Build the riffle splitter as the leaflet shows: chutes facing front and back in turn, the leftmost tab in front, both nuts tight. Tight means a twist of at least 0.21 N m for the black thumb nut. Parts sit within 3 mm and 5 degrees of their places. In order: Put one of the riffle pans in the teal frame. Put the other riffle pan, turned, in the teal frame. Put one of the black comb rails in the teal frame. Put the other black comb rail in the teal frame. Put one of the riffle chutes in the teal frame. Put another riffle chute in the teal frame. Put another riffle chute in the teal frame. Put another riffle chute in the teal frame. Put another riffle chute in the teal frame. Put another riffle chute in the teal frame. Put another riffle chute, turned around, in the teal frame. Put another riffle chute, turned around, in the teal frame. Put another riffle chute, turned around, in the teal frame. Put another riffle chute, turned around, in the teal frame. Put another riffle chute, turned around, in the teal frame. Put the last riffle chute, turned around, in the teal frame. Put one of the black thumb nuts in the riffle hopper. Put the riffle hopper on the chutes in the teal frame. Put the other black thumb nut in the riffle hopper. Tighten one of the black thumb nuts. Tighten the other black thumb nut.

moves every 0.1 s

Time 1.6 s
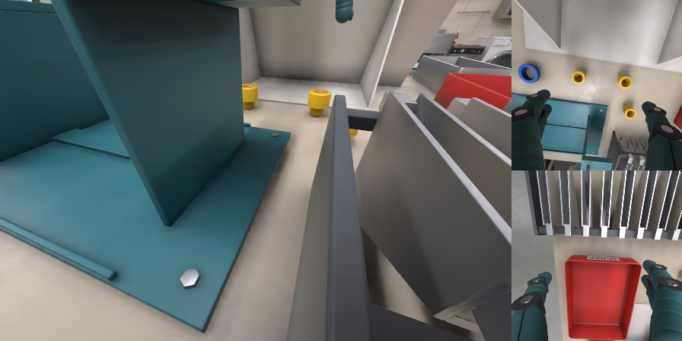C537 R585497266500600500403500524126t500425646i512574647m488574647e623420205 L507497322500600500597500476126t500575645i512426647m488426647e434454316 E514538

hold
E496490
E487465
E474432
E464402
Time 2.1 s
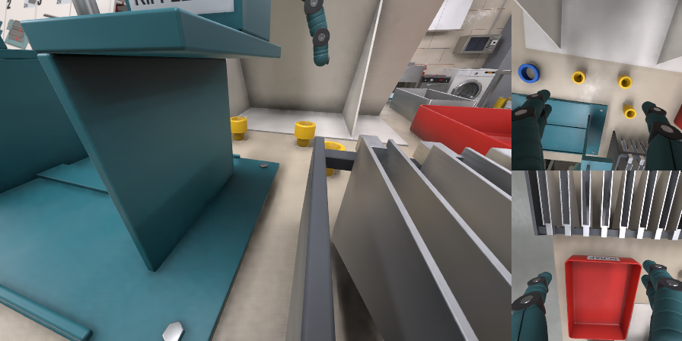C528 R582501271500600500402500518126t500425646i512574647m488574647e624424212 L501501321500600500598500482126t500575645i512426647m488426647e429458310 E510528

E458387
E460391
E468415
E481449
hold
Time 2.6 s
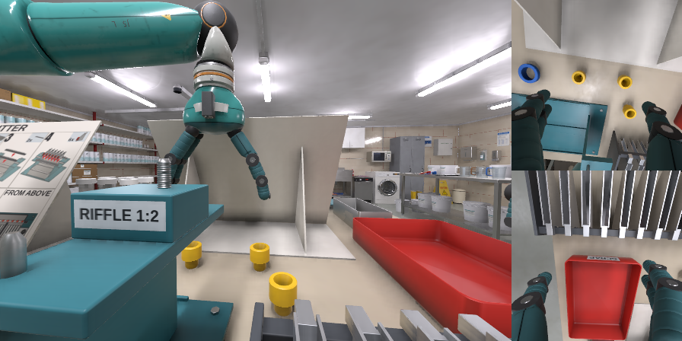C501 R573512286500600500400500500126t500425646i512574647m488574647e625435235 L485512321500600500600500500126t500575645i512426647m488426647e415469298 E500501

hold
hold
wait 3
E504500
E523500
E554500
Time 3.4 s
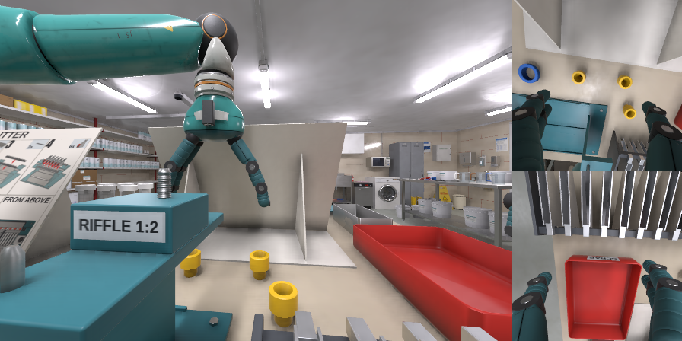C500 R574512285500600500400500502126t500425646i512574647m488574647e625435233 L486512321500600500600500498126t500575645i512426647m488426647e417469299 E501500

E588500
E613500
E622500
E612500
E586500
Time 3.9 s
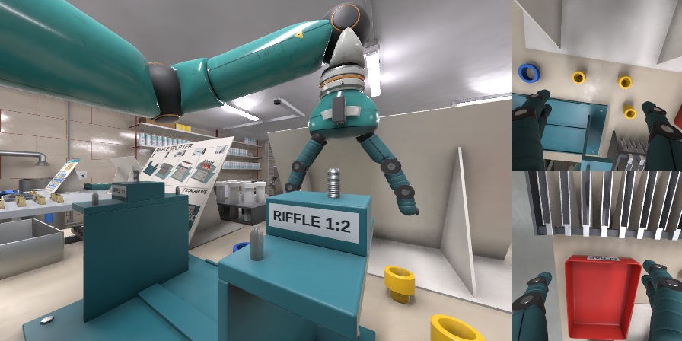C500 R593512238500600500416500554126t500425646i512574647m488574647e609435168 L537512315500600500584500446126t500575645i512426647m488426647e466469333 E533500

E551500
hold
hold
hold
hold
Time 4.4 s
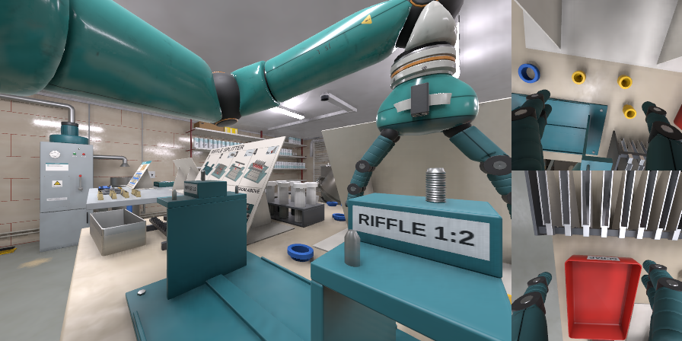C500 R593512222500600500427500568126t500425646i512574647m488574647e596435150 L551512308500600500573500432126t500575645i512426647m488426647e485469338 E543500

hold
hold
R500490500 L499491500e498489499
R499479500 L499480501e497478498
R500468500 L500469501e498472496
R500463500 L500466500e500470494
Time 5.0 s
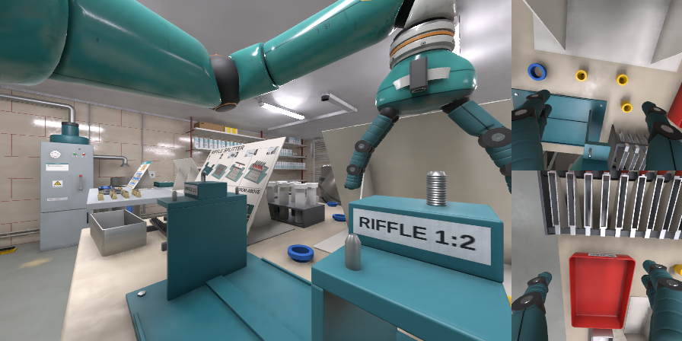C500 R593502222500600500427500568126t500425646i512574647m488574647e595435148 L551503308500600500573500432126t500575645i512426647m488426647e484462337 E543500

R500459500 L501460500e499466492
R500462500 L500461501e498467491
R500467500 L500465500
R500476500 L500475499e499480493
R500487500 L500487499
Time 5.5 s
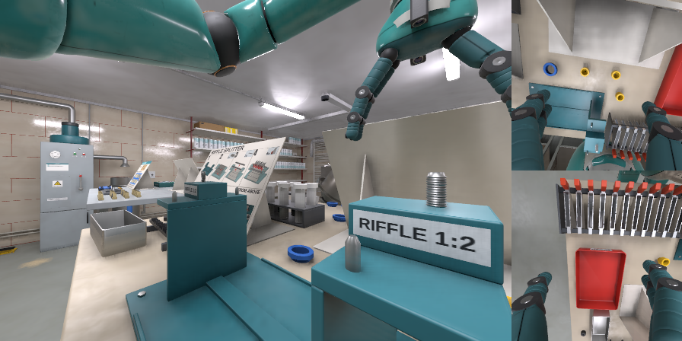C500 R593485222500600500427500568126t500425646i512574647m488574647e592432147 L551486308500600500573500432126t500575645i512426647m488426647e483447332 E543500

R501496500
hold
hold
R500499500 L500498500
R499493499e498496498 L500490499501500499500
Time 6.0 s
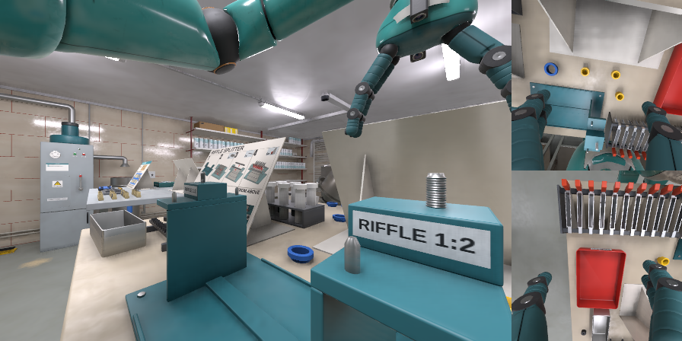C500 R593485222500600500427500568126t500425646i512574647m488574647e592431147 L551485308500600500573500432126t500575645i512426647m488426647e483446332 E543500

R498483499501500499500e492482496 L499480498e500491496
R498474498502500498500e485468495 L498471497501500499500e500487492
R498471499e481461496 L498470498501500499500e499482489
R499475499e482463499 L499474500e498481487
R500480500e483465502 L501481501e498484486
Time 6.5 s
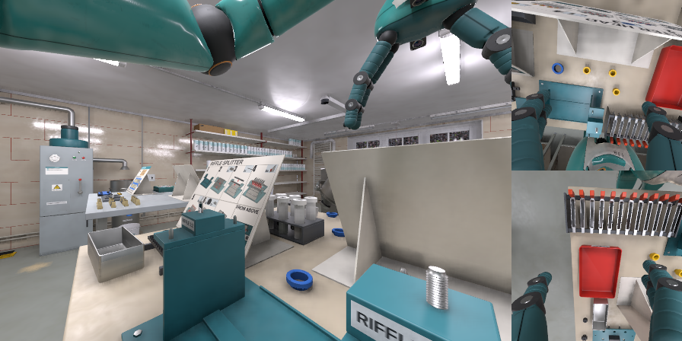C500 R591484220502600502427500568126t500425646i512574647m488574647e584430145 L550483306502600502573500432126t500575645i512426647m488426647e482451326 E543500

R502489502499500501500e482466505 L502491502499500501500e497487484
R503499503498500502500e489476509 L503503503498500502500e499496488
R503505502 L502508503
R502505501
hold
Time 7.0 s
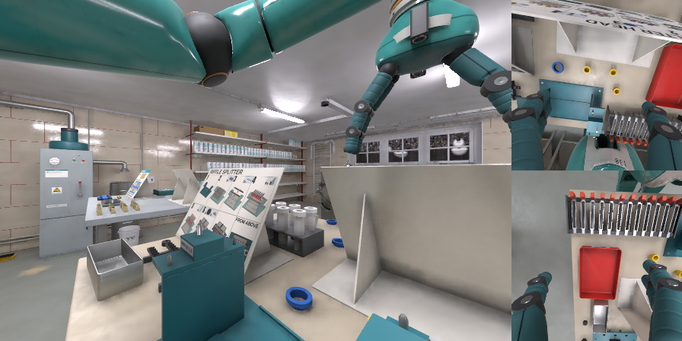C500 R592491221500600499427500568126t500425646i512574647m488574647e579427148 L550492307499600499573500432126t500575645i512426647m488426647e481456321 E543500

hold
hold
B499501500
B498504500
B497507500
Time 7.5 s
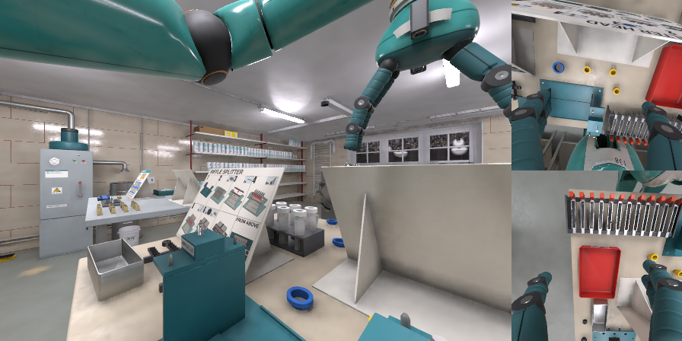C500 R592491221500600500427500568126t500425646i512574647m488574647e579427147 L550491307500600500573500432126t500575645i512426647m488426647e481456321 E543500

B496510500
B495513500
B493517500
B492520500
B490522500
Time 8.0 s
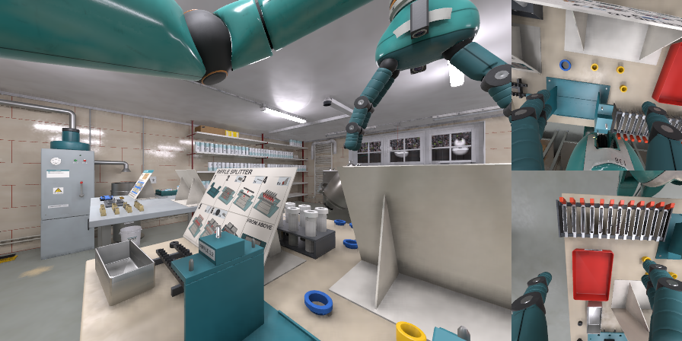C500 R592491221500600500427500568126t500425646i512574647m488574647e580427147 L550491307500600500573500432126t500575645i512426647m488426647e482456321 E543500

B489524499
B489527499
B488530500
B487531500
B486533500
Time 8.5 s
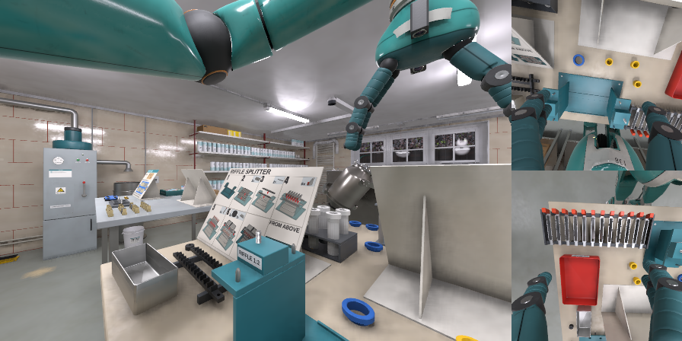C500 R592491221500600500427500568126t500425646i512574647m488574647e581427147 L550491307500600500573500432126t500575645i512426647m488426647e483456321 E543500

B485535500
B484536500
B484537499
L500500500 B484539499
B484540500
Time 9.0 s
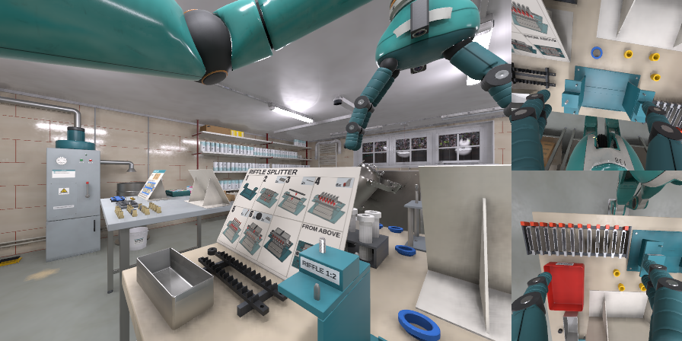C500 R592491221500600500427500568126t500425646i512574647m488574647e581427147 L550491306500600500573500432126t500575645i512426647m488426647e483456321 E543500

B483539500
B483540500
B483539499
B484539499
B484538500
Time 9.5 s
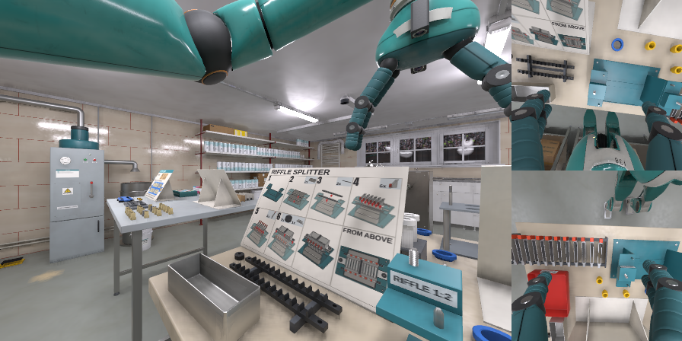C500 R592491221500600500427500568126t500425646i512574647m488574647e581427147 L550491306500600500573500432126t500575645i512426647m488426647e483456321 E543500

B484538500
B484536500
B485535500
B486533500
B487532499
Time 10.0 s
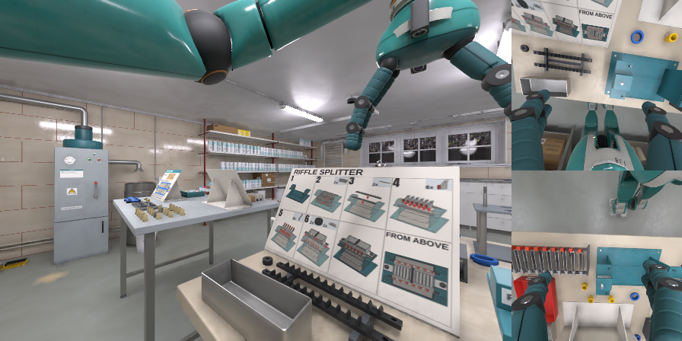C500 R592490221500600500427500568126t500425646i512574647m488574647e581427147 L550491306500600500573500432126t500575645i512426647m488426647e483456321 E543500

B488530499
B488528500
R500500500 B489525500
B491522500
B492519500
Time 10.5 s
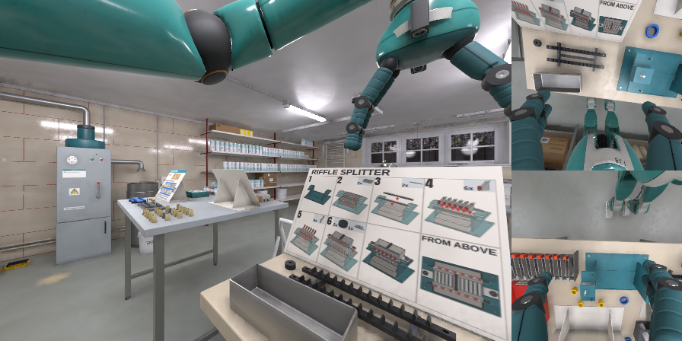C500 R592490221500600500427500568126t500425646i512574647m488574647e580427147 L550490306500600500573500432126t500575645i512426647m488426647e482456321 E543500

B493516500
B494514500
B495511500
B497507500
B499504500
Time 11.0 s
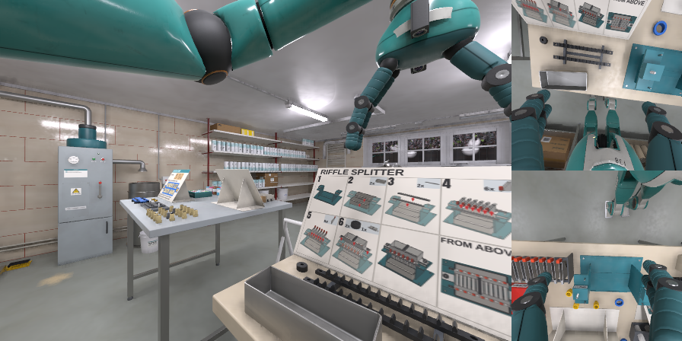C500 R592490221500600500427500568126t500425646i512574647m488574647e579427147 L550490306500600500573500432126t500575645i512426647m488426647e481456321 E543500

hold
hold
hold
hold
hold
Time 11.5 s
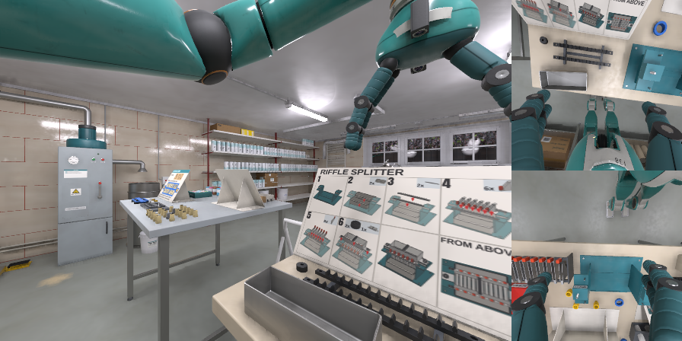C500 R592491221500600500427500568126t500425646i512574647m488574647e579427147 L550491306500600500573500432126t500575645i512426647m488426647e481456321 E543500

hold
E499501
E486509
E458526
E424547
E397563
E387569
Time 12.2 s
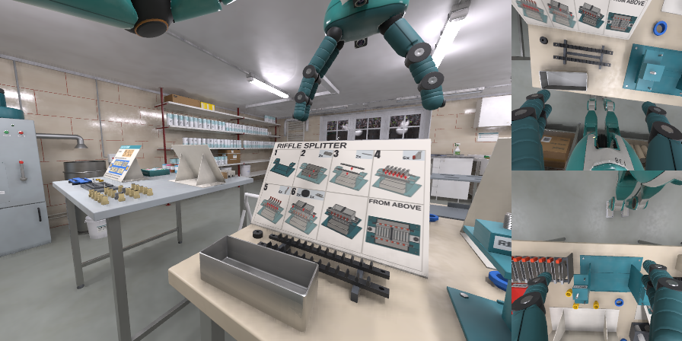C509 R591487243500600500412500547126t500425646i512574647m488574647e597424169 L529487316500600500588500453126t500575645i512426647m488426647e458452312 E528509

E397563
E425546
hold
hold
hold
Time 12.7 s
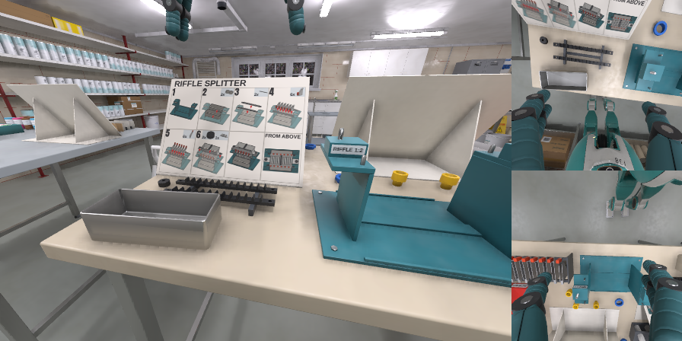C522 R578482275500600500401500511126t500425646i512574647m488574647e612418209 L494482319500600500599500490126t500575645i512426647m488426647e429447290 E506523

hold
hold
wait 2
L499501500500498500500t500492500i500509500m500509500
L497503500500496500500t500488500i500512500m500512500e495496498
L493507499500492500500t500489500i500511500m500511500e490492496
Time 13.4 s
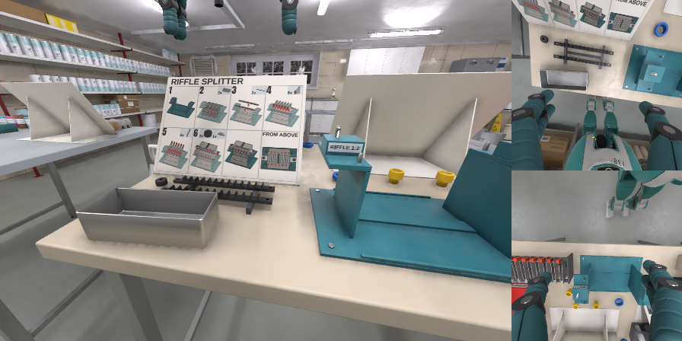C523 R578482276500600500401500510126t500425646i512574647m488574647e612418209 L493482319500600500600500493118t500568646i512434647m488434647e428446289 E506523

L490509499500488500500t500494501i500501500m500501500e486491494
L488511498500485500500t500489503i500508502m500508502e485492494
L487512498500483500500t500501500i500503500m500503500
L486514498500482500500t500501498
L486514498500482500500t500502498
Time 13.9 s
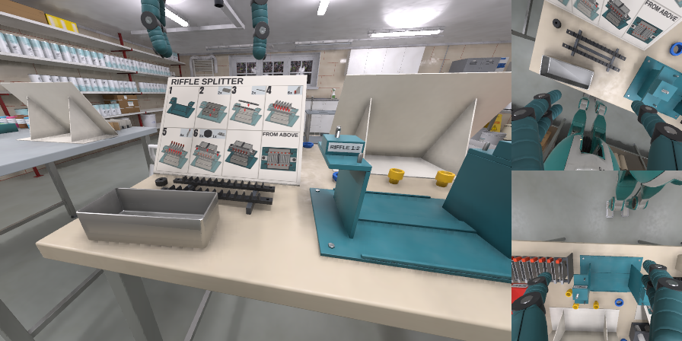C523 R578482276500600500401500510126t500425646i512574647m488574647e612418210 L486489318500600500598500521103t500561647i512441647m488441647e420444286 E506523

L486513498500482500500t500490501i500507501m500507501
L486513499500482500500t500499500i500500499m500500499
L486514499500482500500t500493500i500505500m500505500
L486514499499483500500t500504499i500496499m500496499
L486513499500483500500
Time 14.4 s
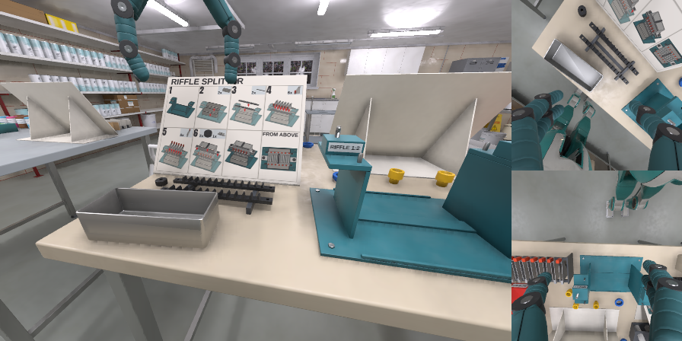C523 R578482276500600500401500510126t500425646i512574647m488574647e612418209 L479496317500600500585500552095t500556646i512444647m488444647e412447285 E506523

L486513498500482500500
L486513499500482500500
L487513499500483500500
L487514499500482500500e488501494
L487514499500482500500
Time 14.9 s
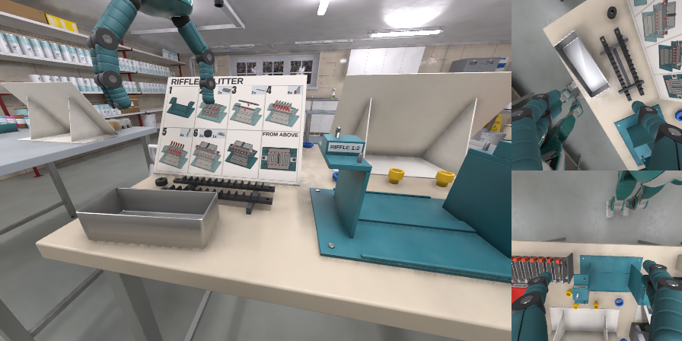C523 R578482276500600500401500510126t500425646i512574647m488574647e612418209 L471504317500600500563500578102t500560646i512441647m488441647e405449282 E506523

L487513498500482500500
L486514498500482500500
L486513499500483500500e487509496
L486513499500483500500
L486515498500482500500
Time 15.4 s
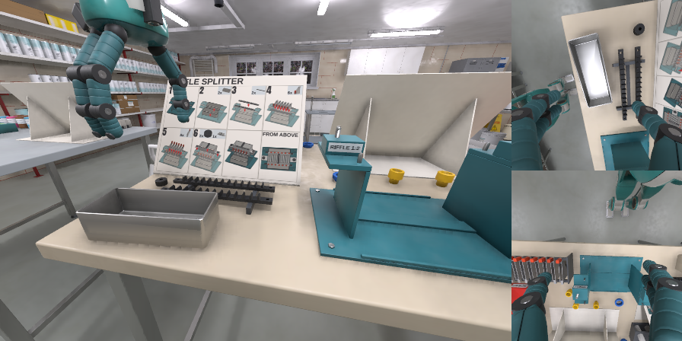C523 R578482276500600500401500510126t500425646i512574647m488574647e612418210 L464511316500600500534500594102t500560646i512441647m488441647e399452280 E506523

L487516498500483500500
L488527498500485500500
L489538499500487500500
L493539500
L497534500500498500500
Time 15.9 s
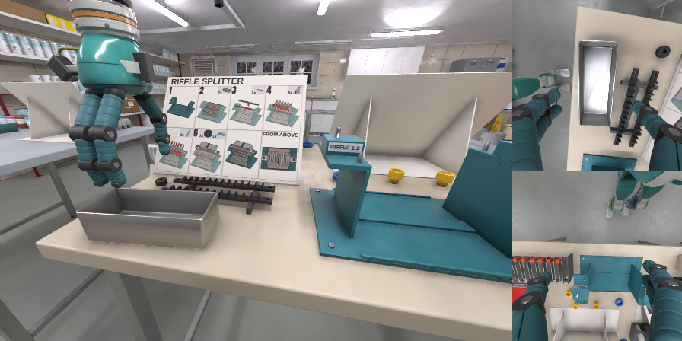C523 R578482276500600500401500510126t500425646i512574647m488574647e612418209 L458526315500600500510500600102t500560646i512441647m488441647e394458278 E506523

L500524500
L501514500
L500506500
hold
hold
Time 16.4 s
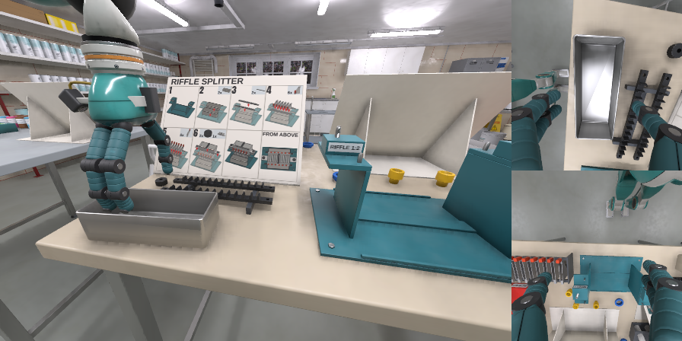C523 R578482276500600500401500510126t500425646i512574647m488574647e612418209 L458534315500600500509500600102t500560646i512441647m488441647e394462279 E506523

hold
L500504500
L500508500
L500515500
L501521500
L501524499500500499500
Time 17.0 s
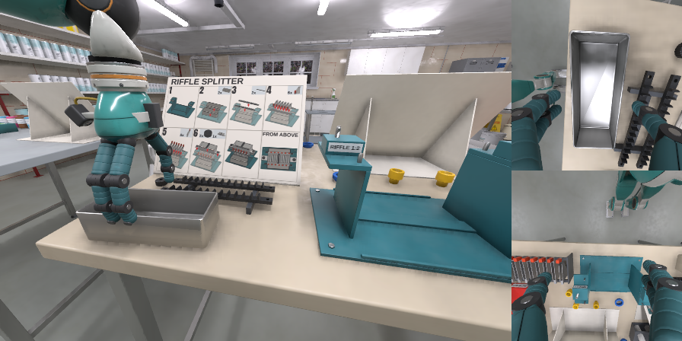C523 R578482276500600500401500510126t500425646i512574647m488574647e612418209 L458540315500600500509500600102t500560646i512441647m488441647e395465280 E506523

L501522500e502508502
L501516500
L501509500
L500505500
hold
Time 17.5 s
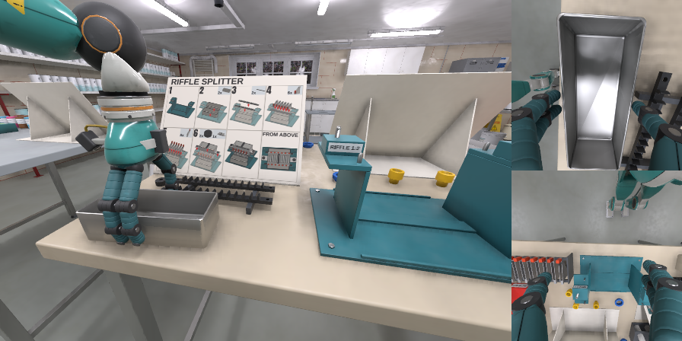C523 R578482276500600500401500510126t500425646i512574647m488574647e612418209 L458547315500600500509500600102t500560646i512441647m488441647e395468280 E506523

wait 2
Lt500494500i500505500m500505500
hold
Li500505500m500505500
Li500505500m500505500
Li500505500m500505500
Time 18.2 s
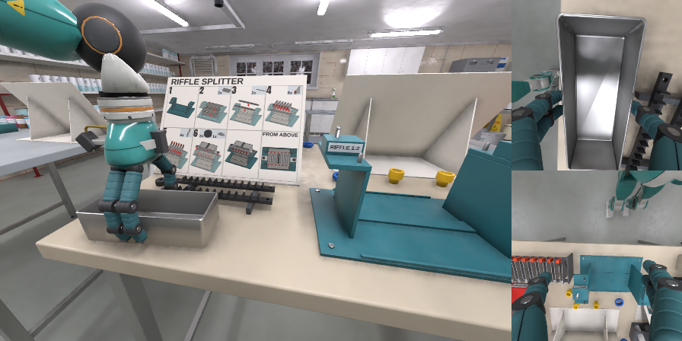C523 R578482276500600500401500510126t500425646i512574647m488574647e612418209 L458547315500600500509500600091t500554646i512447647m488447647e395468280 E506523

Li500505500m500505500
Lt500498500i500505500m500505500
Lt500497500i500505500m500505500
Lt500496500i500505500m500505500
Lt500496500i500505500m500505500
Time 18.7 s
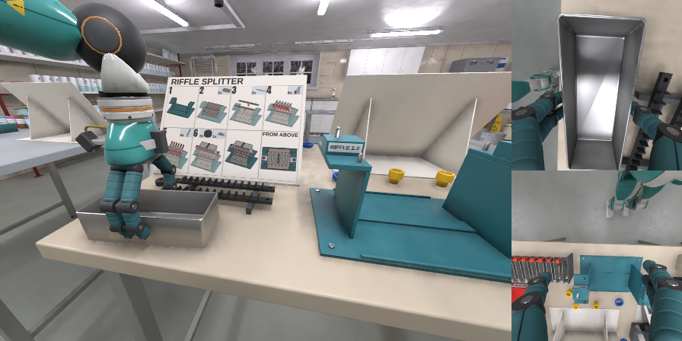C523 R578482276500600500401500510126t500425646i512574647m488574647e612418209 L458547315500600500509500600081t500551646i512453647m488453647e395468280 E506523

Lt500496500i500501500m500501500
L500500500t500496500i500499500m500499500
Lt500500499i500501500m500501500
Lt500491500i500509500m500509500
Lt500481499i500516499m500516499
Lt500474497i500521498m500520498
Li500519498
Lt500473496i500521497m500521497
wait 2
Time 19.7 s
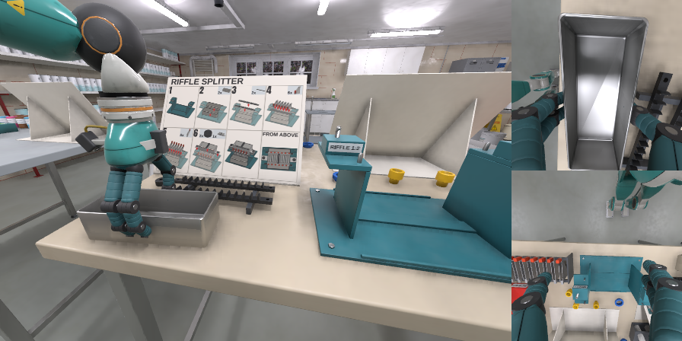C523 R578482276500600500401500510126t500425646i512574647m488574647e612418209 L458547315500600500509500600074t500547646i512456647m488456647e395468280 E506523

L500496500
L500490500
L500480501
L501472501
L505465501
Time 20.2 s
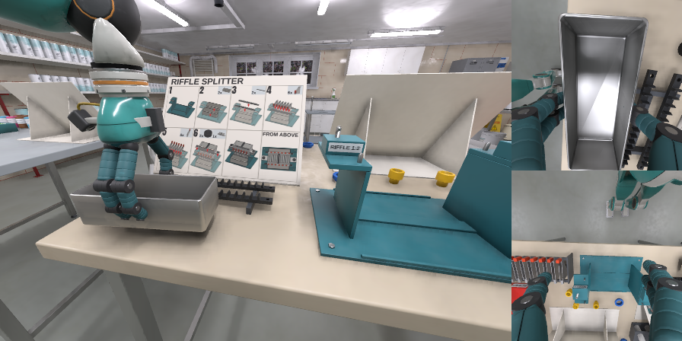C523 R578482276500600500401500510126t500425646i512574647m488574647e612418209 L459538315500600500509500600074t500547646i512456647m488456647e395465279 E506523

L508462502
L512462505500502500500
L515464506
L517464507499503501500
L517464508499503501500
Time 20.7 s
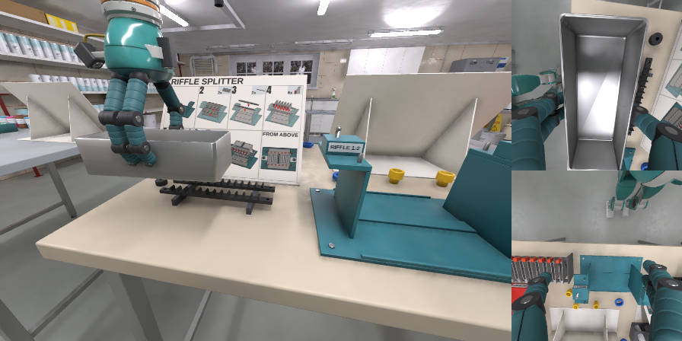C523 R578482276500600500401500510126t500425646i512574647m488574647e612418209 L466518318500600500513500599074t500547646i512456647m488456647e400457281 E506523

L517464509500503500500
L517465509500503500500e519483505
L516468508500503500500
L515472507
L510481505500501500500
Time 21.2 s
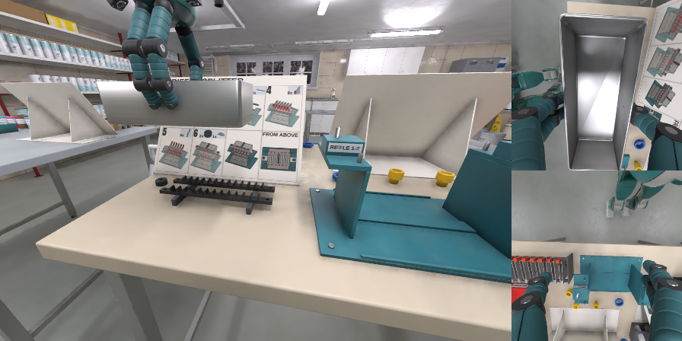C523 R578482276500600500401500510126t500425646i512574647m488574647e612418209 L474502322500600500517500598074t500547646i512456647m488456647e410449284 E506523

L506488503
hold
L501498500501500500500
L500499500
hold
hold
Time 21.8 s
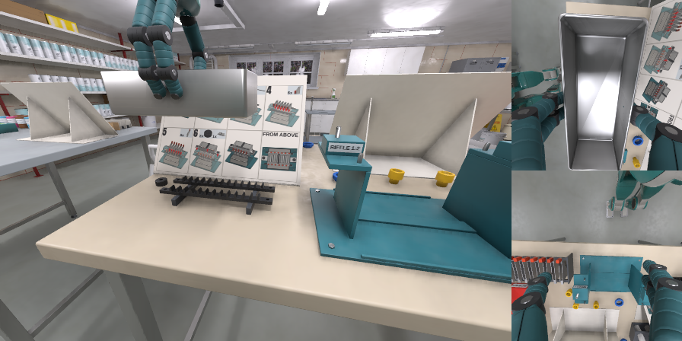C523 R578482276500600500401500510126t500425646i512574647m488574647e612418209 L475500323500600500518500598074t500547646i512456647m488456647e412448285 E506523

B500497500
B500492500
B500486500
B500481500
B500476500
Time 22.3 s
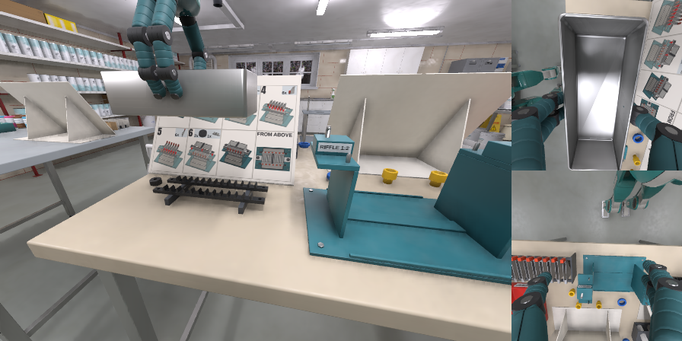C523 R578482276500600500401500510126t500425646i512574647m488574647e612418209 L475500323500600500518500598074t500547646i512456647m488456647e412448285 E506523

B500472500
B500468500
B500466501
B500465501
B500464500
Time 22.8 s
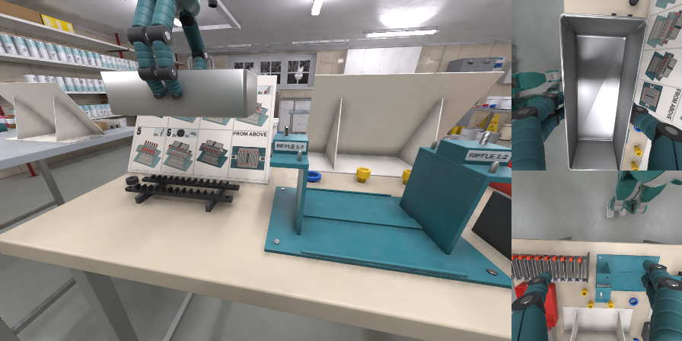C523 R578482276500600500401500510126t500425646i512574647m488574647e612418209 L475500323500600500518500598074t500547646i512456647m488456647e411448285 E506523

B500464500
B500466500
B500468500
B500471500
B500475500
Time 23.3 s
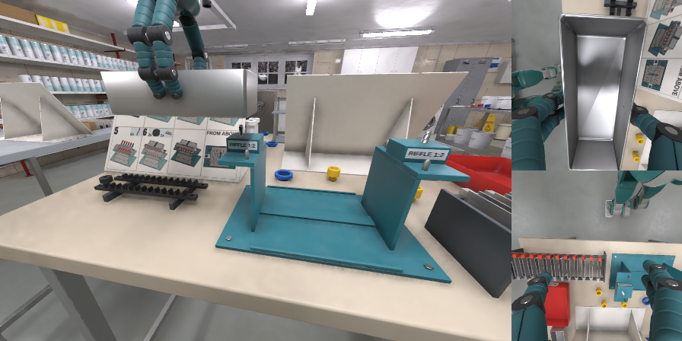C523 R578482276500600500401500510126t500425646i512574647m488574647e612418209 L475500323500600500518500598074t500547646i512456647m488456647e411448285 E506523

B500479500
B500483500
B500489501
B500495500
hold
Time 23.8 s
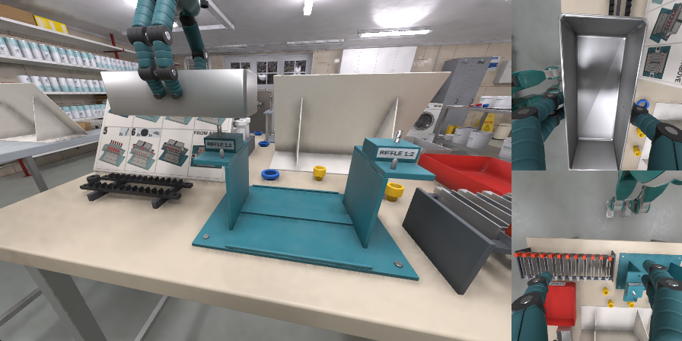C523 R578482276500600500400500510126t500425646i512574647m488574647e612418209 L475500323500600500518500598074t500547646i512456647m488456647e411448285 E506523

hold
hold
hold
L504499501
L507500502
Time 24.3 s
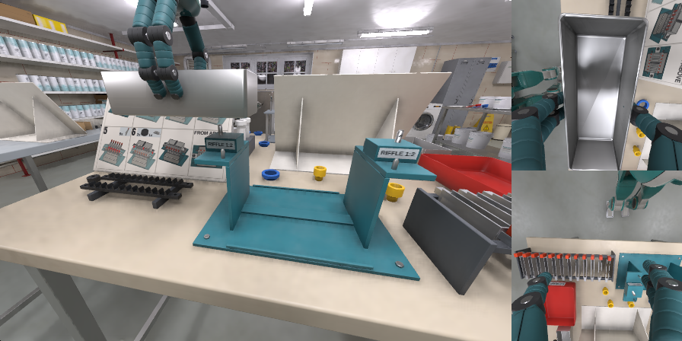C523 R578482276500600500401500510126t500425646i512574647m488574647e612418209 L476500323500600500518500598074t500547646i512456647m488456647e412448285 E506523

L515500504
L523500506
L531501508
L536502509
L538502510
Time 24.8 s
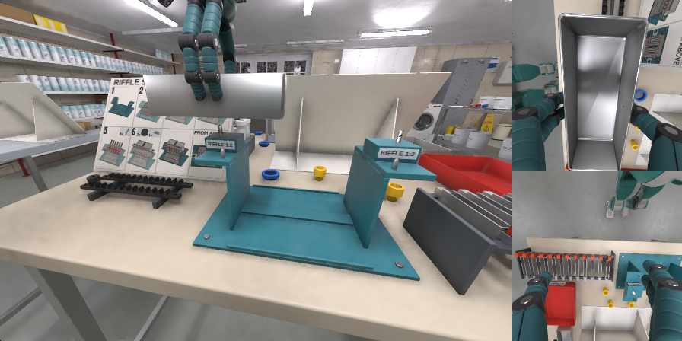C523 R578482276500600500401500510126t500425646i512574647m488574647e612418209 L489501327500600500518500598074t500547646i512456647m488456647e425449289 E506523

L537501511
L537501512
L537502511501501500500
L537502510
L536502509
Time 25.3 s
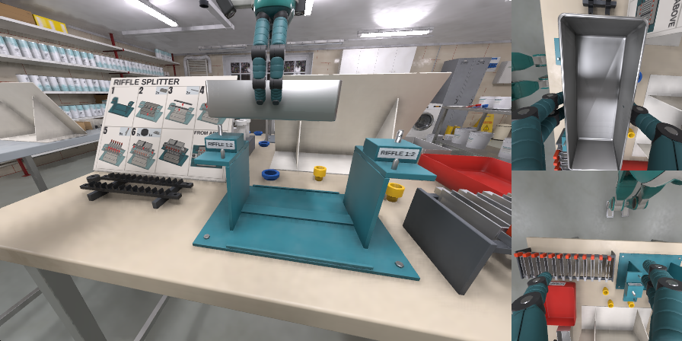C523 R578482276500600500401500510126t500425646i512574647m488574647e612418209 L509502333499600500519500598074t500547646i512456647m488456647e448451291 E506523

L532501507
L526501506
L517500505
L510499503
L504499501
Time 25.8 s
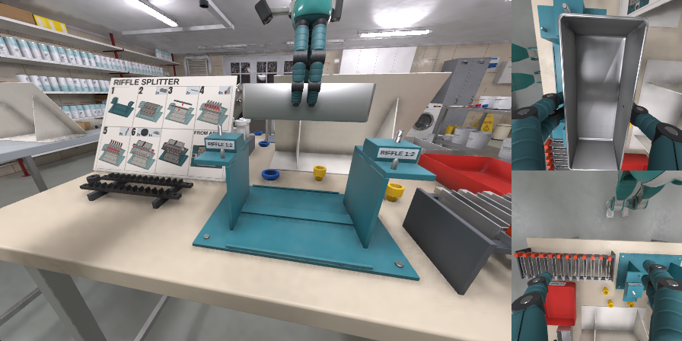C523 R578482276500600500401500510126t500425646i512574647m488574647e612418209 L521503336500600500519500598074t500547646i512456647m488456647e465453287 E506523

hold
hold
L500499500
E498499
E485493
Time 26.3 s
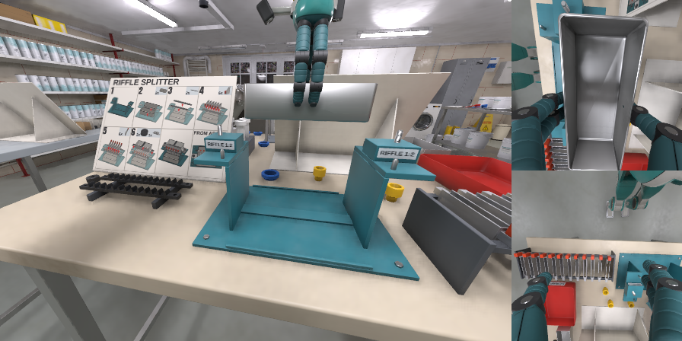C522 R578482276500600500400500509126t500425646i512574647m488574647e612418210 L521503336500600500518500598074t500547646i512456647m488456647e465453287 E505523

E466483
E454476
E461479
hold
hold
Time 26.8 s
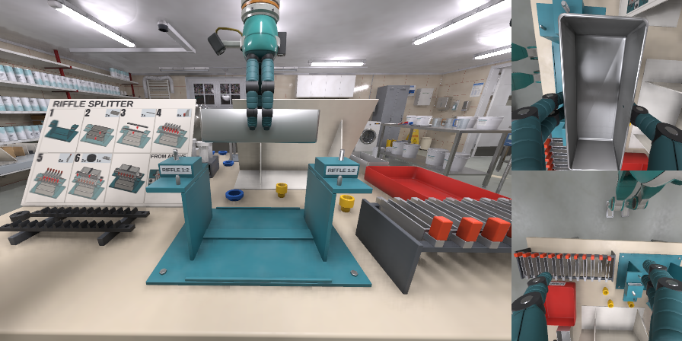C517 R568484289500600500400500492126t500425646i512574647m488574647e614420230 L502505338500600500501500600074t500547646i512456647m488456647e455455280 E495517

hold
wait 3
L500501500
L500504499
L499508499
L498511499
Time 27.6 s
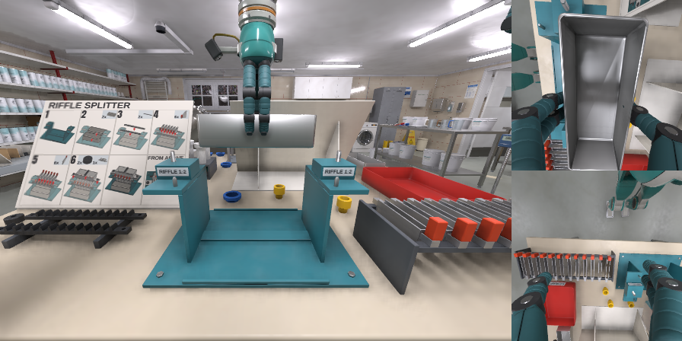C517 R568484290500600500400500491126t500425646i512574647m488574647e613420231 L501507338500600500500500600074t500547646i512456647m488456647e454456280 E495517

L499513499
L500514499
L500513500
L500512501500500499500
L500508501
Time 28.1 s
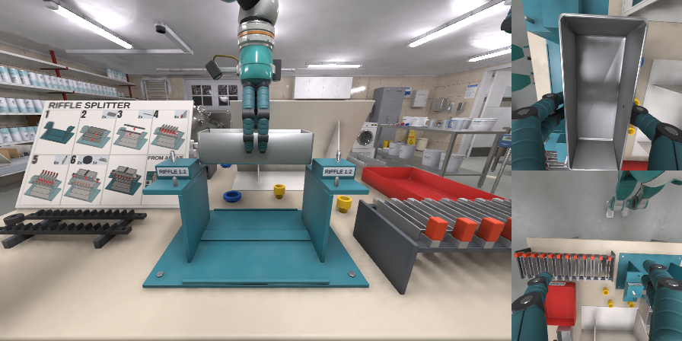C517 R568484290500600500400500491126t500425646i512574647m488574647e613420231 L501515338500600500500500600074t500547646i512456647m488456647e452460281 E495517

L499505500
hold
L500500500
hold
hold
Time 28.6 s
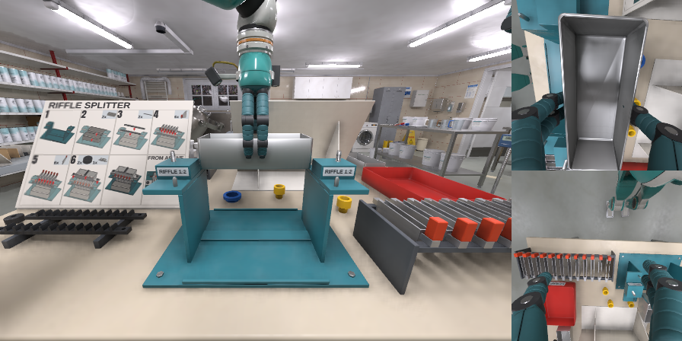C517 R568484290500600500400500491126t500425646i512574647m488574647e614420231 L501516338500600500500500600074t500547646i512456647m488456647e451461281 E495517

L501501499
L501503499
L500507500
L500511500
L501515500
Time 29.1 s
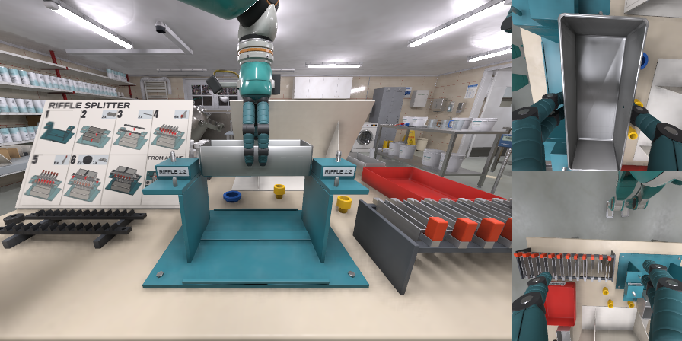C517 R568484290500600500400500491126t500425646i512574647m488574647e614420231 L501520338500600500500500600074t500547646i512456647m488456647e451462281 E495517

L500518500
L500520500
L500520499
L501520499
L501519500
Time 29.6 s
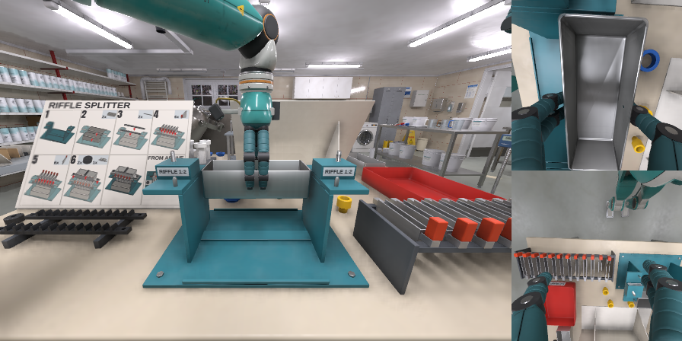C517 R568484290500600500400500491126t500425646i512574647m488574647e614420231 L501531337500600500500500600074t500547646i512456647m488456647e451468282 E495517

L500520500
L500520500
L500519500
L500518500
L500515500
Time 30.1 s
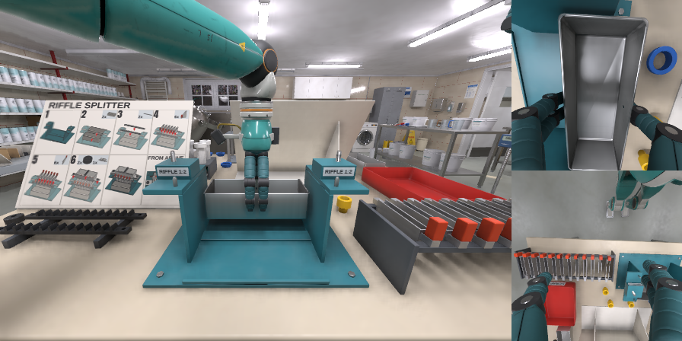C517 R568484290500600500400500491126t500425646i512574647m488574647e614420231 L501542337500600500500500600074t500547646i512456647m488456647e451474282 E495517

L500513500
L499509500
L499505500
hold
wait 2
L500500499
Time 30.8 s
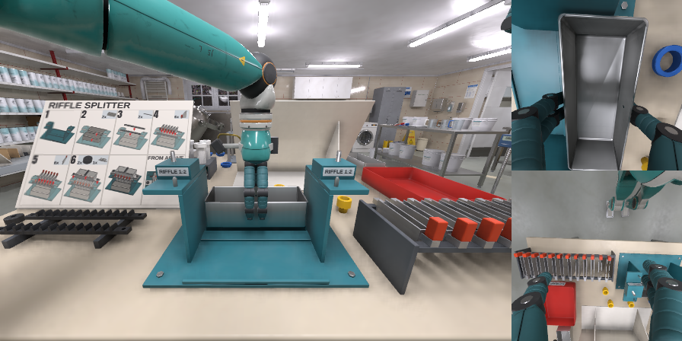C517 R568484290500600500400500491126t500425646i512574647m488574647e614420231 L501546338500600500500500600074t500547646i512456647m488456647e451477282 E495517

L500501499
L500502500
L500503500
L500503499
L500503499
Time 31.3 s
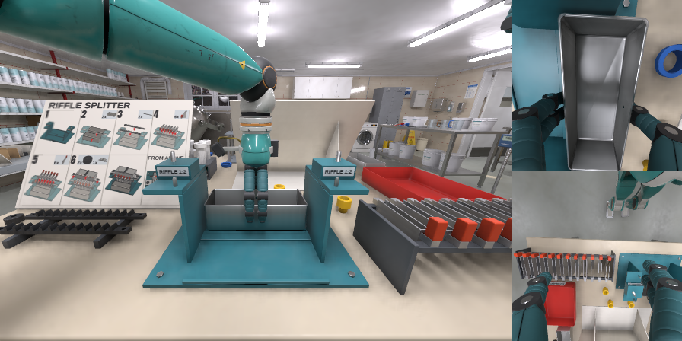C517 R568484290500600500400500491126t500425646i512574647m488574647e614420231 L501547337500600500500500600074t500547646i512456647m488456647e451477282 E495517

L499502499
L500502499
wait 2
Lt500480498i500516498m500516498
Lt500493500i500505500m500505500
Lt500501500i500499500m500499500
Lt500502500i500498500m500498500
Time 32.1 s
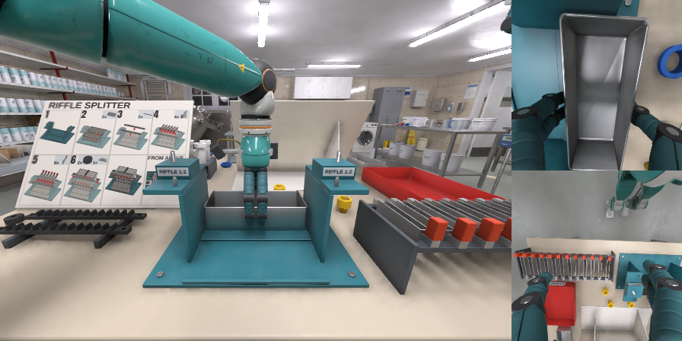C517 R568484290500600500400500491126t500425646i512574647m488574647e614420231 L501548337500600500500500600078t500550645i512455647m488455647e451478282 E495517

L500500500t500502500i500496500m500496500
Lt500503500i500495500m500495500
Lt500510500i500489500m500489500
hold
Lt500505500
L500500500m500497500
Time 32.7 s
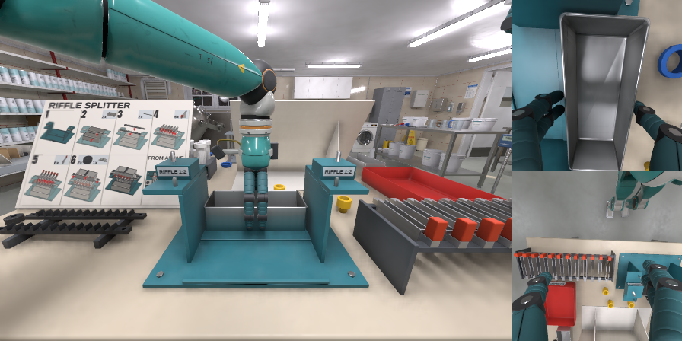C517 R568484290500600500400500491126t500425646i512574647m488574647e613420231 L501548337500600500500500600098t500559646i512444647m488444647e451478282 E495517

hold
Lt500499500i500499500
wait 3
L500495500
L500488500
L499476500
L499467500
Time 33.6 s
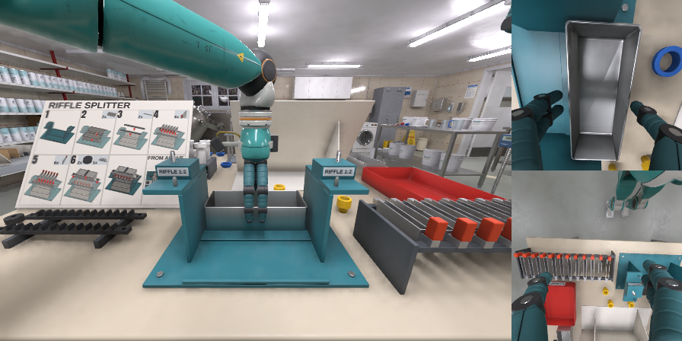C517 R568484290500600500400500491126t500425646i512574647m488574647e614420231 L501543337500600500500500600097t500558646i512443647m488443647e450475282 E495517

L499458500
L499454500
L501453500
L502454499
L498456496
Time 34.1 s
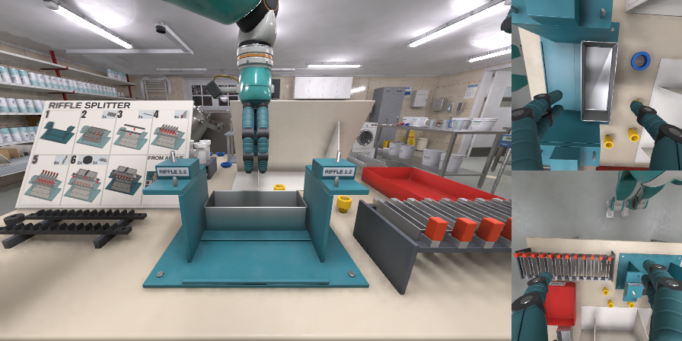C517 R568484290500600500400500491126t500425646i512574647m488574647e614420231 L501519337500600500500500600097t500558646i512443647m488443647e450462281 E495517

L490458493
L480464487
L472472482
L467479478
L465483476
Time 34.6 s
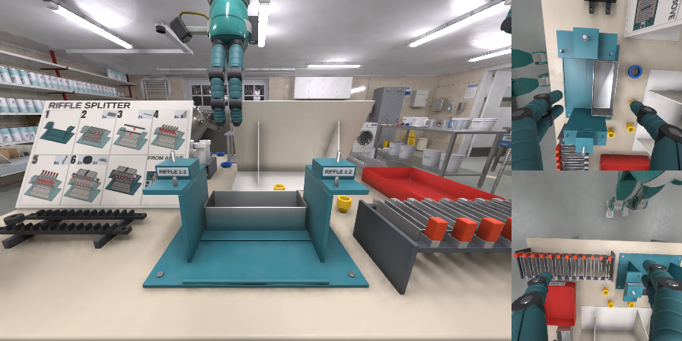C517 R568484290500600500400500491126t500425646i512574647m488574647e614420231 L489501329500600501500499600097t500558646i512443647m488443647e434451279 E495517

L464485476
L464485477
L467485479
L470486481
L479490486
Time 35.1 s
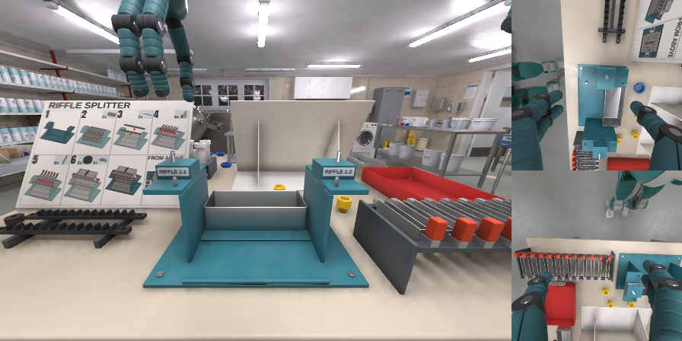C517 R568484290500600500400500491126t500425646i512574647m488574647e614420231 L471493317500600501500499600097t500558646i512443647m488443647e413446271 E495517

L488494491
L495498496
hold
hold
hold
hold
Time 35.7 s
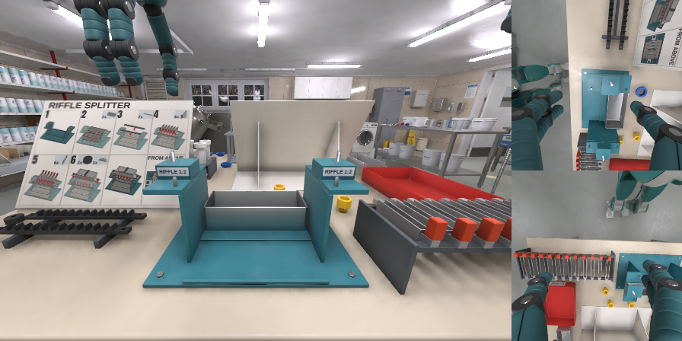C517 R568484290500600500400500491126t500425646i512574647m488574647e614420231 L468492315500600500500500600097t500558646i512443647m488443647e410446269 E495517

B500498500
B500495500
B500492500
B500490500
B500489500
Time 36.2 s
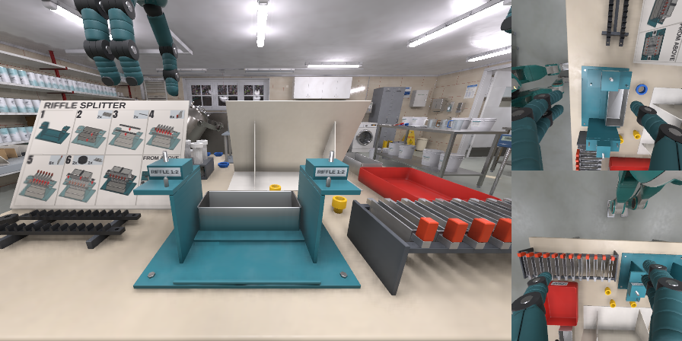C517 R568484290500600500400500491126t500425646i512574647m488574647e613420231 L468492315500600500500500600097t500558646i512443647m488443647e409446269 E495517

B500487500
B500485500
B500483500
B500481500
B500479500
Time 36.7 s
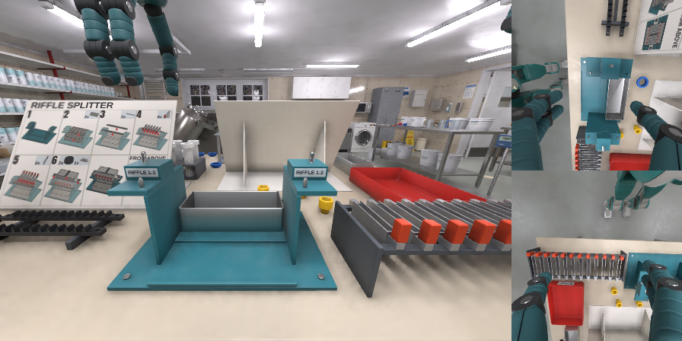C517 R568484290500600500400500491126t500425646i512574647m488574647e612420231 L468492315500600500500500600097t500558646i512443647m488443647e409446269 E495517

B500477500
B500476500
B500474500
B500472499
B500471499
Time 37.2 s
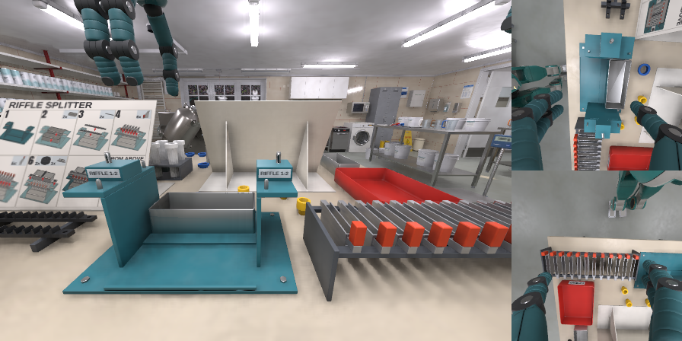C517 R568484290500600500400500491126t500425646i512574647m488574647e612420231 L468492315500600500500500600097t500558646i512443647m488443647e408446269 E495517

B500470500
B500469500
B500467500
B500465500
B500465500
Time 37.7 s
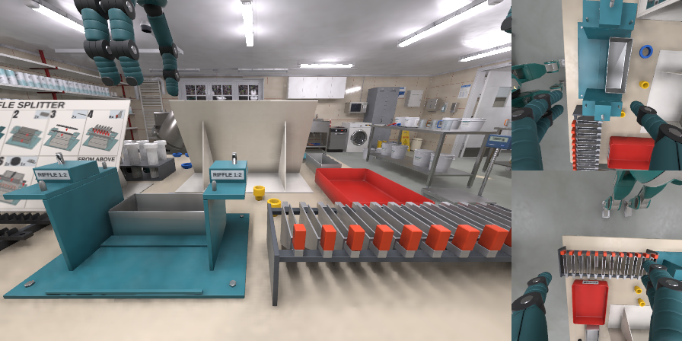C517 R568484290500600500400500491126t500425646i512574647m488574647e612420231 L468492315500600500500500600097t500558646i512443647m488443647e408446269 E495517

B500464500
B500463500
B500461500
B500461500
B500461500
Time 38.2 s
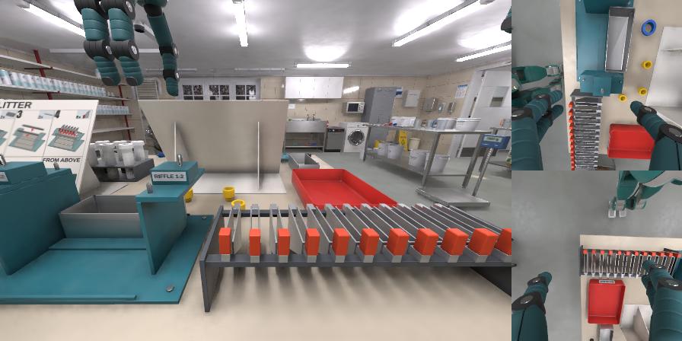C517 R568484290500600500400500491126t500425646i512574647m488574647e611420231 L468492315500600500500500600097t500558646i512443647m488443647e407446269 E495517

B500460499
B500460499
B500459500
B500459500
B500459500
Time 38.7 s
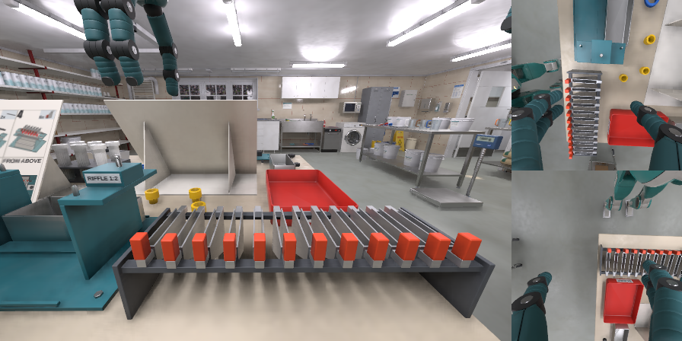C517 R568484290500600500400500491126t500425646i512574647m488574647e611420231 L468492315500600500500500600097t500558646i512443647m488443647e407446269 E495517

B500460500
B500460500
B500460500
B500460500
B500460500
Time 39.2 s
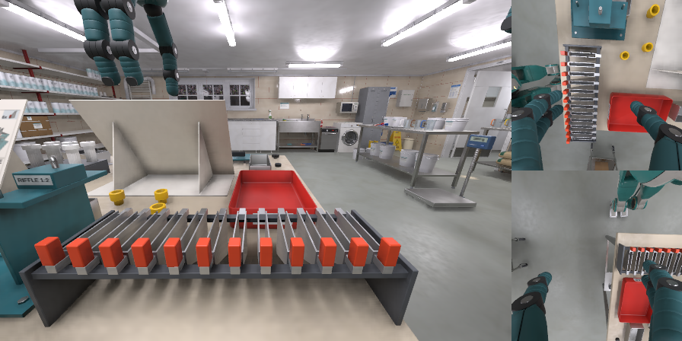C517 R568484290500600500400500491126t500425646i512574647m488574647e611420231 L468492315500600500500500600097t500558646i512443647m488443647e407446269 E495517

B500461499
B500462499
L499500500 B500463500
B500463500
B500464500
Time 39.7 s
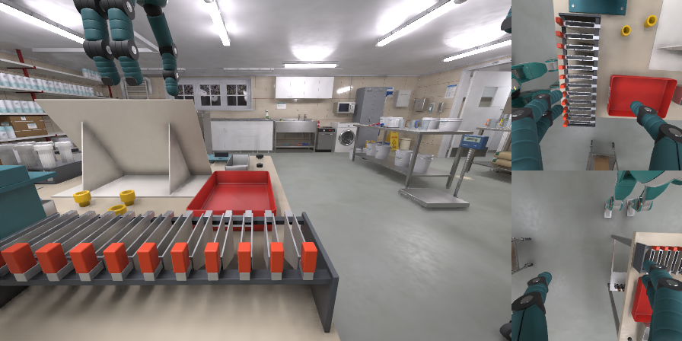C517 R568484290500600500400500491126t500425646i512574647m488574647e612420231 L468492315500600500500500600097t500558646i512443647m488443647e408446269 E495517

B500465500
B500466500
B500468500
B500469500
B500470500
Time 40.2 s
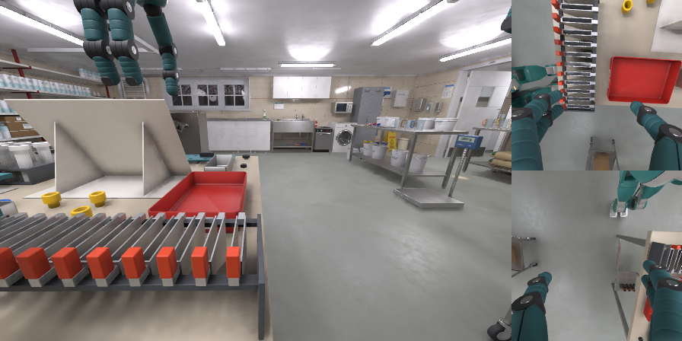C517 R568484290500600500400500491126t500425646i512574647m488574647e612420231 L468492315500600500500500600097t500558646i512443647m488443647e408446269 E495517

B500472500
B500474500
B500475499
B500477499
B500479500
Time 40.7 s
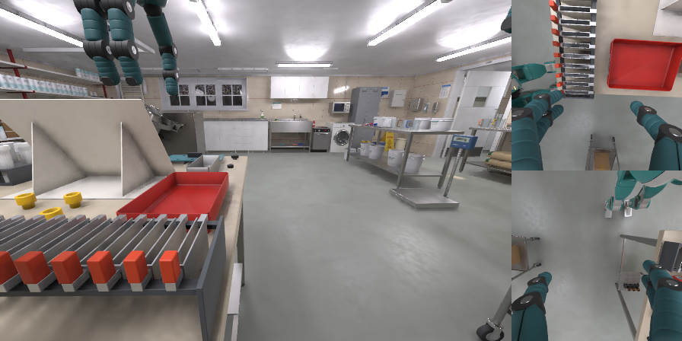C517 R568484290500600500400500491126t500425646i512574647m488574647e612420231 L468492315500600500500500600097t500558646i512443647m488443647e408446269 E495517

B500481500
B500482500
B500484500
B500486500
B500488500
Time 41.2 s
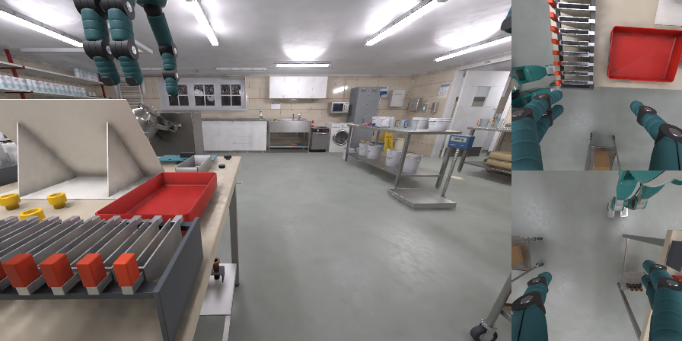C517 R568484290500600500400500491126t500425646i512574647m488574647e613420231 L468492315500600500500500600097t500558646i512443647m488443647e409446269 E495517

B500490500
B500492500
B500494500
hold
B500499500
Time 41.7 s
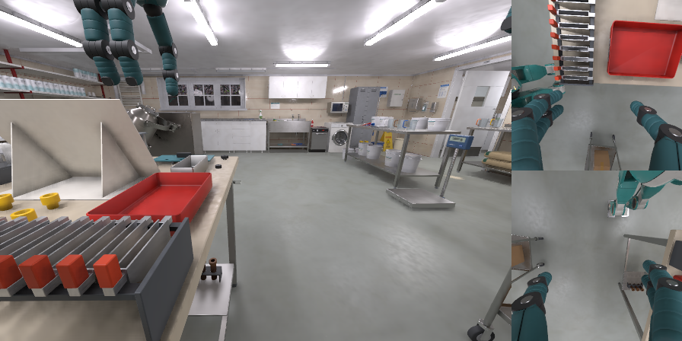C517 R568484290500600500400500491126t500425646i512574647m488574647e613420231 L468492315500600500500500600097t500558646i512443647m488443647e409446269 E495517

B500499502
B500497505
B500494508
B500491512
B500489516
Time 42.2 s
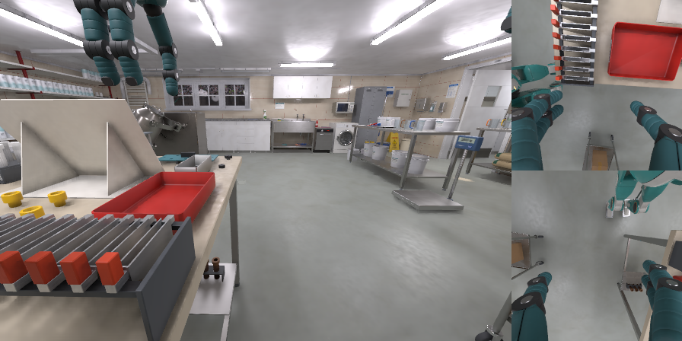C517 R568484290500600500400500491126t500425646i512574647m488574647e613420230 L468492315500600500500500600097t500558646i512443647m488443647e409446270 E495517

B500487519
B500485522
B500482526
B501480530
B501478532
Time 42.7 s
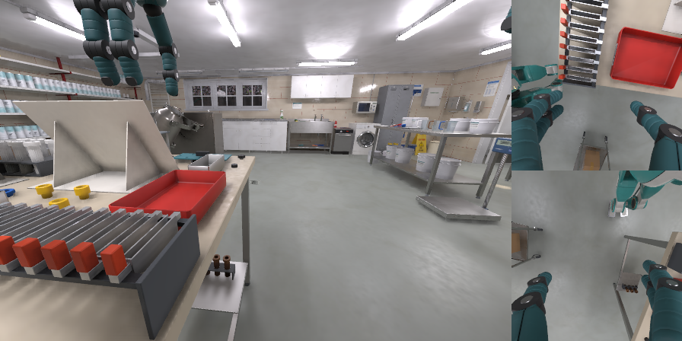C517 R568484290500600500400500491126t500425646i512574647m488574647e613420230 L468492315500600500500500600097t500558646i512443647m488443647e409446270 E495517

B501476535
B501474539
B501473541
B501471543
B501469546
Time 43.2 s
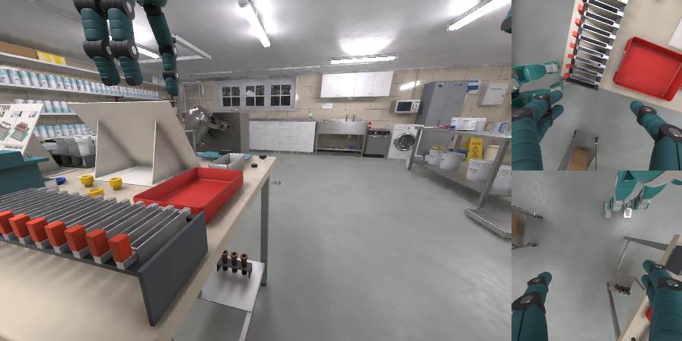C517 R568484290500600500400500491126t500425646i512574647m488574647e612420229 L468492315500600500500500600097t500558646i512443647m488443647e409446271 E495517

B501467549
B502466551
B502465552
B502464554
B502463555
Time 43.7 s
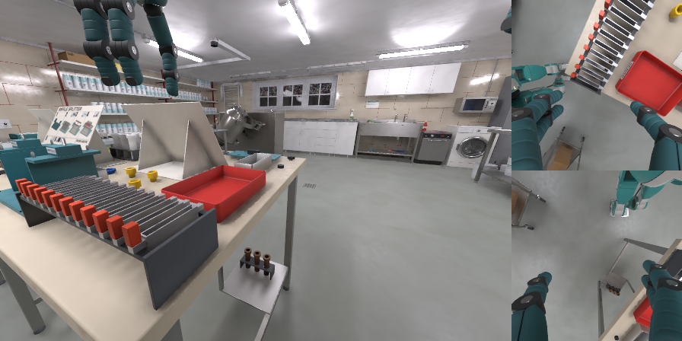C517 R568484290500600500400500491126t500425646i512574647m488574647e612420228 L468492315500600500500500600097t500558646i512443647m488443647e409446271 E495517

B502461557
B502461558
B502461558
B502460560
B502459560
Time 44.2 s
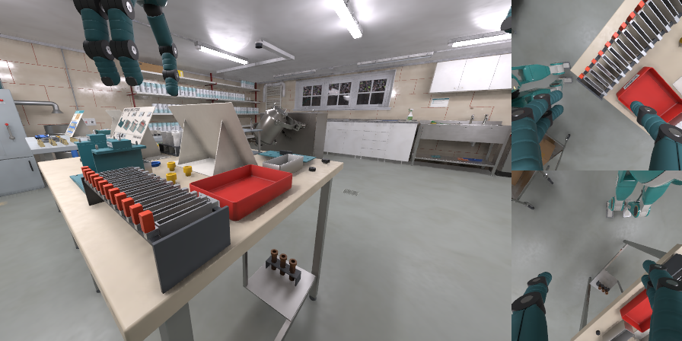C517 R568484290500600500400500491126t500425646i512574647m488574647e612420228 L468492315500600500500500600097t500558646i512443647m488443647e409446271 E495517

B502459560
B502460560
B502460560
B502460560
B502461558
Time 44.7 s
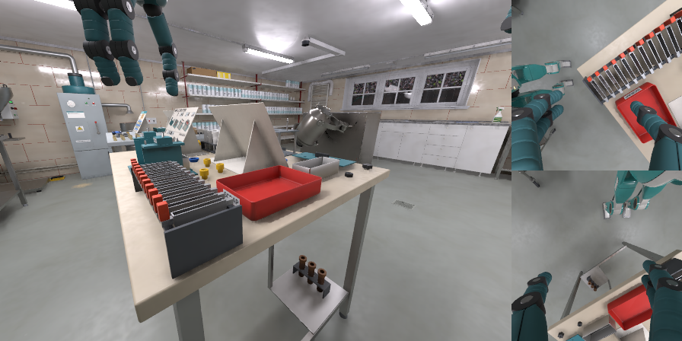C517 R568484290500600500400500491126t500425646i512574647m488574647e612420228 L468492315500600500500500600097t500558646i512443647m488443647e409446271 E495517

B502461557
B502462556
B502463555
B502464553
B502465551
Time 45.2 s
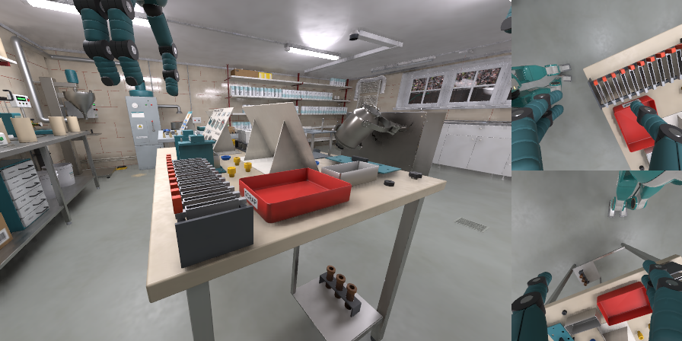C517 R568484290500600500400500491126t500425646i512574647m488574647e612420229 L468492315500600500500500600097t500558646i512443647m488443647e409446271 E495517

B502467550
B501468548
B501470545
B501471543
B501473540
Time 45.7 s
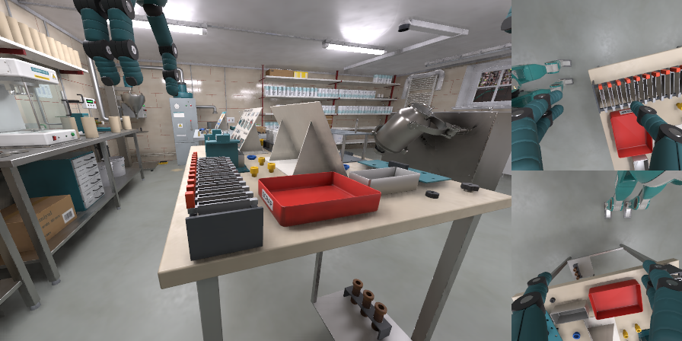C517 R568484290500600500400500491126t500425646i512574647m488574647e612420229 L468492315500600500500500600097t500558646i512443647m488443647e409446271 E495517

B501475537
B501477534
B501479531
B500481528
B500483525
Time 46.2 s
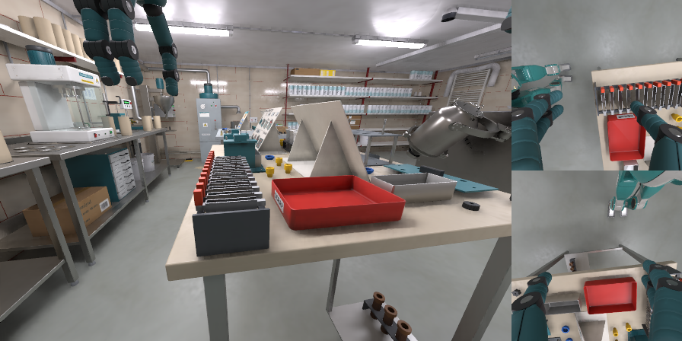C517 R568484290500600500400500491126t500425646i512574647m488574647e613420230 L468492315500600500500500600097t500558646i512443647m488443647e409446270 E495517

B500486521
B500488518
B500490514
B500493511
B500496507
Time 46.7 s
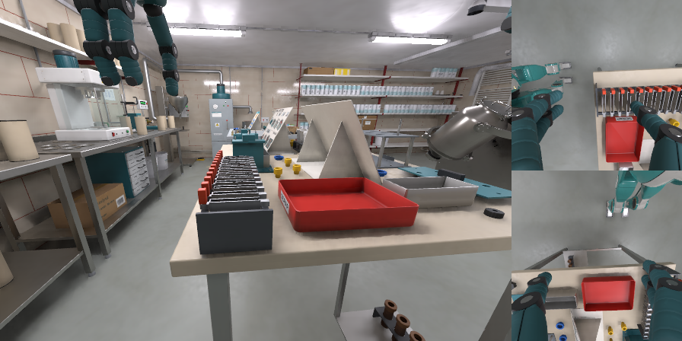C517 R568484290500600500400500491126t500425646i512574647m488574647e613420231 L468492315500600500500500600097t500558646i512443647m488443647e409446269 E495517

hold
B500498501
B500497500
B501495500
B501492500
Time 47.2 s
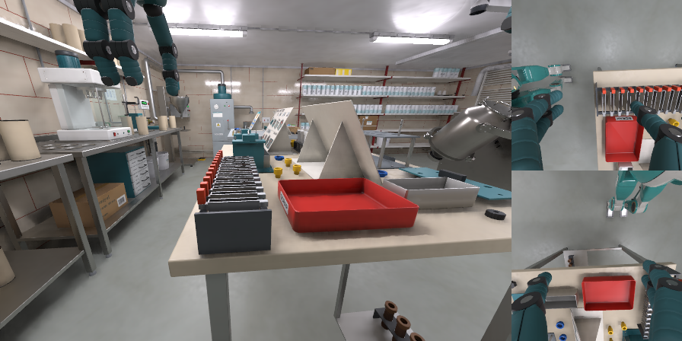C517 R568484290500600500400500491126t500425646i512574647m488574647e613420231 L468492315500600500500500600097t500558646i512443647m488443647e409446269 E495517

B501489500
B501487500
B501485500
B501482500
B501480500
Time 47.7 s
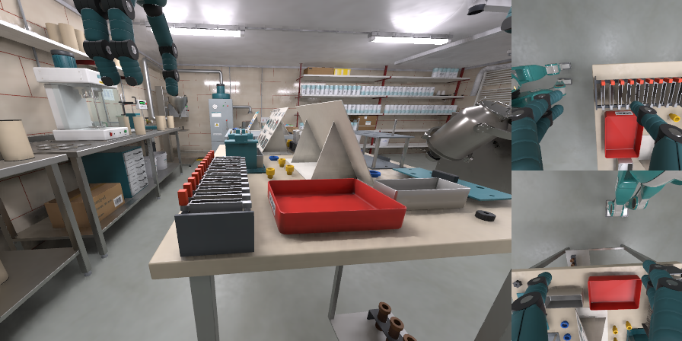C517 R568484290500600500400500491126t500425646i512574647m488574647e613420231 L468492315500600500500500600097t500558646i512443647m488443647e409446269 E495517

B501478500
B502476501
B502474501
B502472500
B502470500
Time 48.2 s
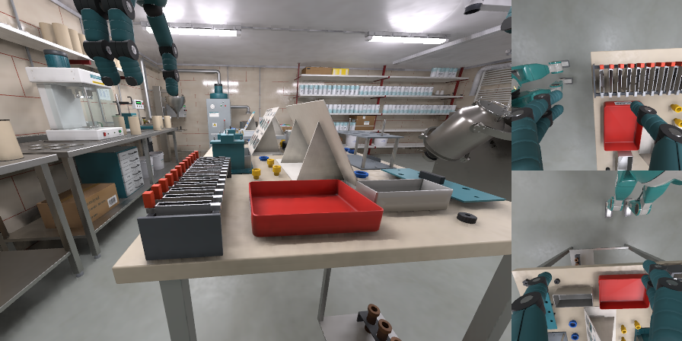C517 R568484290500600500400500491126t500425646i512574647m488574647e612420231 L468492315500600500500500600097t500558646i512443647m488443647e408446269 E495517

B502469500
B502468500
B503466500
B503464501
B503463501
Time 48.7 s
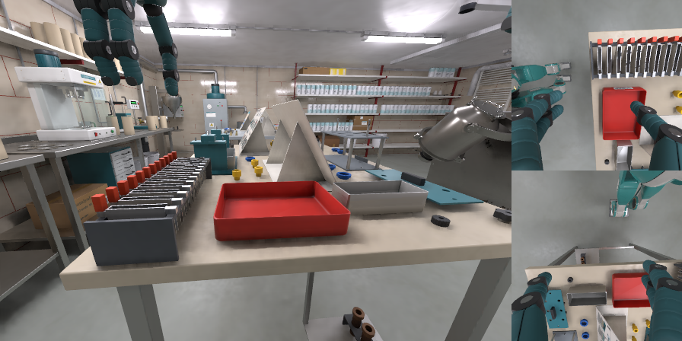C517 R568484290500600500400500491126t500425646i512574647m488574647e612420230 L468492315500600500500500600097t500558646i512443647m488443647e408446269 E495517

B502462500
B502461500
B503461500
B503461500
B503460500
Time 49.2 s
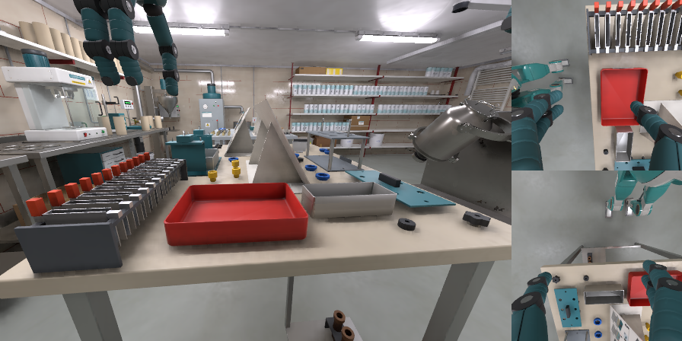C517 R568484290500600500400500491126t500425646i512574647m488574647e611420230 L468492315500600500500500600097t500558646i512443647m488443647e407446269 E495517

B503459501
B503459501
B503460500
B503461500
B503461500
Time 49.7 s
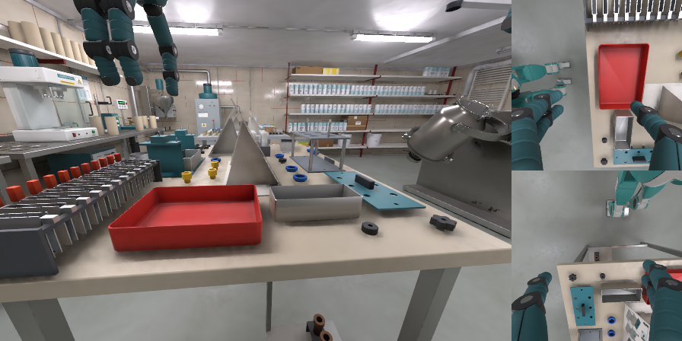C517 R568484290500600500400500491126t500425646i512574647m488574647e611420230 L468492315500600500500500600097t500558646i512443647m488443647e408446269 E495517

B502461501
B502462501
B503462500
B503463500
B503465500
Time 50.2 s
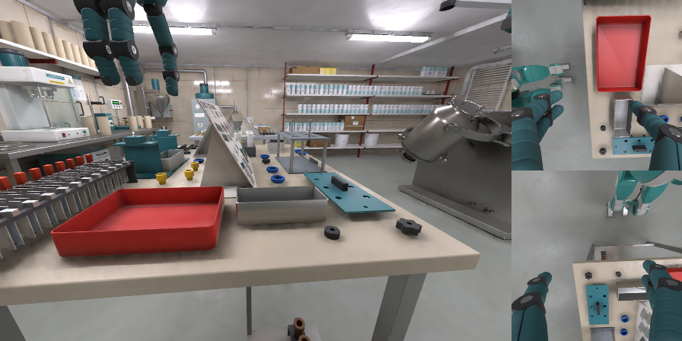C517 R568484290500600500400500491126t500425646i512574647m488574647e612420230 L468492315500600500500500600097t500558646i512443647m488443647e408446269 E495517

B502467500
B502468500
B502469501
B502471501
B502473500
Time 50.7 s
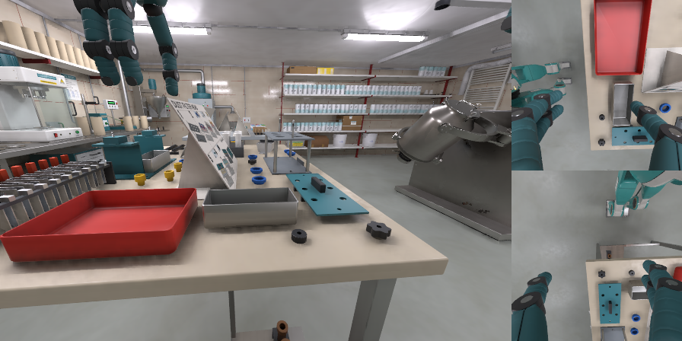C517 R568484290500600500400500491126t500425646i512574647m488574647e612420231 L468492315500600500500500600097t500558646i512443647m488443647e408446269 E495517

B502475500
B502477500
B501479500
B501481500
B501483500
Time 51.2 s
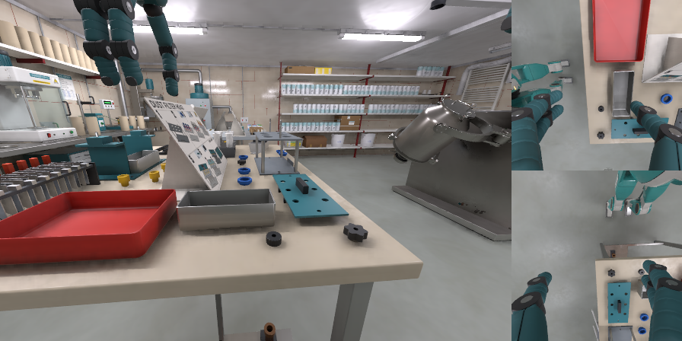C517 R568484290500600500400500491126t500425646i512574647m488574647e612420231 L468492315500600500500500600097t500558646i512443647m488443647e409446269 E495517

B501486500
B501488500
B501491500
B501493500
B500496500
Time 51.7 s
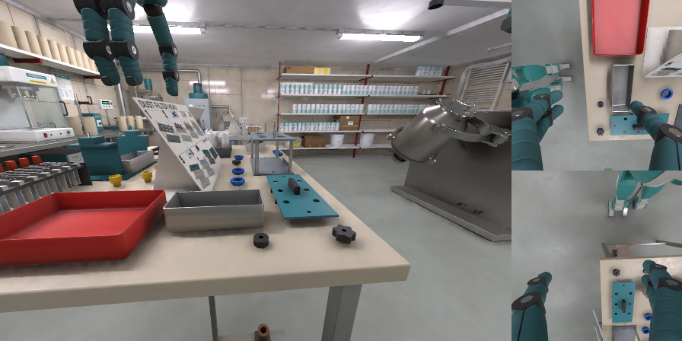C517 R568484290500600500400500491126t500425646i512574647m488574647e613420231 L468492315500600500500500600097t500558646i512443647m488443647e409446269 E495517

hold
hold
hold
hold
hold
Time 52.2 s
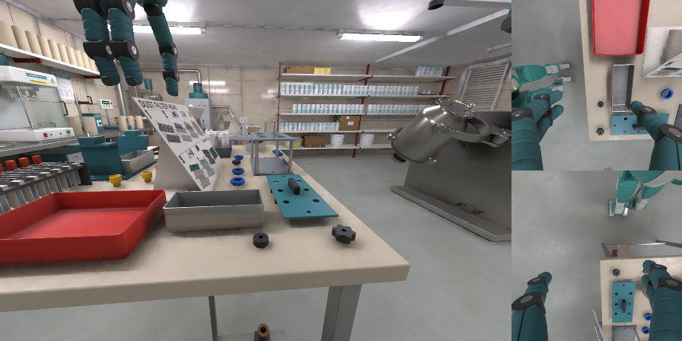C517 R568484290500600500400500491126t500425646i512574647m488574647e614420231 L468492315500600500500500600097t500558646i512443647m488443647e410446269 E495517

hold
hold
hold
L501503503t500502500i500498500m500498500
L503507506
L505513512500499500500
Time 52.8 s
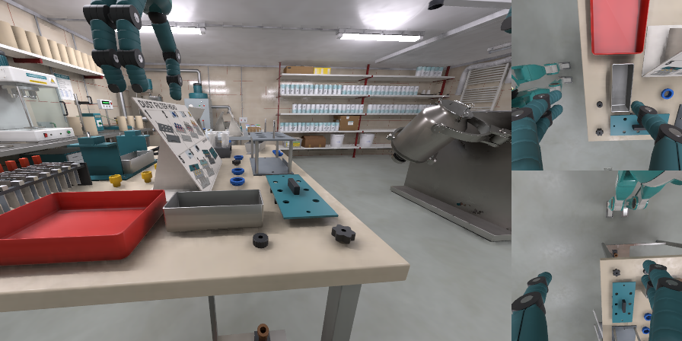C517 R568484290500600500400500491126t500425646i512574647m488574647e614420231 L469494317500600500500500600100t500559646i512442647m488442647e410446270 E495517

L508518518500498500500
L511525523500498500500
L512530527500498500500
L512533530500498500500
L512533531501498500500
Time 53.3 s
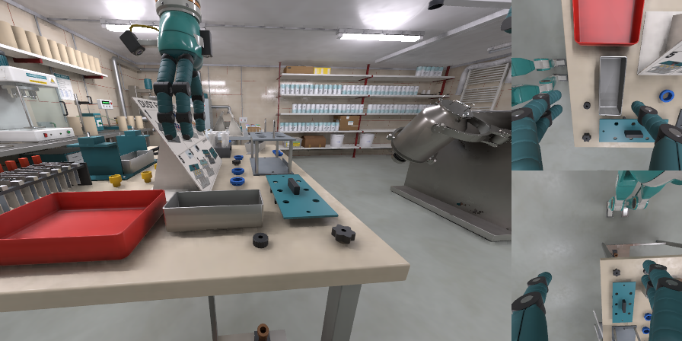C517 R568484290500600500400500491126t500425646i512574647m488574647e613420231 L474509331500600499496501600101t500559646i512442647m488442647e421454277 E495517

L512535528501497500500
L511536525501497500500
L508539521
L506540515
L504537508501499500500
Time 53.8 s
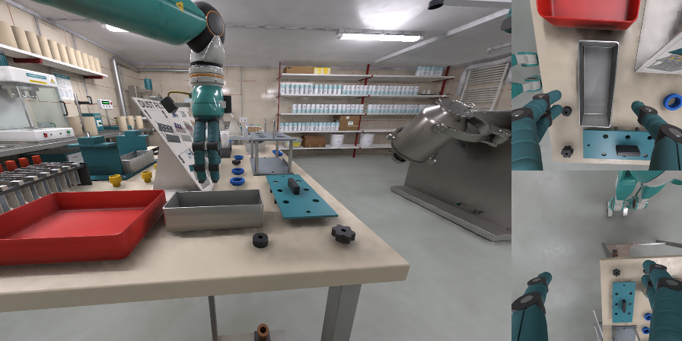C517 R568484290500600500400500491126t500425646i512574647m488574647e613420231 L479529342500600500493500600101t500559646i512442647m488442647e434467282 E495517

L501530502
L501521500
L501513500
hold
L500502499
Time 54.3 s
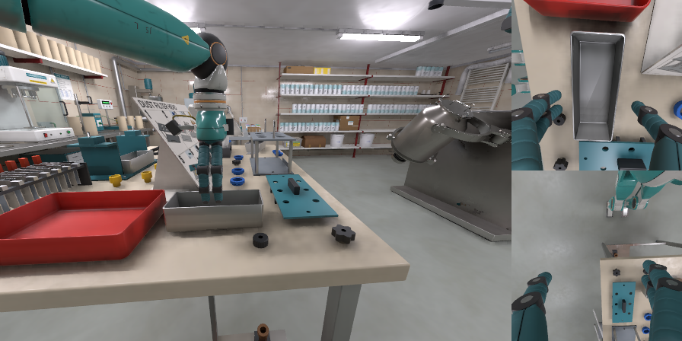C517 R568484290500600500400500491126t500425646i512574647m488574647e614420231 L480537342500600500492500600101t500559646i512442647m488442647e435472282 E495517

hold
hold
L500503500
L501507500
L500513499
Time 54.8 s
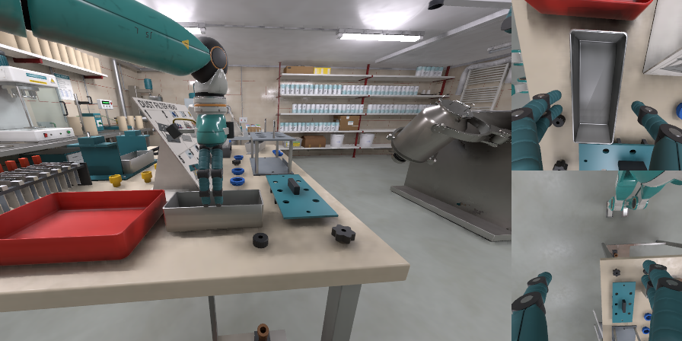C517 R568484290500600500400500491126t500425646i512574647m488574647e614420231 L480540342500600500492500600101t500559646i512442647m488442647e435473282 E495517

L499516498
L499519498499501500500
L500519498
L501515498
L500509499
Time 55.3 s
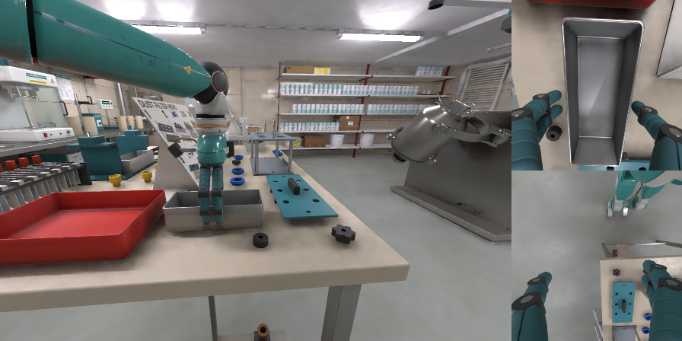C517 R568484290500600500400500491126t500425646i512574647m488574647e613420231 L479548341500600499493501600101t500559646i512442647m488442647e435478282 E495517

hold
L500501500
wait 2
Lt500494500i500505500m500504500
hold
Lm500504500
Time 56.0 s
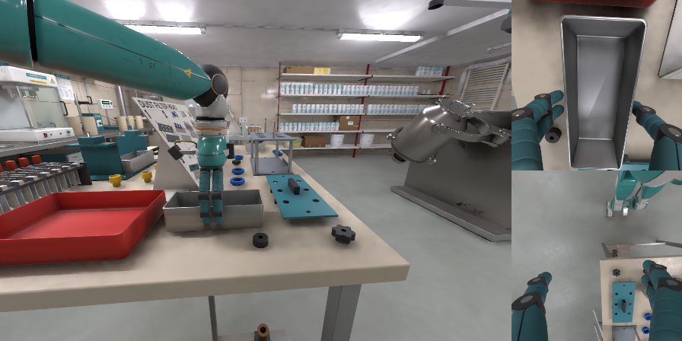C517 R568484290500600500400500491126t500425646i512574647m488574647e614420231 L479549341500600500493501600092t500555646i512446647m488445647e435478282 E495517

Li500505500m500505500
Li500505500
Lt500499500i500505500m500505500
Lt500498500i500505500m500505500
Lt500497500i500505500m500505500
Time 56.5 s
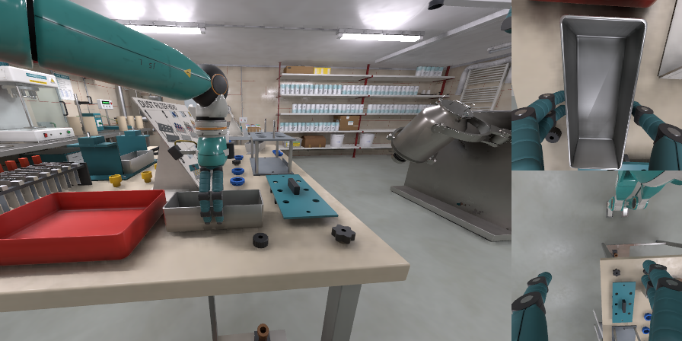C517 R568484290500600500400500491126t500425646i512574647m488574647e614420231 L479549341500600500493500600084t500553646i512452647m488451647e435478282 E495517

Lt500496500i500505500m500505500
Lt500496500i500505500m500505500
Lt500496500i500505500m500505500
Lt500501500i500501500m500505500
Lt500496500i500503500m500503500
Lt500486499i500510499m500509499
Lt500476498i500517498m500516498
Lt500473497i500520498m500519498
Lt500472496i500522497m500521497
L500498500
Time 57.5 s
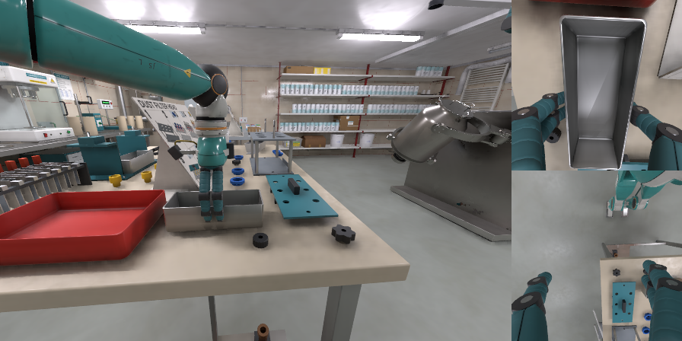C517 R568484290500600500400500491126t500425646i512574647m488574647e614420231 L479549341500600500493500600074t500548645i512457646m488457646e435478282 E495517

L500493500
L500484500
L501475500
L502468498
L503463494
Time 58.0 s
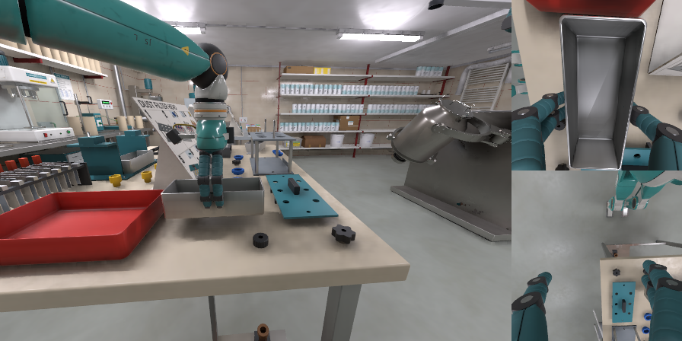C517 R568484290500600500400500491126t500425646i512574647m488574647e614420231 L480539340500600500493500600074t500548645i512457646m488457646e434473282 E495517

L504463488
L507466483500501501500
L510468479500502501500
L513470475500502500500
L514471474500502500500
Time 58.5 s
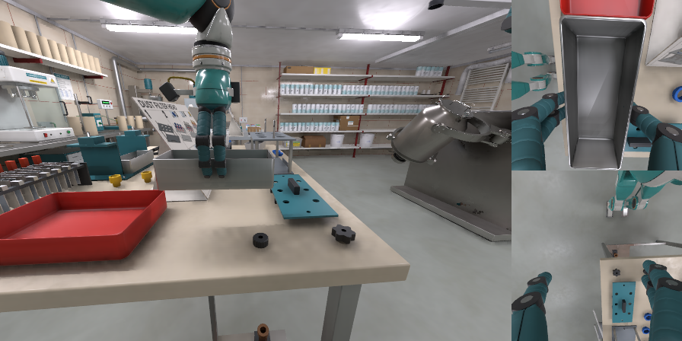C517 R568484290500600500400500491126t500425646i512574647m488574647e614420231 L484522331500600500495500600074t500548645i512457646m488457646e429462280 E495517

L513471473500502500500
L512472472499502500500
L511473473499502500500
L512474475500502500500
L511476476500502500500
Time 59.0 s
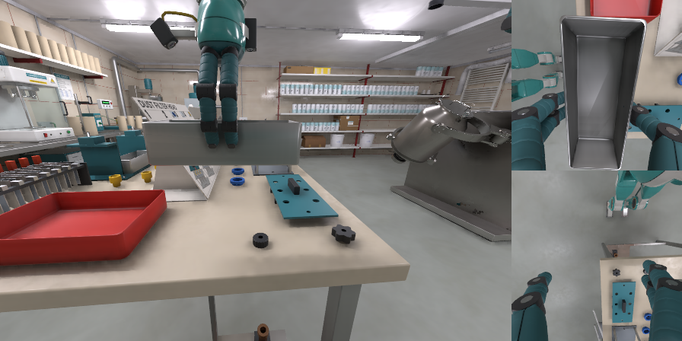C517 R568484290500600500400500491126t500425646i512574647m488574647e614420231 L491507316499600501498499600074t500548645i512457646m488457646e427453278 E495517

L509481481
L506488487
L503493493
hold
hold
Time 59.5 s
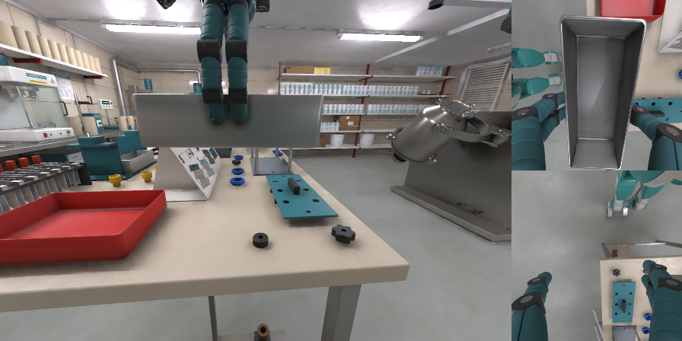C517 R568484290500600500400500491126t500425646i512574647m488574647e614420231 L494501310499600501500499600074t500548645i512457646m488457646e427449277 E495517

hold
hold
B500502500
B500505500
B499508500
B499510500
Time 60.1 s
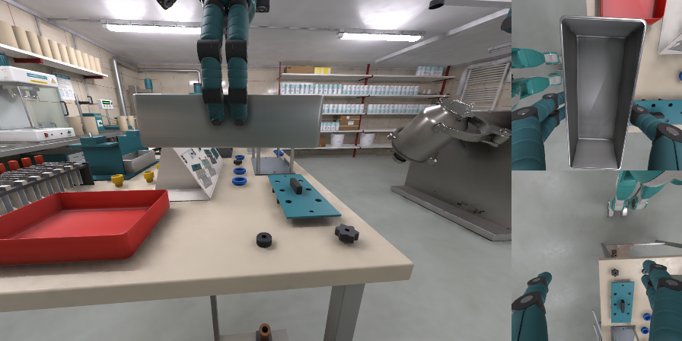C517 R568484290500600500400500491126t500425646i512574647m488574647e614420231 L494501310499600500500500600074t500548645i512457646m488457646e428449277 E495517

B499512500
B499515500
B499517500
B499519500
B498522500
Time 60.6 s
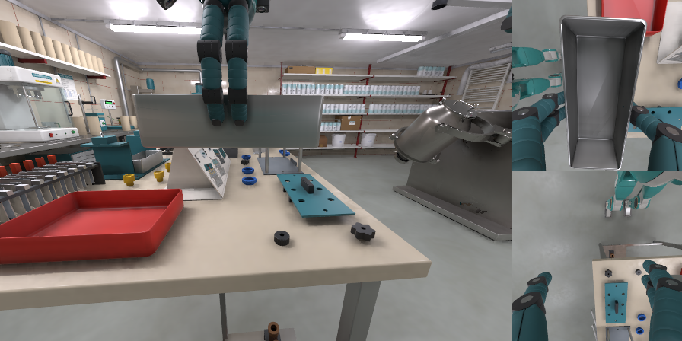C517 R568484290500600500400500491126t500425646i512574647m488574647e615420231 L494501310499600500500500600074t500548645i512457646m488457646e428449277 E495517

B498524500
B498525500
B498527500
B498529500
B498531500
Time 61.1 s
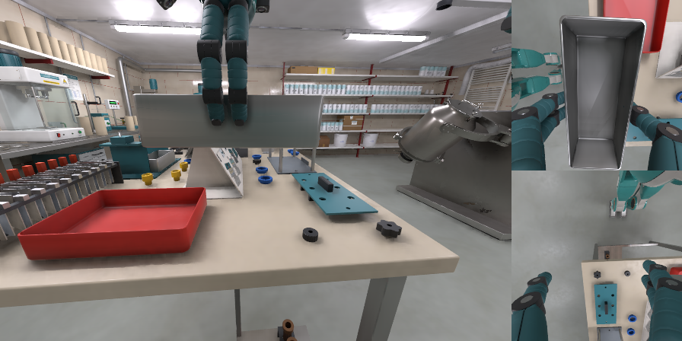C517 R568484290500600500400500491126t500425646i512574647m488574647e615420231 L494501310499600500500500600074t500548645i512457646m488457646e429449277 E495517

B498533501
B498534501
B497535500
B497536500
B497537500
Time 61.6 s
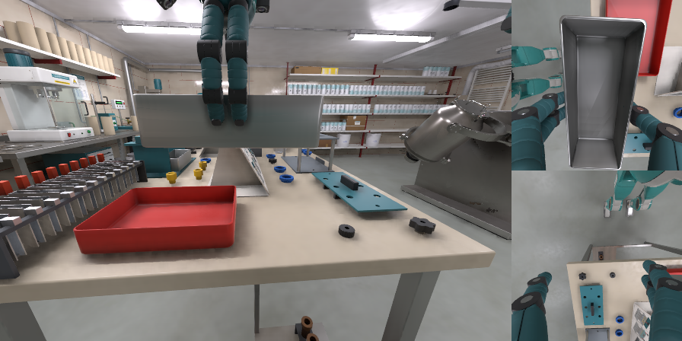C517 R568484290500600500400500491126t500425646i512574647m488574647e615420231 L494501310499600500500500600074t500548645i512457646m488457646e429449277 E495517

B498538500
B498539500
B497540500
B497541500
B497541500
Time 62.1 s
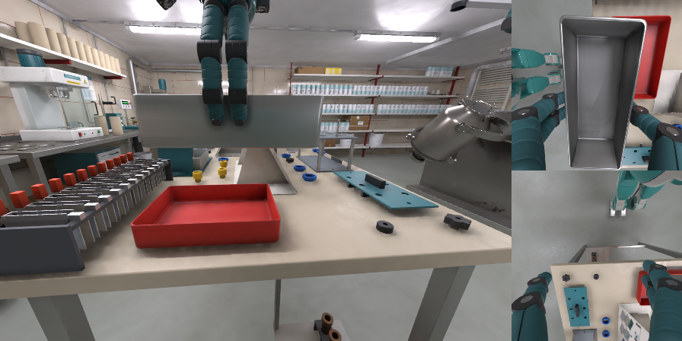C517 R568484290500600500400500491126t500425646i512574647m488574647e616420231 L494501310499600500500500600074t500548645i512457646m488457646e430449277 E495517

B497541500
B497540500
B497539500
B497540501
B497540501
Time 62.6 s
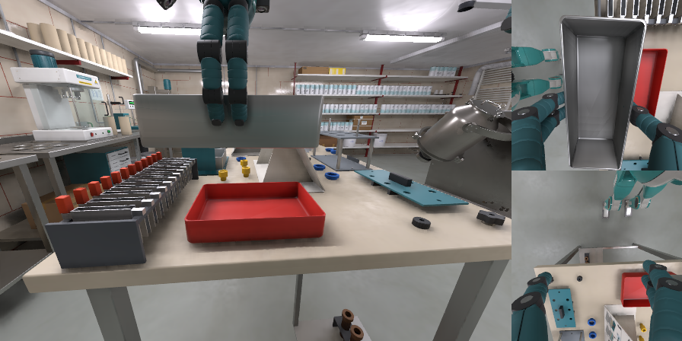C517 R568484290500600500400500491126t500425646i512574647m488574647e615420231 L494501310499600500500500600074t500548645i512457646m488457646e429449277 E495517

B497538500
B497537500
B498537500
B498536500
B498534500
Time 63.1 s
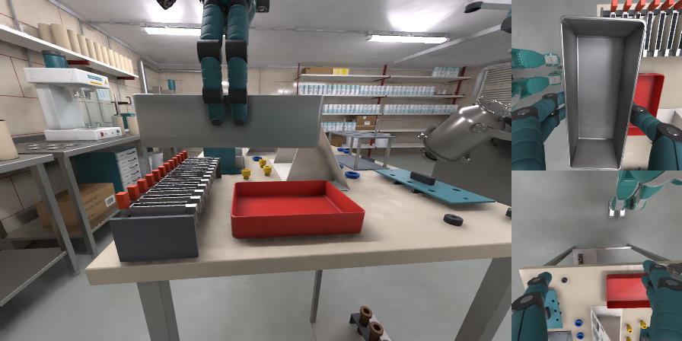C517 R568484290500600500400500491126t500425646i512574647m488574647e615420231 L494501310499600500500500600074t500548645i512457646m488457646e429449277 E495517

B497533500
L501499499500501500500 B498531500
B498530500
B498528500
B498526500
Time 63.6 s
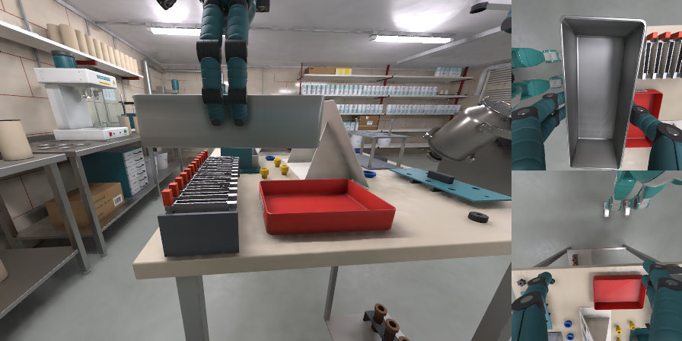C517 R568484290500600500400500491126t500425646i512574647m488574647e615420231 L494501310500600500500500600074t500548645i512457646m488457646e429449277 E495517

B498523500
B498521500
B499520500
B499518500
B499515500
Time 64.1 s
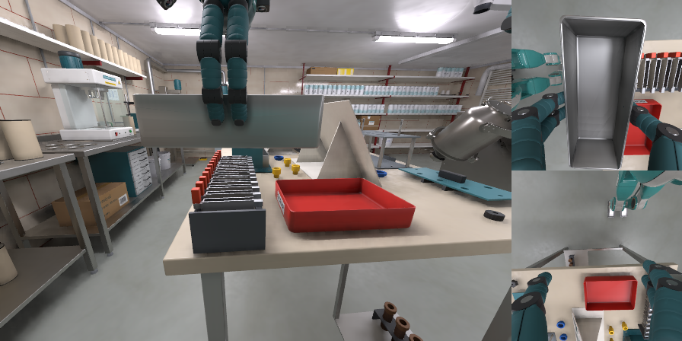C517 R568484290500600500400500491126t500425646i512574647m488574647e615420231 L494501310500600500500500600074t500548645i512457646m488457646e428449277 E495517

B499512501
B499510500
B499508500
B500506500
hold
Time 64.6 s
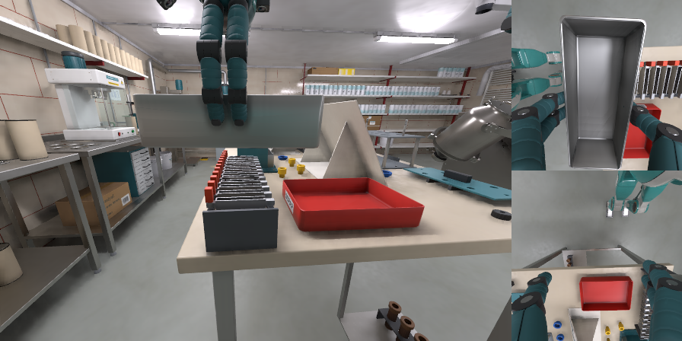C517 R568484290500600500400500491126t500425646i512574647m488574647e614420231 L494501310500600500500500600074t500548645i512457646m488457646e428449277 E495517

B500501499
B500502497
B500505493
B500508489
L498499500 B500510485
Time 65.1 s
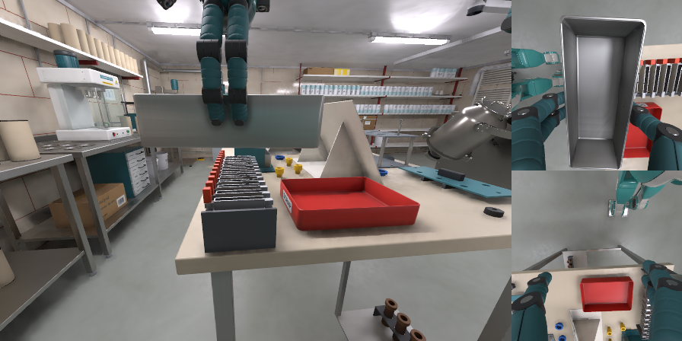C517 R568484290500600500400500491126t500425646i512574647m488574647e614420232 L494501310499600500500500600074t500548645i512457646m488457646e427449276 E495517

B500512482
B500515478
B500517475
B501519471
B501521468
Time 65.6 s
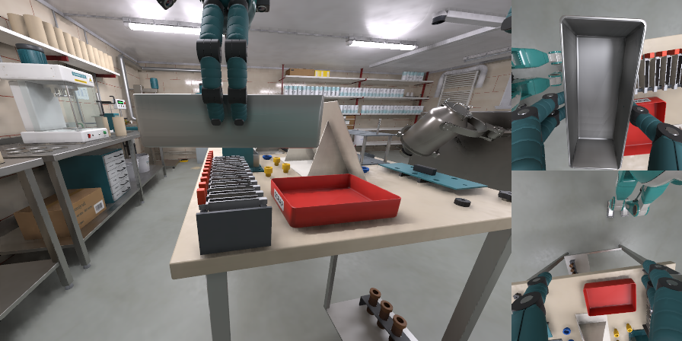C517 R568484290500600500400500491126t500425646i512574647m488574647e614421232 L494501310499600500500500600074t500548645i512457646m488457646e428449276 E495517

B501523465
B501526462
B501528459
B501529456
B501530454
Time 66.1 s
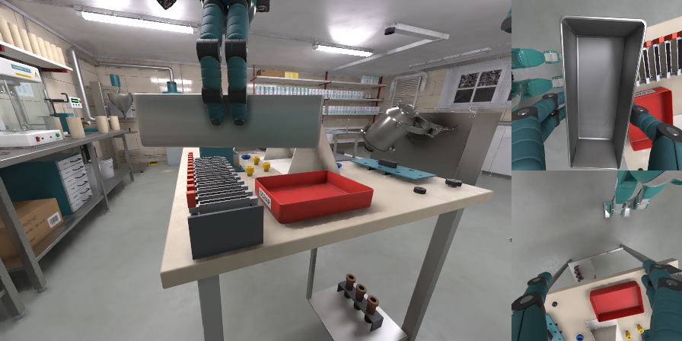C517 R568484290500600500400500491126t500425646i512574647m488574647e615420233 L494501310499600500500500600074t500548645i512457646m488457646e428449276 E495517

B501533451
B501534450
B502535447
B502536446
B502537444
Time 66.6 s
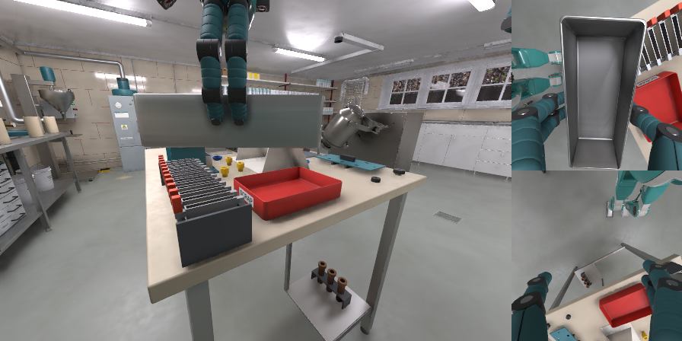C517 R568484290500600500400500491126t500425646i512574647m488574647e615420233 L494501310499600500500500600074t500548645i512457646m488457646e428449275 E495517

B502538442
B502539442
B502540441
B502540440
B503540439
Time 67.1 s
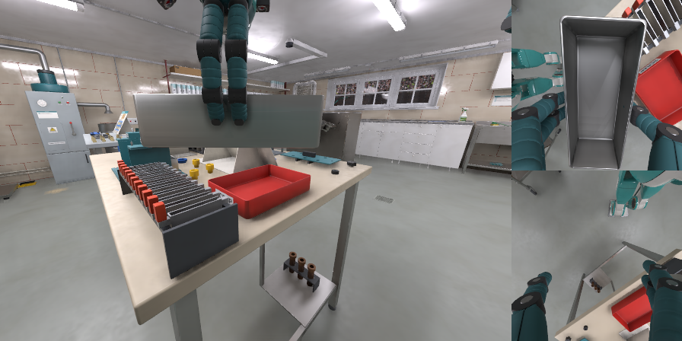C517 R568484290500600500400500491126t500425646i512574647m488574647e615421234 L494501310499600500500500600074t500548645i512457646m488457646e428449275 E495517

B503540440
B502541439
B502540440
B502539441
B502539441
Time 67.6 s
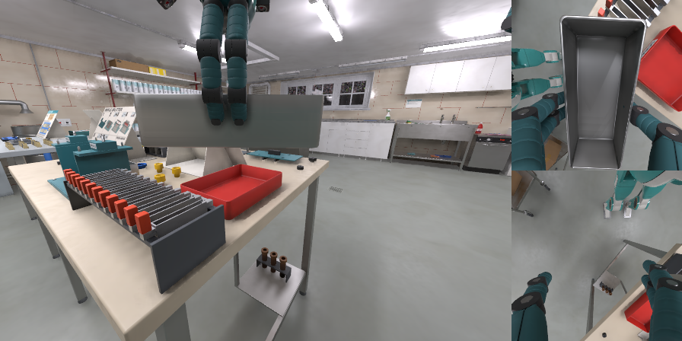C517 R568484290500600500400500491126t500425646i512574647m488574647e615421234 L494501310499600500500500600074t500548645i512457646m488457646e428449275 E495517

B502539442
B502538444
B502537445
B502535447
B501534449
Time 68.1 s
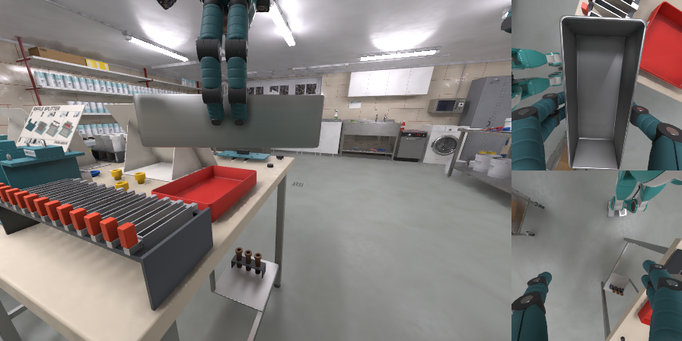C517 R568484290500600500400500491126t500425646i512574647m488574647e615421233 L494501310499600500500500600074t500547645i512457646m488457646e428449276 E495517

B501532451
B501531453
B501530455
B501528458
B501527460
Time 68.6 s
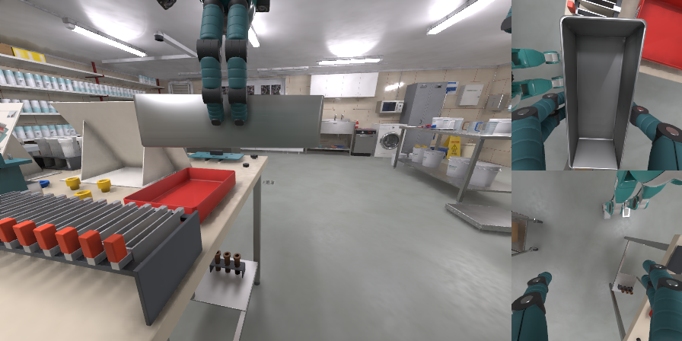C517 R568484290500600500400500491126t500425646i512574647m488574647e615421233 L494501310499600500500500600074t500547645i512457646m488457646e428449276 E495517

B501524464
B501522467
B501520470
B501518473
B500515477
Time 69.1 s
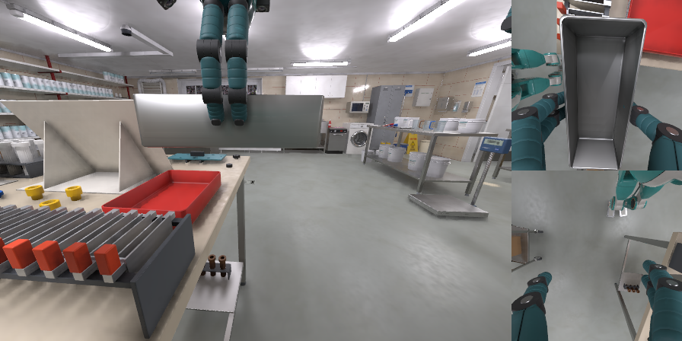C517 R568484290500600500400500491126t500425646i512574647m488574647e614420232 L494501310499600500500500600074t500547645i512457646m488457646e428449276 E495517

B500513480
B500511484
B500509488
B500506491
hold
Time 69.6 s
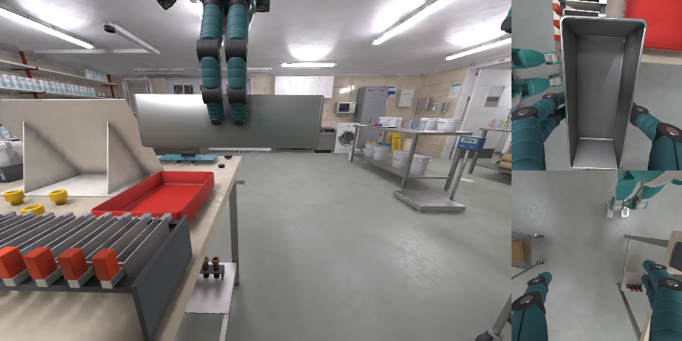C517 R568484290500600500400500491126t500425646i512574647m488574647e614420231 L494501310500600500500500600074t500547645i512457646m488457646e428449277 E495517

B500501498
hold
hold
hold
hold
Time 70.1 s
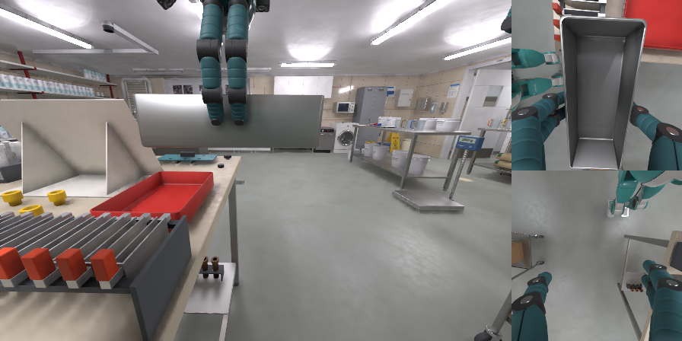C517 R568484290500600500400500491126t500425646i512574647m488574647e614420231 L494501310500600500500500600074t500547645i512457646m488457646e427449277 E495517

B500501500
B500503500
B500506500
B500508500
B500510499
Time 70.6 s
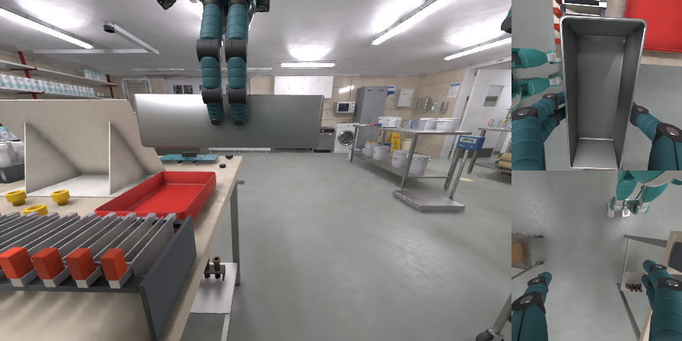C517 R568484290500600500400500491126t500425646i512574647m488574647e614420231 L494501310499600500500500600074t500547645i512457646m488457646e428449277 E495517

B500512499
B501514500
B501515500
B500517499
B500519499
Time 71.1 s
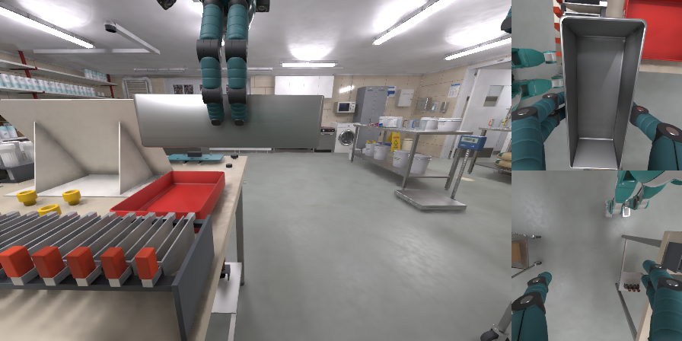C517 R568484290500600500400500491126t500425646i512574647m488574647e614420231 L494501310499600500500500600074t500547645i512457646m488457646e428449277 E495517

B500521500
B501523500
B501525499
B501526499
B500527499
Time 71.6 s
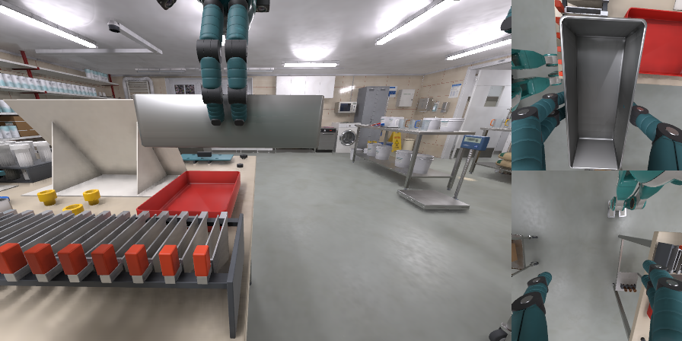C517 R568484290500600500400500491126t500425646i512574647m488574647e615420231 L494501310499600500500500600074t500547645i512457646m488457646e429449277 E495517

B500529499
B501531499
B501532500
B501533499
B501534499
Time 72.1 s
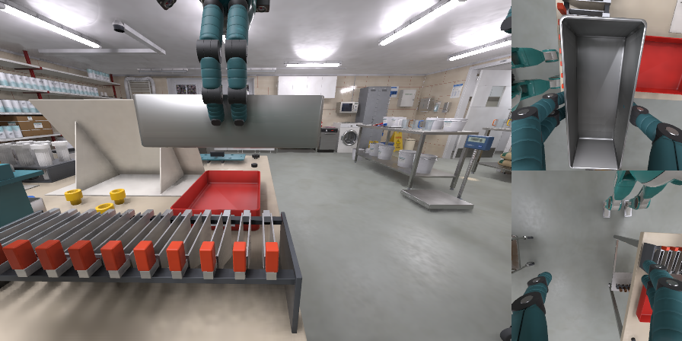C517 R568484290500600500400500491126t500425646i512574647m488574647e615420231 L494501310499600500500500600074t500547645i512457646m488457646e429449277 E495517

B501535499
B500536499
B500537499
B501538499
B501539499
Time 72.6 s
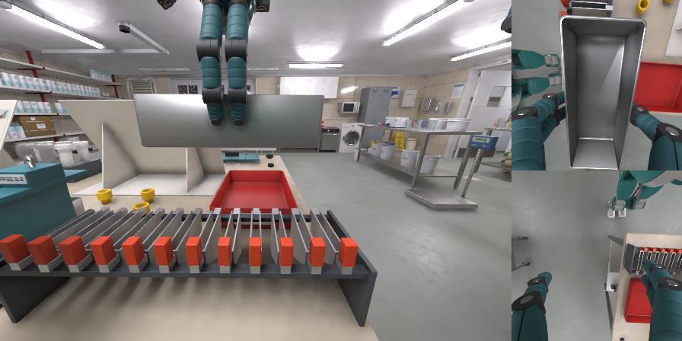C517 R568484290500600500400500491126t500425646i512574647m488574647e616420231 L494501310499600500500500600074t500547645i512457646m488457646e429449277 E495517

B501540499
B501540499
B501540499
B501540499
B501540499
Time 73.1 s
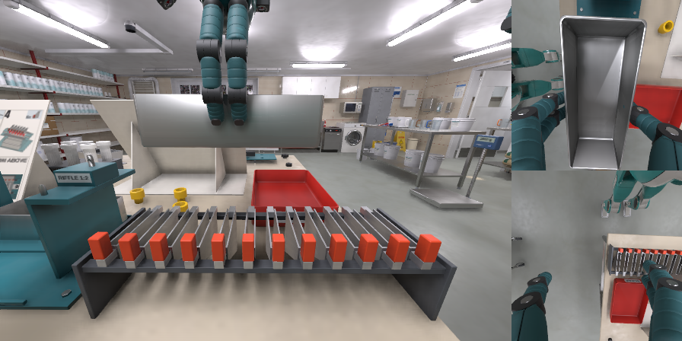C517 R568484290500600500400500491126t500425646i512574647m488574647e616420231 L494501310499600500500500600074t500547645i512457646m488457646e429449277 E495517

B501541499
B501541499
B501541499
B501541499
B501540499
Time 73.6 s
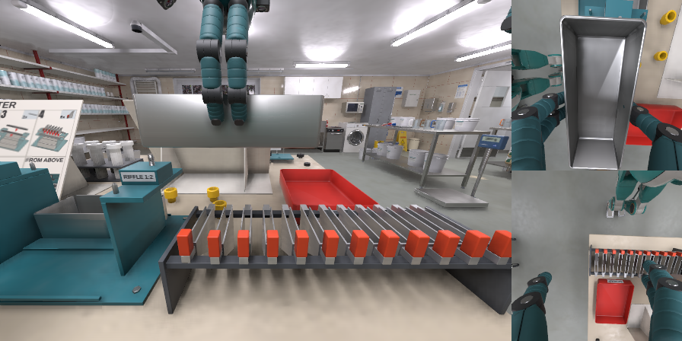C517 R568484290500600500400500491126t500425646i512574647m488574647e616420231 L494501310500600500500500600074t500547645i512457646m488457646e429449277 E495517

B501539499
B501539499
B501539499
B501538499
B500537499
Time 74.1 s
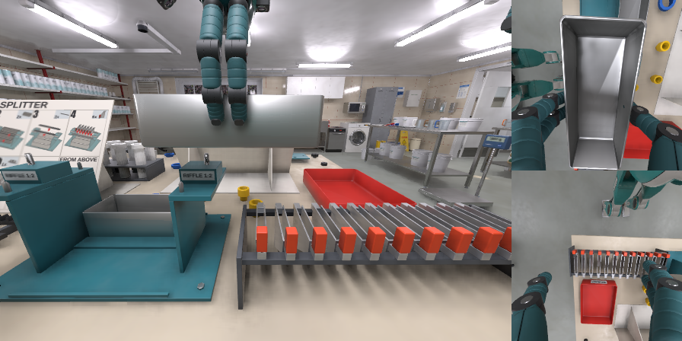C517 R568484290500600500400500491126t500425646i512574647m488574647e616420231 L494501310500600500500500600074t500547645i512457646m488457646e429449277 E495517

B500536499
B501535499
B501535499
B501533499
B501532499
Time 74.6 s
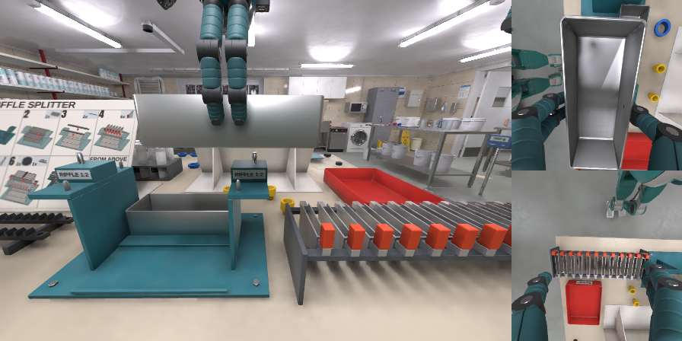C517 R568484290500600500400500491126t500425646i512574647m488574647e615420231 L494501310500600500500500600074t500547645i512457646m488457646e429449277 E495517

B501531499
B500529499
B500527499
B501526499
B501524499
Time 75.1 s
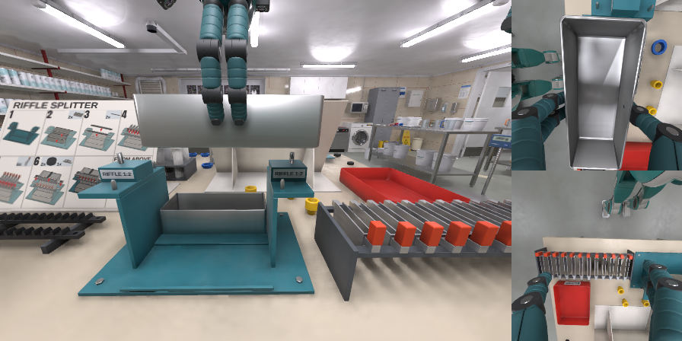C517 R568484290500600500400500491126t500425646i512574647m488574647e615420231 L494501310499600500500500600074t500547645i512457646m488457646e429449277 E495517

B501522500
B500521500
B500519499
B500517499
B500515500
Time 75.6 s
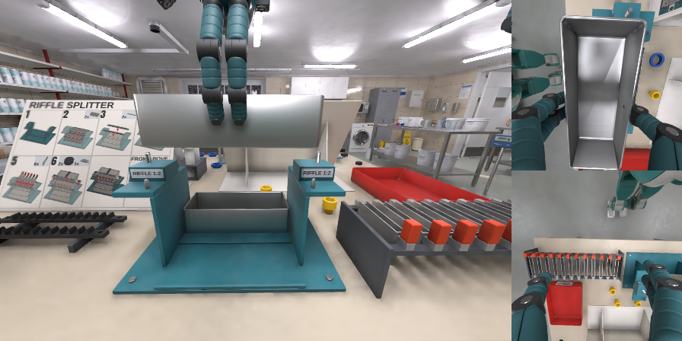C517 R568484290500600500400500491126t500425646i512574647m488574647e614420231 L494501310500600500500500600074t500547645i512457646m488457646e428449277 E495517

B500514500
B501512500
B501509499
B500507500
B500505500
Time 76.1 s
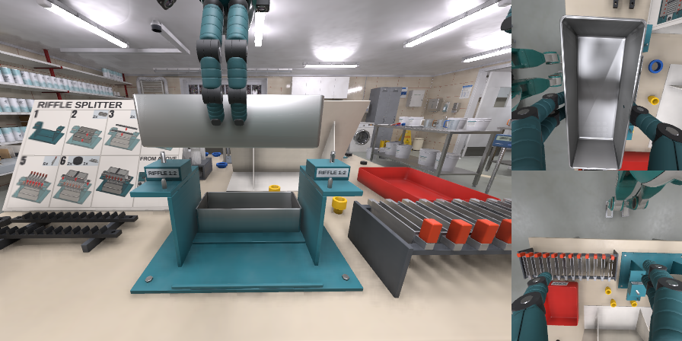C517 R568484290500600500400500491126t500425646i512574647m488574647e614420231 L494501310500600500500500600074t500547645i512457646m488457646e428449277 E495517

B500503500
hold
hold
hold
L502502499
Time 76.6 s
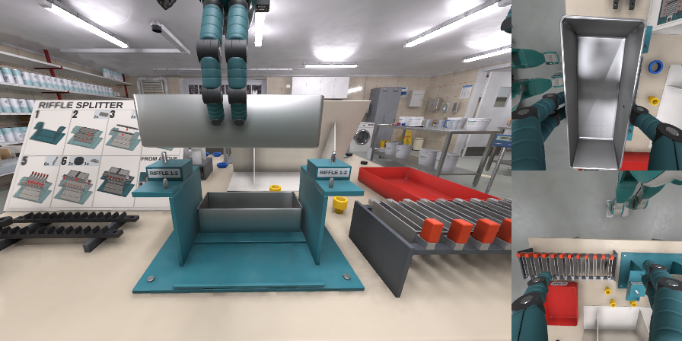C517 R568484290500600500400500491126t500425646i512574647m488574647e613420231 L494501310499600500500500600074t500547645i512457646m488457646e427449277 E495517

L504506498
L508513497500499500500
L511516497500498499500
L510514497
L506509497
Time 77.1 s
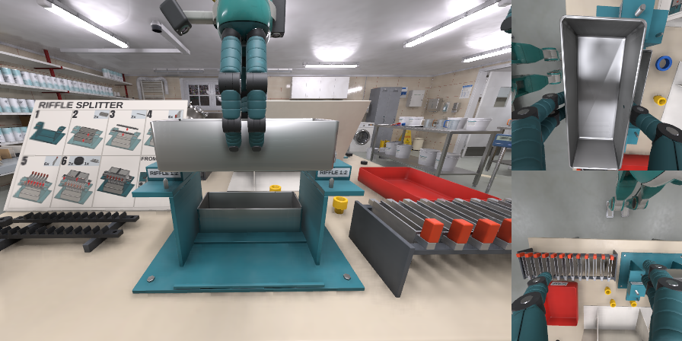C517 R568484290500600500400500491126t500425646i512574647m488574647e613420231 L498508309500600500499500600074t500547645i512457646m488457646e429452278 E495517

L503504498
L501501500
hold
hold
L499501500
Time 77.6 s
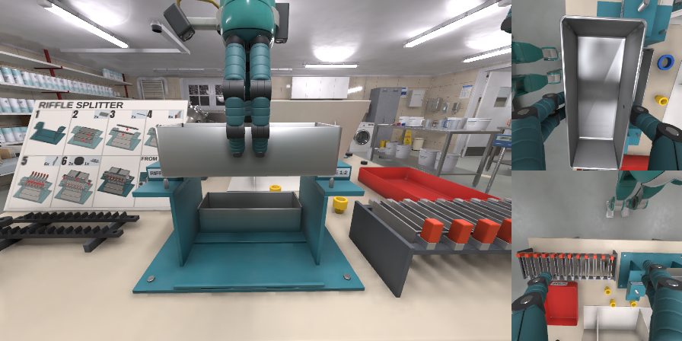C517 R568484290500600500400500491126t500425646i512574647m488574647e614420231 L499509308500600500499500600074t500547645i512457646m488457646e430453278 E495517

L499503499
L499507500
L499510500
L500512500
L500511500
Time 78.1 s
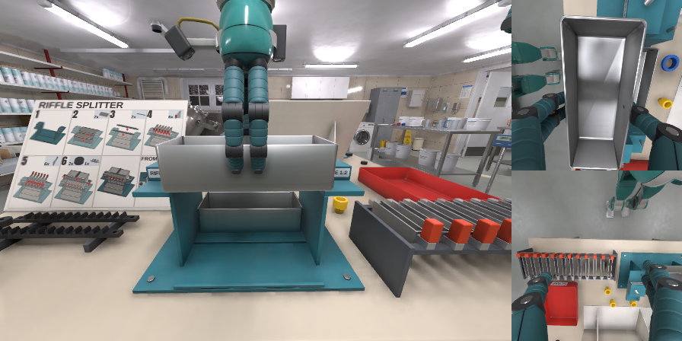C517 R568484290500600500400500491126t500425646i512574647m488574647e614420231 L498514308500600500499500600074t500547645i512457646m488457646e429455279 E495517

L500509499
L500506499
hold
hold
hold
L500502501
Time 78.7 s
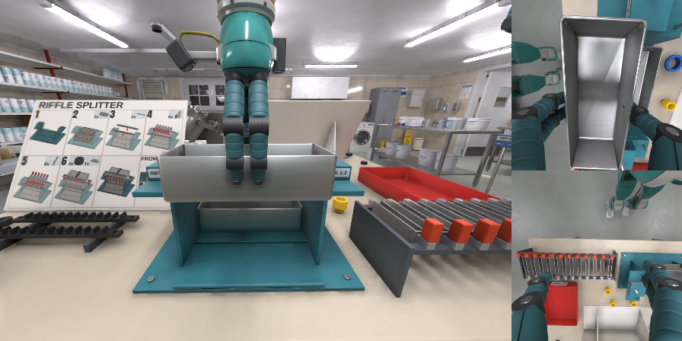C517 R568484290500600500400500491126t500425646i512574647m488574647e614420231 L498516308500600500499500600074t500547645i512457646m488457646e429457279 E495517

L500505501
L500511500
L500515500
L500519500
L501519500
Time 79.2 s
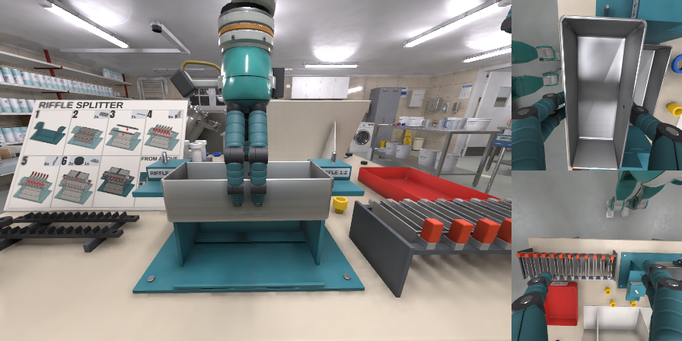C517 R568484290500600500400500491126t500425646i512574647m488574647e614420231 L498524309500600500499500600074t500547645i512457646m488457646e429460280 E495517

L501520500
L500520499
L500520499
L501520500
L501520499
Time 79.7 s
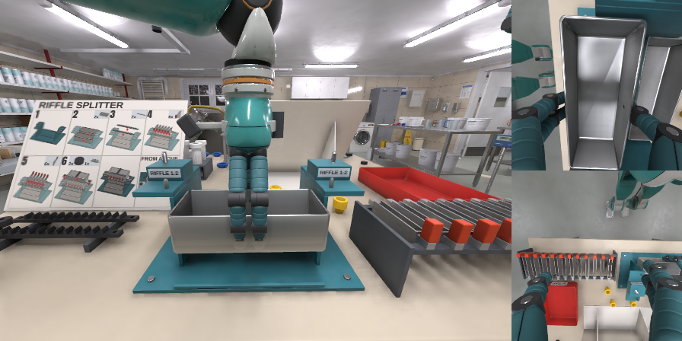C517 R568484290500600500400500491126t500425646i512574647m488574647e614420231 L499536308500600500499500600074t500547645i512457646m488457646e430467281 E495517

L501519499
L500519499
L500517500
L500512500
L499508500
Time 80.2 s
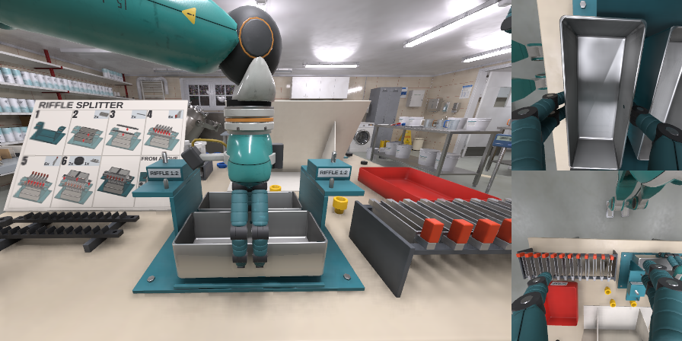C517 R568484290500600500400500491126t500425646i512574647m488574647e614420231 L499545308500600500499500600074t500547645i512457646m488457646e430472281 E495517

hold
L500501500
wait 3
L500500501
L499501501
L499502501
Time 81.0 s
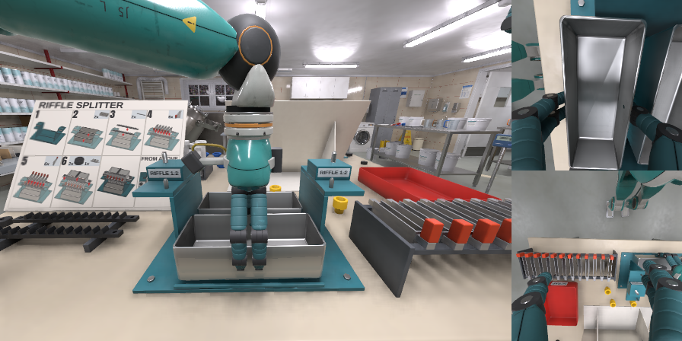C517 R568484290500600500400500491126t500425646i512574647m488574647e614420231 L499546309500600500499500600074t500547645i512457646m488457646e430473281 E495517

L500503501
L500504501
L500503500
L500504500
hold
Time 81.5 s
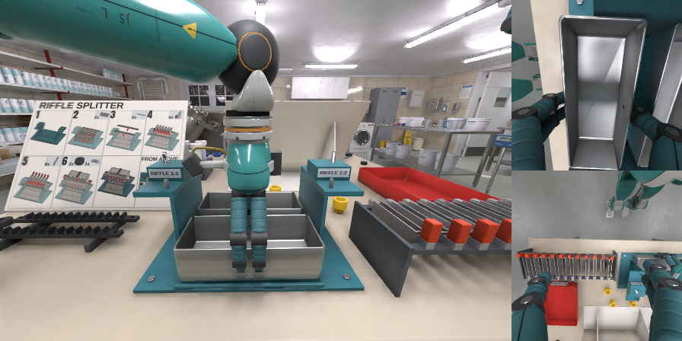C517 R568484290500600500400500491126t500425646i512574647m488574647e613420231 L499547309500600501499499600074t500547645i512456646m488456646e430473281 E495517

hold
L500501500
L500499499
L500499499
L500498498
L500500498
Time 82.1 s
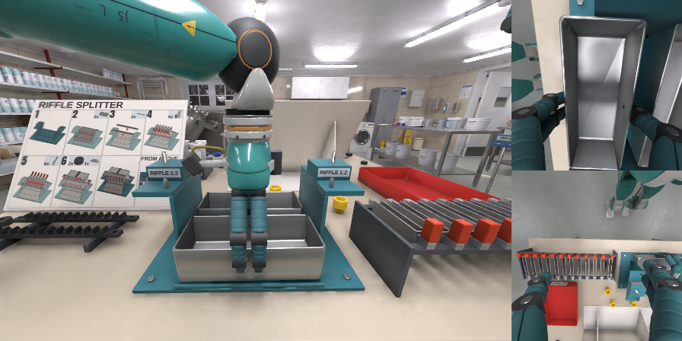C517 R568484290500600500400500491126t500425646i512574647m488574647e614420231 L499547308500600501499499600074t500547645i512456646m488457646e430473281 E495517

L499501499
L499502500
L500502500
hold
L500500500
hold
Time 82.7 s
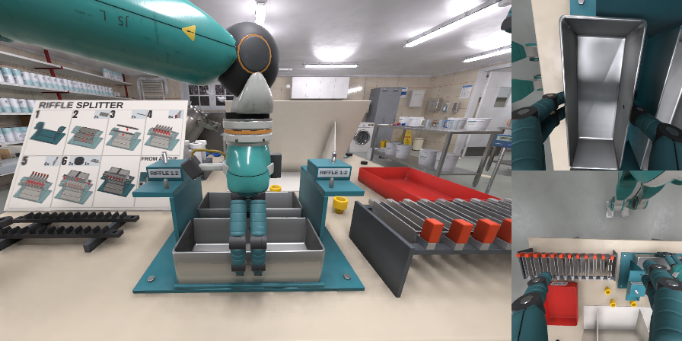C517 R568484290500600500400500491126t500425646i512574647m488574647e614420231 L498548308500600500499500600074t500547645i512456646m488457646e430474281 E495517

hold
L500501500t500487499i500511499m500511499
Lt500501500i500500501m500500501
Lt500501500i500499500m500498500
Lt500502500i500497500m500497500
Lt500503500i500496500m500496500
Lt500506500i500492500m500493500
hold
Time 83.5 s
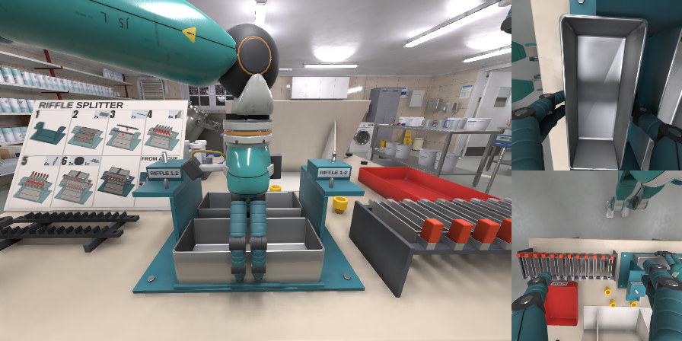C517 R568484290500600500400500491126t500425646i512574647m488574647e614420231 L498548308500600500499500600086t500553645i512450647m488450647e430474281 E495517

Lt500502501i500496500
hold
Lt500499500
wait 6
L500497500
L500492500
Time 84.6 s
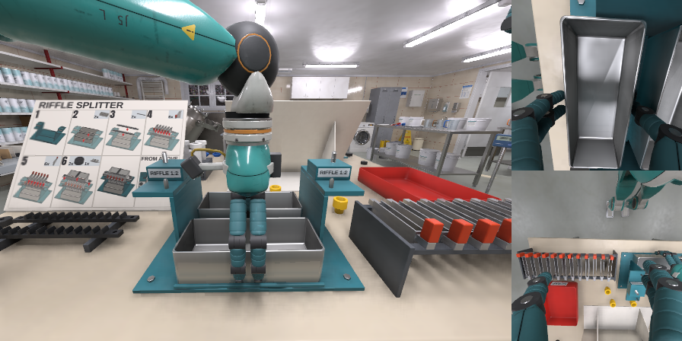C517 R568484290500600500400500491126t500425646i512574647m488574647e614420231 L498547308500600500499500600089t500554645i512448647m488448647e430474281 E495517

L500484500
L500474500
L500465500
L500461500
L501459500
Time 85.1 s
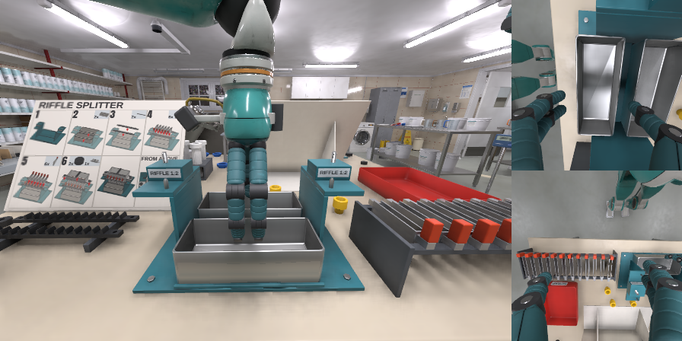C517 R568484290500600500400500491126t500425646i512574647m488574647e614420231 L498530308501600501499499600089t500554645i512448647m488448647e429466281 E495517

L501457499
L501458499
L500463500
L500472501
L499481501
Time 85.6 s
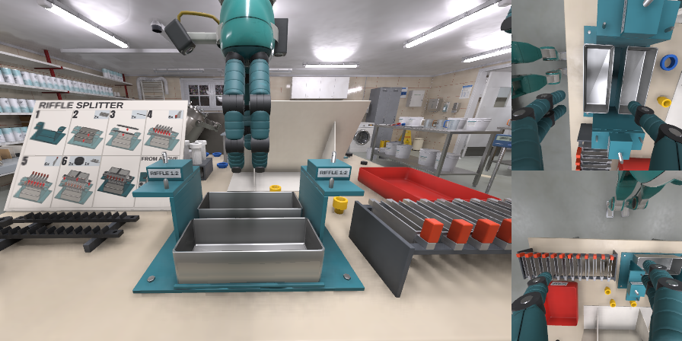C517 R568484290500600500400500491126t500425646i512574647m488574647e613420231 L499511308501600500499500600089t500554645i512448647m488448647e429455279 E495517

L500489501
hold
hold
hold
L495499501t500491500i500508500m500508500
L488498502t500488500i500512500m500512500
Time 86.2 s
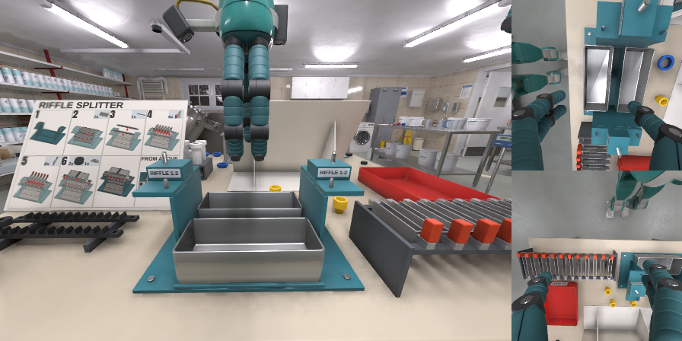C517 R568484290500600500400500491126t500425646i512574647m488574647e613420231 L498509309500600500499500600087t500553645i512448647m488449647e429454279 E495517

L478495504t500489500i500512500m500512500
L469492506t500493500i500512500m500512500
L462491507t500496500i500512500m500512500
L457491508t500496500i500512500m500512500
L455493508t500492500i500512500m500512500
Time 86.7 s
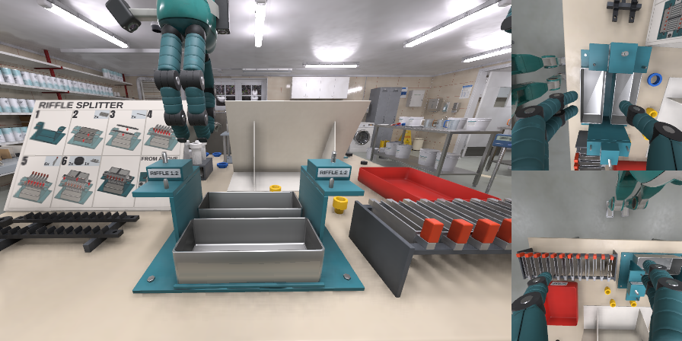C517 R568484290500600500400500491126t500425646i512574647m488574647e614420231 L481505312501600500499500600057t500541645i512467647m488467647e416453274 E495517

L454495508t500488500i500505500m500505500
L455497506t500488500i500506500m500505500e471498485
L455499505t500499500i500502500m500502500
L456501505t500496499i500508499m500508499
L456502505t500497500i500502500m500502500
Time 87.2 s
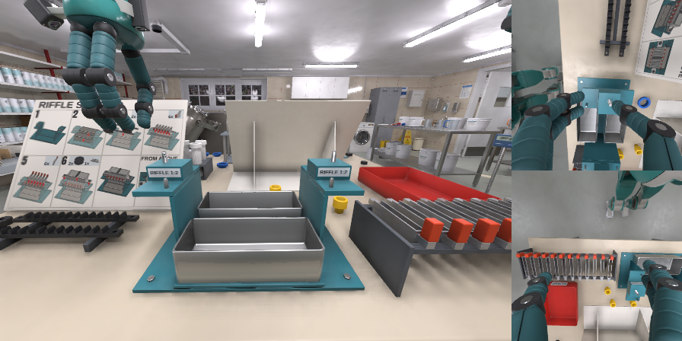C517 R568484290500600500400500491126t500425646i512574647m488574647e614420231 L456504315501600500499500600039t500531645i512475647m488475647e400453266 E495517

L456504504t500493499i500504499m500504499
L455504504t500486496i500509497m500509497
L455503503t500499500i500499500m500499500
L455502503t500501501i500497501
L455504504
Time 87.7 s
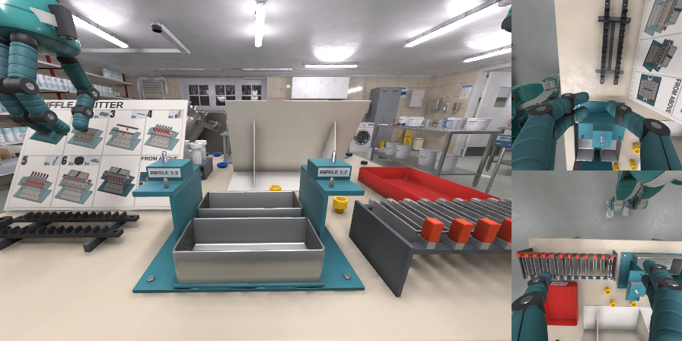C517 R568484290500600500400500491126t500425646i512574647m488574647e614420231 L432505317501600500499500600026t500523644i512479646m488479646e388455257 E495517

L455507505
L459516505
L464526506
L474536506e495511497
L484541505500500501500
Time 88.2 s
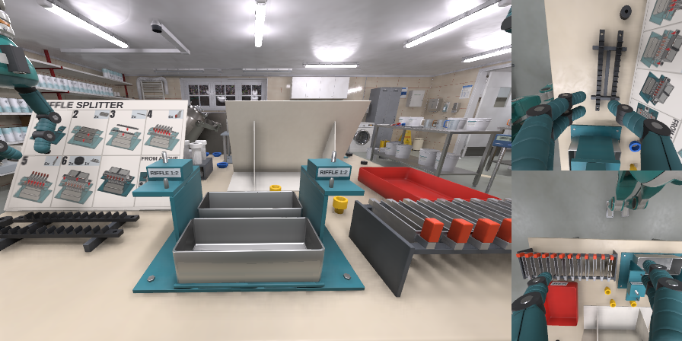C517 R568484290500600500400500491126t500425646i512574647m488574647e614420231 L411517320501600500499500600031t500525645i512477647m488477646e382460251 E495517

L492543504
L495546502
L497541502500500500500
L498536501
L499525500
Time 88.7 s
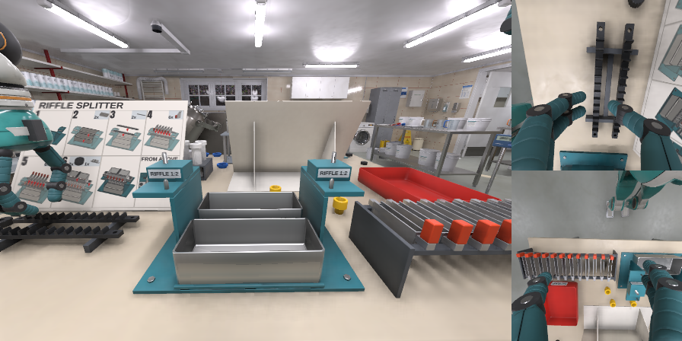C517 R568484290500600500400500491126t500425646i512574647m488574647e613420231 L408539321500600499499501600031t500525645i512477647m488477646e381470253 E495517

L500515499
L500506500
hold
L500500500
hold
hold
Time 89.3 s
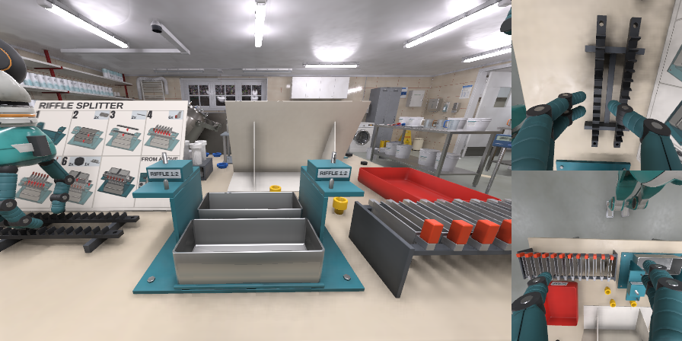C517 R568484290500600500400500491126t500425646i512574647m488574647e613420231 L408543321500600500499500600031t500525645i512477647m488477646e381471253 E495517

L500502499
L500505499
L499511500
L499515500
L500517500
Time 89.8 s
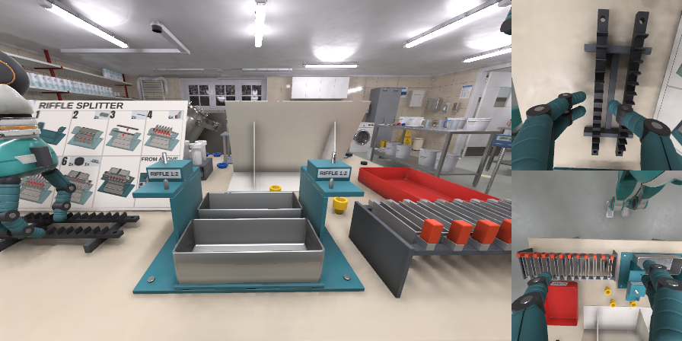C517 R568484290500600500400500491126t500425646i512574647m488574647e613420231 L408548321500600500499500600031t500525645i512477647m488477646e381473253 E495517

L500515500
L500511500
L500507500
L500504500
hold
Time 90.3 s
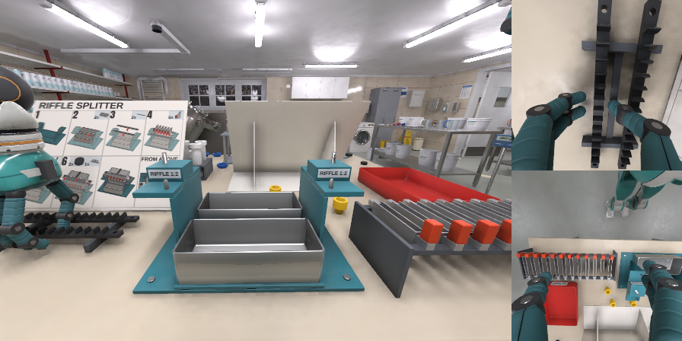C517 R568484290500600500400500491126t500425646i512574647m488574647e613420231 L408553321500600500499500600031t500525645i512477647m488477646e382476254 E495517

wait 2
Lt500496500i500505500m500504500
hold
Lt500496500i500505500m500504500
Lt500496500i500505500m500504500
Lt500496500i500505500m500504500
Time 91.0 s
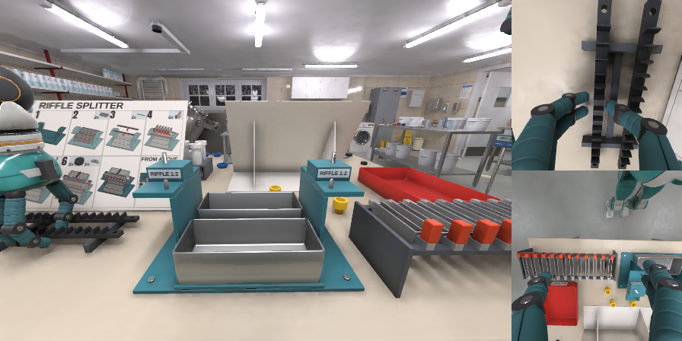C517 R568484290500600500400500491126t500425646i512574647m488574647e613420231 L408553321500600500499500600022t500520645i512482647m488481646e382476254 E495517

Lt500496500i500505500m500504500
Lt500496500i500505500m500504500
Lt500496500i500505500m500504500
Lt500496500i500505500m500504500
Lt500501500i500501499m500504500
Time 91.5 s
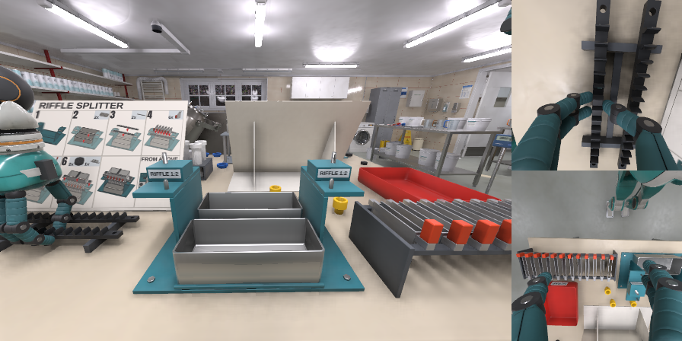C517 R568484290500600500400500491126t500425646i512574647m488574647e613420231 L408553321500600500499500600011t500516646i512487648m488487647e382476254 E495517

Li500500499m500505500
Lt500495498i500505498m500502499
Lt500486495i500511496m500506497
Lt500480492i500515495m500510495
Lt500480491i500516493m500513494
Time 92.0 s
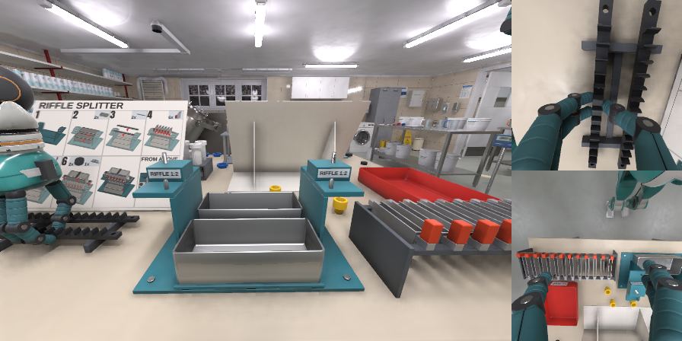C517 R568484290500600500400500491126t500425646i512574647m488574647e613420231 L408553321500600500499500600009t500514645i512489647m488488646e382476254 E495517

L500498500
L500494500
L500487501
L500479500
L500471500
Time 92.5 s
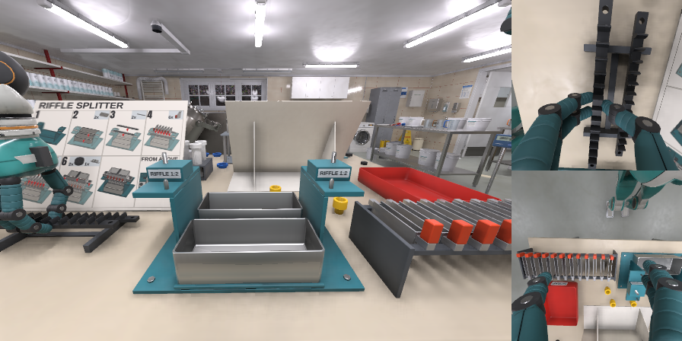C517 R568484290500600500400500491126t500425646i512574647m488574647e613420231 L408546321500600500499500600008t500514645i512489647m488488646e381473253 E495517

L500463500
L501458500
L500455499
L500455499
L503457500e503479500
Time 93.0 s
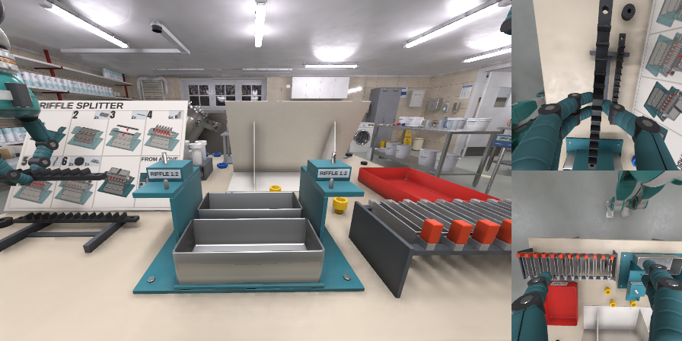C517 R568484290500600500400500491126t500425646i512574647m488574647e613420231 L408523321500600500499500600008t500514645i512489647m488488646e381464251 E495517

L510460502
L519465504
L530471505
L538482505
L541492506
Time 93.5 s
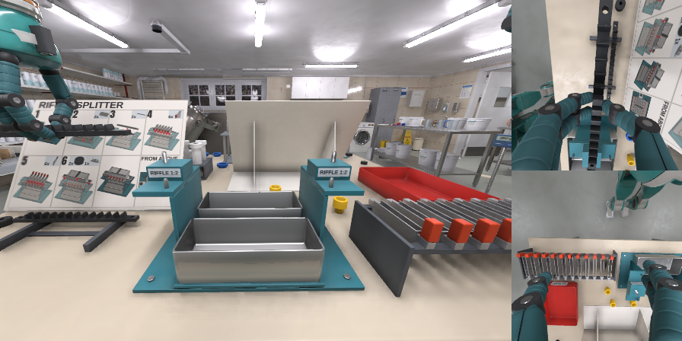C517 R568484290500600500400500491126t500425646i512574647m488574647e614420231 L423507323500600500499500600008t500514645i512489647m488488646e387456256 E495517

L542497508
L543500508
L544500508
L544500508
L543500507
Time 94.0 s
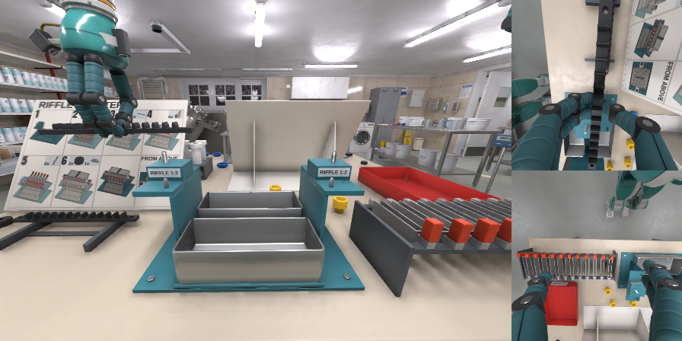C517 R568484290500600500400500491126t500425646i512574647m488574647e614420231 L446507327500600499499501600008t500514645i512489647m488488646e400456267 E495517

L542500506
L543501506
L543501506
L543500506
L542500507
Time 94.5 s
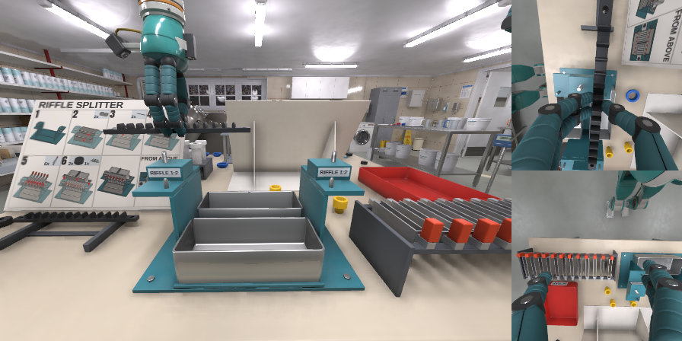C517 R568484290500600500400500491126t500425646i512574647m488574647e614420231 L469507331500600499499501600008t500514645i512489647m488488646e417456276 E495517

L542499507
L544499506
L544499506501499500500
L542504506
L538511506t500483492i500517492
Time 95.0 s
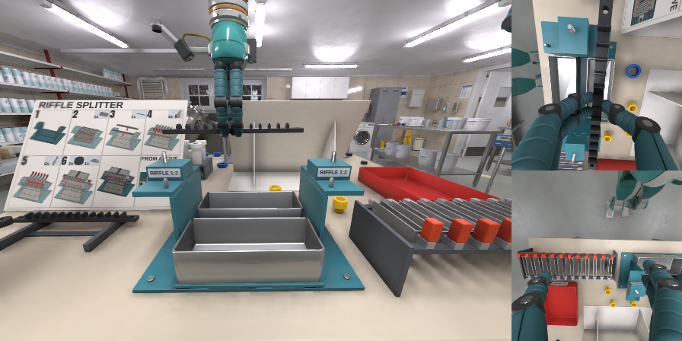C517 R568484290500600500400500491126t500425646i512574647m488574647e613420231 L492509334500600500498500600008t500514645i512489647m488488646e439457281 E495517

L528519505
L514523504
L503522502
L499515500
L499508499
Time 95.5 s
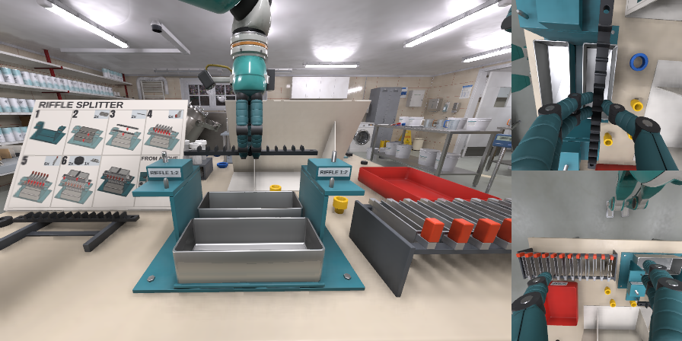C517 R568484290500600500400500491126t500425646i512574647m488574647e614420231 L498518335500600500498500600008t500514645i512489646m488488646e446462282 E495517

L500503500
hold
hold
hold
L500501500500499500500
L500502500
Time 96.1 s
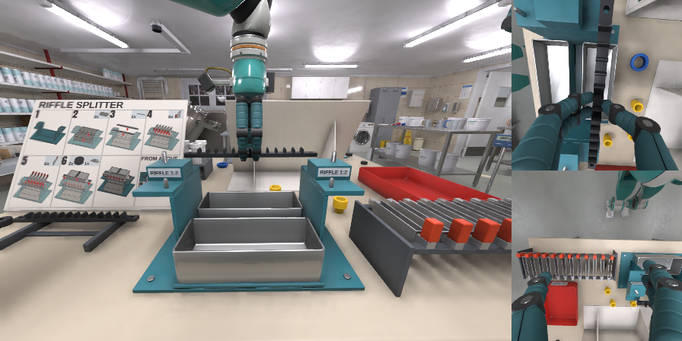C517 R568484290500600500400500491126t500425646i512574647m488574647e614420231 L498519335500600500497500600008t500514645i512489646m488488646e446463282 E495517

L500503500500499500500
L500503500
hold
hold
hold
L500500501500499500500
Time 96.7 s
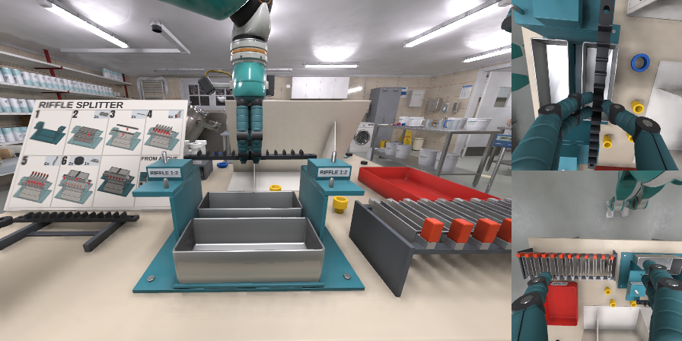C517 R568484290500600500400500491126t500425646i512574647m488574647e614420231 L498520335500600500496500600008t500514645i512489646m488488646e446463282 E495517

L499501501
L499502500
L500503500
L500503500
L500504500
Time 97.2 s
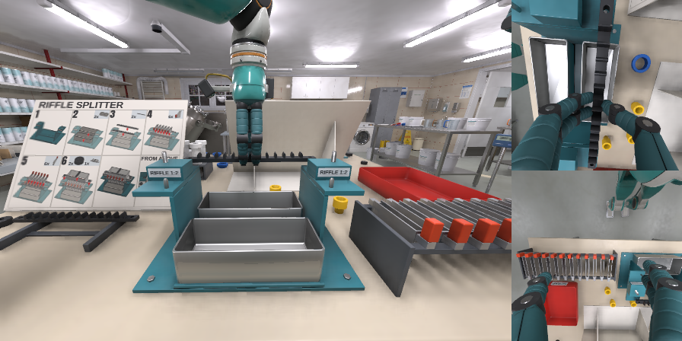C517 R568484290500600500400500491126t500425646i512574647m488574647e614420231 L498521336500600500496500600008t500514645i512489646m488488646e446464282 E495517

L500504500
L500504500
L500504500
L500504500
L500504501
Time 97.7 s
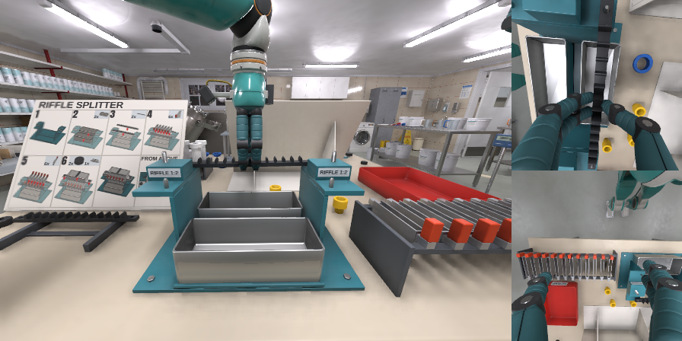C517 R568484290500600500400500491126t500425646i512574647m488574647e614420231 L498524336500600500496500600008t500514645i512489646m488488646e445465282 E495517

L499503501
hold
hold
Lt500487494i500513494m500510496
Lt500496498i500505498m500503499
L500501501t500501500i500499500m500499500
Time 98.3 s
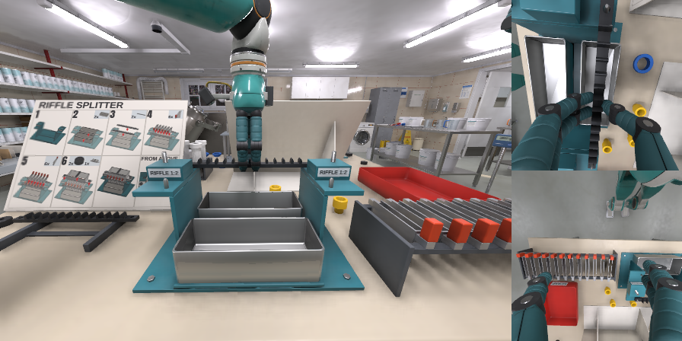C517 R568484290500600500400500491126t500425646i512574647m488574647e614420231 L498524336500600500496500600010t500515645i512488646m488488646e445466282 E495517

Lt500502500i500498500m500498500
Lt500503500i500497500m500497500
Lt500504500i500496500m500496500
Lt500509500i500489500m500490500
Lt500507500
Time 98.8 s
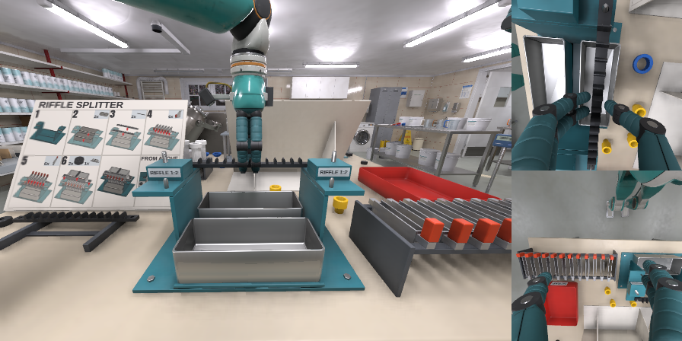C517 R568484290500600500400500491126t500425646i512574647m488574647e614420231 L498524336500600500496500600024t500521645i512481647m488480646e446466282 E495517

Li500493500m500494500
Lt500502500
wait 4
L500496500
L500491500
L500481500
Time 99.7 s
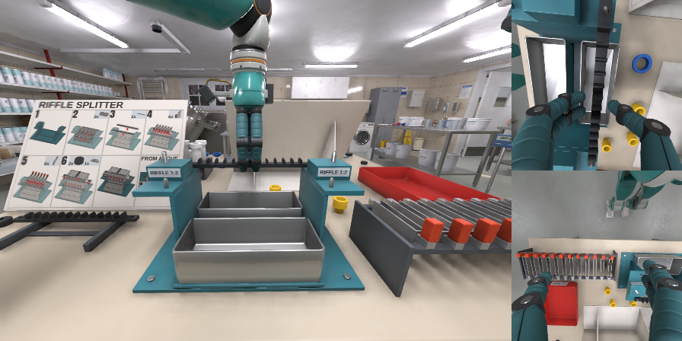C517 R568484290500600500400500491126t500425646i512574647m488574647e614420231 L498523336500600500496500600031t500525645i512476647m488477646e446465282 E495517

L498473500
L493466499
L485465498
L472473499
L461485499
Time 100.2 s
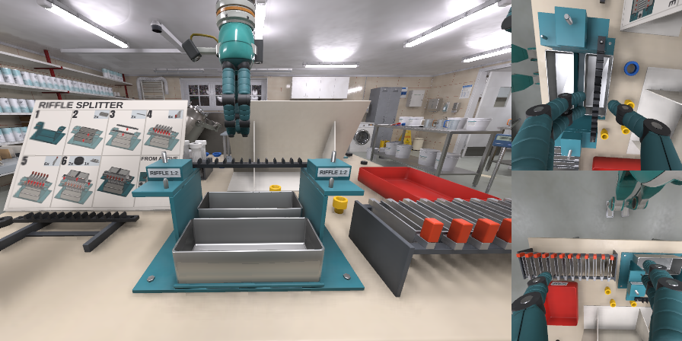C517 R568484290500600500400500491126t500425646i512574647m488574647e614420231 L491507335500600501496499600031t500525645i512476647m488477646e440456281 E495517

L454494498
L454498497
L454501497
L455502497
L455501498
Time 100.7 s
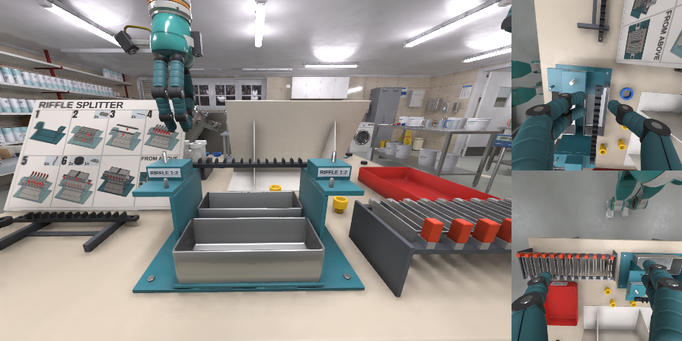C517 R568484290500600500400500491126t500425646i512574647m488574647e614420231 L466505334500600501496499600031t500525645i512476647m488477646e419456277 E495517

L454500499
L453500498e472497486
L453500498
L453499498
L454500498
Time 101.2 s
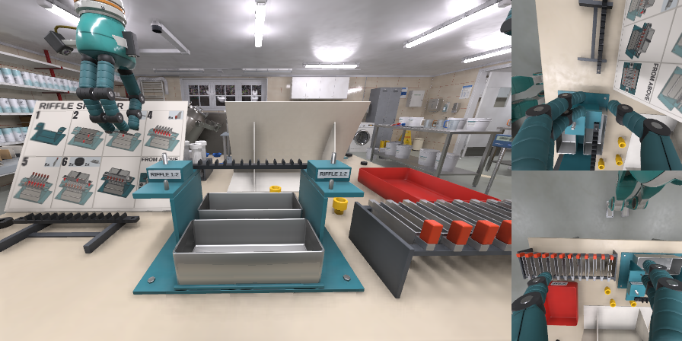C517 R568485290500600500400500491126t500425646i512574647m488574647e613420231 L441506333500600500496500600031t500525645i512476647m488477646e403456269 E495517

L455498498
L456499498
L456504499
L456510499
L463521501
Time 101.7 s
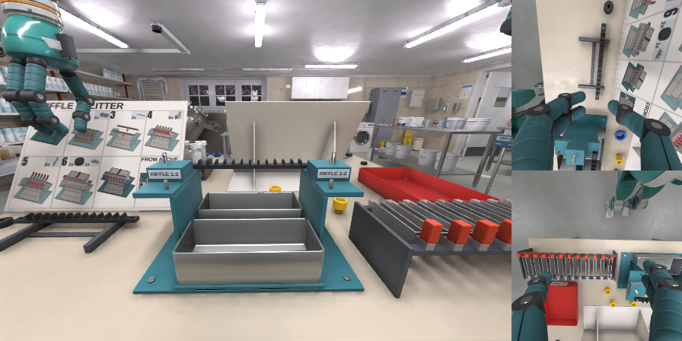C517 R568484290500600500400500491126t500425646i512574647m488574647e613420231 L417507332500600500496500600031t500525645i512476647m488477646e393458262 E495517

L472532502500501501500
L482540504500502501500
L490543505
L496545503500501500500
L498545501
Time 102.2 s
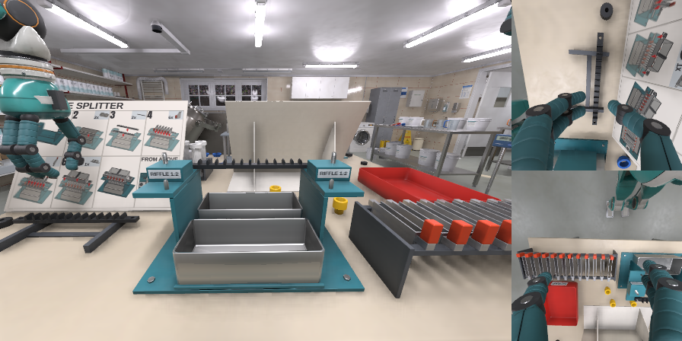C517 R568484290500600500400500491126t500425646i512574647m488574647e613420231 L408528334499600500498500600031t500525645i512476647m488477646e390467261 E495517

L499540500
L499533500
L500522500
L501513499
L501506500
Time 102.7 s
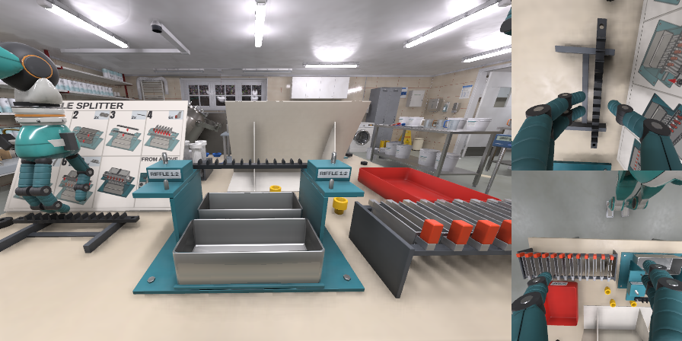C517 R568484290500600500400500491126t500425646i512574647m488574647e613420231 L407544334499600500498500600031t500525645i512476647m488477646e390475262 E495517

L500502500
hold
hold
L501502500
L501505500
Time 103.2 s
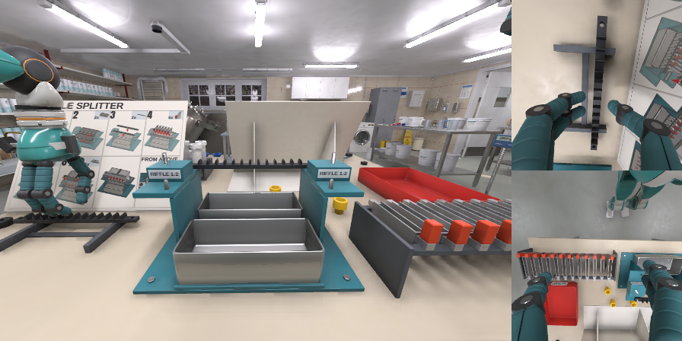C517 R568484290500600500400500491126t500425646i512574647m488574647e613420231 L408545334499600500498500600031t500525645i512476647m488477646e390475262 E495517

L501510500
L500514500
L501516500
L501515500500500499500
L501512500
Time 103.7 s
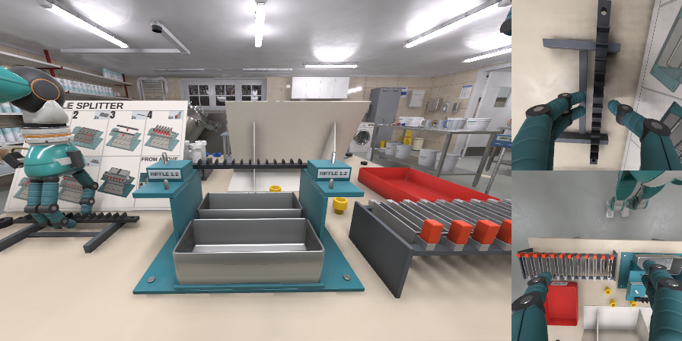C517 R568484290500600500400500491126t500425646i512574647m488574647e613420231 L408552334500600500498500600031t500525645i512476647m488477646e391479263 E495517

L501508500
hold
L500501500
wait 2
Lt500495500i500505500m500504500
hold
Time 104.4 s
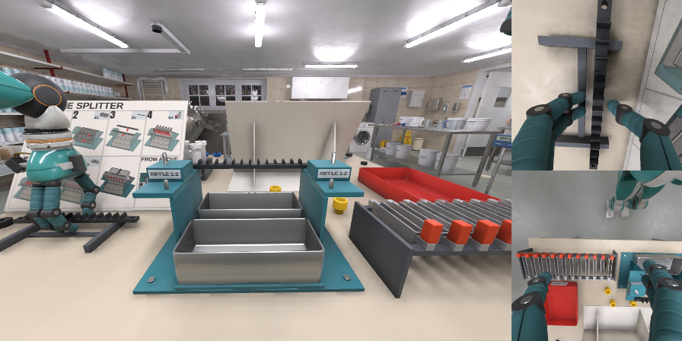C517 R568484290500600500400500491126t500425646i512574647m488574647e613420231 L408554334500600500498500600028t500523645i512478647m488478646e391480263 E495517

Li500505500m500504500
Lt500496500i500505500m500504500
Lt500496500i500505500m500504500
Lt500496500i500505500m500504500
Lt500496500i500505500m500504500
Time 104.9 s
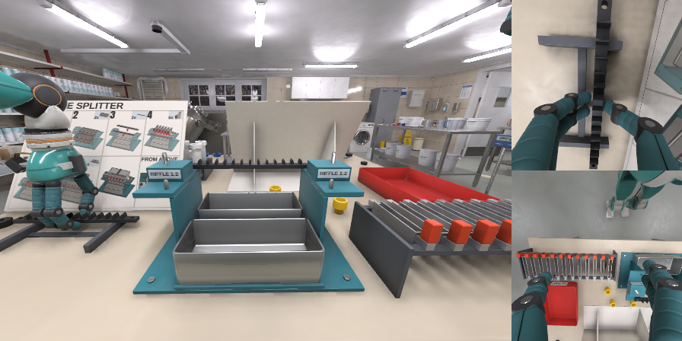C517 R568484290500600500400500491126t500425646i512574647m488574647e613420231 L408554334500600500498500600015t500517645i512485647m488484646e391480263 E495517

Lt500496500i500505500m500504500
Lt500496500i500505500m500504500
Lt500501500i500501499m500504500
Lt500499500i500502499m500501500
Lt500492497i500507497m500505498
Lt500484493i500512495m500509496
Lt500479490i500516493m500513494
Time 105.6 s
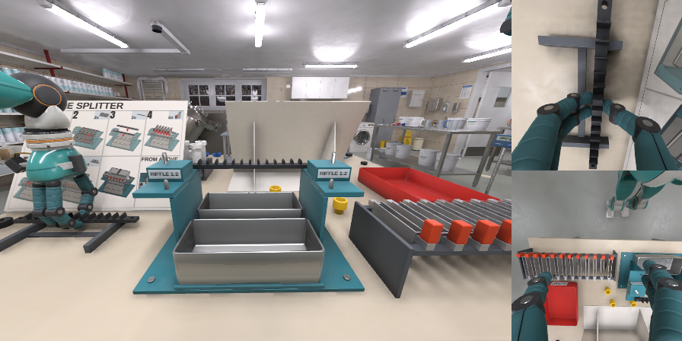C517 R568484290500600500400500491126t500425646i512574647m488574647e613420231 L408554334500600500498500600010t500514645i512488647m488487646e391480263 E495517

Lm500513494
L500497500t500482491
L500493500
L500485500
L501476500
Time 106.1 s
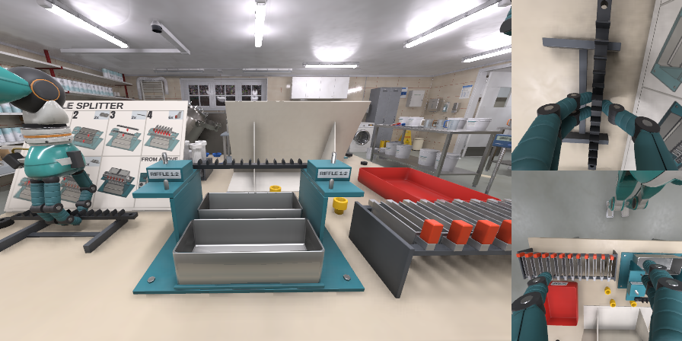C517 R568484290500600500400500491126t500425646i512574647m488574647e613420231 L408551334500600500498500600008t500513645i512488646m488487646e391478262 E495517

L500467499
L499460499
L498457499e498476498
L499457499
L501457499
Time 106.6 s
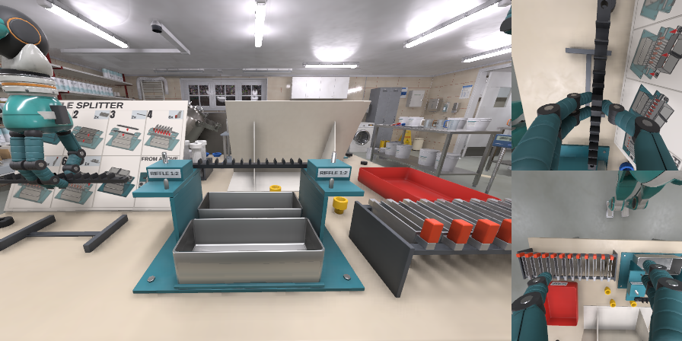C517 R568484290500600500400500491126t500425646i512574647m488574647e613420231 L408530333500600500498500600008t500513645i512488646m488487646e389467261 E495517

L505455499
L512458496
L521463494
L530473492
L538484491
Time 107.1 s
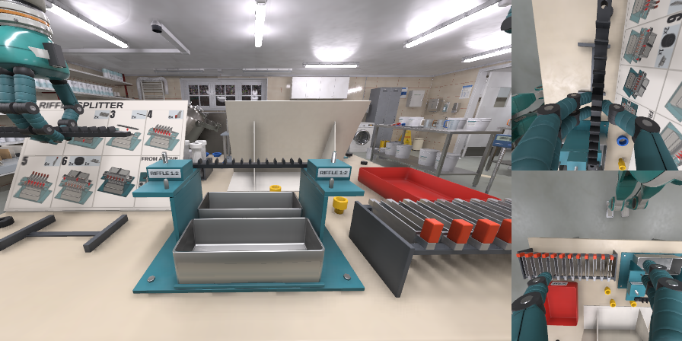C517 R568484290500600500400500491126t500425646i512574647m488574647e613420231 L416509331500600500498500600008t500513645i512488646m488487646e391458261 E495517

L542492490
L543497488
L543499488
L542499489
L542499490500499500500
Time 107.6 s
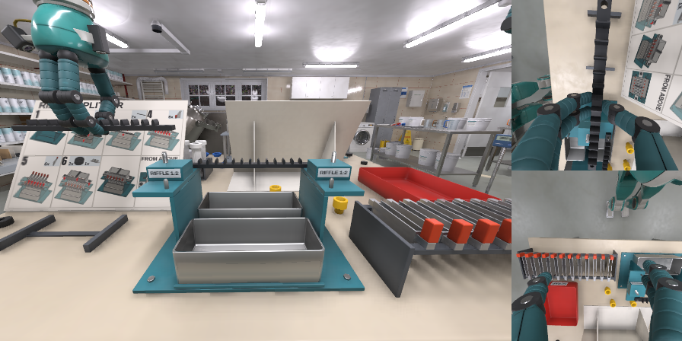C517 R568484290500600500400500491126t500425646i512574647m488574647e613420231 L439507325500600500498500600008t500513645i512488646m488487646e396456264 E495517

L542499489
L543500488
L543501488
L542501488e521495511
L542500489
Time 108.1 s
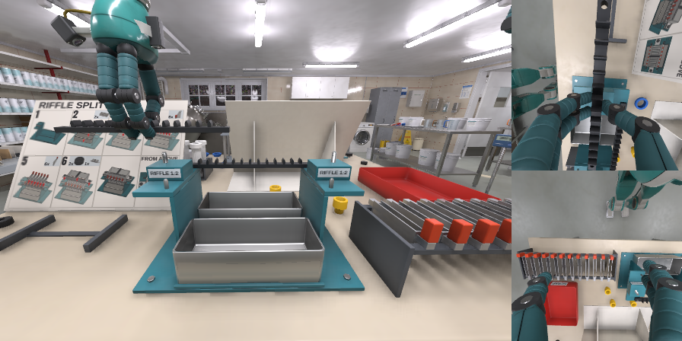C517 R568484290500600500400500491126t500425646i512574647m488574647e613420231 L463507319500600500497500600008t500513645i512488646m488487646e406454270 E495517

L541500490
L542501490
L543500489t500483492m500514494
L544500488
L543503489
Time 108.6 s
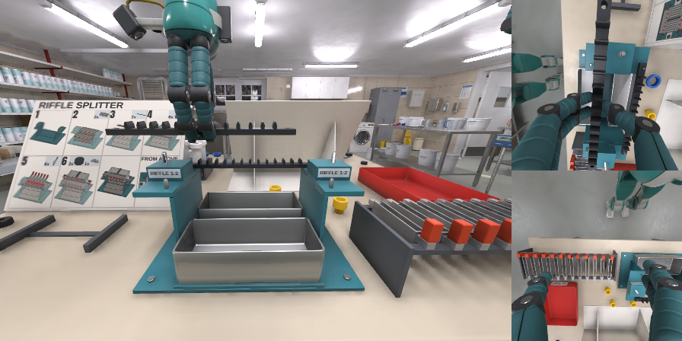C517 R568484290500600500400500491126t500425646i512574647m488574647e613420231 L485507313500600500497500600008t500513645i512488646m488488646e421453276 E495517

L541508490
L530517493
L516525496
L505526499
L500518500
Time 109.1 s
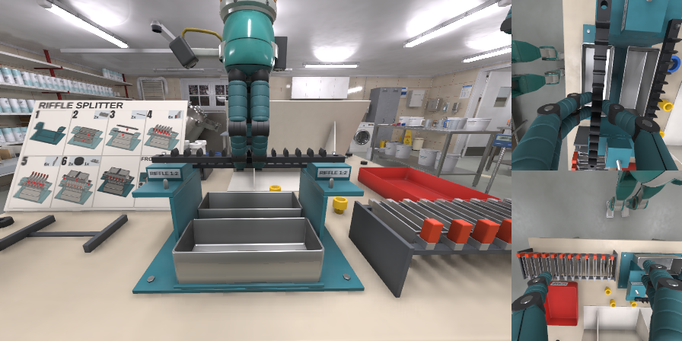C517 R568484290500600500400500491126t500425646i512574647m488574647e613420231 L499517309500600500497500600008t500513645i512488646m488488646e430458280 E495517

L499509500
L500503500
L500501500
hold
hold
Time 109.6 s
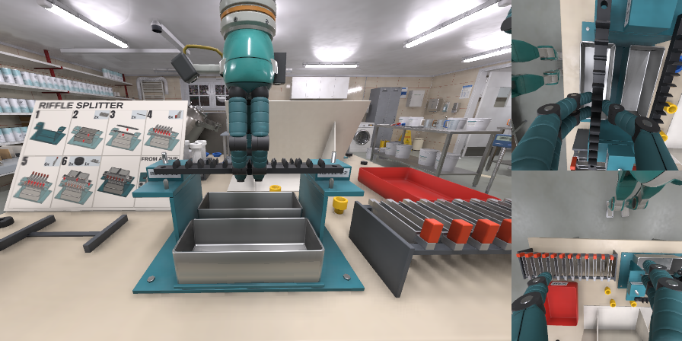C517 R568484290500600500400500491126t500425646i512574647m488574647e613420231 L499519310500600500497500600008t500513645i512488646m488488646e430459280 E495517

L499500501
L499502501
L500504501
L500504500
L500504500
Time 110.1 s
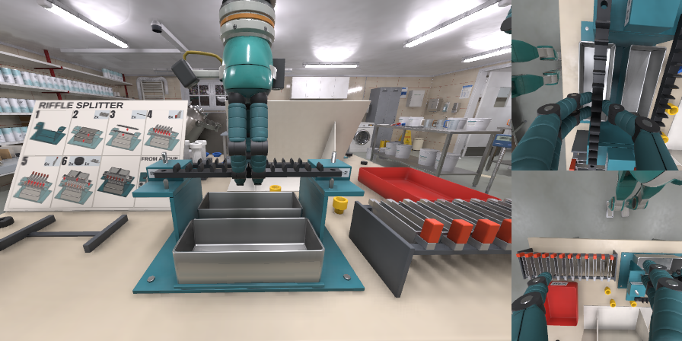C517 R568484290500600500400500491126t500425646i512574647m488574647e613420231 L498521310500600500497500600008t500513645i512488646m488488646e430460280 E495517

L500505500
L500505500
L500504499
L500504499
L500505500
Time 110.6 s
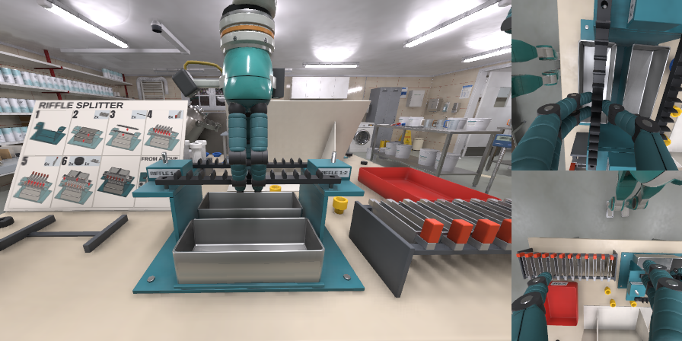C517 R568484290500600500400500491126t500425646i512574647m488574647e613420231 L498523310500600500497500600008t500513645i512488646m488488646e430461280 E495517

L500505500
L499505500
L499504500
L500504500
hold
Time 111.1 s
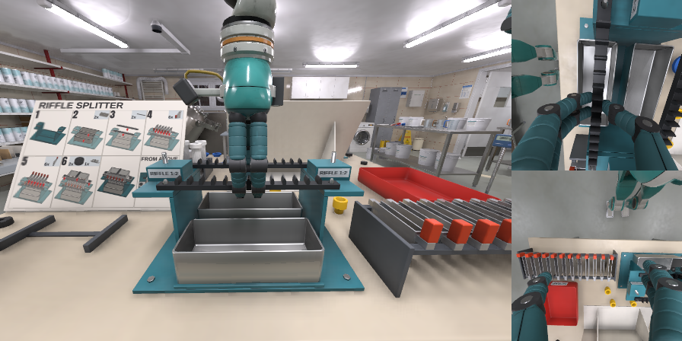C517 R568484290500600500400500491126t500425646i512574647m488574647e613420231 L498525310500600500497500600008t500513645i512488646m488488646e430462280 E495517

hold
hold
Lt500491496i500508497m500507497
L499502500t500501500i500501500m500501500
Lt500501500i500499500m500499500
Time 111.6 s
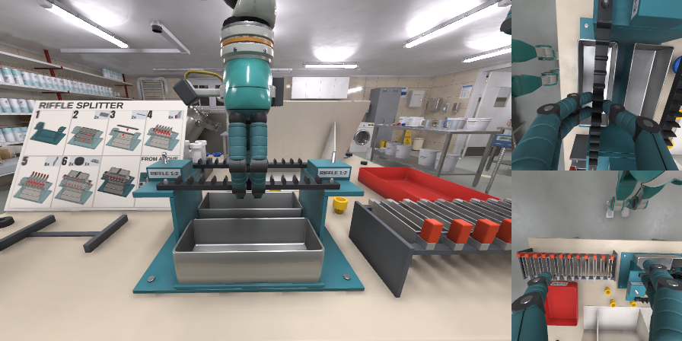C517 R568484290500600500400500491126t500425646i512574647m488574647e613420231 L498525310500600500497500600010t500515645i512488647m488487646e430462280 E495517

Lt500502500i500497500m500497500
L500502501t500503500i500496500m500496500
Lt500508500i500491500m500492500
Lt500510500i500489500m500490500
hold
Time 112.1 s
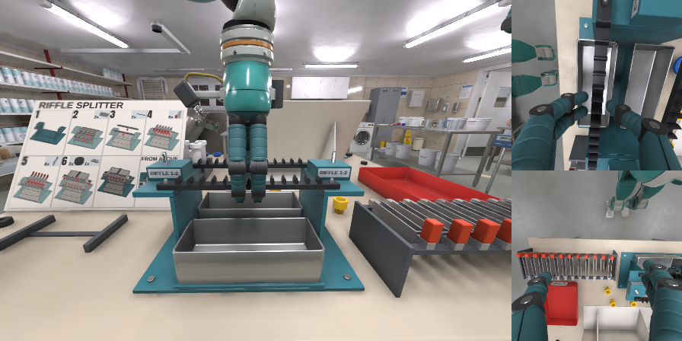C517 R568484290500600500400500491126t500425646i512574647m488574647e613420231 L498526310500600500497500600028t500523645i512478647m488478646e430463280 E495517

Li500495500
hold
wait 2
L500497500
L500492500
L500483500
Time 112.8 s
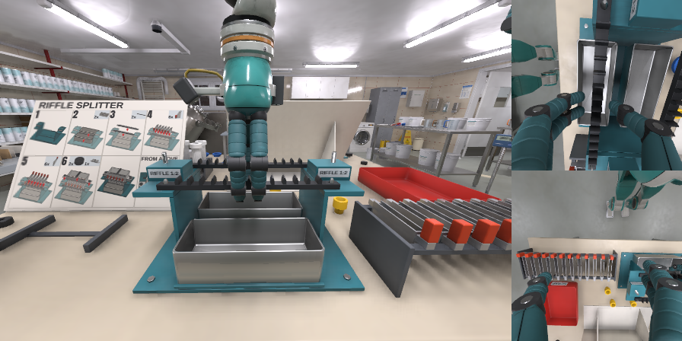C517 R568484290500600500400500491126t500425646i512574647m488574647e613420231 L498524310500600500497500600034t500526645i512475647m488475646e430462280 E495517

L500474499
L498466500
L495460501
L484463503
L470473504
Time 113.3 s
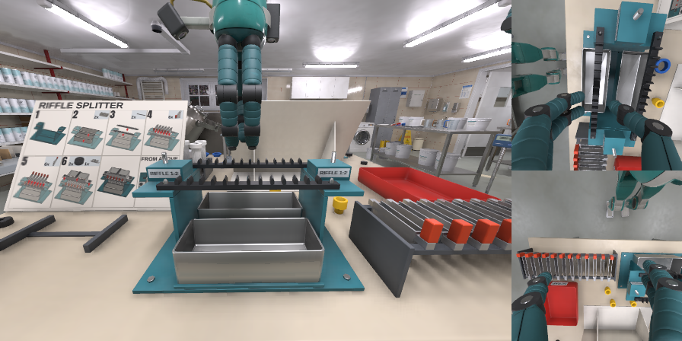C517 R568484290500600500400500491126t500425646i512574647m488574647e613420231 L495506310500600500497500600034t500526645i512475647m488475646e428453278 E495517

L461485505
L457492507
L455496508
L454498507
L454498507
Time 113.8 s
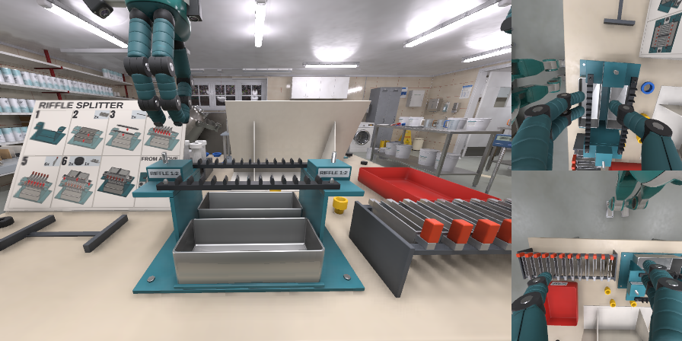C517 R568484290500600500400500491126t500425646i512574647m488574647e613420231 L472502314500600500497500600034t500526645i512475647m488475646e411452272 E495517

L454497507
L454497508499501501500
L455497508e478498485
L456497509
L455497508
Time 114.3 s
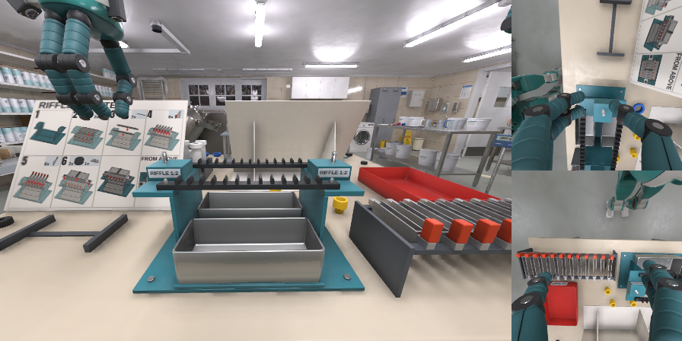C517 R568484290500600500400500491126t500425646i512574647m488574647e614420231 L447500318500600499498501600034t500526645i512475647m488475646e397452264 E495517

L457498507
L463498506
L473499504
L482499502
L490500501
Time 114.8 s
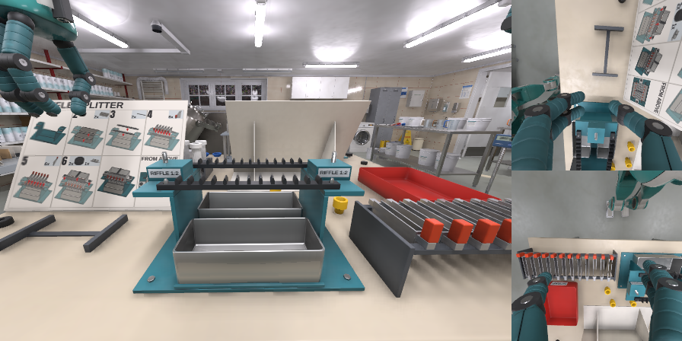C517 R568484290500600500400500491126t500425646i512574647m488574647e614420231 L430499321500600499498501600034t500526645i512475647m488475646e391453259 E495517

hold
hold
hold
hold
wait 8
R499502501500498500500t500508500i500492500m500492500
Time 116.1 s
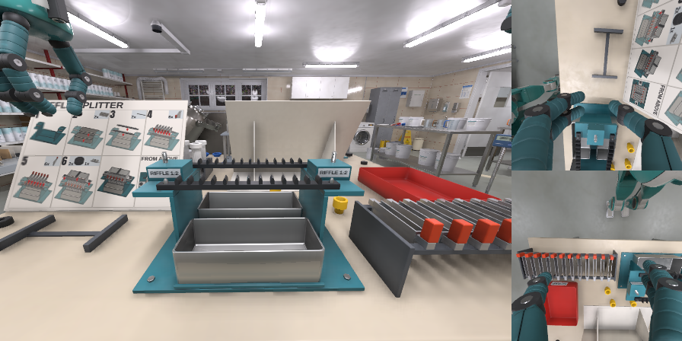C517 R568484290500600500400500491126t500425646i512574647m488574647e614420231 L429499321499600499498501600034t500526645i512475647m488475646e390453258 E495517

R497505502500495500500t500512500i500488500m500488500e501504506
R494510503500490500500t500511500i500489500m500489500
R492515505500486500500t500509499i500490499m500490499e500505511
R491517506500483500500t500507500i500489500m500489500
R491518506500482500500t500506500i500489500m500489500e497505513
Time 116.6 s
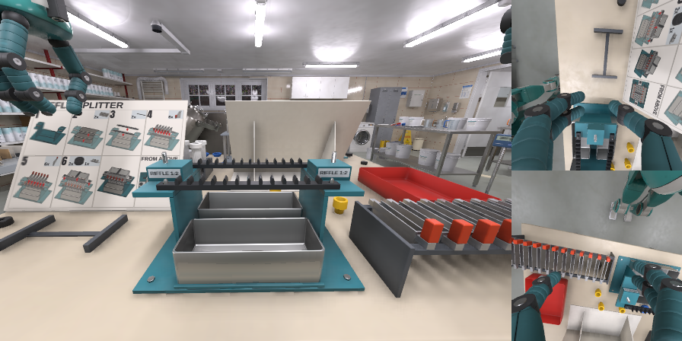C517 R564490292500600500404500471100t500440646i512557647m488557647e613422236 L429499321499600500498500600034t500526645i512475647m488475646e390453258 E495517

R490518506500482500500t500506500i500488500m500488500
R490518506500483501500t500507500i500489500m500489500e498507514
R490516506501482501500t500507500i500489500m500489500
R491518505500482500500t500508500i500488500m500488500
R491520506500482500500t500508500i500488500m500488500e495506515
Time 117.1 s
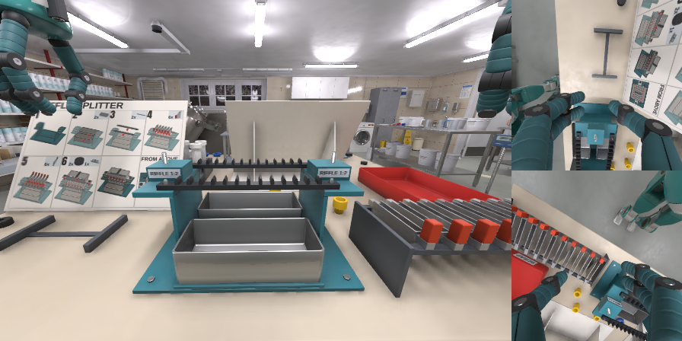C517 R559500295501600500419500441074t500450646i512541647m488541647e610424243 L429499321499600499498501600034t500526645i512475647m488475646e390453259 E495517

R490519507500483501500t500509500i500488500m500488500e499511515
R491518506500483501500t500509500i500488500m500488500 Le499499499
R491519505500482500500t500509500i500488500m500488500e494506514
R490521506501482500500t500511500i500489500m500489500e496511515 Le500498499
R491533505500484500500t500512500i500494500m500494500
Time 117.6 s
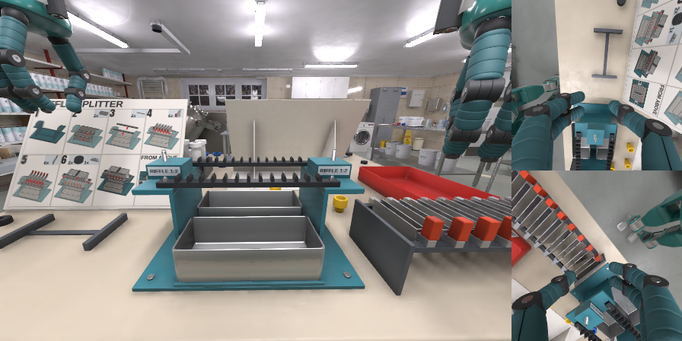C517 R554510298500600499443500417044t500463646i512524647m488524647e607429252 L429499321499600499498501600034t500526645i512475647m488475646e390452259 E495517

R494534504501490501500t500512500i500496500m500496500
R497537501500496500500t500512500e495512514
R499529500500499500500t500507498i500493498m500493498
R500518500t500503500i500499500m500499500
R501510499t500503500
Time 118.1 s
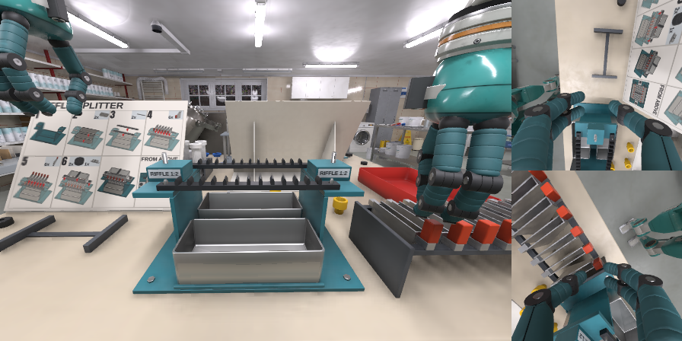C517 R552527299500600500452500412023t500477645i512517646m488517646e605435258 L429499321499600499498501600034t500526645i512475647m488475646e391453258 E495517

hold
Rt500502500i500502500m500502500
hold
R500500500
R500502500
R500504500
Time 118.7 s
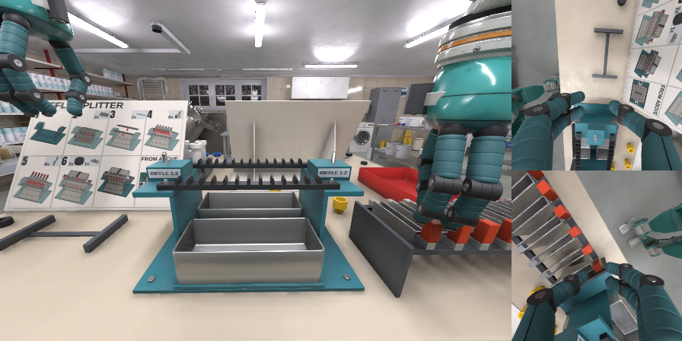C517 R552528299500600500452500413024t500479646i512520646m488520646e605435258 L429499321499600499498501600034t500526645i512475647m488475646e390453258 E495517

R500507500e501505503
R500509500
R500510500e503509505
R500510500
R500508500e502509504
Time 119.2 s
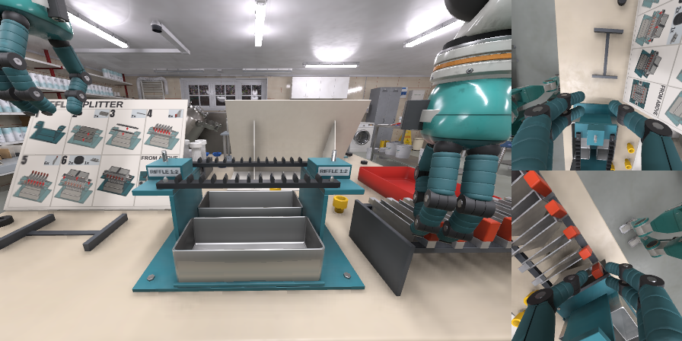C517 R552532299500600500452500413024t500479646i512520646m488520646e605438261 L429499321499600499498501600034t500526645i512475647m488475646e390452259 E495517

R499503501
R500502500
hold
R500500500500499500500
hold
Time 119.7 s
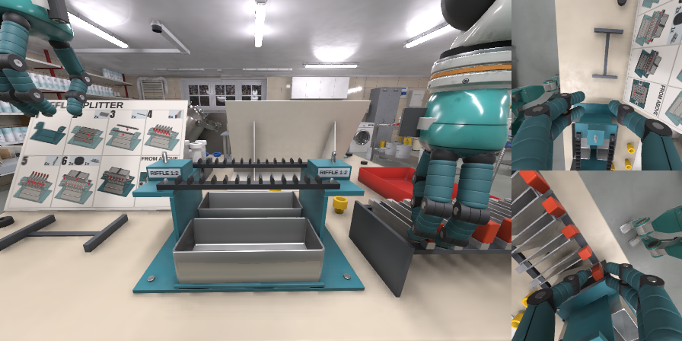C517 R552534299500600500452500412024t500479645i512520646m488520646e606439261 L429499321499600499498501600034t500526645i512475647m488475646e390453258 E495517

hold
Rt500504500i500496500m500496500
Rt500505500i500495500m500495500
hold
Rt500505500i500495500m500495500
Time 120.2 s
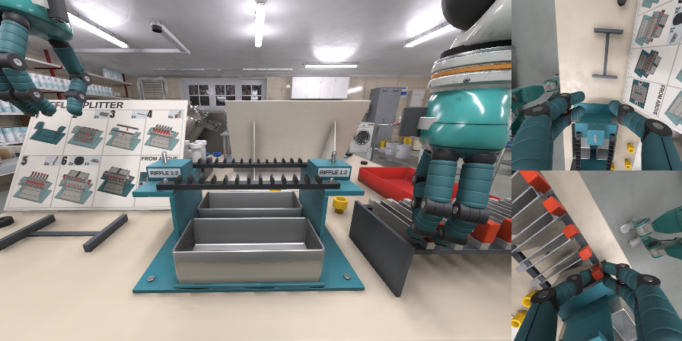C517 R552534299500600500452500412015t500484645i512516647m488516647e606439261 L429499321499600499498501600034t500526645i512475647m488475646e390452258 E495517

Rt500505500i500495500m500495500
Ri500495500m500495500
Rt500505500i500500499m500495500
R500501500t500505500i500501500m500495500
Rt500499500m500495500
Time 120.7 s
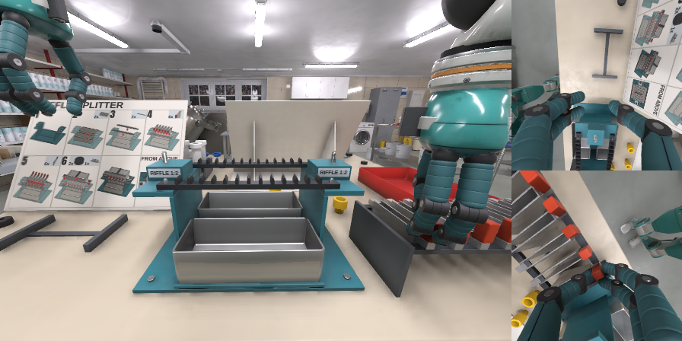C517 R552534299500600500452500412006t500490646i512515647m488509647e606439261 L429499321499600499498501600034t500526645i512475647m488475646e390452258 E495517

Rt500499500m500495500
Rt500505498i500495498m500497498
Rt500499500i500491498m500495497
Rt500506498i500483493
Rt500523487
Rt500525484
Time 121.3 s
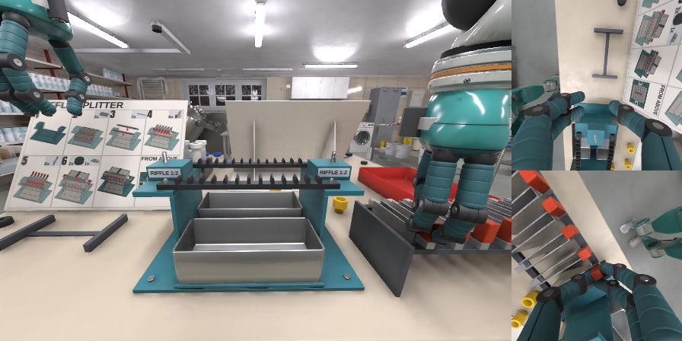C517 R552534299500600500452500412000t500490645i512512646m488503644e606439261 L429499321499600499498501600034t500526645i512475647m488475646e390453258 E495517

Rt500523485
Rt500519488i499482492
Rt500516490i499479491
Rt500515491i499479491
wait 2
R500498500499501500500
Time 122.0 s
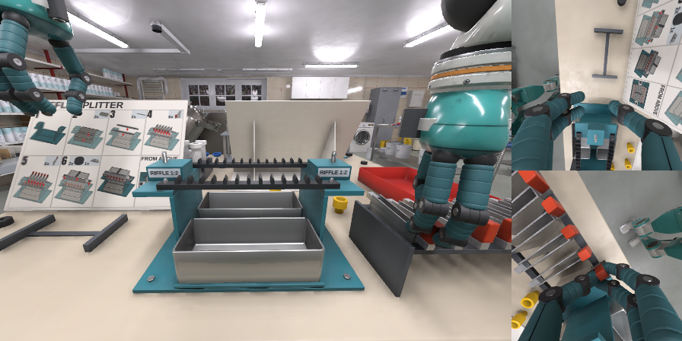C517 R552534299500600500452500412000t500496642i512516647m488504644e606440261 L429499321499600499498501600034t500526645i512475647m488475646e390452258 E495517

R500496501496501500500e501504502
R500492501493501499500e502509504
R501487501491501499500e502510504
R501474500494501500500
R500465499e500485492
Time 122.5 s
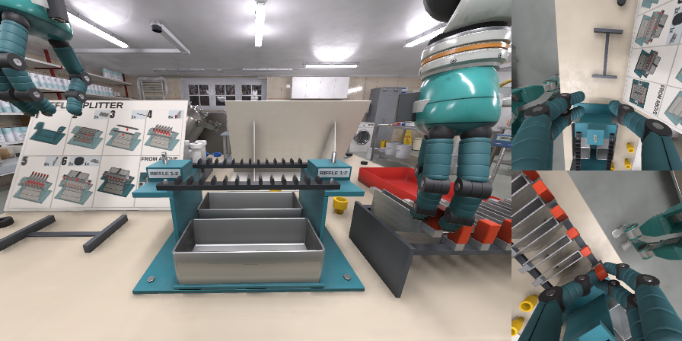C517 R552527299500599489450491414000t500496642i512516647m488504644e606442262 L429499321499600499498501600034t500526645i512475647m488475646e390453258 E495517

R500460500
R501459500
R501457501
R500461500
R497462500499501500500
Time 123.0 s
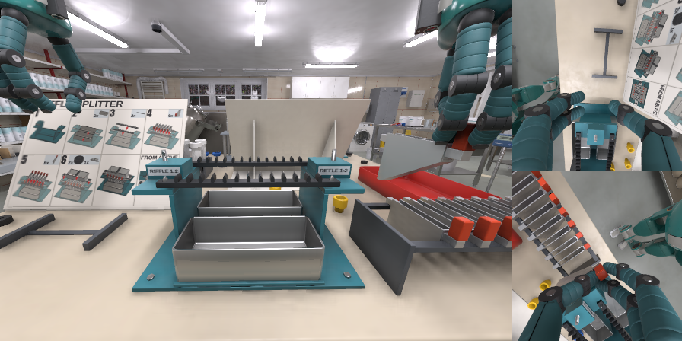C517 R552504299500599489450491414000t500496642i512516647m488504644e607433256 L429498321499600499498501600034t500526645i512475647m488475646e390452259 E495517

R494463501
R487472503e491498505
R482482505e493515516
R487491505e499529521
R496497504500501500500e503524514
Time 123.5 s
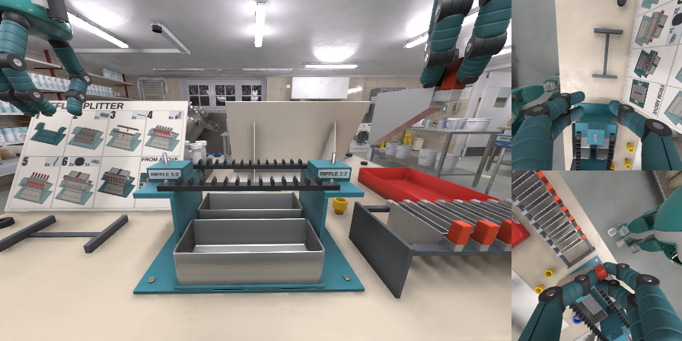C517 R546492300500599488450490414000t500496642i512516647m488504644e605438260 L429499321499600500498500600034t500526645i512475647m488475646e391453258 E495517

hold
hold
hold
hold
hold
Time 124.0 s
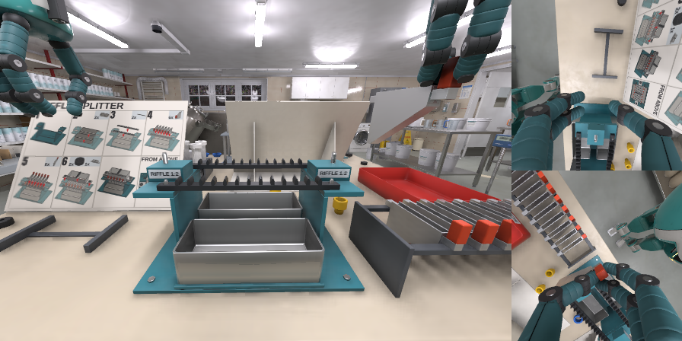C517 R546492301500599488449490414000t500496642i512516647m488504644e605440262 L429499321499600499498501600034t500526645i512475647m488475646e391453258 E495517

hold
R500501500
hold
hold
hold
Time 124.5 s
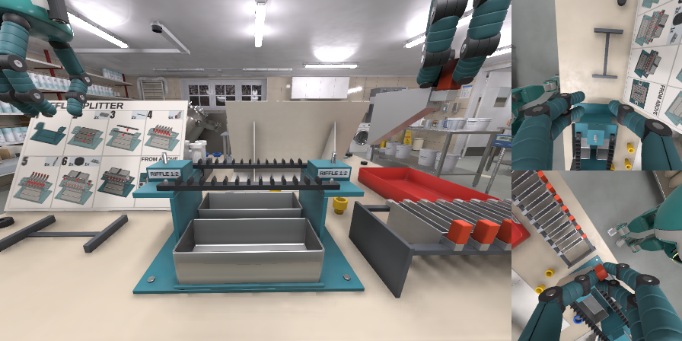C517 R546492301500599488449490414000t500496642i512516647m488504644e605441262 L429499321499600499498501600034t500526645i512475647m488475646e391453258 E495517

R504500500e502496497
R510499500
R519498500e510493488
R528496500e513490482
R536497500e515489479
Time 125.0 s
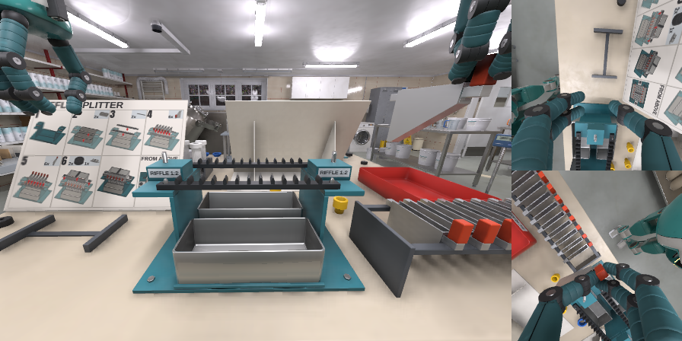C517 R556491301500599489449490414000t500496642i512516647m488504644e609437257 L429499321499600500498500600034t500526645i512475647m488475646e390452258 E495517

R540498501e516492478
R542498501
R544495500
R544499500e516502484
R542496501
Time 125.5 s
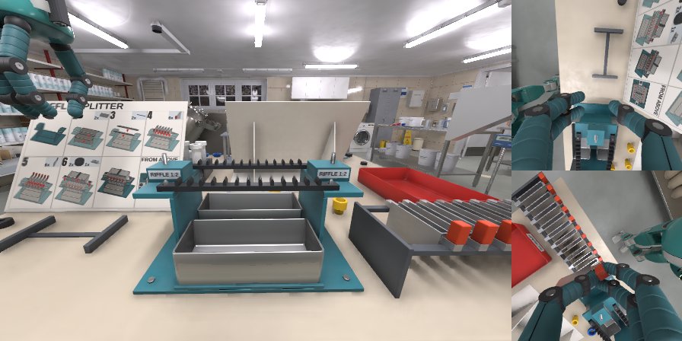C517 R579490301500599488449490414000t500496642i512516647m488504644e618436246 L429500321499600499498501600034t500526645i512475647m488475646e391453258 E495517

R537495501
R533496500
R524498500
R514499501
R505499501
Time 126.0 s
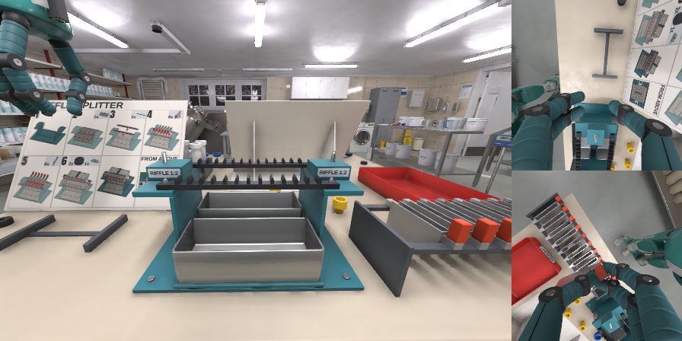C517 R593489301500599488449490414000t500496642i512516647m488504644e624438241 L429499321499600499498501600034t500526645i512475647m488475646e390452258 E495517

hold
hold
hold
R500500500500499500500
hold
R501503500500500500500
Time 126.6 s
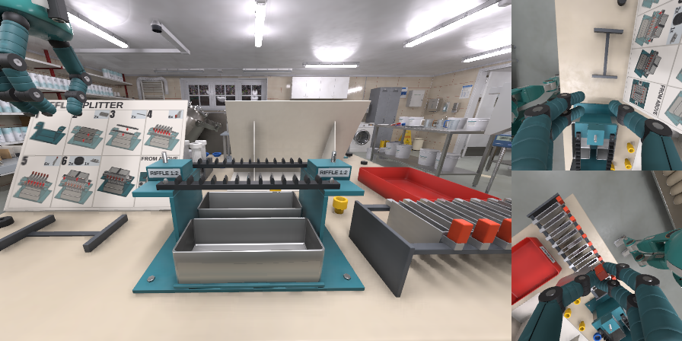C517 R593489301500599488450490414000t500496642i512516647m488504644e624439241 L429499321499600499498501600034t500526645i512475647m488475646e390453258 E495517

R503506501500501500500
R503508501
R502505500
hold
hold
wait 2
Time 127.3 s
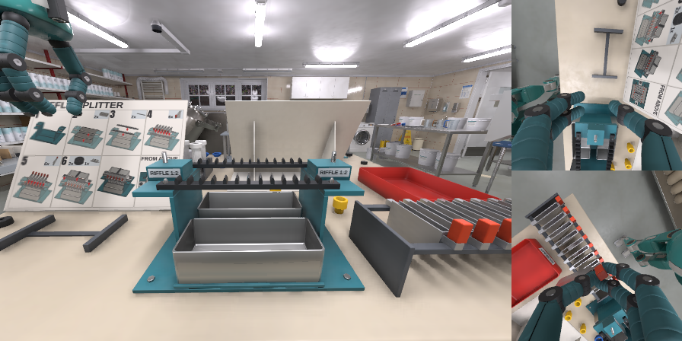C517 R594491302500599488449490414000t500496642i512516647m488504644e624439241 L429499321499600499498501600034t500526645i512475647m488475646e390452258 E495517

hold
R500499500
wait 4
R501499499
R504498498500501500500e500496496
R508497497
R511495496500502500500
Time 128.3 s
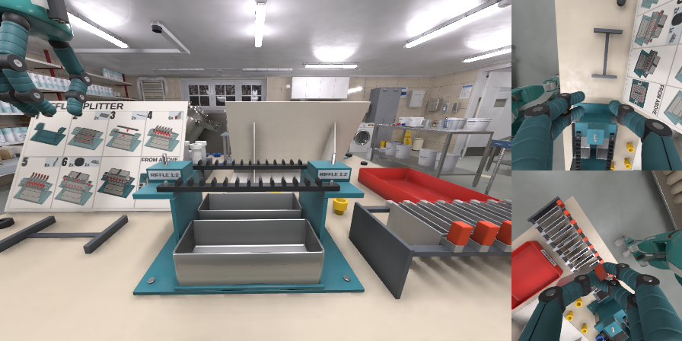C517 R596491301500599488448490415000t500496642i512516647m488504644e625439239 L429500321499600499498501600034t500526645i512475647m488475646e391453258 E495517

R514496495500503500500e505499492
R516493494500503500500
R518493492500503500500e507500488
R519494491500503500500
R520495490500503500500e506501486
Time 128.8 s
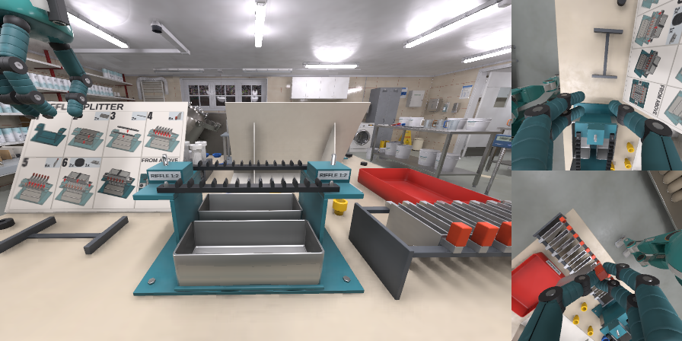C517 R605488297499599488443490418000t500496642i512516647m488504644e628440234 L429500321499600499498501600034t500526645i512475647m488475646e391453258 E495517

R520498489500503499500
R518499489500503499500e508505486
R517501489500503500500
R515503490500502500500
R512506491e506508490
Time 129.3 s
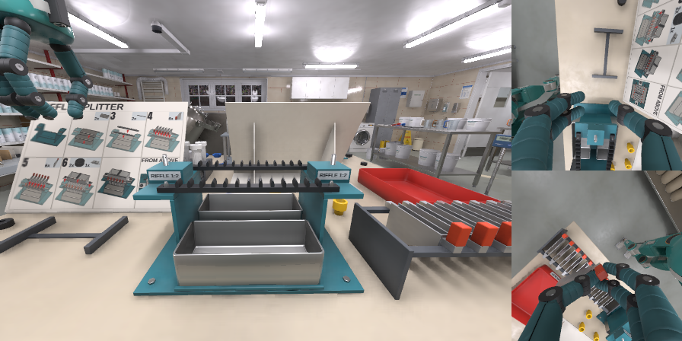C517 R615489291499599488440490421000t500496642i512516647m488504644e633444227 L429500321499600499498501600034t500526645i512475647m488475646e391453258 E495517

R509507493
R506508494
R504510495500499500500
R501509498500498500500
R499508499500498500500e501499498
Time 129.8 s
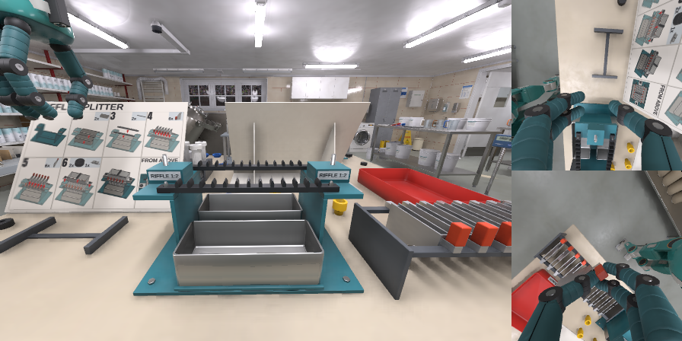C517 R617494288499599488441490420000t500496642i512516647m488504644e636448224 L429500321499600499498501600034t500526645i512475647m488475646e391453258 E495517

R499505499e503505499
Re507516503
R500503500500499500500e508523507
R497503502500498500500e508523509
R494506502500496500500e506521510
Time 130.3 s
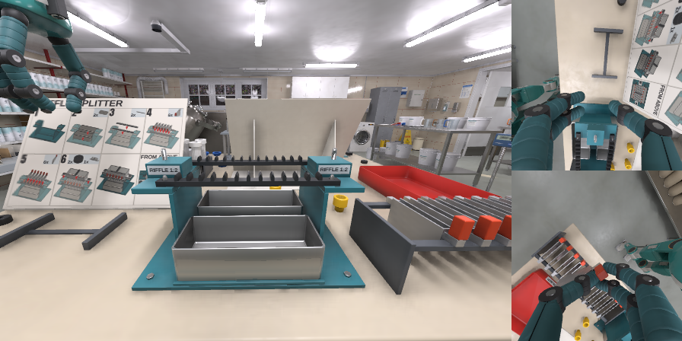C517 R616493289499599488443490418000t500496642i512516647m488504644e638453226 L429498321499600499498501600034t500526645i512475647m488475646e390452259 E495517

R491508503500495500500
R491508503500496500500
R493506503500497500500
R495502502500497500500
R497501501
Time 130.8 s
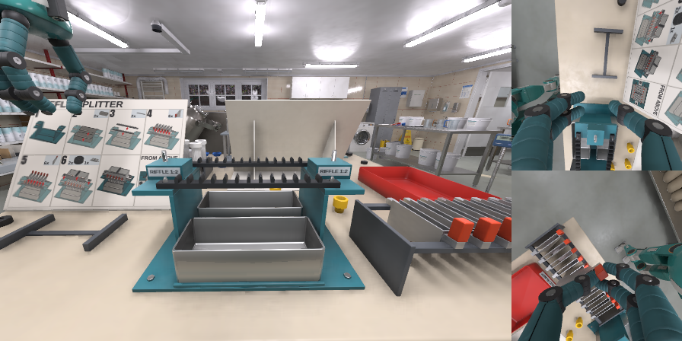C517 R612497290500599488449489415000t500496642i512516647m488504644e639460230 L429499321499600499498501600034t500526645i512475647m488475646e390452258 E495517

hold
hold
hold
R496499501
R490498503501500500500e499502507
R479496506e497504515 Le501500500
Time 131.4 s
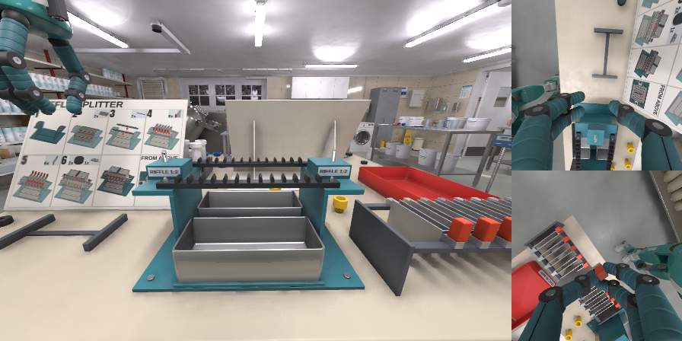C517 R610497290500599488449490415000t500496642i512516647m488504644e639462232 L429499321499600499498501600034t500526645i512475647m488475646e390452259 E495517

R470494508e494506523
R464493509500499500500e491506529
R462494510e489503531
R462492510e487498529 Le499498498
R462494510e485497528
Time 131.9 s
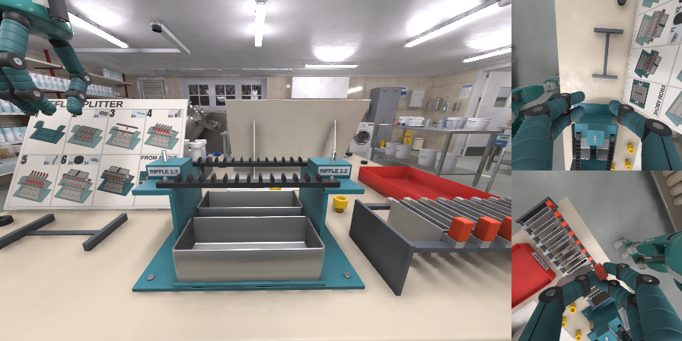C517 R592494295501599488450490414000t500496642i512516647m488504644e634463247 L429499321499600499498501600034t500526645i512475647m488475646e390452259 E495517

R461493510e483496528
R460497509e482498529
R460499509500499501500e481496528
R460496509e480490524
R460497508e479486522
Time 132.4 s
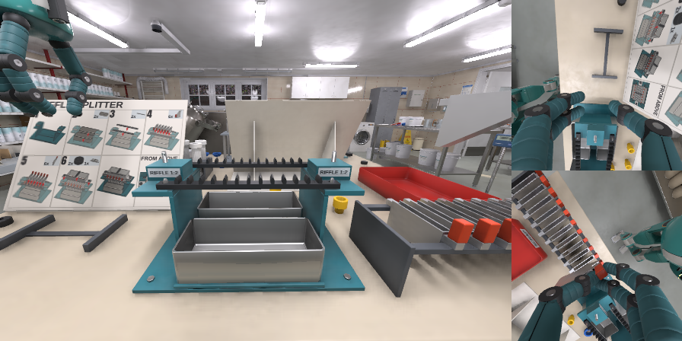C517 R570492300500599488450490414000t500496642i512516647m488504644e624461262 L429499321499600499498501600034t500526645i512475647m488475646e390452258 E495517

R460497507e478484520
R461499506e477484519
R461498506e476483517
R461499506e474485517
R461498507
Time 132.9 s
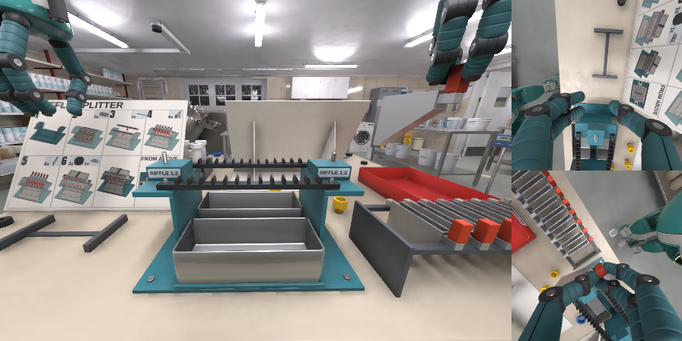C517 R549491304500599488450490414000t500496642i512516647m488504644e610453273 L429499321499600499498501600034t500526645i512475647m488475646e391452258 E495517

R461499507
R461500507e470492517
R462499507e470486513 L500500500
R462499507
R462500507
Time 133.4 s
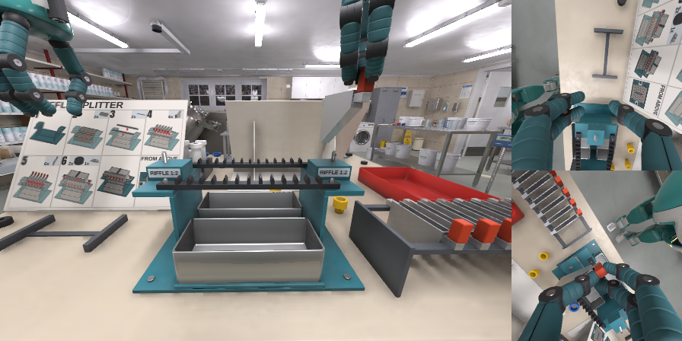C517 R528491308500599488450490414000t500496642i512516647m488504644e593448282 L429499321499600499498501600034t500526645i512475647m488475646e390452258 E495517

R463505507
R474518504
R486531501e493512506
R496536500
R500533501
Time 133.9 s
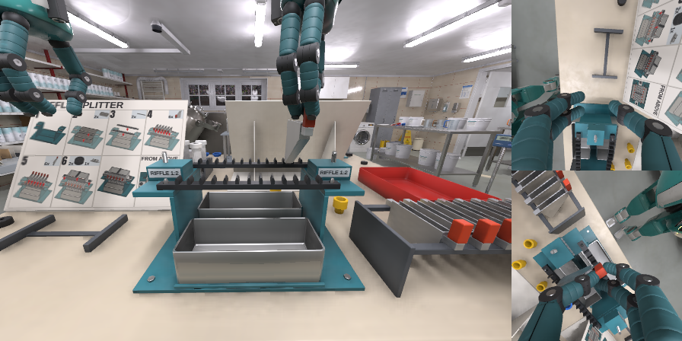C517 R516502310500599488450490414000t500496642i512516647m488504644e584453287 L429499321499600499498501600034t500526645i512475647m488475646e390452258 E495517

R500525501
R499516500
R500507500
hold
hold
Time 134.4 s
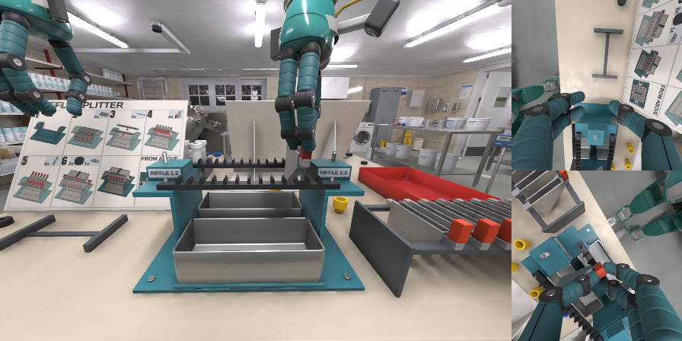C517 R516510310500599489450490414000t500496642i512516647m488504644e585458288 L429499321499600499498501600034t500526645i512475647m488475646e390452258 E495517

hold
R499500501
R499501502
R499503503499500499500
R499504504
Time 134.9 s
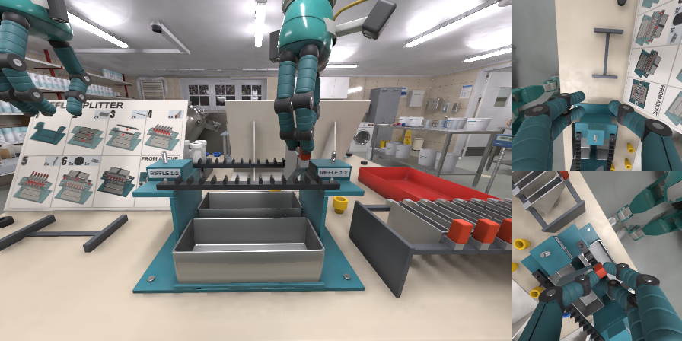C517 R516511311500599488450490414000t500496642i512516647m488504644e584458288 L429499321499600499498501600034t500526645i512475647m488475646e390452258 E495517

R499505503
R499506502500500500500
R499508501
R500508501
R500508500
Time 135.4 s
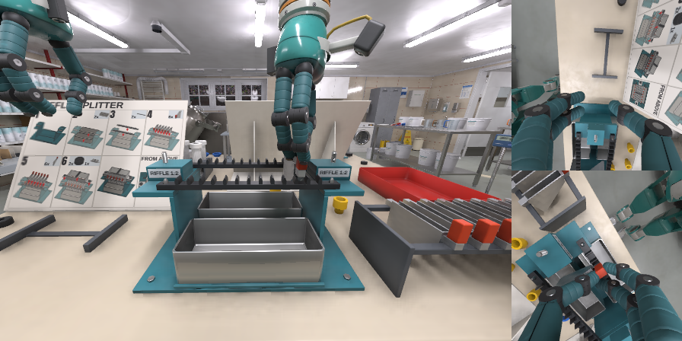C517 R515514312501599487450489414000t500496642i512516647m488504644e583460289 L429499321499600499498501600034t500526645i512475647m488475646e390452258 E495517

R500507500
R500505500
R500503500
hold
hold
Rt500508496i500489496m500499500
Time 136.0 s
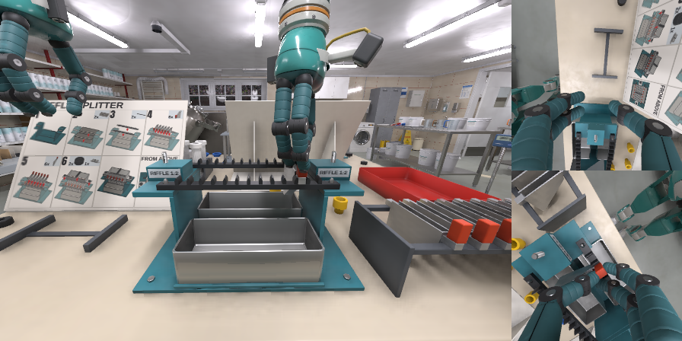C517 R515517312501599487450489414000t500496642i512516647m488504644e583461289 L429499321499600499498501600034t500526645i512475647m488475646e390452258 E495517

Rt500500501i500499500m500499500
Rt500498500i500501500m500502500
Rt500497500i500502500m500503500
Rt500497499i500503499m500505500
Rt500490501i500507499m500513501
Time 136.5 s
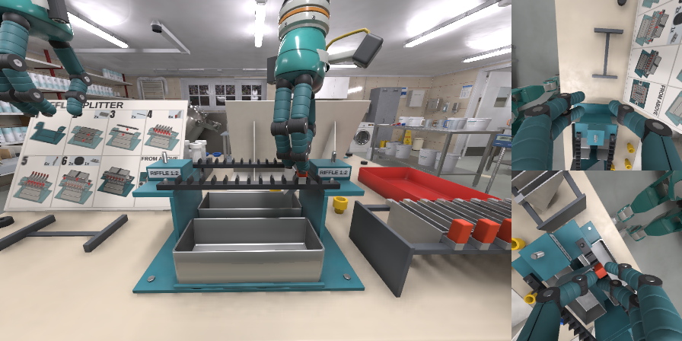C517 R515517312501599487450489414004t500492642i512520647m488507645e583461289 L429499321499600499498501600034t500526645i512475647m488475646e390452258 E495517

Rt500482502i500511499m500516501
Rt500485503i500507500m500515502
Rt500490502i500501500
Rm500505501
Rt500497501
hold
Rt500497501i500499500m500501500
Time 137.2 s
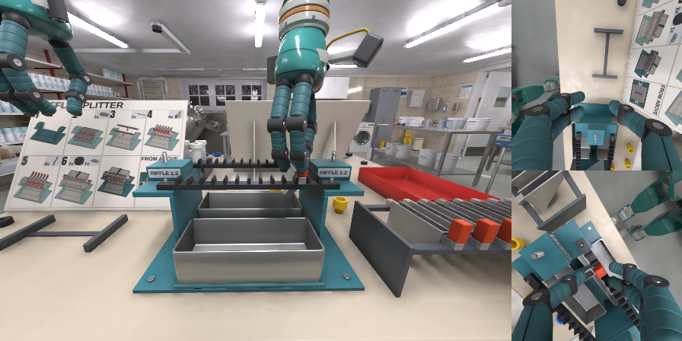C517 R515517312501599487450489414033t500475645i512525647m488524647e583461289 L429499321499600499498501600034t500526645i512475647m488475646e390452258 E495517

hold
Rt500499500
Rt500501500
Rt500501500
R500498500t500503500i500499500m500498500
R499494500t500510497i500492498m500492498e498493499
R500487500t500503499i500498499m500498499
R502479499t500511497i500491498m500492498
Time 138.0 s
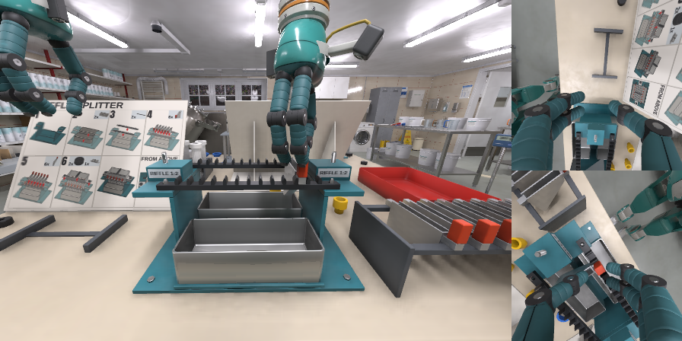C517 R515514312501599488450490414023t500480644i512520645m488520645e583459288 L429499321499600499498501600034t500526645i512475647m488475646e391452258 E495517

R512478497501500500500t500498501i500500501m500501501
R528483495503499500500t500503500i500497500m500497500
R540491493504499500500t500495502i500503501m500503501
R545497492505499500500i500502501m500502501
R546501490505498500500e544496476
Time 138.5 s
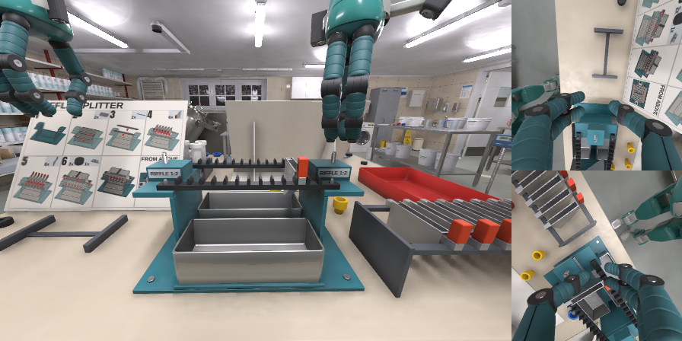C517 R531507309501600494451495413023t500480645i512519646m488520646e598456282 L429499321499600499498501600034t500526645i512475647m488475646e390452258 E495517

R544505489504498500500
R542511487503499500500
R539516486503499500500
R536522485
R533526486
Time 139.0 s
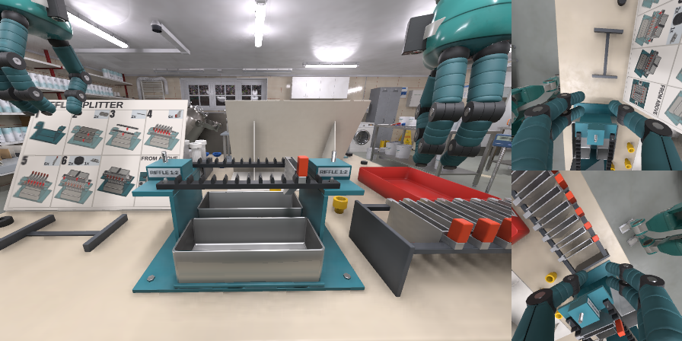C517 R553513302500600500454500411025t500479645i512521647m488521647e619457267 L429499321499600499498501600034t500526645i512475647m488475646e390452258 E495517

R525528489
R513529493
R504525496
R500516499e500503500
R500508500
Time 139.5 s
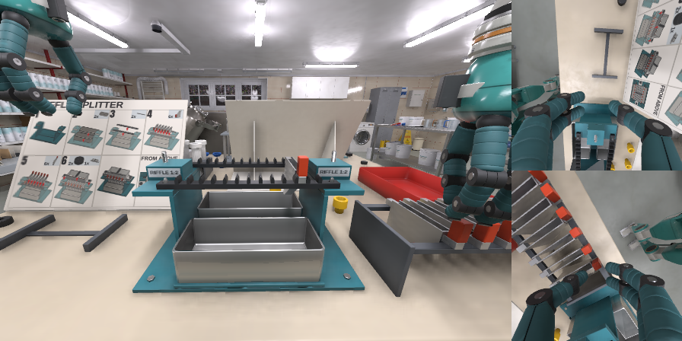C517 R560527298500600499453500411025t500479645i512521647m488521647e624461262 L429499321499600499498501600034t500526645i512475647m488475646e390452258 E495517

R500503500
hold
hold
hold
hold
R500501500
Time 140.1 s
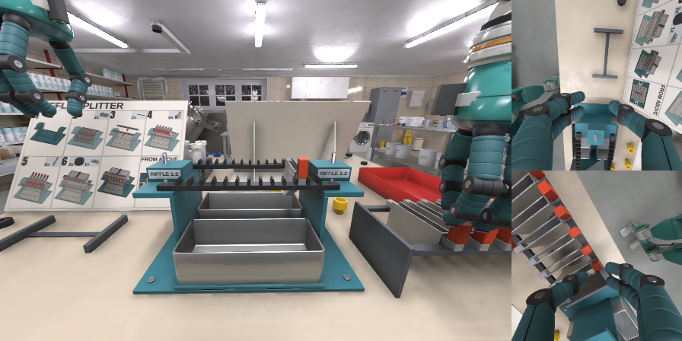C517 R560528298501600500453500411025t500479645i512521647m488521647e624461262 L429499321499600499498501600034t500526645i512475647m488475646e391452258 E495517

R500503500
R500507500
R500509500
R500510500
R500510500
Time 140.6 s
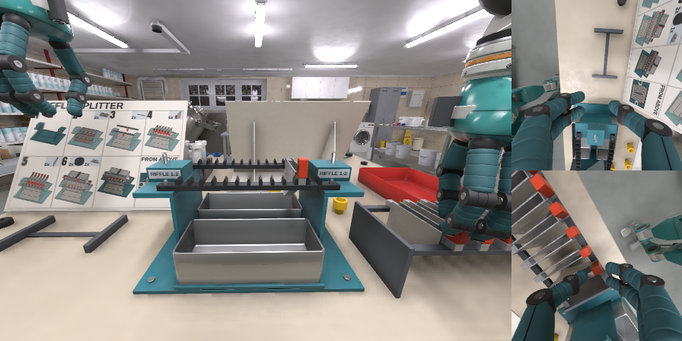C517 R560531298500600500453500411025t500479645i512521647m488521647e624463262 L429499321499600499498501600034t500526645i512475647m488475646e391452258 E495517

R500508500501500501500
R500506500
hold
hold
hold
Rt500499500i500486497
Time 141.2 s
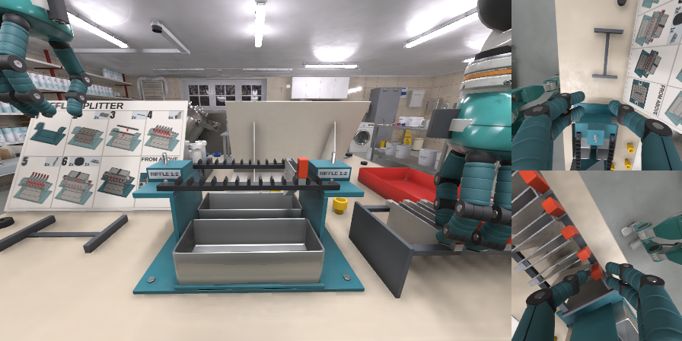C517 R560534298500600500453500411025t500479645i512520647m488521647e624464262 L429499321499600499498501600034t500526645i512475647m488475646e391452258 E495517

Rt500512501i500484495
Rt500511501i500484494
Ri500484493
R500501500i500484492
hold
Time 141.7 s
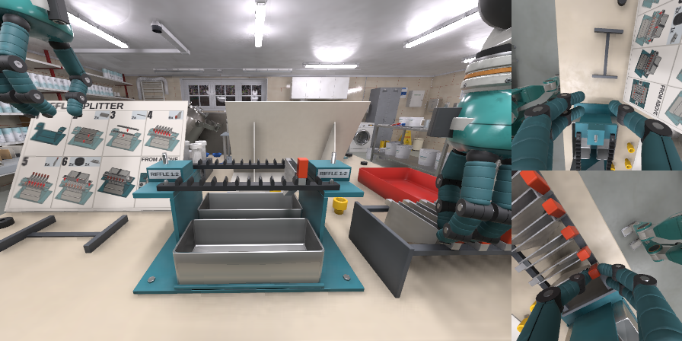C517 R560534298500600501453501411012t500486647i512509644m488521647e624464262 L429499321499600499498501600034t500526645i512475647m488475646e391452258 E495517

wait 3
Rt500521491
Rt500525487
Rt500526485
Rt500525485
Rt500525484
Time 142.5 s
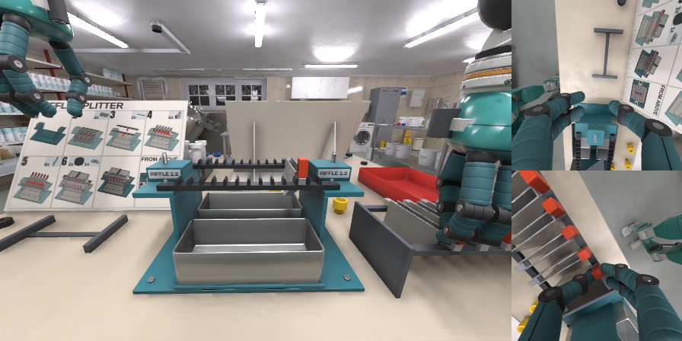C517 R560534298500600500453500411008t500492645i512513644m488521647e624464262 L429499321499600499498501600034t500526645i512475647m488475646e391452258 E495517

Rt500524484
hold
hold
hold
R500499500499501499500
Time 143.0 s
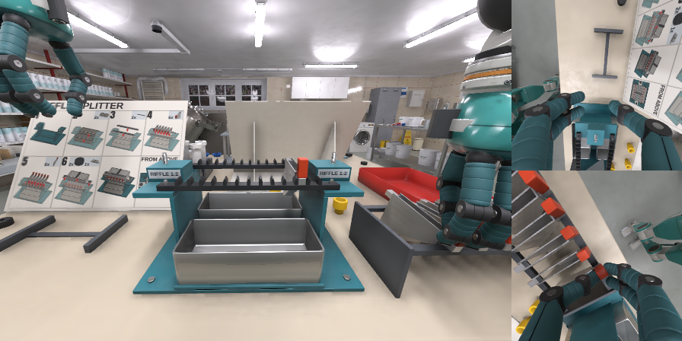C517 R560534298500600500453500411005t500497642i512517646m488521647e624464262 L429499321499600499498501600034t500526645i512475647m488475646e391452258 E495517

R500498500498501497500
R500495501496501495500
R499492501494501493500
R499485501494501493500
R499476500495501494500
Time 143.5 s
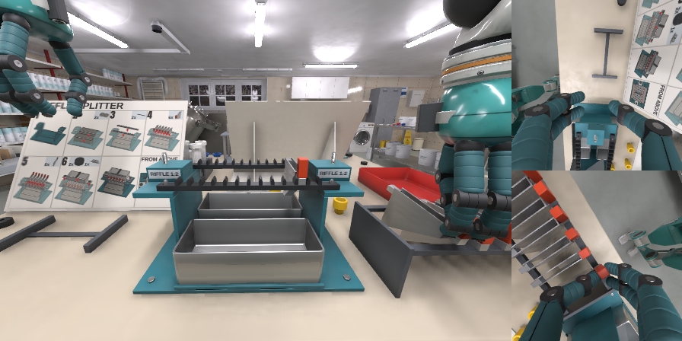C517 R560530298509599492452497413005t500498641i512518646m488521647e620463267 L429499321499600499498501600034t500526645i512475647m488475646e391452258 E495517

R499469500497501496500
R499465500
R500463500
R500463500e498482497
R500463501
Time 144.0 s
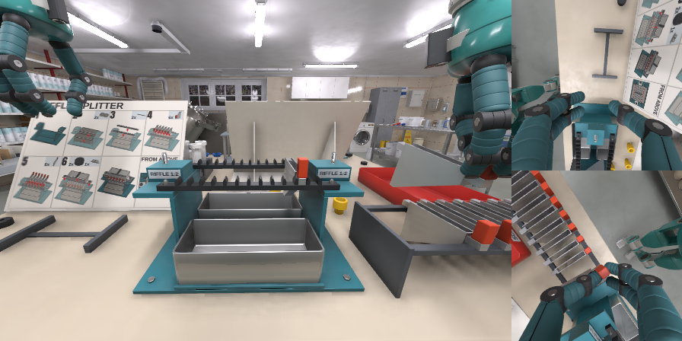C517 R560511298512599489451496413004t500499640i512519646m488521647e617455267 L429499321499600499498501600034t500526645i512475647m488475646e391452258 E495517

R499463501
R495464501
R489468502
R480474505e481486511
R472481507e475481513
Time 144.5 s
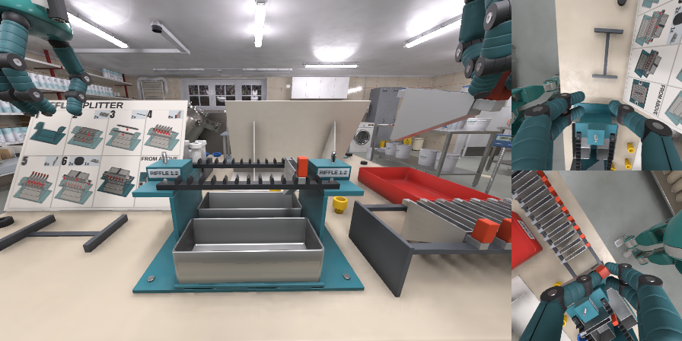C517 R555493299512599489451496413004t500499640i512519646m488521647e612448270 L429499321499600499498501600034t500526645i512475647m488475646e390452258 E495517

R467489508
R465496507
R465498507
R465500507e470496515
R464500506
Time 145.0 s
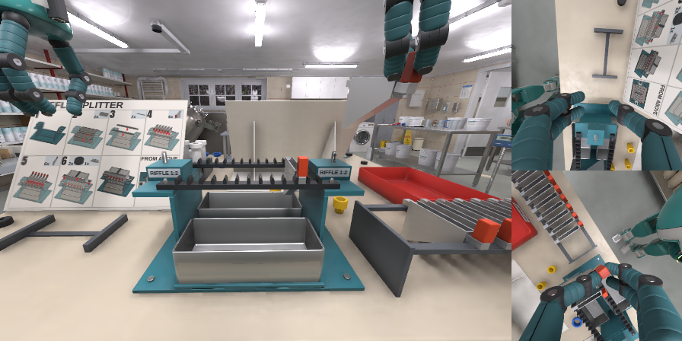C517 R536490303513599489451496413004t500499640i512519646m488521647e596444279 L429499321499600499498501600034t500526645i512475647m488475646e390452258 E495517

R464499505
R464501506
R464501507
R464501507e467498509
R465503506
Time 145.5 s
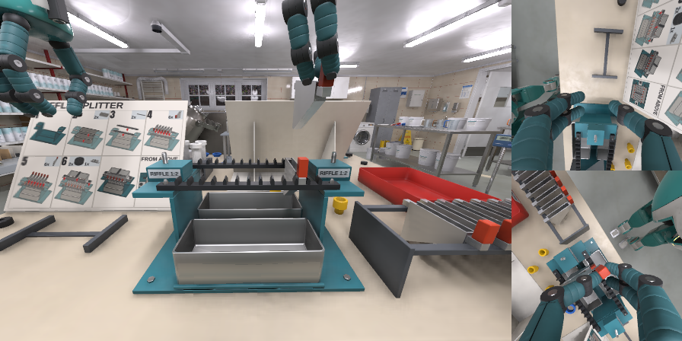C517 R517491307513599489451496413004t500499640i512519646m488521647e578443285 L429499321499600499498501600034t500526645i512475647m488475646e391452258 E495517

R471512505
R478521505
R489530503
R497533501
R501530501e503512503
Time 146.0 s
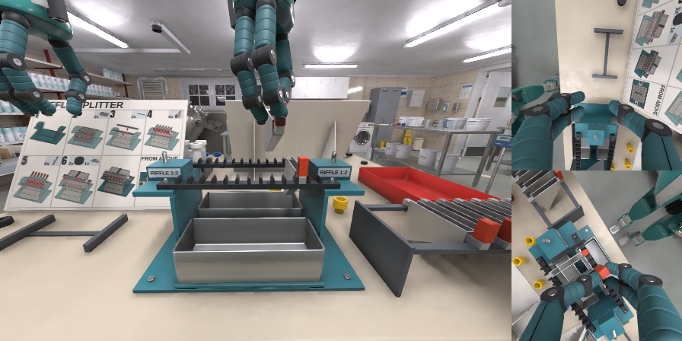C517 R507503309513599489451496413004t500499640i512519646m488521647e570450289 L429499321499600499498501600034t500526645i512475647m488475646e390452258 E495517

R500524500
R500516500
R500511500
hold
hold
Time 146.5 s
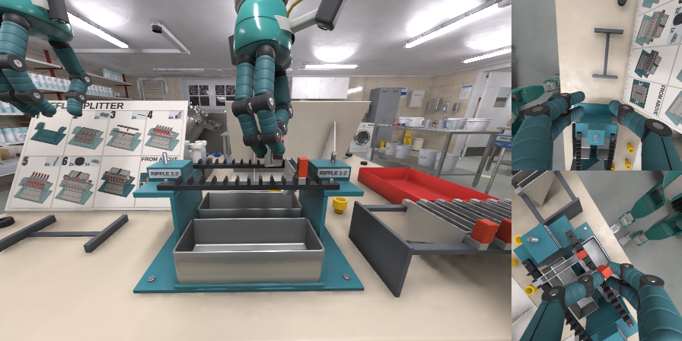C517 R507511309512599489451496413003t500502639i512522647m488521647e570453290 L429499321499600499498501600034t500526645i512475647m488475646e391452258 E495517

hold
hold
R501499502500500500500
R501498502499500500500
R501495502497500500500
R501493501495500500500
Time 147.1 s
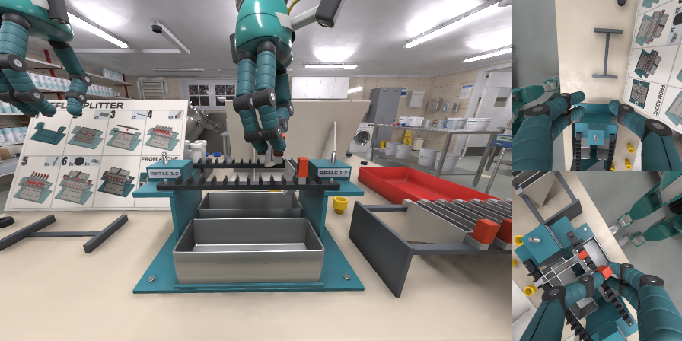C517 R507509309512598486451494413002t500502639i512522647m488521647e570453290 L429499321499600499498501600034t500526645i512475647m488475646e391452258 E495517

R501493501495501500500
R501495502494501500500
R501497503494500499500
R500498503494500499500
R500499502496500500500
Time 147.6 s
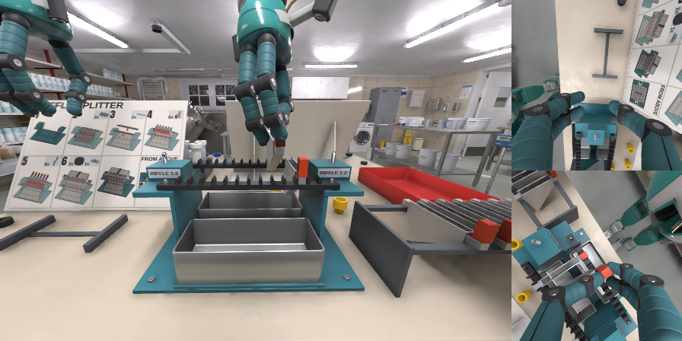C517 R508507310513596475450485415002t500502639i512521647m488521647e567454290 L429499321499600499498501600034t500526645i512475647m488475646e391452258 E495517

R500499501498500500500
hold
hold
hold
R500501501499501500500
R501502501498501501500
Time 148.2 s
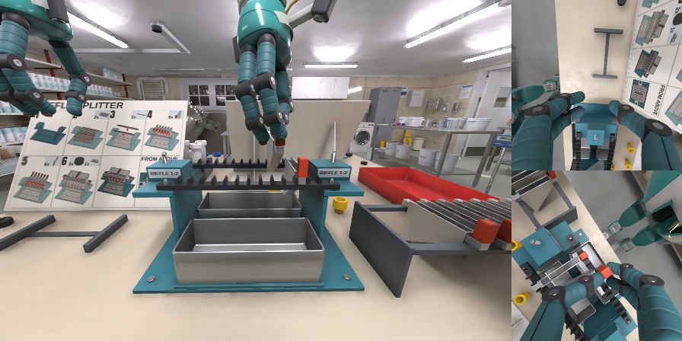C517 R508507310513595473450483415002t500502639i512521647m488521647e566455291 L429499321499600499498501600034t500526645i512475647m488475646e391452258 E495517

R501504502497501502500
R502505504497502502500
R502507504497502502500
R501507503497501502500
R500507503
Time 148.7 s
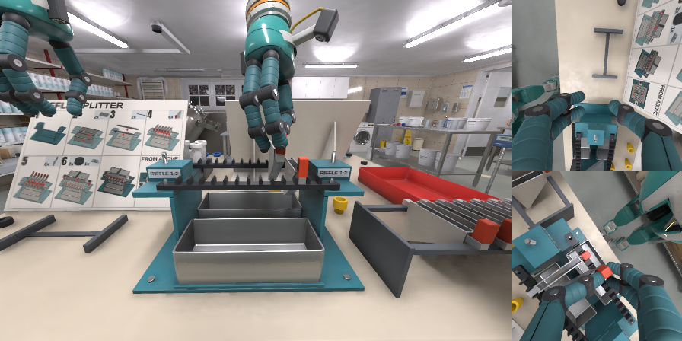C517 R508511311509594467448476418002t500502639i512521647m488521647e567458291 L429499321499600499498501600034t500526645i512475647m488475646e390452258 E495517

R500507502
R500506501
hold
R499501500
hold
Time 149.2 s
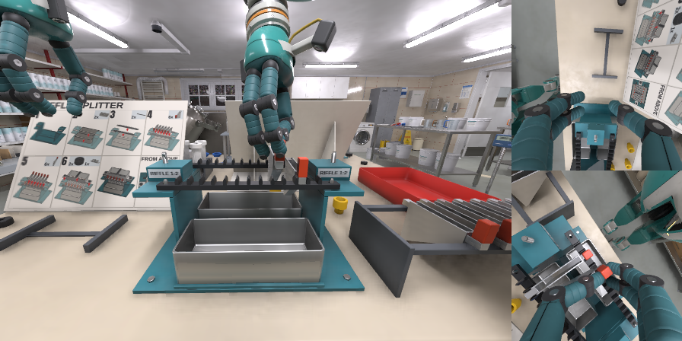C517 R508513312509594468449476418002t500502639i512521647m488521647e567460292 L429499321499600499498501600034t500526645i512475647m488475646e391452258 E495517

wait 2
R501501501
R501502502
R500503502
R500503502500499499500
R500505501
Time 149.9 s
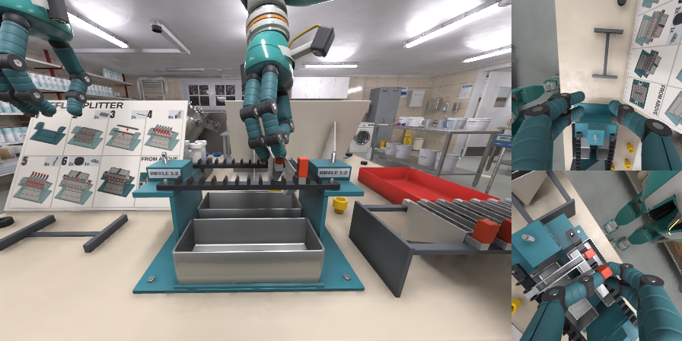C517 R508514313509594468449477417002t500502639i512521647m488521647e566460292 L429499321499600499498501600034t500526645i512475647m488475646e390452258 E495517

R500506500
R500507500e501500500
R500506500
R500506500
R500506500
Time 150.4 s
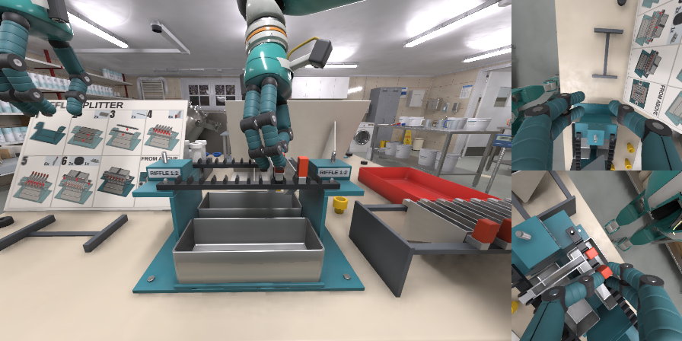C517 R508517313510594468449477417002t500502638i512521647m488521647e566461292 L429499321499600499498501600034t500526645i512475647m488475646e390452258 E495517

R500504500
R500502500
hold
hold
Rt500495503i500512500
Rt500492504i500511500
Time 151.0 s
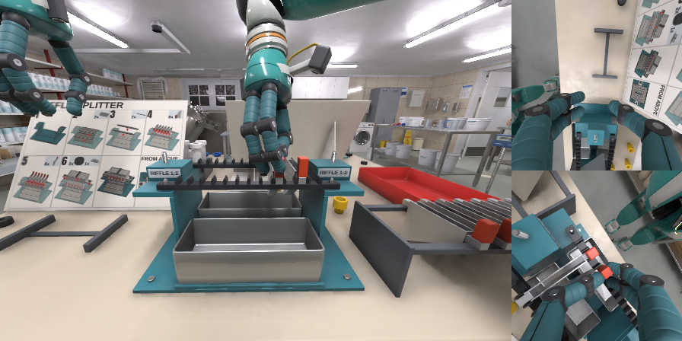C517 R508519313510594468449477417003t500502638i512522647m488521647e566462292 L429499321499600499498501600034t500526645i512475647m488475646e390452258 E495517

Rt500490505
Rt500491505i500510500
Rt500494503i500502500
Rt500499501i500498500
Rt500503498
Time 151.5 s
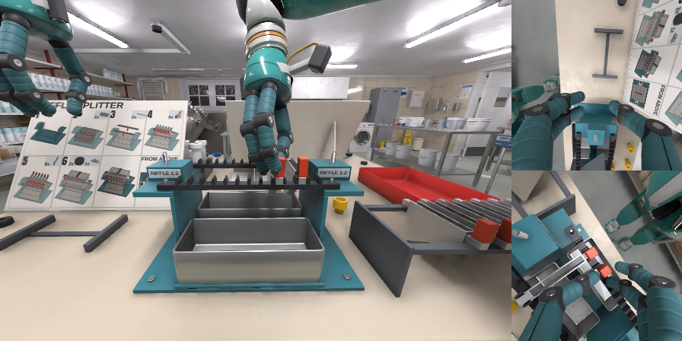C517 R508518313510594468449477417014t500496642i512533647m488521647e566462292 L429499321499600499498501600034t500526645i512475647m488475646e391452258 E495517

Rt500507496
Rt500509494i500498500
Rt500510494
Rt500502499
Rt500498502
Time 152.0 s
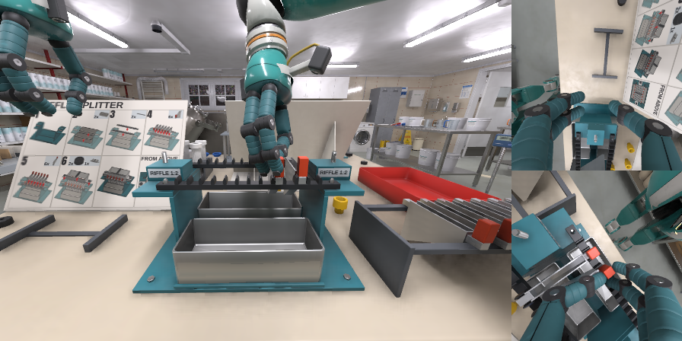C517 R508519313510594468449477417004t500504637i512530647m488521647e566462292 L429499321499600499498501600034t500526645i512475647m488475646e390452258 E495517

Rt500493505
Rt500490507
Rt500489506
R500499501t500493504
R500497503t500496501
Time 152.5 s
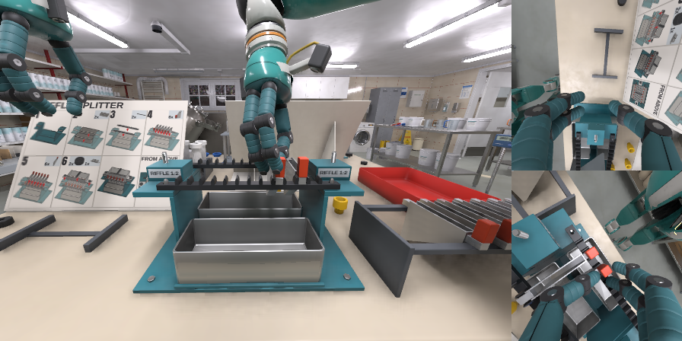C517 R508518313510594468449477417013t500496643i512530647m488521647e566462292 L429499321499600499498501600034t500526645i512475647m488475646e390452258 E495517

R500492503t500500498
R500486502t500505496
R500481501t500504498
R500479501t500502500
R500482500t500499502i500501499
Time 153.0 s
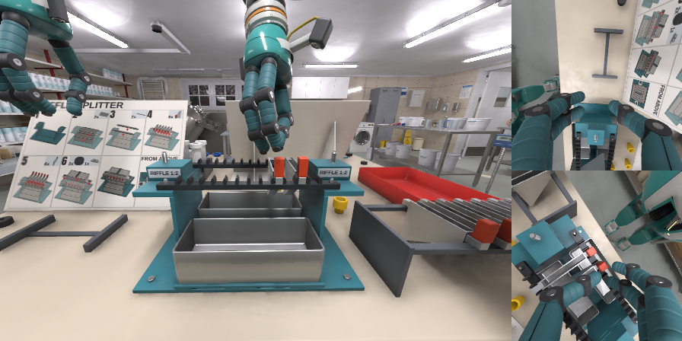C517 R508510314510594468449477417010t500498641i512530647m488521647e565458292 L429499321499600499498501600034t500526645i512475647m488475646e390452258 E495517

R500488500
R500495500
R500498500
hold
hold
hold
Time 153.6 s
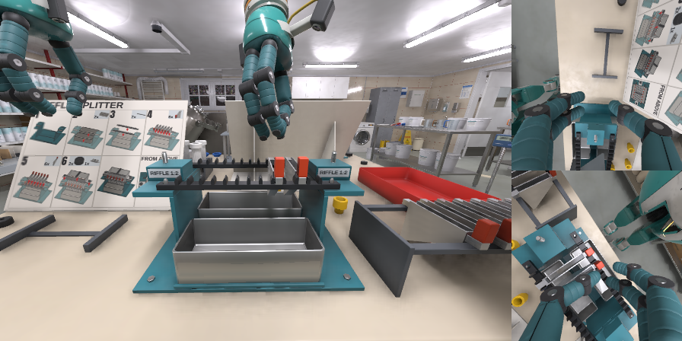C517 R508507314510594468449477417012t500497642i512531646m488521647e565457291 L429499321499600499498501600034t500526645i512475647m488475646e390452258 E495517

R505500499501500500500t500482503i500490500
R512500497503500501500e517494497
R522500494506499502500
R532499491508499503500
R540501490509499503500
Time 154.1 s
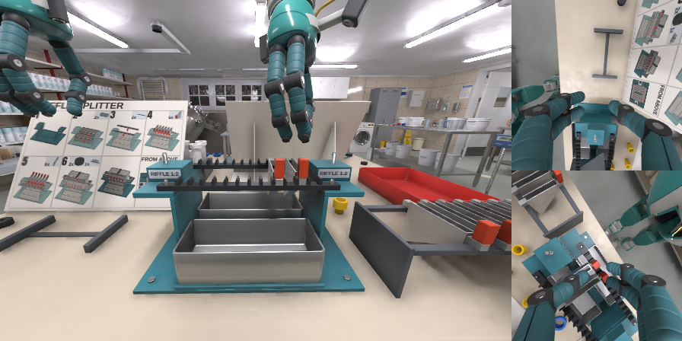C517 R517507312508597476450483415025t500479645i512521646m488521647e578455289 L429499321499600499498501600034t500526645i512475647m488475646e391452258 E495517

R544501490510499503500
R545500489511499503500e555493476
R545501488510499503500
R544504488508499503500
R543509488507499502500
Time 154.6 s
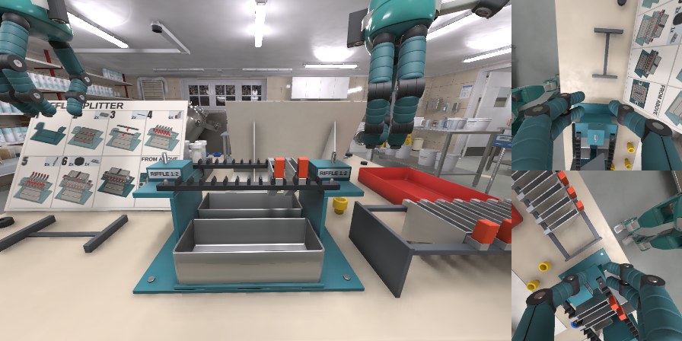C517 R541508306502600495453496412025t500479645i512521646m488521647e607453276 L429499321500600499498501600034t500526645i512475647m488475646e391452258 E495517

R542513488505499501500
R540516489503499501500
R539520489
R538522490e525502471
R529526492
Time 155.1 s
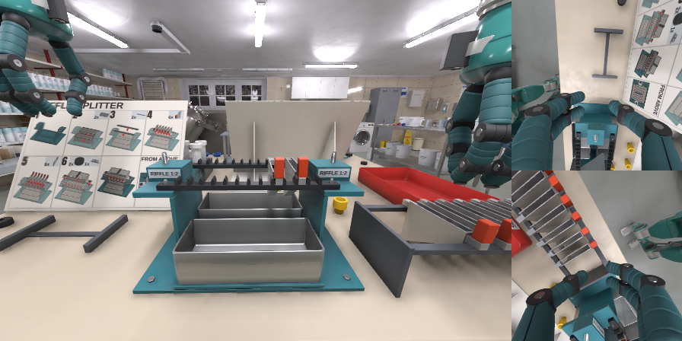C517 R563517300500600500454500411025t500479645i512521646m488521647e625455259 L429499321500600499498501600034t500526645i512475647m488475646e390452258 E495517

R518528495
R508522498
R503516499
R500508500
R500503500
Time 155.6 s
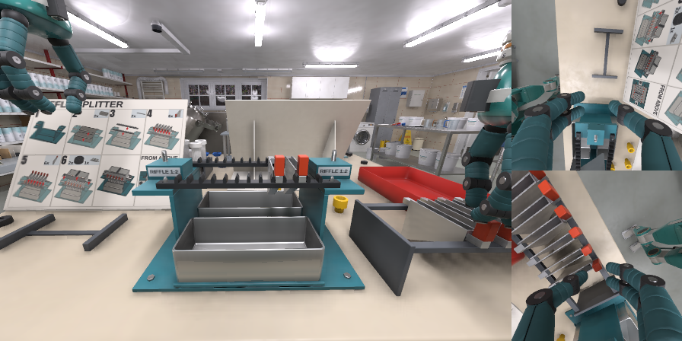C517 R568527299500600500454500411025t500479645i512521646m488521647e628457256 L429498321499600499498501600034t500526645i512475647m488475646e390452258 E495517

hold
hold
R500501500
R500504500
R500507500
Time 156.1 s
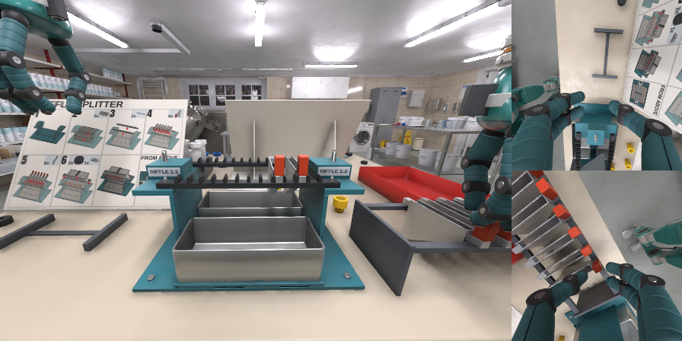C517 R568529299500600500454500411025t500479645i512521646m488521647e628458256 L429498321499600499498501600034t500526645i512475647m488475646e390452258 E495517

R500509499
R500510499
R500509499
R500508499
R500506500
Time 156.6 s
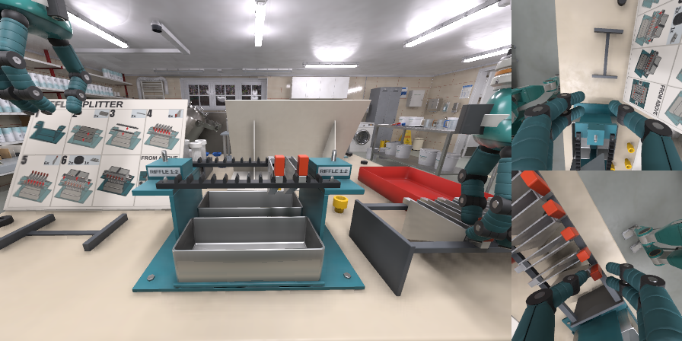C517 R568533298500600500454500411025t500479645i512521646m488521647e628460256 L429498321499600499498501600034t500526645i512475647m488475646e390452258 E495517

hold
R500501500
hold
Rt500499501
Ri500490500
Rt500510500i500489499
Rt500511501i500489499
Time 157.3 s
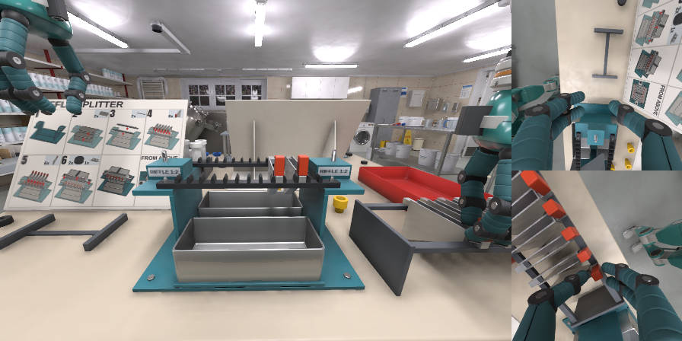C517 R568533298501600501454501411018t500482646i512513646m488521647e628460256 L429499321499600499498501600034t500526645i512475647m488475646e390452259 E495517

Rt500509502i500489498
Rt500510501i500487497
Rt500512500i500487496
Rt500516496
Rt500519492
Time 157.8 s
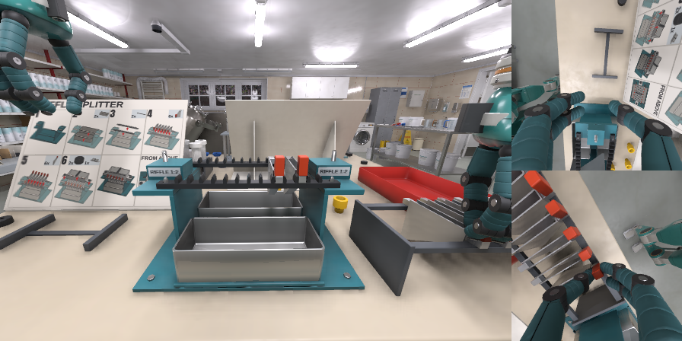C517 R568533299501600501454501411009t500491648i512513648m488521647e628460256 L429499321499600499498501600034t500526645i512475647m488475646e390452259 E495517

R500504498499500501500t500517489
R500504498t500512491
hold
hold
hold
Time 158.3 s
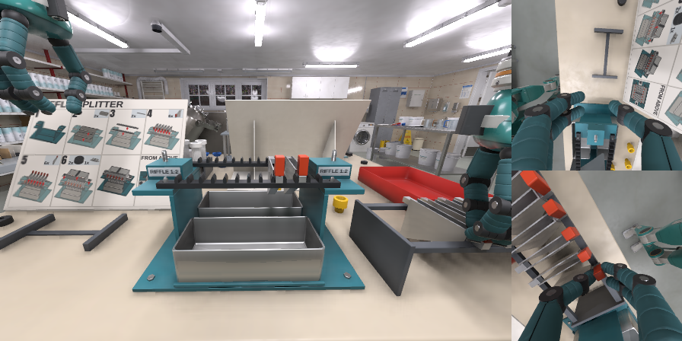C517 R568533298500600501454501411008t500492645i512514648m488521647e628460256 L429498321499600499498501600034t500526645i512475647m488475646e390452258 E495517

R500498500499501500500
R500493500498502500500
R500482501498502500500
R500473502
R500467501
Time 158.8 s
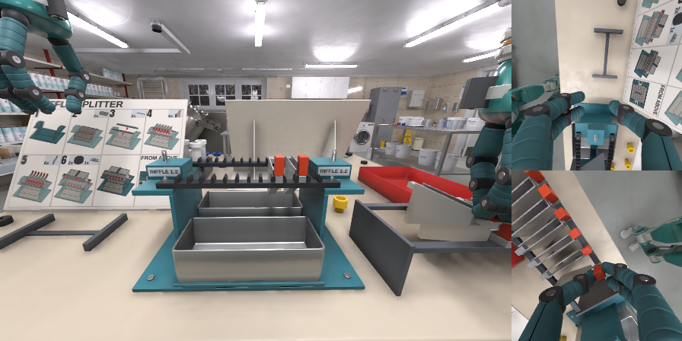C517 R568525299500600498452498413008t500492645i512514648m488521647e628458256 L429498321499600499498501600034t500526645i512475647m488475646e390452258 E495517

R500464500
R500463501
R500465501e497486497
R500464500499500500500
R499463500
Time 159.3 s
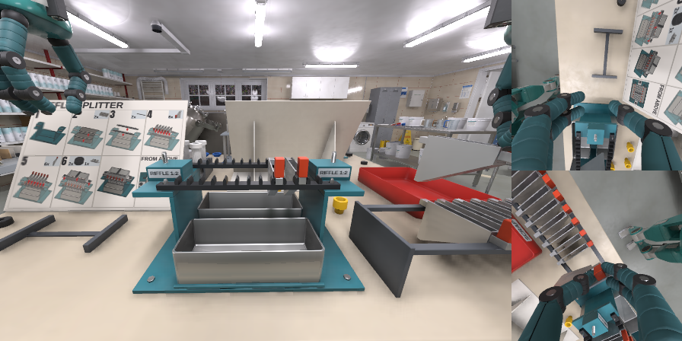C517 R568505299500600498451498413008t500492645i512514648m488521647e627451254 L429499321499600500498500600034t500526645i512475647m488475646e390452258 E495517

R496466501
R492466502
R484469502
R476475503
R469485505
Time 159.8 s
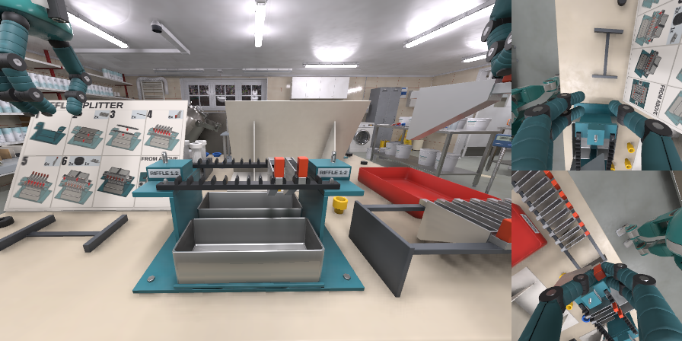C517 R560489300500600497452498413008t500492645i512514648m488521647e621447259 L429499321499600499498501600034t500526645i512475647m488475646e390452258 E495517

R465494505e477493522
R463498505
R463499505
R464501505
R465499505
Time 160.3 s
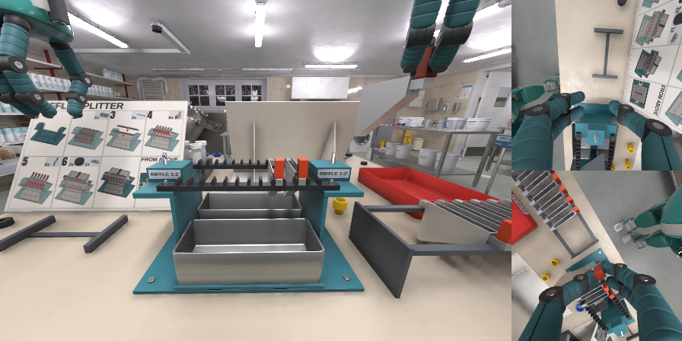C517 R540489303500600497452498413008t500492645i512514648m488521647e608445272 L429500321499600499498501600034t500526645i512475647m488475646e391452258 E495517

R464499505e472495517
R463499505
R462499506
R463499507
R464500506
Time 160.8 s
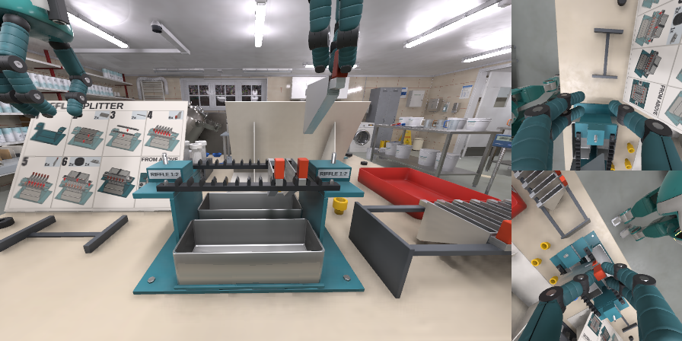C517 R520488306500600497452497413008t500492645i512514648m488521647e590443281 L429500321499600499498501600034t500526645i512475647m488475646e391452258 E495517

R463501505e468496511
R463501506
R465502507
R469508505
R476520503
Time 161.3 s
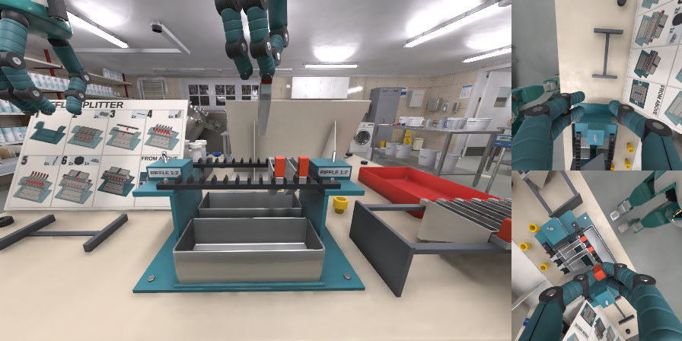C517 R502491309500600497452498413008t500492645i512514648m488521647e573443286 L429499321499600499498501600034t500526645i512475647m488475646e390452258 E495517

R487531502
R497536501e502515505
R500534500
R501528500
R500520500
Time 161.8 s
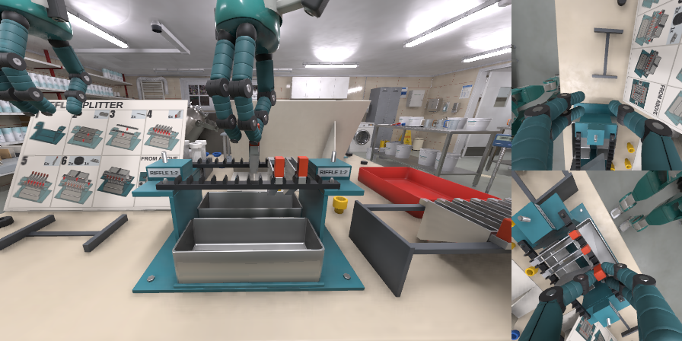C517 R500508309500600497452498413008t500493645i512514648m488521647e571451289 L429499321499600499498501600034t500526645i512475647m488475646e390452258 E495517

R500512500
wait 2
R500500500
R500500500
hold
R500500500
R500501501
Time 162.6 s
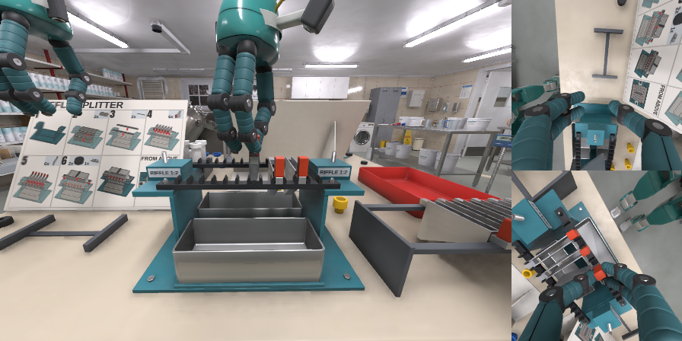C517 R500510309500600497452498413008t500493645i512514648m488521647e571452290 L429499321499600499498501600034t500526645i512475647m488475646e390452258 E495517

R500503502499501501500
R500504502
R501505503498501501500
R501506504
R501506503
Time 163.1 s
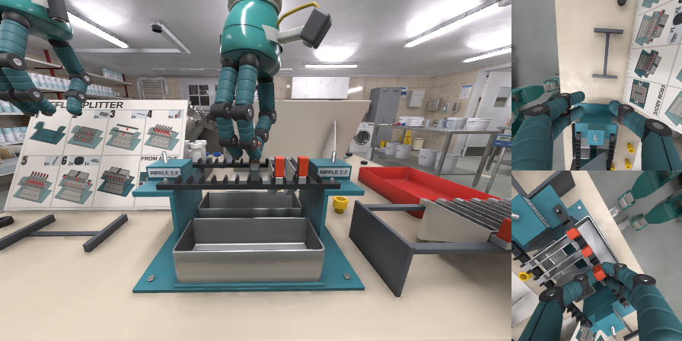C517 R500513311498600495450495413008t500493645i512514648m488521647e572455290 L429499321499600499498501600034t500526645i512475647m488475646e390452258 E495517

R500506501500500500500
R500507500
R500508500
R500507500
R500505500
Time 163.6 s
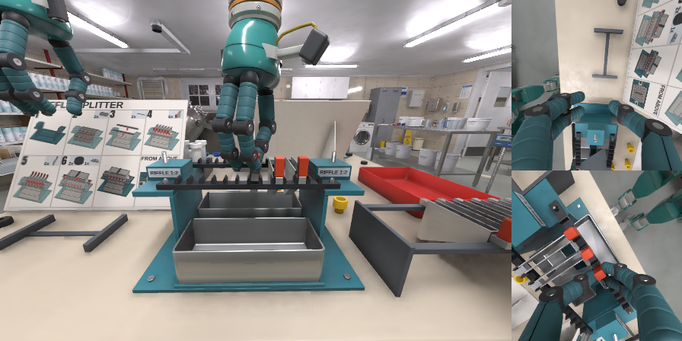C517 R500516311498600495450494413008t500493645i512514648m488521647e572457291 L429499321499600499498501600034t500526645i512475647m488475646e390452258 E495517

R500503500
R499502500
hold
R500500500
hold
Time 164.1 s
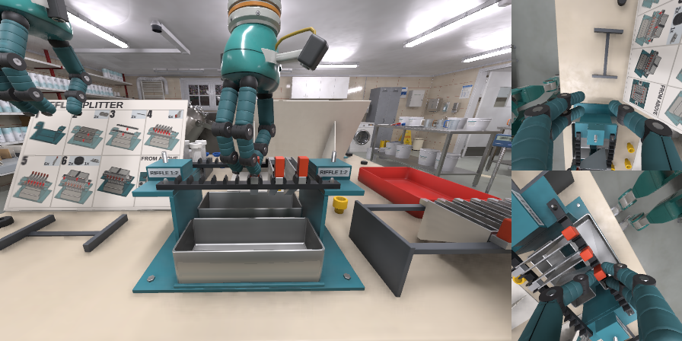C517 R500517311498600495450495413008t500493645i512514648m488521647e572457291 L429499321499600499498501600034t500526645i512475647m488475646e390452258 E495517

hold
Rt500501500i500492498
Rt500499500i500499500
Rt500499500i500501500m500502500
Rt500498500i500503500m500503500
Rt500497499i500504499m500505500
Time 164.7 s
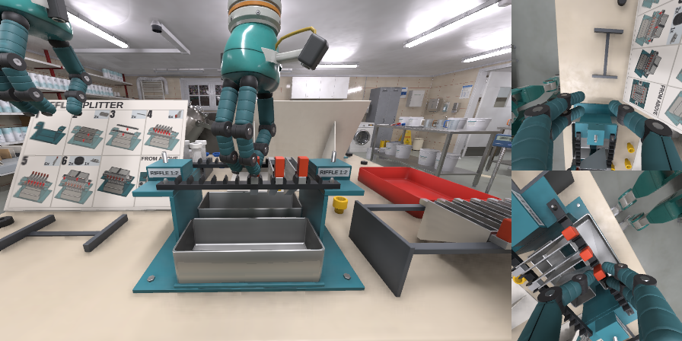C517 R500517311498600495450495413012t500490645i512516649m488522647e572457291 L429499321499600499498501600034t500526645i512475647m488475646e390452258 E495517

Rt500488500i500509499m500508500
Rt500482500i500510499m500509500
Rt500485501i500507499m500504500
Rt500488500i500503499m500499500
Rt500495501m500495500
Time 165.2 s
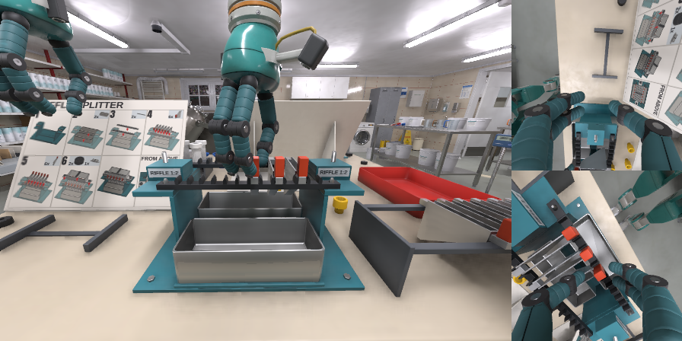C517 R500517311498600495450495413037t500473645i512525647m488530647e572457291 L429499321499600499498501600034t500526645i512475647m488475646e390452258 E495517

Rt500501500m500495500
hold
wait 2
Ri500499500
hold
hold
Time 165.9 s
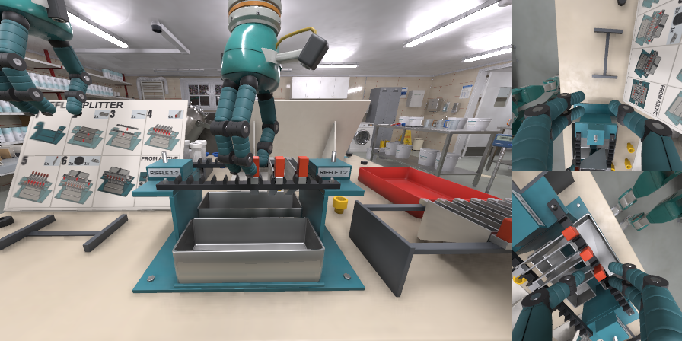C517 R500517311498600495450495413034t500474645i512524647m488525647e572457291 L429499321499600499498501600034t500526645i512475647m488475646e390452258 E495517

R500494500m500499500e499494498
R501486500t500507498i500495498m500494498
R507477499t500503500i500497500m500496500
R515475497t500506499i500495499m500495499
R529482497t500513496i500489497m500490497
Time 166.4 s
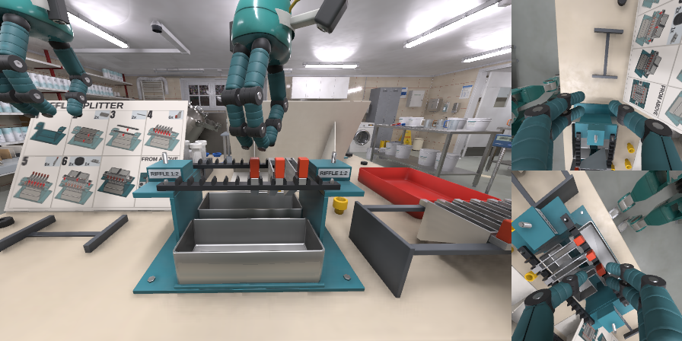C517 R504508310498600495450495413024t500479645i512520646m488520646e575453289 L429499321499600499498501600034t500526645i512475647m488475646e391452258 E495517

R540492496501499500500t500502500i500499500m500498500e537493490
R545498494501499499500t500507498i500495499m500494499
R544498493502499499500t500493503i500505502m500505502
R544499493
R546501493501499499500
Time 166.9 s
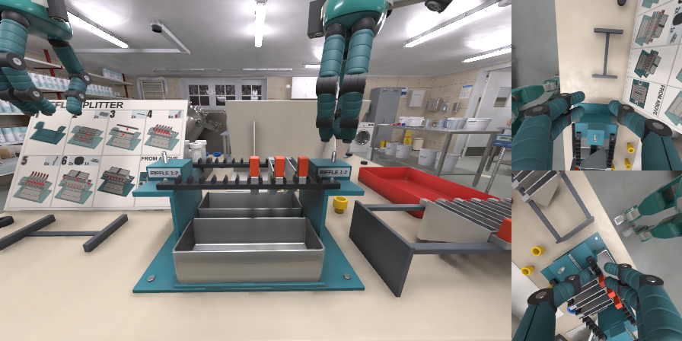C517 R528506307499600498452498413022t500480645i512519646m488519646e596451282 L429499321500600499498501600034t500526645i512475647m488475646e390452258 E495517

R546503493501499499500e538499477
R546504494
R545508493500499500500
R545511492
R544514491
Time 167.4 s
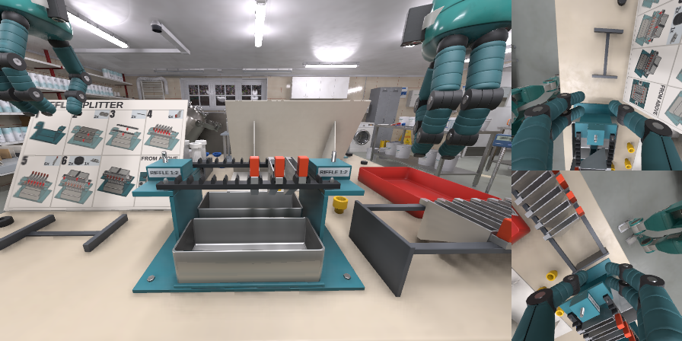C517 R553510303499600499453499412024t500479645i512520646m488520646e616452268 L429499321500600499498501600034t500526645i512475647m488475646e390452258 E495517

R543516491500500499500
R541518492
R539520492e522501469
R534525493
R527527495
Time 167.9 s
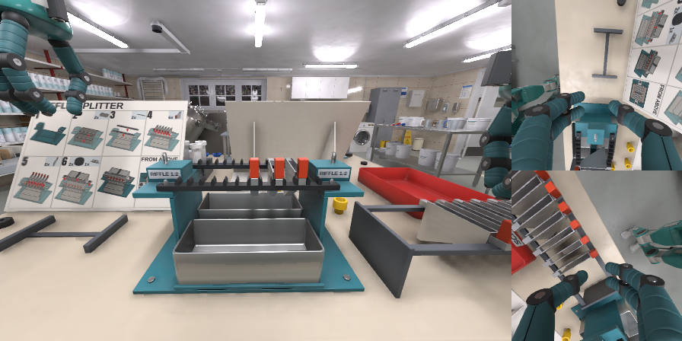C517 R573522299500600499453499412024t500479645i512520646m488520646e629455252 L429499321499600500498500600034t500526645i512475647m488475646e391452258 E495517

R515525497
R504517499
R498508500
hold
R500500500
hold
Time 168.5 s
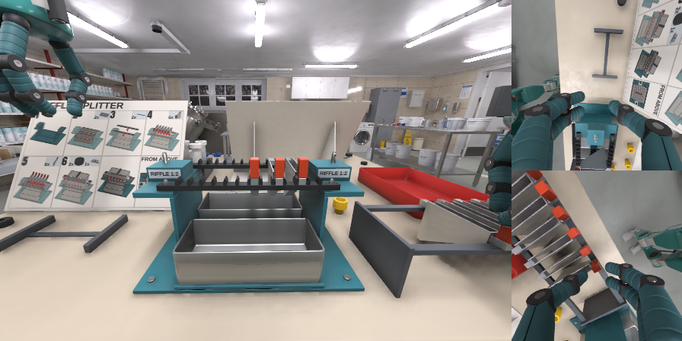C517 R576528298500600499453499412024t500479645i512520646m488520646e631457250 L429499321499600499498501600034t500526645i512475647m488475646e391452258 E495517

hold
R500502501
R500504501501500500500
R500507500
R501509500
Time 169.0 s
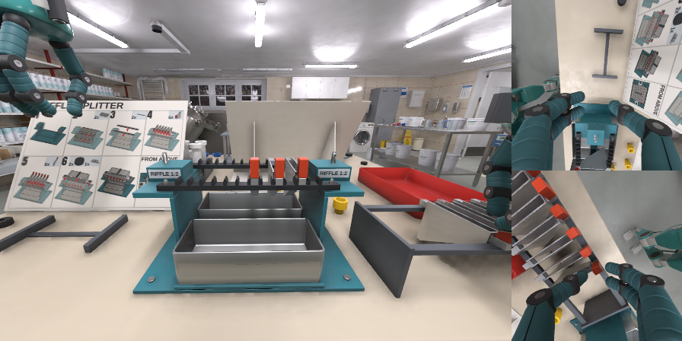C517 R576531298500600500453500412024t500479645i512520646m488520646e631458250 L429499321499600499498501600034t500526645i512475647m488475646e391452258 E495517

R501510501
R501509502
R500508501
R500505500
hold
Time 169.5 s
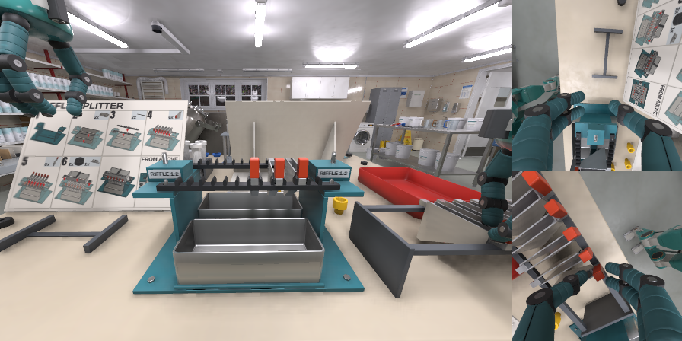C517 R576534299500600500453500412024t500479645i512520646m488520646e631459251 L429499321499600499498501600034t500526645i512475647m488475646e391452258 E495517

hold
R500502500t500499500i500491500
Rt500512500i500489499
Ri500489499
Ri500488497
Rt500505500i500487496
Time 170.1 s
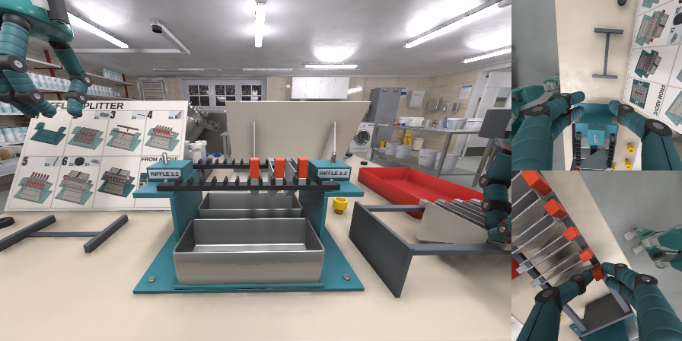C517 R576534299500600500453501412011t500489645i512514647m488520646e631459251 L429499321499600499498501600034t500526645i512475647m488475646e391452258 E495517

Rt500500501
Rt500499501
Rt500499501i499490497
Rt500498501i499491497
hold
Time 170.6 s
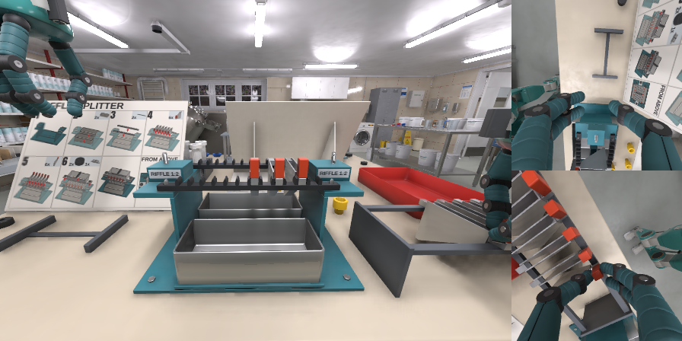C517 R576534299500600500453500412011t500488646i512512647m488520646e631459251 L429499321499600499498501600034t500526645i512475647m488475646e391452258 E495517

hold
Rt500509497i500488495
Rt500514496
Rt500518494
Rt500519492
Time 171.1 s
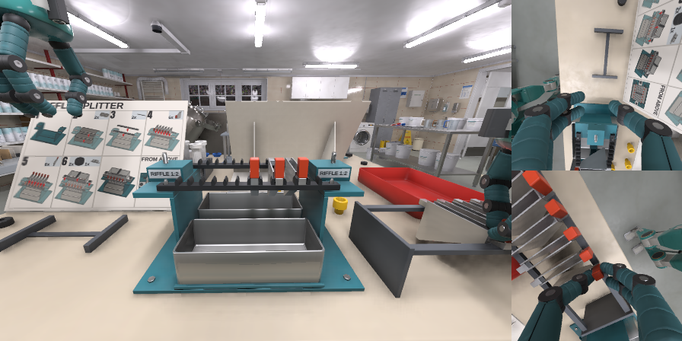C517 R576534299500600501453501412009t500491646i512513647m488520646e631459251 L429499321499600499498501600034t500526645i512475647m488475646e391452258 E495517

R500503499t500520491
Rt500518490i500485494
hold
hold
hold
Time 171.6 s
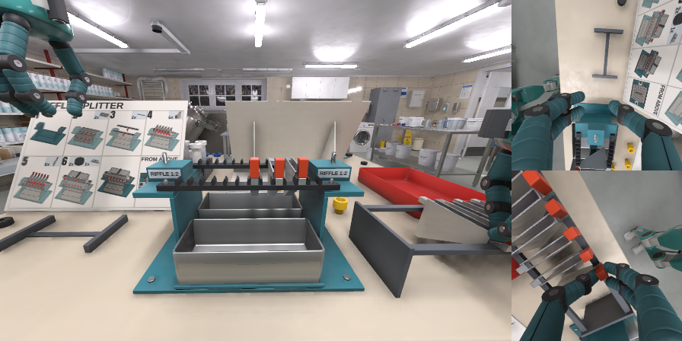C517 R576534299500600500453500412006t500496644i512517648m488520646e631459251 L429499321499600499498501600034t500526645i512475647m488475646e391452258 E495517

R500498500
R500493500499501499500
R500484501499501499500
R500476501498501499500
R501469500
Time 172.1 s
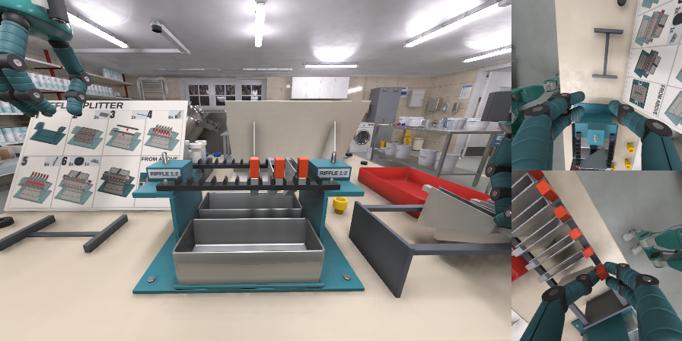C517 R576528299501600498452499412005t500496644i512518648m488520646e630458251 L429499321499600499498501600034t500526645i512475647m488475646e391452258 E495517

R500465501
R500463500
R500463499
R499464499e498487497
R498465500
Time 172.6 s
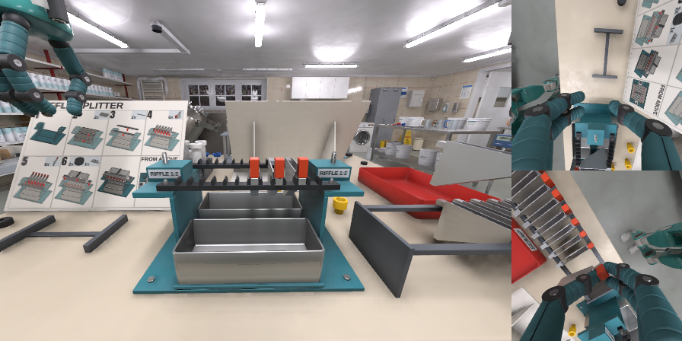C517 R576508299501600498452499412005t500497644i512518648m488520646e630452249 L429499321499600499498501600034t500526645i512475647m488475646e390452258 E495517

R496464501
R492464501
R484470502
R475477503
R468486504
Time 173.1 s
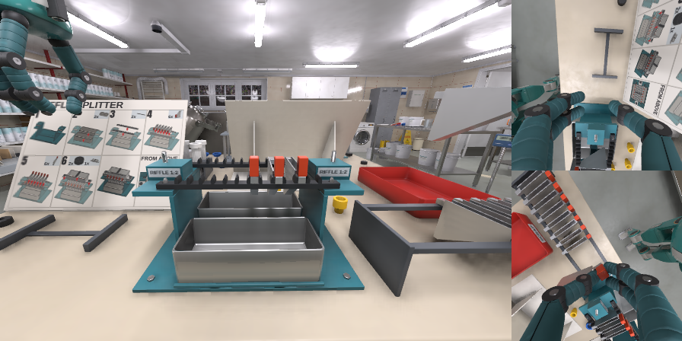C517 R569491300501600498452499412005t500497644i512518648m488520646e625447255 L429499321499600499498501600034t500526645i512475647m488475646e390452258 E495517

R465494504
R463498504e478494523
R463500504
R464500504
R464502504
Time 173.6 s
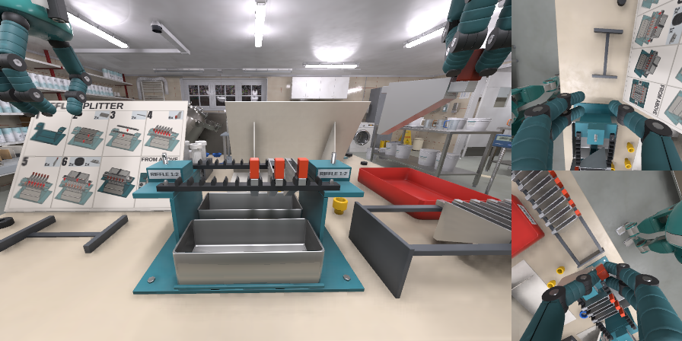C517 R550490302502600497452499412005t500497644i512518648m488520646e613445267 L429499321499600499498501600034t500526645i512475647m488475646e391452258 E495517

R464500505
R464500505
R464500504e472495517
R464500504
R464500504
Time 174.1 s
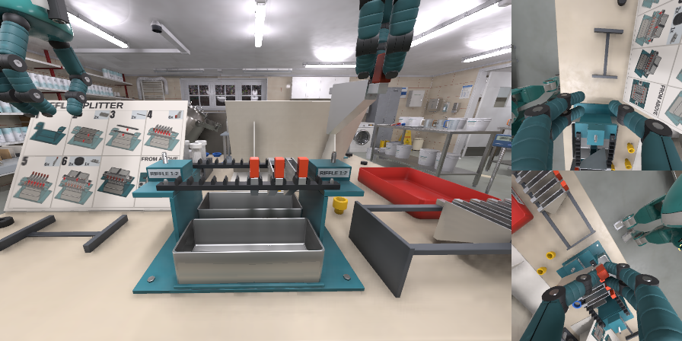C517 R530490304502600497452499412005t500497644i512518648m488520646e597443278 L429499321499600499498501600034t500526645i512475647m488475646e391452258 E495517

R464499504
R464498505
R464498505e467495510
R463500504
R462501504
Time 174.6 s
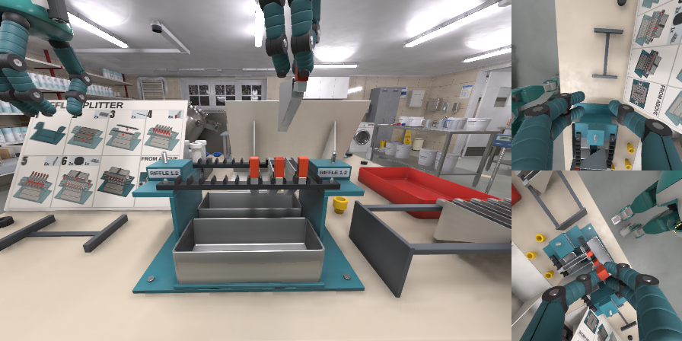C517 R510489307502600497452499412005t500497643i512518648m488520646e579442284 L429499321499600499498501600034t500526645i512475647m488475646e390452258 E495517

R462500505
R463501506
R469509504
R476520503e479506503
R487529501
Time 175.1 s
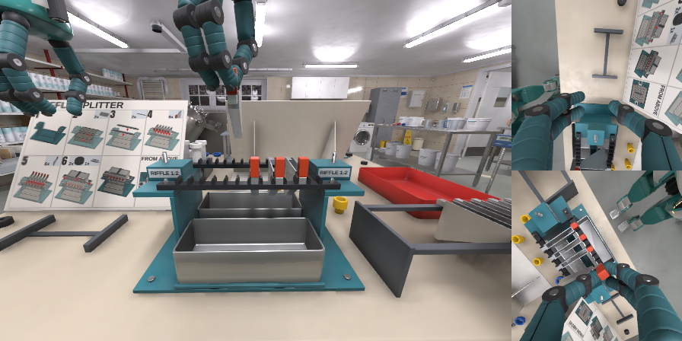C517 R493494309502600497452499412005t500497643i512518648m488520646e562444287 L429499321499600499498501600034t500526645i512475647m488475646e391452258 E495517

R496533500
R500532500
R500528500
R500520500
R500512499
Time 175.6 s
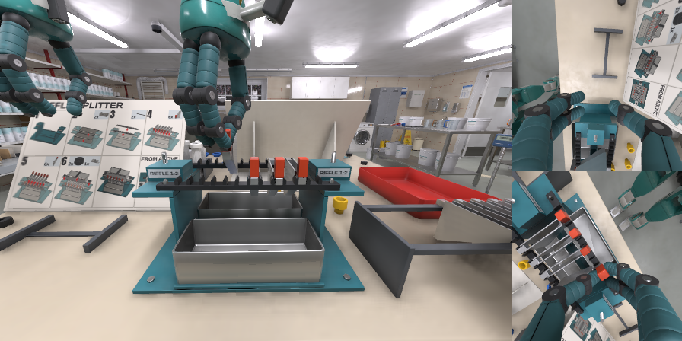C517 R491509309502600497452499412005t500497643i512518648m488520646e562452290 L429499321499600499498501600034t500526645i512475647m488475646e391452258 E495517

hold
R500501500
hold
hold
R500501500
R501502501499501500500
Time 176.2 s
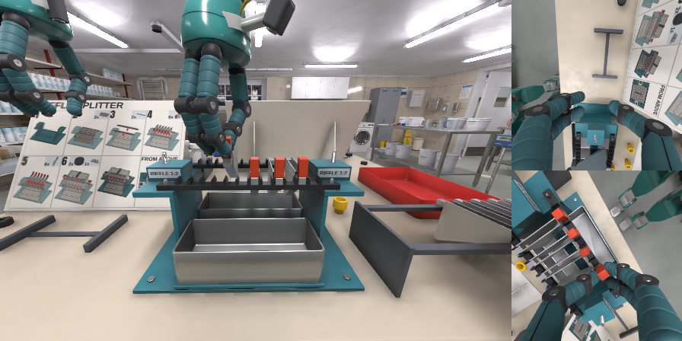C517 R491511309502600497452499412005t500497643i512518648m488520646e562452290 L429499321499600499498501600034t500526645i512475647m488475646e391452258 E495517

R501503503497501501500
R502504504496502501500
R503505505495502501500
R503505505495502502500
R501506504496502501500
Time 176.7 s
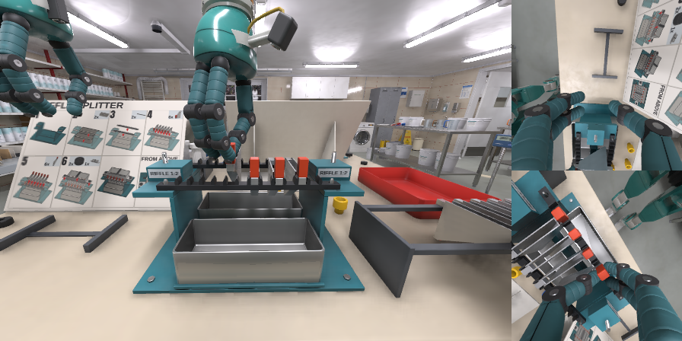C517 R493513311499599489449490415005t500497643i512518648m488520646e563456291 L429499321499600499498501600034t500526645i512475647m488475646e391452258 E495517

R501507503
R500508501
R500507500e501500500
R500507500
R500506500
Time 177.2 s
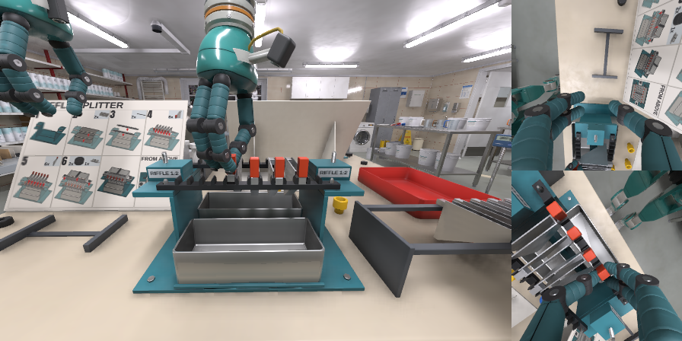C517 R493517312499599488448489415005t500497643i512518648m488520646e563457291 L429499321499600499498501600034t500526645i512475647m488475646e391452258 E495517

R500505500
R500503500
hold
hold
Rt500497501i500490497
Rt500499500i500499500
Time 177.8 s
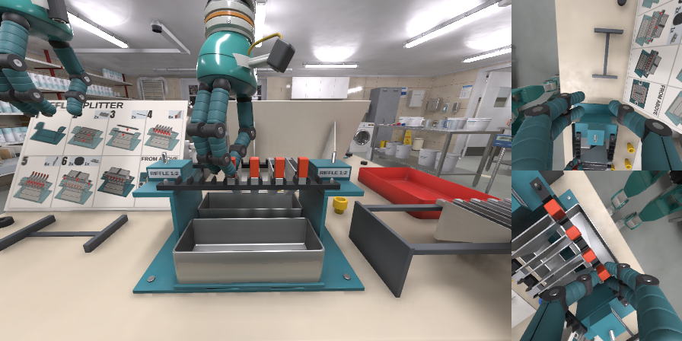C517 R492518312499599488448489415005t500497643i512518648m488520646e563458292 L429499321499600499498501600034t500526645i512475647m488475646e390452258 E495517

Rt500499500i500502500m500502500
R501502500500500500500t500499500i500503500m500503500
Rt500497500i500504500m500505500
Rt500486501i500506499m500508500
Rt500476502i500508498m500509500
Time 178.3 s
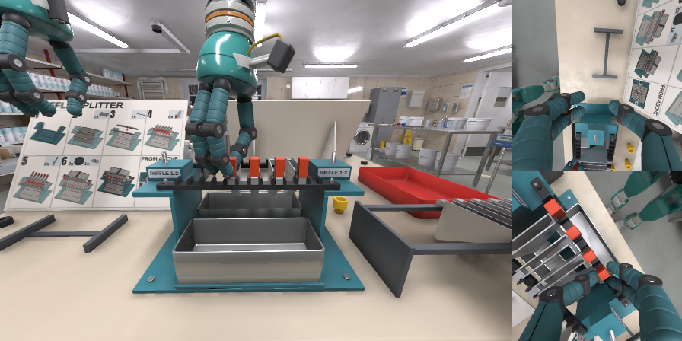C517 R493518312499599488448489415013t500494643i512523649m488525646e563458292 L429499321499600499498501600034t500526645i512475647m488475646e390452258 E495517

Rt500473502i500503498m500505500
Rt500475502m500501500
Rt500480502i500498500m500496500
R501502501t500489502m500495500
R500498500t500504501i500499500
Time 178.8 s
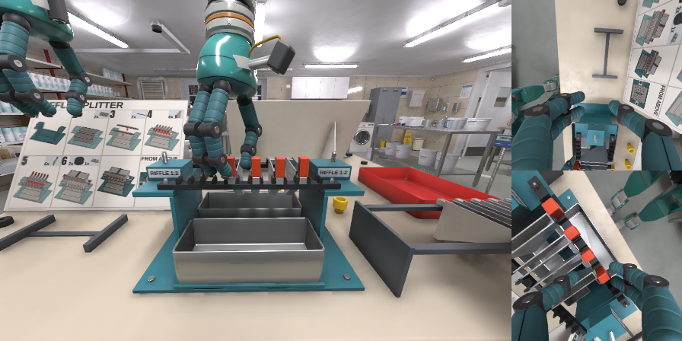C517 R492518311499599488448489415044t500465645i512525647m488527646e563458291 L429499321499600499498501600034t500526645i512475647m488475646e390452258 E495517

R501497500t500507501
Rt500509501
hold
Rt500503500
hold
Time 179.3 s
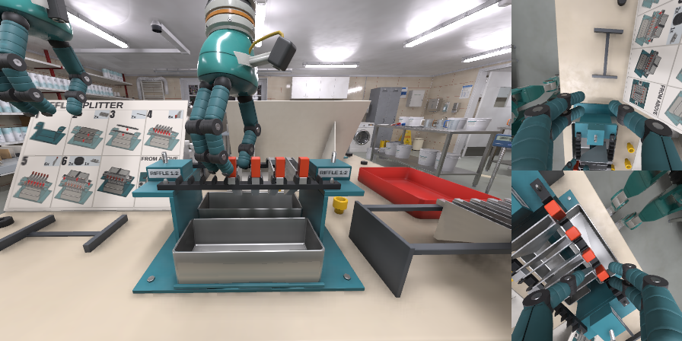C517 R493517312499599488448489415034t500474646i512525647m488525646e563458291 L429499321499600499498501600034t500526645i512475647m488475646e390452258 E495517

R500498500t500502499i500499500
R500494499t500508498i500494499m500495499
R501486499t500504500i500496500m500497500
R504476499t500506499i500495499m500496499
R514476498501499500500t500512496i500490497m500490497
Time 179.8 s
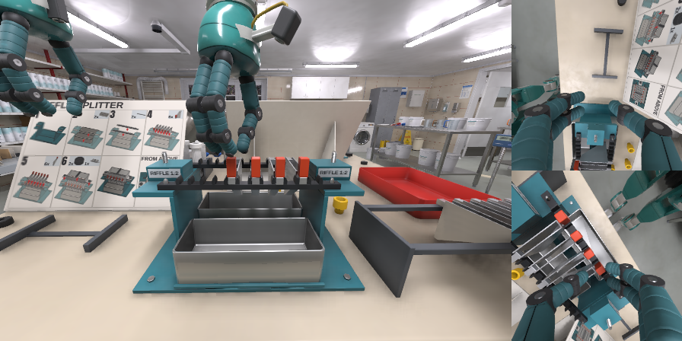C517 R494510311499599488448490415023t500480645i512520646m488521646e564455291 L429499321499600499498501600034t500526645i512475647m488475646e391452258 E495517

R529485496502499500500t500499500i500500501m500499500e530488495
R541494495502499500500i500502501m500501501
R546498494502499500500
R546499494503498500500
R546500494503498500500e543497484
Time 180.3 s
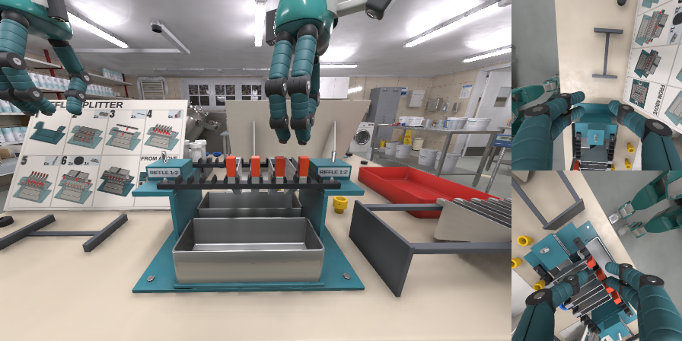C517 R516507308499600494451494413024t500479645i512520647m488520646e585452287 L429499321499600499498501600034t500526645i512475647m488475646e390452258 E495517

R545500495502499499500t500499501
R546500496502499499500
R547502496502498499500
R547502495502499500500
R545504493502499500500e537499473
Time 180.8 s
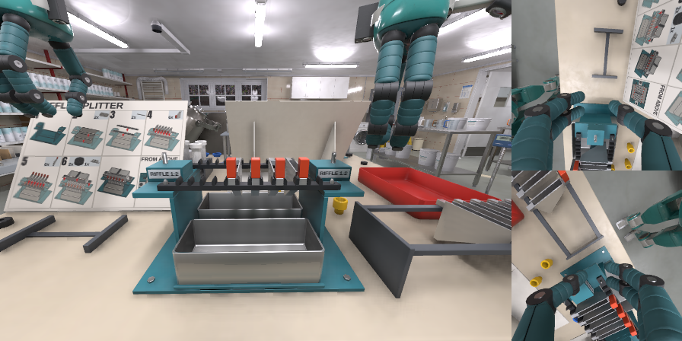C517 R542508306499600498453498412025t500478646i512520647m488520646e607452275 L429499321499600499498501600034t500526645i512475647m488475646e391452258 E495517

R545507492
R543510492
R543512492
R544514492501500499500
R544514492
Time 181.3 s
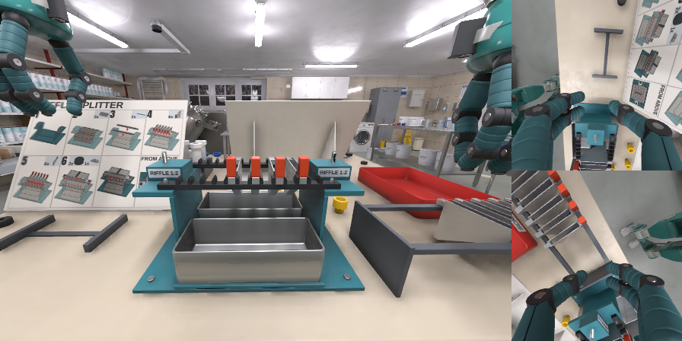C517 R565514301500600500453500412025t500478646i512520647m488520646e624453259 L429499321499600499498501600034t500526645i512475647m488475646e390452258 E495517

R544514492500500500500
R543515493
R535518495
R523523497
R511523499
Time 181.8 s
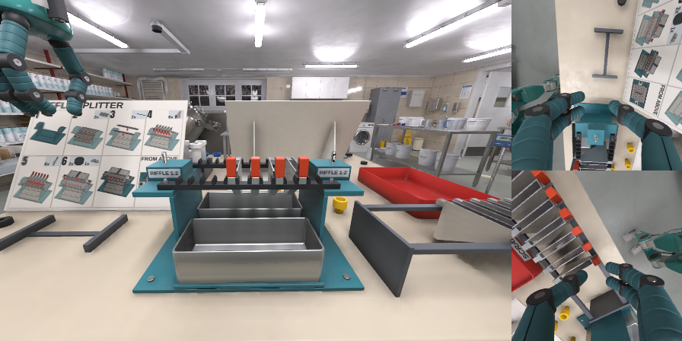C517 R583524299499600500453499412025t500478646i512520647m488520646e633455244 L429499321499600499498501600034t500526645i512475647m488475646e390452258 E495517

R504517500
R500510500
hold
hold
hold
R500501500
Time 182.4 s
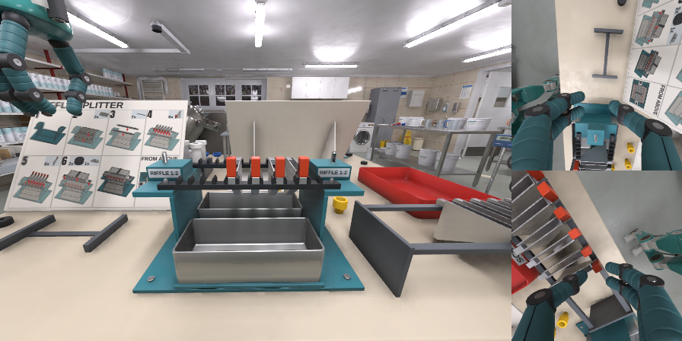C517 R584528299500600500453500412025t500478646i512520647m488520646e634456244 L429499321499600499498501600034t500526645i512475647m488475646e390452258 E495517

R500503500e499497501
R500507500
R500509500
R501509501
R501510500
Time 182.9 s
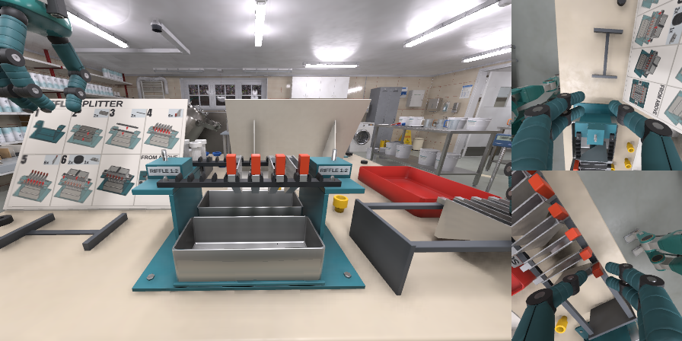C517 R584531299500600500453500412025t500478646i512520647m488520646e633456245 L429498321499600499498501600034t500526645i512475647m488475646e390452259 E495517

R500508499
R500505500
R500503500500499499500
R500501500
R500501500500500500500
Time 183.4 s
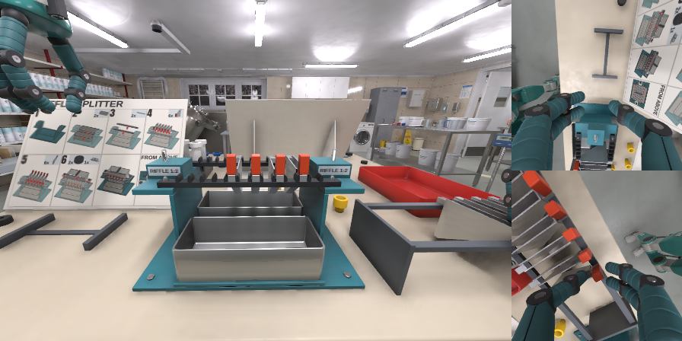C517 R584533299500600500454500411025t500479646i512520647m488520646e633456246 L429498321499600499498501600034t500526645i512475647m488475646e390452259 E495517

hold
Rt500501500i500491500
Rt500512500i500489499
Rt500511501i500488498
Ri500489497
Ri500486496
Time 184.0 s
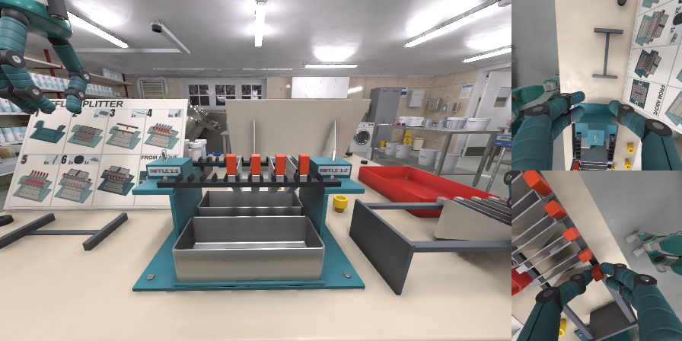C517 R584533299500600501454501411012t500488646i512512647m488520646e633456245 L429498321499600499498501600034t500526645i512475647m488475646e390452259 E495517

hold
Rt500501500
R500502500t500502500
Ri499489495
Ri499490495
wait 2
R500491501
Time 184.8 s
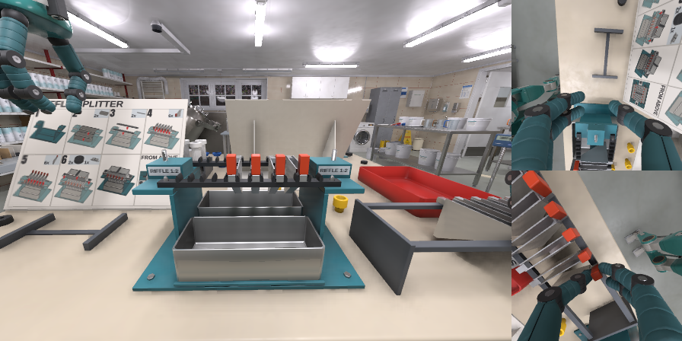C517 R584532299500600501454501411012t500487647i512510647m488520646e633456245 L429498321499600499498501600034t500526645i512475647m488475646e390452259 E495517

R500482500
R500485500
Ri500493497
Rt500505498
R500500501
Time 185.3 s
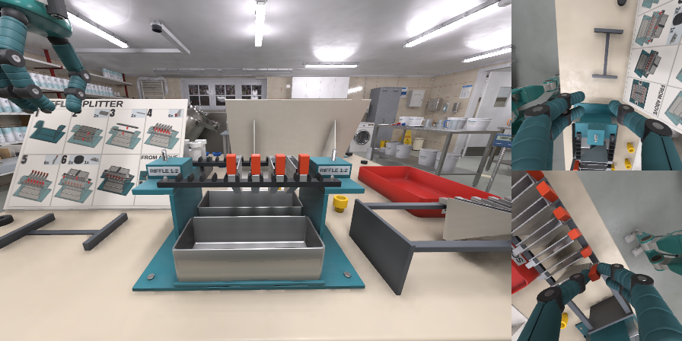C517 R584527298500600500454500411012t500485648i512508646m488521646e633455244 L429498321499600499498501600034t500526645i512475647m488475646e390452259 E495517

Rt500510495i500495498
Rt500516491i500491497
Rt500520489i500488495
Rt500522487i500486494
Rt500524486i500484493
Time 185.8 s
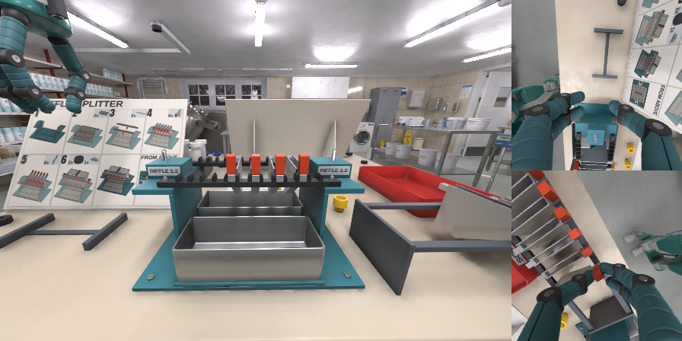C517 R584527299500600500454500411009t500491645i512512647m488521646e633455244 L429498321499600499498501600034t500526645i512475647m488475646e390452259 E495517

Rt500522487
hold
hold
hold
hold
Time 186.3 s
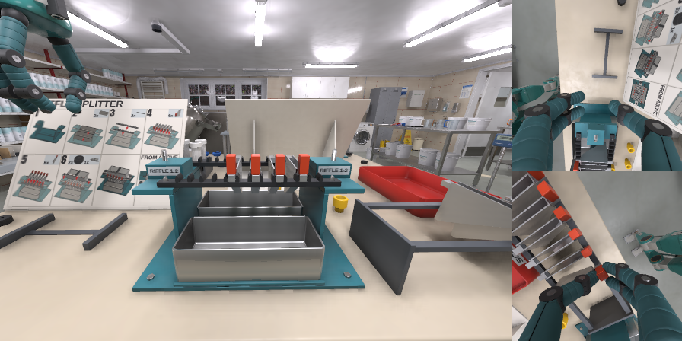C517 R584527299500600500454500411006t500495642i512516648m488521646e633455245 L429498321499600499498501600034t500526645i512475647m488475646e390452259 E495517

R500497501498500500500
R500493501496501499500
R499484501494501498500
R499476501493501498500
R499469501495501499500
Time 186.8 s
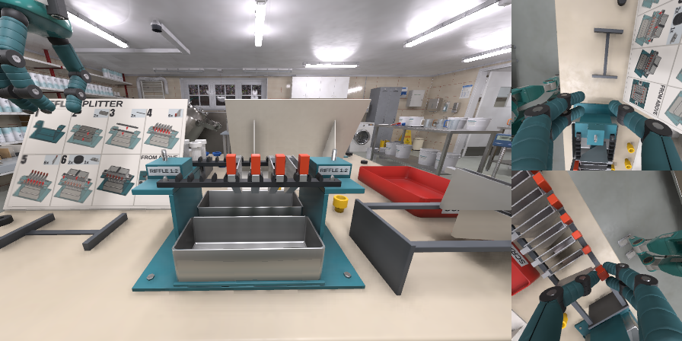C517 R584519299502600490452493412005t500497642i512517648m488521646e632454248 L429498321499600499498501600034t500526645i512475647m488475646e390452259 E495517

R500465500
R500463500
R500464500
R499464501e496489500
R496464501
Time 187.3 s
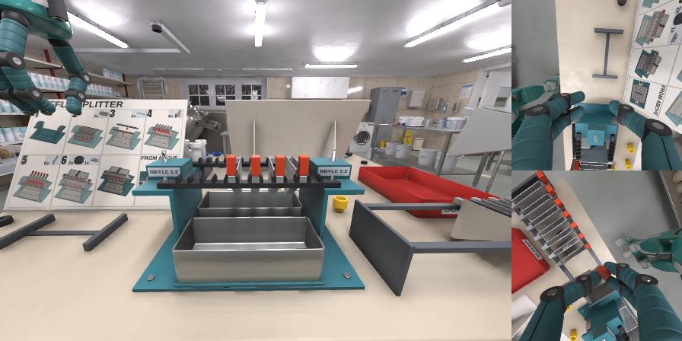C517 R583500299502599490452492413004t500498641i512518649m488521646e630451248 L429499321499600499498501600034t500526645i512475647m488475646e390452258 E495517

R488466501
R480474502
R472481504
R467488504
R464495503
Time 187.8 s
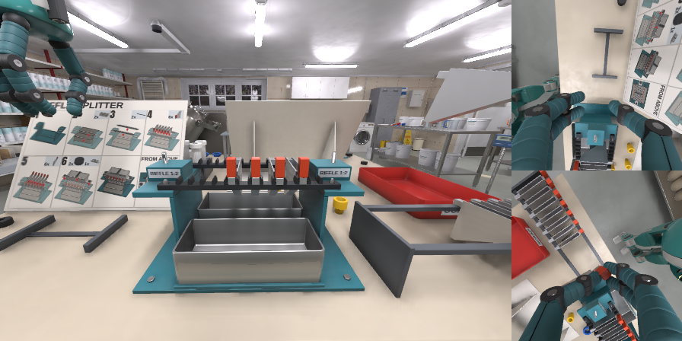C517 R570489300503599490452492413004t500498641i512518649m488521646e624447256 L429499321499600499498501600034t500526645i512475647m488475646e391452258 E495517

R463499503e481495521
R463500504
R464499504
R464501504
R463500504
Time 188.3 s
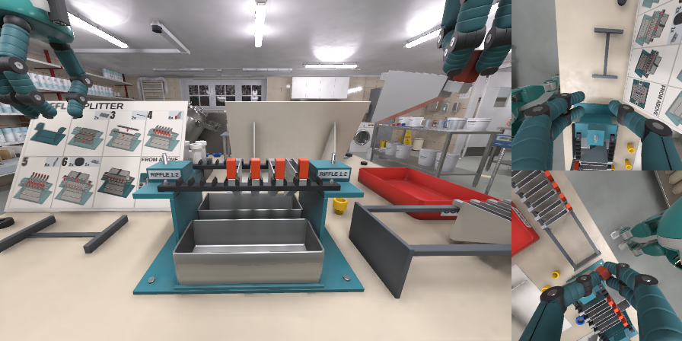C517 R550490302503599489452492413004t500498641i512518649m488521646e612446268 L429500321499600499498501600034t500526645i512475647m488475646e391453258 E495517

R463500504e475495519
R463500504
R464500504
R464498504
R465500503
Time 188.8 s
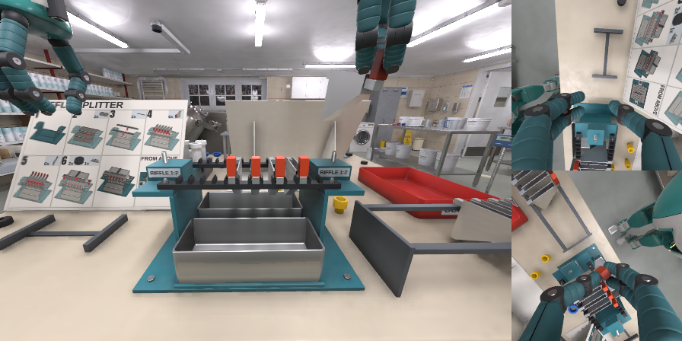C517 R530489304503599489452492413004t500498641i512518649m488521646e597444278 L429499321499600499498501600034t500526645i512475647m488475646e390452258 E495517

R465500503e471496512
R464500504
R462500505
R462500504
R463500503
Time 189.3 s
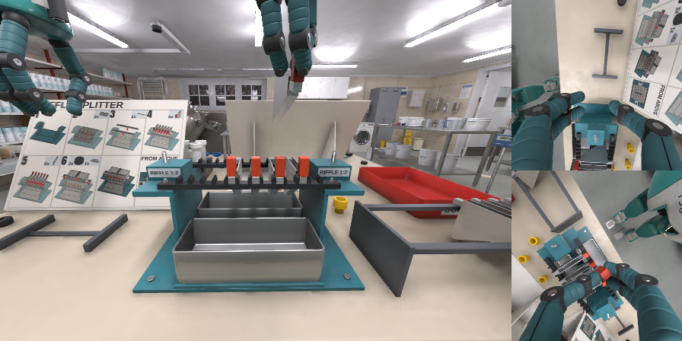C517 R510489307503599489452492413004t500499641i512518649m488521646e579443285 L429499321499600499498501600034t500526645i512475647m488475646e390452258 E495517

R464500504e466497505
R464500505
R463499504
R464501503
R468506503
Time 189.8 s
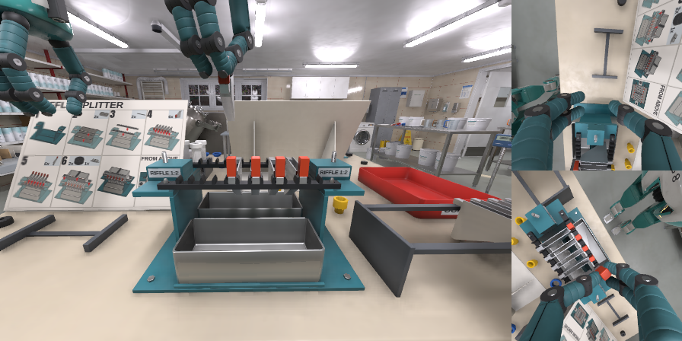C517 R490490309503599489452492413004t500499641i512518649m488521646e559443287 L429499321499600499498501600034t500526645i512475647m488475646e391452258 E495517

R472514502
R482525502e485510502
R492533501
R498535501
R500534500
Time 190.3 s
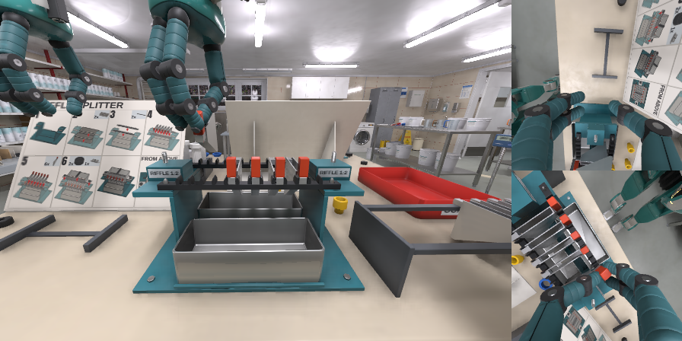C517 R484505309503599489452492413004t500499641i512518649m488521646e552450289 L429499321499600499498501600034t500526645i512475647m488475646e390452258 E495517

R500525500
R500515500
hold
R501502500
hold
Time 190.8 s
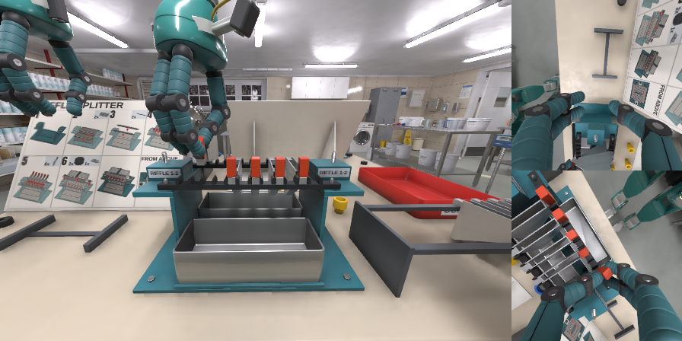C517 R484511309502599490452492413003t500500639i512520650m488521646e553454290 L429499321499600499498501600034t500526645i512475647m488475646e390452258 E495517

hold
R500499500499500500500
R500497499498500500500
R500494497497500500500
R500492497496500500500e497495499
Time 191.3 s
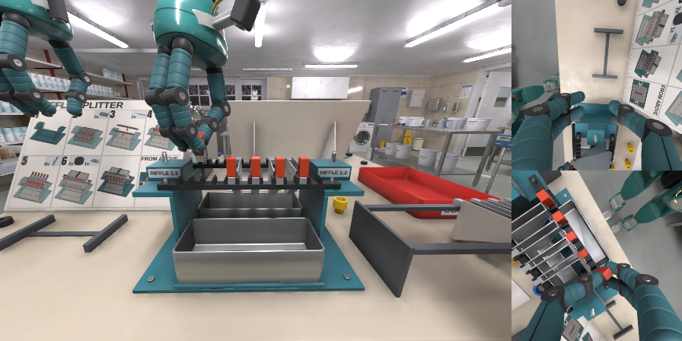C517 R484509309502599487452490413003t500500639i512519650m488521646e553454290 L429499321499600499498501600034t500526645i512475647m488475646e390452258 E495517

R501492498493500500500
R501494500491500499500
R501497502491500499500
R501498502491500499500
R501500502491501499500
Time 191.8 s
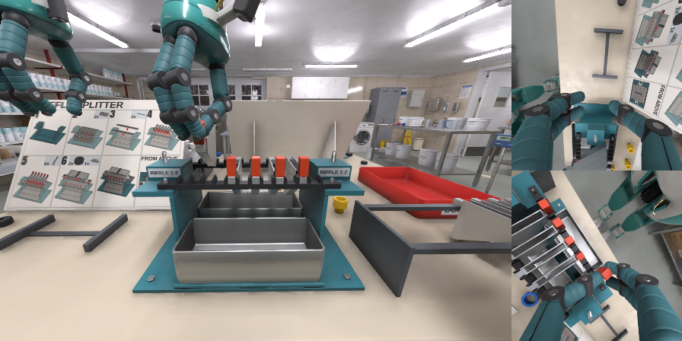C517 R485506309504596471451476416003t500500639i512519649m488521646e549455290 L429499321499600499498501600034t500526645i512475647m488475646e390452258 E495517

R501502502491502499500
R501502503491502499500
R501502503492502499500
R500503503492502499500
R501503502493502499500
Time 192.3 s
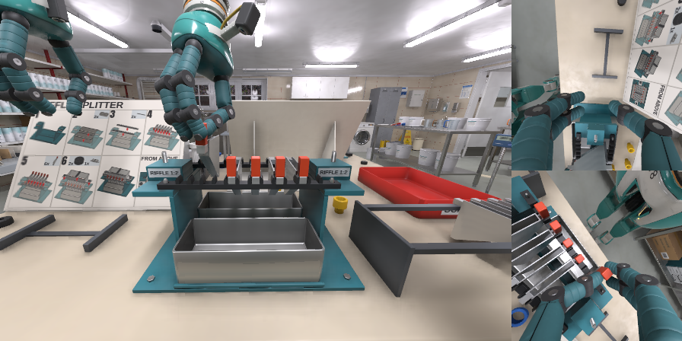C517 R485508310504590456448464423003t500500639i512519649m488521646e542460290 L429499321499600499498501600034t500526645i512475647m488475646e390452258 E495517

R501502501495501500500
R501500501497501500500
R500500501
hold
R500500500500500500500
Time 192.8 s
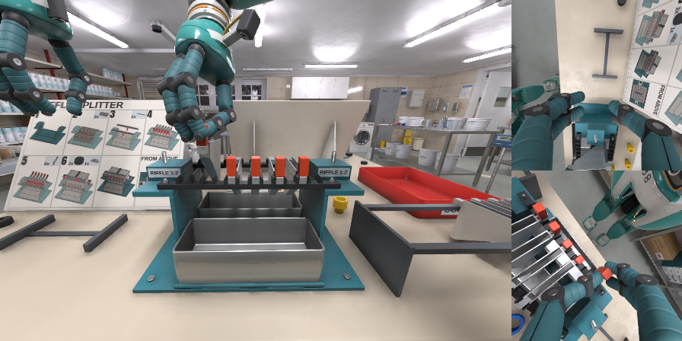C517 R485508310503588452447461425003t500500639i512519649m488521646e540462289 L429499321499600499498501600034t500526645i512475647m488475646e390452258 E495517

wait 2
R500501500
R499502501501500499500
R499504501503500498500
R500505502504500498500
R500506503504501498500
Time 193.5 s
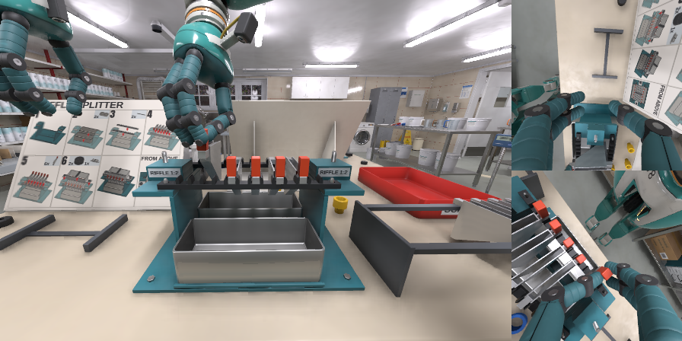C517 R485510310505589455446465424003t500500639i512519649m488521646e540462289 L429499321499600499498501600034t500526645i512475647m488475646e390452258 E495517

R500506503504501498500
R500507503503500498500
R500508502502500499500
R499508501
R500508501
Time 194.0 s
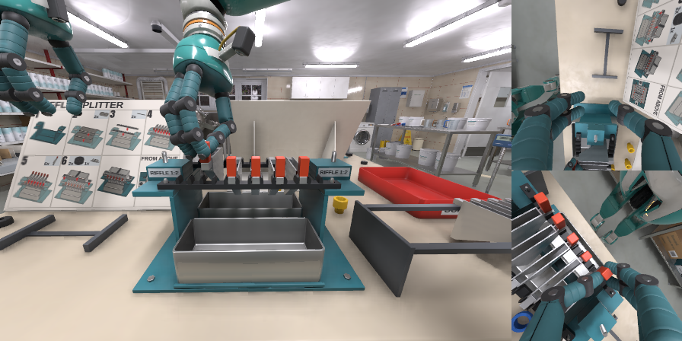C517 R485514312507591459445469423003t500500639i512519649m488521646e540463289 L429499321499600499498501600034t500526645i512475647m488475646e390452258 E495517

R500508500
R500508500e500501500
R500507500
R499507500
R499506500
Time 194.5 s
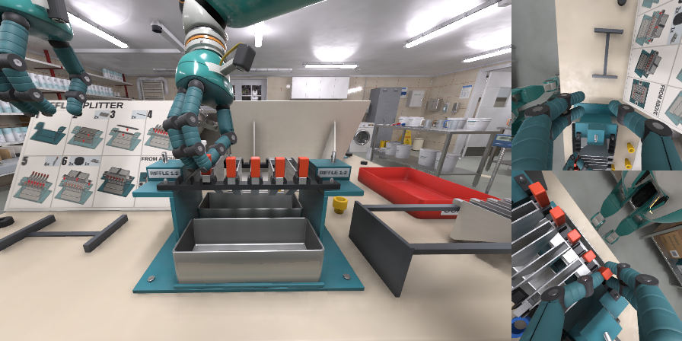C517 R485518312507591459444469423002t500501639i512519649m488521646e540464290 L429499321499600499498501600034t500526645i512475647m488475646e390452258 E495517

R499502500
hold
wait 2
Rt500496502i500500499
Rt500493504i500511500
Rt500491504
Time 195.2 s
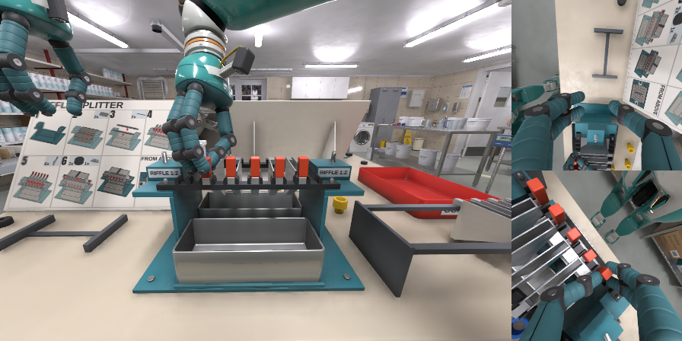C517 R485518312507591459445469423006t500499640i512522649m488521646e540465290 L429499321499600499498501600034t500526645i512475647m488475646e390452258 E495517

Rt500492504i500511499
Ri500508500
Rt500498502i500502500
Rt500502500i500499501
Rt500505498
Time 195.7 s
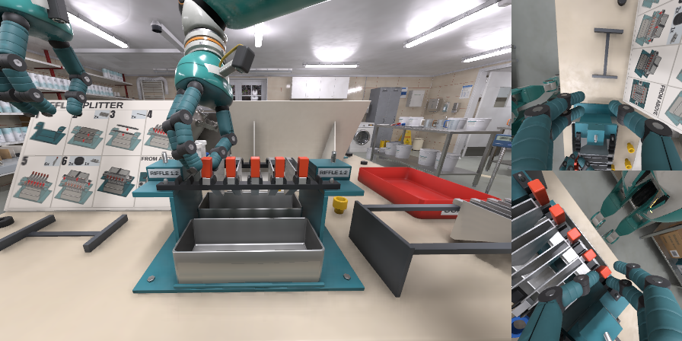C517 R485518312507591459445469423014t500495642i512532649m488521646e539465290 L429499321499600499498501600034t500526645i512475647m488475646e390452258 E495517

Rt500507496i500498500
Rt500509495
Rt500508495i500499500
hold
Rt500502498
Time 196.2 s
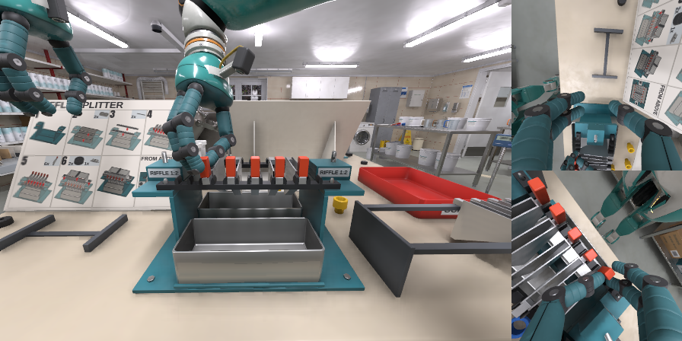C517 R485518312507591459445469423006t500502638i512530650m488521646e540465290 L429499321499600499498501600034t500526645i512475647m488475646e390452258 E495517

R500499500t500497501
R500496501t500493503
R499491501t500490505
R500484501t500492505
R500480501t500497503i500500499
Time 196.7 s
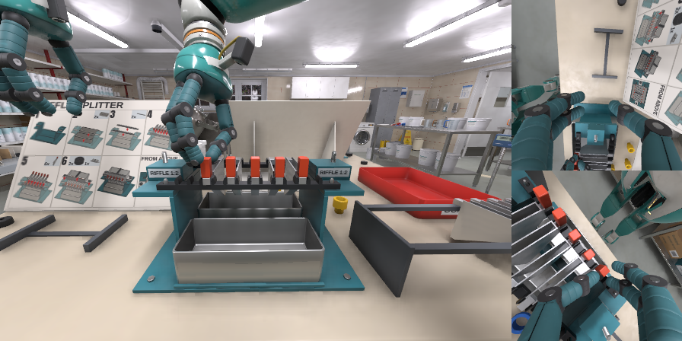C517 R485514312507591459445469423014t500494642i512530650m488521646e539463289 L429499321499600499498501600034t500526645i512475647m488475646e390452258 E495517

R500479501i500501498
R500483500t500502500
R500488500i500502498
R500494500
R500498500
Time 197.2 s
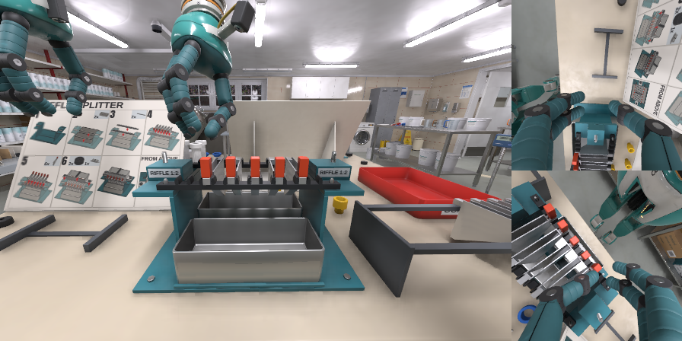C517 R485507313507591459445469423014t500494643i512531647m488521646e537459288 L429499321499600499498501600034t500526645i512475647m488475646e390452258 E495517

hold
hold
R504499500t500484502i500489499
R509499499502500500500
R517500498504499501500e530492506
R525501497505499501500i500496500
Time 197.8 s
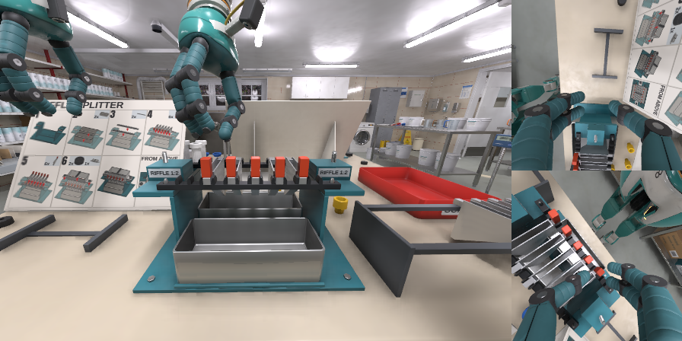C517 R489506312507592462445472421024t500480645i512522646m488521646e544458290 L429499321500600499498501600034t500526645i512475647m488475646e391452258 E495517

R534500495506499502500
R541500494507498502500
R544499493508498502500e558489496
R545498492509498502500
R546498493509498502500
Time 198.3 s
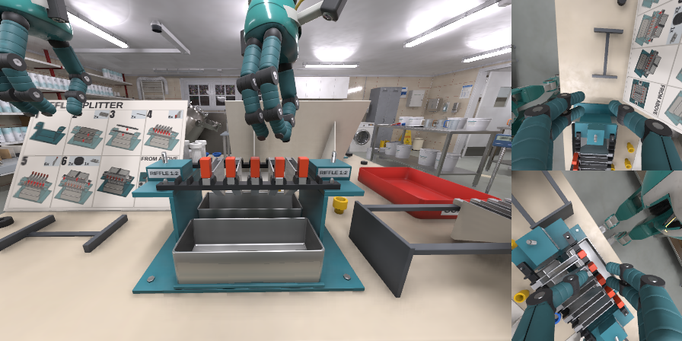C517 R510506309504597476449482416025t500479645i512521647m488521646e574453289 L429499321500600499498501600034t500526645i512475647m488475646e390452258 E495517

R545501493508498502500
R544500494508498502500e549495482
R545499493508498501500
R546501492508498501500
R546504492507499501500
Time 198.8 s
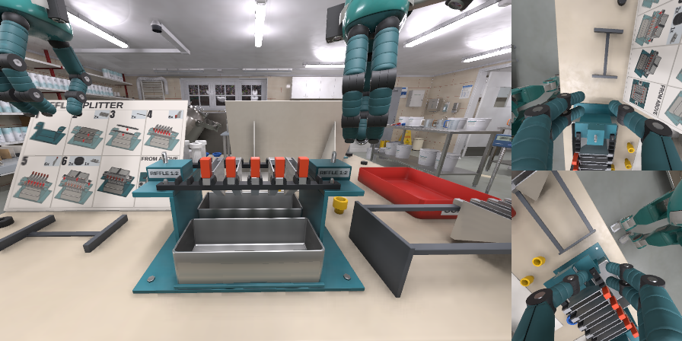C517 R535507306502600493452494412025t500479645i512521647m488521646e602451279 L429499321500600499498501600034t500526645i512475647m488475646e390452258 E495517

R546505493505499501500e541500470
R545507494504499501500
R545509495
R544511495501500500500
R544512496
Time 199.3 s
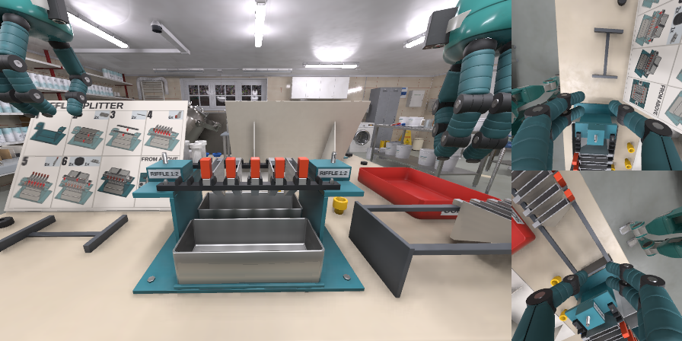C517 R559511303500600499453500412025t500479645i512521647m488521646e621453262 L429499321500600499498501600034t500526645i512475647m488475646e391452258 E495517

R544513495
R544513494
R544512494
R544513494
R541515494
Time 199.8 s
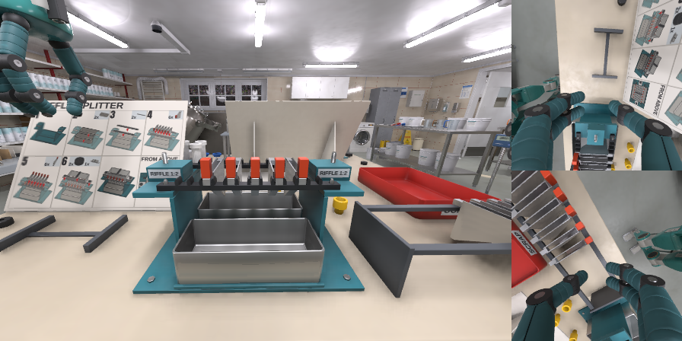C517 R583518300500600500453500412025t500479645i512521647m488521646e633454244 L429499321500600499498501600034t500526645i512475647m488475646e391452258 E495517

R527520496
R514523498
R505518500
R501511501
R500506501
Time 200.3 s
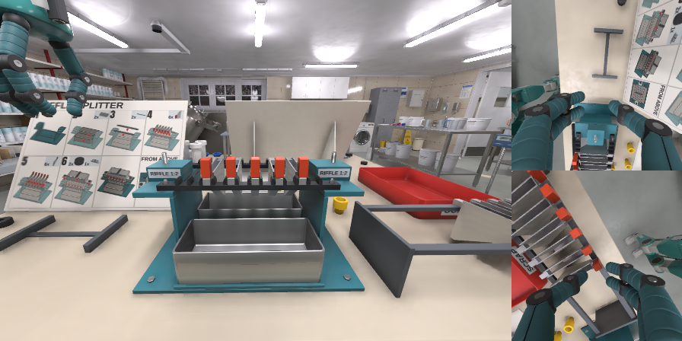C517 R591527299500600499453500412025t500479645i512521647m488521646e635456240 L429499321499600499498501600034t500526645i512475647m488475646e391452258 E495517

hold
hold
hold
R499501500
R499503500
R499506499500499500500
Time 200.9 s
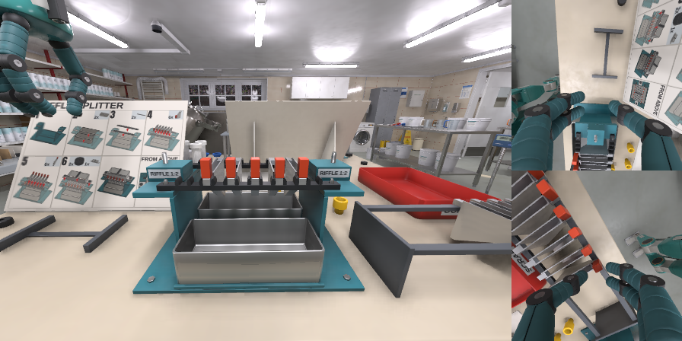C517 R591529299500600500453500412025t500479645i512521647m488521646e635456240 L429499321499600499498501600034t500526645i512475647m488475646e391452258 E495517

R499509499e499498502
R499510499
R499509499
R499506500501500500500
R499504500
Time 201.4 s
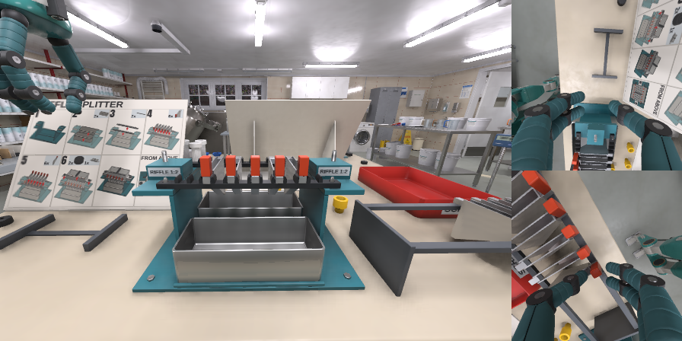C517 R590533299500600500454500411025t500479645i512521647m488521646e635456241 L429498321499600499498501600034t500526645i512475647m488475646e390452258 E495517

R499502500
R500501500
hold
hold
Rt500508500i500491500
Rt500513499i500489499
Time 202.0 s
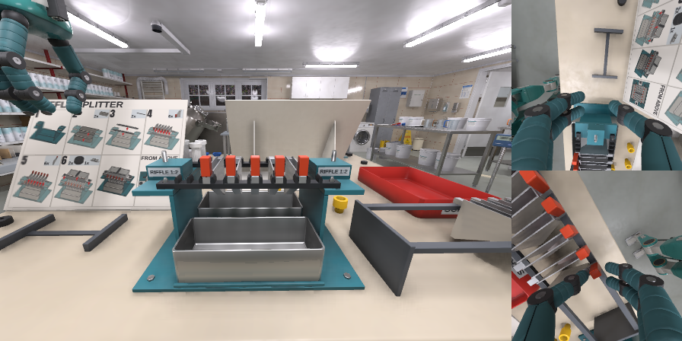C517 R590533299500600500454500411020t500482645i512518647m488521646e635456241 L429499321499600499498501600034t500526645i512475647m488475646e390452258 E495517

Rt500513499i500489498
Ri500489497
Rt500509499i500488497
Rt500511497
Rt500514496
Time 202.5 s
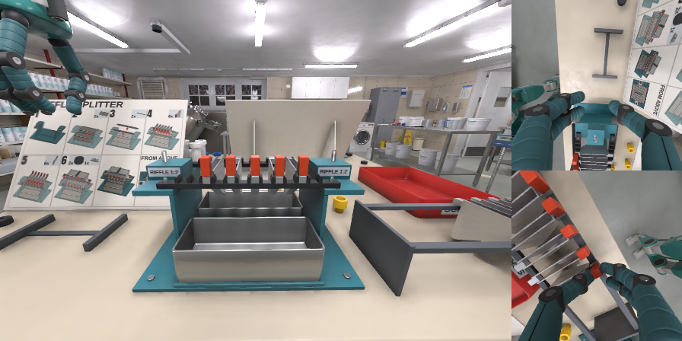C517 R590533299500600500454500411009t500490646i512513647m488521646e635456241 L429499321499600499498501600034t500526645i512475647m488475646e390452258 E495517

Rt500516493
Rt500517492
Rt500517490
hold
hold
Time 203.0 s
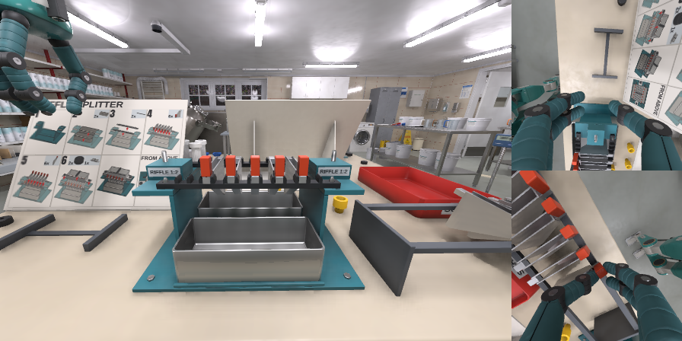C517 R590533298500600500454500411006t500496644i512517649m488521646e635456241 L429499321499600499498501600034t500526645i512475647m488475646e390452258 E495517

R500495501498500500500
R500489501496500500500
R499479501497499499500
R499471501498499499500
R500466501
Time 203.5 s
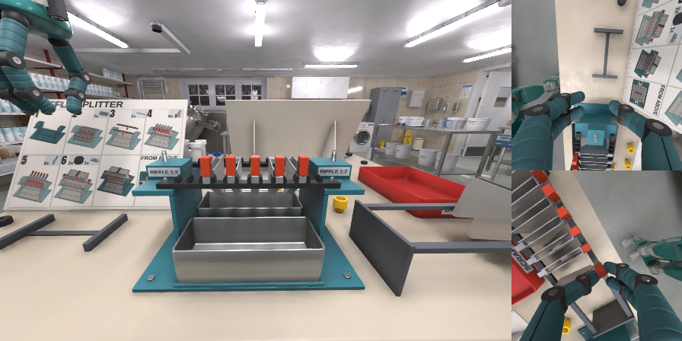C517 R590523299501600495455496411006t500496643i512517649m488521646e634454242 L429499321499600499498501600034t500526645i512475647m488475646e390452258 E495517

R501464501
R500463500
R499463499
R499463500
R499463500
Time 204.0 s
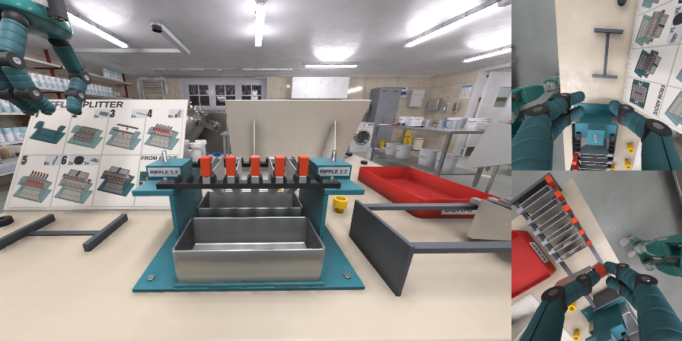C517 R590503299501600495455496411005t500497643i512518649m488521646e633451241 L429499321499600499498501600034t500526645i512475647m488475646e390452258 E495517

R495465500499500500500
R489467501
R480473502e490491515
R472480502
R467488503
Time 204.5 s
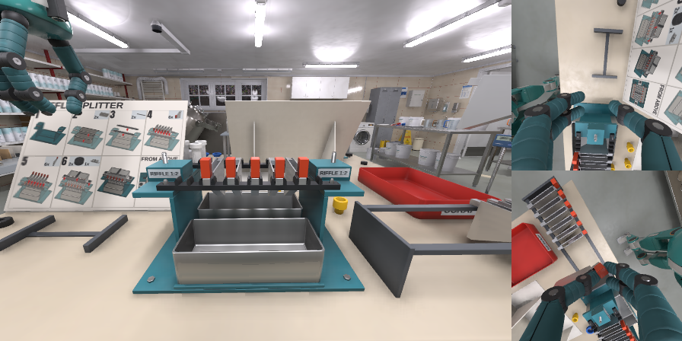C517 R580489299501600495455496411005t500497643i512518649m488521646e629447247 L429499321499600499498501600034t500526645i512475647m488475646e391452258 E495517

R464496503
R463498503
R463498502
R463499503e481495522
R463501503
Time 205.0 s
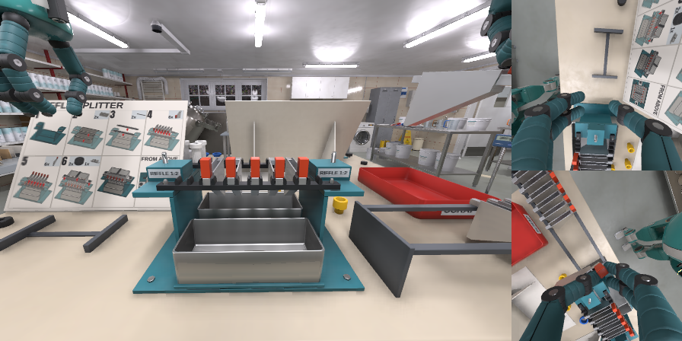C517 R560488301501600494454496411005t500497643i512518649m488521646e620446260 L429499321499600499498501600034t500526645i512475647m488475646e391452258 E495517

R463501504
R464502504
R464501504
R464500504e474494519
R464500504
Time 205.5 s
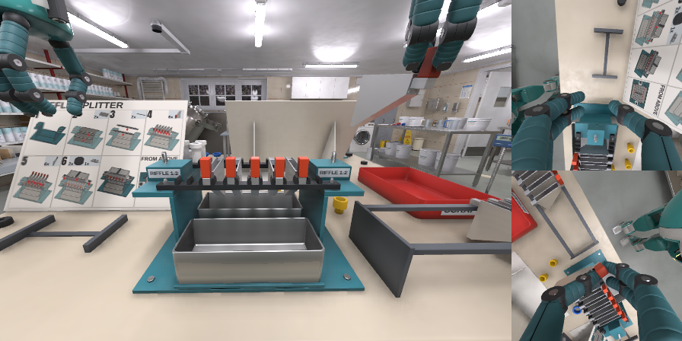C517 R540488303501600494454496411005t500497643i512518649m488521646e607443272 L429499321499600499498501600034t500526645i512475647m488475646e390452258 E495517

R464501503
R464499503
R463499503
R463500503
R463500503e468495511
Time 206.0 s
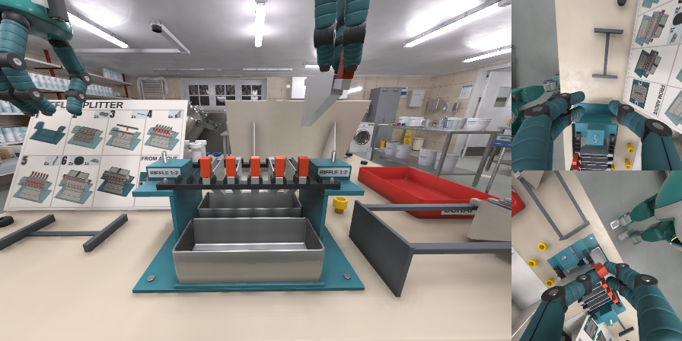C517 R521488305501600494455495411005t500497643i512518649m488521646e590442281 L429499321499600499498501600034t500526645i512475647m488475646e390452258 E495517

R462500502
R462499502
R464500502
R465499503
R464499503e466497503
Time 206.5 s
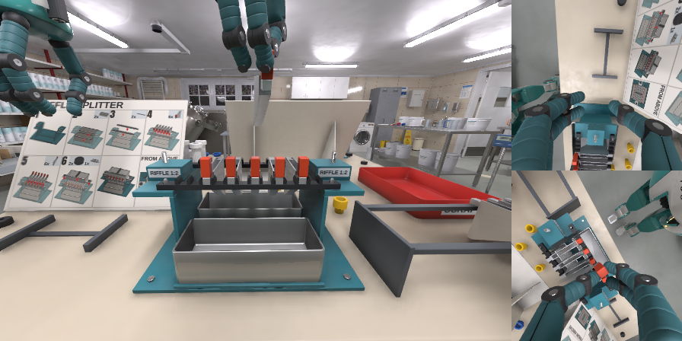C517 R501488306501600494454495411005t500497643i512518649m488521646e572442286 L429499321499600499498501600034t500526645i512475647m488475646e390452258 E495517

R463499502
R463501502
R464502503
R464502502
R466503501
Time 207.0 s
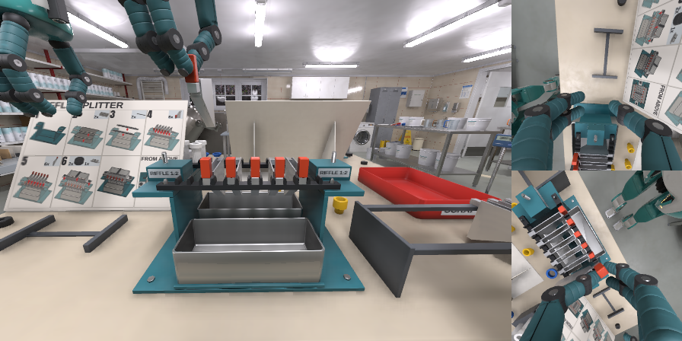C517 R481489307501600494455495411005t500497643i512518649m488521646e551442286 L429499321499600499498501600034t500526645i512475647m488475646e391452258 E495517

R474513501e476505498
R484522501
R494521501
R499514501
hold
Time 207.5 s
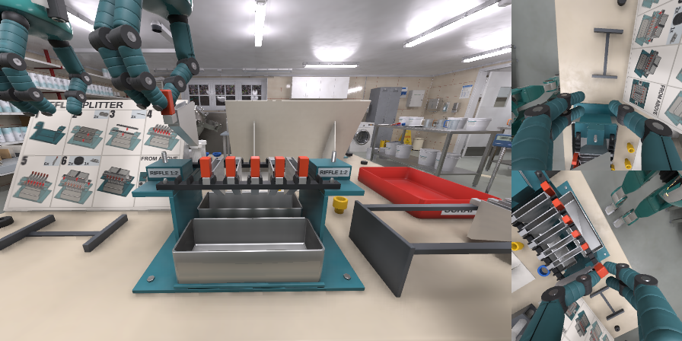C517 R475498308501600494455495411005t500497643i512518649m488521646e544446286 L429499321499600499498501600034t500526645i512475647m488475646e390452258 E495517

R501502500
hold
hold
R500500501499501500500
R501500501497501500500
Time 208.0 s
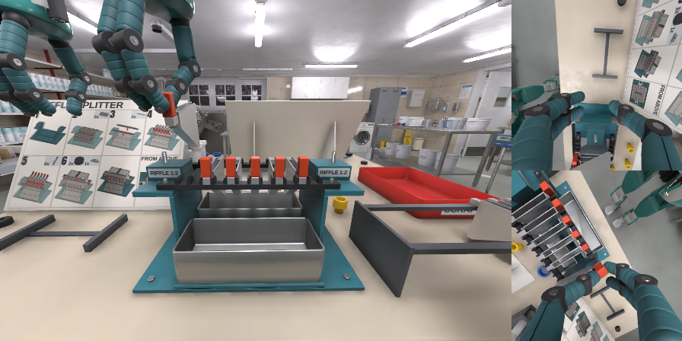C517 R475498308501600493454495412005t500497643i512518649m488521646e545447287 L429499321499600499498501600034t500526645i512475647m488475646e390452258 E495517

R501502502495502500500
R501503503492503500500
R502503504491503499500
R502503504491503499500
R501506503494502500500
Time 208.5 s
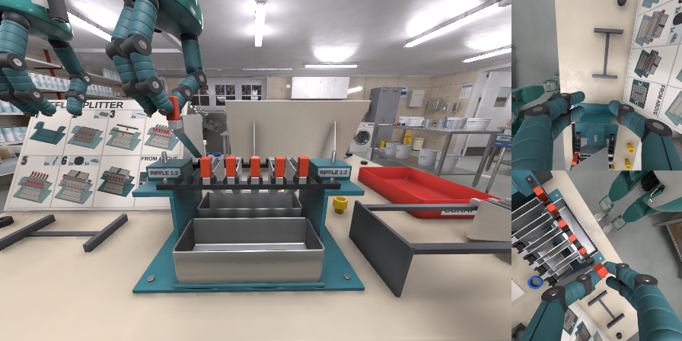C517 R476499309501598479449482416005t500497643i512518649m488521646e541451287 L429499321499600499498501600034t500526645i512475647m488475646e390452258 E495517

R501510502498501500500
R500511502
R499511502
R499511502
R499512502e499503500
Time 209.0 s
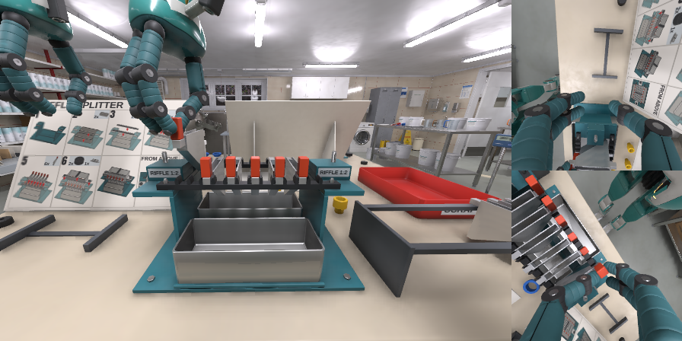C517 R476505310501598478449482416005t500497643i512518649m488521646e541455288 L429499321499600499498501600034t500526645i512475647m488475646e390452258 E495517

R500512502
R501511501
R500511502
R500510503
R500511502
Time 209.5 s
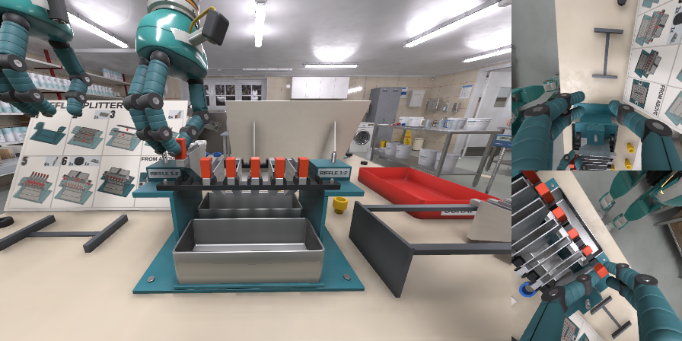C517 R476512311501598478449482416005t500497643i512518649m488521646e541457289 L429499321499600499498501600034t500526645i512475647m488475646e391452258 E495517

R500511501
R500511500
R500510500
R500508500
R500505500
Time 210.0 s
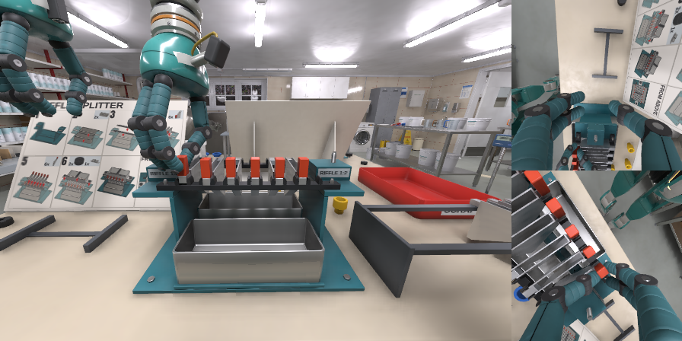C517 R476517312501598478449482416005t500497643i512518649m488521646e541461289 L429499321499600499498501600034t500526645i512475647m488475646e391452258 E495517

hold
hold
hold
Rt500490504i500511500
Rt500484506i500510500
Rt500479507i500510499
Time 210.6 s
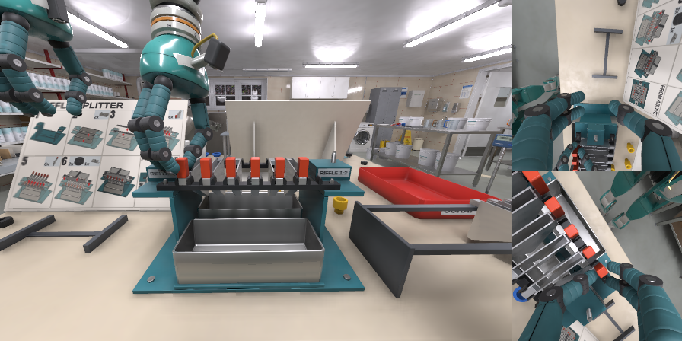C517 R476517311501598478449482416016t500490646i512525649m488521646e541461289 L429499321499600499498501600034t500526645i512475647m488475646e391452258 E495517

Rt500485505i500507500
Rt500490503i500501500
Rt500497501i500498500
Rt500503499i500496500
Rt500509497
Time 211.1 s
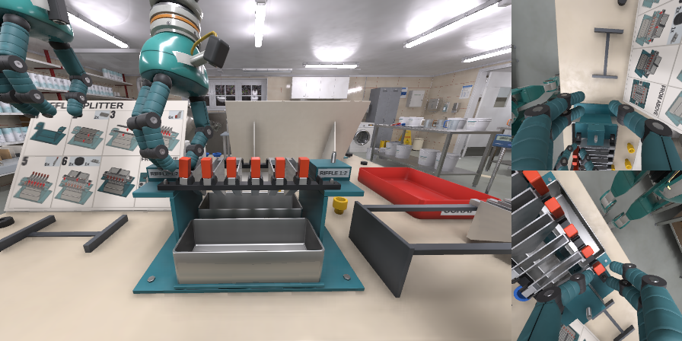C517 R476517312501598478449482416018t500488647i512526649m488521646e541460289 L429499321499600499498501600034t500526645i512475647m488475646e391452258 E495517

Rt500512495
Rt500513494
Rt500506497
Rt500498501
Rt500491504
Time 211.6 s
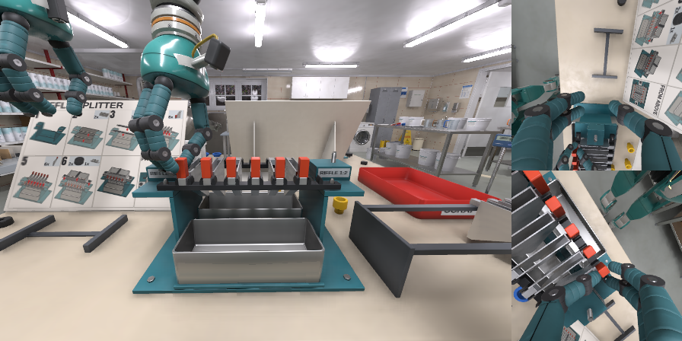C517 R476517312501598478449482416009t500497643i512525649m488521646e541461289 L429499321499600499498501600034t500526645i512475647m488475646e390452258 E495517

R500499500t500485506
R500497501t500488505
R500492502t500495502i500501499
R500488501t500501499
R500484500t500505498
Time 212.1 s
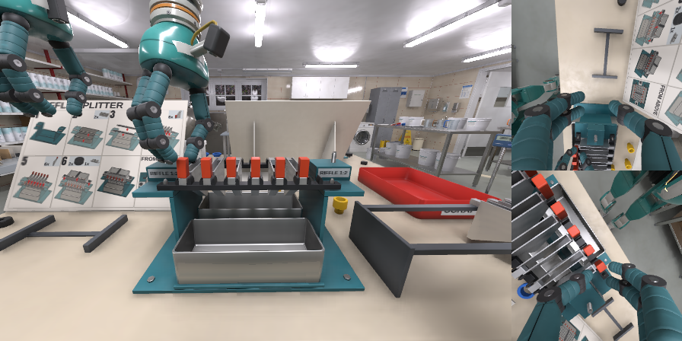C517 R476513312501598478449482416019t500487647i512525648m488521646e541459289 L429499321499600499498501600034t500526645i512475647m488475646e391452258 E495517

R500483500
R500485500t500503499i500501499
R500489500e498491498
R500494500
hold
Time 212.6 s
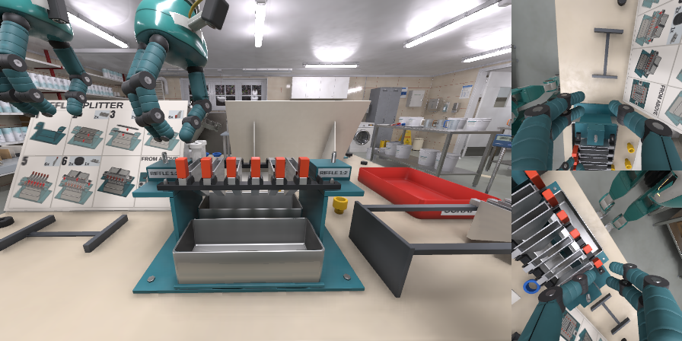C517 R476507312501598478449482416016t500490646i512526647m488521646e540455288 L429499321499600499498501600034t500526645i512475647m488475646e391452258 E495517

hold
hold
R505500500t500488500i500495500
R512500499
R523500498502500500500i500495500
R533500497503500500500
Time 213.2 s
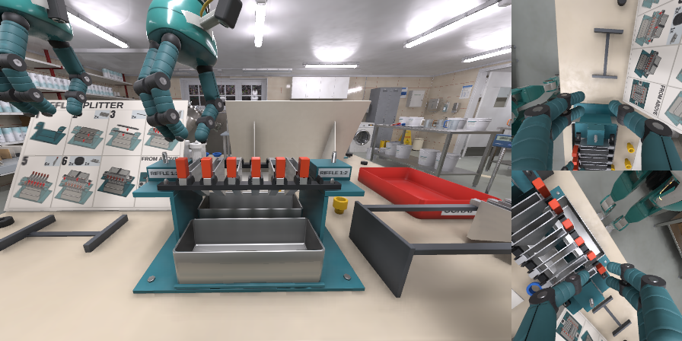C517 R481507311501598480449483416024t500480646i512522647m488521646e547455289 L429499321500600499498501600034t500526645i512475647m488475646e391452258 E495517

R540500496503499500500e547493504
R543500494504499500500
R545500493504499500500
R546499494504499501500
R547500495503499500500e548495490
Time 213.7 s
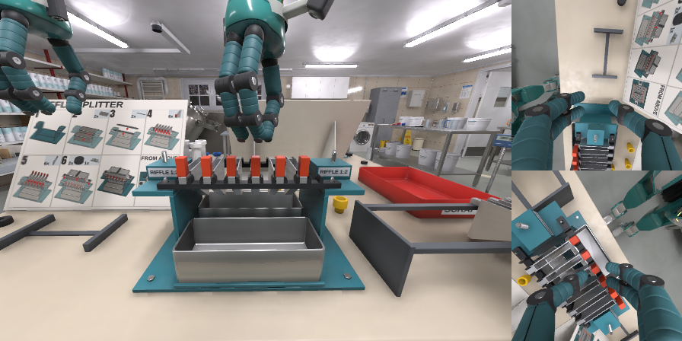C517 R504507309500599487451489414025t500478646i512521647m488521646e574451289 L429499321500600499498501600034t500526645i512475647m488475646e390452258 E495517

R547500495503499500500
R546499494504499500500
R545500494504499500500
R545501494503499500500
R546501495503499500500e540498476
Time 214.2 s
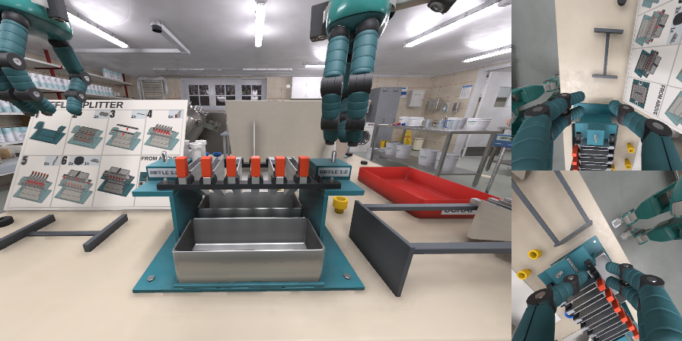C517 R529507306500600495452495412025t500478646i512521647m488521646e598451280 L429499321500600499498501600034t500526645i512475647m488475646e390452258 E495517

R546502495503499500500
R546503495503500500500
R546507496501500499500
R545507497501500499500
R543508496
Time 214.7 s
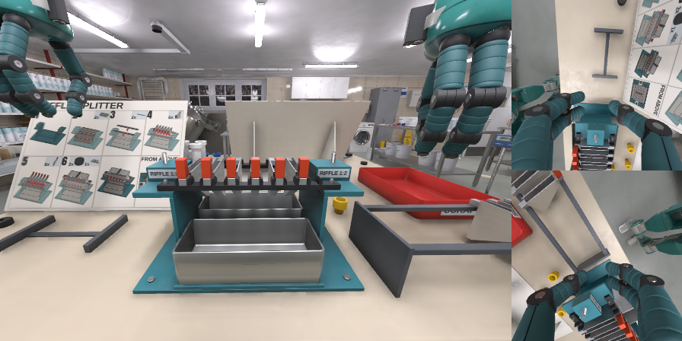C517 R554510304500600499453499412025t500478646i512521647m488521646e618452265 L429499321499600499498501600034t500526645i512475647m488475646e391452258 E495517

R543510495e526500470
R544511495
R545512495
R546509495
R545512494
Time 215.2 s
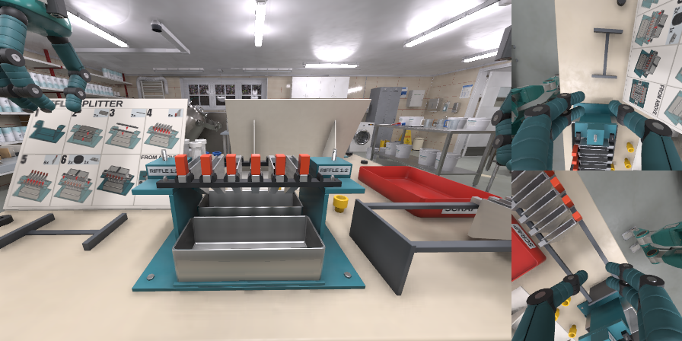C517 R578514301500600500453500412025t500478646i512521647m488521646e631452248 L429498321500600500498500600034t500526645i512475647m488475646e390452258 E495517

R545512495
R543513497
R534518498
R523523498
R511520498
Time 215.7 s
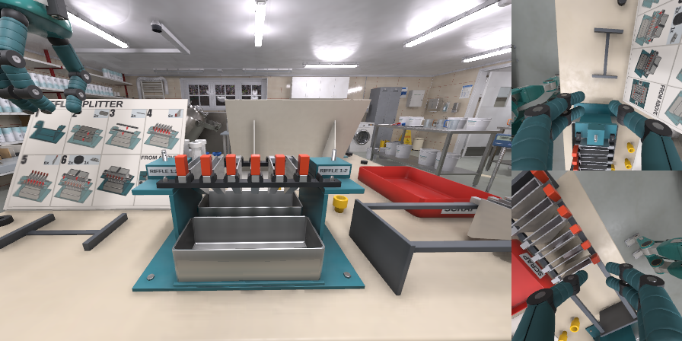C517 R598523299500600499453499412025t500478646i512521647m488521646e636453236 L429498321499600499498501600034t500526645i512475647m488475646e390452259 E495517

R503514499
R500507500
hold
hold
R500502500
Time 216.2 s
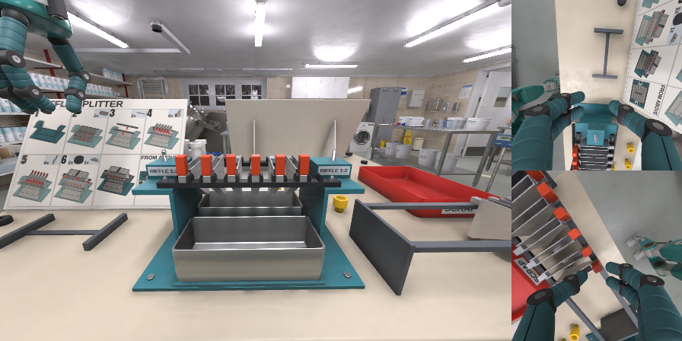C517 R599527299500600499453500412025t500478646i512521647m488521646e636454236 L429498321499600499498501600034t500526645i512475647m488475646e390452259 E495517

R500505500500499500500
R499510499
R499513499501499501500
R500511499
R501507499
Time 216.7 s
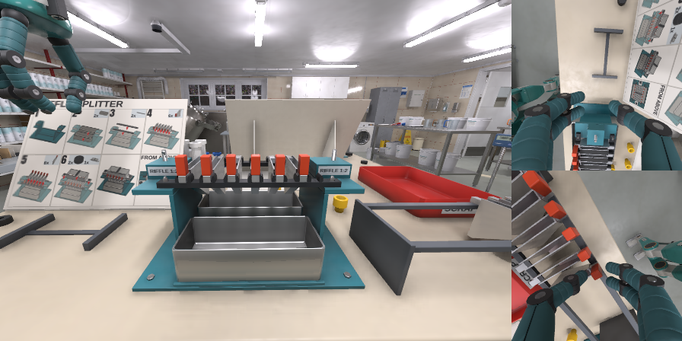C517 R599532298500600500454500411025t500478646i512521647m488521646e636455236 L429498321499600499498501600034t500526645i512475647m488475646e390452259 E495517

hold
hold
hold
Rt500514499i500488499
hold
Rt500513499i500488498
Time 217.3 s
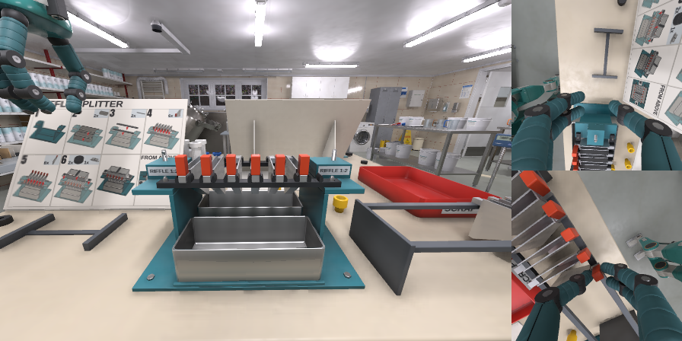C517 R599533298500600500454500411011t500488646i512513647m488521646e636455236 L429498321499600499498501600034t500526645i512475647m488475646e390452259 E495517

Rt500508498i500490497
Rt500510497i500486495
Rt500513495
Rt500516494
Rt500518492
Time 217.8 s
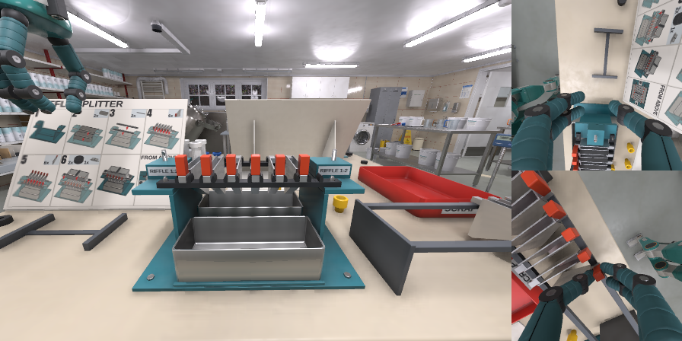C517 R599533299500600500454500411009t500491646i512513647m488521646e636455236 L429498321499600499498501600034t500526645i512475647m488475646e390452259 E495517

Rt500518491
Rt500518490
hold
hold
R499497500499500500500
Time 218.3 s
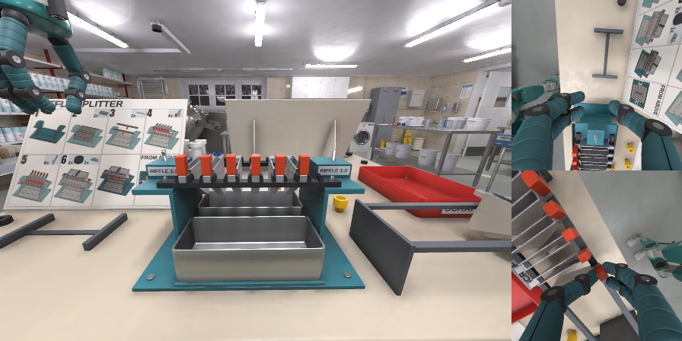C517 R599533298500600500454500411007t500495644i512516648m488521646e636455236 L429498321499600499498501600034t500526645i512475647m488475646e390452259 E495517

R499491501497501499500
R500481502495501499500
R500472503494502499500
R499464504493502499500e494493511
R499459504493501500500
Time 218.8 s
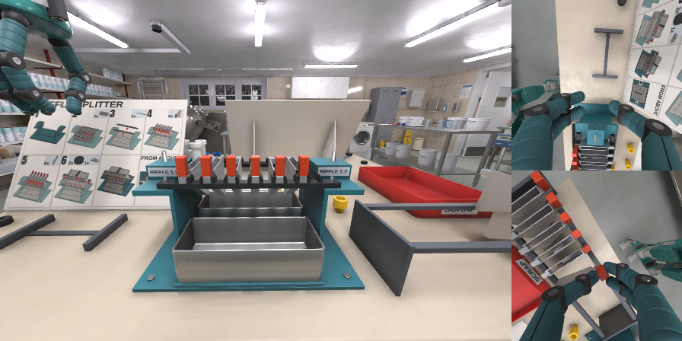C517 R599519300501599490452492413006t500496644i512517648m488521646e635454240 L429499321499600499498500600034t500526645i512475647m488475646e390452258 E495517

R500455503495502500500
R499457501495503499500
R493458502497508499500
R487463504498514500500
R484472505499518500500
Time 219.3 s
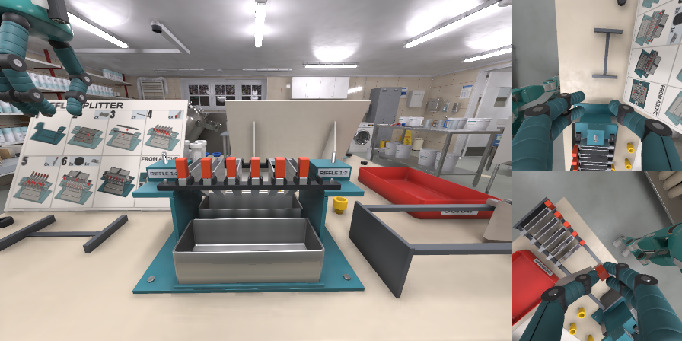C517 R595498301499599484438486422006t500496644i512517648m488521646e632451245 L429499321499600499498501600034t500526645i512475647m488475646e391452258 E495517

R482479505499519500500
R481483506500519500500
R480486507500520500500e492493510
R479490507500520500500
R477494508500519500500
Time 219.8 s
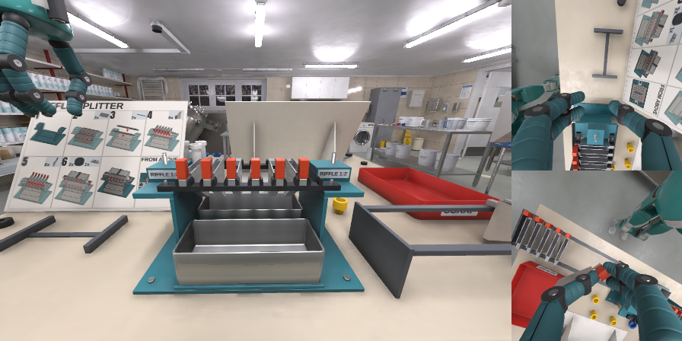C517 R584491304493599485415486450006t500496644i512517648m488521646e627448251 L429499321499600499498501600034t500526645i512475647m488475646e391452258 E495517

R476498510500519500500
R475498510500519500500
R475497509500519500500
R474497510501519501500
R474498510501519501500
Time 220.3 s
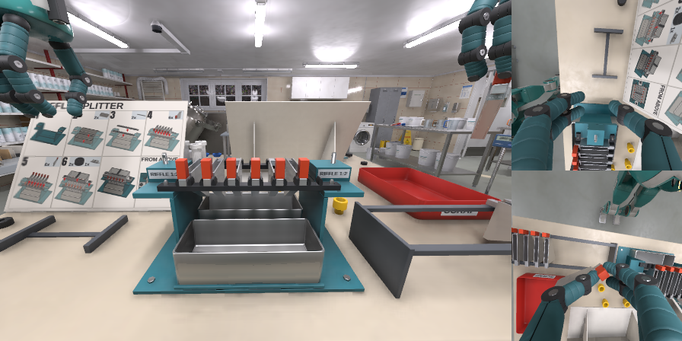C517 R570489310488599488403486483006t500496644i512517648m488521646e622447258 L429499321499600499498501600034t500526645i512475647m488475646e391452258 E495517

R474499510500519500500e488494512
R474500510500519500500
R474500510500519500500
R475499509500519500500
R474499509500519500500
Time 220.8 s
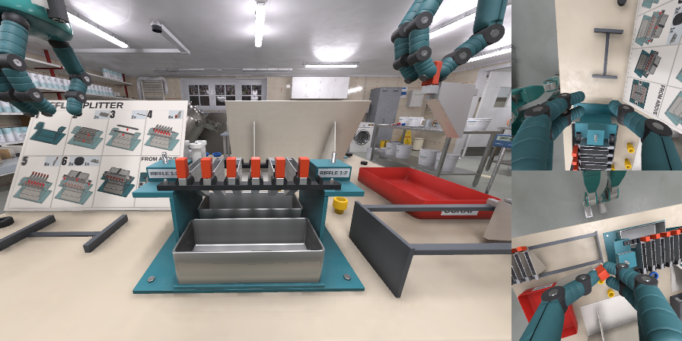C517 R556489315485599493403486518006t500496643i512517648m488521646e615445265 L429499321499600499498501600034t500526645i512475647m488475646e390452258 E495517

R473500509500520500500
R474501510501520500500
R474500510501519500500
R473499510500519501500e483493511
R473500509500519501500
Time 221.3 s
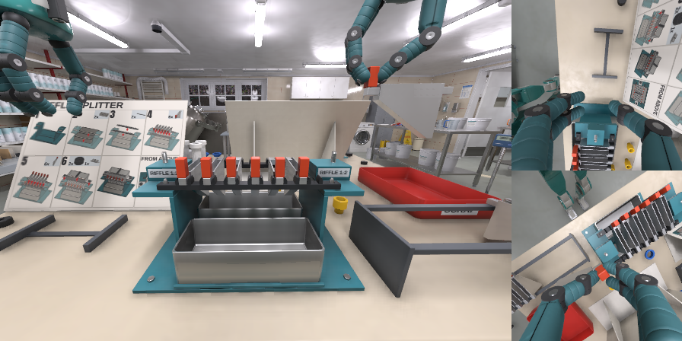C517 R541489321483599499416486552006t500496643i512517649m488521646e607442271 L429499321499600499498501600034t500526645i512475647m488475646e390452258 E495517

R473501509500519500500
R472500509500519500500
R471500508500519500500
R472500508501519500500
R472500507501520500500
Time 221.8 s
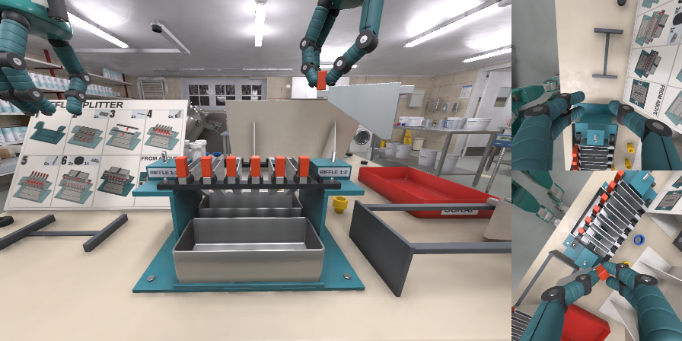C517 R526489325484599505440486578006t500496643i512517649m488521646e596440277 L429499321499600499498501600034t500526645i512475647m488475646e390452258 E495517

R471500507500520500500e475492508
R471500508500519500500
R471500508500519500500
R471501507500519500500
R470499507501519500500
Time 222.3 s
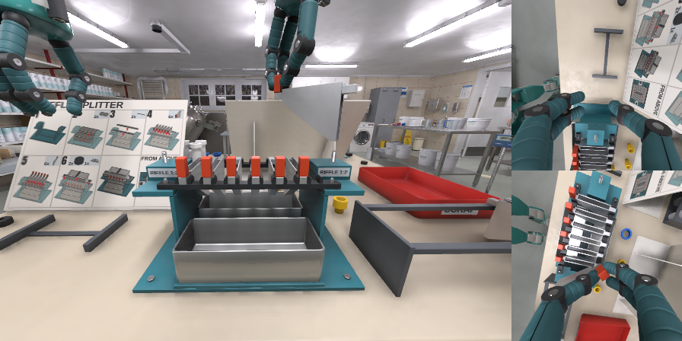C517 R510489330487599510471486595005t500496643i512517649m488521646e582437282 L429499321499600499498501600034t500526645i512475647m488475646e390452258 E495517

R470498508501519500500
R471500508500519500500e467495503
R471501508500519500500
R471500508500519500500
R472501508500519500500
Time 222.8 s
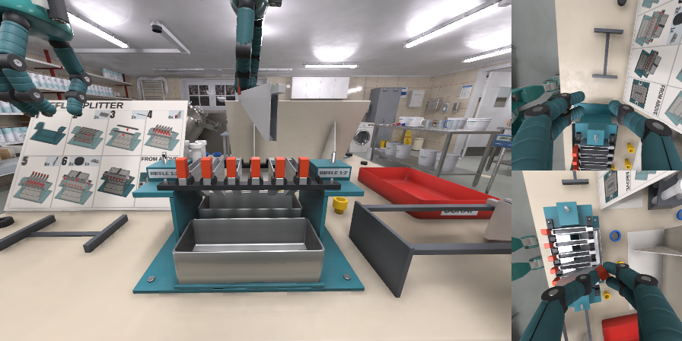C517 R495490334492599514507487599005t500496643i512517649m488521646e563436284 L429499321499600499498501600034t500526645i512475647m488475646e391452258 E495517

R473500508501519501500
R474501507501519500500
R476503505500519500500
R479504504500518500500
R485505502500516500500e477502496
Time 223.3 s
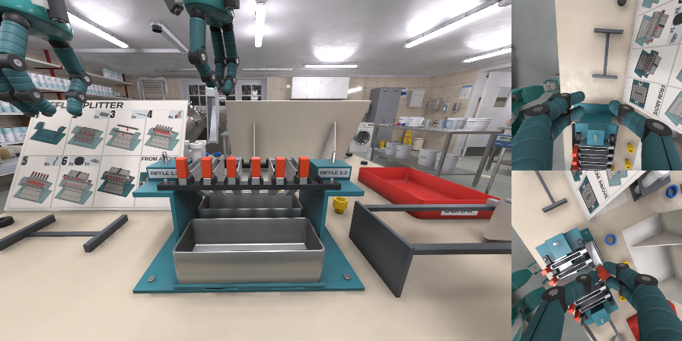C517 R482491337497599516541486590005t500497643i512517649m488521646e545438283 L429499321499600499498501600034t500526645i512475647m488475646e391452258 E495517

R491507500501513500500
R496508499501508500500
R498508499
R500506500
hold
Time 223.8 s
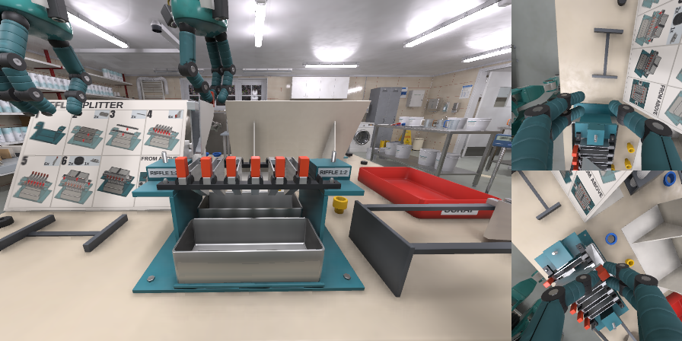C517 R480494337499599517549486586005t500497643i512517649m488521646e541439283 L429499321499600499498501600034t500526645i512475647m488475646e390452258 E495517

hold
hold
R500501499
R500503499500501499500
R500506498501501498500
R499507498502500498500
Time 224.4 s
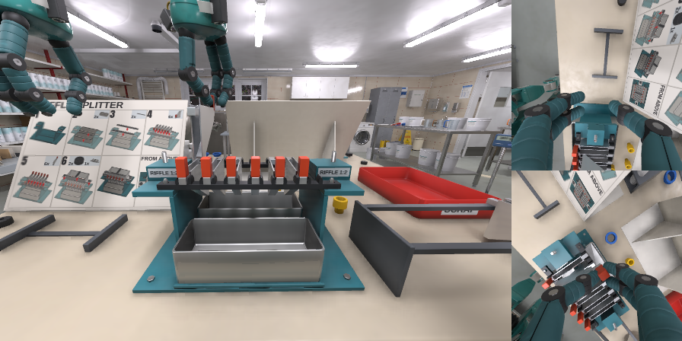C517 R480496336501598518550484585005t500497643i512517649m488521646e541439283 L429499321499600499498501600034t500526645i512475647m488475646e390452258 E495517

R499506498501500498500
R499504498
hold
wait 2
R500501499
R500502499
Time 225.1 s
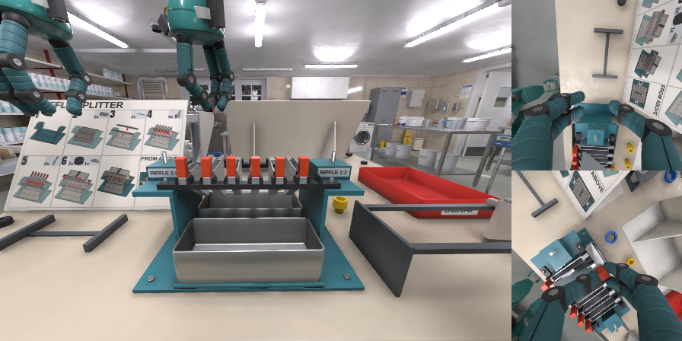C517 R480498336502598519549483585005t500497643i512517649m488521646e541439283 L429499321499600499498501600034t500526645i512475647m488475646e390452258 E495517

R500505499501500500500
R500507499
R501508499
R501507500
R500505500
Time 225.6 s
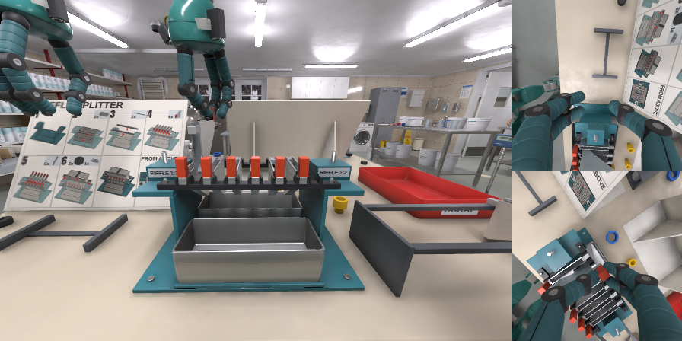C517 R480501335502598520549482585005t500497643i512517649m488521646e542440284 L429499321499600499498501600034t500526645i512475647m488475646e390452258 E495517

R499503500
hold
hold
hold
R501514497
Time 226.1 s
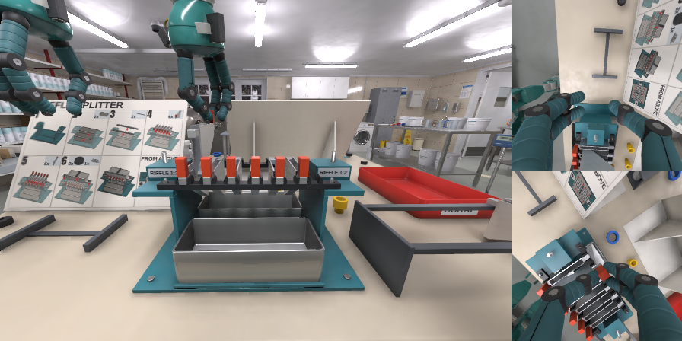C517 R480503335502598520549482585005t500497643i512517649m488521646e542441284 L429499321499600499498501600034t500526645i512475647m488475646e390452258 E495517

R502528495e504506503
R502528496
R500519496
R500519497
R500518499
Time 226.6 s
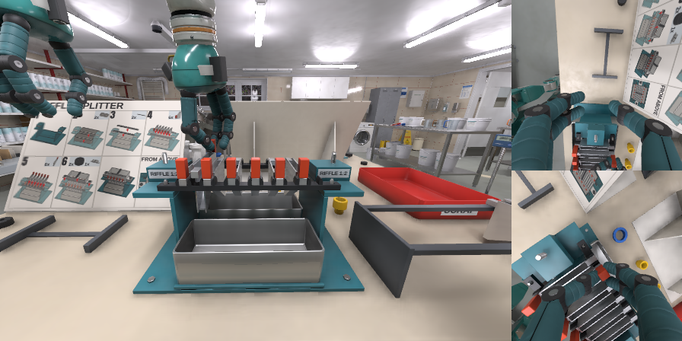C517 R480516333502598520549482585005t500497643i512517649m488521646e543445285 L429499321499600499498501600034t500526645i512475647m488475646e391452258 E495517

R500511500
hold
hold
hold
Rt500492503i500511500
Rt500488504i500510500
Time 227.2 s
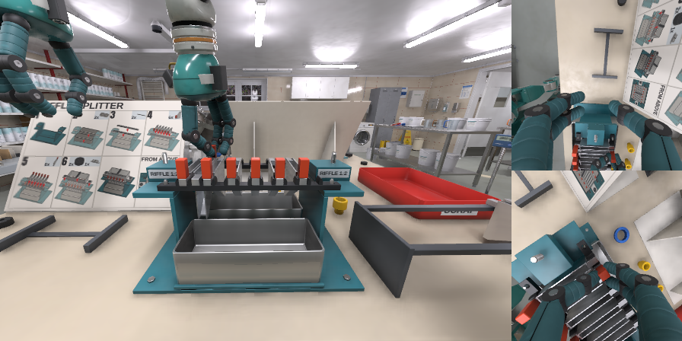C517 R480518333502598520549482585006t500497643i512518649m488521646e543446286 L429499321499600499498501600034t500526645i512475647m488475646e391452258 E495517

Rt500484505i500510499
Rt500484505i500507500
Ri500500501
R500503499500500499500t500492504i500497501
Rt500497503
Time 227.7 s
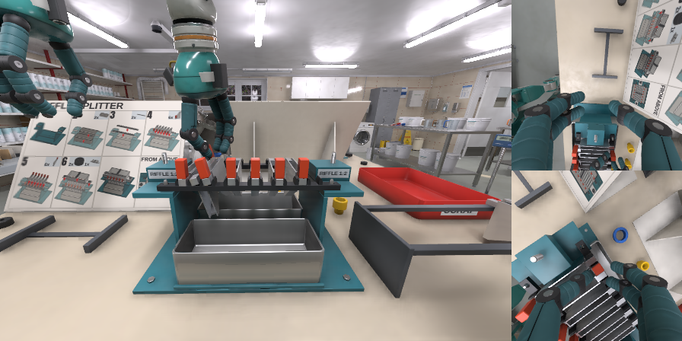C517 R480517334502598520550482585019t500488646i512527649m488521646e543446286 L429499321499600499498501600034t500526645i512475647m488475646e391452258 E495517

R499504499t500502502
Rt500506500
Rt500507498
Rt500507496
Rt500504495
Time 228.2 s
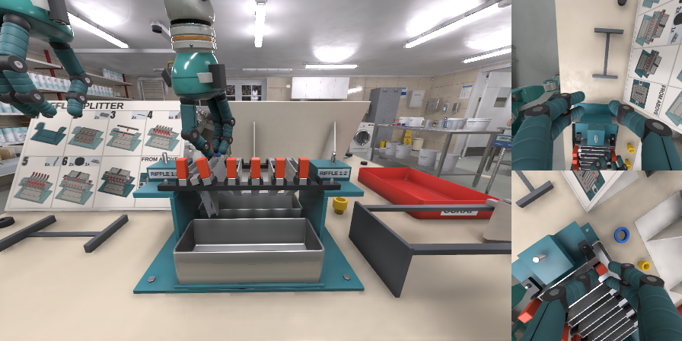C517 R480518333502598520549482585010t500496645i512524649m488521646e543446286 L429499321499600499498501600034t500526645i512475647m488475646e391452258 E495517

Rt500500496
Rt500480502i500494497m500498500
R500498500t500475503i500496497m500500501
R500496499t500478504i500497498
R500495498t500484502m500501500
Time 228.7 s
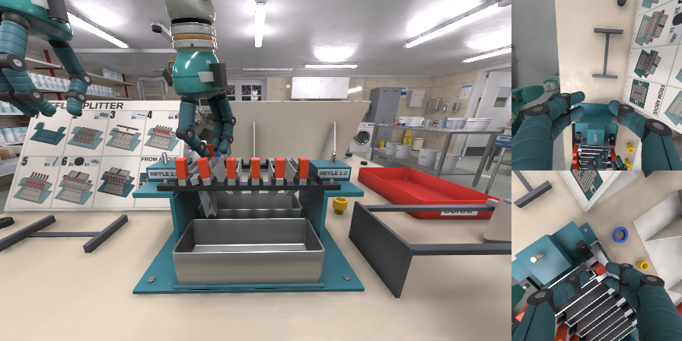C517 R480517333502598520549481585024t500479644i512521647m488520647e543446286 L429499321499600499498501600034t500526645i512475647m488475646e391452258 E495517

R500491498t500490502
R501482499500498500500t500498500i500498499m500498499
R503478499499494499500t500510498i500494498m500493498
R507482498498488498500t500519495i500489496m500489496
R511489498497483497500t500501500i500501500m500502500
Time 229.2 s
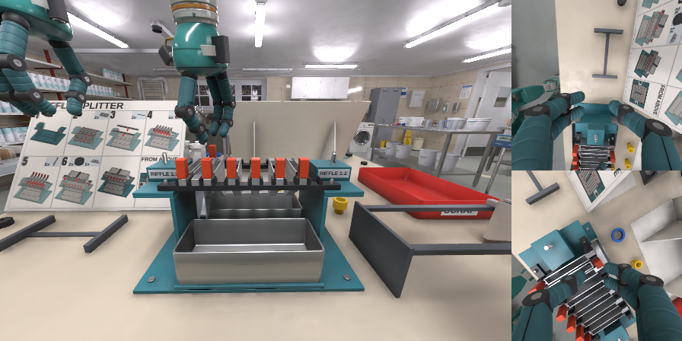C517 R482509333502598519541482589019t500480644i512516645m488515645e545442285 L429499321499600499498501600034t500526645i512475647m488475646e391452258 E495517

R514492498496481497500t500499502e513495501
R516495496496481497500
R519496495497481497500
R522497493497481498500i500502501m500501501
R525498492497481498500
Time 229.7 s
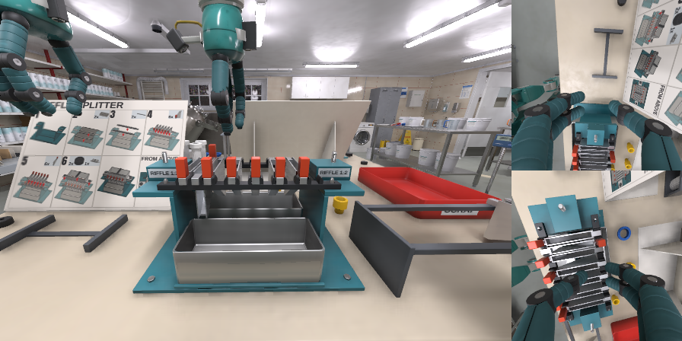C517 R491505330501599514506486599025t500478646i512520646m488520646e555440286 L429499321499600499498501600034t500526645i512475647m488475646e390452258 E495517

R527498492497481498500
R528499491497481498500
R528500490497481498500e528497497
R528499490497481498500
R528499490498481498500
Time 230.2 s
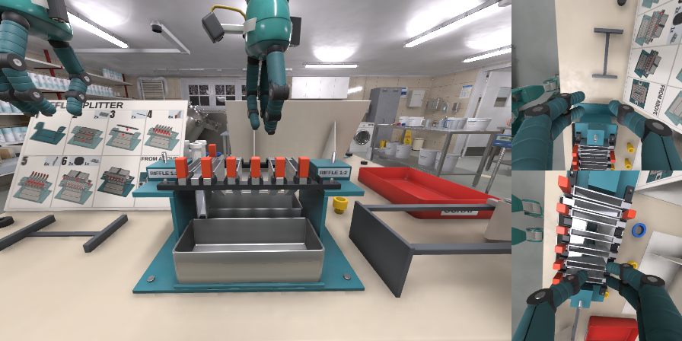C517 R506505325501600509470491595025t500479646i512521647m488520647e571439284 L429499321500600499498501600034t500526645i512475647m488475646e390452258 E495517

R529501489498480498500
R530501489497480498500
R530500491497481499500
R530501491497481499500
R530501491497481499500e526501490
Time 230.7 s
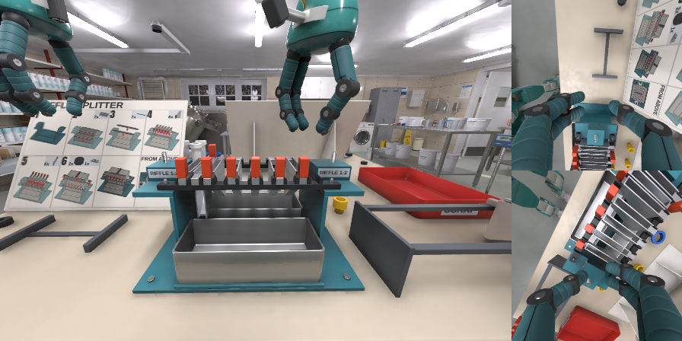C517 R522505319500600506438496578025t500479646i512521647m488520647e588440281 L429499321500600499498501600034t500526645i512475647m488475646e390452258 E495517

R530501491498481499500
R529501491498481499500
R530502490498481499500
R530502491498481500500
R531502491498481500500
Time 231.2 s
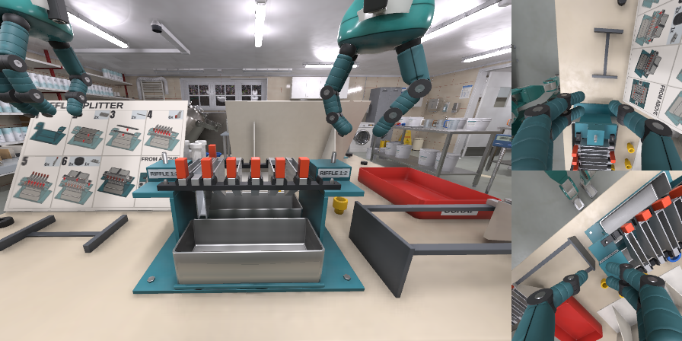C517 R539506314500600502414499551025t500479646i512521647m488520647e603442274 L429499321499600499498501600034t500526645i512475647m488475646e391452258 E495517

R531503491499481499500
R532503492499480499500e523502483
R531503492499480500500
R531503492499481500500
R531503493499481500500
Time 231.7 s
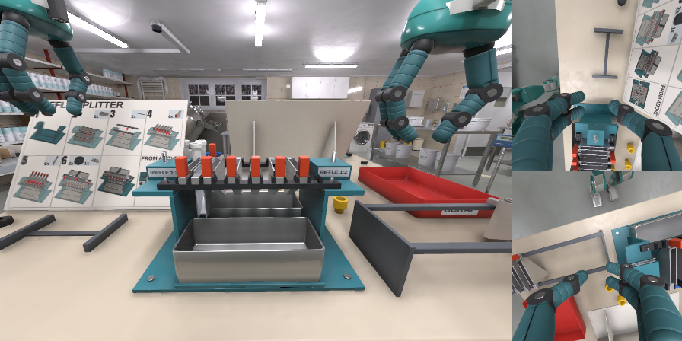C517 R556507310500600501401499517025t500479646i512521647m488520647e616444264 L429499321499600499498501600034t500526645i512475647m488475646e390452258 E495517

R531504493499481500500
R531505493500480500500
R531506493500480499500
R532506493500481499500
R532505492500481500500
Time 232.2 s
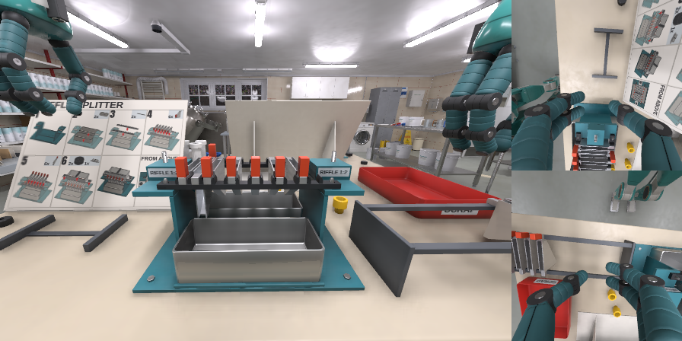C517 R573510306500600500402500480025t500479646i512521647m488520647e626448253 L429499321500600499498501600034t500526645i512475647m488475646e390452258 E495517

R532504493500480500500
R532504494500480500500
R532504494500481500500
R531505493500481499500
R530506493500480499500
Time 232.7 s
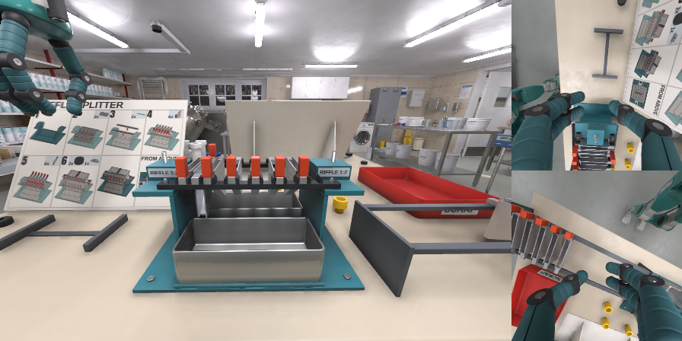C517 R590512302500600500416500447025t500479646i512521647m488520647e633450241 L429499321500600499498501600034t500526645i512475647m488475646e390452258 E495517

R530507494500480500500
R529508495500481500500
R526512496500481500500
R520517497500480499500
R514521499500482499500
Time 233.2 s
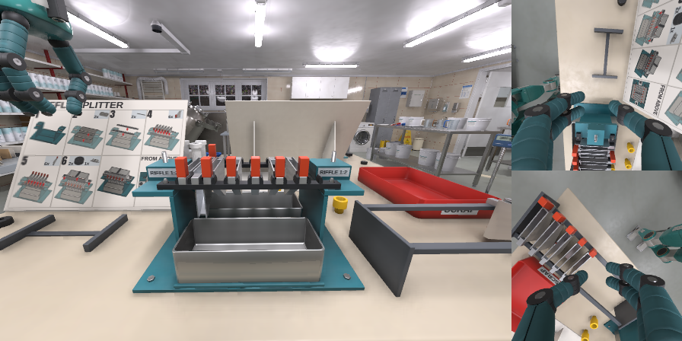C517 R604518299500600500441500420025t500479646i512521647m488520647e636451232 L429499321499600499498501600034t500526645i512475647m488475646e390452258 E495517

R509524500500486500500
R505522500500491500500
R502517500
R500510500
R500504499500500500500
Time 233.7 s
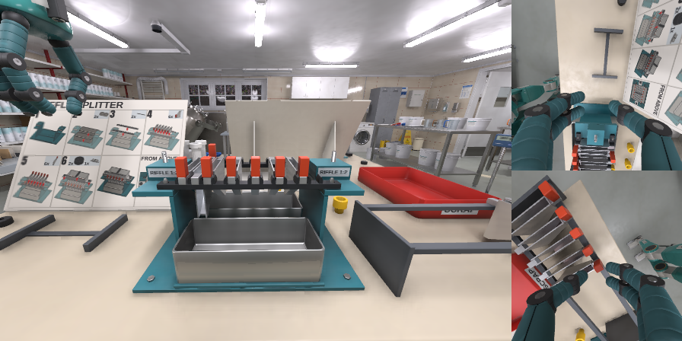C517 R607528299500600500453500412025t500479646i512521647m488520647e637453233 L429499321499600499498501600034t500526645i512475647m488475646e390452258 E495517

hold
hold
R500502500
R500505500
R499509500
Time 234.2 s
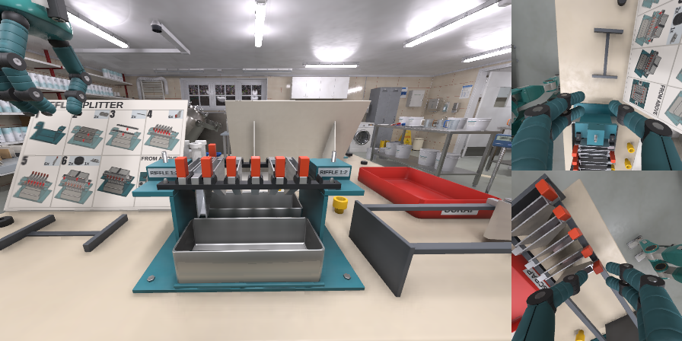C517 R607529299500600500453500412025t500479646i512521647m488520647e637453233 L429499321499600499498501600034t500526645i512475647m488475646e390452258 E495517

R499511499
R500510499500499500500
R500507499
hold
hold
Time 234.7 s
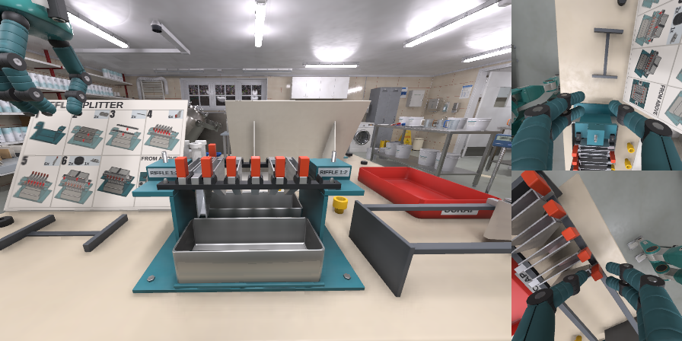C517 R607533299500600500454500411025t500479646i512521647m488520647e637454234 L429499321499600499498501600034t500526645i512475647m488475646e390452258 E495517

hold
Rt500514499i500489499
hold
Ri500489499
Rt500506499i500490498
Rt500508498i500487497
Rt500511497i500487496
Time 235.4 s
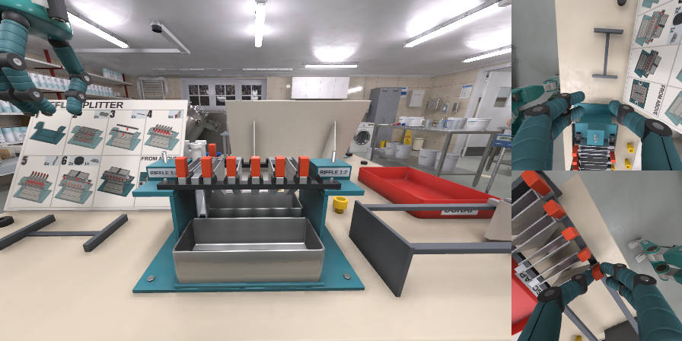C517 R607533299500600500454500411010t500489646i512512647m488520647e637454234 L429499321499600499498501600034t500526645i512475647m488475646e390452258 E495517

Rt500514495
Rt500516493
Rt500517491
Rt500517490
hold
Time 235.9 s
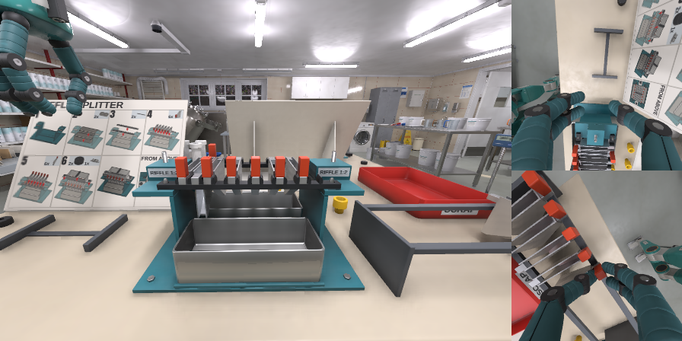C517 R607533299500600500454500411007t500494645i512515648m488520647e637454234 L429499321499600499498501600034t500526645i512475647m488475646e390452258 E495517

hold
R500496501499501500500
R500491502497501500500
R500482503495501500500e497495508
R500473504493501501500
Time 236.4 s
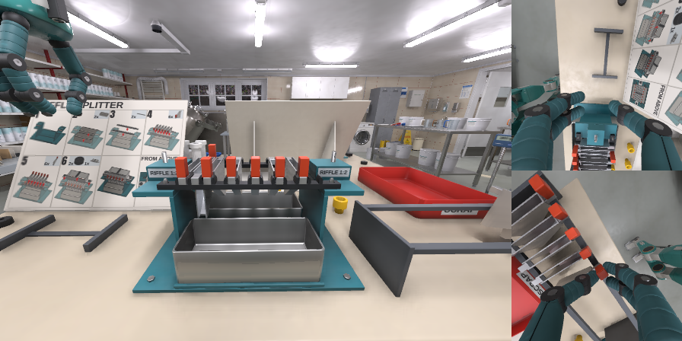C517 R607530299500600495453496412006t500495643i512516649m488520647e636454235 L429499321499600499498501600034t500526645i512475647m488475646e391452258 E495517

R500464504492501501500
R500461503492501500500
R500456504494502500500
R498455504495504500500
R493460504496509500500
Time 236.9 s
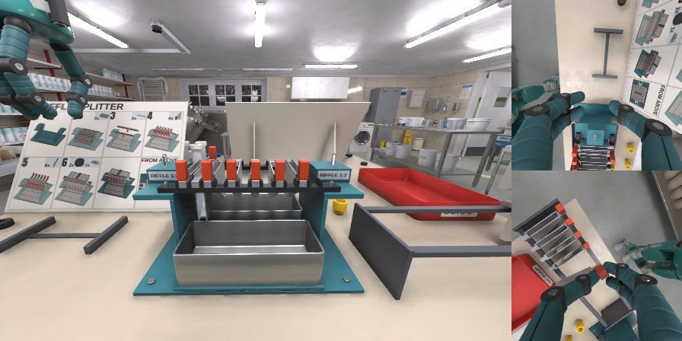C517 R606509301498599483449484415006t500496643i512517649m488520647e633451241 L429500321499600499498501600034t500526645i512475647m488475646e391453258 E495517

R489465504498515501500
R486473503499518500500
R484479503500519500500e495492505
R481484504500519500500
R479487505500519500500
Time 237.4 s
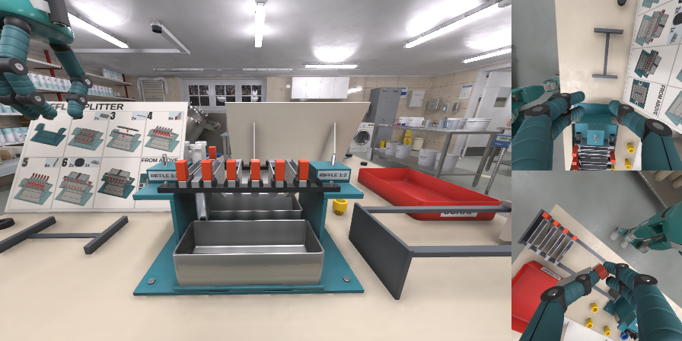C517 R598494303492598483425483436006t500496643i512517649m488520647e630448244 L429500321499600499498501600034t500526645i512475647m488475646e391453258 E495517

R479491507500519500500
R478494509500519500500
R477495509500519500500
R476496509500519501500
R475497509500519501500
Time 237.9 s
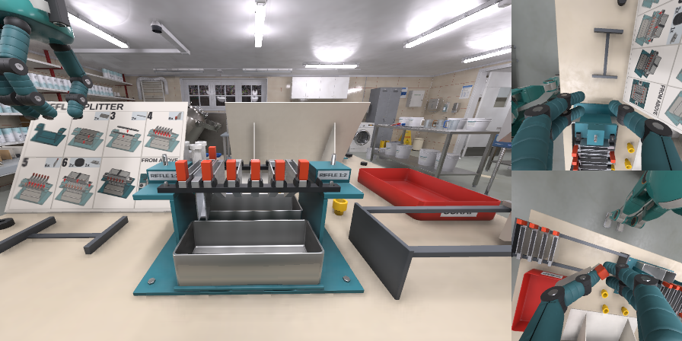C517 R586491307486598486408482466006t500496643i512517649m488520647e627446249 L429500321499600499498501600034t500526645i512475647m488475646e391453258 E495517

R475498509500519500500e493494509
R475498509500519500500
R475499509500520500500
R474495509501520500500
R474500509500519500500
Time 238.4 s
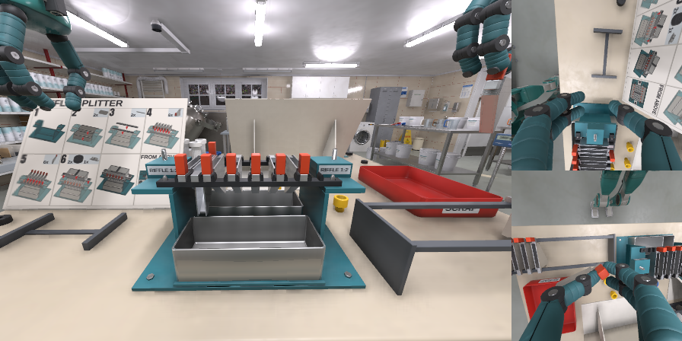C517 R572488312482598492402482502005t500496643i512517649m488520647e623442255 L429497321499600500498500600034t500526645i512475647m488475646e390451258 E495517

R474501510500519500500
R473500510501519500500
R473500509501519500500
R473500509500520501500e486493510
R473501509500519501500
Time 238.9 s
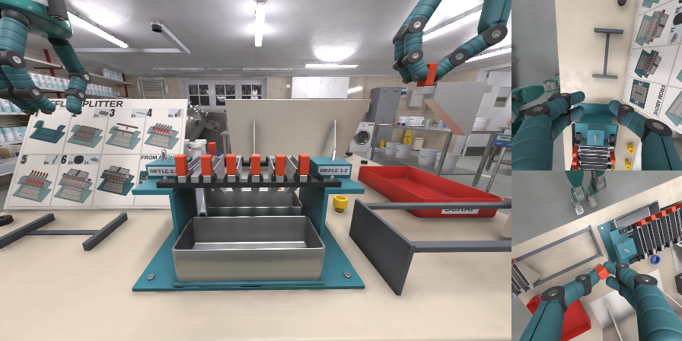C517 R557489318481598499409482537005t500496643i512517649m488520647e616441262 L429499321499600499498501600034t500526645i512475647m488475646e390452258 E495517

R473501508500519500500
R473506507499519500500
R472499508501519500500
R471497507501520500500
R472499507500520500500e480490511
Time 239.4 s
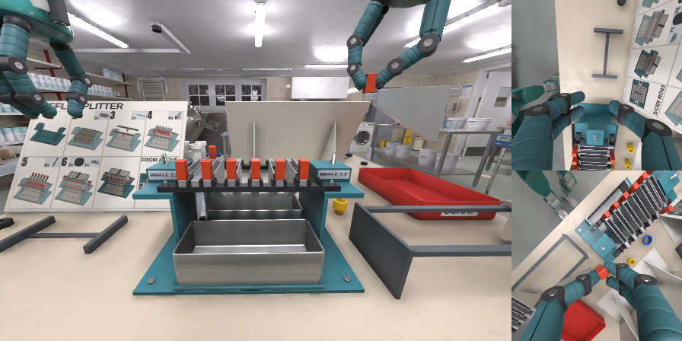C517 R542490322482598506427482567005t500497643i512517649m488520647e607438268 L429500321499600499498501600034t500526645i512475647m488475646e391453258 E495517

R472499508500519500500
R472499508500519500500
R471498507501519500500
R471500506500519500500
R470500507500519500500
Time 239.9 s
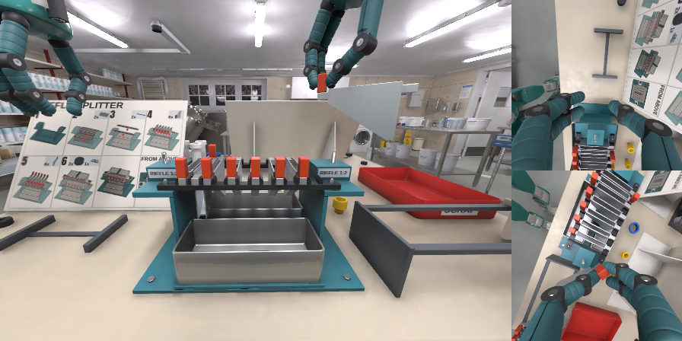C517 R527490326485598512456483588005t500497643i512517649m488520647e595433274 L429499321499600499498501600034t500526645i512475647m488475646e390452258 E495517

R470499509500519500500e470491509
R470500508500519500500
R471501508501519500500
R470499508501519501500
R469499507500519501500
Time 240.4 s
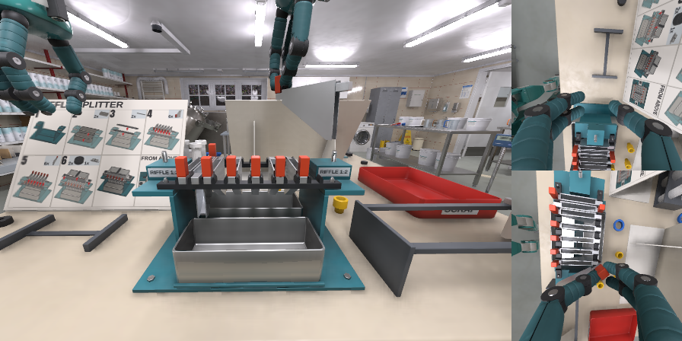C517 R511489331490598517490482598005t500497643i512517649m488520647e578430279 L429499321499600499498501600034t500526645i512475647m488475646e390452258 E495517

R469500507500519500500
R470500508500519500500e461497503
R471501507500519500500
R472502506501519500500
R476506505500519500500
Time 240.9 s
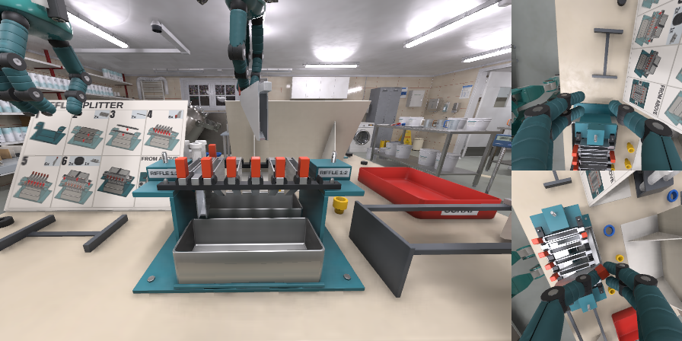C517 R495490335497598519525482595005t500497643i512517649m488520647e558430281 L429499321499600499498501600034t500526645i512475647m488475646e391452258 E495517

R479508504500518500500
R485509502500516500500
R491510501501513500500
R497510500501508500500
R500509499500503500500
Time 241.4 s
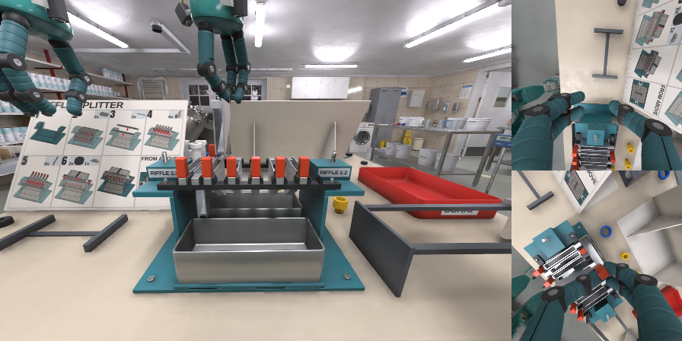C517 R488495336502598520549482585005t500497643i512517649m488520647e547433281 L429499321499600499498501600034t500526645i512475647m488475646e391452258 E495517

R500505500
hold
hold
hold
R501500500
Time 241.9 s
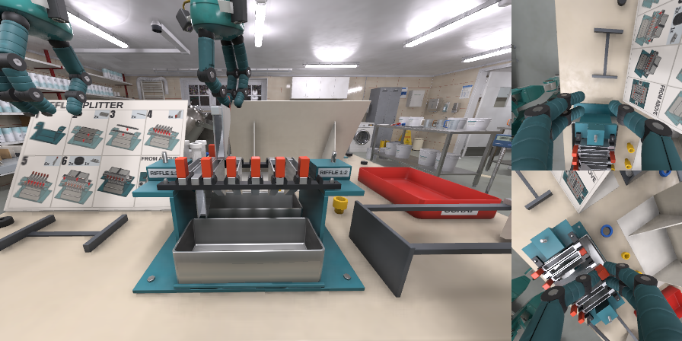C517 R488496336502598519549482585005t500497643i512517649m488520647e547434281 L429499321499600499498501600034t500526645i512475647m488475646e390452258 E495517

R501501500501500500500
R501501500502500501500
R501501499502501501500
R501503499502501501500
R501506499e502497498
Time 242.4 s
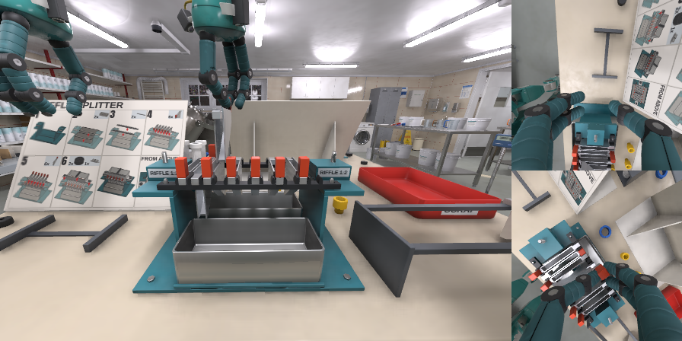C517 R488497336501597522550480584005t500497643i512517649m488520647e549433281 L429499321499600499498501600034t500526645i512475647m488475646e390452258 E495517

R501507499
R500507499
R500508499500500500500
R501506500
R501504500
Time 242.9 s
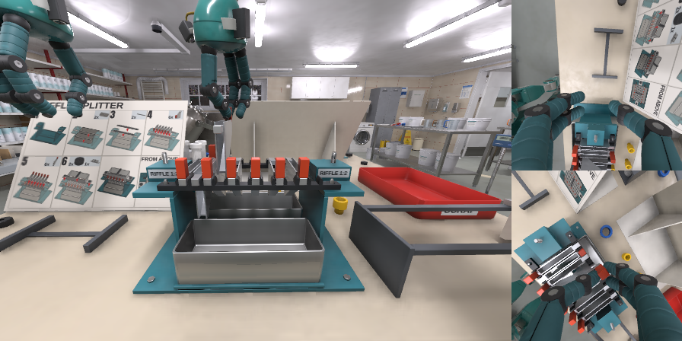C517 R488501335501597523550480584005t500497643i512517649m488520647e550433281 L429499321499600499498501600034t500526645i512475647m488475646e391452258 E495517

R500503500
hold
hold
hold
R500501500
R500503500
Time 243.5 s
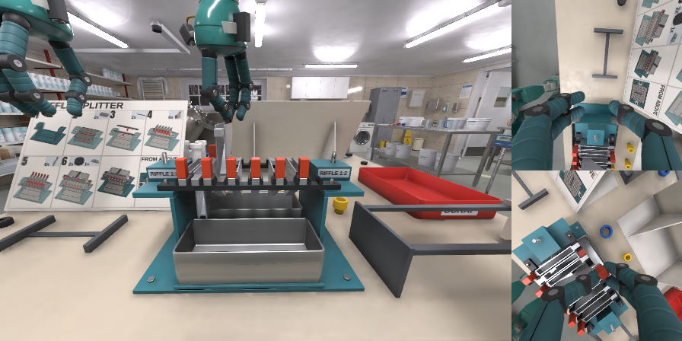C517 R488502336501597523550480584005t500497643i512517649m488520647e550433282 L429499321499600499498501600034t500526645i512475647m488475646e391452258 E495517

R500505499
R500507499
R500509499
R499510499
R499510499
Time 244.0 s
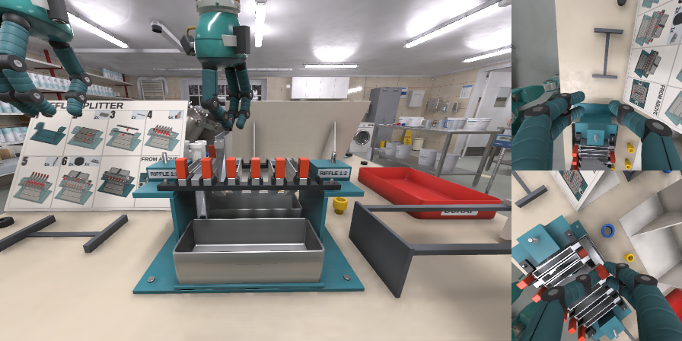C517 R488506335501597523550480584005t500497643i512517649m488520647e550435282 L429499321499600499498501600034t500526645i512475647m488475646e391452258 E495517

R500510500
R500511499
R500511498
R500510498
R500509498
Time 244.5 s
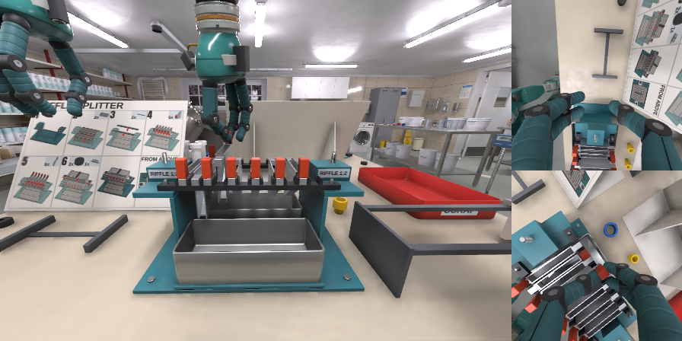C517 R488512335501597523550480584005t500497643i512517649m488520647e550437284 L429499321499600499498501600034t500526645i512475647m488475646e391452258 E495517

R500509499
R500509500e497501500
R500509500
R500508499
R500508499
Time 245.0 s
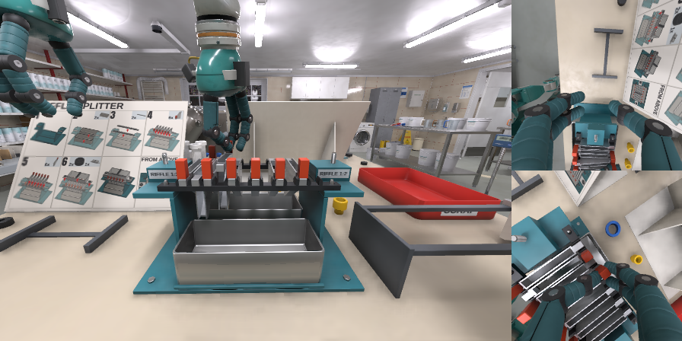C517 R488517334501597523550480584004t500498642i512518649m488520647e549439284 L429499321499600499498501600034t500526645i512475647m488475646e391452258 E495517

R500504501
hold
R500501500
hold
hold
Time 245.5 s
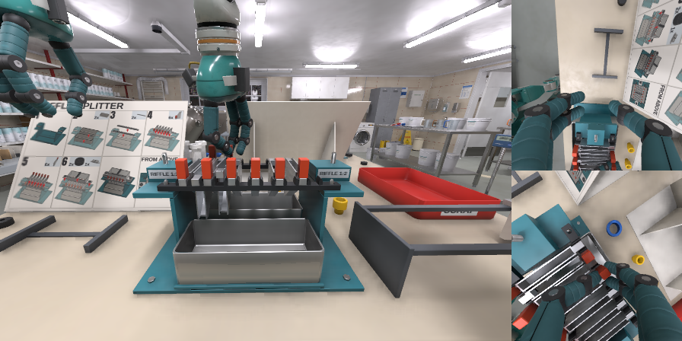C517 R488518334501597523550480584004t500498642i512518649m488520647e549439284 L429499321499600499498501600034t500526645i512475647m488475646e391452258 E495517

hold
R500500499501500500500
R500501499503501500500
R501502499504501500500
R501502499504501500500
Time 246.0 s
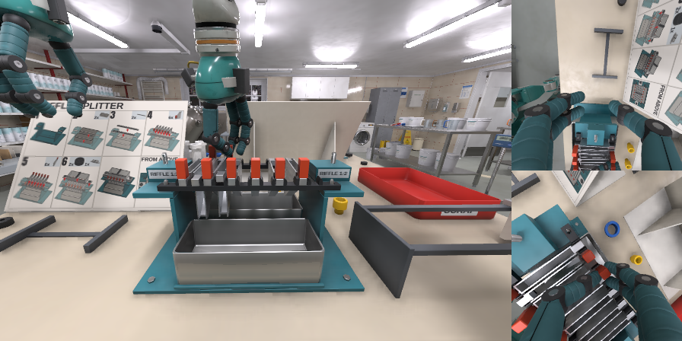C517 R488518334501596528551476582004t500498642i512518649m488520647e550438284 L429499321499600499498501600034t500526645i512475647m488475646e391452258 E495517

R500502498503501500500
R500502499503500500500
hold
hold
Rt500491504i500506500
Rt500486506i500510500
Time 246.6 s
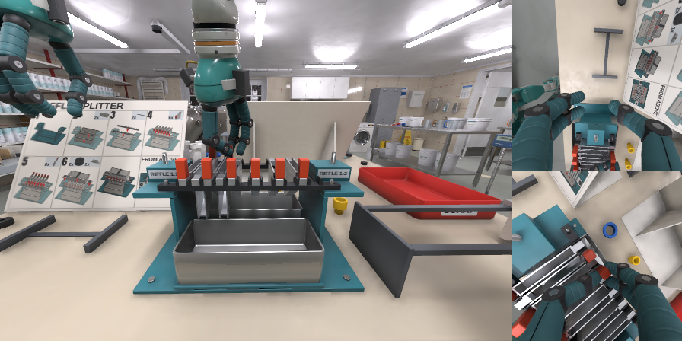C517 R488518333501595531551473581005t500498642i512519649m488520647e550436283 L429499321499600499498501600034t500526645i512475647m488475646e391452258 E495517

Rt500482507i500511500
R500502500t500481507i500510500
Rt500482506i500501500
Rt500484506i500496500
Rt500487505i500494500
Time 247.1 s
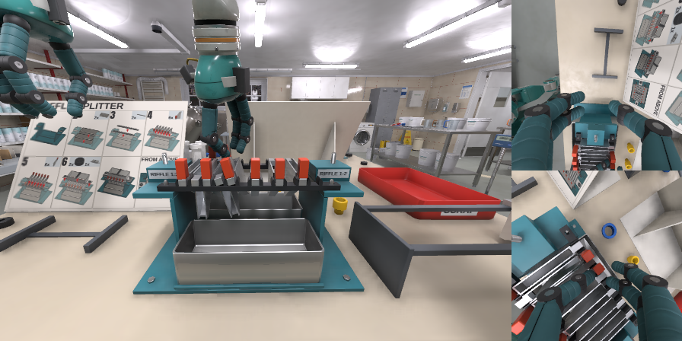C517 R488517334500595532552473581018t500489646i512528649m488520647e550436283 L429500321499600499498501600034t500526645i512475647m488475646e391452258 E495517

Rt500491504i500495500
Rt500495503
Rt500499501
R500506499500500499500t500501500
Rt500502498
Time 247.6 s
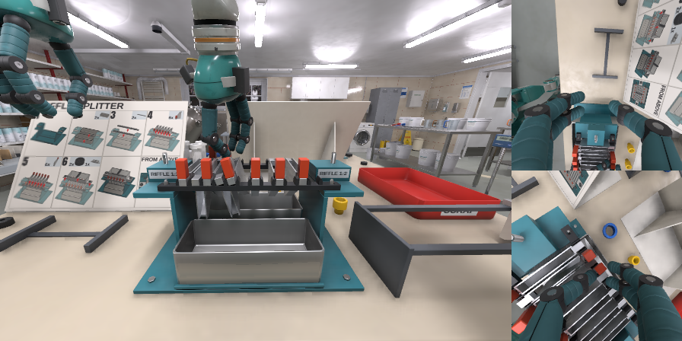C517 R488518333500595531552473581013t500493645i512524649m488520647e550436283 L429500321499600499498501600034t500526645i512475647m488475646e391452258 E495517

Rt500502498
Rt500500498
R502502501t500498500
R501499499t500496502
R500493498t500493504
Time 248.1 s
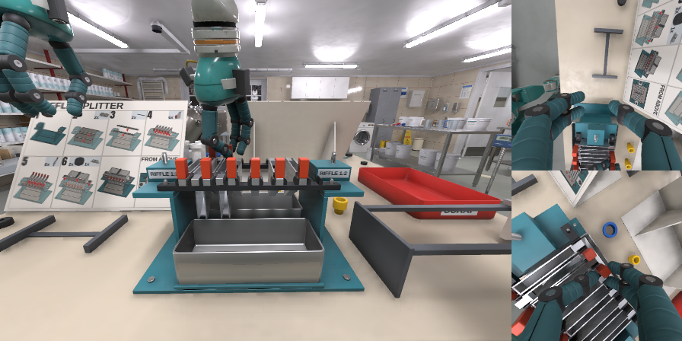C517 R488518333501595531552473581011t500494643i512524649m488520647e550435283 L429499321499600499498501600034t500526645i512475647m488475646e391452258 E495517

R499484498t500492505
R500481499t500497502
R500489499t500502500
Rt500504498i500501499
Rt500504498i500502498
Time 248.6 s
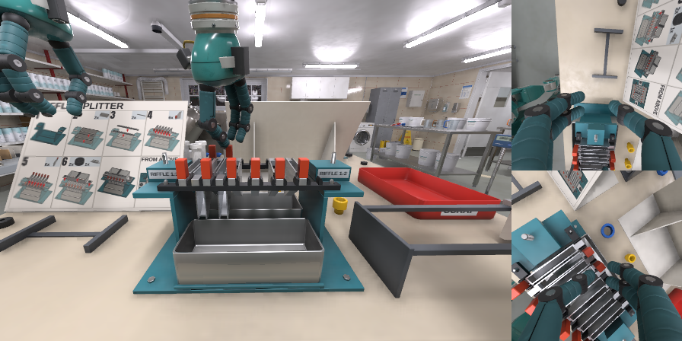C517 R488512332501595532552473581015t500490646i512524649m488520647e551433281 L429499321499600499498501600034t500526645i512475647m488475646e391452258 E495517

hold
R500498500t500487500i500496498
R500495499i500496499
R501492499499498499500
R504492499498493498500
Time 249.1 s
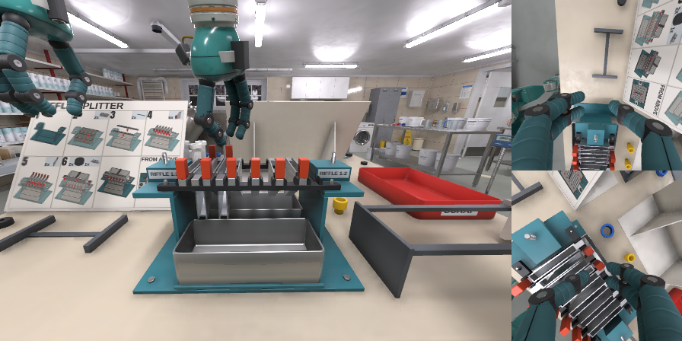C517 R488510332501595531550473582024t500480645i512521647m488520647e551432281 L429499321499600499498501600034t500526645i512475647m488475646e391452258 E495517

R507492499497489497500
R509493499496486496500
R511493498495483495500e510499501
R514494497495482495500
R516496495496482495500
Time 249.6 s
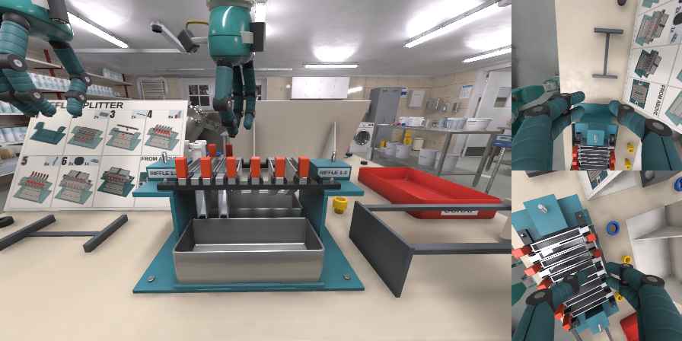C517 R494506331501597524524476594026t500478645i512521647m488520647e557432282 L429499321499600499498501600034t500526645i512475647m488475646e390452258 E495517

R519496493496482496500
R522498492496481496500
R524500492496481496500
R525501492496482497500e524499497
R525500491496482497500
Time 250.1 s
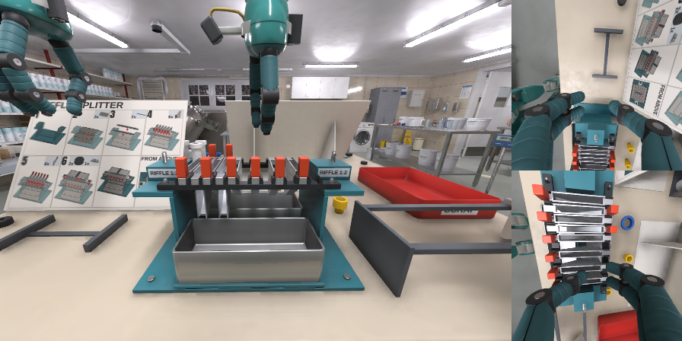C517 R506505327500598518488482598026t500478645i512521647m488520647e570431281 L429499321499600499498501600034t500526645i512475647m488475646e390452258 E495517

R524499491496481497500
R526501491496481497500
R526501492496481497500
R526500492496481497500
R526500491496481498500
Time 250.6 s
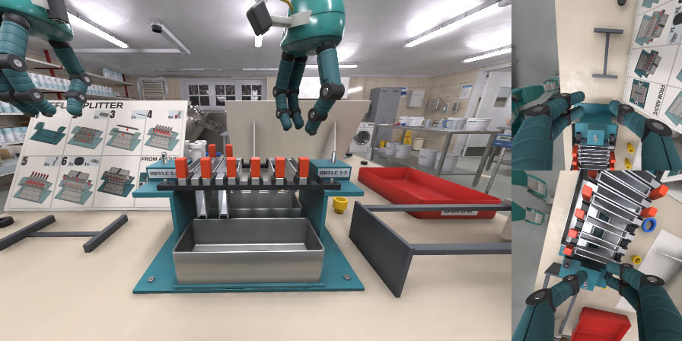C517 R520505322500599511454490588026t500478645i512521647m488520647e583433279 L429499321499600499498501600034t500526645i512475647m488475646e390452258 E495517

R526500491497481498500
R527501491497481498500e523501491
R527501491496481498500
R528501491496481499500
R528501491497481499500
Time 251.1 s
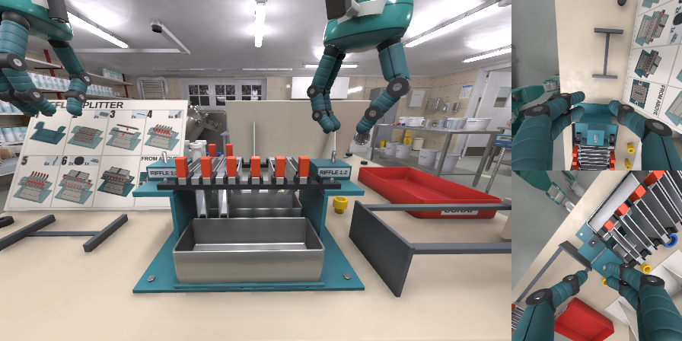C517 R534505316500600505425497566026t500478645i512521647m488520647e597435274 L429499321499600499498501600034t500526645i512475647m488475646e390452258 E495517

R528502492498481499500
R528502493498481499500
R529502493498481499500
R530502492498481499500e521504485
R531502492498481499500
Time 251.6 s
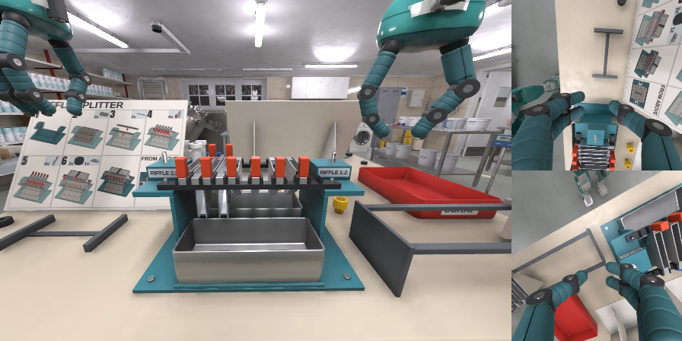C517 R550506312500600502407499536026t500478645i512521647m488520647e610438267 L429499321500600499498501600034t500526645i512475647m488475646e390452258 E495517

R532503492499480500500
R533504492499480500500
R533504492499481500500
R533504493499481500500
R533505493500480499500
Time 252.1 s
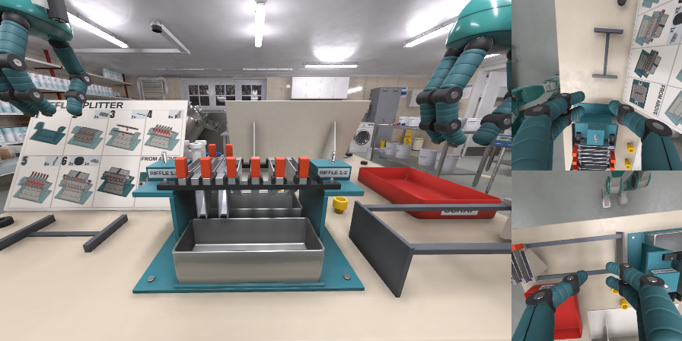C517 R568508308500600500400500500026t500478645i512521647m488520647e622443256 L429499321499600499498501600034t500526645i512475647m488475646e390452258 E495517

R533505493500480499500
R533505494500481500500
R534505495500481500500e514504478
R535505494500480499500
R534504494500480499500
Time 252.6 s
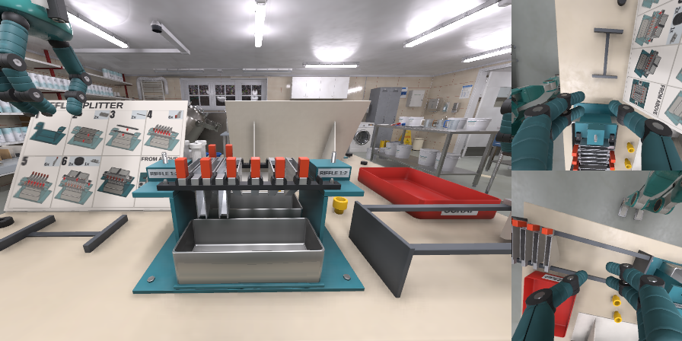C517 R586511305500600501407500464026t500478645i512521647m488520647e630446244 L429499321499600499498501600034t500526645i512475647m488475646e390452258 E495517

R534505493500481500500
R534505493500481500500
R533506493500481500500
R532507494500480499500
R530508494500480499500
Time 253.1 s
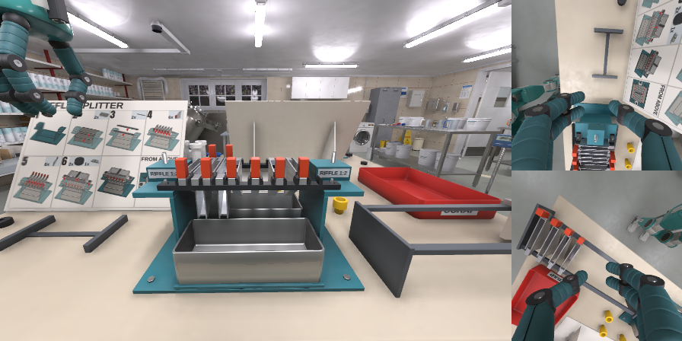C517 R604514301500600501426500433026t500478645i512521647m488520647e636449233 L429499321499600499498501600034t500526645i512475647m488475646e390452258 E495517

R527512495500480500500
R520518497500481500500
R513522499500483500500
R507524501500488500500
R504522501500492499500
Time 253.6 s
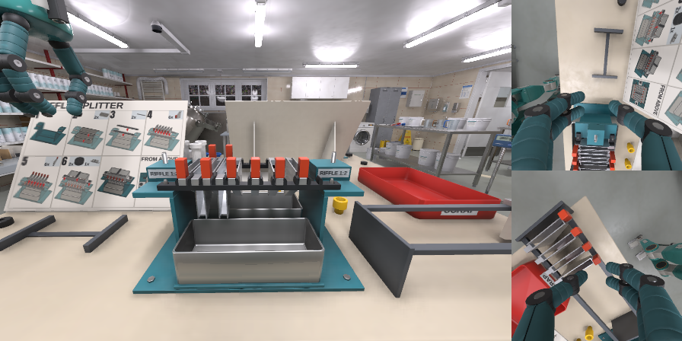C517 R614524300499600500451500413026t500478645i512521647m488520647e637451230 L429499321499600499498501600034t500526645i512475647m488475646e391452258 E495517

R501516500
R500509500
hold
R500501500
hold
hold
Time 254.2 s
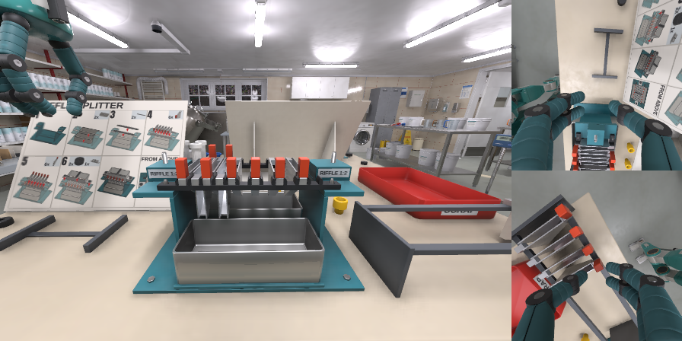C517 R614528300500600500453500411026t500478645i512521647m488520647e637452231 L429499321499600499498501600034t500526645i512475647m488475646e391452258 E495517

R500502500
R499505499500500501500
R499509499
R500511498
R499510498
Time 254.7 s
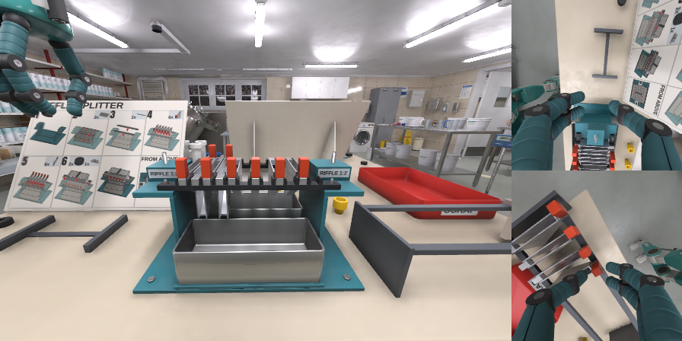C517 R614532299500600500453500411026t500478645i512521647m488520647e637452231 L429499321499600499498501600034t500526645i512475647m488475646e391452258 E495517

R499507499
hold
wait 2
Rt500513500i500488499
hold
Rt500513499i500488498
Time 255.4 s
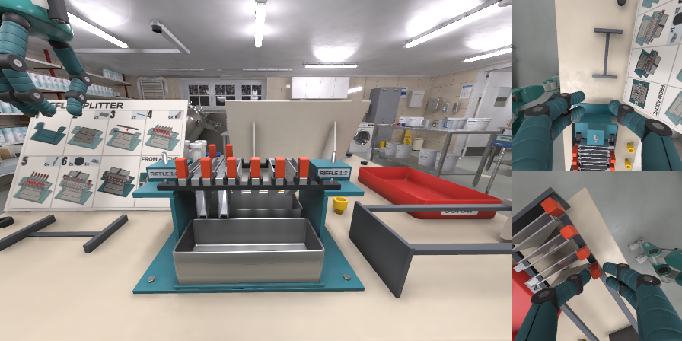C517 R614534299500600500453500411014t500486646i512514647m488520647e637453231 L429499321499600499498501600034t500526645i512475647m488475646e391452258 E495517

Rt500507499i500490498
Rt500510497i500486495
Rt500513496
Rt500516494
Rt500518492
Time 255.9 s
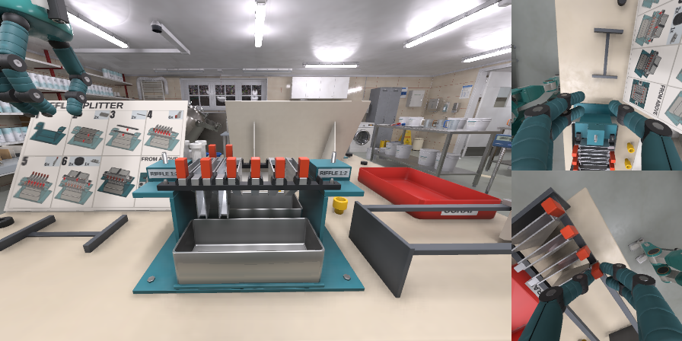C517 R614533299500600500453500412009t500491646i512513647m488520647e637453231 L429499321499600499498501600034t500526645i512475647m488475646e391452258 E495517

Rt500518490
Rt500518489
hold
hold
R500496500498500500500
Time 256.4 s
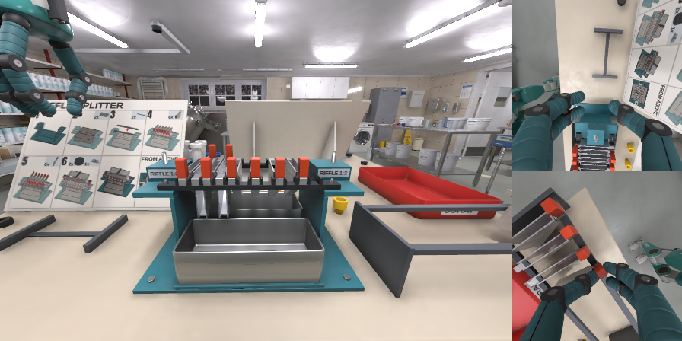C517 R614534299500600500453500412006t500496643i512517648m488520647e637453231 L429499321499600499498501600034t500526645i512475647m488475646e391452258 E495517

R500490501496501500500
R500481503494502500500
R500473504492502500500
R500464504491501499500e493493513
R500457504492501499500
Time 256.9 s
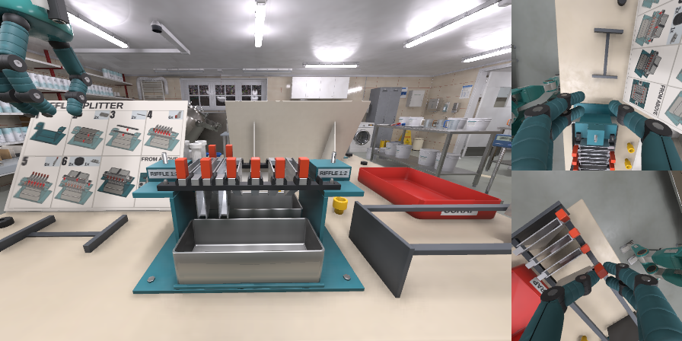C517 R614522300500599488451489413006t500496643i512517648m488520647e635451236 L429500321499600499498501600034t500526645i512475647m488475646e391452258 E495517

R500454503493502500500
R499458502494504500500
R494460503496509500500
R489465504497514500500e493490509
R486472504498518500500
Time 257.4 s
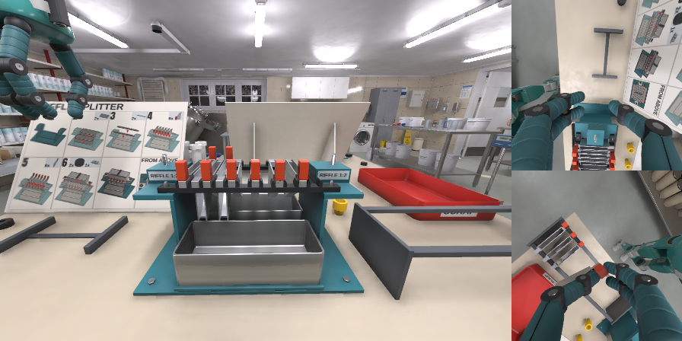C517 R612500301497598479440481422005t500497643i512517649m488520647e632448241 L429500321499600499498501600034t500526645i512475647m488475646e391453258 E495517

R484478504499519499500
R482483504500519499500
R481486506500519500500
R480490507500519500500
R478493508500520500500
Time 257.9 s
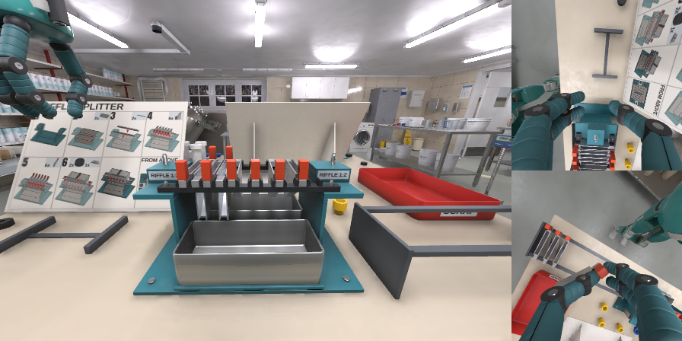C517 R602491304490598480417481448005t500497643i512517649m488520647e629445245 L429500321499600499498501600034t500526645i512475647m488475646e391453258 E495517

R476495509500519500500
R475497510500519501500e493493508
R475498510501519501500
R475498510501519500500
R475498510500520500500
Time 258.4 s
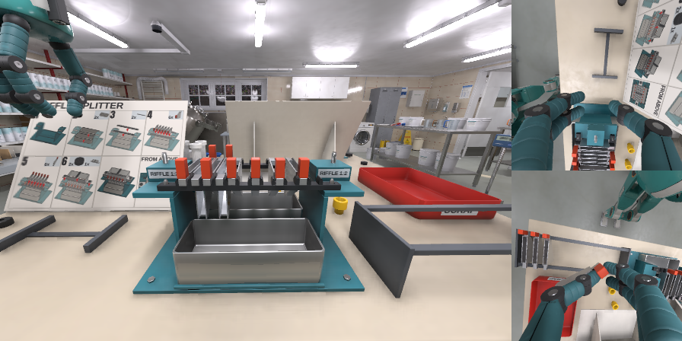C517 R588489309484598486404481481005t500497643i512517649m488520647e626442249 L429499321499600499498501600034t500526645i512475647m488475646e391452258 E495517

R474500510500520500500
R474500510500519500500
R474499509500519500500
R474499509500519500500
R473500509500519500500
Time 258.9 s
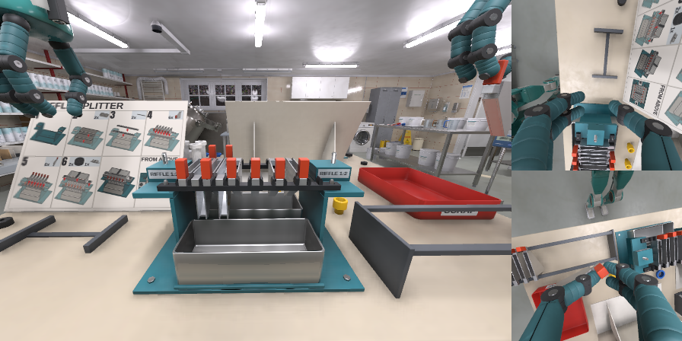C517 R574489315480598492403482517005t500497643i512517649m488520647e621440254 L429499321499600499498501600034t500526645i512475647m488475646e391452258 E495517

R474500509501519501500e491492507
R474499509501519501500
R474499509500520500500
R473497509500519500500
R474500508500519500500
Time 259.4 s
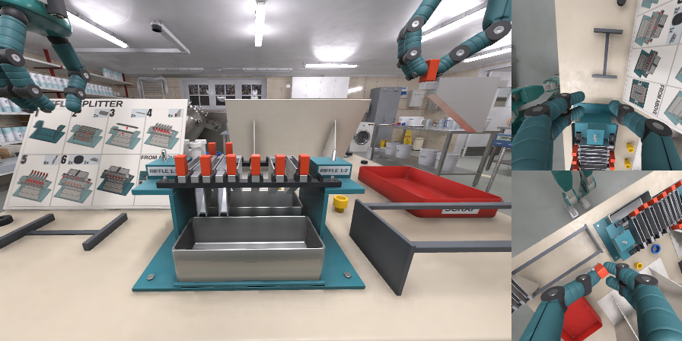C517 R559487320478598500415481550005t500497643i512517649m488520647e615435259 L429498321499600500498500600034t500526645i512475647m488475646e390452258 E495517

R473501508500519500500
R472500508500519500500
R471500508500520500500
R471500508501520500500e481489509
R472499508501519500500
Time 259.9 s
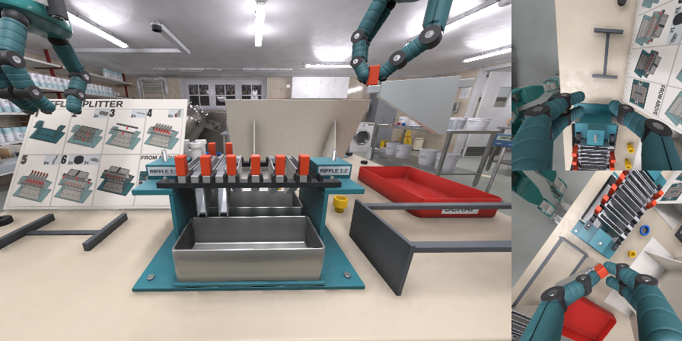C517 R544488325480598507439481577005t500497643i512517649m488520647e606431265 L429498321499600499498501600034t500526645i512475647m488475646e390452259 E495517

R472499508500519500500
R471499508500519500500
R470500507500519500500
R470500507500519501500
R470501507500520501500e471490508
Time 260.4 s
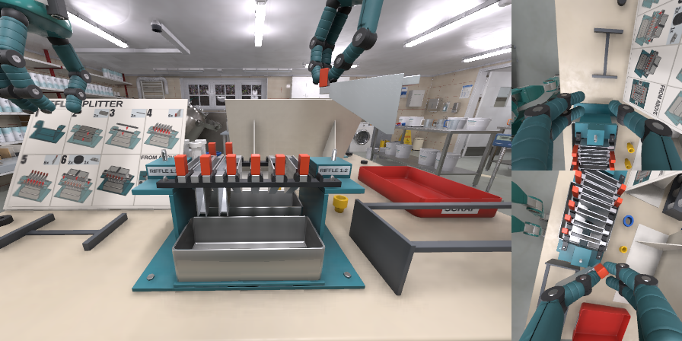C517 R528487329484598514469482593005t500497643i512517649m488520647e594427271 L429498321499600499498501600034t500526645i512475647m488475646e390452259 E495517

R470502507500520500500
R470501507501519500500
R471502507500519500500
R471501508500519500500
R471501508500519500500
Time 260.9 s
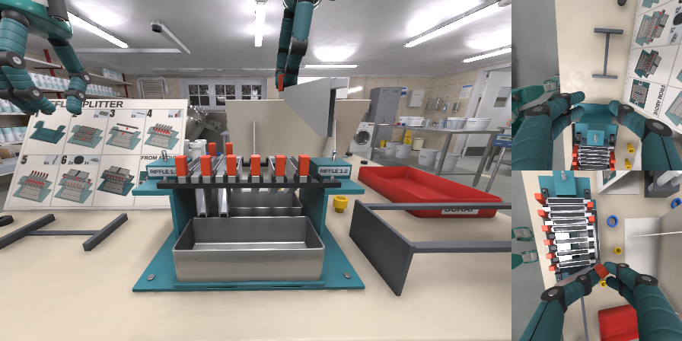C517 R512488333490598519505482598005t500497642i512517649m488520647e576423275 L429498321499600499498501600034t500526645i512475647m488475646e390452258 E495517

R471501508500519500500e462497504
R472501507501519500500
R475503506501519500500
R480507504500518500500
R485509502500516500500
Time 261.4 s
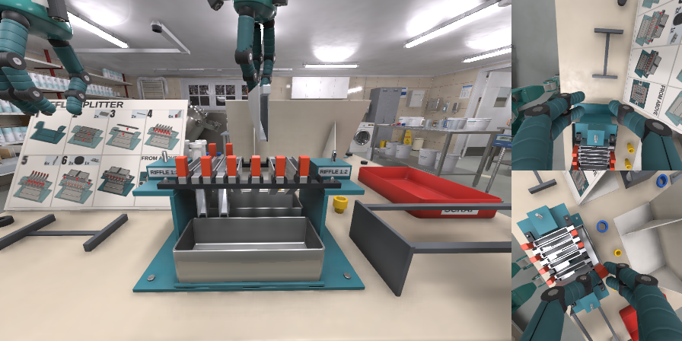C517 R499490337497598521539481590005t500497642i512517649m488520647e558424277 L429499321499600499498501600034t500526645i512475647m488475646e390452258 E495517

R490510500500513500500
R495510499500508500500
R499509500
hold
R501502500
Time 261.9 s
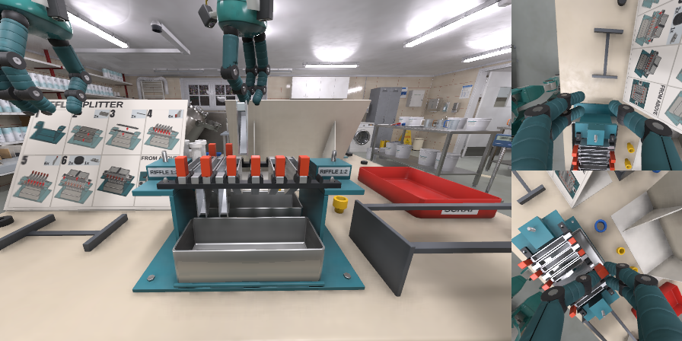C517 R496495337500598521550481584005t500497642i512517649m488520647e553426278 L429499321499600499498501600034t500526645i512475647m488475646e390452258 E495517

R500500500
hold
hold
hold
R501501499501501501500
R501502498502501501500
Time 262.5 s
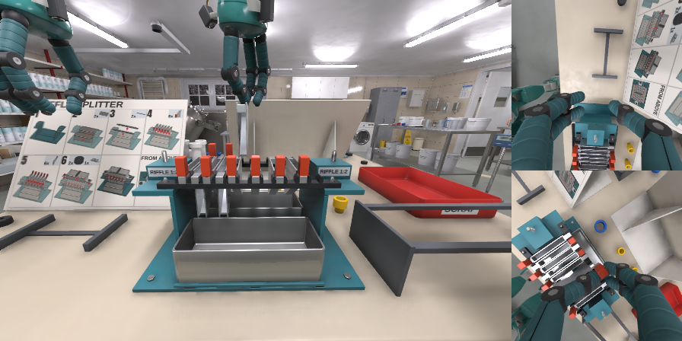C517 R496496336500597523551481584005t500497642i512517649m488520647e554425278 L429499321499600499498501600034t500526645i512475647m488475646e390452258 E495517

R502503498502501501500
R502504498502501501500
R502505499
R502507499501500501500
R501508499e499499499
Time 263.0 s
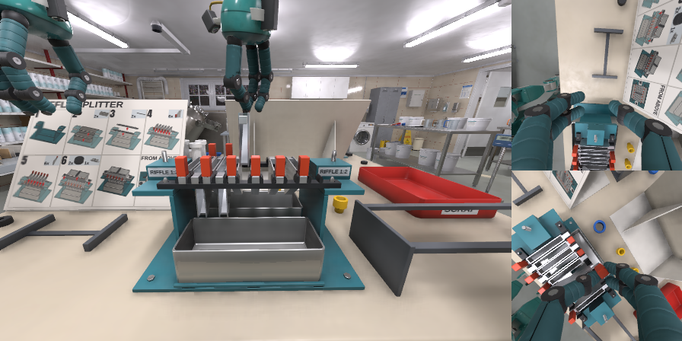C517 R497499336498597525552479583005t500497642i512517649m488520647e556424277 L429499321499600499498501600034t500526645i512475647m488475646e390452258 E495517

R500507499500500500500
R499505499
R500507499
R500504500
hold
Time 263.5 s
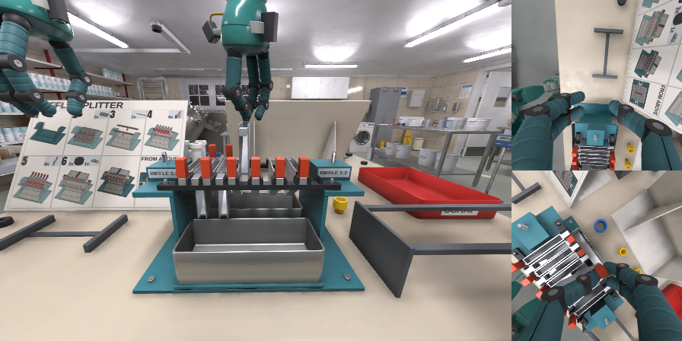C517 R497502335498597526552479583005t500497642i512517649m488520647e555425277 L429499321499600499498501600034t500526645i512475647m488475646e391452258 E495517

hold
hold
R500501500
R500503500
R500505499
R500507499
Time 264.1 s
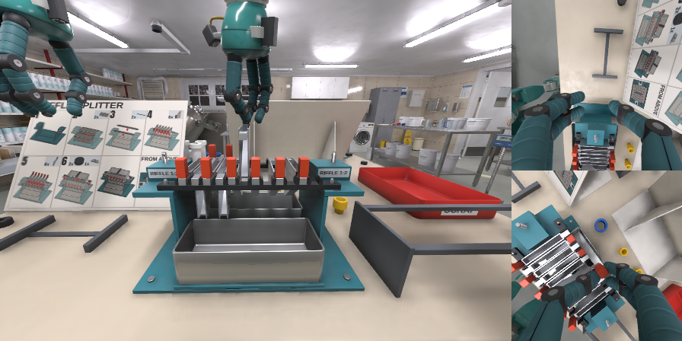C517 R497503335498597525552479583005t500497642i512517649m488520647e555425277 L429499321499600499498501600034t500526645i512475647m488475646e391452258 E495517

R500509499
R500509499
R500510499
R500510500
R500510499
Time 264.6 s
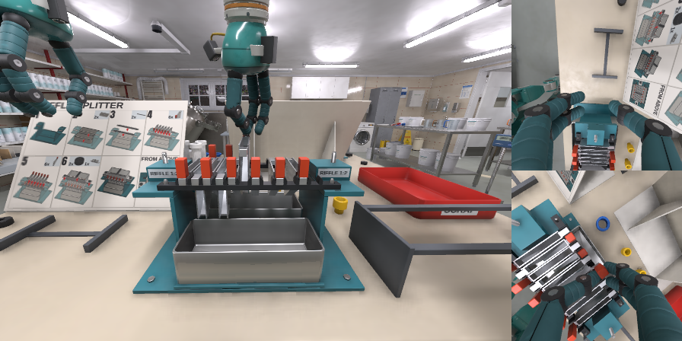C517 R497509335498597526552479583005t500497642i512517649m488520647e555427279 L429499321499600499498501600034t500526645i512475647m488475646e391452258 E495517

R500510498
R500510498
R500509498
R500510498
R500510498
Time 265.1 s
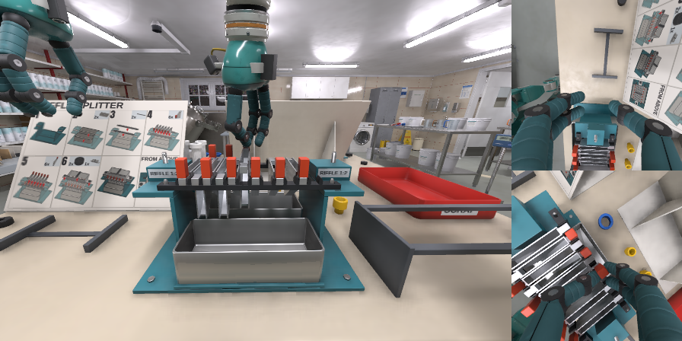C517 R497514334498597525552479583005t500497642i512517649m488520647e555429280 L429499321499600499498501600034t500526645i512475647m488475646e391452258 E495517

R500510499
R500509500
R500507500
R500503500
hold
hold
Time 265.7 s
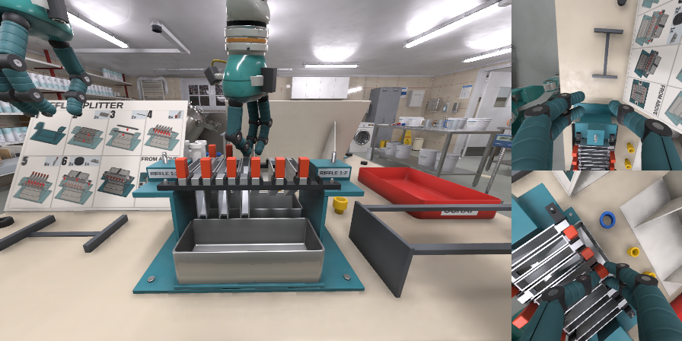C517 R497518334498597526552479583005t500497642i512517649m488520647e554431281 L429499321499600499498501600034t500526645i512475647m488475646e391452258 E495517

Rt500491504i500511500
Rt500487506i500510500
Rt500484506i500510499
Rt500484506i500507500
Ri500500501
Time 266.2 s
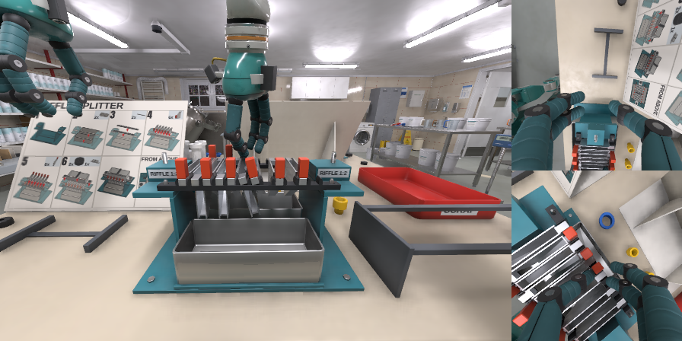C517 R497517334498597526552479583019t500488647i512528648m488520647e555430280 L429499321499600499498501600034t500526645i512475647m488475646e391452258 E495517

Rt500492503i500497501
Rt500498501
Rt500502499
Rt500506497
Rt500508495i500499500
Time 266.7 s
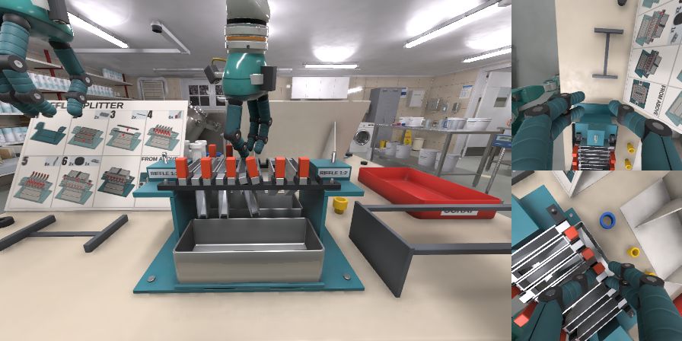C517 R497517334498597525552479583014t500492645i512525649m488520647e555430281 L429499321499600499498501600034t500526645i512475647m488475646e391452258 E495517

Rt500509495
Rt500507496
Rt500502500
R500499500t500497503
R500497499t500493505e498495497
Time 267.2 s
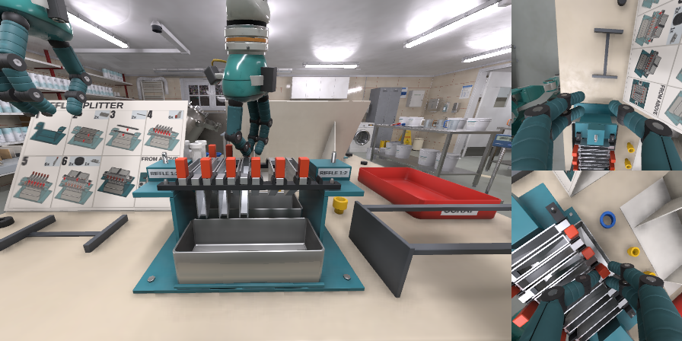C517 R497517334498597525552479583010t500495644i512524649m488520647e554430281 L429499321499600499498501600034t500526645i512475647m488475646e391452258 E495517

R500492499t500490506
R500484499t500495502i500501499
R500481499t500500499i500501498
R500490499t500504497i500502498
hold
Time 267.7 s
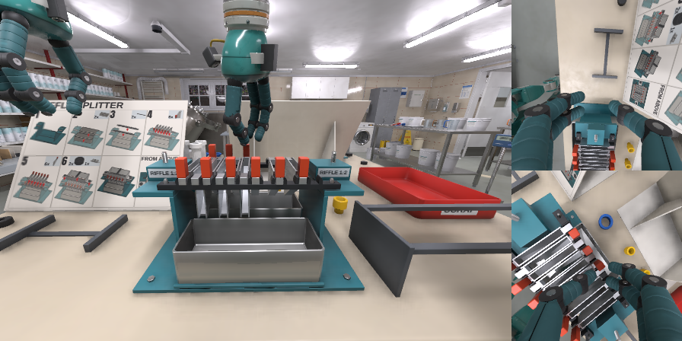C517 R497511333498597526552479583014t500491645i512525647m488520647e555427279 L429499321499600499498501600034t500526645i512475647m488475646e390452258 E495517

hold
R500500500
R501498499500499500500t500486501i500495500
R501493499500498499500
R503491499499495498500
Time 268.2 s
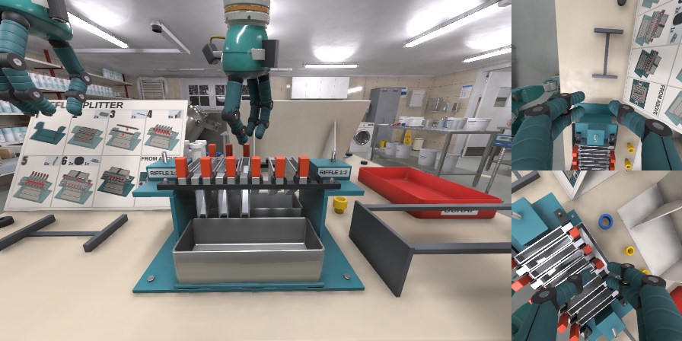C517 R497509333499597525550479584023t500481646i512522647m488520647e556427278 L429499321499600499498501600034t500526645i512475647m488475646e390452258 E495517

R506491498498489497500i500498499
R510492498497484496500
R512492498496482496500
R513494497496482496500e513500500
R515495495497481496500
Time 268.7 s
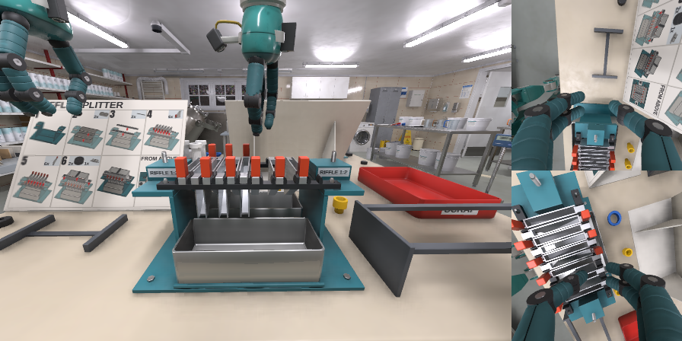C517 R503505331499598519521482596025t500478646i512521646m488520647e562427279 L429499321499600499498501600034t500526645i512475647m488475646e390452258 E495517

R516496493497481496500
R519498491497481496500
R520499491497481497500
R520499491497481497500
R521500492497481497500e519500496
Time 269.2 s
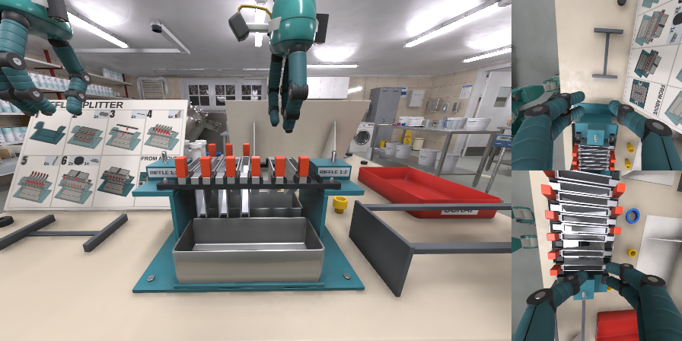C517 R514504326499599514484486598025t500478646i512521646m488520647e573427278 L429499321499600499498501600034t500526645i512475647m488475646e390452258 E495517

R521501492497481497500
R521500491497482497500
R522501491497481497500
R522500492498481498500
R522500492497481498500
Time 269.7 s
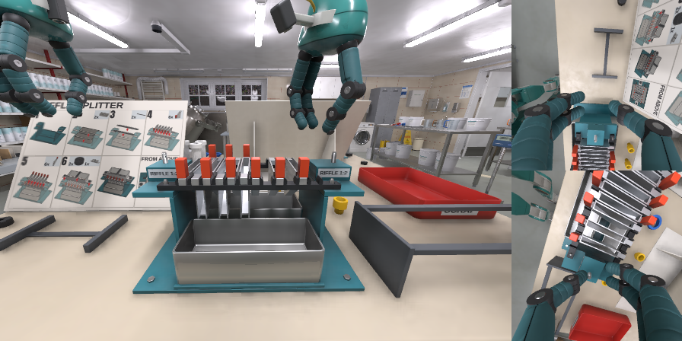C517 R525505322499600509450492586025t500478646i512521646m488520647e584429275 L429499321499600499498501600034t500526645i512475647m488475646e391452258 E495517

R522500491497481498500
R522500491497481498500
R523500491497481499500e520502491
R524501490498481499500
R525501490498481499500
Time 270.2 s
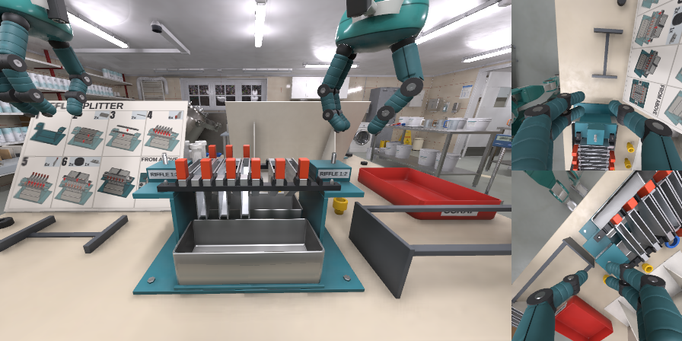C517 R538505316499600505423497563025t500478646i512521646m488520647e596431271 L429499321499600499498501600034t500526645i512475647m488475646e391452258 E495517

R526503491498481499500
R527502492498481499500
R528501492498481499500
R531502493498480499500
R533504493499480499500e523506484
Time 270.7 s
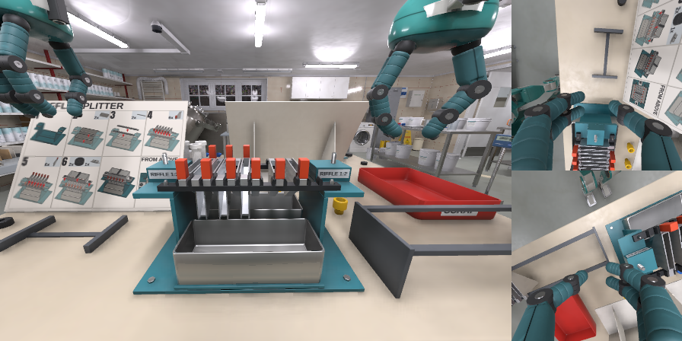C517 R554506312500600501405500531025t500478646i512521646m488520647e609435265 L429499321499600499498501600034t500526645i512475647m488475646e391452258 E495517

R534505492499481500500
R534504492499481500500
R535502493500481500500
R538504492500480499500
R538505493500480499500
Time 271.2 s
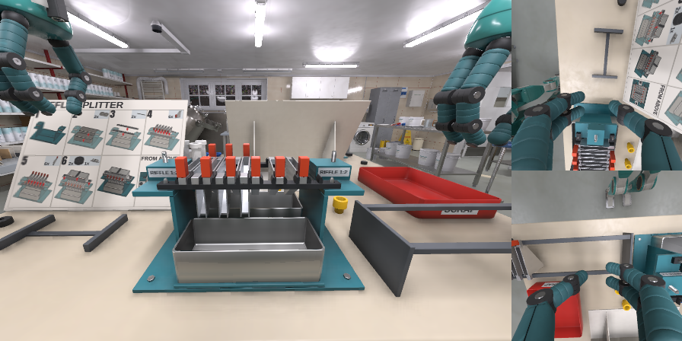C517 R573508308500600501400500495025t500478646i512521646m488520647e622440254 L429499321499600499498501600034t500526645i512475647m488475646e390452258 E495517

R538505494500481500500e518507477
R538505494499481500500
R538505494500480499500
R538506494500480499500
R538506493500480500500
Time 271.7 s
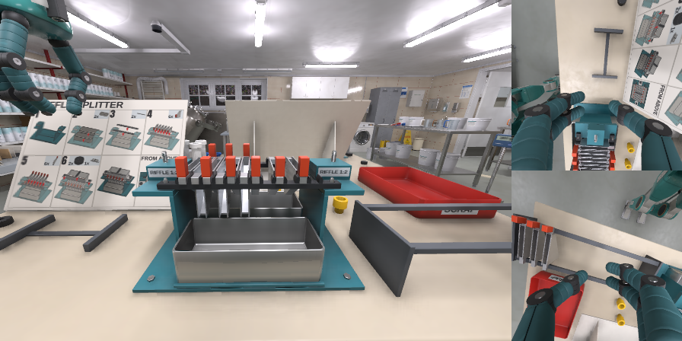C517 R594511305500600500409500459025t500478646i512521646m488520647e631445241 L429499321500600499498501600034t500526645i512475647m488475646e390452258 E495517

R538506493500481500500
R538506493500481499500
R536506493500480499500
R535506493500480500500
R531508494500481500500
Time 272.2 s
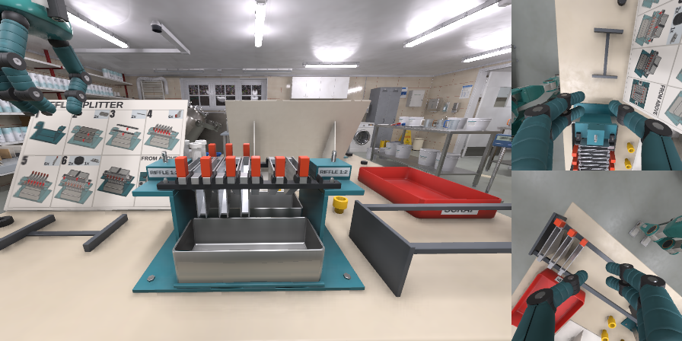C517 R614514301499600500429500429025t500478646i512521646m488520647e636449230 L429499321500600499498501600034t500526645i512475647m488475646e390452258 E495517

R527512495500481500500
R521518497500481499500
R515525499500482499500
R508526500500486500500
R503521500
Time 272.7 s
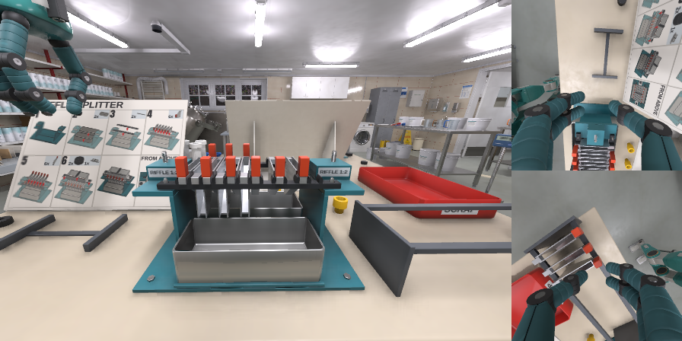C517 R622525300500600500453500412025t500478646i512521646m488520647e637451228 L429499321499600499498501600034t500526645i512475647m488475646e390452258 E495517

R500514500
hold
hold
hold
R500502500
R500505499
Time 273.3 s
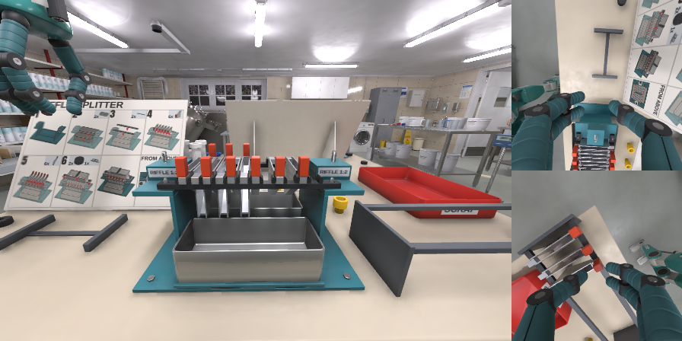C517 R622528300500600500453500412025t500478646i512521646m488520647e637452228 L429499321499600499498501600034t500526645i512475647m488475646e390452258 E495517

R501510499
R501512499500499499500
R501510499
R500506500500500500500
R500503500
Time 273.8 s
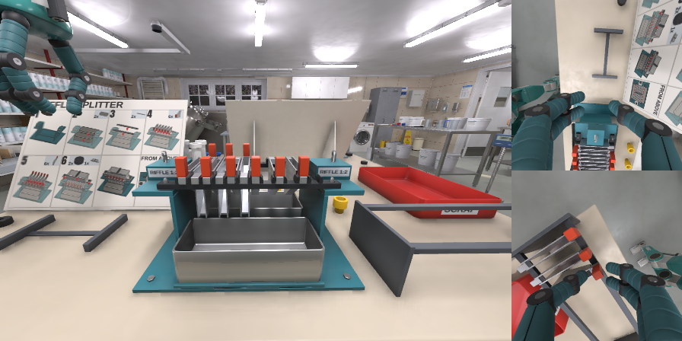C517 R622533299500600500454500411025t500478646i512521646m488520647e637452229 L429499321499600499498501600034t500526645i512475647m488475646e390452258 E495517

hold
hold
Rt500510500i500491501
Rt500514499i500489500
Ri500489499
Ri500489497
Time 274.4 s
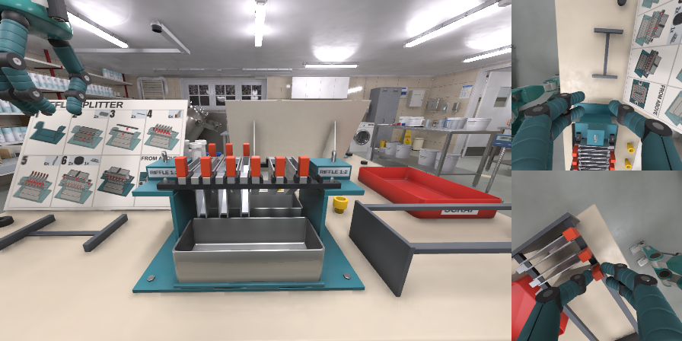C517 R622533299500600500454500411011t500489646i512513647m488520647e637452229 L429499321499600499498501600034t500526645i512475647m488475646e390452258 E495517

Rt500507498i500486495
Rt500510497
Rt500514495i500486495
Rt500516493i500487495
Rt500518492
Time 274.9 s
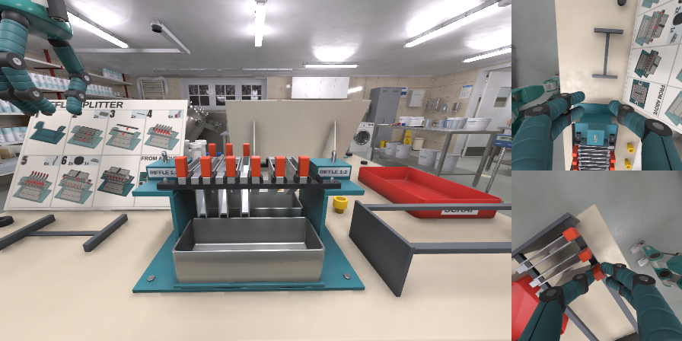C517 R622533299500600500454500411009t500491646i512513647m488520647e637452229 L429499321499600499498501600034t500526645i512475647m488475646e390452258 E495517

Rt500518491
hold
hold
R500496500499500500500
R500491501497501500500
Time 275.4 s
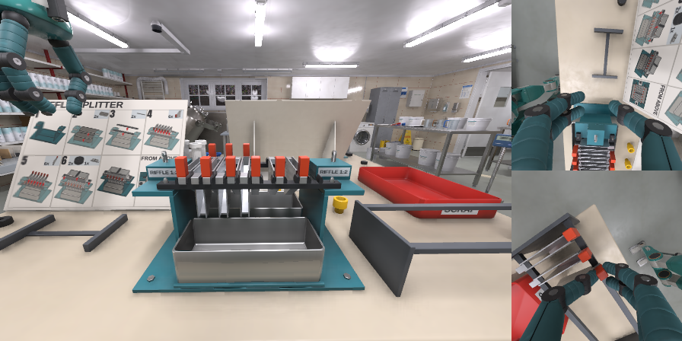C517 R622533299500600499454499411006t500495645i512516648m488520647e637452230 L429499321499600499498501600034t500526645i512475647m488475646e390452258 E495517

R501482504494501501500
R501473505492501501500e494492513
R501463505492501501500
R501457505493502500500
R500457504493502500500
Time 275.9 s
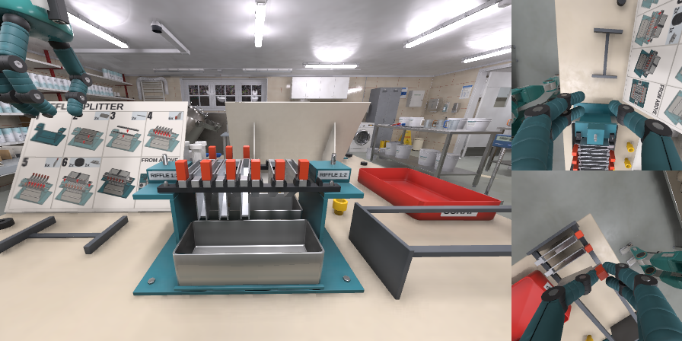C517 R623518301499599486451487413006t500495644i512516648m488520647e635450236 L429500321499600499498501600034t500526645i512475647m488475646e391453258 E495517

R498456504495504501500
R492459503496509501500
R487465502497514500500
R484473503499518500500
R483480504500519500500e496492503
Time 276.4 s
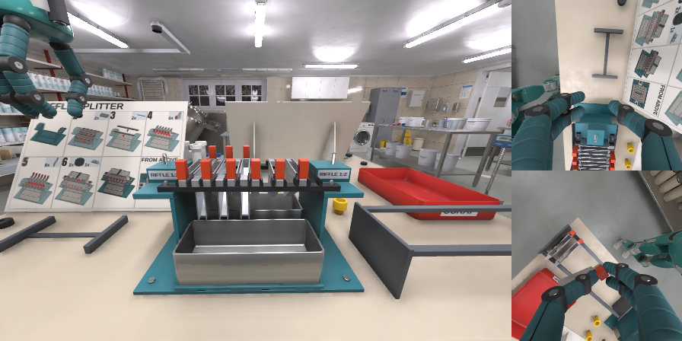C517 R618497302494598481436482426006t500495644i512516648m488520647e632446240 L429500321499600499498501600034t500526645i512475647m488475646e391453258 E495517

R482484505500519500500
R481486506500519500500
R479492507499519500500
R477494509500519500500
R476496509500519500500
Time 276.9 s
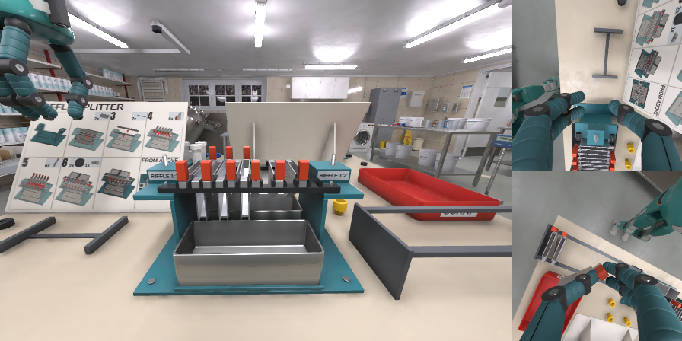C517 R607491306488598484414482453006t500495644i512516648m488520647e629443243 L429500321499600499498501600034t500526645i512475647m488475646e391453258 E495517

R475497509500520500500
R475498509501520500500e495493505
R475499509501519500500
R476499509500519501500
R476499509500519501500
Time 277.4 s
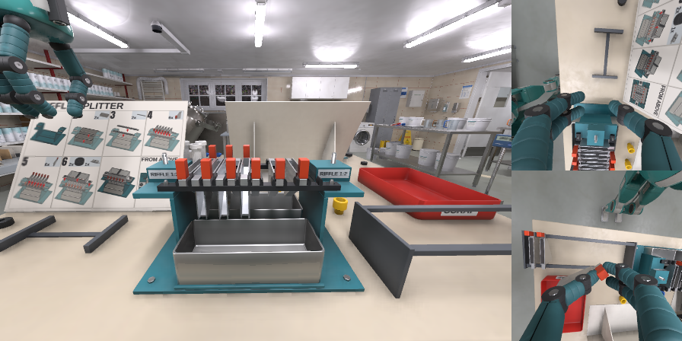C517 R593490311483598490402482487006t500495644i512516648m488520647e626440246 L429499321499600499498501600034t500526645i512475647m488475646e391452258 E495517

R475500510500519500500
R475500510500519500500
R474500510500519500500
R474500509500519500500e491492507
R473499509500519500500
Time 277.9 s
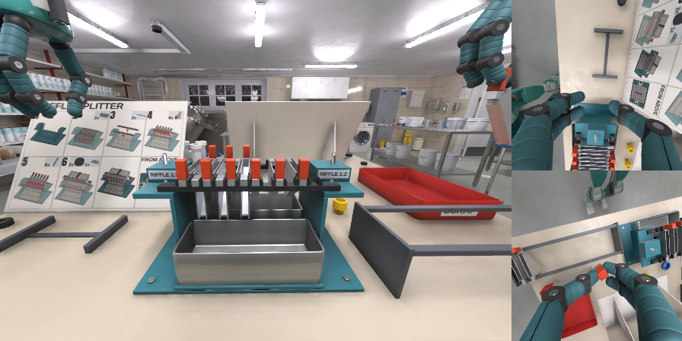C517 R579490317481598496404482522006t500495644i512516648m488520647e622438251 L429500321499600499498501600034t500526645i512475647m488475646e391453258 E495517

R473498508501519500500
R472500508500520500500
R472499509500520501500
R472499509500519501500e487490509
R472499508501519500500
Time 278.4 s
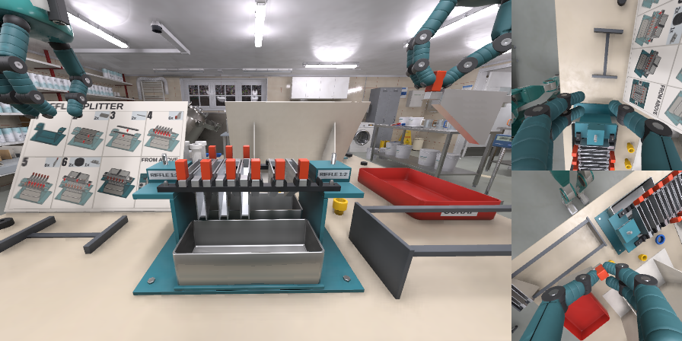C517 R564489321480598503419481555006t500496644i512516648m488520647e615433256 L429499321499600500498500600034t500526645i512475647m488475646e390452258 E495517

R472500507500519499500
R471495507501519500500
R472501506500519500500
R472502507500519500500
R471501508500519500500
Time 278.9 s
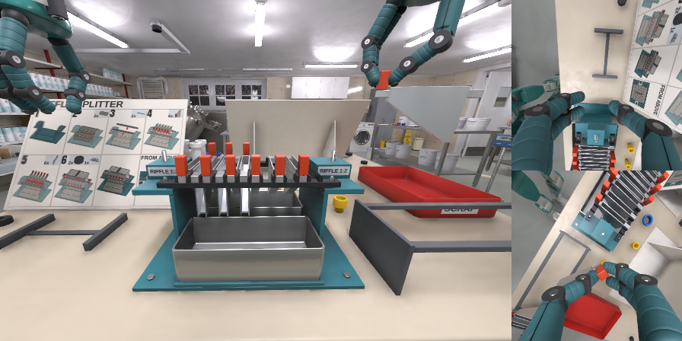C517 R549489326483598510443482580006t500496644i512517648m488520647e606428262 L429498321499600499498501600034t500526645i512475647m488475646e390452259 E495517

R470500509500520501500e475488510
R470500508501520501500
R470499508501519500500
R471501507500519500500
R471501507500519500500
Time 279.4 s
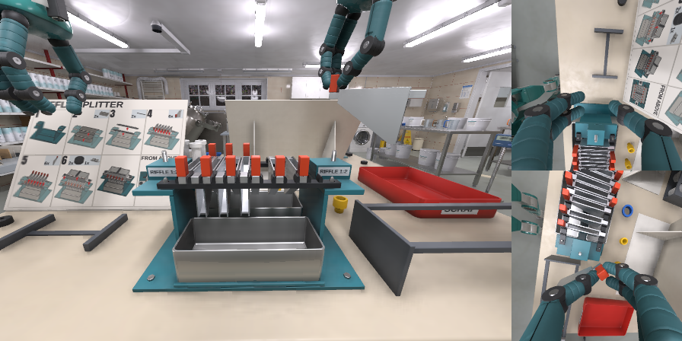C517 R533489330488598516475482595006t500496644i512517648m488520647e592422268 L429499321499600499498501600034t500526645i512475647m488475646e390452259 E495517

R470500507500519500500
R470500507500519500500e465493507
R470500507500519500500
R471499507501519500500
R472505508499520500500
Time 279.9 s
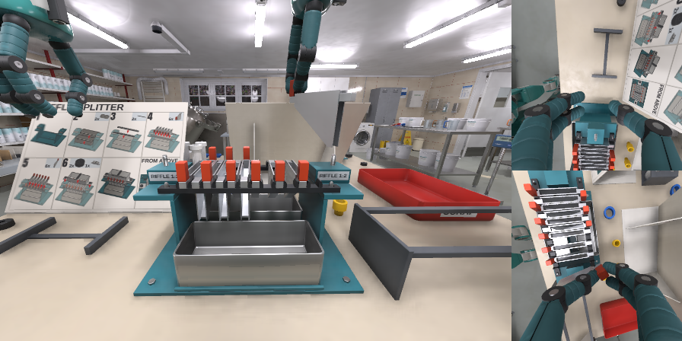C517 R517491334494598519511482598006t500496644i512517649m488520647e574421272 L429500321499600499498501600034t500526645i512475647m488475646e391453258 E495517

R473501509500519501500
R476502506501519500500e468499503
R480505503501518500500
R485507501500516500500
R490506500500513500500
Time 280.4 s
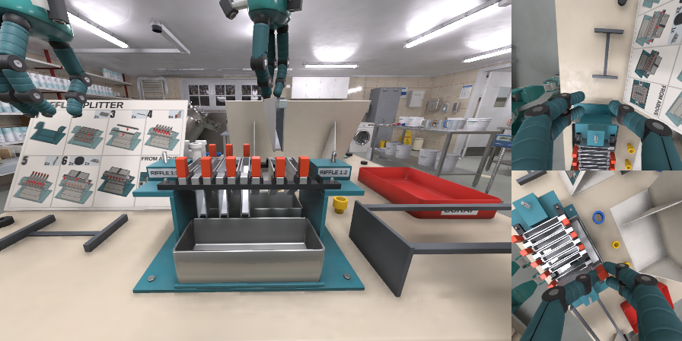C517 R505492337501598520543482588006t500496644i512517649m488520647e558421274 L429499321499600499498501600034t500526645i512475647m488475646e391452258 E495517

R496510500500507500500
R499510499500503500500
R500505499
hold
hold
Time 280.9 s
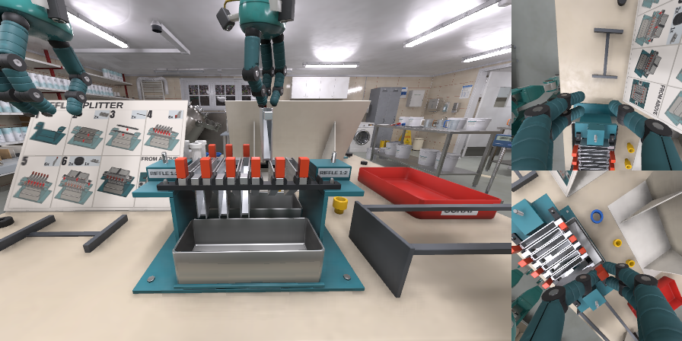C517 R504495336502598520549482585006t500496644i512517649m488520647e556422275 L429499321499600499498501600034t500526645i512475647m488475646e390452258 E495517

hold
R500500500499500501500
R500501500
R501502500498500501500
R501503499497501501500
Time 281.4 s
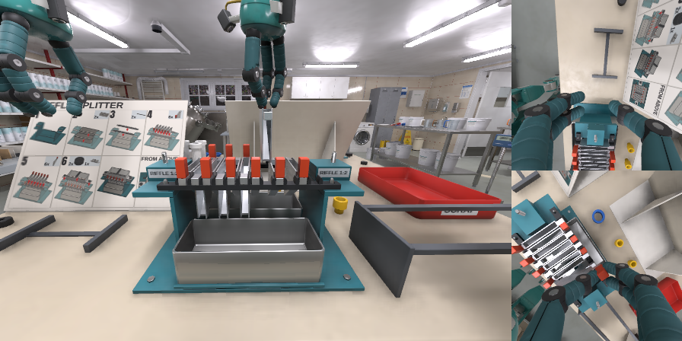C517 R504496336501598518550484585006t500496644i512517649m488520647e556423276 L429499321499600499498501600034t500526645i512475647m488475646e391452258 E495517

R501503499
R500505499499500501500
R500506500e499500500
R500507500499500500500
R500507500
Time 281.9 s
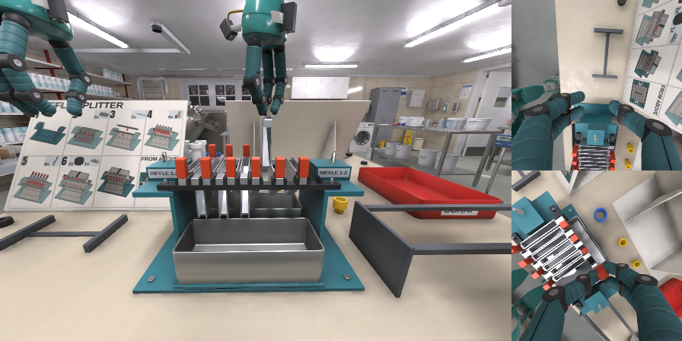C517 R504499336500599515551486585006t500496644i512517649m488520647e556424276 L429499321499600499498501600034t500526645i512475647m488475646e391452258 E495517

R500507500
R500506500
R500504499
R500502499
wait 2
R500501500
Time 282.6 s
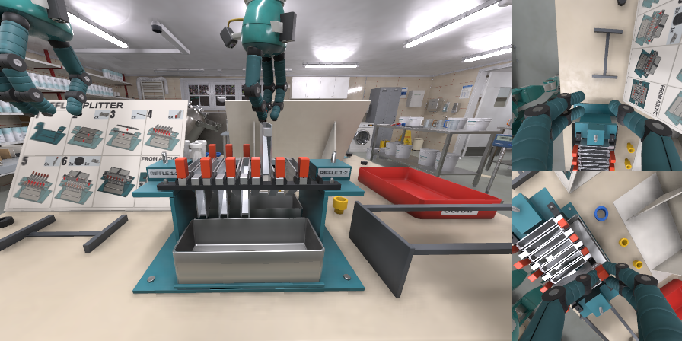C517 R504502336500599516551486585006t500496644i512517649m488520647e556425277 L429499321499600499498501600034t500526645i512475647m488475646e391452258 E495517

R500503500
R500506500
R500508499
R500509499
R501509499
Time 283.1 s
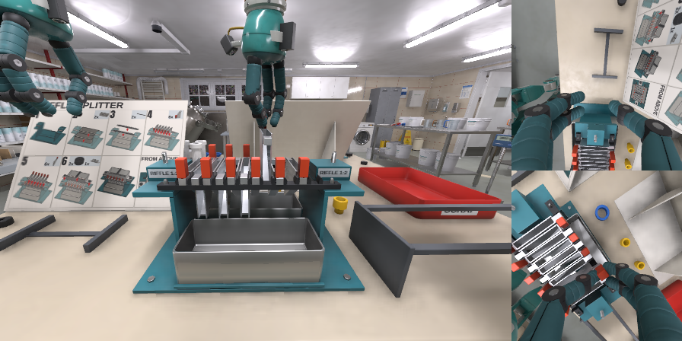C517 R504505336500599515551486585006t500496644i512517649m488520647e556426278 L429499321499600499498501600034t500526645i512475647m488475646e390452258 E495517

R501510499501501500500
R500510499
R500510498
R500510498
R500510498
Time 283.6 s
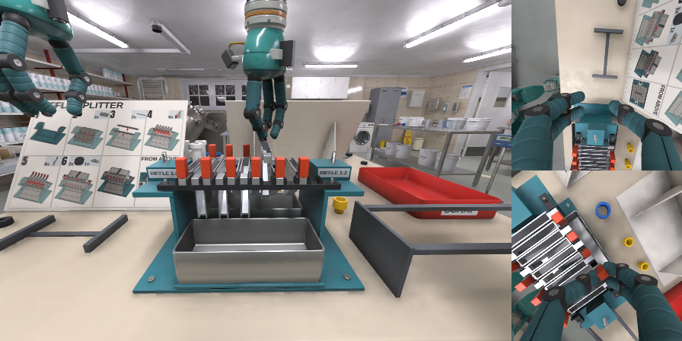C517 R504510335500599516551486585006t500496644i512517649m488520647e557427279 L429499321499600499498501600034t500526645i512475647m488475646e391452258 E495517

R500510498
R500510498e497501501
R501510499
R501509499
R501507500
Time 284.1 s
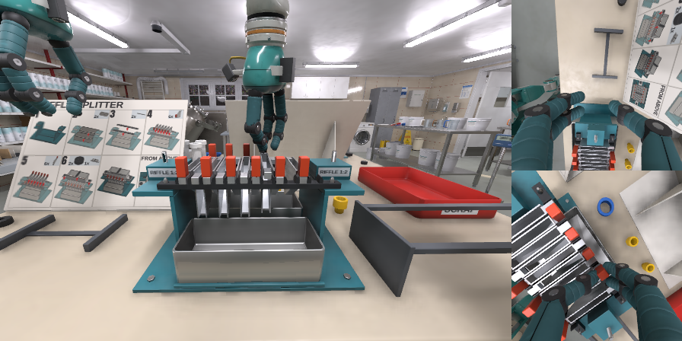C517 R505516334500599516551486585006t500496644i512517649m488520647e556428279 L429499321499600499498501600034t500526645i512475647m488475646e390452258 E495517

R500505500
R500504500
hold
hold
Rt500495501i500504500
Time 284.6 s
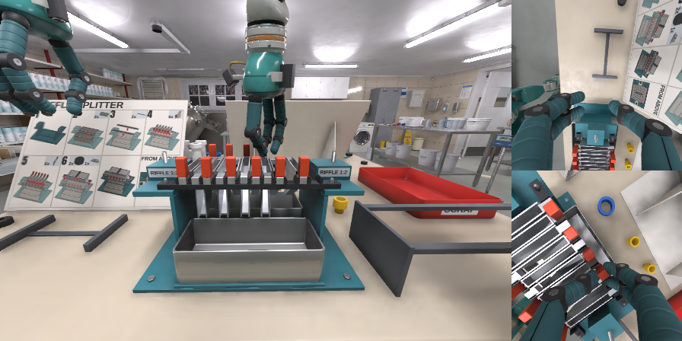C517 R504517334500599517551486585006t500496644i512517649m488520647e556429280 L429499321499600499498501600034t500526645i512475647m488475646e390452258 E495517

R500501500t500492502i500510500
Rt500489502i500509499
Rt500489502i500509499
Ri500504500
Rt500494503i500501501
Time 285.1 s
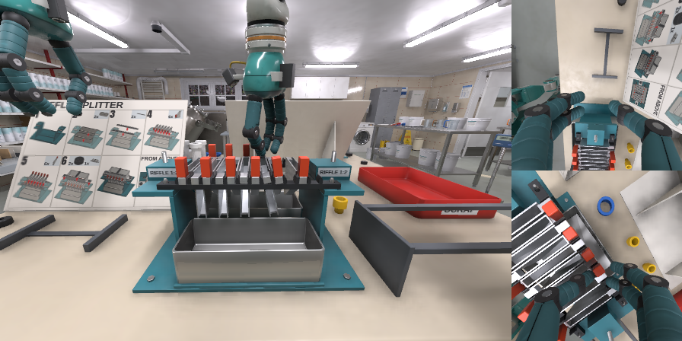C517 R505517334500599517551486585019t500488644i512527648m488520647e556429280 L429499321499600499498501600034t500526645i512475647m488475646e390452258 E495517

Rt500499503i500498501
Rt500505502
Rt500509501
Rt500510499
Rt500509498
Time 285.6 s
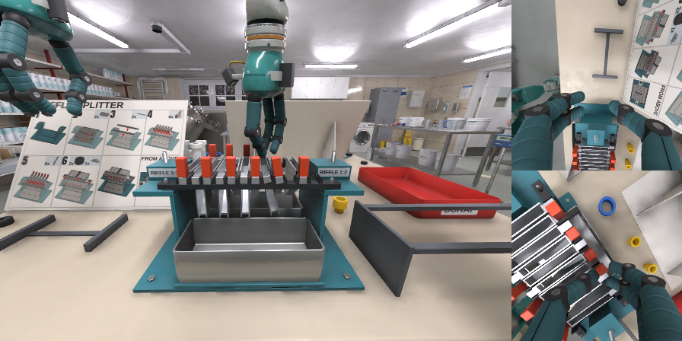C517 R504517334500599516551486585010t500496646i512525649m488520647e556429280 L429499321499600499498501600034t500526645i512475647m488475646e390452259 E495517

Rt500505497
Rt500500496
Rt500483500i500492498m500497500
R501500502t500476500i500495498m500500499
R500497500t500475501m500501500
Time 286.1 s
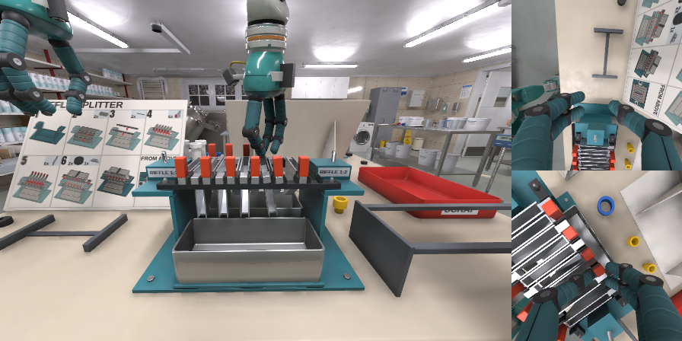C517 R505517334500599516551486585019t500484644i512520647m488519646e556429280 L429499321499600499498501600034t500526645i512475647m488475646e390452258 E495517

R500495498t500479500
R500490498500499500500t500486500m500501500
R501481499500497499500t500499500i500498499m500498499
R504478499499493499500t500515498i500492497m500492497
R507482498498487498500t500526494i500485494m500486495e509495496
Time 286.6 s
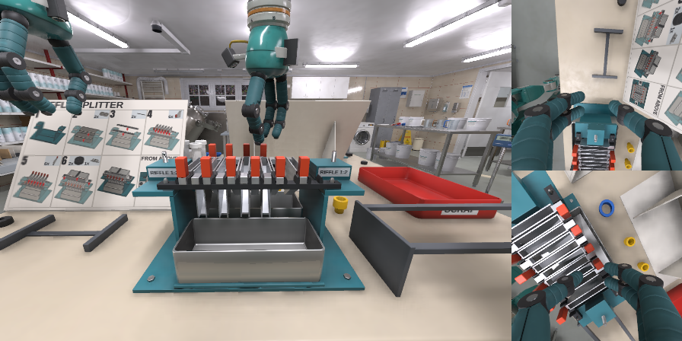C517 R506509333500599516544486588024t500476644i512516645m488517645e558426278 L429499321499600499498501600034t500526645i512475647m488475646e390452258 E495517

R511489498498483497500t500498501i500502500m500502501
R511493498498481497500t500498503i500507502
R513497496497481497500
R514496494497481498500
R516496493498480498500e518497497
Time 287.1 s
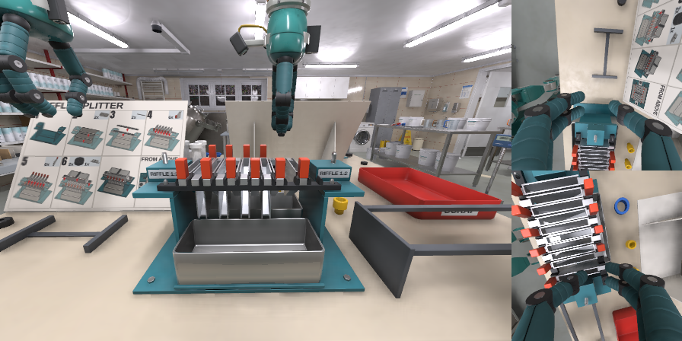C517 R513506331500599511510489599025t500478646i512520646m488520646e566426278 L429499321499600499498501600034t500526645i512475647m488475646e391452258 E495517

R517498492498481498500
R517499491498481498500
R517499490498481498500
R518501490498481498500
R518501490498481498500
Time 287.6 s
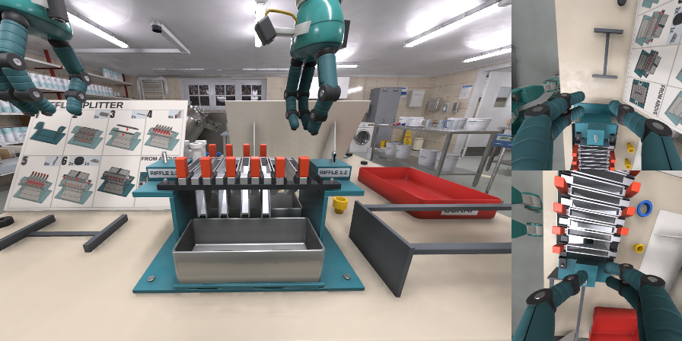C517 R522505326500600508474492596025t500479646i512520646m488520646e577426276 L429499321499600499498501600034t500526645i512475647m488475646e390452258 E495517

R518499491498481499500e519500495
R517499490498481499500
R518500490498480499500
R518500490498480499500
R519501489498481499500
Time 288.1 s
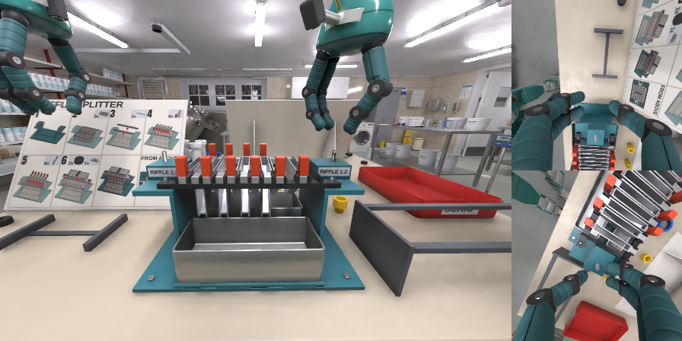C517 R532505320499600505440495580025t500479646i512520646m488520646e588426273 L429499321499600499498501600034t500526645i512475647m488475646e390452258 E495517

R519501489498481499500e519502492
R520501490498481499500
R522501490499481499500
R523502490499481499500
R525502491498481499500
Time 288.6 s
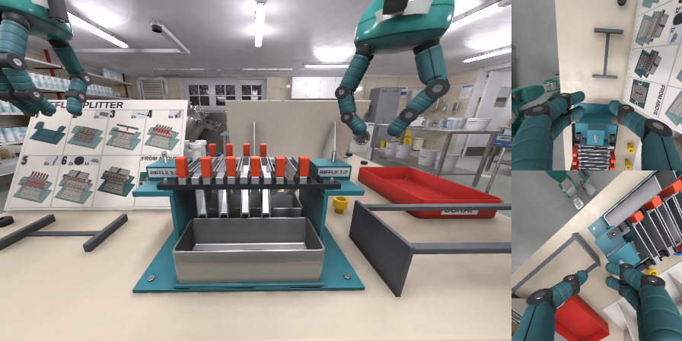C517 R544506315500600503416498554025t500479646i512520646m488520646e599429268 L429499321499600499498501600034t500526645i512475647m488475646e390452258 E495517

R528502492498480500500
R530501492499480500500e524506484
R533502492499481499500
R535502492500481500500
R536506491499481500500
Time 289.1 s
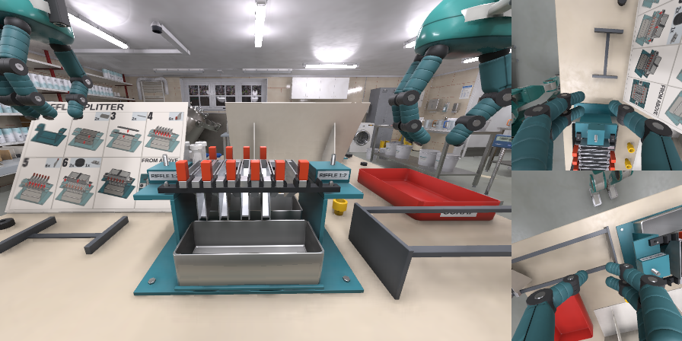C517 R561508310499600501402499520025t500479646i512520646m488520646e613434260 L429500321499600499498501600034t500526645i512475647m488475646e391453258 E495517

R538503492500480499500
R539503492500480499500
R541505493499481500500
R542506494499481500500
R543506494500480499500
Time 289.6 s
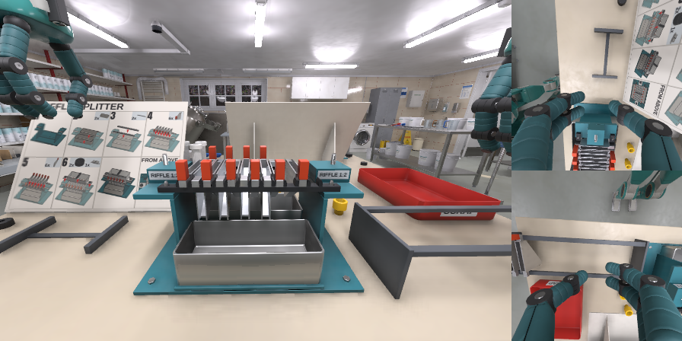C517 R583510306499600500401499484025t500479646i512521646m488520646e626441247 L429500321499600499498501600034t500526645i512475647m488475646e391453258 E495517

R542505494500480500500
R542504494500481500500
R542504494500481499500
R542505494500480499500
R543505494500480500500
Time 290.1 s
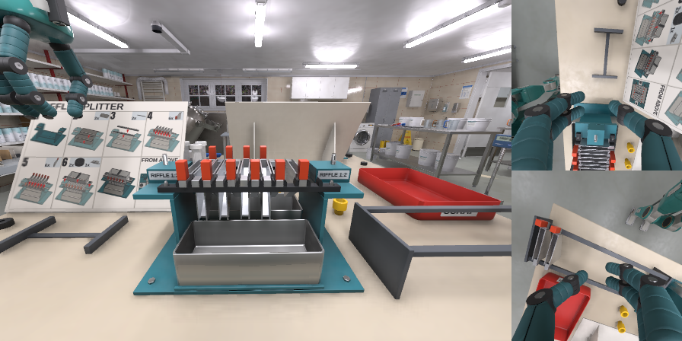C517 R606513303499600500414499449025t500479646i512521646m488520646e634447235 L429500321500600499498501600034t500526645i512475647m488475646e391453258 E495517

R541505494500480500500
R539507494500480499500
R537508495500481499500
R534510496500481500500
R526515497500480500500
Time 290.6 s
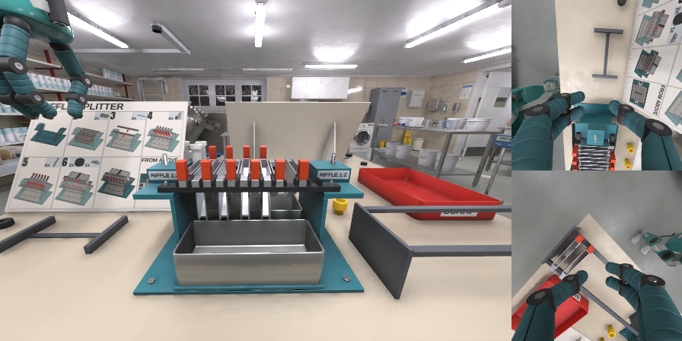C517 R626517300499600499437499422025t500479646i512521646m488520646e637451227 L429500321499600499498501600034t500526645i512475647m488475646e391453258 E495517

R518520498500482500500
R510524498500485499500
R505524499501490499500
R502519500501495500500
R501511501
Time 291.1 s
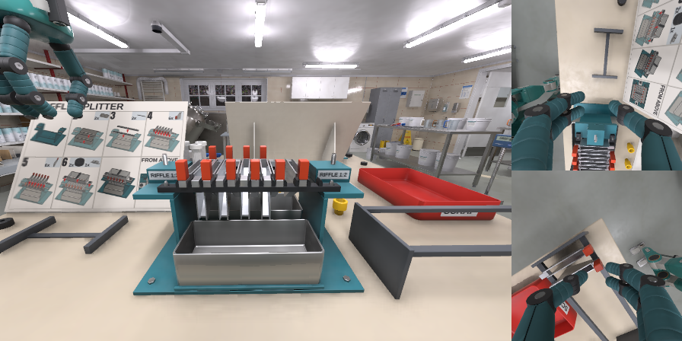C517 R630529300499600500454499411025t500479646i512521646m488520646e638452227 L429500321499600499498501600034t500526645i512475647m488475646e391453258 E495517

hold
R500501500
hold
hold
R499498499 L500494499501500500500
R499501499
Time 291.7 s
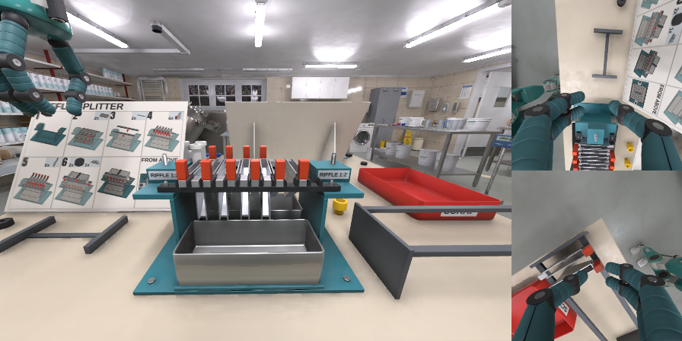C517 R630529300499600500454500411025t500479646i512521646m488520646e638452227 L429498320499600500498500600034t500526645i512475647m488475646e391452258 E495517

R499507499501500500500
R498511499
R498509499500501499500
R499506499
R500503499
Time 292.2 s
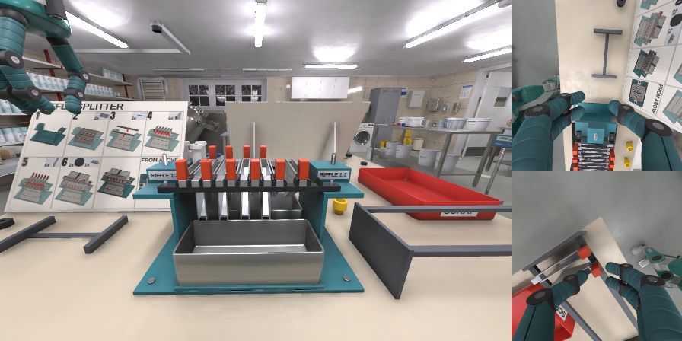C517 R630533299500600500453501412025t500479646i512521646m488520646e638453228 L429498320499600500498500600034t500526645i512475647m488475646e391452257 E495517

hold
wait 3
R500501500
R500503500
R500504500
hold
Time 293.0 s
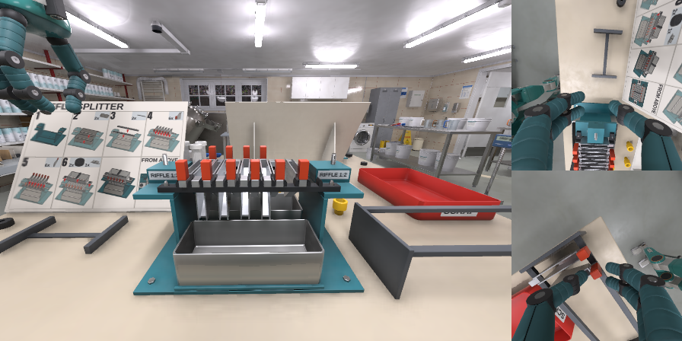C517 R630534299500600500453500412025t500479646i512521646m488520646e638453228 L429498320499600500498500600034t500526645i512475647m488475646e391452257 E495517

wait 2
Rt500514499i500489499
hold
Ri500489499
Rt500506499i500489498
Rt500508498i500488497
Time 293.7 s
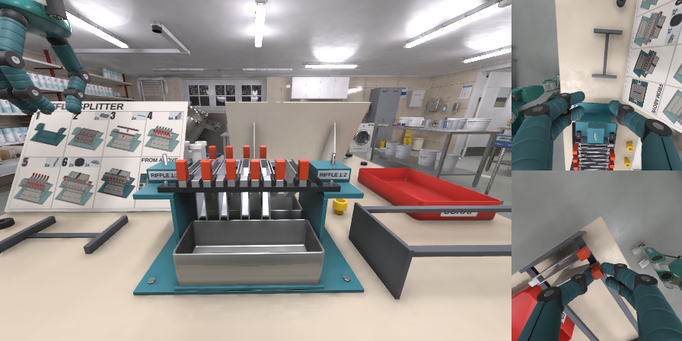C517 R630534299500600500453500412010t500489646i512513647m488520646e638453228 L429498320499600500498500600034t500526645i512475647m488475646e391452257 E495517

Rt500511497i500488497
Rt500515495
Rt500517493
Rt500517491
Rt500516490
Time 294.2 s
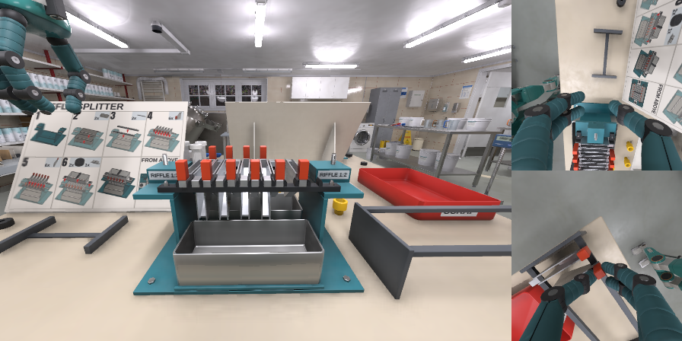C517 R630534299500600500453500412007t500493645i512515648m488520646e638453228 L429498320499600500498500600034t500526645i512475647m488475646e391452257 E495517

hold
hold
R501496500499500500500 L500500500
R501490501497501500500
R500482503493501499500
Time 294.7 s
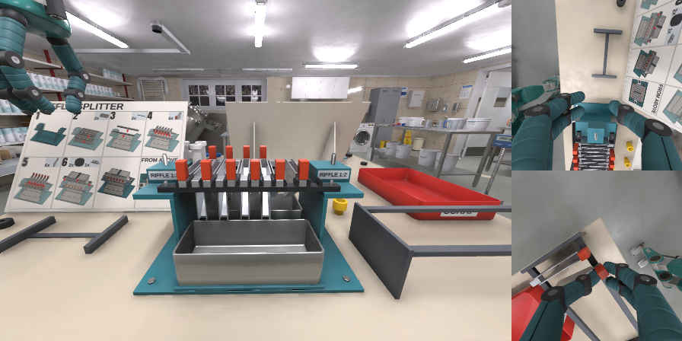C517 R630532299500600498452498412005t500497643i512517649m488520646e637453229 L429498320499600500498500600034t500526645i512475647m488475646e391452258 E495517

R500474504490502499500
R500465504489502499500
R500458504490502499500
R498455502491503499500
R497456501493504499500
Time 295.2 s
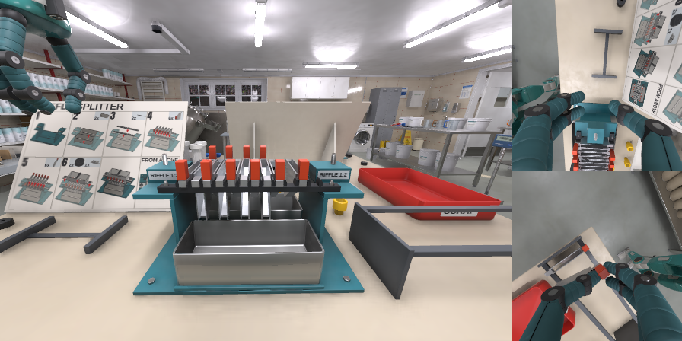C517 R630513300501598480449484416005t500497642i512517649m488520646e634450237 L429498320499600500498500600034t500526645i512475647m488475646e391452257 E495517

R492460502495509500500
R488465504496515500500e492489511
R485472505498518500500
R483477505499519500500
R482483504500519500500
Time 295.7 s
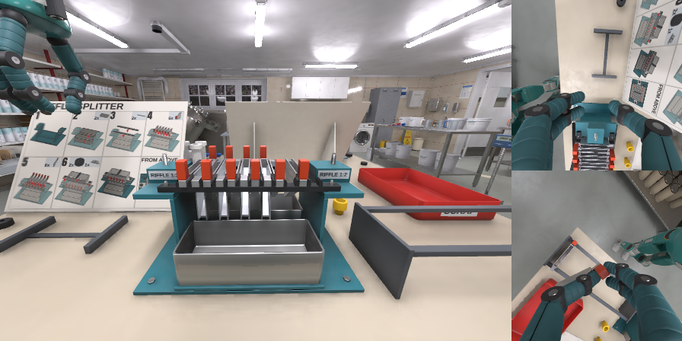C517 R623495302495597475429479433004t500497642i512517649m488520646e630445242 L429498320499600500498500600034t500526645i512475647m488475646e391452257 E495517

R481487506500519500500
R480491508500519500500
R478493509500519500500
R477495509500519501500
R476496509500520501500
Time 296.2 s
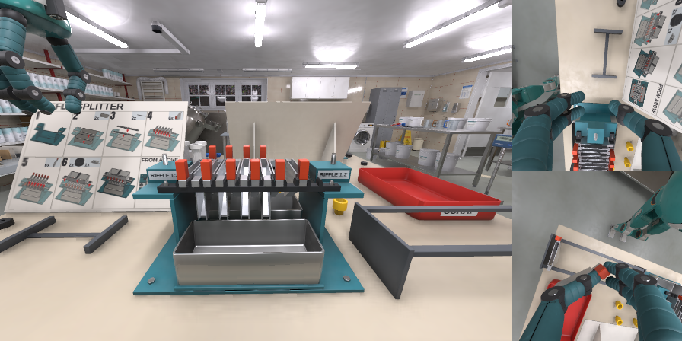C517 R612490306486597479410479462004t500497642i512517649m488520646e628444245 L429498320499600500498500600034t500526645i512475647m488475646e391452257 E495517

R475498509500520500500
R475499510500519500500e495494504
R475500510500519500500
R474500509500519501500
R474500508501519501500
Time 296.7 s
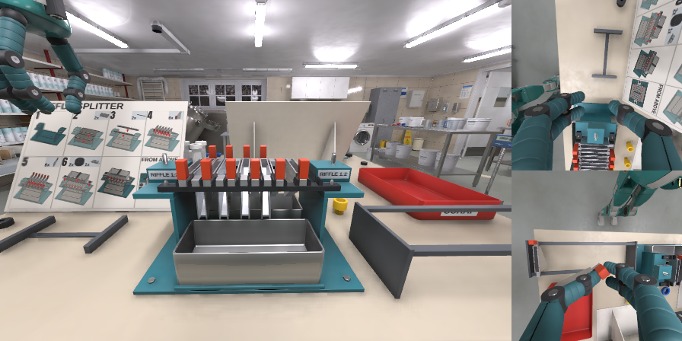C517 R598490311479597484402479497004t500497642i512517649m488520646e626441248 L429498320499600500498500600034t500526645i512475647m488475646e391452258 E495517

R475500508501519500500
R475499509500520500500
R474499510500520501500
R473499511500519501500
R474499510500519500500e492493506
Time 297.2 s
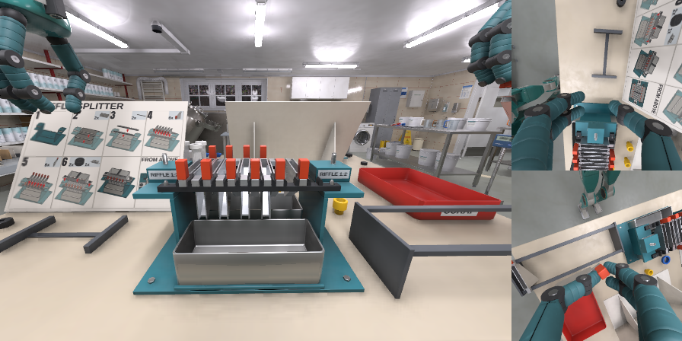C517 R583490317475597493408478532004t500497642i512517649m488520646e623440251 L429498320499600500498500600034t500526645i512475647m488475646e391452258 E495517

R474499509500519500500
R474499508501519500500
R473501508500519500500
R473500508500520501500
R473499508500519501500
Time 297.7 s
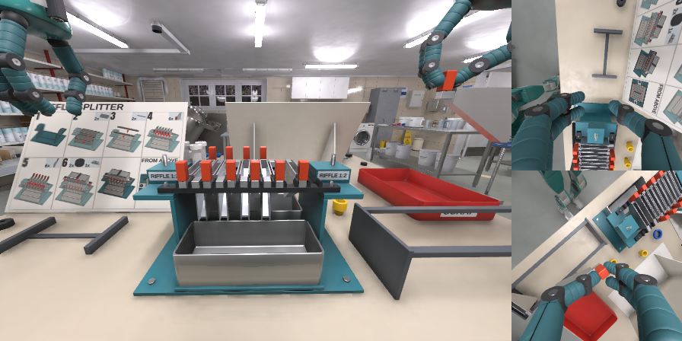C517 R569490322474597502425478563004t500498642i512517649m488520646e619437254 L429499320499600500498500600034t500526645i512475647m488475646e391452257 E495517

R473499508500519500500e488490507
R472499508500519500500
R472500508500519500500
R472500507501520500500
R472500507501520500500
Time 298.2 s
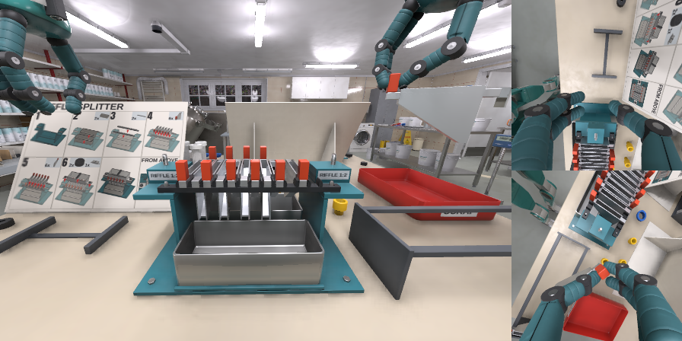C517 R554490326477597512452478585004t500498642i512517649m488520646e612432259 L429499320499600500498500600034t500526645i512475647m488475646e391452257 E495517

R471500507500519501500
R470500507500519501500e478487510
R470499507500519500500
R470499506500519500500
R471497507501519500500
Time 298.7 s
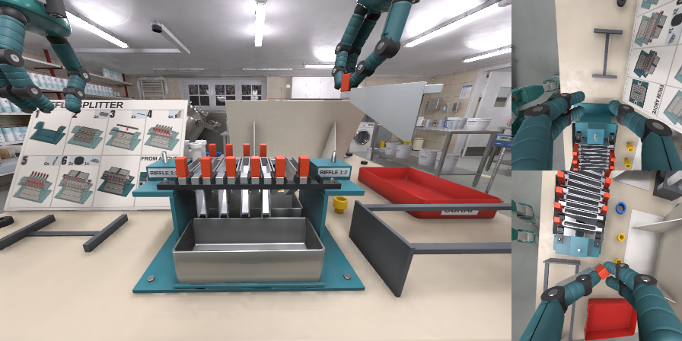C517 R538489330482596519485478596004t500498642i512517649m488520646e600425265 L429498320499600500498500600034t500526645i512475647m488475646e390451258 E495517

R472500507500519500500
R471502507500519501500
R471501507500519501500e467490508
R472501507500520500500
R473501507500519500500
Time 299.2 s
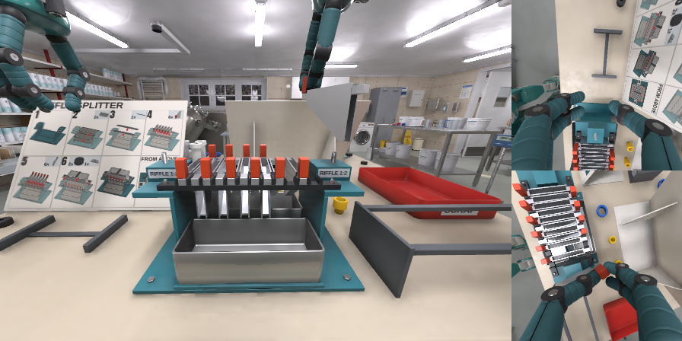C517 R522489334490596525521478595004t500498642i512517649m488520646e583420270 L429498320499600500498500600034t500526645i512475647m488475646e390452258 E495517

R476505506500519500500
R480506504500519500500
R485507502501516500500
R490508500501513501500
R496509500500508501500
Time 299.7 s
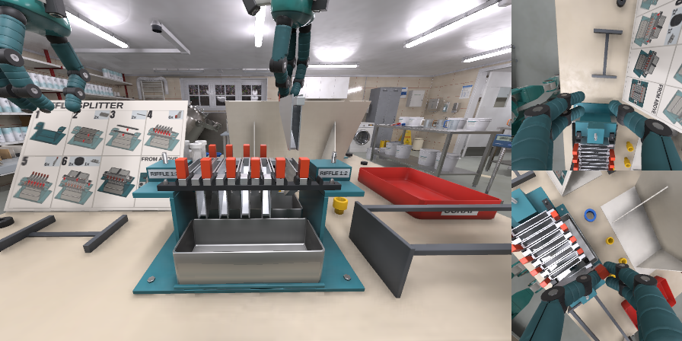C517 R513493336497596527550478584004t500498642i512517649m488520646e569420272 L429498320499600500498500600034t500526645i512475647m488475646e390452258 E495517

R499509500
R500506501
hold
hold
hold
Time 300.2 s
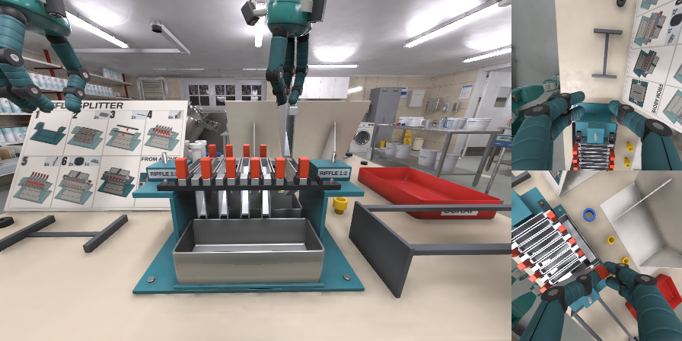C517 R512495336498596527552478583004t500498642i512517649m488520646e568420273 L429498320499600500498500600034t500526645i512475647m488475646e390452258 E495517

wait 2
R500501501
hold
R500501501
Re496498498
hold
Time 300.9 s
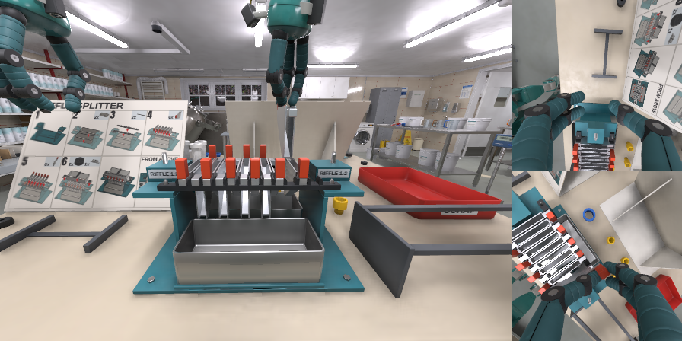C517 R513496337498596527552478583004t500498642i512517649m488520646e568421273 L429498320499600500498500600034t500526645i512475647m488475646e390452258 E495517

hold
R501504499499500499500
R501502499
R501501498
R501503497500500499500
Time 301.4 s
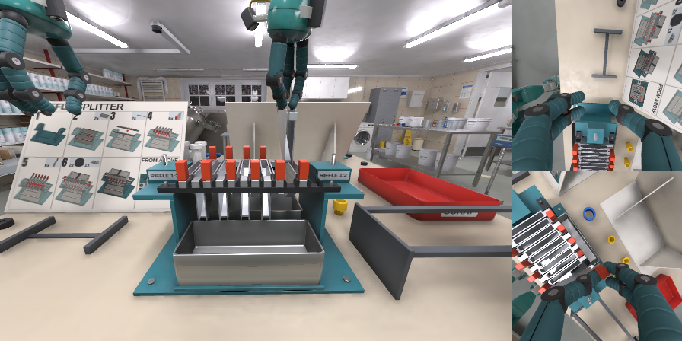C517 R513497336498596526551478583004t500498642i512518649m488520646e567421273 L429499320499600500498500600034t500526645i512475647m488475646e391452257 E495517

R500505498
R500506500
R500507501
R500507500
R500507499
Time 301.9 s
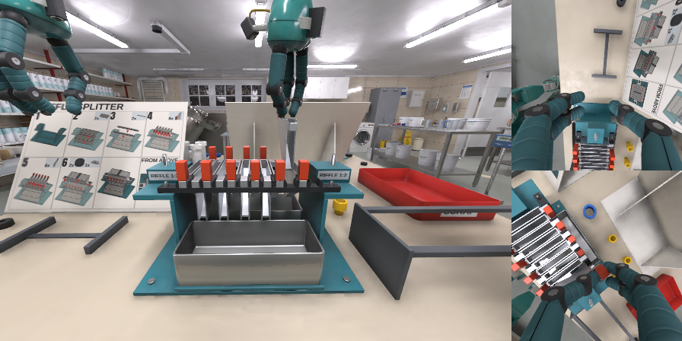C517 R513501336499596526551478583004t500498642i512518649m488520646e567422273 L429499320499600500498500600034t500526645i512475647m488475646e391452257 E495517

R500505499
R500504499
hold
hold
hold
R500501500
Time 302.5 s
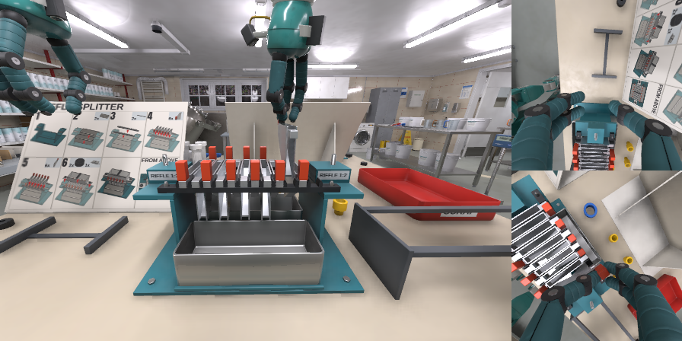C517 R513503336499596526551478583004t500498642i512518649m488520646e567422274 L429499320499600500498500600034t500526645i512475647m488475646e391452257 E495517

R500503500
R500506500
R500508499
R499509499
R499510499
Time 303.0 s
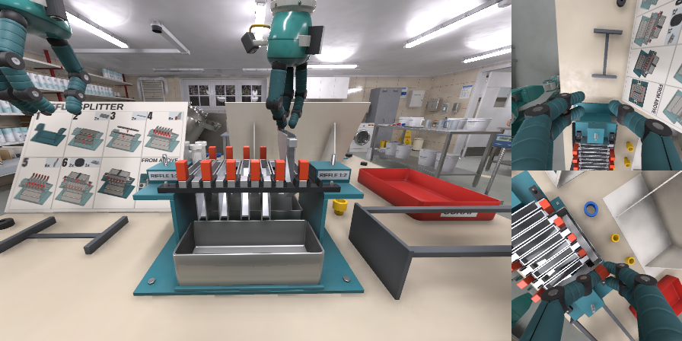C517 R513506335499596526551478583004t500498642i512518649m488520646e567423275 L429499320499600500498500600034t500526645i512475647m488475646e391452257 E495517

R500511498500500501500
R501511498
R501510499
R500509499
R499510498
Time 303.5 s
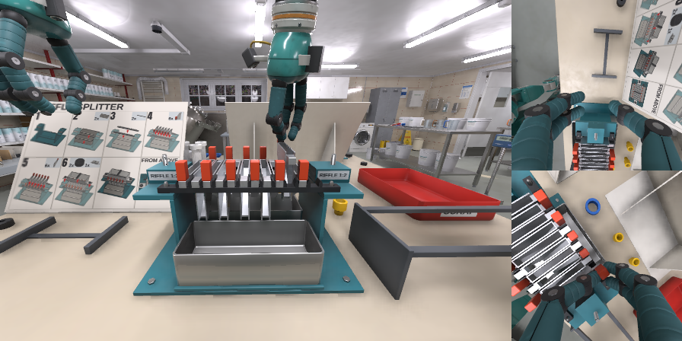C517 R513512335498596527552478583004t500498642i512518649m488520646e567425276 L429499320499600500498500600034t500526645i512475647m488475646e391452257 E495517

R500511498
R500511499e496501501
R500509499
R500508499
R500509499
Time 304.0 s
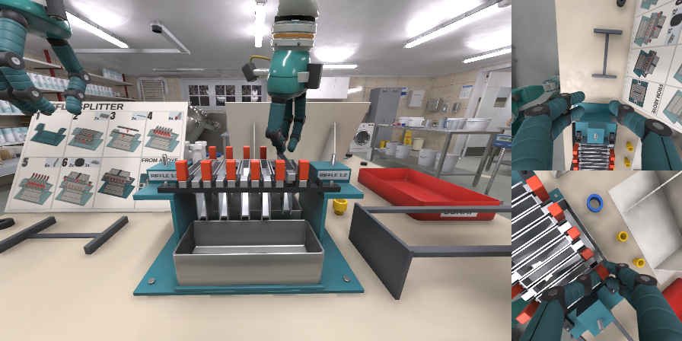C517 R513517334498596527551478583004t500498642i512518649m488520646e566426277 L429499320499600500498500600034t500526645i512475647m488475646e391452257 E495517

R500507500
R500503500
R500501500
hold
hold
Rt500490505i500511500
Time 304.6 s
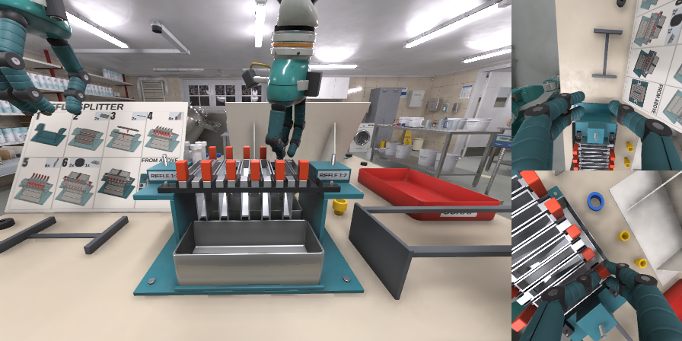C517 R513519334498596527552478583004t500498642i512518649m488520646e565427278 L429499320499600500498500600034t500526645i512475647m488475646e391452257 E495517

Rt500485507
Rt500483507i500510499
Rt500482506i500507500
Rt500484505i500500501
Rt500487504i500497501
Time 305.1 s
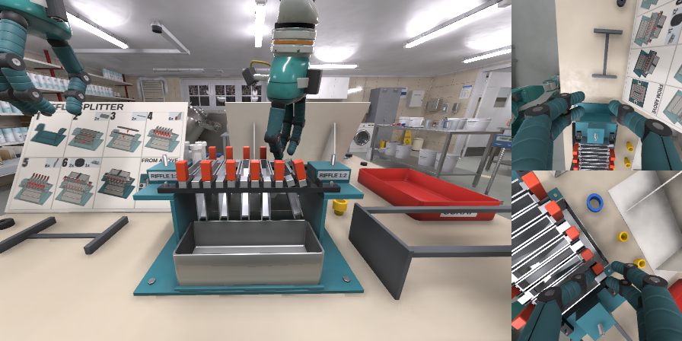C517 R513518334498596527552478583018t500489646i512529650m488520646e565427277 L429499320499600500498500600034t500526645i512475647m488475646e391452257 E495517

Rt500491503
Rt500495503i500497500
Rt500498502
Rt500501501i500499500
Rt500502499
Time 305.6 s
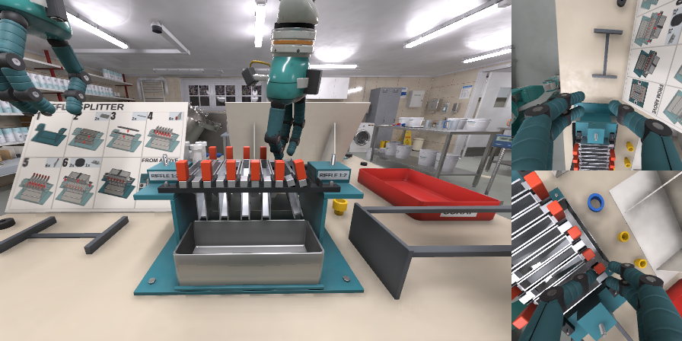C517 R512518334498596527552478583013t500492646i512525650m488520646e566427278 L429499320499600500498500600034t500526645i512475647m488475646e391452258 E495517

Rt500503498
Rt500502498
R502501500
R501499499t500498500
R500492499t500495502
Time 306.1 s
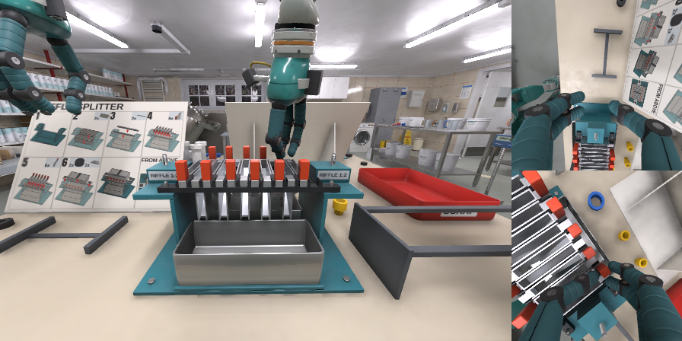C517 R513518333498596526552478583011t500494643i512525650m488520646e566427277 L429499320499600500498500600034t500526645i512475647m488475646e391452257 E495517

R500482499t500496502
R500481499t500499501i500501498
hold
R499499500i500501498
Rt500501500
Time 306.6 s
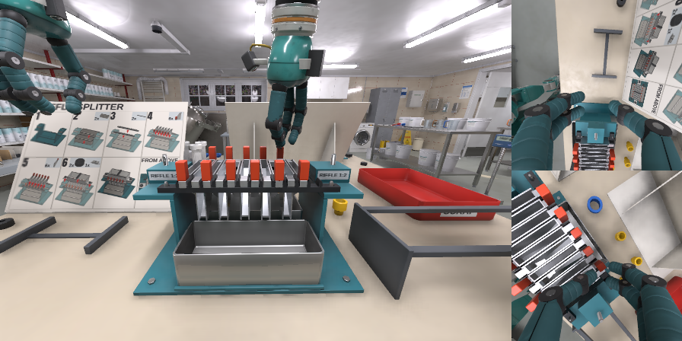C517 R513513333498596527552478583014t500492645i512525648m488520646e567425276 L429499320499600500498500600034t500526645i512475647m488475646e391452257 E495517

Ri500501499
R500500500
R500499500t500487501i500494499m500499500
R501495499500499499500t500486501i500495499m500501500
R502491498499497499500
R505490498498491498500m500501500
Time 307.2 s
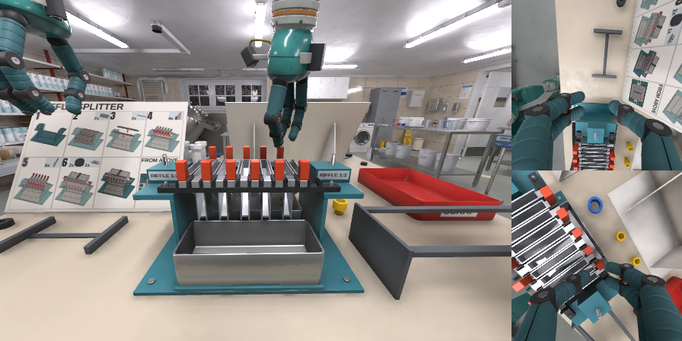C517 R513510333499597526550478584023t500480646i512521646m488520646e568424275 L429499320499600500498500600034t500526645i512475647m488475646e391452257 E495517

R508491498497486496500
R510492497497483495500e510500499
R511493497497482495500
R512495496496481496500
R513496494496481496500
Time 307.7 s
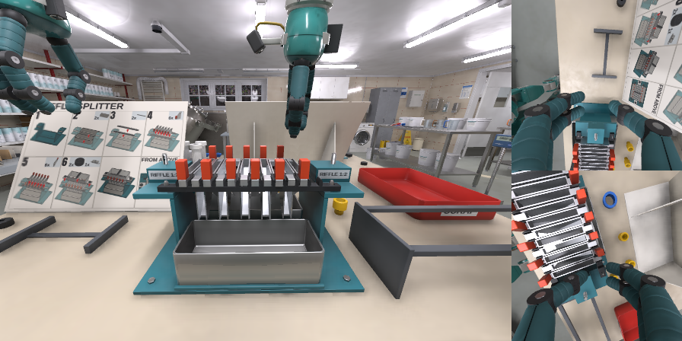C517 R518506331499598520520480596025t500479646i512521646m488521647e574424275 L429498320499600500498500600034t500526645i512475647m488475646e391452257 E495517

R515498493497481496500
R515499492497481496500e514501497
R515500491497481496500
R514500491497481497500
R515501491497481497500
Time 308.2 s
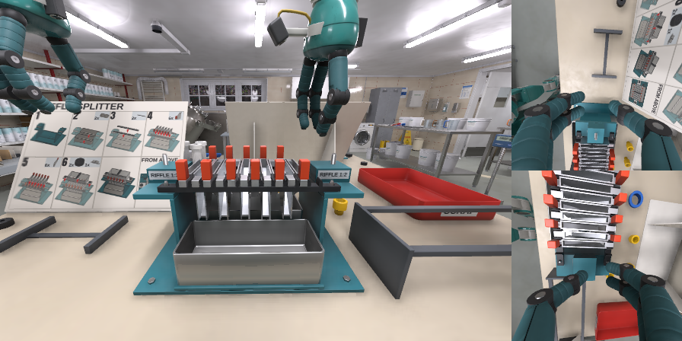C517 R526505326499599515483486598025t500479646i512521646m488521647e583426273 L429498320499600500498500600034t500526645i512475647m488475646e391452258 E495517

R515501491497481497500
R515501491497481497500e514502495
R516500491497481497500
R516499491497481498500
R516502490497481498500
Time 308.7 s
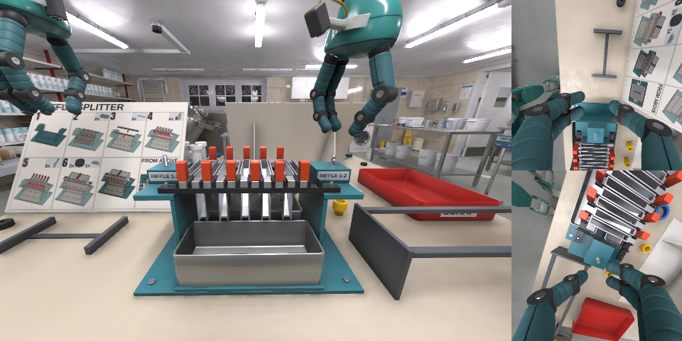C517 R535506321500600509449492586025t500479646i512521646m488521647e591428271 L429499320499600500498500600034t500526645i512475647m488475646e391452257 E495517

R516501490497481498500
R517500491497481498500
R518500491498481499500e515502492
R520501491498481499500
R522501491498481499500
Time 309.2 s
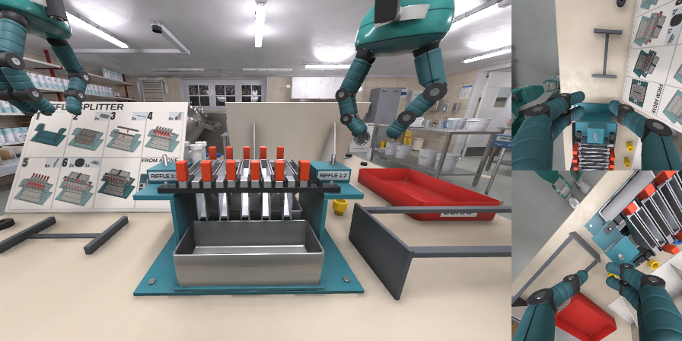C517 R544506316500600505422497562025t500479646i512521646m488521647e600430267 L429499320499600500498500600034t500526645i512475647m488475646e391452257 E495517

R524502492498481499500
R527503492498481499500
R530503492498481499500
R533503492499481499500
R536503492499481499500
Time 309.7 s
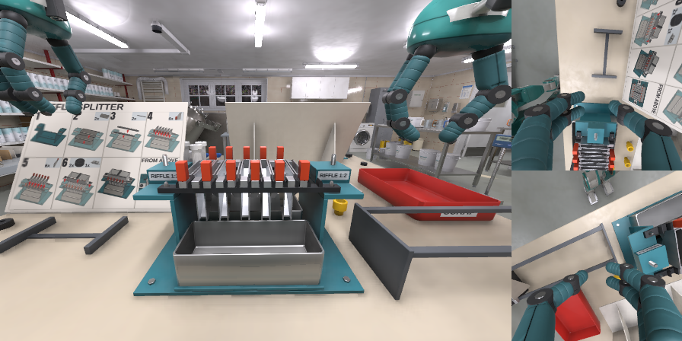C517 R559507311500600502405500531025t500479646i512521646m488521647e613435260 L429499320500600500498500600034t500526645i512475647m488475646e391452257 E495517

R539504492499480499500e523508479
R540504493499480499500
R541504493499481500500
R543504493500481500500
R544504493500481499500
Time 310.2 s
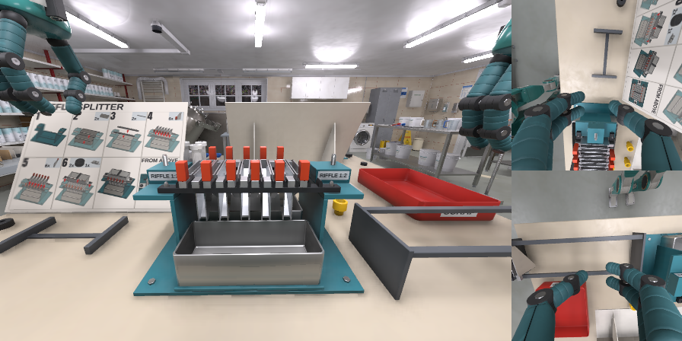C517 R581510307500600502400500495025t500479646i512521646m488521647e626441247 L429499320500600500498500600034t500526645i512475647m488475646e391452257 E495517

R545505494500480499500
R544505494500480499500
R543505494500480499500
R544505494500480499500
R544506493500481500500
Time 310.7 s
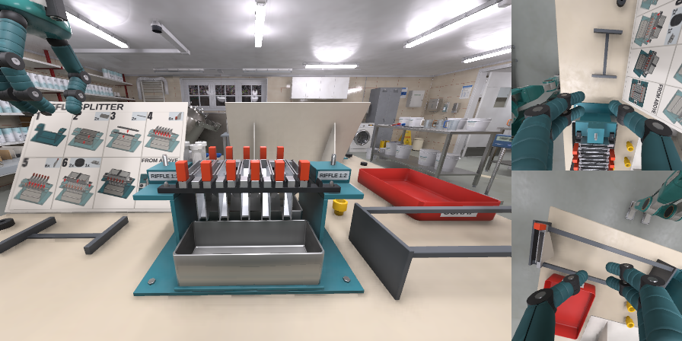C517 R605512304500600502409501459025t500479646i512521646m488521647e634447234 L429499320500600500498500600034t500526645i512475647m488475646e391452257 E495517

R544506493500481500500
R544505494500480499500
R542506494500480499500
R539508494500480499500
R534512494500480499500
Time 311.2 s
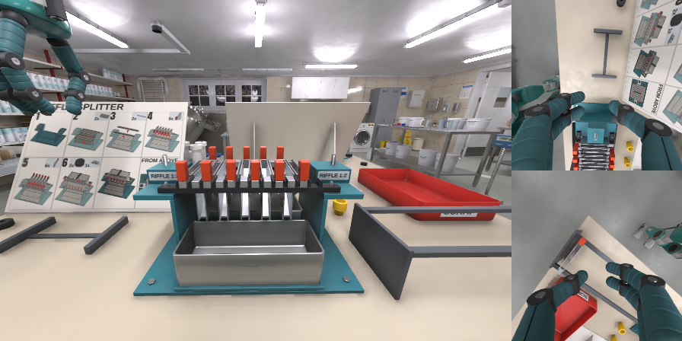C517 R629516301500600502430501429025t500479646i512521646m488521647e638451226 L429499320499600500498500600034t500526645i512475647m488475646e391452257 E495517

R527516495500481500500
R519522497500482500500
R511527500500484499500
R504524501500490499500
R501517500
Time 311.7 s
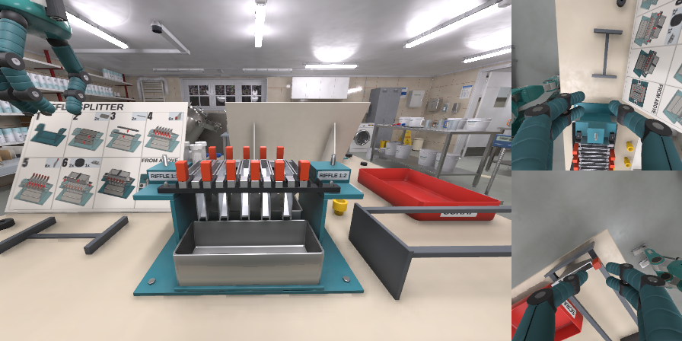C517 R638527299500600501453501411025t500479646i512521646m488521647e638452226 L429499320499600500498500600034t500526645i512475647m488475646e391452257 E495517

R500508500
hold
hold
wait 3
R500499499
hold
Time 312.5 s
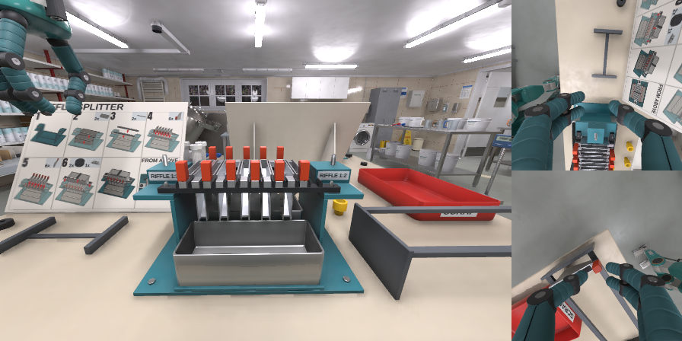C517 R638529299500600501454501411025t500479646i512521646m488521647e638453226 L429499320499600500498500600034t500526645i512475647m488475646e391452257 E495517

R500499499
hold
hold
R499500501501500500500 L500497499501500500500
R499503502
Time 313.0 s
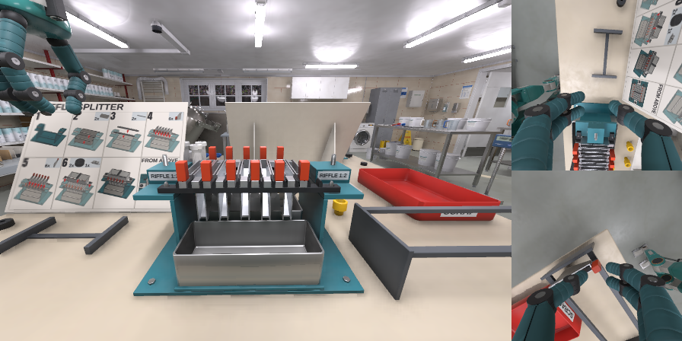C517 R638529299500600502454502411025t500479646i512521646m488521647e638453225 L429498320499600501498499600034t500526645i512475647m488475646e391452257 E495517

R499508502500500500500
R499512502498500500500
R498510502
R499507501
hold
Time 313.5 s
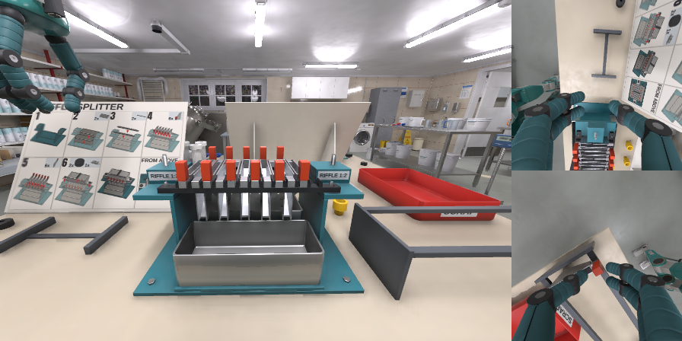C517 R637534300500600500454500411025t500479646i512521646m488521647e638453228 L429498320499600501498499600034t500526645i512475647m488475646e390452257 E495517

R500501500
hold
hold
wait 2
R500501500
R500502500
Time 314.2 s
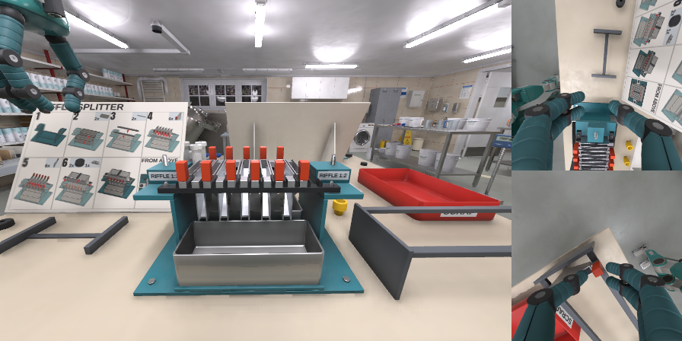C517 R637534300500600501454501411025t500479646i512521646m488521647e638453228 L429498320499600501498499600034t500526645i512475647m488475646e390452257 E495517

hold
hold
Rt500504500i500497500
Rt500514499i500489499
hold
Ri500489499
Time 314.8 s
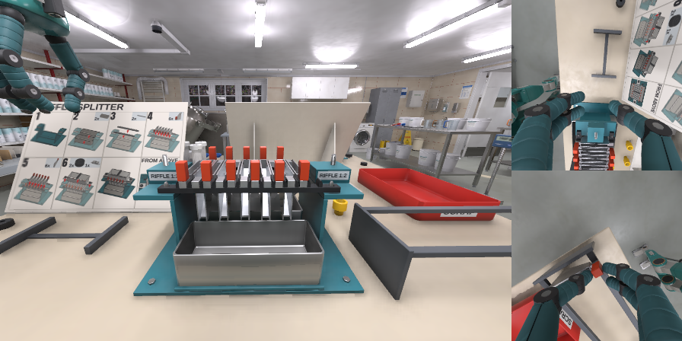C517 R637534300500600501454501411012t500488645i512514646m488521647e638453228 L429498320499600501498499600034t500526645i512475647m488475646e390452257 E495517

Rt500506499i500489498
Rt500508497i500488497
Rt500511496i500487496
Rt500514494
Rt500516493
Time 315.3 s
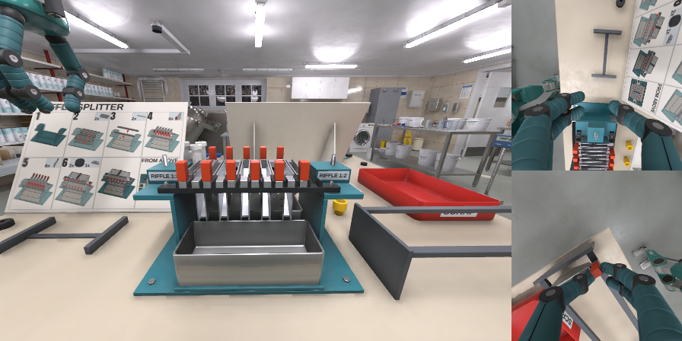C517 R637534300500600501453501411009t500491646i512513647m488521647e638453228 L429498320499600501498499600034t500526645i512475647m488475646e390452257 E495517

Rt500517492
Rt500517491
hold
Rt500499500i500489496
Ri500495499
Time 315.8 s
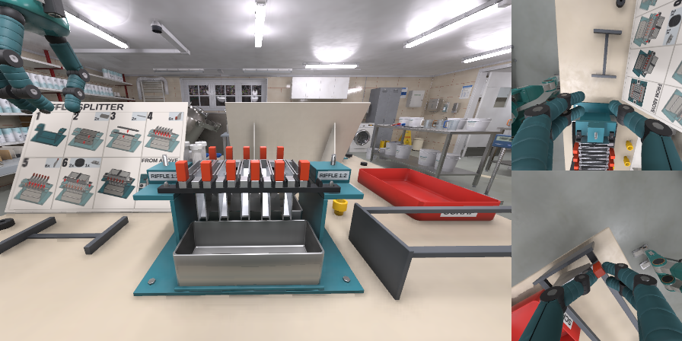C517 R637534300500600500454500411009t500492645i512515648m488521647e638453228 L429498320499600501498499600034t500526645i512475647m488475646e390452257 E495517

Ri500499500m500501500
Rt500500499i500503500m500503500
Rt500499499i500504500m500504500
R502500500t500497500i500505500m500505500
R503500500t500487500i500507499m500506500
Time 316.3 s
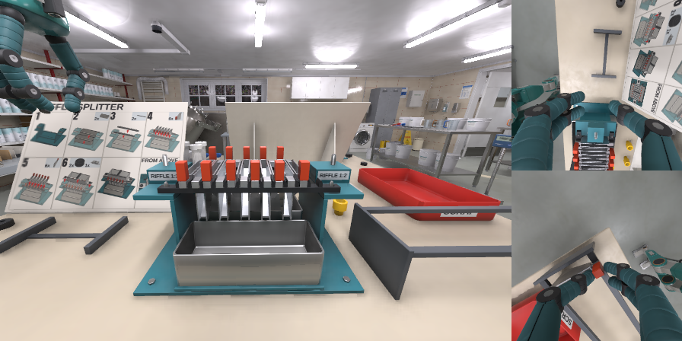C517 R637534300500600501454501411016t500488645i512519648m488525647e638453228 L429498320499600501498499600034t500526645i512475647m488475646e390452257 E495517

Rt500488500i500504499m500503500
Rt500492500i500502499m500499500
Ri500500499m500495500
Ri500499499m500493500
Rt500508500i500492500m500495500
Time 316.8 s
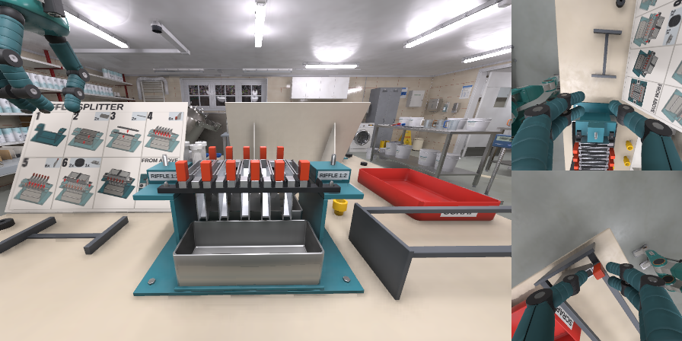C517 R638534300500600501454501411026t500479645i512521646m488522647e638453228 L429498320499600501498499600034t500526645i512475647m488475646e390452257 E495517

Rt500513499i500489499
Rt500513499i500489499
Ri500488497
Rt500506499i500487497
Rt500509498i500487496
Rt500512497
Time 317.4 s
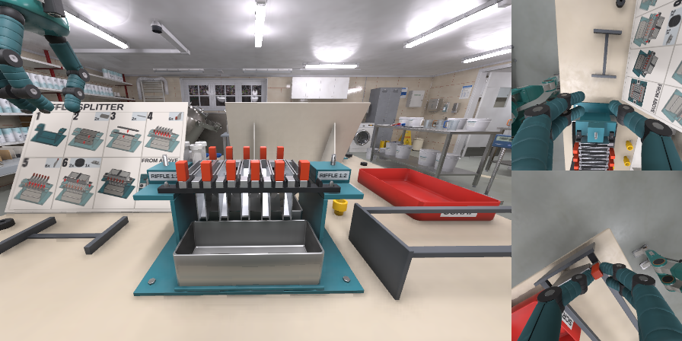C517 R638534300500600501454501411010t500489646i512512647m488521647e638453228 L429498320499600501498499600034t500526645i512475647m488475646e390452257 E495517

Rt500515495
Rt500517493
Rt500517491
hold
hold
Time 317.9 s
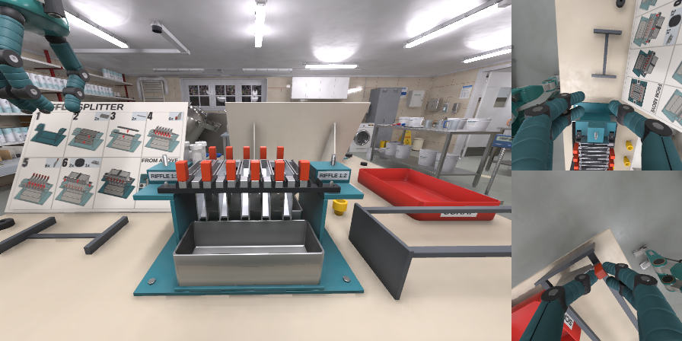C517 R638534300500600501454501411007t500495645i512516648m488521647e638453229 L429498320499600501498499600034t500526645i512475647m488475646e390452257 E495517

R500497500499500500500
R500491501497501500500
R501481503495502500500
R501472504493502500500
R500464504493502500500
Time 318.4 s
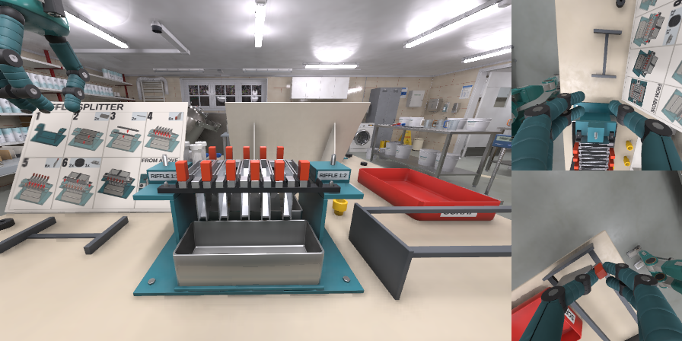C517 R638525301500600492451493413007t500495644i512516648m488521647e636452232 L429498320499600501498499600034t500526645i512475647m488475646e390452257 E495517

R500459503493502500500
R500456503494502500500
R498455503495504500500
R493458503496509500500
R488464503497514500500e493490508
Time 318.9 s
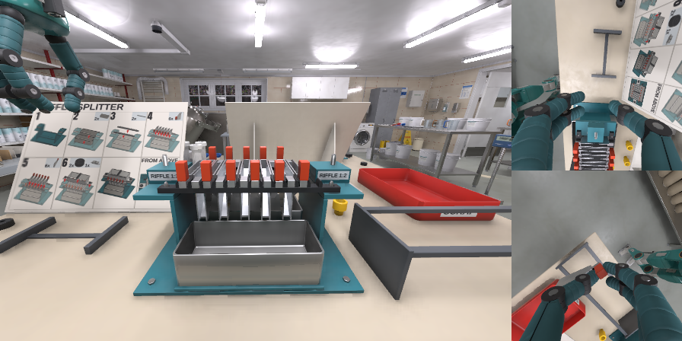C517 R636502302498599483442485420006t500495644i512516648m488521647e634449237 L429498320499600501498499600034t500526645i512475647m488475646e390452257 E495517

R485472504499518500500
R484478504500519500500
R482483504500519501500
R481486505499519501500
R479490506500519500500
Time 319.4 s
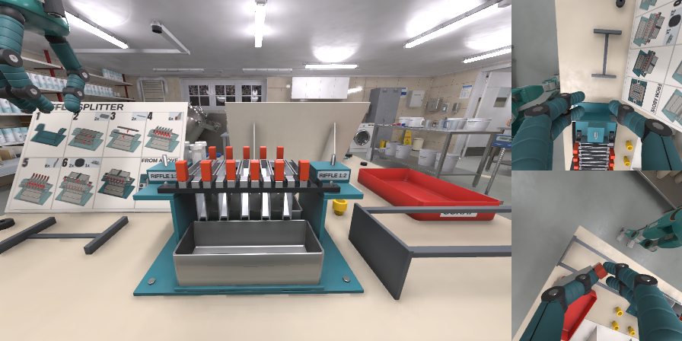C517 R626492305491598484418484445006t500495644i512516649m488521647e631445240 L429498320499600501498499600034t500526645i512475647m488475646e390452257 E495517

R478493507500519500500
R476496508500519501500
R475498509500520501500
R475498509500520500500
R475497510500519500500e495494506
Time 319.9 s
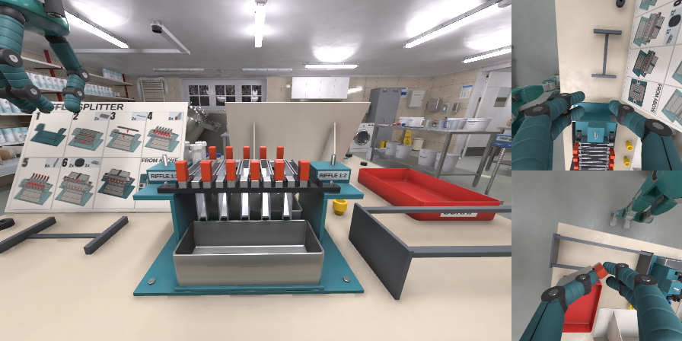C517 R613490309486598488404484478006t500495644i512516649m488521647e630444242 L429498320499600501498499600034t500526645i512475647m488475646e390452257 E495517

R475498511500519501500
R474498511500519501500
R474499510500519500500
R474499509500519500500
R474500509500520501500
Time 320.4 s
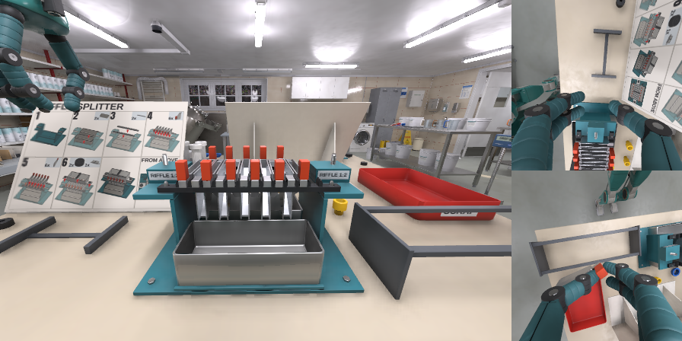C517 R599489315482598493402483513006t500495644i512517649m488521647e627441246 L429498320499600501498499600034t500526645i512475647m488475646e390452257 E495517

R473500509501520501500
R474500509500519500500e493493505
R474499508500519500500
R473499508500519500500
R473500508500519501500
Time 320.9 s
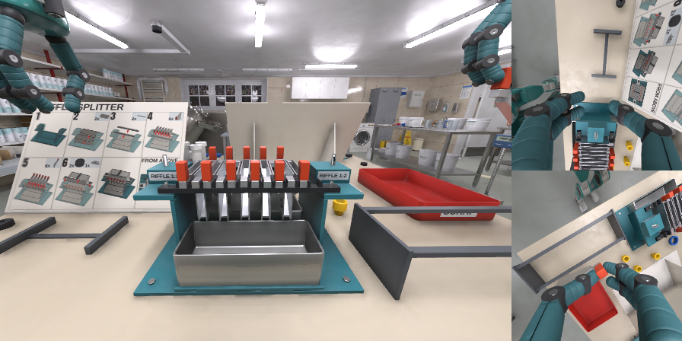C517 R584489320481598500413483547006t500496644i512517649m488521647e623439250 L429498320499600501498499600034t500526645i512475647m488475646e390452257 E495517

R472499508500519501500
R472499508500520500500
R473500508500519500500
R473500507501519500500
R472500507501519501500e487490508
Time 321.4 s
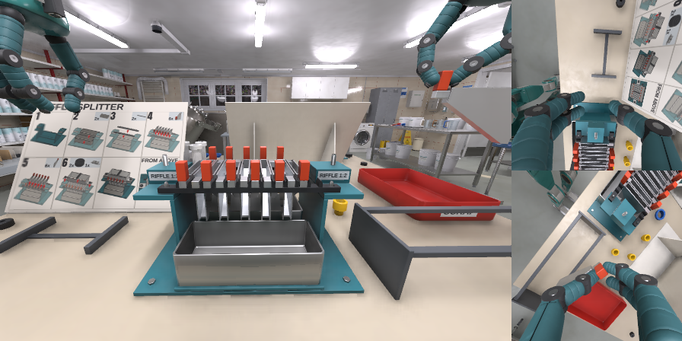C517 R569489324482598508436482574006t500496644i512517649m488521647e618436254 L429498320499600501498499600034t500526645i512475647m488475646e390452257 E495517

R471500506500519501500
R472500507500520500500
R471500507500520500500
R471500507500519501500
R471500507500519501500
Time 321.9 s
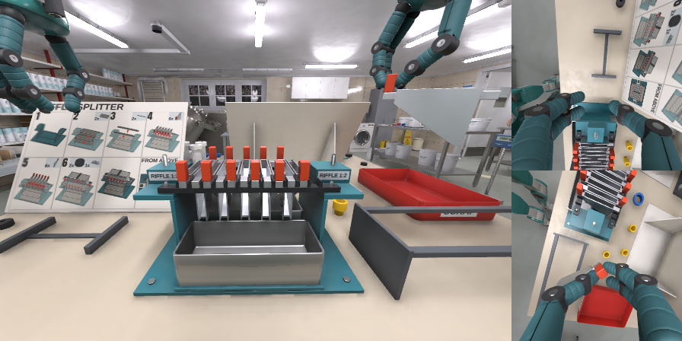C517 R554489328485598513466482592006t500496644i512517649m488521647e609431260 L429498320499600501498499600034t500526645i512475647m488475646e390452257 E495517

R471500507500519500500e477489511
R471499507500519500500
R471499507500519500500
R471501507500519501500
R471501507500519501500
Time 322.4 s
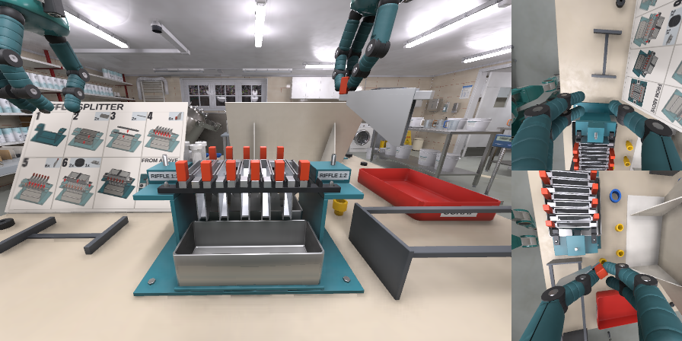C517 R538489332490598518501482598006t500496644i512517649m488521647e596426267 L429498320499600501498499600034t500526645i512475647m488475646e390452257 E495517

R472500508500520500500e469491509
R471500507501520500500
R471501506501519500500
R475502506500519500500
R479503505500519501500
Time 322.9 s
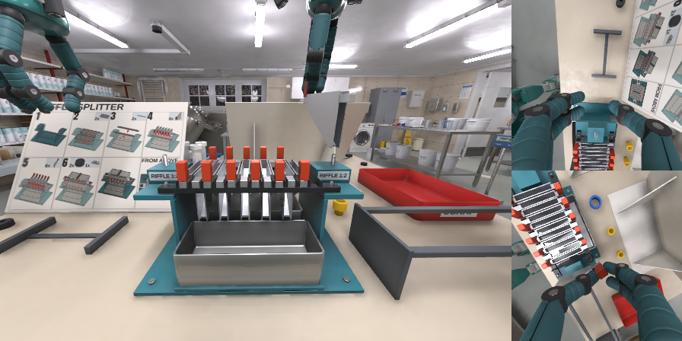C517 R524490336497598520536482591006t500496644i512517649m488521647e580423272 L429498320499600501498499600034t500526645i512475647m488475646e390452257 E495517

R485506503500516501500
R490508501500513500500e483498502
R495509500500508500500
R498507500
R501506500
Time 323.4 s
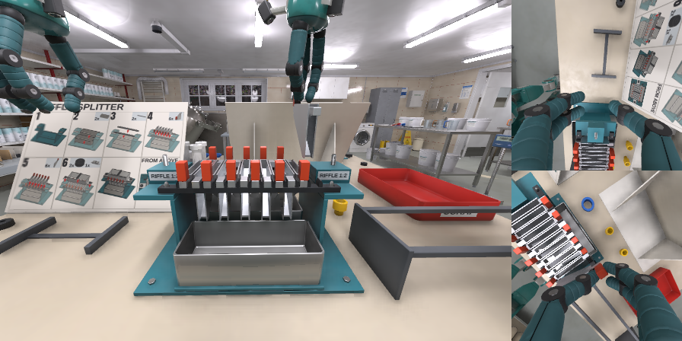C517 R520494336500598521551482584006t500496644i512517649m488521647e573423273 L429498320499600501498499600034t500526645i512475647m488475646e390452257 E495517

R501502500
hold
hold
R500501500
R500502500499500500500
R501503500498500500500
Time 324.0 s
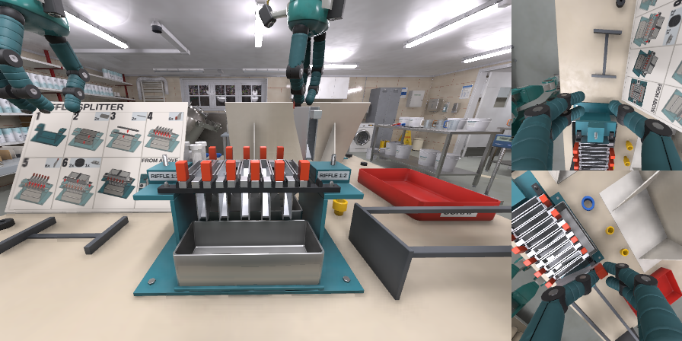C517 R520495336500598520551483584006t500496644i512517649m488521647e573423274 L429498320499600501498499600034t500526645i512475647m488475646e390452257 E495517

R502504501497500500500
R502505501
R502506501498500501500
R501507500
R501508500
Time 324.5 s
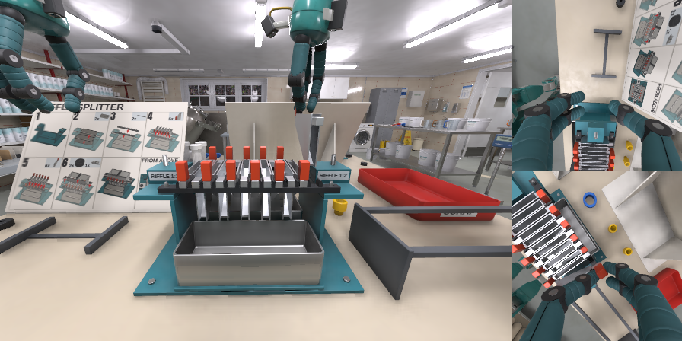C517 R521498336499599516551486585006t500496644i512517649m488521647e573425275 L429498320499600501498499600034t500526645i512475647m488475646e390452257 E495517

R500508500
R500507501
R500506501
R500506500
R500505499
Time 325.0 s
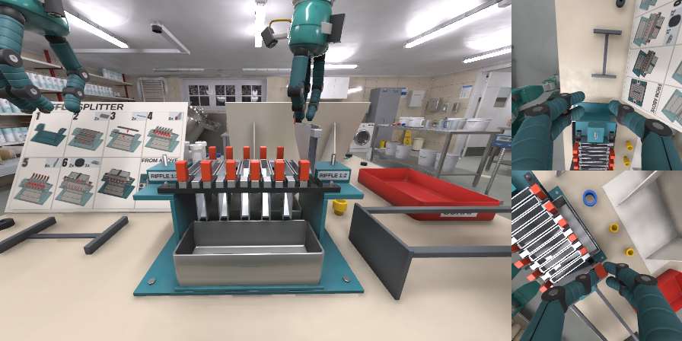C517 R521502336499599516551486585006t500496644i512517649m488521647e573427276 L429498320499600501498499600034t500526645i512475647m488475646e390452257 E495517

R500503499
hold
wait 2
R500501500
R500502500
R500505499
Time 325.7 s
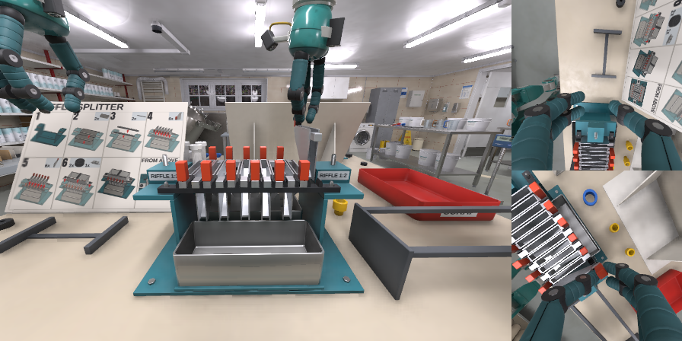C517 R521503336499599516551486585006t500496644i512517649m488521647e574427276 L429498320499600501498499600034t500526645i512475647m488475646e390452257 E495517

R501507499
R501508500
R500509501e497501501
R500510500
R500510499
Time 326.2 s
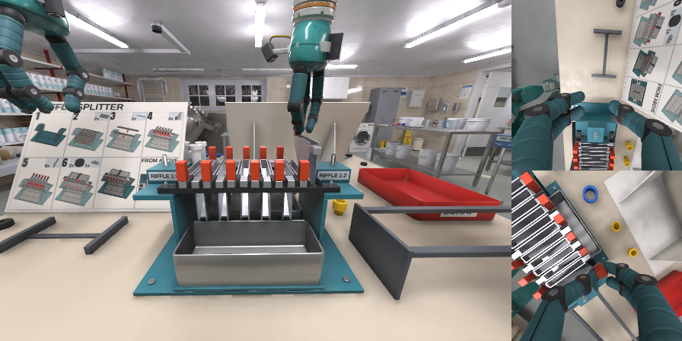C517 R521508336499599516551486585006t500496644i512517649m488521647e573428277 L429498320499600501498499600034t500526645i512475647m488475646e390452257 E495517

R500511499
R500511498
R500510497
R500510497
R500510498
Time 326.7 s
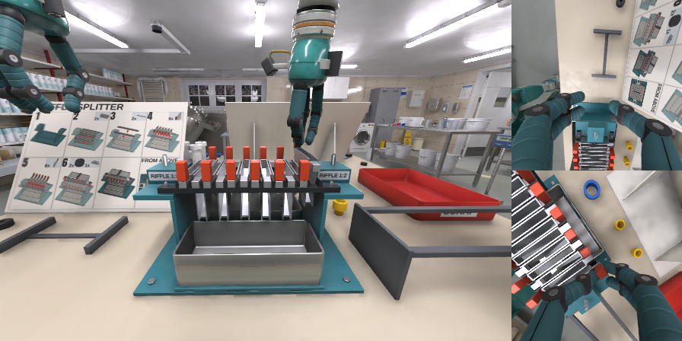C517 R521514335499599516551486585006t500496644i512517649m488521647e573430278 L429498320499600501498499600034t500526645i512475647m488475646e390452257 E495517

R500509499
R500509499
R500509499
R500508499499501500500
R500503500
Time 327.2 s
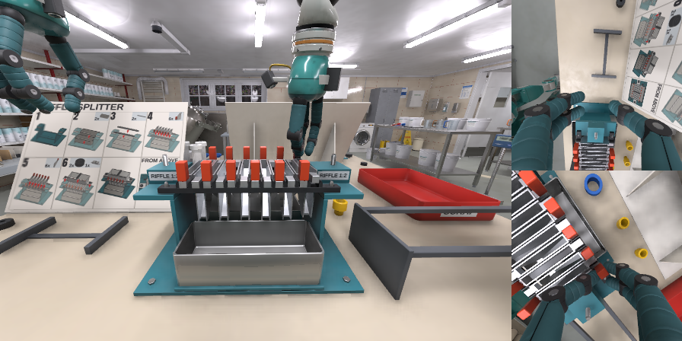C517 R521518335499599516551487585006t500496643i512517649m488521647e573432279 L429498320499600501498499600034t500526645i512475647m488475646e390452257 E495517

R500501500
hold
hold
hold
R501501500501500500500
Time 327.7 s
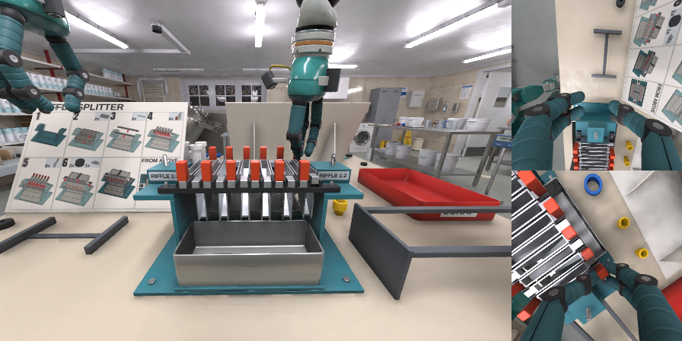C517 R521518335499599516552487585006t500496643i512517649m488521647e573432280 L429498320499600501498499600034t500526645i512475647m488475646e390452257 E495517

R500501499502500500500
R500501499503500500500
hold
R501501499501500500500
hold
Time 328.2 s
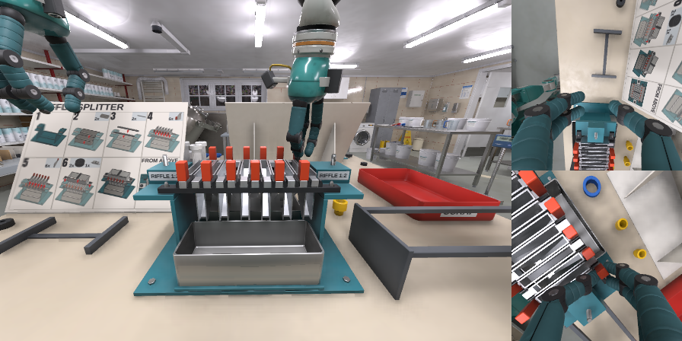C517 R521519334499598520552484584006t500497643i512517649m488521647e574431279 L429498320499600501498499600034t500526645i512475647m488475646e390452257 E495517

hold
hold
Rt500492502i500511500
Rt500488503i500510500
Rt500485504i500510500
Rt500486504i500507500
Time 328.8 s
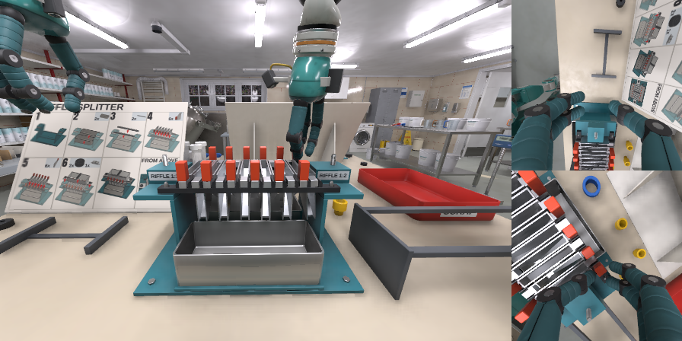C517 R521518334499598520552483584017t500490645i512527649m488521647e574430278 L429498320499600501498499600034t500526645i512475647m488475646e390452257 E495517

Rt500490504i500501500
R499502500t500494503i500497500
Rt500499503
Rt500504502
Rt500507501
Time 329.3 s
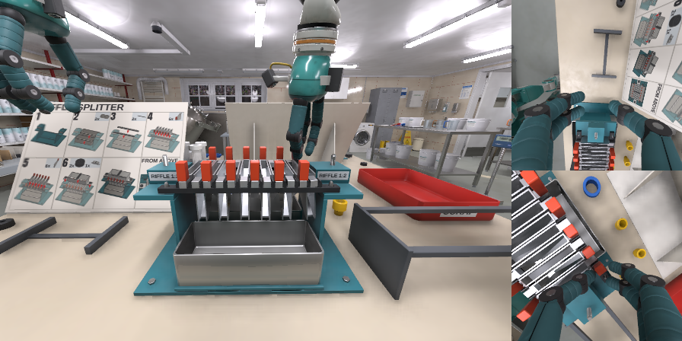C517 R521518334499598520552484584015t500491646i512525649m488521647e574430279 L429498320499600501498499600034t500526645i512475647m488475646e390452257 E495517

Rt500509499 L500500501
Rt500507497
Rt500504495
R500500502501501500500t500500494
Rt500484500i500493498m500497500
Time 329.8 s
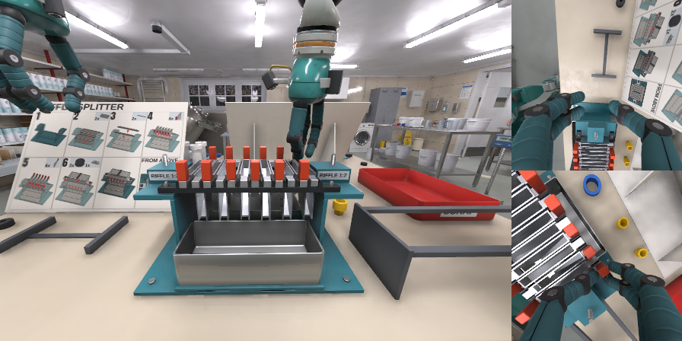C517 R521519334499598520552484584011t500494643i512525649m488521647e574431279 L429498320499600501498499600034t500526645i512475647m488475646e390452257 E495517

R500497502501500500500t500473501i500501498m500505500
R500495500t500470502i500508498m500511500
R499494498t500473500m500512500
R499490498500499499500t500480500e499493496
R500480498499496499500t500490500
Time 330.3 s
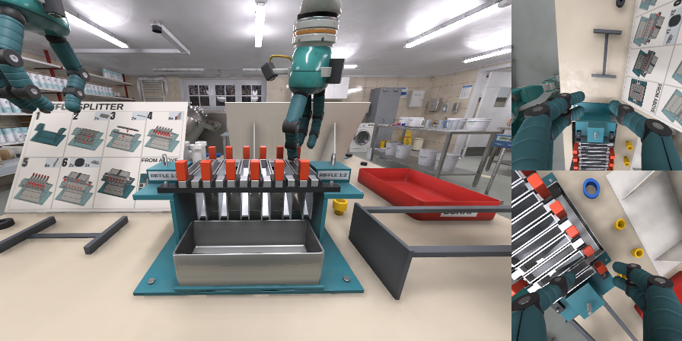C517 R521514334500598520551483584055t500459644i512531647m488531647e574428277 L429498320499600501498499600034t500526645i512475647m488475646e390452257 E495517

R502475497498491498500t500503501
R504478498498486497500t500508501
R505487497498482497500t500509501
R505492497498481497500e506500498
R505493497498481496500
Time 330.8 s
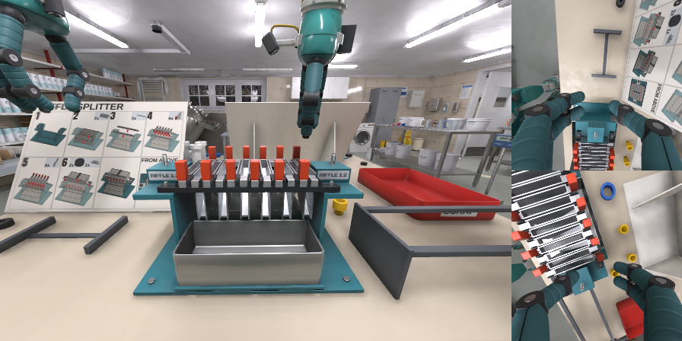C517 R523506332499599517523484596048t500467646i512532647m488532647e578427275 L429498320499600501498499600034t500526645i512475647m488475646e390452257 E495517

R505493496498481496500
R505496495498481497500
R505496496498481497500
R505496496498481497500
R506497495499481498500e507500498
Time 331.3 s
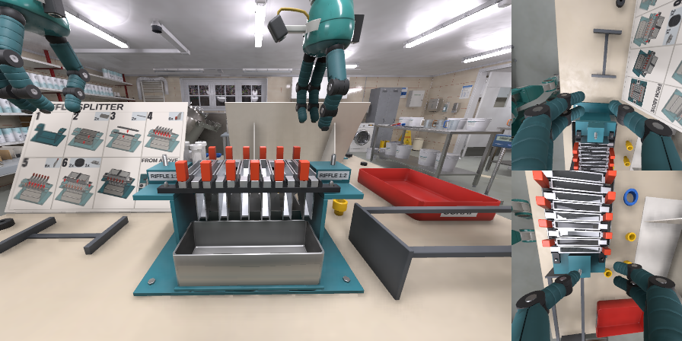C517 R526503330500599513487487598048t500467646i512532647m488532647e581428275 L429498320499600501498499600034t500526645i512475647m488475646e390452257 E495517

R506497495499481498500
R506497495499481497500
R506497496499481497500
R506497496499481498500
R506497495498480498500
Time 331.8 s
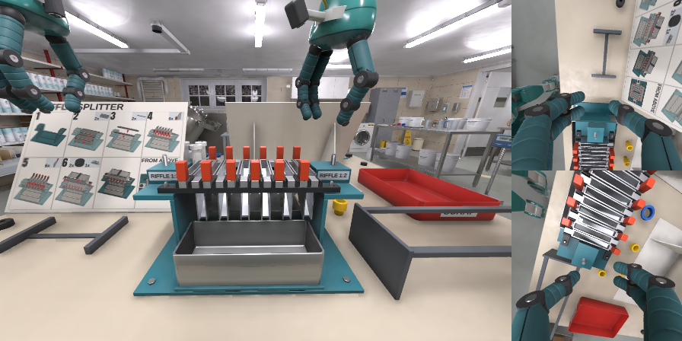C517 R529501327499599512452490587048t500467646i512532647m488532647e586429274 L429498320499600501498499600034t500526645i512475647m488475646e390452257 E495517

R506498494498481498500
R506498495499481498500e506500497
R506497496499481498500
R506497495499481498500
R506498495499481498500
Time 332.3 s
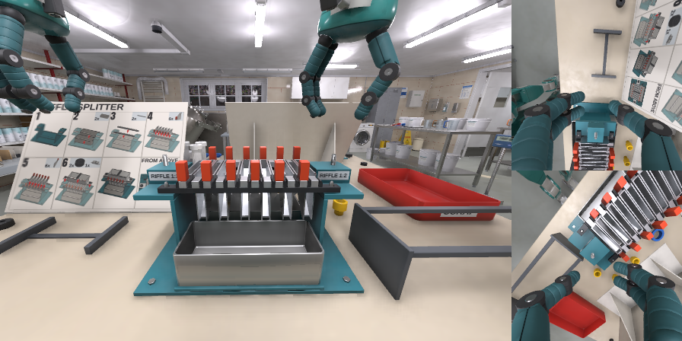C517 R533500324500600509424494565048t500467646i512532647m488532647e590430273 L429498320499600501498499600034t500526645i512475647m488475646e390452257 E495517

R505498495499481498500
R505498495499480498500
R506498495498480498500
R506498496498481499500e505500497
R506498496499481499500
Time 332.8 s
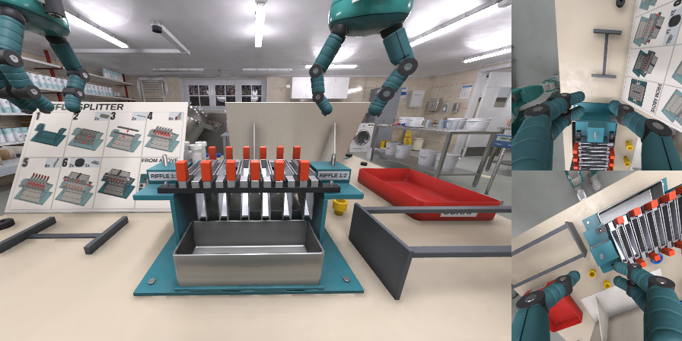C517 R536499322499600507406497533048t500467646i512532647m488532647e594431272 L429498320499600501498499600034t500526645i512475647m488475646e390452257 E495517

R506497496499481499500
R506497496499481499500
R506497496499481499500
R506498495499481499500
R506498495499480499500
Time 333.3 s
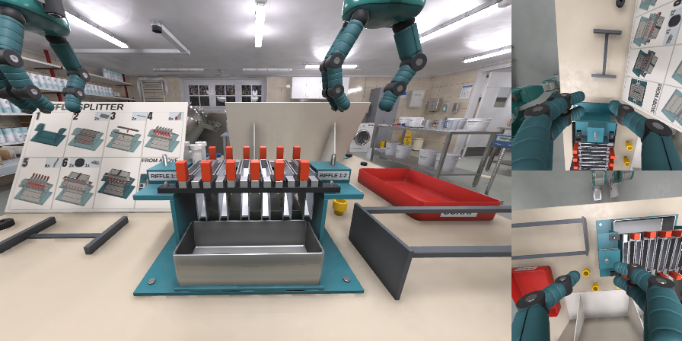C517 R539497319499600505400499497048t500467646i512532647m488532647e598433271 L429498320499600501498499600034t500526645i512475647m488475646e390452257 E495517

R506497496499480499500
R505497496498481499500e503500498
R505497496498482499500
R505498496499483499500
R504499496499485500500
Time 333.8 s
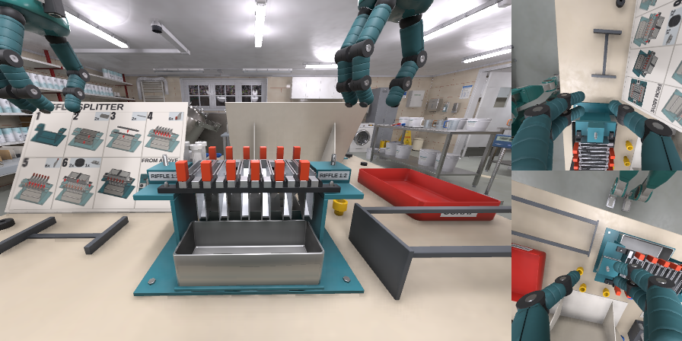C517 R542496317499600502407500463048t500467646i512532647m488532647e601434269 L429498320499600501498499600034t500526645i512475647m488475646e391452257 E495517

R503499498499490500500
R501499499500494500500
hold
hold
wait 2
B500499500
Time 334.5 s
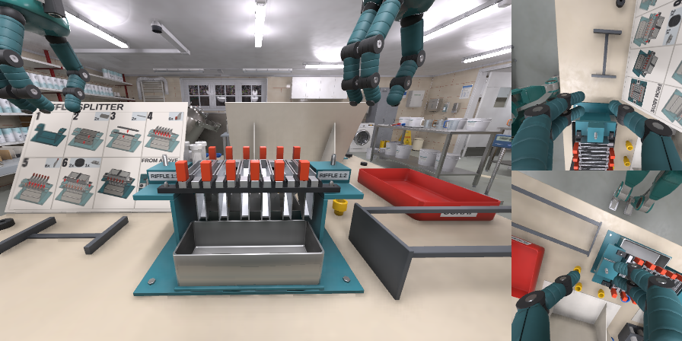C517 R542496316499600502410500456048t500467646i512532647m488532647e602434269 L429498320499600501498499600034t500526645i512475647m488475646e390452257 E495517

B500497500
B500494500
B500492500
B500490500
B500488500
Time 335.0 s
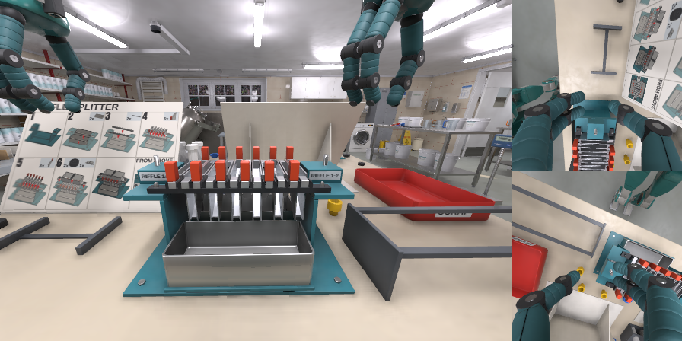C517 R542496316499600502410500456048t500467646i512532647m488532647e601434269 L429498320499600501498499600034t500526645i512475647m488475646e390452257 E495517

B500487500
B500485500
B500483500
B500481500
B500479500
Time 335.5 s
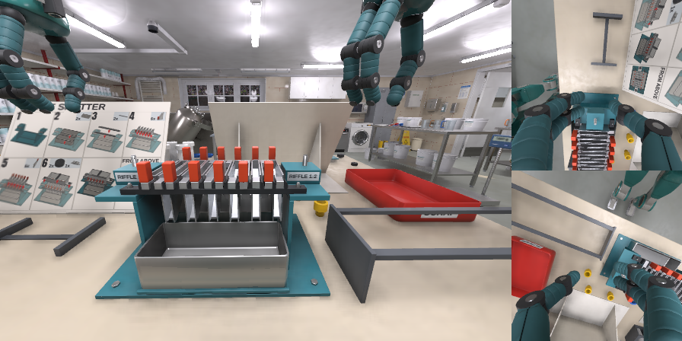C517 R542496316499600502410500456048t500467646i512532647m488532647e601434269 L429498320499600501498499600034t500526645i512475647m488475646e389452257 E495517

B500477500
B500476500
B500474500
B500472500
B500471501
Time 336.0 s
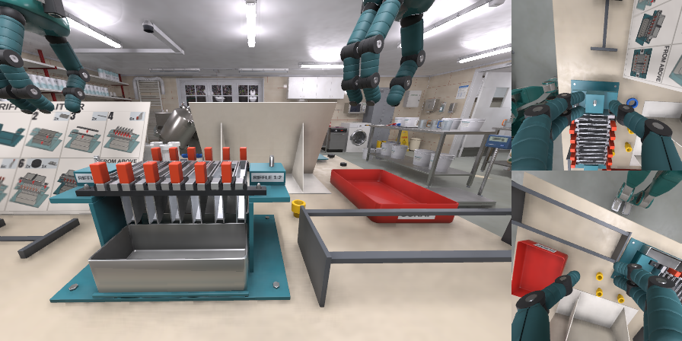C517 R542496316499600502410500456048t500467646i512532647m488532647e600434269 L429498320499600501498499600034t500526645i512475647m488475646e389452257 E495517

B500470501
B500469500
B500467500
B500466500
B500464500
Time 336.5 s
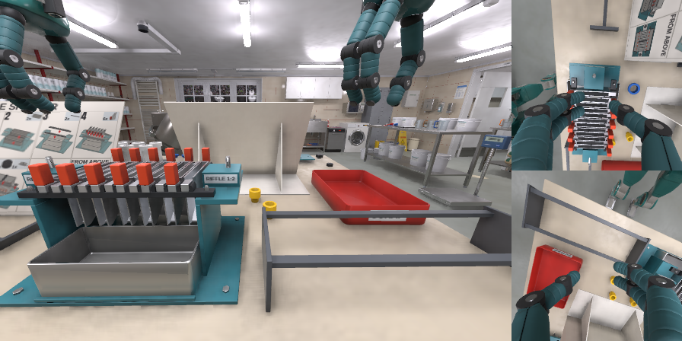C517 R542496316499600502410500456048t500467646i512532647m488532647e600434269 L429498320499600501498499600034t500526645i512475647m488475646e389452257 E495517

B500464500
B500463500
B500462500
B500461500
B500461500
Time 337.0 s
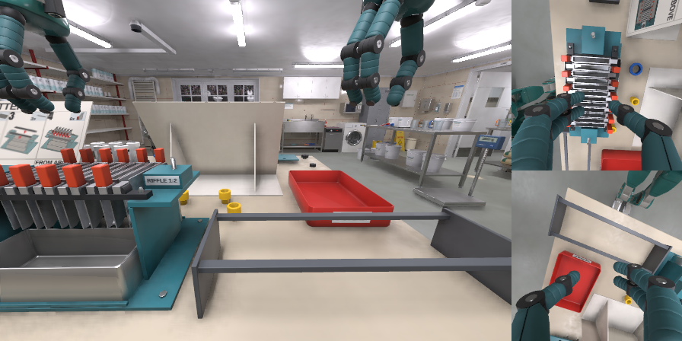C517 R542496316499600502410500456048t500467646i512532647m488532647e600434269 L429498320499600501498499600034t500526645i512475647m488475646e388452257 E495517

B500460500
R500500500 B500459501
B500460501
B500460500
B500459500
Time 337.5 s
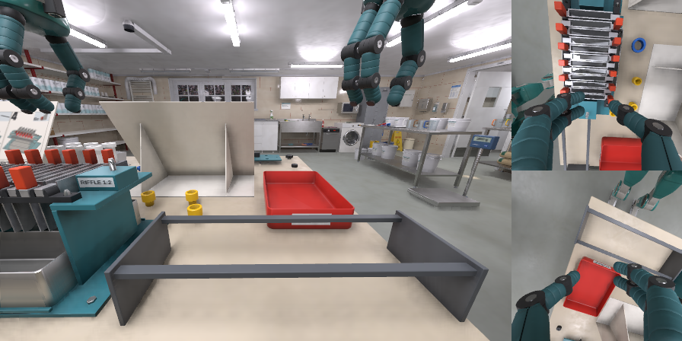C517 R542496316499600502410500456048t500467646i512532647m488532647e600434269 L429498320499600501498499600034t500526645i512475647m488475646e388452257 E495517

B500459500
B500459500
B500459500
B500459500
B500460500
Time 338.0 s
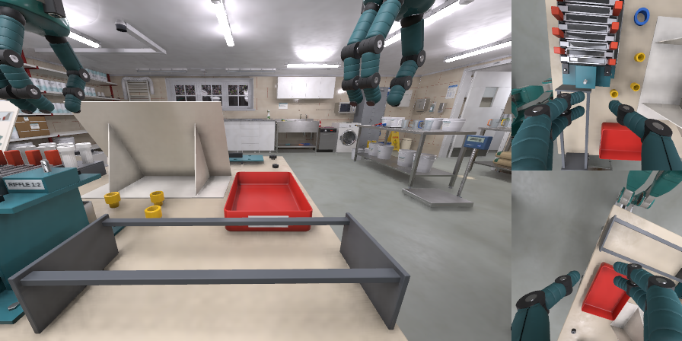C517 R542496316499600502410500456048t500467646i512532647m488532647e600434269 L429498320499600501498499600034t500526645i512475647m488475646e388452257 E495517

B500460500
B500461501
B500462501
B500463500
B500464500
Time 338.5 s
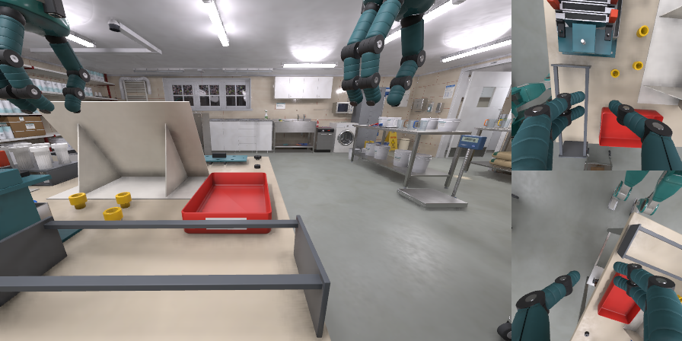C517 R542496316499600502410500456048t500467646i512532647m488532647e600434269 L429498320499600501498499600034t500526645i512475647m488475646e389452257 E495517

B500465500
B500465500
B500466500
B500468500
B500469500
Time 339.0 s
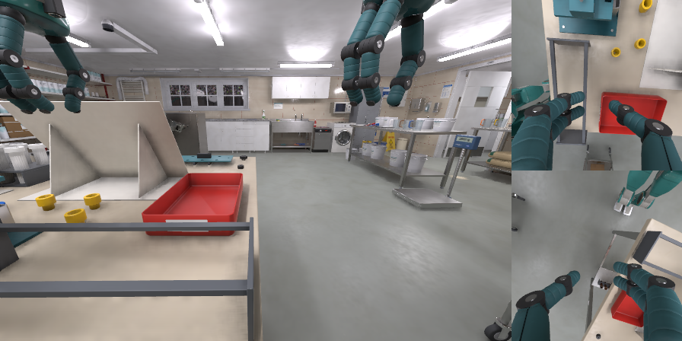C517 R542496316499600502410500456048t500467646i512532647m488532647e600434269 L429498320499600501498499600034t500526645i512475647m488475646e389452257 E495517

B500470500
B500472500
B500474500
B500475500
B500477500
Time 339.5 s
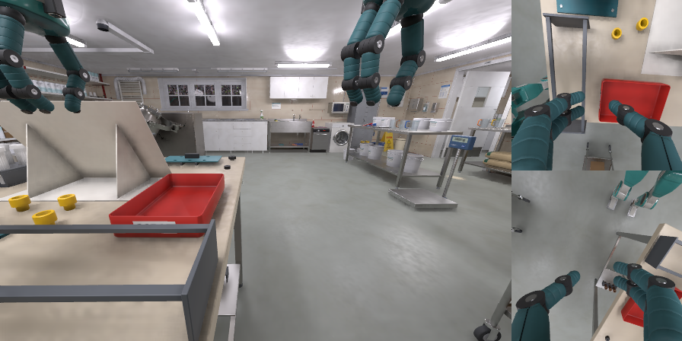C517 R542496316499600502410500456048t500467646i512532647m488532647e600434269 L429498320499600501498499600034t500526645i512475647m488475646e389452257 E495517

B500479500
B500481501
B500482501
B500484500
B500486500
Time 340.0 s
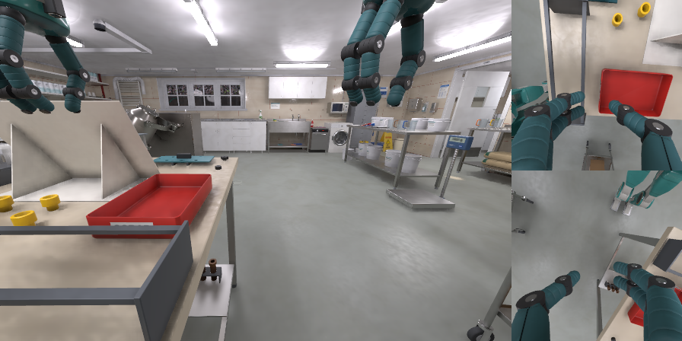C517 R542496316499600502410500456048t500467646i512532647m488532647e601434269 L429498320499600501498499600034t500526645i512475647m488475646e390452257 E495517

B500488500
B500490500
B500492500
B500493500
B500495500
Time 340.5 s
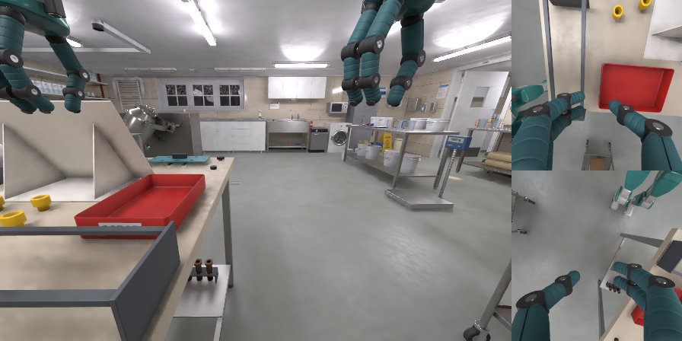C517 R542496316499600502410500456048t500467646i512532647m488532647e601434269 L429498320499600501498499600034t500526645i512475647m488475646e390452257 E495517

hold
B500499501
B500498504
B500495508
B500492512
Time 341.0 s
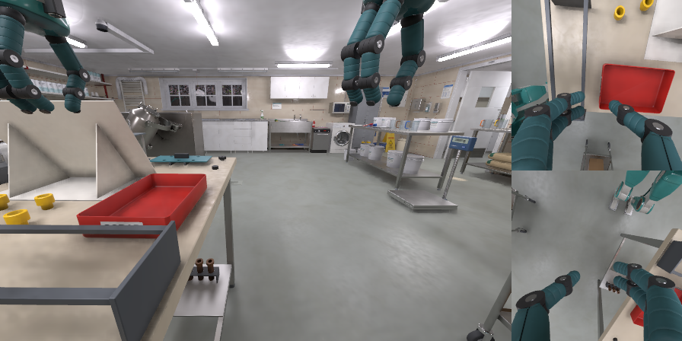C517 R542496316499600502410500456048t500467646i512532647m488532647e602434269 L429498320500600501498499600034t500526645i512475647m488475646e391452257 E495517

B500490516
B500488519
B501485523
B501482527
B501480531
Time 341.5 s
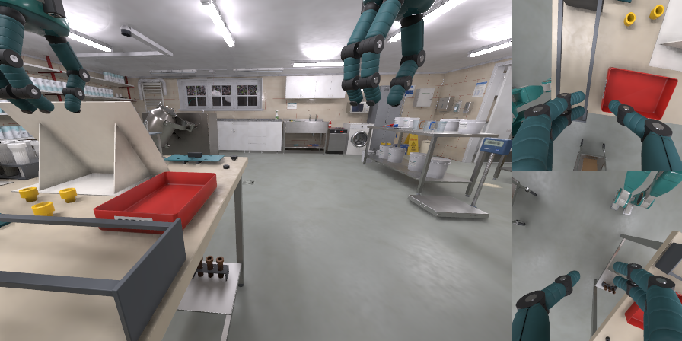C517 R542496316499600502410500456048t500467646i512532647m488532647e602434268 L429498320500600501498499600034t500526645i512475647m488475646e390452258 E495517

B500479534
B500477537
B501474541
B501472543
B501471546
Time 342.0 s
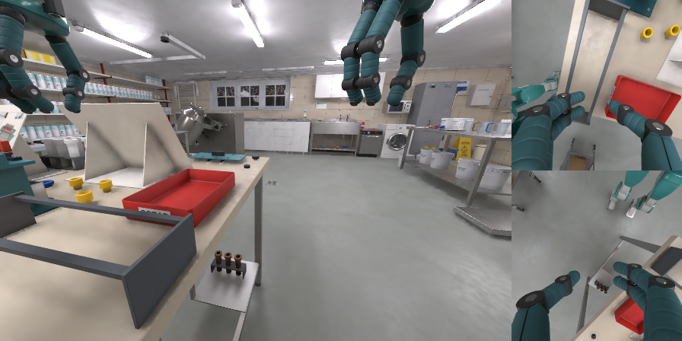C517 R542496316499600502410500456048t500467646i512532647m488532647e601434267 L429498320500600501498499600034t500526645i512475647m488475646e390452259 E495517

B502469549
B502467552
B502466554
B502465556
B502464558
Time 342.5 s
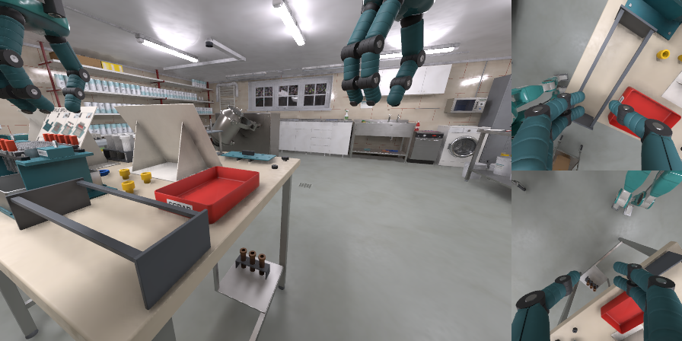C517 R542496316499600502410500456048t500467646i512532647m488532647e601434267 L429498320499600501498499600034t500526645i512475647m488475646e390452259 E495517

B502463559
B502462560
B502461562
B502460562
B502460563
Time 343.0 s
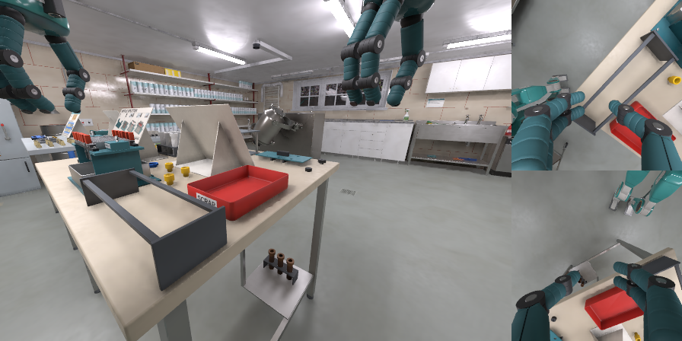C517 R542496316499600502410500456048t500467646i512532647m488532647e601434267 L429498320500600501498499600034t500526645i512475647m488475646e390452260 E495517

B502460564
B502460563
B503460563
B503460564
B502460562
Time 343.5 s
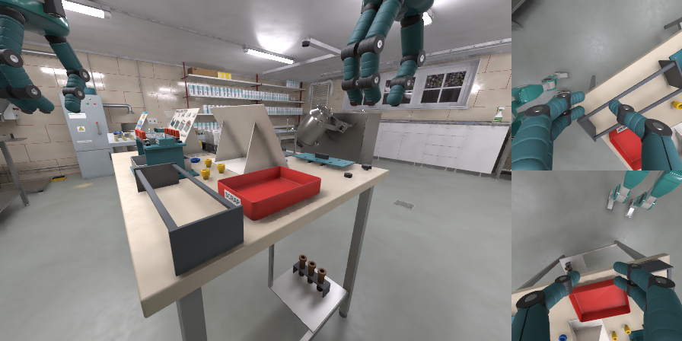C517 R542496316499600502410500456048t500467646i512532647m488532647e601434267 L429498320499600501498499600034t500526645i512475647m488475646e389452259 E495517

B502460562
B502462561
B502463559
B502464557
B502465556
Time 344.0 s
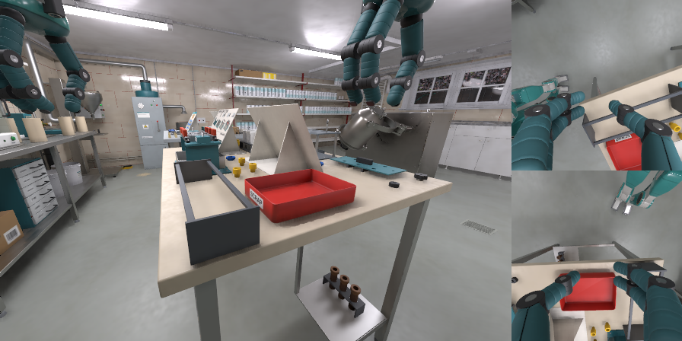C517 R542496316499600502410500456048t500467646i512532647m488532647e601434267 L429498320500600501498499600034t500526645i512475647m488475646e390452259 E495517

B502466554
B501467552
B501469549
B501471546
B501472543
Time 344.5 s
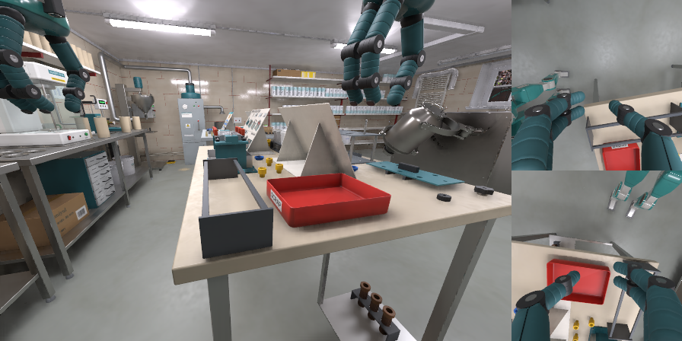C517 R542496316499600502410500456048t500467646i512532647m488532647e601434267 L429498320499600501498499600034t500526645i512475647m488475646e390452259 E495517

B501474541
B501476537
B501479534
B501481531
B500483527
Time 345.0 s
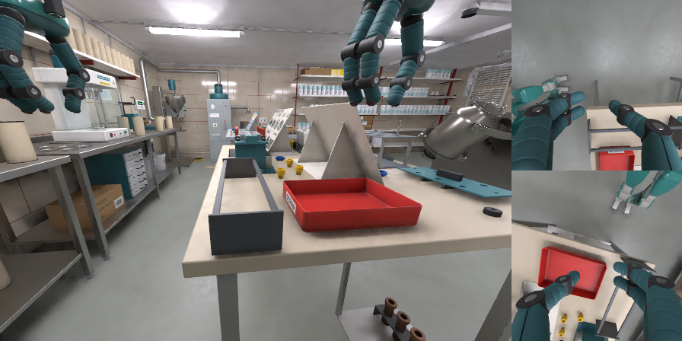C517 R542496316499600502410500456048t500467646i512532647m488532647e601434268 L429498320499600501498499600034t500526645i512475647m488475646e390452258 E495517

B500485523
B500488520
B500490516
B500492512
B500495508
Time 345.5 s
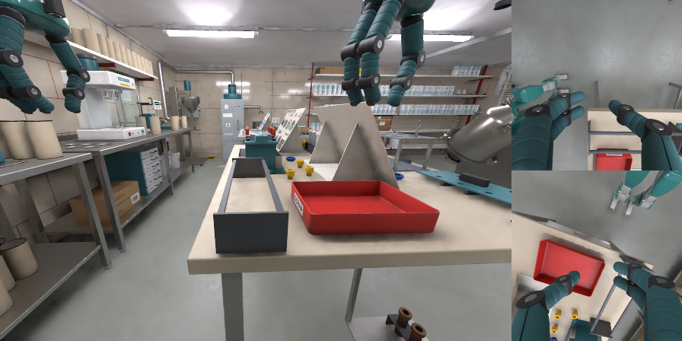C517 R542496316499600502410500456048t500467646i512532647m488532647e602434269 L429498320499600501498499600034t500526645i512475647m488475646e390452257 E495517

B500497504
hold
B500497500
B500495500
B501492500
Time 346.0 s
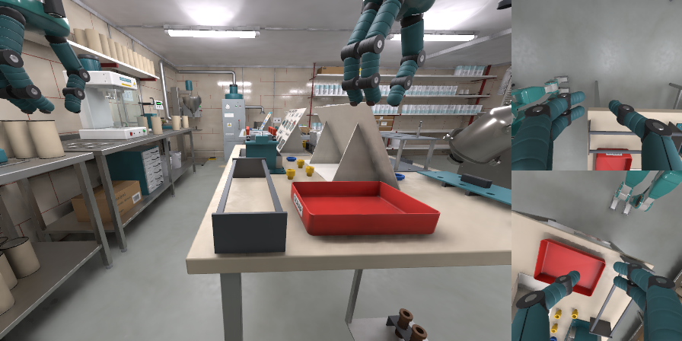C517 R542496316499600502410500456048t500467646i512532647m488532647e602434269 L429498320500600501498499600034t500526645i512475647m488475646e390452257 E495517

B501488500
B501485500
B501483500
B501481500
B501479500
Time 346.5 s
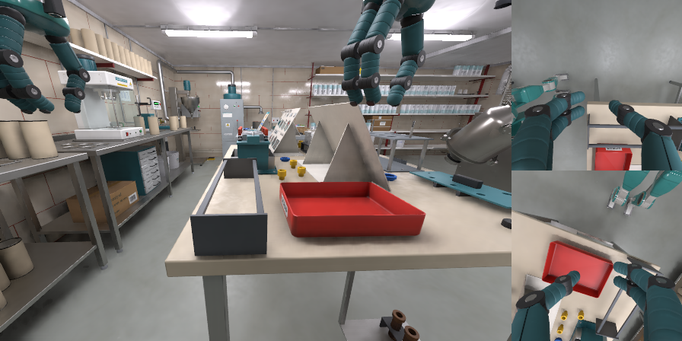C517 R542496316499600502410500456048t500467646i512532647m488532647e601434269 L429498320500600501498499600034t500526645i512475647m488475646e389452257 E495517

B502476500
B502474500
B502472500
B502470500
B502467501
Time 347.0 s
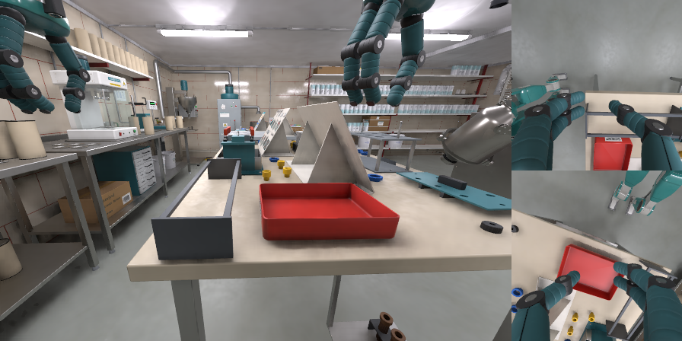C517 R542496316499600502410500456048t500467646i512532647m488532647e600434269 L429498320500600501498499600034t500526645i512475647m488475646e389452257 E495517

B502466501
B502465500
B502464499
B502463500
B502462500
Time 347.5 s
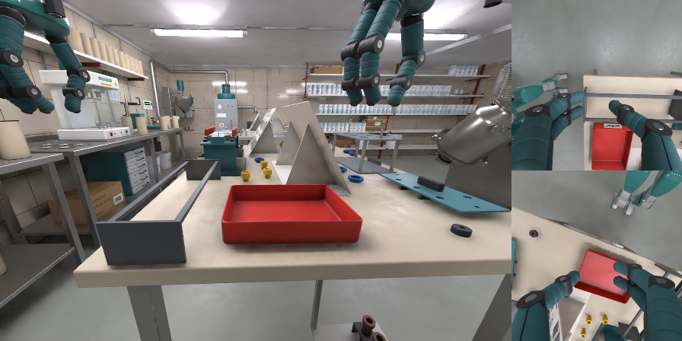C517 R542496316499600502410500456048t500467646i512532647m488532647e600434269 L429498320499600501498499600034t500526645i512475647m488475646e389452257 E495517

B502461500
B503460500
B503460500
B503460500
B502460500
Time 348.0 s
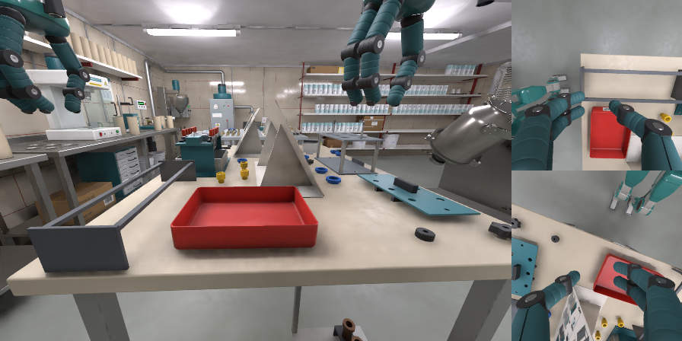C517 R542496316499600502410500456048t500467646i512532647m488532647e600434269 L429498320499600501498499600034t500526645i512475647m488475646e388452257 E495517

B502460501
B502461501
B502462500
B502463500
B503464500
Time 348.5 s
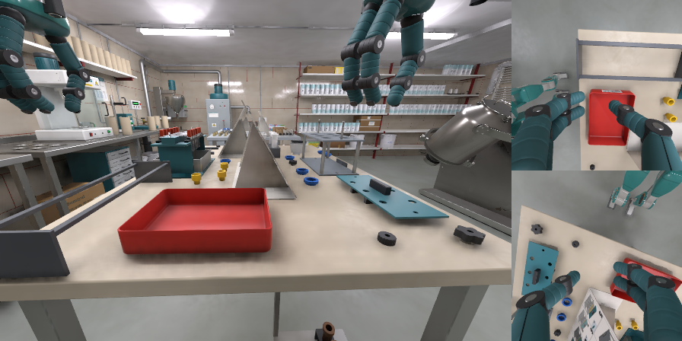C517 R542496316499600502410500456048t500467646i512532647m488532647e600434269 L429498320499600501498499600034t500526645i512475647m488475646e389452257 E495517

B503465500
B502466500
B502467500
B502470500
B501472500
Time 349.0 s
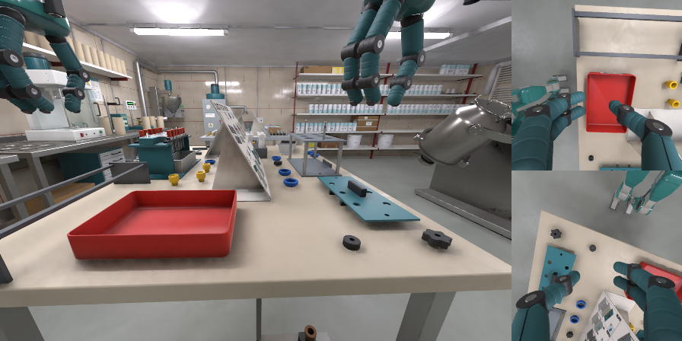C517 R542496316499600502410500456048t500467646i512532647m488532647e600434269 L429498320499600501498499600034t500526645i512475647m488475646e389452257 E495517

B501474500
B502476500
B502479500
B501481500
B501483500
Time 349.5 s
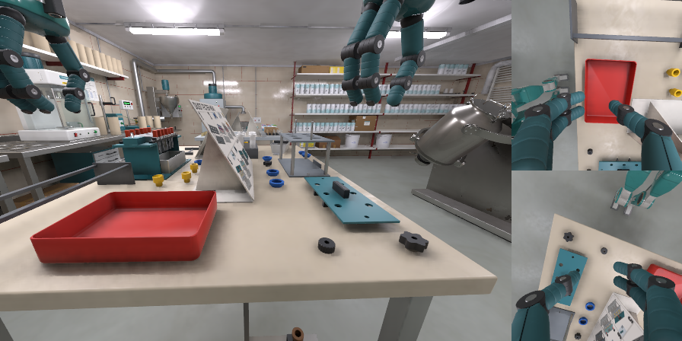C517 R542496316499600502410500456048t500467646i512532647m488532647e601434269 L429498320499600501498499600034t500526645i512475647m488475646e389452257 E495517

B501486500
B501489500
B500491500
B500494500
hold
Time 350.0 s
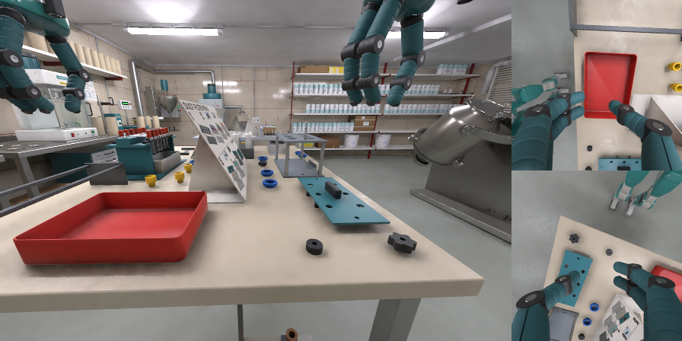C517 R542496316499600502410500456048t500467646i512532647m488532647e601434269 L429498320499600501498499600034t500526645i512475647m488475646e390452257 E495517

hold
hold
hold
hold
hold
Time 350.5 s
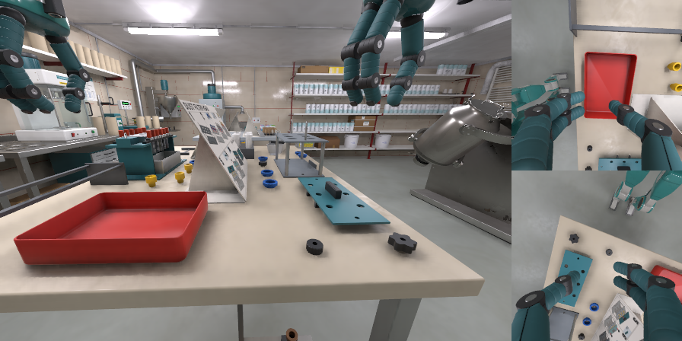C517 R542496316499600502410500456048t500467646i512532647m488532647e602434269 L429498320499600501498499600034t500526645i512475647m488475646e390452257 E495517

R498500500501500500500
R495502499
R492512500
R489525502
R486535504
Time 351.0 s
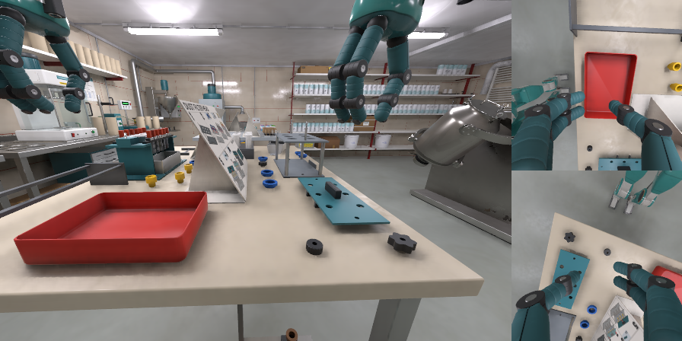C517 R538503317499600503410500456048t500467646i512532647m488532647e600436271 L429498320499600501498499600034t500526645i512475647m488475646e390452257 E495517

R484539504e486512515
R483541503499500500500
R483542503
R484543503500500500500
R485544502e483518515
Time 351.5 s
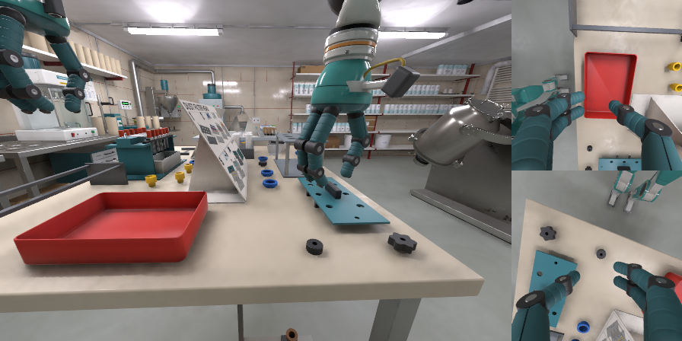C517 R529526318500600501410500456048t500467646i512532647m488532647e592445280 L429498320499600501498499600034t500526645i512475647m488475646e390452257 E495517

R488544502500500500500
R493543501
R497539501
R499533501
R500523500e496509504
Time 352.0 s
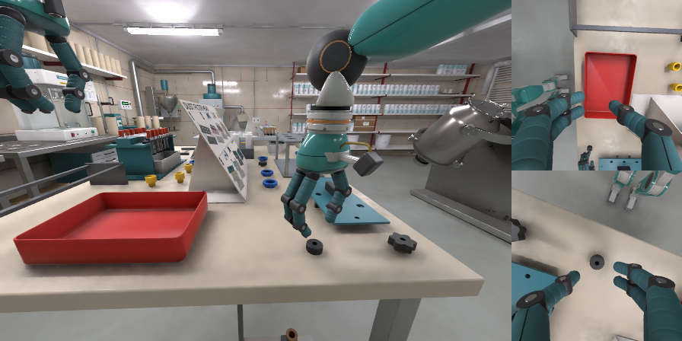C517 R527547319500600501410500456048t500467646i512532647m488532647e587456286 L429498320499600501498499600034t500526645i512475647m488475646e390452257 E495517

R500513499
R500505500
hold
hold
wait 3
R500501499
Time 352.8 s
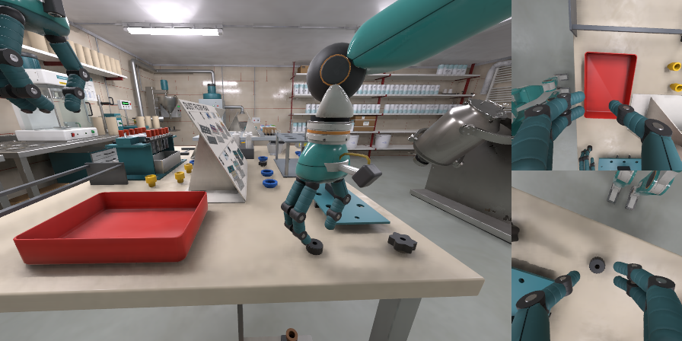C517 R527549319500600501410500456048t500467646i512532647m488532647e586457286 L429498320499600501498499600034t500526645i512475647m488475646e390452257 E495517

hold
hold
hold
R500502500t500502500i500498500m500498500
R500505500t500509498i500493499m500493499
R500509499499500500500t500503500i500497500m500497500
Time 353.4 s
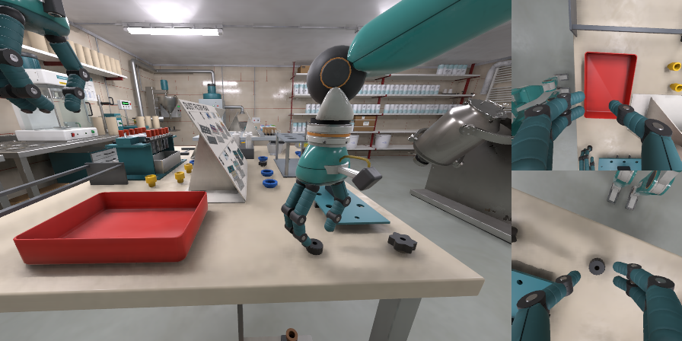C517 R527550319500600501410500456044t500469645i512530647m488530647e586457287 L429498320499600501498499600034t500526645i512475647m488475646e390452257 E495517

R500512498t500510498i500492499m500492499
R500513499t500498501i500501501m500501501
R499513500i500501500m500501500
R500510500
R501506500
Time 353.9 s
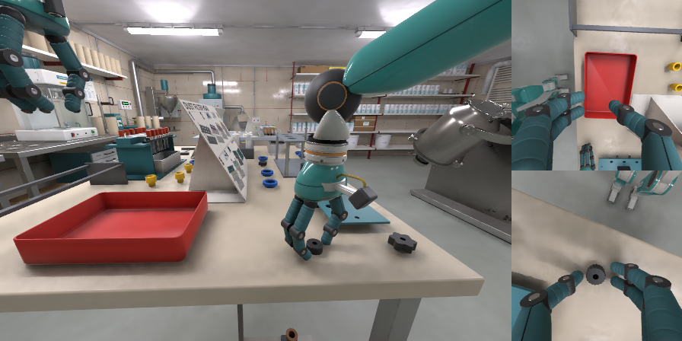C517 R527556318500600500410500456039t500472645i512528647m488528646e585462288 L429498320499600501498499600034t500526645i512475647m488475646e390452257 E495517

R500503501i500501500
hold
Rt500499500
Rt500498500
R501502500t500504500i500497500m500497500
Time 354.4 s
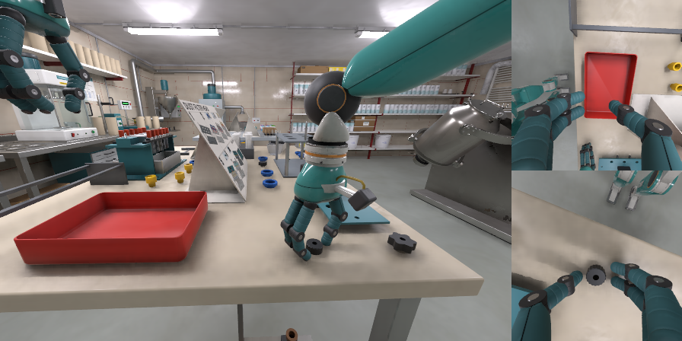C517 R527556318500600500410500456040t500471645i512527646m488528646e585462288 L429498320499600501498499600034t500526645i512475647m488475646e390452257 E495517

Ri500496500m500496500
R500501500
R500501500t500505500i500496500m500496500
R500501500499500500500t500505500i500496500m500496500
Rt500505500
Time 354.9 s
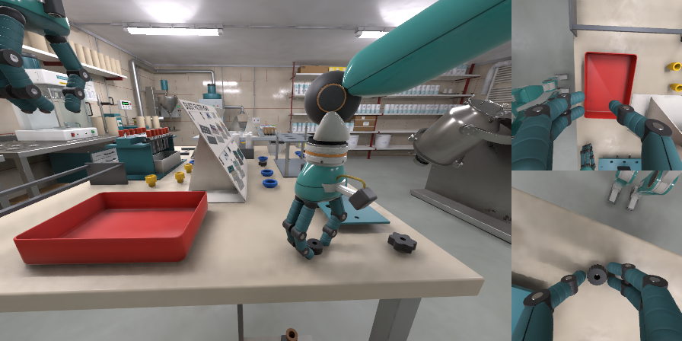C517 R527556319500600500410500457029t500476645i512522646m488522646e585462288 L429498320499600501498499600034t500526645i512475647m488475646e390452257 E495517

Rt500505500i500496500m500496500
Rt500505500i500496500m500496500
Rt500505500i500496501
R499501499500500500500t500502500i500496500m500496500
Rt500502499i500499500m500499500
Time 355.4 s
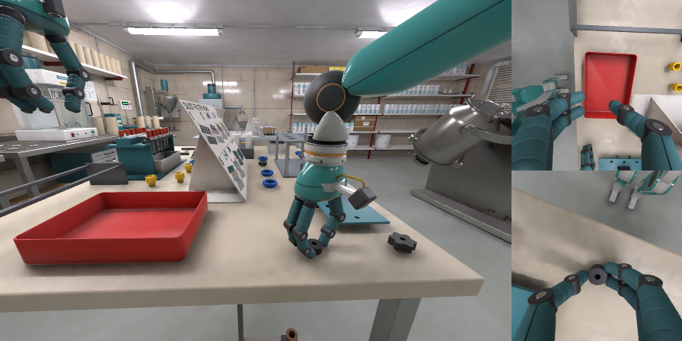C517 R527556319500600500410500457022t500479646i512518647m488519646e585462288 L429498320499600501498499600034t500526645i512475647m488475646e390452257 E495517

Rt500510496i500494498m500494498
Rt500519492i500489495m500488495
Rt500522490i500485494m500485494
Rt500520491
Rm500485495
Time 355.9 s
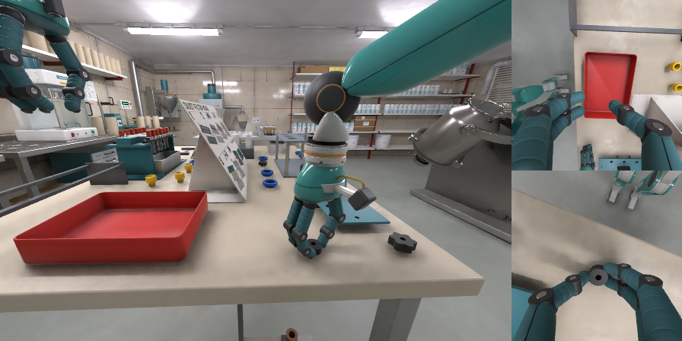C517 R527556318500600500410500457018t500482644i512517646m488518646e585462288 L429498320499600501498499600034t500526645i512475647m488475646e390452257 E495517

Rt500519492 Lt500503500i500498500m500497500
R500498500 L501497500500499500500t500510500i500490500m500490500
R500494500 L502493499501498500500
R500485500 L504492499501495500500
R500478500 L505495499501492500500i500497500
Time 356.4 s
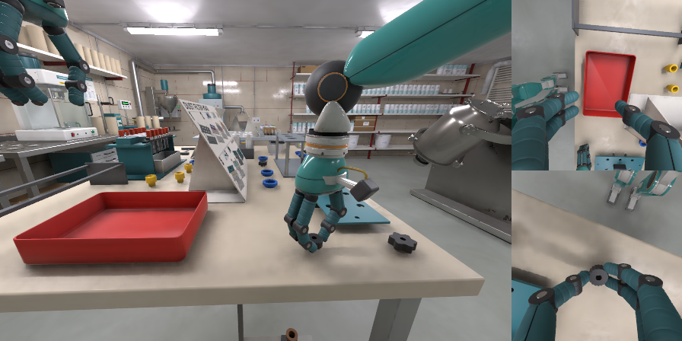C517 R527552318500600500410500457018t500483644i512517646m488518646e585460287 L430495320499600502492498600052t500535645i512466647m488466646e391451257 E495517

R501471499t500518493m500484494e504482494 L508496499500489500500
R503466498t500512496i500490497m500489496 L511496500500486500500
R507464497 L513494500500484500500m500500501
R510466497t500513495 L513494499500483499500
R512466497e513481488 L513493499500483499500
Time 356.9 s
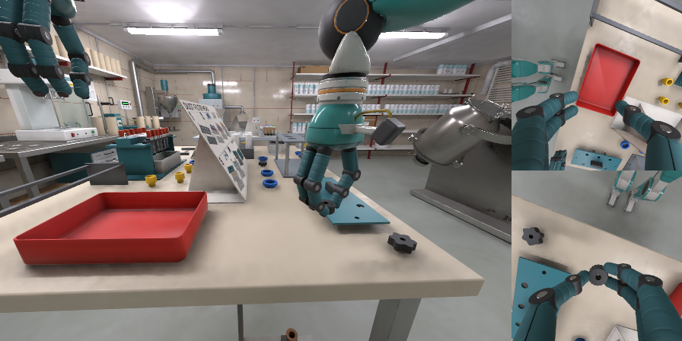C517 R530534317500600500410500457019t500482645i512518646m488518646e590451283 L436492320500600502465498594053t500536645i512466647m488465647e394449258 E495517

R514465496 L512494500500482499500
R514466496 L512495500499482500500
R514467497 L513494500499482500500
R514466498 L513494500500482500500
R514467497e511485486 L512495500500482499500
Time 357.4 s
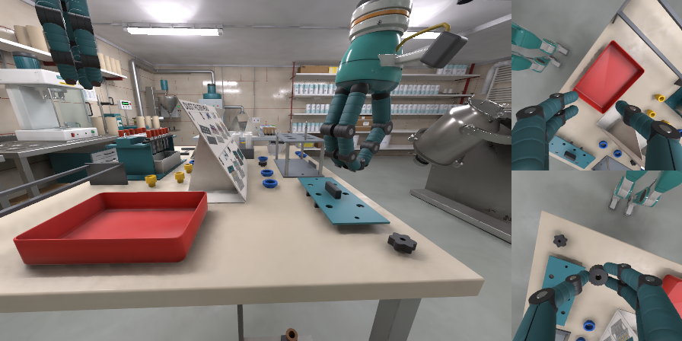C517 R538515315500600500410500457019t500482645i512517646m488518646e598442276 L443489320499600501436498577053t500536645i512466647m488465647e398446261 E495517

R513466497 L513494499500482499500
R512466496500501500500 L513494499500483500500
R513466496 L513495500500483500500
R514468497 L512495500500484499500
R513470498e506489489 L510495500500486499500
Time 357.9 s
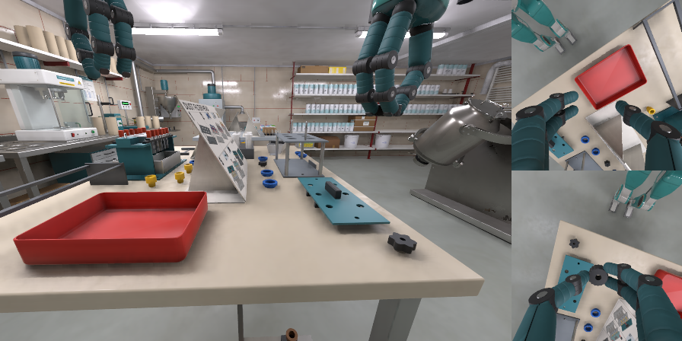C517 R545497314500600501410500457019t500482645i512517646m488518646e604436268 L450486319500600501415499553053t500536645i512466647m488465647e402444263 E495517

R511474498 L508496500500489500500
R508481498 L506498500500492500500
R506487499 L505497500500495500500
R503494499 L502499500500498500500
R501498500
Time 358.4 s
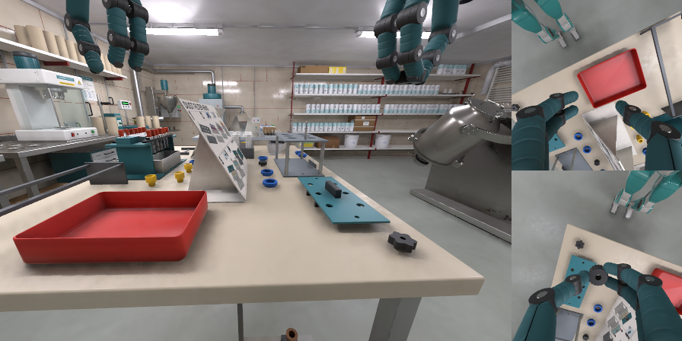C517 R548489313500600500410500457019t500482645i512517646m488518646e606432265 L452485319500600501410499544053t500536645i512466647m488465647e404442264 E495517

hold
hold
hold
B500499500
B500496500
B499493500
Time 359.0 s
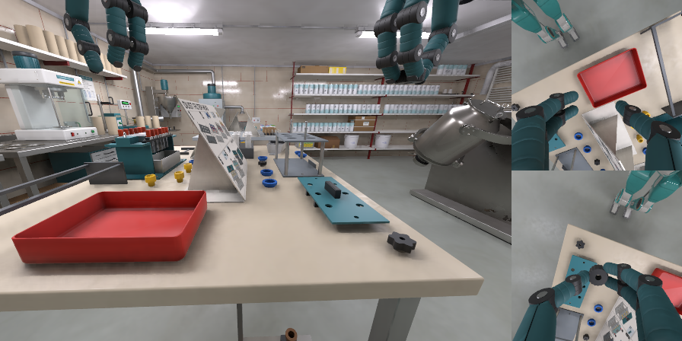C517 R548489313500600500410500457019t500482645i512517646m488518646e606432265 L452485319500600501410499544053t500536645i512466647m488465647e404442264 E495517

B499489500
L502500500 B499485500
B499482500
B499479500
B499476499
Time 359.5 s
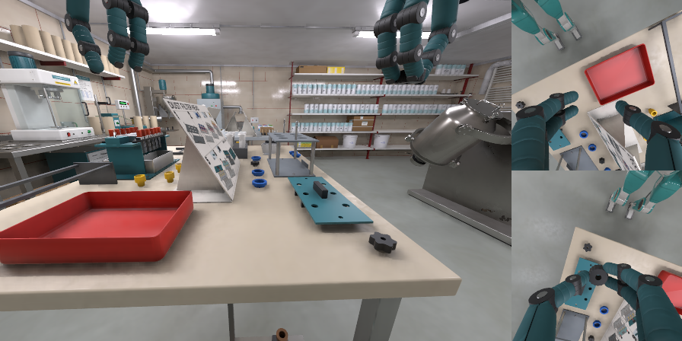C517 R548489313500600500410500457019t500482645i512517646m488518646e605432265 L452485319500600501410499544053t500536645i512466647m488465647e403442264 E495517

B498473499
B498470500
B498468500
B498467500
B497465500
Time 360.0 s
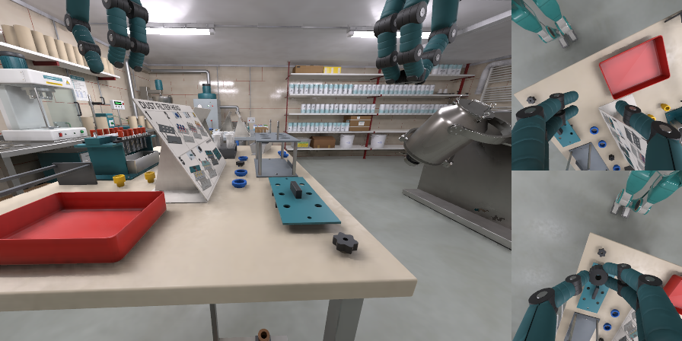C517 R548489313500600500410500457019t500482645i512517646m488518646e604432265 L452485319500600501410499544053t500536645i512466647m488465647e402442264 E495517

B497463500
B497462499
B498462499
B498462499
B497461500
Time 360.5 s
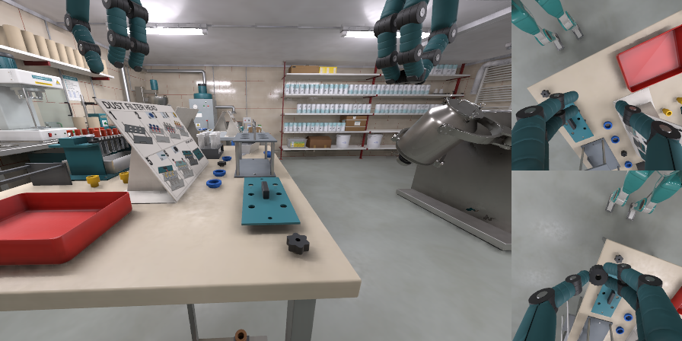C517 R548489313500600500410500457019t500482645i512517646m488518646e604432265 L452485319500600501410499544053t500536645i512466647m488465647e402442264 E495517

B497461500
R501500499 B498462500
B498462499
B497463499
B497466500
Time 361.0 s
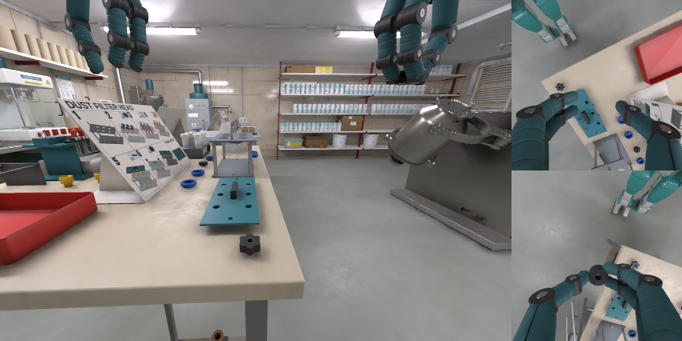C517 R548489313500600500410500457019t500482645i512517646m488518646e604432265 L452485319500600501410499544053t500536645i512466647m488465647e402442264 E495517

B498468500
B498470500
B498472500
B498474500
B499477499
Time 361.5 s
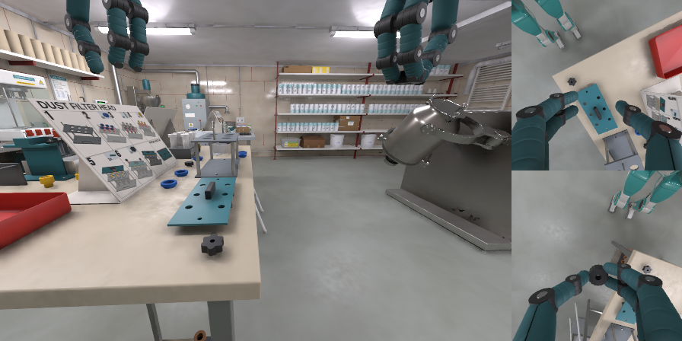C517 R548489313500600500410500457019t500482645i512517646m488518646e605432265 L452485319500600501410499544053t500536645i512466647m488465647e403442264 E495517

B499481499
B499484500
B499487500
B499490500
B500494500
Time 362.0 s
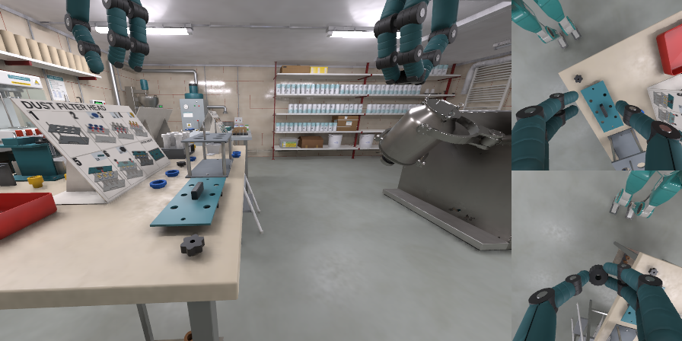C517 R548489313500600500410500457019t500482645i512517646m488518646e605432265 L452485319500600501410499544053t500536645i512466647m488465647e404442264 E495517

hold
B500499502
B500497504
B500494508
B500492511
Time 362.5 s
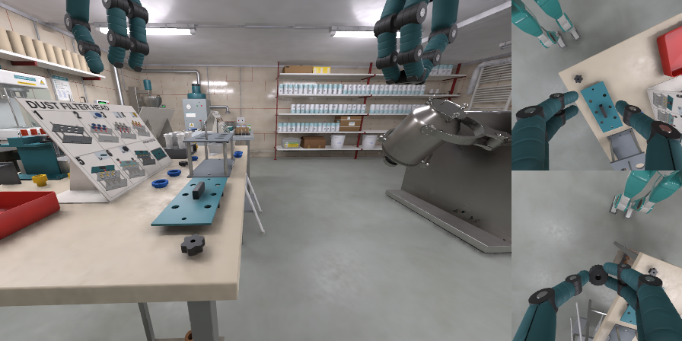C517 R548489313500600500410500457019t500482645i512517646m488518646e606432265 L452485319500600501410499544053t500536645i512466647m488465647e404442264 E495517

B500490514
B500487517
B500485520
B500483524
B501481526
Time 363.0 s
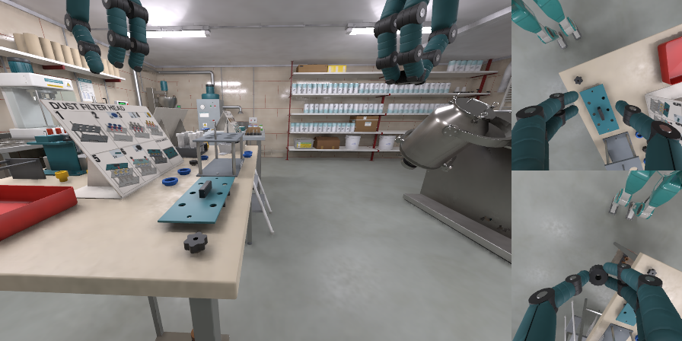C517 R548489313500600500410500457019t500482645i512517646m488518646e606432264 L452485319500600501410499544053t500536645i512466647m488465647e404442265 E495517

B501479529
B501477532
B500475535
B501473537
Rt500512496i500490496m500488496 B501472539
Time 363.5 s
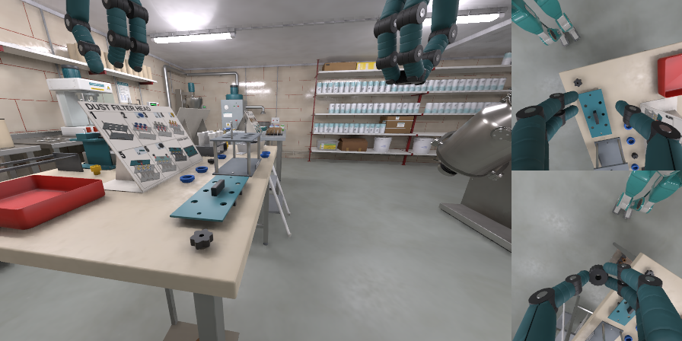C517 R548489313500600500410500457019t500482645i512517646m488518646e605432264 L452485319500600502410499544053t500536645i512466647m488465647e403442265 E495517

B501470541
B501469543
B502467545
B502465548
B501464550
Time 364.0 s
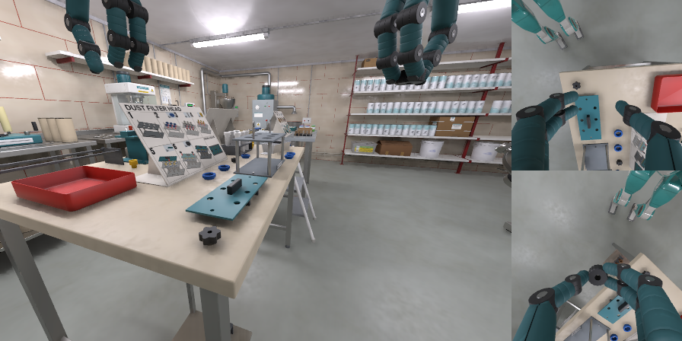C517 R548489313500600500410500457019t500481645i512517645m488517646e605432263 L452485319500600502410499544053t500536645i512466647m488465647e403442266 E495517

B501464550
B502463552
B502462553
B502461554
B502460555
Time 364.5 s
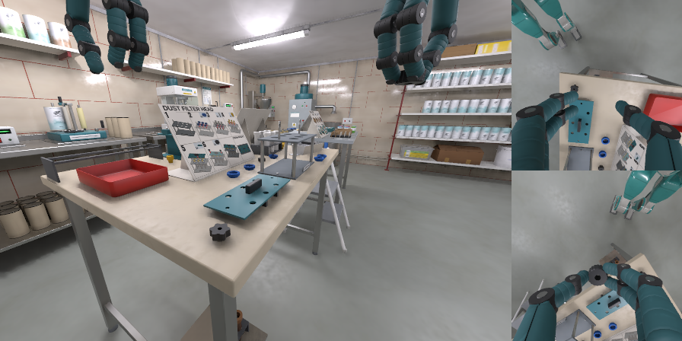C517 R548489313500600500410500457019t500481645i512517645m488517646e605432263 L452485319500600501410499544053t500536645i512466647m488465647e403442266 E495517

B502460556
B502460556
B502460556
B502459555
B502459556
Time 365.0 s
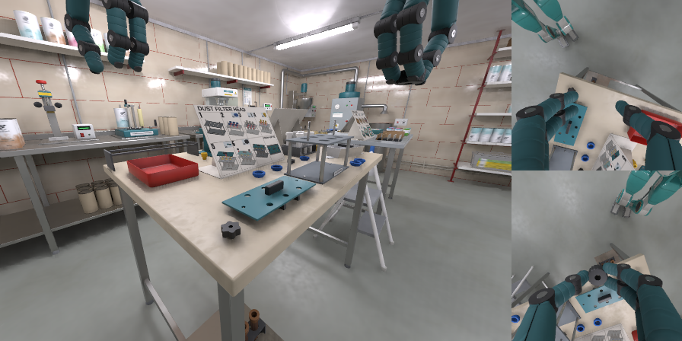C517 R548489313500600500410500457019t500481645i512517645m488517646e605432263 L452485319500600502410499544053t500536645i512466647m488465647e403442266 E495517

B502460556
B502460556
B502461554
B502461553
B502462552
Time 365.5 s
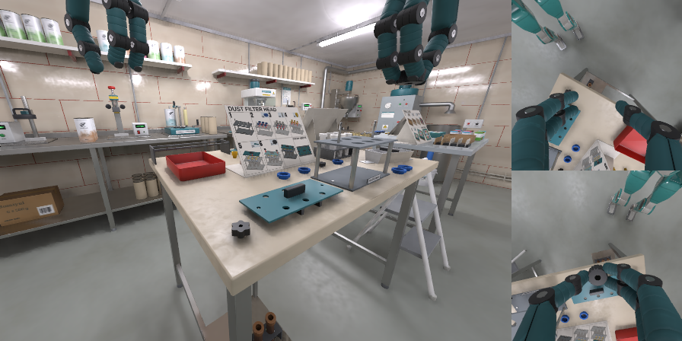C517 R548489313500600500410500457019t500481645i512517645m488517646e605432263 L452485319500600502410499544053t500536645i512466647m488465647e403442266 E495517

B502463551
B502464550
B501465549
B501467547
B501468545
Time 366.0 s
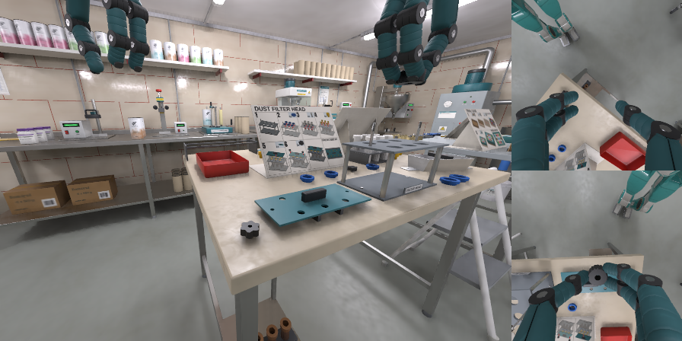C517 R548489313500600500410500457019t500481645i512516645m488517646e605432263 L452485319500600502410499544053t500536645i512466647m488465647e403442265 E495517

B502469543
B501470541
B501472538
Rt500514495i500492498 B501474535
B501476533
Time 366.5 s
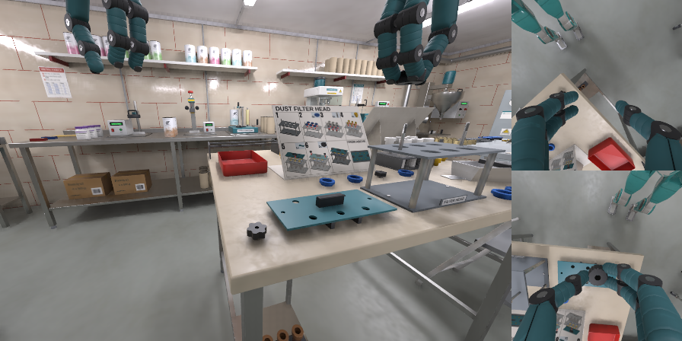C517 R548489313500600500410500457019t500482645i512517646m488517646e605432264 L452485319500600502410499544053t500536645i512466647m488465647e403442265 E495517

B500478531
B500480528
B501482525
Ri500490496m500488495 B501484522
B500486519
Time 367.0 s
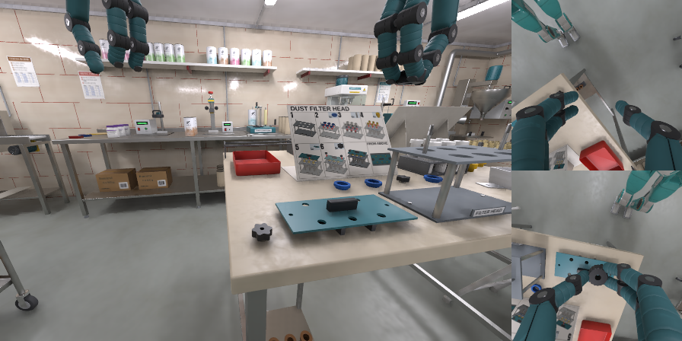C517 R548489313500600500410500457018t500482645i512517646m488517646e606432264 L452485319500600501410499544053t500536645i512466647m488465647e404442264 E495517

Rt500515494m500487495 B500489516
B500491513
B500493510
B500495507
hold
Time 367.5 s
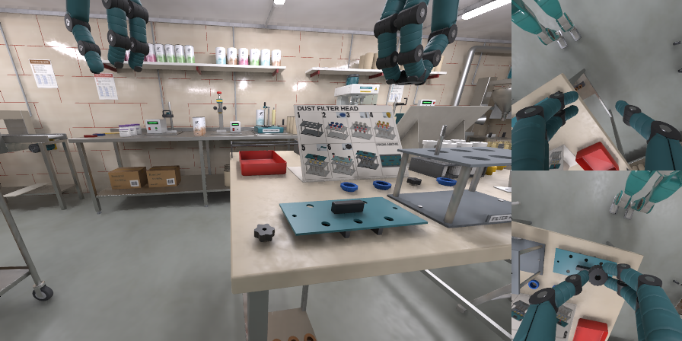C517 R548489313500600500410500457018t500482645i512517646m488517646e606432265 L452485319500600501410499544053t500536645i512466647m488465647e404442264 E495517

B500499500
B500499500
B500497500
B500495500
B500494500
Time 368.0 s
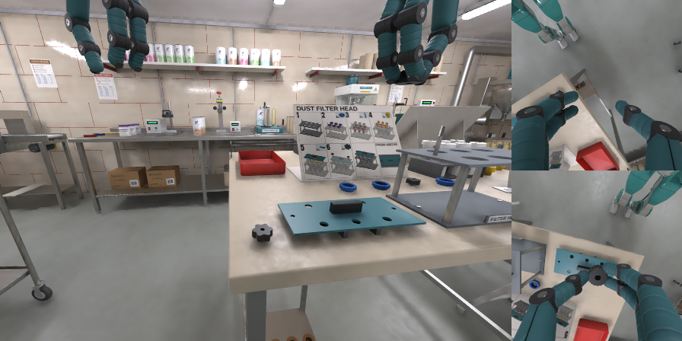C517 R548489313500600500410500457018t500482645i512517646m488517646e606432265 L452485319500600501410499544053t500536645i512466647m488465647e404442264 E495517

B500493500
B500492500
B500490500
B500489500
B500488500
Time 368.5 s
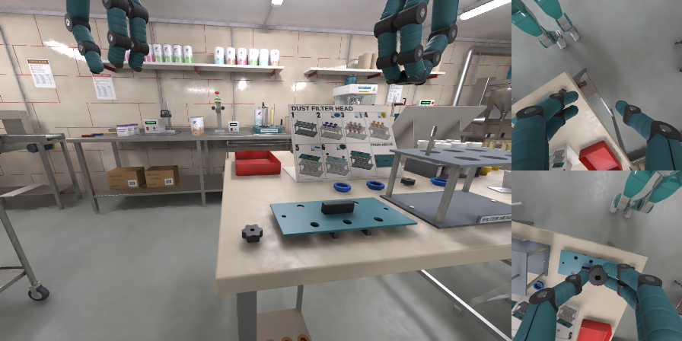C517 R548489313500600500410500457018t500482645i512517646m488517646e605432265 L452485319500600501410499544053t500536645i512466647m488465647e403442264 E495517

B500486500
B500485500
B500484500
B500483500
B501481501
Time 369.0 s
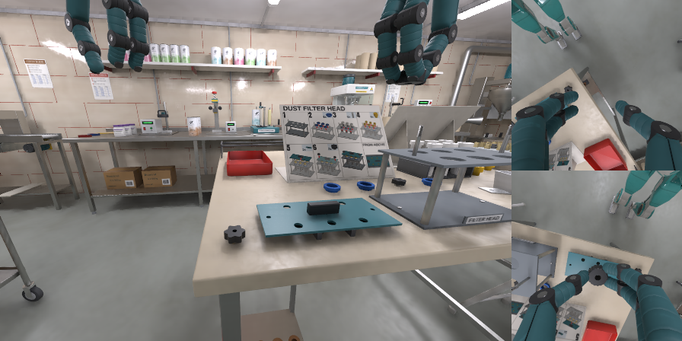C517 R548489313500600500410500457018t500482645i512517646m488517646e605432265 L452485319500600501410499544053t500536645i512466647m488465647e403442264 E495517

B501480501
B500479500
B500478500
B500476500
B500475500
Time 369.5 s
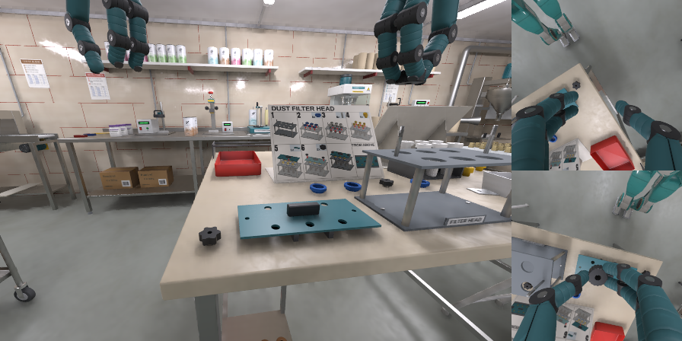C517 R548489313500600500410500457018t500482645i512517646m488517646e605432265 L452485319500600501410499544053t500536645i512466647m488465647e403442264 E495517

B500474500
B500473500
B500472500
B501472500
B501471500
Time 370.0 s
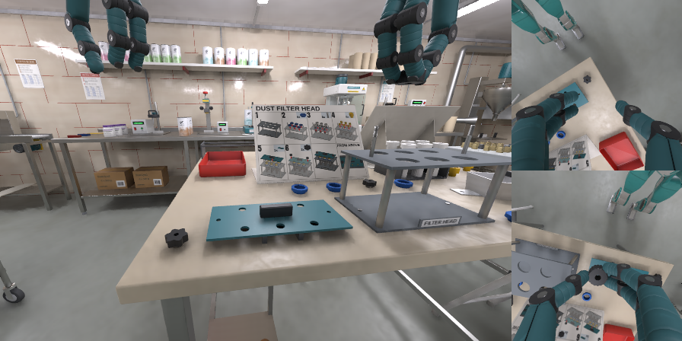C517 R548489313500600500410500457018t500482645i512517646m488517646e604432265 L452485319500600501410499544053t500536645i512466647m488465647e403442264 E495517

B500469500
B500468500
B500467500
B500466500
B500466501
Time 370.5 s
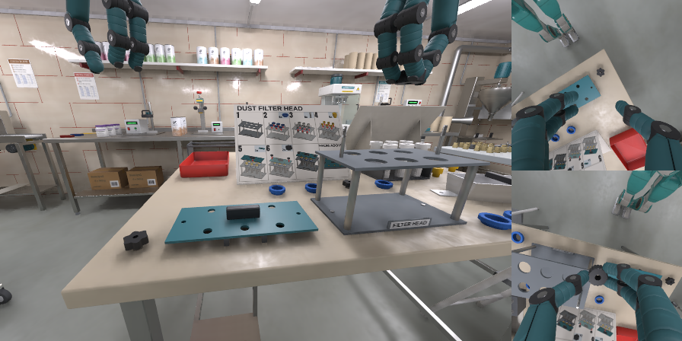C517 R548489313500600500410500457018t500482645i512517646m488517646e604432265 L452485319500600501410499544053t500536645i512466647m488465647e402442264 E495517

B501466501
B501465500
B500463500
B500462500
B500462500
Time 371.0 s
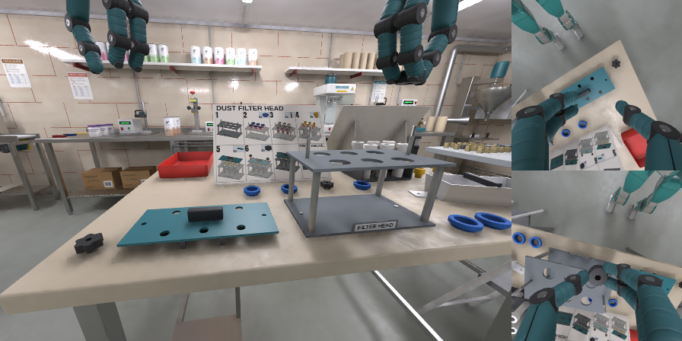C517 R548489313500600500410500457018t500482645i512517646m488517646e604432265 L452485319500600501410499544053t500536645i512466647m488465647e402442264 E495517

B501462500
B501462500
B500461500
B500460500
B500460500
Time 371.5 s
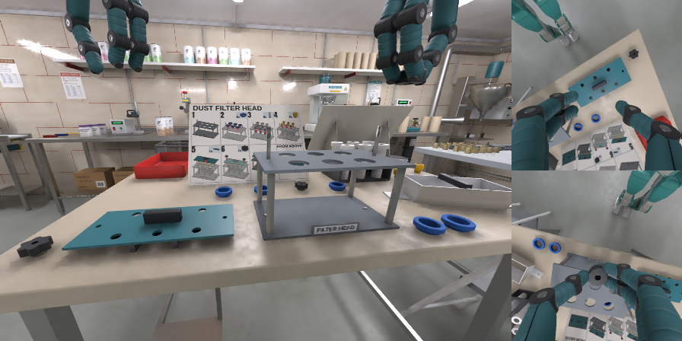C517 R548489313500600500410500457018t500482645i512517646m488517646e604432265 L452485319500600501410499544053t500536645i512466647m488465647e402442264 E495517

B501460500
B501459501
B500459501
B500459500
B500458500
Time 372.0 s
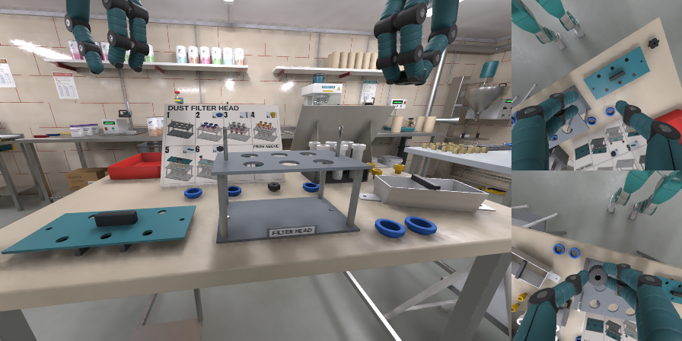C517 R548489313500600500410500457018t500482645i512517646m488517646e604432265 L452485319500600501410499544053t500536645i512466647m488465647e402442264 E495517

B501458500
B501459500
B500459500
B500458500
B500458500
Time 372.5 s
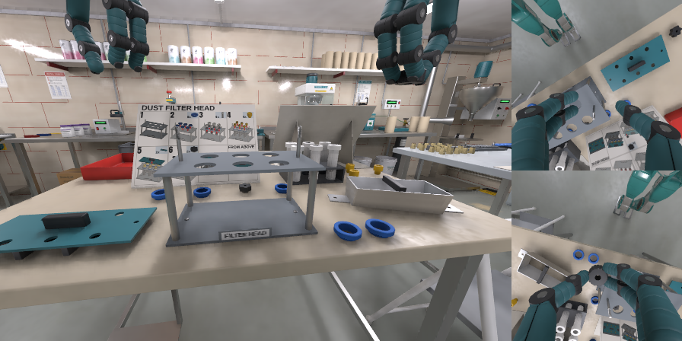C517 R548489313500600500410500457018t500482645i512517646m488517646e604432265 L452485319500600501410499544053t500536645i512466647m488465647e402442264 E495517

B500459500
B501459500
B501458501
B500459501
B500459500
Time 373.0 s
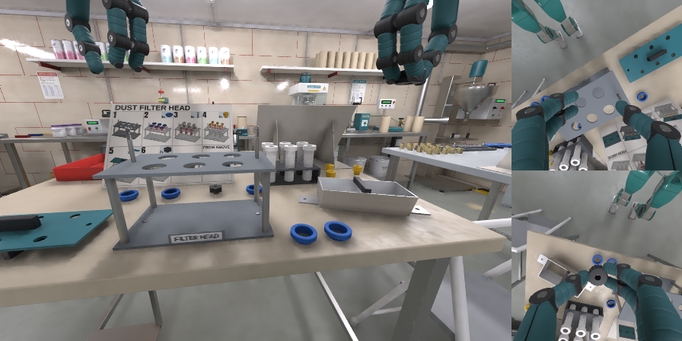C517 R548489313500600500410500457018t500482645i512517646m488517646e604432265 L452485319500600501410499544053t500536645i512466647m488465647e402442264 E495517

B500460500
B501460500
B501461500
B500461500
B500462500
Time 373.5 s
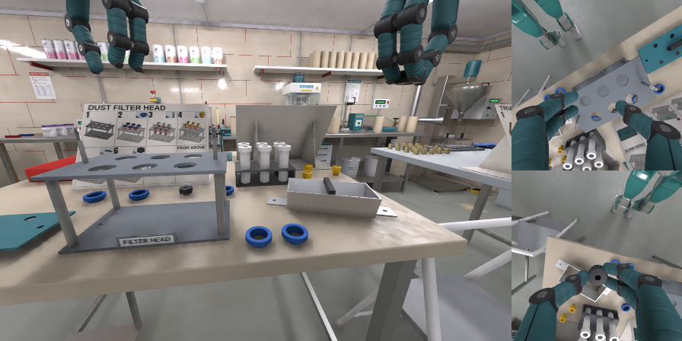C517 R548489313500600500410500457018t500482645i512517646m488517646e604432265 L452485319500600501410499544053t500536645i512466647m488465647e402442264 E495517

B500462500
B501463500
B501464500
B500464500
B500465501
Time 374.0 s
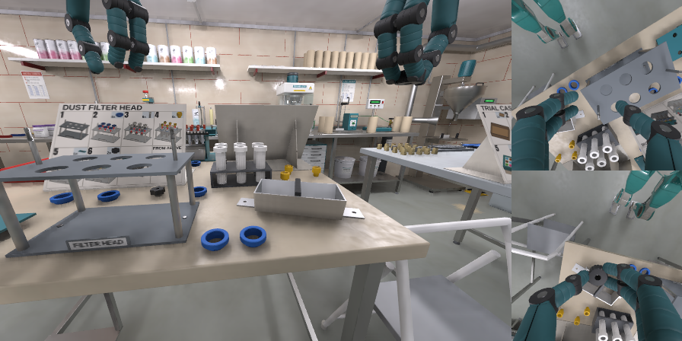C517 R548489313500600500410500457018t500482645i512517646m488517646e604432265 L452485319500600501410499544053t500536645i512466647m488465647e402442264 E495517

B500466501
B500466500
B500467500
B501468500
B501469500
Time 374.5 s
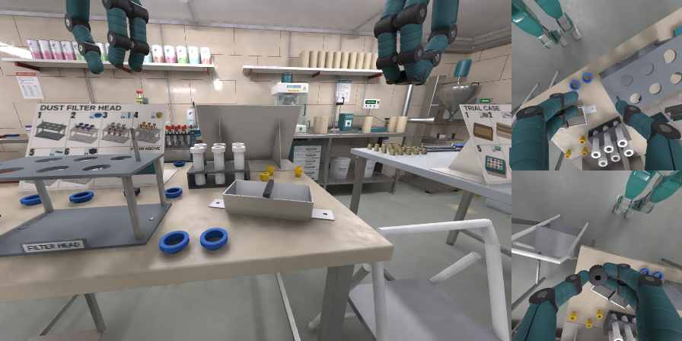C517 R548489313500600500410500457018t500482645i512517646m488517646e604432265 L452485319500600501410499544053t500536645i512466647m488465647e402442264 E495517

B500470500
B500471500
B500472500
B500473500
B500474500
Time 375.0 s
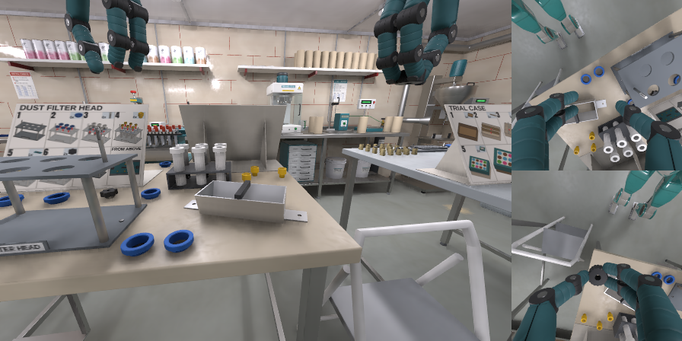C517 R548489313500600500410500457018t500482645i512517646m488517646e605432265 L452485319500600501410499544053t500536645i512466647m488465647e403442264 E495517

B501475500
B501476500
B500477500
B500479500
B500480501
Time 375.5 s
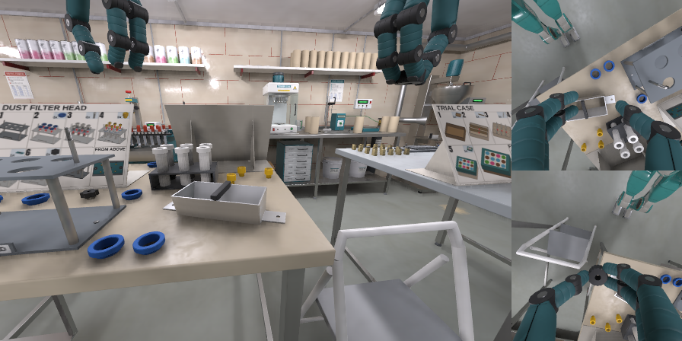C517 R548489313500600500410500457018t500482645i512517646m488517646e605432265 L452485319500600501410499544053t500536645i512466647m488465647e403442264 E495517

B500481501
B500482500
B500483500
B500485500
B500487500
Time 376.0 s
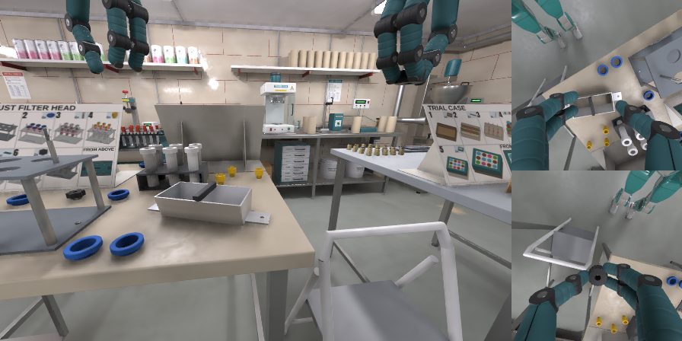C517 R548489313500600500410500457018t500482645i512516645m488517646e605432265 L452485319500600501410499544053t500536645i512466647m488465647e403442264 E495517

Ri500492497 B500488500
B501489500
Rt500516493 B501490500
B500491500
Rt500517493i500492498m500486495 B500492500
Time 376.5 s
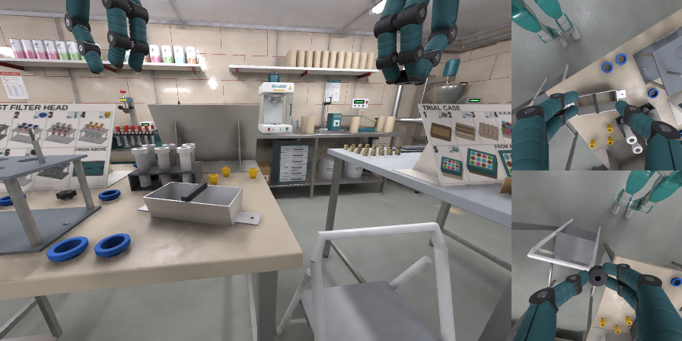C517 R548489313500600500410500457018t500482645i512516645m488518646e605432265 L452485319500600501410499544053t500536645i512466647m488465647e404442264 E495517

Rt500517493i500491498 B500494500
Ri500491497m500485494 B500496500
Ri500490497m500484494 B500497500
Rt500518492
Ri500489496m500483493
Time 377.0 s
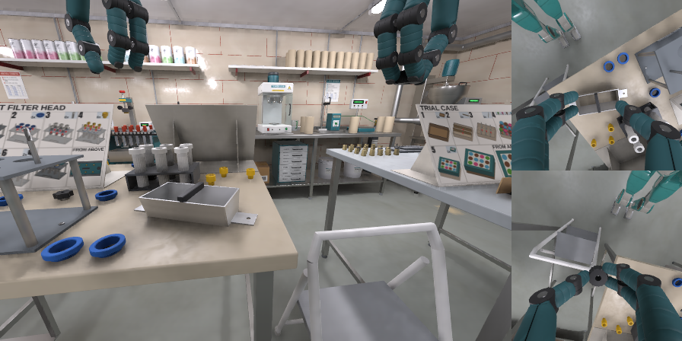C517 R548489313500600500410500457018t500482645i512516646m488518646e606432265 L452485319500600501410499544053t500536645i512466647m488465647e404442264 E495517

Rt500519492
hold
hold
hold
L502501504500499500500t500496501i500505500m500505500
L503506509500498500500
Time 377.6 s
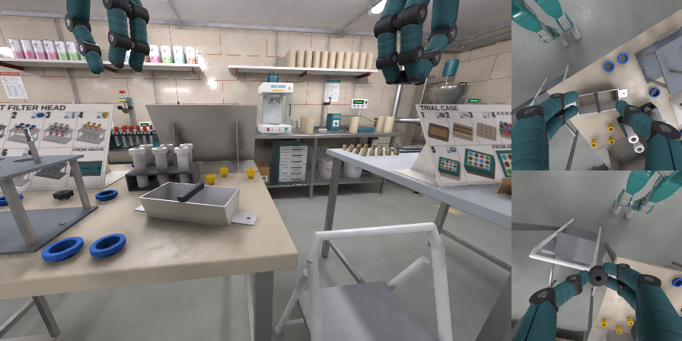C517 R548489313500600500410500457017t500483645i512516646m488518646e606432265 L453485320500600501410499543052t500535645i512466647m488466647e405442264 E495517

L506516519500496500500t500495500i500505500m500506500
L510524527500494500500t500495500i500505500m500506500
L512528532500493500500t500494500i500505500m500505500
L513530533500493500500t500496499i500503499m500503499
L512531532500493500500t500490497i500507498m500508498
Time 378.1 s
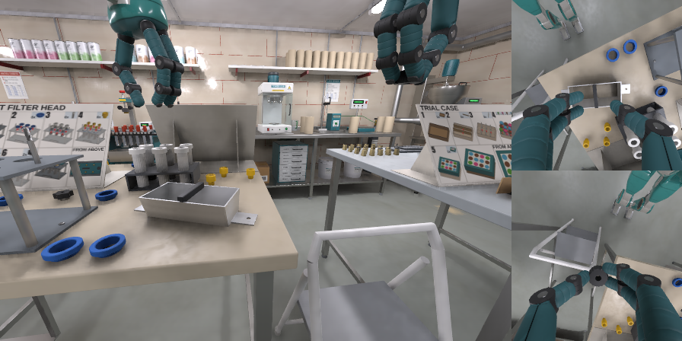C517 R548489313500600500410500457017t500483645i512516646m488518646e606432265 L458497334500600500406500533037t500527646i512474647m488474647e416449273 E495517

L512531530501493500500t500499500i500501500m500501500
L510533529501493500500
L509535527500494500500
L507539521500496500500
L504542514501497500500
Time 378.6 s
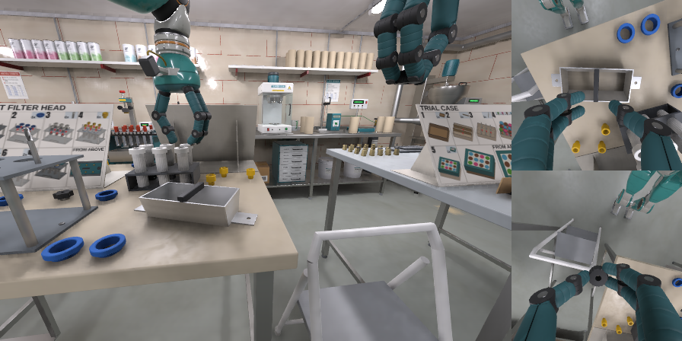C517 R548489313500600500410500457017t500483645i512516646m488518646e606432265 L463516349500600500403500523034t500526645i512475646m488475647e433461280 E495517

L501542507
L500539503
L500529501
L500519501
L500509500
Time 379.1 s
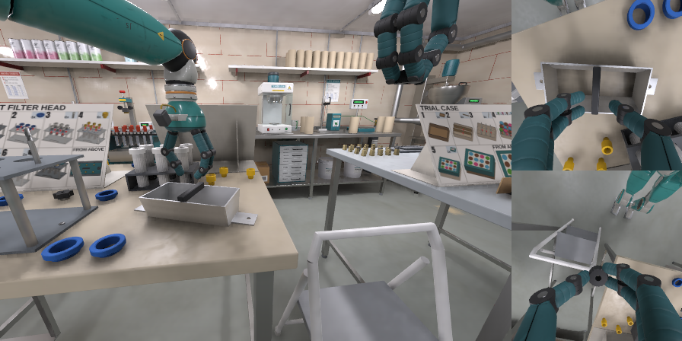C517 R548489313500600500410500457017t500483645i512516646m488518646e606432265 L463534351500600500402500521034t500526645i512475646m488475647e435471281 E495517

hold
hold
hold
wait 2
L500501500
L500503500
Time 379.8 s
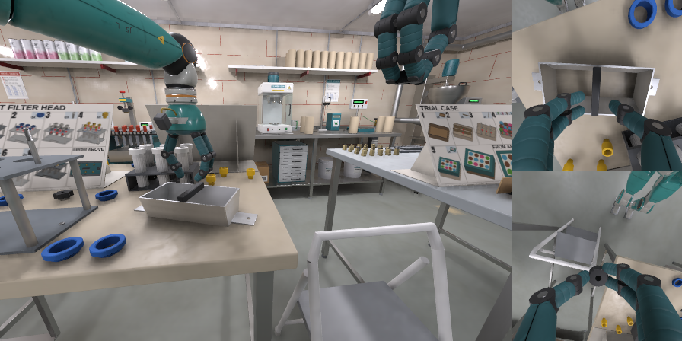C517 R548489313500600500410500457017t500483645i512516646m488518646e606432265 L463534351500600501402500521034t500526645i512475646m488475647e434471281 E495517

L500503500
L500502500
hold
hold
hold
L500502499
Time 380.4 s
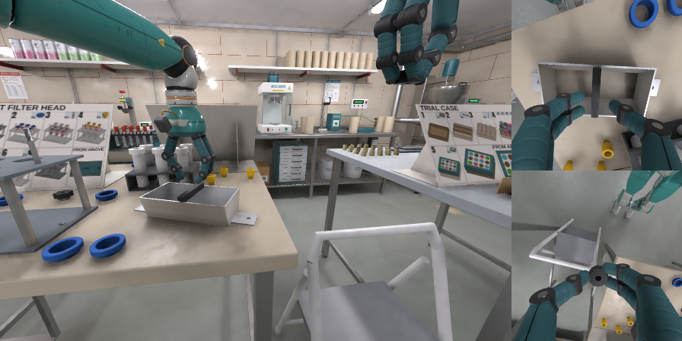C517 R548489313500600500410500457017t500483645i512516646m488518646e606432265 L463535351500600501402500521034t500526645i512475646m488475647e434472281 E495517

L500505499
L501510499
L502513498
L502514498
L501513499
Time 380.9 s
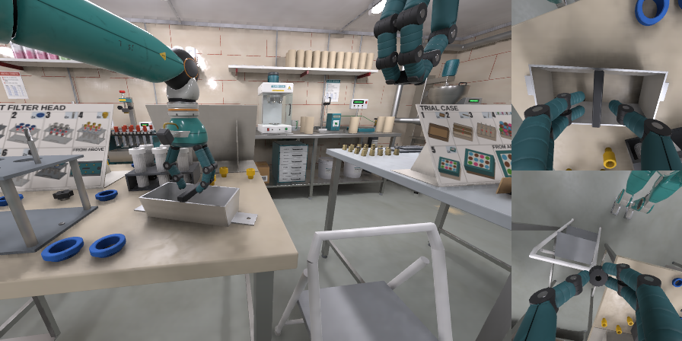C517 R548489313500600500410500457017t500483645i512516646m488518646e606432265 L464541350500600500402500521034t500526645i512475646m488475647e434474281 E495517

L501511499
L500507500
L500503500
hold
L500500500499500500500
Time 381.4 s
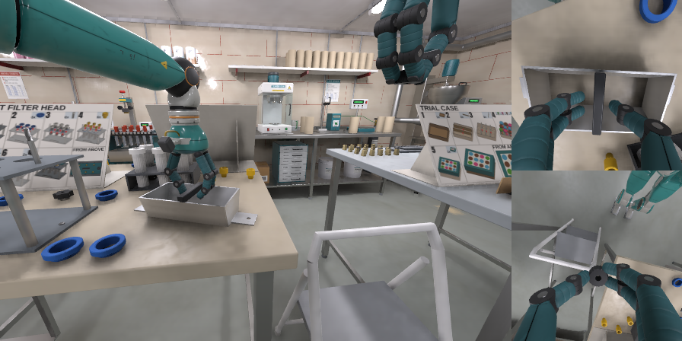C517 R548489313500600500410500457017t500483645i512516646m488518646e606432265 L464544349500600500402500521034t500526645i512475646m488475647e434476281 E495517

hold
hold
Lt500496500i500504500m500505500
Lt500495500i500505500
Lt500495500m500506500
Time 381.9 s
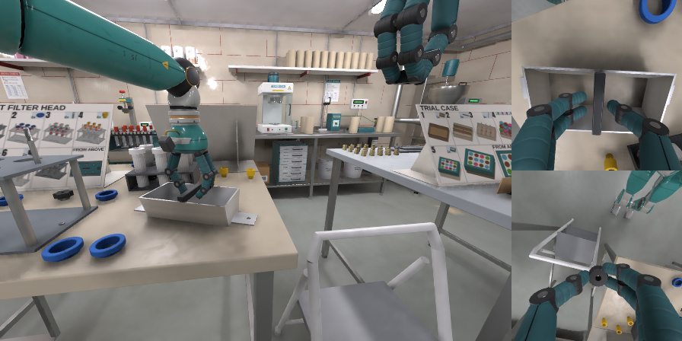C517 R548489313500600500410500457017t500483645i512516646m488518646e606432265 L464544349500600500402500521027t500523645i512478646m488479647e435476282 E495517

Lt500495500i500505500m500506500
Lt500495500i500505500m500506500
Lt500495500i500505500m500506500
Lt500495500i500505500m500506500
Lt500495500i500505500m500506500
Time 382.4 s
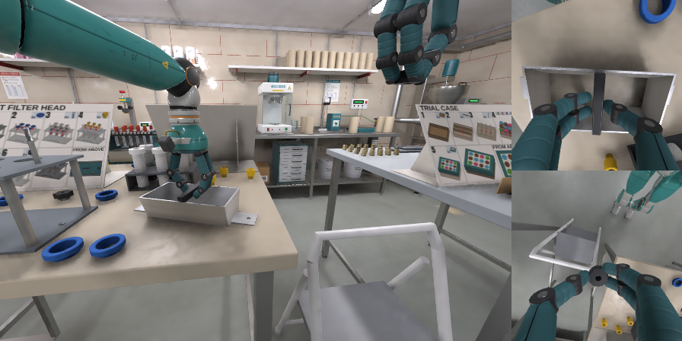C517 R548489313500600500410500457017t500483645i512516646m488518646e606432265 L464544349500600500402500521014t500516646i512485647m488487647e435476281 E495517

Lt500501500i500505500m500506500
Lt500501500i500505500m500501500
Li500505500m500501499
Li500502500
Lt500487495i500507497m500511496
Lt500476489i500516492m500519492
Lt500469483i500523488m500525488
Li500522488
L500498500
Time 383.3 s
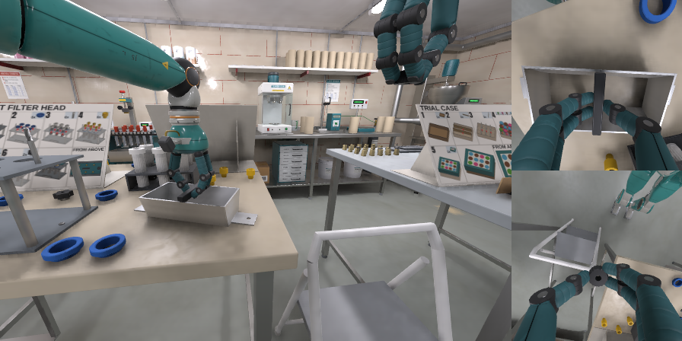C517 R548489313500600500410500457017t500483645i512516646m488518646e606432265 L464544349500600500402500521008t500515645i512490646m488490647e435476281 E495517

L500496500
L500492500m500524488
L500489500
L500487500
L500487499
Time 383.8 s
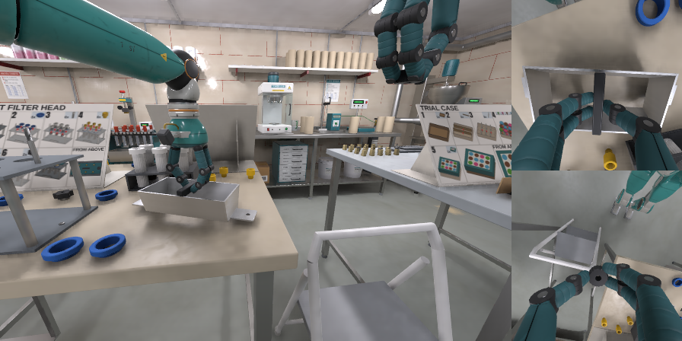C517 R548489313500600500410500457017t500483645i512516646m488518646e606432265 L464540350500600500402500521008t500515645i512490646m488490647e434474281 E495517

L500487500
L500489500
L500491500
L500494500
hold
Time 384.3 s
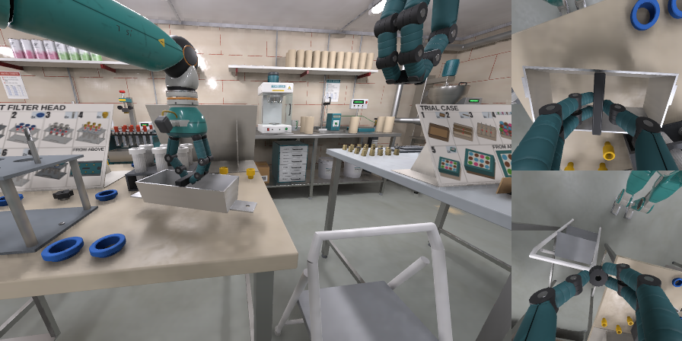C517 R548489313500600500410500457017t500483645i512516646m488518646e606432265 L464535350500600500402500521008t500515645i512490646m488490647e434471281 E495517

hold
hold
L500495500
L500488500
Rt500518492i500488495m500482492 L500478499
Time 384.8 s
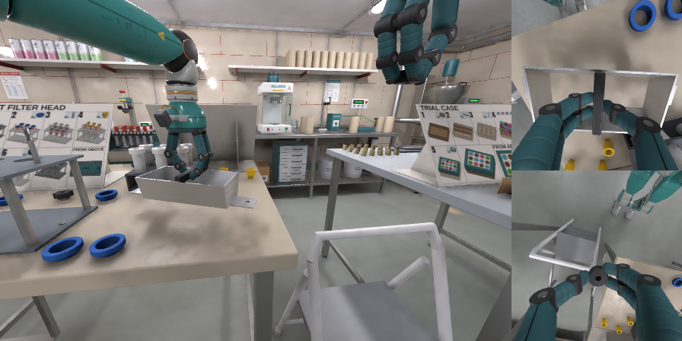C517 R548489313500600500410500457017t500483645i512516646m488518646e606432265 L464532350500600500402500521008t500515645i512490646m488490647e434470281 E495517

L500471499
L500465499
L500464499
L501463497500499500500
L502463493500498500500
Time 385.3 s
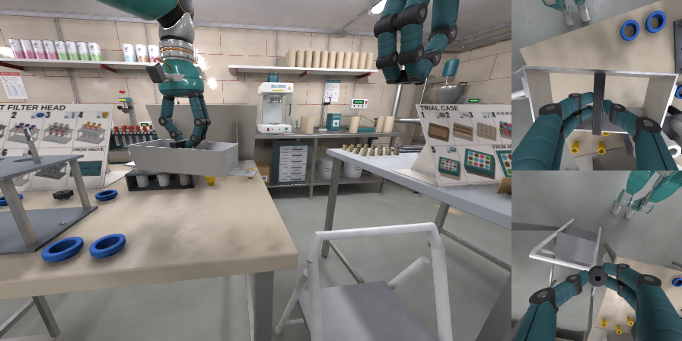C517 R548489313500600500410500457017t500482645i512515645m488518646e606432265 L464514349500600500402500520008t500515645i512490646m488490647e435461280 E495517

L504464489500497500500
L506466484500496500500
L508469479500494500500
L509472475500493500500
L509475473500492500500
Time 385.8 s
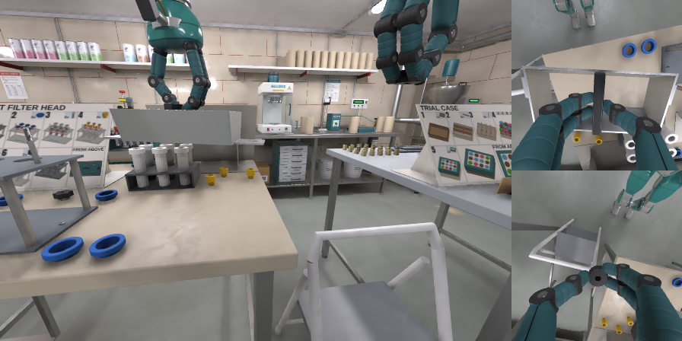C517 R548489313500600500410500457017t500482645i512515645m488518646e606432265 L468497338500600501401500510008t500515645i512490646m488490647e428451277 E495517

L509477472500492500500
L510478471499492500500
L510477471499492500500t500472484i500523488
L510479473500492499500
L509482477500493499500
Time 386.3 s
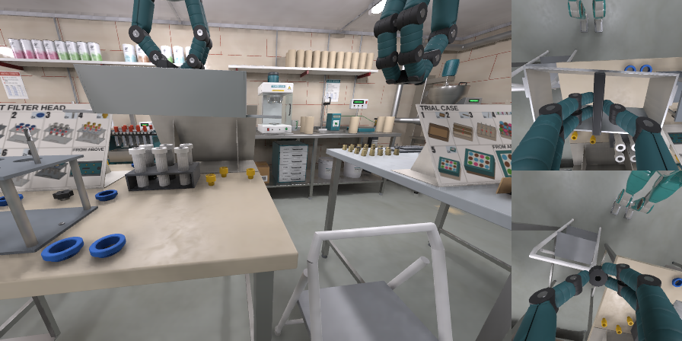C517 R548489313500600500410500457017t500482645i512515645m488518646e606432265 L473486323500600501400500495008t500515645i512490646m488490647e421442272 E495517

L507487483500495500500
L505491489500497500500
hold
L501498499499500500500
L500499500
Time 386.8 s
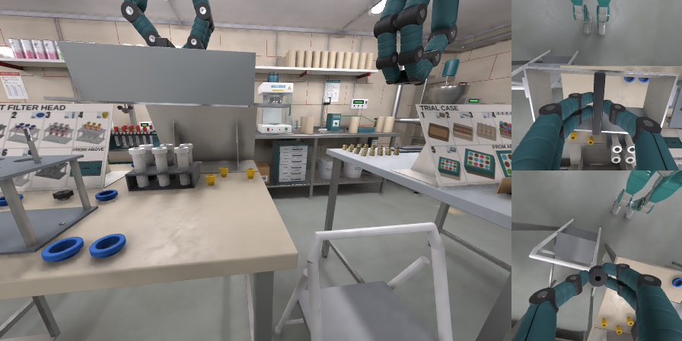C517 R548489313500600500410500457017t500482645i512515645m488518646e606432265 L475483319500600500400500491008t500515645i512490646m488490647e420440270 E495517

hold
hold
hold
L500498500
L500498501
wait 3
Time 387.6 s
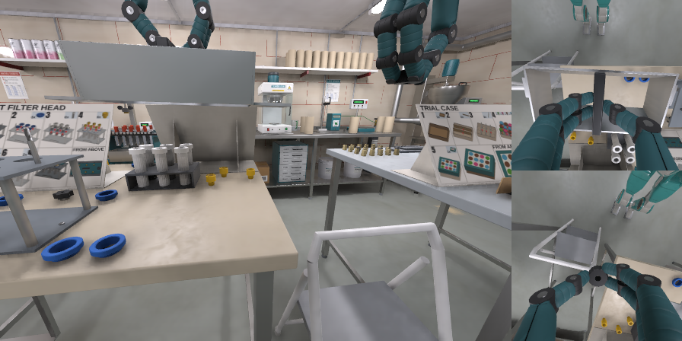C517 R548489313500600500410500457017t500482645i512515645m488518646e606432265 L475483319500600500400500491008t500515645i512490646m488490647e420440270 E495517

hold
B500501500
B500503500
B500504500
B500506500
B500507500
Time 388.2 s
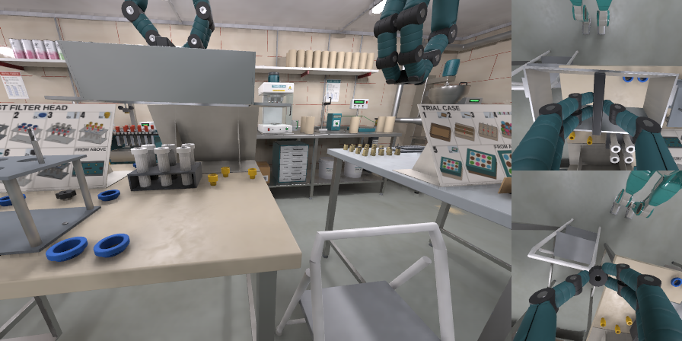C517 R548489313500600500410500457017t500482645i512515645m488518646e606432265 L475483319500600500400500491008t500515645i512490646m488490647e421440270 E495517

B500508500
B500509500
B500511500
B500512500
B500514500
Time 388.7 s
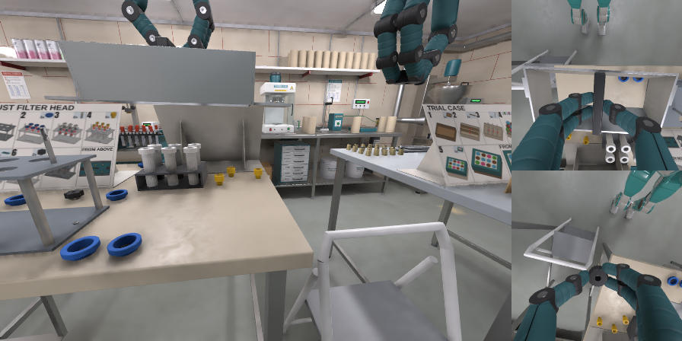C517 R548489313500600500410500457017t500482645i512515645m488518646e607432265 L475483319500600500400500491008t500515645i512490646m488490647e421440270 E495517

B500515500
B500516499
B500517499
B500519500
B500520500
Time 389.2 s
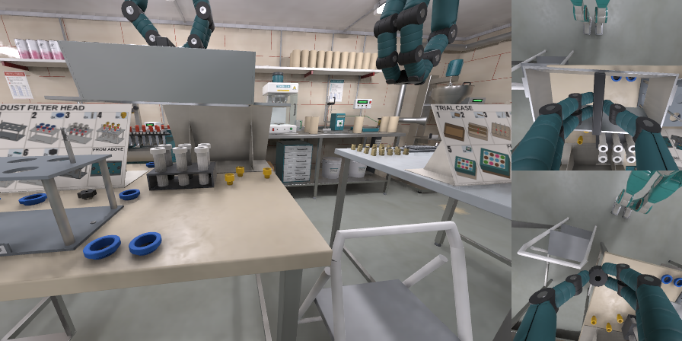C517 R548489313500600500410500457017t500482645i512515645m488518646e607432265 L475483319500600500400500491008t500515645i512490646m488490647e421440270 E495517

Li500524487 B501521500
B501522500
B500524500
B500525500
B500525499
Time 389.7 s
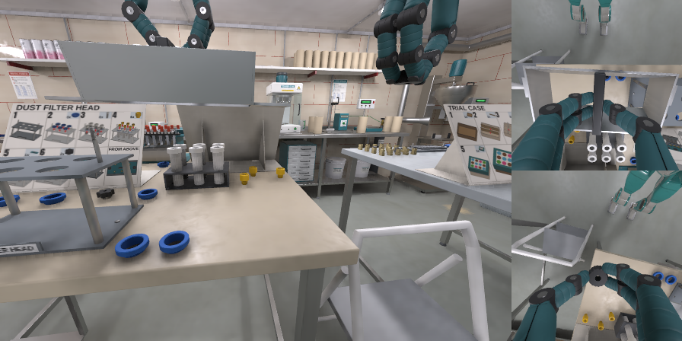C517 R548489313500600500410500457017t500482645i512515645m488518646e607432265 L475483319500600500400500491008t500515645i512490646m488490647e422440271 E495517

B500526499
B500528500
B500529500
B500530500
B500531500
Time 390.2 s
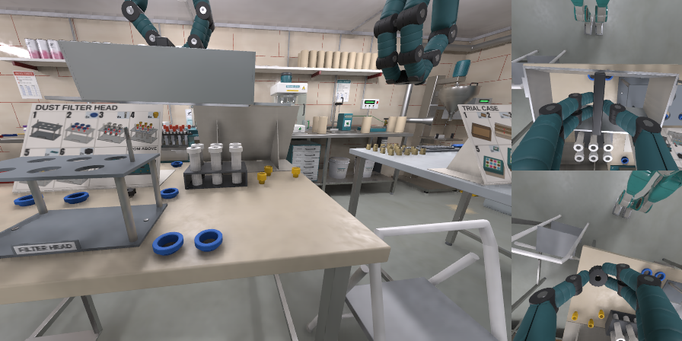C517 R548489313500600500410500457017t500482645i512515645m488518646e608432265 L475483319500600500400500491008t500515645i512490646m488490647e422440271 E495517

B501532500
B501533499
B500533499
B500534500
B500535500
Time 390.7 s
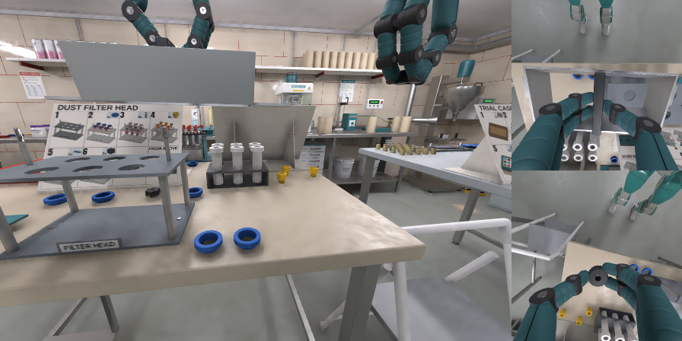C517 R548489313500600500410500457017t500482645i512515645m488518646e608432265 L475483319500600500400500491008t500515645i512490646m488490647e422440271 E495517

B500536499
B500537499
B500537500
B500538500
B501538500
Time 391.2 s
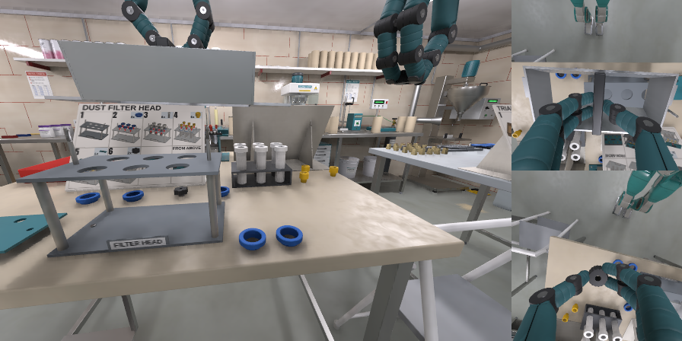C517 R548489313500600500410500457017t500482645i512515645m488518646e608432265 L475483319500600500400500491008t500515645i512490646m488490647e422440271 E495517

B501539499
B500539499
B500540500
B500540500
B500540500
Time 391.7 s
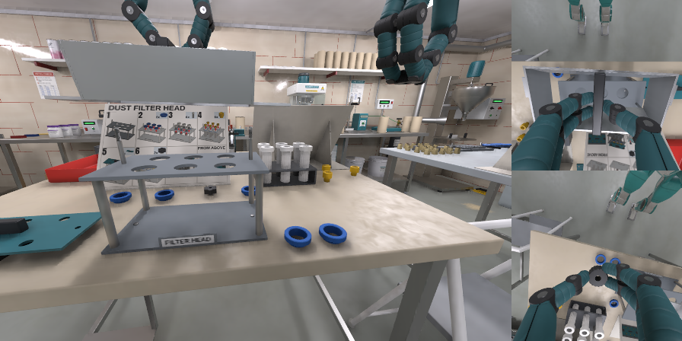C517 R548489313500600500410500457017t500482645i512515645m488518646e608432265 L475483319500600500400500491008t500515645i512490646m488490647e422440271 E495517

B500540499
B501541499
B501542499
B500541500
B500542500
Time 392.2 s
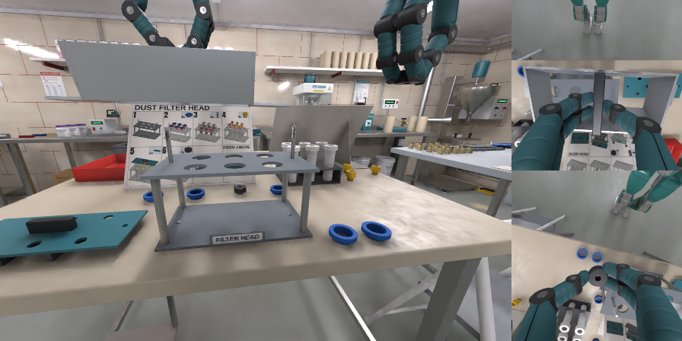C517 R548489313500600500410500457017t500482645i512515645m488518646e608432265 L475483319500600500400500491008t500515645i512490646m488490647e423439270 E495517

B500541500
B500542499
B500542499
B501541500
B501541500
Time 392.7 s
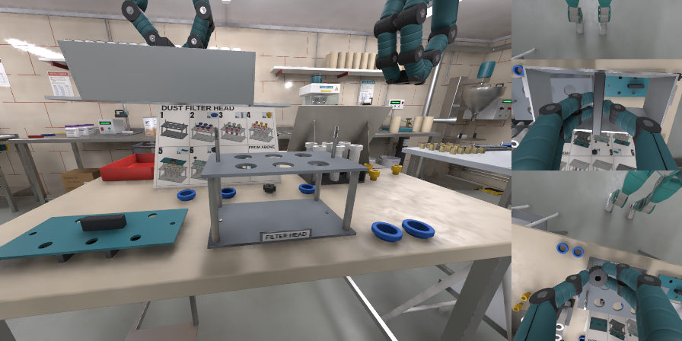C517 R548489313500600500410500457017t500482645i512515645m488518646e608432265 L475483319500600500400500491008t500515645i512490646m488490647e423440271 E495517

B500541500
B500541499
B500541499
B500540500
B500540500
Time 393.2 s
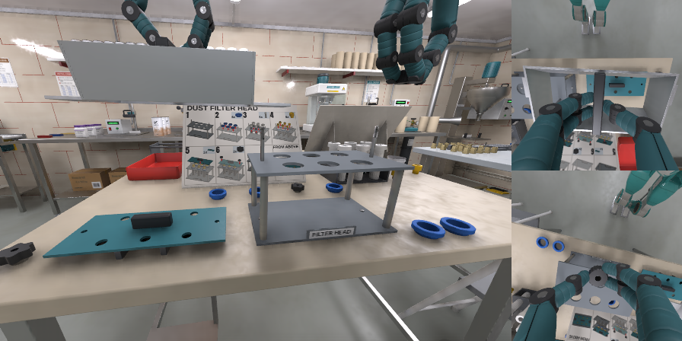C517 R548489313500600500410500457017t500482645i512515645m488518646e608432265 L475483319500600500400500491008t500515645i512490646m488490647e423439271 E495517

B501540500
Lt500473485i500525486m500523489 B501540499
B500539499
B500538499
B500537500
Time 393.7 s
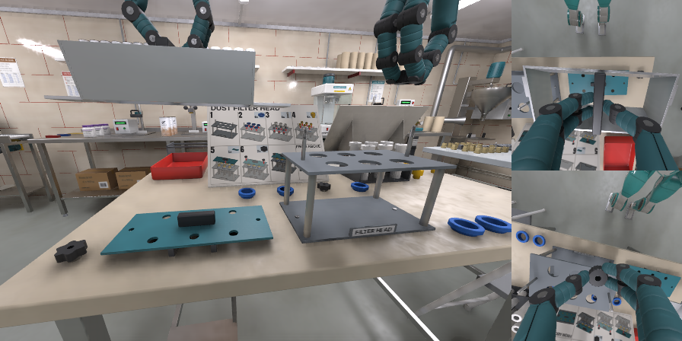C517 R548489313500600500410500457017t500482645i512515645m488518646e608432265 L475483319500600500400500491008t500515645i512490646m488490647e422440271 E495517

B500537500
B500537500
B500536500
B501535500
Ri500489496 B501534499
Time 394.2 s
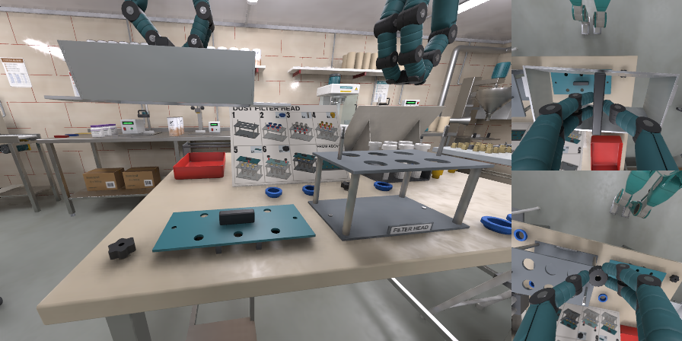C517 R548489313500600500410500457017t500482645i512515645m488518646e608432265 L475483319500600500400500491008t500515645i512490646m488490647e422440271 E495517

B500534499
B500533500
B500532500
B500530500
B500530499
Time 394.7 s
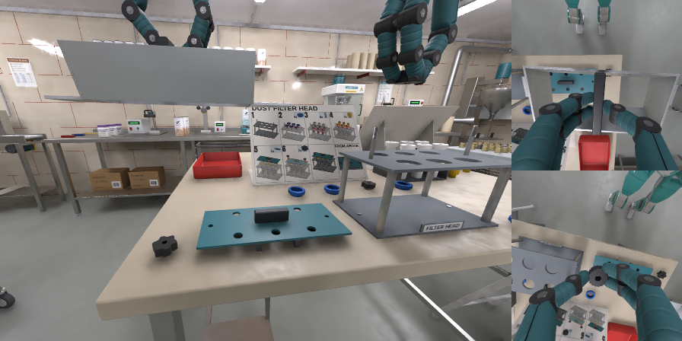C517 R548489313500600500410500457017t500482645i512515645m488518646e608432265 L475483319500600500400500491008t500515645i512490646m488490647e422439270 E495517

B500529499
B500528500
B500527500
B501526500
B501525500
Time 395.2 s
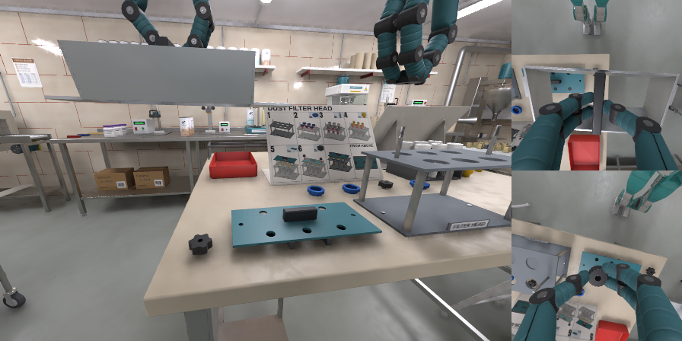C517 R548489313500600500410500457017t500482645i512515645m488518646e607432265 L475483319500600500400500491008t500515645i512490646m488490647e422440271 E495517

B500523500
B500522499
B500521499
B500520500
B500519500
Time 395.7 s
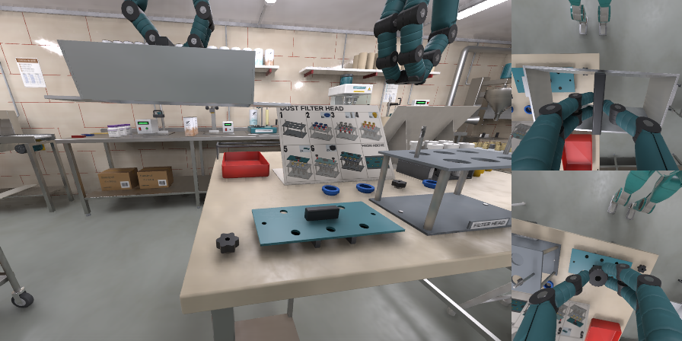C517 R548489313500600500410500457017t500482645i512515645m488518646e607432265 L475483319500600500400500491008t500515645i512490646m488490647e421439270 E495517

B500518500
B500517500
B500515500
B500514500
B500512500
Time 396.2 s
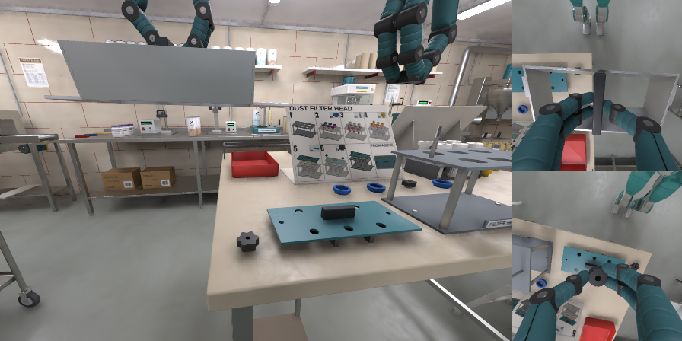C517 R548489313500600500410500457017t500482645i512515645m488518646e607432265 L475483319500600500400500491008t500515645i512490646m488490647e421440270 E495517

B500511500
B500510500
B500508500
B500507500
B500506500
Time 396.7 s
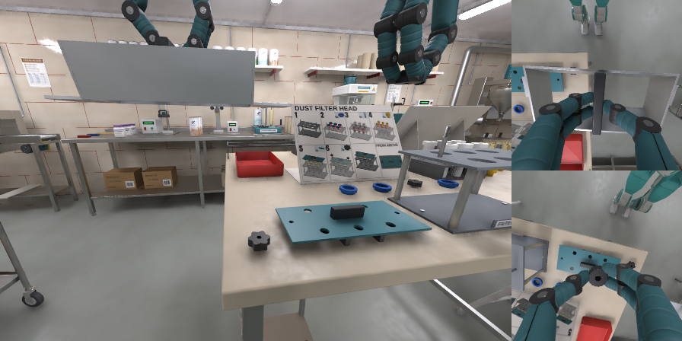C517 R548489313500600500410500457017t500482645i512515645m488518646e606432265 L475483319500600500400500491008t500515645i512490646m488490647e421440270 E495517

B500504499
B500503500
hold
B500501499
B500502497
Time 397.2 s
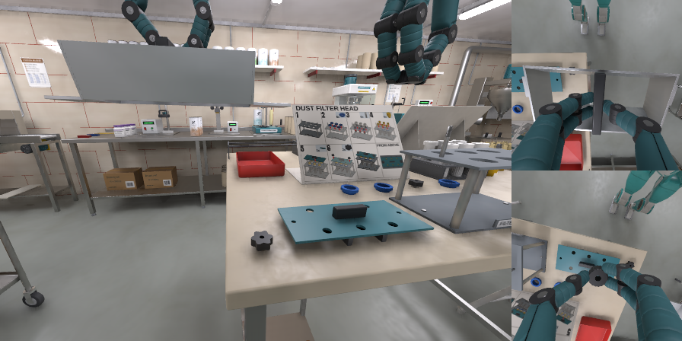C517 R548489313500600500410500457017t500482645i512515645m488518646e606432265 L475483319500600500400500491008t500515645i512490646m488490647e420440270 E495517

B500504494
B500507490
B501510487
B501512484
B500514481
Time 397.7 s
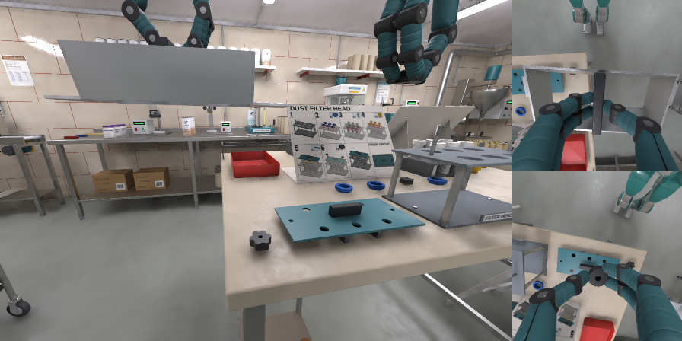C517 R548489313500600500410500457017t500482645i512515645m488518646e606432266 L475483319500600500400500491008t500515645i512490646m488490647e420439270 E495517

B500516477
B500518474
B501520471
B501522469
B501524466
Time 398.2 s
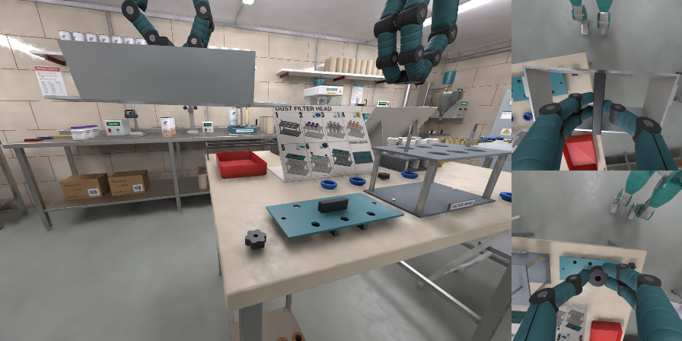C517 R548489313500600500410500457017t500482645i512515645m488518646e606432266 L475483319500600500400500491008t500515645i512490646m488490647e421439269 E495517

B501526463
B501527461
B501529459
B501531456
B501533453
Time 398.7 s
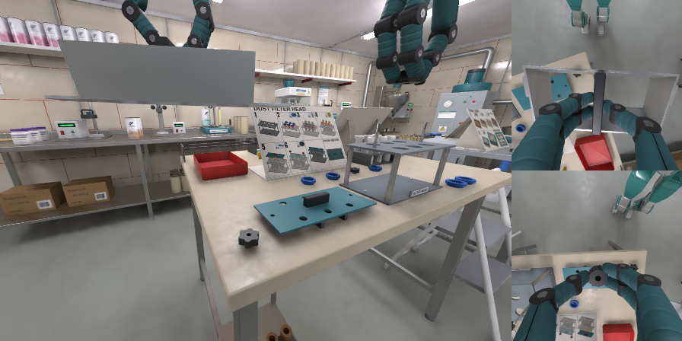C517 R548489313500600500410500457017t500482645i512515645m488518646e607432267 L475483319500600500400500491008t500515645i512490646m488490647e421440269 E495517

B501534452
B502535450
B502536449
B502537447
B502538446
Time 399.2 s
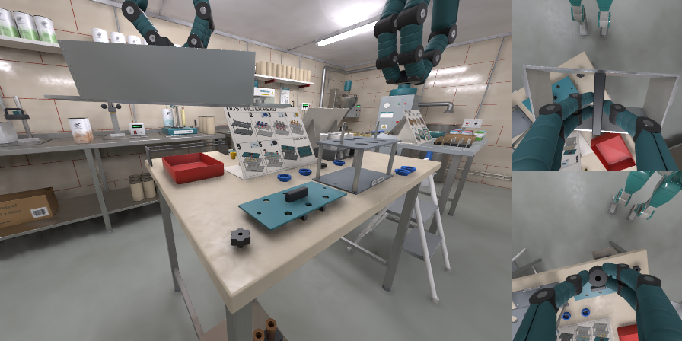C517 R548489313500600500410500457017t500482645i512515645m488518646e607432267 L475483319500600500400500491008t500515645i512490646m488490647e421440269 E495517

B502539445
B502539444
B502540443
B502540443
B502540443
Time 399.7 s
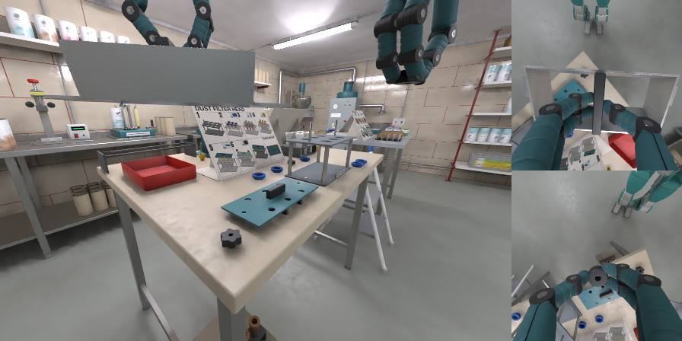C517 R548489313500600500410500457017t500482645i512515645m488518646e607432267 L475483319500600500400500491008t500515645i512490646m488490647e421440269 E495517

B502541442
B502541442
B502540443
B502540443
B502540444
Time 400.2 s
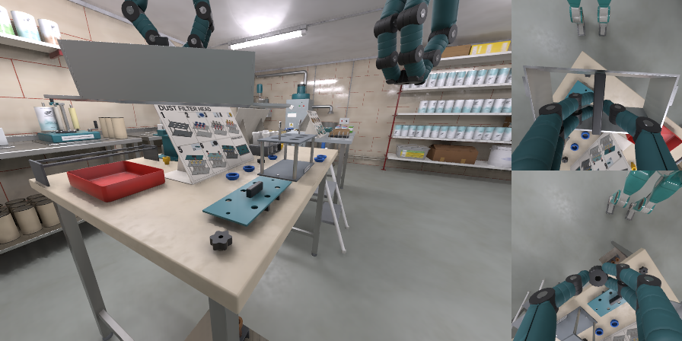C517 R548489313500600500410500457017t500482645i512515645m488518646e607432267 L475483319500600500400500491008t500515645i512490646m488490647e421440269 E495517

B502539445
B502538446
B502537448
B502536448
B502535450
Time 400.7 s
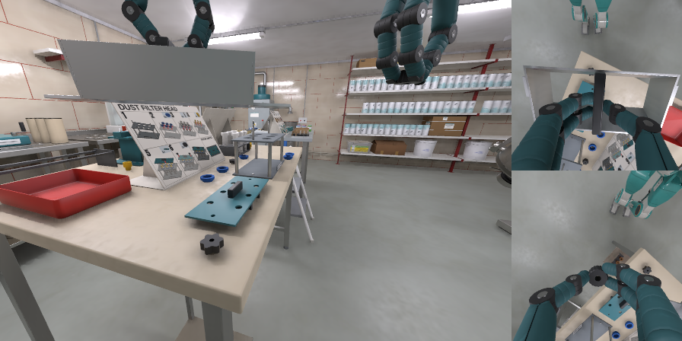C517 R548489313500600500410500457017t500482645i512515645m488518646e607432267 L475483319500600500400500491008t500515645i512490646m488490647e421440269 E495517

B501534452
B501532454
B501531456
B501529458
B501528460
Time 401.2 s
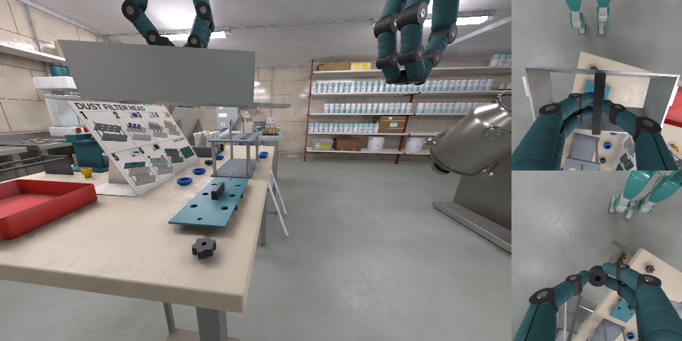C517 R548489313500600500410500457017t500482645i512515645m488518646e607432267 L475483319500600500400500491008t500515645i512490646m488490647e421440269 E495517

B501526463
B501524466
B501523468
Lt500473486i500525485m500524488 B500521471
B500518474
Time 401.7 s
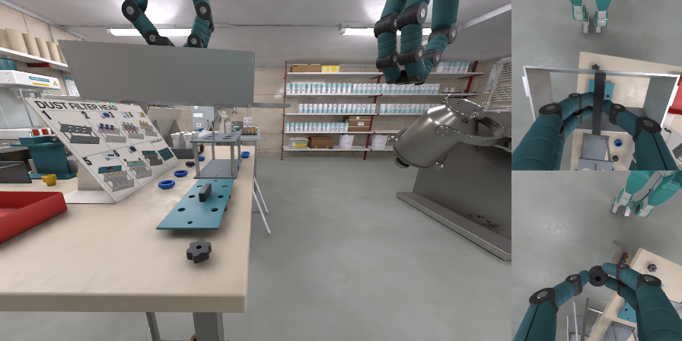C517 R548489313500600500410500457017t500482645i512515645m488518646e607432266 L475483319500600500400500491007t500515645i512490646m488490647e421439270 E495517

B500516477
B501514480
B500512484
B500509487
B500507490
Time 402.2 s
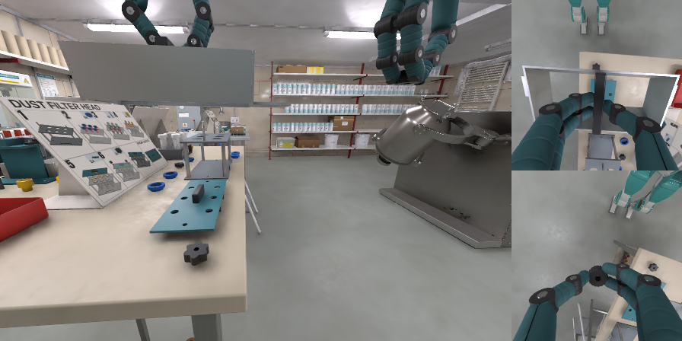C517 R548489313500600500410500457017t500482645i512515645m488518646e606432265 L475483319500600500400500491007t500515645i512490646m488490647e421440270 E495517

B500505493
hold
hold
B500501500
B500504500
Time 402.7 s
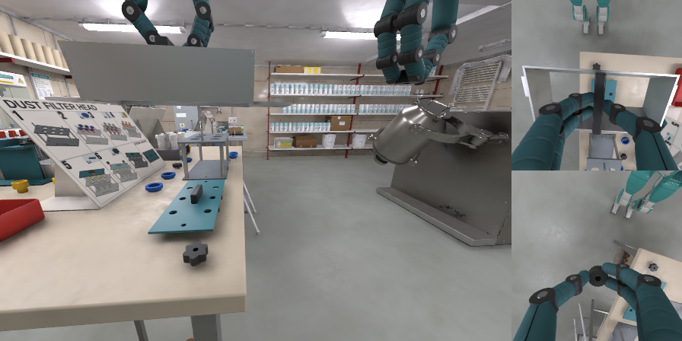C517 R548489313500600500410500457017t500482645i512515645m488518646e606432265 L475483319500600500400500491007t500515645i512490646m488490647e420440270 E495517

B500506500
B500508500
B500509500
B500511500
B500513500
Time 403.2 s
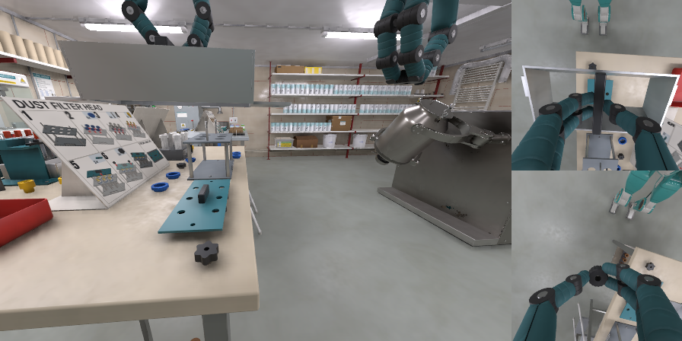C517 R548489313500600500410500457017t500482645i512515645m488518646e606432265 L475483319500600500400500491007t500515645i512490646m488490647e421440270 E495517

B500515500
B500516500
B500517500
B500519500
B500521500
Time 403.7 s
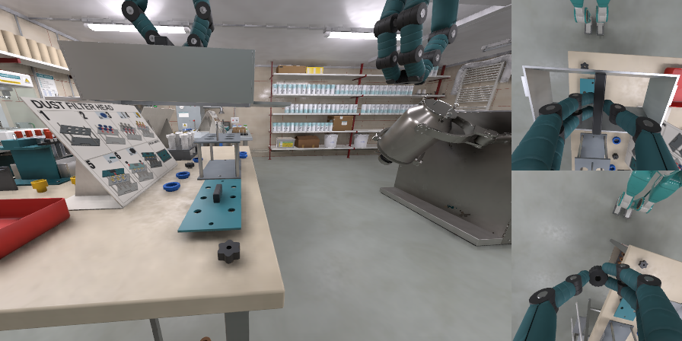C517 R548489313500600500410500457017t500482645i512515645m488518646e607432265 L475483319500600500400500491007t500515645i512490646m488490647e421440270 E495517

B500523500
B500524500
B500525500
B500527500
B500528500
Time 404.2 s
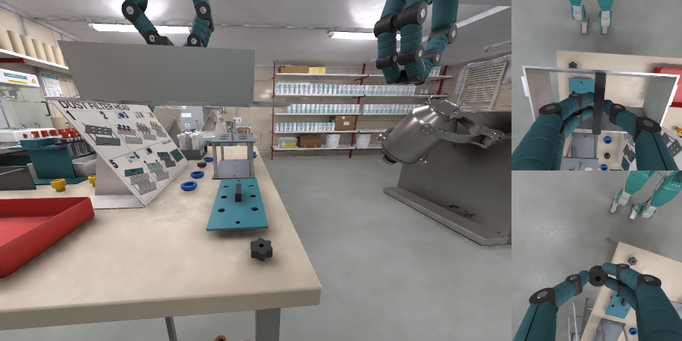C517 R548489313500600500410500457017t500482645i512515645m488518646e607432265 L475483319500600500400500491007t500515645i512490646m488490647e422440270 E495517

B500530500
B500531500
B500532500
B500533500
B500534500
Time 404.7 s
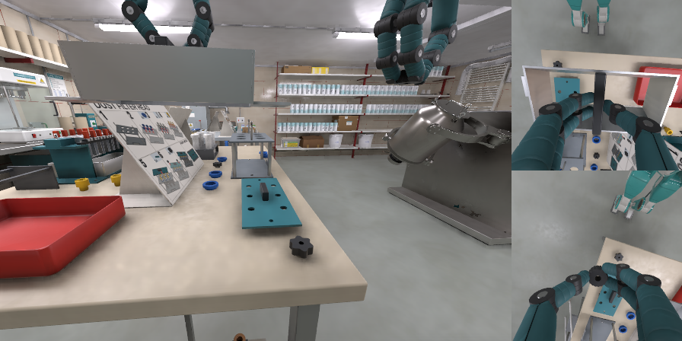C517 R548489313500600500410500457017t500482645i512515645m488518646e608432265 L475483319500600500400500491007t500515645i512490646m488490647e422440271 E495517

B500535500
B500536500
B500537500
B500538500
B500538500
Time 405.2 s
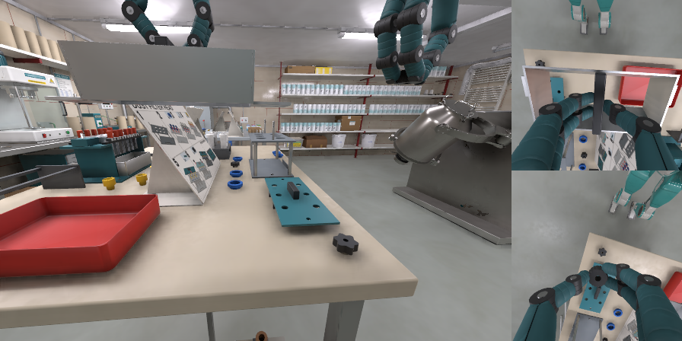C517 R548489313500600500410500457017t500482645i512515645m488518646e608432265 L475483319500600500400500491007t500515645i512490646m488490647e422440271 E495517

B500539500
B500539500
B500540500
B500540500
B500541500
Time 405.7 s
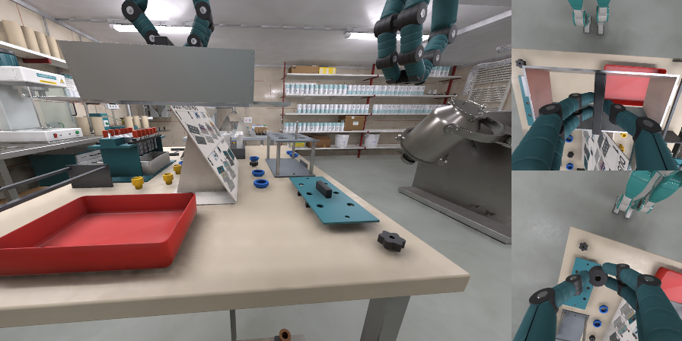C517 R548489313500600500410500457017t500482645i512515645m488518646e608432265 L475483319500600500400500491007t500515645i512490646m488490647e422440271 E495517

B500541500
B500541500
B500541500
B500541500
B500542500
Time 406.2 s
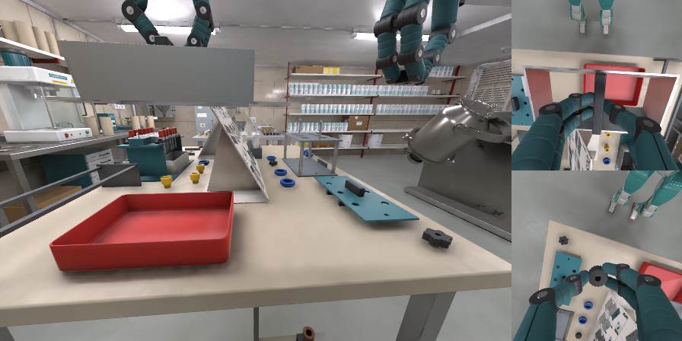C517 R548489313500600500410500457017t500482645i512515645m488518646e608432265 L475483319500600500400500491007t500515645i512490646m488490647e422440271 E495517

B500541500
B500541500
B500540500
B500539500
B500539500
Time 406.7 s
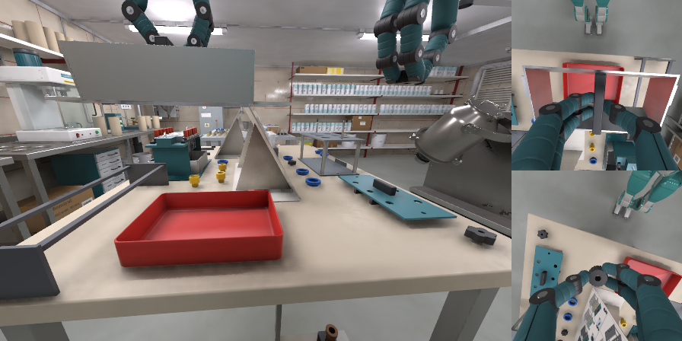C517 R548489313500600500410500457017t500482645i512515645m488518646e608432265 L475483319500600500400500491007t500515645i512490646m488490647e422440271 E495517

B500539500
B500539500
B500537500
B500537500
B500535500
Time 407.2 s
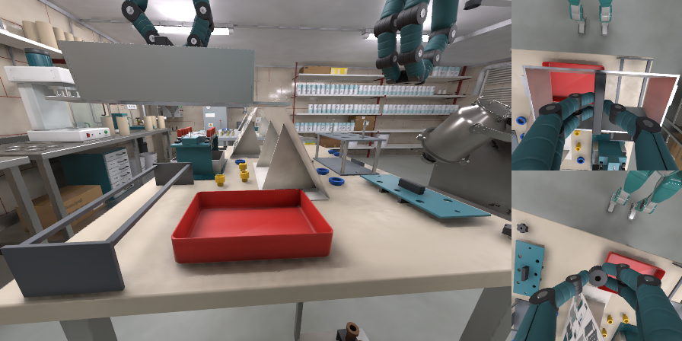C517 R548489313500600500410500457017t500482645i512515645m488518646e608432265 L475483319500600500400500491007t500515645i512490646m488490647e422440271 E495517

B500535500
B500534500
B500533500
B500531500
B500530500
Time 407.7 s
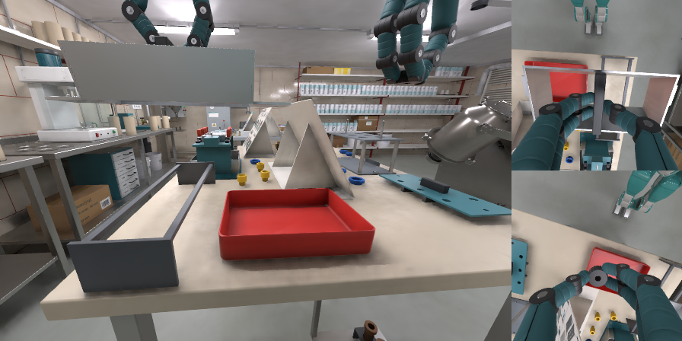C517 R548489313500600500410500457017t500482645i512515645m488518646e608432265 L475483319500600500400500491007t500515645i512490646m488490647e422440271 E495517

B500529500
B500528500
B500526500
B500525500
B500523500
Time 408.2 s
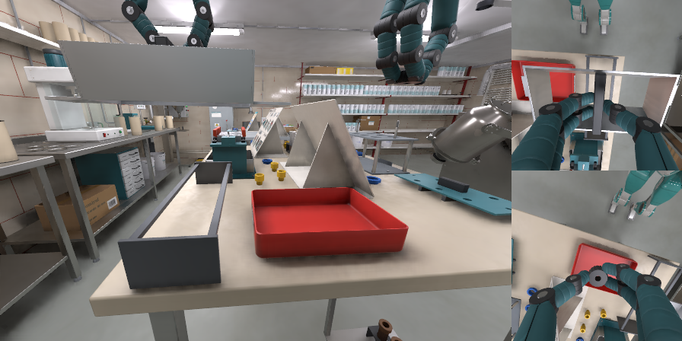C517 R548489313500600500410500457017t500482645i512515645m488518646e607432265 L475483319500600500400500491007t500515645i512490646m488490647e422440270 E495517

B500522500
B500521500
B500519500
B500517500
B500515500
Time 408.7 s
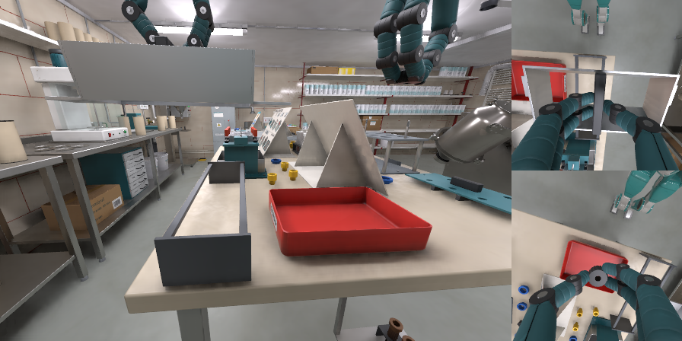C517 R548489313500600500410500457017t500482645i512515645m488518646e607432265 L475483319500600500400500491007t500515645i512490646m488490647e421440270 E495517

B500513500
B500512500
B500510500
B500508500
B500507500
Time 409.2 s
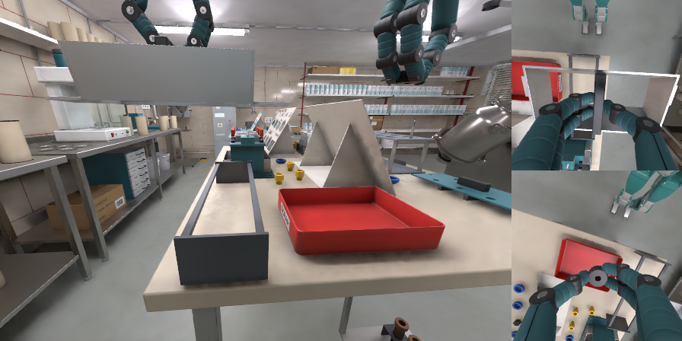C517 R548489313500600500410500457017t500482645i512515645m488518646e606432265 L475483319500600500400500491007t500515645i512490646m488490647e421440270 E495517

B500505500
B500503500
hold
hold
hold
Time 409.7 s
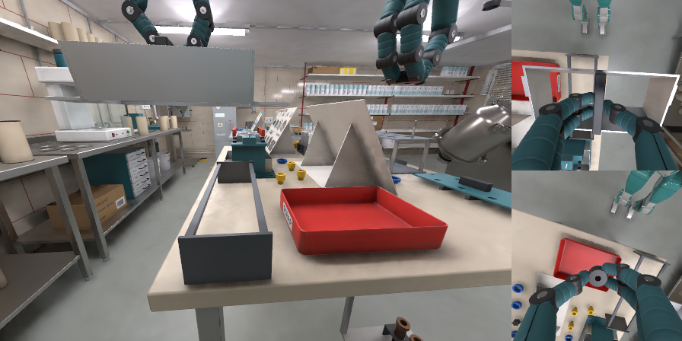C517 R548489313500600500410500457017t500482645i512515645m488518646e606432265 L475483319500600500400500491007t500515645i512490646m488490647e420440270 E495517

Li500524486 B500502500
B500509500
B500518500
B500525500
B500527500
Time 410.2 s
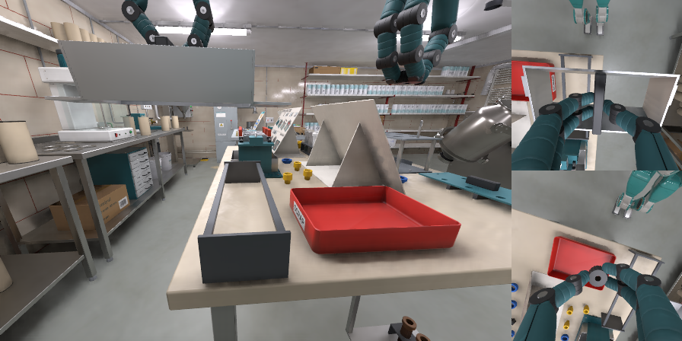C517 R548489313500600500410500457017t500482645i512515645m488518646e608432265 L475483319500600500400500491007t500515645i512490646m488490647e422440271 E495517

B500526500
B500522500
Ri500490497 B500515500
hold
B500501498
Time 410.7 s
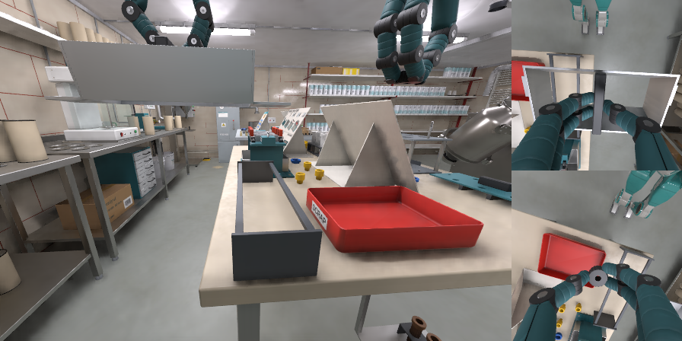C517 R548489313500600500410500457017t500483645i512516646m488518646e607432265 L475483319501600500400501491007t500515645i512490646m488490647e421440270 E495517

B500502494
B500505491
B500508488
B500511485
B500514481
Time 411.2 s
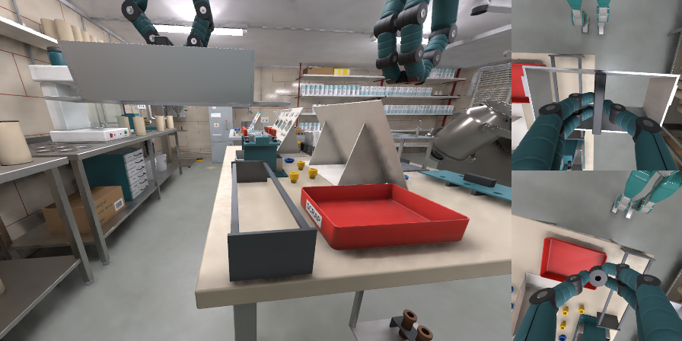C517 R548489313500600500410500457017t500483645i512516646m488518646e606432266 L475483319500600500400500491007t500515645i512490646m488490647e421440270 E495517

B500515478
B501517475
B501519472
B501521469
B500523466
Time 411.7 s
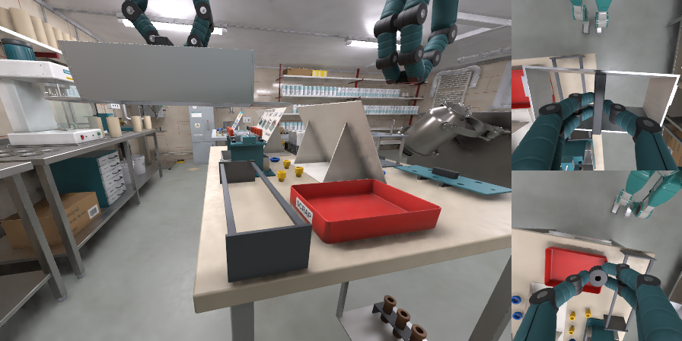C517 R548489313500600500410500457017t500483645i512516646m488518646e606432266 L475483319500600500400500491007t500515645i512490646m488490647e421440269 E495517

B500525464
B501527461
B502528458
B502530455
B501531453
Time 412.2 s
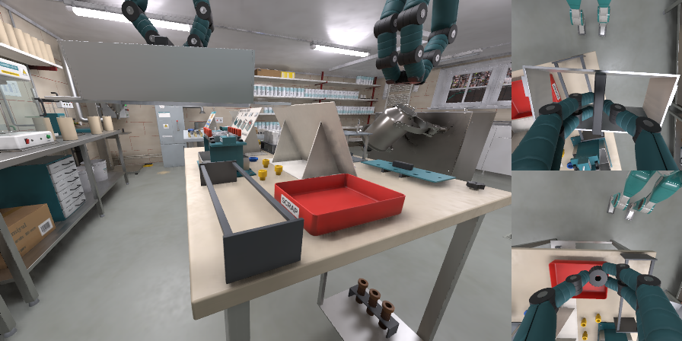C517 R548489313500600500410500457017t500483645i512516646m488518646e606432267 L475483319500600500400500491008t500515645i512490646m488490647e421439269 E495517

B501533451
B501534450
B502535448
B502536446
B502538444
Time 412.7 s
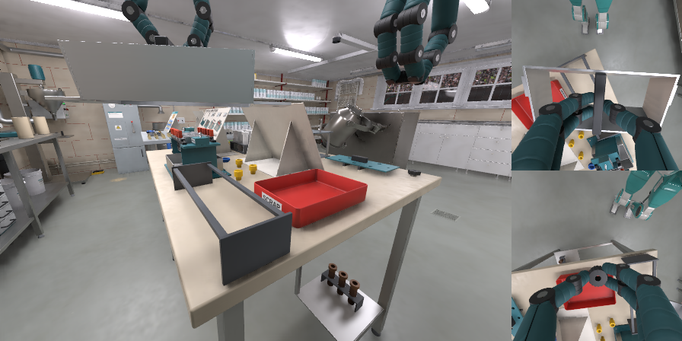C517 R548489313500600500410500457017t500483645i512516646m488518646e607432267 L475483319500600500400500491008t500515645i512490646m488490647e421439269 E495517

B502538444
B502539443
B502540441
B502540440
B502540440
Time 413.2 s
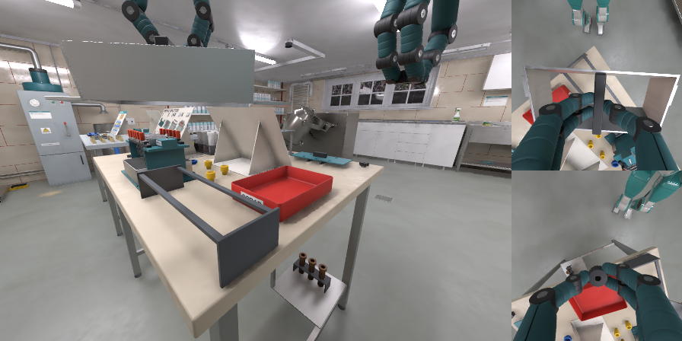C517 R548489313500600500410500457017t500483645i512516646m488518646e607432268 L475483319500600500400500491007t500515645i512490646m488490647e421440269 E495517

B502540441
B502541440
B502541440
B503540440
B503540441
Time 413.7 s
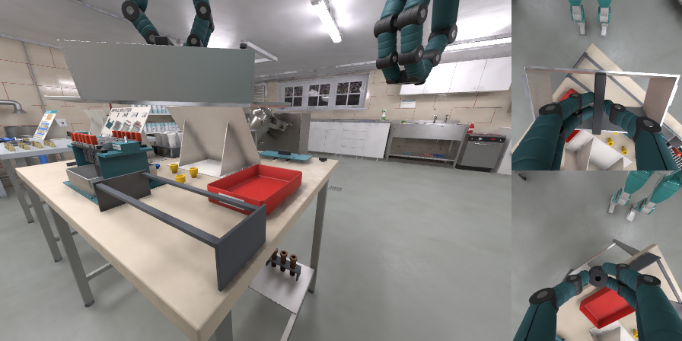C517 R548489313500600500410500457017t500483645i512515646m488518646e607433268 L475483319500600500400500491007t500515645i512490646m488490647e421440269 E495517

B502539441
B502539442
B502538444
B502537445
B502536446
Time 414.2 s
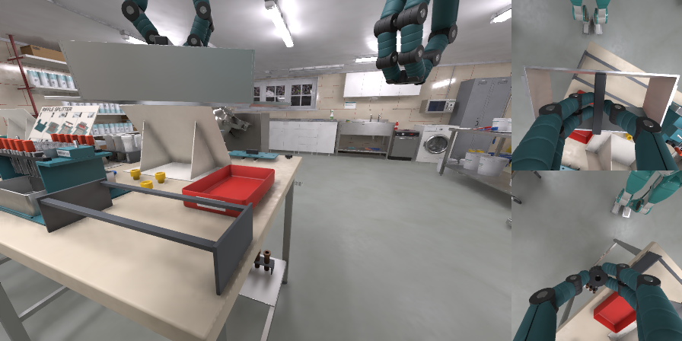C517 R548489313500600500410500457017t500483645i512515646m488518646e607432267 L475483319500600500400500491007t500515645i512490646m488490647e421440269 E495517

B501535448
B501534449
B501533451
B502532454
B501530456
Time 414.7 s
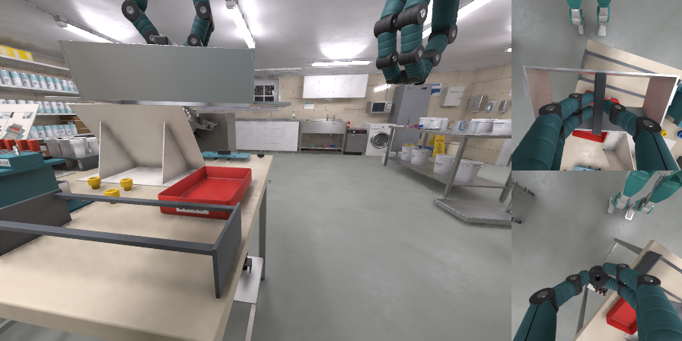C517 R548489313500600500410500457017t500483645i512515646m488518646e607432267 L475483319500600500400500491007t500515645i512490646m488490647e421440269 E495517

B501528458
B501526461
Lt500472485i500523487m500524487 B501524464
B501523466
B501521469
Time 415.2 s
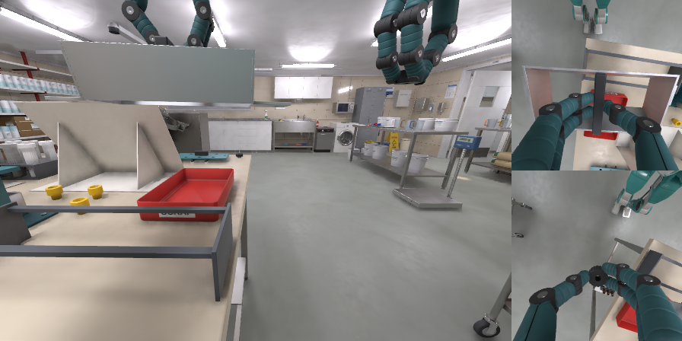C517 R548489313500600500410500457017t500483645i512515646m488518646e606432266 L475483319500600500400500491007t500515645i512490646m488490647e421440270 E495517

B500519472
B500517475
B500514479
B500512482
B500510485
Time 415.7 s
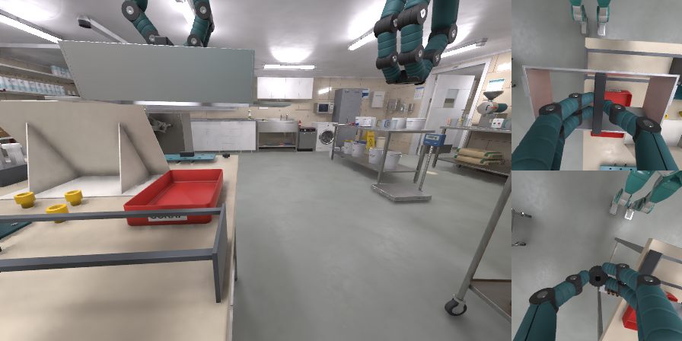C517 R548489313500600500410500457017t500483645i512515646m488518646e606432266 L475483319500600500400500491007t500515645i512490646m488490647e420439270 E495517

B500508488
B500506492
B500503495
hold
hold
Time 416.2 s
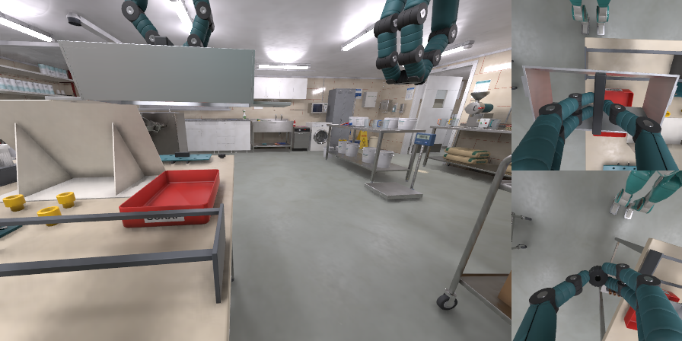C517 R548489313500600500410500457017t500483645i512515646m488518646e606432265 L475483319500600500400500491007t500515645i512490646m488490647e420440270 E495517

hold
hold
Ri500489496
hold
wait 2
B500501500
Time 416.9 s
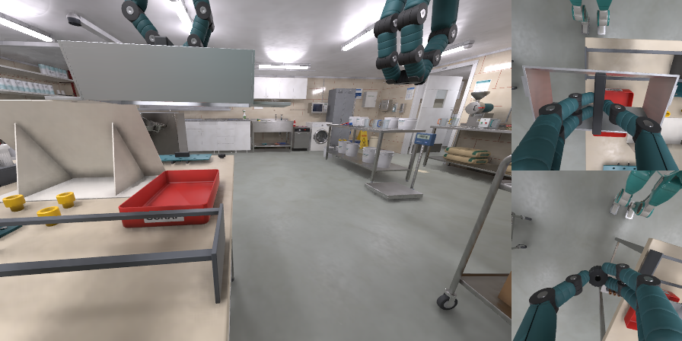C517 R548489313500600500410500457017t500483645i512515646m488518646e606432265 L475483319500600500400500491007t500515645i512490646m488490647e420440270 E495517

B500504500
B500507500
B500509500
B500511500
B500513500
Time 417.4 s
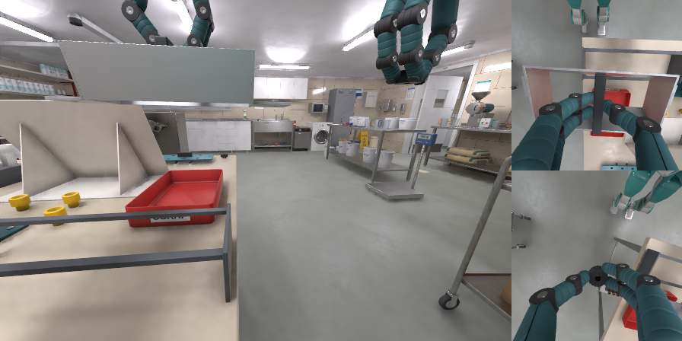C517 R548489313500600500410500457017t500483645i512515646m488518646e606432265 L475483319500600500400500491007t500515645i512490646m488490647e420440270 E495517

B500515500
B500517500
B500520501
B500522501
B500524500
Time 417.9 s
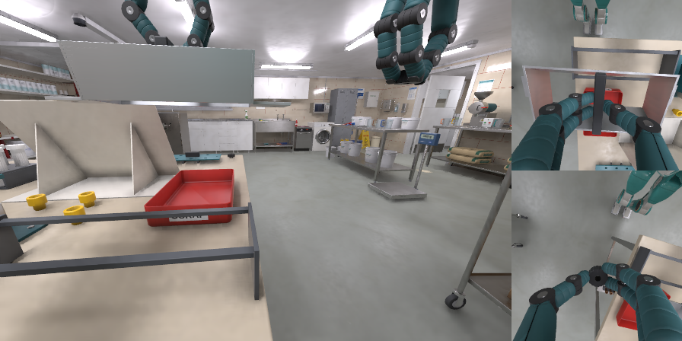C517 R548489313500600500410500457017t500483645i512515646m488518646e606432265 L475483319500600500400500491007t500515645i512490646m488490647e420440270 E495517

B500525500
B500527500
B500529500
B500531500
B500532501
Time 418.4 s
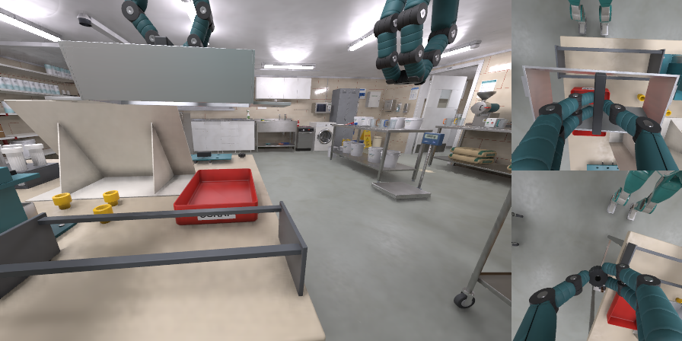C517 R548489313500600500410500457017t500483645i512515646m488518646e606432265 L475483319500600500400500491007t500515645i512490646m488490647e420440270 E495517

B500534501
B500535500
B499536500
B499537501
B500538501
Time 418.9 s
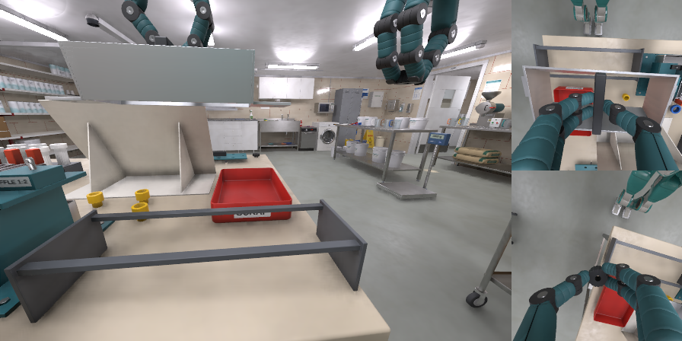C517 R548489313500600500410500457017t500483645i512515646m488518646e606432265 L475483319500600500400500491007t500515645i512490646m488490647e420440270 E495517

B500539500
B500539500
B500539500
B500540501
B500541501
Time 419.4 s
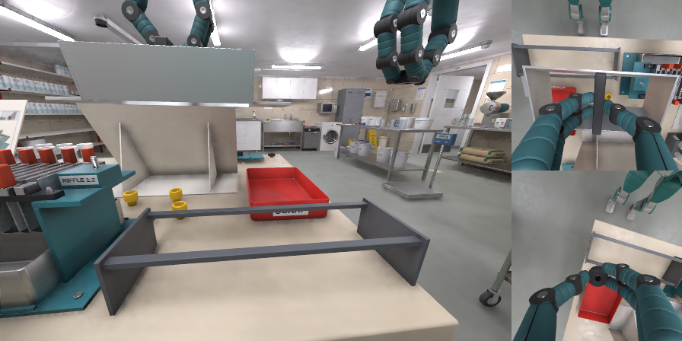C517 R548489313500600500410500457017t500483645i512515646m488518646e606432265 L475483319500600500400500491007t500515645i512490646m488490647e420440270 E495517

B500541500
B500541500
B500540501
B500540501
B500540500
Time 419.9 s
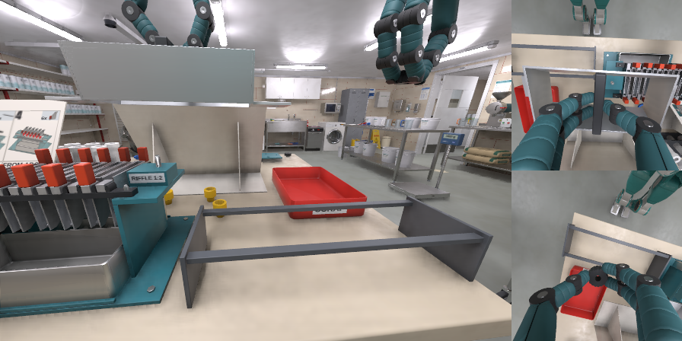C517 R548489313500600500410500457017t500483645i512515646m488518646e606432265 L475483319500600500400500491007t500515645i512490646m488490647e420440270 E495517

B500539500
B500538500
B500537501
B500536501
B499535500
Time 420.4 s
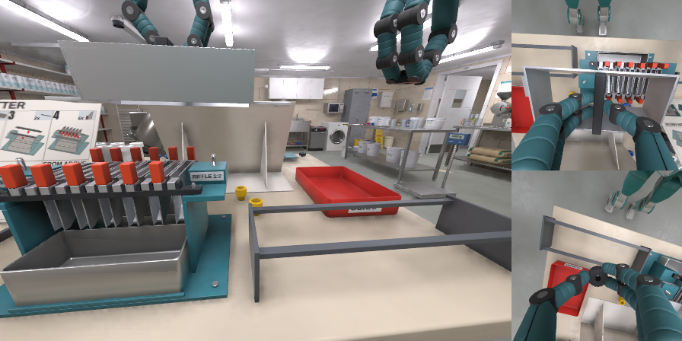C517 R548489313500600500410500457017t500483645i512515646m488518646e606432265 L475483319500600500400500491007t500515645i512490646m488490647e420440270 E495517

B499534500
B500532500
B500531501
B500530500
B500528500
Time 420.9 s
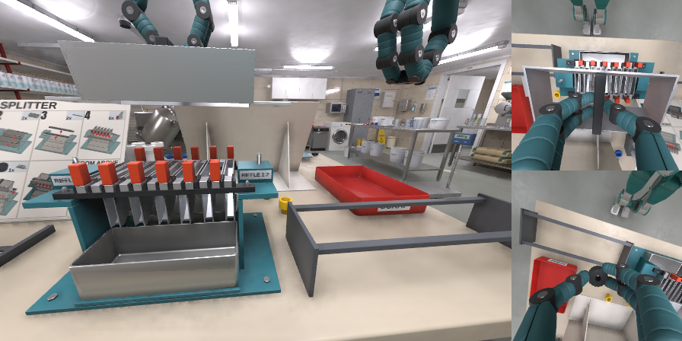C517 R548489313500600500410500457017t500483645i512515646m488518646e606432265 L475483319500600500400500491007t500515645i512490646m488490647e420440270 E495517

B500526500
B500524501
B500522500
B500520500
B500518500
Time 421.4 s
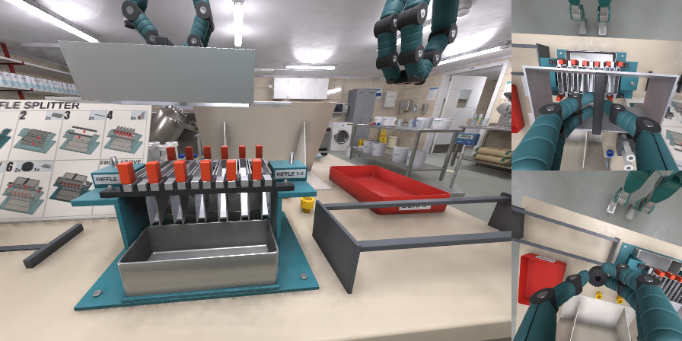C517 R548489313500600500410500457017t500483645i512515646m488518646e606432265 L475483319500600500400500491007t500515645i512490646m488490647e420440270 E495517

B500515501
B500513500
B500511500
B500509500
B500507500
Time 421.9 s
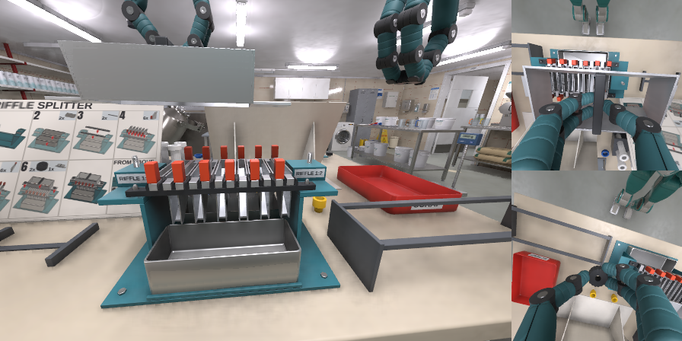C517 R548489313500600500410500457017t500483645i512515646m488518646e606432265 L475483319500600500400500491007t500515645i512490646m488490647e420440270 E495517

B500505500
hold
hold
hold
R500499500500498500500 L501497499
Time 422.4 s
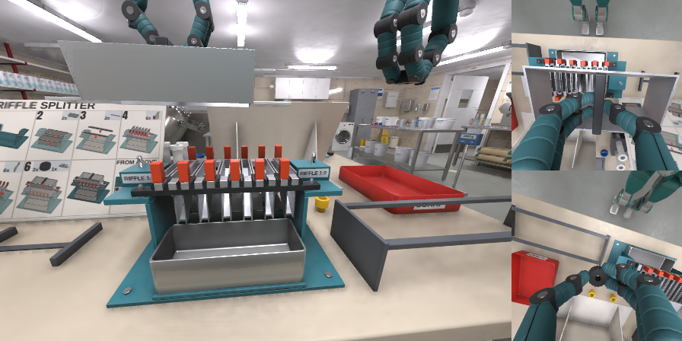C517 R548489313500600500410500457017t500483645i512515646m488518646e606432265 L475483319500600500400500491007t500515645i512490646m488490647e420440270 E495517

R500499501501495500500 L502496499501500500500
R500502503501491500500 L504498500
R500505505500488500500 L506501501
R500506506500485500500 L509502501
R500506507500483500500 L510503501
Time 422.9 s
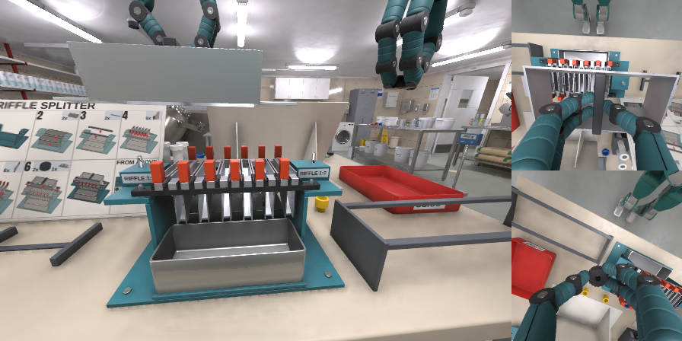C517 R548491315500600501419500442017t500483645i512515646m488518646e606434266 L478483320500600501400500492007t500515645i512490646m488490647e422439271 E495517

R500506507500482500500 L511503501501499499500
R499506506500482500500 L512504501i500522488m500525487
R499506506500482500500e497503504 L513503501
R500507507500482500500 L513503501501500500500
R500507507500482500500 L514504501
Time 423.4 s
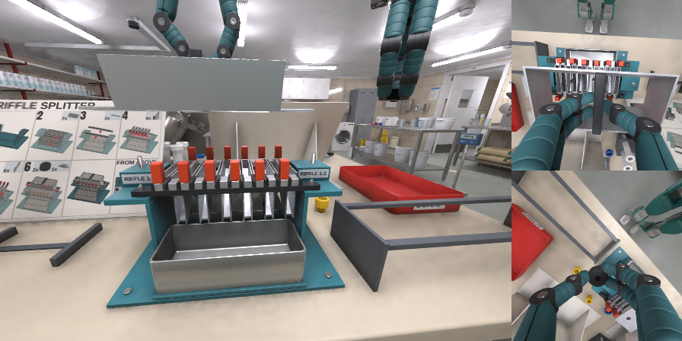C517 R548494319500600500443500418017t500483645i512515646m488518646e605437269 L484486320501600503400501491007t500515645i512490646m488490647e427440272 E495517

R500507507500483500500 L513506501
R499507507501483500500 L513507501501499499500
R499507507501482500500 L512508501
R500508507500482500500 L509510500
R500508507500482500500e497503504 L506512501
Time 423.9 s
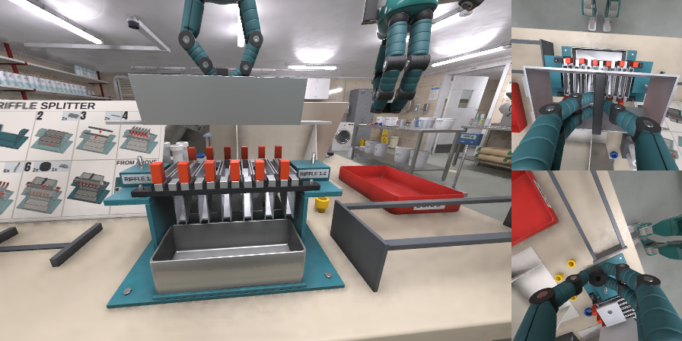C517 R548499323500600501473500404017t500483645i512515646m488518646e604441272 L491491321502600504401502490007t500515645i512490646m488490647e431442274 E495517

R500507506500482500500 L503512501
R500505506500483500500 L501510500
R500505506500484500500 L500507499
R500505506500486500500 L500506500
R500504504500490500500 L500504500
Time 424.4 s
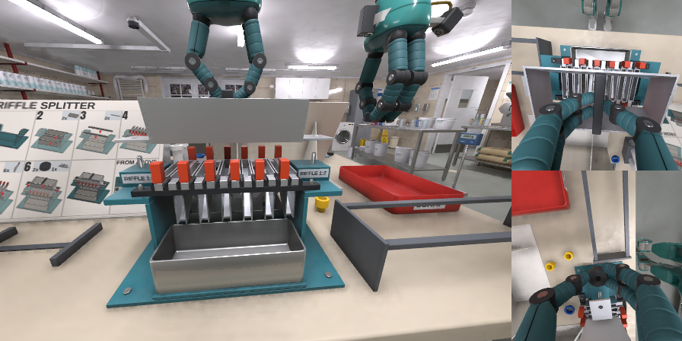C517 R548502326499600500504500400017t500483645i512515646m488518646e602443274 L492496321502600504401502490007t500515645i512490646m488490647e430445275 E495517

R500502503501494500500 L500502500
Ri500488495m500483493
L499499500
hold
L500499500
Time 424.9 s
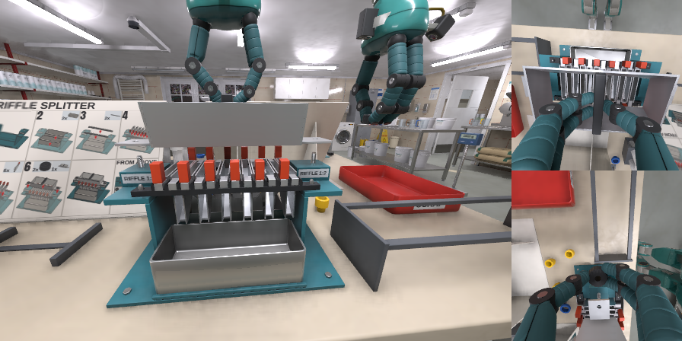C517 R548502327499600501509501400017t500482645i512515645m488518646e602444274 L491497321502600504401502490007t500515645i512490646m488490647e430445275 E495517

hold
hold
R500499500
R500497500
R500496501
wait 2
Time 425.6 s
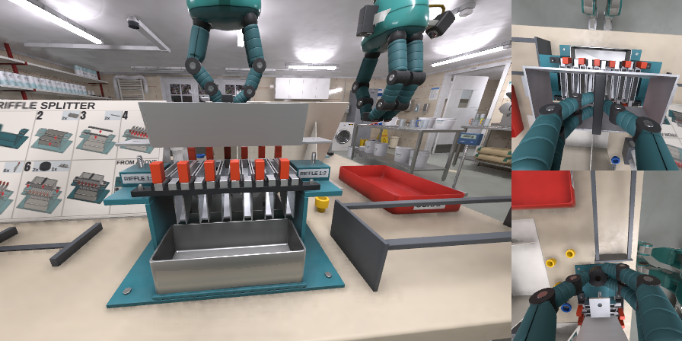C517 R548501327499600501509501400017t500482645i512515645m488518646e602443274 L492497321502600504401502490007t500515645i512490646m488490647e430445275 E495517

hold
L500500500
L500501500
L500503500
L500504500
L500505500
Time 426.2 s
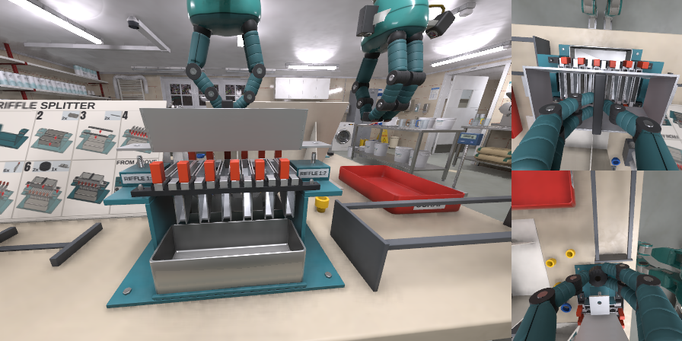C517 R548501327499600501509501400017t500482645i512515645m488518646e602443274 L491499321502600504401502490007t500515645i512490646m488490647e430446276 E495517

L500506499500501500500
L500506499
L500506499
L500505500
L500505500
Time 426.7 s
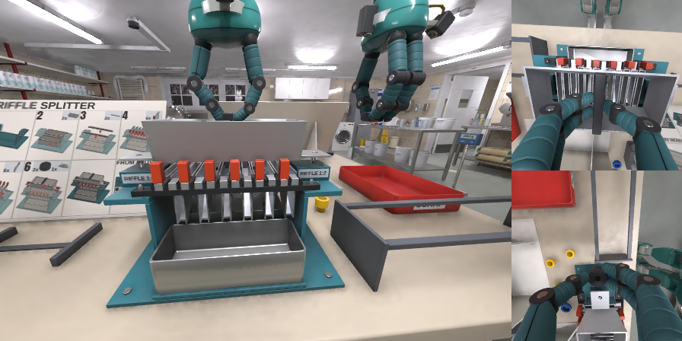C517 R548501327499600501509501400017t500482645i512515645m488518646e602443274 L492503321502600503400502491007t500515645i512490646m488490647e429448276 E495517

L500503500
L500502500
hold
hold
hold
L500504500
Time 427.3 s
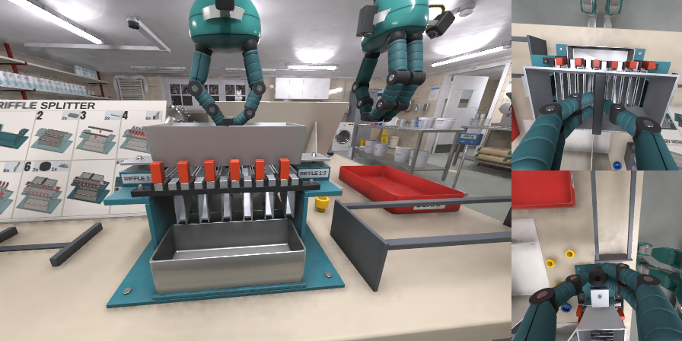C517 R548501327499600501509501400017t500482645i512515645m488518646e602443274 L492504321502600503400502491007t500515645i512490646m488490647e429448276 E495517

L499508500
L499507500
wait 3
L500502500t500485493i500512495m500513494
Lt500501500i500501500m500501500
Lt500502500i500499500m500499500
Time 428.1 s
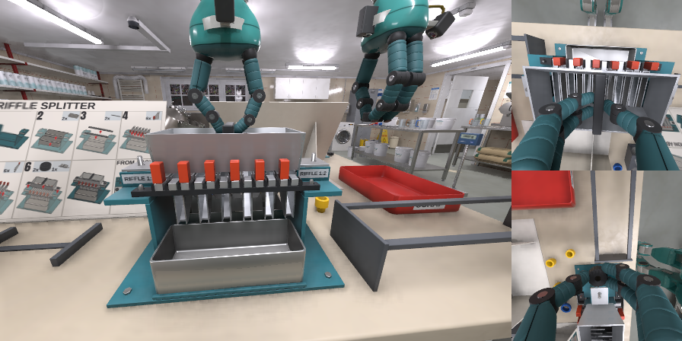C517 R548501327499600501509501400017t500482645i512515645m488518646e602443275 L491506321502600504400502491010t500517645i512490646m488490647e429450277 E495517

Lt500502500i500497500m500497500
Lt500503500i500496500m500496500
Lt500507500i500490500m500489500
Lt500514500i500484501m500483500
Lt500510500m500486500
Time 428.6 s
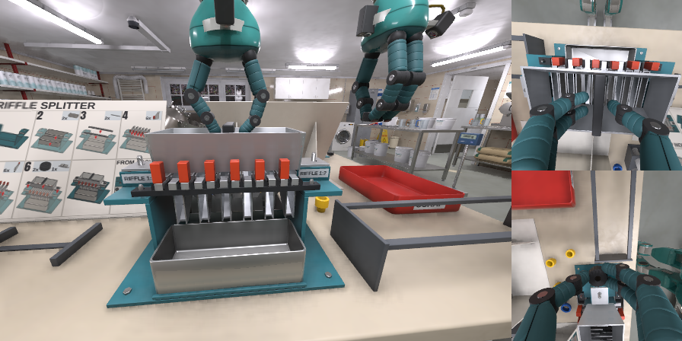C517 R548501327499600501509501400017t500482645i512515645m488518646e602443275 L491507321502600503400502491032t500527646i512478647m488477647e429450277 E495517

Li500491500
Lt500501500
hold
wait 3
R499499500 L500495500
L499488500
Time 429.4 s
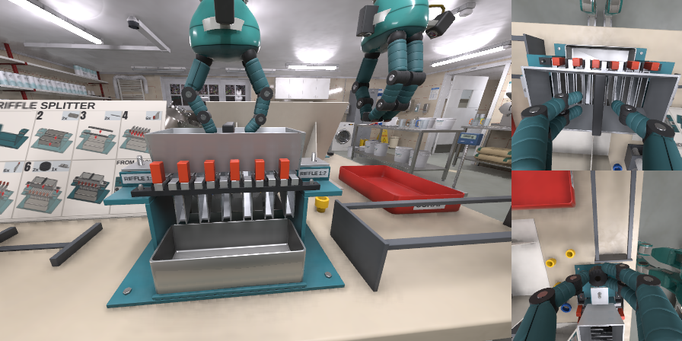C517 R548501327499600501509501400017t500482645i512515645m488518646e602443275 L491506321502600503400502491041t500530646i512472646m488471647e429449277 E495517

R498499499 L497478500
R497500499 L493472500
R496500500 L480476499
R496501500 L465486498
R495501500499500499500 L456494498499500500500
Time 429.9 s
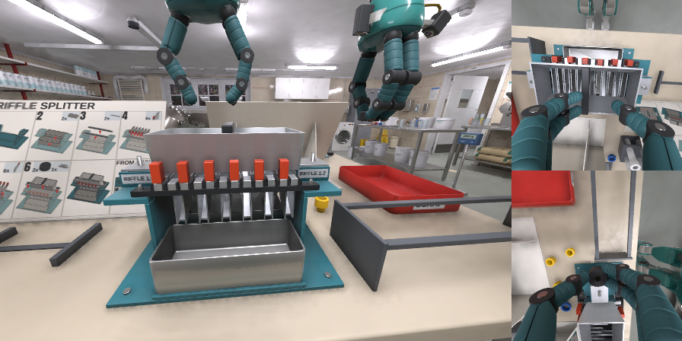C517 R546501327499600501509501400017t500482645i512515645m488518646e601443275 L483495321502600504400502491041t500530646i512472646m488471647e423444273 E495517

R494500499 L454498498
R493499499 L454498497499500501500
R493500499 L455498497
R492501499 L455499497499499501500
R491501499e494497502 L455501497
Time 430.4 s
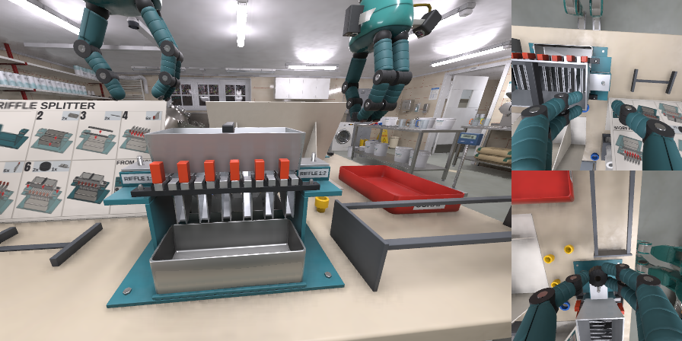C517 R543501326500600500509500400017t500482645i512515645m488518646e598443277 L458494319501600502400501490041t500530646i512472646m488471647e405445266 E495517

R491501499 L454503497499500501500
R491500499 L454503498
R491501498 L454505499499500500500
R491500499 L454507500499500500500
R490500499 L455509501
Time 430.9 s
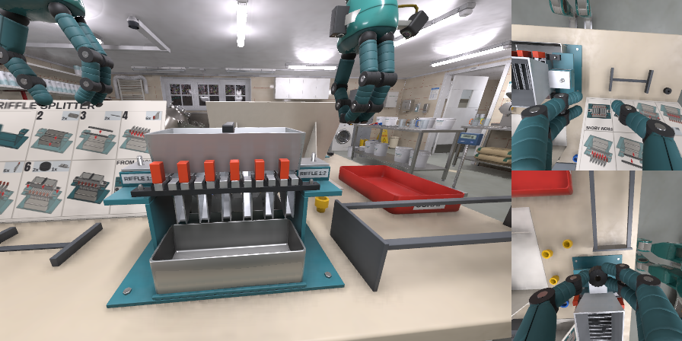C517 R538502326500600500509500400017t500482645i512515645m488518646e595443278 L433496319501600501400501490041t500530646i512472646m488471647e391448257 E495517

R490501499 L455511502499500501500
R490501499 L455514503
R491501500 L456515503
R491501499 L457516502
R490501499 L458517501
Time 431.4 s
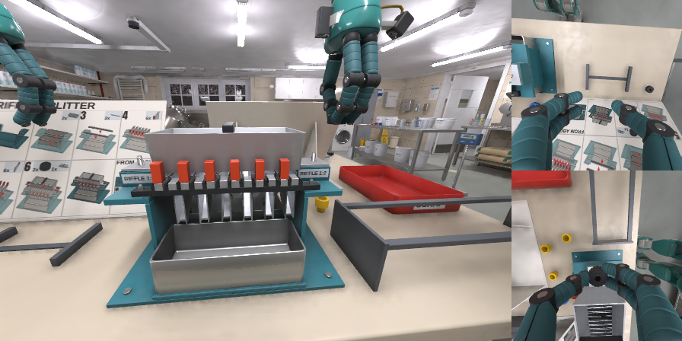C517 R532502325500600500509500400017t500482645i512515645m488518646e592443280 L409503320500600500400500490041t500530646i512472646m488471647e383453250 E495517

R490502499 L458517502
R492503499 L457516502
R493504499 L458515502e494505494
R493506499 L458514503
R494507500e494500502 L457515504
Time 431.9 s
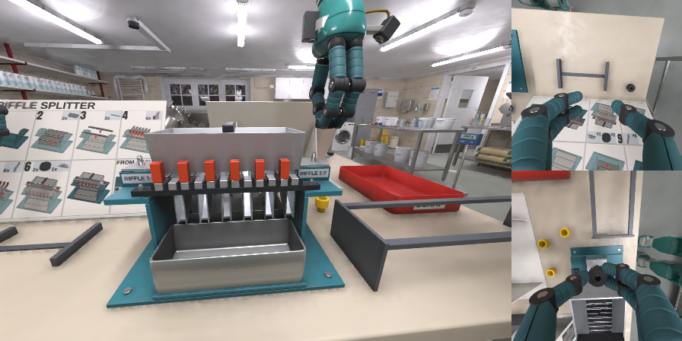C517 R528504325500600500509500400017t500482645i512515645m488518646e589443281 L386512321500600500400500490041t500530646i512472646m488471647e379457246 E495517

R495508500 L457517504
R496507500 L459518503
R497509499 L462522502
R497507499 L466527503
R498505499 L471533503
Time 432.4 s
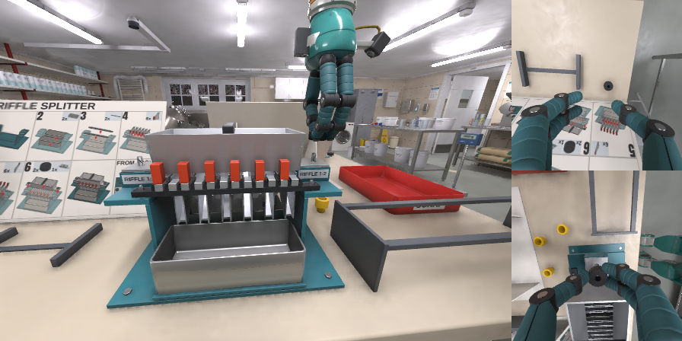C517 R526509324500600500509500400017t500482645i512515645m488518646e587445282 L364524322501600500400501490041t500530646i512472646m488471647e380464249 E495517

R498504500 L481539503
R498504501 L489541503
R498503500 L493539502
R499502500 L494535502
L495525501
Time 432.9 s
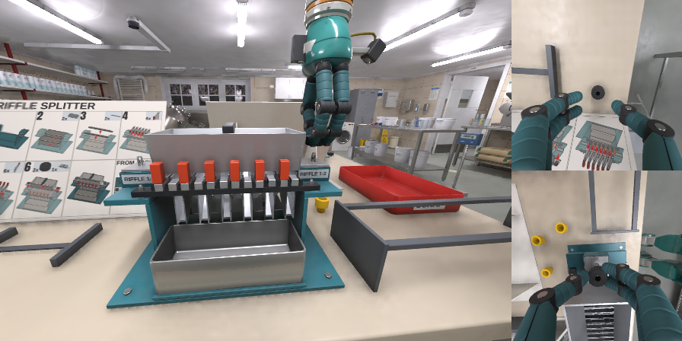C517 R525510324500600500509500400017t500482645i512515645m488518646e587446283 L358544324500600500400500490041t500530646i512472646m488471647e383475254 E495517

R500501500 L497516501
L499507501
hold
hold
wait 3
L500500499
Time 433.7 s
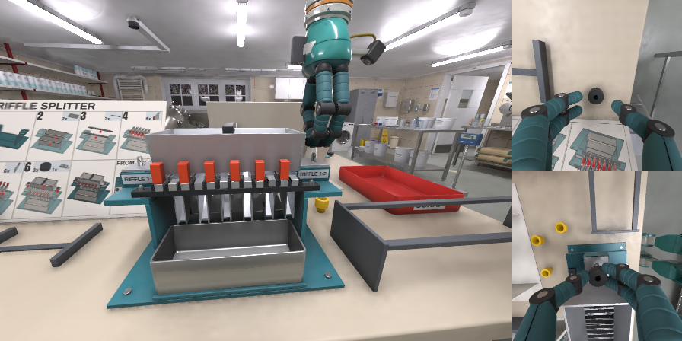C517 R525511324500600500509500400017t500482645i512515645m488518646e587446283 L357548324500600500400500490041t500530646i512472646m488471647e384478255 E495517

hold
hold
hold
L500502500
L500505500
L499509500
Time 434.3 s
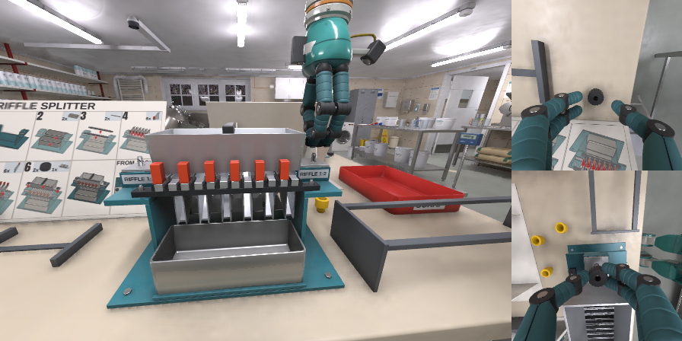C517 R525511324500600500509500400017t500482645i512515645m488518646e587446283 L357549324500600500400500490041t500530646i512472646m488471647e383478255 E495517

L499512500
L499514500
L499513501
L499510501
L499506500
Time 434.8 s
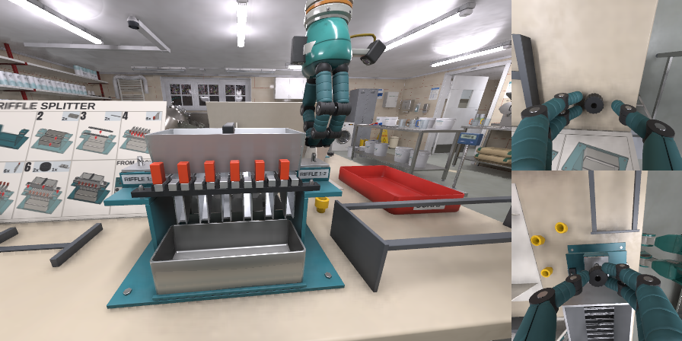C517 R525511324500600500509500400017t500482645i512515645m488518646e587446283 L356556324500600500401500490041t500530646i512472646m488471647e385482257 E495517

L500503500
hold
hold
L501502500t500495500i500504500m500505500
L503502500i500505500
Lt500495500m500505500
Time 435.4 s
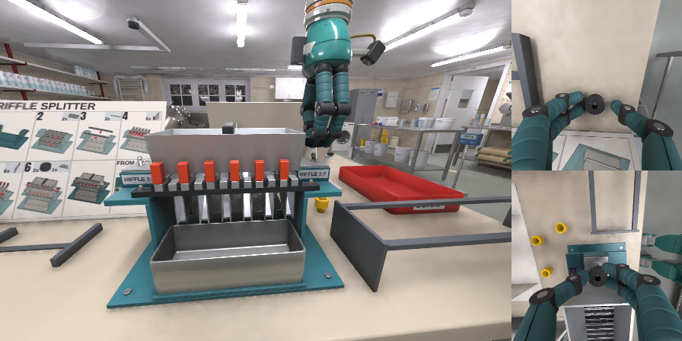C517 R525511324500600500509500400017t500482645i512515645m488518646e586446283 L357556324500600500400500490036t500527646i512474646m488474647e385483256 E495517

Lt500495500i500505500m500505500
Lt500495500i500505500m500505500
Lt500494500m500505500
Lt500494500i500505500m500505500
Lt500494500i500504500m500505500
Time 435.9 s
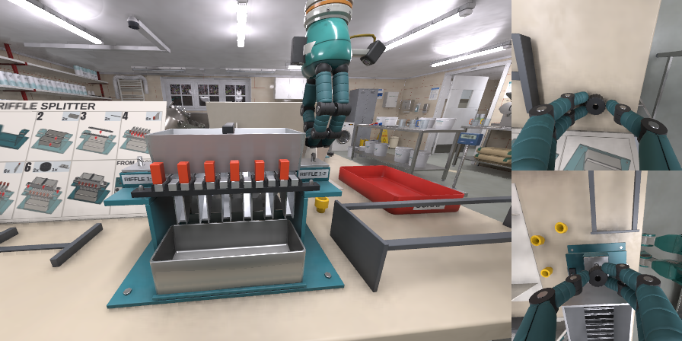C517 R525511324500600500509500400017t500482645i512515645m488518646e586446283 L357556324500600500400500490024t500521646i512481646m488480647e385482256 E495517

Lt500494500i500504500m500505500
Lt500498499i500501500m500501500
Lt500490496i500506498m500506498
Lt500483492i500512495m500512495
L501502500t500478490i500516494m500516494
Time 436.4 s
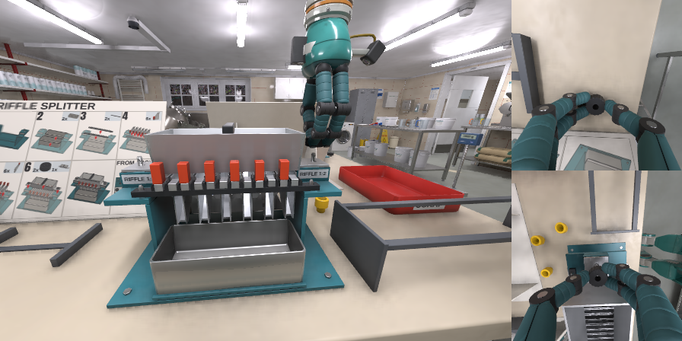C517 R525511324500600500509500400017t500482645i512515645m488518646e586446283 L357556324500600500400500490018t500518645i512483646m488483646e385482256 E495517

Lm500516494
L500501500i500515494
L500498500
R500501501 L500494500
L500486499
L502480497500501500500
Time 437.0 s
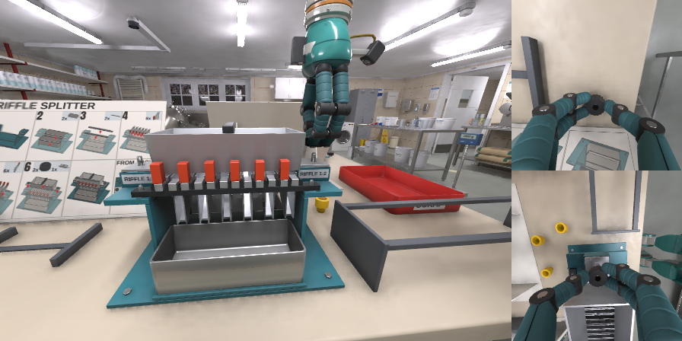C517 R525511325500600500509500400017t500482645i512515645m488518646e587446283 L357552323500600500400500490018t500518645i512484646m488483646e384481255 E495517

L505473493500503500500
R500501500 L508468489500505500500
L511463486500507500500
R500501501 L514459486500509499500
R500501501 L519459487499511499500
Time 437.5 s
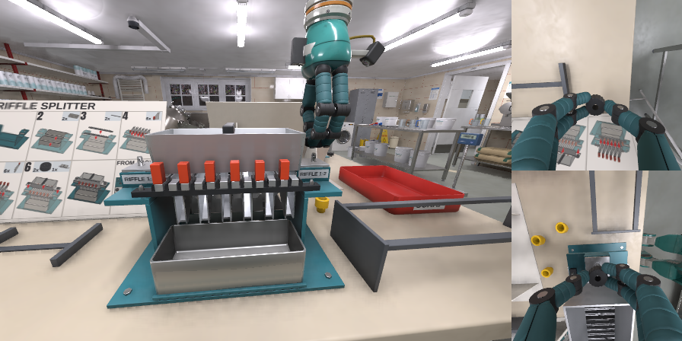C517 R525511325500600500509500400017t500482645i512515645m488518646e586446283 L363533317500600501400500503018t500518645i512484646m488483646e376468245 E495517

L524465489499514499500
L529475493499516500500
R500501500 L531484496500517500500
L533489498500518500500
L533489499499518499500e502491501
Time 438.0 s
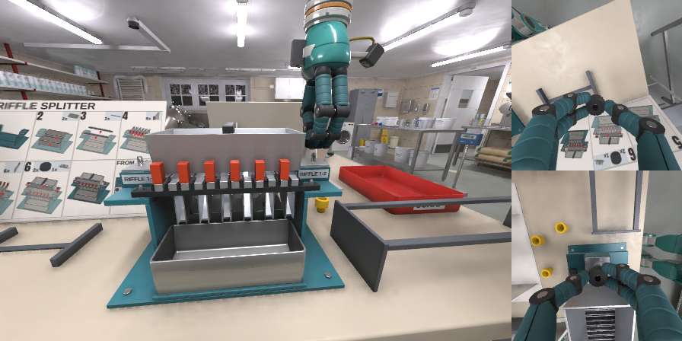C517 R525511325500600500509500400017t500482645i512515645m488518646e586446283 L379522314500600500406499534018t500518645i512484646m488483646e374461239 E495517

L533490499499517499500
L533491499500518500500
R500498501500500500500 L533489499500518500500
L533491499500517500500
R500502500 L533491499500518499500
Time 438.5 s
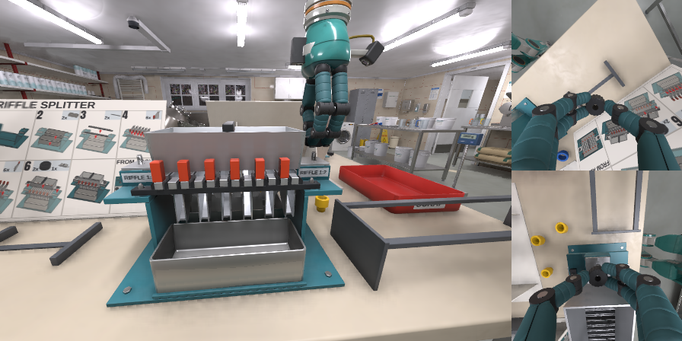C517 R525511325500600500509500400017t500482645i512515645m488518646e586446284 L397516314499600500422499562018t500518645i512484646m488483646e376457242 E495517

L532491499499518499500
R500501500 L532490499499518500500
L533490498500518500500
R500501500 L534490498500518500500
L533490499500517500500
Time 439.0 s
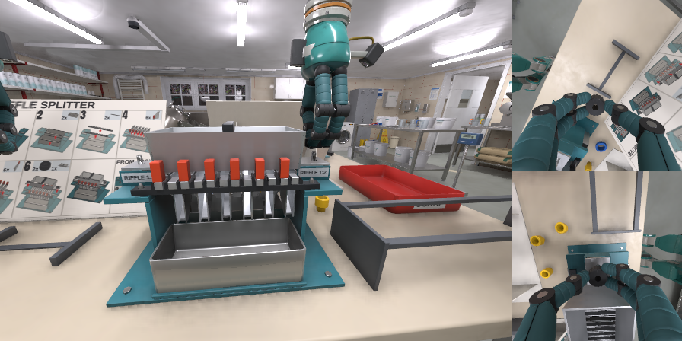C517 R525511325500600500509500400017t500482645i512515645m488518646e586446284 L415510313499600500447500585017t500518645i512484646m488483646e379456246 E495517

R500501500 L533490500500518500500
L533491499500518499500
L536492500500518499500e514494514
L538494502500517500500
L542499506500514500500
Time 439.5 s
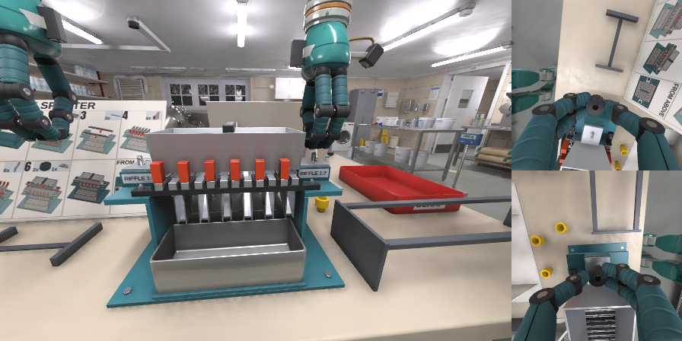C517 R525512325500600500509500400017t500482645i512515645m488518646e586446284 L434507313500600500477500597017t500518645i512484646m488483646e386454254 E495517

L544505509499510500500
R500501501 L540506508500508500500
L534506506500506500500
R500500499 L528507505500504500500
L522507505501503500500t500481492m500517493
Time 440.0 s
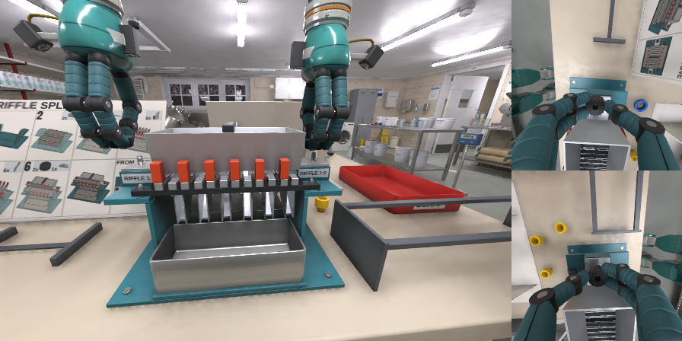C517 R525512325500600500509500400017t500482645i512515645m488518646e586447284 L453510317499600500490500599017t500518645i512484646m488483646e399456266 E495517

L515506504
L508505502
L503504501
hold
L500500500
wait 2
R501501500 L500500501
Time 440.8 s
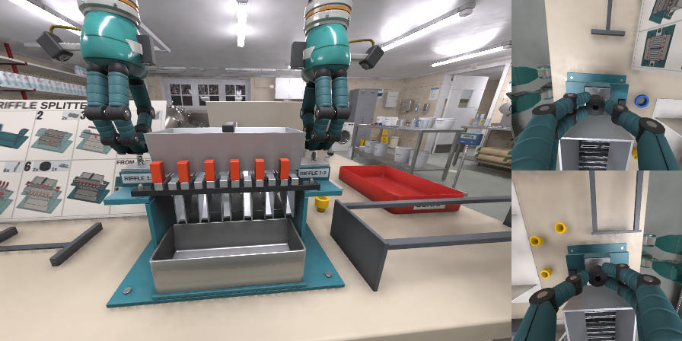C517 R525512325500600500509500400017t500482645i512515645m488518646e586447284 L457512318499600500490499600017t500518645i512484646m488483646e402457268 E495517

R501502500 L500501502
R501503500 L500502502
R500503500 L500503501
R500503500 L500503500
R500502500 L500503500
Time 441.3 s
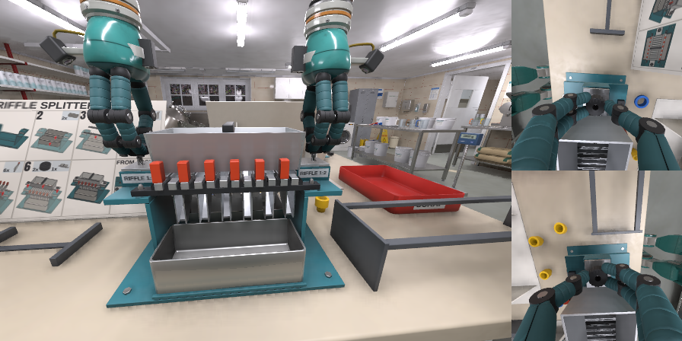C517 R525513325500600500509500400017t500482645i512515645m488518646e587447284 L457513319499600500490500600017t500518645i512484646m488483646e402457268 E495517

R500502500i500490496m500482493 L500502500
R500502501 L500502500
R500502501 L500502500
R500502500 L500502500
hold
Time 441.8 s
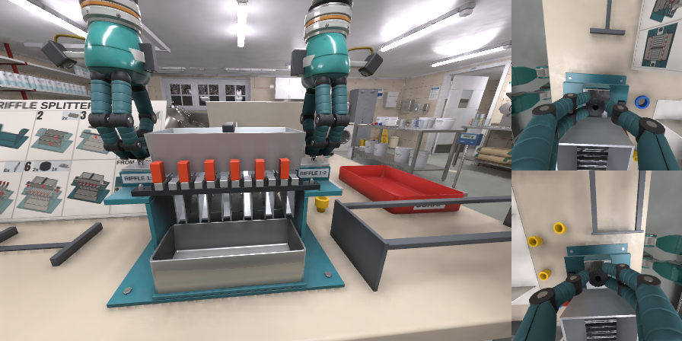C517 R525514325500600500509500400017t500483645i512515645m488518646e587448284 L457514319499600501490499600017t500518645i512484646m488483646e402458268 E495517

hold
hold
R500500500500496500500e498497499 L500500500500498500500
R500500500500491500500 L500501500500496500500
R500501500500489500500 L500502500500494500500
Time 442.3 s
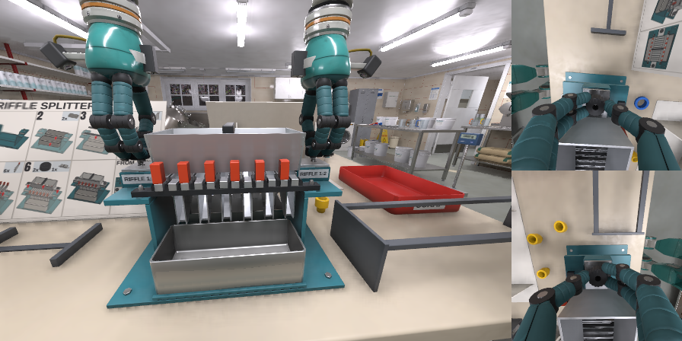C517 R525515325500600500515500401017t500483645i512515645m488518646e587448284 L457514319499600501487499599017t500518645i512484646m488483646e402458268 E495517

R500503500500487500500 L500503500499493500500
R499502501500486500500 L500501500500493500500
R499501501500486500500 L500501500500494500500
R500501500500488500500 L500501500500494500500
R500501500500491500500 L500501500500495500500
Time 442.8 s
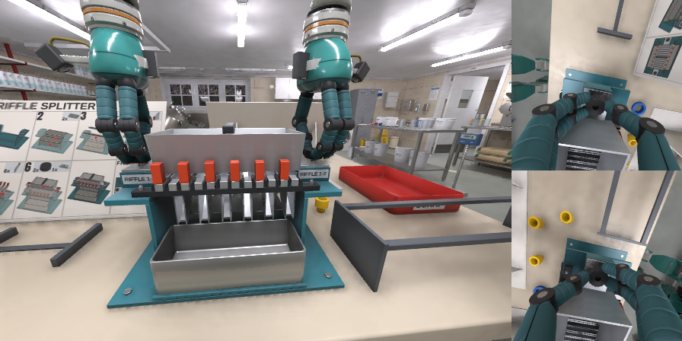C517 R525516325500600500539500408017t500483645i512515645m488518646e587450284 L457516319499600500475500597017t500518645i512484646m488483646e402458268 E495517

R500500501500495500500
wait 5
L501500501
hold
hold
R501501501 L500501501
L500502500
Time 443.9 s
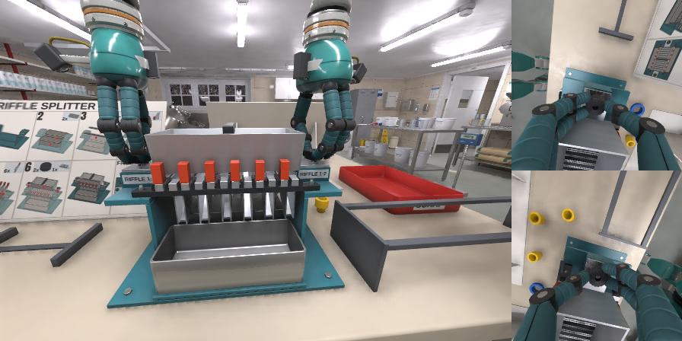C517 R525516325500600500543499410017t500483645i512515645m488518646e587450284 L457516319499600500473500596017t500518645i512484646m488483646e402458268 E495517

R501502500 L500503500
L501502501
R501503500 L501503501
hold
R501503501
L501503501
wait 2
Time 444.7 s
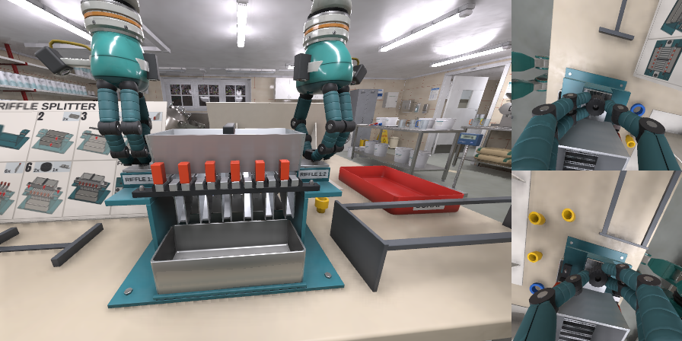C517 R525516325500600500543500410017t500483645i512515645m488518646e587450285 L457516319500600500473500596017t500518645i512484645m488483646e402459268 E495517

R501503501500504499500 L501503501500505500500
R501503501500510499500e499496500 L501503501500510500500
R501503500500517500500 L501503501500517500500
R501503500500522500500 L501502501500523500500
R501503500500526500500 L501502501500527500500
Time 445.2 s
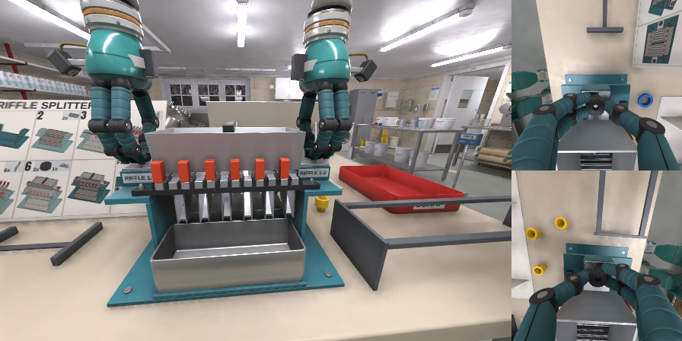C517 R525516325500600500517500401017t500483645i512515645m488518646e587448285 L457516319500600500501500600017t500518645i512484645m488483646e402459269 E495517

R501503500500527500500 L501502501500529501500
R501503500500526500500e499495498 L501502501500528501500
R500503500500523500500 L501502501500524500500
R500503500500517500500 L501502501500517500500
R500503501500511500500 L501502501500511500500
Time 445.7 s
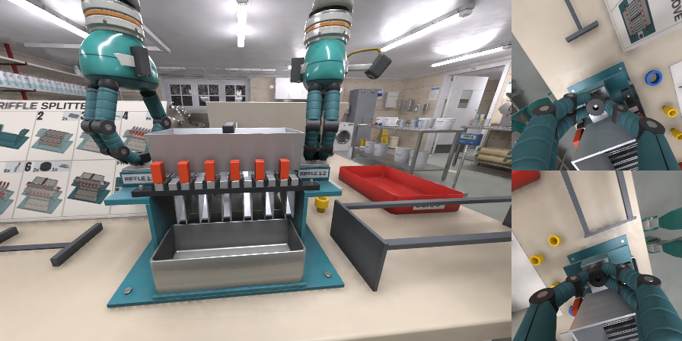C517 R525516325500600500478500403017t500483645i512515645m488518646e586447284 L457516319499600500541500591017t500518645i512484645m488483646e402460269 E495517

L501502501500506500500
hold
hold
R500502501t500514495i500492498m500486495 Lt500485494i500511496m500513495
R500501501499499500500t500505498i500497499m500495498 L501501502500498500500t500495499i500504499m500505499
R500501501500491500500t500499500i500501500m500501500 L501501502500490500500t500501500i500499500m500499500
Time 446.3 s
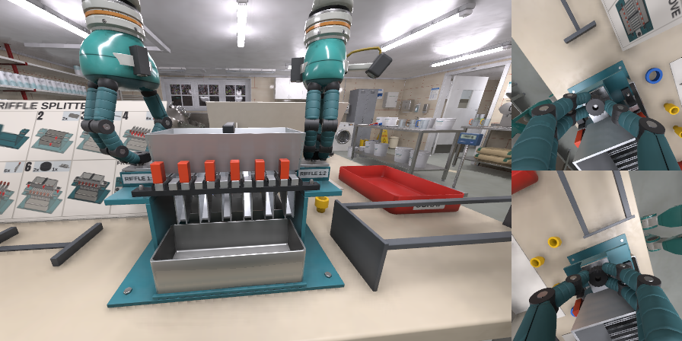C517 R525516325500600499478499403018t500482645i512516646m488519646e586447284 L457516319499600500542500591019t500518645i512483646m488482646e402460269 E495517

R500501501500480500500t500498500i500502500m500502500 L500500501500480500500t500502500i500498500m500498500
R500501501500468500500t500497500i500503500m500503500e500502501 L500500500500468500500t500503500i500498500m500498500e500494499
R499501501500459499500 L500500500500459500500
R499500500500458499500 L500499500500458500500t500502500
R500499500500463500500 L500500500500463499500
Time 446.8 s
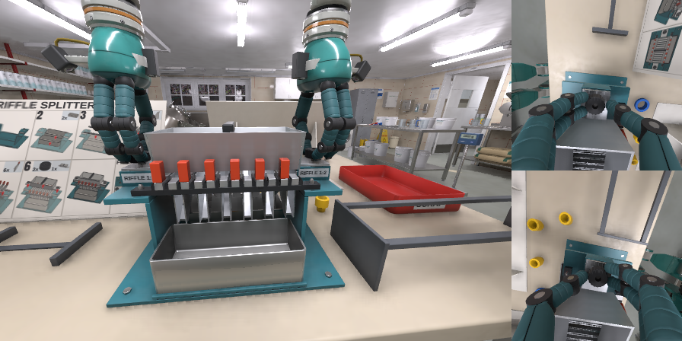C517 R525515325501600500541499409025t500479645i512519646m488522646e587449284 L457515319499600500479500598025t500522645i512480646m488479646e402458268 E495517

R500500500500474500500t500499500i500501500m500499500 L500501500500474500500
R500501500500485500500t500498500i500502500m500500501e499499500 L500501499500485500500i500500499
L500501500500494500500
Ri500502500 L499501500500498500500
R500501500500500500500i500502501 L500501500
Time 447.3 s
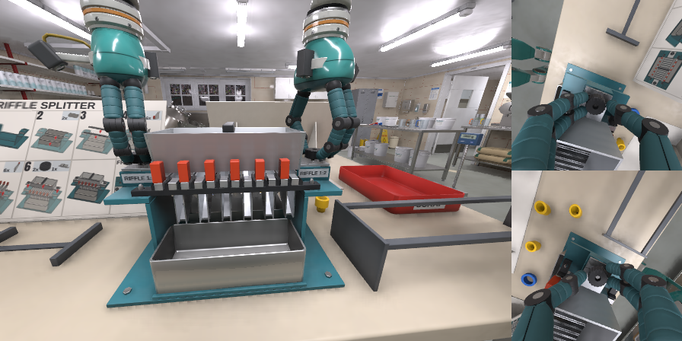C517 R525516325501600500558500419028t500477645i512521646m488522647e587449284 L457516319500600500460500591025t500522645i512480645m488479646e402457268 E495517

Rm500501500
Rt500504500i500497501m500496500 Lt500497500i500501501m500504500
R500500500i500495500m500495500 Lt500496500i500502501
Rt500504500i500495500 Lm500504500
Rt500499500i500495500m500499500 Lt500501500i500503501m500499500
Rt500499500i500495500 Lt500497499i500501500m500503499
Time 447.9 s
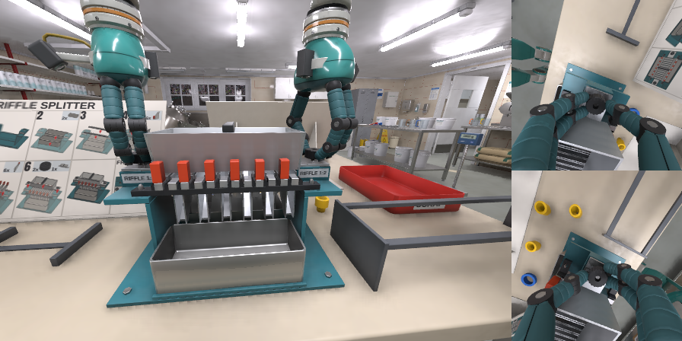C517 R525515325501600500558500419023t500479645i512517647m488520647e587449284 L457515319500600500460500592022t500521645i512481647m488481647e402457268 E495517

Ri500495500m500500499 Lt500489496i500507498m500509497
Rt500501500i500499500m500498500 Lt500481493i500512495m500515495
Rt500508498i500494498m500492498 Lt500485494i500510496m500511496
R500500501500501500500t500513496i500491496m500489497 L500500500500501500500t500485494i500510496m500512496
R500501500500506500500t500511496 L500500500500506500500i500511496
R500501500500512500500t500511495i500490496m500489496 L500500500500512500500t500485494
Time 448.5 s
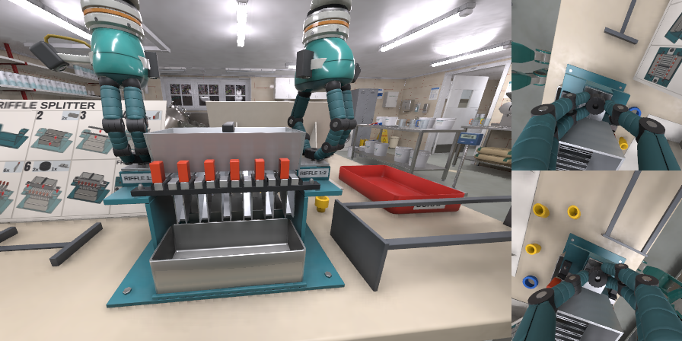C517 R525516325501600500553500415018t500481645i512514646m488519647e587449284 L457516319500600500465500594018t500518645i512483646m488483646e402458268 E495517

R500501500500520500500t500513495i500490496m500487495 L500501500500520500500m500512496
R500502500500527500500 L500502501500527500500t500484494m500513496
R500502500500532500500t500513495i500490496m500487495e499496499 L500502501500532500500i500512496
R500501500500534501500t500516494i500488496m500485495 L500501501500534500500t500484493m500513495
R499501500500531501500t500518493i500487495m500484494 L500501501500532500500t500482492i500514495m500515494
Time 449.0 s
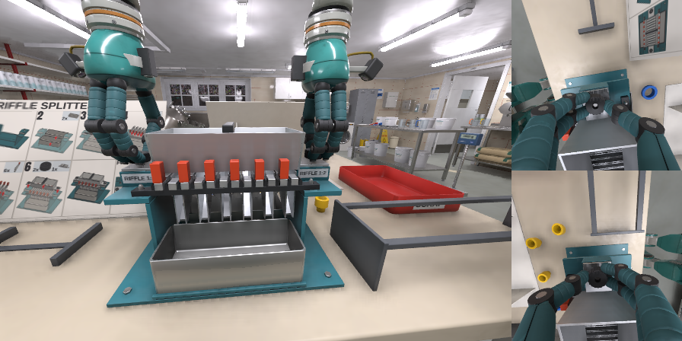C517 R525516325500600500502500400018t500482645i512514646m488518646e587448284 L457516319500600500519500598018t500518645i512482646m488483646e402459269 E495517

R499501500500528500500t500519492i500486495m500483494 L500501502500528501500t500481491i500515494m500516493
R499501501500521500500i500486494e497495499 L499501502500520501500m500516494
R499501501500512500500m500482493 L499501501500512500500
R499501501500505500500 L499501501500506500500t500481492i500516494
hold
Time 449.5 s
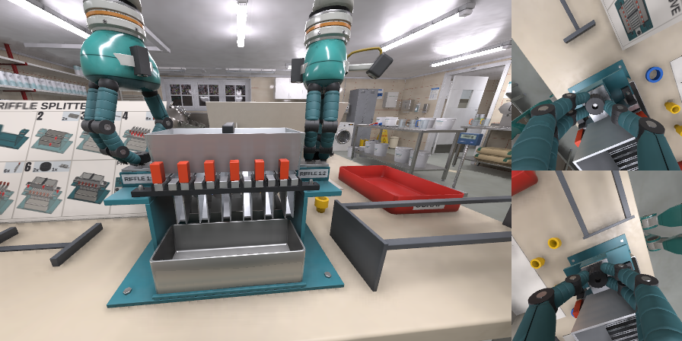C517 R525516325500600500475500403017t500482645i512513646m488518646e586447284 L457516319499600500545501589018t500517645i512482646m488483646e402460269 E495517

hold
R498501501500500500500t500514494i500490496m500487495 Lt500486494i500512496m500513496
Rt500505499i500496499m500495499 Lt500495498i500504499m500504499
Rt500499500i500501500m500501500 Lt500501500i500499500m500499500
Rt500498500i500502500m500502500 Lt500502500i500498500m500498500
Rt500497500i500503500m500503500 Lt500503500i500497500m500497500
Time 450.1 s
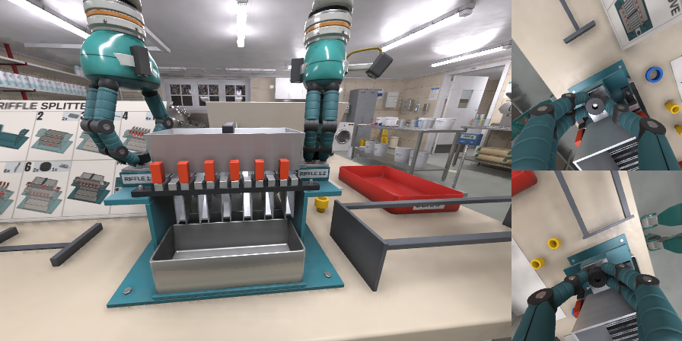C517 R525516325500600500474500403021t500480645i512515646m488520647e586447284 L457516319499600500545501590021t500519645i512481646m488481647e402460269 E495517

R499501501t500497500m500503500
Ri500502500
Rt500500499m500501500
R500500500500499500500t500501500
R500499500500497500500t500501500m500499500 L500498500500495499500
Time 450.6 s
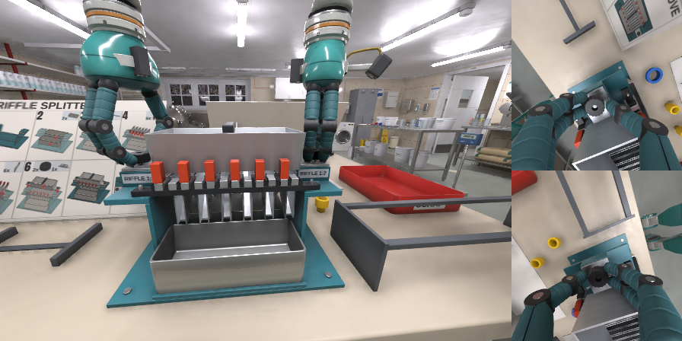C517 R525516325500600500475500403026t500478645i512518646m488523647e586447284 L457516319499600500544500590026t500521645i512479646m488479647e402460269 E495517

R500497500500494500500i500500499 L500497499500490499500
R500494499500491500500 L500494499501486500500
R500492498500489500500 L500493499500483500500
R500492498500489500500 L500492499500482500500t500501500m500499500
R500494499500489500500i500502501 L499493498500482499500i500499500
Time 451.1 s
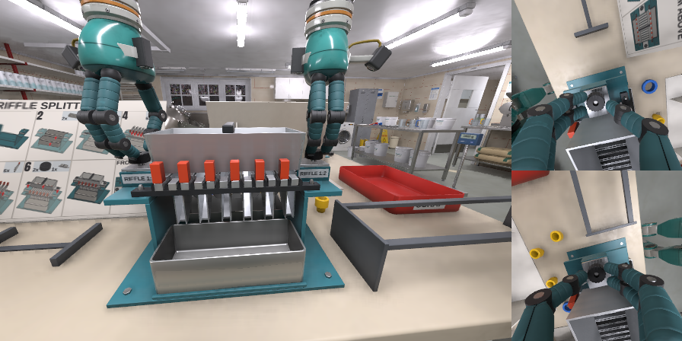C517 R525513324500600500491500400025t500478645i512518645m488522647e587446283 L457513319500600500519500598026t500522645i512479646m488479647e402458268 E495517

R500494500500489500500t500499500i500504501 L499493498500482499500t500502501
R500494500500489500500 L499494499500483500500
R500495500500491500500 L500496499500486500500e500493499
R500497500500494500500t500499500 L501498499500490500500
R500499500500497500500e500497499 L500499499500495500500
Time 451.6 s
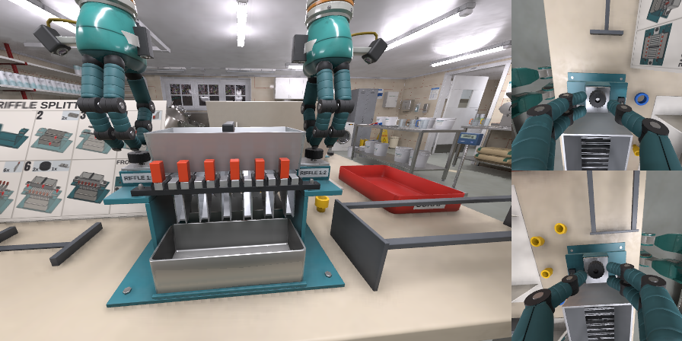C517 R525510324500600500509500400028t500477645i512522646m488522647e587446283 L457510318500600501491499600029t500524646i512478646m488478647e401455267 E495517

L500499500
R500500500
hold
hold
hold
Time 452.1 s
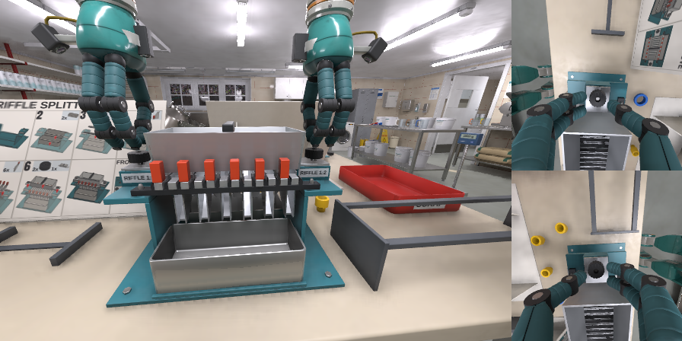C517 R525510324500600500510500400028t500477645i512522646m488522647e587445283 L457510318500600501490499600029t500524646i512478646m488478647e401455267 E495517

R500500495t500491500i500509500m500509500 L500500496t500508500i500492500m500492500
R501500490t500483500i500518500m500517500 L501500491t500516500i500483500m500483500
R501499487t500476500i500525500m500525500 L501500488t500524500i500476500m500476500
R501500485t500473500i500528500m500528500 L502500486t500527500i500473500m500472500
R501500484t500472500i500528500m500529499 L502500484t500527500i500472500m500471500
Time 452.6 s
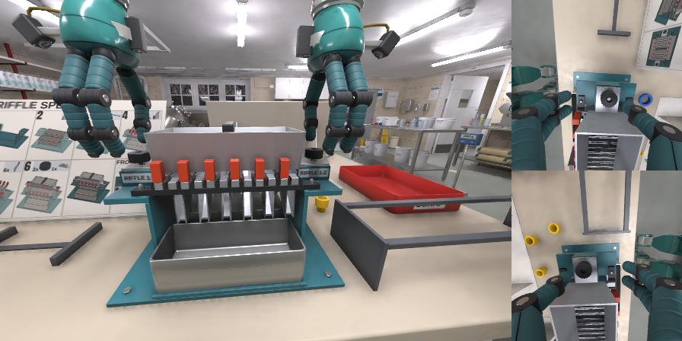C517 R526510318500600500509500400082t500450646i512549647m488549647e590444281 L457510312500600501490499600081t500550646i512452647m488452647e399455266 E495517

R501500484t500471500i500528500m500529499 L501500484t500528499i500472500m500474500
R501500484t500482501i500517500m500517500 L501500485t500521499i500483500m500479499
R502501485i500512499m500512499 L502501486t500514499i500487499
R501502488t500494499m500504500e504496496 L502502487t500505499
R501503490t500497499 L501503489t500501500
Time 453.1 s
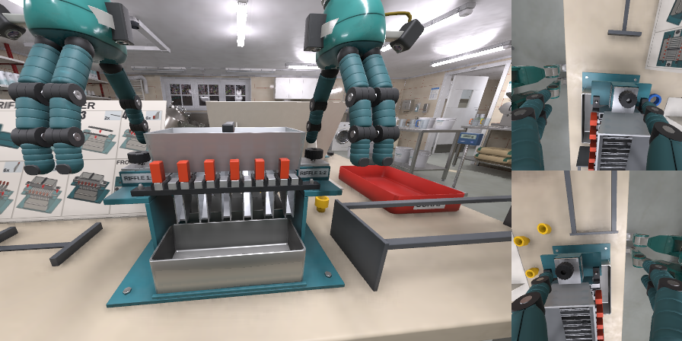C517 R526510311500600500509500400126t500426646i512574646m488574646e593443279 L458510304500600501490499600126t500575645i512426646m488426646e396454263 E495517

R501503492 L501503492
R501504495 L501504494
R500503498 L501503497
R499502499 L500502499
hold
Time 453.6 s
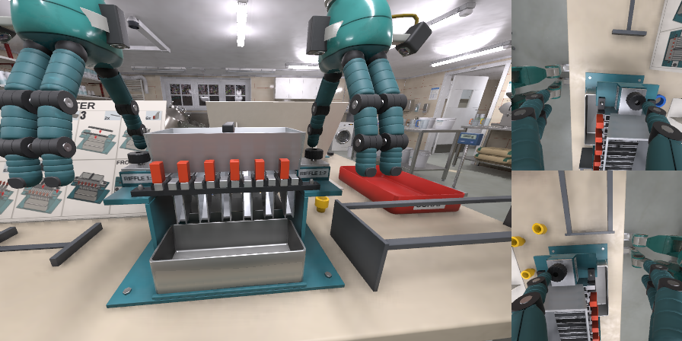C517 R526512308500600500509500400126t500425645i512574646m488574647e594443279 L459512302500600501490499600126t500575645i512426646m488426646e395454262 E495517

hold
hold
R500501499 L500501500
R500501498 L500502499
R500502498 L500503499
R500502499 L500503500
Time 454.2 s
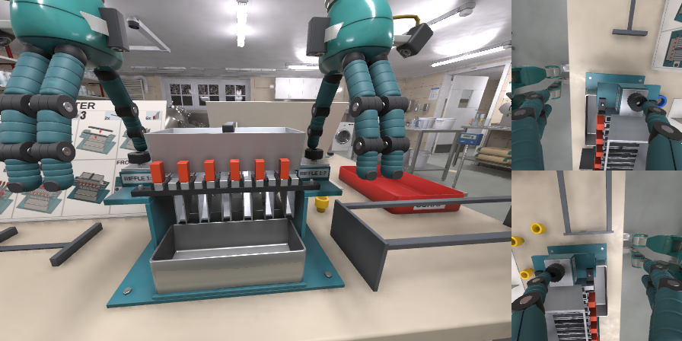C517 R526513308500600500509500400126t500424645i512574646m488574647e594443279 L458513302500600501490499600126t500575645i512426646m488426646e395455262 E495517

L501502500
R502501500 L502502500
R504501499 L503502499
R505501498 L504501498
R505501497t500501501 L505501497
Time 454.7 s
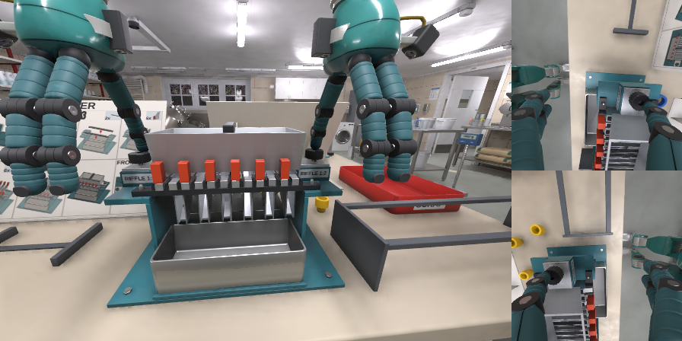C517 R528513307500600500510500400126t500424645i512574646m488574647e596443278 L460513302500600501490499599126t500576645i512426646m488426646e395455263 E495517

R505501496t500502501 L506501495
R503500495 L504501494t500498501
R502500494 L502501493t500497501
R499500494t500504501 L499501494
R497500494 L498501494t500496502
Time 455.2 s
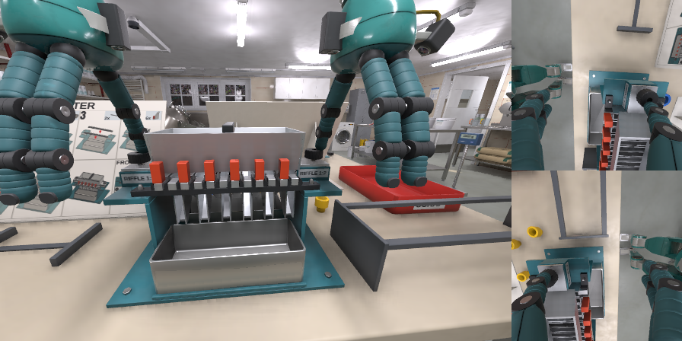C517 R528513304500600500509500400126t500424645i512574646m488574647e597443277 L461513299500600502490498600126t500577644i512426646m488426646e395455262 E495517

R495501495 L496501495t500495502
R494501497t500503501 L494500496
R494501498 L493500498t500494502
R493501500 L493501500t500495502
R493501502 L494501502
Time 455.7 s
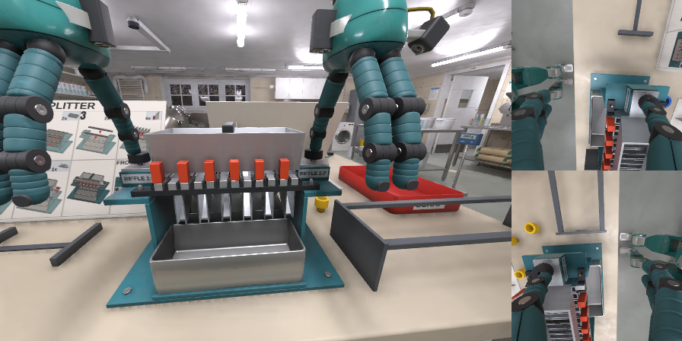C517 R525513303500600501509501400126t500426645i512574646m488574647e595443278 L458513297500600502491498600126t500574646i512426646m488426646e393455261 E495517

R494501504 L494501503
R495501505t500501501 L494501505
R497502506 L494502506t500499501
R499502507 L496502507
R500502507t500499500 L499502508t500501500
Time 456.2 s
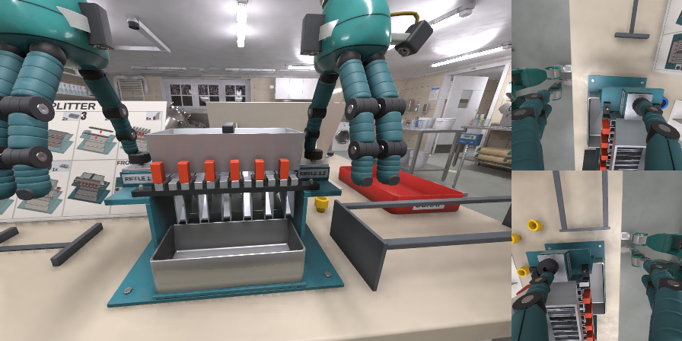C517 R524513306500600501509501400126t500428647i512574646m488574647e593443280 L457513300500600502491498600126t500571647i512426646m488426646e392455260 E495517

R502503507t500497499e499499500 L501503508t500502499
R504503507 L503503507t500504498
R506503506t500496499 L505503506
R508502504 L506503504t500504498
R509502502t500497499 L507503502t500503499
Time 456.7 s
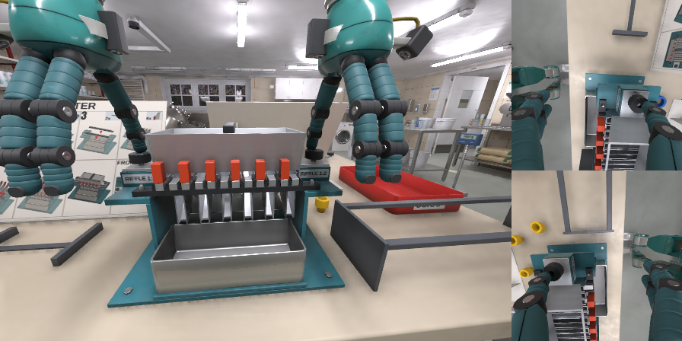C517 R526513308500600501510501400126t500424646i512574646m488574647e594443279 L459513302500600502490498599126t500575645i512426646m488426646e394455262 E495517

R508502500 L507502500
R506501498 L506502497t500501500
R506501496t500502500 L506501495
R504501495 L504501495t500498501
R502502495t500504501 L502501494t500497502
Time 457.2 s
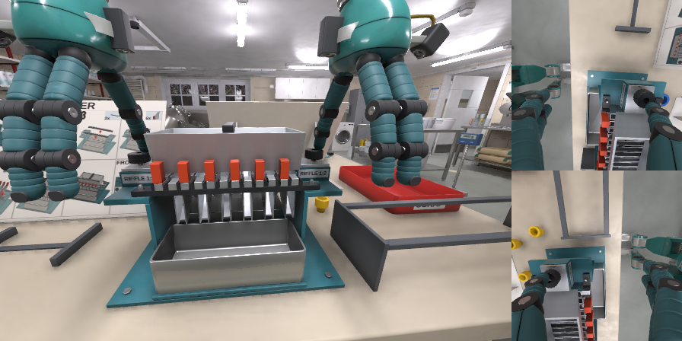C517 R529513306500600501510501400126t500422644i512574646m488574647e597443277 L461513300500600502490498599126t500579644i512426646m488426646e395455263 E495517

R500501494 L499501494t500496502
R498501494t500505502 L497501494t500494502
R496501495 L496501495t500493502
R495501496t500505502 L496501496t500493502
R496501497t500505503 L496501498t500494502
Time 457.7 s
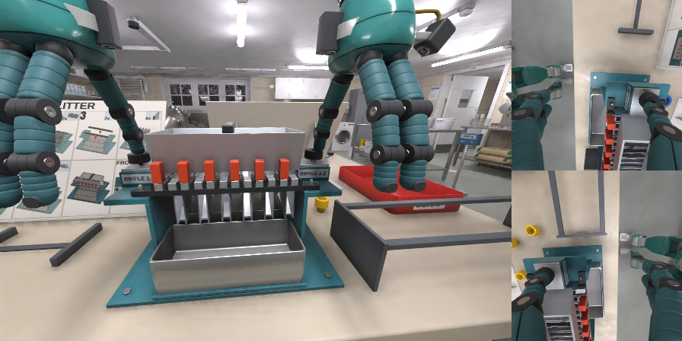C517 R527513303500600501509501400126t500423644i512574646m488574647e597443277 L460513297500600502490498600126t500576645i512426646m488426646e394455261 E495517

R497501498t500506503 L497502499t500495502
L498502499t500495502
R498501499
Rt500506502 Lt500495503
hold
Rt500506502
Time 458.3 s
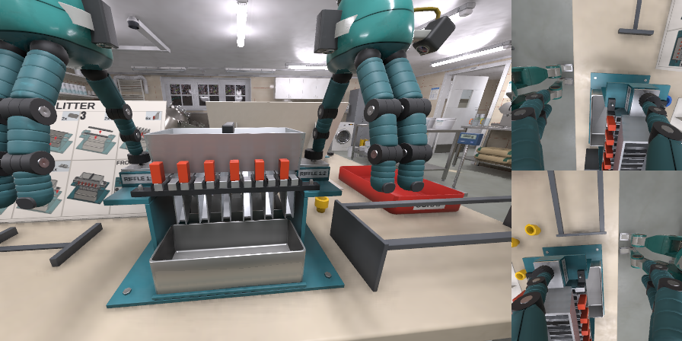C517 R527513303500600501509501400126t500425645i512574646m488574647e596443277 L459513297500600502491498600126t500576646i512426646m488426646e393455261 E495517

R499503499 L499503499
R499504499 L498505499
R499505499 L498506499
R498506498 L497506498
R496505499 L496506499t500494502
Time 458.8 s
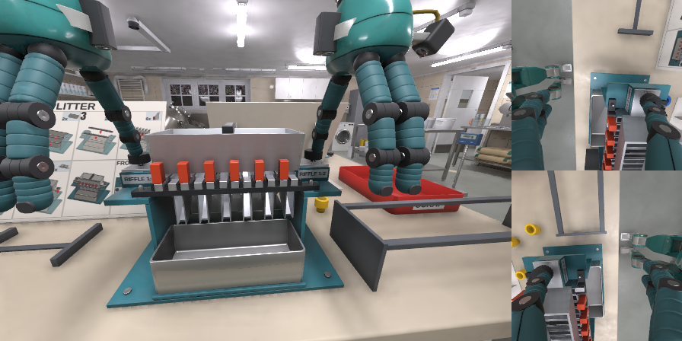C517 R526514303500600502509502400126t500424645i512574646m488574647e596443278 L459514297500600503491497600126t500577645i512426646m488426646e392455261 E495517

R495505500 L494505501
R494505502t500507503 L493505503
R493505503 L492505504t500492502
R494505505t500507503 L493505505t500493502
R495505506t500507503 L493505506
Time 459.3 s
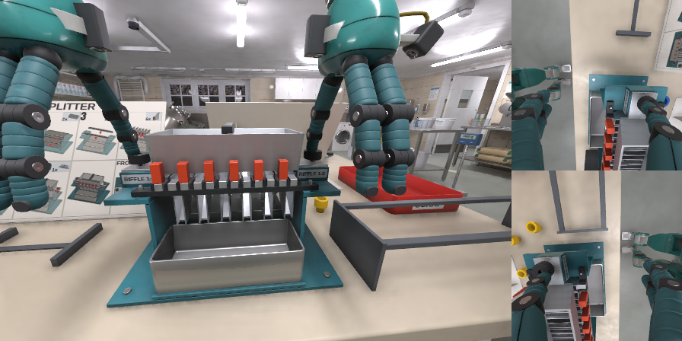C517 R524514304500600503508503400126t500425645i512574646m488574647e594443279 L457514298500600504492496600126t500574645i512426646m488426646e391456260 E495517

R497505507 L495505507
R498506508 L496506508t500496502
R500507508t500503501 L498507509
R502507508t500500501 L499507509t500499501
R504508508t500498500 L502508509t500502500
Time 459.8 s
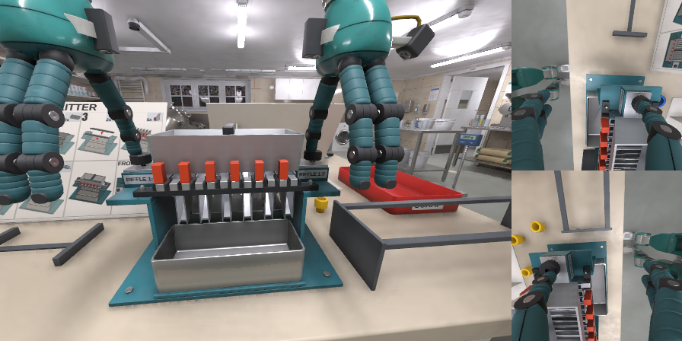C517 R525513307499600504509504400125t500432648i512574646m488574647e594444280 L457514301500600504491496600126t500569647i512426646m488426646e393456262 E495517

R506508508t500495499 L504508508t500503499
R508508506t500495498 L505509506t500506498
R510508505t500494497e503501500 L506507504t500505499
R508507502t500496498 L506507502t500504499e505500505
R508506501t500497498 L506506500t500503499
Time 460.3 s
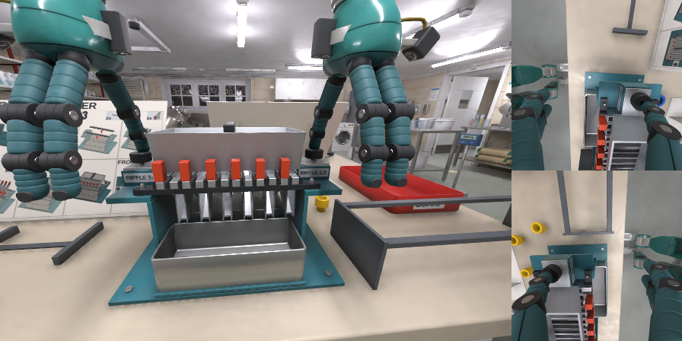C517 R527513307499600503511503401126t500425646i512574646m488574647e596443279 L460514301500600504490496599126t500576645i512426646m488426646e395455263 E495517

R508506499 L505505498
R507505498 L505505496
R504505496t500503501 L504505495
R502504495 L502504494t500494502
R500504494t500507503 L500504493t500492504
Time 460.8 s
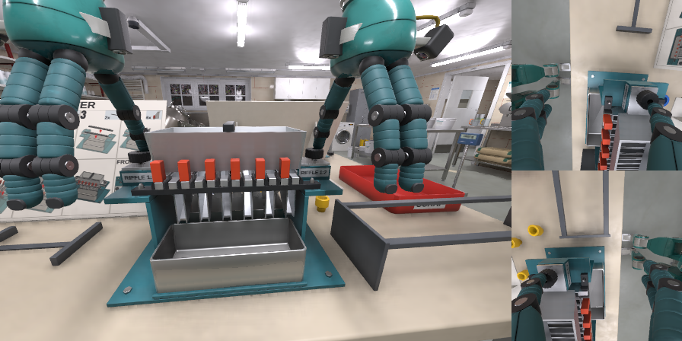C517 R528514305499600502510502401126t500418642i512574646m488574647e598443277 L461514299500600503489497599126t500582642i512426646m488426646e395454263 E495517

R498504494t500509504 L498503494t500490505
R497503495t500511505 L497503495t500488505
R496503496t500513506 L496504496t500486506
R496503497t500513506 L496504497t500486506
R497504498t500514506 L496504498t500486505
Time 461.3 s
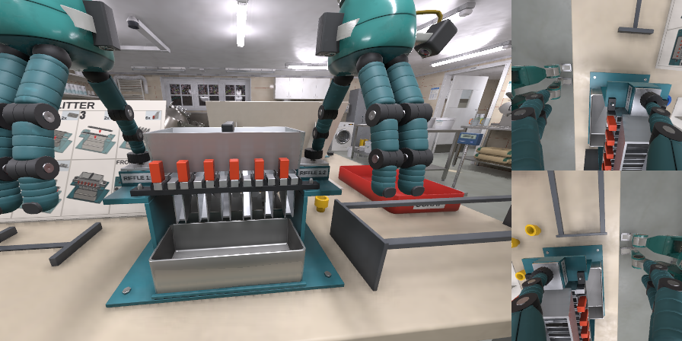C517 R527514303500600502509502400126t500420643i512574646m488574647e597442277 L460514297500600503491497600126t500579644i512426646m488426646e393454261 E495517

Rt500514506 Lt500486505
Rt500514506 Lt500486505
Rt500514506 Lt500486505
Rt500514505 Lt500486505
R499505498t500514505
R499502498t500515505 L499503498t500486505
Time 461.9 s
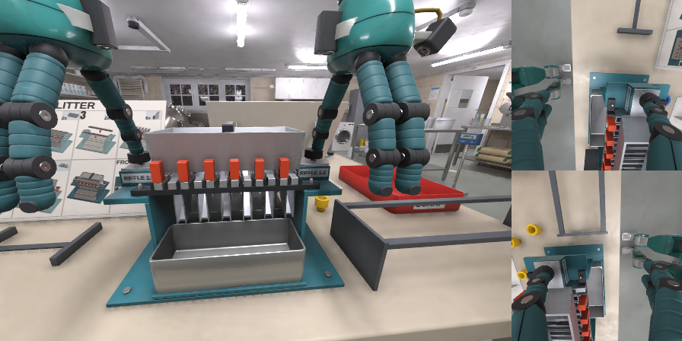C517 R527513303500600503509503400126t500424645i512574646m488574647e596442277 L459514297500600504491496600126t500576645i512426646m488426646e393454261 E495517

R499500498 L499500498t500486505
R501498499 L497497498t500486505
R503497500 L495496499
R507497502t500507502 L492498502t500493502
R510499505t500502500 L489499504t500498500
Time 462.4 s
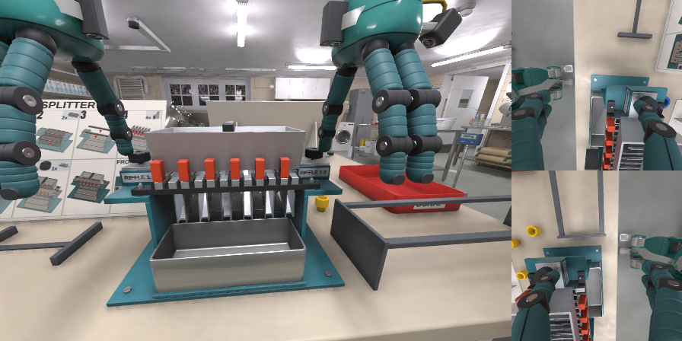C517 R529511304500600501509501400121t500436649i512574646m488574647e597442277 L457512297500600502491498600121t500564649i512426646m488426646e392454260 E495517

R511501507t500494498 L487501505t500502499
R510503507t500490497 L488503505t500507498
R508506506t500490497 L492506503t500510497
R505508503 L496508502t500509497
R501509501 L499509501
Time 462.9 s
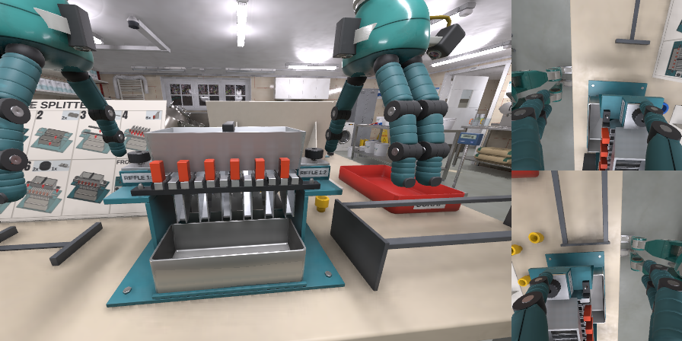C517 R533514306500600500510500400126t500426646i512574646m488574647e600444276 L452514299500600501490499600126t500573646i512426646m488426646e389455258 E495517

R499507501 L501508501
R497505500 L503505500
R496503500 L504503500
R496501498e496497500 L504501502
R496501497 L503501504
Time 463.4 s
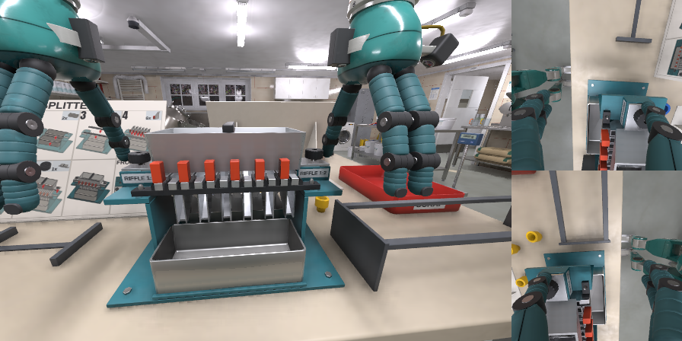C517 R532515306500600500509500400126t500425646i512574646m488574647e599445277 L454516299500600501490499599126t500574646i512426646m488426646e390456259 E495517

R496501495 L503501506
R496502493 L504502508t500502499
R494501492t500501500 L506501508t500503499
R492500492 L509501508
R489500493t500501500 L511501506
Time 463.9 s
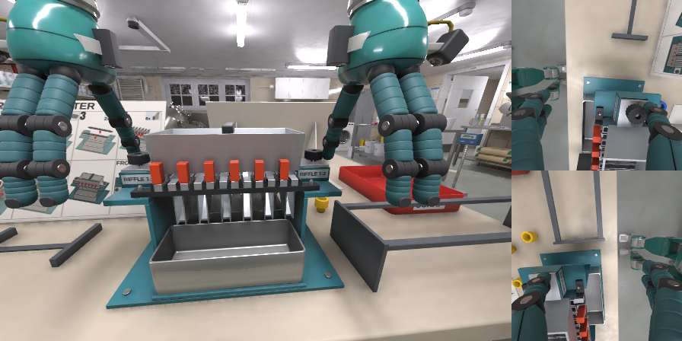C517 R530516302501600500507500400126t500425646i512574646m488574647e598444276 L456516303500600501489499599126t500578644i512426646m488426646e393457261 E495517

R486500495t500501500 L511501504
R485501498 L510501501t500497501
R487501501 L510501499t500495502
R490500504t500496498 L510500497t500494502
R491500506t500494498 L510500495t500493503
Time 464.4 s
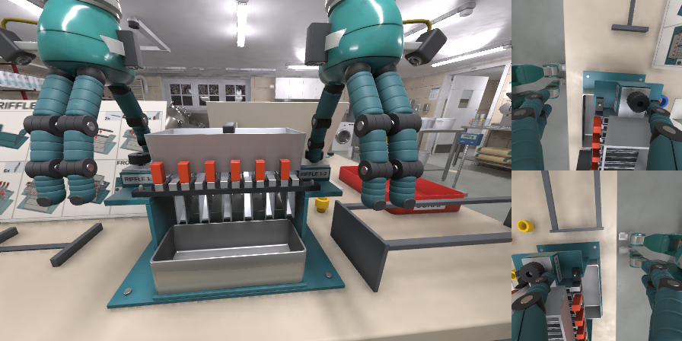C517 R524516302500600500509500400126t500430647i512574646m488574647e594444279 L461516303500600501490499599126t500579643i512426646m488426646e396457264 E495517

R493500508t500493497 L508500492t500492503
R494500509t500491497 L506501490
R497500511t500490496 L503501490t500491504
R500500511t500490496 L500501489t500490504
R504500510 L497501489
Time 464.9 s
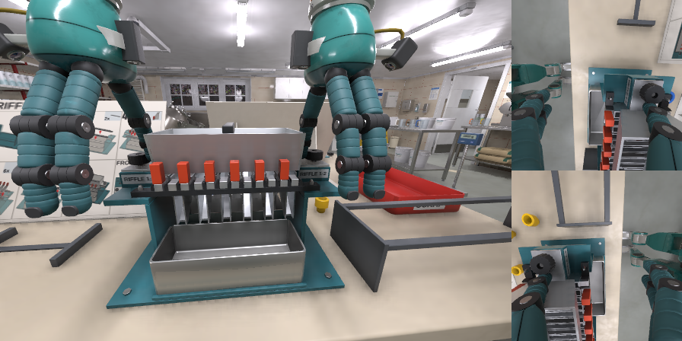C517 R521516306500600500511500401126t500424645i512574646m488574647e591445281 L463516299500600501492499600126t500574646i512426646m488426646e397456264 E495517

R506501509t500493497e502498499 L494501490t500492503
R509501509 L492501492t500496501
R510500507t500498499 L489501494t500498501
R511500504t500501501 L488501497t500501500
R510500502t500504502 L488501499t500503499
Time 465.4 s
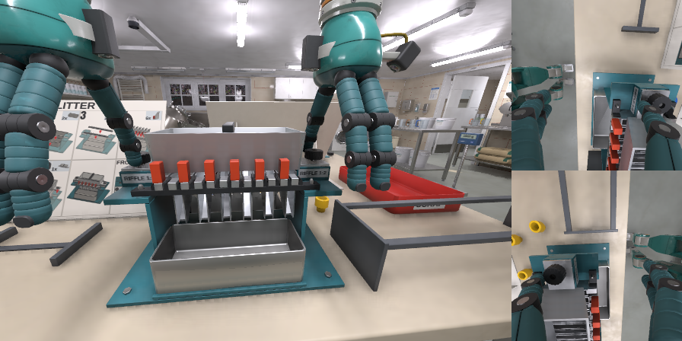C517 R526516309500600500510500401126t500417642i512574646m488574647e593445280 L459516296500600501491499600126t500569648i512426646m488426646e393456261 E495517

R510501499t500505503 L489501501t500504499
R510501497t500507503 L490500504t500505498
R509501495t500508503 L491500506t500507498
R508501493t500510504 L492500507t500509496
R506500491t500510504 L494500509t500511496
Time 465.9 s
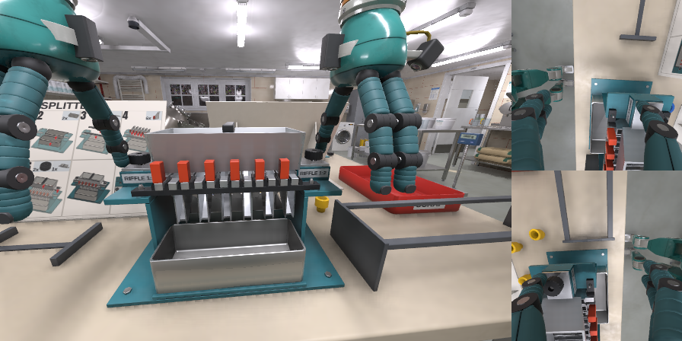C517 R531516308500600500509500400126t500420643i512574646m488574647e598445278 L455516297500600501490499600125t500568648i512426646m488426646e390456259 E495517

R502500490t500511504 L497500511t500512495
R499500489t500511504 L500500511t500512495
R497501489t500509504 L503500511t500511495
R494501491t500506503 L506500510t500509496
R493501493t500501501 L508500509
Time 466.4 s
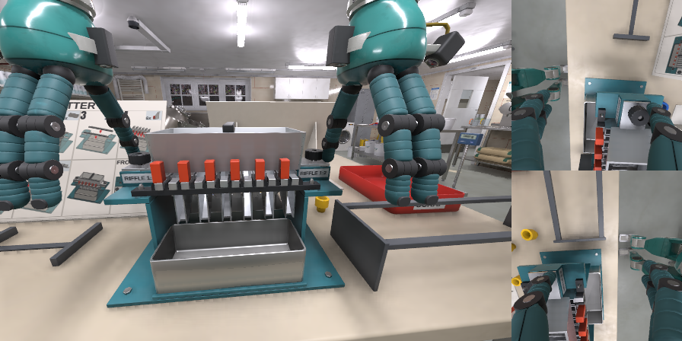C517 R530516303500600500509500400126t500431648i512574646m488574647e599444277 L455516302500600501490499599126t500582643i512426646m488426646e392457261 E495517

R492500494t500498499 L508500507t500501499
R492500496t500495498 L507500504t500495502
R494500498t500495498 L505500501t500493503
R496501499 L504500500
Rt500496498 Lt500495502
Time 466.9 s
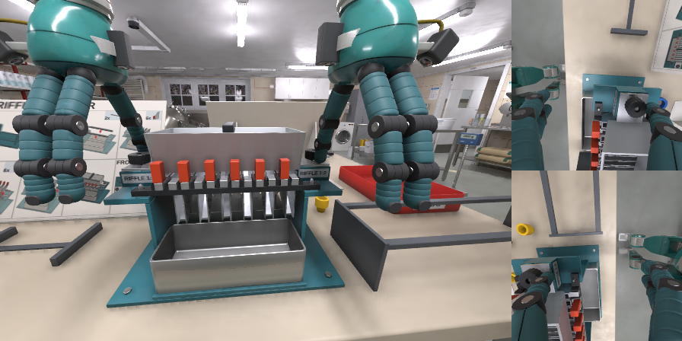C517 R527516301500600500509500400126t500428647i512574646m488574647e597444278 L458516304500600501490499599126t500579644i512426646m488426646e395457263 E495517

Rt500495498 Lt500495502
Lt500494503
Rt500494498 Lt500494503
Lt500493503
R498499501t500494498 L503501499t500493503
R496499502t500493497 L505501498t500492503
R493499503e493496502 L507501496
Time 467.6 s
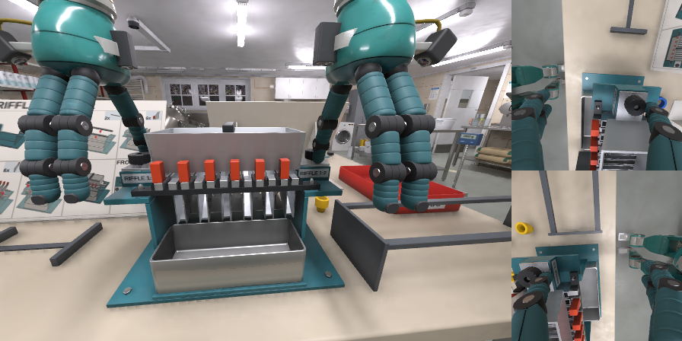C517 R526516301500600500509500400126t500427647i512574646m488574647e596444278 L459516304500600501490499599126t500578644i512426646m488426646e395457264 E495517

R492500505 L509501494
R491500508t500492496 L510501492t500491504e504496502
R493500510t500491496 L508501490t500489504
R496501512t500489495 L505501488t500488505
R500501513 L501501486t500488505
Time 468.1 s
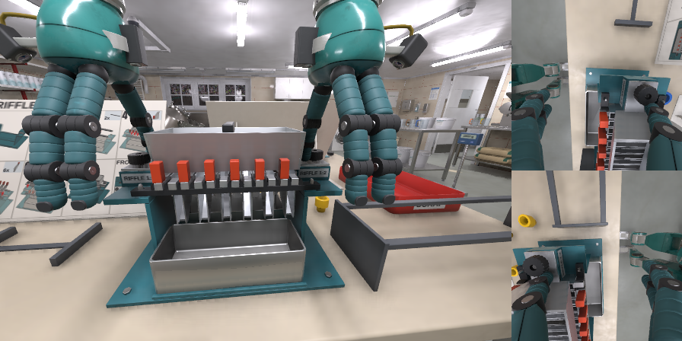C517 R522516304500600500510500401126t500426646i512574646m488574647e591444280 L463516301500600501491499600126t500577645i512426646m488426646e397456265 E495517

R504501513t500491495 L496500487
R507502511 L493500489
R510502509t500496498 L490500492
R511502507t500499500 L489501495t500499500
R513501504t500502502 L488501497t500502499
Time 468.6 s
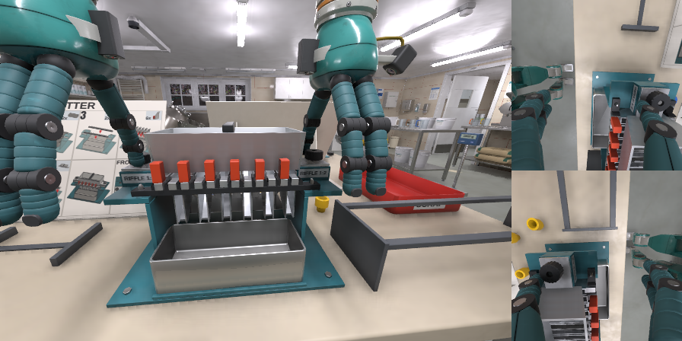C517 R525517309500600500510500401126t500417641i512574646m488574647e593445281 L460516296500600501491499600124t500567649i512426646m488426646e393456261 E495517

R513500500t500505503 L488501499t500505498
R511500496t500507504 L490500502t500507497
R509500493t500508504 L492501505t500507497
R507500491t500510504 L493501509t500508497
R505499489t500511505 L495501512t500510496
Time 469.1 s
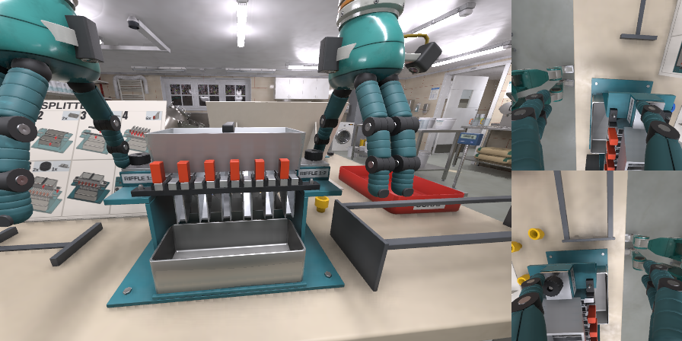C517 R530517308500600501509501400126t500417642i512574646m488574647e598445278 L455516297500600501490499600125t500568648i512426646m488426646e390456259 E495517

R501500488t500512505 L499502513t500512495
R497499488t500512505 L503501513t500512495
R493499489t500511504e497495500 L507501511t500511495
R490499491 L511501509t500509496
R487500493t500504502 L513500506t500504498
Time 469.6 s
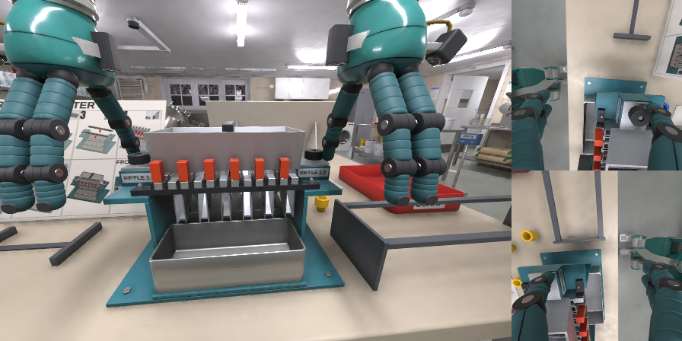C517 R529516302500600500508500400126t500430647i512574646m488574647e598443277 L456517303500600500489500599126t500582642i512426646m488426646e393457262 E495517

R487500496t500499500 L513500503t500500501
R489500500t500495498 L512500500t500496502
R490500503t500495498 L512500498t500494503
R491500506t500495498 L510499495t500493503
R492501509t500493497 L507499492t500492504
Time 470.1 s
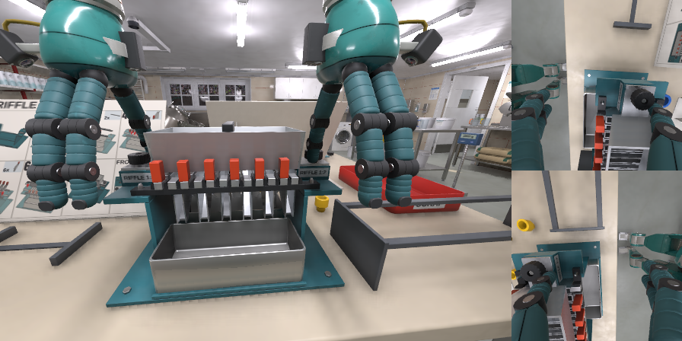C517 R523516302500600500509500400126t500431648i512574646m488574647e593443280 L462517302500600501490499600126t500581643i512426646m488426646e397457265 E495517

R495501511t500491497 L504499490t500492504
R499502513t500490496 L501500489t500491504
R503502513t500490496 L497499489t500490504
R507502512t500490496 L493499489t500490504
R511501510t500491496 L489500491t500492503
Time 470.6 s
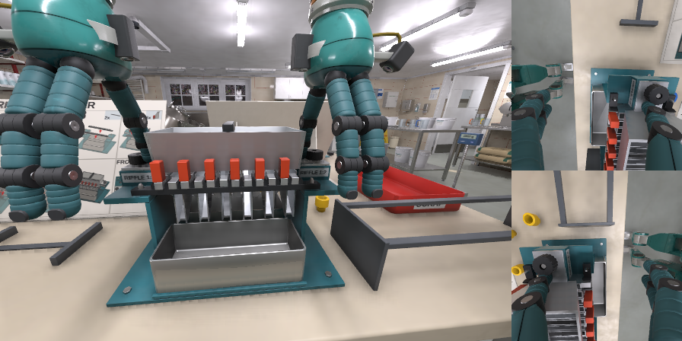C517 R522517307499600500512500401126t500424645i512574646m488574647e591445282 L463516297501600501493499600126t500573646i512426646m488426646e396456264 E495517

R514500508 L487501494
R514500504e509497494 L486501498t500499500
R513501500t500503501 L488500500t500502499
R512500496t500505502 L490500502t500505498
R511501494t500507503 L491502505t500507498
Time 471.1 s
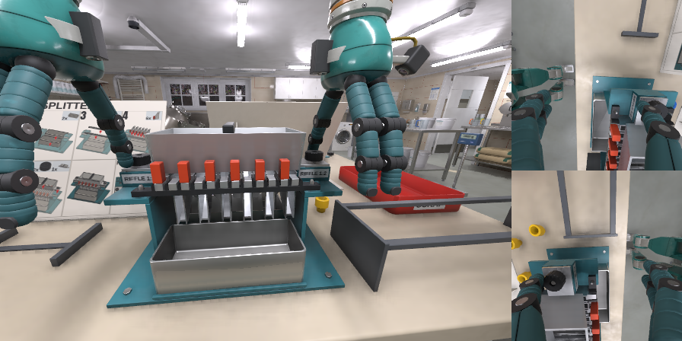C517 R528517309500600500510500400126t500417641i512574646m488574647e596445279 L457516296500600501491499600125t500568648i512426646m488426646e391456260 E495517

R507500492t500509504 L492501508t500508497
R504499490t500510505 L494501511t500510496
R501499489t500511505 L498502513t500511495
R498498488t500512505 L503502513t500511496
R494498488t500511505 L507501511t500510496
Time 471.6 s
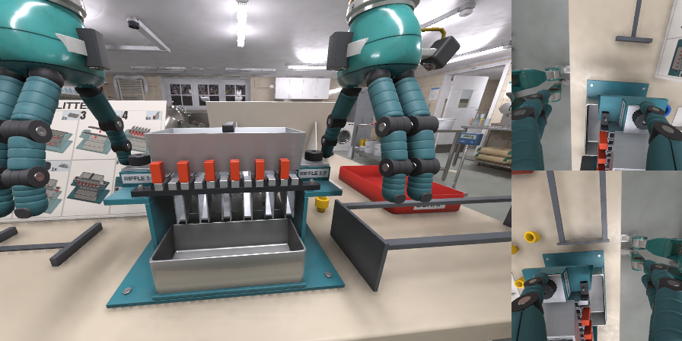C517 R531516304500600500508500400126t500424645i512574646m488574647e599444277 L454517301500600500489500599126t500574645i512426646m488426646e391458260 E495517

R491499491 L511500509t500507497
R487500493 L513500506
R486501496 L513501502t500499500
R487500500t500497499 L511500500t500497502
R489500502t500495498 L511499497t500495503e506496504
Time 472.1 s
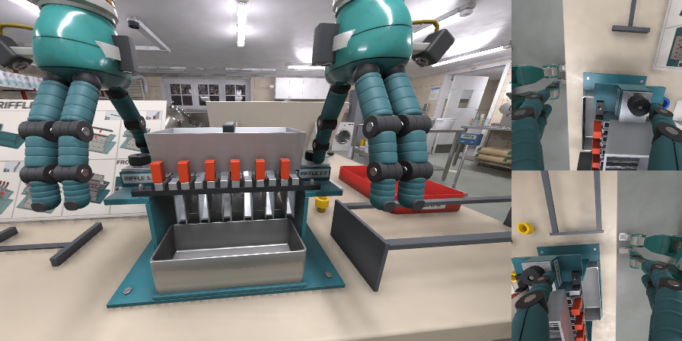C517 R525516301500600500509500400126t500430648i512574646m488574647e595444279 L460517303500600501490499599126t500582642i512426646m488426646e396458264 E495517

R491500505t500494497 L510499494t500494503
R492501508t500493497e491499503 L508500492t500492503
R495502511t500492496 L504500491t500491504
R499502513t500491496 L501499489t500491504
R504503512t500490496 L498500488t500491504
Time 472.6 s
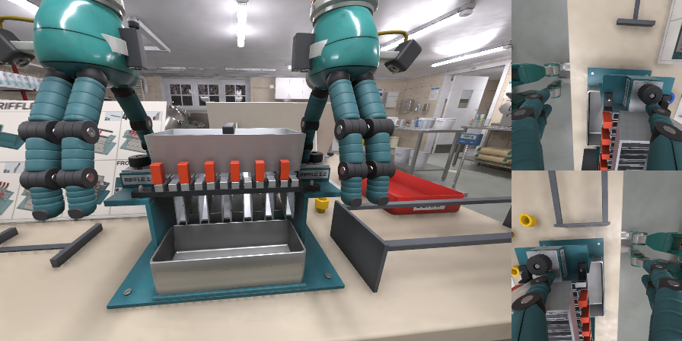C517 R522517305500600500510500401126t500429647i512574646m488574647e591445281 L464517300500600501491499600126t500579644i512426646m488426646e397457264 E495517

R507502512t500491496 L494499489t500491504
R510501510t500492497 L490499492t500493503
R512501508t500495498 L488500495
R510501504t500499500 L490501497
R507501502t500503501 L493501499t500502499
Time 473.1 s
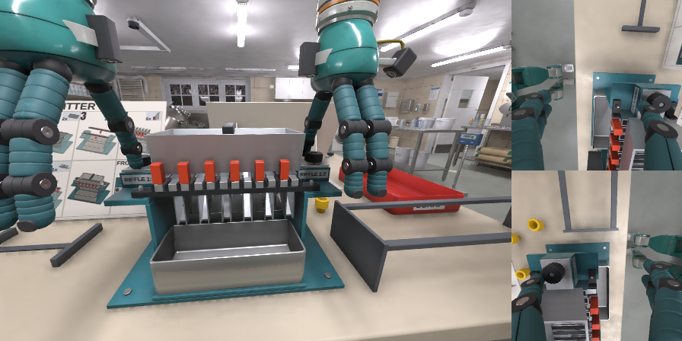C517 R525517309500600500511500401126t500417642i512574646m488574647e593446280 L460517296500600501491499600126t500569648i512426646m488426646e393456261 E495517

Rt500505502 Lt500504498
R502501500t500506503 Lt500505498
Rt500507504 L500499500t500506497
Rt500508504 Lt500507497
R502500499t500509504 Lt500508497
R503501499t500510504 L499500501t500508497
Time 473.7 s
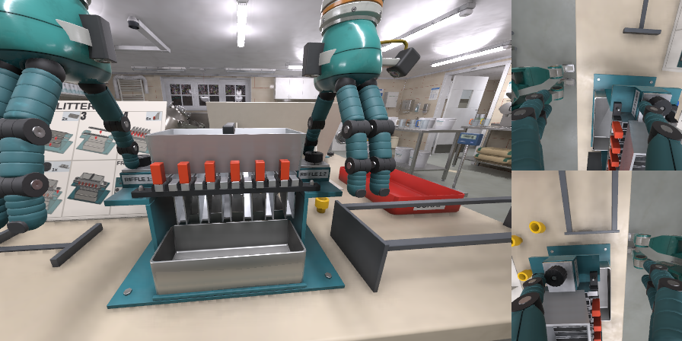C517 R526517310500600501510501401126t500420643i512574646m488574647e594446280 L459517295500600500491500600126t500570647i512426646m488426646e393456261 E495517

R505501499t500510504 L497500502t500509496
R508501497t500511504 L494500503t500509496
R510501494t500511505 L492500504t500510496
R510500491t500512505 L491500505t500511495
R507500489t500513505 L491501508t500513495
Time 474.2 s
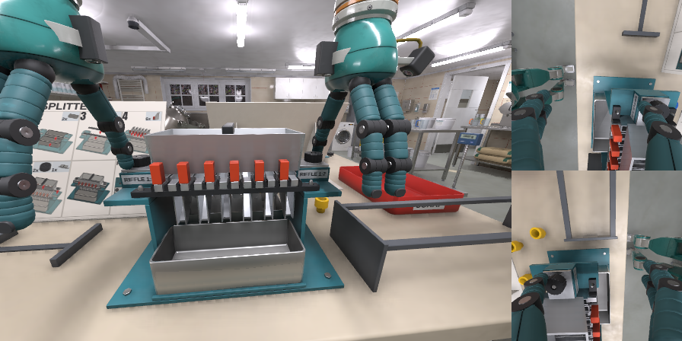C517 R530517309500600501509501400126t500421644i512574646m488574647e597446278 L457517295500600500491500600126t500569647i512426646m488426646e391456259 E495517

R503500488t500513505 L493501510t500514494
R499500488t500511504 L495502511t500516493
R496499489 L499501512t500515493
R494498490t500503501e498494499 L502501512t500513494
R491498492t500501500 L504500509
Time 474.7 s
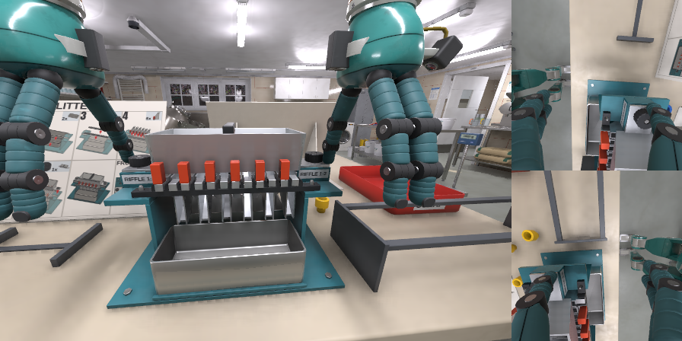C517 R530517303500600500509500400124t500433649i512574646m488574647e599444277 L454517300500600500489500599126t500583642i512426646m488426646e391457260 E495517

R490499494t500498499 L505500508t500503499
R489500498t500493497 L505500507t500494503
R488500500t500493497 L506501506t500490505
R489501503t500494498 L507501504t500490504
R490501506t500493498 L508501502t500492503
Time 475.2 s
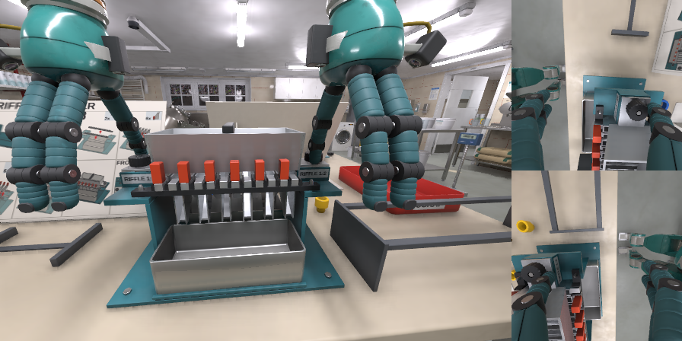C517 R524516302500600500509500400126t500431647i512574646m488574647e594444279 L457517304500600501490499599126t500580643i512426646m488426646e394458263 E495517

R493502510t500492497 L509501500t500493503
R496502513t500491497 L511500499t500493503
R501502513t500491496 L510500496t500492504
R505501513 L509500494t500491504
R509501511t500493497 L508500492
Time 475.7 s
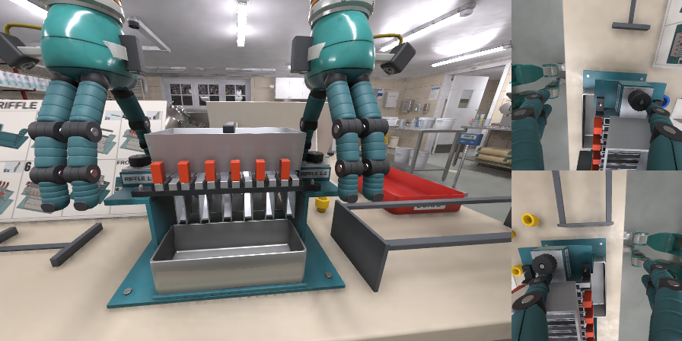C517 R522517307500600500511500401126t500424645i512574646m488574647e591445281 L461517303500600501490499599126t500579644i512426646m488426646e397458264 E495517

R512501508 L506500490t500490504
R514501504 L504500489t500489504
R514500501t500502500e510497495 L501499489t500489504
R513500497t500504502 L498499489t500490504
R511499494t500506502 L495499490
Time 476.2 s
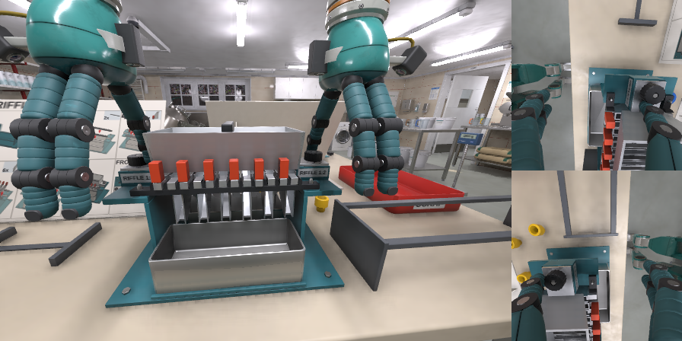C517 R528517309500600500510500400126t500417642i512574646m488574647e595445279 L463517299500600501491499600126t500570647i512426646m488426646e396457264 E495517

R509498492t500508504 L494499492
R507498490t500510504 L492500493t500500501
R502499488t500510504 L491500495t500503499
R498498488t500510504 L491500497t500504498
R494498490t500508503 L490500499t500505497
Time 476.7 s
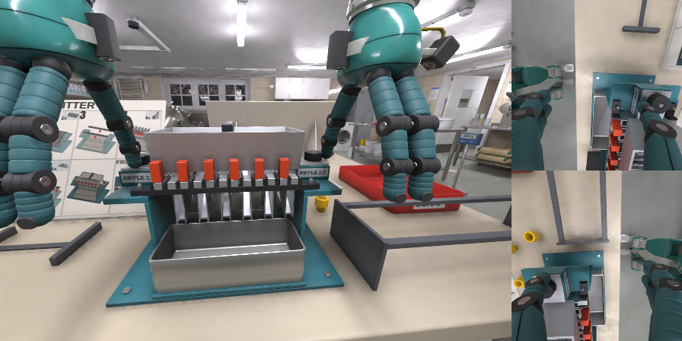C517 R531516304500600500508500400126t500425645i512574646m488574647e599444277 L460516296500600501491499600126t500568648i512426646m488426646e393456261 E495517

R491498491t500506502 L491500500t500506497
R488499492t500504502 L491500502t500507497
R485499494t500503501 L491501504t500508497e496497495
R486500499t500498500 L491501507t500509497
R488501503t500496499 L494501509t500510496
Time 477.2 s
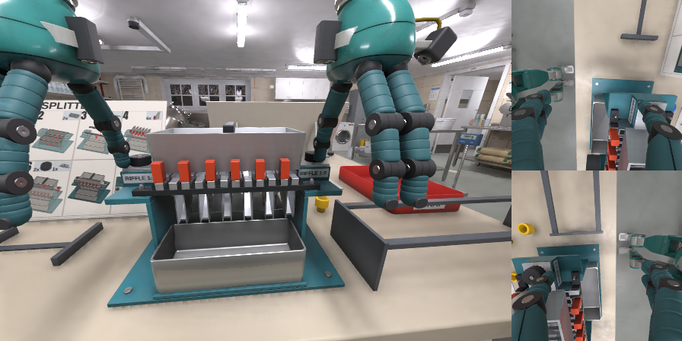C517 R526516301500600500509500400126t500430647i512574646m488574647e596444279 L455517296500600501491499600126t500570647i512426646m488426646e390456259 E495517

R491503506t500495498 L497501510t500511496
R493502509 L500501510
R495501511t500494497 L502501511t500508497
R498502513t500493497 L504502511t500509496
R502502514t500492497 L506502511t500511495
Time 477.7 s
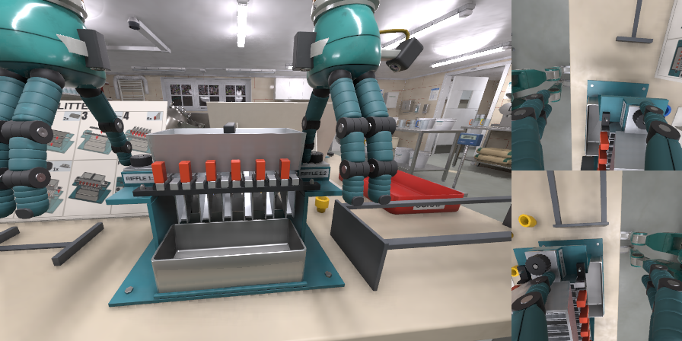C517 R522517305500600500510500401126t500429647i512574646m488574647e592445281 L454517301500600501489499599126t500575646i512426646m488426646e391457260 E495517

R507501513t500492497 L509501509
R510501510t500492497 L510500506
R513501508e506498497 L509500504t500497501
R513501505 L507500502t500494503
R509501502 L505500501t500493503
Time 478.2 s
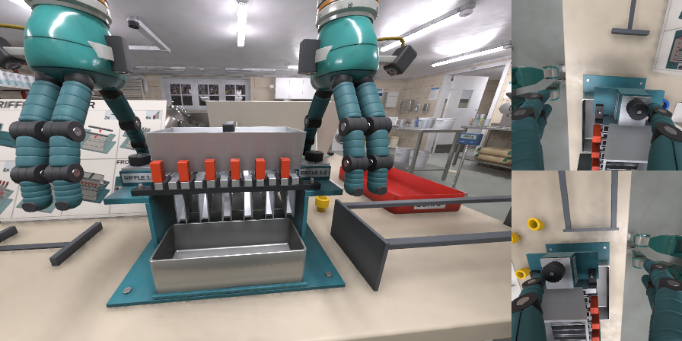C517 R525517309500600500511500401126t500418642i512574646m488574647e593445281 L458517303500600501490499599126t500581643i512426646m488426646e395457263 E495517

Rt500503502 Lt500493503
Rt500505503 Lt500493503
Rt500506503 Lt500492503
Rt500508503 Lt500492503
R501500499t500509504 Lt500492504
R501499501t500509504 L501499500t500492504
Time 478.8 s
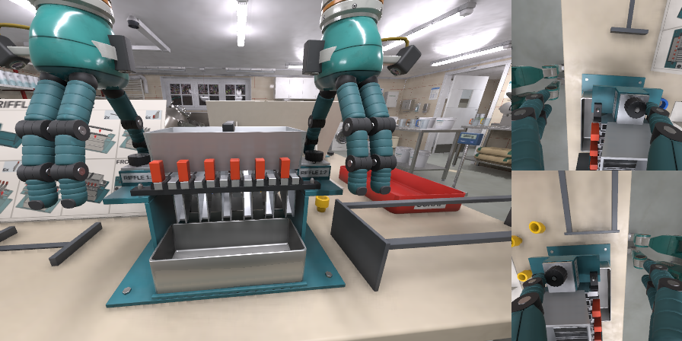C517 R526517310500600500510500400126t500420643i512574646m488574647e593445280 L458517304500600501490499599126t500578644i512426646m488426646e395457263 E495517

R500498503t500509504 L501498502t500491504
R500496506t500509503 L501496505
R500494509t500508503 L500494508
R500493509 L500493509
R499494508t500499500 L499494508t500502499
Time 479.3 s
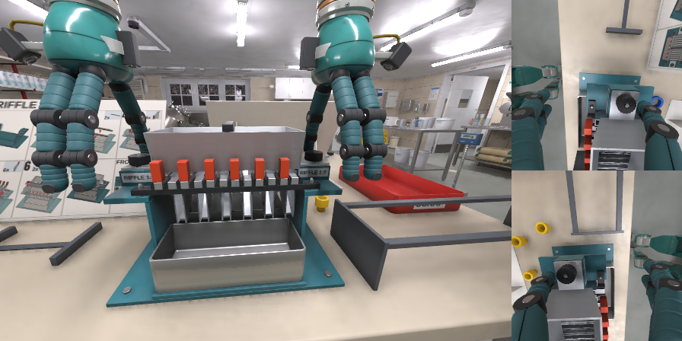C517 R526514314500600500510500400126t500430647i512574646m488574647e592445281 L458515308500600501490499600126t500569648i512426646m488426646e396457264 E495517

R499496505t500496498 L499497505t500505498
Rt500495498 L500499502
Lt500504498
R500500500 Lt500502499
R500500501t500504500i500495500m500496500 Lt500497499i500505500m500505500
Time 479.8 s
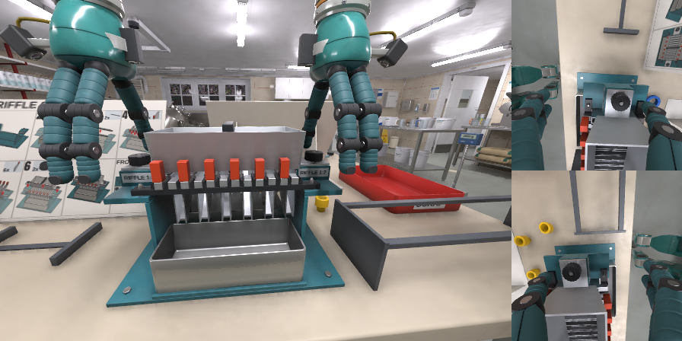C517 R525513315500600500510500400126t500425646i512574646m488574647e591445281 L458514309500600501490499600126t500575645i512426646m488426646e397456265 E495517

R500500504t500512500i500487500m500488500 L499500504t500488500i500513500m500512500
R499500507 L499500508t500488500m500512500
R499500510t500510499i500489499m500490499 L499499510t500489500i500511500m500511500
R499500512t500507500i500488500m500490500 L498499511t500493500i500512500m500511500
R499499512t500506500i500488500m500489500 L498499512t500494500i500512500m500511500
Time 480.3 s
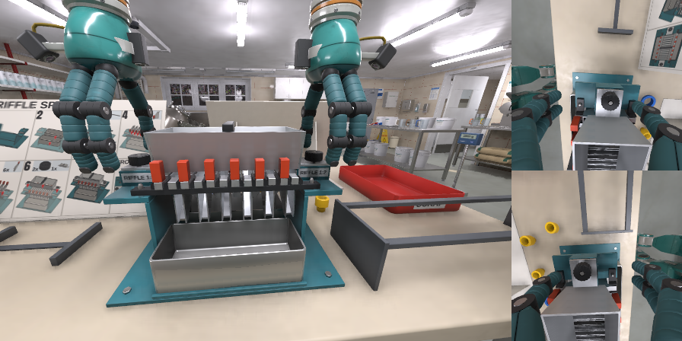C517 R525513320500600500509500400099t500441646i512556646m488557647e590446282 L457513314500600501490499600098t500559646i512444647m488444647e399457266 E495517

R498500511t500505500i500487500m500488500 L498500511t500495500i500512500m500511500
R499501510500498500500t500506500i500488500m500489500 L499501510500499500500t500494500i500512500m500511500
R500502508500495500500t500507500i500488500m500489500 L499502508500497500500t500493500i500512500m500512500
R500502506500490500500t500508500i500488500m500488500e497500501 L499502506500495500500t500492500i500512500m500512500
R500502505501486500500t500509500i500488500m500488500 L500503505501493500500t500491500i500512500m500512500
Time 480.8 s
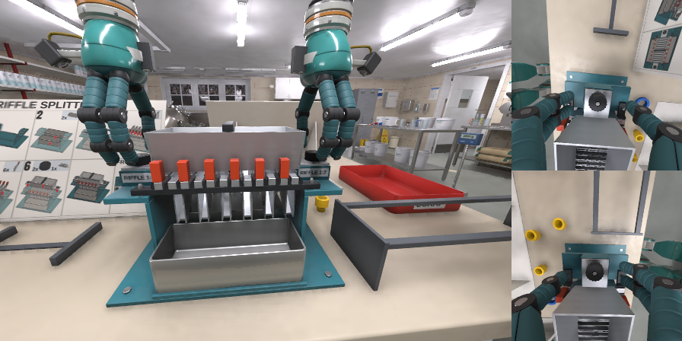C517 R525514324500600500520500402072t500450646i512538646m488541647e587447284 L457514318500600501485500599072t500550646i512461647m488460647e401458268 E495517

R499503503501485500500t500509500i500488500m500488500 L500504503501491500500t500491500i500512500m500512500
R500505501500485500500t500509500i500489500m500488500 L500505501500491500500t500491500i500512500m500512500
R500504500500486500500t500509500i500495500m500494500 L501504500500492500500t500491500i500505500m500505500
R501503500500488500500t500511500i500496500m500494500 L501504500500494500500t500489500i500505500m500506500
R501503500500492500500t500512500i500498500m500496500 L500503500500496500500t500488500
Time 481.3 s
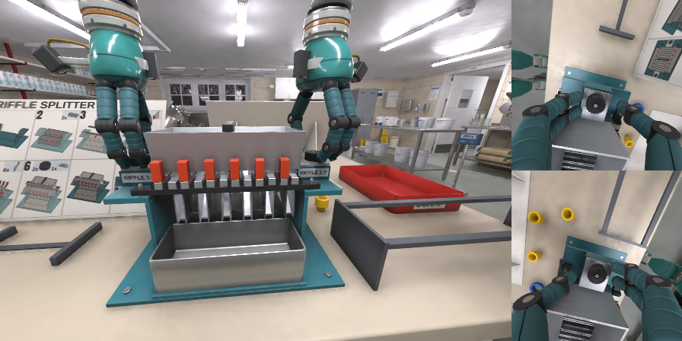C517 R525516325500600500544500410047t500464646i512527646m488528647e587449284 L457516319500600501471499596046t500536646i512473647m488472647e401458268 E495517

R500502500500496500500t500505500i500499500m500499500 Lt500495500i500501500m500501500
R500501500500498500500t500505498i500494499m500493498 L500501500500499500500t500496499i500506499m500506499
Rt500504499i500499500m500499499 Lt500491497i500511497m500512497
Rt500507498i500496499m500495499 Lt500484495i500515496m500516495
Rt500513497i500493498m500492498 Lt500488496i500511497m500515496
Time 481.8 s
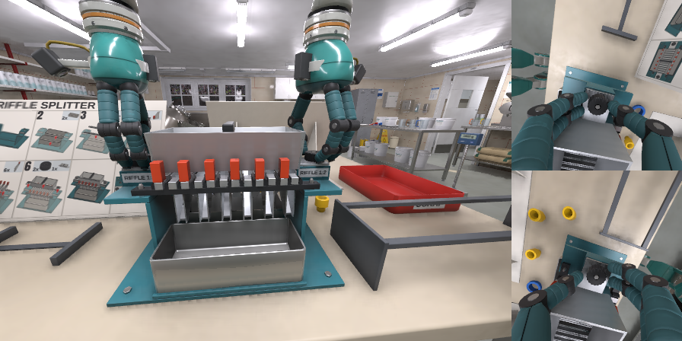C517 R525516325500600500546500411033t500473644i512523646m488523646e587450285 L457517318500600500470500595028t500523643i512480646m488475646e401459268 E495517

Rt500502501i500502501m500501501 L499499503t500502502i500495501m500499500
Ri500503501 Lt500505503i500493501m500499500
R500499501t500495502 L499498503t500505503i500493501
Rt500498501 L500498501t500502501i500497501
R501499500t500499500 L500498500m500503500
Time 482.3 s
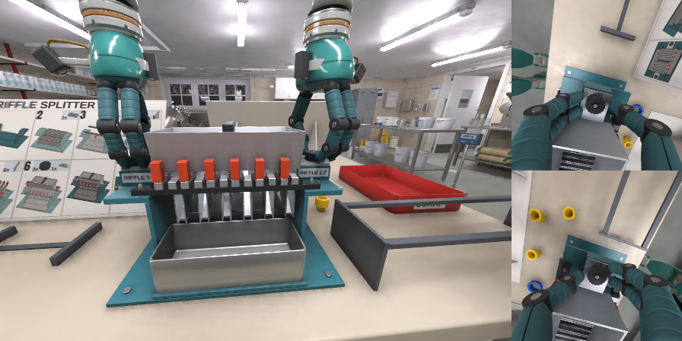C517 R525516325500600500546500411034t500474646i512524646m488524647e587450285 L457516319500600501470499595037t500527646i512473647m488473647e401458268 E495517

L500499500i500501500m500504500
Lm500501500
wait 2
Rt500505500i500495500m500495500 Lt500494500i500505500m500505500
hold
Rt500505500m500495500 Li500505500m500505500
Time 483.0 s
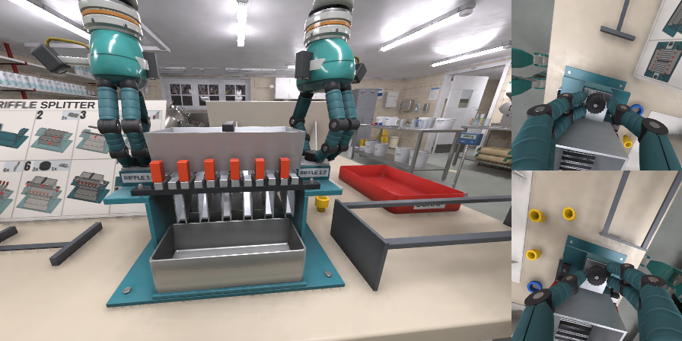C517 R525516325500600500546500411026t500478646i512521647m488521647e588450284 L457516319500600501470499595027t500522646i512478647m488479647e401458268 E495517

Rt500505500i500495500m500495500 Lt500494500i500505500m500505500
Rt500502500i500495500m500495500 Lt500494500i500505500m500505500
Rt500500499i500495500m500495500 Lt500494500i500505500m500505500
Rt500499500i500495500m500500499 Lt500498499i500501499m500501499
Ri500495500m500500499 Lt500487494i500509496m500509496
Ri500498500 Lt500476488i500518492m500518492
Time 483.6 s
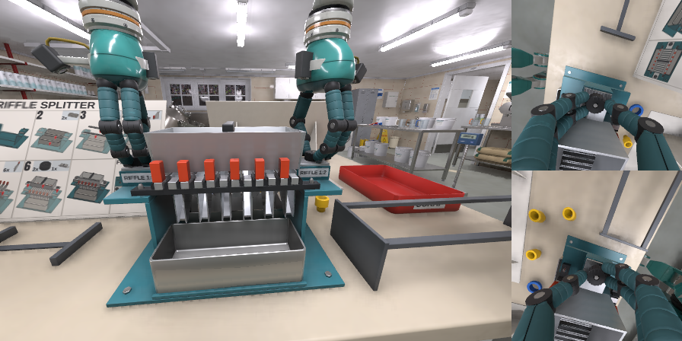C517 R525516325500600500546500411022t500478646i512515647m488519647e588450284 L457516319500600501470499595020t500519646i512482647m488482647e401458268 E495517

Rt500511496i500493497m500490497 Lt500469483i500524490m500524490
Rt500518493i500488494m500484495
Rt500516494i500489495m500486496 L500499500t500471484i500522491
Rt500517493i500487495m500485495
Rt500520491i500486494m500482493
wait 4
R499499500500501500500 L500499500500501500500
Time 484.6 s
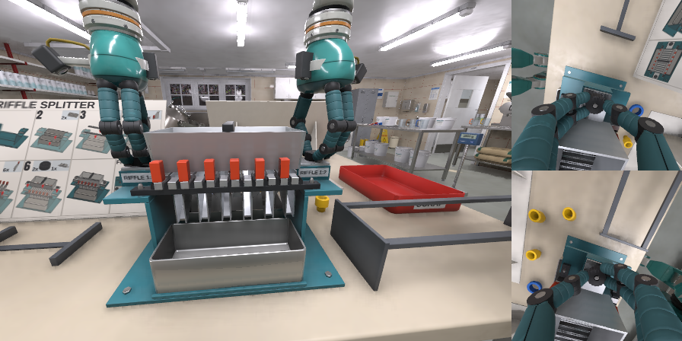C517 R525516325500600500546500411017t500481645i512513646m488517646e588450284 L457516319500600501470499595017t500517645i512483646m488483646e401458268 E495517

R499499500500504500500 L500499500500504500500
R499499500500508500500 L500499499500508500500
R500499500500511500500t500522490i500484493m500480492e499495498 L500499499500511500500
R500499500501514500500t500524488i500482491m500477490 L500499500500514500500
R500499500501516500500t500527487i500480491m500475489 L500499500500516500500
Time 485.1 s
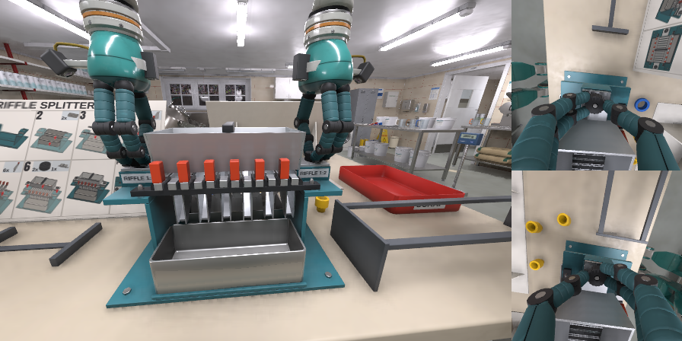C517 R525516325500600500528500404017t500481644i512512646m488517646e587449284 L457516319500600500488500599017t500517645i512483646m488483646e401459268 E495517

R500499500500517500500 L500499500500517500500
R499499500500517500500 L500499500500517500500
R499499500500517500500 L500499500501517500500
R499499500500516501500 L500499500501516500500
R499499500500514500500 L500499500500515500500
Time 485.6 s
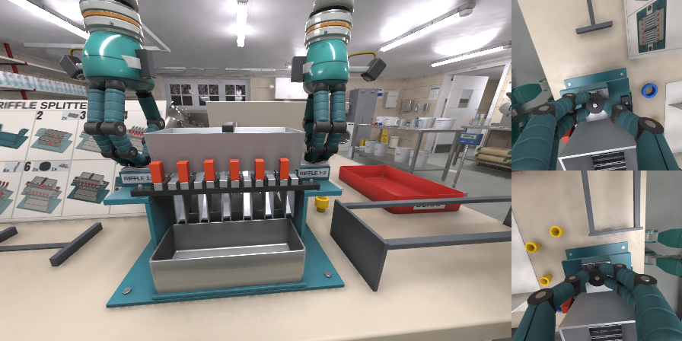C517 R525516325500600500499500400016t500481644i512512646m488517646e587448284 L457516319500600501518499598017t500517645i512482646m488484646e401460268 E495517

R499499500500512500500 L500499500500513500500
R498499500500510500500e499495499 L499499500500510500500
R499499500501507500500 L499499500500507500500t500472485i500524490
R499498500501505500500i500482491m500474488 L499499500500505500500
hold
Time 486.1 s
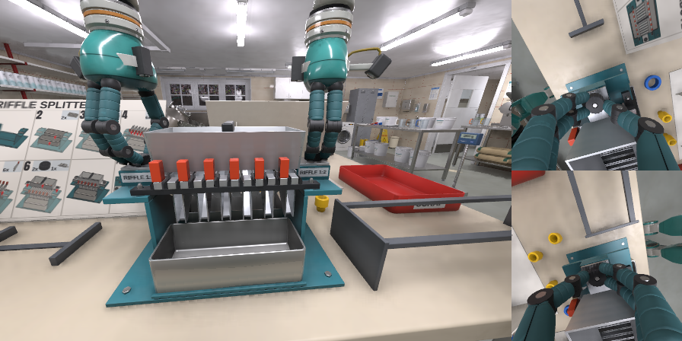C517 R525516324500600500486500401016t500481644i512511646m488517646e587447284 L457516319500600500531500595017t500517645i512482647m488484646e401460269 E495517

hold
Rt500520491i500486494m500480492 Lt500478490i500518493m500516494
Rt500507498i500495499m500493498 Lt500492497i500507498m500506498
Rt500499500i500501500m500501500 Lt500501500i500499500m500499500
Rt500498500i500502500m500502500 Lt500502500i500498500m500498500
Rt500497499i500503499m500503499 Lt500503500i500497500m500497500
Rt500496499i500504499m500503499 Lt500504500i500496500m500496500
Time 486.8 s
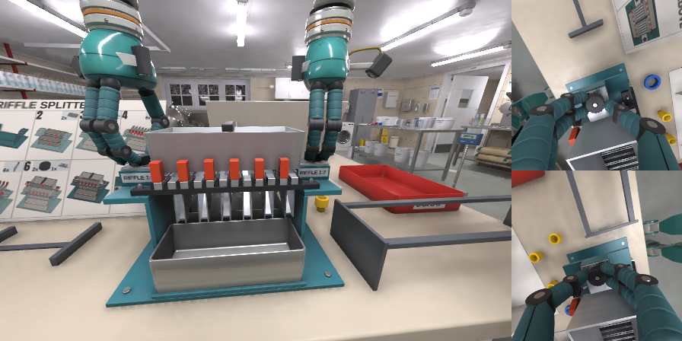C517 R525516325500600500485500401022t500478645i512514646m488520647e587447284 L457516319500600500531499595023t500520645i512479647m488481647e401460269 E495517

Rt500495500i500510500m500504500 Lt500505500m500495500
Rt500497501i500511500 Lm500495500
Rt500500501 Lm500497500
Rt500501501i500503501 Lm500499500
hold
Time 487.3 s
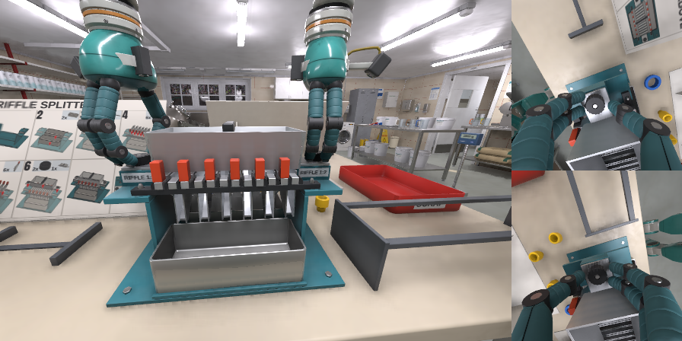C517 R525516325500600500485500401033t500475645i512526646m488524647e587447284 L457516319500600500532500595032t500525645i512476647m488476647e401460269 E495517

R500500500i500498500
R500500500500499500500 L500500500500499500500
R500500500500493500500 L500500500500493500500e501496499
R500501500500485500500 L500500500500485500500
R500500500500476500500 L500499500500477500500
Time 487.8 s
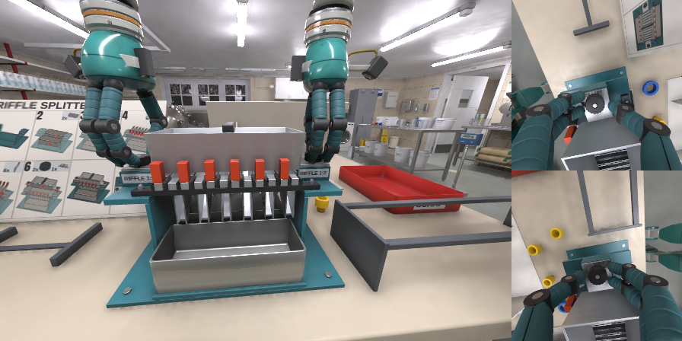C517 R525516325500600500501500400031t500476646i512524646m488524647e587447284 L457516319500600500517499599032t500525645i512476647m488476647e401459268 E495517

R500501500499471500500 L500500499500471500500
R500500501500470500500 L500499499500470500500
R500500500500473500500e500501500 L500499500500473500500
R500499499500481500500 L500500500500481500500
R499499500500490500500 L500500500501490500500
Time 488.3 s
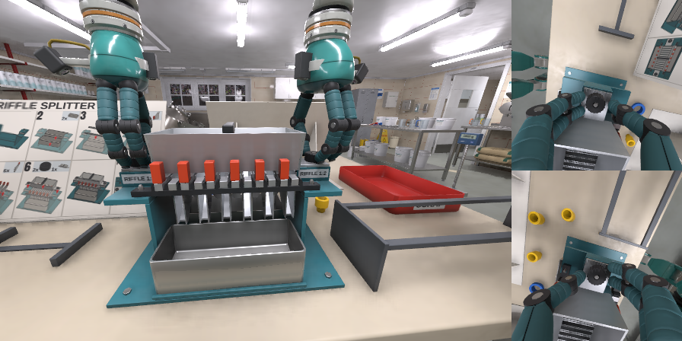C517 R525516325500600500544500410031t500476646i512524646m488524647e587449284 L457516319500600501472499596032t500525645i512476647m488476647e402458268 E495517

R500501500500496500500 L500500500500496500500
L500500500
hold
hold
R499499499t500504500i500497500m500495500 Lt500496500i500505500m500505500
R498499499t500505500i500496500 L499500500t500495500i500506500
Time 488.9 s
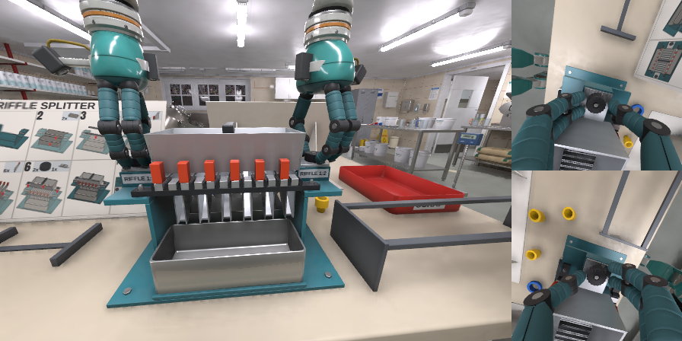C517 R525516325500600500546500411030t500476646i512523646m488524647e587450284 L457516319500600501470499595031t500524645i512476647m488476647e402458268 E495517

Rt500505500i500496500m500494500 Lm500505500
Rt500501500i500496501m500494500 Lt500495500i500506500m500505500
Rt500499500i500496501m500494500 Lt500495500i500506500m500505500
R500500500i500495500m500494499 Lt500501500i500501499m500506500
Ri500494500m500499500 Lt500489496i500509496m500508497
Ri500494499 Lt500478489i500517492m500516493
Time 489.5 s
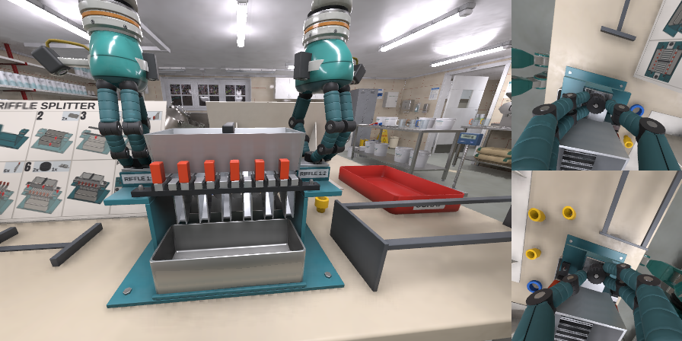C517 R525516325500600500546500411022t500477646i512517647m488516647e587450284 L457516319500600501470500595020t500520646i512482647m488483647e401458268 E495517

R500500501500503500500t500508498i500495498m500494498 L500500501500502500500t500473486i500521491m500519491
R500500501500506500500t500519492i500487494m500485494 L500499501500505500500t500479490i500516494m500515494
R500500501500509500500t500529486i500478489m500477489 L500499500500509500500t500479491i500517494
R499499500501512500500m500477490 L500498500501513500500t500477489i500519492m500518492
R500499500501514500500t500521491i500483493m500481492 L500498500501515500500t500474487i500522491m500520491
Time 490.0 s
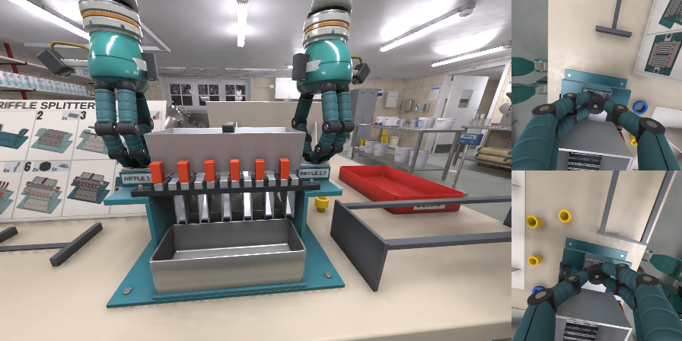C517 R525516325500600500534500406017t500481645i512515646m488515646e587449284 L457516319500600501482499598018t500518645i512483646m488483646e401459268 E495517

R500499500500515500500t500524489i500481492m500479491 L500499500500516500500t500471485i500524490m500522490
R499499500500516500500t500527487i500479491m500476489 L500499500500516500500
R499499500500517500500t500528485i500479490m500475488e498495499 L500499500500516500500
R499499500500516500500t500528486 L498499500500516500500i500525489m500520491
R499499500500515500500 L498499500500515500500
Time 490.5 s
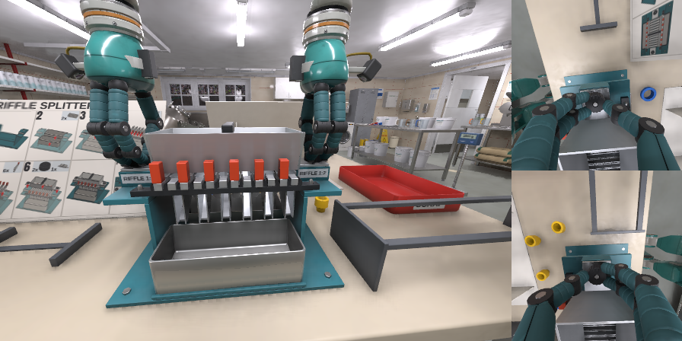C517 R525516325500600500507500400017t500481645i512514646m488516647e586448284 L457516319501600501510499599016t500517645i512482647m488486646e401459268 E495517

R499499500500514500500 L497499500500513501500i500527488
R499499500500512500500 L497499500500511501500
R498499500500508500500i500481491m500473487 L497499501500508500500
R497499500500505500500 L496499501500506500500
hold
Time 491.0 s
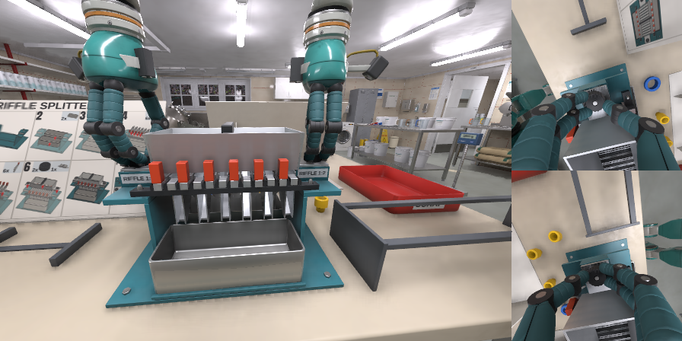C517 R525516325500600500490500401016t500481645i512512645m488517647e586448284 L458516319501600500527500596016t500517645i512481647m488487646e401460269 E495517

L496499501i500529487m500516492
Ri500483492m500472487
hold
Rt500521490i500487494m500478491 Lt500479490i500522491m500512495
Rt500508498i500496499m500492498 Lt500493497i500508497m500504498
Rt500499500i500501500m500501500 Lt500501500i500499500m500499500
Rt500498500i500502500m500502500 Lt500502500i500498500m500498500
Rt500497499i500503499m500503499 Lt500503500i500498500m500497500
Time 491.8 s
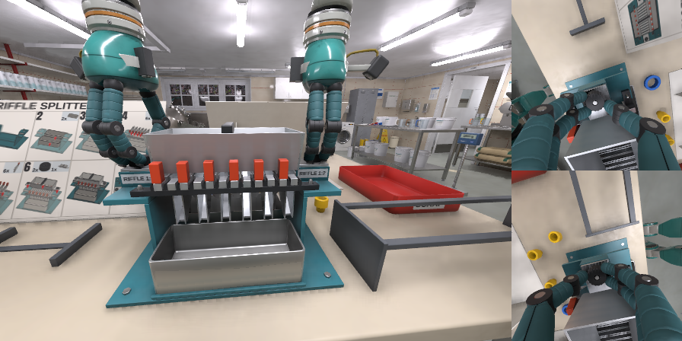C517 R525516325500600500489500401021t500479645i512514646m488520647e586448284 L458516319500600500528499596021t500519645i512478647m488485646e401460269 E495517

Rt500496499i500503499m500503499 Lt500504500i500497500m500496500
Rt500495500i500509500m500505500 Lt500506500m500493499
Ri500510500m500504500 Li500498499m500492499
R500500500500500500500t500500501i500509501m500502500 Lt500502500m500492499
Rt500501501i500503501 Li500500499m500497500
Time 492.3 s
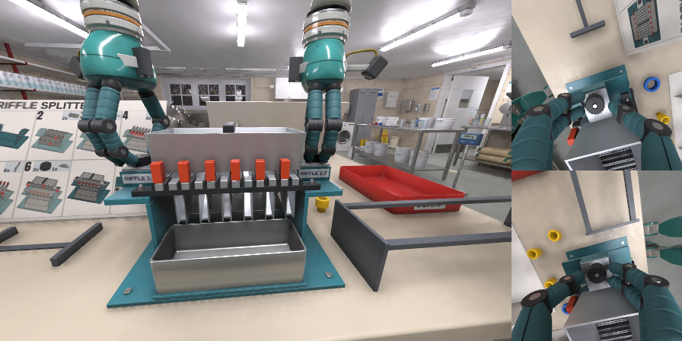C517 R524516325500600500489500401033t500474645i512525646m488524647e586448284 L457516319500600500528500596033t500525645i512476647m488475646e401460268 E495517

Lm500500501
Ri500498500 Lt500500501
R500500500500499500500 L500500500500499500500
R500500500500493500500 L500500500500493500500
R500500500500486500500 L500500500500486500500
R500500500500478500500e500500500 L500500500500478500500
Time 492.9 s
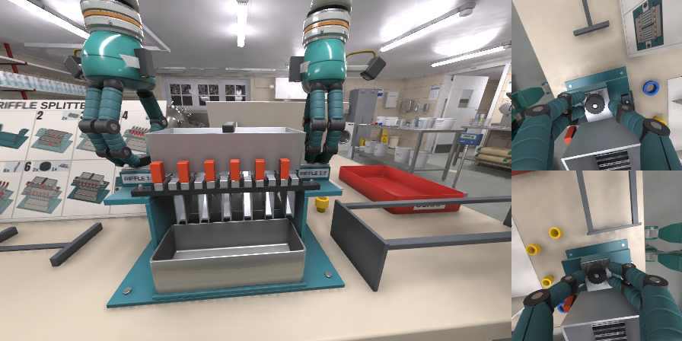C517 R525516325500600500499500400032t500475646i512524647m488524647e587448284 L457516319500600500518500598032t500525646i512476646m488476647e401460268 E495517

R500500500500472500500 L500500500500472500500
R499499500500472500500 L500499499500472500500
R500500500500475500500 L500499499500475500500
R500500500500483500500 L500499500501483500500
R500500500500490500500 L500500500501490500500
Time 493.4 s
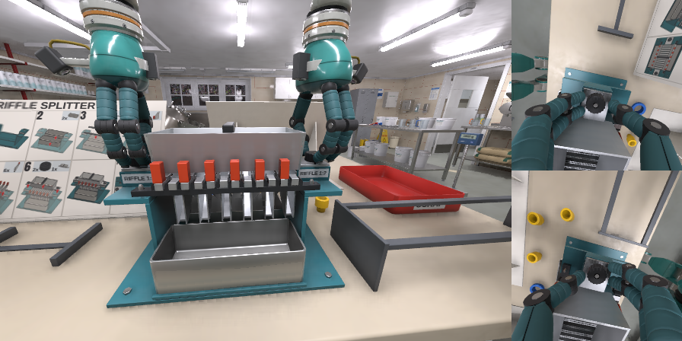C517 R525516325500600500543500410032t500475646i512524647m488524647e587450285 L457516319500600501473499596032t500525646i512476646m488476647e401459268 E495517

R500500500
hold
R500500500
hold
Rt500505500i500496500m500496500 Lt500495500i500504500m500504500
Ri500495500m500495500 Lt500494500m500505500
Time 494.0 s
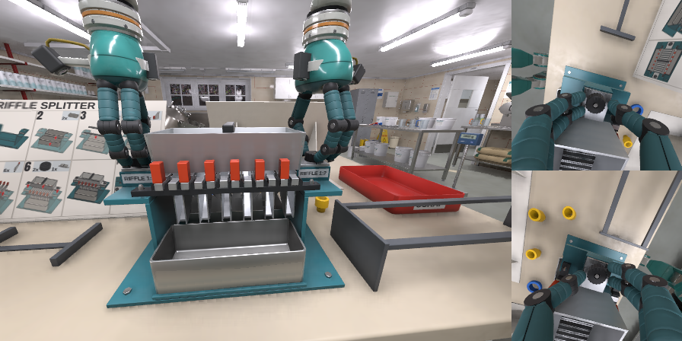C517 R524516325500600500546500411028t500477646i512523647m488522647e587450285 L457516319500600501470499595029t500523646i512477646m488477647e401459268 E495517

Rt500505500i500495500m500495500 L499500500t500494500i500505500m500505500
Rt500501500i500495500m500495500 Lt500494500i500505500m500505500
Ri500495500m500495500 Lt500497500i500504500m500505500
R500500499i500495500m500495500 Lt500499499i500501500m500501500
Rt500507498i500496499m500496499 Lt500488495i500508497m500508497
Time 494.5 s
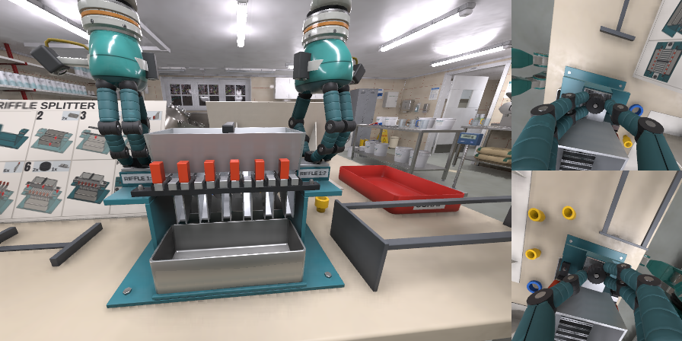C517 R524516324500600500546500411022t500478646i512517647m488517647e587450285 L457516319500600501470499595021t500519646i512481647m488481647e401459268 E495517

Rt500520492i500489495m500489495 L500500500t500476489i500516494m500516493
Rt500530485i500481491m500481491 Lt500468483i500522490m500523490
Rt500531484i500478490m500479490 Lt500470484
Ri500478490m500478490 Li500522491m500523490
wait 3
R501499499
hold
hold
R501499500500503500500 L501499499500502500500
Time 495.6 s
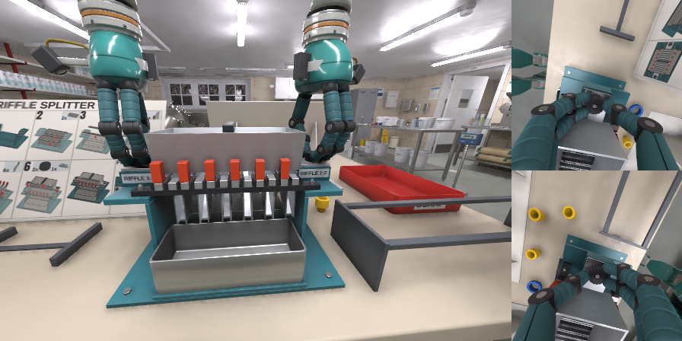C517 R524516325500600500546500411017t500481645i512516646m488515646e587450284 L457516319500600501470499595017t500516645i512483646m488482646e401459268 E495517

R501498499500505500500 L501499499500505500500
R501498499500508500500e499495499 L501499499500509500500
R500499499501511500500 L501499499500512500500
R500498499501514500500 L501499499500514500500e500497500
R500498499500515500500 L501499499500515500500
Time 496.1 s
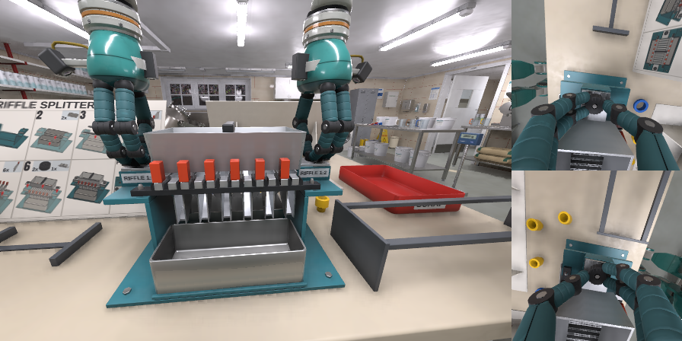C517 R525516325500600500531500405017t500481645i512515646m488516646e587449284 L457516319500600501486499599017t500516645i512483646m488482646e401458268 E495517

R500499499500515500500 L501499499500515500500
R500499499500514500500 L501499499500515500500
R499499499500513501500 L501499499500514500500
R499499499500511501500 L499499499500511500500i500524489
R499499499500508500500 L498499499500508500500
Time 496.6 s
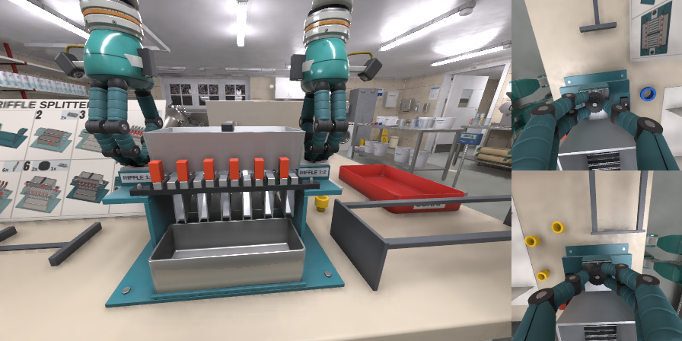C517 R525516325500600500508500400017t500481645i512514646m488517646e587448284 L457516319500600501510499600016t500516645i512481646m488485646e401459268 E495517

R499499499500506500500i500481491m500476489 L498499500500505500500m500519491
L498499500500503500500
R498499499500502500500
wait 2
Rt500516494i500491497m500487496 Lt500485493i500513495m500510496
Rt500499500i500499500m500499500 Lt500500501i500501500m500501500
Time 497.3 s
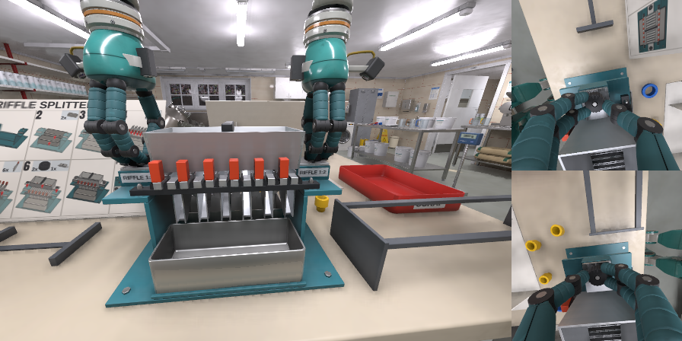C517 R525516325500600500503500400018t500481645i512514646m488518647e587448284 L457516319501600500514499599017t500516645i512480646m488485646e401459268 E495517

Rt500498500i500502500m500501500 Lt500502500i500499500m500498500
Rt500497500i500503500m500502500 Lt500503500i500498500m500497500
Rt500498500i500504500m500504500 L497500500t500503499i500497500m500496500
Rt500495500i500508500m500506500 Lt500506500i500494500m500493500
Rt500495500i500509500 Lt500507500i500496500m500493500
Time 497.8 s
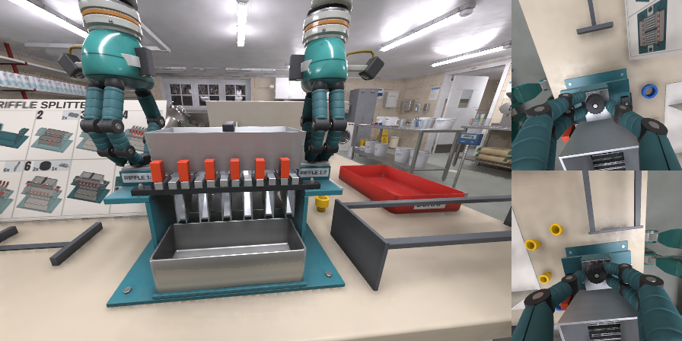C517 R524516325500600500503500400029t500475645i512520646m488522647e587448284 L457516319500600501515499599028t500523645i512476647m488479646e401459268 E495517

Rt500497500i500508500 Lt500505500i500498500m500494500
Ri500503501m500502500 Lm500497500
hold
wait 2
R500497500e499495498 L500496500
R500493500 L500493500
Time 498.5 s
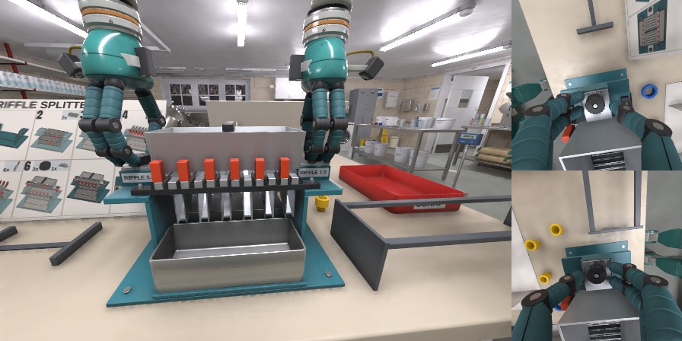C517 R524516325500600500503500400035t500473645i512525647m488525647e587448284 L457515319500600500515499599035t500526645i512475647m488474646e401459268 E495517

R500487500 L500487500
R501485500 L499484500
R503480501 L498480500
R504478500 L498479500
R504479500 L497480499
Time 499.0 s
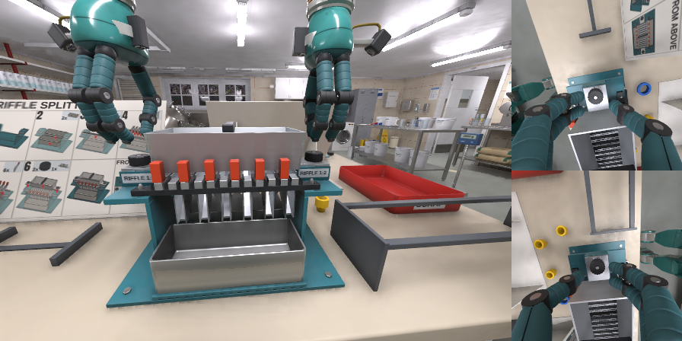C517 R525507325500600500503500400035t500473645i512525647m488525647e587444282 L456506319501600501514499599035t500526645i512475647m488474646e402455267 E495517

R504484500 L496484499
R503491500 L497491499
hold
hold
hold
R502498499t500497500i500504500m500504500 L498499498500499500500t500505500i500496500m500496500
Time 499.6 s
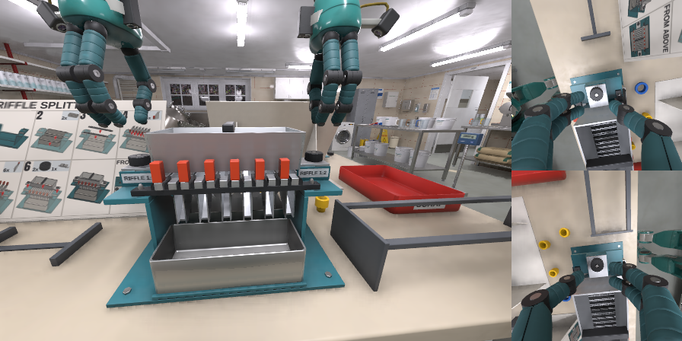C517 R527502325500600500503500400035t500473646i512525647m488525647e588443281 L455502318501600501515499599035t500526645i512475647m488474646e401453266 E495517

R505497498t500488500i500512500m500512500 L495498496t500513500i500487500m500487500
R510496496500499500500t500480500i500520500m500520500 L490496494500497500500t500521500i500479500m500480500
R514496493t500474500i500526500m500526500e513495492 L486494492500496500500t500525500i500474500m500474500
R518494491500498500500t500474500i500528500m500528500 L483492489500495500500t500527500i500472500m500472500
R521492490500498500500t500471499i500524499m500529499 L481491486500494500500t500529500i500476500m500474500
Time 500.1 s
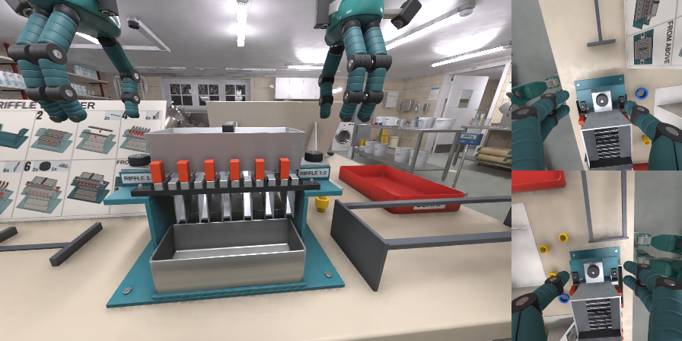C517 R533500322500600500505500400087t500447646i512551648m488551648e593441278 L449500315501600501509499600088t500553646i512448648m488448647e396451262 E495517

R522492490500498500500t500478500i500519500m500523499 L480491485499493500500i500481500m500479500
R521491490t500485499i500514499m500514499 L480491485499493500500t500511500i500486499
R521490491500498500500i500509499 L480492486500494501500t500506499m500493499
R522490491 L480492486500494501500
R520492491499498499500i500502500e515496487 L483493487499494500500t500501500
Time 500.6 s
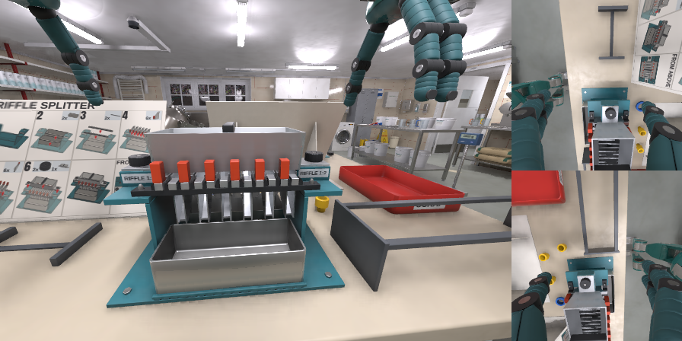C517 R544495317499600501508501400126t500425645i512573647m488574647e604440271 L438495307500600501496499600126t500575645i512426647m488426647e387449253 E495517

R517494493 L485494489499495500500
R511496496500499500500 L489496493500497500500t500499500
R506498497 L493497497500498500500
R503499499t500501500
hold
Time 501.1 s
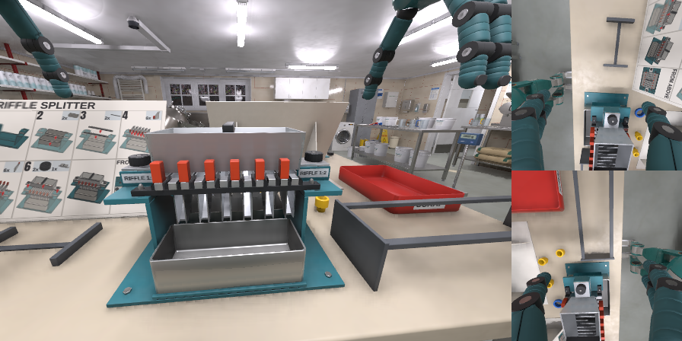C517 R550493314500600501509501400126t500424645i512574647m488574647e608439268 L433493303500600500491500600126t500575645i512426647m488426646e384449249 E495517

R500500500 L500500500
hold
L500500499
hold
hold
hold
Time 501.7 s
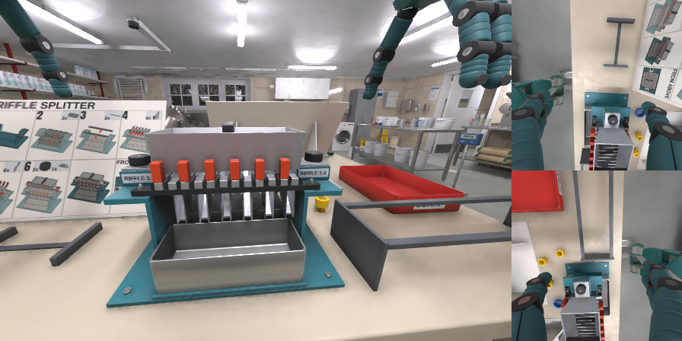C517 R550493314500600500509500400126t500425645i512574647m488574647e608439268 L433493303500600500491500600126t500575645i512426647m488426646e384449249 E495517

hold
hold
hold
hold
hold
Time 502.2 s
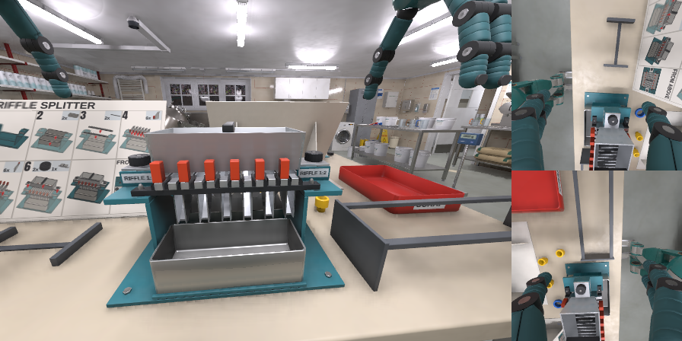C517 R550493314500600500509500400126t500425645i512574647m488574647e608439268 L433493303500600500491500600126t500575645i512426647m488426646e384449249 E495517

done
